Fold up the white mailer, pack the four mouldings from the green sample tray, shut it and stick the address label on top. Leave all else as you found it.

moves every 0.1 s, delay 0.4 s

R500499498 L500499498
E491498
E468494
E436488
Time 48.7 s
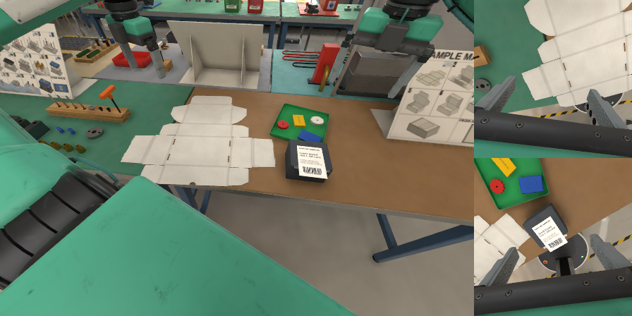C552 R567552341500600500585500447110e619536274 L432562380500600500585500447110e367530319 E532551

E403481
E378476
R501499499 E366474
E368474
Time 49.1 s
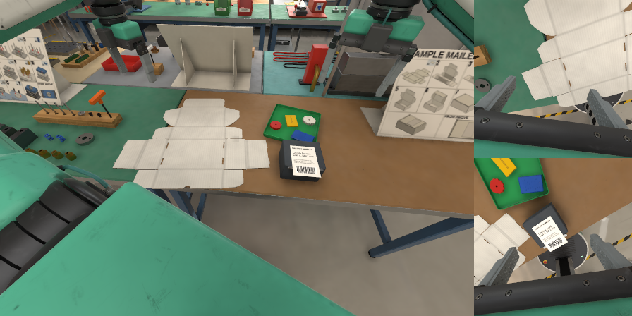C551 R559552345500600500589500454110e615537282 L421562375500600500589500454110e360531308 E527550

E383477
E411483
E447490
hold
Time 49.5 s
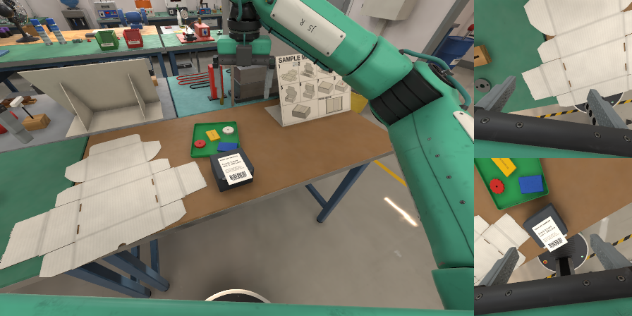C545 R493555359500600500600500504110e573539332 L359564315500600500600500504110e339533228 E497544

hold
hold
hold
hold
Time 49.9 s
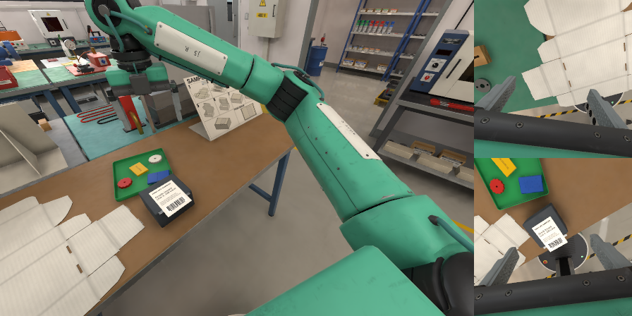C541 R446556347500600500592500540110e530540351 L337566258500600500592500540110e350534169 E476540

hold
B500500501
B499504508
B496510521
B493516535
B491521548
B489526558
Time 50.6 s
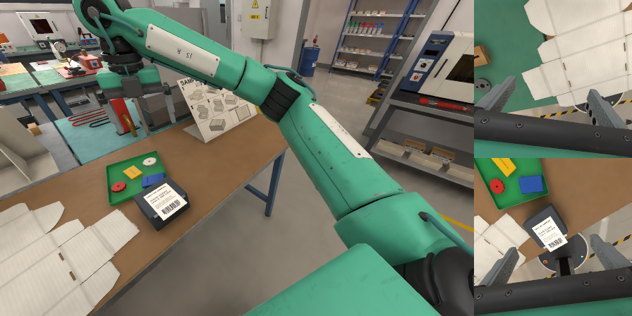C540 R444556346500600500591500542110e528540352 L336566255500600500591500542110e351535166 E475540

B487530565
B486531569
B486531571
B486530568
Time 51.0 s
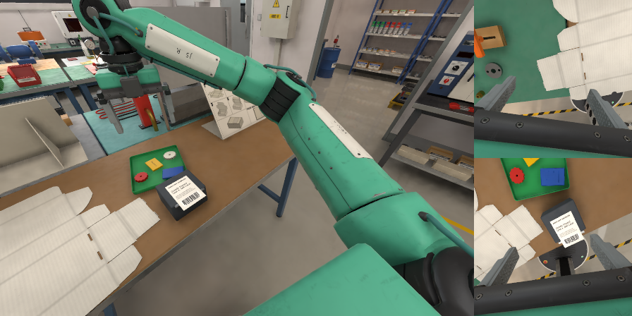C541 R443556346500600500591500542110e527540351 L336566255500600500591500542110e351535166 E475540

B487528562
B490524553
B493518541
B495512528
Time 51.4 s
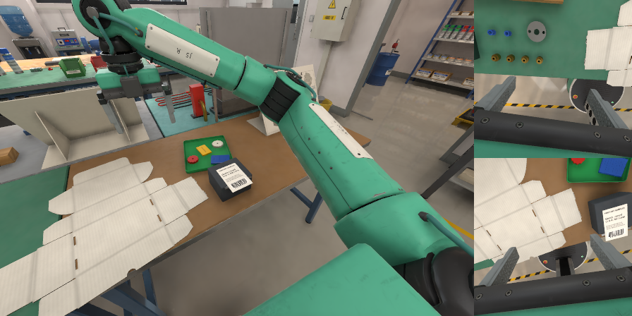C540 R444556346501600500591499542110e523540351 L336566255500600500591500542110e352535161 E475540

B497506513
hold
hold
hold
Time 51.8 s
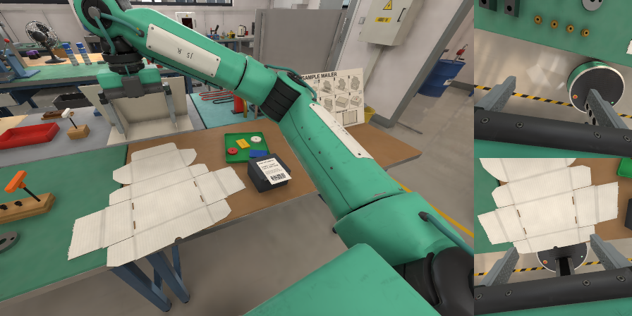C540 R444556346501600500591499542110e529541353 L337566256500600500591499542110e352534167 E475540

hold
hold
hold
hold
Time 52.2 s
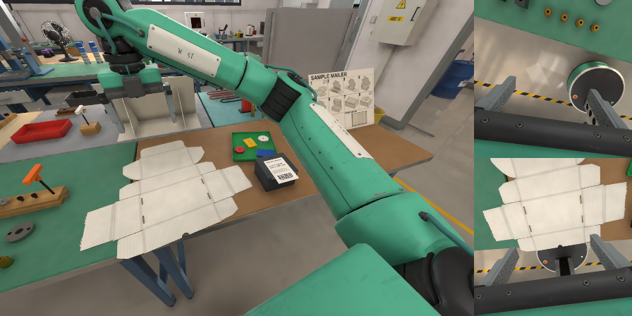C540 R444556346500600500591500542110e528541352 L336566255500600500591500542110e351534167 E475540

hold
hold
E501500
E514507
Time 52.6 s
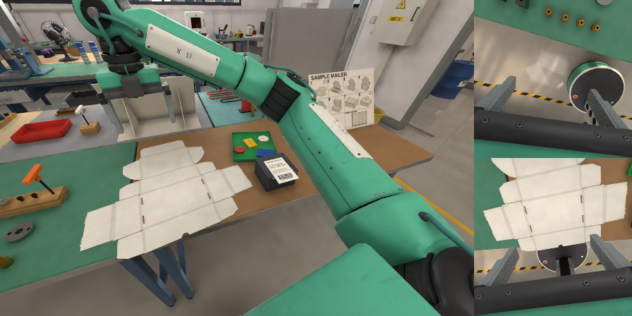C540 R444556346500600500591500542110e528540352 L336566255500600500591500542110e352535167 E475540

E541520
E570534
E586541
E581538
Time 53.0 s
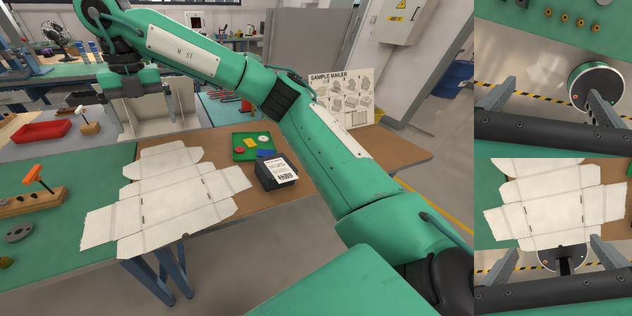C541 R444556346500600500591500541110e528540352 L336566256500600500591500541110e351535167 E475540

E555526
hold
hold
hold
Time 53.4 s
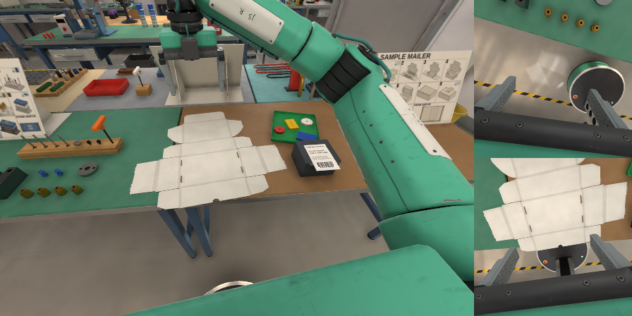C549 R480553358500600500599500514110e562537340 L351563302500600500599500514110e340531213 E492548

hold
hold
hold
hold
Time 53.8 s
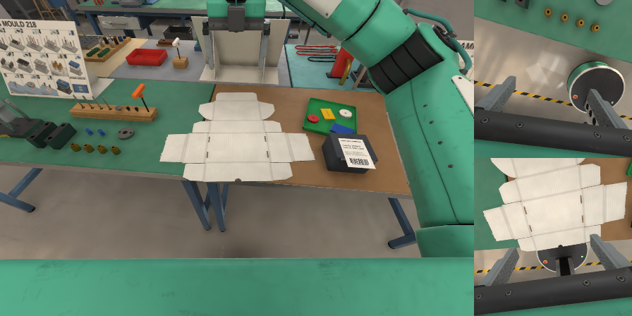C552 R498552361500600500600500500110e577536331 L363562323500600500600500500110e340530236 E500552

R501496499e498497500 L501496499e501495501
R501490499e498492500 L501490499e501489501
R501484498e498486501 L501483498e501483501
R501479498e498481500 L501478498e501478501
R502477499e498480500 L501477498e501477501
R502477499e498480500 L501478499e501477501
R501480499e498481500 L501479499e501478501
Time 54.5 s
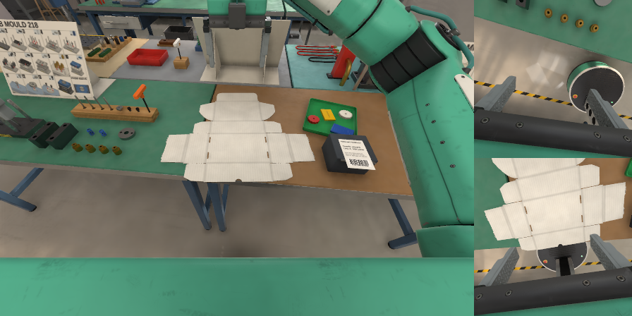C552 R499551361500600500600500500110e577536330 L363561324500600500600500500110e340530237 E500552

R501482499e498483501 L501481499e501480501
R501483499e498484501 L501482498e500481501
R501481498e499482501 L502481498e500480501
R501478498e498479500 L502478499e501477502
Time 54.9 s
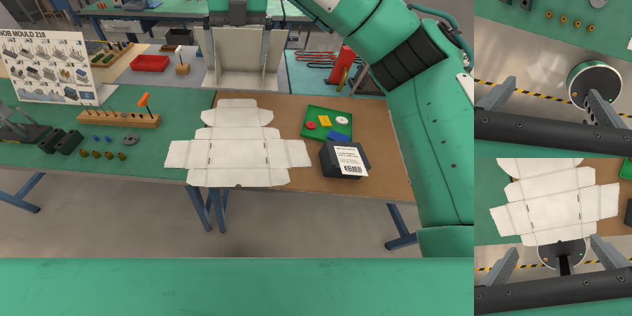C552 R499550361500600500600500500110e577536330 L363560324500600500600500500110e340530237 E500552

R501479499e498480500 L501479499e501478502
R501481499e498482501 L501481498e500479501
R501479499e498480501 L501479498e500477501
R501478498e499479500 L501477499e501476501
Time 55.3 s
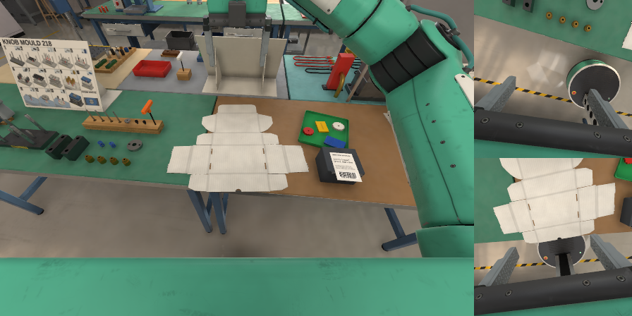C552 R499550360500600500600500500110e577536330 L363560323500600500600500500110e340530236 E500552

R502480498e499481500 L501479498e501479502
R502482499e499483501 L501481498e500481501
R501484499e499484501 L501484499e499482501
R501490499e499488501 L501490499e499486501
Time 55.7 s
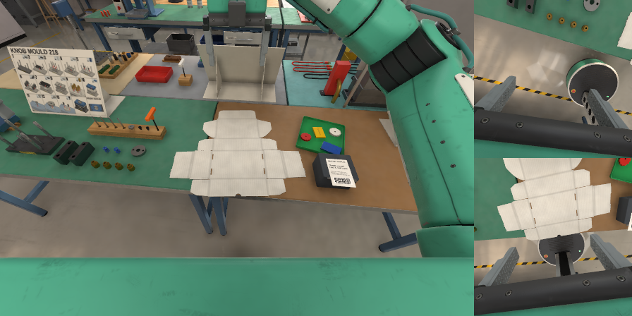C552 R499550361500600500600500500110e577536330 L363560323500600500600500500110e340530236 E500552

hold
hold
hold
R501497498
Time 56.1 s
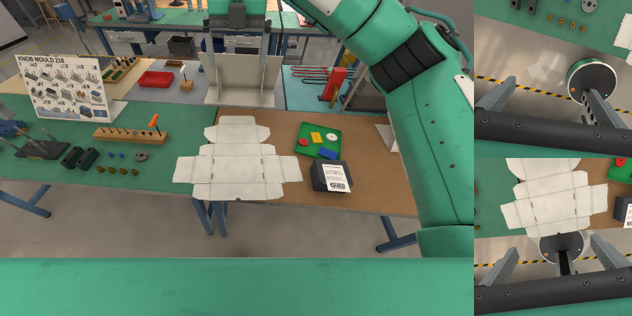C552 R499551361500600500600500500110e577537330 L363561324500600500600500500110e340531237 E500552

hold
hold
R501500499
R499502499500500502500
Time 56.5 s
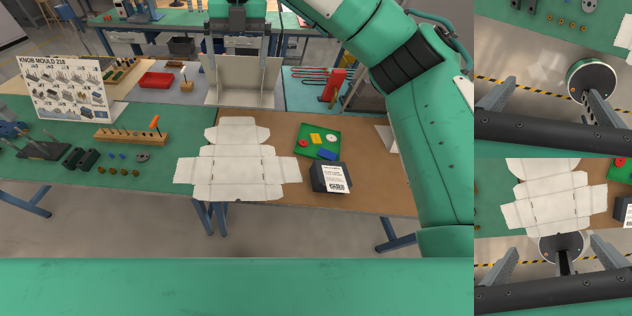C552 R499552361500600500600500500110e578536330 L363562324500600500600500500110e340530236 E500552

R496503498500499503500e500501500
R494505497500499504500e501500500
R491507497499499506500e502501500
R488509497499499507500e503502500
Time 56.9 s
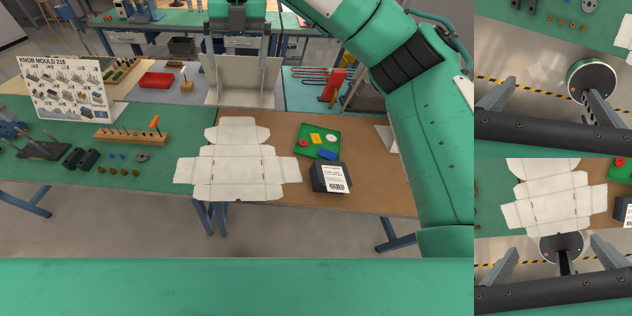C552 R499552361500600500600500500110e578536330 L363562324500600500600500500110e340530237 E500552

R486511496499500508500e503503500
R484512495498500510500e505504500
R483513494497499511500e506505499
R481513493497499513500e507505499
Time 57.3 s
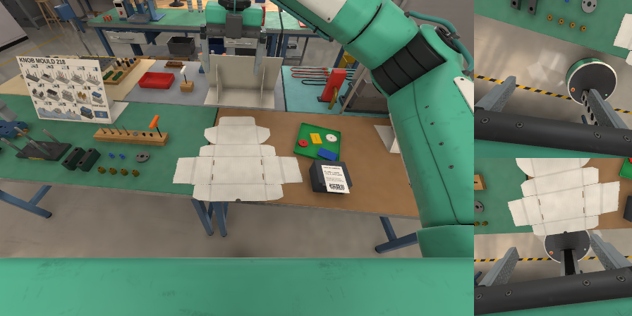C552 R495555360493600499600507501110e579537330 L363562324500600500600500500110e340530237 E500552

R479514492497500514500e507506499
R478513491496501515500e508505499
R478513490495502516500e509506499
R477513489494503517500e510506499
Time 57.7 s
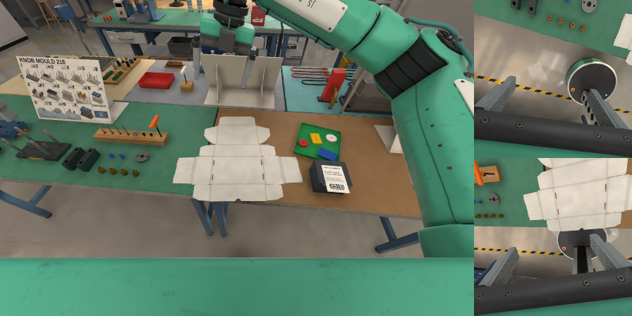C552 R487561358478597495597522501110e581537330 L363561324500600500600500500110e340530237 E500552

R477513489494504517500e510507499
R478511490493505518500e510507498
R479509491492507519500e511508498
R482507493491509520500e513509497
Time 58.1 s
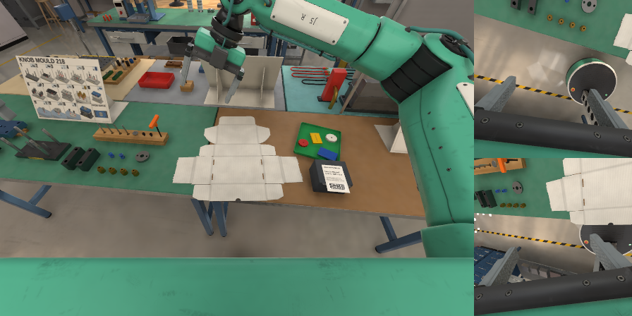C552 R476567355456589490590544497110e585539329 L363561324500600500600500500110e340530237 E500552

R484506495491510520500e513508497
R487507498490512519500e512510497
R490505501489514519500e512509497
R495506505489516519500e514510496
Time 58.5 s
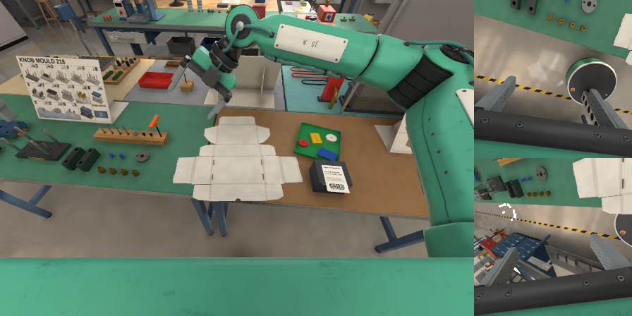C552 R466573351432572486574566483110e590543328 L363562324500600500600500500110e340530236 E500552

R500507510489518518500e515509495
R503509514484521518500e512513496
R499508518468526520500
R491510521447528523500
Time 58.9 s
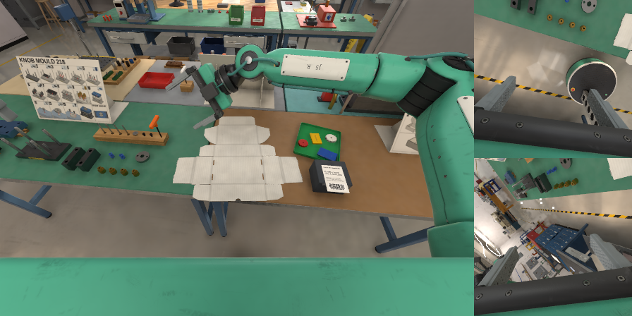C552 R460576351414551490550578463110e596545327 L363562324500600500600500500110e340530237 E500552

R488516523434527525500
R490524525431526524500 L501499499
R494533524431526523500
R498543521431526523500
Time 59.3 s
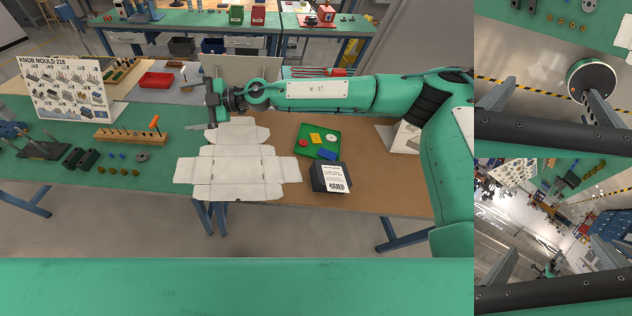C552 R459580359403521513503561421110e601551325 L363561324500600500600500500110e339530237 E500552

R501553515431526522500
R503561509433526519500
R503566500435527517500
R509564497441528512500
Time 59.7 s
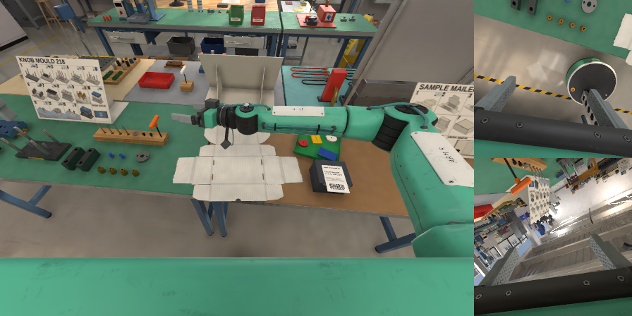C552 R455593370408513537462456419110e596571326 L363561324500600500600500500110e340530236 E500552

R523555501452528503500
R538540509465525493500
R547529511473522487500
R549522506476520486500e506485504
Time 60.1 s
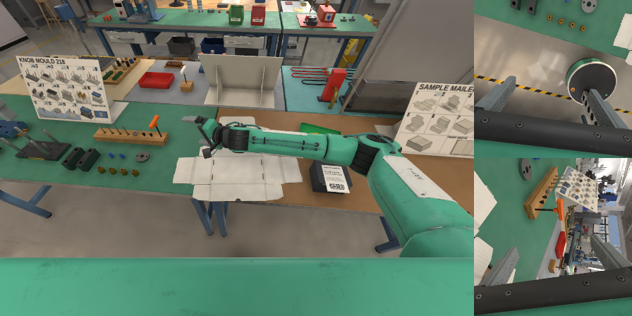C552 R456621373421535550469406515110e590592322 L363561324500600500600500500110e340530236 E500552

R546517498478517486500e505487503
R544513492479515486500
R542508489481514486500
R538504487482512487500
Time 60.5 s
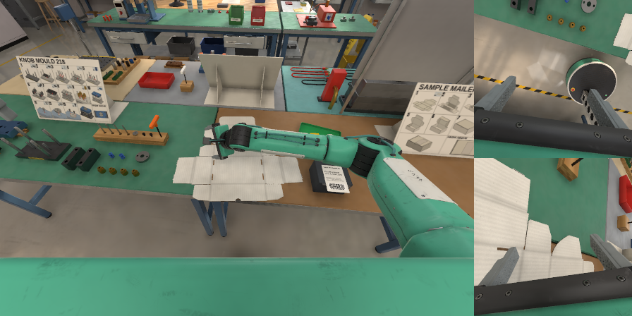C552 R473639377446568549478432570110e591593321 L363561324500600500600500500110e340530237 E500552

R534502485483510488500
R531499484485508489500
R528496484487507490500
R524495485488505491500
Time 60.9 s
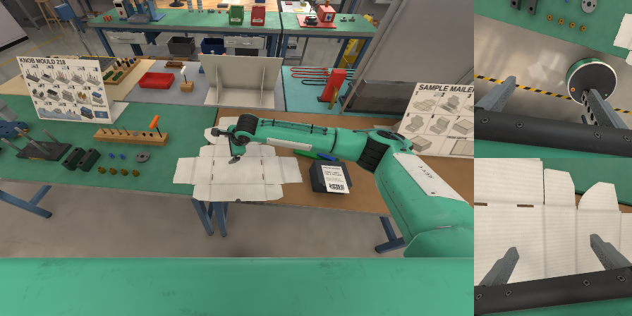C552 R490645374469588535485459590110e594589322 L363562324500600500600500500110e340530237 E500552

R520494487490504493500e501490503
R516494489492504494500
R513495491494503495500
R509496493496501497500
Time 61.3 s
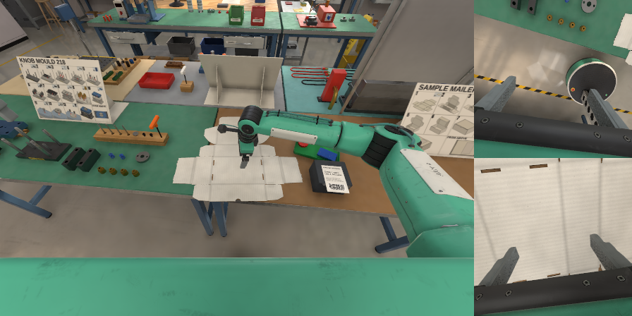C552 R505645366490599513494486599110e596585322 L363562324500600500600500500110e339530237 E500552

R506497495497501498500
hold
hold
R501499499
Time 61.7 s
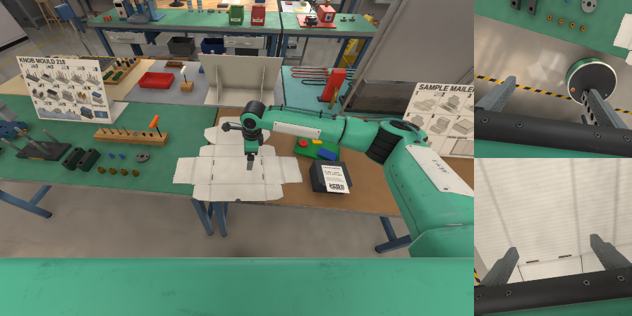C552 R511643361498600502499498600110e597581323 L363562324500600500600500500110e340530237 E500552

hold
hold
R502498498
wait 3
L501500498
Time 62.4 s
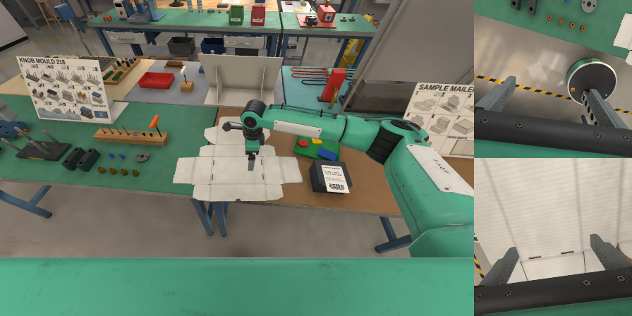C552 R512643360500600500500500600110e598581323 L363562324500600500600500500110e340530237 E500552

L499504498
L497510497499500501500
L496518496498500501500
L495526495498500502500e497513500
L494533495497501502500e497516500
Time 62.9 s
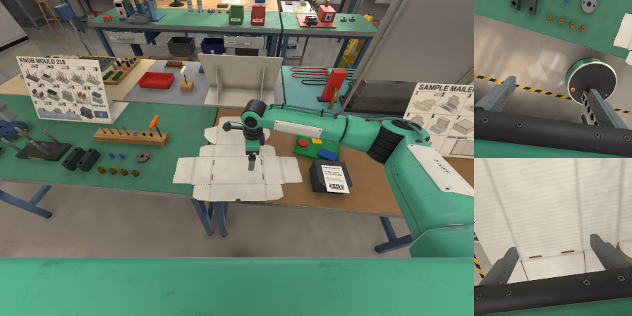C552 R512642360500600500500500600110e598581323 L363562324500600500600500500110e339530236 E500552

L496539494496502503500e497522503
L499546494496503503500e497527504
L502551494496505503500e497530504
L507555494496507504500e498534506
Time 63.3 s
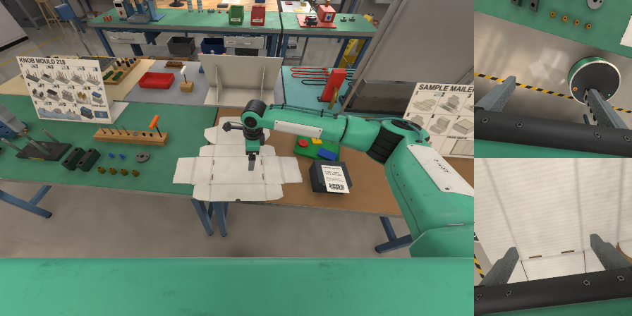C552 R512642360500600500500500600110e598581323 L361568323499600498600501500110e338536236 E500552

L514558495496508504500e499540511
L522560496496510504500e502546515
L531557500498514504500e505549519
L539556502499516504500e508550522
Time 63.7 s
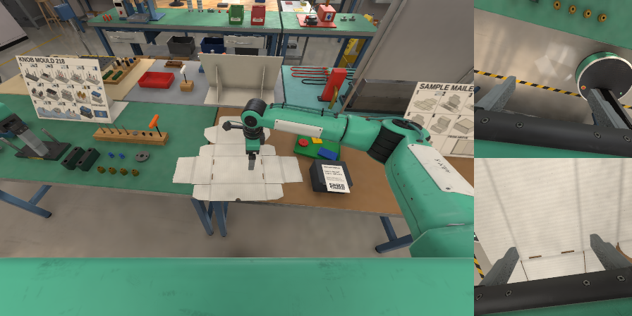C552 R512642360500600500500500600110e598580323 L360590321494599492600505494110e337548237 E500552

L547552504500518504500e512548527
L554546505501520504500e515545530
L560540506503521503500e518541533
L565534506505523503500e521537536
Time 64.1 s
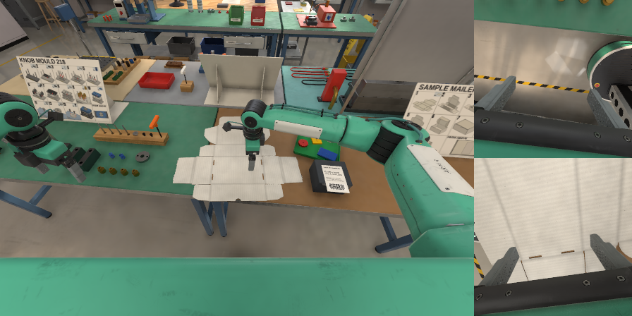C552 R512642360500600500500500600110e598581323 L369617321486598488597511477110e337566243 E500552

L568526505507524503500e523533538
L570519504508525503500e526528539
L570513502509525502500e528523539
L568507499510524501500e529518538
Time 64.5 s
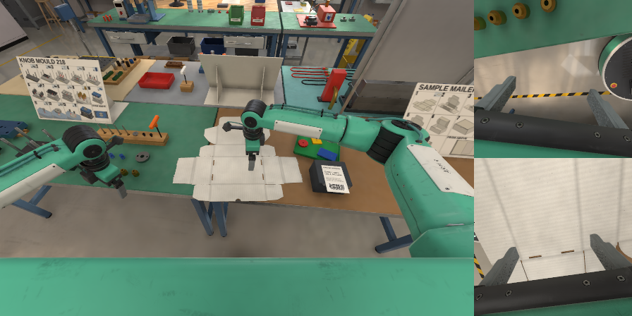C552 R512642360500600500500500600110e598581323 L388637323478597493587516454110e344586256 E500552

L565502496510524501500e529514537
L561497494511523501500e529510535
L556495492511522500500e528507532
L550493490510520500500e526504529
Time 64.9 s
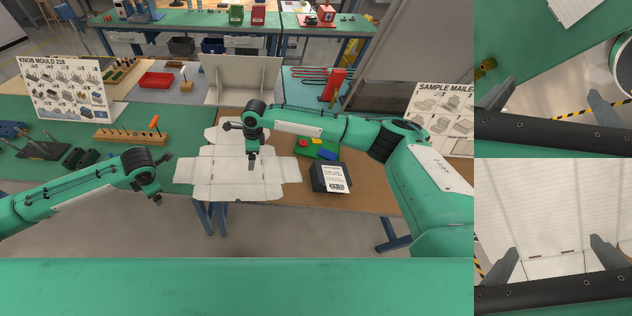C552 R512642360500600500500500600110e598581323 L422648325474595515560528425110e355598273 E500552

L543492489509518500500e524501526
L537492489508516499500e521499523
L531493489507514499500e518498519
L525493491505511500500e515498515
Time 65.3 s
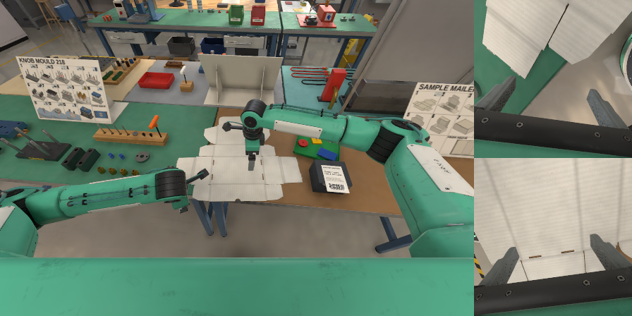C552 R512642360500600500500500600110e597581323 L449648323482590539530542414110e368603288 E500552

L518494492504508500500e512498511
L512496493503506500500e507498508
L506498496e503498504
L502499499501501499500e500499501
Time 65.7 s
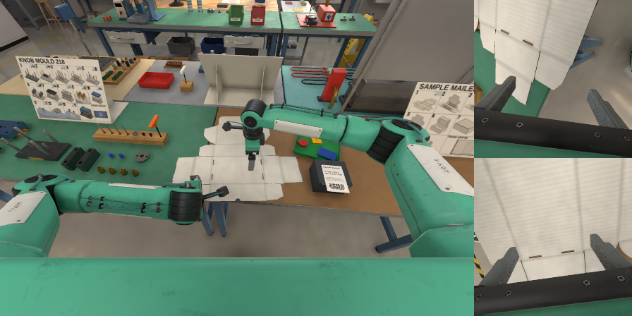C552 R512642360500600500500500600110e597580323 L466645319494584553508553416110e378604299 E500552

hold
L500499499500500500500
hold
R501501499500500500476 L501501498500500500463
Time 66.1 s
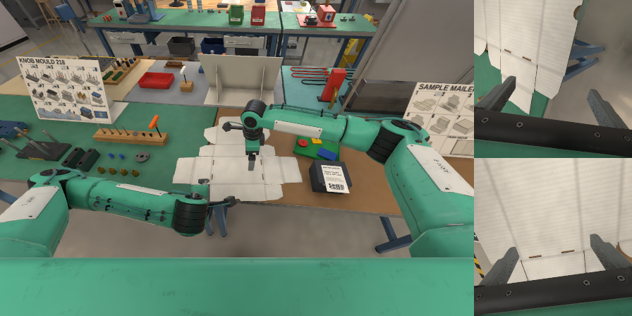C552 R512642360500600500500500600110e597581323 L472644316499582557500557418110e382604303 E500552

R500506499 L502506497
R500511499500500500460 L503511496500500500460
R500513499500500500477 L504513495500500500460
R501513499500500500472 L505513494500500500460
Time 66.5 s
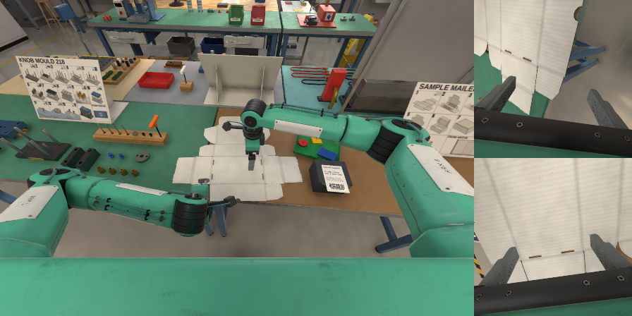C552 R512642360500600500500500600110e597580323 L472643317500582558501558418110e382603303 E500552

R501513499 L504513494500500500462
R500513499500500500473 L504513496
R499513499 L504515499
R499512499501500500481 L503517502
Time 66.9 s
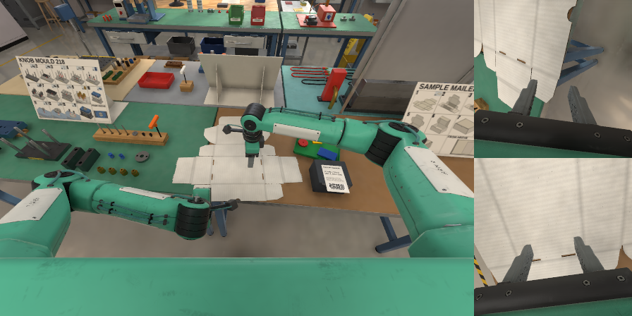C552 R512646360500600500500500600063e597583322 L473647315500582558501558418037e383606302 E500552

R500510499 L503518503
R501509499 L504517503
R501505499 L504517504e503502500
R500502499 L503516505
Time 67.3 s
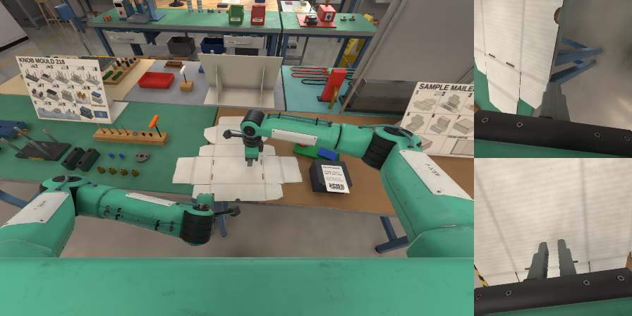C552 R512653360500600500500500600016e596586322 L475654314500582557501557418000e384609300 E500552

R500501499 L502510508
R500501499 L501504509
L500501506
hold
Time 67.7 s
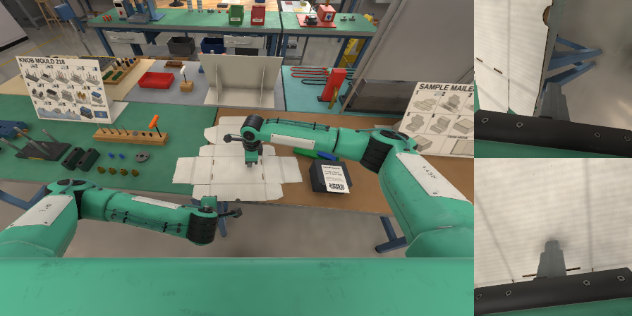C552 R512657360500600500500500600000e596588321 L476662316500582557501557418000e386612299 E500552

hold
hold
hold
hold
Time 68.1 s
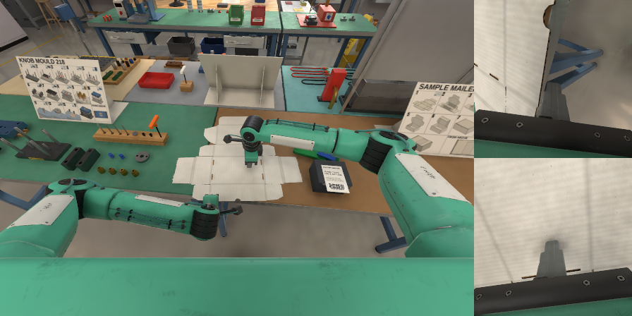C552 R512658360500600500500500600000e596588321 L477666320500582557501557418000e386611299 E500552

R500499500 L500499498
hold
R499499499
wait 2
R501500499
R501502499
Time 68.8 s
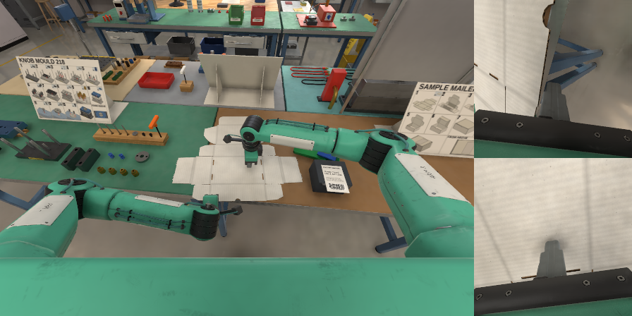C552 R512658360500600500500500600000e595588321 L477666319500582557501557418000e386611299 E500552

R500505499
R500506499
R500507499 L500499500
hold
hold
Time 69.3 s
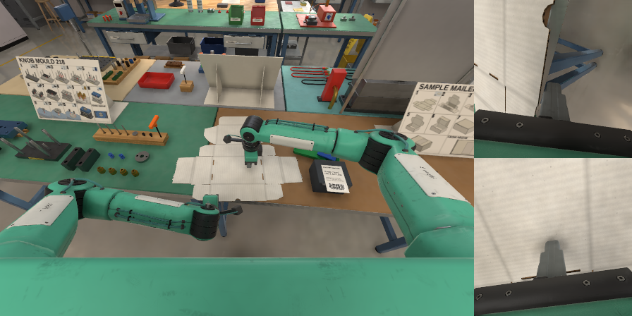C552 R512658360500600500500500600000e595589321 L477666319500582557501557418000e386611299 E500552

hold
hold
R500506499
hold
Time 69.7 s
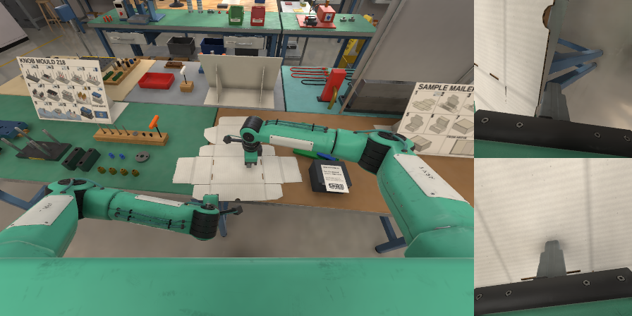C552 R512658361500600501500499600000e595589322 L477666320500582558501558418000e386611300 E500552

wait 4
L500497500
L500495501
L500494501
L500494501
L500494500
L500494500
L500494500
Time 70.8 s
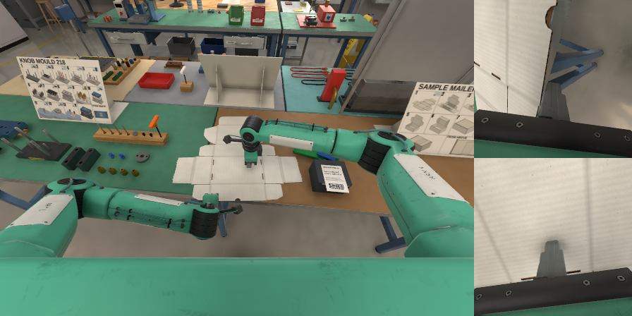C552 R512658361500600501500499600000e595589322 L477664320500582558501558418000e385611300 E500552

L500494501
L500494501
L500493501
L500493501
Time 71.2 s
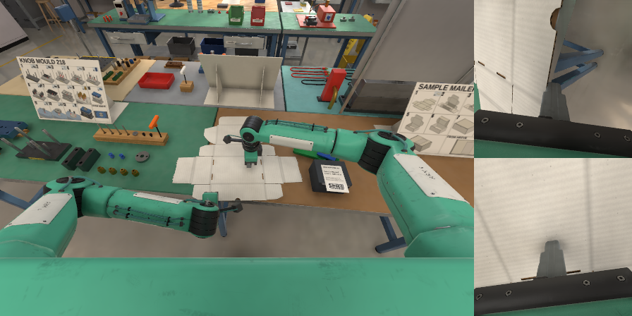C552 R512658361500600501500499600000e595589322 L477662320500582557501557418000e385610301 E500552

L500494501
L500494501
L500493502
L500493502
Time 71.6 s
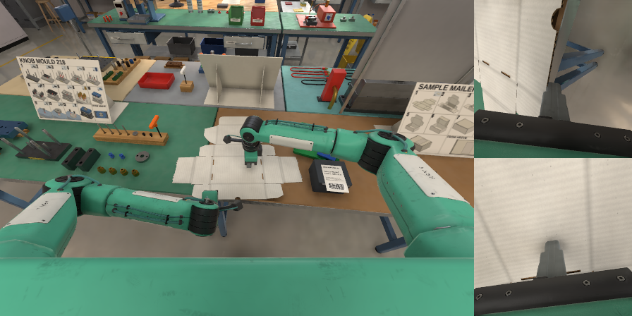C552 R512658361500600501500499600000e595589322 L477660321500582557501557418000e385609301 E500552

L500493502
L501493502
L501493502
L501494502
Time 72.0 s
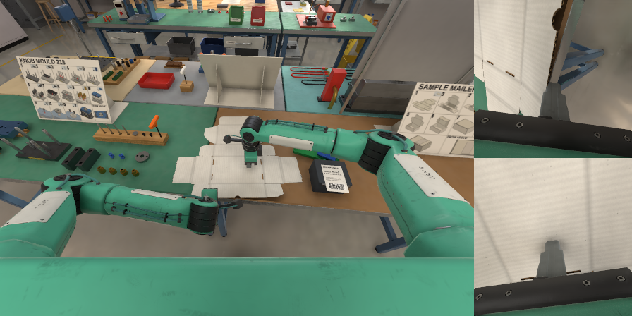C552 R512658361500600501500499600000e595589322 L476658321500582557501557418000e385609302 E500552

L501494503
L501494503e500494505
L501494503
L501494503
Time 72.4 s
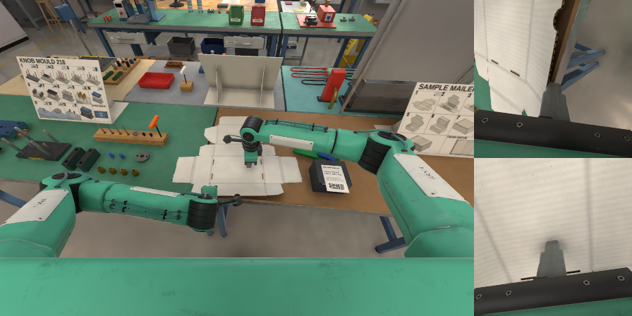C552 R512658361500600501500499600000e595589322 L476655322500582557501557418000e385608303 E500552

L501494504
L501494504
L501495504
L501495504
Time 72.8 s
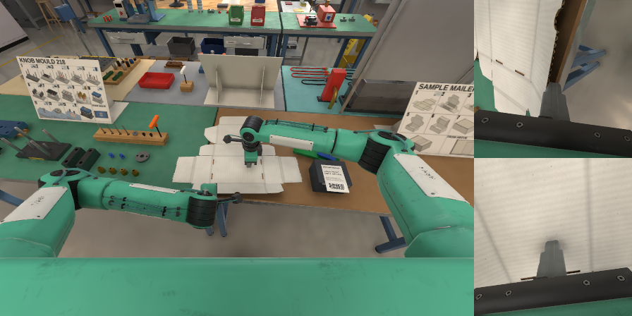C552 R512658361500600501500499600000e595589322 L476653323500582557501557418000e385606304 E500552

L501495505
L501495505
L501495505
L501496505
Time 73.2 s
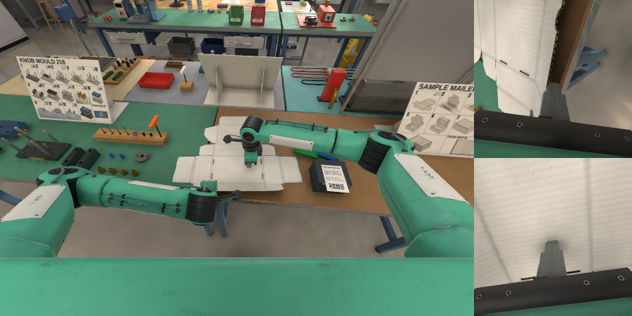C552 R512658361500600501500499600000e595589322 L476651325500582557501557418000e385604305 E500552

L501496505
L502496506
L502496506
L501497505
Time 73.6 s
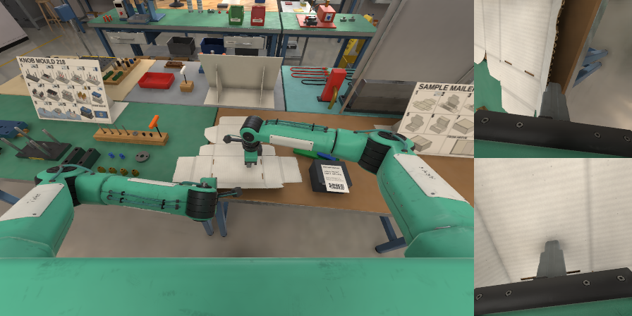C552 R512658361500600501500499600000e595589322 L476649327500582557501557418000e385603305 E500552

L501497505
L501497506
L501497506
L501497506
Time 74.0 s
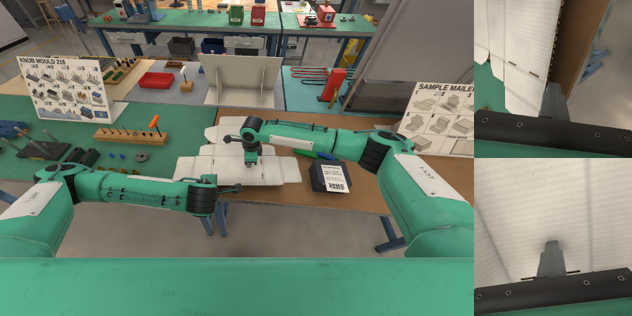C552 R512658361500600501500499600000e595589322 L476647329500582557501557418000e385602306 E500552

L501498507
L501498507
L501499507
L501499507
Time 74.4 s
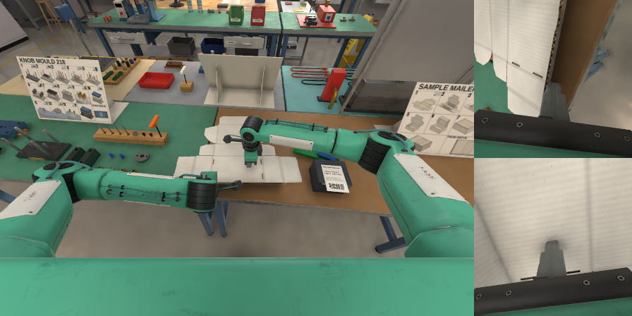C552 R512658361500600501500499600000e595589322 L476646331500582557501557418000e385601307 E500552

L501500507
L501500507
L501500506
L500500506
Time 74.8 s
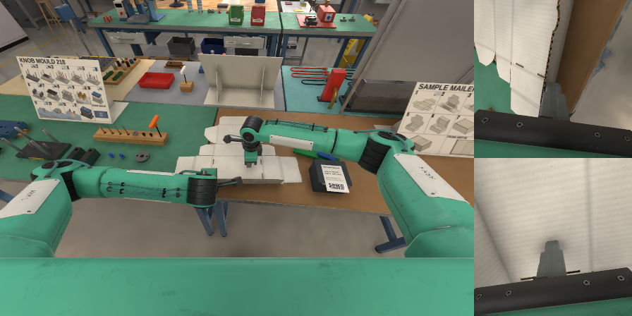C552 R512658361500600501500499600000e595589322 L476645333500582557501557418000e384600307 E500552

L500501507
L500501507
L500501506
L500502506
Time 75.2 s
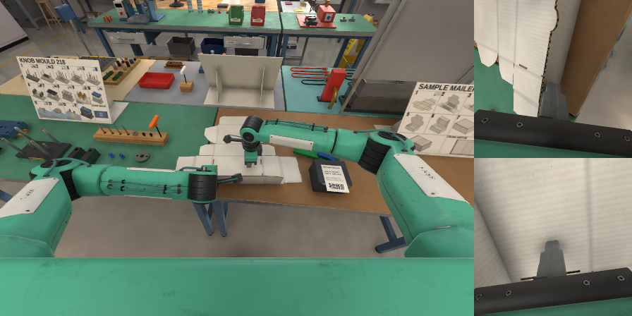C552 R512658361500600501500499600000e595589322 L477645336500582557501557418000e384599308 E500552

L501502506
L500502506
L500503506
L500503506
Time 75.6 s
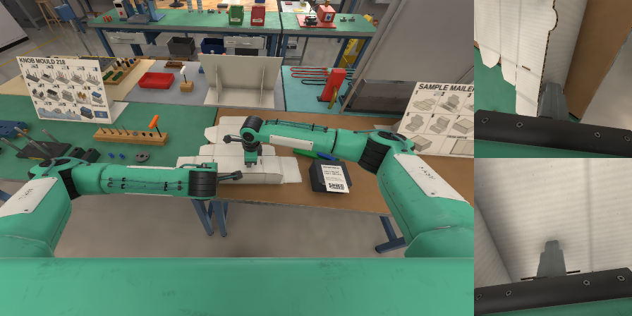C552 R512658361500600501500499600000e595589322 L476645338500582558501558418000e384599308 E500552

L500503506
L500504506
L500504505
L500504504
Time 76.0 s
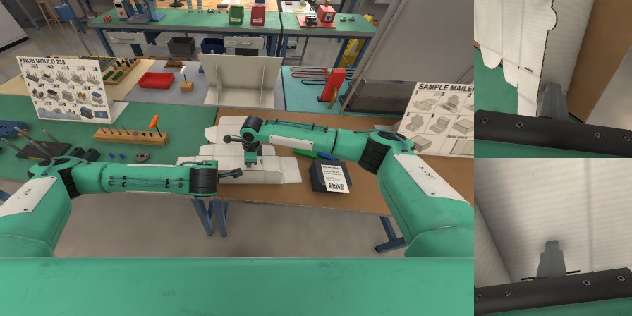C552 R512658361500600501500499600000e595589322 L477645341500582558501558418000e384598308 E500552

L500504503
hold
hold
hold
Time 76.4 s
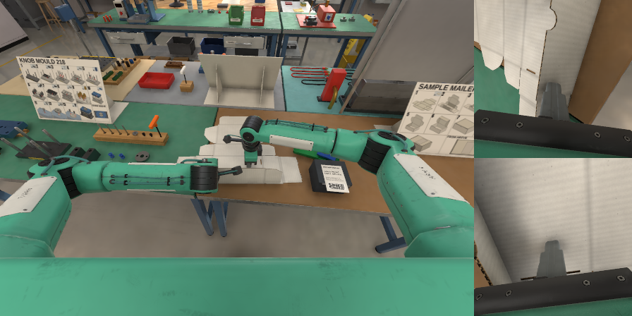C552 R512658361500600501500499600000e595589322 L477646343500582558501558418000e384598308 E500552

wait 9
L500500496
L500499492e501497502
L500498489e500498501
L500498487
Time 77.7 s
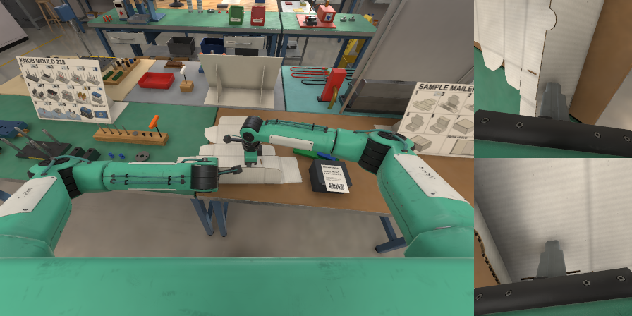C552 R512658361500600501500499600000e595589322 L477646344500582558501558418000e384598308 E500552

L500499486
L500500486
L498501486
L495502485
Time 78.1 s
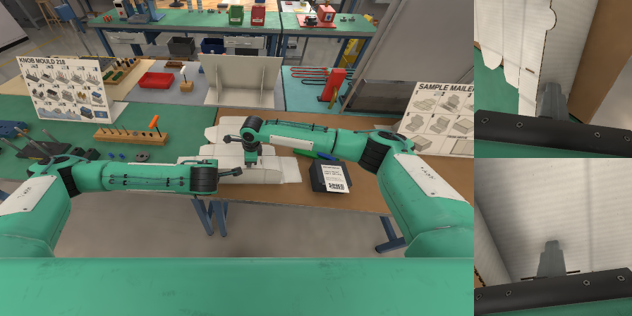C552 R512658361500600501500499600000e595589322 L477645342500582558501558418000e384598308 E500552

L487503486
L480504487
L475505489
L474504490
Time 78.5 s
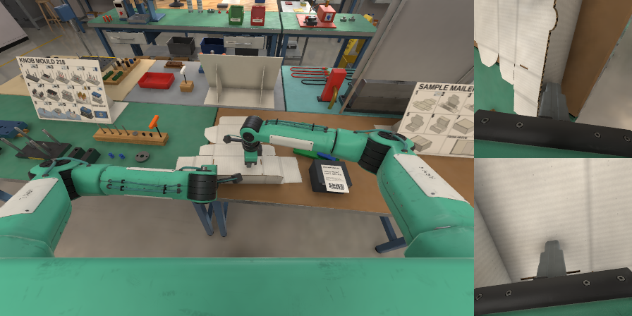C552 R512658361500600501500499600000e595589322 L476645335500582558501558418000e384599307 E500552

L477504491
L482505493e483492488
L491503495e491494494
hold
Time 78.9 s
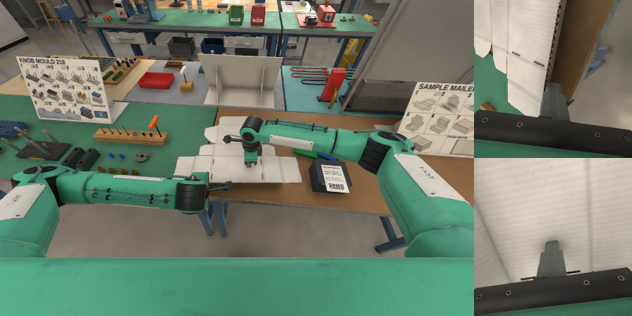C552 R512658361500600501500499600000e595589322 L470646330500582558501558418000e376599301 E500552

L500500500
L500500500
hold
hold
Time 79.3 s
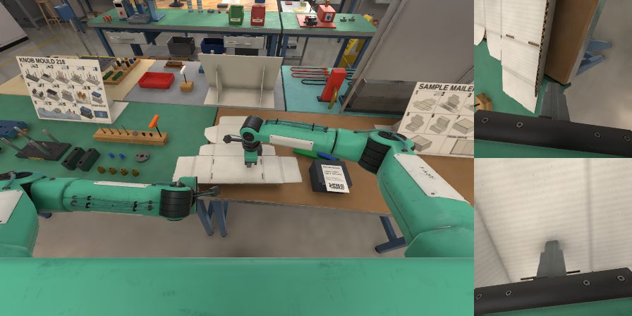C552 R512658361500600501500499600000e595589322 L460649327500582558501558418000e368596295 E500552

L511500502
L522501504
L530499504
L532496504
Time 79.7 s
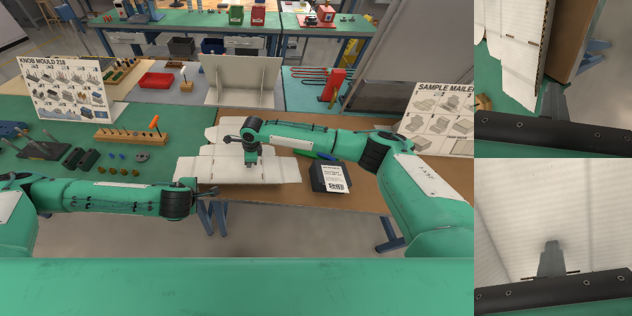C552 R512659361500600501500499600000e595589322 L460649327500582557501557418000e368596295 E500552

L527494504
L520494505
L513495506
L507495509
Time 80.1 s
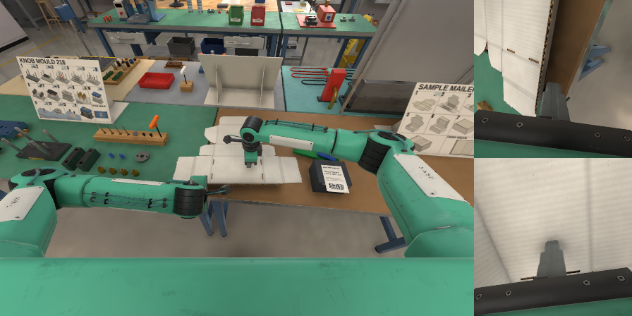C552 R512659361500600501500499600000e595589322 L470649328500582557501557418000e376600301 E500552

L503495511
L501496511
L501497511e500493505
L501498511
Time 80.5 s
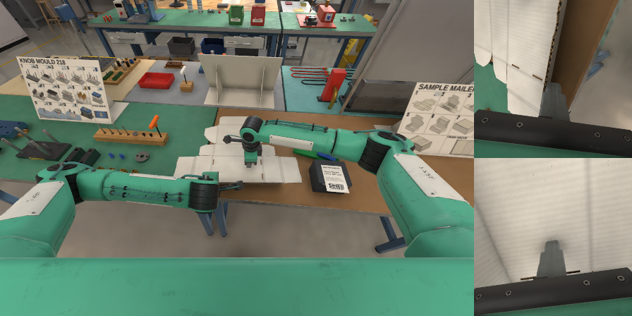C552 R512659361500600501500499600000e595589322 L478647331500582557501557418000e386603306 E500552

L501499512
L500499512
L500500512
L500502511
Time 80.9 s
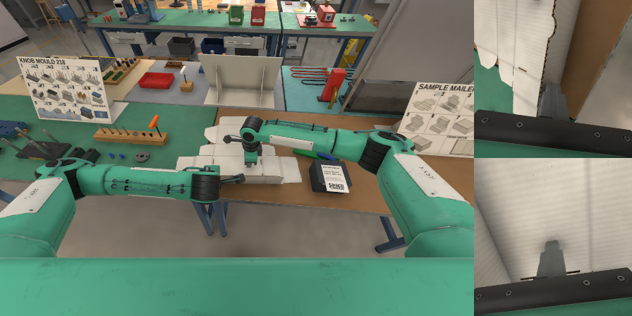C552 R512658361500600501500499600000e595589322 L478645336500582557501557418000e386600308 E500552

L501503511
L500504511
L500505511
R501507498 L500506510
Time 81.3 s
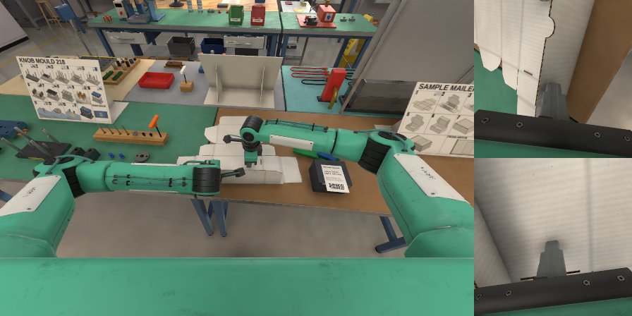C552 R512658361500600501500499600000e595589322 L478645341500582557501557418000e386599309 E500552

L500507510
L500509509
L500510508
L500510507
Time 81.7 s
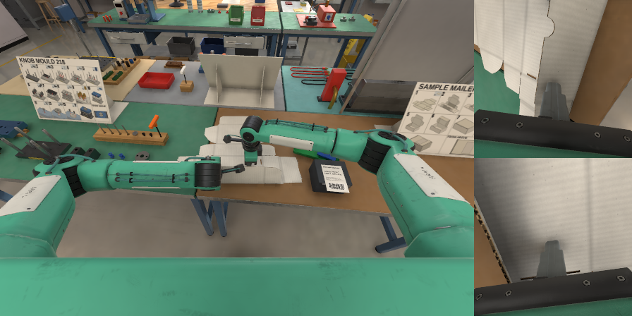C552 R512658361500600501500499600000e595589322 L478647346500582557501557418000e386599309 E500552

L500509506
hold
hold
L500505502
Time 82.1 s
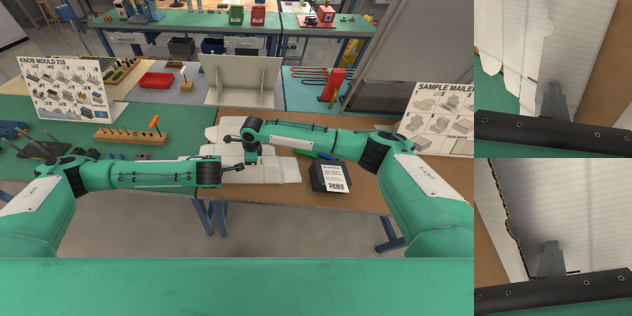C552 R512658361500600501500499600000e595589322 L479650349500582558501558418000e387599309 E500552

L500500499
L500495495
L500492491
L500490488
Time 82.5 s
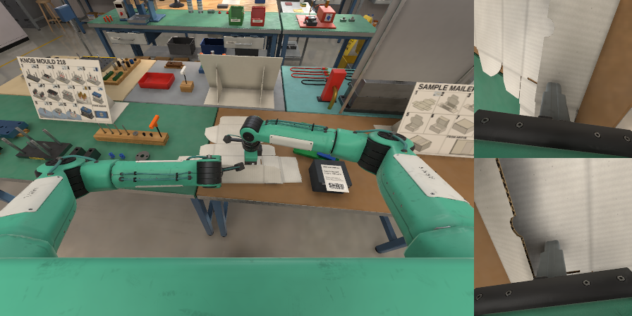C552 R512658362500600501500499600000e595589322 L479651351500582558501558418000e387600310 E500552

L500491486e499496501
R501506497 L500492485
L500494484
L500496483
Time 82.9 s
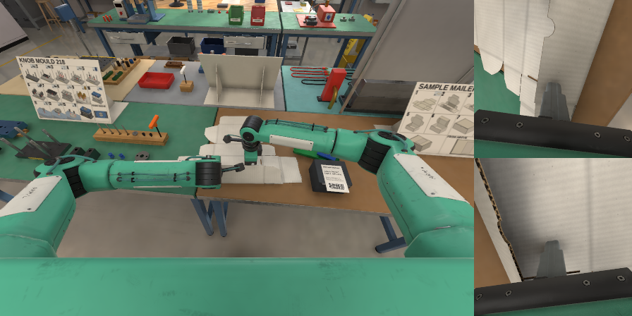C552 R512658361500600501500499600000e595589322 L478648347500582558501558418000e386599309 E500552

L498498484
L494500485
L489501487
L484502488
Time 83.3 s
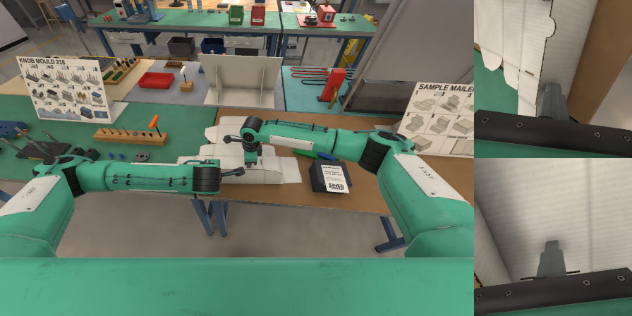C552 R512658361500600501500499600000e595589321 L478645341500582558501558418000e386599309 E500552

L478503490
R501507497 L474503491
L472502494
L474501497e475487484
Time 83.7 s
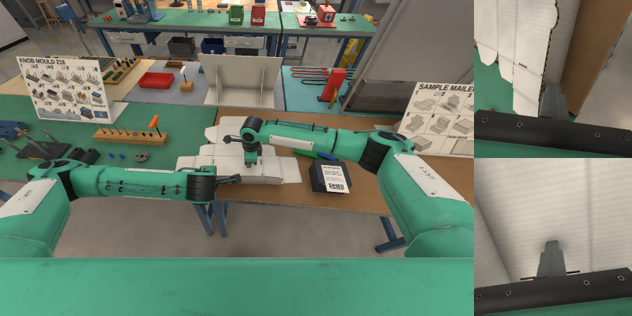C552 R512658361500600501500499600000e595589321 L475645335500582558501558418000e383599307 E500552

L484500498
hold
hold
hold
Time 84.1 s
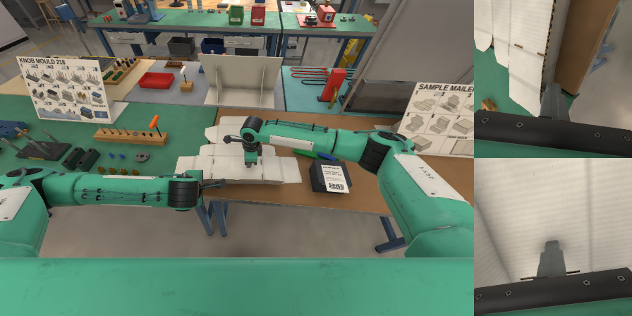C552 R512658361500600501500499600000e595589321 L463646332500582558501558418000e372597299 E500552

hold
hold
L513500497
L526501496
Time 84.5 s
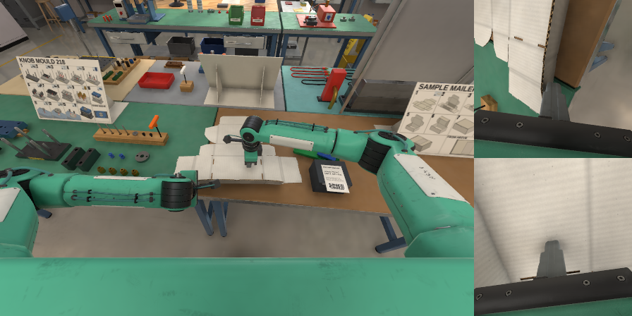C552 R512658361500600501500499600000e595589321 L461646332500582557501557418000e368594297 E500552

L532500498
L530499500
L524498502
L517497504
L511496508
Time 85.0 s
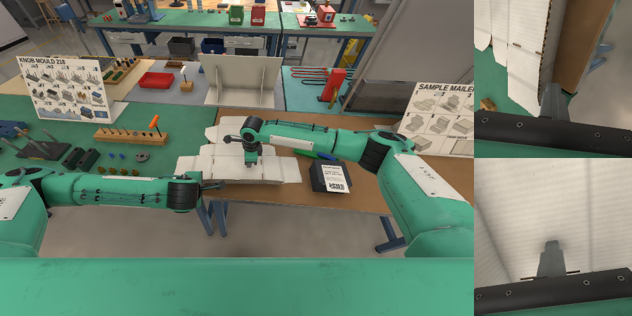C552 R512658361500600501500499600000e595589322 L466647331500582557501557418000e374597300 E500552

L506496511
L502497513
L501498514e500492505
L501499515
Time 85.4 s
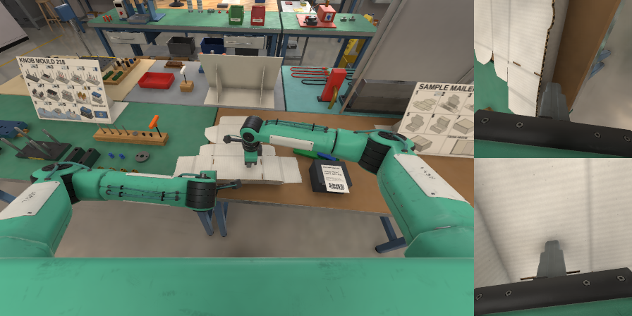C552 R512658361500600501500499600000e595589321 L477646332500582557501557418000e385602306 E500552

L501500515
L500502514
L500503513
L500505512
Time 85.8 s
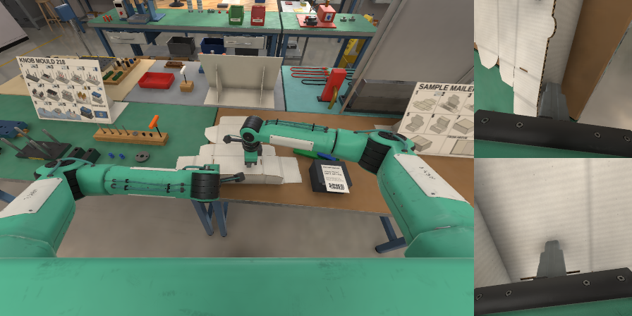C552 R512658361500600501500499600000e595589322 L478645337500582557501557418000e386600309 E500552

L500507512
L500508511
L500509510
L500510509
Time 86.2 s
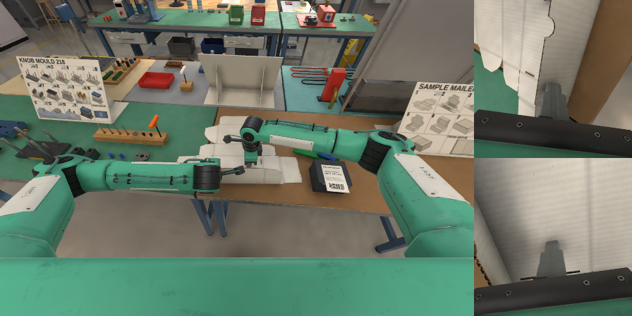C552 R512658361500600501500499600000e595589321 L478646344500582557501557418000e386598309 E500552

L500510507
L500511507
L500513507
L500515507
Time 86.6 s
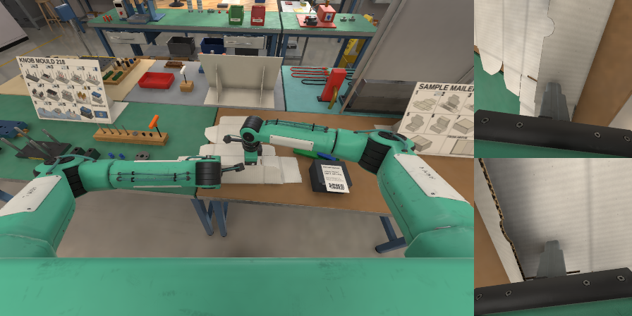C552 R512658361500600501500499600000e595589321 L478649349500582557501557418000e386599309 E500552

R500508497 L500517507
L500517507
L500517506
hold
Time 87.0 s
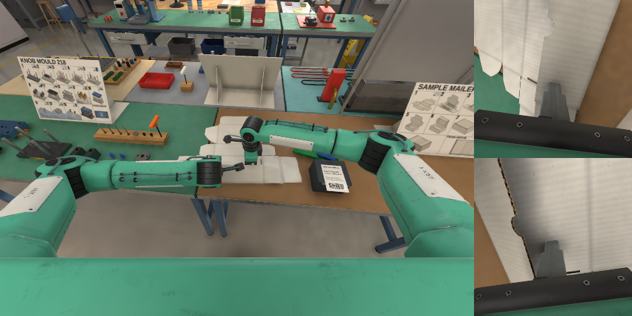C552 R512658362500600502500498600000e595589322 L479651351500581558501558419000e387600310 E500552

hold
hold
hold
hold
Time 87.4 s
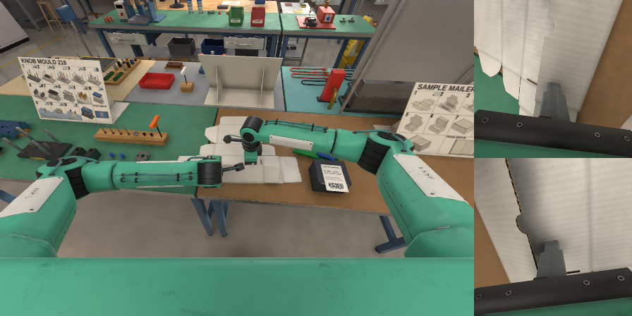C552 R512658362500600502500498600000e595589323 L479652352500581559501559419000e387600310 E500552

R501507497
hold
hold
hold
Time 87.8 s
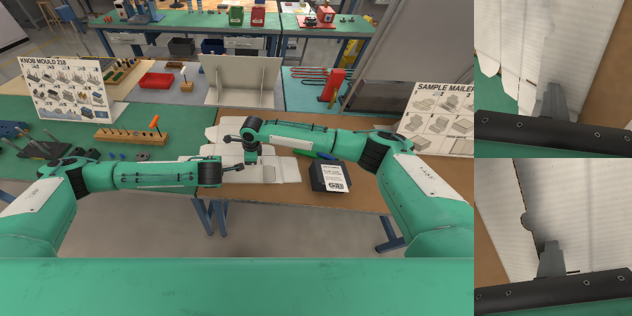C552 R512658362500600502500498600000e595589323 L478653352500581558501558419000e387601310 E500552

hold
hold
hold
hold
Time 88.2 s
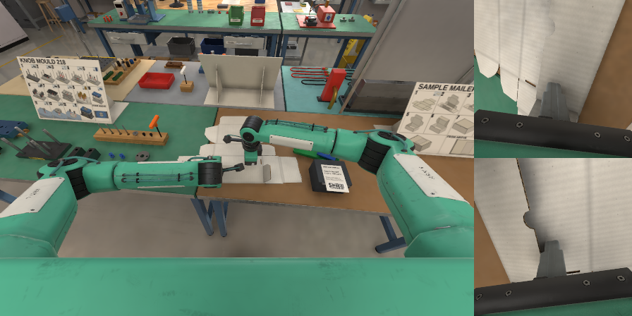C552 R512658362500600501500499600000e595589322 L479654352500581558501558419000e387601309 E500552

hold
hold
hold
hold
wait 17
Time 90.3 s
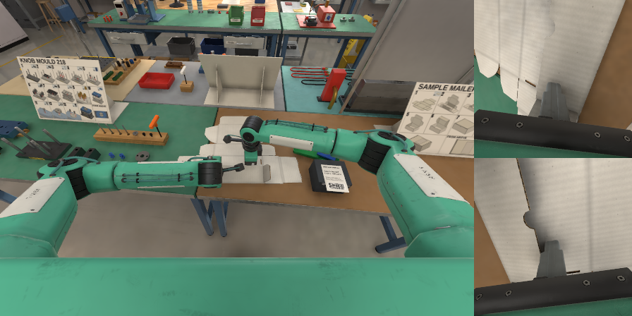C552 R512658362500600502500498600000e595589322 L479654352500581558501558419000e387601309 E500552

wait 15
L500504500
L500500499
L500497497
L500495496
L500493494
R501506497 L500491492
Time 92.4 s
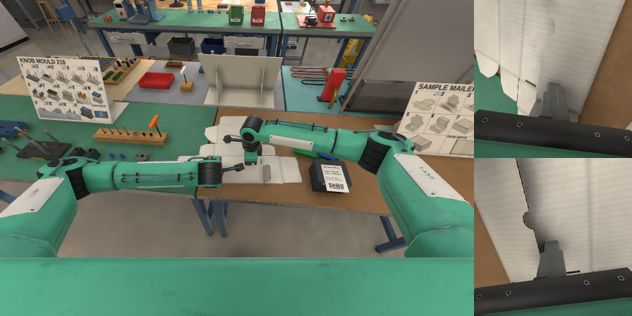C552 R512658361500600501500499600000e595589322 L478653352500582558501558418000e387600309 E500552

L500490489
L500489487e500495502
R501507497 L501490485
L501491484
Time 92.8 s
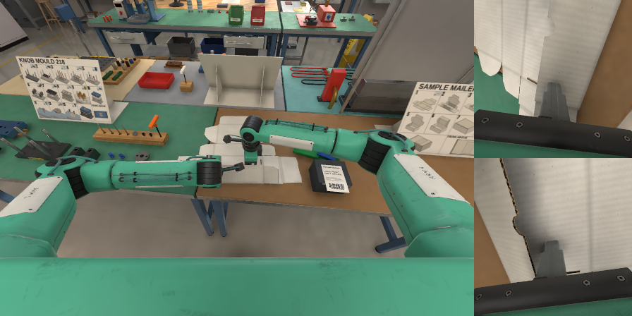C552 R512658361500600501500499600000e595589321 L478650350500582558501558418000e387600309 E500552

L501494484
L501497485
L500499485
L500500485
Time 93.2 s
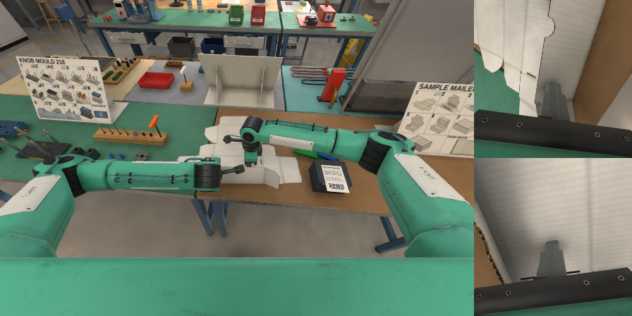C552 R512658361500600501500499600000e595589321 L478646345500582558501558418000e386598309 E500552

L500502486
L501503486
L501504487
L500504489
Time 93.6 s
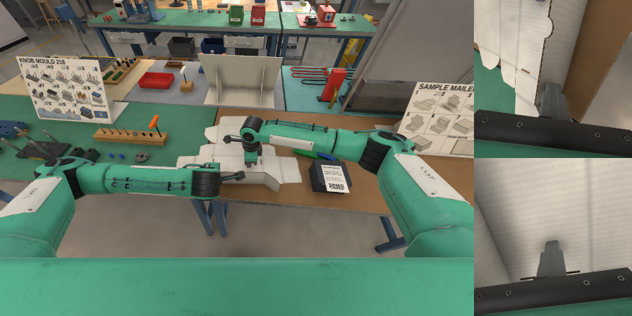C552 R512658361500600501500499600000e595589321 L478645337500582558501558418000e386600308 E500552

L499502494
hold
hold
hold
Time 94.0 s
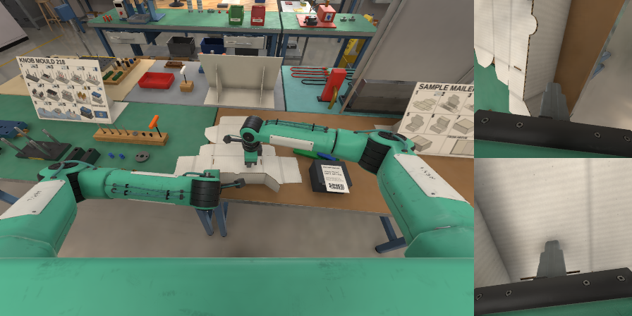C552 R512658361500600501500499600000e595589321 L479646332500582558501558418000e387602307 E500552

hold
hold
L501500500
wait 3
L496502497494500500514
L492504495489500500508
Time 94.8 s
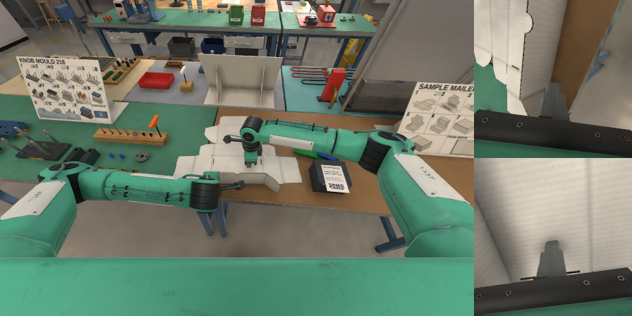C552 R512658361500600501500499600000e595589321 L478647331500582557501557418000e387603307 E500552

L491504495487501500500
L491504495487501500497e490490498
L491505496487500500500
L491505496487500500507
L491505495486500500500
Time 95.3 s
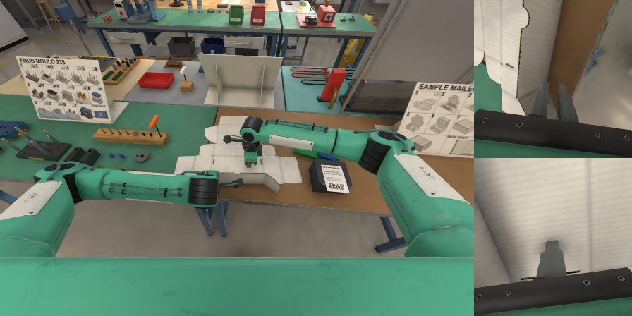C552 R512658361500600501500499600000e595589321 L477648330500586550501550414013e385602306 E500552

L491505495486500500504
L491505495487501500500
L491504495487501500503
L491504496487500500500
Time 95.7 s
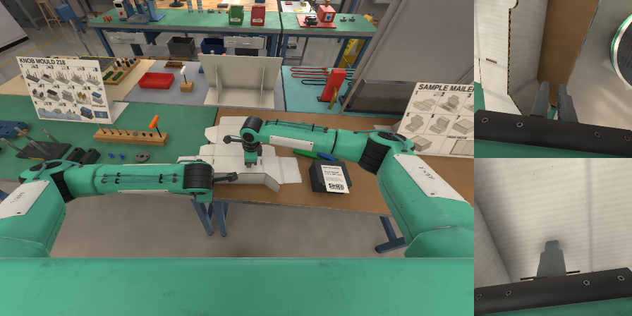C552 R512659361500600501500499600000e595589321 L473650328500595532500532405013e380599305 E500552

L491505497488500500500
L489506500493500500500
L488507505498500500505
L489506507
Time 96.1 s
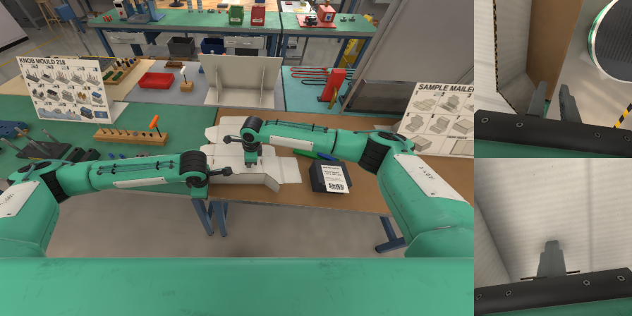C552 R512659361500600501500499600000e595589321 L469653326500599512499512401020e377597303 E500552

L491503507500500501503
L493501508
L494500510500500500504
L495500510
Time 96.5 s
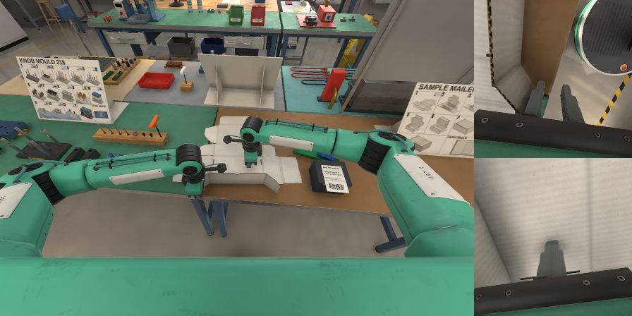C552 R512659361500600501500499600000e595589321 L464655327501600500499500400025e374596301 E500552

L497500510500500500504
L498500509
L500499508500500500505
L501499508
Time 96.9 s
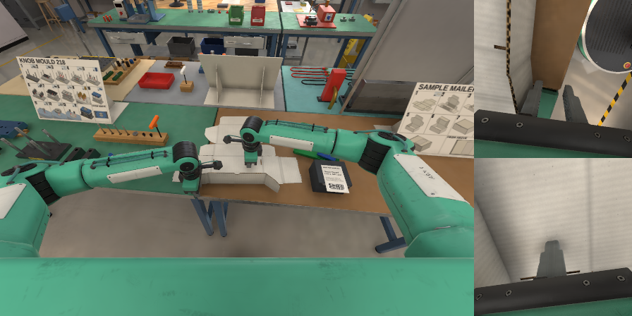C552 R512659361500600501500499600000e595589321 L460657331500600500499500400031e373595300 E500552

L502499508501500500504
L504499508
L505499509500500500503
L508500510
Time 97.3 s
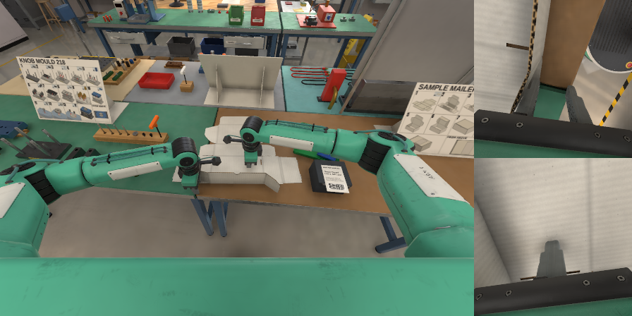C552 R512659361500600501500499600000e595589321 L459657335500600500499500400040e373595301 E500552

R500506497 L510501510
R500507497 L511501509
L511500507
L512500506
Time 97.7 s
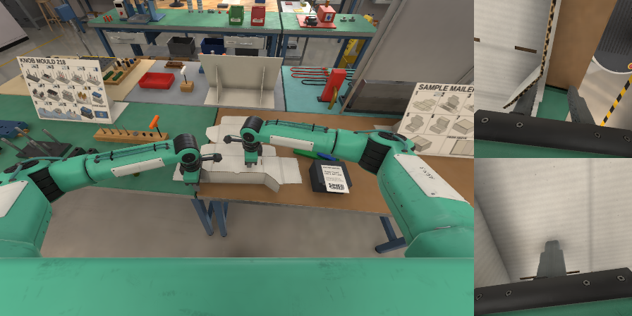C552 R512659361500600501500499600000e595589322 L460656338500600500499500400045e375595303 E500552

R500506497 L513500505
L513500504
L513499502500500500503
L511499501501500500503
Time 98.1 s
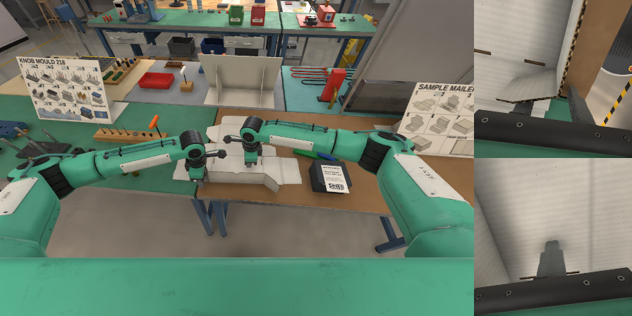C552 R512659361500600501500499600000e595589321 L464657342500600500499500400046e379596306 E500552

L510499500501500500490
L510499500e509499507
L511499500500500500496
L511499499
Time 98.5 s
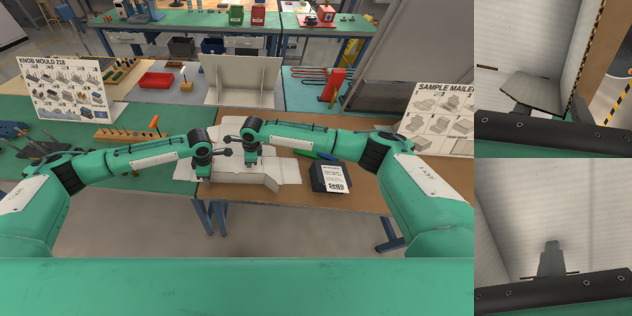C552 R512659361500600501500499600000e595589321 L470657344500600500499500400049e384597309 E500552

L510500497500501500496
L508500497
L507499497500500500496
L506499497
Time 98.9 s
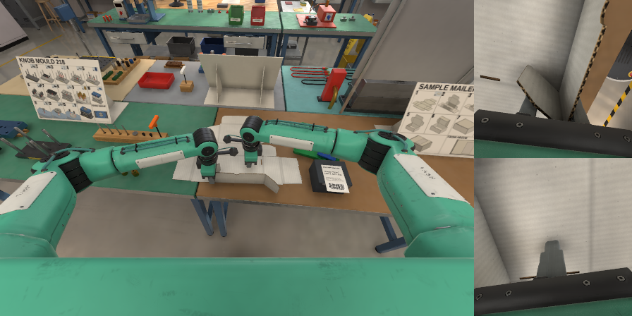C552 R512658361500600501500499600000e595589321 L474656344500600500499500400035e388596311 E500552

L504500497
L502500498
hold
hold
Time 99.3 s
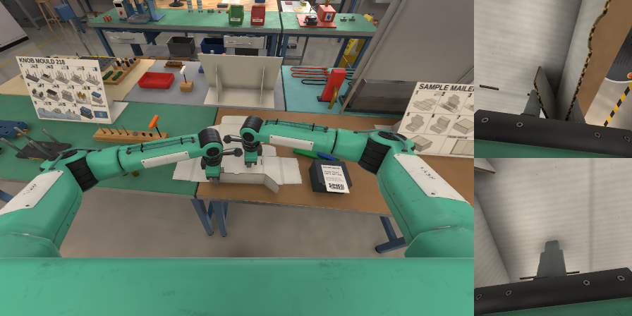C552 R512658361500600501500499600000e595589321 L478656343500600500499500400027e390597312 E500552

hold
hold
hold
hold
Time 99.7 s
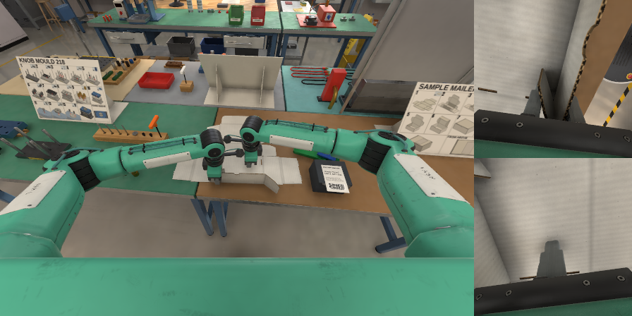C552 R512658361500600501500499600000e595589321 L479656343500600500499500400027e391598313 E500552

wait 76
L497499503500502500507
L493499506500503500514
L490500505
L490500502500500500506
L489499500
L488499500500500500503
L488499499
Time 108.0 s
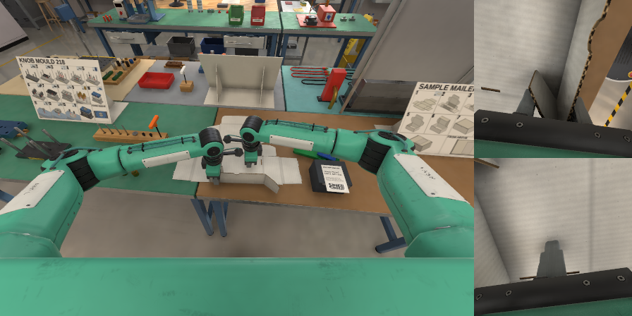C552 R512658361500600501500499600000e595589321 L477656344500600500497500400041e390597312 E500552

L489499498
L488499498
L488500498
L489500497
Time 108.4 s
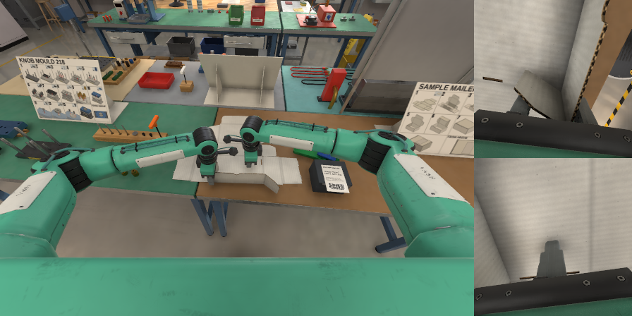C552 R512658361500600501500499600000e595589321 L472656345500600500497500400050e386596311 E500552

L489499496
L491499495
L491500495500500500494
L488497498
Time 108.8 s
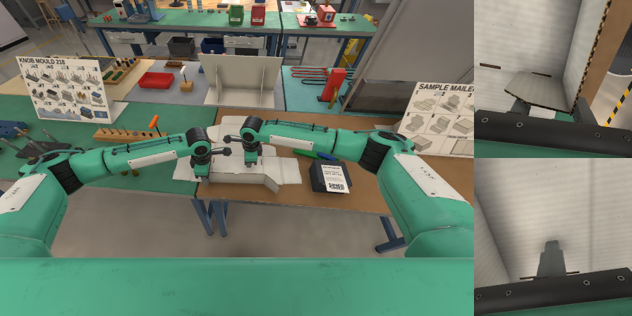C552 R512658361500600501500499600000e595589321 L467656345500600500497500400050e382595308 E500552

L484494501500500500491
L482493503
L483493506500500500487
L486490517
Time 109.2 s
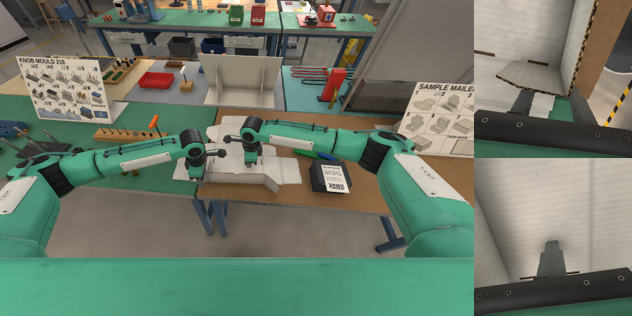C552 R512658361500600501500499600000e595589321 L463656343500600500497500400050e378595305 E500552

L491488528500500500488
L492487532e507489511
L492486533500500500487
L492486532
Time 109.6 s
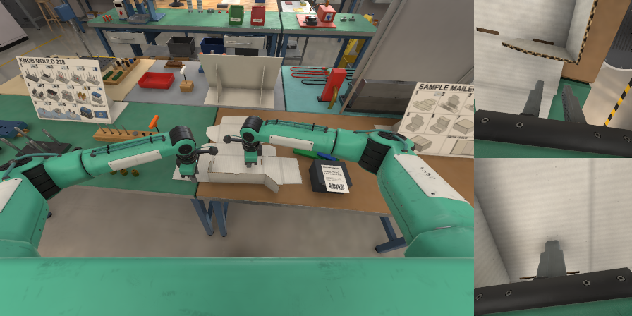C552 R512658361500600501500499600000e595589321 L456654344500600500497500400029e373592302 E500552

L493487530
L496492518
L499497505
hold
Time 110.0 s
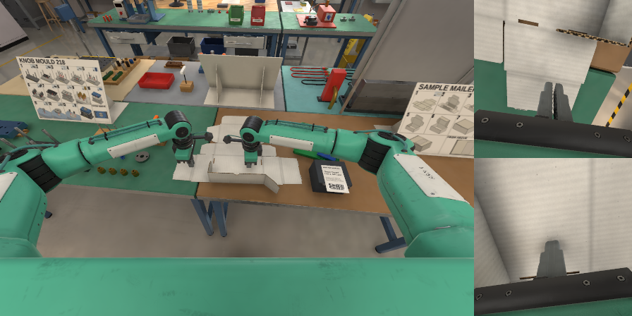C552 R512659361500600501500499600000e595589321 L452649356500600500496500400003e374587306 E500552

hold
hold
hold
R500503496 L501500508
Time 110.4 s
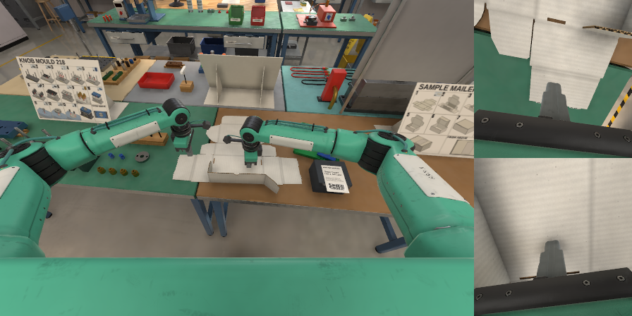C552 R512659361500600501500499600000e595589321 L449645366500600500496500400000e376586308 E500552

R499500494 L501501516
R499498495 L501501518
R500495496499501500514 L501501517
R500495496500507500507 L501500517
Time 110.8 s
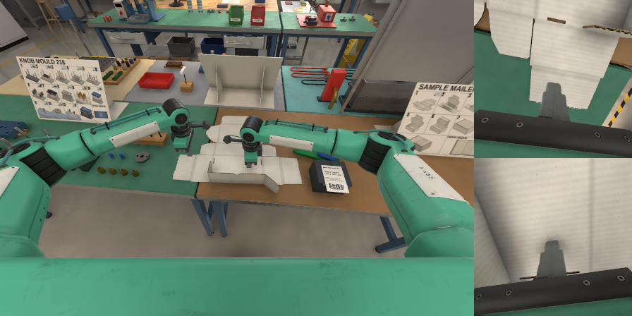C552 R512659361500600501500499600000e595589321 L449645367500600500496500400000e376586308 E500552

R500497495500513500507 L501500517
R500499495500515500500 L502501517
R499499495500516500506 L501501517
R498499494500516500500 L501501517
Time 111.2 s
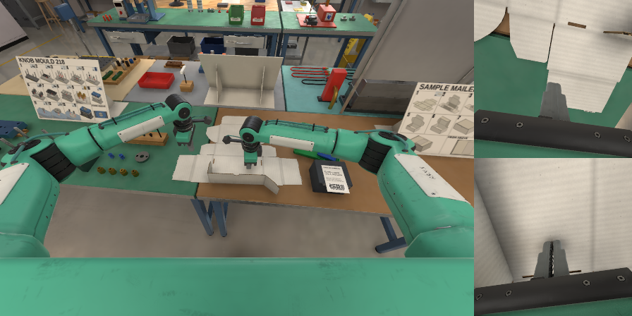C553 R511657359500600500502500600013e595589321 L449646375501600500496500400000e381586311 E500552

R498499495500516500504 L500501517
R499499495500516500500 L501502517
R499500494500516500505 L501502517e516496510
R499500494500516500500 L501501517
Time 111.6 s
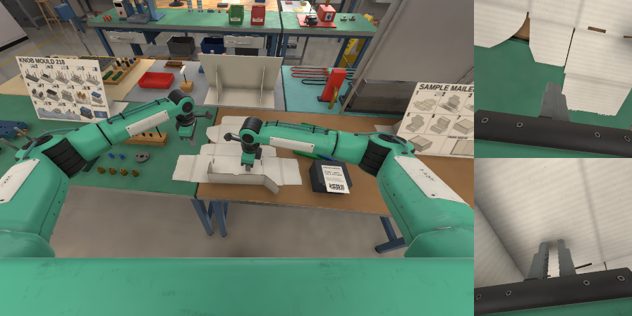C553 R511657357500600500522500597015e596590320 L450647382501600500496500400000e386586314 E500552

R499499495500516500505 L499500517
R499499495500516500500e500502500 L500501517
R499499494500516501505 L500501518
R499499495500516500500 L502502516
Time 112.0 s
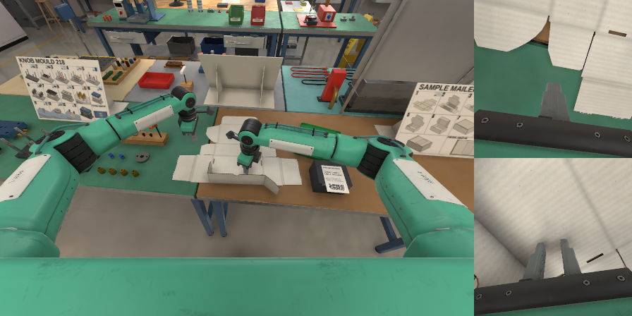C553 R510657355500600500549500587024e596593319 L450648391500600500496500400000e391585318 E500552

R499499495500516500505 L504503514
R499499494499515500500 L504504514
R500499494499515500514 L504504515
R498500495500516500500 L505504515
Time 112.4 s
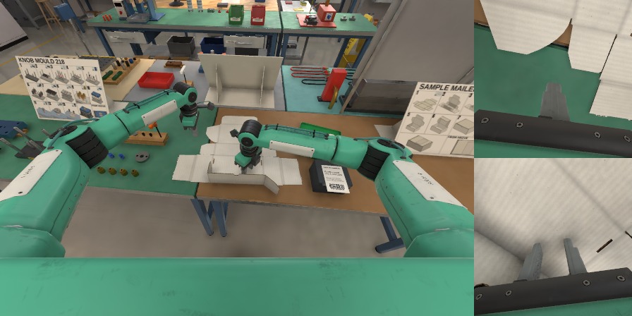C553 R510657353500600500569500572034e596594318 L450649400501600500497500400000e398584321 E500552

R498500495501516500514 L505504514
R498500494500515500500 L504504514
R499501493500516500514 L504505514
R498501494500516500500 L504505513
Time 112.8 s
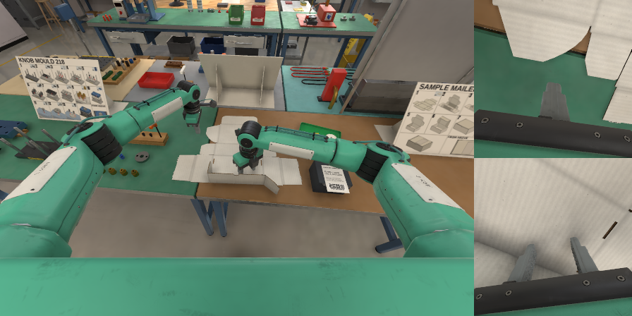C553 R509657351500600499584501554053e596596317 L452651407501600500496500400000e406584324 E500552

R498500494500515500515 L503504510
R497500494500515500500e497503499 L502503505
R498500494500516500514 L501502500
R498500494500516500500 L500502498
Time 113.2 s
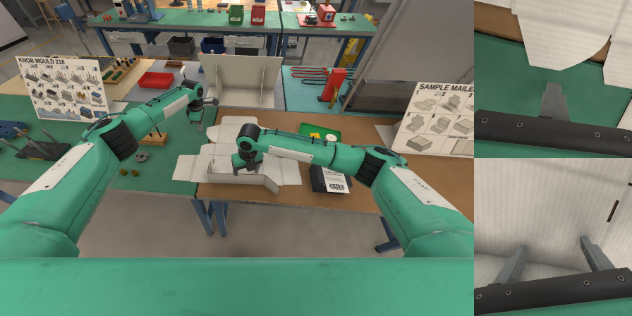C553 R508657348500600499595500531081e595599316 L454654413501600500496500400000e417584327 E500552

R497501494500514500500 L500503497
R498502496500508500500 L501503497
R500504498 L501503498
hold
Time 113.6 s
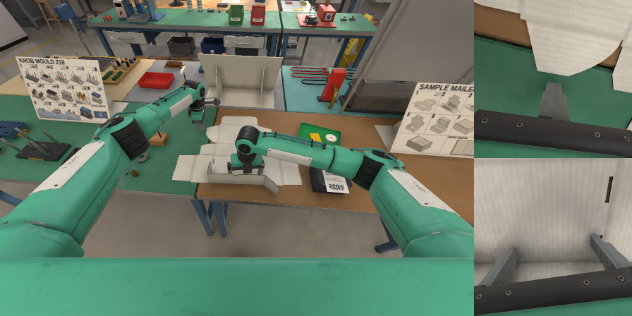C553 R507658346500600499599501510110e595601315 L454656416501600500496500400000e424583328 E500552

R500503498500500500500
L500499498
hold
hold
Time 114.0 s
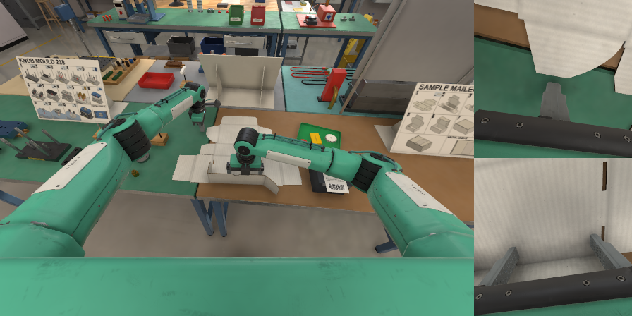C552 R506659345500600500600500497110e594603314 L455658416500600500496500400000e425584328 E500552

hold
L500498497
hold
L499498497
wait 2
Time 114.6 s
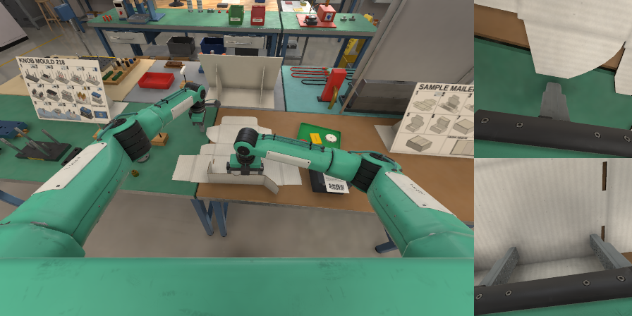C552 R506659345500600500600500497110e594603314 L454658416500600500496500400000e425584328 E500552

hold
R500505498
R500507498
R500509498
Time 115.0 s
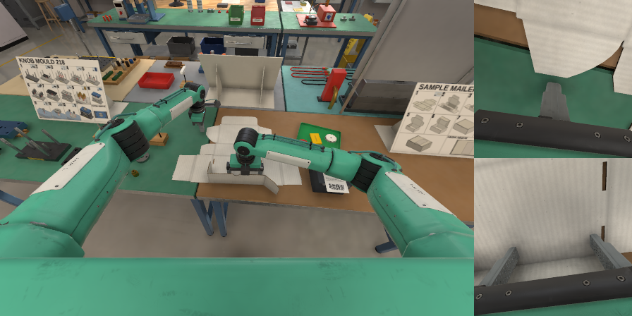C552 R506659345500600500600500497110e594603314 L454657416500600500496500400000e424585328 E500552

hold
R500510498
hold
hold
hold
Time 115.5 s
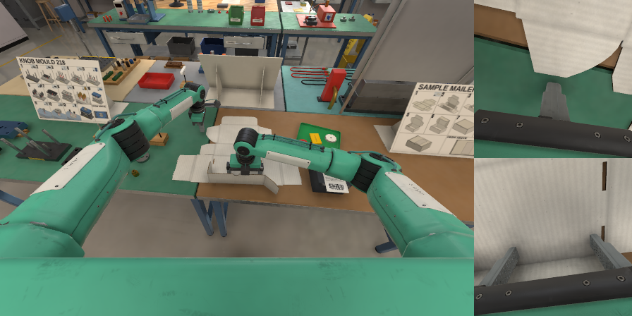C552 R506659346500600500600500497110e594604315 L454657416500600500496500400000e424585329 E500552

R500511498
hold
R500510498
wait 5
L500500499
hold
L501501500
L501501500
L502501499
hold
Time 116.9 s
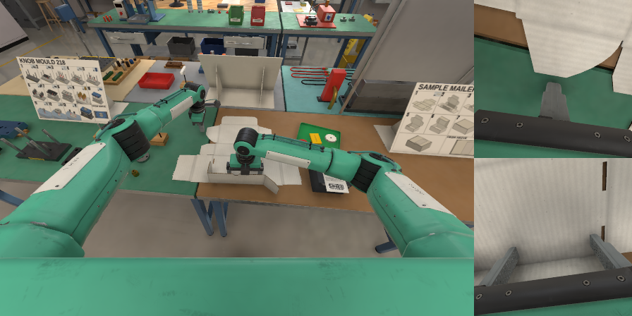C552 R506659346500600500600500497110e594604315 L454657416500600500496500400000e424585329 E500552

hold
L500500499
hold
hold
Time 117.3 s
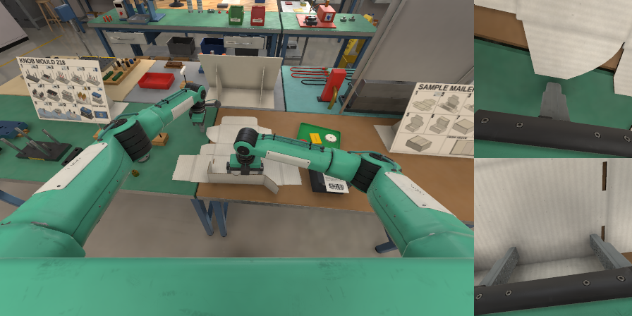C552 R506659346500600500600500497110e594604315 L455658416500600500496500400000e425585329 E500552

L499500499
hold
L500500498
hold
L500500499
hold
L500500499
hold
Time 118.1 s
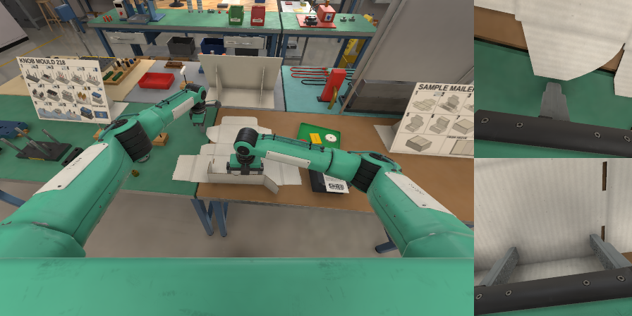C552 R506659346500600500600500497110e594604315 L455659416500600500497500400000e425585329 E500552

hold
L500500499
L500501499
hold
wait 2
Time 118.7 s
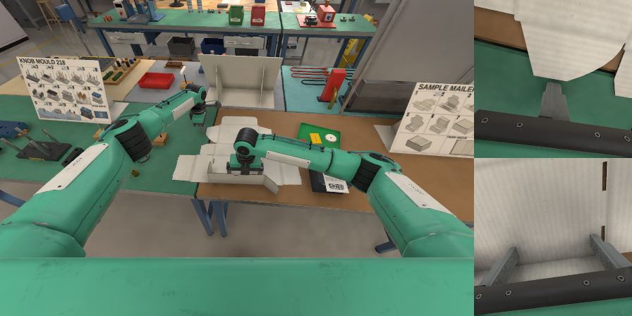C552 R506659346500600500600500497110e594604315 L455659416500600500496500400000e426585329 E500552

L499501499
hold
L500499499
hold
L499500499
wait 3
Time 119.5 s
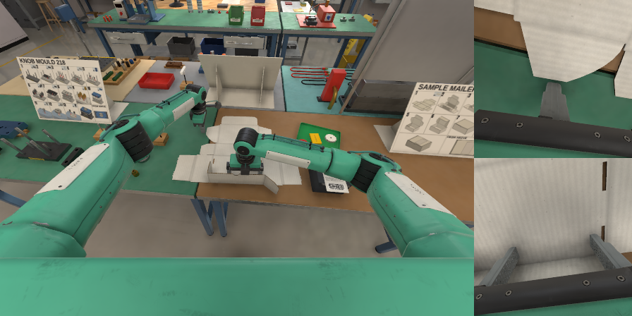C552 R506659346500600500600500497110e594604315 L455659416500600500496500400000e426585329 E500552

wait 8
L500499499
hold
L501499499
hold
L501499499
hold
L501500498
hold
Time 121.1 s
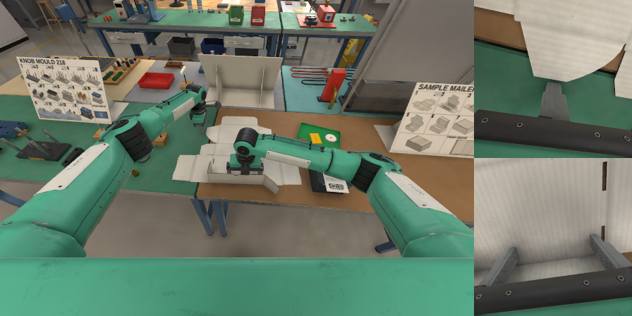C552 R506659346500600500600500497110e594604315 L455659416500600500497500400000e426585329 E500552

L500500499
hold
hold
L501499499
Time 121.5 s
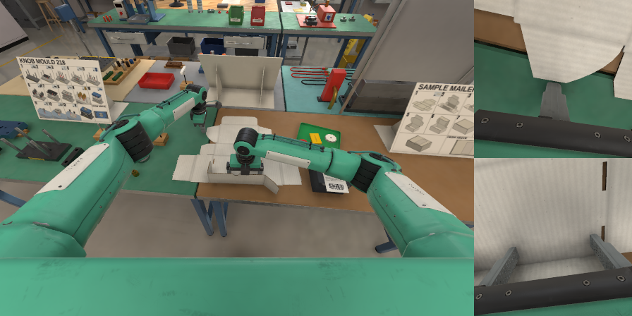C552 R506659346500600500600500497110e594604315 L456659416500600500497500400000e426585329 E500552

hold
hold
L501500499
hold
hold
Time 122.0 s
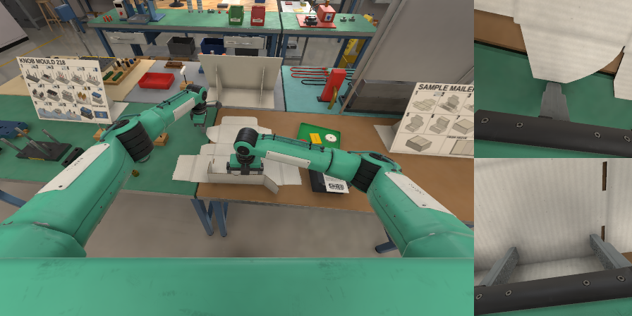C552 R506659346500600500600500497110e594604315 L456659416500600500496500400000e426585329 E500552

hold
L500499499
hold
L501499499
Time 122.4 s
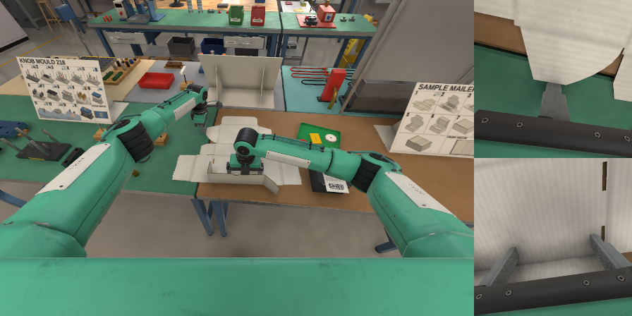C552 R506659346500600500600500497110e594604315 L456659416500600500496500400000e427585329 E500552

hold
L501500498
hold
hold
L501499499
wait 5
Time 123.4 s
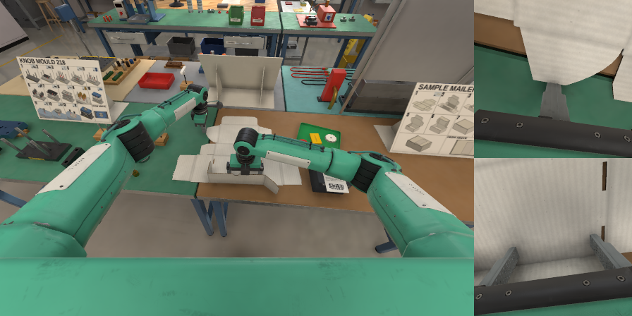C552 R506659346500600500600500497110e594604315 L457659416500600500497500400000e427585329 E500552

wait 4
L502499499500501500500
hold
L502498499
L502496498500500499500
L503494498500500497500
L503494499499500496500
L503494499499500495500
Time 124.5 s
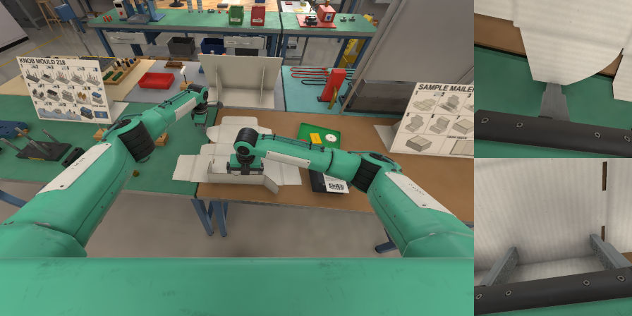C552 R506659346500600500600500497110e594604315 L457659416500600500496500400000e428585329 E500552

L502493499500500495500
L501493499500500494500
L503493499500500491500
L503493498499500489500
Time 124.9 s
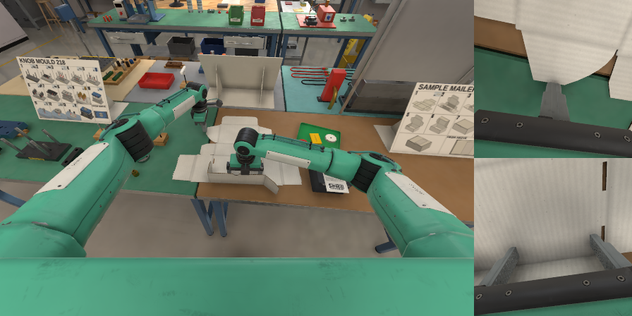C552 R506659346500600500600500496110e594604315 L458657416504600499496500400000e426585329 E500552

L503493498499500487500
L504493499500500486500
L504494499500500486500
L504494498499500485500
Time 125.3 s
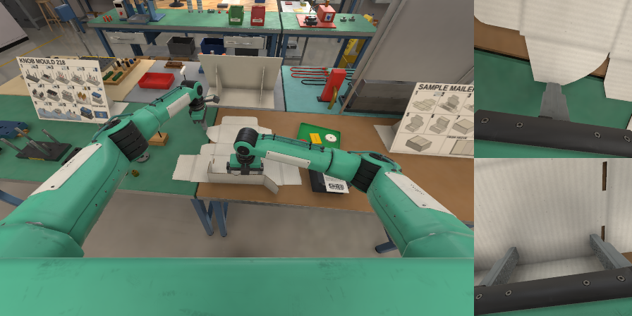C552 R506659346500600500600500496110e594604315 L459654416515599499496500400000e423585328 E500552

L505495499499500484500
L506495499500500484500
L507495498500500484500
L506496499499499485500
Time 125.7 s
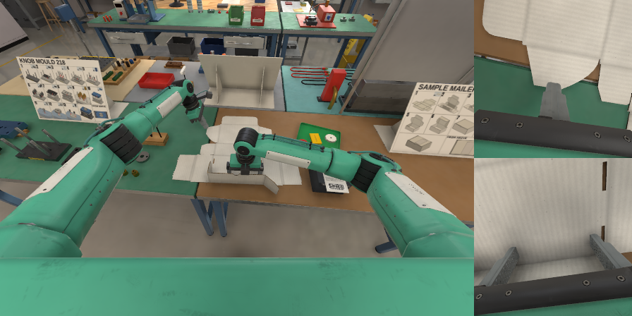C552 R506659346500600500600500496110e594604315 L461651416536593498495500400000e418587327 E500552

L504497499499500491500
L502499498500500497500
hold
hold
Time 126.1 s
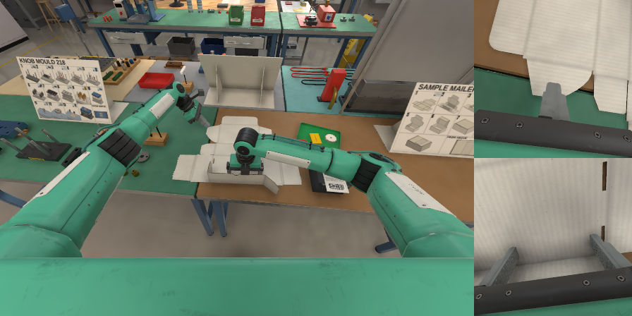C552 R506659346500600500600500496110e594604315 L463649416557582498496500400000e416590326 E500552

hold
hold
L500500500
hold
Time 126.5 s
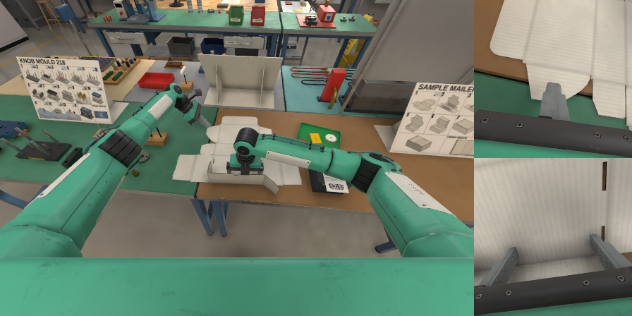C552 R506659346500600500600500496110e594604315 L464649415562579497496500400000e417591325 E500552

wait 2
L497503499500500507500
L493506499500500513500
L493506499501500514500
L492506499501500515500
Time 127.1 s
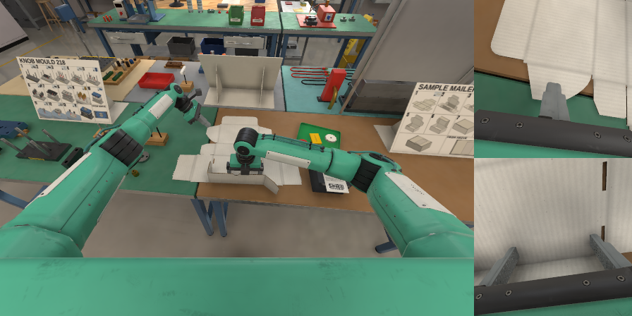C552 R506659346500600500600500496110e594604315 L464649416562579497496500400000e417591326 E500552

L491507499501500515500
L492507499500500515500e509490505
L492507499500500515500
L492506499501500514500
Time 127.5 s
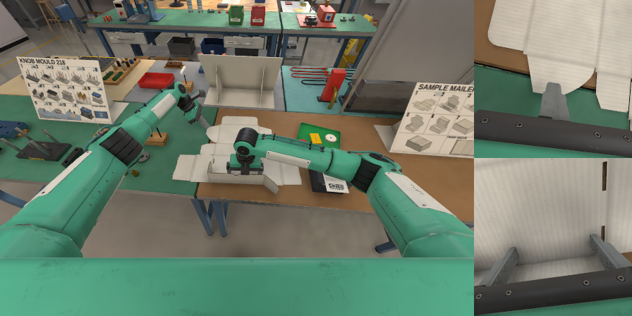C552 R506659346500600500600500496110e594604315 L462651416552586498496499400000e417590326 E500552

L494507498501500514500
L496506499500500514500
L498506500500500514500
L498505499501501513500
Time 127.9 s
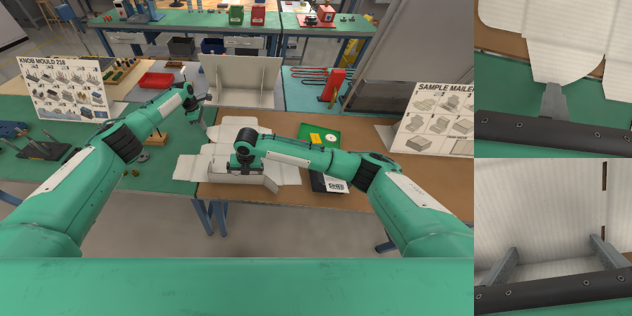C552 R506659346500600500600500496110e594604315 L458654416528596499496500400000e419587327 E500552

L498503499501500508500
L499502499
L500502499
L500502499
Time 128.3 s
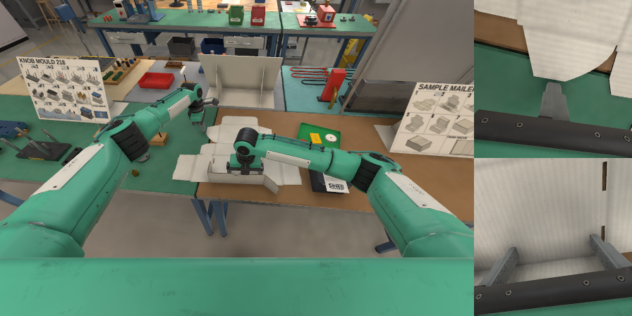C552 R506659346500600500600500496110e594604315 L456658416507600499496500400000e425585329 E500552

L500501499
L501501499
hold
L502501499
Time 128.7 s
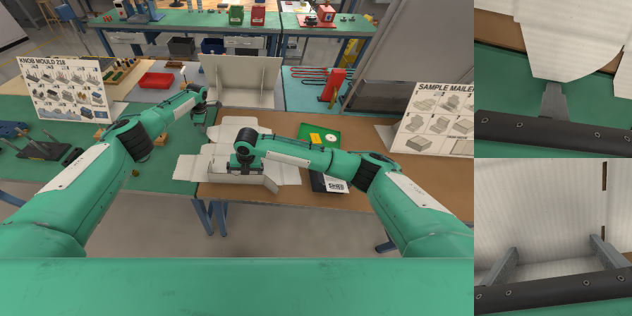C552 R506659346500600500600500496110e594604315 L456659416500600500496500400000e427585329 E500552

R500511498 L503501499
hold
L503501499
L503501499
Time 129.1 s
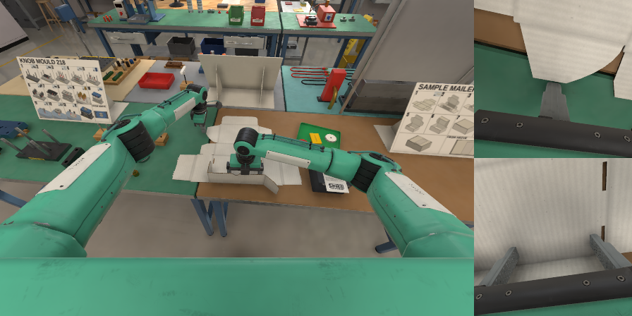C552 R506659346500600500600500496110e594604315 L456659416500600500496500400000e427585329 E500552

hold
L503501498
hold
L503501499
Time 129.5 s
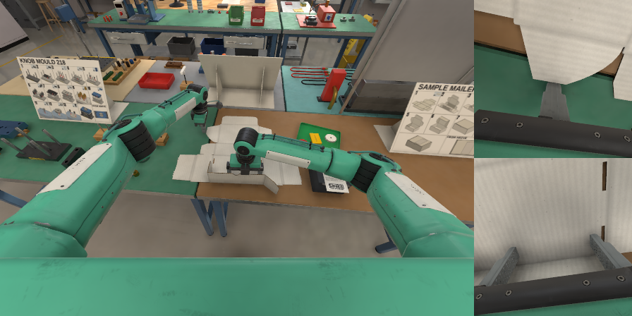C552 R506659346500600500600500496110e594604315 L456659416500600500496500400000e428585329 E500552

hold
hold
L503500499
hold
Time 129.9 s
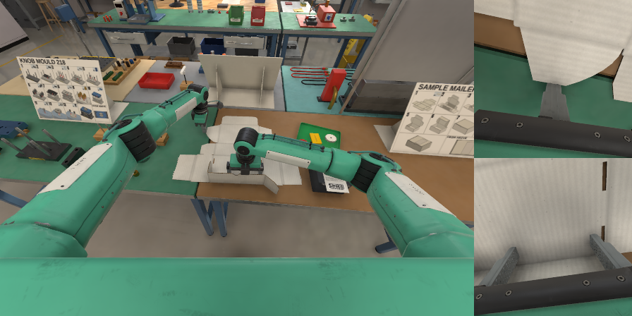C552 R506659346500600500600500496110e594604315 L457659416500600500496500400000e428585329 E500552

L503499498
L503498498
L504497498
R500510498 L504496498
L504495498
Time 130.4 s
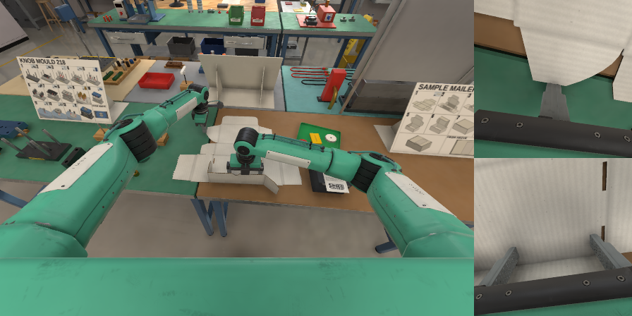C552 R506659346500600500600500496110e594604315 L457659416499600500496500400000e429585329 E500552

L504495498499501499500
L504495497
L504495497
hold
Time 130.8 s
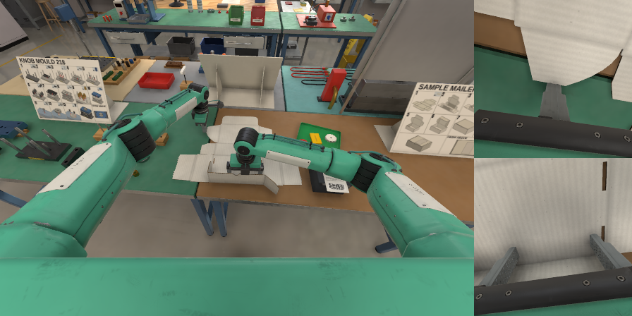C552 R507659346500600500600500496110e594604315 L457658416499600500497500400000e428585329 E500552

hold
hold
hold
hold
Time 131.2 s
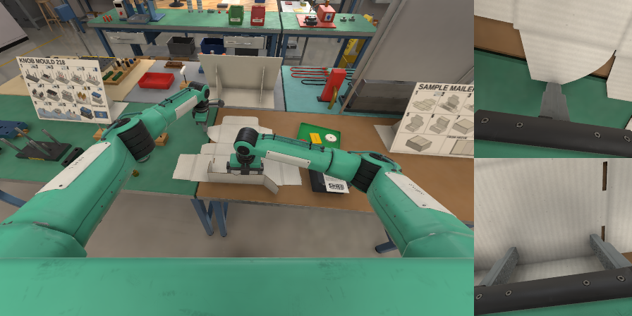C552 R506659346500600500600500496110e594604315 L459657416500600500496500400000e428584329 E500552

hold
L499500499
hold
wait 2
R500504500499499500495 L499499498
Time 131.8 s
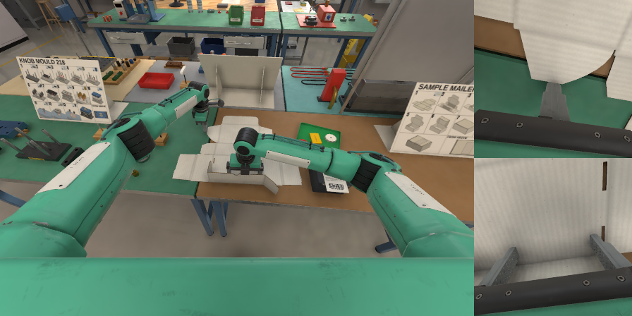C552 R506659346500600500600500496110e594604315 L458657416500600499496499400000e428584329 E500552

R500499502499499500489 L498498496500500499500
R500494503 L497498495
R500488503500498500487 L496498495500500499500
R501486502500492500500 L498497495500500498500
R502487501500486501486 L498497495
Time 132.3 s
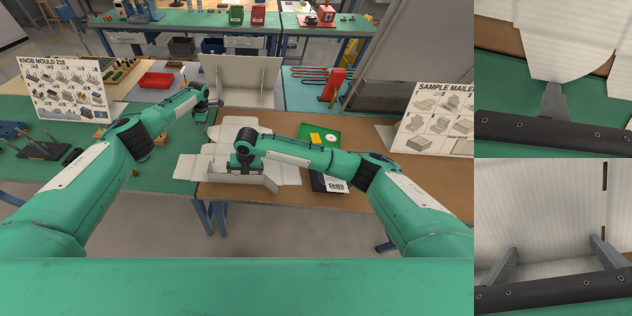C552 R506658346500600499600500496099e593603315 L458657415500600499496499400000e427584329 E500552

R502488501500484501500 L498498495500500499500
R502488501501484500486 L499498496500501498500
R502488500501483500500 L497498496
R502487500500483500487 L497498495500500499500
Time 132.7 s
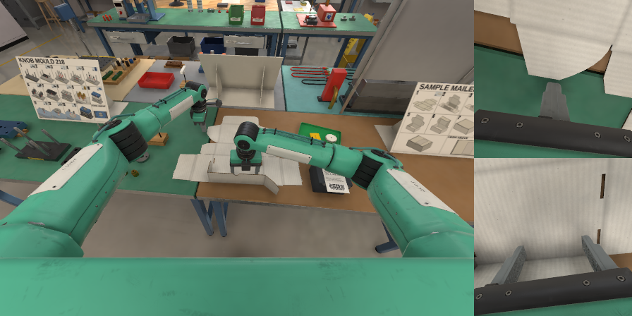C553 R507654347500600499600500504076e594601315 L457656414503600499496499400000e422585328 E500552

R503487501500484500500 L498498495500500499500
R502488500500484500497 L498499496500500498500
R501490498500484500500 L497499496
R501492497500484500497e501490504 L497498496500500499500
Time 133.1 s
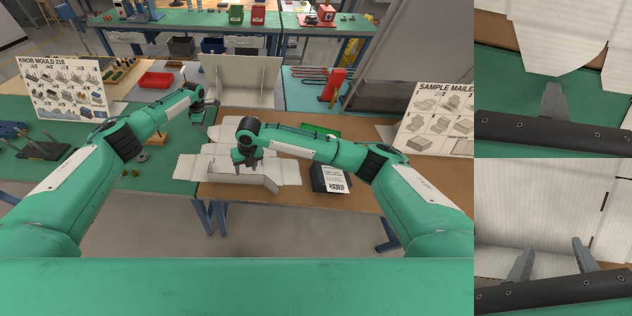C553 R508649348499600500595501530048e595597317 L456656412504600499495499400000e419586327 E500552

R501493496500484500500 L498498495500501499500
R501492496500484500500 L497498495500501499500
R501493496500484500500 L497498496500500499500
R501493496500485500495 L498498496500500498500
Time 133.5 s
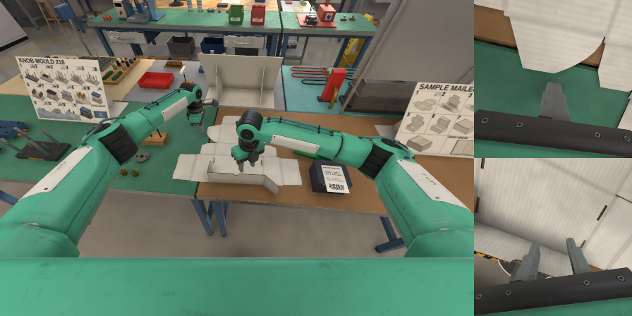C553 R508644348500600500587501550041e596593318 L455655411506600499495500400000e415586326 E500552

R501493496500485500500 L499499494
R500493496500484500497 L499500493500500499500
R501493496500484500500 L499500494500500499500
R501492496500484500497 L499500494500500499500
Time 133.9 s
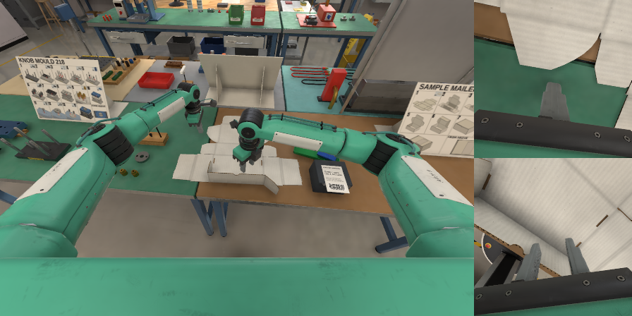C553 R509641347500600499569501572033e597590319 L454655410508600499494500400000e412587325 E500552

R501492496500485500500 L499500494500500499500
R501493496500485500500 L498500494500500499500
R500496493500486500500 L498499494500500498500
R499499490500487500500 L499499494e497498499
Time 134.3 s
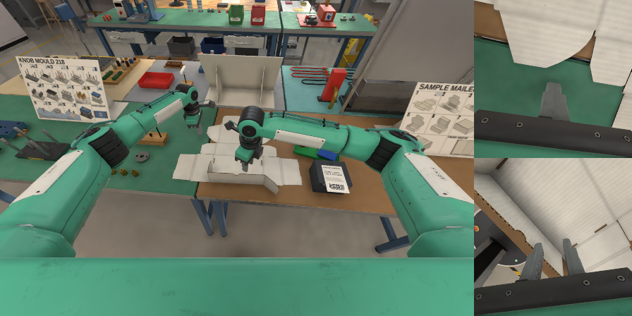C553 R509638346500600499550501587027e598587320 L453655408510599499494500400000e409588324 E500552

R499501490500487501500 L499499494500500499500
R500501490500487501505 L498499495
R500501489500488500500 L499500494500500499500
R499501489500489500500 L499499495
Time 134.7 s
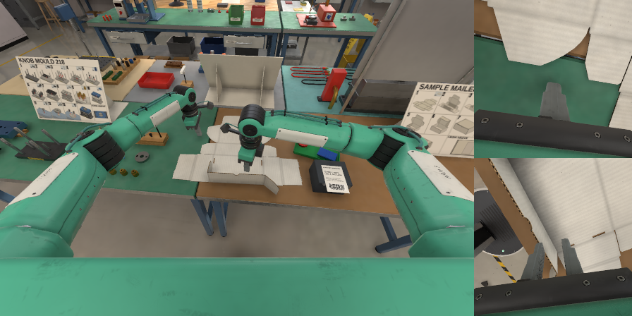C553 R509636343500600499529501596027e599585321 L452655406512599499494500400000e406589322 E500552

R499500493500493500500 L499499496500500499500
hold
hold
hold
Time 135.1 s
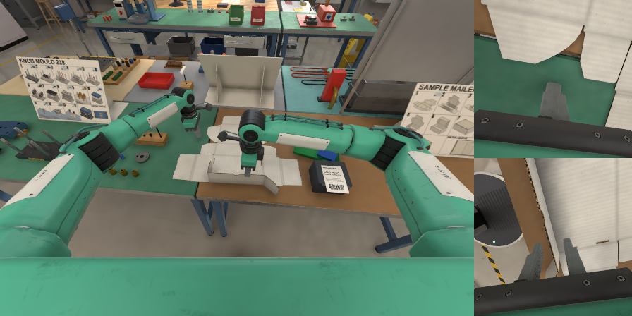C553 R509637340499600499512501599032e600585320 L452656404513599499494500400000e403589321 E500552

R501499499500500500503
hold
R500499499501500500494
hold
R500500499500500500500
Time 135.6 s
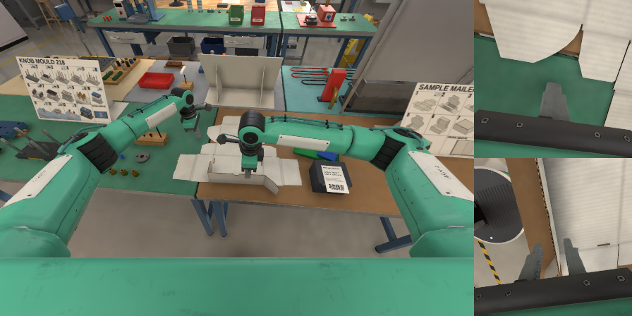C553 R509637338499600499506501600032e600585320 L452656403514599499494500400000e402590321 E500552

hold
hold
L501498499
hold
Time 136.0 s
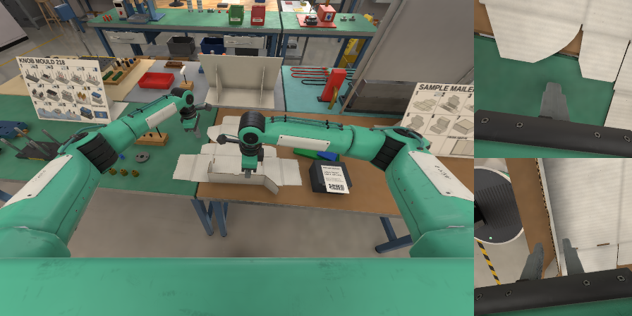C553 R509637338500600500506500600029e600585320 L452656403514599499494500400000e402590321 E500552

hold
hold
R502506498500500500503
R503513498501500500497
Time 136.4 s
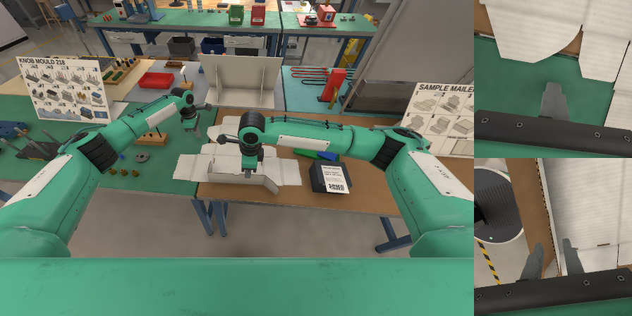C553 R509637338500600499506501600029e600585320 L452656403514599499494500400000e402589321 E500552

R503516499 L501499499
R502516499501500500497e501504499
R501516500
R500516500500500500497
R500517499
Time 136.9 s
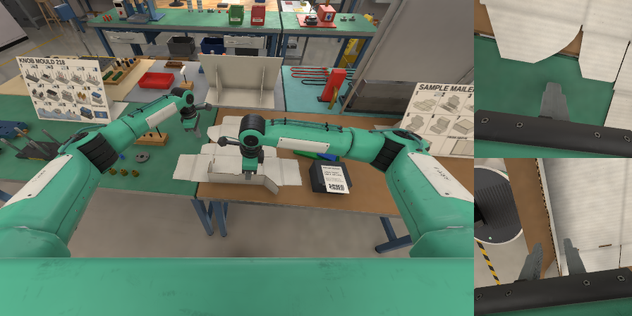C553 R509639338500600500506500600032e600587319 L452656403514599499494500400000e402589321 E500552

R500517499500500500497
R500517499
R501516498500500500497
R501511498
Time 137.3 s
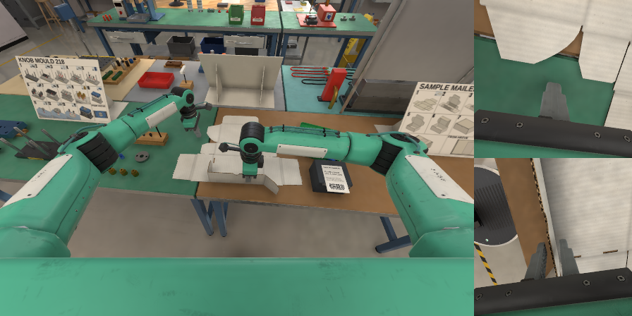C553 R510646338500600501506499600020e600588319 L452655404514599499494500400000e402589321 E500552

R500505499501500500497
R500503500
R501502500
R501501499
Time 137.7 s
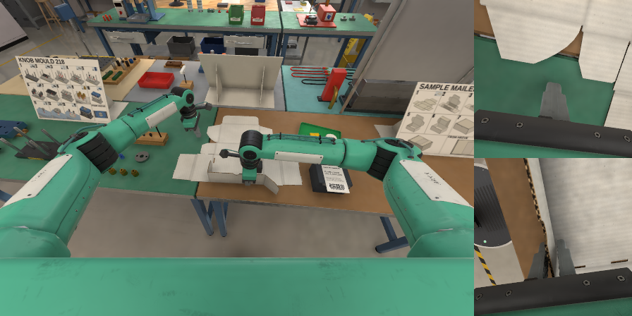C553 R510655338500600500506500600015e600592317 L452655404514599499494500400000e402589321 E500552

R500500499
hold
R500499499500500500497
hold
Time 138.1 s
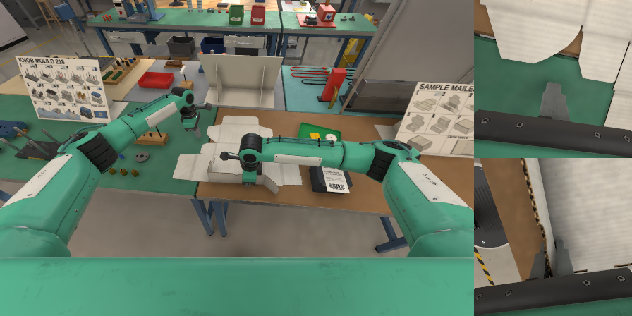C553 R510657338500600501506499600012e600593317 L452655404514599499494500400000e402589321 E500552

hold
hold
hold
hold
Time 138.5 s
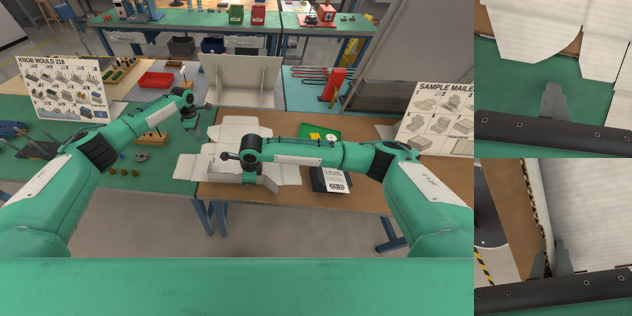C553 R510658338500600501506499600011e600594317 L452655404514599499494500400000e402589321 E500552

R500499499500500500493
hold
hold
hold
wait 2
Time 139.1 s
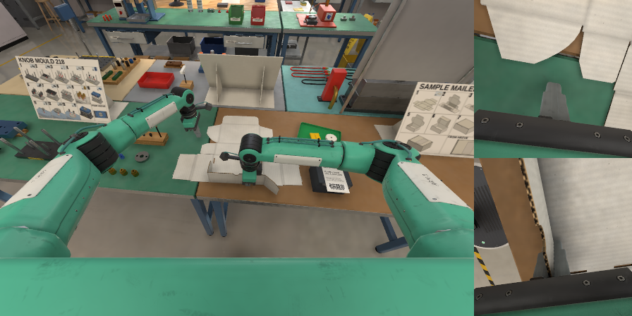C553 R510658338500600501506499600004e600593317 L452655404514599499494500400000e402589321 E500552

R501496499
R501492498
R501490498
R501489498
R501486497501499500500
R502484496503499500500
R503484496503499500500
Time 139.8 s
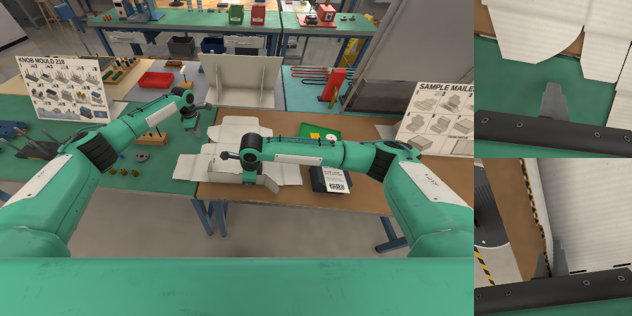C553 R510656338500600501506499600003e600593317 L452655404514599499494500400000e402589321 E500552

R503485496503499500500
R503485495503499500500
R503484495503499500500
R502484495503498500500
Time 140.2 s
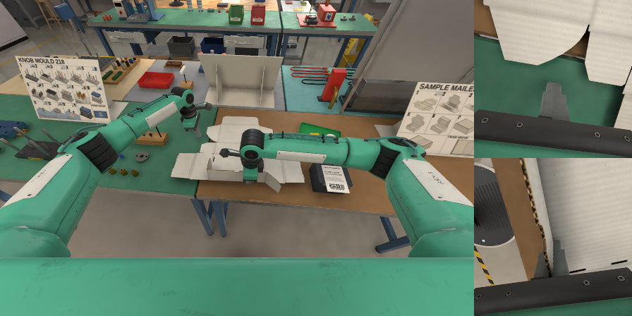C553 R510650337500600503505497600003e601590317 L452655403514599499494500400000e402589321 E500552

R502484496504498500500
R502484497504499500500
R503484496503499500500
R503485495503499500500
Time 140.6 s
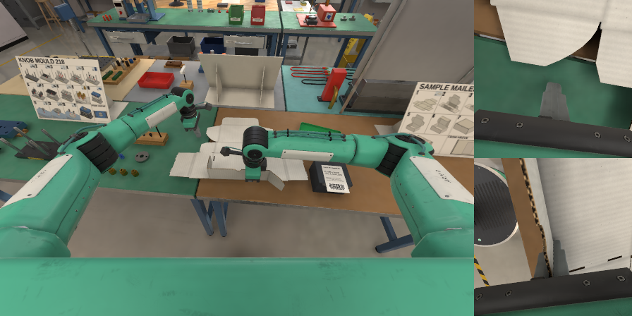C553 R512644336500600507504493600003e603587318 L452655404514599499494500400000e402589321 E500552

R503484495503499500500e504489501
R503484496503499500500
R503485496503499500500
R502491497502499500500
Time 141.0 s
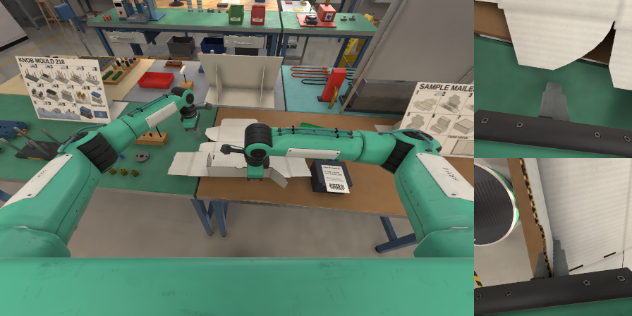C553 R512638335500599512502488599003e605584318 L452655404514599499494500400000e402589321 E500552

hold
hold
L504500494500498496500
L508501489500496492500
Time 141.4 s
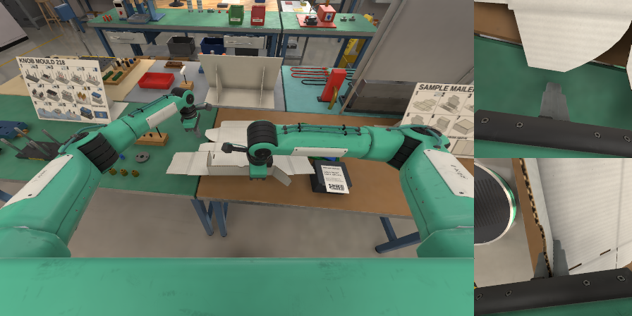C552 R514632333500599516500484599003e606581318 L452656404514599499494500400000e402590321 E500552

L508502488500496491500
L509502489500496491500
L509502491500498490500
L509500494500500489500
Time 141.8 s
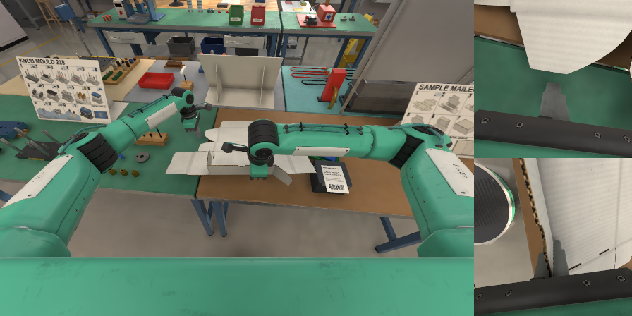C553 R514631333500598517499483598003e606580318 L452656403515599499494500400000e401590320 E500552

L508499495500500490500
L508499495500500490500
L508500495500500489500
L509499495501500489500
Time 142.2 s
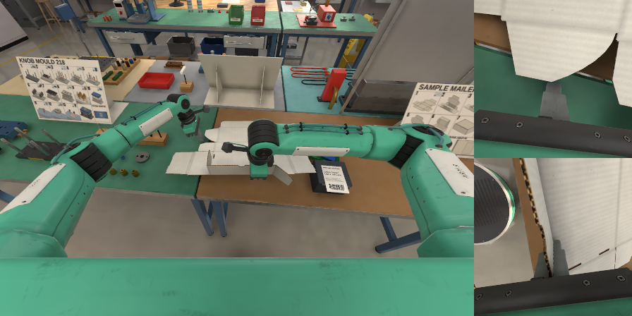C552 R514631333500598517499483598003e607580318 L457657399531595500500500400000e396595316 E500552

L509498496501500491500
L508497498500500493500
L508497499500500493500
L508497499500500493500
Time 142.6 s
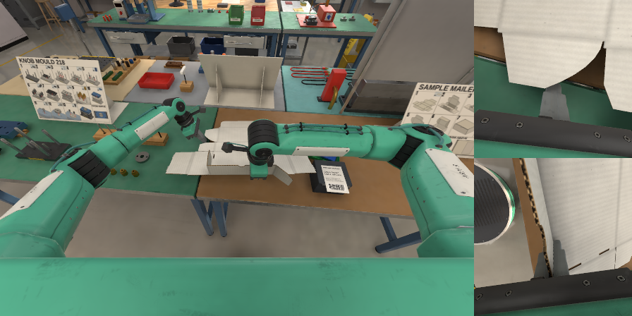C552 R514631333500598517499483598003e607580318 L460657397545589500500500400000e394599313 E500552

L507495499500500495500
L507494499
L507494498500500499500
L507494498500500498500
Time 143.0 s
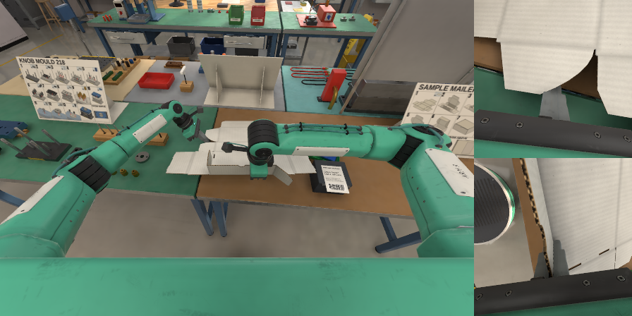C552 R514631333500598517500483598003e606580319 L464657396556583500500500400000e394602311 E500552

L506495499
L505495499500500499500
L503496499
hold
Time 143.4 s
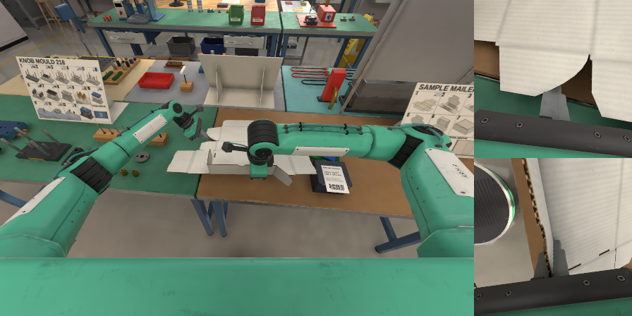C552 R514631333501598517501483598003e606580319 L466655396560580500501500400000e395603311 E500552

hold
R499505499 L502498498500501500500
R500511499498498501500 L502497498
R500513499497498501500 L502496499500501500500
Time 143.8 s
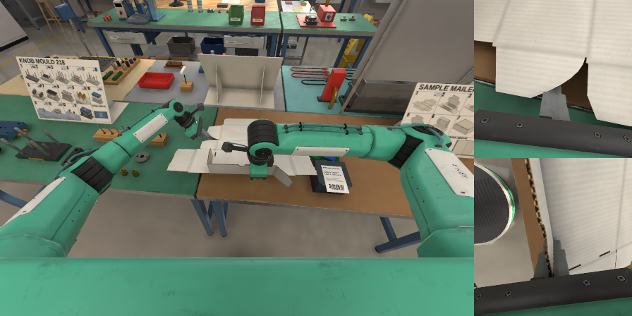C552 R514631333501598517501483598003e606580319 L468654396561579500501500400000e395603311 E500552

R500513499498498500500 L502496499
R500512498498498500500 L502496499501502500500
R500511499498499501500 L501496499
R500512500498499500500 L502496499500501500500
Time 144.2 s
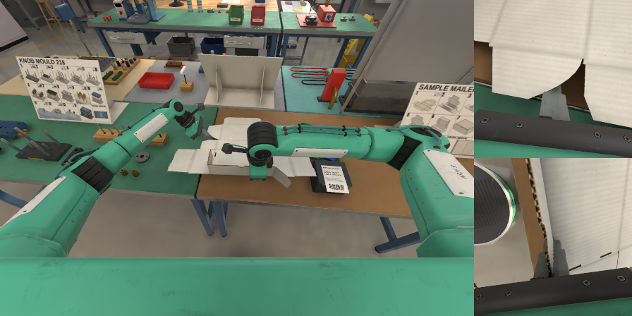C552 R514633333500599516501484599003e607582318 L469653396562579500500500400000e395603311 E500552

R499512500498498500500 L502497498500501500500
R499512499498498500500 L502497498500502500500
R499512499497499500500
R499512499497499500500 L501497499500501500500
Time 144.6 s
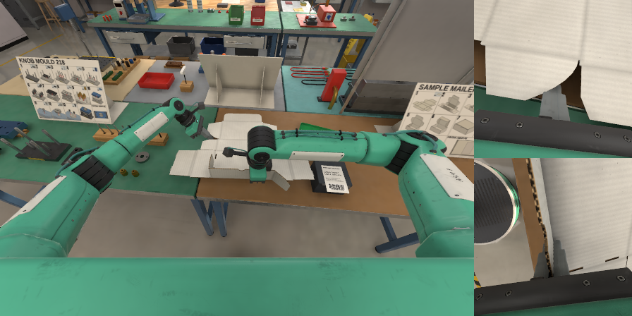C552 R514639333500599512501488599003e607585317 L469652396562579499498500400000e396603312 E500552

R500513499498498500500 L501497499500501500500
R501513499498498500500 L502497498500501500500
R501512499497498500500 L502497498500501500500
R500512499497499500500 L502497499500502500500
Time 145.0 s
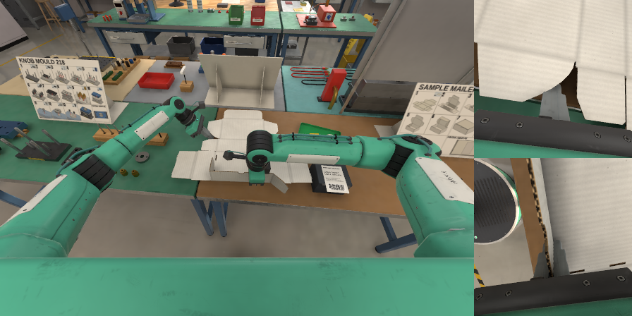C552 R514644333500600509501491600003e606588316 L470651396562579498496500400000e396602312 E500552

R501513498 L502497499
R501513498497498499500 L501497499500501500500
R501512498496498499500 L500496499501501500500
R501507497
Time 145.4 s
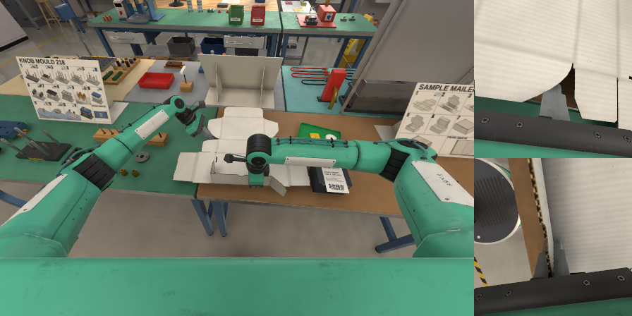C552 R514650333500600505500495600004e606591315 L470650396562579497495500400000e397602313 E500552

R501503497497499498500
hold
hold
hold
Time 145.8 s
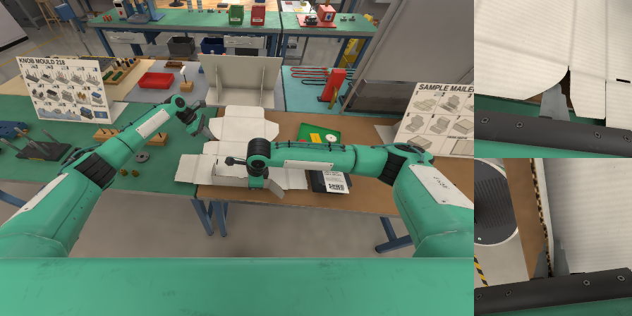C552 R514656333498600503500497600004e606593314 L471650396561579495492500400000e397601313 E500552

R501502498
R501505498
R501507498
R501508498
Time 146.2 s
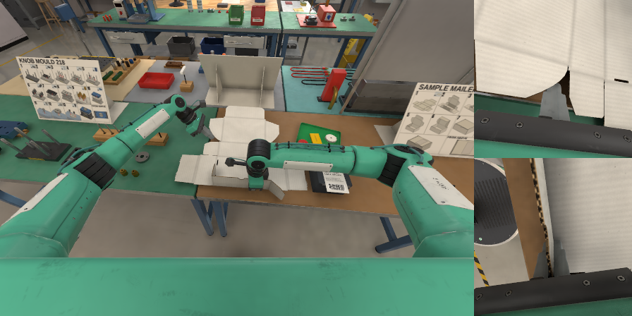C552 R514657333498600502501498600004e606594314 L471650396561579495492500400000e397601313 E500552

R501509498
R501510498 L501499500
R501510498
hold
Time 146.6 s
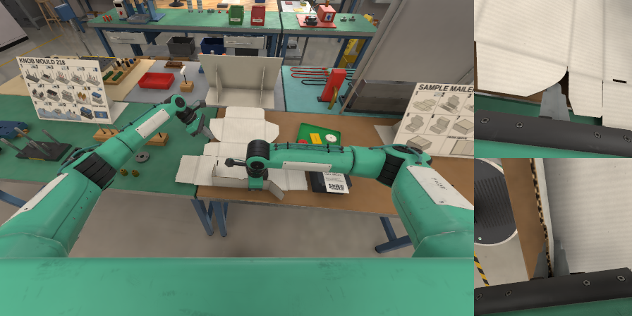C552 R514658334499600503501497600004e605594314 L471650396561579495492500400000e397601314 E500552

R501510497
hold
R501511498
hold
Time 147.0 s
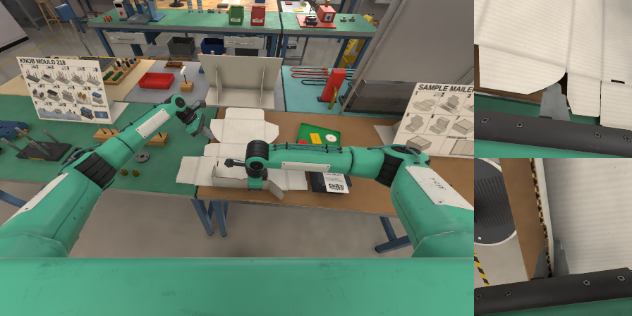C552 R514659334499600502501498600003e605595314 L471650396561579495492500400000e398601314 E500552

hold
hold
hold
hold
hold
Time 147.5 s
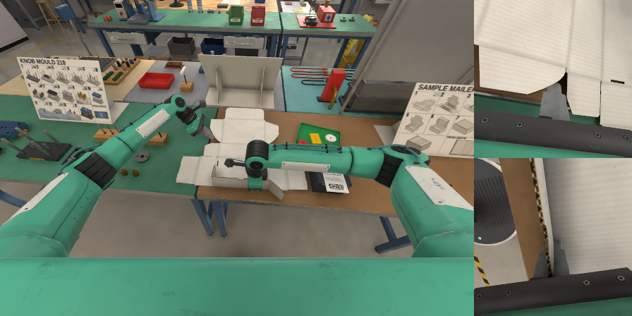C552 R514659334499600502501498600004e605595315 L471650396561579496492501400000e398601314 E500552

L504498499500504499500
L508497499499507498500
L510495499499505497500e510495507
L508493499
L505489500
L503486499500501499500
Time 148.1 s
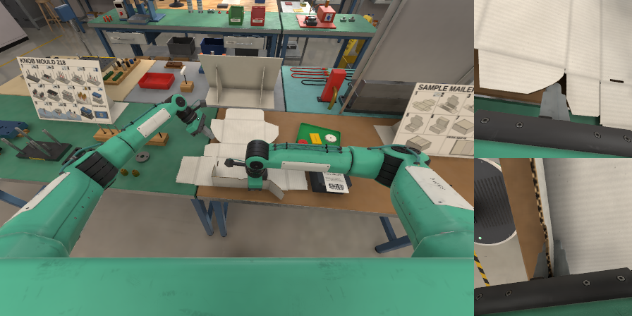C552 R514659334499600502501498600004e605595315 L471650396562579494490501401000e399601315 E500552

L502486497500503499500
L501487494500506500500
L501487491500507500500
L501488489500507499500
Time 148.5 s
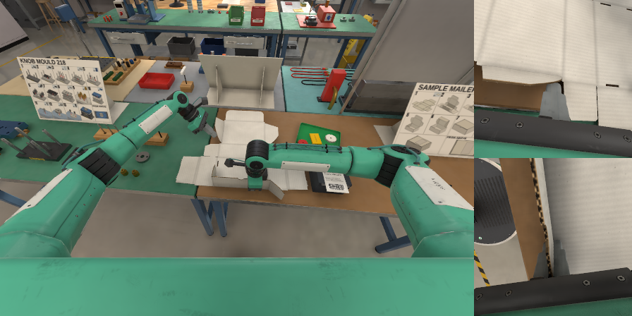C552 R514659334499600502501498600004e605595315 L474646396563577491485500401000e401600316 E500552

L500489488500507499500
L500489488500507500500
R502511497 L499490488500506500500
L499491486500506500500
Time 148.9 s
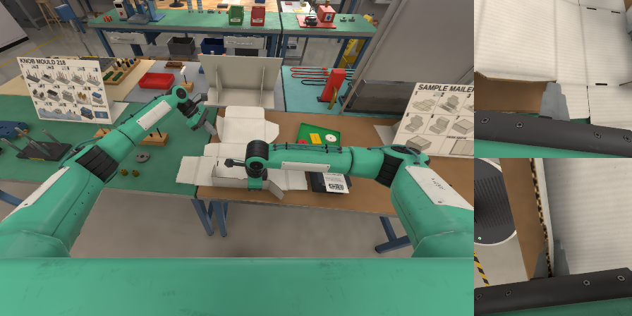C552 R514659334499600502501498600004e605595315 L474641393562577485477500403000e400598317 E500552

L499492485500507500500
L500493485499507500500
L501496490
L501499496500501500500
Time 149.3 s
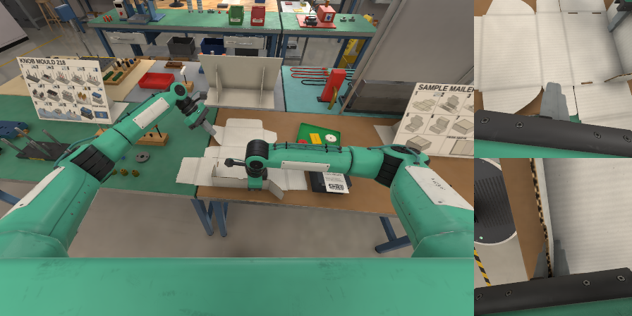C552 R514659334499600501501499600004e605595315 L474636389561577480468501405000e398597317 E500552

hold
hold
hold
hold
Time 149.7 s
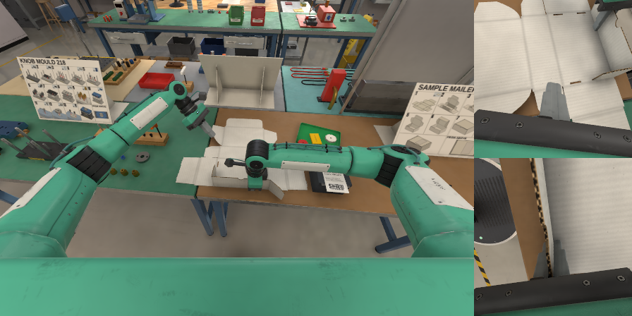C552 R514659334499600501501499600004e605595315 L474634383559576475460500408000e396597316 E500552

L501500500
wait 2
L500499500
hold
L501500500499499500500
L500501504496494501500
L499501508493488502514
L498501509491486503507
L499502508490485503500e503496504
L499502509491485503497
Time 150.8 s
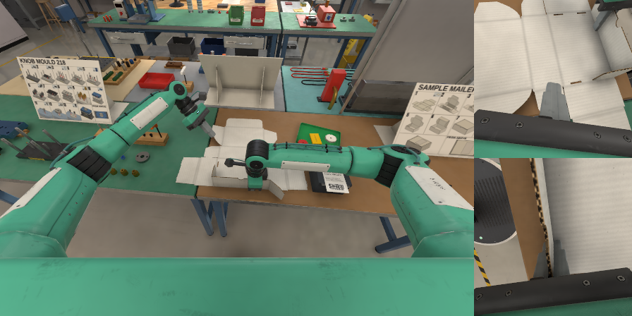C552 R514659334499600501501499600004e605595314 L474634383559576475460500408000e396597316 E500552

L498502509491485503500
L498502509491485503500
L498502509491485503503
L498502509491486502500
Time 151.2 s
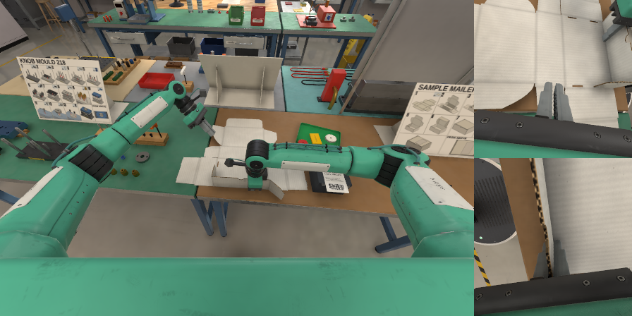C552 R514659334499600501501499600004e605595314 L473635387562575477480486403004e397596317 E500552

L498502509491486502503
L498502509491485503500
L498502509491485503500
L498502508491485503500
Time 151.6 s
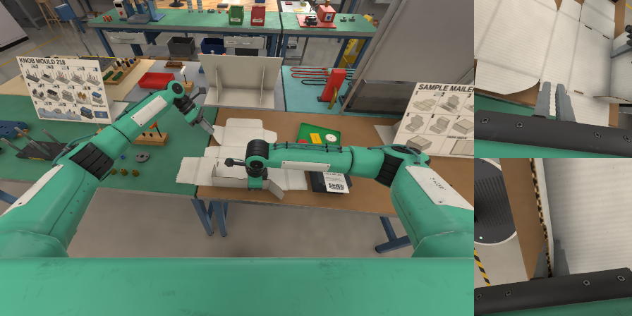C552 R514659334499600501501499600004e605595314 L472636391563575481504472404008e398595317 E500552

L498502508491485503503
L499503508492486503500
L499503508492486503500
L499502508491485502500
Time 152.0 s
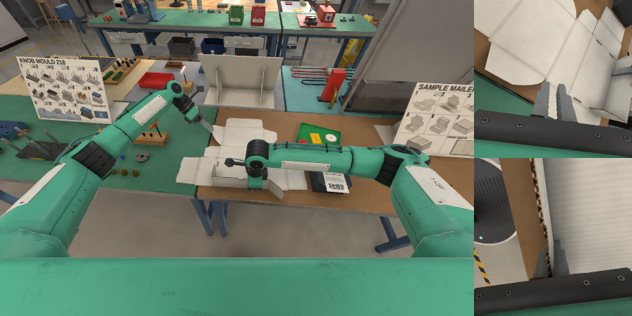C552 R514659334499600501501499600004e605595314 L471637395564575484523461411011e399595318 E500552

L499502508491485502504e506495505
L498502509491485503500e506494505
L498501509491485503500e507495505
L498502508491486503500e507497505
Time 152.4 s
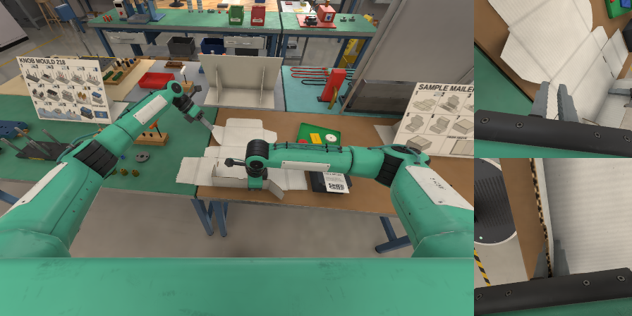C552 R514659334499600501501499600004e605595314 L470638399564576488544451425014e401594319 E500552

L498502508491486502504e508497505
L498502509491485502500
R501512497 L498502509491485503500
L498502509491485503500
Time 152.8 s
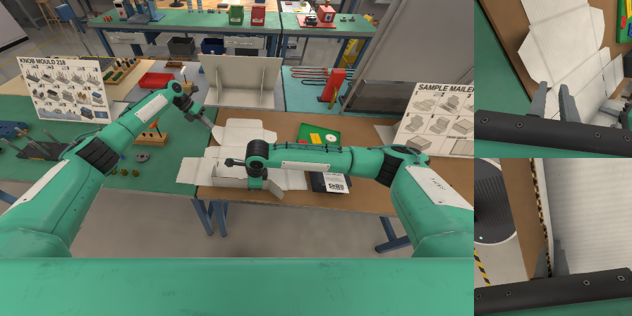C552 R514659334499600501501499600004e605595314 L469640403563577492561444445018e402593320 E500552

L498502509491485503504
L498502509491486503500
L499503508492487502500
L498506504496493497500
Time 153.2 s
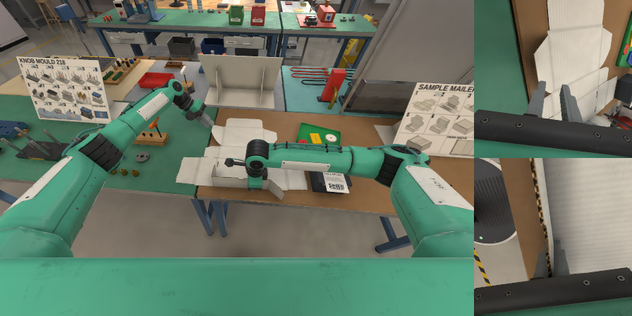C552 R514659334499600501501499600004e605595315 L468641407562579495575440472022e405591322 E500552

L497509501499500492500
L496512499501503490500
L497512498501503491500
L497507499501502494500
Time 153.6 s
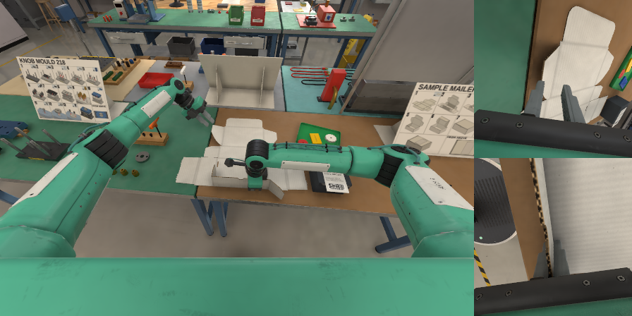C552 R514659334499600501501499600004e605595315 L467642412559580497580441497026e408589324 E500552

hold
hold
hold
hold
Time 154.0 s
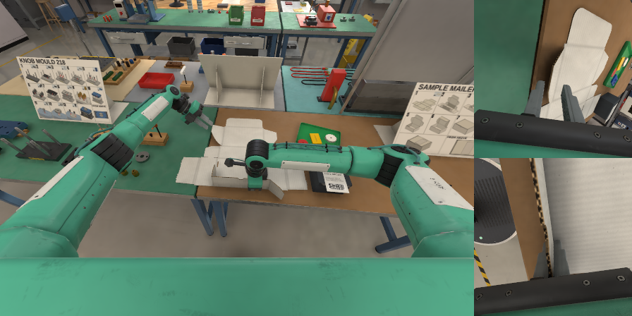C552 R514659334499600501501499600004e605595315 L465646412568573496573432497026e411593323 E500552

hold
L507504499500500500503
L513509498500500500496
L515510498
L514508498500500501493
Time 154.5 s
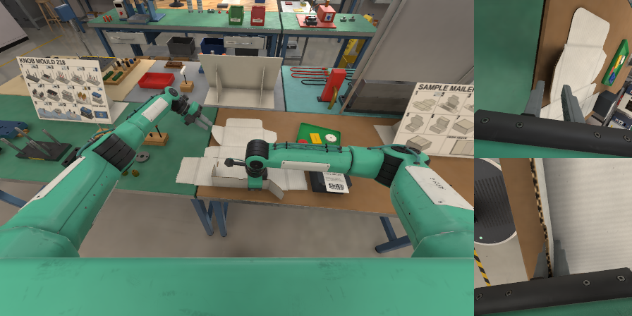C552 R514659334499600501501499600004e605595315 L465647412571570496570429495026e412593323 E500552

L514507498
L512507497500500500496
L511505497
L510504498500500500494
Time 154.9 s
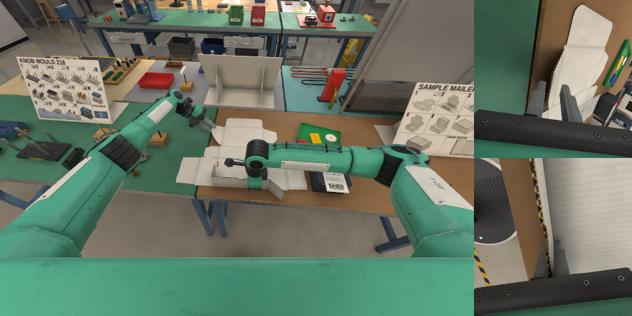C552 R514659334499600501501499600004e605595315 L470651412571570496570429495020e415594324 E500552

L508504498
L506503498500500500490
L504502498
L503504499
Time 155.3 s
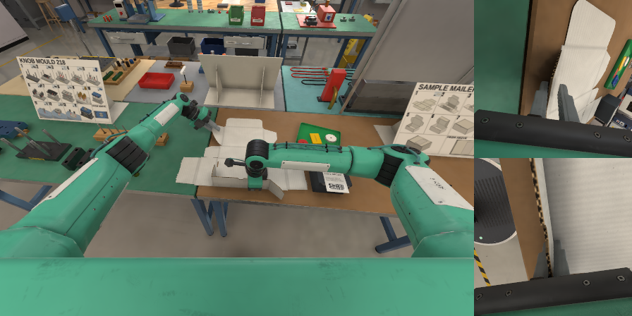C552 R514659334499600501501499600004e605595315 L475654411571571496570429495016e419596324 E500552

hold
hold
hold
hold
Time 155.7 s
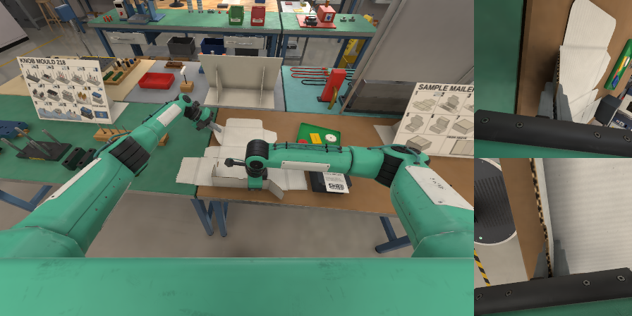C552 R514659334499600502501498600004e605595315 L477655411571570495570429495002e421596324 E500552

hold
L504495498507499500500e478507492
L504486496514499500500
L503480494516500498500
R501511497 L502478494516501496500
L502479493515502495500
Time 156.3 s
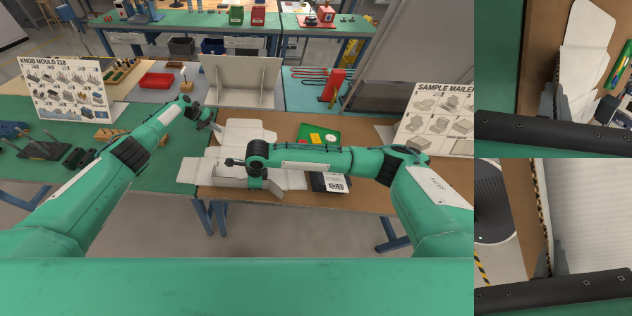C552 R514659334499600502501498600004e605595315 L477655411571570496570429494002e422596325 E500552

L501479491515502494500
L501479490515502493500
L501480489515503492500
L501481487515505491500
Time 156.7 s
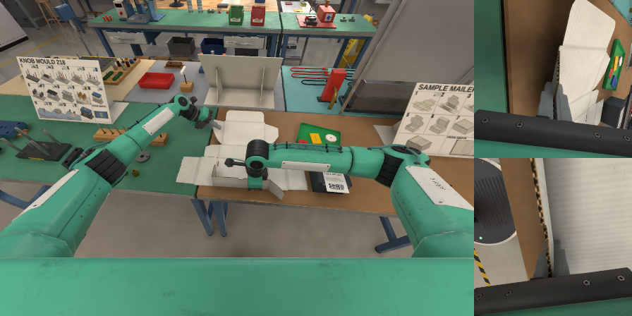C552 R514659334499600502501498600004e605595314 L478647409572568514569431477002e404601317 E500552

L501482485515506491500
L501483484515506491500e490514483
L502484483514507491500
L502486483514508492500
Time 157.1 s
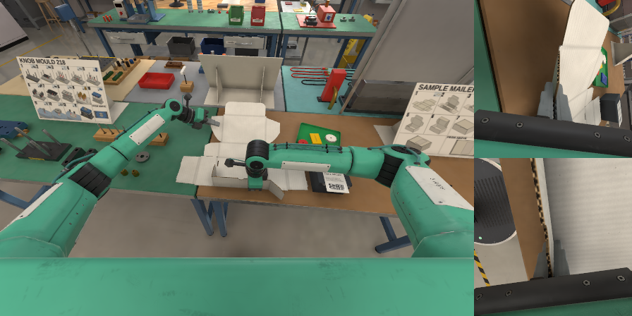C552 R514659334499600502501498600004e605595314 L477639406578557525562432462002e394606309 E500552

L502488483513508492500
L503493487508506495500
hold
hold
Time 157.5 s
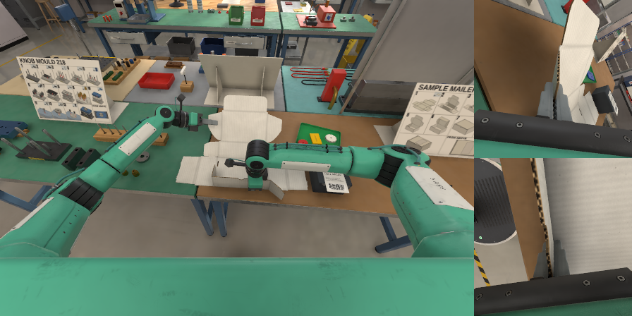C552 R514659334499600502500498600004e605595314 L476632401586540531550437441002e388613300 E500552

L504500497
L504499496500502499500
L502494489506505497500
L499490482512508495500
L499490479514509494500
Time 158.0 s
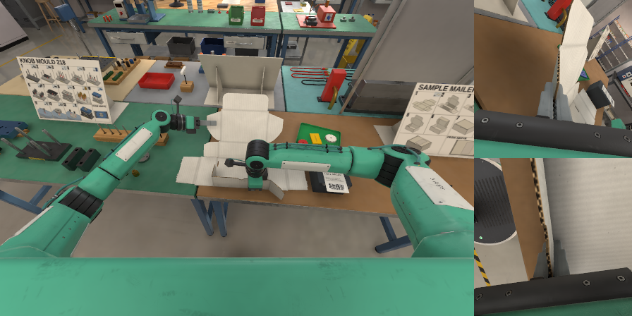C552 R514659334499600501501499600004e605595314 L476628397591529530542442430002e387617296 E500552

L499491479514509495500
L500491479515510495500
L500492479515510495500
L500494479515510496500
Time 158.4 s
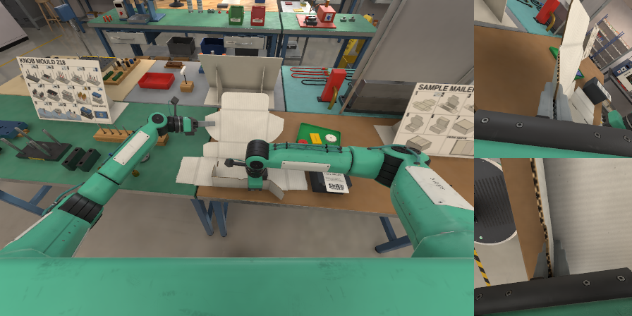C552 R514659334499600501500499600004e605595314 L475626394593522529536448423002e387620292 E500552

L500496479515510497500e504506496
L500497479515511497500e503504498
L501497478515511498500
L501498479514509499500
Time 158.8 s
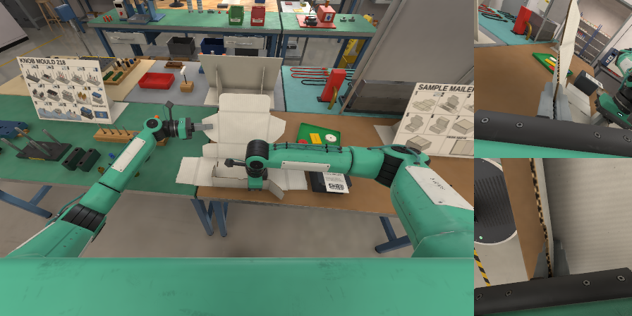C552 R514659334499600501500499600004e605595315 L474622386597509521523466409002e389626287 E500552

L501499481513508499500
L502500487508506500500
hold
hold
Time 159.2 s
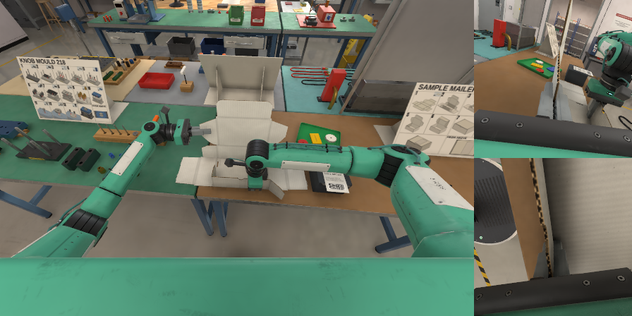C552 R514659334499600501500499600004e605595315 L473620376600500507507491401002e390628284 E500552

hold
hold
L502500496501502501500
L502500493502503501500
L502501492503504501500
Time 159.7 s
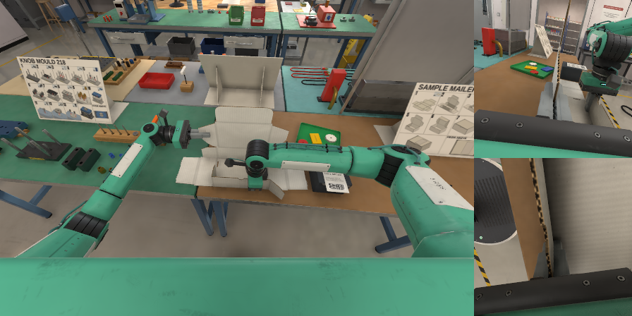C552 R514659334499600501500499600004e605595315 L473620372600499501501501400002e390630283 E500552

L501501491503504501500
L501501491503503501500
L502501492502503501500
L502501493501503501500
L502501493502502501500
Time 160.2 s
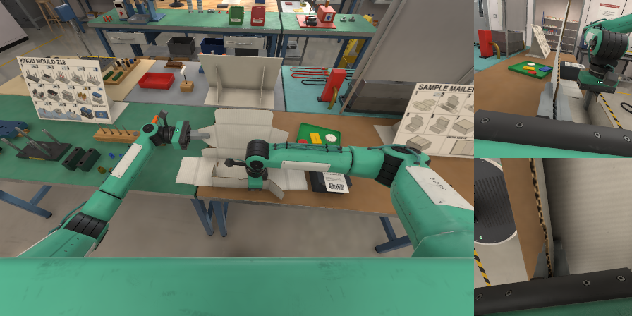C552 R514659334499600501500499600004e605595315 L473620370600499499499505400002e390630283 E500552

L502502492
L502502492501502501500
L503501492501502501500
L503501492501501501500
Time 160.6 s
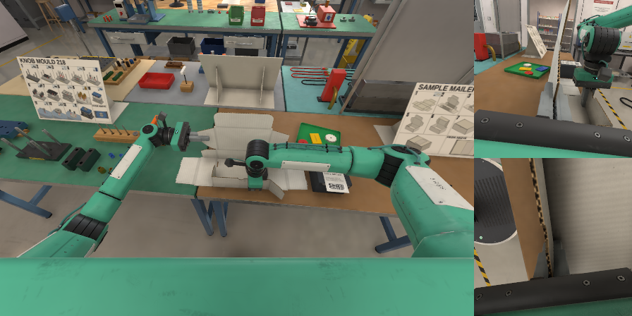C552 R514659334499600501500499600004e605595315 L473620368600499496496510401002e390630282 E500552

L503502492
L503503492500502501500
L503503492500502501500
L503502492500501500500
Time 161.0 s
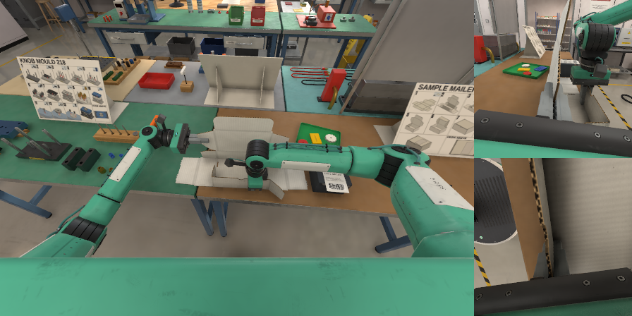C552 R514659334499600501500499600004e605595315 L472620365600499495495513401002e389631280 E500552

L503502492500501500500
L503503492
L503503492499502501500
L503503493
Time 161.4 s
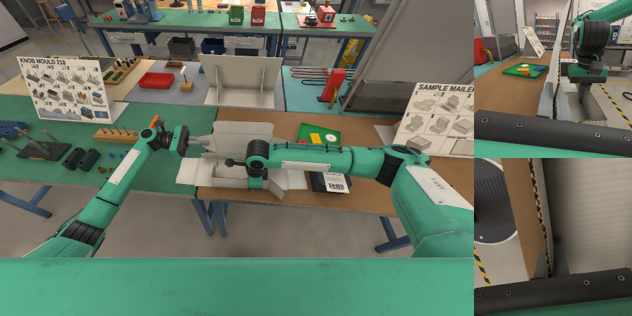C552 R514659334499600501500499600004e605595315 L472621363600499495495516401002e389632277 E500552

L503503493499501501500
L503504493e497499498
L503505494e497499499
L503506494
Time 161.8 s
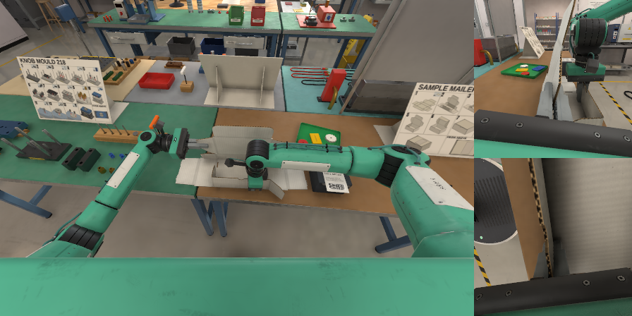C552 R514659334499600501500499600004e605595315 L472622360600499495495518402003e388633275 E500552

L503507494
L503507494
L503508495
L503509495
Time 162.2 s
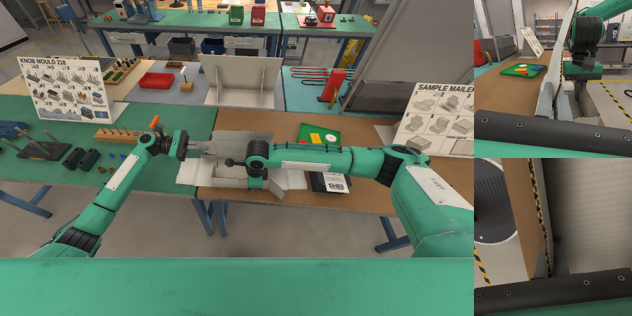C552 R514659334499600501500499600004e605595315 L472623358600499495495520402004e387633274 E500552

L503509496
R501512499
hold
hold
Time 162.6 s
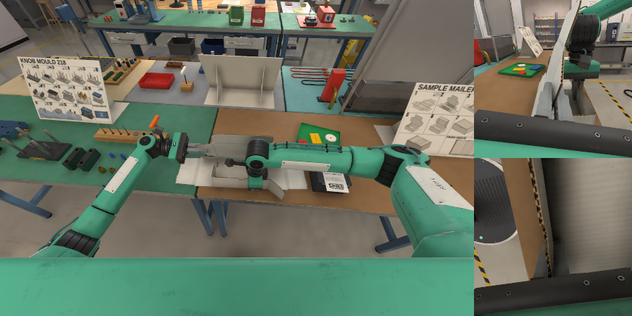C552 R514659334499600501500499600004e605595315 L472624356600499494495520402005e386634272 E500552

hold
hold
hold
hold
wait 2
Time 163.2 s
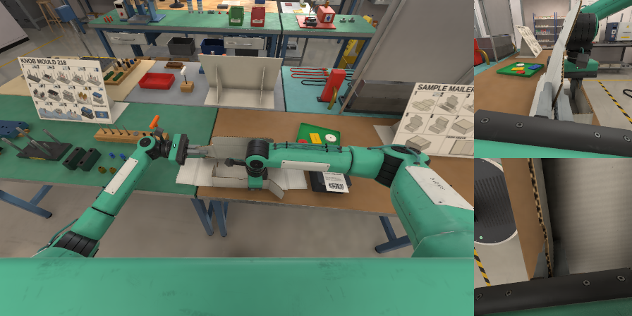C552 R514659335499600501500499600004e605595316 L472625356600499494494520402005e386634272 E500552

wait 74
L503507500
L503508500
L503509500
L503510500
L502509500
L502507500
L502508500
L503509500
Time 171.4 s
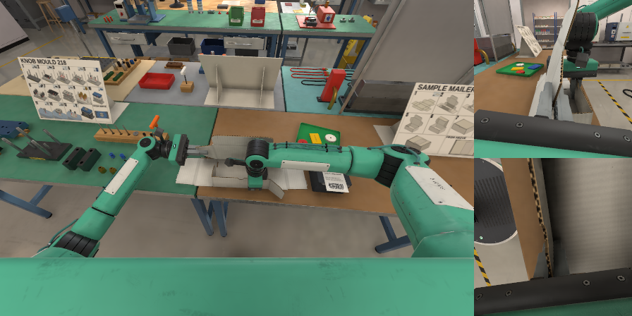C552 R514659335499600501501499600004e605595316 L472625356600499494494520402004e386634272 E500552

L503509500
L502509500
L502510501
hold
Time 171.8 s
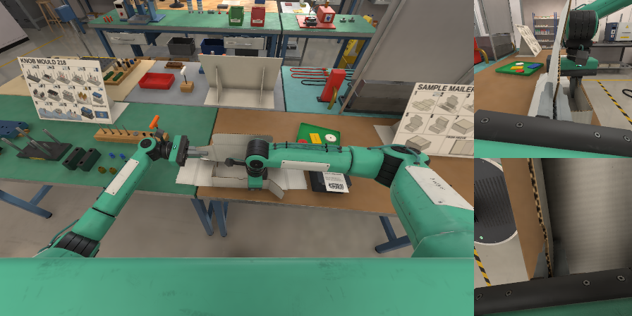C552 R514659335499600501501499600004e605595316 L472626355600499494494519402002e387634271 E500552

hold
hold
hold
hold
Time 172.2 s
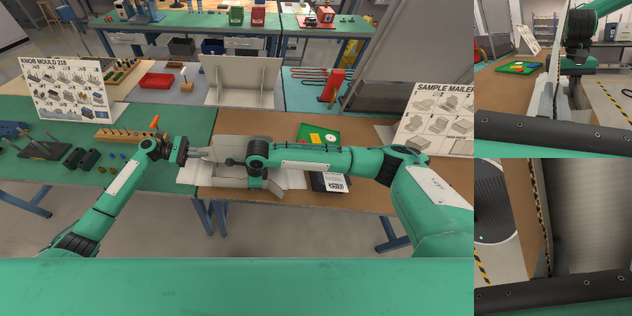C552 R514659335499600501501499600004e605595316 L472627355600499493494519402002e387635271 E500552

hold
hold
hold
hold
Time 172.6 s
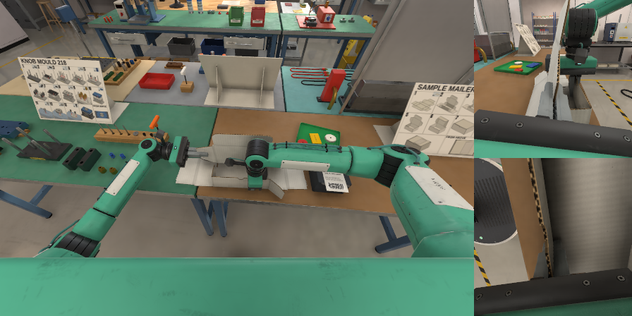C552 R514659335499600501501499600004e605595316 L472627355600499493493518402002e387634272 E500552

hold
hold
hold
hold
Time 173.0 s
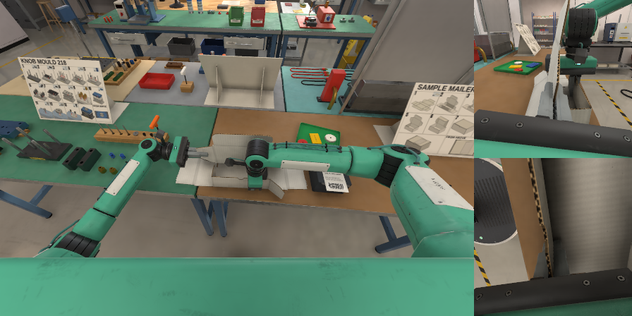C552 R514659335499600501501499600004e605595316 L472627355600499493493518402002e387634272 E500552

hold
hold
hold
hold
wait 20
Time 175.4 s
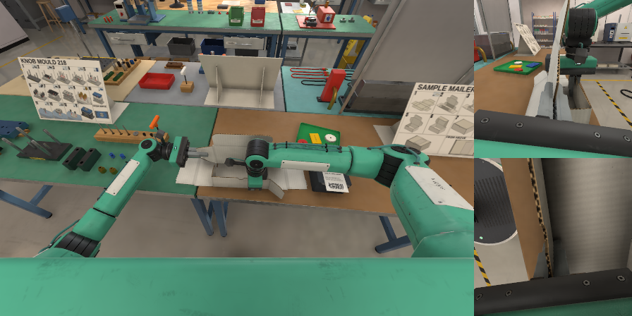C552 R514659335499600501501499600004e605595316 L472628355600499493493518402002e387635271 E500552

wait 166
L503502503499506502500
L503498505498512503500
L504496507497512503500
L504495507497508502500
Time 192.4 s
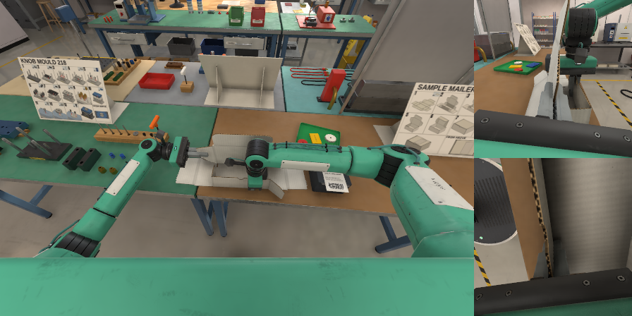C552 R514659335499600501501499600004e605595316 L472628355600499493493518402002e387635271 E500552

L504494507498501501500
R501511499 L504494507497495500500
L504494508496493500500
L504494509495492500500
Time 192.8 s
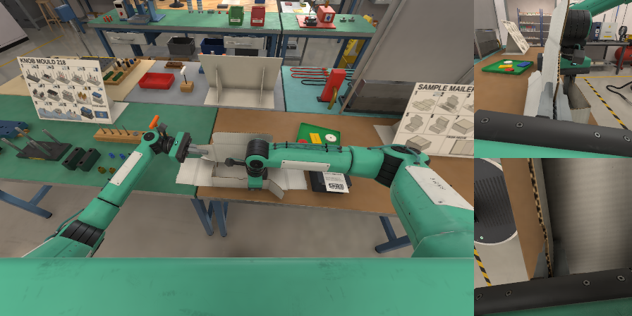C552 R514659334499600501501499600004e605595315 L472626357598501480480515403002e389631279 E500552

L504494510495492500500e497499498
L504494511495493500500
L504495512494493501500
L504496512493493501500
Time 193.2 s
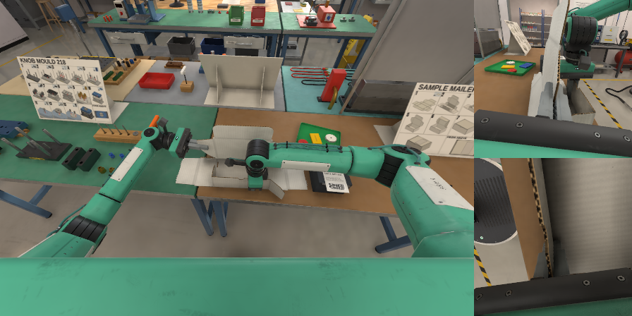C552 R514659334499600501501499600004e605595315 L472624360598500483483512402002e390631281 E500552

L505497514492493501500
L505498515492493501500
L504498514492493502500
R501511498 L504498512493494502500
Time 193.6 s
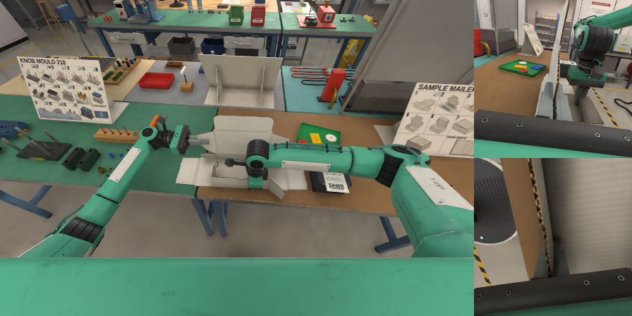C552 R514659334499600501501499600004e605595315 L472621364600499494494505400002e388631280 E500552

L503498507
L503499503500499501500
hold
hold
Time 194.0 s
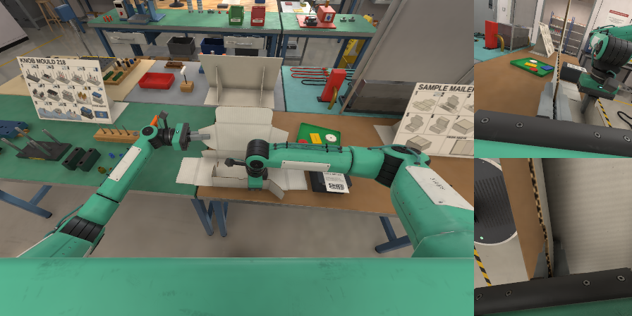C552 R514659334499600501501499600004e605595315 L473620371600500505505493400002e388630280 E500552

L502500501500500501520
L502500502500500501540
L499500503501500500532
L494499503501500501500
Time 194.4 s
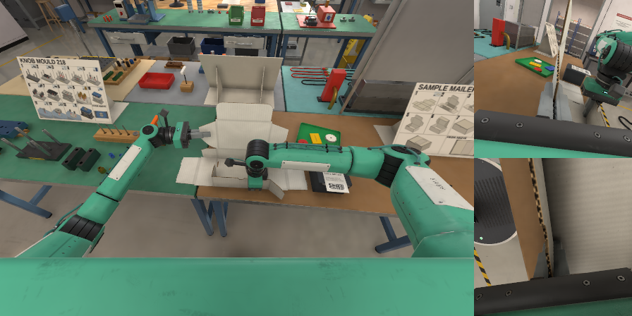C552 R514659334499600501501499600004e605595315 L473620373600501509509488401002e388630281 E500552

L490498500501499504500
L488497498502499506500
L488497497502499508500
L487497498502499508500e482486501
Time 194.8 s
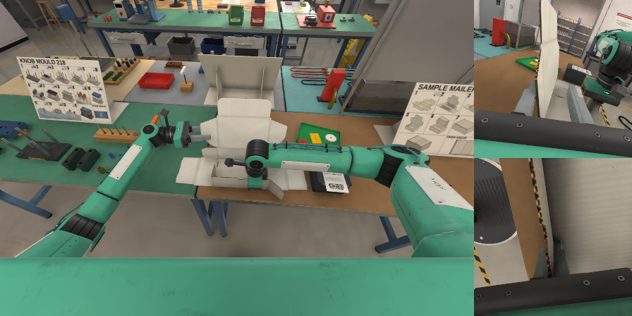C552 R514659334499600501501499600004e605595315 L473620374600501509509488401044e388629281 E500552

L487496498502499508500
L488497497502499508500
L488497496502500508500
L488496497502500508500
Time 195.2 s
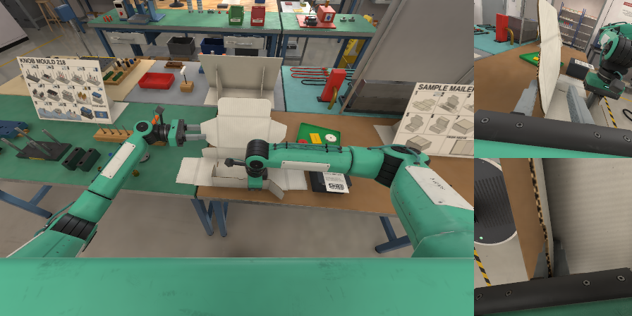C552 R514659334499600501501499600004e605595315 L468619374599510511511491401044e383626281 E500552

L489496497502499508500
L490497497502499507500
L494498498502500504500
L498500499501500502500
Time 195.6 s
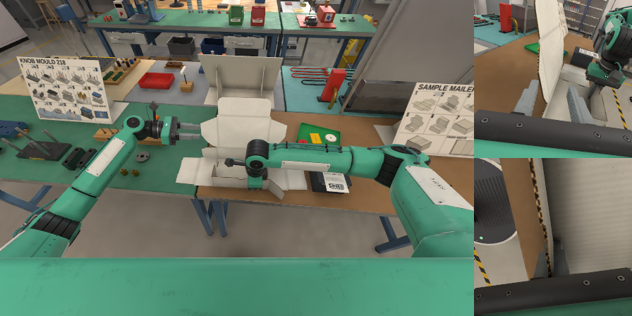C552 R514659334499600501501499600004e605595315 L462618373597521512513496401044e376620280 E500552

hold
hold
L500503501493497501497
L499506502486494502504
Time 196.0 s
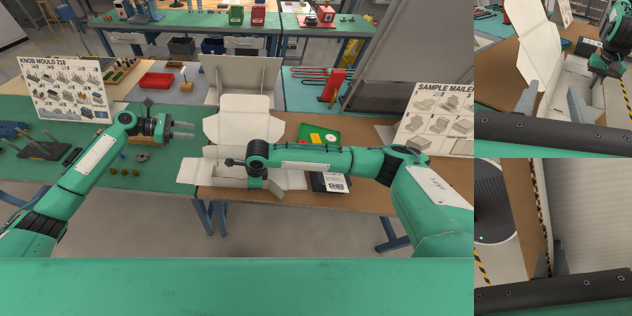C552 R514659334499600501501499600004e605595315 L458616372594530514515500401044e371616279 E500552

L498507502485494502500
L498507502485494502497
L498508502485493502500
L498508502485493502497
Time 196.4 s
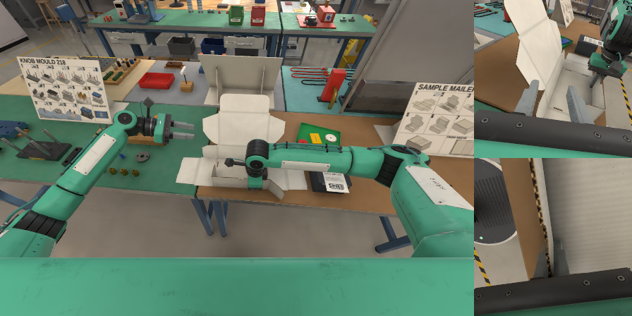C552 R514659334499600501501499600004e605595315 L458617372594532514516496401041e370616279 E500552

L498508502485494503500
L498508502485494503497
L498508502485494502500
L498508502485493502497e498492506
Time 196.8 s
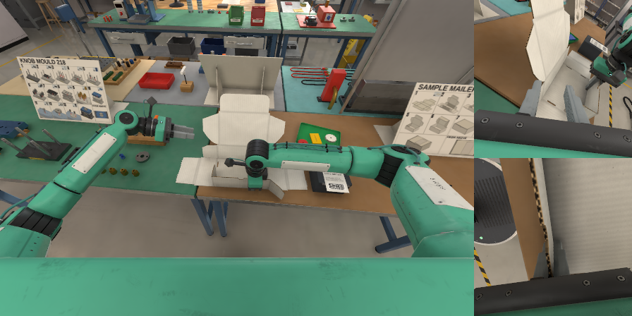C552 R514659334499600501501499600004e605595315 L457621373591538516527474407035e369613280 E500552

L498508501485493502500
L498508501485494502497
L498508502485494503500
L499508502485494503497
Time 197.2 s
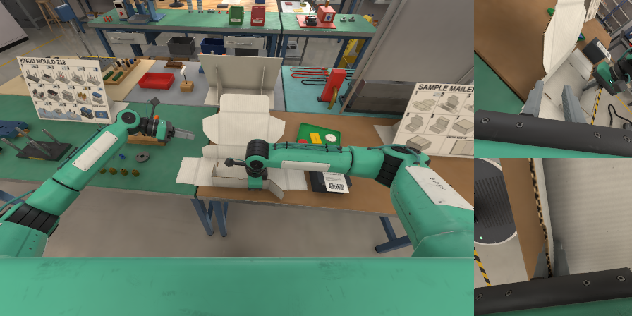C552 R514659334499600501501499600004e605595315 L455624374588545514536455419029e368611282 E500552

L499508502484493502500
L498508502484493502497
L498508502485494502500
L498507503485494502497
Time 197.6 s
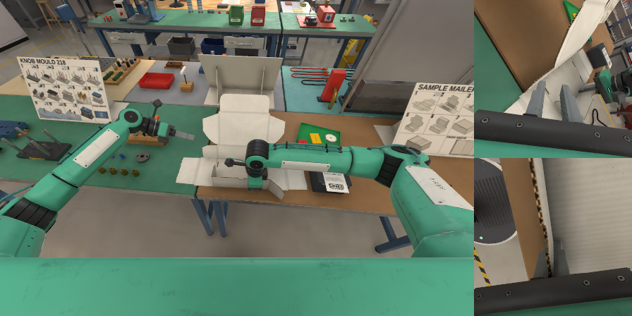C552 R514659334499600501501499600004e605595315 L454628375585551512546439436023e367608284 E500552

L498508502485494503500
L498508502485493503497
L498507502485493502500
L499509502486494502500
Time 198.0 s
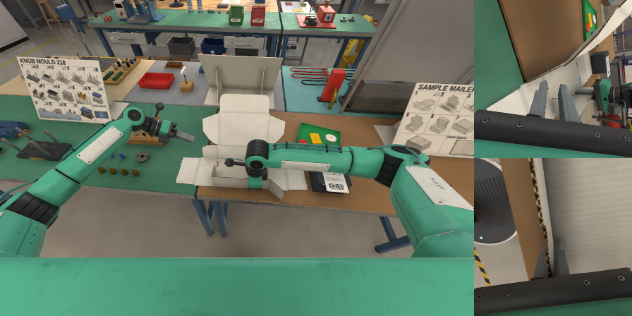C552 R514659334499600501501499600004e605595315 L453632375583556507553427457017e368606287 E500552

L503512503491497503500
L507514504495499504497
L508515504497500505500e509499511
L509516504498500505500e509499510
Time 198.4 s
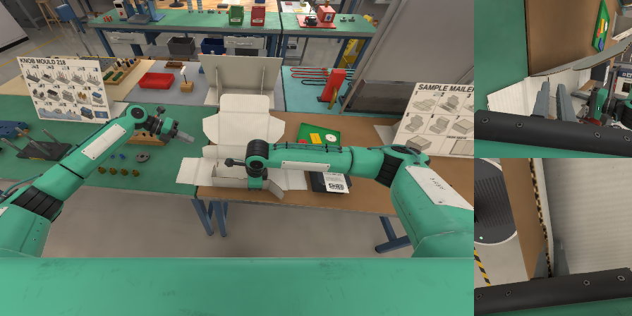C552 R514659334499600501501499600004e605595315 L452635376580560503559422478011e370605291 E500552

L508516504498499504500
L508515504498500504494
L508515504498500504500
L508515503498500504500
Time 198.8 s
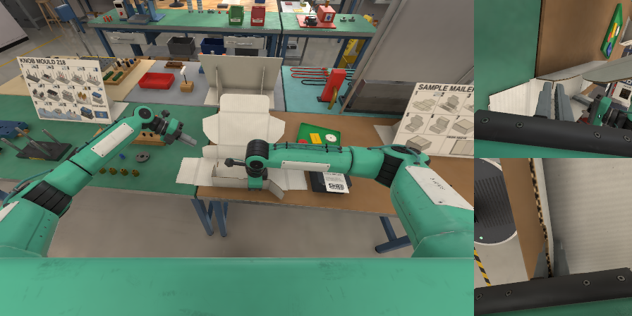C552 R514659334499600501501499600004e605595315 L454642378576564498564424491006e374605295 E500552

L509511501498500503500
L510506500
L511504499
L511504499
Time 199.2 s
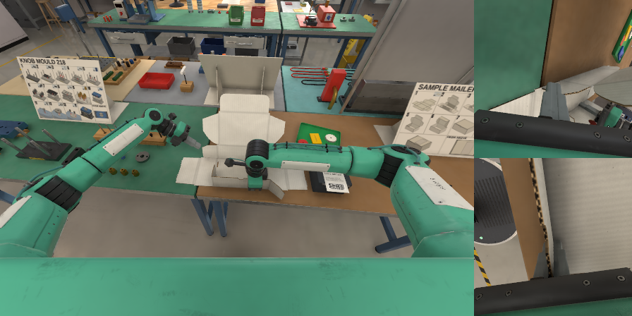C552 R514659334499600501501499600004e605595315 L457648380573568496568427493000e378606298 E500552

L510504499
L509504499
L506502500
L503500500
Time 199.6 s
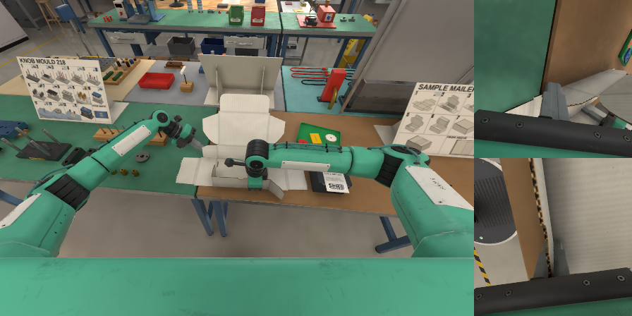C552 R514659334499600501501499600004e605595315 L462653380571571495570429495000e382607300 E500552

hold
hold
L503500498
L506500496
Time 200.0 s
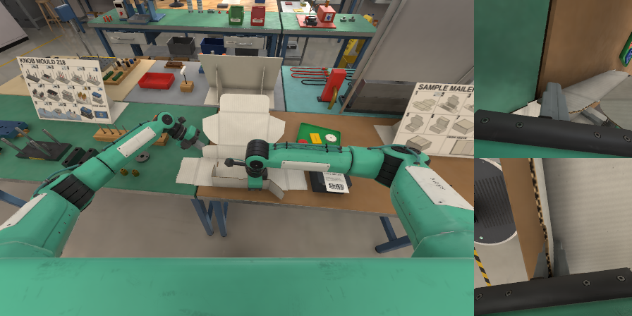C552 R514659334499600501501499600004e605595315 L465654380571571495570429495000e384608301 E500552

L503499492
L498499488
L495499487
L496499488
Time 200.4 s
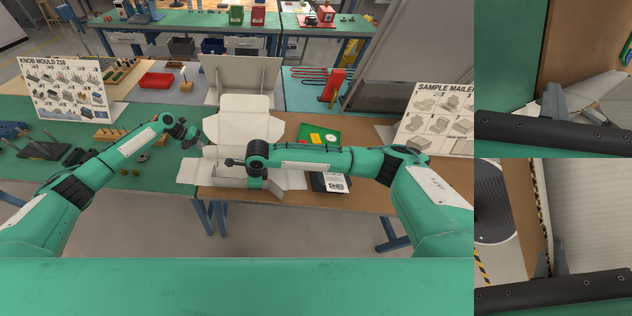C552 R514659334499600501501499600004e605595315 L466654379571571495570429495000e384608301 E500552

L498498489
L500499489501500500500
L501500488502500501500
L502500488503500502500e491497494
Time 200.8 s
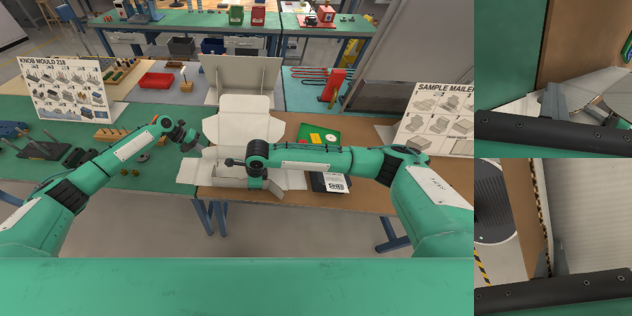C552 R514659334499600501501499600004e605595315 L465654375571571495571429495000e381609298 E500552

L503500488504500503500
L505499488505500504500
L508499487505500504500
L508499488505500504500
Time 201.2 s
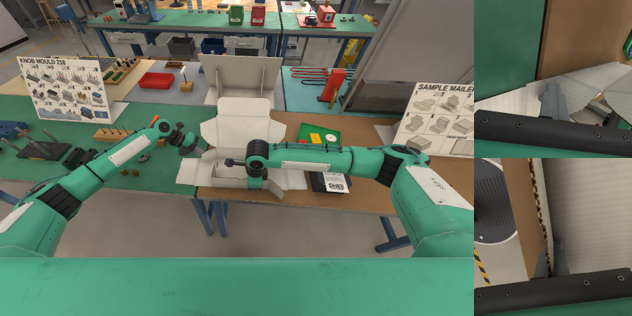C552 R514659334499600501500499600004e605595315 L465654370570572497571430493000e377609294 E500552

L510499490505500505500
L512499491504500506500
L514499493504499506500
L514500494505499506500
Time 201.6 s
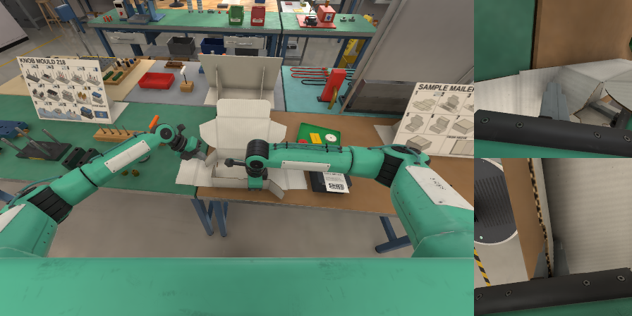C552 R514659334499600501500499600004e605595315 L468654365565576503575435489000e373608292 E500552

L513500495505499505500
L512500497504499504500
L511499498503500504500
L511499500503500504500
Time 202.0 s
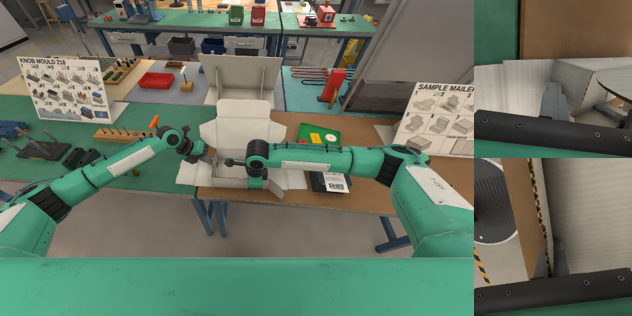C552 R514659334499600501500499600004e605595315 L473654361558581509581443485000e373607292 E500552

L512499501503499502500
L512499502502500500500
L512500503502500500500
L512500505502500500500
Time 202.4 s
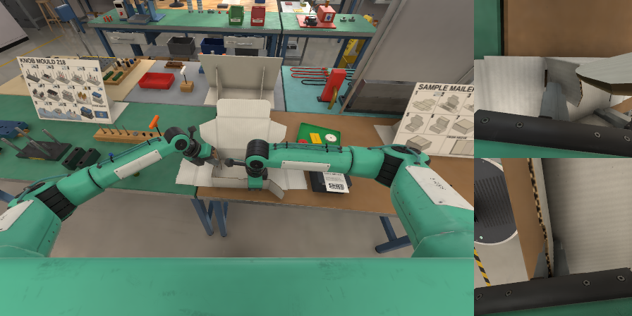C552 R514659334499600501500499600004e605595315 L477653360552584515585450483000e376608294 E500552

L510500505
L508500506501500500500
L507500505
L505500505
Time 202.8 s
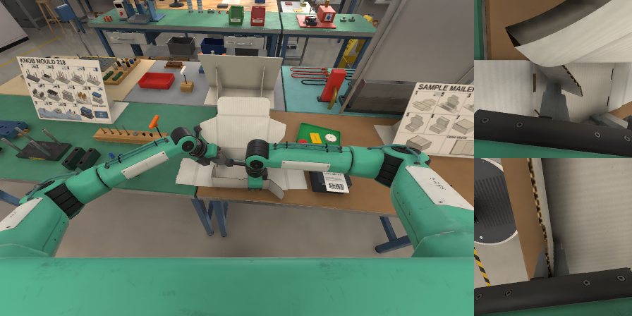C552 R514659334499600501500499600004e605595315 L483653361551584518585452481000e379609297 E500552

L503500503
hold
hold
hold
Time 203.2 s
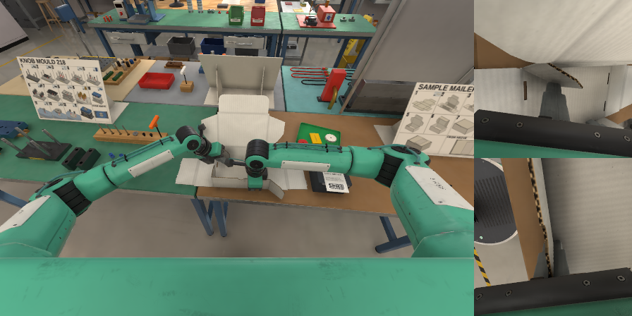C552 R514659334499600501500499600004e605595315 L486653364552584519585452481000e382610299 E500552

hold
hold
hold
hold
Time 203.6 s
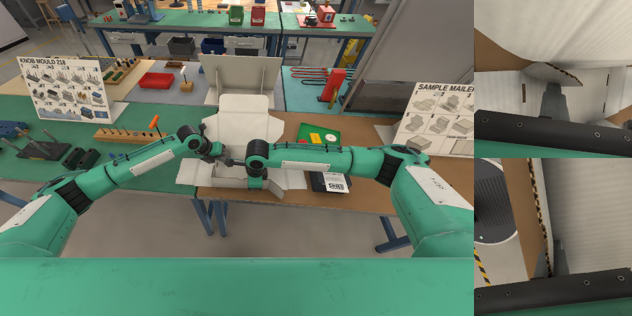C552 R514659334499600501500499600004e605595315 L486653365551584519585452481000e383610300 E500552

hold
hold
hold
hold
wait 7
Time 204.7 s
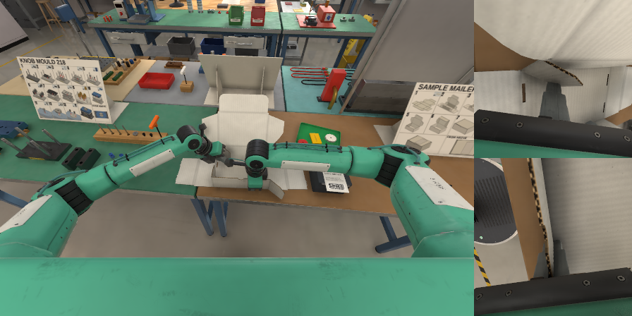C552 R514659334499600501500499600004e605595315 L486653364552584519585452481000e383610300 E500552

hold
hold
hold
hold
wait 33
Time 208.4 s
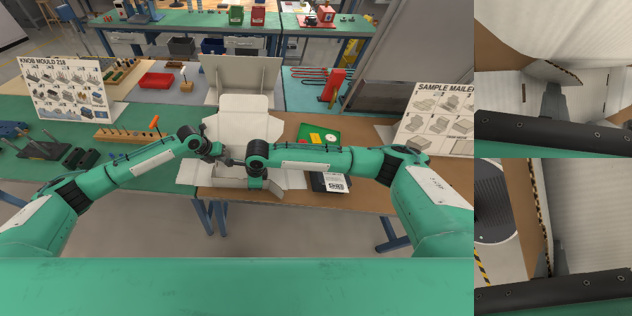C552 R514659334499600501500499600004e605595315 L486653364552584519585452481000e383610300 E500552

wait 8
L496500495499499500500
L491500490498498500500
L489500490
L489500492
L488500494499500500500
L487500496498500500500e490493496
L488500498497500499500
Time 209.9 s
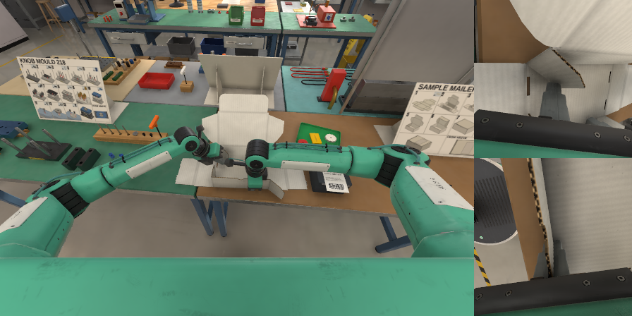C552 R514659334499600501500499600004e605595315 L484653362551584519586451483000e381610298 E500552

L487499500497501497500
L487500501497501495500
L487501503496501495500
L487500505495501496500
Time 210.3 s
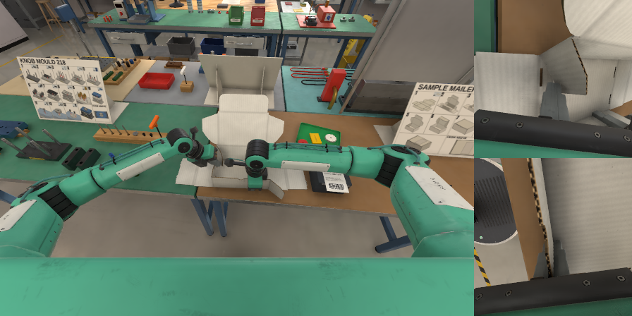C552 R514659334499600501500499600004e605595315 L478653360552584517586451484000e376608295 E500552

L486499505495501496500
L483498501495500497500
L481497497494500499500
L481498495494500499500
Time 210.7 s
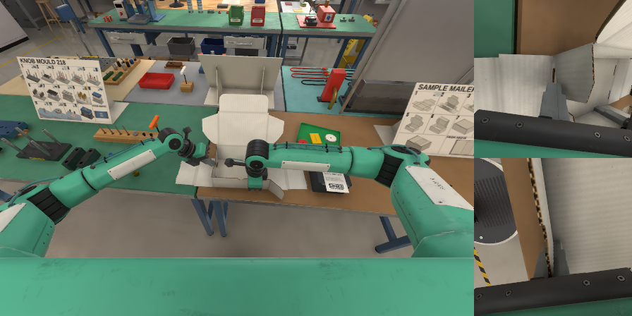C552 R514659334499600501500499600004e605595315 L472654361557581512582444486000e373607292 E500552

L481498495494500499500
L481498495494500499500
L481498496494500499500
L479500496
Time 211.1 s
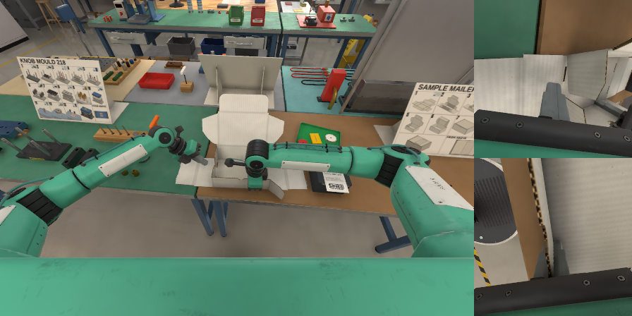C552 R514659334499600501500499600004e605595315 L465653361560580504580440490000e370605290 E500552

L478501495
L478502496
L479501497
L478502497
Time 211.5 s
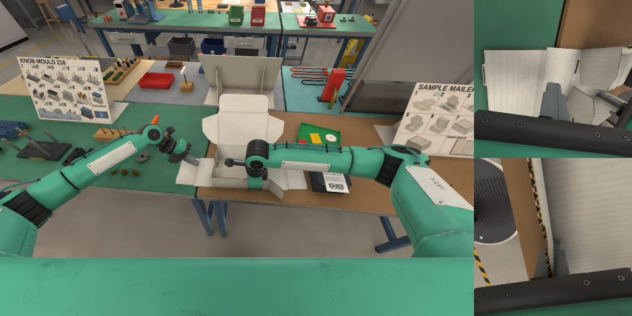C552 R514659334499600501500499600004e605595315 L457652359561579498579438495000e366603287 E500552

L479502497
L478502498
L479503498e493493494
L483504498
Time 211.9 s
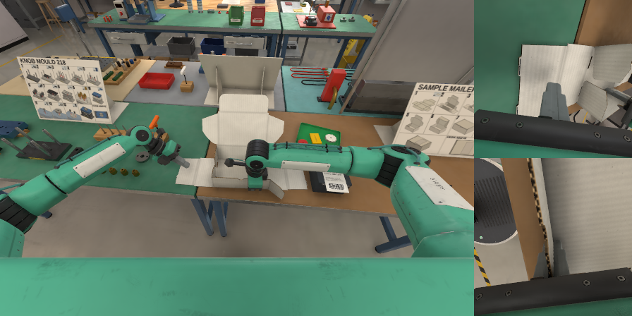C552 R514659334499600501500499600004e605595315 L447653357562579498579438496000e361601282 E500552

L487505499
L488506500
L489505500
L494503500
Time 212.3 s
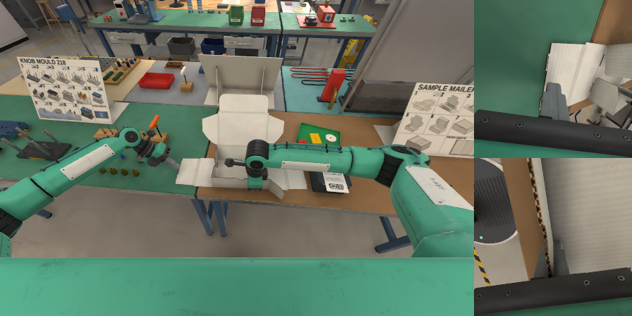C552 R514659334499600501500499600004e605595315 L436655356562579498579438496000e357599278 E500552

hold
hold
hold
R501501499500499500500
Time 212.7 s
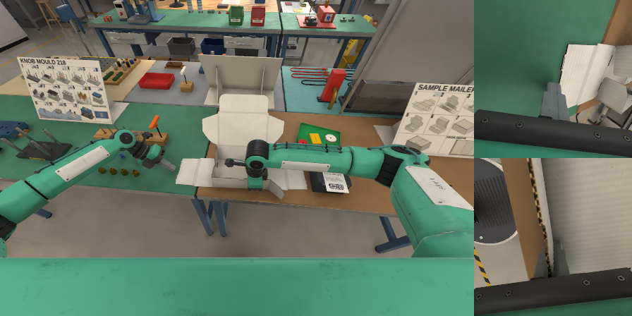C552 R514659334499600501500499600004e605595315 L431657356562579498579438496000e356598276 E500552

R501502499
R501499499499499499500
R501495498 L501498498
R501492499500499501500
R501491499500499503500
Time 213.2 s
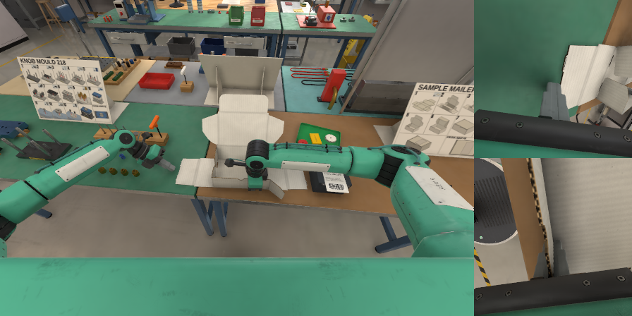C552 R514659334499600501500499600004e605595315 L431657356562579498579438496000e356598275 E500552

R501491499500500504500
R501492500500500505500
R502492500500500505500
R502492500500500504500
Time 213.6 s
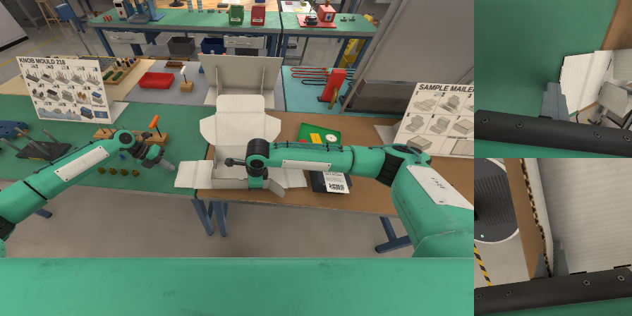C552 R514657333499600500499500600003e606594314 L431657355562579498579438496000e356598275 E500552

R501492499500500504500
R500493499501501504500
R500496499501501503500
R501498499500500502500
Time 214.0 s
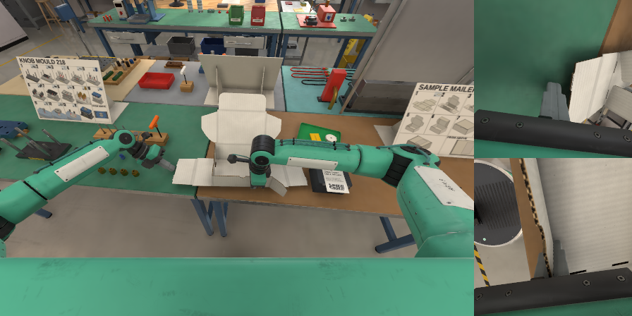C552 R514654333494600500499500600003e609593313 L431657355562579498579438496000e356598275 E500552

hold
hold
L506499496500499498500
L512499493500497496500
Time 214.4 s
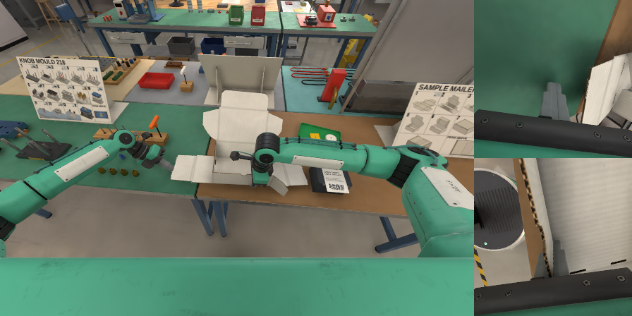C552 R514651333488599501500499600003e611592311 L431657355562579498579438496000e355598275 E500552

L515499493500496496500
L514499494500497496500
L513499495500498497500
L512499496500499498500
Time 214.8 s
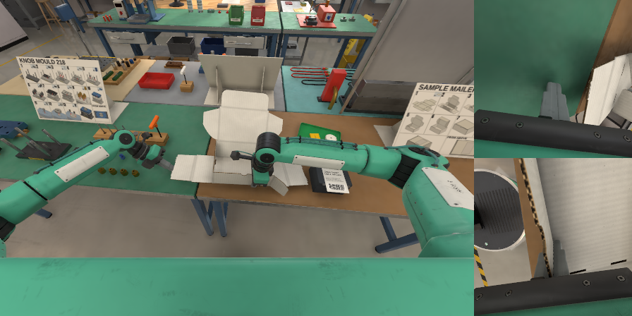C552 R515651333488599500500499600003e612592311 L432657355563578498578437496000e355598274 E500552

L512499496
L511498497
L510499497500500499500
L509499498
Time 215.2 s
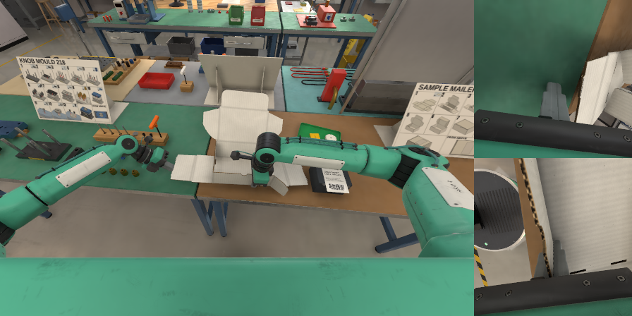C552 R515651333488599500500499600003e612592311 L437657353567574501574433500000e355600272 E500552

L506499498
hold
hold
hold
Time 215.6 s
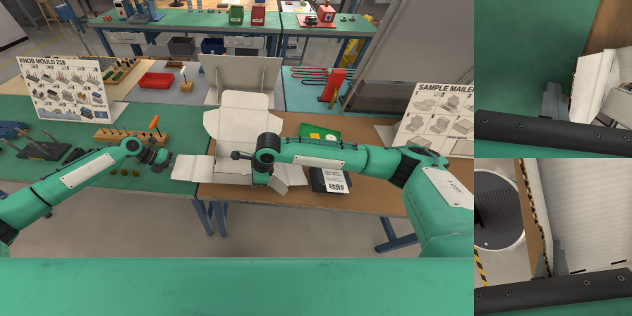C552 R515651333488599500500499600003e612592311 L442657351568573501573432500000e356601273 E500552

R500502499500500499500 L502499499
R500505499500500498500 L503498499
R500505499500500498500 L503498499
R501505499500500498500 L503498499
R501505499500500497500 L504498499
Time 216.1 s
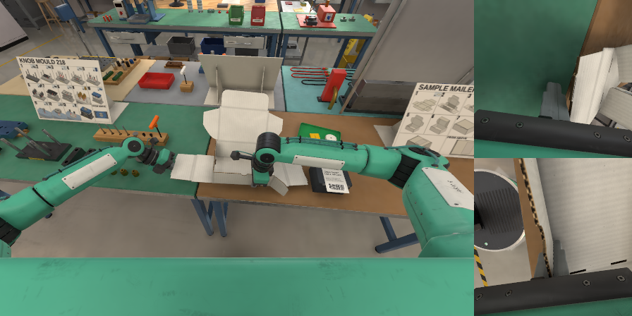C552 R515651333488599501500499600003e612592311 L443657351568573501573432500000e357602273 E500552

R501505499500500497500
R501505499500500498500 L503499499
R501506499500500498500 L504498500
R501506499500500497500 L504498499
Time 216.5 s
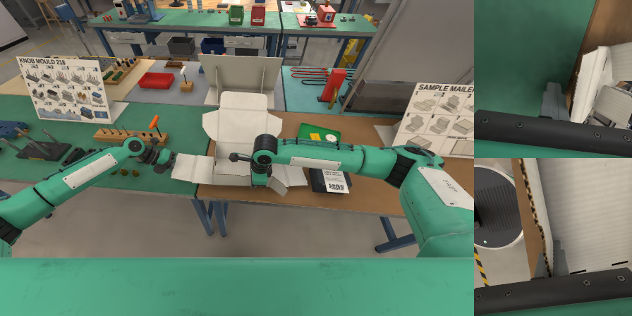C552 R515653333491600500500500600003e610593312 L444656351568573501573432500000e357602273 E500552

R501506499500500497500 L504498499
R500506499500500497500 L503498499
R500505499500499497500 L503498499
hold
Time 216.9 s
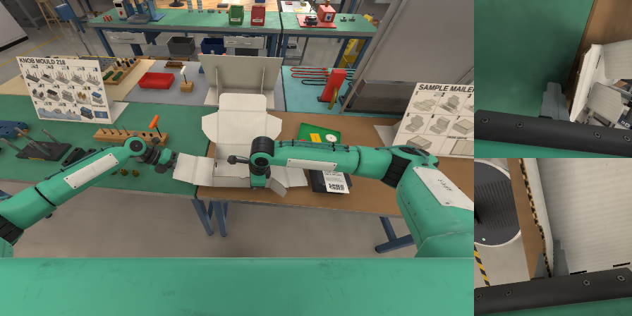C552 R515656333494600500500500600003e608594313 L445656351568573501573432500000e358602274 E500552

R501500499500499499500 L502499499
R501500499
hold
hold
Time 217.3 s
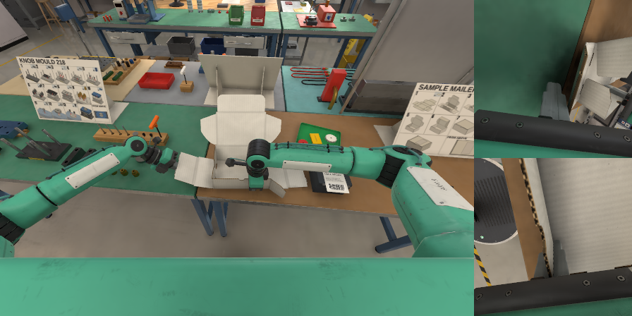C552 R515659333499600500500500600003e606595314 L447656351568573501573432500000e358602274 E500552

R501503499
R501506499
R501509499
R501510499
R501511499
R501512499
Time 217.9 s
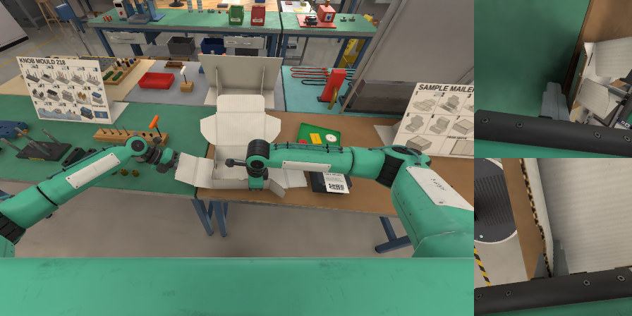C552 R515659334499600501499499600003e605595314 L447656351568573501573432500000e358602275 E500552

hold
hold
hold
R501511499
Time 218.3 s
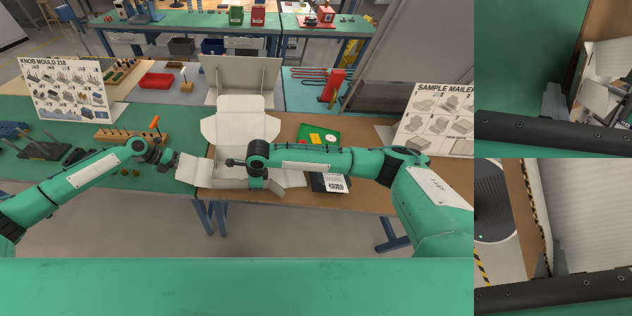C552 R514659334499600501499499600003e605595315 L447656352568573501573432500000e358603275 E500552

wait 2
L500490499
L501481499
L503478500
L506479500
L509479500500500501500
L510479499500500502500
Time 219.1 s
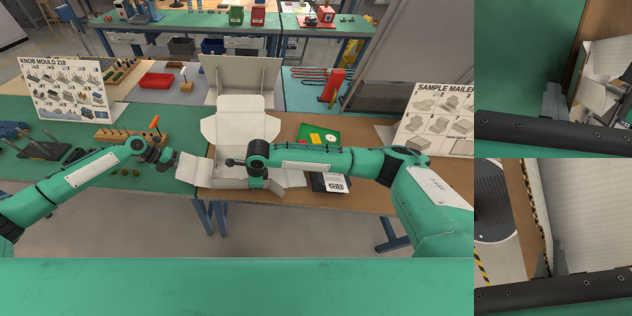C552 R514659334499600501499499600003e605595315 L447653352568573501573432500000e358602275 E500552

L511480500500500502500
L512482501500500502500
L513484501500500502500e504494513
L515485501500500502500
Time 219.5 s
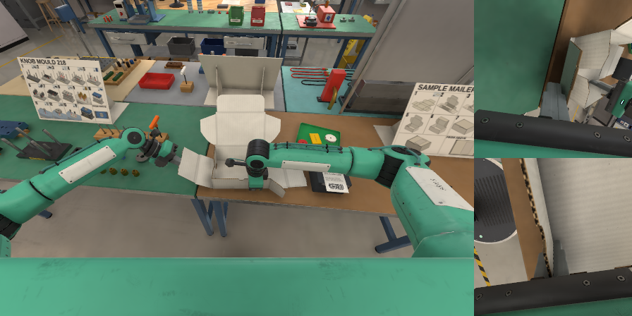C552 R514659334499600501499499600003e605595315 L450644351568574501574432500000e357599277 E500552

L516486501500500502500
L516487500500500502514
L516490499500500502507
L517492500500500502512
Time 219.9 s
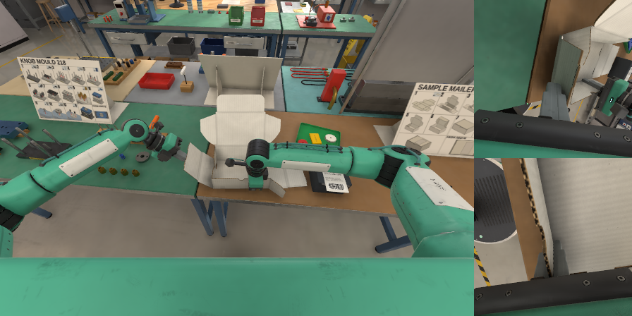C552 R514659334499600501499499600003e605595315 L455636352565576501576435500000e358597281 E500552

L516495500
L515497500500500500513
R501512499 L514499499
L514500499500500500509
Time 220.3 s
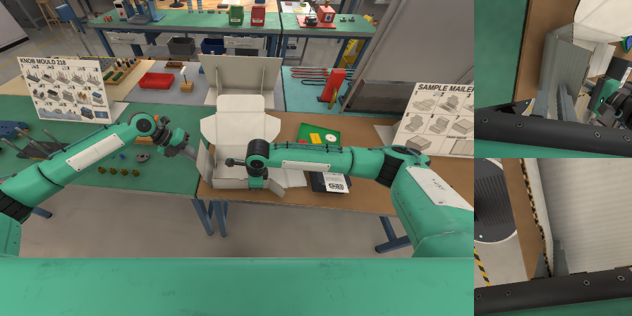C552 R514659334499600501499499600003e605595315 L462631352562578501578438500004e361596286 E500552

L514501500
L513503500500500500510
L511505500
L510507499499500500509
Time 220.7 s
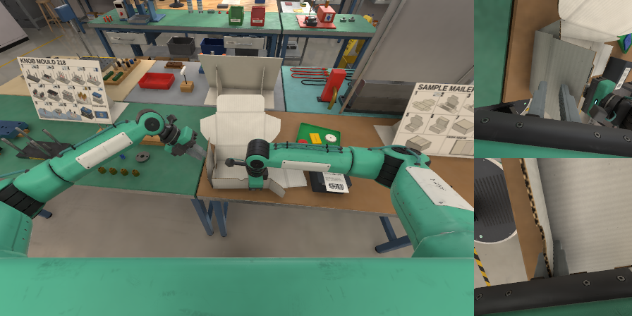C552 R514659334499600501499499600003e605595315 L468630352562579501579438500027e364597290 E500552

L508509500
L508509501500500501506
L510508501
L512506500500500502503
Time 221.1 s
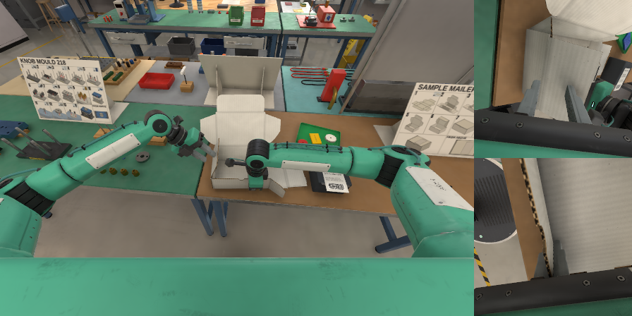C552 R514659334499600501499499600003e605595315 L473632352562579501579438500046e368599293 E500552

L511507500500500504500
L508508500500500504500
L504505500
hold
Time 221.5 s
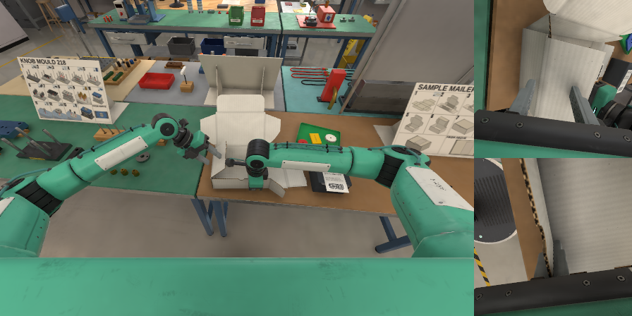C552 R514659334499600501499499600003e605595315 L477635352561579501579439501056e371601295 E500552

hold
L502502500500500502505
L502504500500500503500
L502506500500500504500
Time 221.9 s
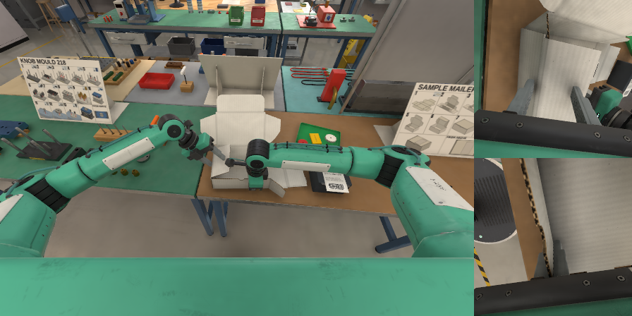C552 R514659334499600501499499600003e605595315 L480638352558582501582442501056e374602297 E500552

L502507500500500505497
L502507500500500506500
L501508500500500506500
L502509500500500506497
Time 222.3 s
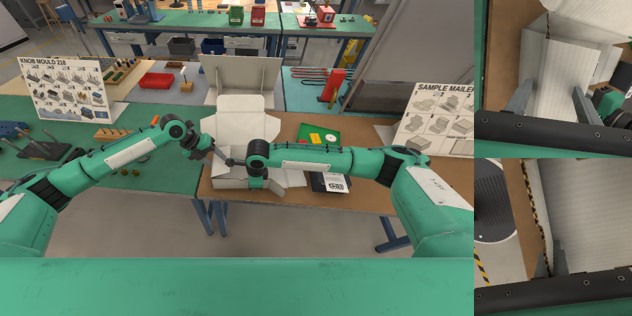C552 R514659334499600501499499600003e605595315 L480638352556583501583444501061e374602298 E500552

L502510500500500507500
L502509500500500506500
L502510500500500506495
L501512500499500508500
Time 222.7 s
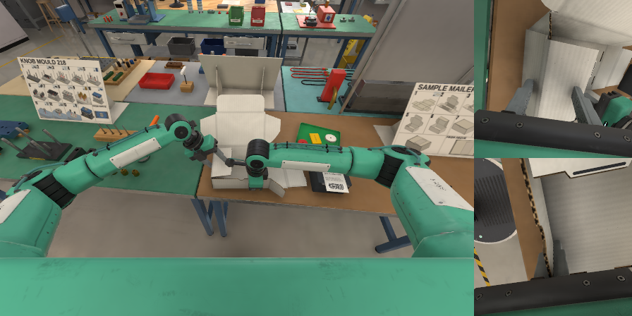C552 R514659335499600501499499600003e605595315 L480641352548587501587452501058e376602300 E500552

R501512499499500499500 L500500500500500500500
hold
hold
hold
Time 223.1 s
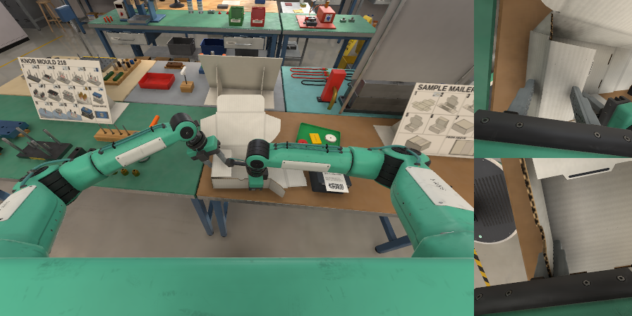C552 R515659335499600501499499600003e605595315 L480642352541591501591459500054e379601303 E500552

hold
hold
L501502500499500502507
L500503500
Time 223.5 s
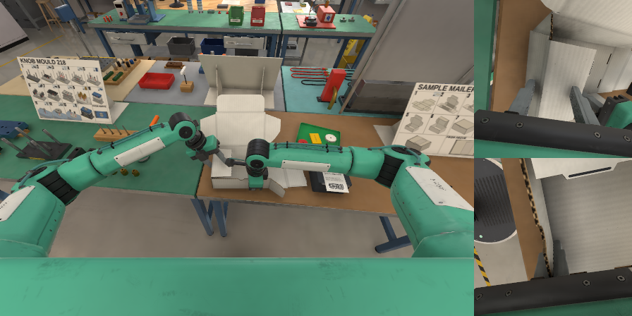C552 R514659334499600501499499600003e605595315 L480642352543590501590457501053e379601303 E500552

L500504500499500502500
L500506500499500503500
L500508500499500505496
L500510500500500506500
L499512499500500506496
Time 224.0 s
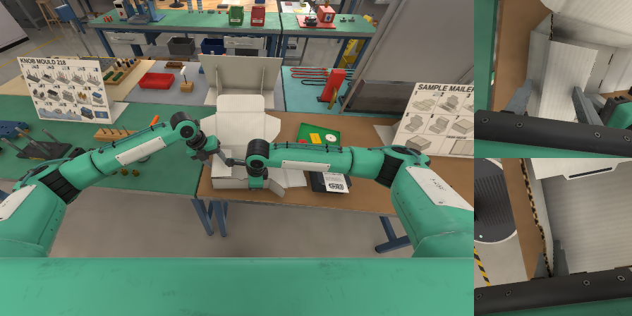C552 R514659334499600501499499600003e605595315 L480642352541591501591459501060e379600303 E500552

L501500501499500499500
hold
L500502500500500500500
L500502500
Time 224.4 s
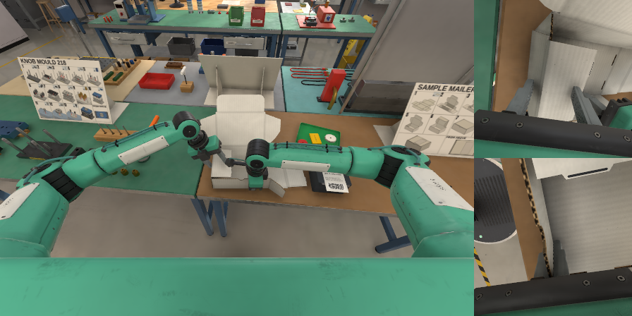C552 R514659335499600501499499600003e605595315 L480642352538593500593462501058e381600305 E500552

hold
hold
L500501500500500500504
L500500500500500499500
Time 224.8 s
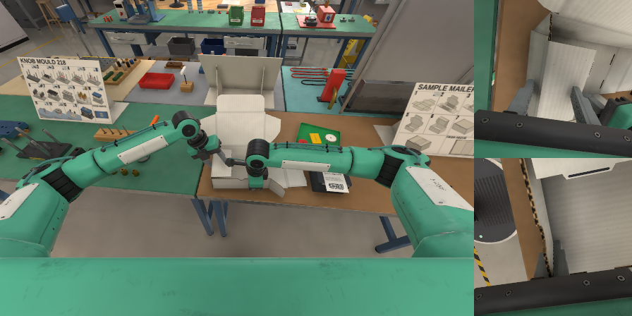C552 R514659334499600501499499600003e605595315 L480642352539592500592461501056e380600305 E500552

L500499500500500498500
L499498500500500498500
L499497501501500498500
L500497501501500498500
L500497501500500498503
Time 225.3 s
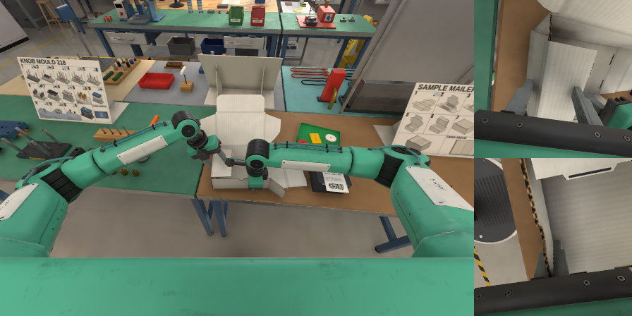C552 R514659334499600501499499600003e605595315 L480642352540592500592460501060e380600304 E500552

L500497500500500498500
hold
L500500500500500500496
hold
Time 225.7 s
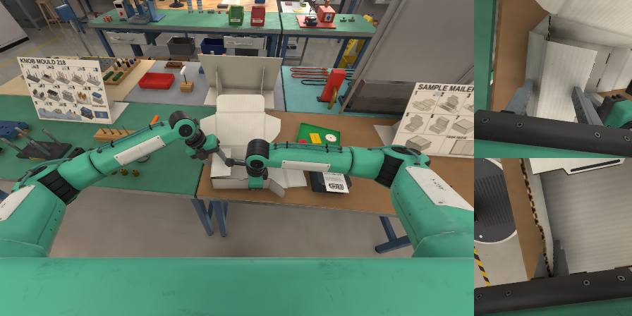C552 R514659334499600501499499600003e605595315 L480640352543590501590457500060e379600303 E500552

L501500500
hold
hold
hold
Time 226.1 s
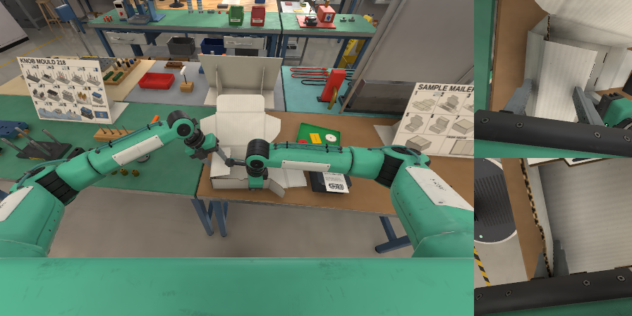C552 R514659334499600501499499600003e605595315 L480640352545590501590455501059e378600302 E500552

hold
hold
L500501500
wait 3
R501502499500500500514
R501502499500500499521
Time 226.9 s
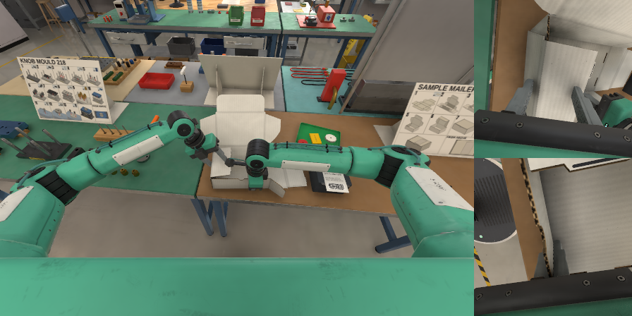C552 R514659334499600501499499600003e605595315 L480640352544590501590456500059e378601302 E500552

R501497498
R501490498500500500503
R500481499
R500475499
R500471499
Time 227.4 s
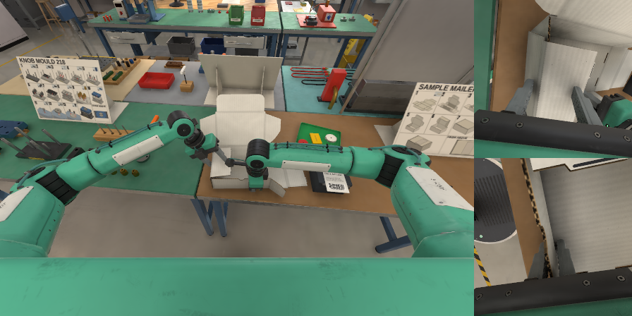C552 R514658334500600501500499600023e605595314 L480640352544590500590456501059e378600302 E500552

R499469499
R501471500
R503475500499501500500
R506481501498507502500
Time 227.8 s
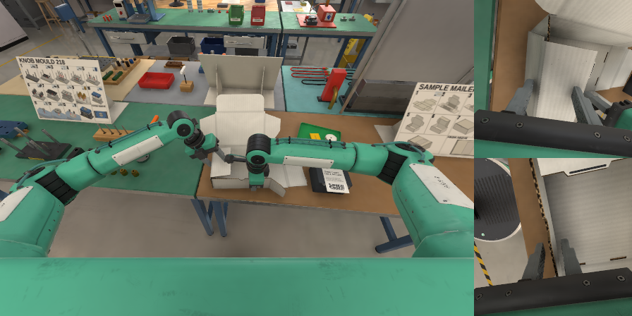C552 R515651333500600501499499600026e606592315 L480640352544590501590455501059e378600301 E500552

R508488504497513503503
R509493505496516504500
R509496505495517505494
R509498505495517505500
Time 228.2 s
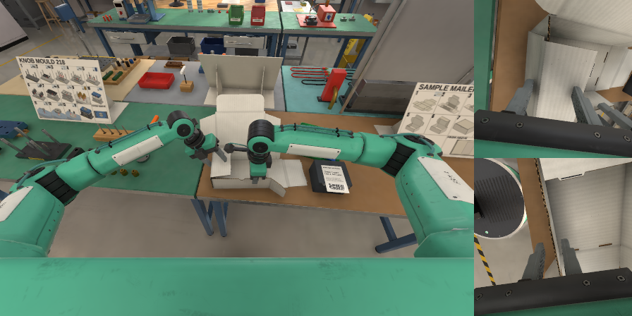C552 R515639333500600500500500600026e606586317 L480640352545590501590455501059e378600301 E500552

R509498505496516504497e512500492
R510497505496516504500
R510496505496516505500
R510497505495516505500
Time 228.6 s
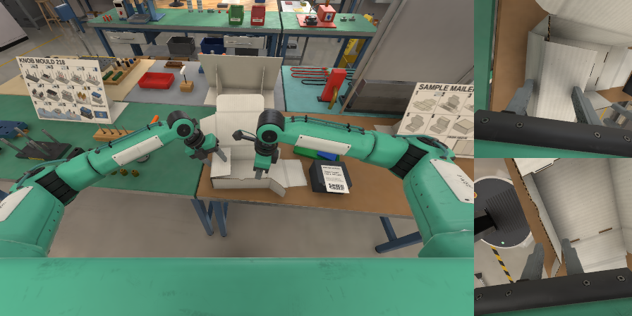C552 R518635336493600495523506597021e611587314 L480640352545590501590455501059e378600301 E500552

R510497505495516504495
R510497504496516504500
R510497504496517504500
R510497505496517505500
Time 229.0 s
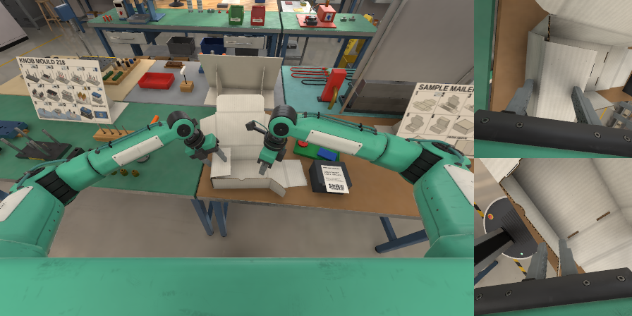C552 R523634338484598491545515588018e618587309 L480640352545590501590455501059e378601301 E500552

R510497506496516505496
R510497505496516504500
R510497505495516504500
R509498505496516505500
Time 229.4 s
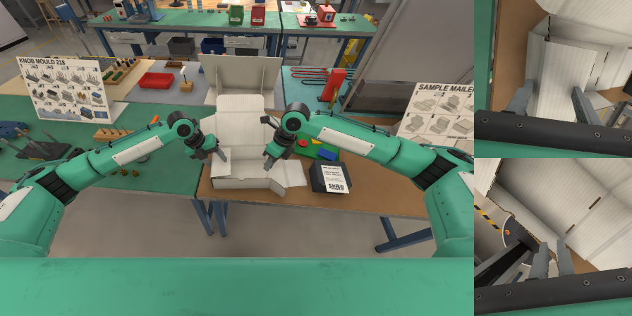C552 R527633341475596489565525572013e623588304 L480640352545590501590455501059e378600301 E500552

R509498505496516504500
R510497505496516504500
R511497505496517505503
R510498504495517505503
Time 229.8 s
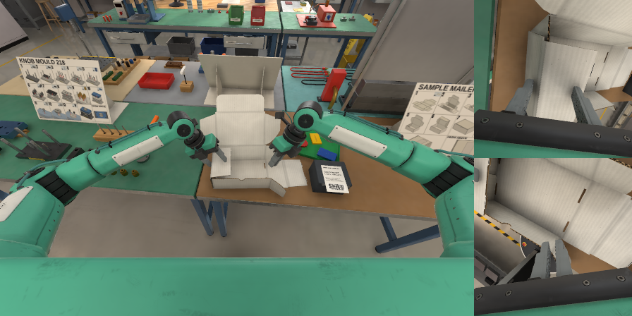C552 R531632343467594490577533555009e628589299 L480640352544590501590456501059e378601301 E500552

R510497505496516504489e509497491
R510497508496516504500e508496492
R510497511496515505500
R511497514497509508500
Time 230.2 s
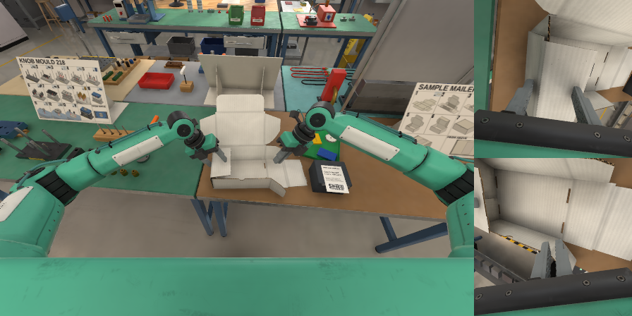C552 R536631346458590494586542528012e633589293 L480640352545590501590455501059e378601301 E500552

R512497518499503510500
R513496523500500511500
R514496526501500511500
R515497527500500511500
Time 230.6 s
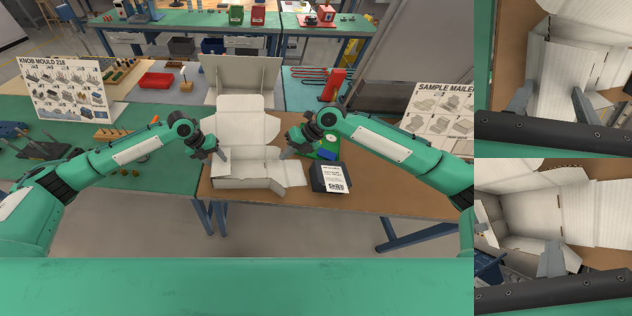C552 R540630350451587499587549506000e637588289 L480640352544590501590456501059e378600301 E500552

R515498527500500511500
R513498526500500511500
R512497525500500511500
R510496525501500511500
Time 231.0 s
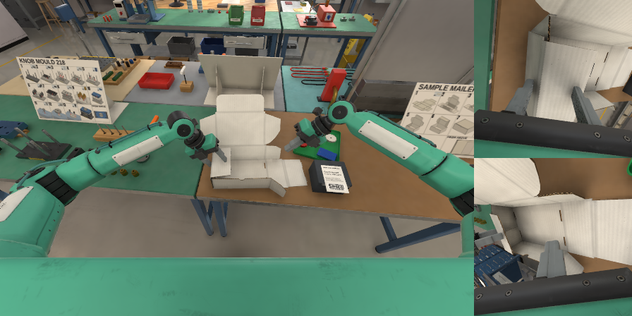C552 R546629360437578500578563501000e638590287 L480640352544590501590456501059e378600301 E500552

R508496526501500511500
R503496526500500509500
R498496525500501506500
R494495526500501505500e479499523
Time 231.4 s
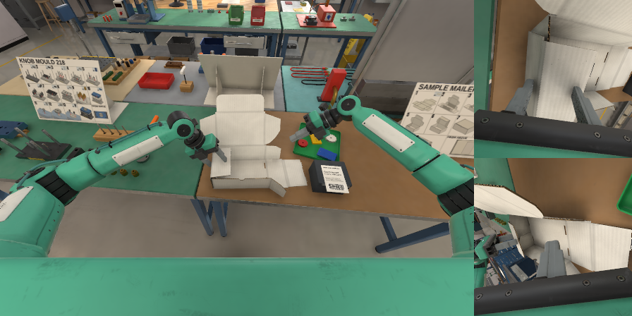C552 R553628373424565499565576500000e634594289 L480640352544590501590456501059e378600301 E500552

R491494526500500505500
R489495524500500504500
R488497520500500504500
R487498513
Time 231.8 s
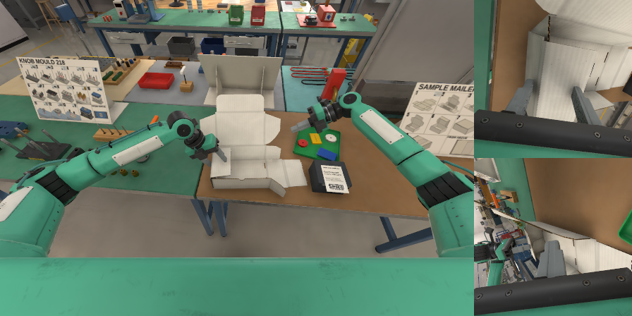C552 R555627383417555499555583501000e627598295 L480640352544590501590456501059e377600301 E500552

R486499506501501501500
R484502501
R484503498
R483503497
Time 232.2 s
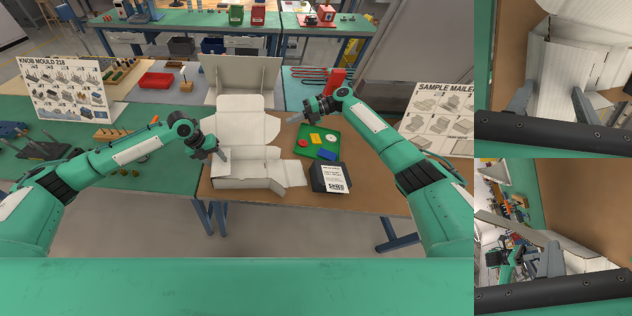C552 R551625395412548499548588500000e617597304 L480640352544590501590456501059e378600301 E500552

R483502497
R489501498
hold
hold
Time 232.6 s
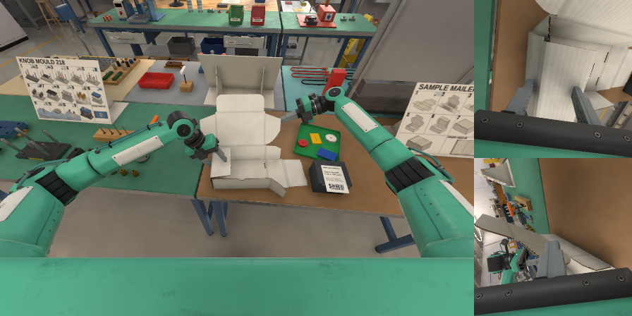C552 R544626397412547500547588501000e614598306 L480640352544590501590456501059e378600301 E500552

hold
hold
hold
R500498499
hold
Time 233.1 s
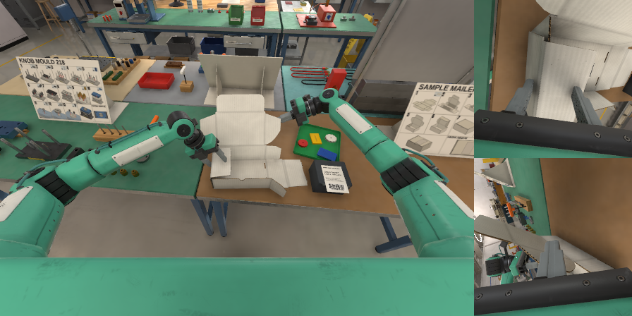C552 R539627397412547500547588500000e612600307 L480640352544590501590456501059e378600301 E500552

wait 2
R500495488
R500492478
R500492478e515499489
R499493483 L500499499
R499493484
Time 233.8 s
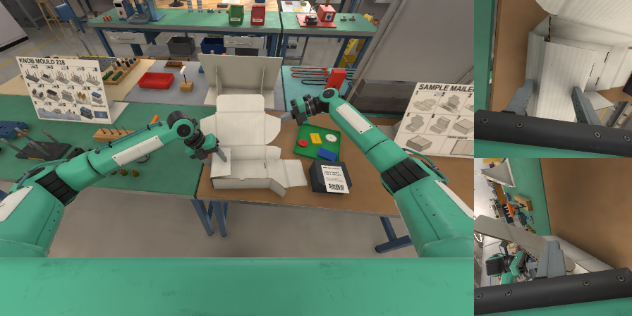C552 R539627397412547500547588500000e612600307 L480640352544590501590456501059e378600301 E500552

R499494482
R499494480
R499494480
R500496481
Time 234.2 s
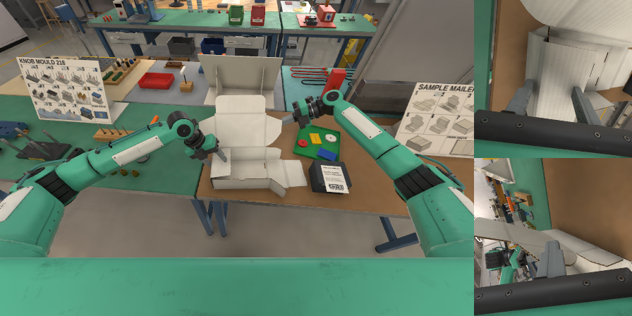C552 R539624389412547500547588501000e619600301 L480640352544590501590456501059e377601301 E500552

R499497482
R499497483
R499498484
R499499490
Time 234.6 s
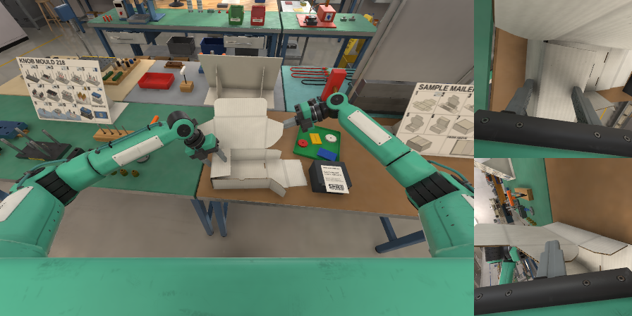C552 R539621381412547500547588501000e625600295 L480640352544590501590456501059e378601301 E500552

hold
hold
hold
L500501499
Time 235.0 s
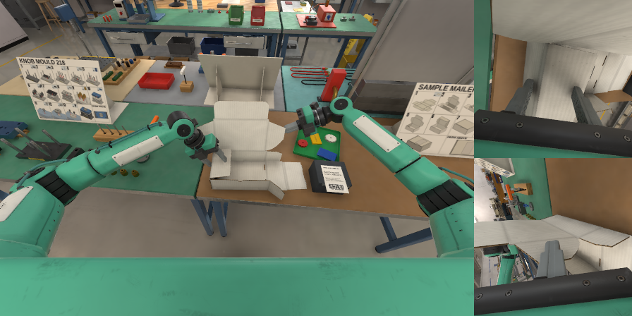C552 R539621374412547500547588501000e629600290 L480640352544590500590456501059e378600301 E500552

L500503498500502501500
L500506498500503503500
L501507499500502503500
L501506499501500504500
L500506499501500504497
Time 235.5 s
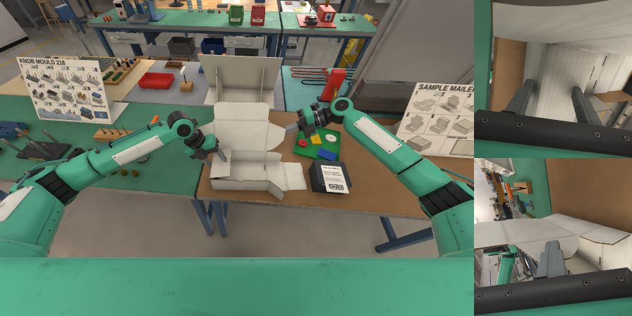C552 R539621373412547500547588500000e630601290 L480640352544590500590456500059e378601301 E500552

L500506499500500504500
L500506499500500504500
L500507499500500504494
L499507498500500504500
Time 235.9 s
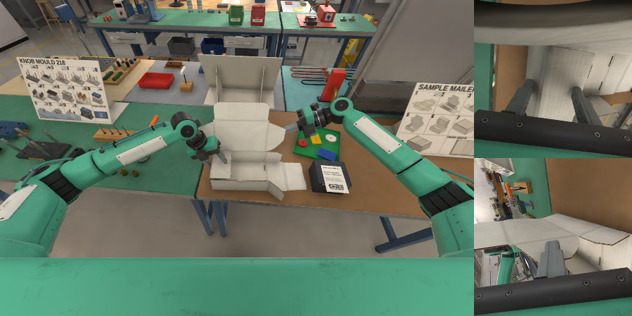C552 R539621373412547500547588500000e630601290 L480643352539592500592461498059e379601303 E500552

L500507498500500504500
L500506498500500504493
L499506499500500505500
L499507499500500505500
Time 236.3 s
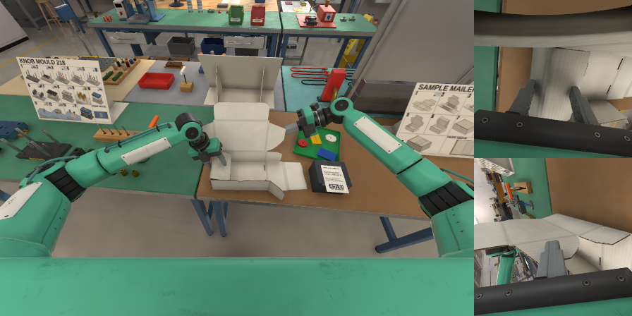C552 R539621373412547500547588501000e630601290 L479645352533594500594467498051e381600305 E500552

L499507499500500505492
L498507499500500506500
L499506499500501507500
L498506499500501507490
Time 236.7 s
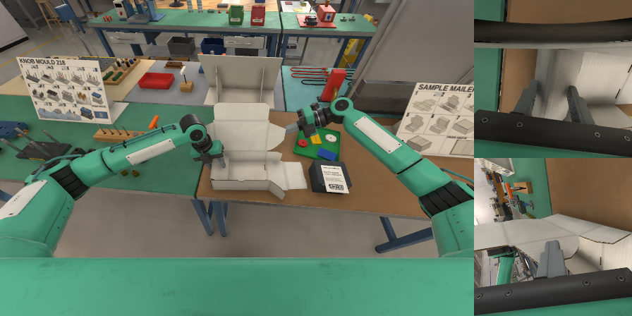C552 R539621373412547500547588501000e630601290 L479648351526597500596474498045e384600306 E500552

L496506499501500507500
L496506499501500507490
L495506499500500507500
L496506499500500506500
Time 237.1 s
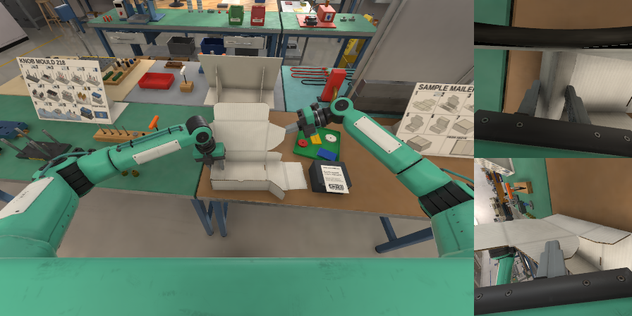C552 R539621373412547500547588501000e629601290 L478650351516599500599484498038e387600309 E500552

hold
L498502500500500501497
hold
hold
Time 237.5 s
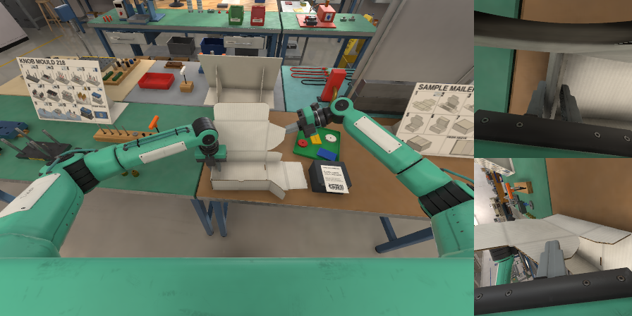C552 R539621373412547500547588501000e629601290 L476652352505600501600495498022e390599311 E500552

hold
L497502500500500501490
L496503500500500501490
L497502500500500501492
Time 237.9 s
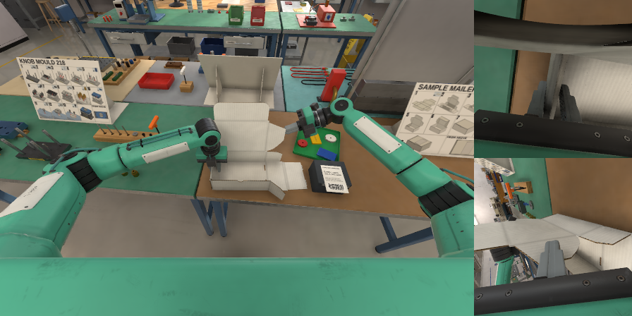C552 R539621373412547500547588501000e629601290 L476653351502600500600498498020e391599312 E500552

L497502500500500500492
L498502500500500500493
L498502500500500500494
L499501500500500500495
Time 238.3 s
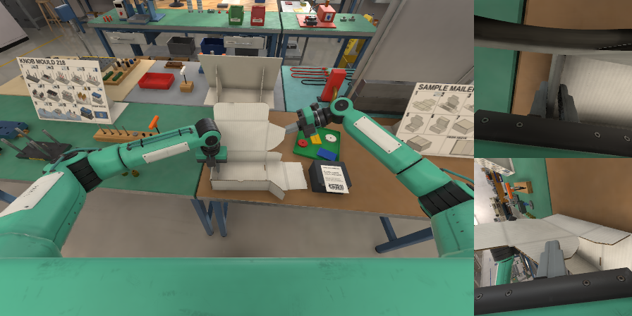C552 R539621373412547500547588501000e629601290 L475654352501600500600499498015e391599312 E500552

L499501500500500500495
L499501500501500500495
hold
hold
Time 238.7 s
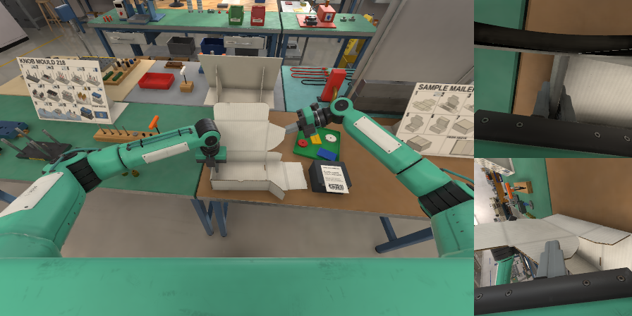C552 R539621373412547500547588501000e629601290 L475654352501600500600499498010e390599312 E500552

hold
L500502500
L499504500
L499505500500501500500
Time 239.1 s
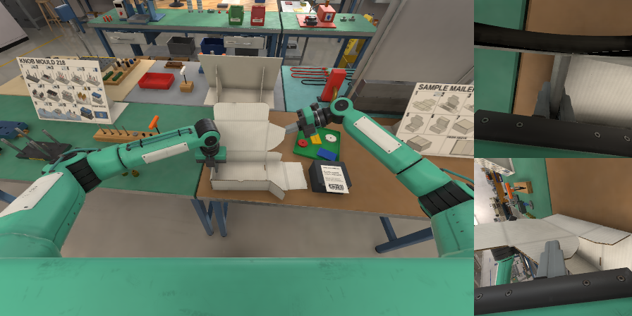C552 R539621373412547500547588501000e629601290 L475654352500600500600500498009e390599312 E500552

L500507500
L500508500
hold
L500509500
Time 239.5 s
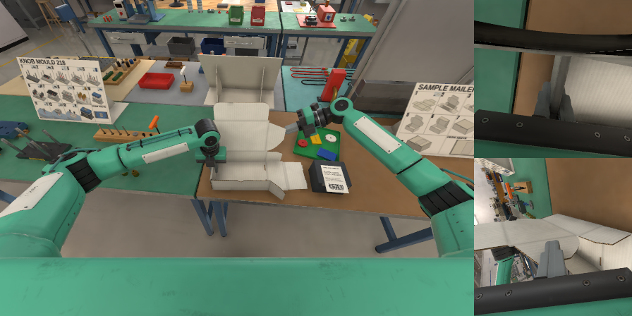C552 R539621373412547500547588501000e629601290 L475654352500600500600500498008e390599312 E500552

hold
hold
hold
hold
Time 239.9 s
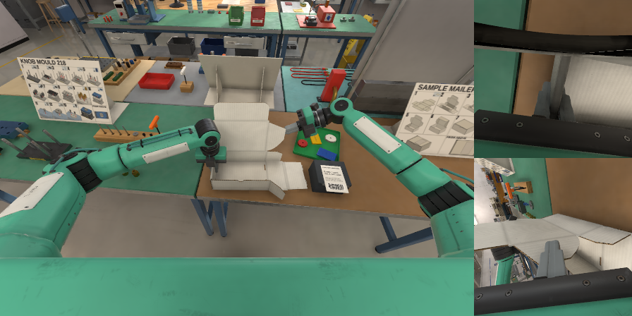C552 R539621374412547500547588501000e629601291 L475654352500600500600500498008e391599312 E500552

L500509499
L500510499
L500511499
L500512499
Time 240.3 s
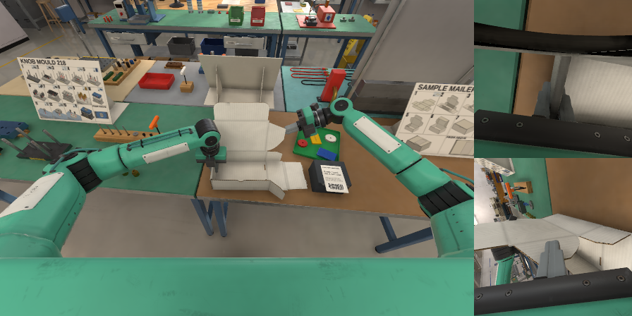C552 R539621374412547500547588501000e629601291 L475654352500600500600500498008e391599312 E500552

L500513499
L499512498
L499511498
hold
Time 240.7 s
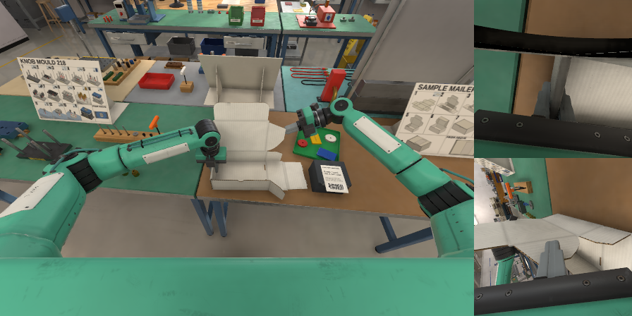C552 R539621374412547500547588501000e629601291 L475655352500600501600500498009e391599312 E500552

R499499499
hold
hold
L500508499504500500500
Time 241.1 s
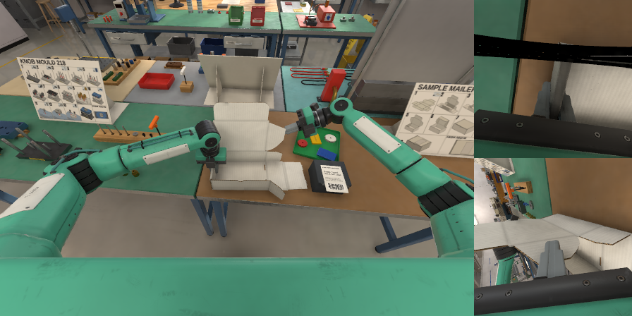C552 R539621374412547500547588501000e629601291 L474656352500600501600500498009e391600312 E500552

L500507501509500500500
L500505502513500499500
L500504503514500499500e492500496
L500502504514501500500e493500496
L500501504515501500500e494503495
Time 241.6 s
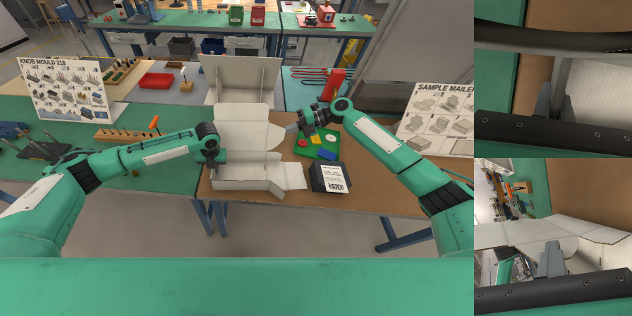C552 R539621373412547500547588501000e629601290 L474656352500600503600500498009e390600311 E500552

Re499497503 L500500504515500499500e495504494
L500500504515500499500e496504494
L500500504514500499500
L500500503513500500500
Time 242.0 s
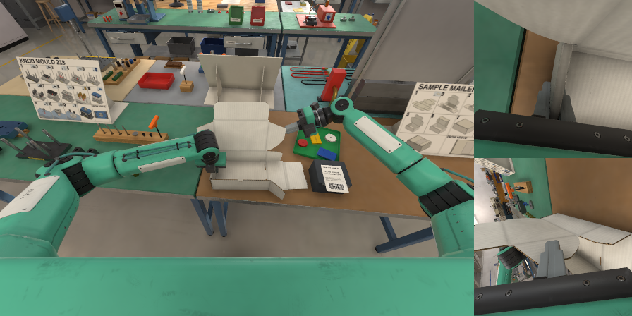C552 R539620373412547500547588501000e629600290 L475656353501598521600500498009e387600310 E500552

L500502502508500500500
L500505502
L500507502
L499508501
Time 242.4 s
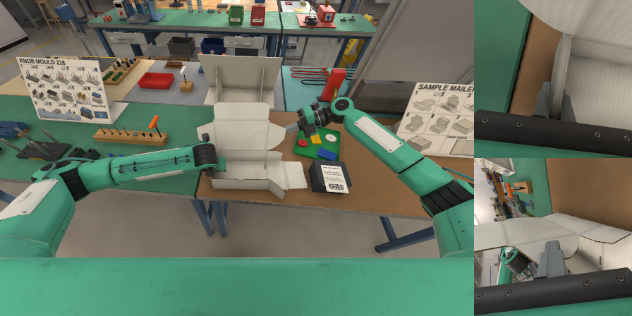C552 R539620373412547500547588500000e630600290 L475656355501591541600500498009e385601307 E500552

hold
hold
hold
L499509501
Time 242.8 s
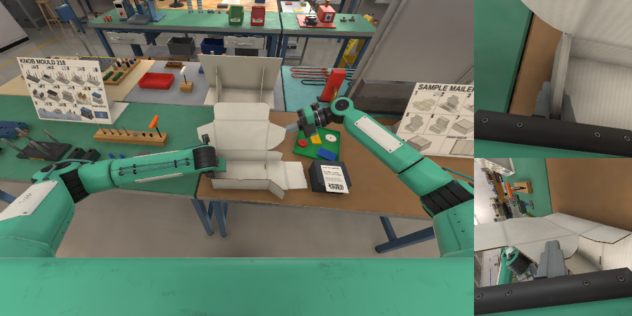C552 R540620373412547500547588501000e630600291 L475656355502590545600499497009e385602307 E500552

L499511501
L500512501
L500513501
L500514501
L499515501
L499516501
hold
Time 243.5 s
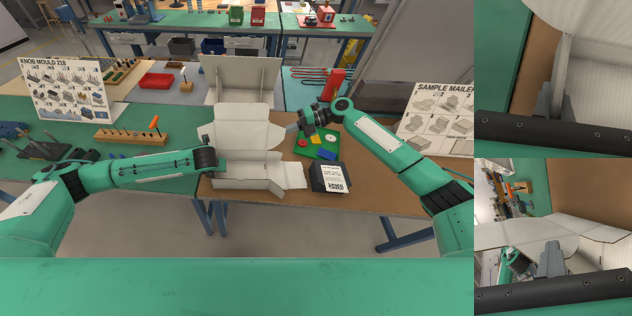C552 R539620374412547500547588501000e630600291 L475656356502589545600499497008e385602307 E500552

hold
hold
hold
L499514502505500500500
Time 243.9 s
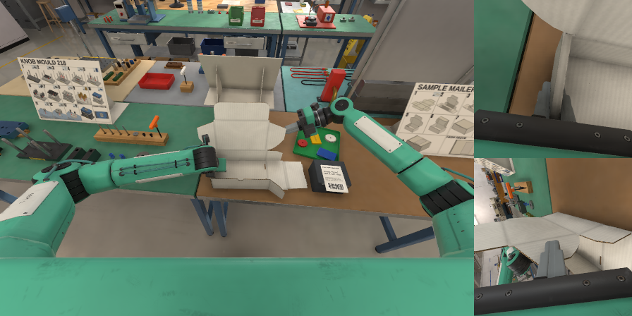C552 R539620374412547500547588501000e630600291 L475656356502589545600500498009e385602307 E500552

L500512503508500500500
L500510505511500500500
L500508506513500500500
L500507507514500500500
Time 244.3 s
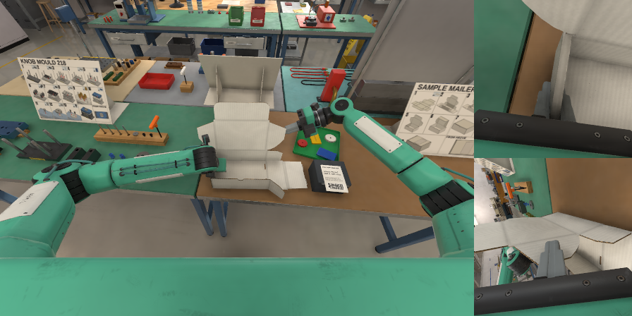C552 R539620374412547500547588501000e630600291 L475656356502589546600500498009e385602307 E500552

L500506507515500499500
L500507507
hold
hold
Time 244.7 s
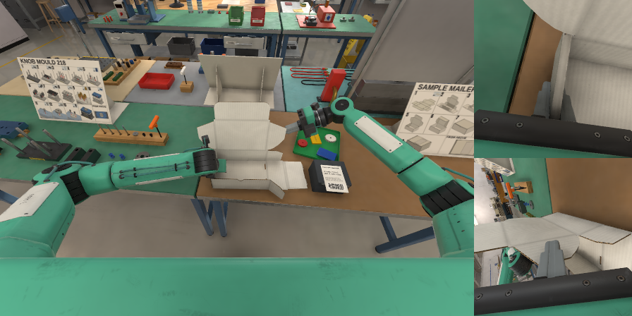C552 R540620374412547500547588501000e630600291 L475656356501586550600500498009e385603306 E500552

hold
hold
hold
hold
L499509505509499501506
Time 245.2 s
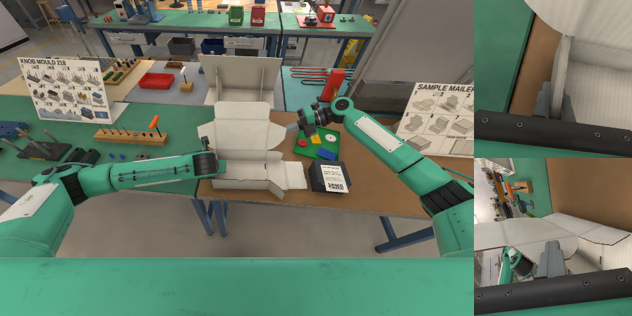C552 R540620374412547500547588501000e630600291 L475655357502584554600499497009e384603306 E500552

L498509505509499503500
L498510505508500504506e504504500
L497511503e504504501
L497512502507499504500
L497513502
hold
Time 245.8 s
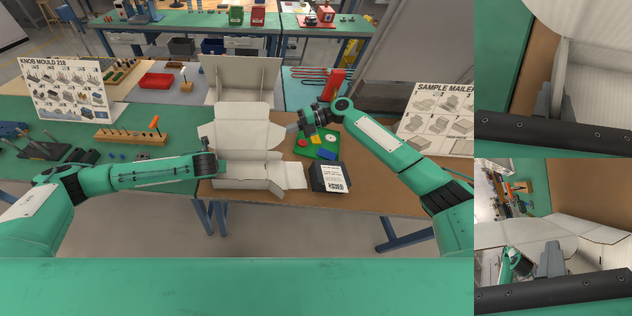C552 R540620374412547500547588500000e630600291 L475655357502583555600500497009e384603305 E500552

R498499500 L498514502
hold
hold
hold
hold
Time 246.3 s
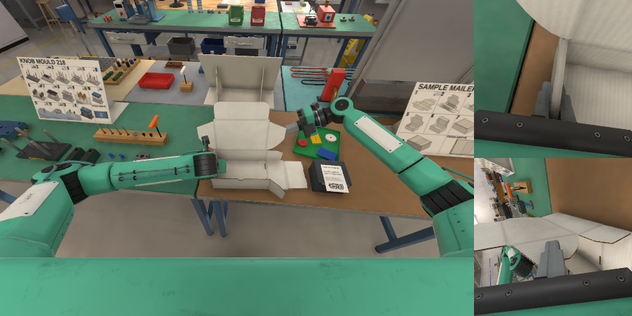C552 R539620374412547500547588501000e630600291 L475654358501583556600501497009e384602306 E500552

hold
L498510502505499502490
R499499500 L498507501504499501500
L499504501504499500500
R500499500 L499502500503499500500
R500499500 L499500499502499500500
R500499501 L500499499501500500515
R500499502 L500499500500500500505
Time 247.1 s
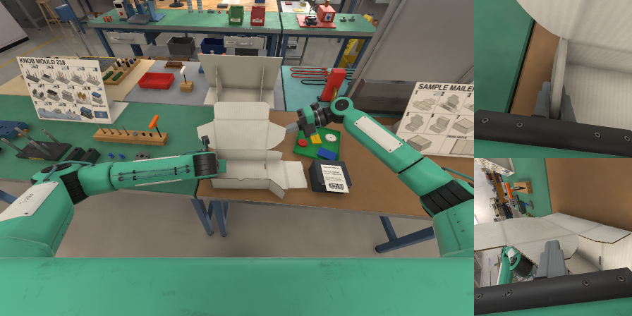C552 R539620374412547500547588501000e630600291 L475654357501583556600501497009e384602306 E500552

R499499502 L499500500501500500500
R500500502
R500500501 L499501499
hold
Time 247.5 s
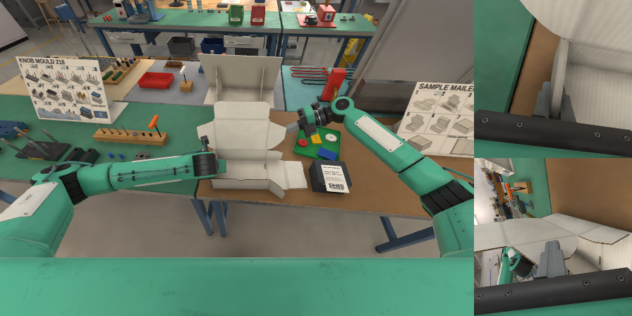C552 R540620374412547500547588500000e630600290 L475654357501583556600500498017e384602305 E500552

hold
hold
hold
hold
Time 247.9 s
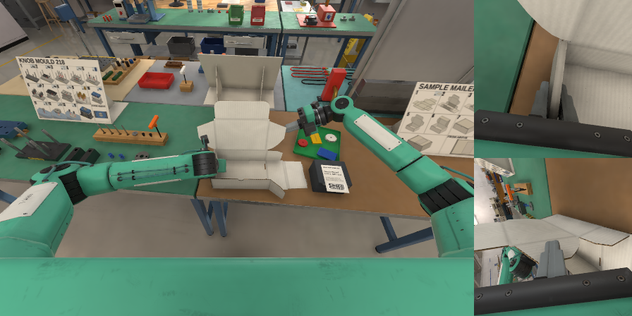C552 R540620375412547500547588500000e629600291 L475653357502583556600500497014e384602305 E500552

R498500499
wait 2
L498500499
L498498499
R499500500 L499497499
R499499501 L499497500
R499499501
R500499501
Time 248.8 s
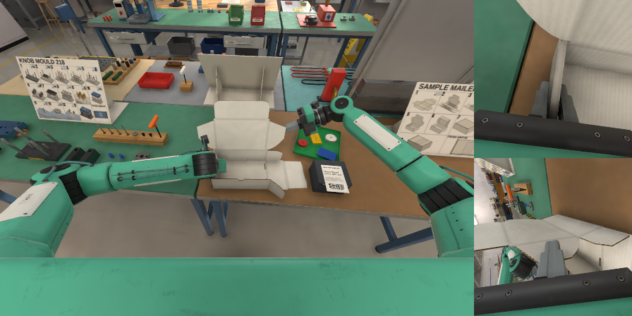C552 R540620375412547500547588500000e629600291 L475653357502583556600500497014e384602305 E500552

hold
hold
hold
hold
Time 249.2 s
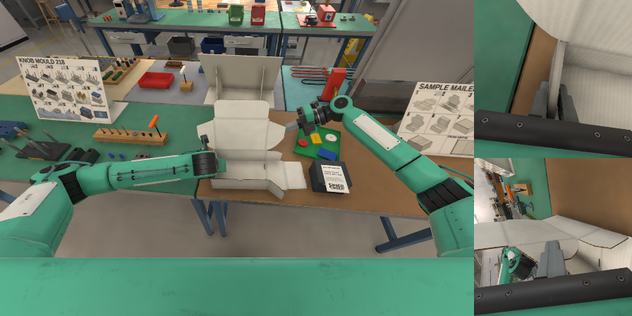C552 R540620376412547500547588500000e629600292 L475653357501583556600500498014e384602305 E500552

hold
L499498498
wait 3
R501499500
R504499502
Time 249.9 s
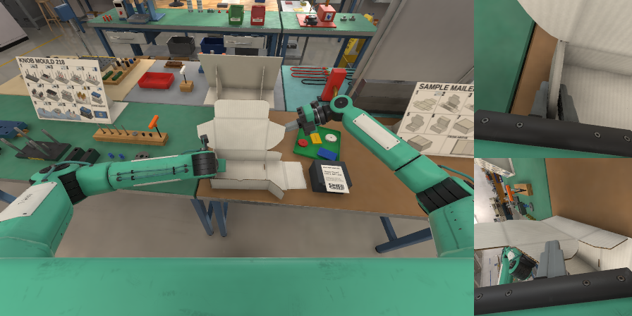C552 R540620376412547500547588501000e628600292 L475652356501583556600500498014e384602305 E500552

R507500503
R509501503
R511503502 L500500499
R513505500
R512506496
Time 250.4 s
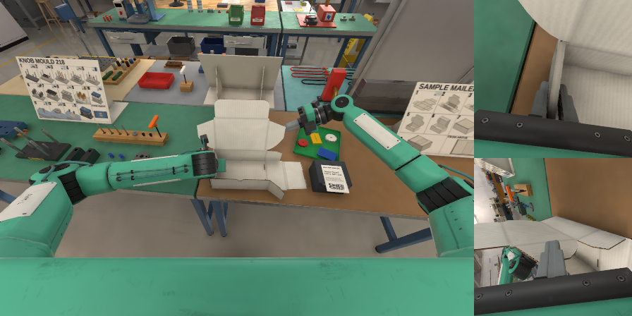C552 R541620377412547500547588500000e628600292 L475652357501583556600500498014e384602305 E500552

R511507492 L499500498
R508509490
R504509490 L499500499
R501505494
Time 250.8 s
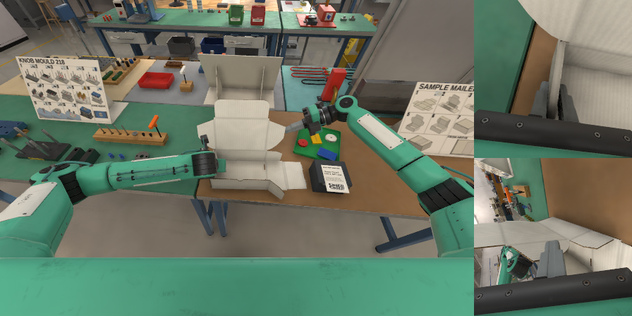C552 R547622378412547500547588500000e629600291 L475653356501583556600500498014e384602305 E500552

hold
L499499499500500500497
L499499499500500500496
R499499498
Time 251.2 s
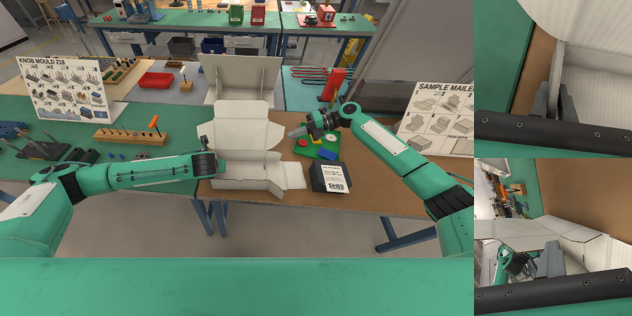C552 R550626374412547500547588501000e631601287 L475653356501583556600500498014e383602305 E500552

L500499499500500500503
hold
hold
hold
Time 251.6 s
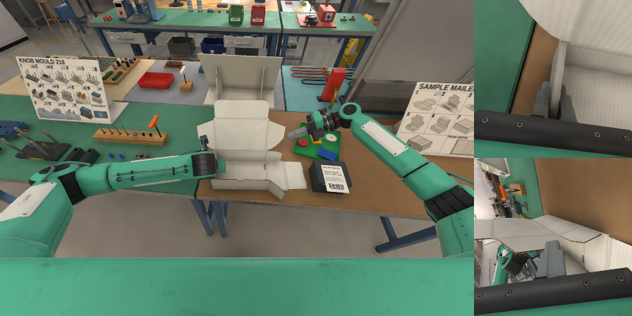C552 R550627374412547500547588501000e632601287 L475653356501583556600500498011e383602305 E500552

L499501500501500500500
L499502500502500501500
L498504500503500502500
L498506500503500502500
L498508500
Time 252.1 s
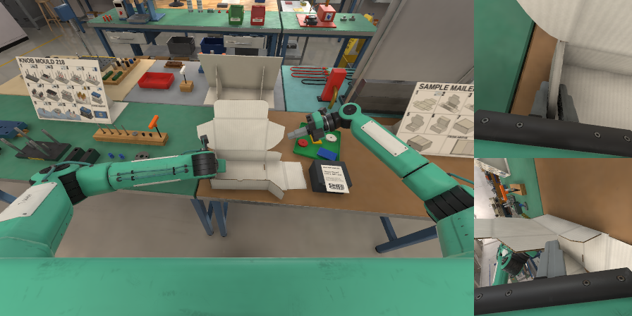C552 R550627374412547500547588500000e632601287 L475653356501583556600500498014e384602305 E500552

L498510499501500501500
L498510499
L498510499
hold
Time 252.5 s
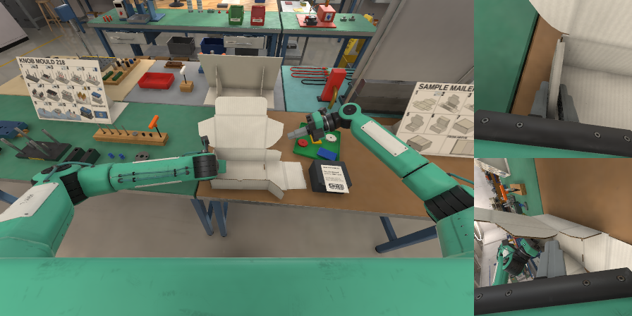C552 R550627374412547500547588501000e631601287 L474653357500581558600502498015e384603305 E500552

hold
L498509500503500501500
hold
hold
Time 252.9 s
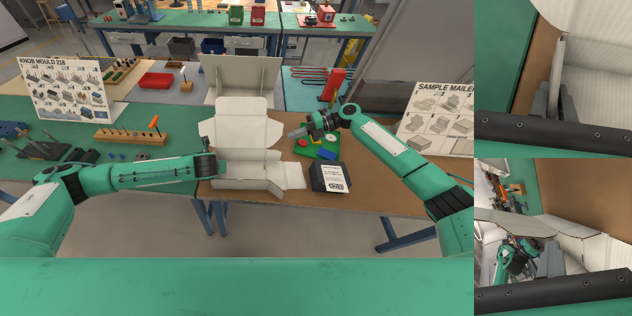C552 R550627374412547500547588501000e631601288 L474654357500582557600502497015e384603306 E500552

R500509501498501496500
R500518502497502493500
R499520502497503492500e497496505
R498519501497503493500e498496505
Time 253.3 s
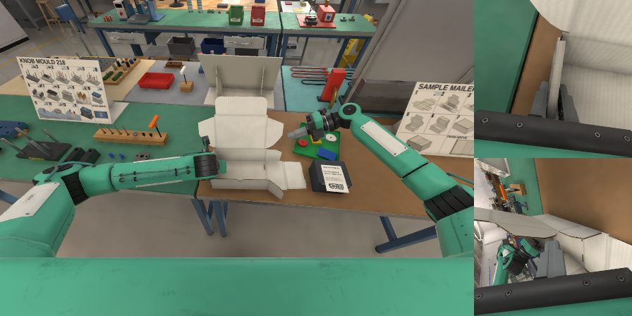C552 R550627374412547500547588501000e631601288 L475654357499582557600503497015e385603306 E500552

R497518500498502495500
R496518500
R494516499
R493515498
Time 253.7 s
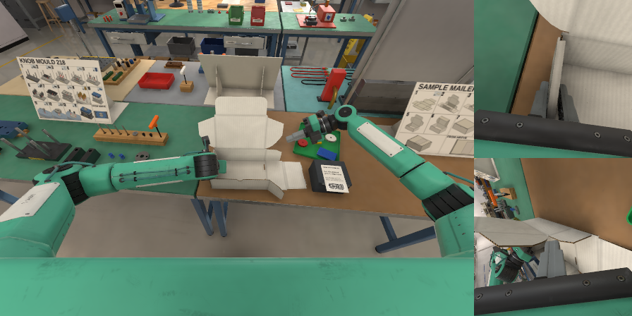C552 R550634375416554500554584496000e631601289 L474654357499582557600503497015e385603306 E500552

R490512497
R488509495
R487506495
R488504495
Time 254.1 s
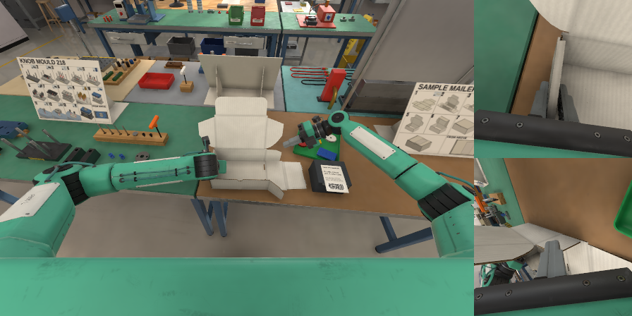C552 R548642375418558500557582493000e629602289 L475654357499582557600503497015e385603306 E500552

R491501496
R495500497
R498500497
R499499496
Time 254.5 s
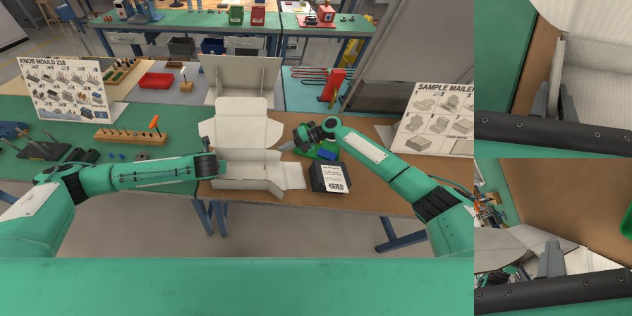C552 R543646374418558500558582494000e627605289 L475654357499582557600503497015e385603306 E500552

R499498496
R499499497
R499499498
hold
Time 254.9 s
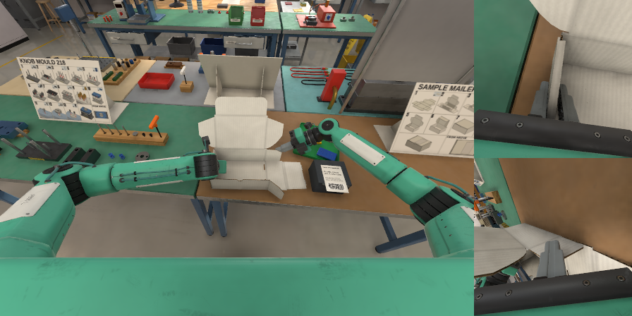C552 R541647372418558501558582494000e627606289 L475654357499582557600503497015e385603306 E500552

hold
hold
hold
hold
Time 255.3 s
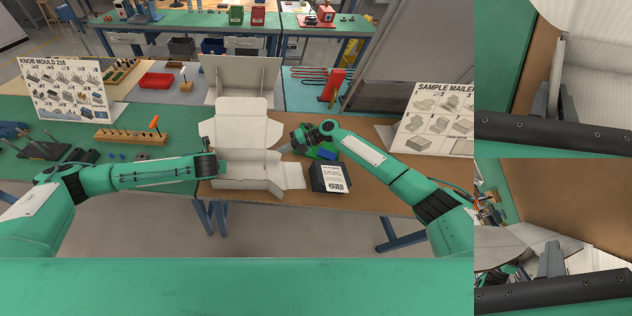C552 R541647371418558501558582494000e628606288 L475654357499582557600503497015e385603306 E500552

R500499500
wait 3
R497498499
R496496498
R496496497
R496496496
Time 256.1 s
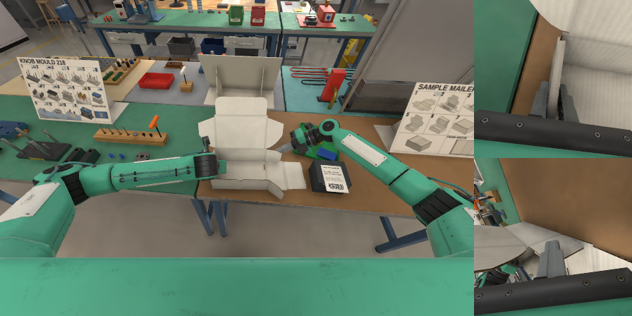C552 R541646371418558501557582494000e628606288 L475654357499582557600503497015e385603306 E500552

R497497496
R498498496
hold
hold
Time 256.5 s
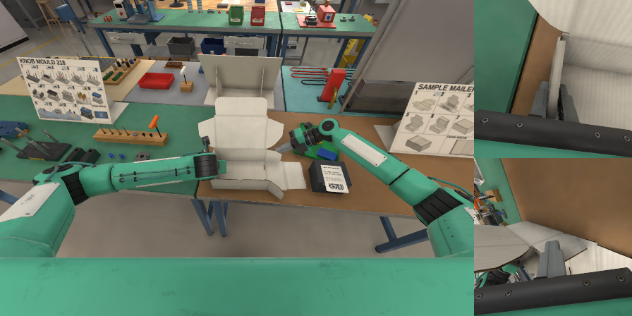C552 R540645370418558501558581494000e628605288 L475654357499582557600503497015e385603306 E500552

hold
L497509500503499501495
L497508501503499501492
L496508501503500500493
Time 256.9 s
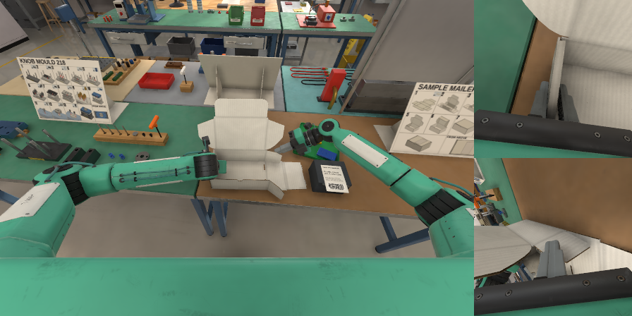C552 R539645369418558501558582494000e629605287 L475654357500582557600503497015e385603306 E500552

L496508501503500501494
L496508501503499502495
L497508501503499502495
L497509501503500502495
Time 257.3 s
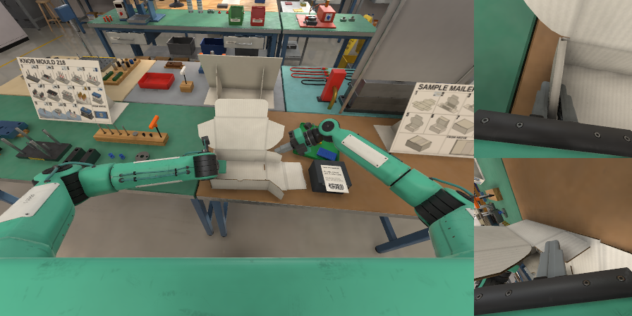C552 R539645369418558501558582494000e629605288 L474654357500582557600502497011e384603306 E500552

L497510501
hold
L496511501
hold
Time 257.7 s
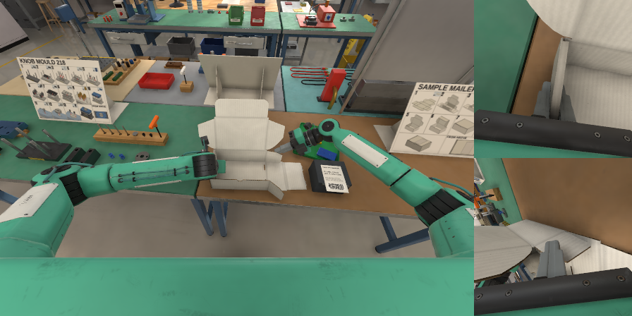C552 R539645369418558501557582494000e629605288 L474654357500582557600501497009e384603305 E500552

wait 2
L497512500503499502507
hold
L497513501
L496513501504499502507e501503499
L496514501
L496515500
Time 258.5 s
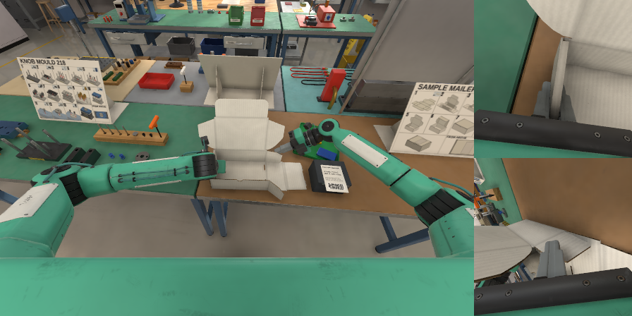C552 R539645369418558501557582494000e629605288 L474654357500582557600502497010e384603305 E500552

hold
L496516500
hold
hold
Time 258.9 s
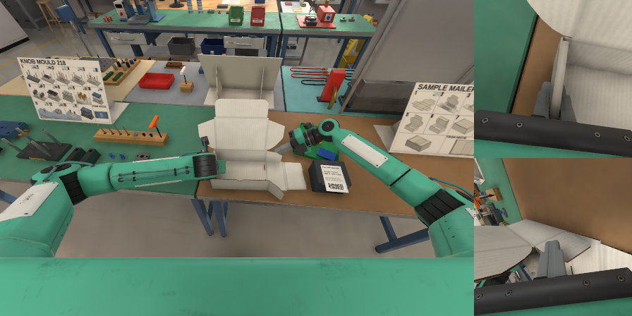C552 R539645369418558501557582494000e629605288 L474655358500582557600502497010e384602306 E500552

hold
hold
hold
R502501497502499493500 L497514501504499502490
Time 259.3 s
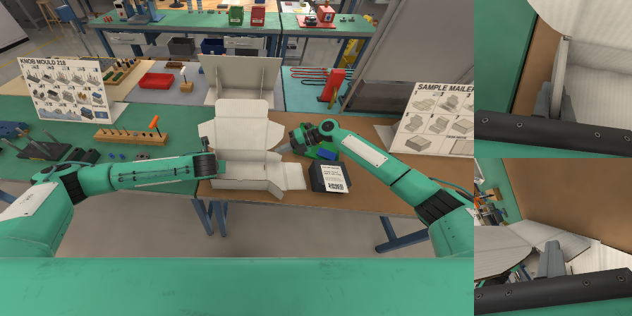C552 R539645370418558501557582494000e628605288 L474655358500583556600502497010e384602306 E500552

R506502494503499486500 L497513500
R504503492504500484500 L497511501
R500503490504500484500 L497509501
R498504488504500485500e505486505 L497508500
R497505488504500486500 L497506500
R495507487504501488500
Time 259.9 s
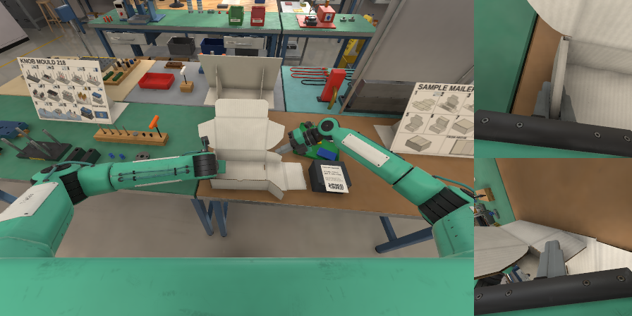C552 R541645368425566502566575496000e630602288 L474655357500583556600502497009e384602306 E500552

R492508486504501491500
R490507487505500493500
R488506488505500494500
R486506491505500496500
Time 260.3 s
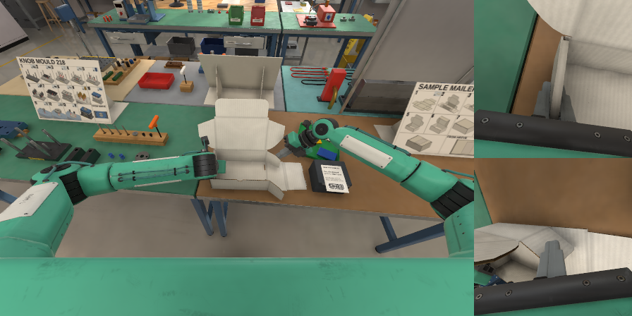C552 R541647363442581507581558500000e633596289 L474654357500583556600502497009e384602305 E500552

R484506493505500498500
R486504495505500499500
R488503497504500499500
R489503498503500499500
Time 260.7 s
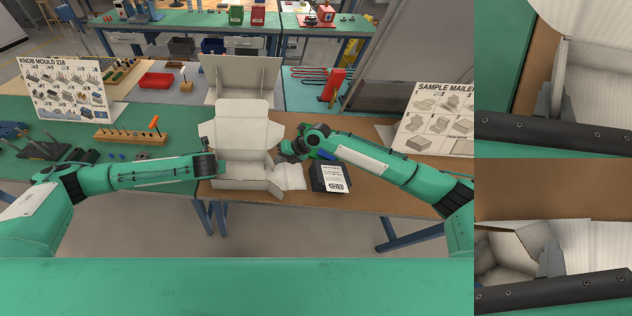C552 R537650358452587514588548503000e633596289 L474654357500583556600502497009e384602305 E500552

R488503499502500500500
R487502501502500501500
R488501503503499502500
R488500504503499502500
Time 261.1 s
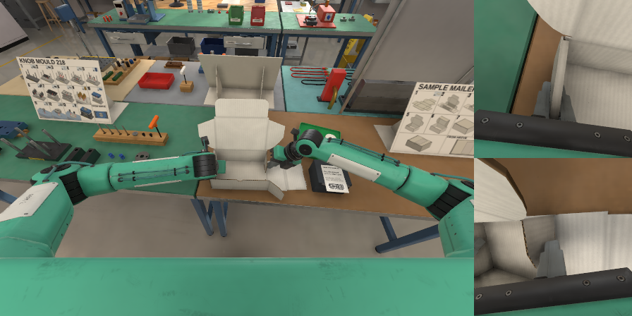C552 R531652356454587520589546506000e631599290 L474655357500583556600502497009e384602305 E500552

R489500505502500502500
R491500507
R493500507
R493500506
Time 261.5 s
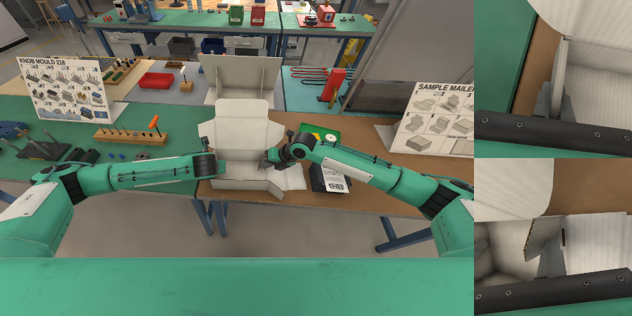C552 R526654357453585523588546508000e628601291 L474655357500583556600502497009e384602305 E500552

R494500505
hold
R499499500
hold
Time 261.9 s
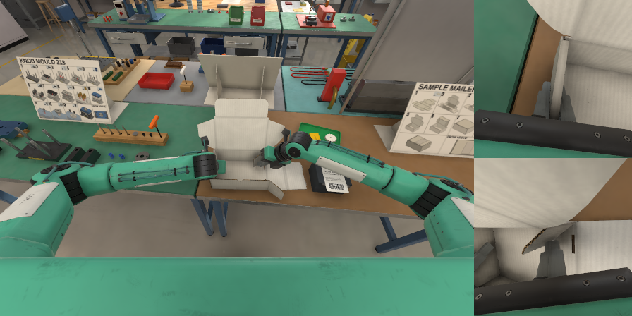C552 R522654359452584525587548509000e625603293 L474655357500583556600502497009e384603305 E500552

hold
R499500500
hold
hold
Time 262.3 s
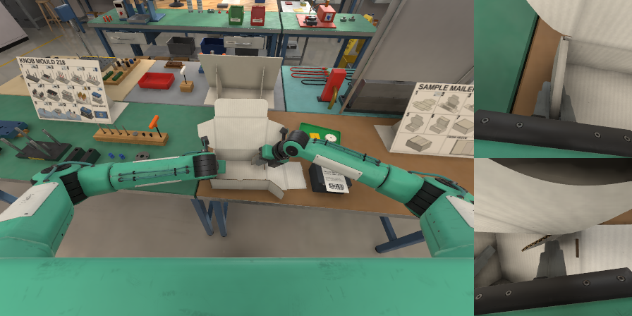C552 R521654361452584525587548509000e624603295 L474655357500583556600502498009e384603305 E500552

hold
hold
hold
hold
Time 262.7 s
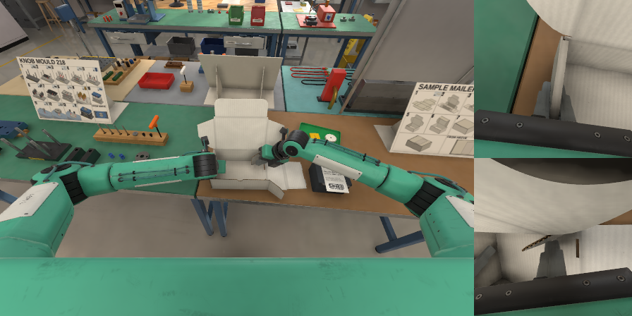C552 R521654361451584525587548509000e624603295 L474655357500583556600502498009e384603306 E500552

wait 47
L498506501
hold
hold
hold
hold
hold
hold
hold
hold
hold
hold
hold
hold
hold
hold
hold
R505499493498499498500
R511499488496498496500
R515499489495499495500e507489500
R518499491494501494500
R519498495493501493500
R519499497493501492500
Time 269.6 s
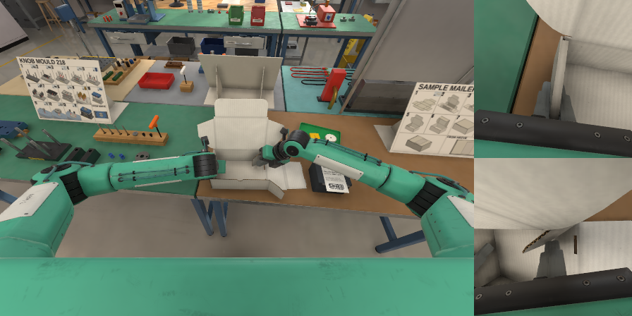C552 R521654360452585523588547509000e624603295 L474655357500583556600502498009e384603305 E500552

R522499498493501491500
R525500496493501491500
R524499485495501492500
R520498473497501494500
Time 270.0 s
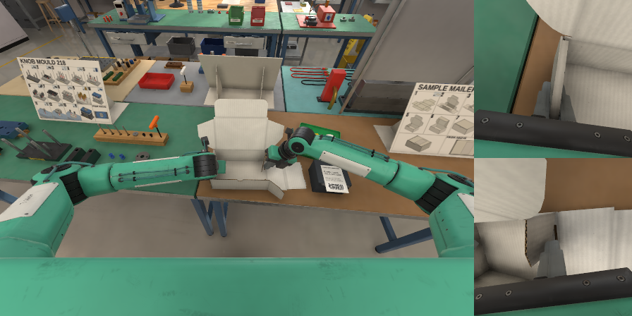C552 R530654356461591514592538505000e627599295 L474655357500583556600502498009e384603306 E500552

R518498467497500495500
R516498466496500496500
R515499465496500497500
R513501463497500497500e515492484
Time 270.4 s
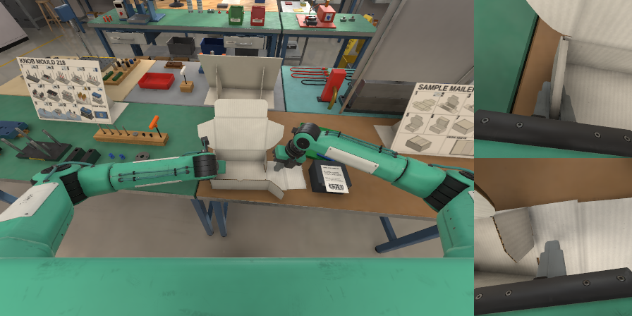C552 R541654351473596507596527500000e630595294 L474655357500583556600502498009e384603305 E500552

R509501463498500498500
R503500464
R496500467
R489500470
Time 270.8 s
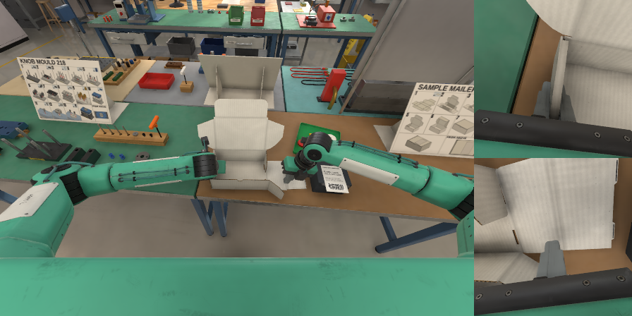C552 R547653338478598503598522499000e637592287 L474655357500583556600502498009e384603305 E500552

R481500478
R475500487
R475500498
R479501505
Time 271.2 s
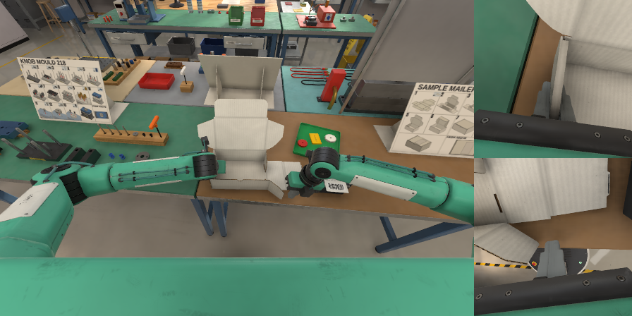C552 R548653321480598501598520498000e642591280 L474655357500583556600502498009e384603306 E500552

R488500505
hold
hold
hold
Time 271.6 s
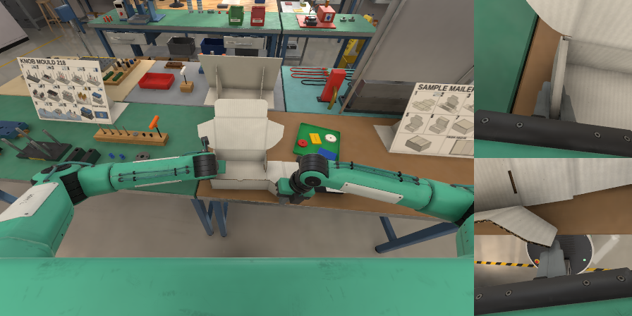C552 R538654317480598501598520498000e637596284 L474655357500583556600502498009e384603306 E500552

R498500506
R498501513
R503500514
R510498512
R512498512e506491499
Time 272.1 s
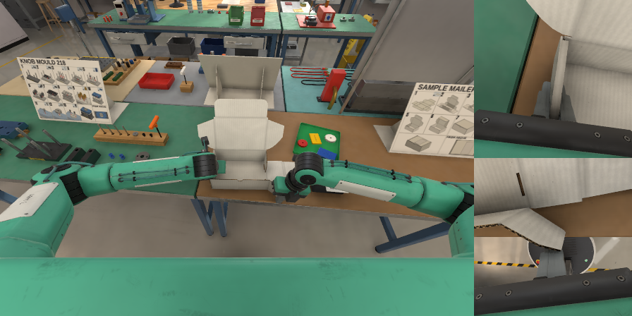C552 R537654318480598501598520498000e635597286 L474655357500583556600502498009e384603306 E500552

R510499514
R506500515
R503500514
R501499513
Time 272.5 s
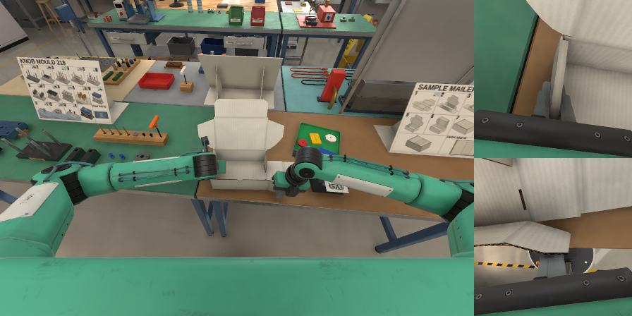C552 R538654324480598501598520498000e635596287 L474655357500583556600502498009e384603306 E500552

R501499513
R499499513
R497500513
R495500513
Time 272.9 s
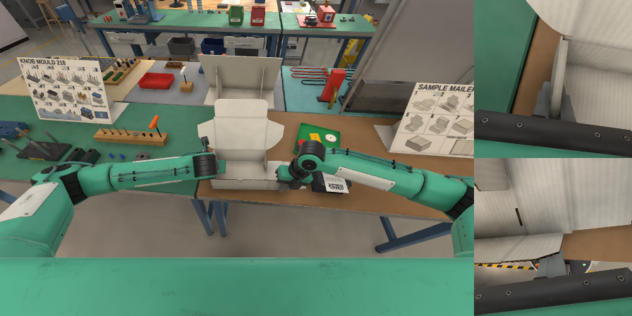C552 R541654330480598501598520498000e635594288 L474655357500583556600502498009e384603306 E500552

R494500513
R491499513
R489499512
R487499510
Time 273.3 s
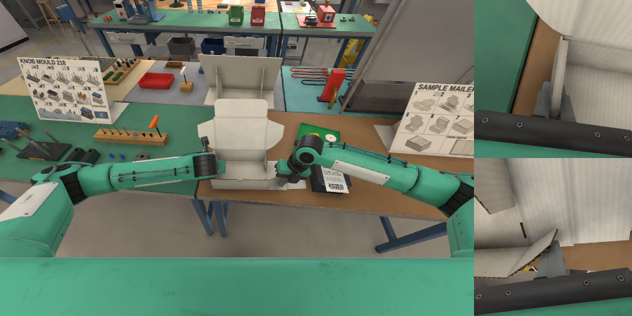C552 R541654335480598501598520499000e633594291 L474655357500583556600502498009e384603306 E500552

R486499508
R486500506
R487500504
R487499501499500500500
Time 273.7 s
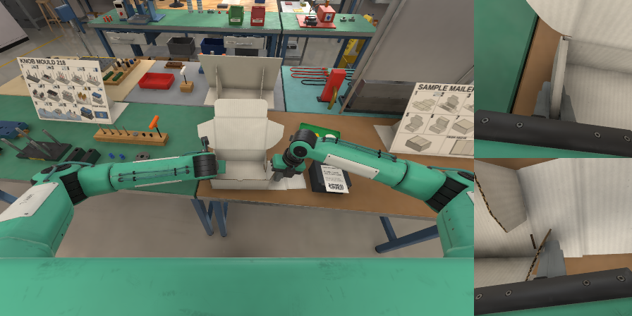C552 R538654342480598501598520498000e629596295 L474655357500583556600502498009e384603306 E500552

R487499500497500500500
R487499499497500501500
R487498498497500501500e491500509
R488499496497500500500
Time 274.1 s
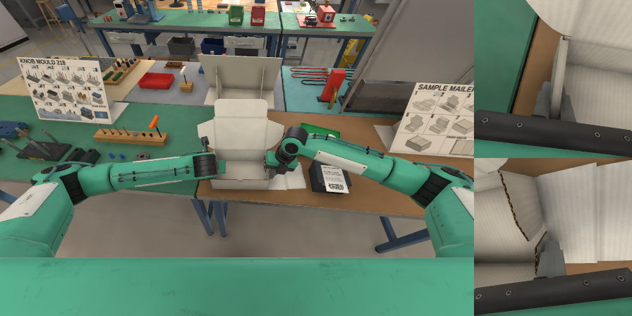C552 R533654344480598501598520499000e624597299 L474655357500583556600502498009e384603305 E500552

R489499496497500500500
R489500493497500500500
R490500492498500500500
R493500493498500500500
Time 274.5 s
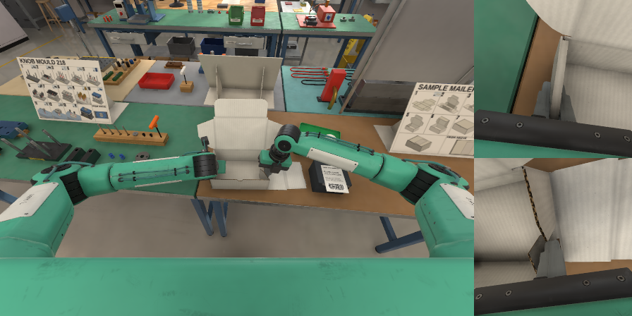C552 R526653344479598496598521498000e620598303 L474655357500583556600502498009e384603306 E500552

R494500494
R496500496
hold
hold
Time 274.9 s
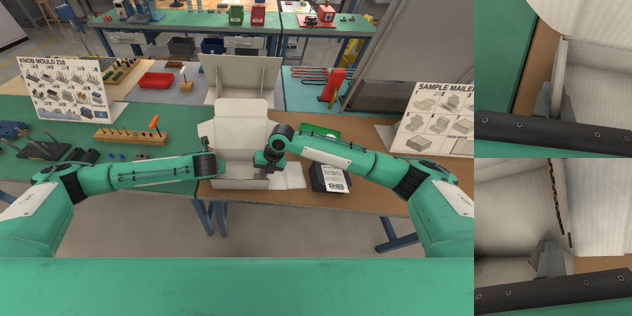C552 R522653342480598492598520497000e616599305 L474654357500583556600502498009e384602306 E500552

hold
hold
R500500499
hold
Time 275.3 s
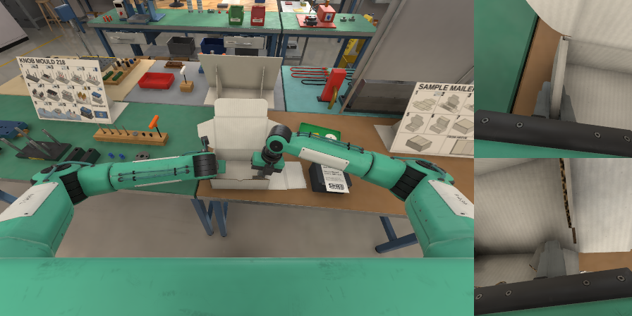C552 R520653340480597491598520497000e615599305 L474654357500583556600502498009e384602306 E500552

hold
hold
R501500500
hold
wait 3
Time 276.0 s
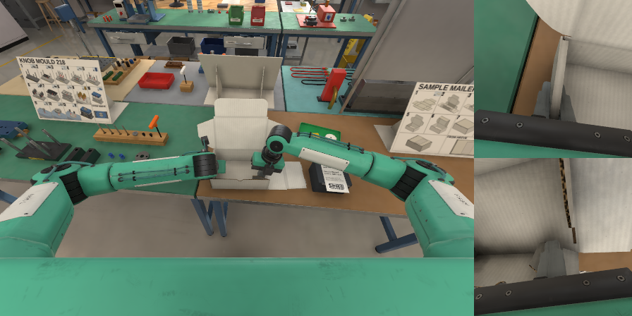C552 R520653340480597491598520497000e615599305 L474654357500583556600502498009e384602306 E500552

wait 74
R506500505501500501500
R513500511503500502500
R518499511505500503500
R520498507505501504500
R519498502505500506500
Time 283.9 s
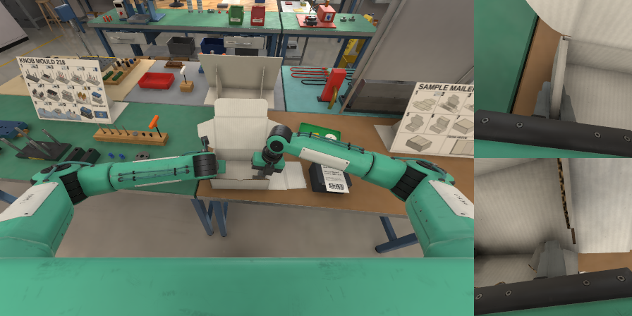C552 R521653340480597491598520497000e616599305 L474654357500583556600502498009e384602306 E500552

R519497499504500507500
R521494497502500508500
R524490499501500509500
R528484500500500511500
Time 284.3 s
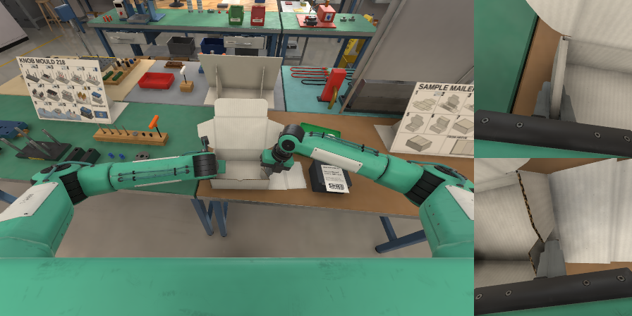C552 R529653345474597498597526498000e622598300 L474654357500583556600502498009e384602306 E500552

R532476503500500512500
R535474506500500513500
R538474509500500514500e523481473
R539476509500500513500
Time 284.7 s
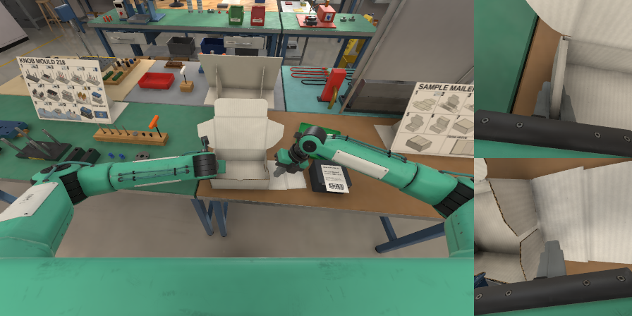C552 R539650344461592501592539499000e633596290 L474654357500583556600502498009e384602306 E500552

R540479508500500511500
R535484505500500510500
R529489504500500509500
R522495502500500505500
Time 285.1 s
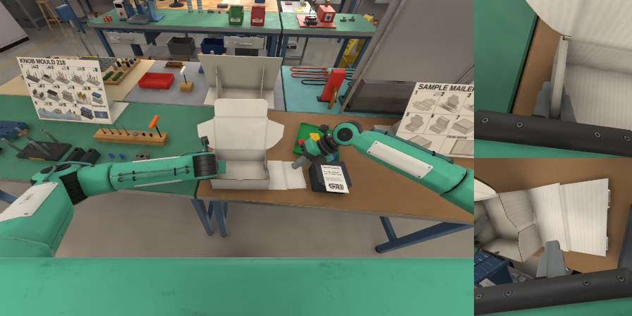C552 R555639348444583501583556499000e645588277 L474655357500583556600502497009e384603306 E500552

R515499500
R506500499
hold
hold
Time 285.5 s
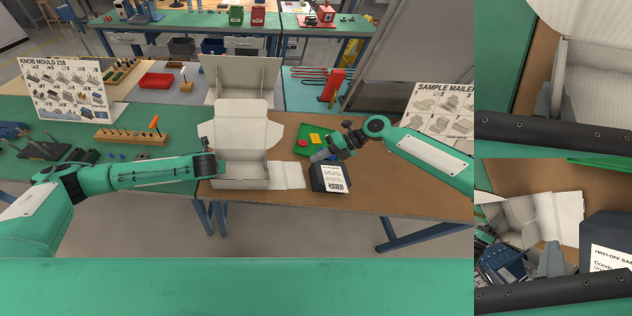C552 R570633350432574501574568499000e650583268 L474655357500583556600502497009e384603306 E500552

R499499500
hold
hold
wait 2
L499502500503500501500
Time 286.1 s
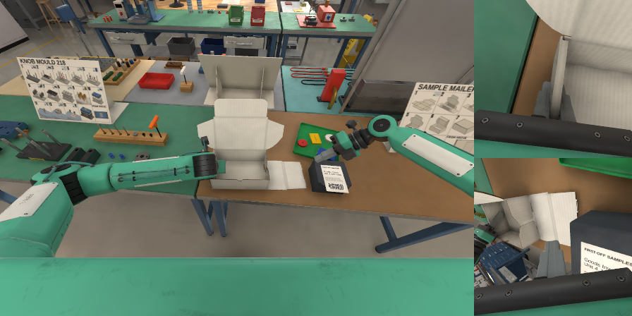C552 R573633350432573501573568499000e651583266 L474655357500583556600502497009e384603306 E500552

L500499499501500499500
L499498499500500496500
R499498499 L498498500501500492500
L497498499501500489500
L497498499500500487500
L497499499500500486500
L497499499500500486500e482498485
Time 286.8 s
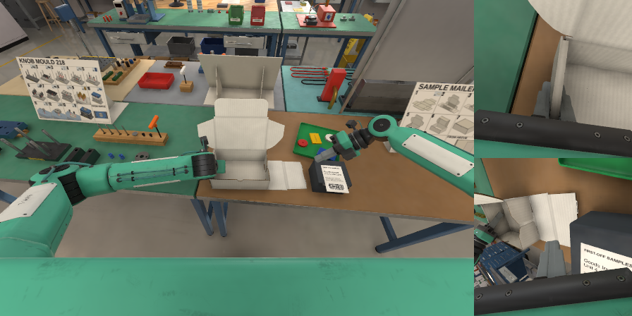C552 R573633350432573501573568499000e651583265 L474654356502583555600499497009e383603304 E500552

L497499499500500487500
L497500499500500489500
L498500500501500491500
L499499500501500494500
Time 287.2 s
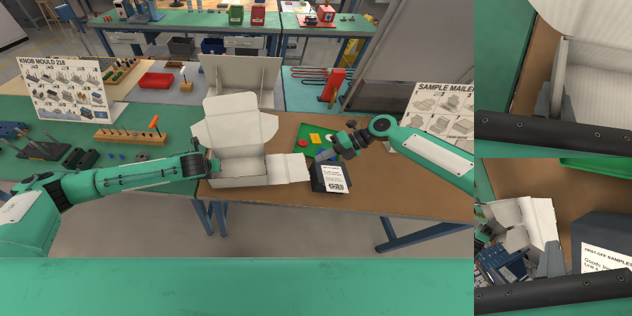C552 R573633350432573501573568499000e651582266 L473654357517581556598481498009e375603298 E500552

L499499499500500497500
hold
hold
R486500499
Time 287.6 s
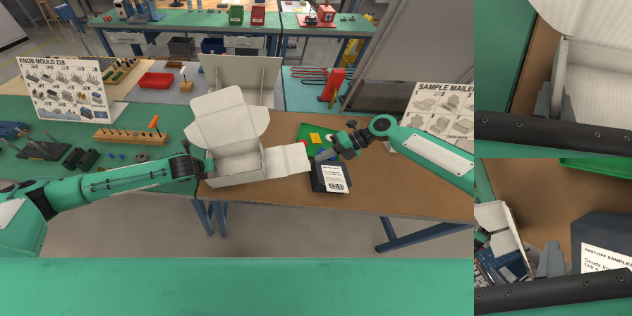C552 R573632350432573501573568499000e651582266 L472654357531577556593465498009e370603292 E500552

R474500499
R470500499
R472499499
R476499499e493504512
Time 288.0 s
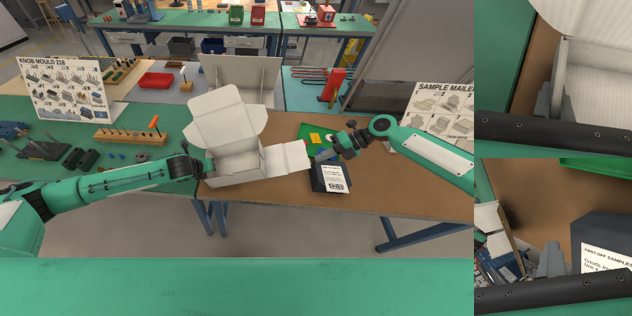C552 R573633350432573501573568499000e651582266 L472654357532577556593462498009e369603291 E500552

R482499500
R488496500 L500499499500500503500
R492494499 L501499499500500506500
R493494498 L502499499501500508500
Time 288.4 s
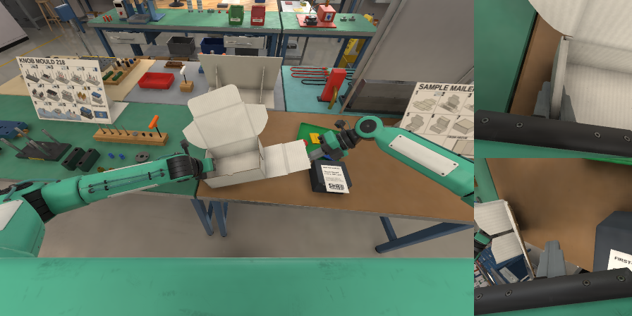C552 R561633350432573501573568499000e648586270 L472654357532577556593462498009e369603291 E500552

R492496498 L502499499501500511500
R489499499 L501499499500500513500
R487501499 L501499499500500513500
R487503499500500499500 L501499499500500513500
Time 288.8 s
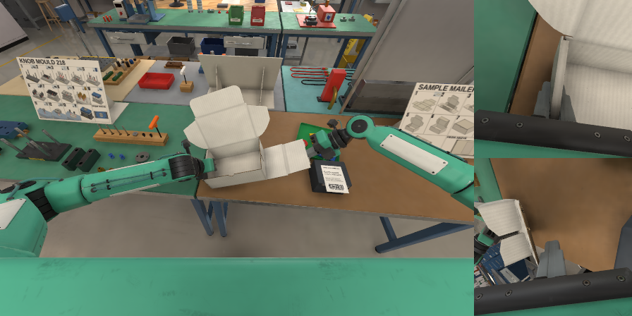C552 R556632350432573501573568499000e647587273 L473654357529578555594466498009e370603293 E500552

R487504499500500498500 L502500499500500512500e517498517
R485502499 L502499499501500509500e514497514
R483499499 L501499498501500507500
R481496499500500499500 L500500498500500505500
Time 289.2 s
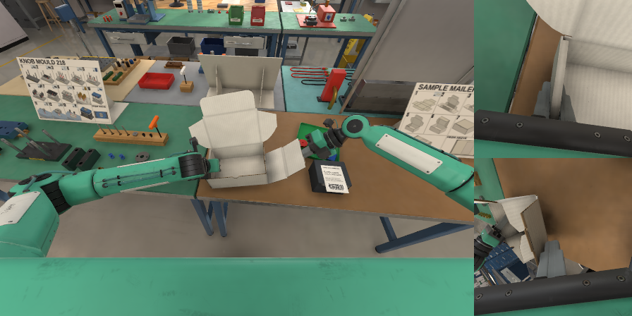C552 R551632350432573501573568499000e645588275 L473654357515582556599484498009e376603299 E500552

R479493499500500498500 L499502499500500503500
R477492500500500498500 L499503499
R477492500500500498514 L499504499501500502500
R482495500501500498512
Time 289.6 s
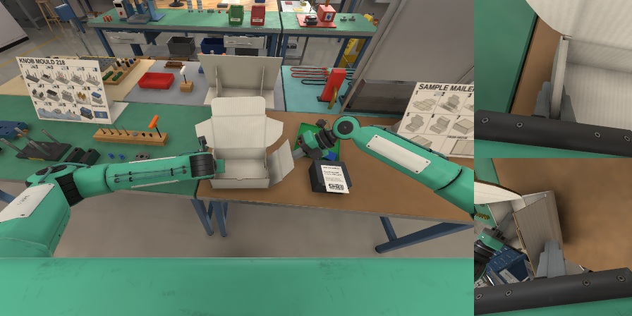C552 R545633350433575501575567499000e643590279 L474654356503583556600498498009e382602304 E500552

R487498500501500498523
R492502499500500498500
R496504499500500498500
R498503499
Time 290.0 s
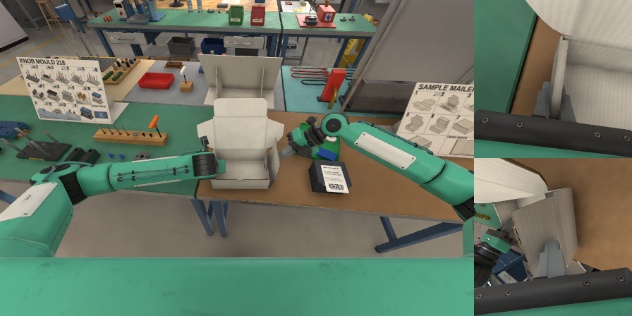C552 R536630350436577501577564499005e638591285 L474654357500583555600501498009e384602305 E500552

hold
hold
hold
hold
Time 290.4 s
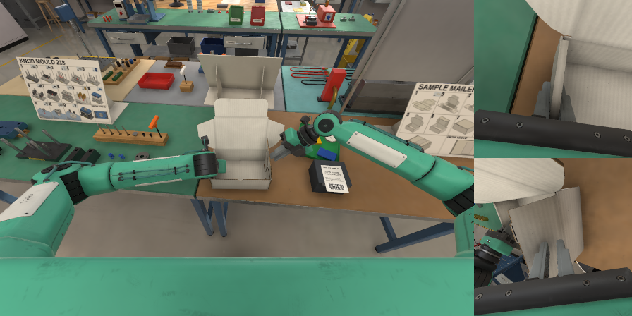C552 R532631350438579501579562499012e636592288 L474655357500584555600501498009e384602305 E500552

hold
R498500499500500500510
R497502499
R496503499
R496504499500500499509
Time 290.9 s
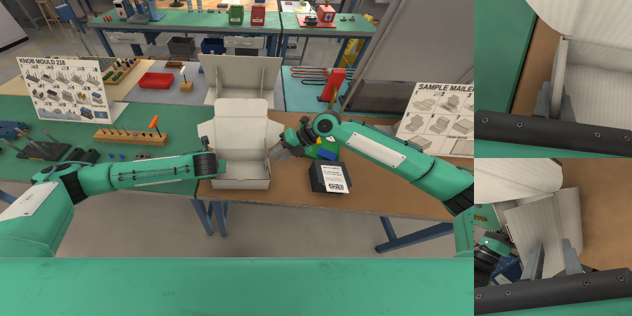C552 R532631350438579501579562499028e636592288 L474654357500584555600501498009e384602305 E500552

R495504499
R494502499500500500500e497500505
R494503499e497500505
R494502499
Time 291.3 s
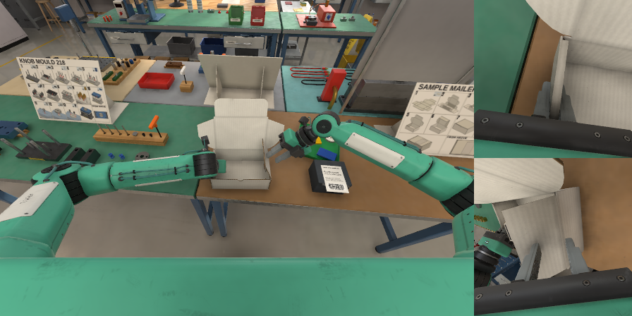C552 R531632350438579501579562499038e635593289 L474655357500584555600501498009e384602305 E500552

R494502499500500499507
R494503499
R495503499500500499500
R495503499
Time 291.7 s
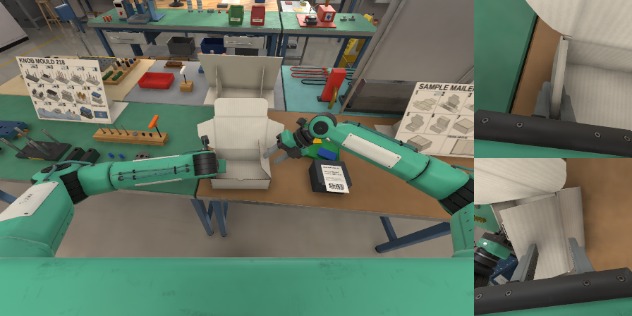C552 R529633350438579501579562499047e634592290 L474654357500584555600501498009e384602306 E500552

R495503498500500498504
R495504498500500497500
R496504499500500496500
R497505499500500496500
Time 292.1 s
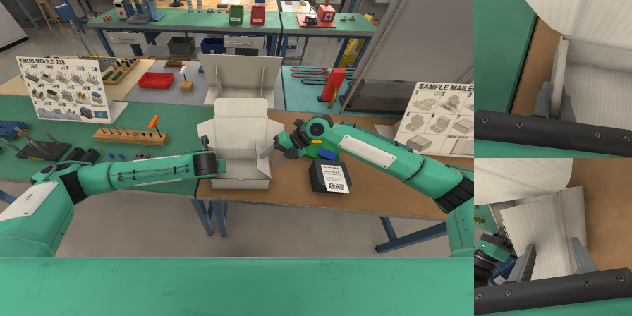C552 R527635350439579501579561499054e633593291 L474654357500584555600501498009e384602306 E500552

R497505500502500494500
R498506500504500492500
R498506501506500491500
R499506501506500492500
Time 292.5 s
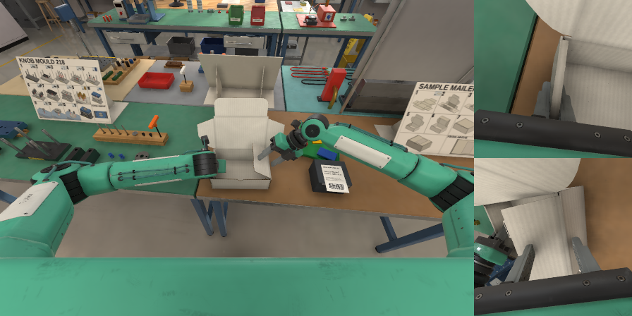C552 R526636350442582501582558498058e631594293 L474654357500584555600501498009e384602306 E500552

R499505501506500493500
R499506501507501493500
R499506502508501492500
R499505502509501493496
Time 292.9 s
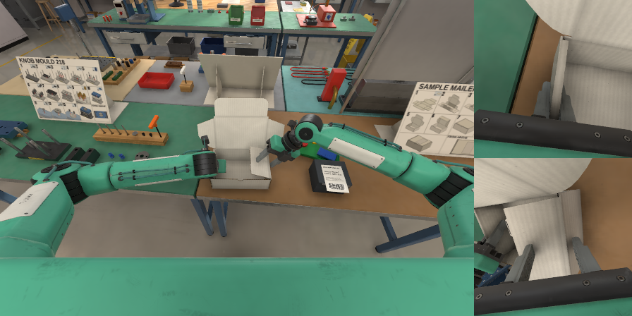C552 R525639351451587506587549501058e629593296 L474654357500584555600501498009e384602306 E500552

R500504503508501494500
R501505502507501495500
R501505502508501495496
R501506502508502495500
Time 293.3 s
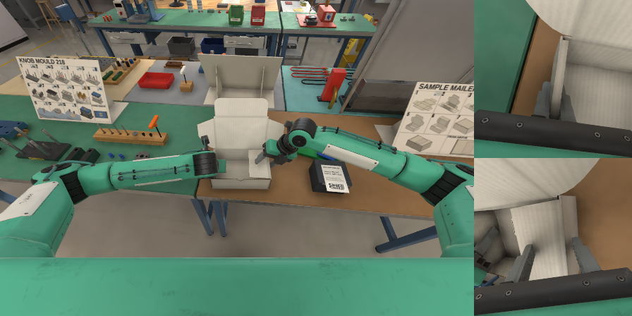C552 R525641352460590514592540504058e627593298 L474654357500584555600501498009e384602306 E500552

R500506502507502495500
R500506502507501496493
R501506502507502495500
R501506501508502494500
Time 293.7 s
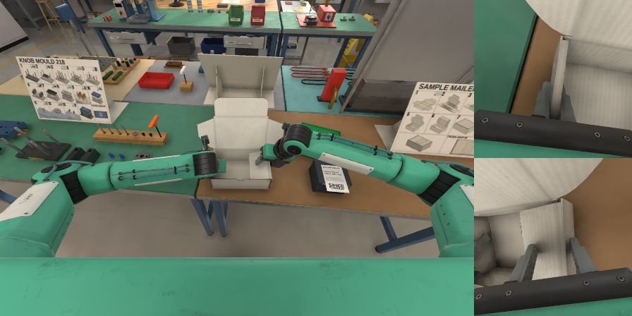C552 R525644353469591528595530508051e626594298 L474654357500584554600501498009e384602306 E500552

R501506501508503494492
R502505501507503494500e494503503
R501505501506503494500e493503504
R502506501506503494490e493505503
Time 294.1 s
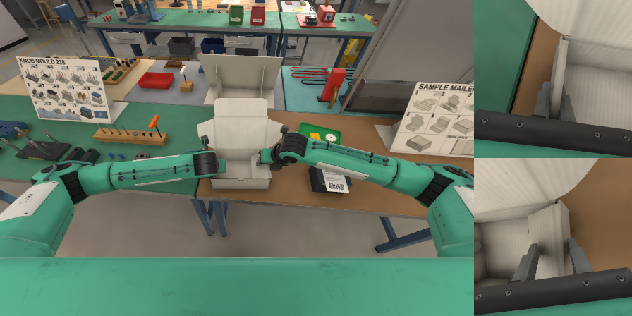C552 R526646354475589537597524508044e625596298 L474654357500584554600501498009e384602306 E500552

R504507501506504494500 L500503499502501500500
R503507501505504494490
R504505501504504494492
R504506501503504494500
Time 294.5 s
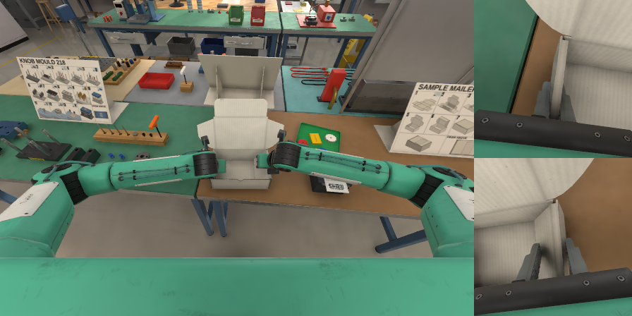C552 R526649355486586549599513506037e622598300 L474655357500584554600501498009e384602306 E500552

R505506501
R500500500500500500495 L500500500500500500500
hold
hold
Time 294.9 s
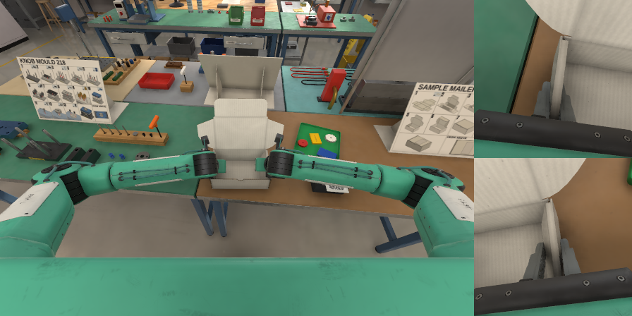C552 R528650356496582557600504501023e620601301 L474655357500584554600501498009e385602306 E500552

hold
hold
hold
R500500499500500500504
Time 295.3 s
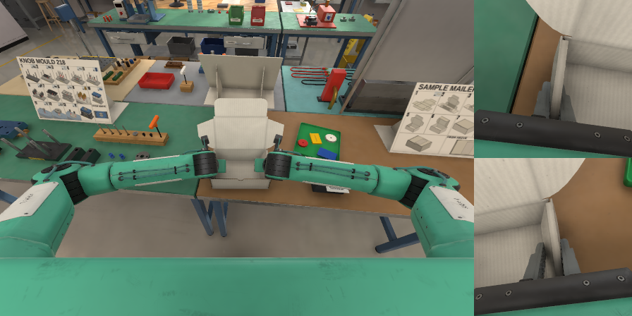C552 R528650356499581558600502499023e618601301 L474655357500584554600501498009e384602306 E500552

R501502499
R502503498499500499490
R504505498499500498500
R505507498499501497500
R505507497
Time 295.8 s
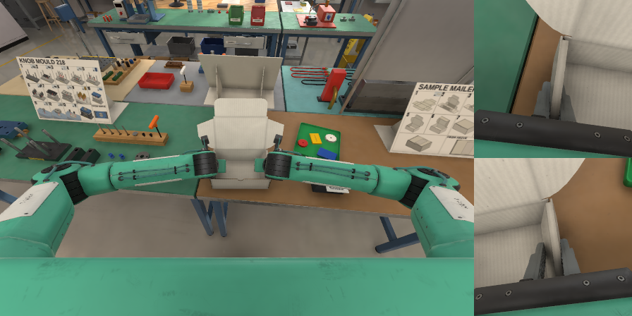C552 R528650356499581558600502499023e619601301 L474655357500584554600501498009e384602305 E500552

R506508497
hold
hold
hold
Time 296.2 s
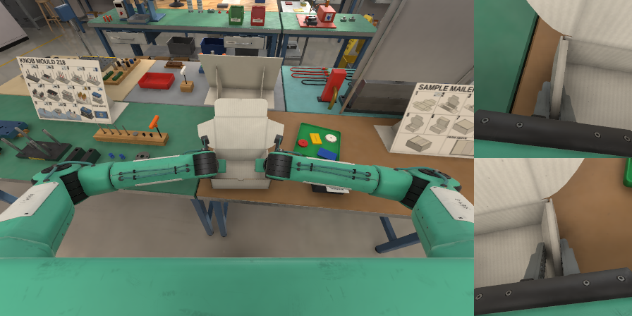C552 R528650356498581559600503499022e619602301 L475655357500584554600501498009e385603306 E500552

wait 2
R501505498496501497515
R497502498494500497511
R495501499492500498500
R497504498489500499503
R498507497488500499500
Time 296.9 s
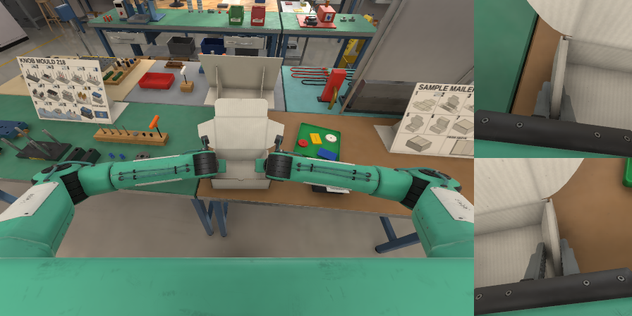C552 R529650356499581559600503499022e619602300 L475655357500584554600501498009e385603306 E500552

R498508497489500500500
R499508497491500500500
R500506498493500500490e496497504
R502503499
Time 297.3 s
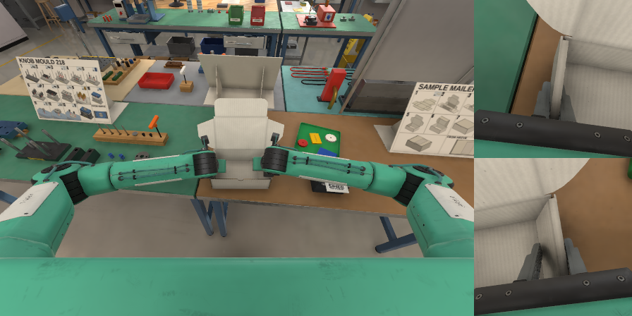C552 R527652355500588548600500499036e616601303 L474655357500584554600501498009e384602305 E500552

R504500499499500500480
R505500499
R506499499500500500464
R507499499
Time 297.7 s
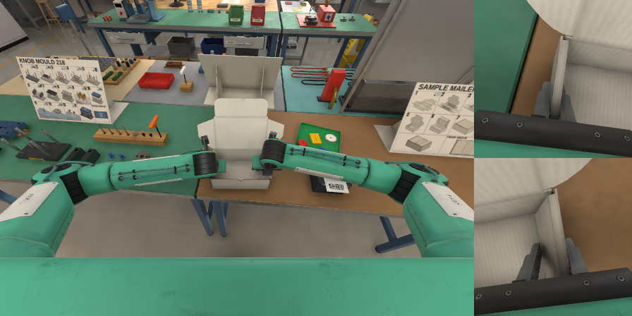C552 R526655354500593536600500499036e614601305 L474655356500584554600501498009e384602305 E500552

R506500499
R504500499
L500500500
hold
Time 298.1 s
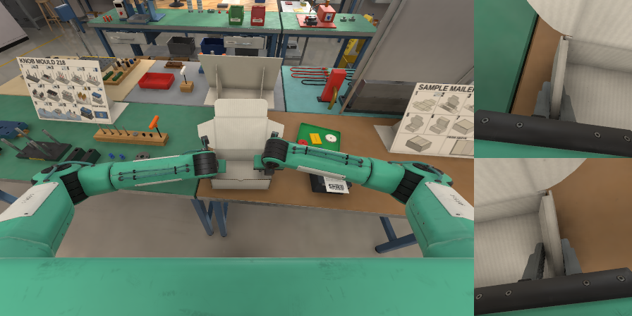C552 R528656354499594534600501499022e616600303 L474655356500584554600501498009e384603305 E500552

hold
hold
hold
hold
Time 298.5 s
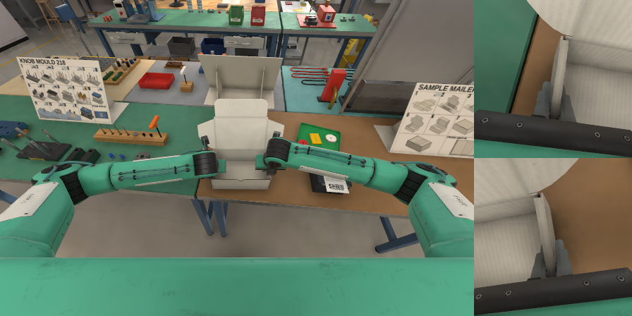C552 R530655354500594534600500499009e617600303 L474655356500584554600501498009e385603305 E500552

R501499500506500499507
R501499501512500499500
R501498502514500499500
R501497501513500498500
R500498501512499498500
R500500501512499498500
R500503500508500498507
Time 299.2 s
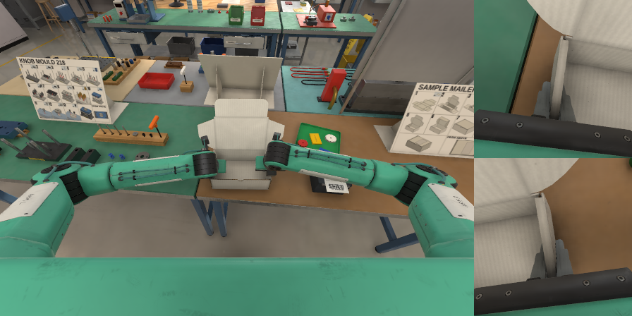C552 R530655354501591542600500498010e617601302 L475655356501584554600501498009e384602305 E500552

R501507498
R500510498e498502501
R500512498e498503501
R500514498
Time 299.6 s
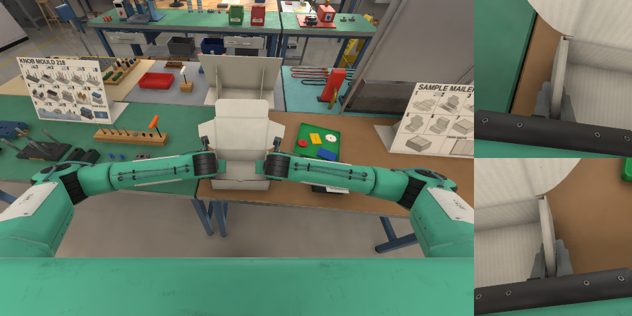C552 R530654355502584555600498498010e618603300 L475655356501584554600501497009e384602305 E500552

R500515498
R501517498
R501518499
hold
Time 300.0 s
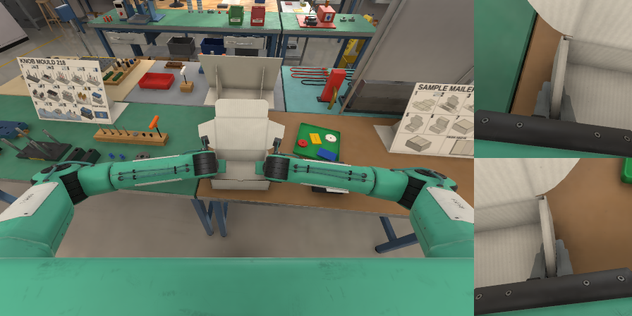C552 R530655356503582557600498498010e618602301 L475655357501584554600501498009e384602306 E500552

hold
hold
hold
hold
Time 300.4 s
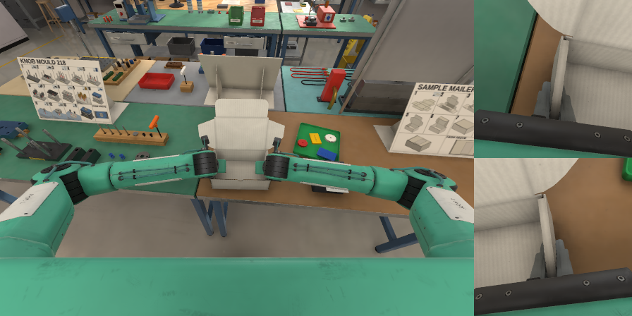C552 R530655356502583556600498498010e618602302 L475655357501584554600501498009e384602306 E500552

R500512500504500500515 L500499500502499500514
R500508500504500502513 L500499499503499499500
R500503501504500501500 L501499498
R501499501 L501499498
R501495500504500500500 L500497498
R500492499502500500500 L500493498
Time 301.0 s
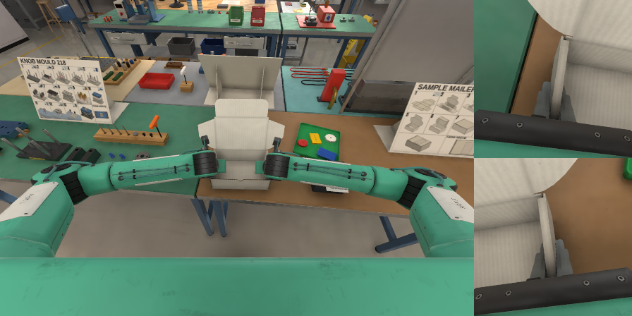C552 R530655356502584554600499499017e618602302 L475655357501584554600500498016e384602306 E500552

R499487498499500500500 L500488498499500500500
R499483498497500500507 L500484498496500500507
R500477498493500500500 L500477498492500501500
R500471497488500500512e498481513 L501470498489500500506e503481513
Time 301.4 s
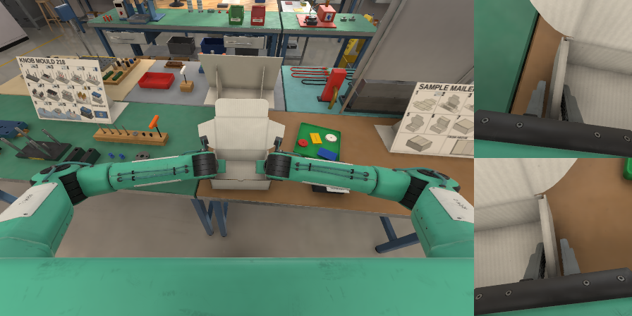C552 R530654355501583555600500499023e619602300 L474654356501583555600500499023e384602305 E500552

R502468497486500500500e497478514 L499468498486500500500
R503469498486500500500 L497470498485500500500
R501480498491500500500 L498482498491500500500
L499494498
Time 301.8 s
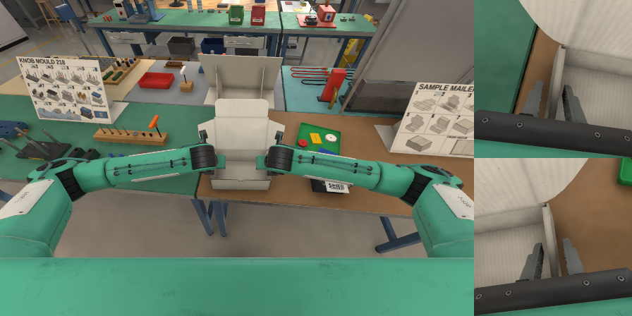C552 R530647355501587550600500498030e619599302 L474647356500587550600500499030e384599307 E500552

R500499499499500500500
L500500499500500500500
R500500499
hold
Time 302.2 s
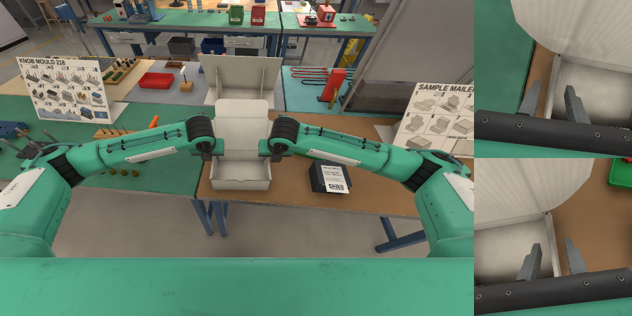C552 R531635354501594533600500499036e618592307 L474635355501594533600500498036e385592311 E500552

hold
R500500499 L500499499
R501501498
hold
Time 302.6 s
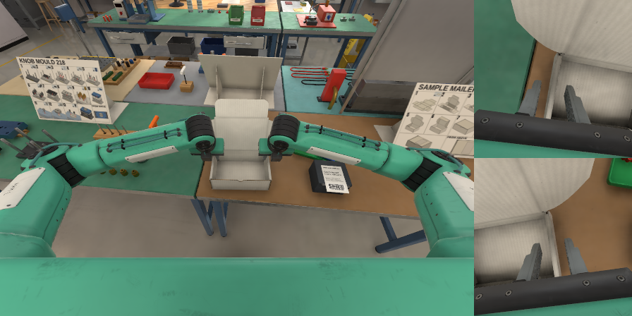C552 R531635354501595532600500499036e618591307 L474635355501594533600500498036e385592311 E500552

hold
hold
R513493502498500500500 L494494500500504498500
R526487504496500500500 L489488500500509496500
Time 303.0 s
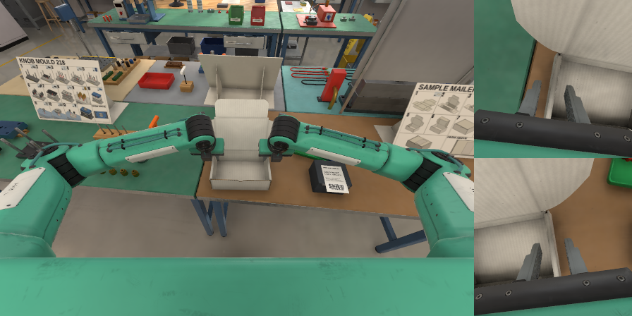C552 R531636354501595532600500499036e618592306 L474635355501594533600500499036e385592311 E500552

R530488507496501500500 L487485500501510496500
R529492509496501500500 L487486500501510496500
R529494511495500500500 L487487502500510495500
R528494512495500500500 L488487503500510495500
R527495513495500500500e510489495 L489487503500510495500
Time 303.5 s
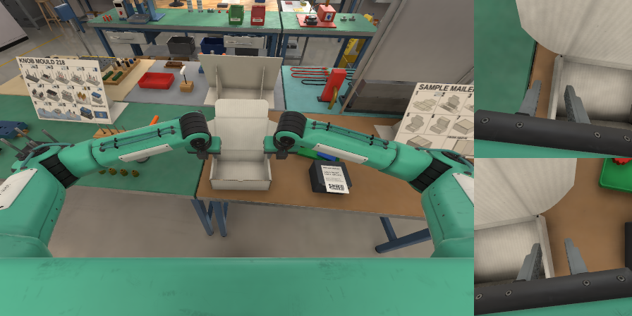C552 R537633355501596530600500499036e622589304 L471633355506594533600497492036e380590309 E500552

R526496514495500500500 L489487502500510495500
R526497515496501500500 L489487502500510495500
R526498515496501500528 L489487503500510495504
R526500514495500500500 L489488504500510496500
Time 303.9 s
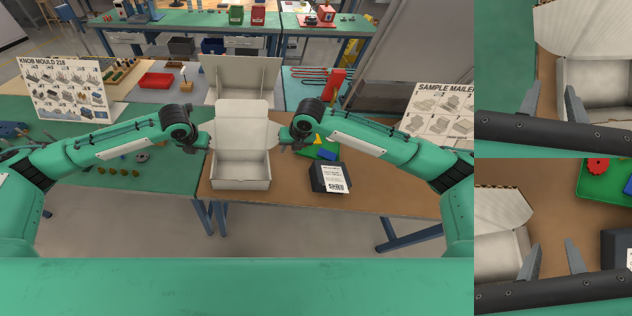C552 R550630360501597523600500498036e629585300 L466627356517593531597490477036e371587303 E500552

R525501514495500500500 L490489506501509496500
R523501515496500500500 L491489506500509495500
R521501516496500500500 L490489506500510495500
R520501516496500499500 L491489507501510495500
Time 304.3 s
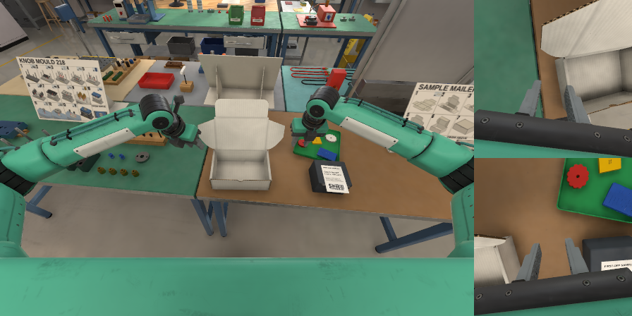C552 R561629367500599515600500497048e632582298 L461622358529592528591483462040e365583298 E500552

R518503515496500499500 L492489507500510496500
R518504516495501500500 L493489508500510496500
R518504517496501500500 L495489508500510495500
R517504517498500500500 L497490509500509495500
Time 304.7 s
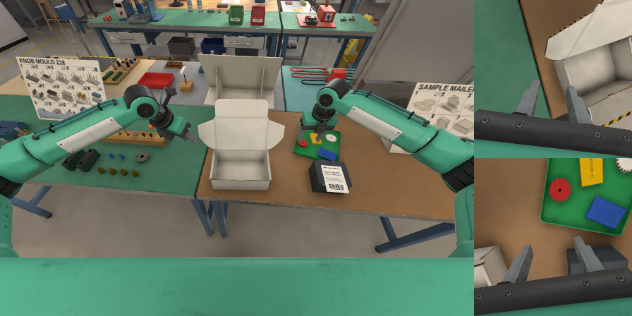C552 R572630374500600508600500498064e632581298 L457617361539589523583477449040e361581294 E500552

R517504516 L498490510500509495500
R517505516 L499490510501510495500
R516507516 L500491510501510496500
R514508516 L502493511500510496500
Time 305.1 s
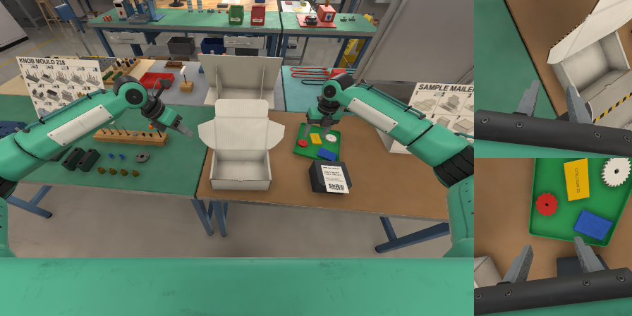C552 R580632381500600501600500497064e629580302 L454612365548586516572472436040e360580293 E500552

R513509516e489498510 L504494511500510495500
R512510514 L504495510501510495500
R511511513 L505495508501510496500
R510514511 L507496507500509496500
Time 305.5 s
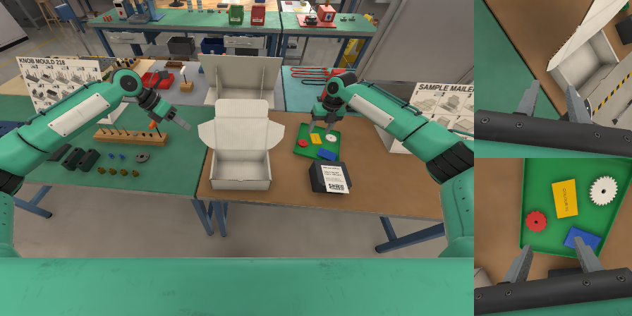C552 R588635389500600500600500497064e627580304 L453608370556582509559467426040e362581296 E500552

R509516509 L508497508500509495500
R506517506 L509498507500510495500
R503517503 L508498506501509496500
R501510501 L505498503501505498500
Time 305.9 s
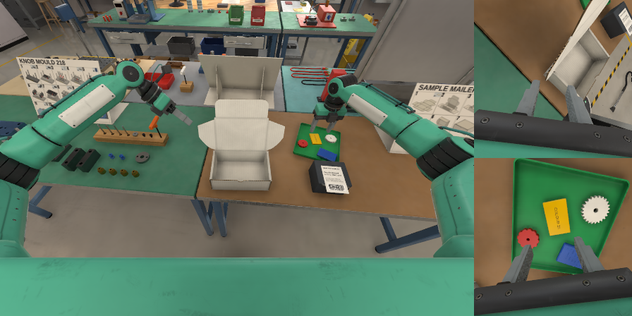C552 R593640396500600500600500497064e623581307 L455607375563578499544464418040e367583301 E500552

R501502499
L500498498500500500500
L499499498
hold
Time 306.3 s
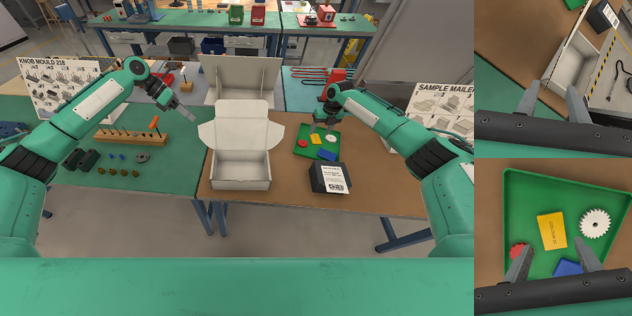C553 R596648399500600500600500497064e619584309 L459606378567573490529461413040e373584306 E500552

hold
hold
R499498499
hold
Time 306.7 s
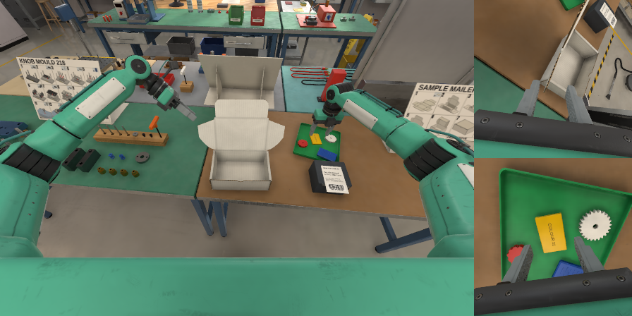C552 R596649400500600500600500497064e619584309 L459606379567573489528461412040e374584306 E500552

hold
hold
R500507500500500500494 L500499499
R501515500500499500500
R500516499
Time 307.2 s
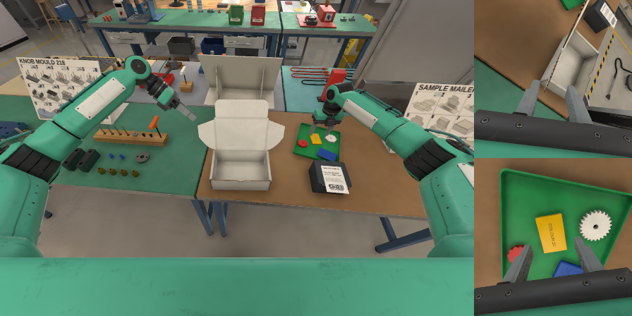C553 R596649400500600500600500497064e619584309 L459606378567573489528461412040e374584306 E500552

R500511499
R500506498
R500501498
hold
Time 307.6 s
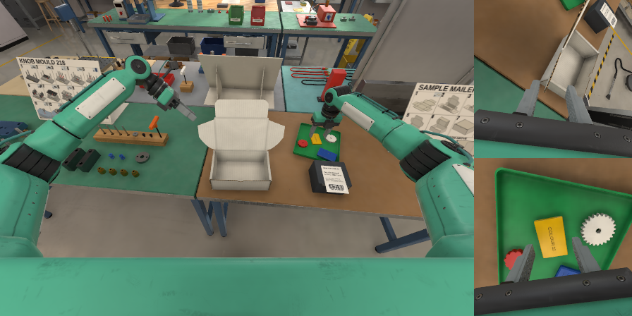C552 R596652400500600500600500498058e618585309 L459606379567573489528461412040e374584306 E500552

hold
hold
R500500499
R500501500
R500502499
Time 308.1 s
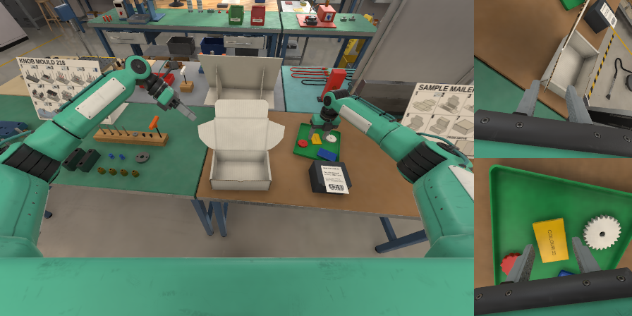C553 R596656400500600500600500498058e617587309 L459606379567573489528461412040e374584306 E500552

R499502499
R499501499
R499501498
R500501498
R500501499
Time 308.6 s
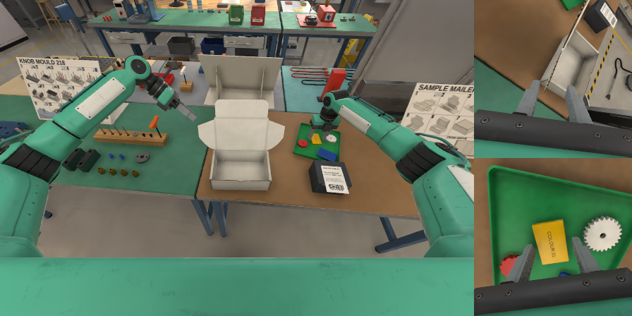C553 R596657400500600500600500498058e617587310 L459606379567573489528461412040e374584306 E500552

R500501499
R500501499
R500501499
R499501499
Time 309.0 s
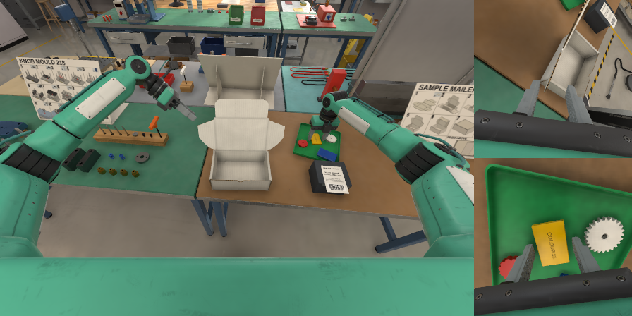C553 R596658400500600500600500498058e616588309 L459606379567573489528461412040e374584306 E500552

hold
hold
R500499499500500500492
R500499499500500500460
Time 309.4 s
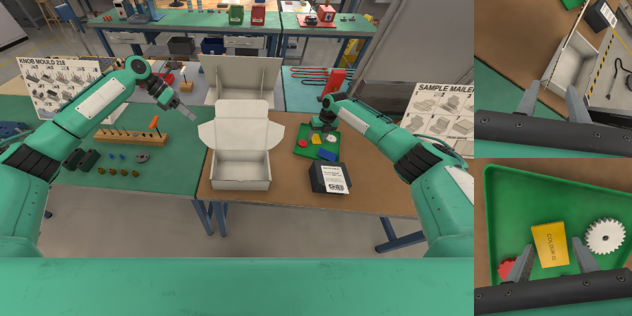C553 R596659400500600500600500498058e616588310 L459606379567573489528461412040e374584306 E500552

R500499499500500500460
R500499499500500500490
R500499499500500500490
R500499499500500500490
hold
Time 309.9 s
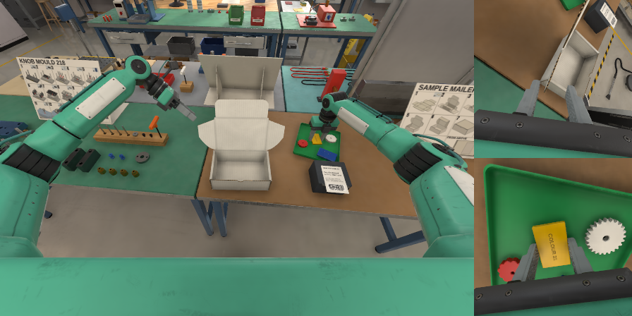C552 R596659400500600500600500498045e616588310 L459606379567573489528461412040e374584306 E500552

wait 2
R500493498
R500486498
R499478499
R497471497e505487502
R492469489 Le501497503
R486470481
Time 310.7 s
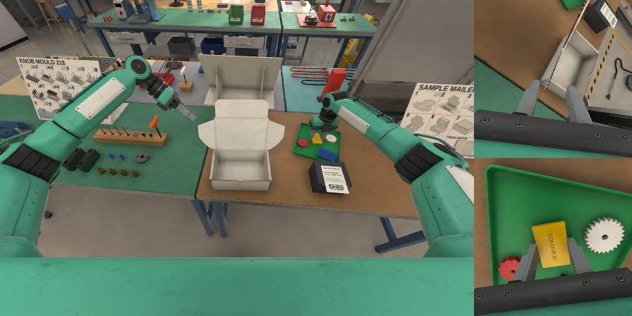C553 R596657400500600500600500498044e616588310 L459606379567573489528461412040e374584306 E500552

R480474475
R476479472
R473484471
R471488471
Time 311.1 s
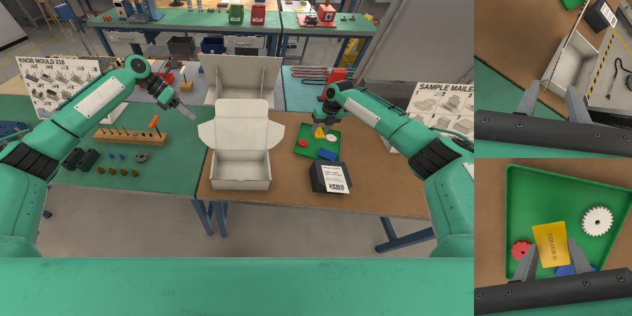C553 R594645397500600500600500498044e621582308 L459605379567573489528461412040e374583306 E500552

R470490471
R469491471
R468492473
R467493475e496500504
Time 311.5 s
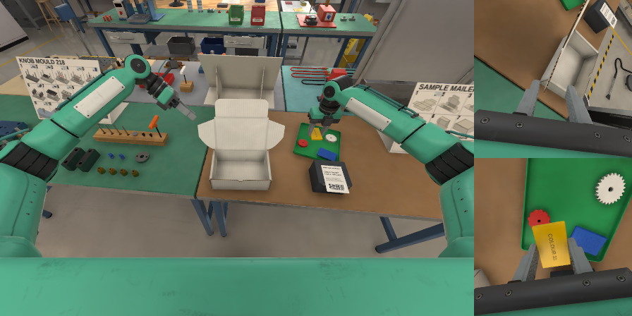C552 R583636386501600501600499498044e627581304 L459605379567573489528461412040e373583307 E500552

R466494476
R466494477
R466495477
R465496477
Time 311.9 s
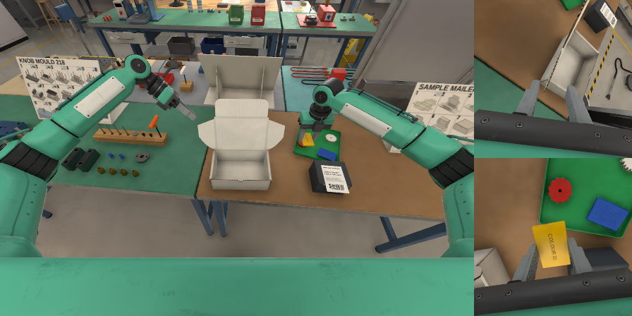C552 R571633375501600500600499498044e629582302 L459605379567573489528461412040e373583307 E500552

R463497478
R463497479
R462498480
R461499481e478504515
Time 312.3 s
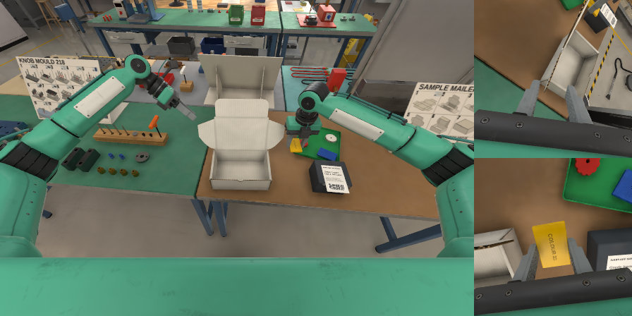C552 R554631364500600500600500498044e626583304 L459605379567573489528461412040e374583307 E500552

R462500483
R462500484
R462503485
R462506487
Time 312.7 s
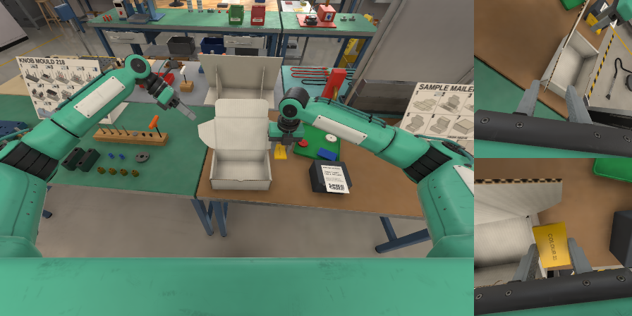C552 R537630355500600500600500498044e619586309 L459605379567573489528461412040e374583307 E500552

R462510489
R464515491
R472523494
R481530496
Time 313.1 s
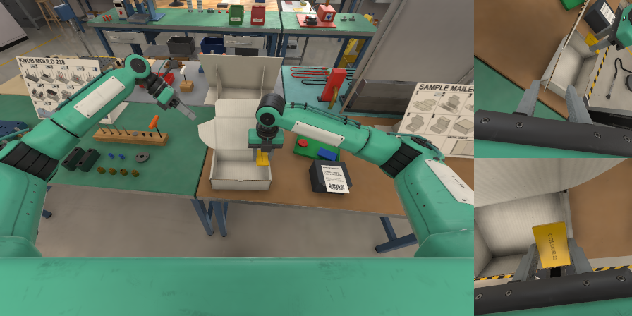C552 R520631349500600500600500498044e608588315 L459605379567573489528461412040e374583307 E500552

R491534497
R498533498e497512495
R502529499
R502524500
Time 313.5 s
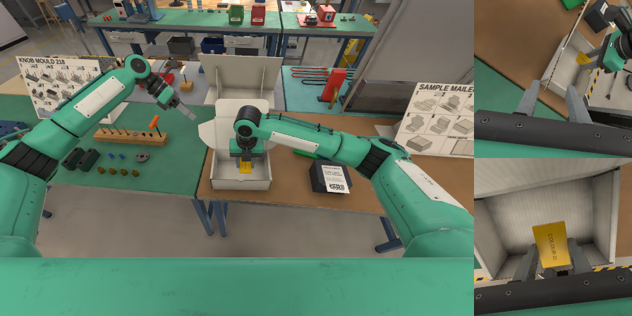C552 R507638346501600500600499498044e595594319 L459605379568573489528461412040e374583307 E500552

R501517499
R501510499
R501504500
hold
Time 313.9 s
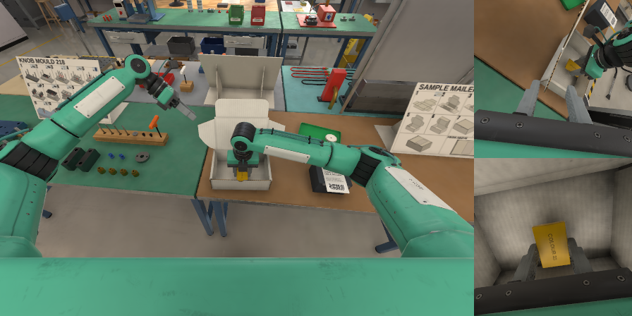C552 R504653345500600500600500498044e592600317 L459605379568573489528461412040e374583307 E500552

hold
hold
hold
hold
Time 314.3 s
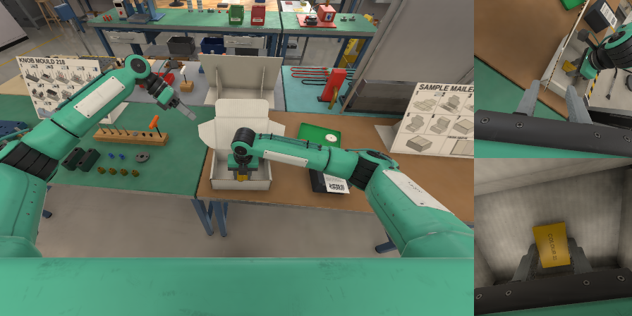C552 R504658346500600500600500498044e592602316 L459605379568573489528461412040e374583307 E500552

R502499498
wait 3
R500499499500499500514
R501499499500499500510
hold
hold
R500498499
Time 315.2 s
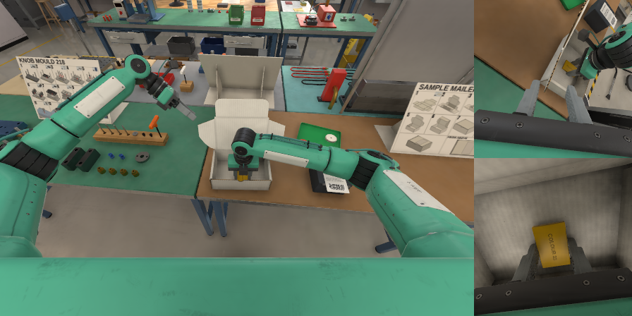C552 R505658345500600500600500498044e593602315 L459605379568573489528461412040e374583307 E500552

R500496499
R500489499
R501480500
R501472500
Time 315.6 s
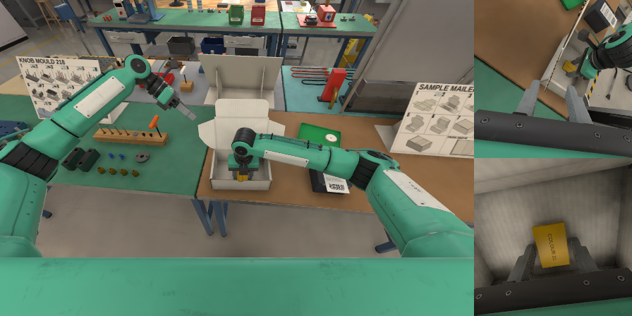C552 R505658345500600500600500499054e593602315 L459605379568573489528461412040e374583307 E500552

R501466499
R501472498
R501486498
hold
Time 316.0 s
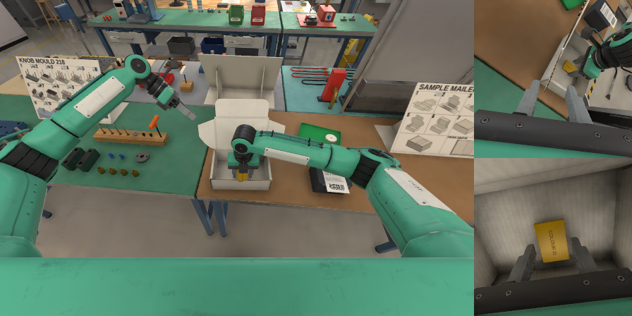C552 R505655345500600500600500499054e593601316 L459605379568573489528461412040e374583307 E500552

hold
R511483500e509489502
R522468500e519481501
R533469503
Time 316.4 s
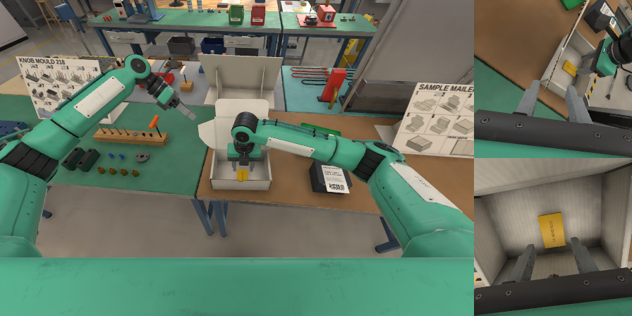C552 R505643345500600500600500499054e593597318 L459605379568573489528461412040e374583307 E500552

R540478506500499500500
R544486508500494500500
R544492509500489500500
R543495509500487500500
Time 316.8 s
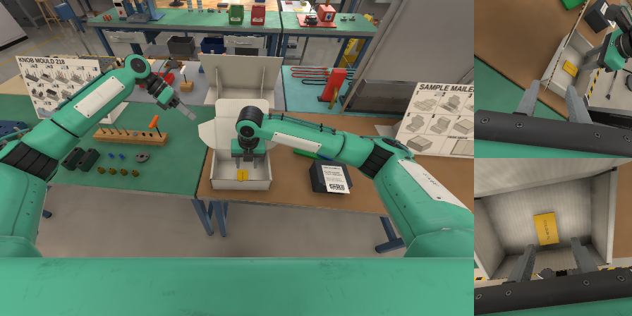C553 R509636345500600500600500499054e598592318 L459605379568573489528461412040e374583306 E500552

R543496510500487500500
R542498511500487499500
R541499511500487499505
R540500511500487500500e522489485
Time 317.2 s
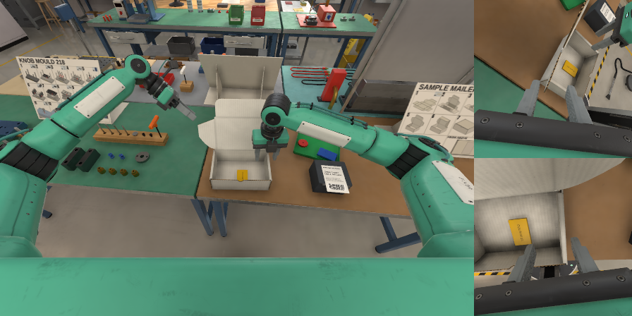C552 R528630349500600500600500508054e612587313 L459605379568573489528461412040e374583307 E500552

R539501512500487500500
R538502512500486500500
R537503513500486500500
R535504514501487500500
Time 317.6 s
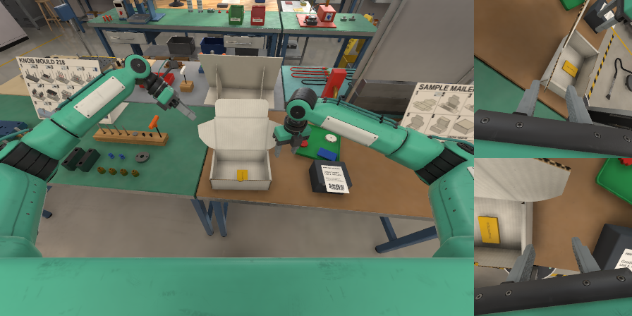C552 R544629354500600500597500526057e625583305 L459605379568573489528461412040e374583307 E500552

R533505515501487500500
R532505514500487499500
R531506514500487499500
R530507515500487500500
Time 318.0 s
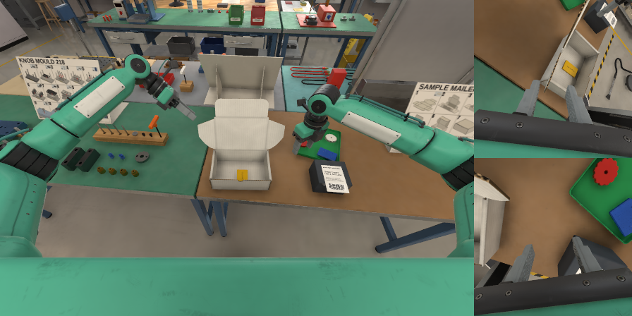C552 R561630359500600500589500545059e633579298 L459605379567573489528461412040e374583307 E500552

R530509515500487500500
R528511514501487500500e501498499
R526513512501487499500
R524514511501488499500
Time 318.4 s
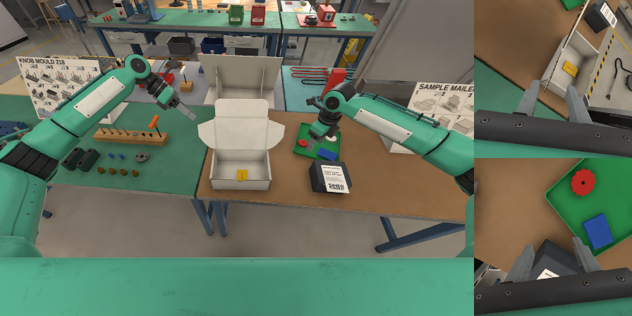C552 R578633367500600500576500565059e636578295 L459605379567573489528461412040e374583307 E500552

R521517509500491500500
R517521507500495500500
R512523505
R506515502
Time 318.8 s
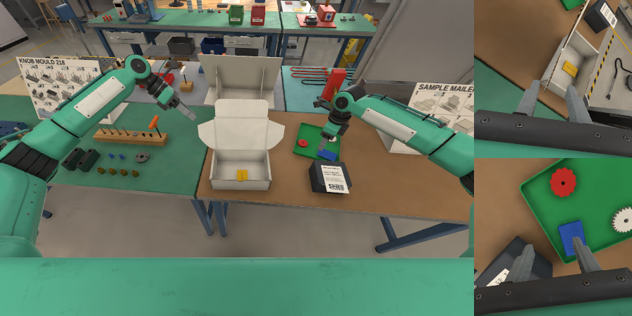C552 R590638374500600500562500579059e637578293 L459605379567573489528461412040e373583307 E500552

hold
hold
hold
hold
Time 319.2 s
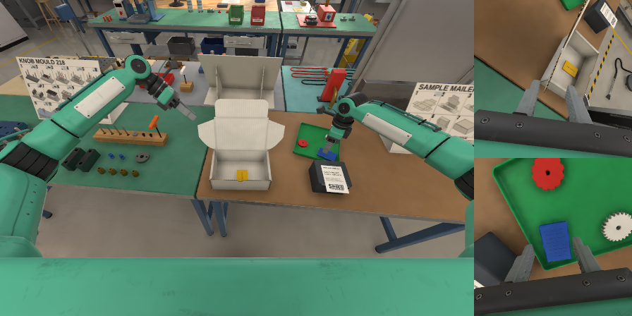C552 R598648378500600500554500584059e637581293 L459606379567573489528461412040e373583307 E500552

hold
R499499499
R498499499
hold
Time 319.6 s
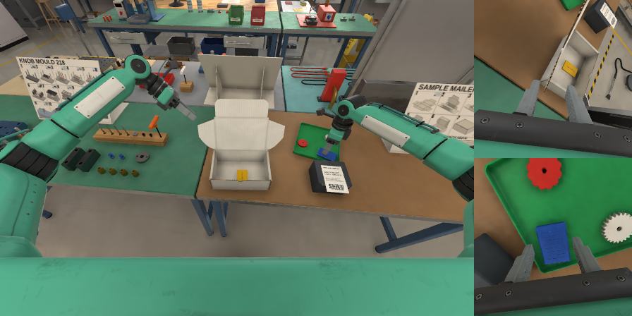C552 R599649378500600500554500584059e636581293 L459606379567573489528461412040e373583307 E500552

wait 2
R500507499
R501516499
R500517500
R500513500
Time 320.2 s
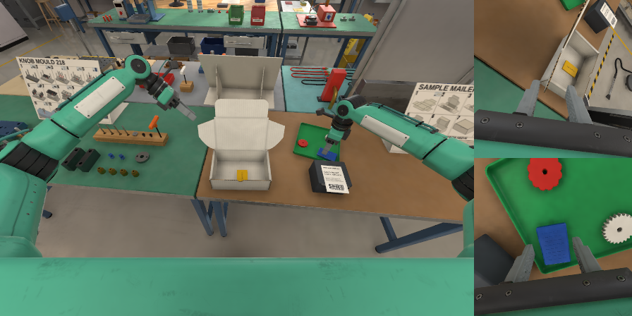C552 R598649378500600500554500584059e636581293 L459606379567573489528461412040e373583307 E500552

R500509499
R500505499
R499502499
hold
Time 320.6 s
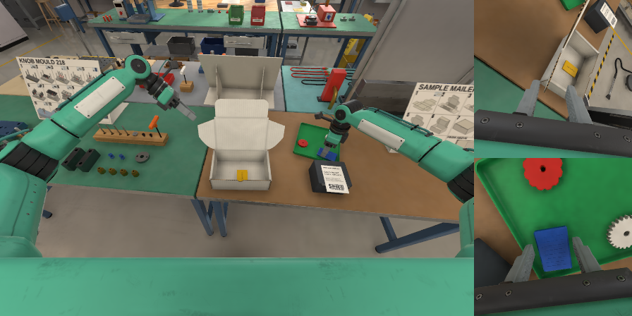C552 R599654378500600500555500584059e635584293 L459606379567573489528461412040e373583307 E500552

hold
R500498499501500500460
R499498499501500500460
R499499499500500500460
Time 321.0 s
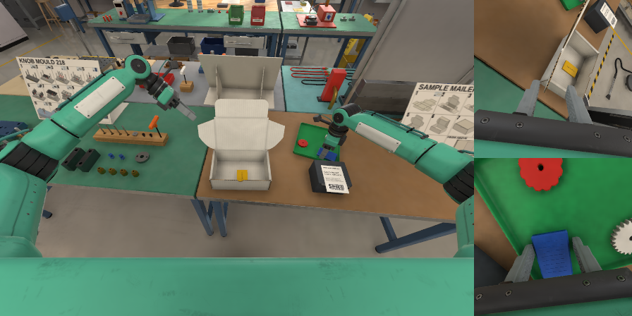C552 R599658378500600500554500584059e635585294 L459606379567573489528461412040e373583307 E500552

R499499499500500500490
R500499499500500500490
R500499499500500500490
hold
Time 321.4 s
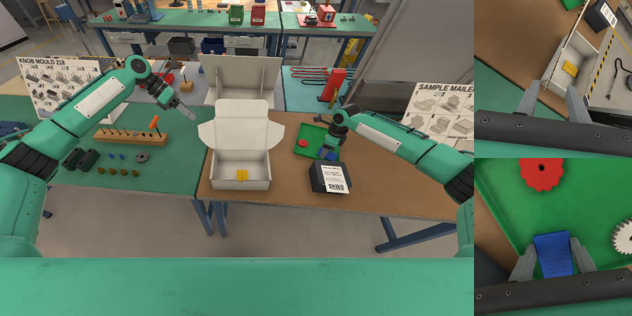C552 R599658378500600501554499584051e635585293 L459606379567573489528461412040e373583307 E500552

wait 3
R500493499
R500486499
R500477499e502490503
R498472498e503487503
R489468494500502500500
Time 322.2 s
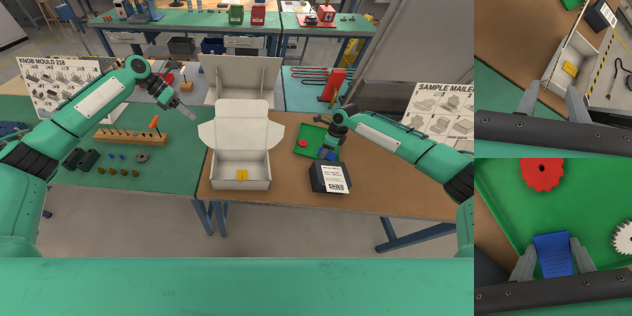C552 R598658378500600500554500584051e635585293 L459606379567573489528461412040e373583307 E500552

R479467488500504500500
R470472485500508500500
R465478484499511500500
R463484483499512500500
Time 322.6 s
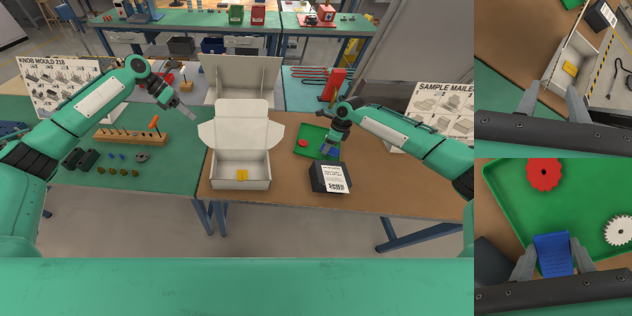C552 R598649378500600501554499584051e637580293 L459605379567573489528461412040e373583307 E500552

R461488483500512500500
R460490483500512500500
R460491485500513501500
R460493486500513501500e485502515
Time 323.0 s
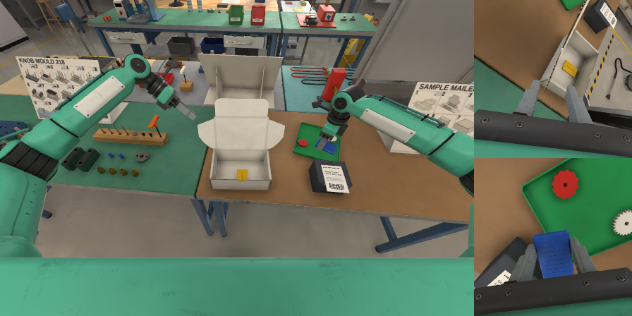C552 R586637372500600501564499577051e637578294 L459605379567573489528461412040e373583307 E500552

R460493487499512500500
R459493488499512500500
R458495489500512500500
R458496491500512500500
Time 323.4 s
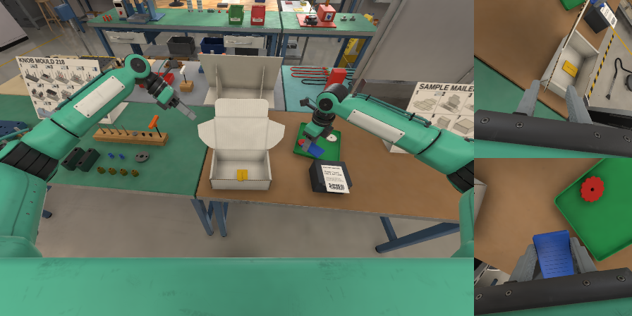C552 R569632365500600501578499563051e633579298 L459605379567573489528461412040e374583307 E500552

R459497491500513501500
R459497491500513501500
R458497491500512500500
R458498492500512500500e468504519
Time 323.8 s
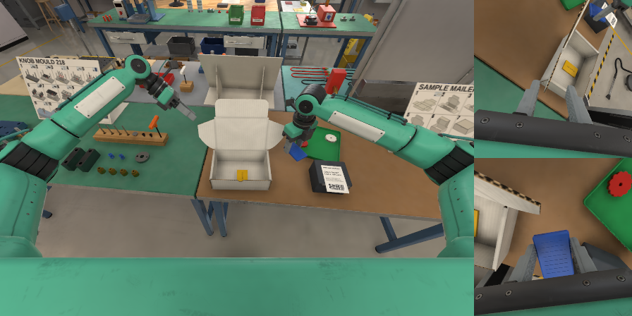C552 R551630361501600500588499547051e625582305 L459606379567573489528461412040e374583307 E500552

R458500493500512500500
R457500494501512500500
R457501494501512500500
R457502495500512501500
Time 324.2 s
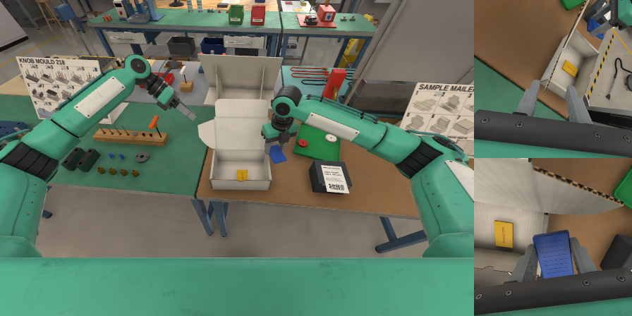C552 R532629357500600500596500529051e613585313 L459605379567573489528461412040e374583307 E500552

R457505497500512501500
R459509498
R462514499501502500500e464505507
R469522502e470507504
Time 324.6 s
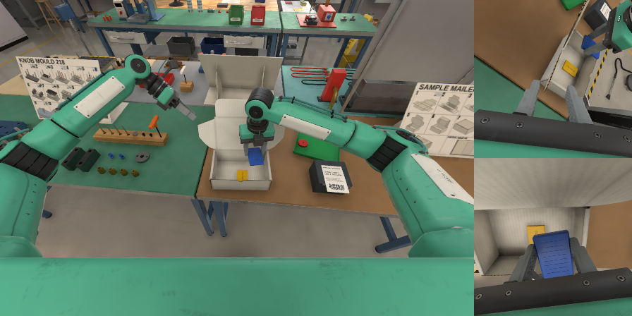C553 R515630355501600500599499513051e598588320 L459605379567573489528461412040e374583307 E500552

R479530503e478512499
R490535502500500501500e488516495
R498536500e495516494
R501531498
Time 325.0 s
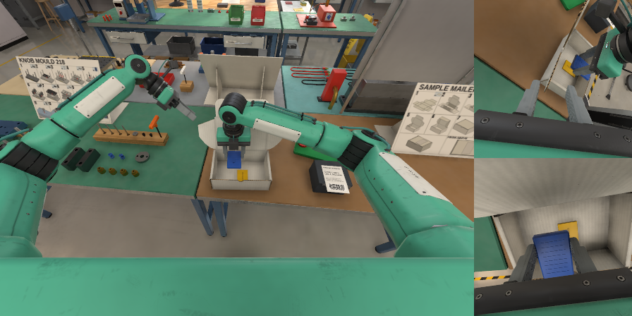C553 R496633354501600500600499499051e581591324 L459605379568573489528461412040e374583307 E500552

R501523498
R501515499
R501511499
hold
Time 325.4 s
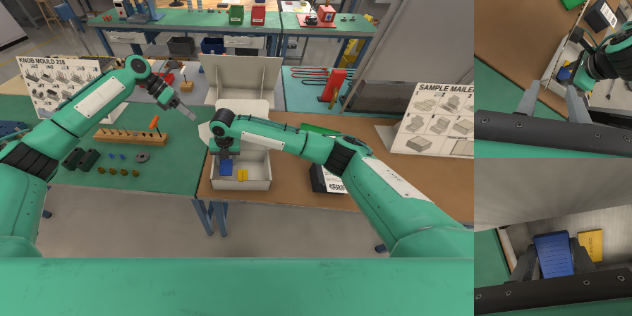C552 R488649356501600500600499499051e575597323 L459606379568573489528461412040e374583307 E500552

hold
hold
R501499499
hold
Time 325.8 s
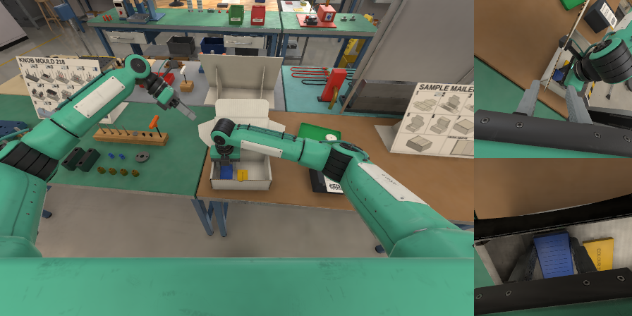C552 R488658355500600500600500499051e575601321 L459605379568573489528461412040e374583307 E500552

R502499499
hold
R502499499
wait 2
R501500499500500500514
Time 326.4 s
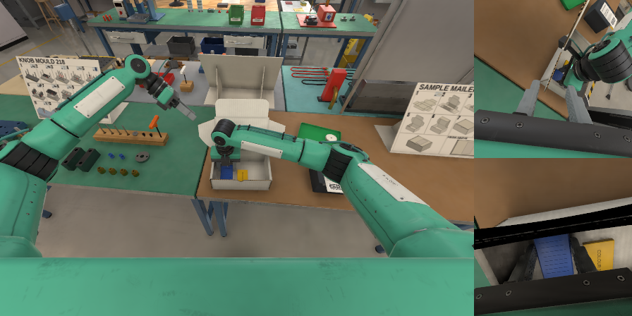C552 R488658355500600500600500499051e575601321 L459605379568573489528461412040e374583307 E500552

R500500499500500500507
R500497499
R501492499
R502483499
R501475499
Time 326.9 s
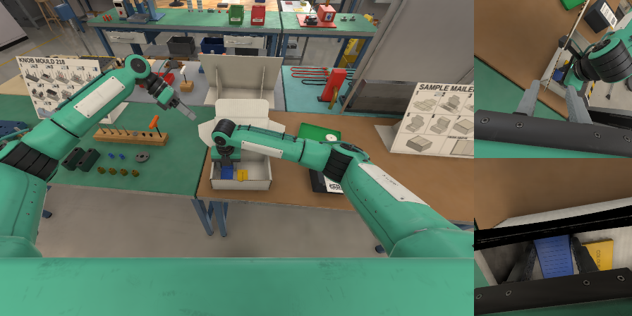C552 R489658355500600500600500499065e575601321 L459605379568573489528461412040e374583307 E500552

R501469499
R502469498e501485507
R502479499
hold
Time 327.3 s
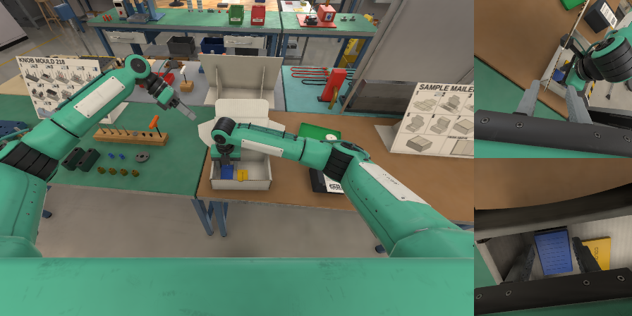C553 R489655355500600500600500499058e575600322 L459605379568573489528461412040e374583307 E500552

hold
hold
R513482498
R526466497
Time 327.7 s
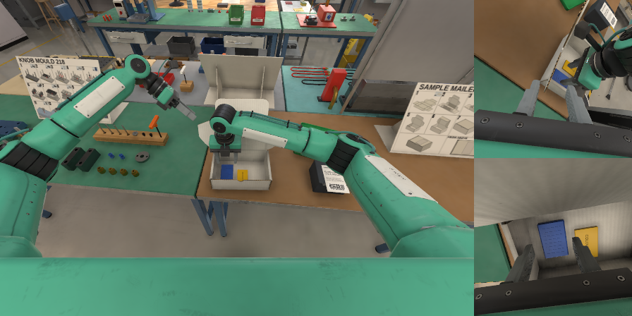C552 R489643355500600500600500499058e576594324 L459605379568573489528461412040e374583307 E500552

R539469499
R546480501
R549488503500497500500
R549492504500493500500e540490488
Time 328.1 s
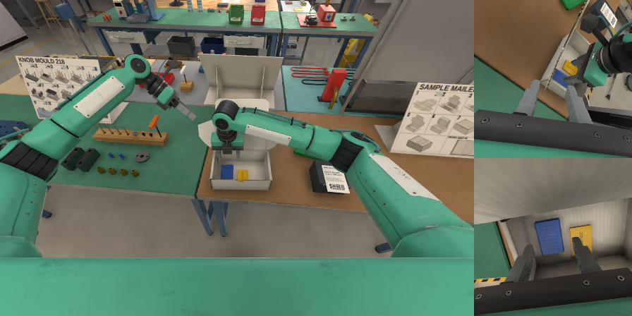C553 R493638355500600500600500499058e579593324 L459605379568573489528461412040e374583306 E500552

R549494505500490500500e538489487
R549495507500488499500e536490486
R547496508499488499500e532491485
R545497510500487500500
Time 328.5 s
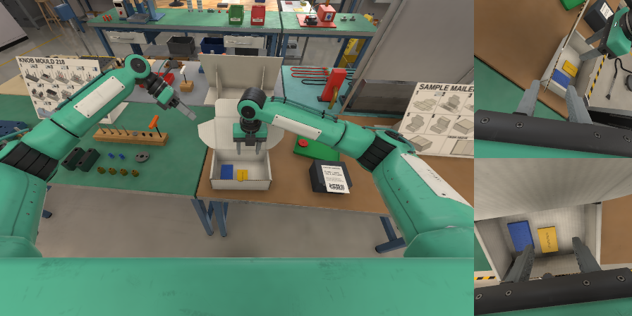C552 R509630356500600501600500501058e595589321 L459605379568573489528461412040e374583307 E500552

R544499511500487500500
R542501511500487500510
R541502512500487500500
R541502512500488499500
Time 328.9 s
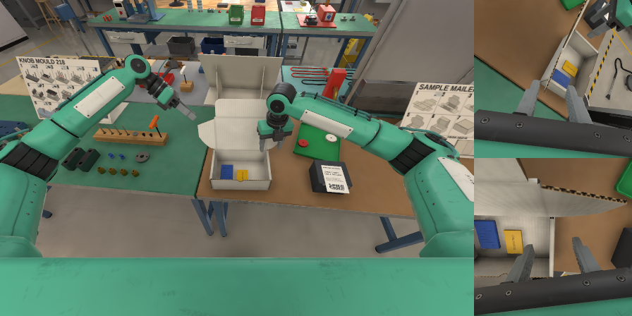C553 R531628359500600500598500518058e611584314 L459605379568573489528461412040e374583307 E500552

R540501512500488499500
R539501513500487500500
R538502514500487500500
R538503516500487500500e509493494
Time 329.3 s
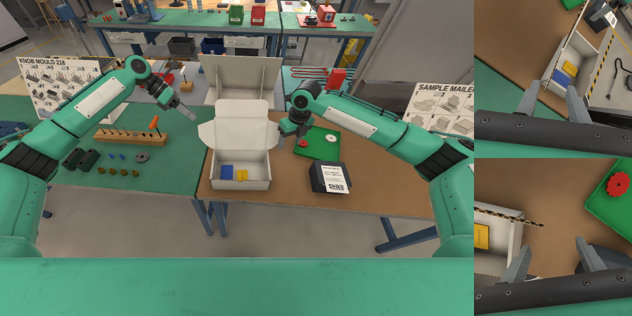C552 R549629365500600500593500538068e623582307 L459606379568573489528461412040e374583307 E500552

R537503517501487500500
R536503517501487499500
R534504517500487499500
R533504517500488500500
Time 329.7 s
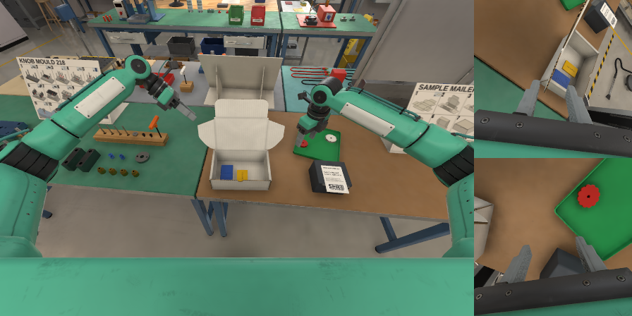C552 R567630371500600500583500555068e629580302 L459606379567573489528461412040e374583307 E500552

R532504517501488500500
R531505517501487500500
R530506518500487500500
R528507519500487499500
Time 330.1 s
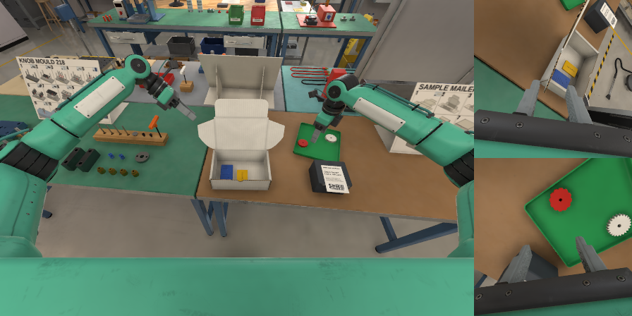C552 R585632380500600500569500573068e632577300 L459605379567573489528461412040e373583307 E500552

R527508519501487499500
R526509518501488500500
R524512517501491500500e487499513
R522515516501494499500
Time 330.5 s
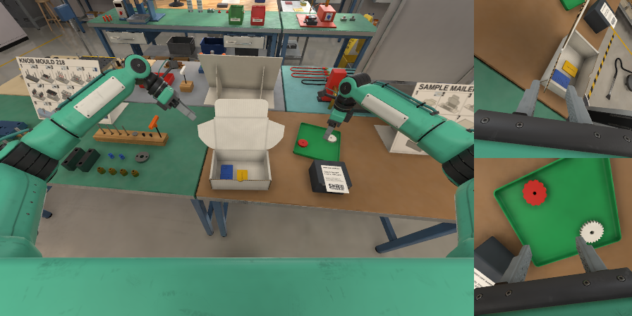C552 R597635387499600500555501583068e632577300 L459605379567573489528461412040e373583307 E500552

R518519512501497499500
R513525507
R506526503
R502522501
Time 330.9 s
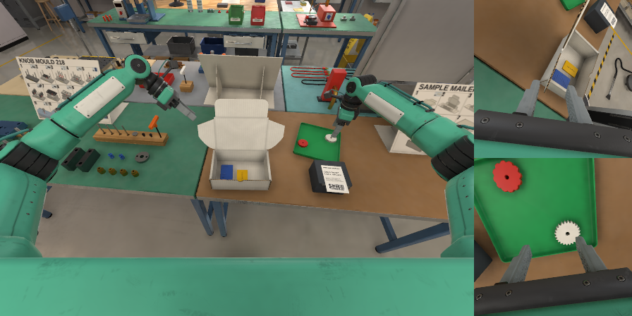C552 R610641397499600500539500592068e628577304 L459605379567573489528461412040e373583307 E500552

R500517499
R499512499
R499508499
R499505499
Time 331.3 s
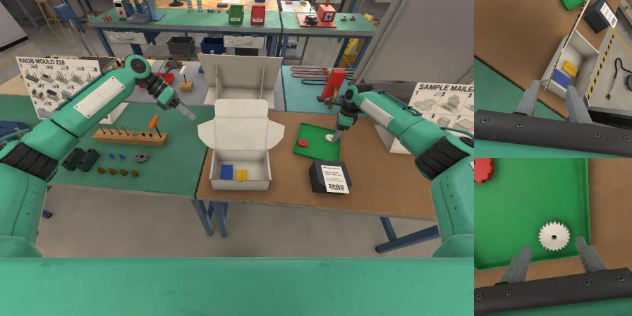C553 R615650400500600500537500593068e623580307 L459605379567573489528461412040e373583306 E500552

R499502499
hold
hold
hold
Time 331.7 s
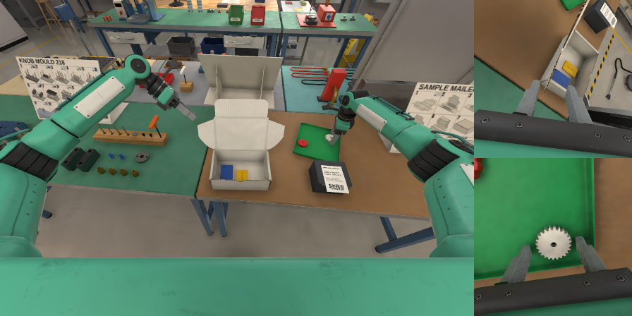C553 R615657400500600500537500593068e621583308 L459605379567573489528461412040e373583306 E500552

hold
hold
R499498499
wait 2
R499499498
hold
R500499499500500500492
R500499501
R500499501500500500460
R500499499500500500460
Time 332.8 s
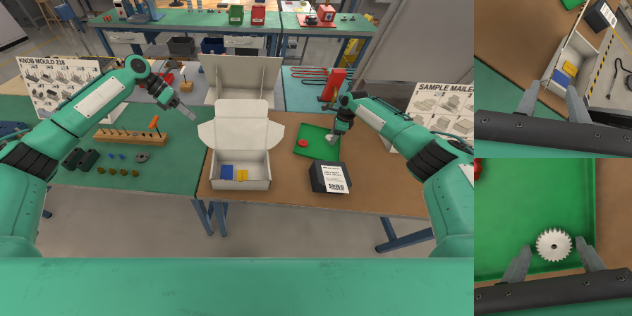C553 R615658400500600500537500593068e620584308 L459605379567573489528461412040e373583306 E500552

R500499498500500500490
R500499498500500500490
R500499499500500500490
hold
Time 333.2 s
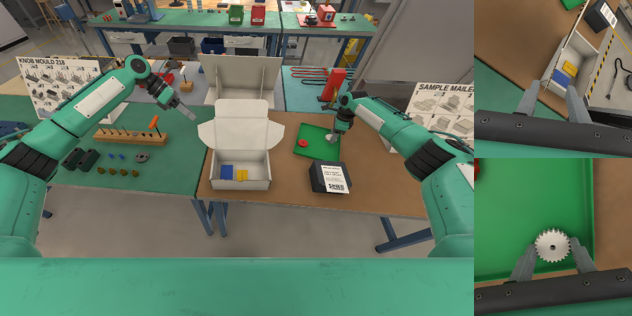C553 R615658401500600500537500593052e619584309 L459605379567573489528461412040e373583306 E500552

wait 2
R499494498
R499487498
R499478499
R498471497
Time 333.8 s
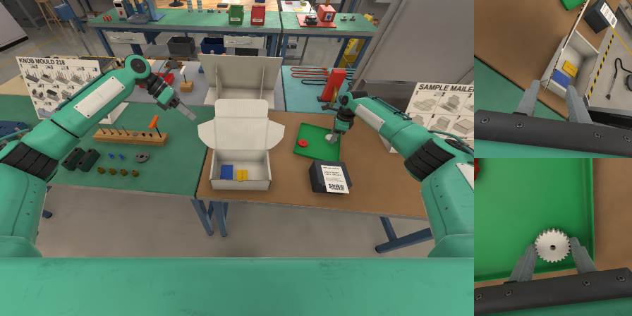C553 R615658401500600500537500593051e619584309 L459605379567573489528461412040e373583306 E500552

R489468489500499500500
R481470480e518488488
R475475474500499500500
R471480471
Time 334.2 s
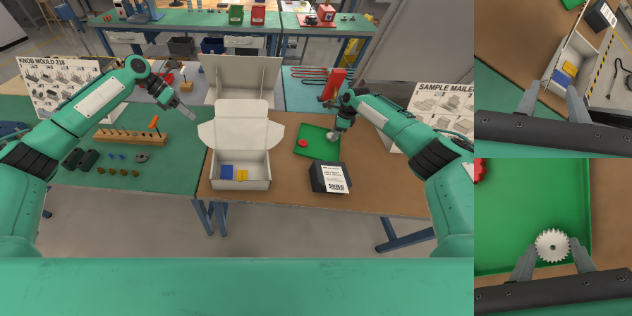C553 R615653401500600500537500593051e621582308 L459605379567573489528461412040e373583306 E500552

R469485471499498501500
R468487472
R467489472499498501500
R466491472
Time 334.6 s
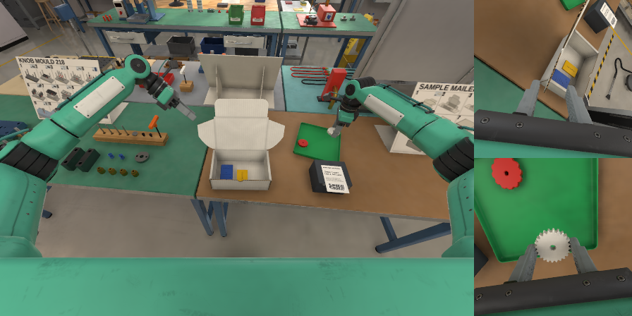C553 R608640394501600501536499593051e629577302 L459605378567573489528461412040e373583306 E500552

R465492473500498500500
R466493474500498500500
R465494475499498501500e497499503
R464494476499498501500
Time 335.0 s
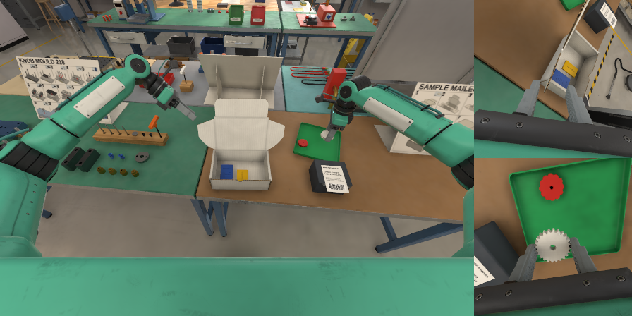C552 R594634382500600501534499594051e635576297 L459605379567573489528461412040e373583307 E500552

R463494477
R462495477500498500500
R462495479
R463496479499498500500
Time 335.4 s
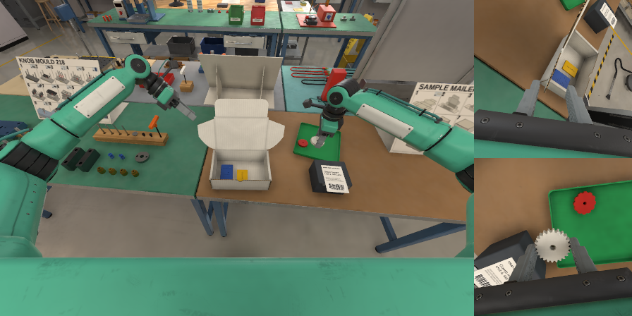C552 R579632371500600501531499595051e636576296 L459605379567573489528461412040e374583307 E500552

R462498480
R461499481500498500500
R461499481e481504517
R460500482500498501500e479504518
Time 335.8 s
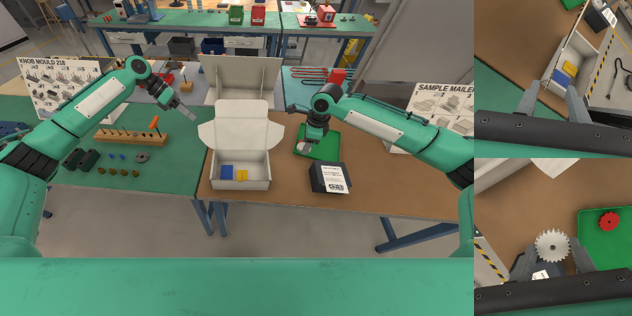C552 R563630361500600501529499596051e632578299 L459606379567573489528461412040e374583307 E500552

R460502484
R460505485500498500500
R461509487
R463515489
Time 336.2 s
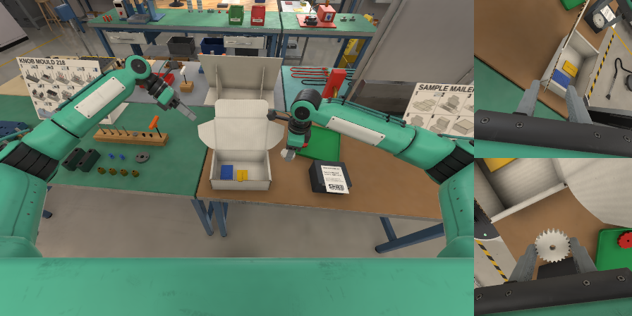C552 R547630354500600500526500597051e625580306 L459606379567573489528461412040e374583307 E500552

R471525492
R480534495
R491537497
R499534499
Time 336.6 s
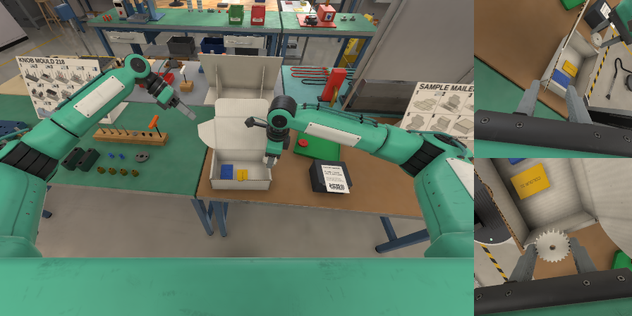C552 R528632347500600500523500597051e614583313 L459605379567573489528461412040e374583307 E500552

R502529499
R501523499
R500516499e498504498
R501510499
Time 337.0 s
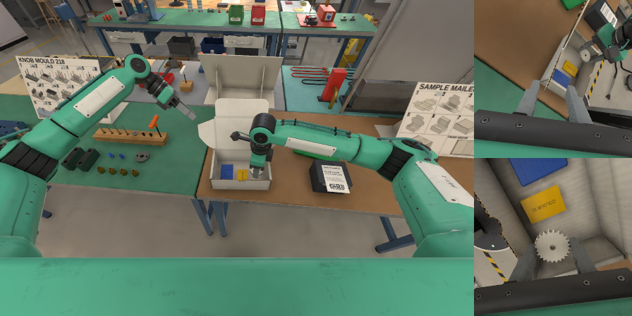C552 R518643344500600500523500597051e606592315 L459605379568573489528461412040e374583307 E500552

R501504499
hold
hold
R501500499500500500514
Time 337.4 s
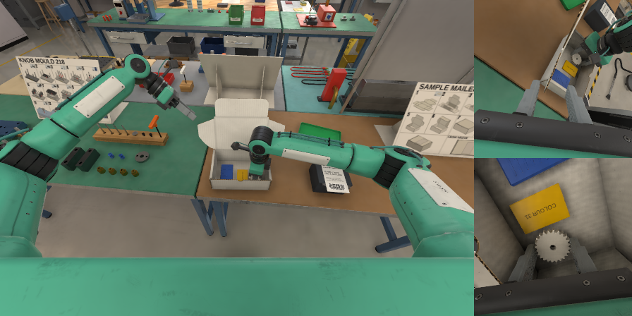C552 R518656345500600500523500597051e605596313 L459605379567573489528461412040e374583307 E500552

R501500499500500500507
R501498499
R501493499
R500485499
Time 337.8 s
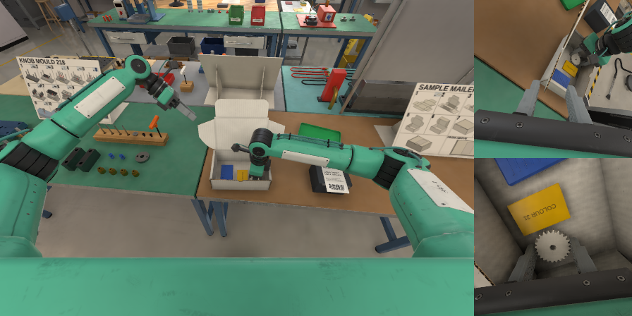C552 R518658345500600500523500597051e605597313 L459606379568573489528461412040e374583307 E500552

R500476499
R500469499
R501468499
R501479500
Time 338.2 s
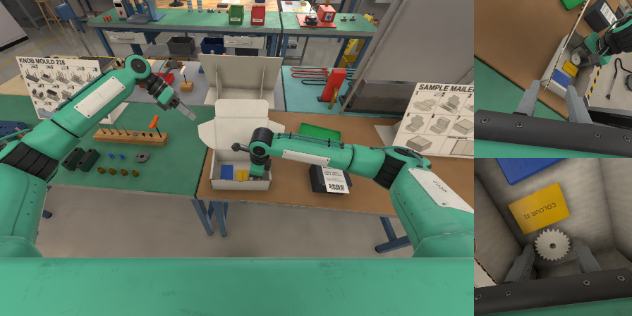C552 R518657345500600500523500597058e606596313 L459606379568573489528461412040e374583307 E500552

hold
R500499499
hold
hold
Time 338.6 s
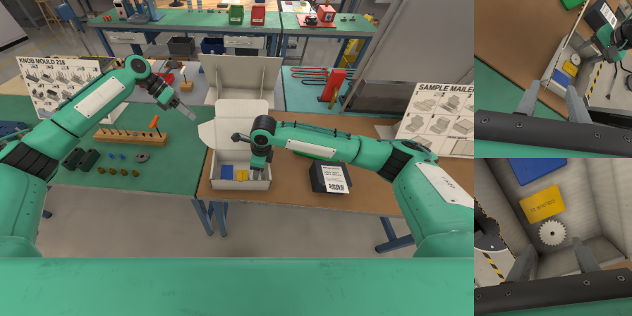C552 R518644345500600501524499597058e606591315 L459606379568573489528461412040e374583307 E500552

hold
R501500499
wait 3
R509483501
R518469504
R526471506500501500500
R533480508500502501500
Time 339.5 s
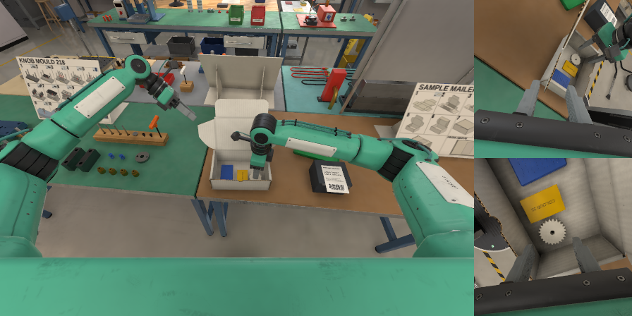C552 R518644345500600500523500597058e606591315 L459606379568573489528461412040e374583307 E500552

R536487511501504502500
R537493512501507502500e526490485
R536495514501508502500
R535496517501508502504
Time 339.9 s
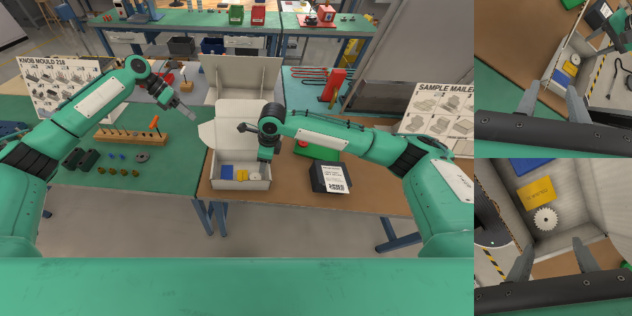C552 R524635346500600501524499597058e612586314 L459606379568573489528461412040e374583307 E500552

R534499519501508502500
R533501519502507502500
R531501520502507502500
R528502520501508502500
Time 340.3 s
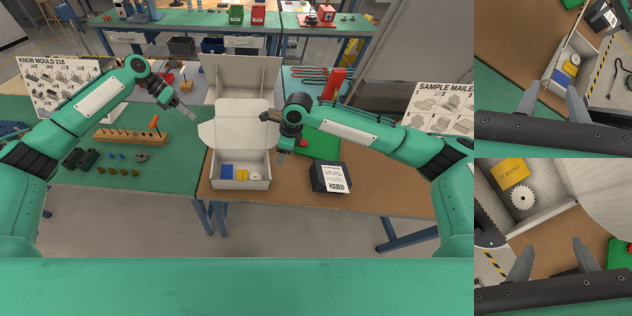C552 R541630352497600502533499594058e624581306 L459605379567573489528461412040e374583307 E500552

R526503520501508502500
R526504520502508502500
R523505521502508502500
R521506522502508502500
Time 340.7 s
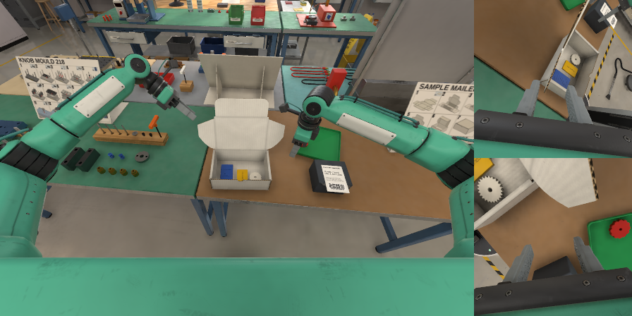C552 R556630362494600504543499590062e631580300 L459605379567573489528461412040e374583307 E500552

R519507523502507502500
R518508523501507502500e495500504
R517510523501508502500
R515511521502508501500
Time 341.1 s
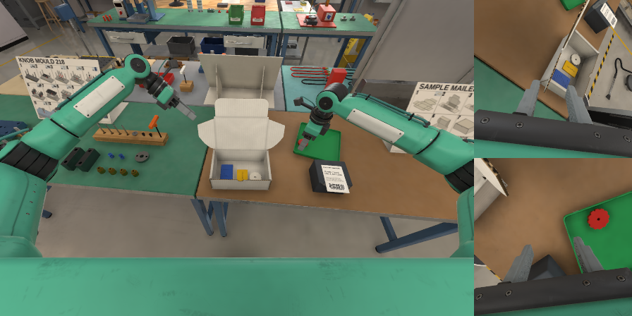C552 R567632371491599507554499584062e633580297 L459605379567573489528461412040e374583307 E500552

R512514519502507501500
R509516518502506502500
R506519514
R503521509501501500500
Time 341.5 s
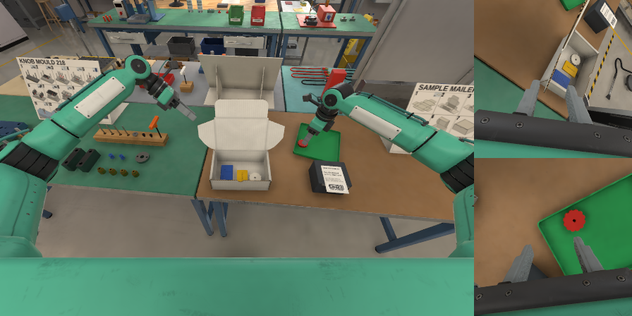C552 R575637382489599509564500577062e632581298 L459606379567573489528461412040e374583307 E500552

R500523504
R498522502
R499517501
R499513501
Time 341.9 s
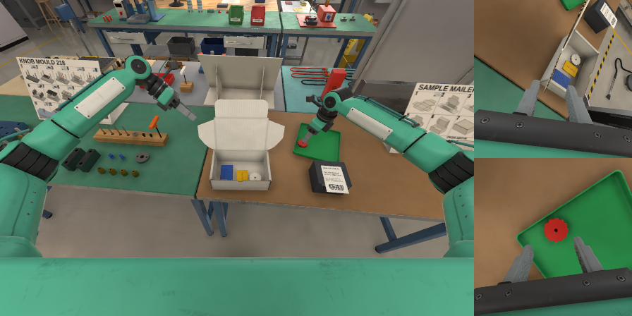C552 R580645390487598512570500571062e629585300 L459606379567573489528461412040e373583306 E500552

R498508500
R498505500
hold
R500500499
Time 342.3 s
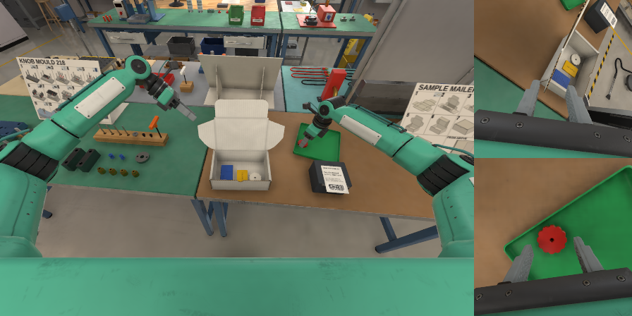C553 R580655392488598512570500571062e626589301 L459606379567573489528461412040e374583306 E500552

hold
hold
R500499499500500500490
hold
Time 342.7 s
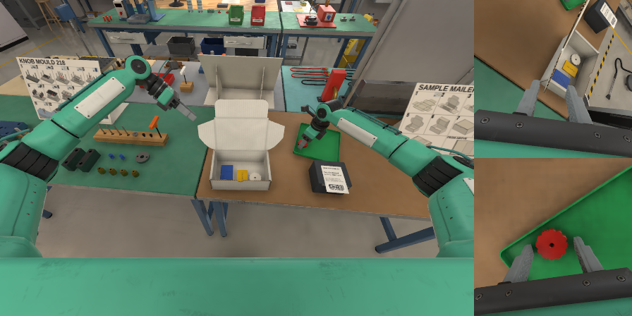C553 R579658392488598513570500571062e625590301 L459606379567573489528461412040e374583306 E500552

hold
hold
R500498499500500500460
R500498499500500500460
R500499499500500500490
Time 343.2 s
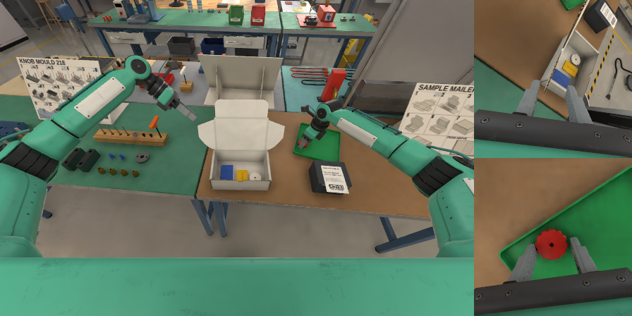C552 R579658392488598513570500571052e625590301 L459606379567573489528461412040e374583306 E500552

R500499499500500500490
R499499499500500500490
hold
hold
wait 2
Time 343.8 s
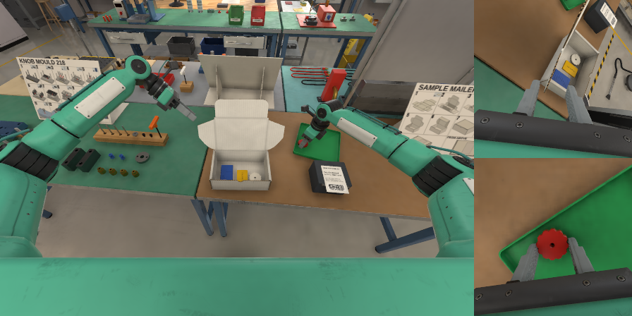C552 R579658392488598512570500571047e625590301 L459606379567573489528461412040e374583306 E500552

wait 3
R500493499
R500486499
R500478498
R499473496500501500500e505488502
R496470490500503500500
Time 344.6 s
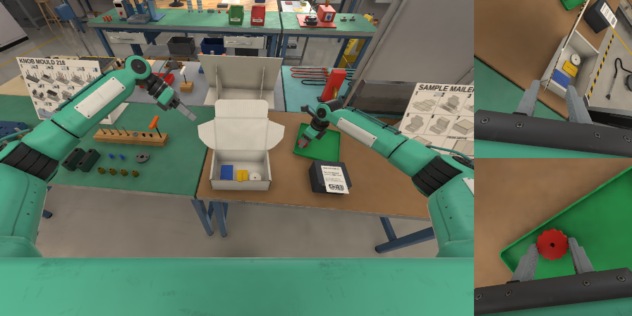C553 R579658392488598512570500571047e625590301 L459606379567573489528461412040e374583306 E500552

R494470483500504500500
R489473477500507500500
R485478473500511500500
R481483473500512500500
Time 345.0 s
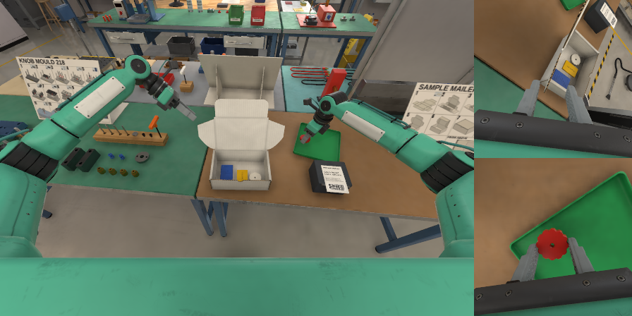C553 R579647391488598513571500570047e627586301 L459605379567573489528461412040e373583306 E500552

R478486474499511500500
R475488476499511501500
R474490477500512501500
R473492478500512500500e494500506
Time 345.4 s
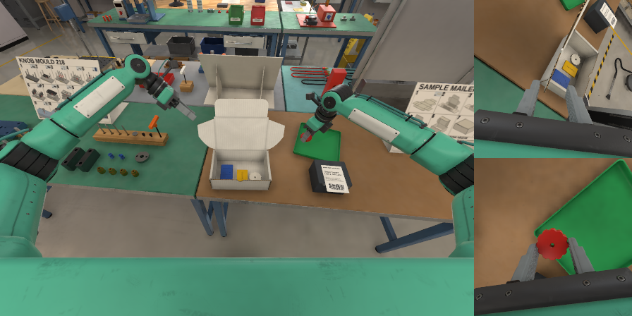C552 R574637383490598515578499562047e632582297 L459605379567573489528461412040e373583307 E500552

R471493480499512500500
R469494482500511500500
R469496483500511500500
R467497484500512500500
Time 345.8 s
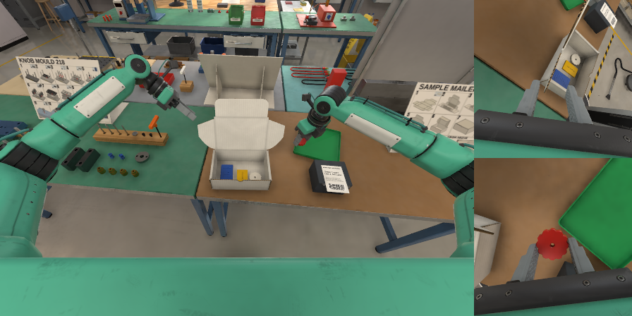C552 R562632371493598516590499545047e633583296 L459605379567573489528461412040e374583307 E500552

R466498486500512500500
R466500487500511500500
R466501489500511500500
R465502492500512501500e472507518
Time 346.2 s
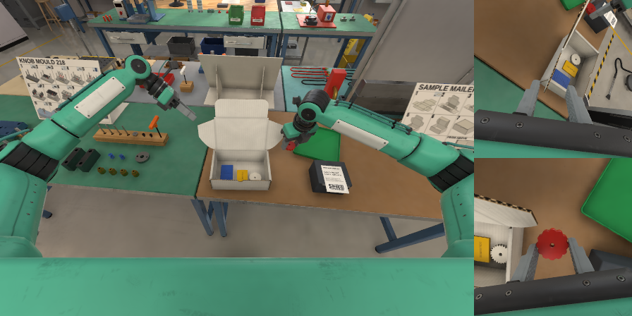C552 R549630364496598517596499528047e629584301 L459606379567573489528461412040e374583307 E500552

R465504494500511501500
R468510497500508500500
R471516499500505500500
R478523498
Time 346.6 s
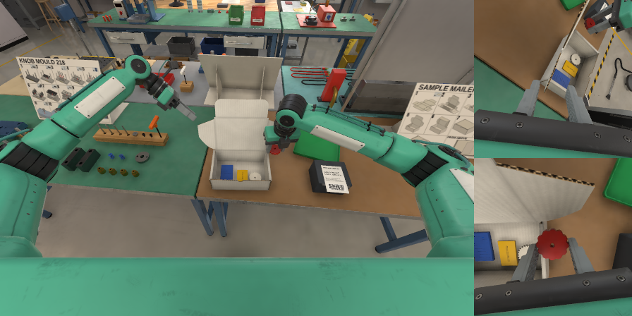C552 R533631359499598518599499510047e619588308 L459606379567573489528461412040e374583307 E500552

R486528498
R494531499
R499532501e496512496
R500529501e497510497
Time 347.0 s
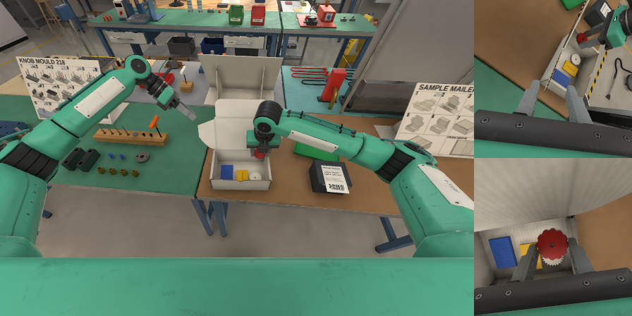C552 R520636358501598517600500499047e606593314 L459606379568573489528461412040e374583307 E500552

R500523501e497509497
R500516500
R500511500
R501505500
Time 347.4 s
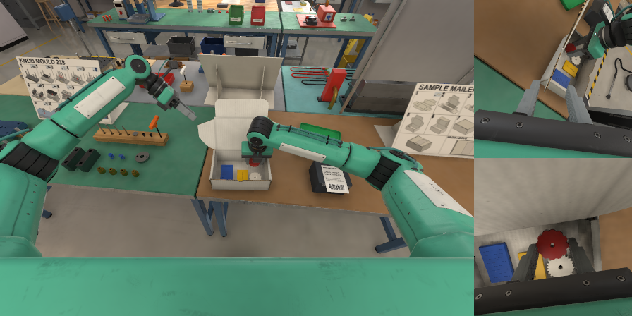C552 R517651358501598517600500499047e603599313 L459605379567573489528461412040e374583307 E500552

hold
hold
hold
R500499499500501500514
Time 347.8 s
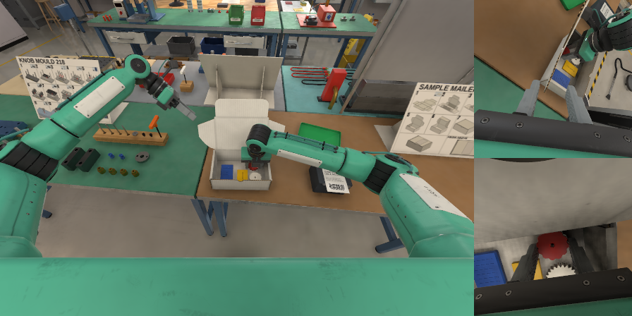C552 R517657359500598517600500499047e602602312 L459605379568573489528461412040e374583307 E500552

R500499499500501500508
hold
hold
R501498499
R501496499
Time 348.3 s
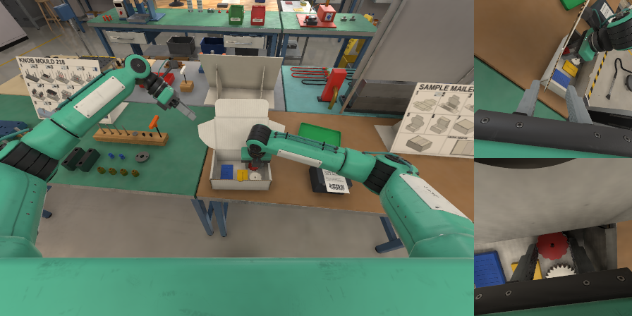C552 R517658359501598517600500498058e602602312 L459605379568573489528461412040e374583307 E500552

R501489498
R501480496
R500473494
R500468493
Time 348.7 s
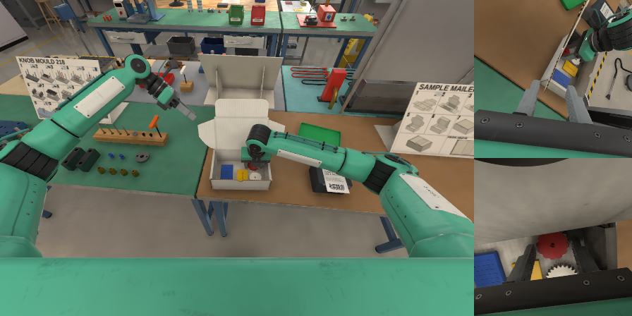C552 R517657359501598517600500498055e602602312 L459605379568573489528461412040e374583307 E500552

R501473495
R501487498
hold
R500499499
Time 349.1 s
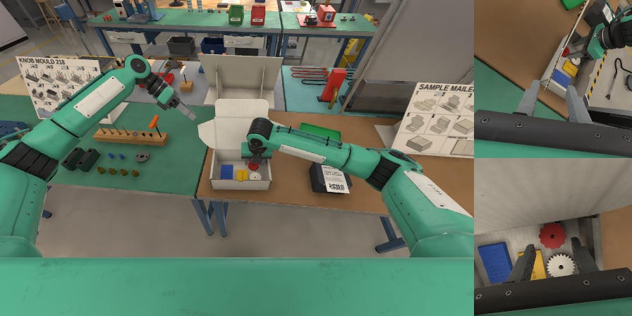C552 R517648357500598518600500498055e603599313 L459605379568573489528461412040e374583307 E500552

hold
R501494498
R502484497e502491504
R503478497500499500500e504487504
R505477498501498501500
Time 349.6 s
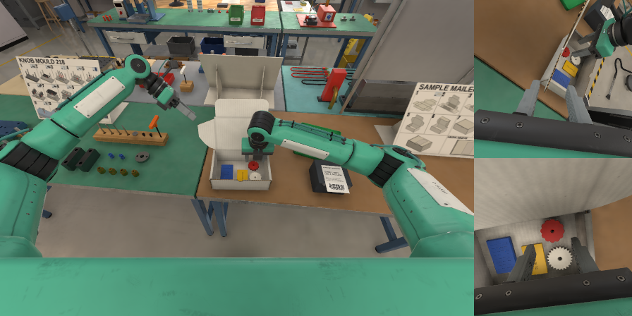C552 R517643357501598517600500498055e603597314 L459605379568573489528461412040e374583307 E500552

R506477499502495503500
R507477500502491506500
R508478501503490507500
R509480501503489507500
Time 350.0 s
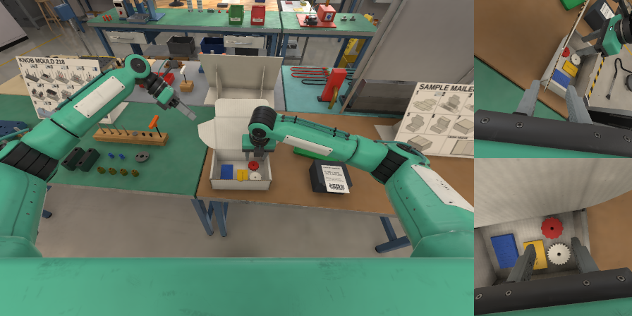C552 R517638356500598518600500499055e604594315 L459605379568573489528461412040e374583307 E500552

R510481501503489508500
R510481501503489508500
R510482502503489507500
R511482504503489507500
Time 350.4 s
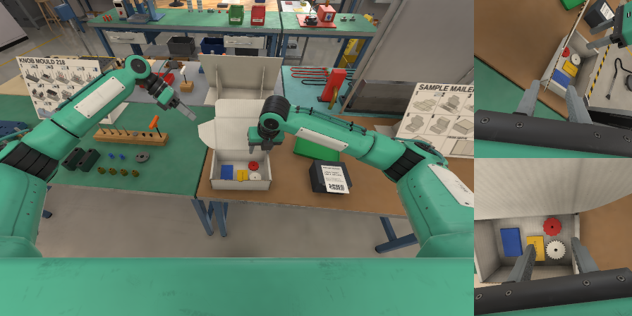C552 R520628356491597521599507510055e611590312 L459606379568573489528461412040e374583307 E500552

R511482505503489508486
R510482506503489508500
R510483506503489507500
R509484506503489507500
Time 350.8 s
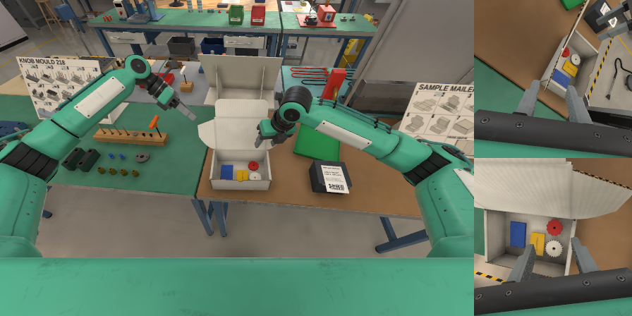C552 R524620357478595522595516526055e620588307 L459606379568573489528461412040e374583307 E500552

R509484506503489508500
R509484507504489508500
R508485508504489507500
R508485508503489507500
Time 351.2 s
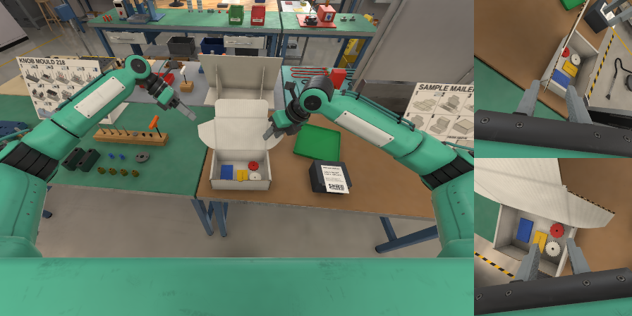C552 R529612360462590521586526545041e627586302 L459606379568573489528461412040e374583307 E500552

R507486509503489508500
R506487510503489507500
R505487511503489507500
R504487511503489507500
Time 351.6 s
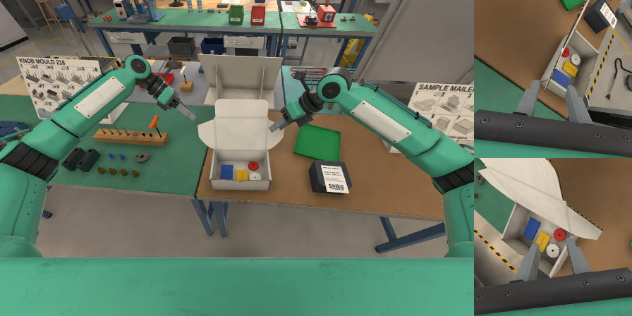C552 R533605364448584518573532560041e631585298 L459606379567573489528461412040e374583307 E500552

R503488511503490507500
R502489513503490508500
R501490513503489508500
R499491513504489507500e487501512
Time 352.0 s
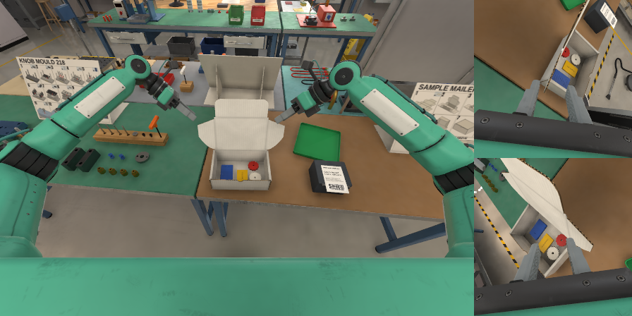C552 R535599369436576511557537573041e631586298 L459606379567573489528461412040e374583307 E500552

R496493513504489507500
R495493512503489507500
R495494512503489507500
R495495512503490507500
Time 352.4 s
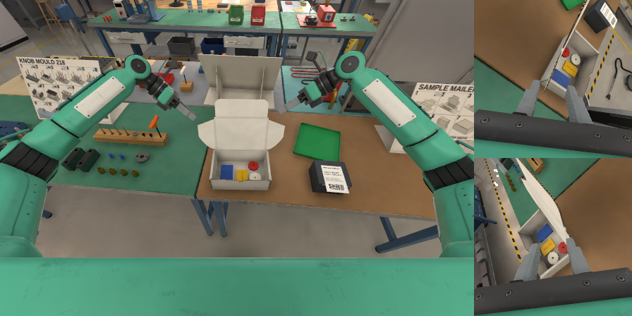C552 R537595375427568503540539583041e627588301 L459606379567573489528461412040e374583307 E500552

R494496511503490507500
R494496511503489508500
R495497508503491506500
R497498503
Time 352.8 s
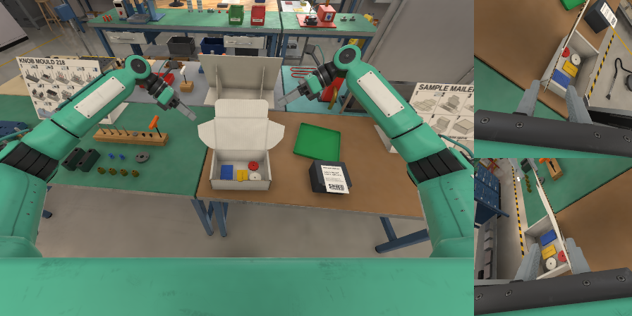C552 R535592380421561494523538590041e620588306 L459606379567573489528461412040e374583307 E500552

hold
hold
hold
hold
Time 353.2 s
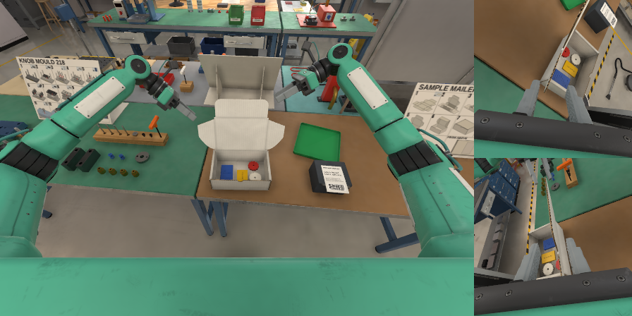C553 R532591386416551482502535594041e612589312 L459606379567573489528461412040e374583306 E500552

hold
R500500499
hold
hold
hold
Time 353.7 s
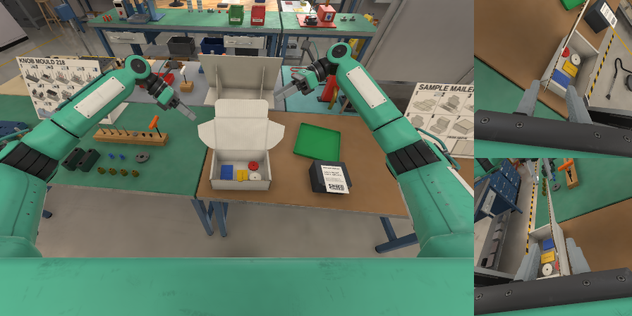C553 R532591386416551482502535594041e611589312 L459606379567573489528461412040e374583306 E500552

R492503497
R484507496500500500490
R481510495
R481511495500500500487
R482511495
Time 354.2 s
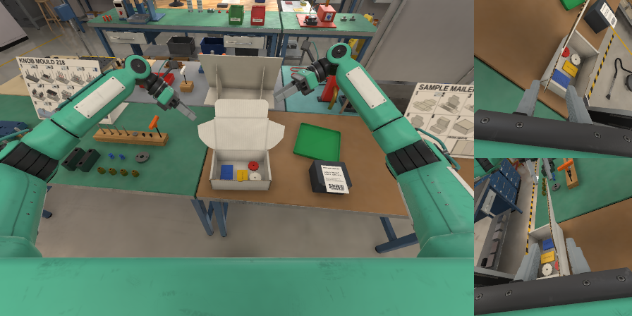C553 R532591386416551482502535594041e611589312 L459606379567573489528461412040e374583306 E500552

R485508496500500500490
R490505496e496501502
R494502497
hold
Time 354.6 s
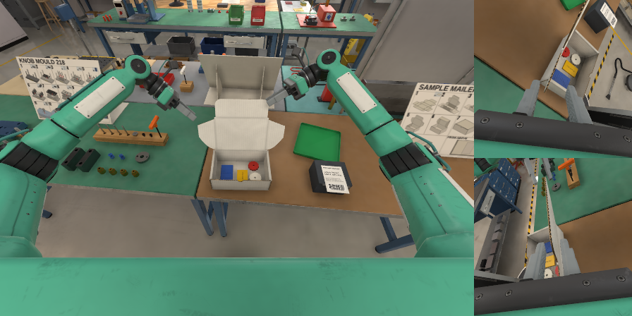C553 R525595385416551482501535594022e609592313 L459606379567573489528461412040e374583306 E500552

R500499499
R501499499500500500488
hold
hold
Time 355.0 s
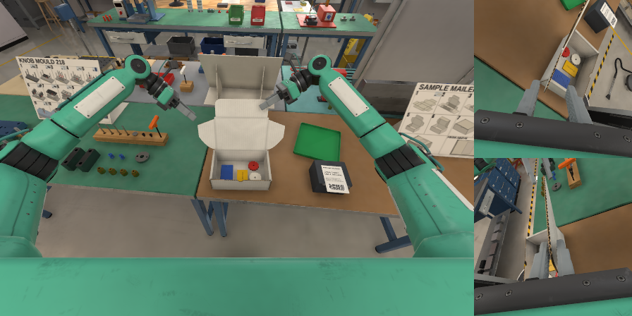C553 R520598384416551482501535594012e607593313 L459606379567573489528461412040e374583306 E500552

hold
hold
hold
hold
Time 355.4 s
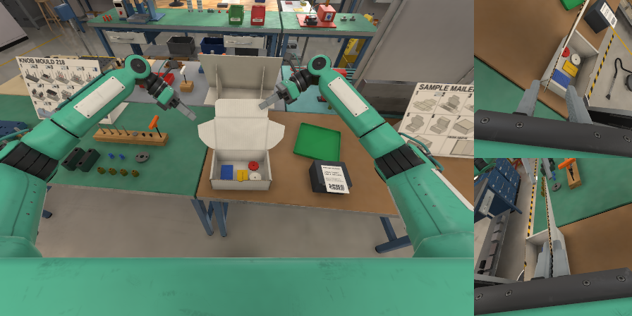C553 R519598384416551482502535594002e607593313 L459605379567573489528461412040e374583306 E500552

hold
hold
R501498498
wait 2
R500499498
R500499498501500501500
R500498497506500500500
R500497495512500500500
R501497494516500500500
R501498493517500500500
R500499493518500500500
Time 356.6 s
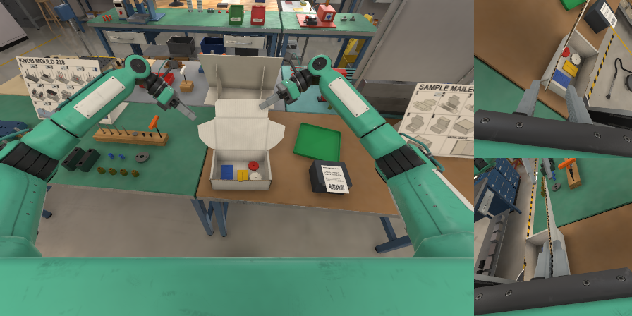C553 R519598383416552483502534594002e607593313 L459605379567573489528461412040e374583306 E500552

R500499493519499500500
R500500493519500500500
R500501493519500500500
R500502493519500500500e511506487
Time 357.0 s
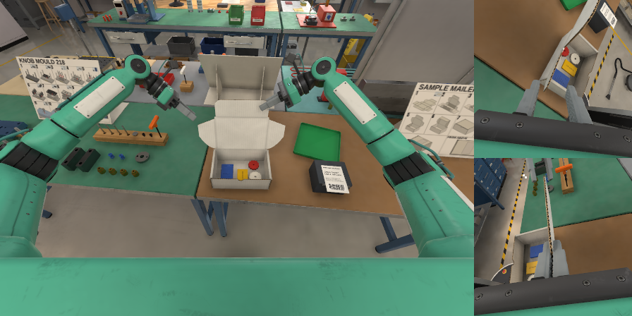C552 R519597381416555496502511599002e612595309 L459605379568573489528461412040e374583307 E500552

R500502493518499500500e511507487
R500503493518499500500e509509486
R500504494519500500500e508510485
R500504494519500500500
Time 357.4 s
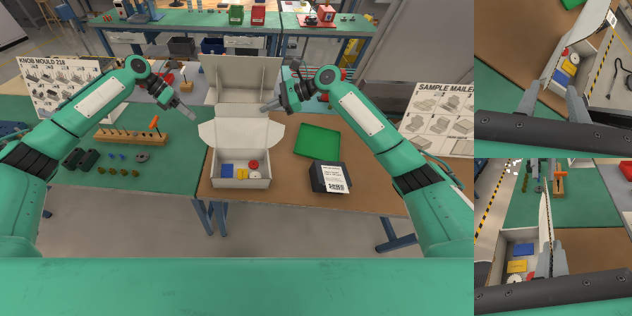C552 R519597379417554511502482598003e618599303 L459605379568573489528461412040e374583307 E500552

R500504493518499500500
R500505493518499500500
R500505494518500500500
R500506494517500500500
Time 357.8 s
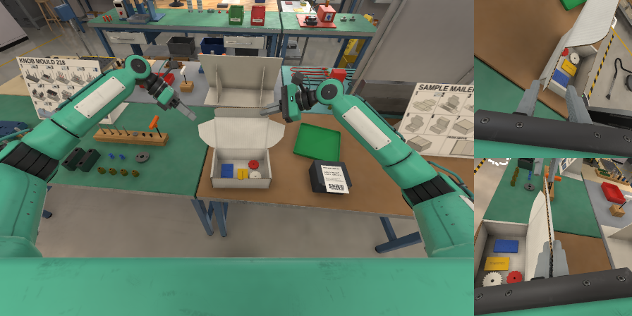C552 R519598377417550524502459591002e623602297 L459606379568573489528461412040e374583307 E500552

R501506495517500500500
R501507495518500500500
R500507495518500500500
R500507495517499500500
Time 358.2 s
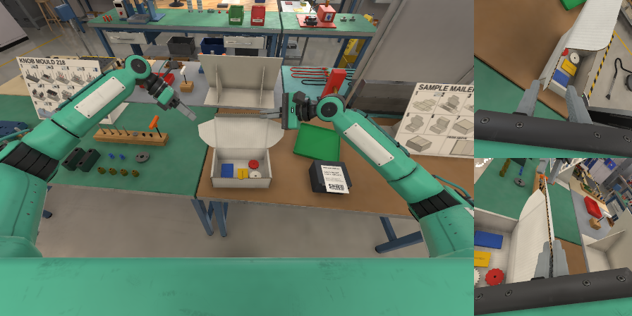C552 R519599374417540538501432574002e626606290 L459606379568573489528461412040e374583307 E500552

R500507496517499499500
R500508497517500499500
R500508497517500500500
R500508498517500500500
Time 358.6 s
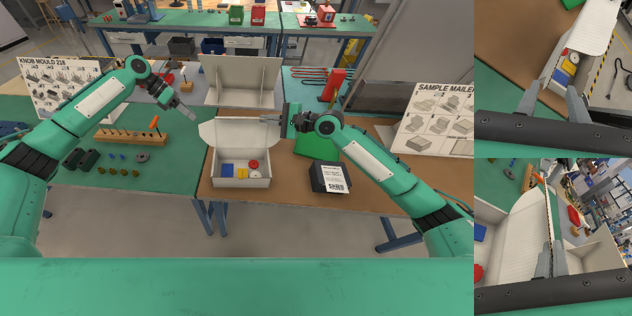C552 R519601372417529547501416555002e628611282 L459606379568573489528461412040e374583307 E500552

R500508498517500500500
R500508499515500499500
R500507500512501499500
R501505500507501500500e496507496
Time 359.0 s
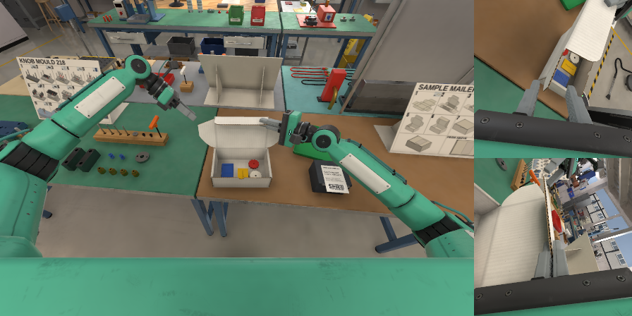C552 R519604371417516553501404529002e628615276 L459606379567573489528461412040e374583307 E500552

Re499502500
hold
R500502499
hold
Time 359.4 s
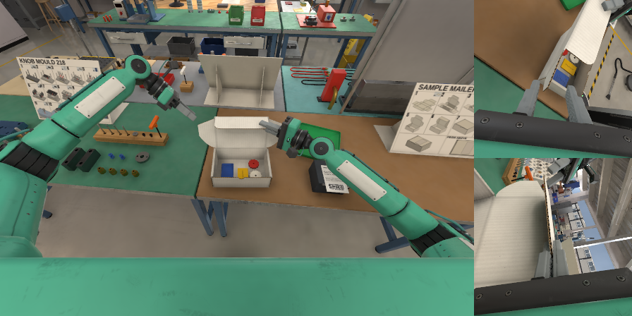C552 R519606371417502555500400504002e627620272 L459606379567573489528461412040e374583307 E500552

hold
R501498499493499500500
R502495499486499500500
R502494500483500500500
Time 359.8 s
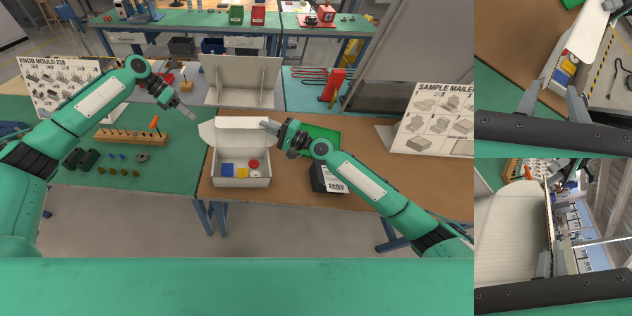C552 R519606371417501556500400503002e627620272 L459605379567573489528461412040e374583307 E500552

R501494501483500500500
R501494502484500500500
R500494502484500500500
R500494503483500500500
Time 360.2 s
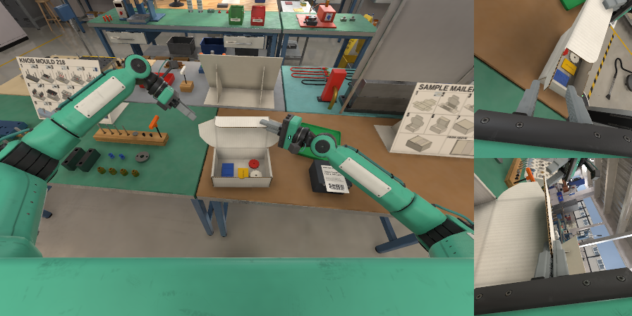C552 R520605371417509555501401517002e630616274 L459605379567573489528461412040e374583307 E500552

R500494503483500500500
R500495503484500500500
R500495502484500501500
R500494503484500501500
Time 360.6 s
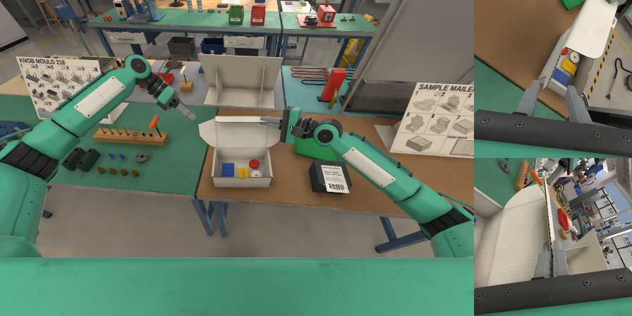C552 R520602372417523550500409542002e631610279 L459605379567573489528461412040e374583307 E500552

R500495503484500500500
R500495504484500500500
R500496504485500500522
R500497502491500500500
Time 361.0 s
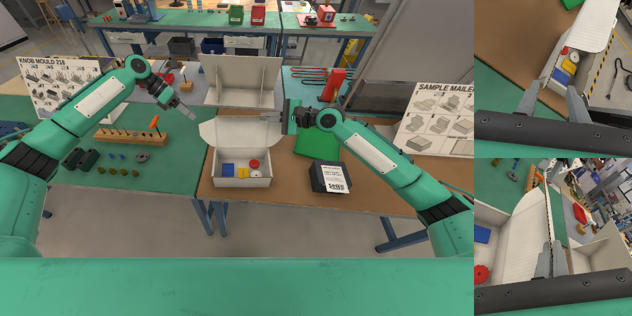C552 R520601374417534544501421562002e629606285 L459605379567573489528461412040e374583307 E500552

hold
R500498499500500501500
R500498499500500501506
R503498498
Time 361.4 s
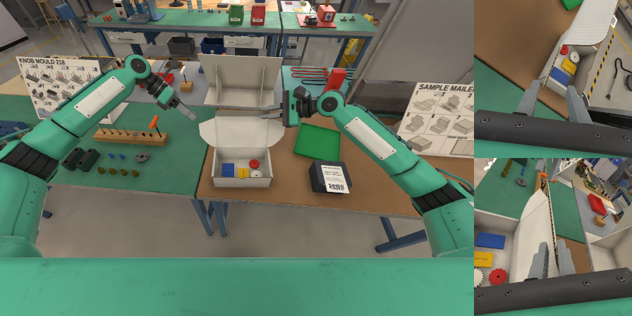C552 R520599376417544533501440580024e627602292 L459605379567573489528461412040e374583307 E500552

R507496496500500500506
R513492493
R519489491501500500504
R523487489
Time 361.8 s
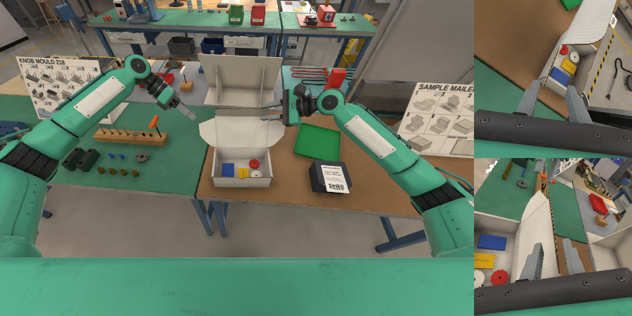C552 R520599376416544533501441581030e626602292 L459605379567573489528461412040e374583307 E500552

R522487489
R514491493
hold
hold
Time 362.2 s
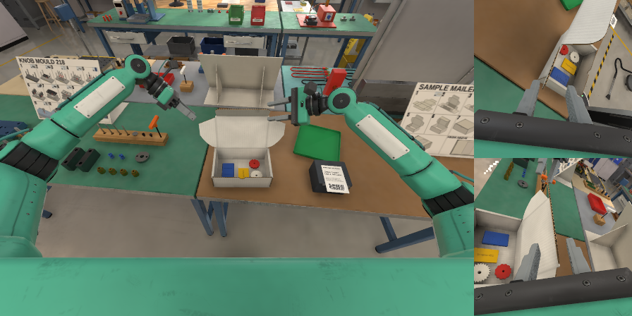C552 R527595373416544533501441581040e631600289 L459605379568573489528461412040e374583307 E500552

hold
hold
hold
R509499500492501497500 L500499500501502500500
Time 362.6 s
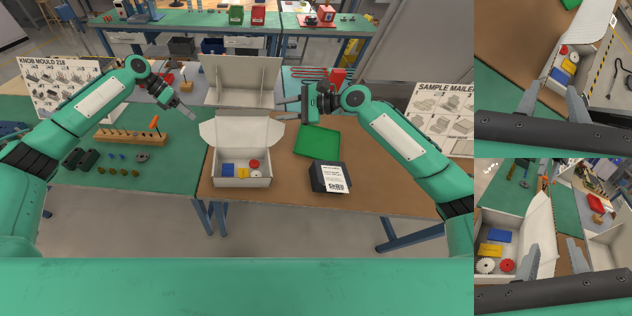C552 R532592371416543533501441581040e635598285 L459605379567573489528461412040e373583307 E500552

R518499503485501495500 L499500501501503500500
R521500505483501495500 L499499501502504500500
R519503506482501495500 L499499501502504500500
R517505506483501494500 L499499501502504500500
R516507506483501494500 L499499500502504500500
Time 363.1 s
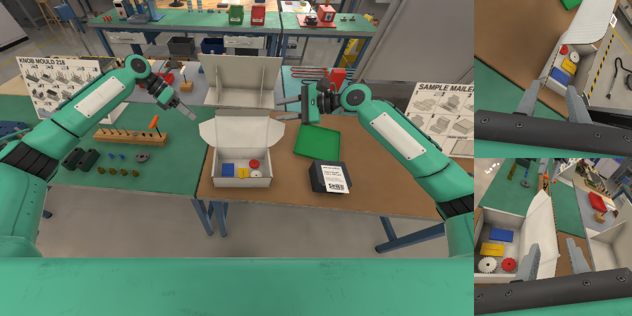C552 R533593371417547531501445584040e635597286 L459605379567573489527462412040e374583307 E500552

R514508507483501494500e492488517 L499498500502504501500
R513509507483501494500 L499499500502503501500
R512510507483501494500 L499499500501503500500
R510511507483501494500 L499499500501504500500
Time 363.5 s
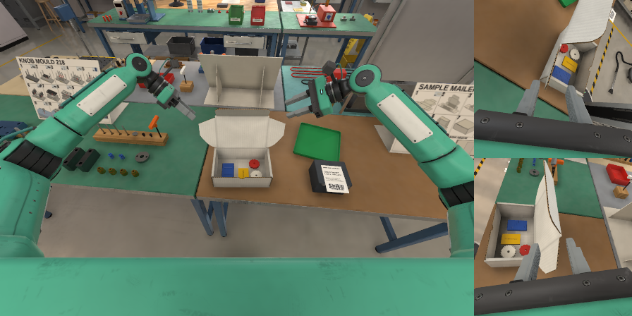C552 R542594374422560518499469595040e634591291 L459606380567573487521464409040e375583308 E500552

R507511507483502494500 L500499501502504500500
R504511506483502495500 L500500500502504500500
R499511504483501495500 L500499500502504500500
R495509503484501495500 L500498500502503500500
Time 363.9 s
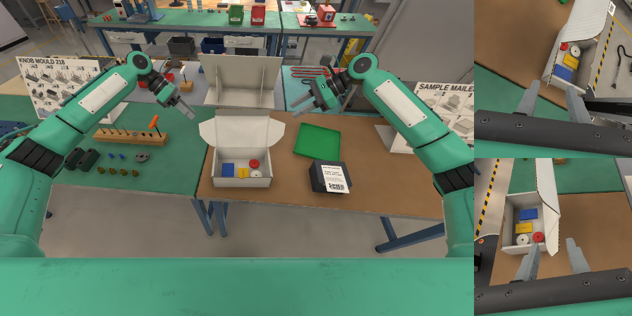C552 R548598378428569502499496600040e631586298 L458605380565574485517466407040e376582309 E500552

R495505501490501496500 L499499499501502500500
hold
hold
hold
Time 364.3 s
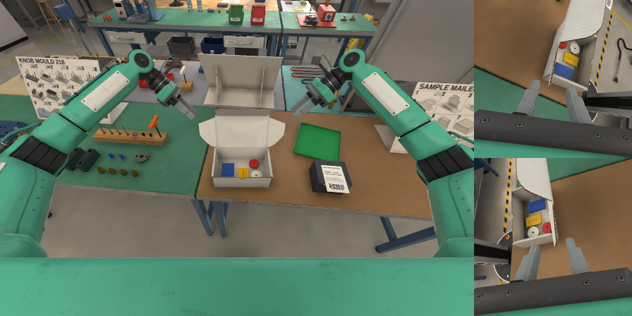C553 R550603381432572487501519598040e623584306 L458605381564575483512468406040e378582310 E500552

R500500499
hold
R499500500
R499500500
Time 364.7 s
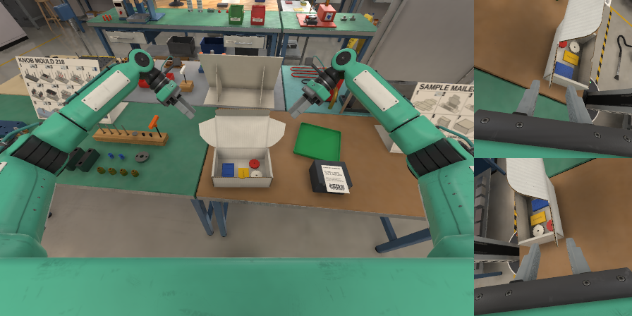C553 R549605381435573478503531595040e620584309 L458605381564575482509470405040e378582311 E500552

hold
hold
R493507498499499500500 L506506497499499501500
R487515498499498500490 L512513496498498501490
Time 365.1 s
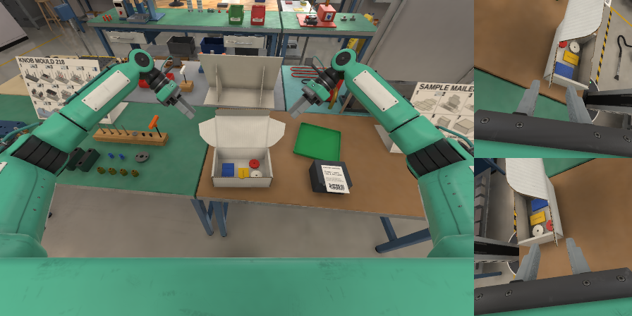C553 R549605381435573478503531595040e620584309 L458605381564575482509470405040e378582311 E500552

R484517496 L515517495
R484516493499500500483 L515517495500500500487
R486513493e495506501 L514514495
R489511494500500500490e496504501 L511511495500500500490
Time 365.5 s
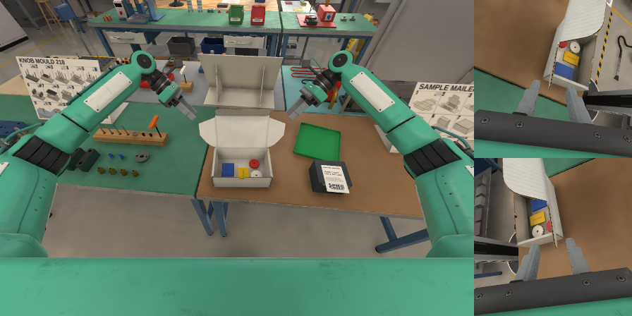C552 R547608382436573477502532595040e619584309 L460607381563575482510469406040e379582311 E500552

R492508496e496504501 L507508497
R495505497e495503501 L504504498
L502501498
hold
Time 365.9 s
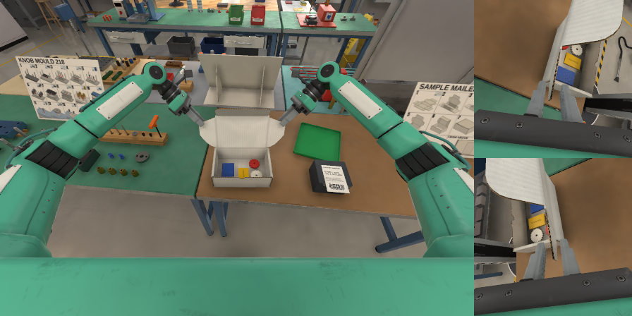C553 R540615380436573476502533594014e616588310 L466614379563575482511468406013e381586311 E500552

hold
R500499499501500500488 L500499499500500500488
hold
hold
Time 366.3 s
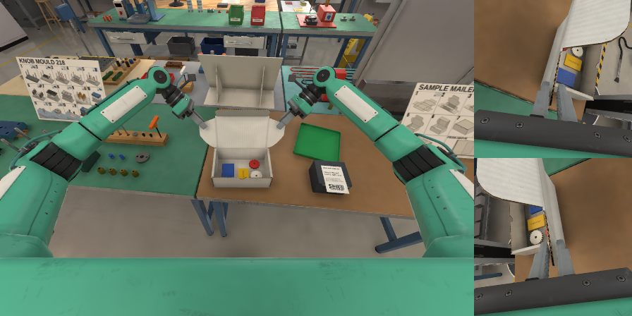C553 R538618379436573476502533594013e616590309 L468617378564575482511468406012e382588311 E500552

hold
hold
hold
hold
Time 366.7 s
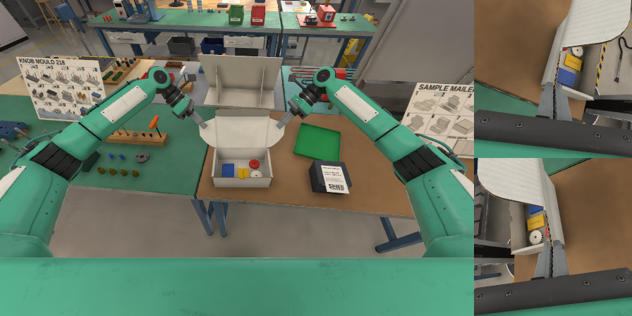C553 R538618379436573476502532595002e616590309 L468617378564575482511468406002e382588311 E500552

hold
hold
hold
R500498498
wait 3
R500497496501507498500 L499499497501496501500
R499496493502514496500 L500498495502492502500
R499495491502517495500 L501497492503489503500
R499496491502517495500 L502497492503486504500
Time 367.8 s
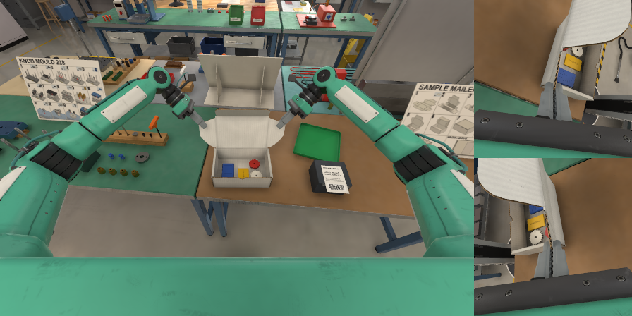C553 R538618379436573476502532595002e616590309 L468617378564575482511468406002e382588311 E500552

R499497491502517495500 L502498493502484505500e487494493
R498497491502517495500 L502498493502484505500
R497497492502517495500e511494492 L502498493502484505500
R497498492502517495500 L502498492502484504500
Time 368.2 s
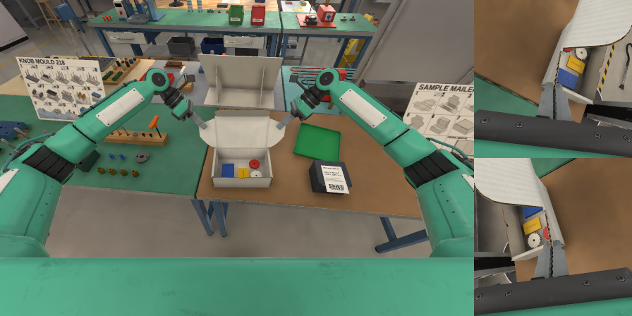C553 R538617377437577489520529594002e622590304 L468616377563577490522471407002e378588308 E500552

R497498492502517496500 L502498492502485504500
R497499492502517496500 L503499492502485505500
R497499492503517495500 L503499492503484505500
R496499491503517495500 L503499491503484504500
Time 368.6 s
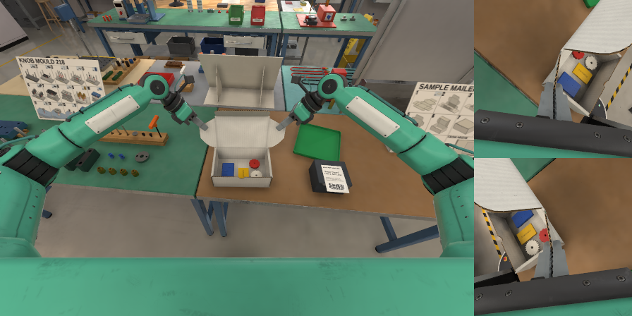C552 R537615373443582508546524586002e628588299 L469615374557582509547476415002e372585305 E500552

R495499491504517496500 L503500491504484504500
R495499492504516497500 L503500491504484504500
R495499493504516497500 L504500492504484503500
R496499493504516497500 L505501492504484503500
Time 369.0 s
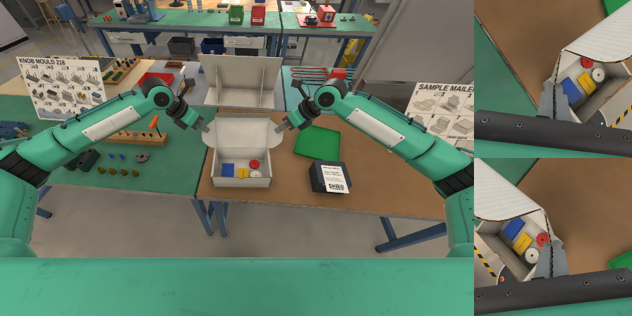C552 R536615370453584526568517571002e632586297 L470615371547584525568484428002e370583303 E500552

R495499493504517497500 L506501492504484502500
R495500493504517498500 L505500493504484502500
R494500493504517498500e487505510 L505501493504483502500e515504511
R494500493504516499500 L505501493504483502500
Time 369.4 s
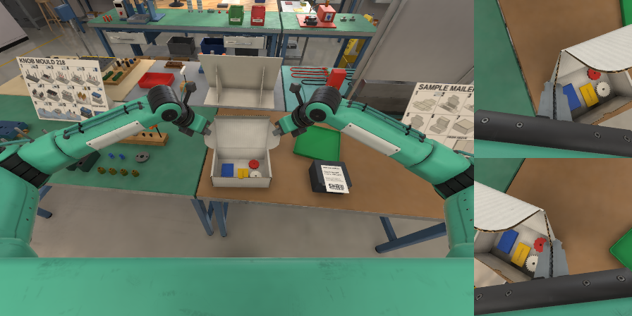C552 R534615367466584542585508552003e631587297 L472615368535584541584492447002e371584304 E500552

R495500494504516499500 L505501494504484501500
R495501494505516499500 L505501494505485501500
R495501494506515499500 L504501494506485500500
R495501493506514500500 L504502494506485500500
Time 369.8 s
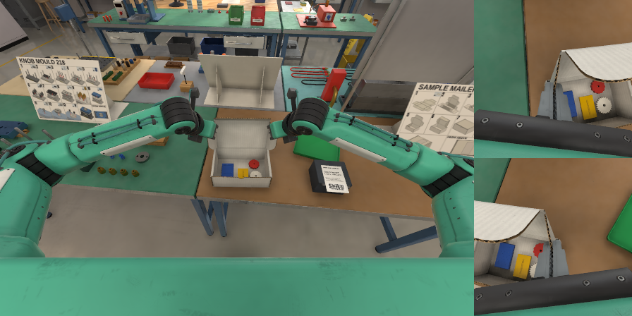C552 R532615365482582554596502529003e626590301 L474615365519582554595497470002e377586308 E500552

R495501493506513501500 L504502494506487500500
R496501494506511500500 L503502494506489500500
R498500496504507500500 L502501496504493500500
L500500498501498500500
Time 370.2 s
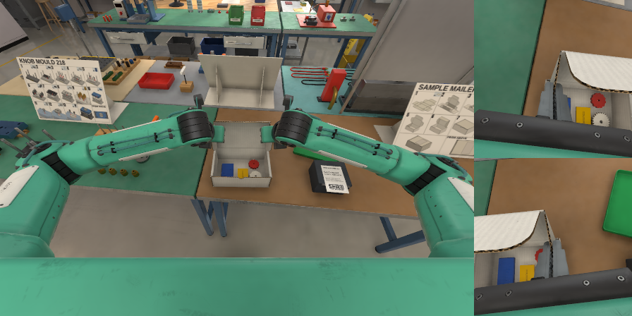C552 R530616362497577564600500505003e619594305 L477616362504577564600500494002e385590312 E500552

hold
hold
R500499498
R500500497502501500500 L500501497502499500500
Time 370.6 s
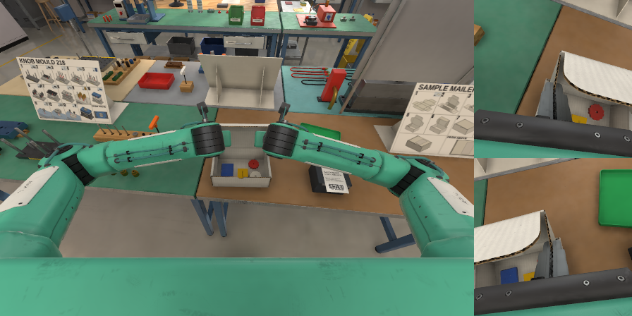C552 R528617360507572569599501489002e613599307 L478617361494572570600500510002e391594314 E500552

R500501496504501500500 L500502495504499500500
R500501495505501500500e502500499 L500502495505499500500
R500501494504500500500 L499502495504499500500e499501500
R499501494504500500500 L499502495504499500500e499500500
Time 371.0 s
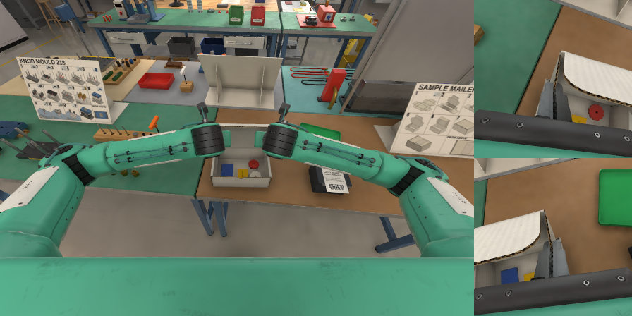C552 R528617360507571570599501489002e613599307 L478617360494571570600499509002e391594314 E500552

R500501495504501500500 L500502495504499500500
R500501495505501500500 L500502495505499500500
R500501495505500500500 L500502495505500500500
R500501496504500500500 L499502495504500500500
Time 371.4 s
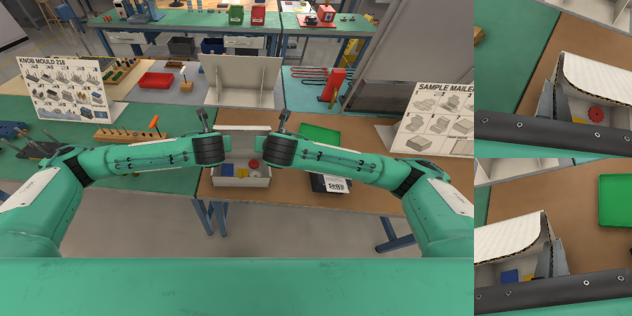C552 R528617358507566575599502489002e614599306 L478617359494566575599498510002e391595314 E500552

R500501496504501500500 L499502495504500500500
R500501496505501500500 L500503495505500500500
R500502496505500500500 L500503495505499500500
R501502495505500500500 L500503495505500501500
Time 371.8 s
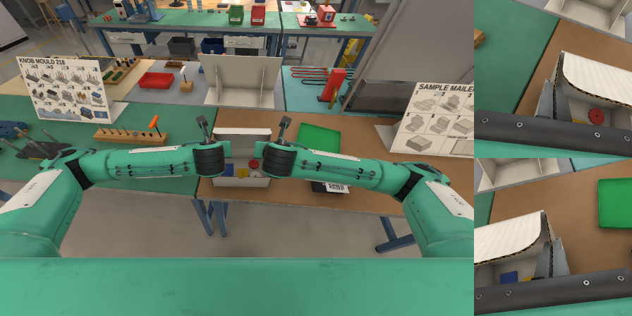C552 R528618357508560579599502489002e614601305 L478618357494560580599497510002e390596313 E500552

R501502495504500500500 L500502496504500501500
R500502496504500500500 L499502496504500500500
R500502496505500500500 L499503496505500500500
R500503495505500500500 L499503495505500500500
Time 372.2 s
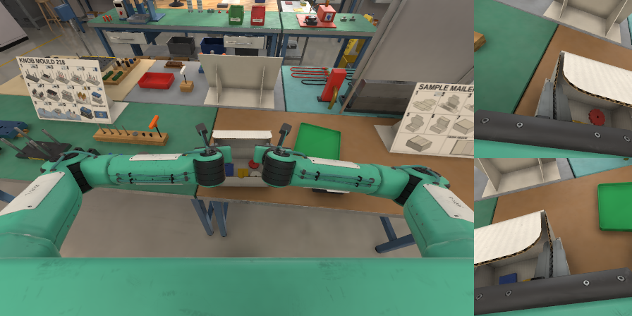C552 R528620355508554584599503489002e615602303 L478619355494554584599497510002e390598312 E500552

R500502495504500500500 L499502495505500500500
R500502496504500500500 L499502496504500500500
R500503496505500500500 L500503496504500500500
R500503495505500500500 L500503496505500500500e501501500
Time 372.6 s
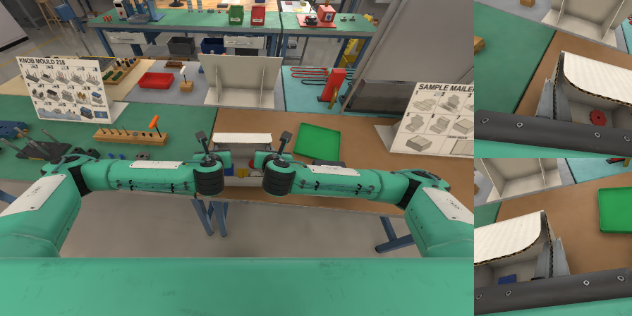C552 R528621354507548588599504490002e616604301 L478621354494548588600496508002e389600310 E500552

R501503495504499500500e502500497 L499503496505500501500
R501503496504499500500e503499498 L499502496504500501500
R501503496504500500500e502501497 L499503496504500500500
R501503496504500500500 L499503496504500500500
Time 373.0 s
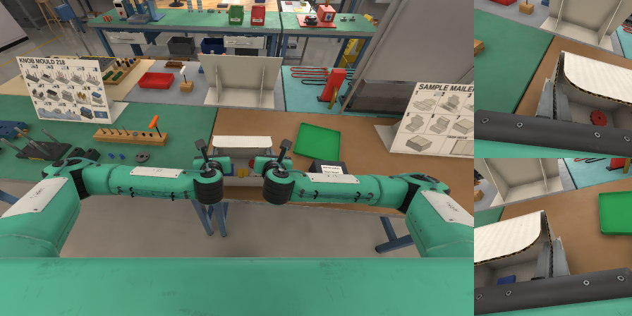C552 R528622353507542591599504491002e616606299 L478622353495542591600496507002e389601309 E500552

R501503496504500500500 L499502496504500501500
R501503496505500500500 L499503496504500501500
R501503496505500500500 L499503497505500500500
R501503496505500500500 L499503497505500500500
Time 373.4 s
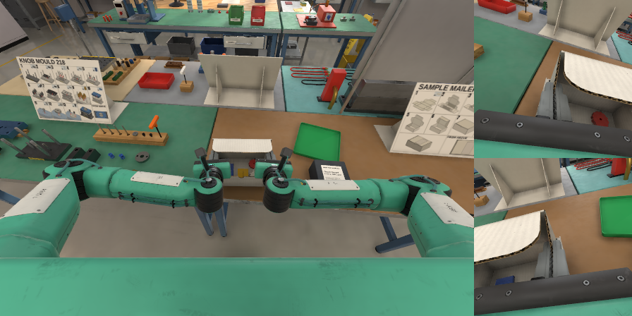C552 R528624351506534594600504492002e617606298 L478624351496534594600496506002e388602309 E500552

R501503496505500500500 L499503496504500500500
R501503497504500500500 L499503497504500501500
R500504497505500499500 L499503497504500501500
R500503496504500499500 L499503497504500500500
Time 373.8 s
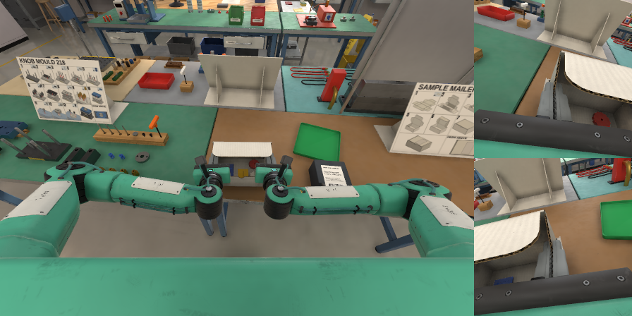C552 R528625350505527596600504494002e618608296 L478625350497527596600496504002e388603307 E500552

R500502497502500500500 L499501497502500500500
hold
L500499499
hold
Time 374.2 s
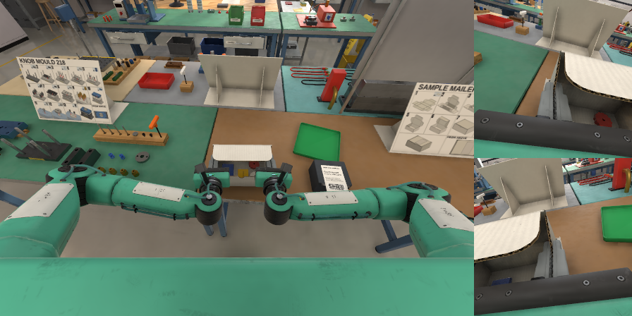C552 R528627349504520598600503495002e618609295 L478627349498520598600497503002e388605306 E500552

hold
R500500499500500500516
hold
R500499499500499499506
R500498497500498499500
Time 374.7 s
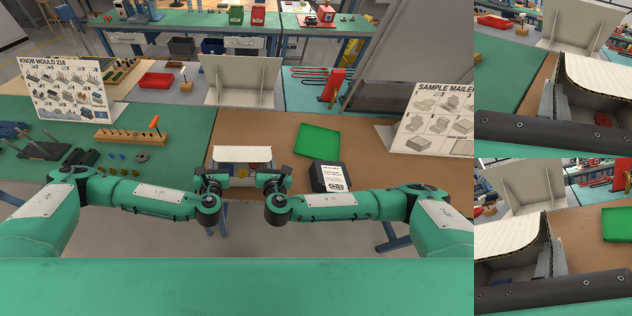C552 R528627349504519598600503495002e619610294 L478627349498519598600497503002e388606306 E500552

R500498493500498499500
R500497486e501499499
R500495480e500502499
R499494478e499504497
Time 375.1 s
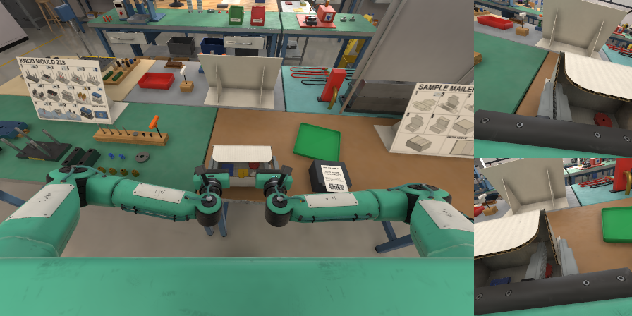C552 R529627349503519598600502496020e619610294 L478627349498519598600497503002e388605306 E500552

R499496479e499505496
R500497487e499503498
hold
hold
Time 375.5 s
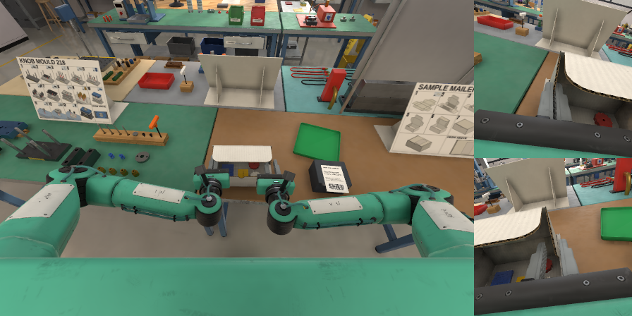C552 R529626342502519598600501498020e620610293 L478627349498519598600497503002e388605306 E500552

hold
R507498501500499499500
R515496502498498498500
R517492503495494495500
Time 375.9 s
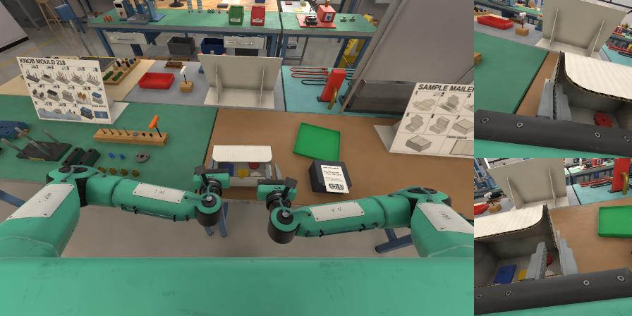C552 R528625338502519598600501498020e619611292 L478627349498519598600497503002e388605306 E500552

R514488504492490493500
R510486505490488492500
R507485504490488491500e525459498
R504483504490488491500e520460500
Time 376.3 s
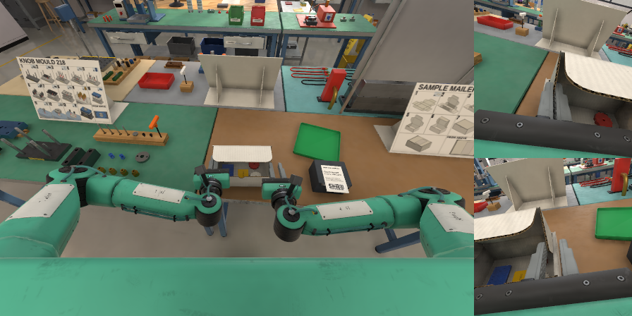C552 R532625339501521598600500499020e624608291 L478627349498519598600497503002e388605306 E500552

R501483504490488491500e516463501
R498484504490488491500e512467502
R495484504490488491500e508469504
R493485504489488491500e504470508
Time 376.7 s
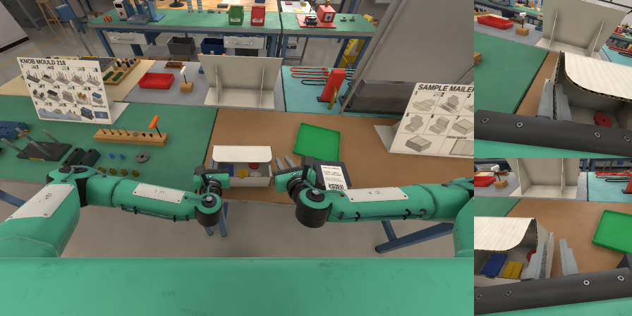C552 R537619341486536592597487519020e635593288 L478628349498519598600497503002e388606306 E500552

R491486503489488492540e500472510
R488487502490488492540
R487488502490488491540
R487489501490488491521
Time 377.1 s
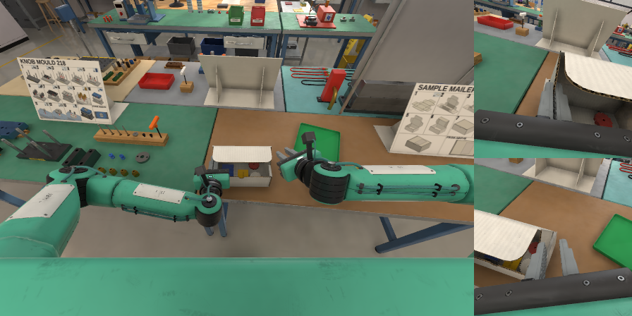C552 R536613343477550583591480537020e641578289 L478628349498519598600497503002e388606306 E500552

R487491500490488491500
R487492501489488491500
R486493501489488491500
R486494500490488492500
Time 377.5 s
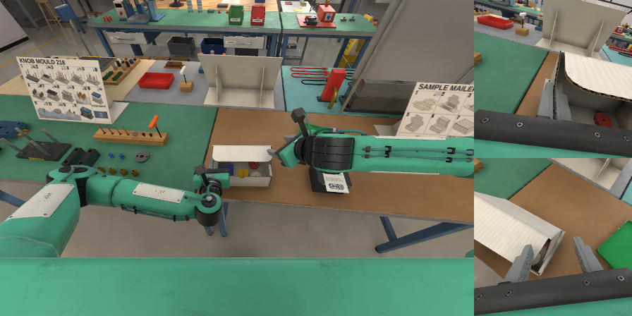C552 R531606345471566569579476556061e639566295 L478627349498519598600497503002e388605306 E500552

R486495500490488492500
R486496500490488491500e479483519
R485497499490488491500
R485497498490488491500
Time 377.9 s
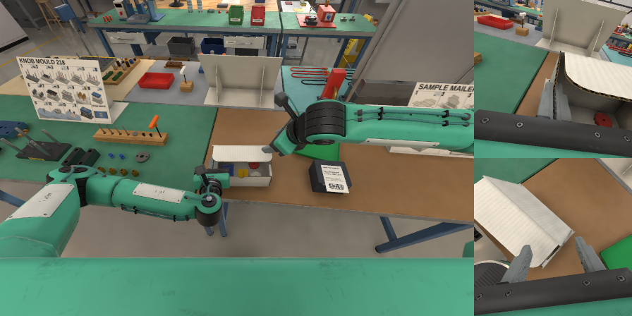C552 R526603346470580552563476574066e634557302 L478627349498519598600497503002e388605306 E500552

R485498498490488491500
R486498499490489491500
R486499499490489491500
R487501499491488492500
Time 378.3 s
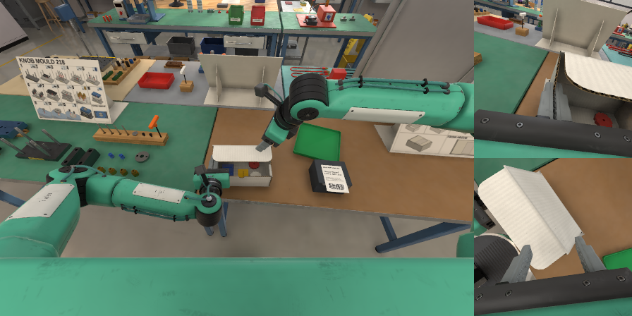C552 R519601346473591533545482587066e625550310 L478627349498519598600497503002e388605306 E500552

R487501498490488492500
R487501498490488491500
R488502498491488491500
R489504498492490493500
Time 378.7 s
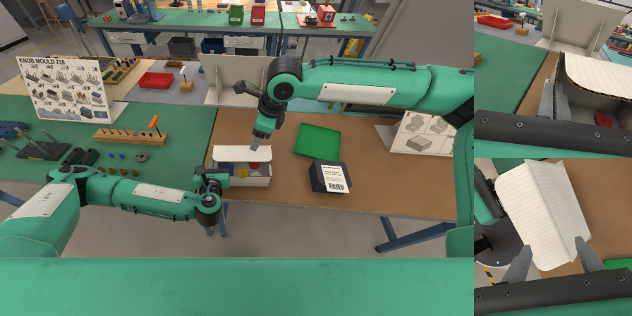C552 R512601346483598511524493597066e614546318 L478627349498519598600497503002e388605306 E500552

R489505498494493494500
R490506498497496497500
R492508498499498499500e489502504
R497513498e495504502
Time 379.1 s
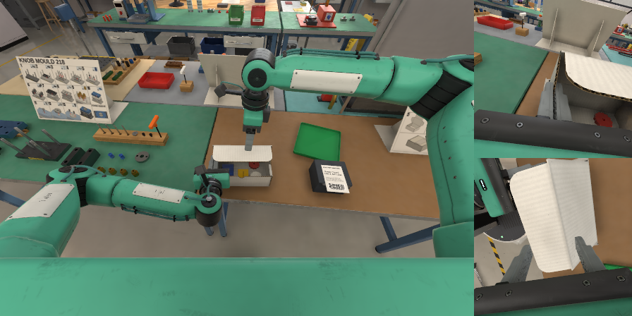C552 R507602345495600494506506600066e601545324 L478627349498519598600497503002e388605306 E500552

R499516497
R500512497
hold
hold
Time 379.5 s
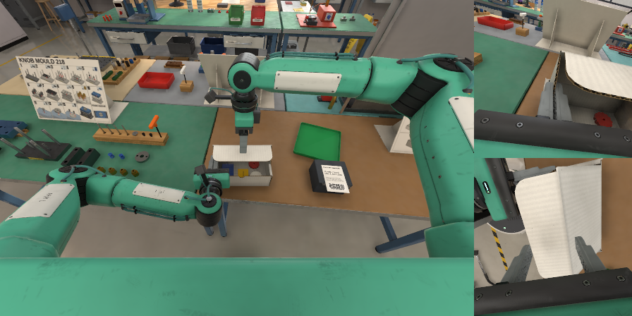C552 R503606345500599490500510599066e593546328 L478627349497519598600497503002e388605306 E500552

hold
R501504499
R501508499499501500500
R501508499
R500506499
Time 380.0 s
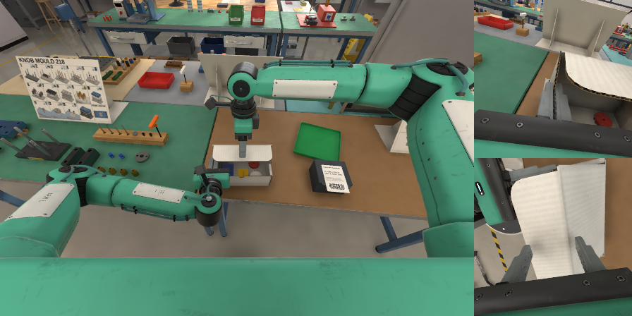C552 R503610344500599490500510599066e593548328 L478627349497519598600497503002e388605306 E500552

hold
R500500498
hold
hold
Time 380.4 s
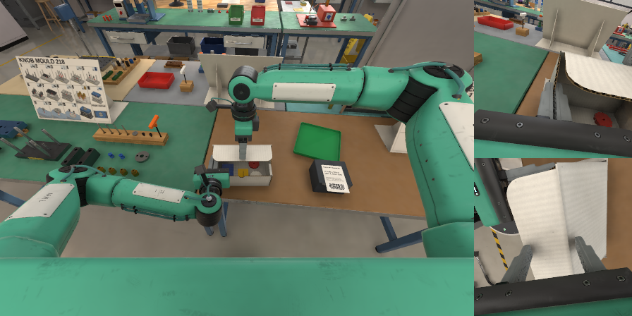C552 R503612344500599489501511599066e593550328 L478627349497519598600497503002e388605306 E500552

L499499499500501500516
L499499499500501501518
L499499497500501501500e498494501
L499498493500502501500
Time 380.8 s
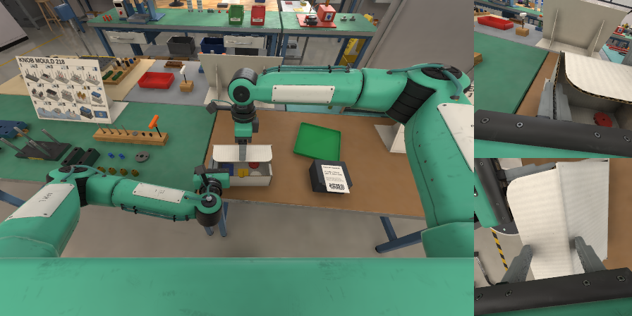C552 R503614344500599489501511599066e593551328 L478627349497519598600497503002e388605306 E500552

L499496486
L500495480
L501495478
L501496479
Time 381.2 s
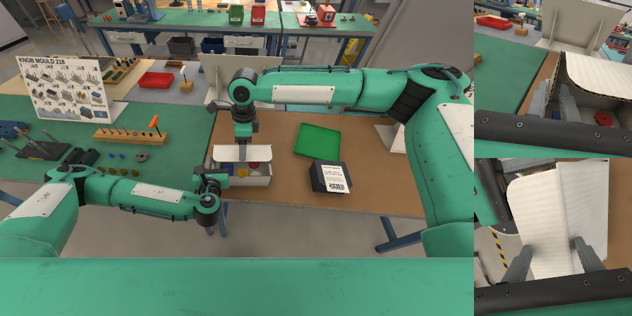C552 R503614344500599489501511599066e593551328 L477627348499519598600498502020e387604306 E500552

L501497487e501508495
L500498495
hold
hold
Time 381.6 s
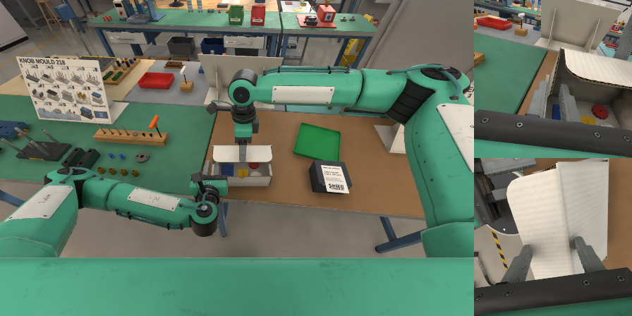C552 R503614344500599489501511599066e593551328 L477626342500519598600499500020e387606304 E500552

hold
hold
L501499499
hold
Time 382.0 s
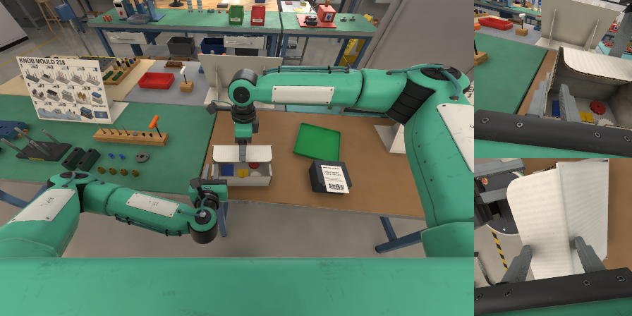C552 R503614344500599489501511599066e593551328 L477625338500519598600499500020e387608303 E500552

L501500499
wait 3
L490499501
L480499503499502501500
L477499508495507503500
L480499512492511504500e459463490
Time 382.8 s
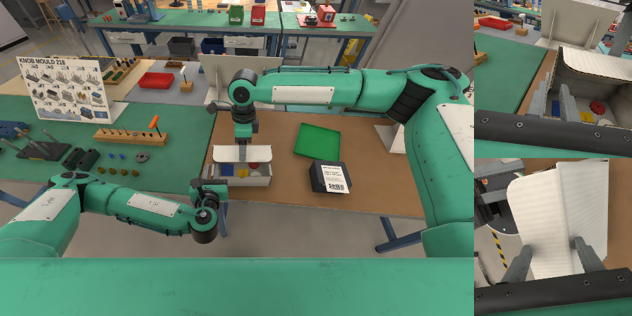C552 R503614344500599489501511599066e593551328 L477625338500519598600499500020e388609303 E500552

L483499515490513504500e461458489
L487500517489513504500e465459488
L490499518490513504500e472462489
L493499520490513504500e478464491
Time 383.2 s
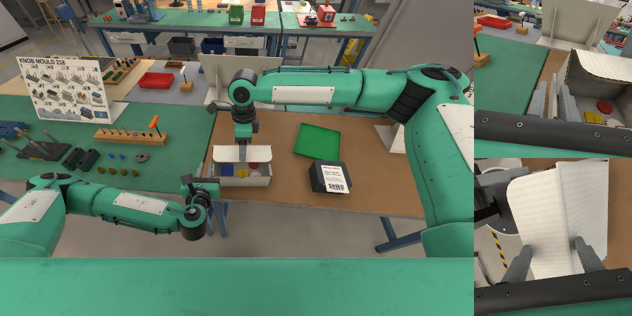C552 R503614344500599489501511599066e593551328 L472625339502521598600500498020e377603299 E500552

L496501521489514504500e484466494
L498501521490514504500e489469497
L501501521490513504500
L504501521489513504500
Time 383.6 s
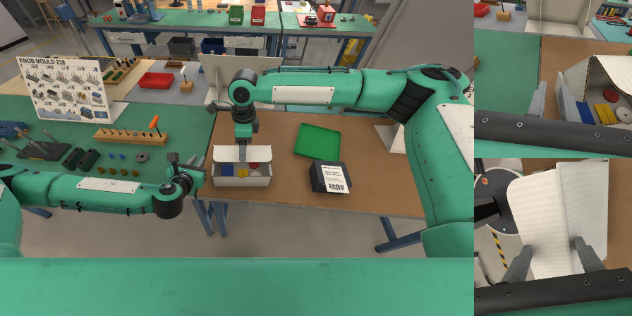C552 R503614344500599489501511599066e593551328 L464625348521538590597505476020e363585295 E500552

L506502520489514504500
L508503519490514504480
L509503518490513505500
Re498501500 L510503517490513505500e522458526
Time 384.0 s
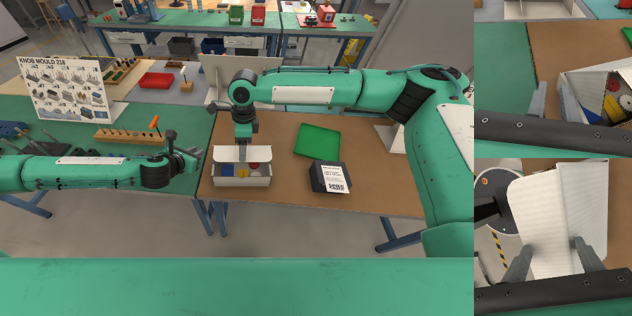C552 R503614344500599489501511599066e593551328 L463626358535553577589505456020e358572293 E500552

L512504515489513504500e529454528
L512504514489513504500e534456528
L512503513490512504500e535464525
L512503512491511504500e530482521
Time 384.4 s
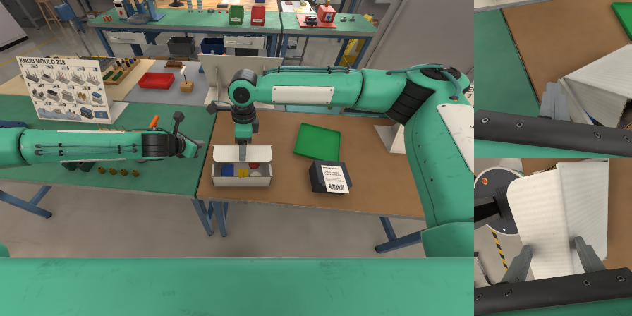C552 R503614344500599489501511599066e593551328 L466628367546566559578502437000e361559300 E500552

L513504510491512505500e521507517
L514505509490513504500
L515507506490513504500
L516505506490514504500
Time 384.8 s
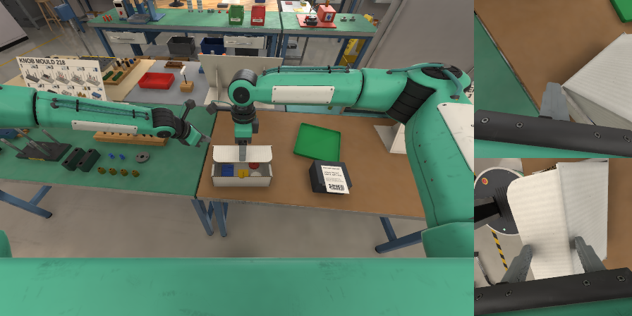C552 R503614344500599489501511599067e593550328 L471630374551577538564496423000e374541311 E500552

L518504505490514504500
L518505503490513504500
L517505503490513504500
L516505503490513504500
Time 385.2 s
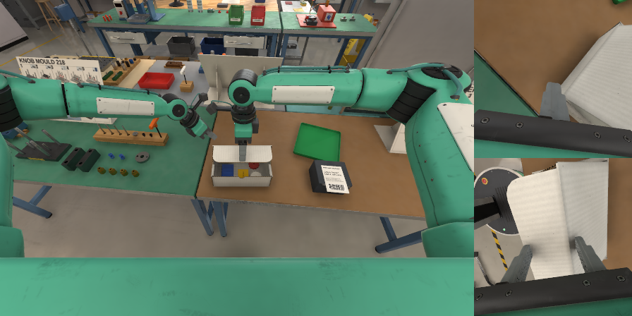C553 R503614344500599489501511599066e593550328 L477633379551584517549488414000e382547317 E500552

L516506502490513504500e543511516
L516505501490513505500e547512515
L516505499491513505500e547514512
L516506497491513504500
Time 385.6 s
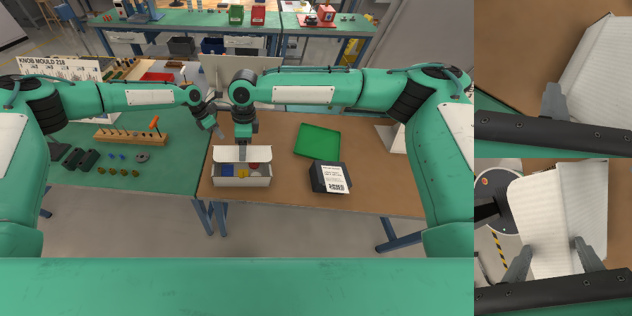C553 R503614344500599489501511599066e593550328 L484635381547588492531475408000e395555325 E500552

L515506496490513504500
L515506494490513505500
L515506493493509503500
L513506493497504501500
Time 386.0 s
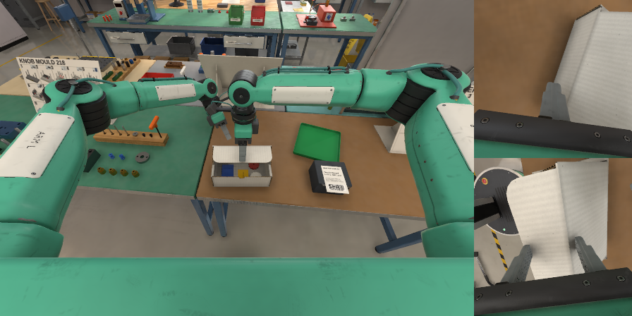C553 R503615344500599489501511599066e593550328 L490638382538588472516464408000e414560331 E500552

L507503494500502501500
hold
hold
hold
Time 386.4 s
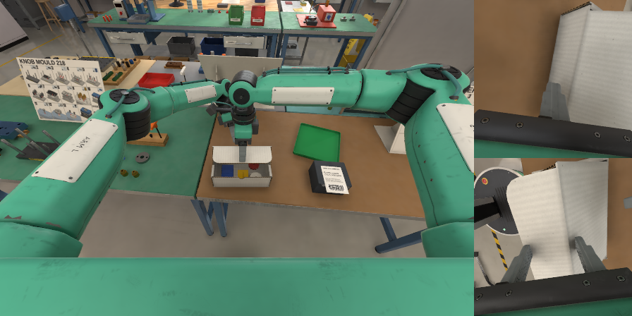C553 R503615344500599489501511599066e592551327 L498642380525584452500450413000e434567332 E500552

hold
hold
hold
L499498498
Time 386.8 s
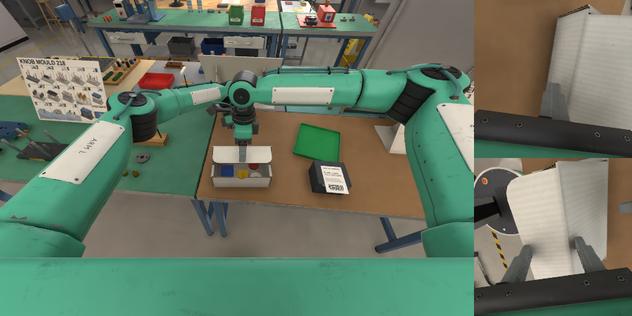C553 R503615344500599489501511599066e593551328 L500643379524584451499450413000e436568332 E500552

hold
L499499499
hold
L499499498
L500500496
L504504491
L506508486
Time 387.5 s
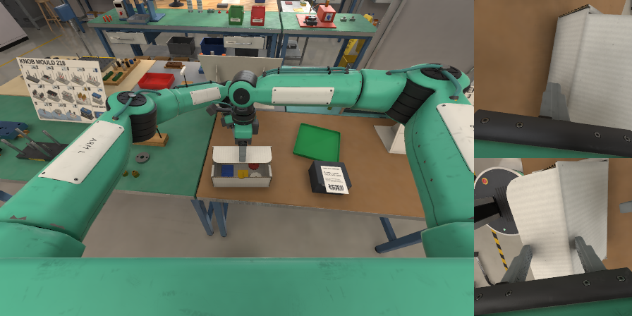C553 R503615344500599489501511599066e593551328 L500643380524584451499450413000e436568332 E500552

L506507486
L505504490
hold
hold
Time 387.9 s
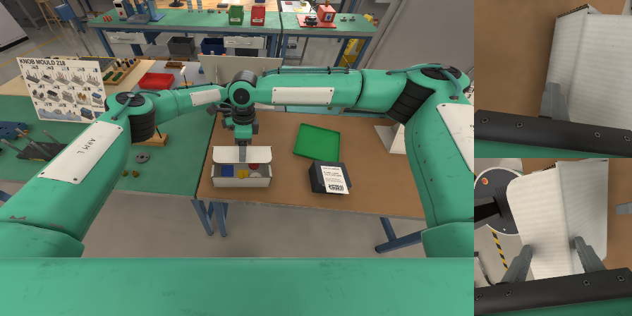C553 R503615344500599489501511599066e593551328 L501644377524584451499450413000e435568332 E500552

R500501500500500500496 L499499498
R500502502500500500492
R500504504
R500506505500499500496 L500499499
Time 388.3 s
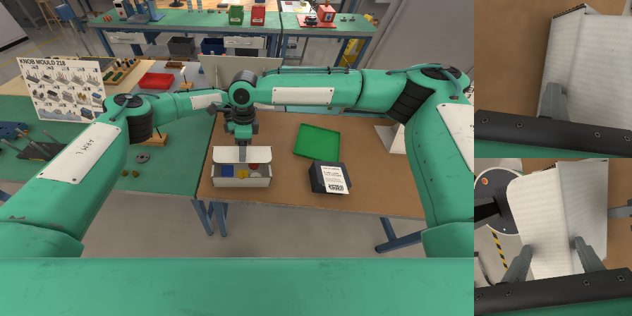C553 R503615344500599489501511599066e593551328 L503646374524584451499450413000e433569332 E500552

R500506506
R499505506
R499503503
hold
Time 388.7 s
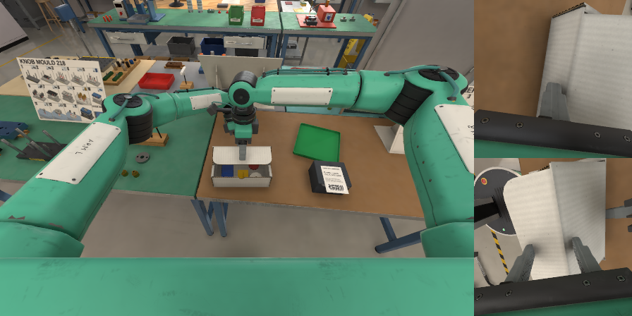C552 R503616345500599489501511599055e593551328 L503646374524584451499450413000e433569332 E500552

hold
R500502502500501500496
R500504504500501500493
R500506505
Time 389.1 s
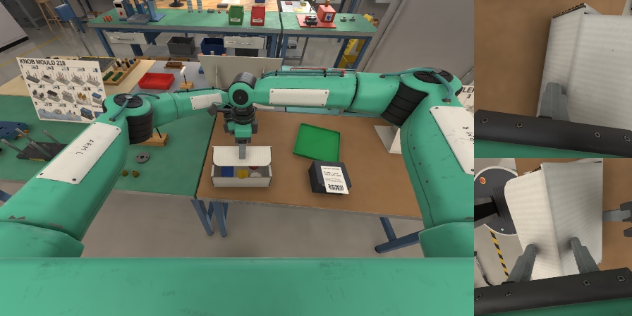C553 R503618347500599488500512599055e592553328 L503646374524584451499450413000e433569332 E500552

R500506504
R500505504
R500505504
hold
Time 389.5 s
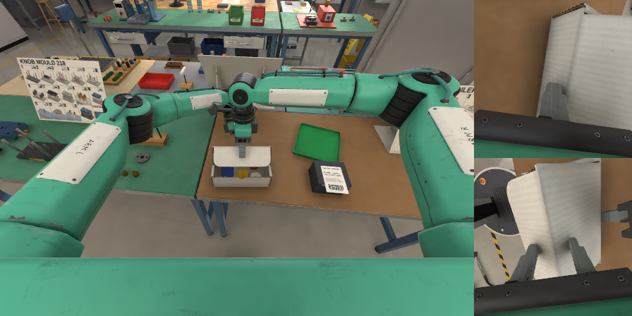C552 R503619349500599488501512599049e591553328 L503646374524584451499450413000e433569332 E500552

hold
hold
R500503499503500500500
R500505498505500500500
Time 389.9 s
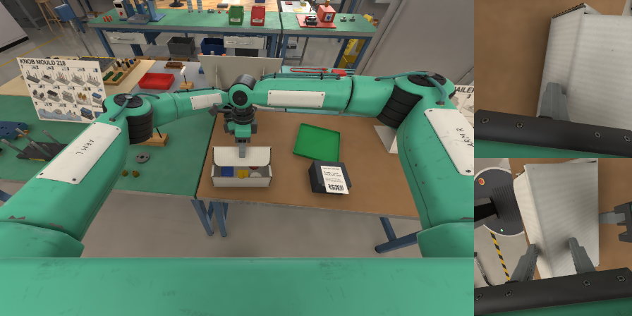C552 R503621351500599488501512599049e591555329 L503646374524584451499450413000e433569332 E500552

R500507497507500500500
R500508496509500500500
R500508495510500500500
R500508495511500500500
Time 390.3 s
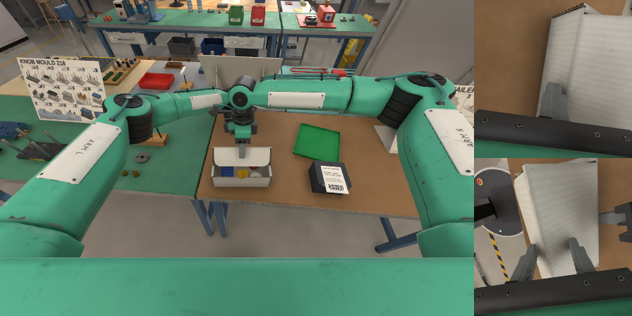C552 R503622350500599490501510599049e591555328 L503646374524584451499450413000e433569332 E500552

R500509495511500500500
R500509495511500500500
R500509495511500499497
R500508496509500500496
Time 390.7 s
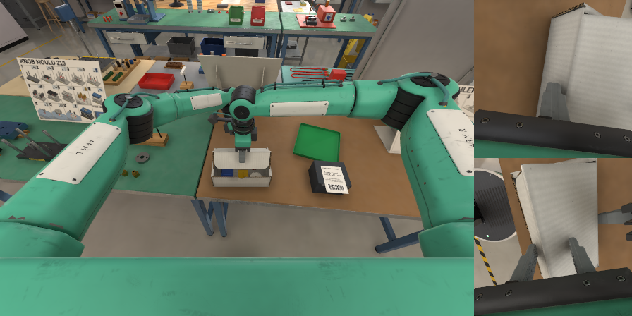C552 R503624349500600500501500600049e592555328 L503646374524584451499450413000e433569332 E500552

R500505497505500500490
hold
R500501498500500500507
hold
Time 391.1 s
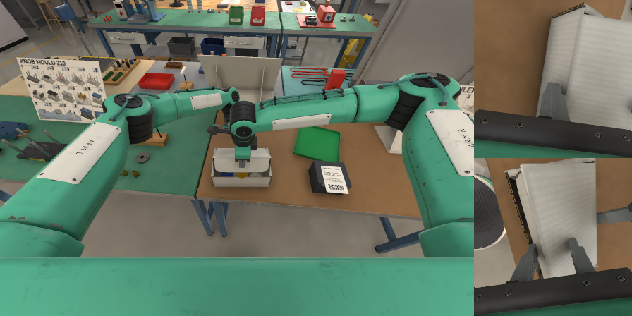C552 R503628347500598518501482598048e593555328 L503646374524584451499450413000e433569332 E500552

hold
hold
hold
R500501499501500500500
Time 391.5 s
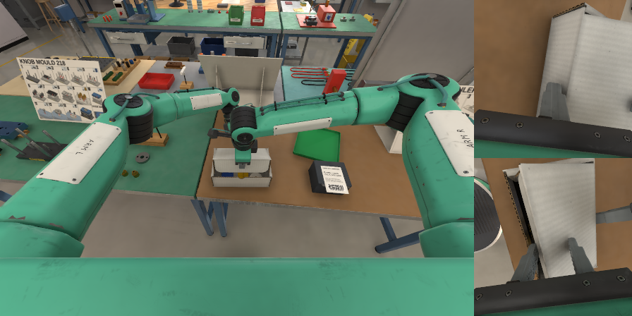C553 R503629346500598521501479598049e593555328 L503646374524584451499450413000e433569332 E500552

R500503498503500500500
R500504497505500499500
R501504497505500499500
R501504497505500500500
R501505497505500500500
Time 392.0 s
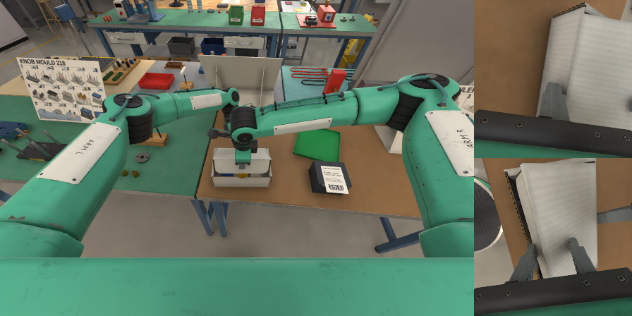C553 R503629346500598521501479598049e593555328 L503646374524584452499450413000e433569332 E500552

R500505497505500500500
R500505498505500500500
R500505498505500500500
R500505498505500499500
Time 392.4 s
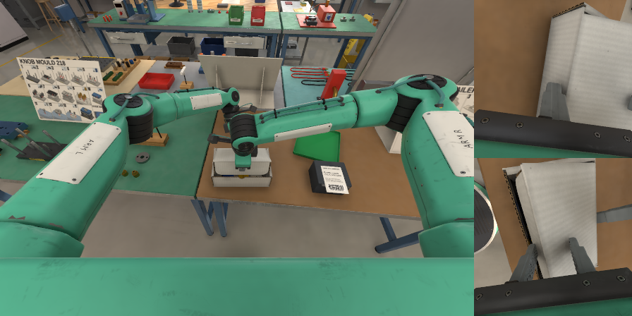C553 R503631345500596528501472596049e593556328 L503646374524584451499450413000e433569332 E500552

R500505498505500499500e496501502
R500505498505500500500e497501501 Le505500501
R499505498504500500500
R499504499503500500500
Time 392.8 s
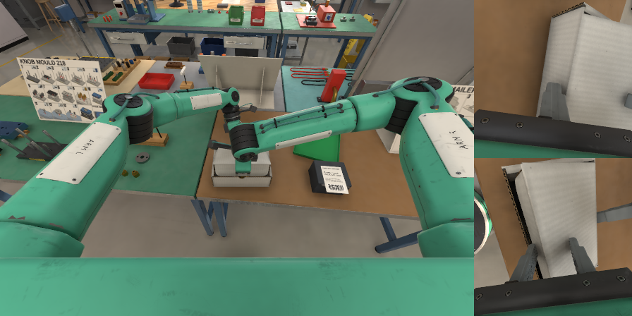C552 R503633345500593536501464593049e593557328 L503646374524584451499450413000e433569332 E500552

R500503499502500500500
hold
hold
R500500499498500500503
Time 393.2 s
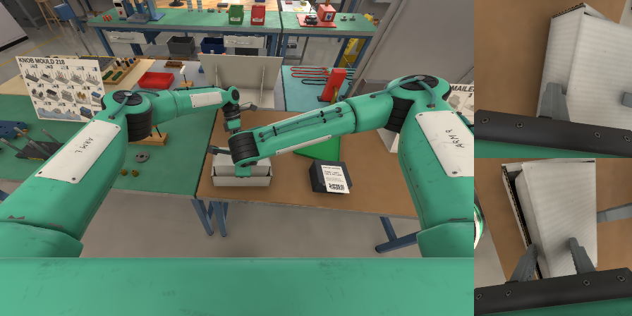C553 R503634344500591542501458591049e591557328 L503645374524584451499450413000e434567333 E500552

R500499497492500500500
R499498496488500500508
R499498495487500500500
R499498494488500500510
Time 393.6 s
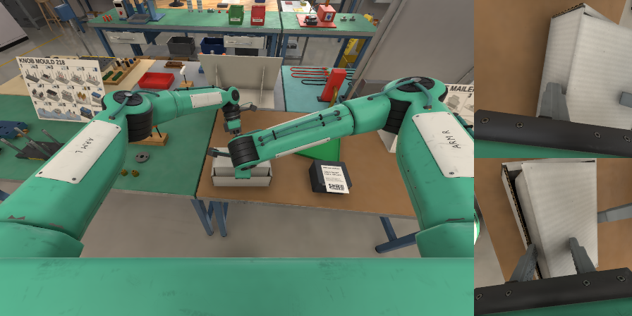C552 R503635344500590544501456590049e591557329 L503645374524584451499450413000e434568333 E500552

R499499492491500500500
R500500493495500500509
R500502494499500500500
R500503495502500501500
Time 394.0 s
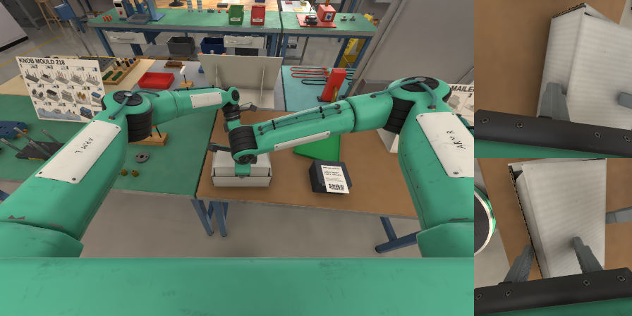C553 R503635343500595532501468595061e592557328 L503645374524584451499450413000e433568332 E500552

R500504494502500500500
R500504496502500500500
R500505497503500500500
R500506498504500500500
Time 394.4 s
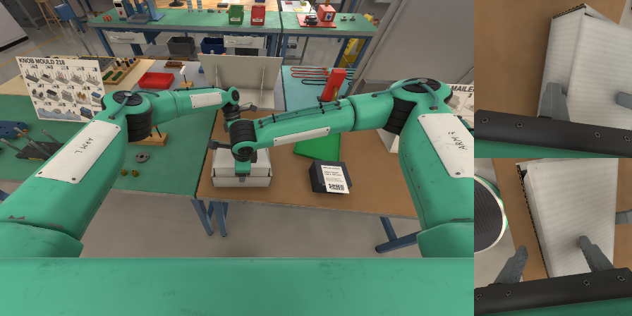C553 R503635340500598522501478598080e593558328 L503645374524584451499450413000e433568332 E500552

R500507498503500500500e497500501
R500506498503500500500e497500501
R500505499503500500500e497504500
R500506499503500499500
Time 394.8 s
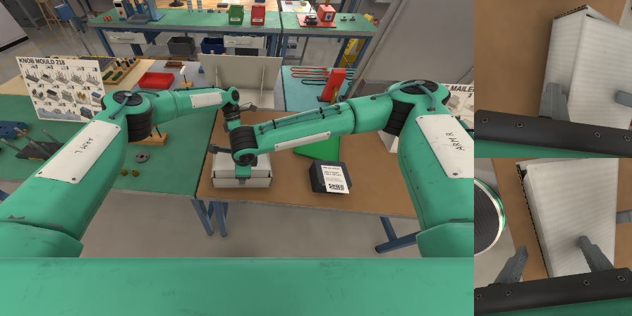C552 R503636339500597526501474597080e592559328 L503645374524584451499450413000e433568333 E500552

R499506499503500500500
R499506499503500500500
R500504499503500500500
R500505498503500500500
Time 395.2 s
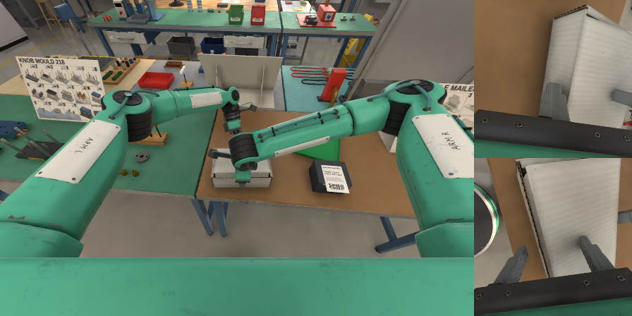C553 R503639339500595531501469595080e591560328 L503646374524584451499450413000e434568333 E500552

R500506498503500500500
R500506499503500500500
R500504499502500500500
hold
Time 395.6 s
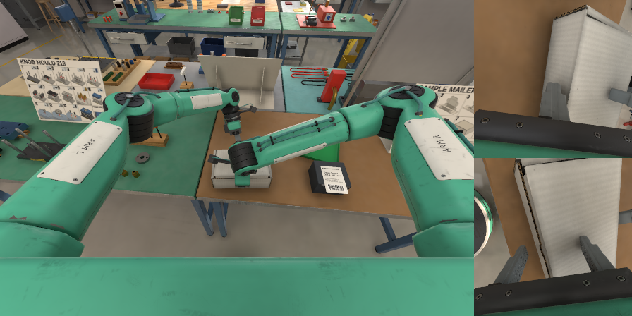C552 R503642339500593537501463593080e590562328 L503647374524584451499450413000e434568332 E500552

hold
hold
R500501499
R500502499
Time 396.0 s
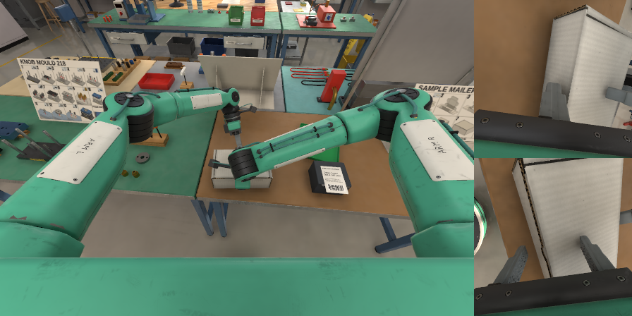C552 R503644339500591541501459591080e590564328 L503647374524584451499450413000e434568332 E500552

R500503499
R500503499
hold
R500502499
hold
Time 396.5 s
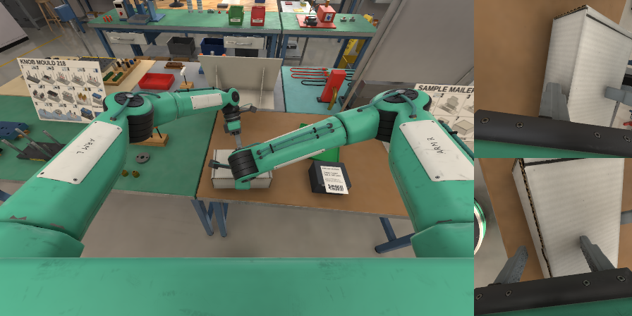C552 R503645339500591541501459591080e589564328 L503647374524584451499450413000e434568333 E500552

hold
hold
hold
hold
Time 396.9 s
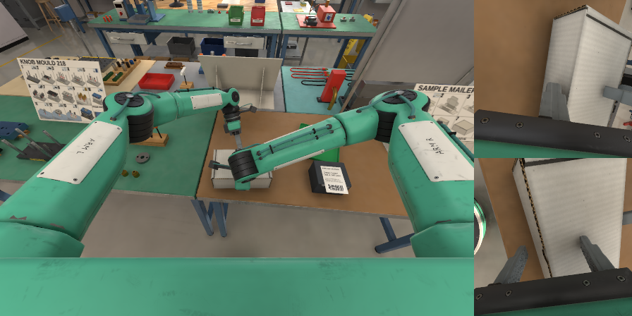C552 R503646339500591541501459591080e589565328 L503647374524584451499450413000e434568332 E500552

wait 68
R500497498502500500500 L499493503
R499493496504500500500 L499487506500499500500
R500487493508501499500 L500487505500495502500
R500485489511501499500 L499490502500491505500
R501488487514499499500 L499490500500489506500
R503492487516498499500 L500490500500489506500
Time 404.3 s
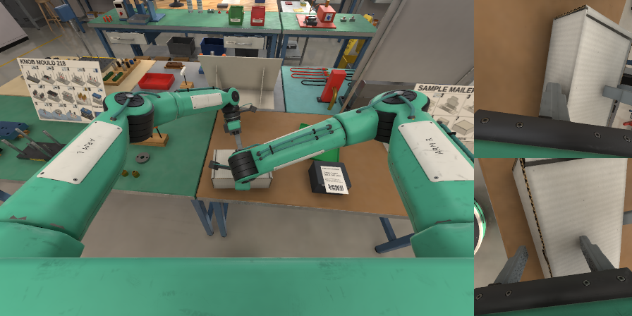C553 R503646339500591542501458591080e589565328 L502646375524584451499450413000e434568332 E500552

R506495488517498500500 L499491500500489507500
R509496489518496500500 L499491499500489507500
R511497490518495500500e493504502 L500491499500489506500
R513498490518495500500 L500491498501489506500e499489501
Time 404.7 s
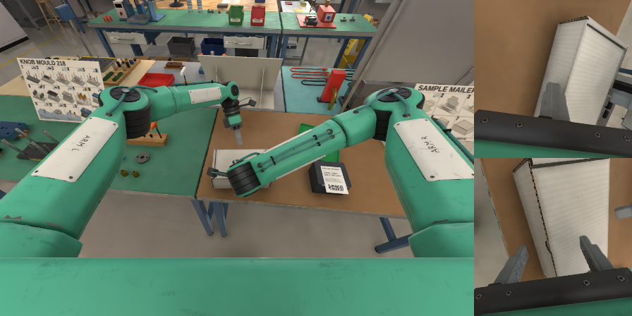C553 R503640335501583556500444583080e586564329 L503641377524585454513450414000e433565333 E500552

R514498490518495501500 L499491498501489506500
R515498489517495501500 L499490498500489506500
R517501489517496501500e504520497 L500494496500489506500
R518500490518496502500e511526494 L500492497500489506500
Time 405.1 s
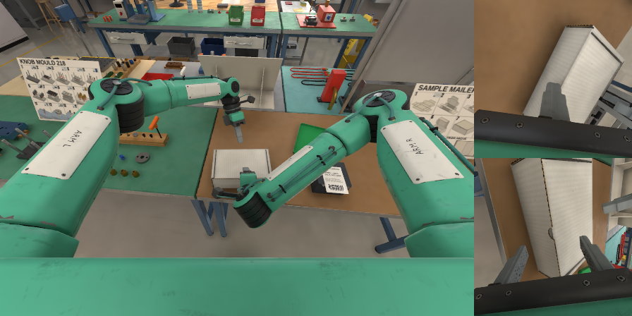C552 R507638330497565576496424565080e582565330 L502636377523588458532452418000e431560333 E500552

R519501489517497503500e520532489 L500492496500489506500
R520500489517498503500e545548474 L501493495500489506500
R521500490518499503500e553552466 L500494494500489507500
R524500490518501503500e547542464 L501494494500489507500
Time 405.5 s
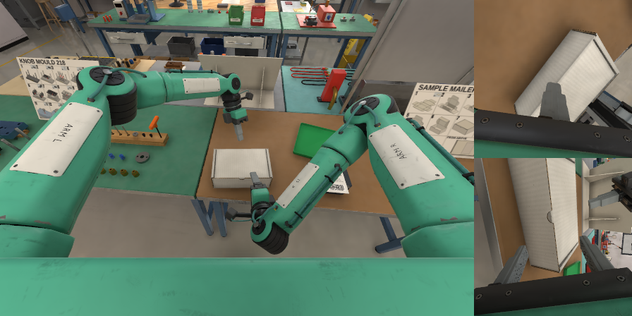C552 R513637327490545589494411545080e581571330 L502634377522590462548456424000e429554333 E500552

R525500490514501502500e543529465 L500493494500489506500
R527500490509502501460e542519467 L499495494500490506500
R530502489506503501460e542513466 L499496493500490506500
R533503489504503501460e543507462 L500495493500489506500
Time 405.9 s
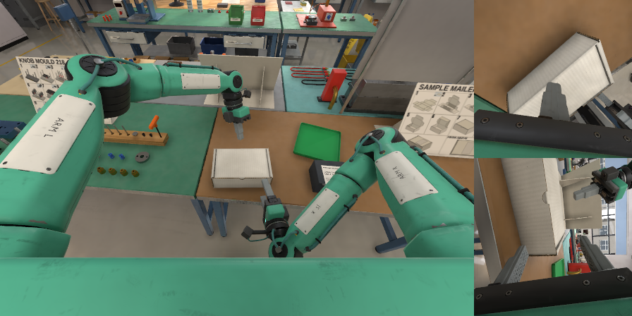C552 R523637322485517597497401517080e596590320 L502630375518592466566463435000e428548333 E500552

R537503487502503501469e548503454 L500495493500489506500
R541502486500504500500e550500447 L500496493500489506500
R543502487500505500500e547495444 L499497492500489506500
R543501490501506500500e541490444 L499497493501489506500
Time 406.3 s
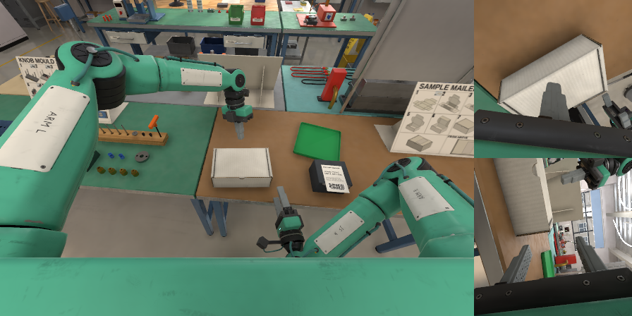C552 R535638318489501599500400501057e615600305 L502628372515594469579470447000e428543332 E500552

R543501492500507500500e535486446 L499498494500489506500e502500500
R543502492500506499500e530484449 L499499494500489506500e502503501
R540502495500506499500e524482460 L499499493500489506500
R537501498500506500500 L499497493500489506500
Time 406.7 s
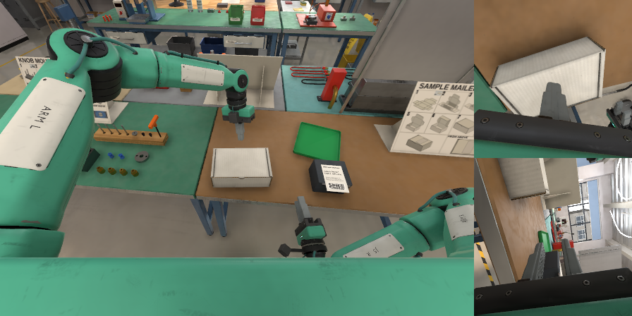C552 R553639312495500600501400500026e636600282 L502626370511595471590478462000e429538332 E500552

R532500500500504500500 L499497493500489506500
R527500502500503500500 L499499493500489507500
R520500503 L499499494500489507500e506500500
R513499504500502500500 L499499495500490505500e501505501
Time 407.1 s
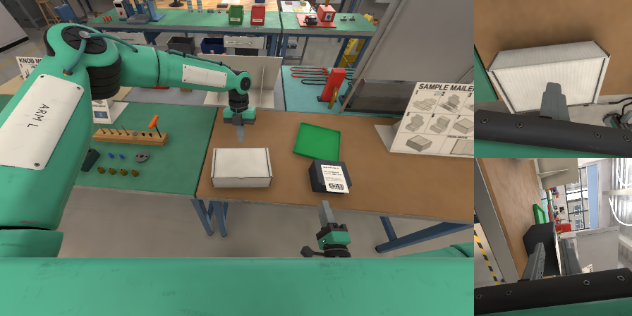C552 R572640310505500600500400500026e649593260 L503626367507596473597487478000e430536332 E500552

R506499502 L499499496500494503500e500505501
R501499500
R499499499
hold
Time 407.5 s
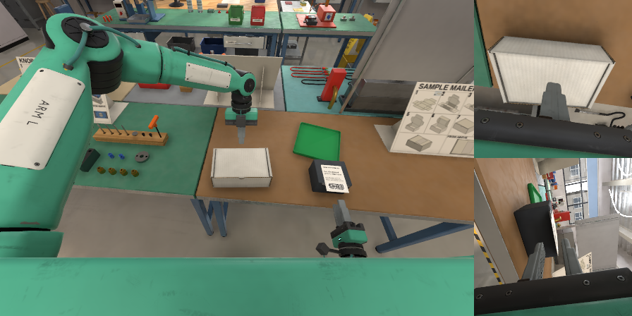C552 R585641311509500600500400500026e654585254 L503625365501596474600498495000e432534331 E500552

hold
hold
hold
R498498499
hold
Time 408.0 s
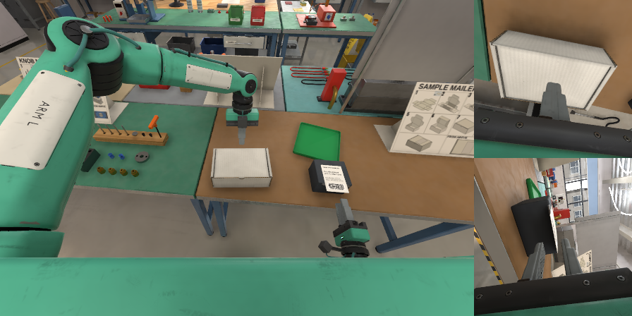C552 R587641312511500599500400500026e654584253 L503625364500596474600500501000e431535332 E500552

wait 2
R500498509501500500503
R502497517501500500494
R502498519
R502499518499500500496
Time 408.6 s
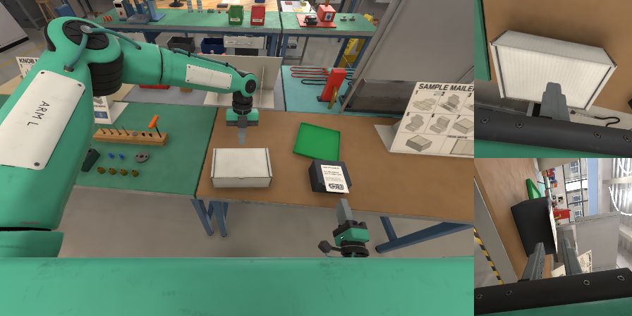C552 R586640311511500599500400500026e654584254 L503625364500596474600500500000e431535332 E500552

R501498515
R500498510
R500499506
R500498504
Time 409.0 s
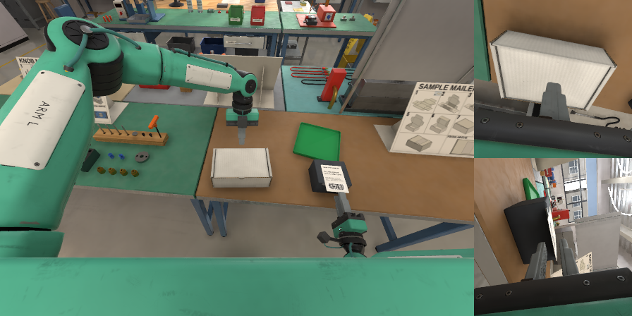C552 R587640319511500599500400500016e654584255 L503625364500596474600500500000e431535332 E500552

R499498502
hold
hold
hold
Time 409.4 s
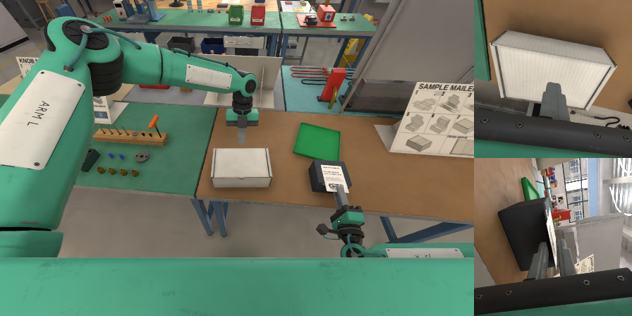C552 R588640323511500599500400500016e654583256 L503625364500596474600500500000e431535332 E500552

R499500499500500500484
hold
hold
hold
hold
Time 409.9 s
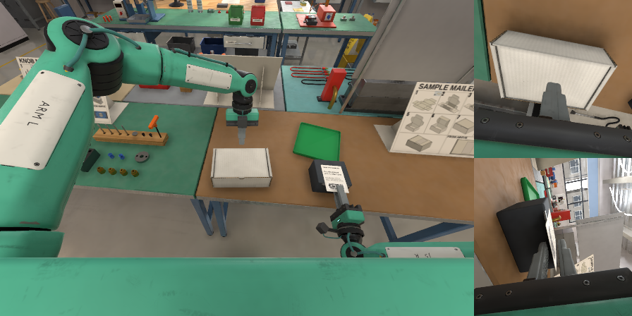C552 R588640324511500599500400500016e654583256 L503625364500596474600500500000e431535332 E500552

R499499498
R499498497
R498498495
R498497493
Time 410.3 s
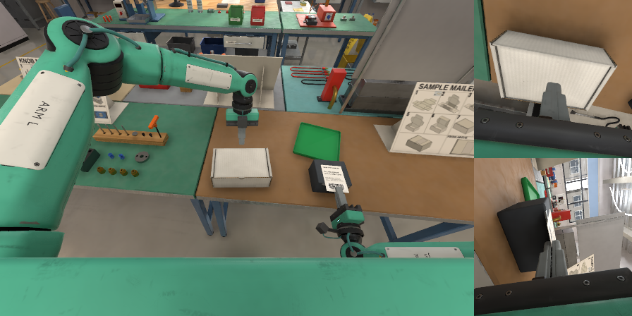C552 R588640324511500599500400500000e654583256 L503625364500596474600500500000e431535332 E500552

R498497492
R499497494
R499497495
R499496494
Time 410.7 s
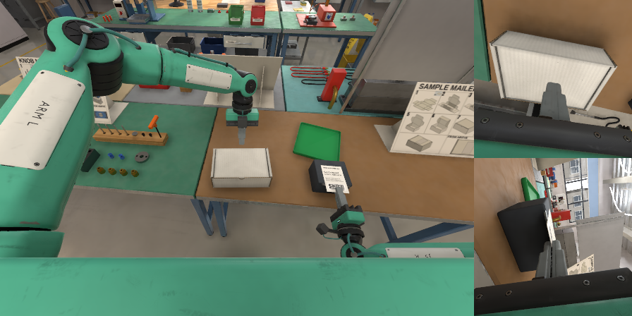C552 R588640323511500599500400500000e654583255 L503626364500596474600500500000e431535331 E500552

R498496493e500497502
R499496494
R499497497
hold
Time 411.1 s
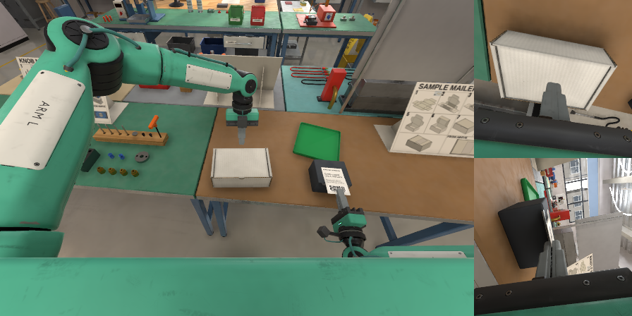C552 R588639321511500599500400500000e654582255 L503625364500596474600500500000e431535332 E500552

hold
R496488501501498499500
R492478503501497499500
R488478506500497500500 L498499499
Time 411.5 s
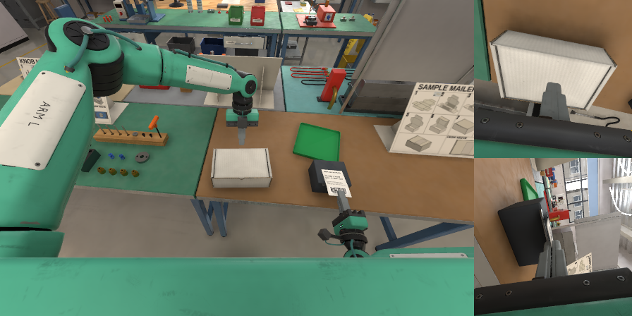C552 R587638319511500599500400500000e654582255 L503626364500596474600500500000e431535332 E500552

R483481509500497500500
R481485509500497500500
R479489509500496500500
R478493509500496500500
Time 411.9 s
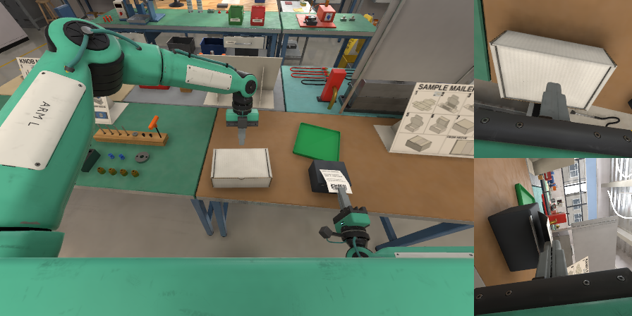C552 R585632320508500600500400500000e655580253 L503626364500596474600500500000e431535332 E500552

R478494508501497500500
R478495507501497500500e493510518
R479497507500497500500
R479497507500497500500
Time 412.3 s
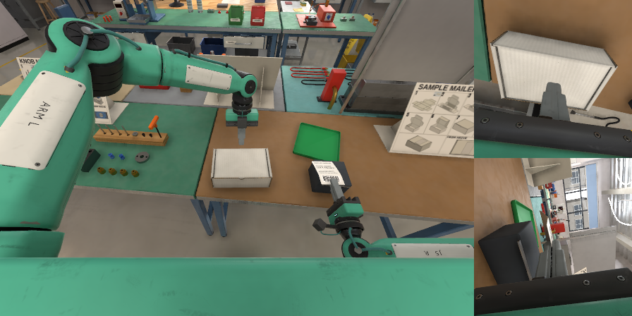C552 R577627325503500600500400500000e655580256 L502626364500596474600500500000e431535332 E500552

R480497505500497500500
R481497505500497500500
R480498505500496500500
R480498505500496500500
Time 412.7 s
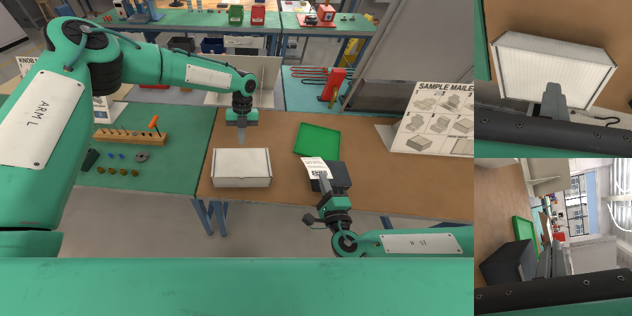C552 R568625329498500600500400500000e652584263 L502625364500596474600500500000e431535331 E500552

R481498504500497500500
R483499504500497500500e491505514
R485499504500497500500
R490498502
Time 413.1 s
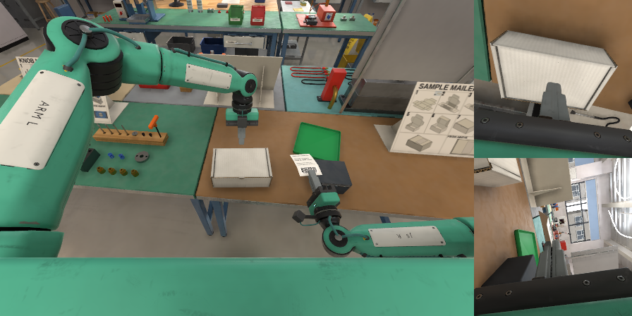C552 R559624332493500600500400500000e648588268 L503625364500596474600500500000e431535332 E500552

R496499499
hold
hold
R487500502
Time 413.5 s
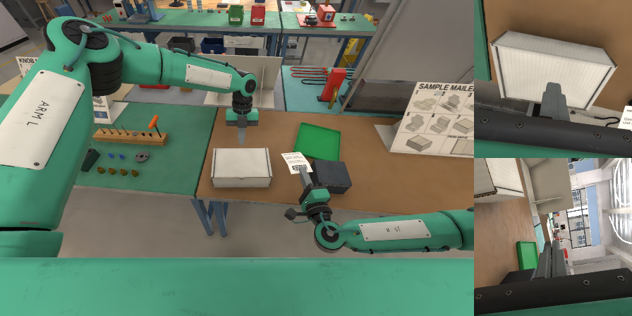C552 R553624334489500599500400500000e645590273 L503625364500596474600500500000e431535331 E500552

R474500506499501499500 L499499499
R469499507499502500500
R469499506499502500500e473519526
R470500505499502500500e472517525
R472501505499502500500e473516521
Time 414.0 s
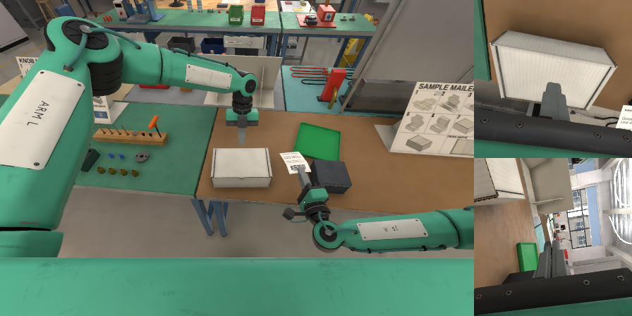C552 R550624334489500599500400500000e643592276 L503625364500596474600500500000e431535332 E500552

R472501504e473516519
R473501504499501500500
R474501504499502500500
R474502503
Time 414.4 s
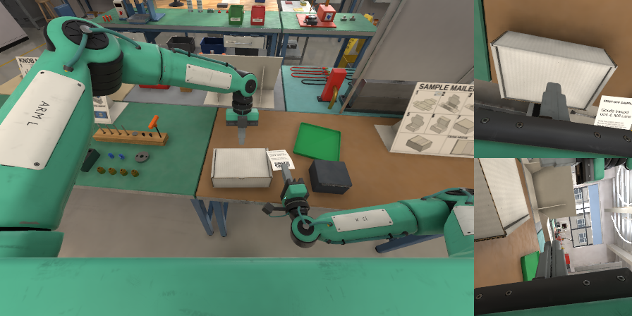C552 R539624337491501600500400501000e631601286 L503625364500596474600500500000e432534331 E500552

R475502503499501499500
R476502503499501499500e474510513
R476502502499502500500e474509513
R476502502e474509510
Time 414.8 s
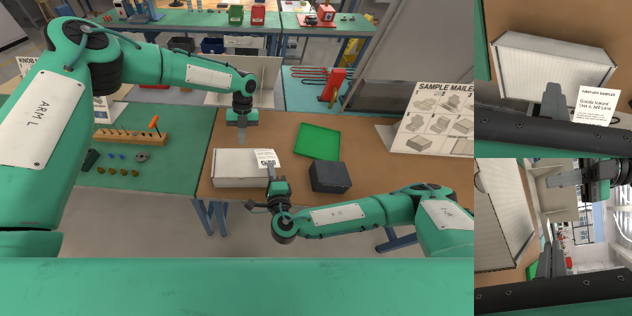C552 R526626340494503600500400503000e620609294 L503625364500596474600500500000e432535331 E500552

R478502502499501500500e476508508
R479503502498501500500
R480504502499502500500
R482505501499502500500
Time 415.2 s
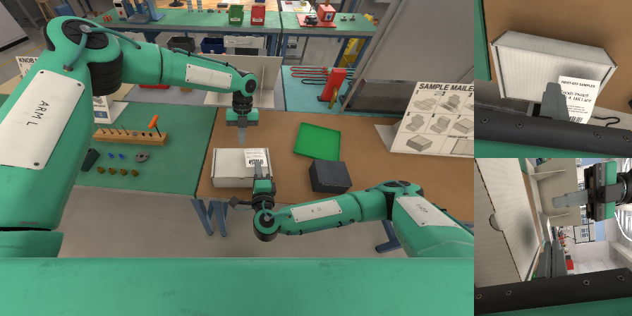C552 R517626342496504600500400504000e608614299 L503625364500596474600500500000e432534331 E500552

R489503501
hold
R500500499
hold
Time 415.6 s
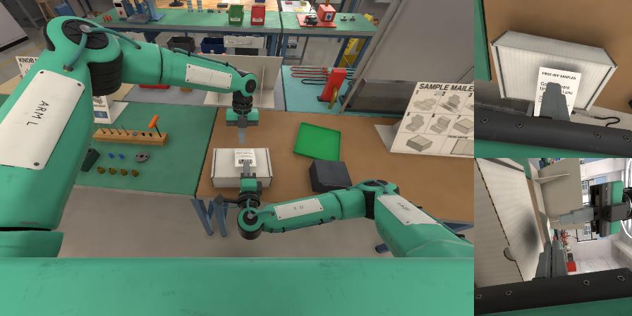C552 R507628343499506600500400506000e597618302 L503625364500596474600500500000e432534331 E500552

hold
hold
hold
hold
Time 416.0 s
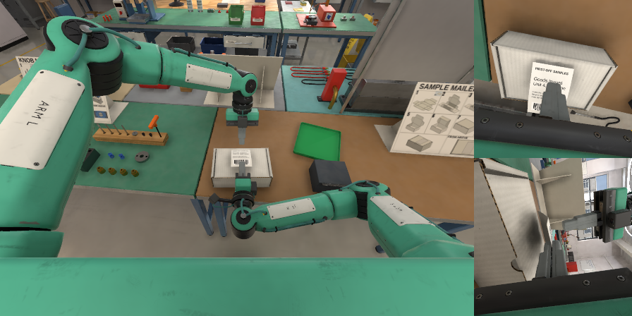C552 R503629344500507600500400507000e594620302 L503625364500596474600500500000e432534331 E500552

R501499498
hold
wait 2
R499503500 L500502498503500500500
R500507501 L500506497505500500500
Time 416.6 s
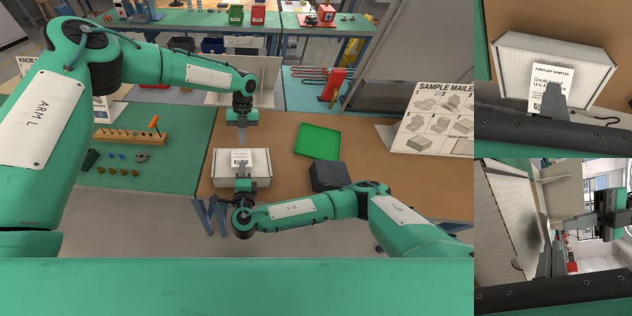C552 R503629343500507600500400507000e595620302 L503625364500596474600500500000e432534331 E500552

R500508500499500500500 L500508496505500500500
R500507498 L499510496506500500500
R500506498499500500500 L499511496507500500500
R500506498498500500500 L500512496507500500500
R500505498e500498501 L500512496507500500500
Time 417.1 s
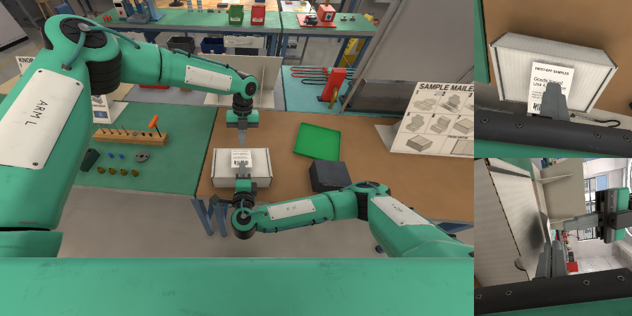C552 R503631344500507600500400507000e595620301 L503627363500597477600500500000e431534331 E500552

R499504498 L500510496507500500500e499502501
L499505497
R499500499
hold
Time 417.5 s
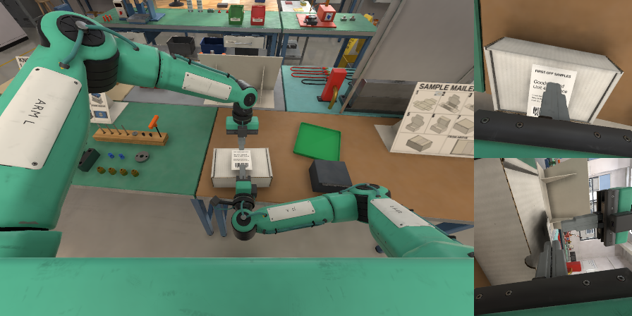C552 R504635344500509600500400509000e595621300 L503632362500599487600500501000e431533331 E500552

L500499499
hold
hold
L499500499
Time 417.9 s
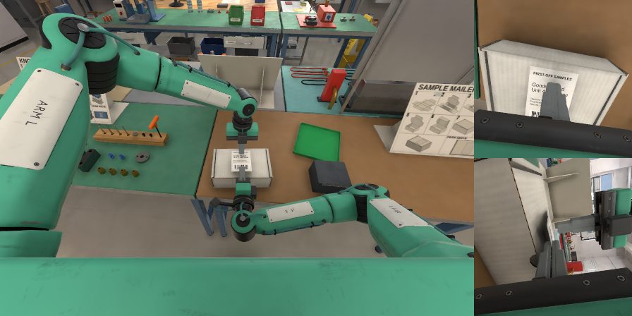C552 R503637343500510600500400510000e595621300 L503636361500600493600500501000e431534331 E500552

L499502499
L499504499
L499505499
L499505499
L500505499
L500504499
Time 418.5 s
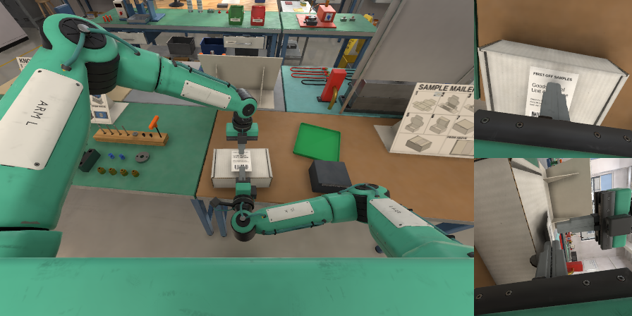C552 R503637343500510600500400510000e594621300 L503637361500600493600500501000e431534331 E500552

L500502499
L499501499
L499502499
L500502499
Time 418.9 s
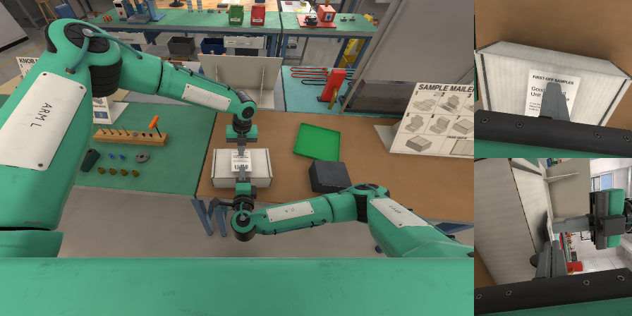C552 R503637343500510600500400510000e595621300 L503639361500600493600500501000e431536332 E500552

L499499499
hold
hold
hold
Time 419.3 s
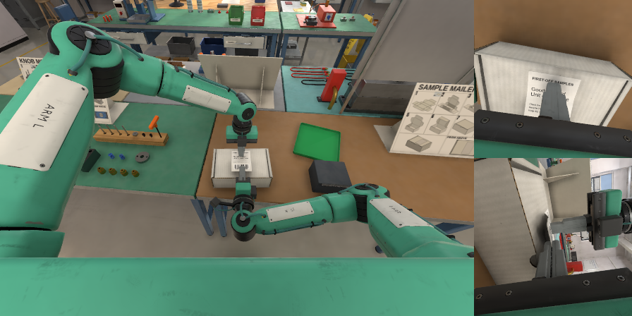C552 R503637344500510600500400510000e595621300 L503640362500600493600500501000e431536332 E500552

L500499499
hold
L500500499
L500501499
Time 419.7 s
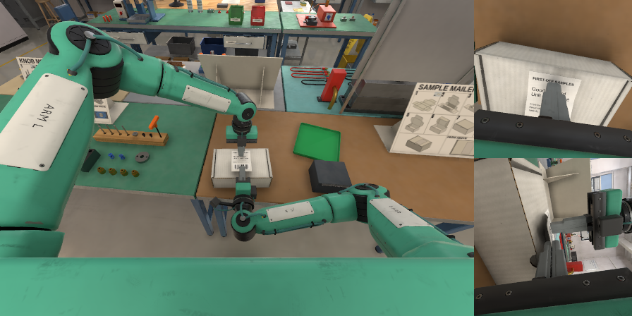C552 R503637343500510600500400510000e595621300 L502640361500600493600500501000e431536332 E500552

L500502499
hold
hold
hold
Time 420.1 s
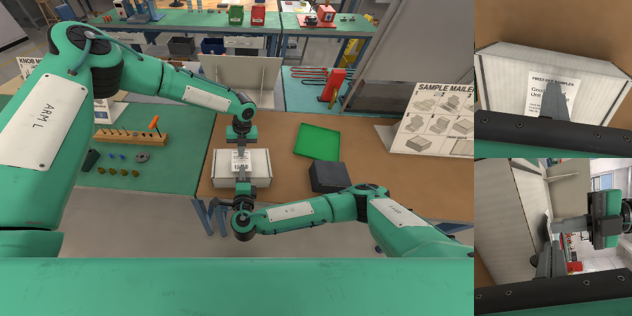C552 R503637343500510600500400510000e594621300 L502640362500600493600500501000e431536332 E500552

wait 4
R500498499500500500514
R500496499500500500509
R500496497
R500498495 L499501499
R500498492
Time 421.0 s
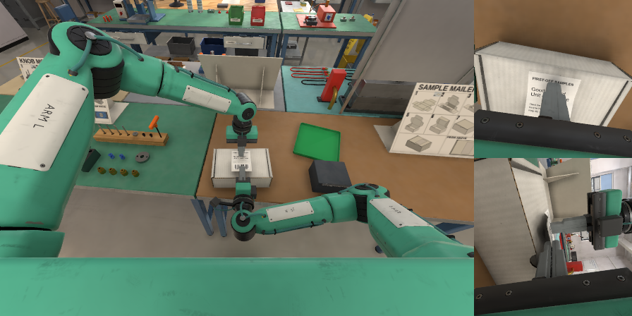C552 R504637344500510600500400510000e595621301 L503640362500600493600500501000e431536332 E500552

R500499489
R500500486e501509490
R500499484e502515483 L499502499
R500498482e502518479
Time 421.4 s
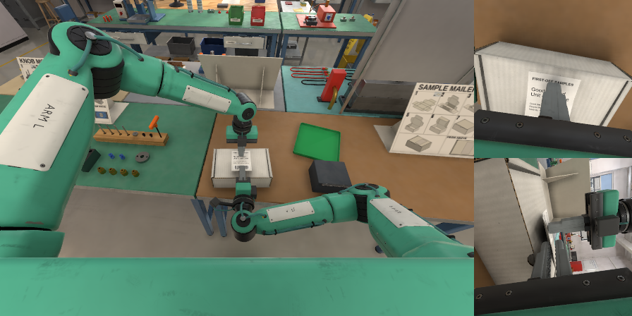C552 R503635343500510599500401510008e595621301 L503640362500600493600500501000e431536332 E500552

R499498481e501518478
R499498483e500517478
R499498486e500515479
R499498492e500509487
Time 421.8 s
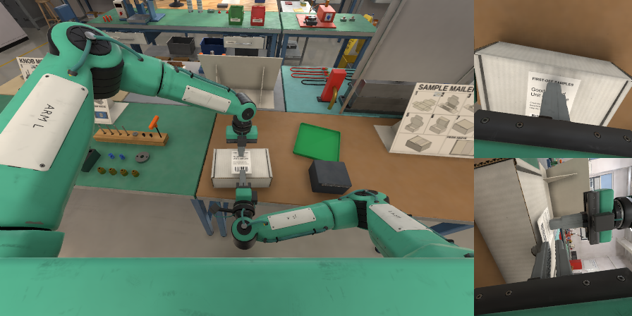C552 R504635337500510599500401510008e595625296 L503640362500600493600500501000e431536332 E500552

R499499497
R499499499
hold
L500499499
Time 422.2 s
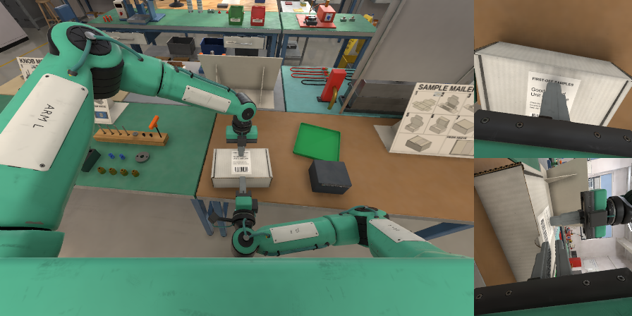C552 R503635330500510599500401510008e595633286 L503640362500600493600500501000e431536332 E500552

L500497498
L499494497
L499493490
L499494484
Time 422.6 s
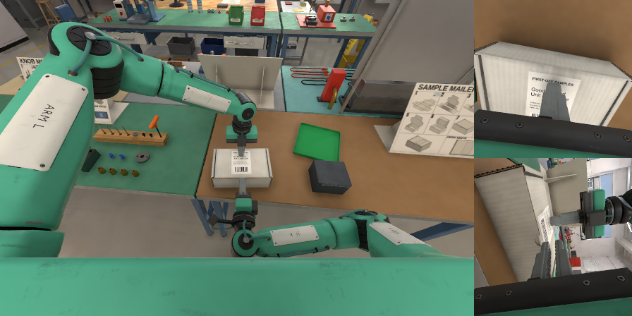C552 R503635329500510599500401510008e595634285 L503640362500600493600500501000e431537332 E500552

L500497481
L500501482
L500505488
L499506494e502502501
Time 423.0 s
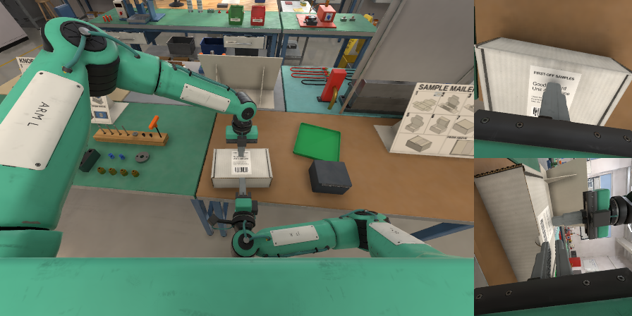C552 R503634329500510600500400510008e595634285 L502638359500600493600500501000e430535331 E500552

L499505497e503502501
L500503499
hold
hold
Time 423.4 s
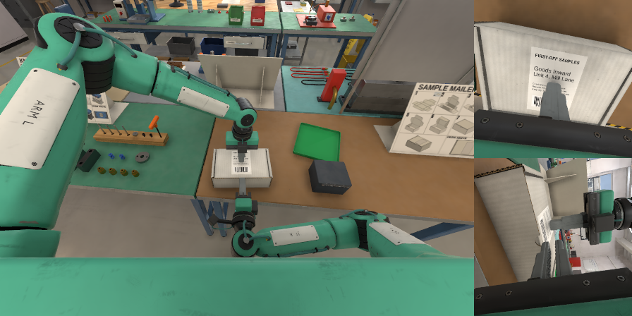C552 R503634329500510600500400510008e595634285 L503639353500600493600500501000e429533331 E500552

hold
hold
L500502499
hold
L500501499
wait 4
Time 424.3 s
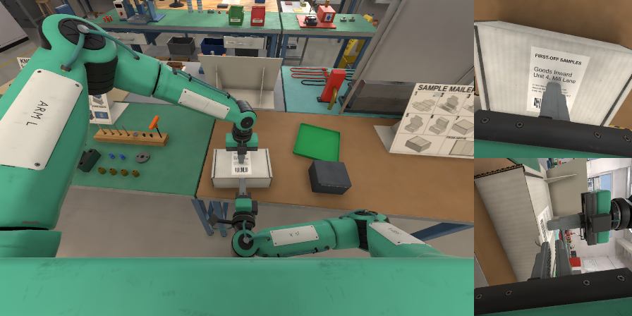C552 R503635329500510600500400510008e595634285 L502641353500600493600500501000e430534331 E500552

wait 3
L500502499
hold
L500501499
hold
hold
L501496498
L501492495
L501491489
L500493483501500499500
L499498480
L499502481500500500500
L500504487
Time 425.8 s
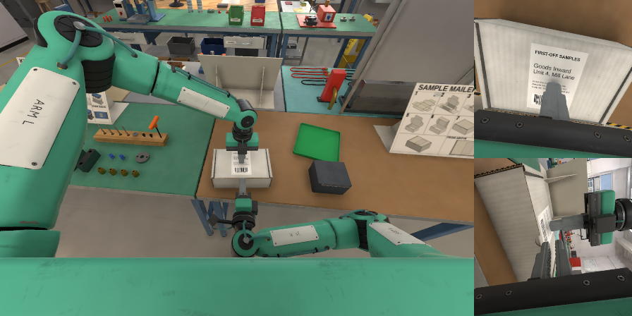C552 R503635329500510599500401510008e595634285 L503639351500600493600500501000e429533331 E500552

L501505494e504502501
L500505497e504502501
L500503498
hold
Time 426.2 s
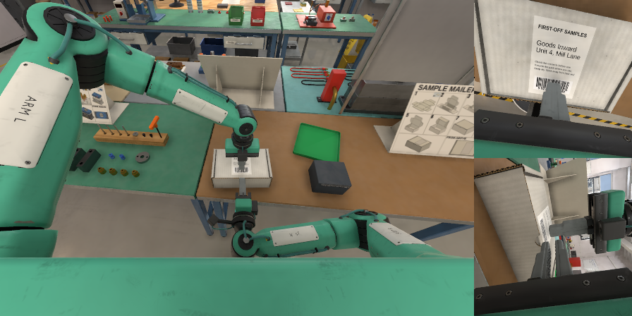C552 R503635329500510600500400510008e595634285 L503639344500600494600500500000e429530330 E500552

hold
hold
L499500499
L499501499
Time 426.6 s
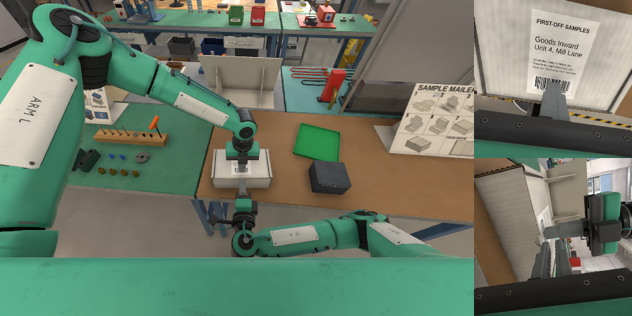C552 R503635329500510600500400510008e595634285 L503641343500600493600500501000e430531330 E500552

L500502499
L500502499
hold
hold
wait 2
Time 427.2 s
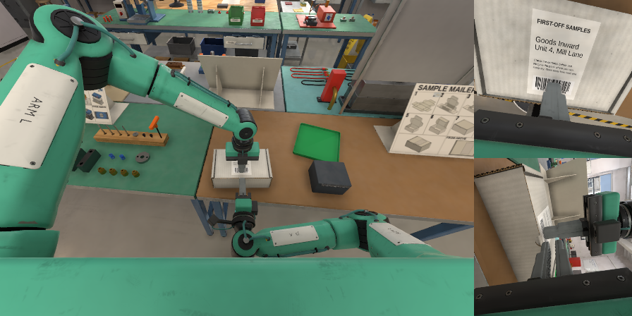C552 R503635329500510600500400510008e595634285 L503641343500600493600500501000e430531331 E500552

L500501499
hold
hold
hold
L500502499
hold
hold
L500501499
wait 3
L499502499
L498502499
L497502499
hold
L496502499
hold
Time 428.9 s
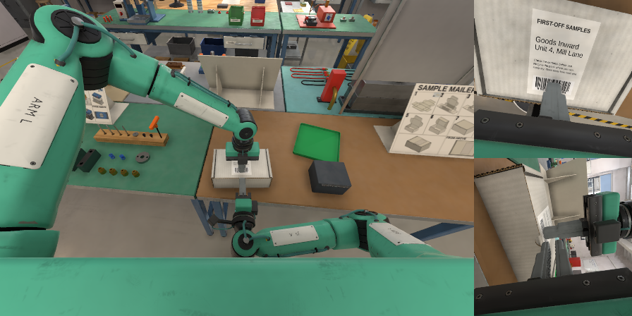C552 R503635329500510600500400510008e595634285 L503641343500600493600500501000e430531331 E500552

L495502499
hold
hold
hold
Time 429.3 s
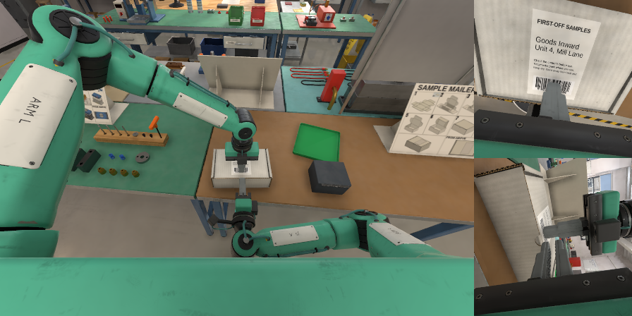C552 R503635329500510600500400510008e595634285 L502641343501600494600499500000e429531331 E500552

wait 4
L498503499
hold
hold
hold
L498504501
L498503504
L498503508
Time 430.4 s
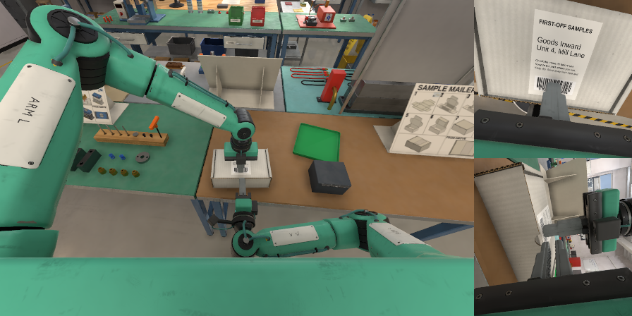C552 R503635329500510600500400510008e595634285 L502641343501600494600499500000e428531331 E500552

L498503509
L499504510
L499504510
L499504510
L500503511
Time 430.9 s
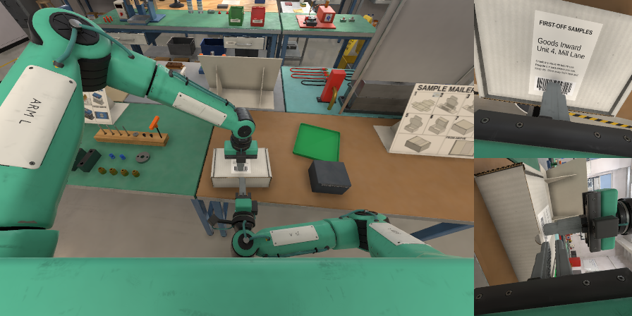C552 R503635330500510600500400510008e595634285 L502641346500600493600500500000e428532331 E500552

L500503511
L500503511
L500503510
L500503510
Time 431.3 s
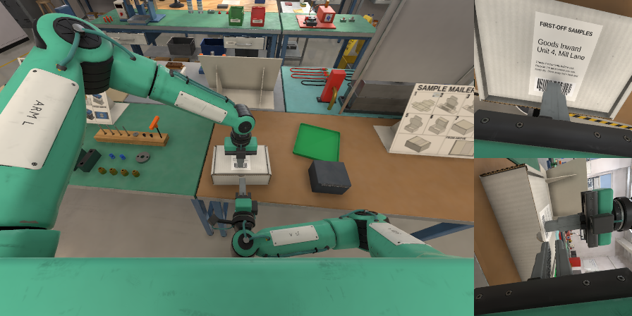C552 R503635330500510600500400510008e595634285 L502641349500600493600500500000e428534332 E500552

L500503509
L500503510
L500504510
L499504510
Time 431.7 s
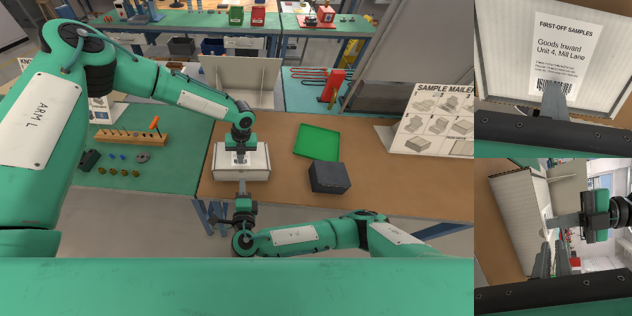C552 R503635330500510600500400510008e595634285 L502641355500600493600500500000e428535332 E500552

L499503510
L500503509
L500503507
L500504506
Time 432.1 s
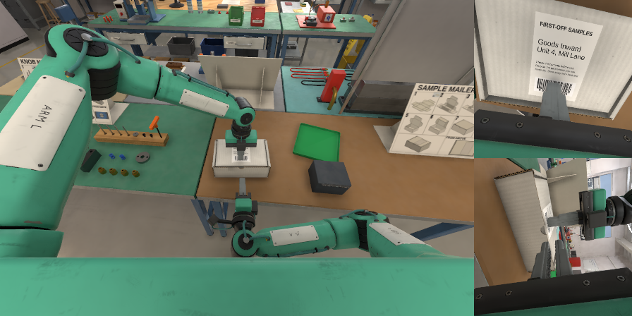C552 R503635330500510600500400510008e595634285 L502641359500600493600500500000e429537332 E500552

L500503504
L500503502
hold
hold
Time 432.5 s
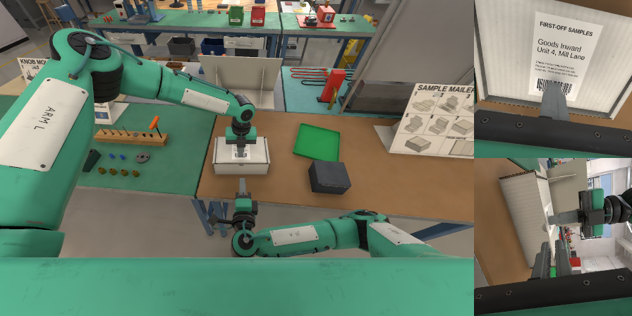C552 R503635330500510600500400510008e595634285 L502641362500600493600500501000e429539333 E500552

hold
L499503499
L499503498
L500503497
L500503495
L500503494
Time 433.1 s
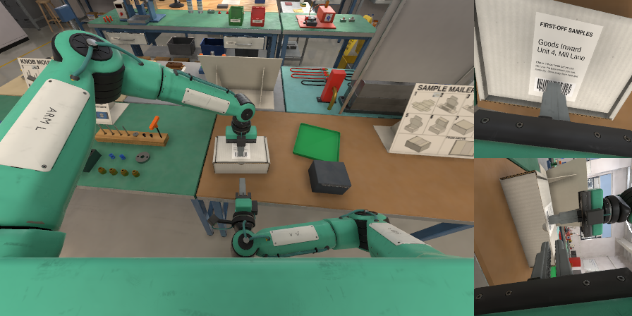C552 R503635330500510600500400510008e595634285 L502641363500600493600500500000e430539333 E500552

L500503494
L500503494
L500503494
hold
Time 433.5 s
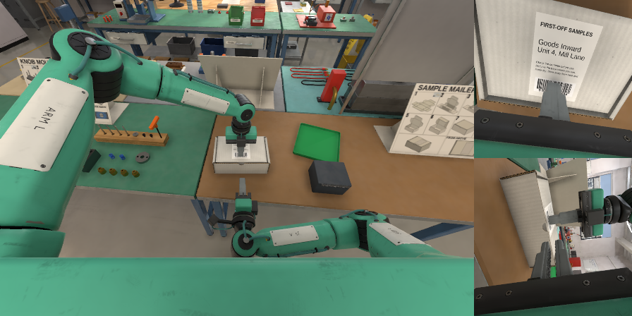C552 R503635329500510600500400510008e595634285 L502641363500600494600500501000e429539332 E500552

L500503495
hold
hold
hold
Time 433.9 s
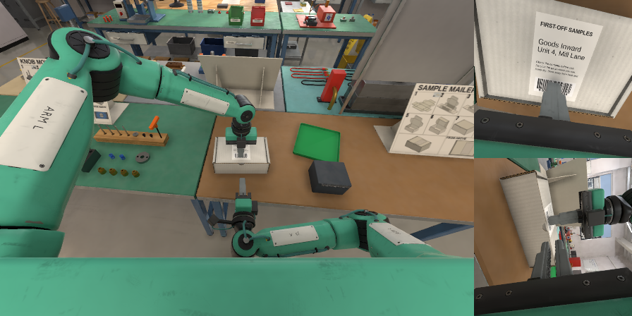C552 R503635329500510600500400510008e595634285 L502641361500600494600500501000e429538332 E500552

L500503495
L500503494
L500503493
L500503491
L500503490
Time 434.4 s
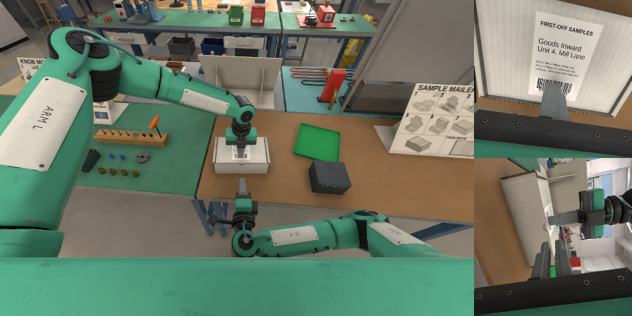C552 R503635329500510600500400510008e595634285 L502641361500600494600500501000e429538332 E500552

L500503490
L499503489
L499503488
L500502488
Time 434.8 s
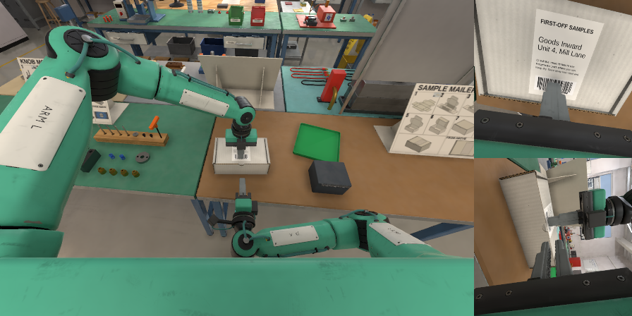C552 R503635329500510600500400510008e595634285 L502641359500600494600500500000e429538332 E500552

L500502488
L500502489
L500502489
L500502489
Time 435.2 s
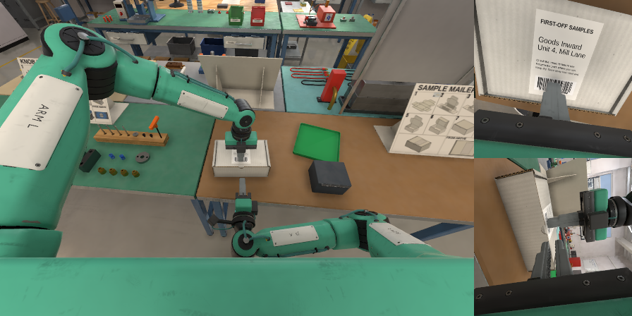C552 R503635329500510600500400510008e595634285 L502641355500600494600500501000e428537332 E500552

L500502490
L500503492
L500503494
hold
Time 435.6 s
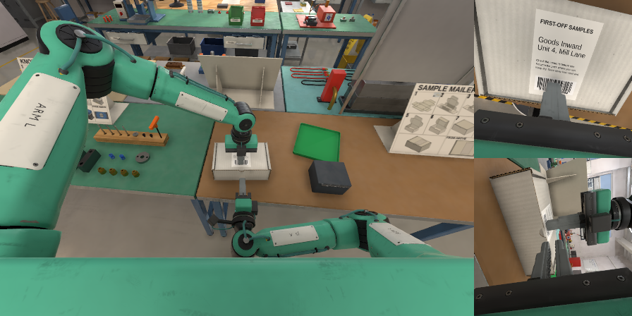C552 R503635329500510600500400510008e595634285 L502641352500600494600500501000e427536332 E500552

hold
L500503496
hold
hold
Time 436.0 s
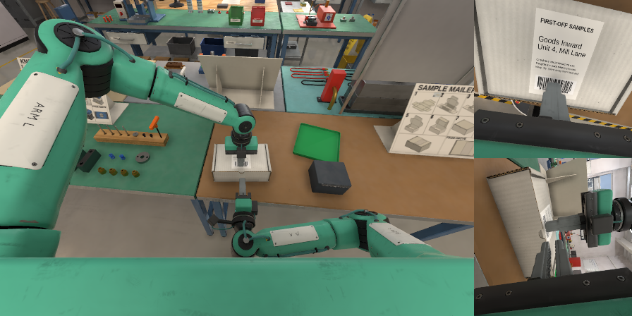C552 R503635329500510600500400510008e595634285 L502641350500600494600500501000e427535331 E500552

R508498495500499500500 L500501497
R516497491501497500500 L500498497
R519497490501497500500 L500494498
R519498492500497500500 L500488499499500500540
R518498494500497500500 L498480500499500500540
R519498494501498500540e524487497 L496474501498500500539
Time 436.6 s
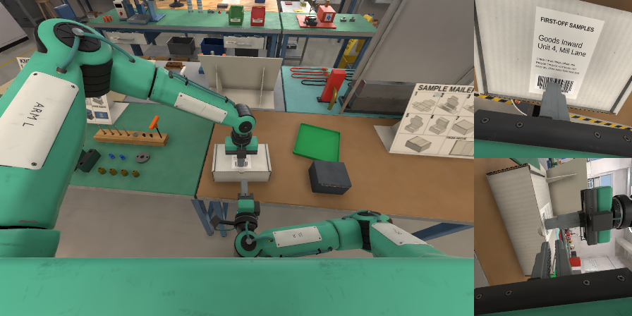C552 R506635328499510600500400510008e597633284 L502641349500600494600500501000e427535331 E500552

R519498495501498500540 L493473503497500500500
R519499496501497500540 L492474503497500500500e490491496
R518499496501497500540 L490475505497500500500e490491496
R518498496500497500530 L489477506497500500540e489494497
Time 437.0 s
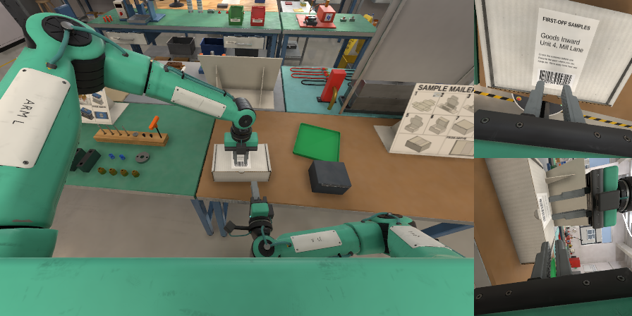C552 R513634325495510599500400510008e608629281 L502636349500600493600500500027e425533331 E500552

R517499497500497500500 L487480507497500500540e489496497
R517500498501498500500 L486482507497500500523e489497497
R516499498501498500500 L486483507497500500500e490498497
R515498498501497500500 L486484507497500500500e490498497
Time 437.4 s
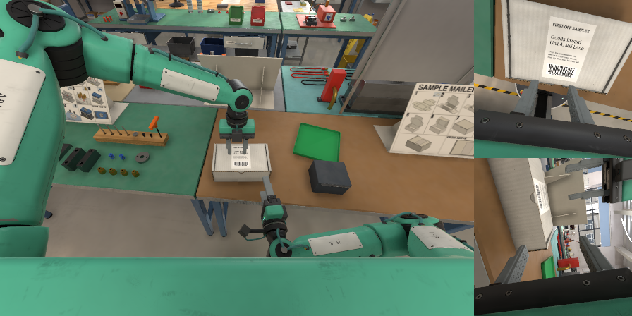C552 R523633323490508599499400508087e619623279 L498623352500599488600500500054e420528329 E500552

R515498498500497500500 L485485508497500500500e491500498
R515498498500497500500 L485486508497500500500e492500498
R514499498501497500500 L484488508497500500500e493501498
R514499499501497500500 L485489508497500500500e493501499
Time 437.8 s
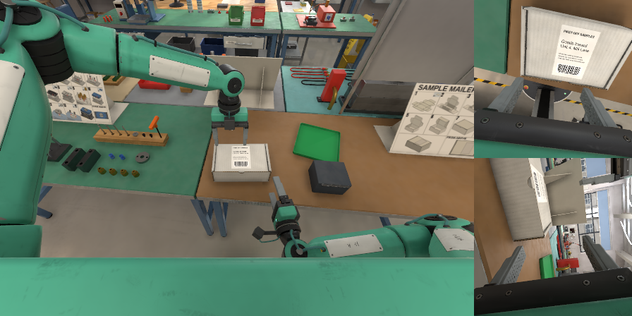C552 R530633323487508599499400508088e628616275 L493616355500599484600500500088e415526327 E500552

R514498499 L485490507497500500500e494502499
R513499498500498499500 L486491506497500500500e495502499
R508499498 L492494503
L497497500
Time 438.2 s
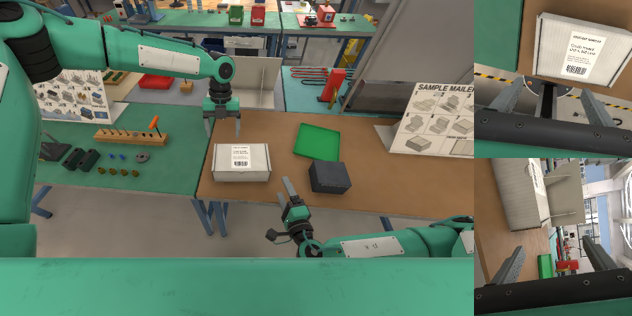C552 R536633322482507598499400507088e637608271 L486610359500598479600500500088e411525326 E500552

hold
L499500499
hold
hold
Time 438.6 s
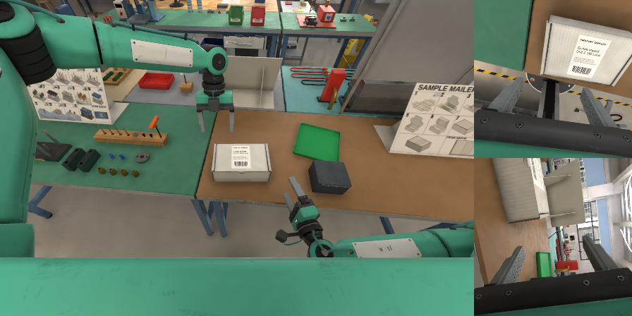C552 R542633322479507597498400507088e642602268 L481607362500597475600500500088e408525325 E500552

hold
hold
hold
hold
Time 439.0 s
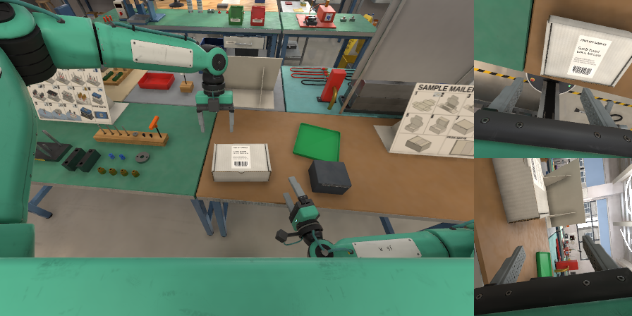C552 R542633322479507597498400507088e642602267 L481607362500597475600500500088e408525325 E500552

hold
hold
hold
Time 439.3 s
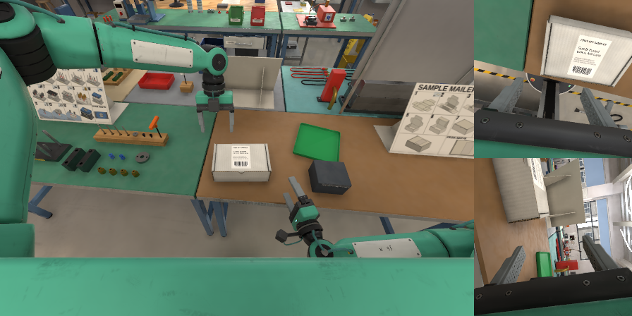C552 R542633322479507597498400507088e642602267 L481607362500597475600500500088e408525325 E500552

hold
hold
hold
hold
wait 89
done
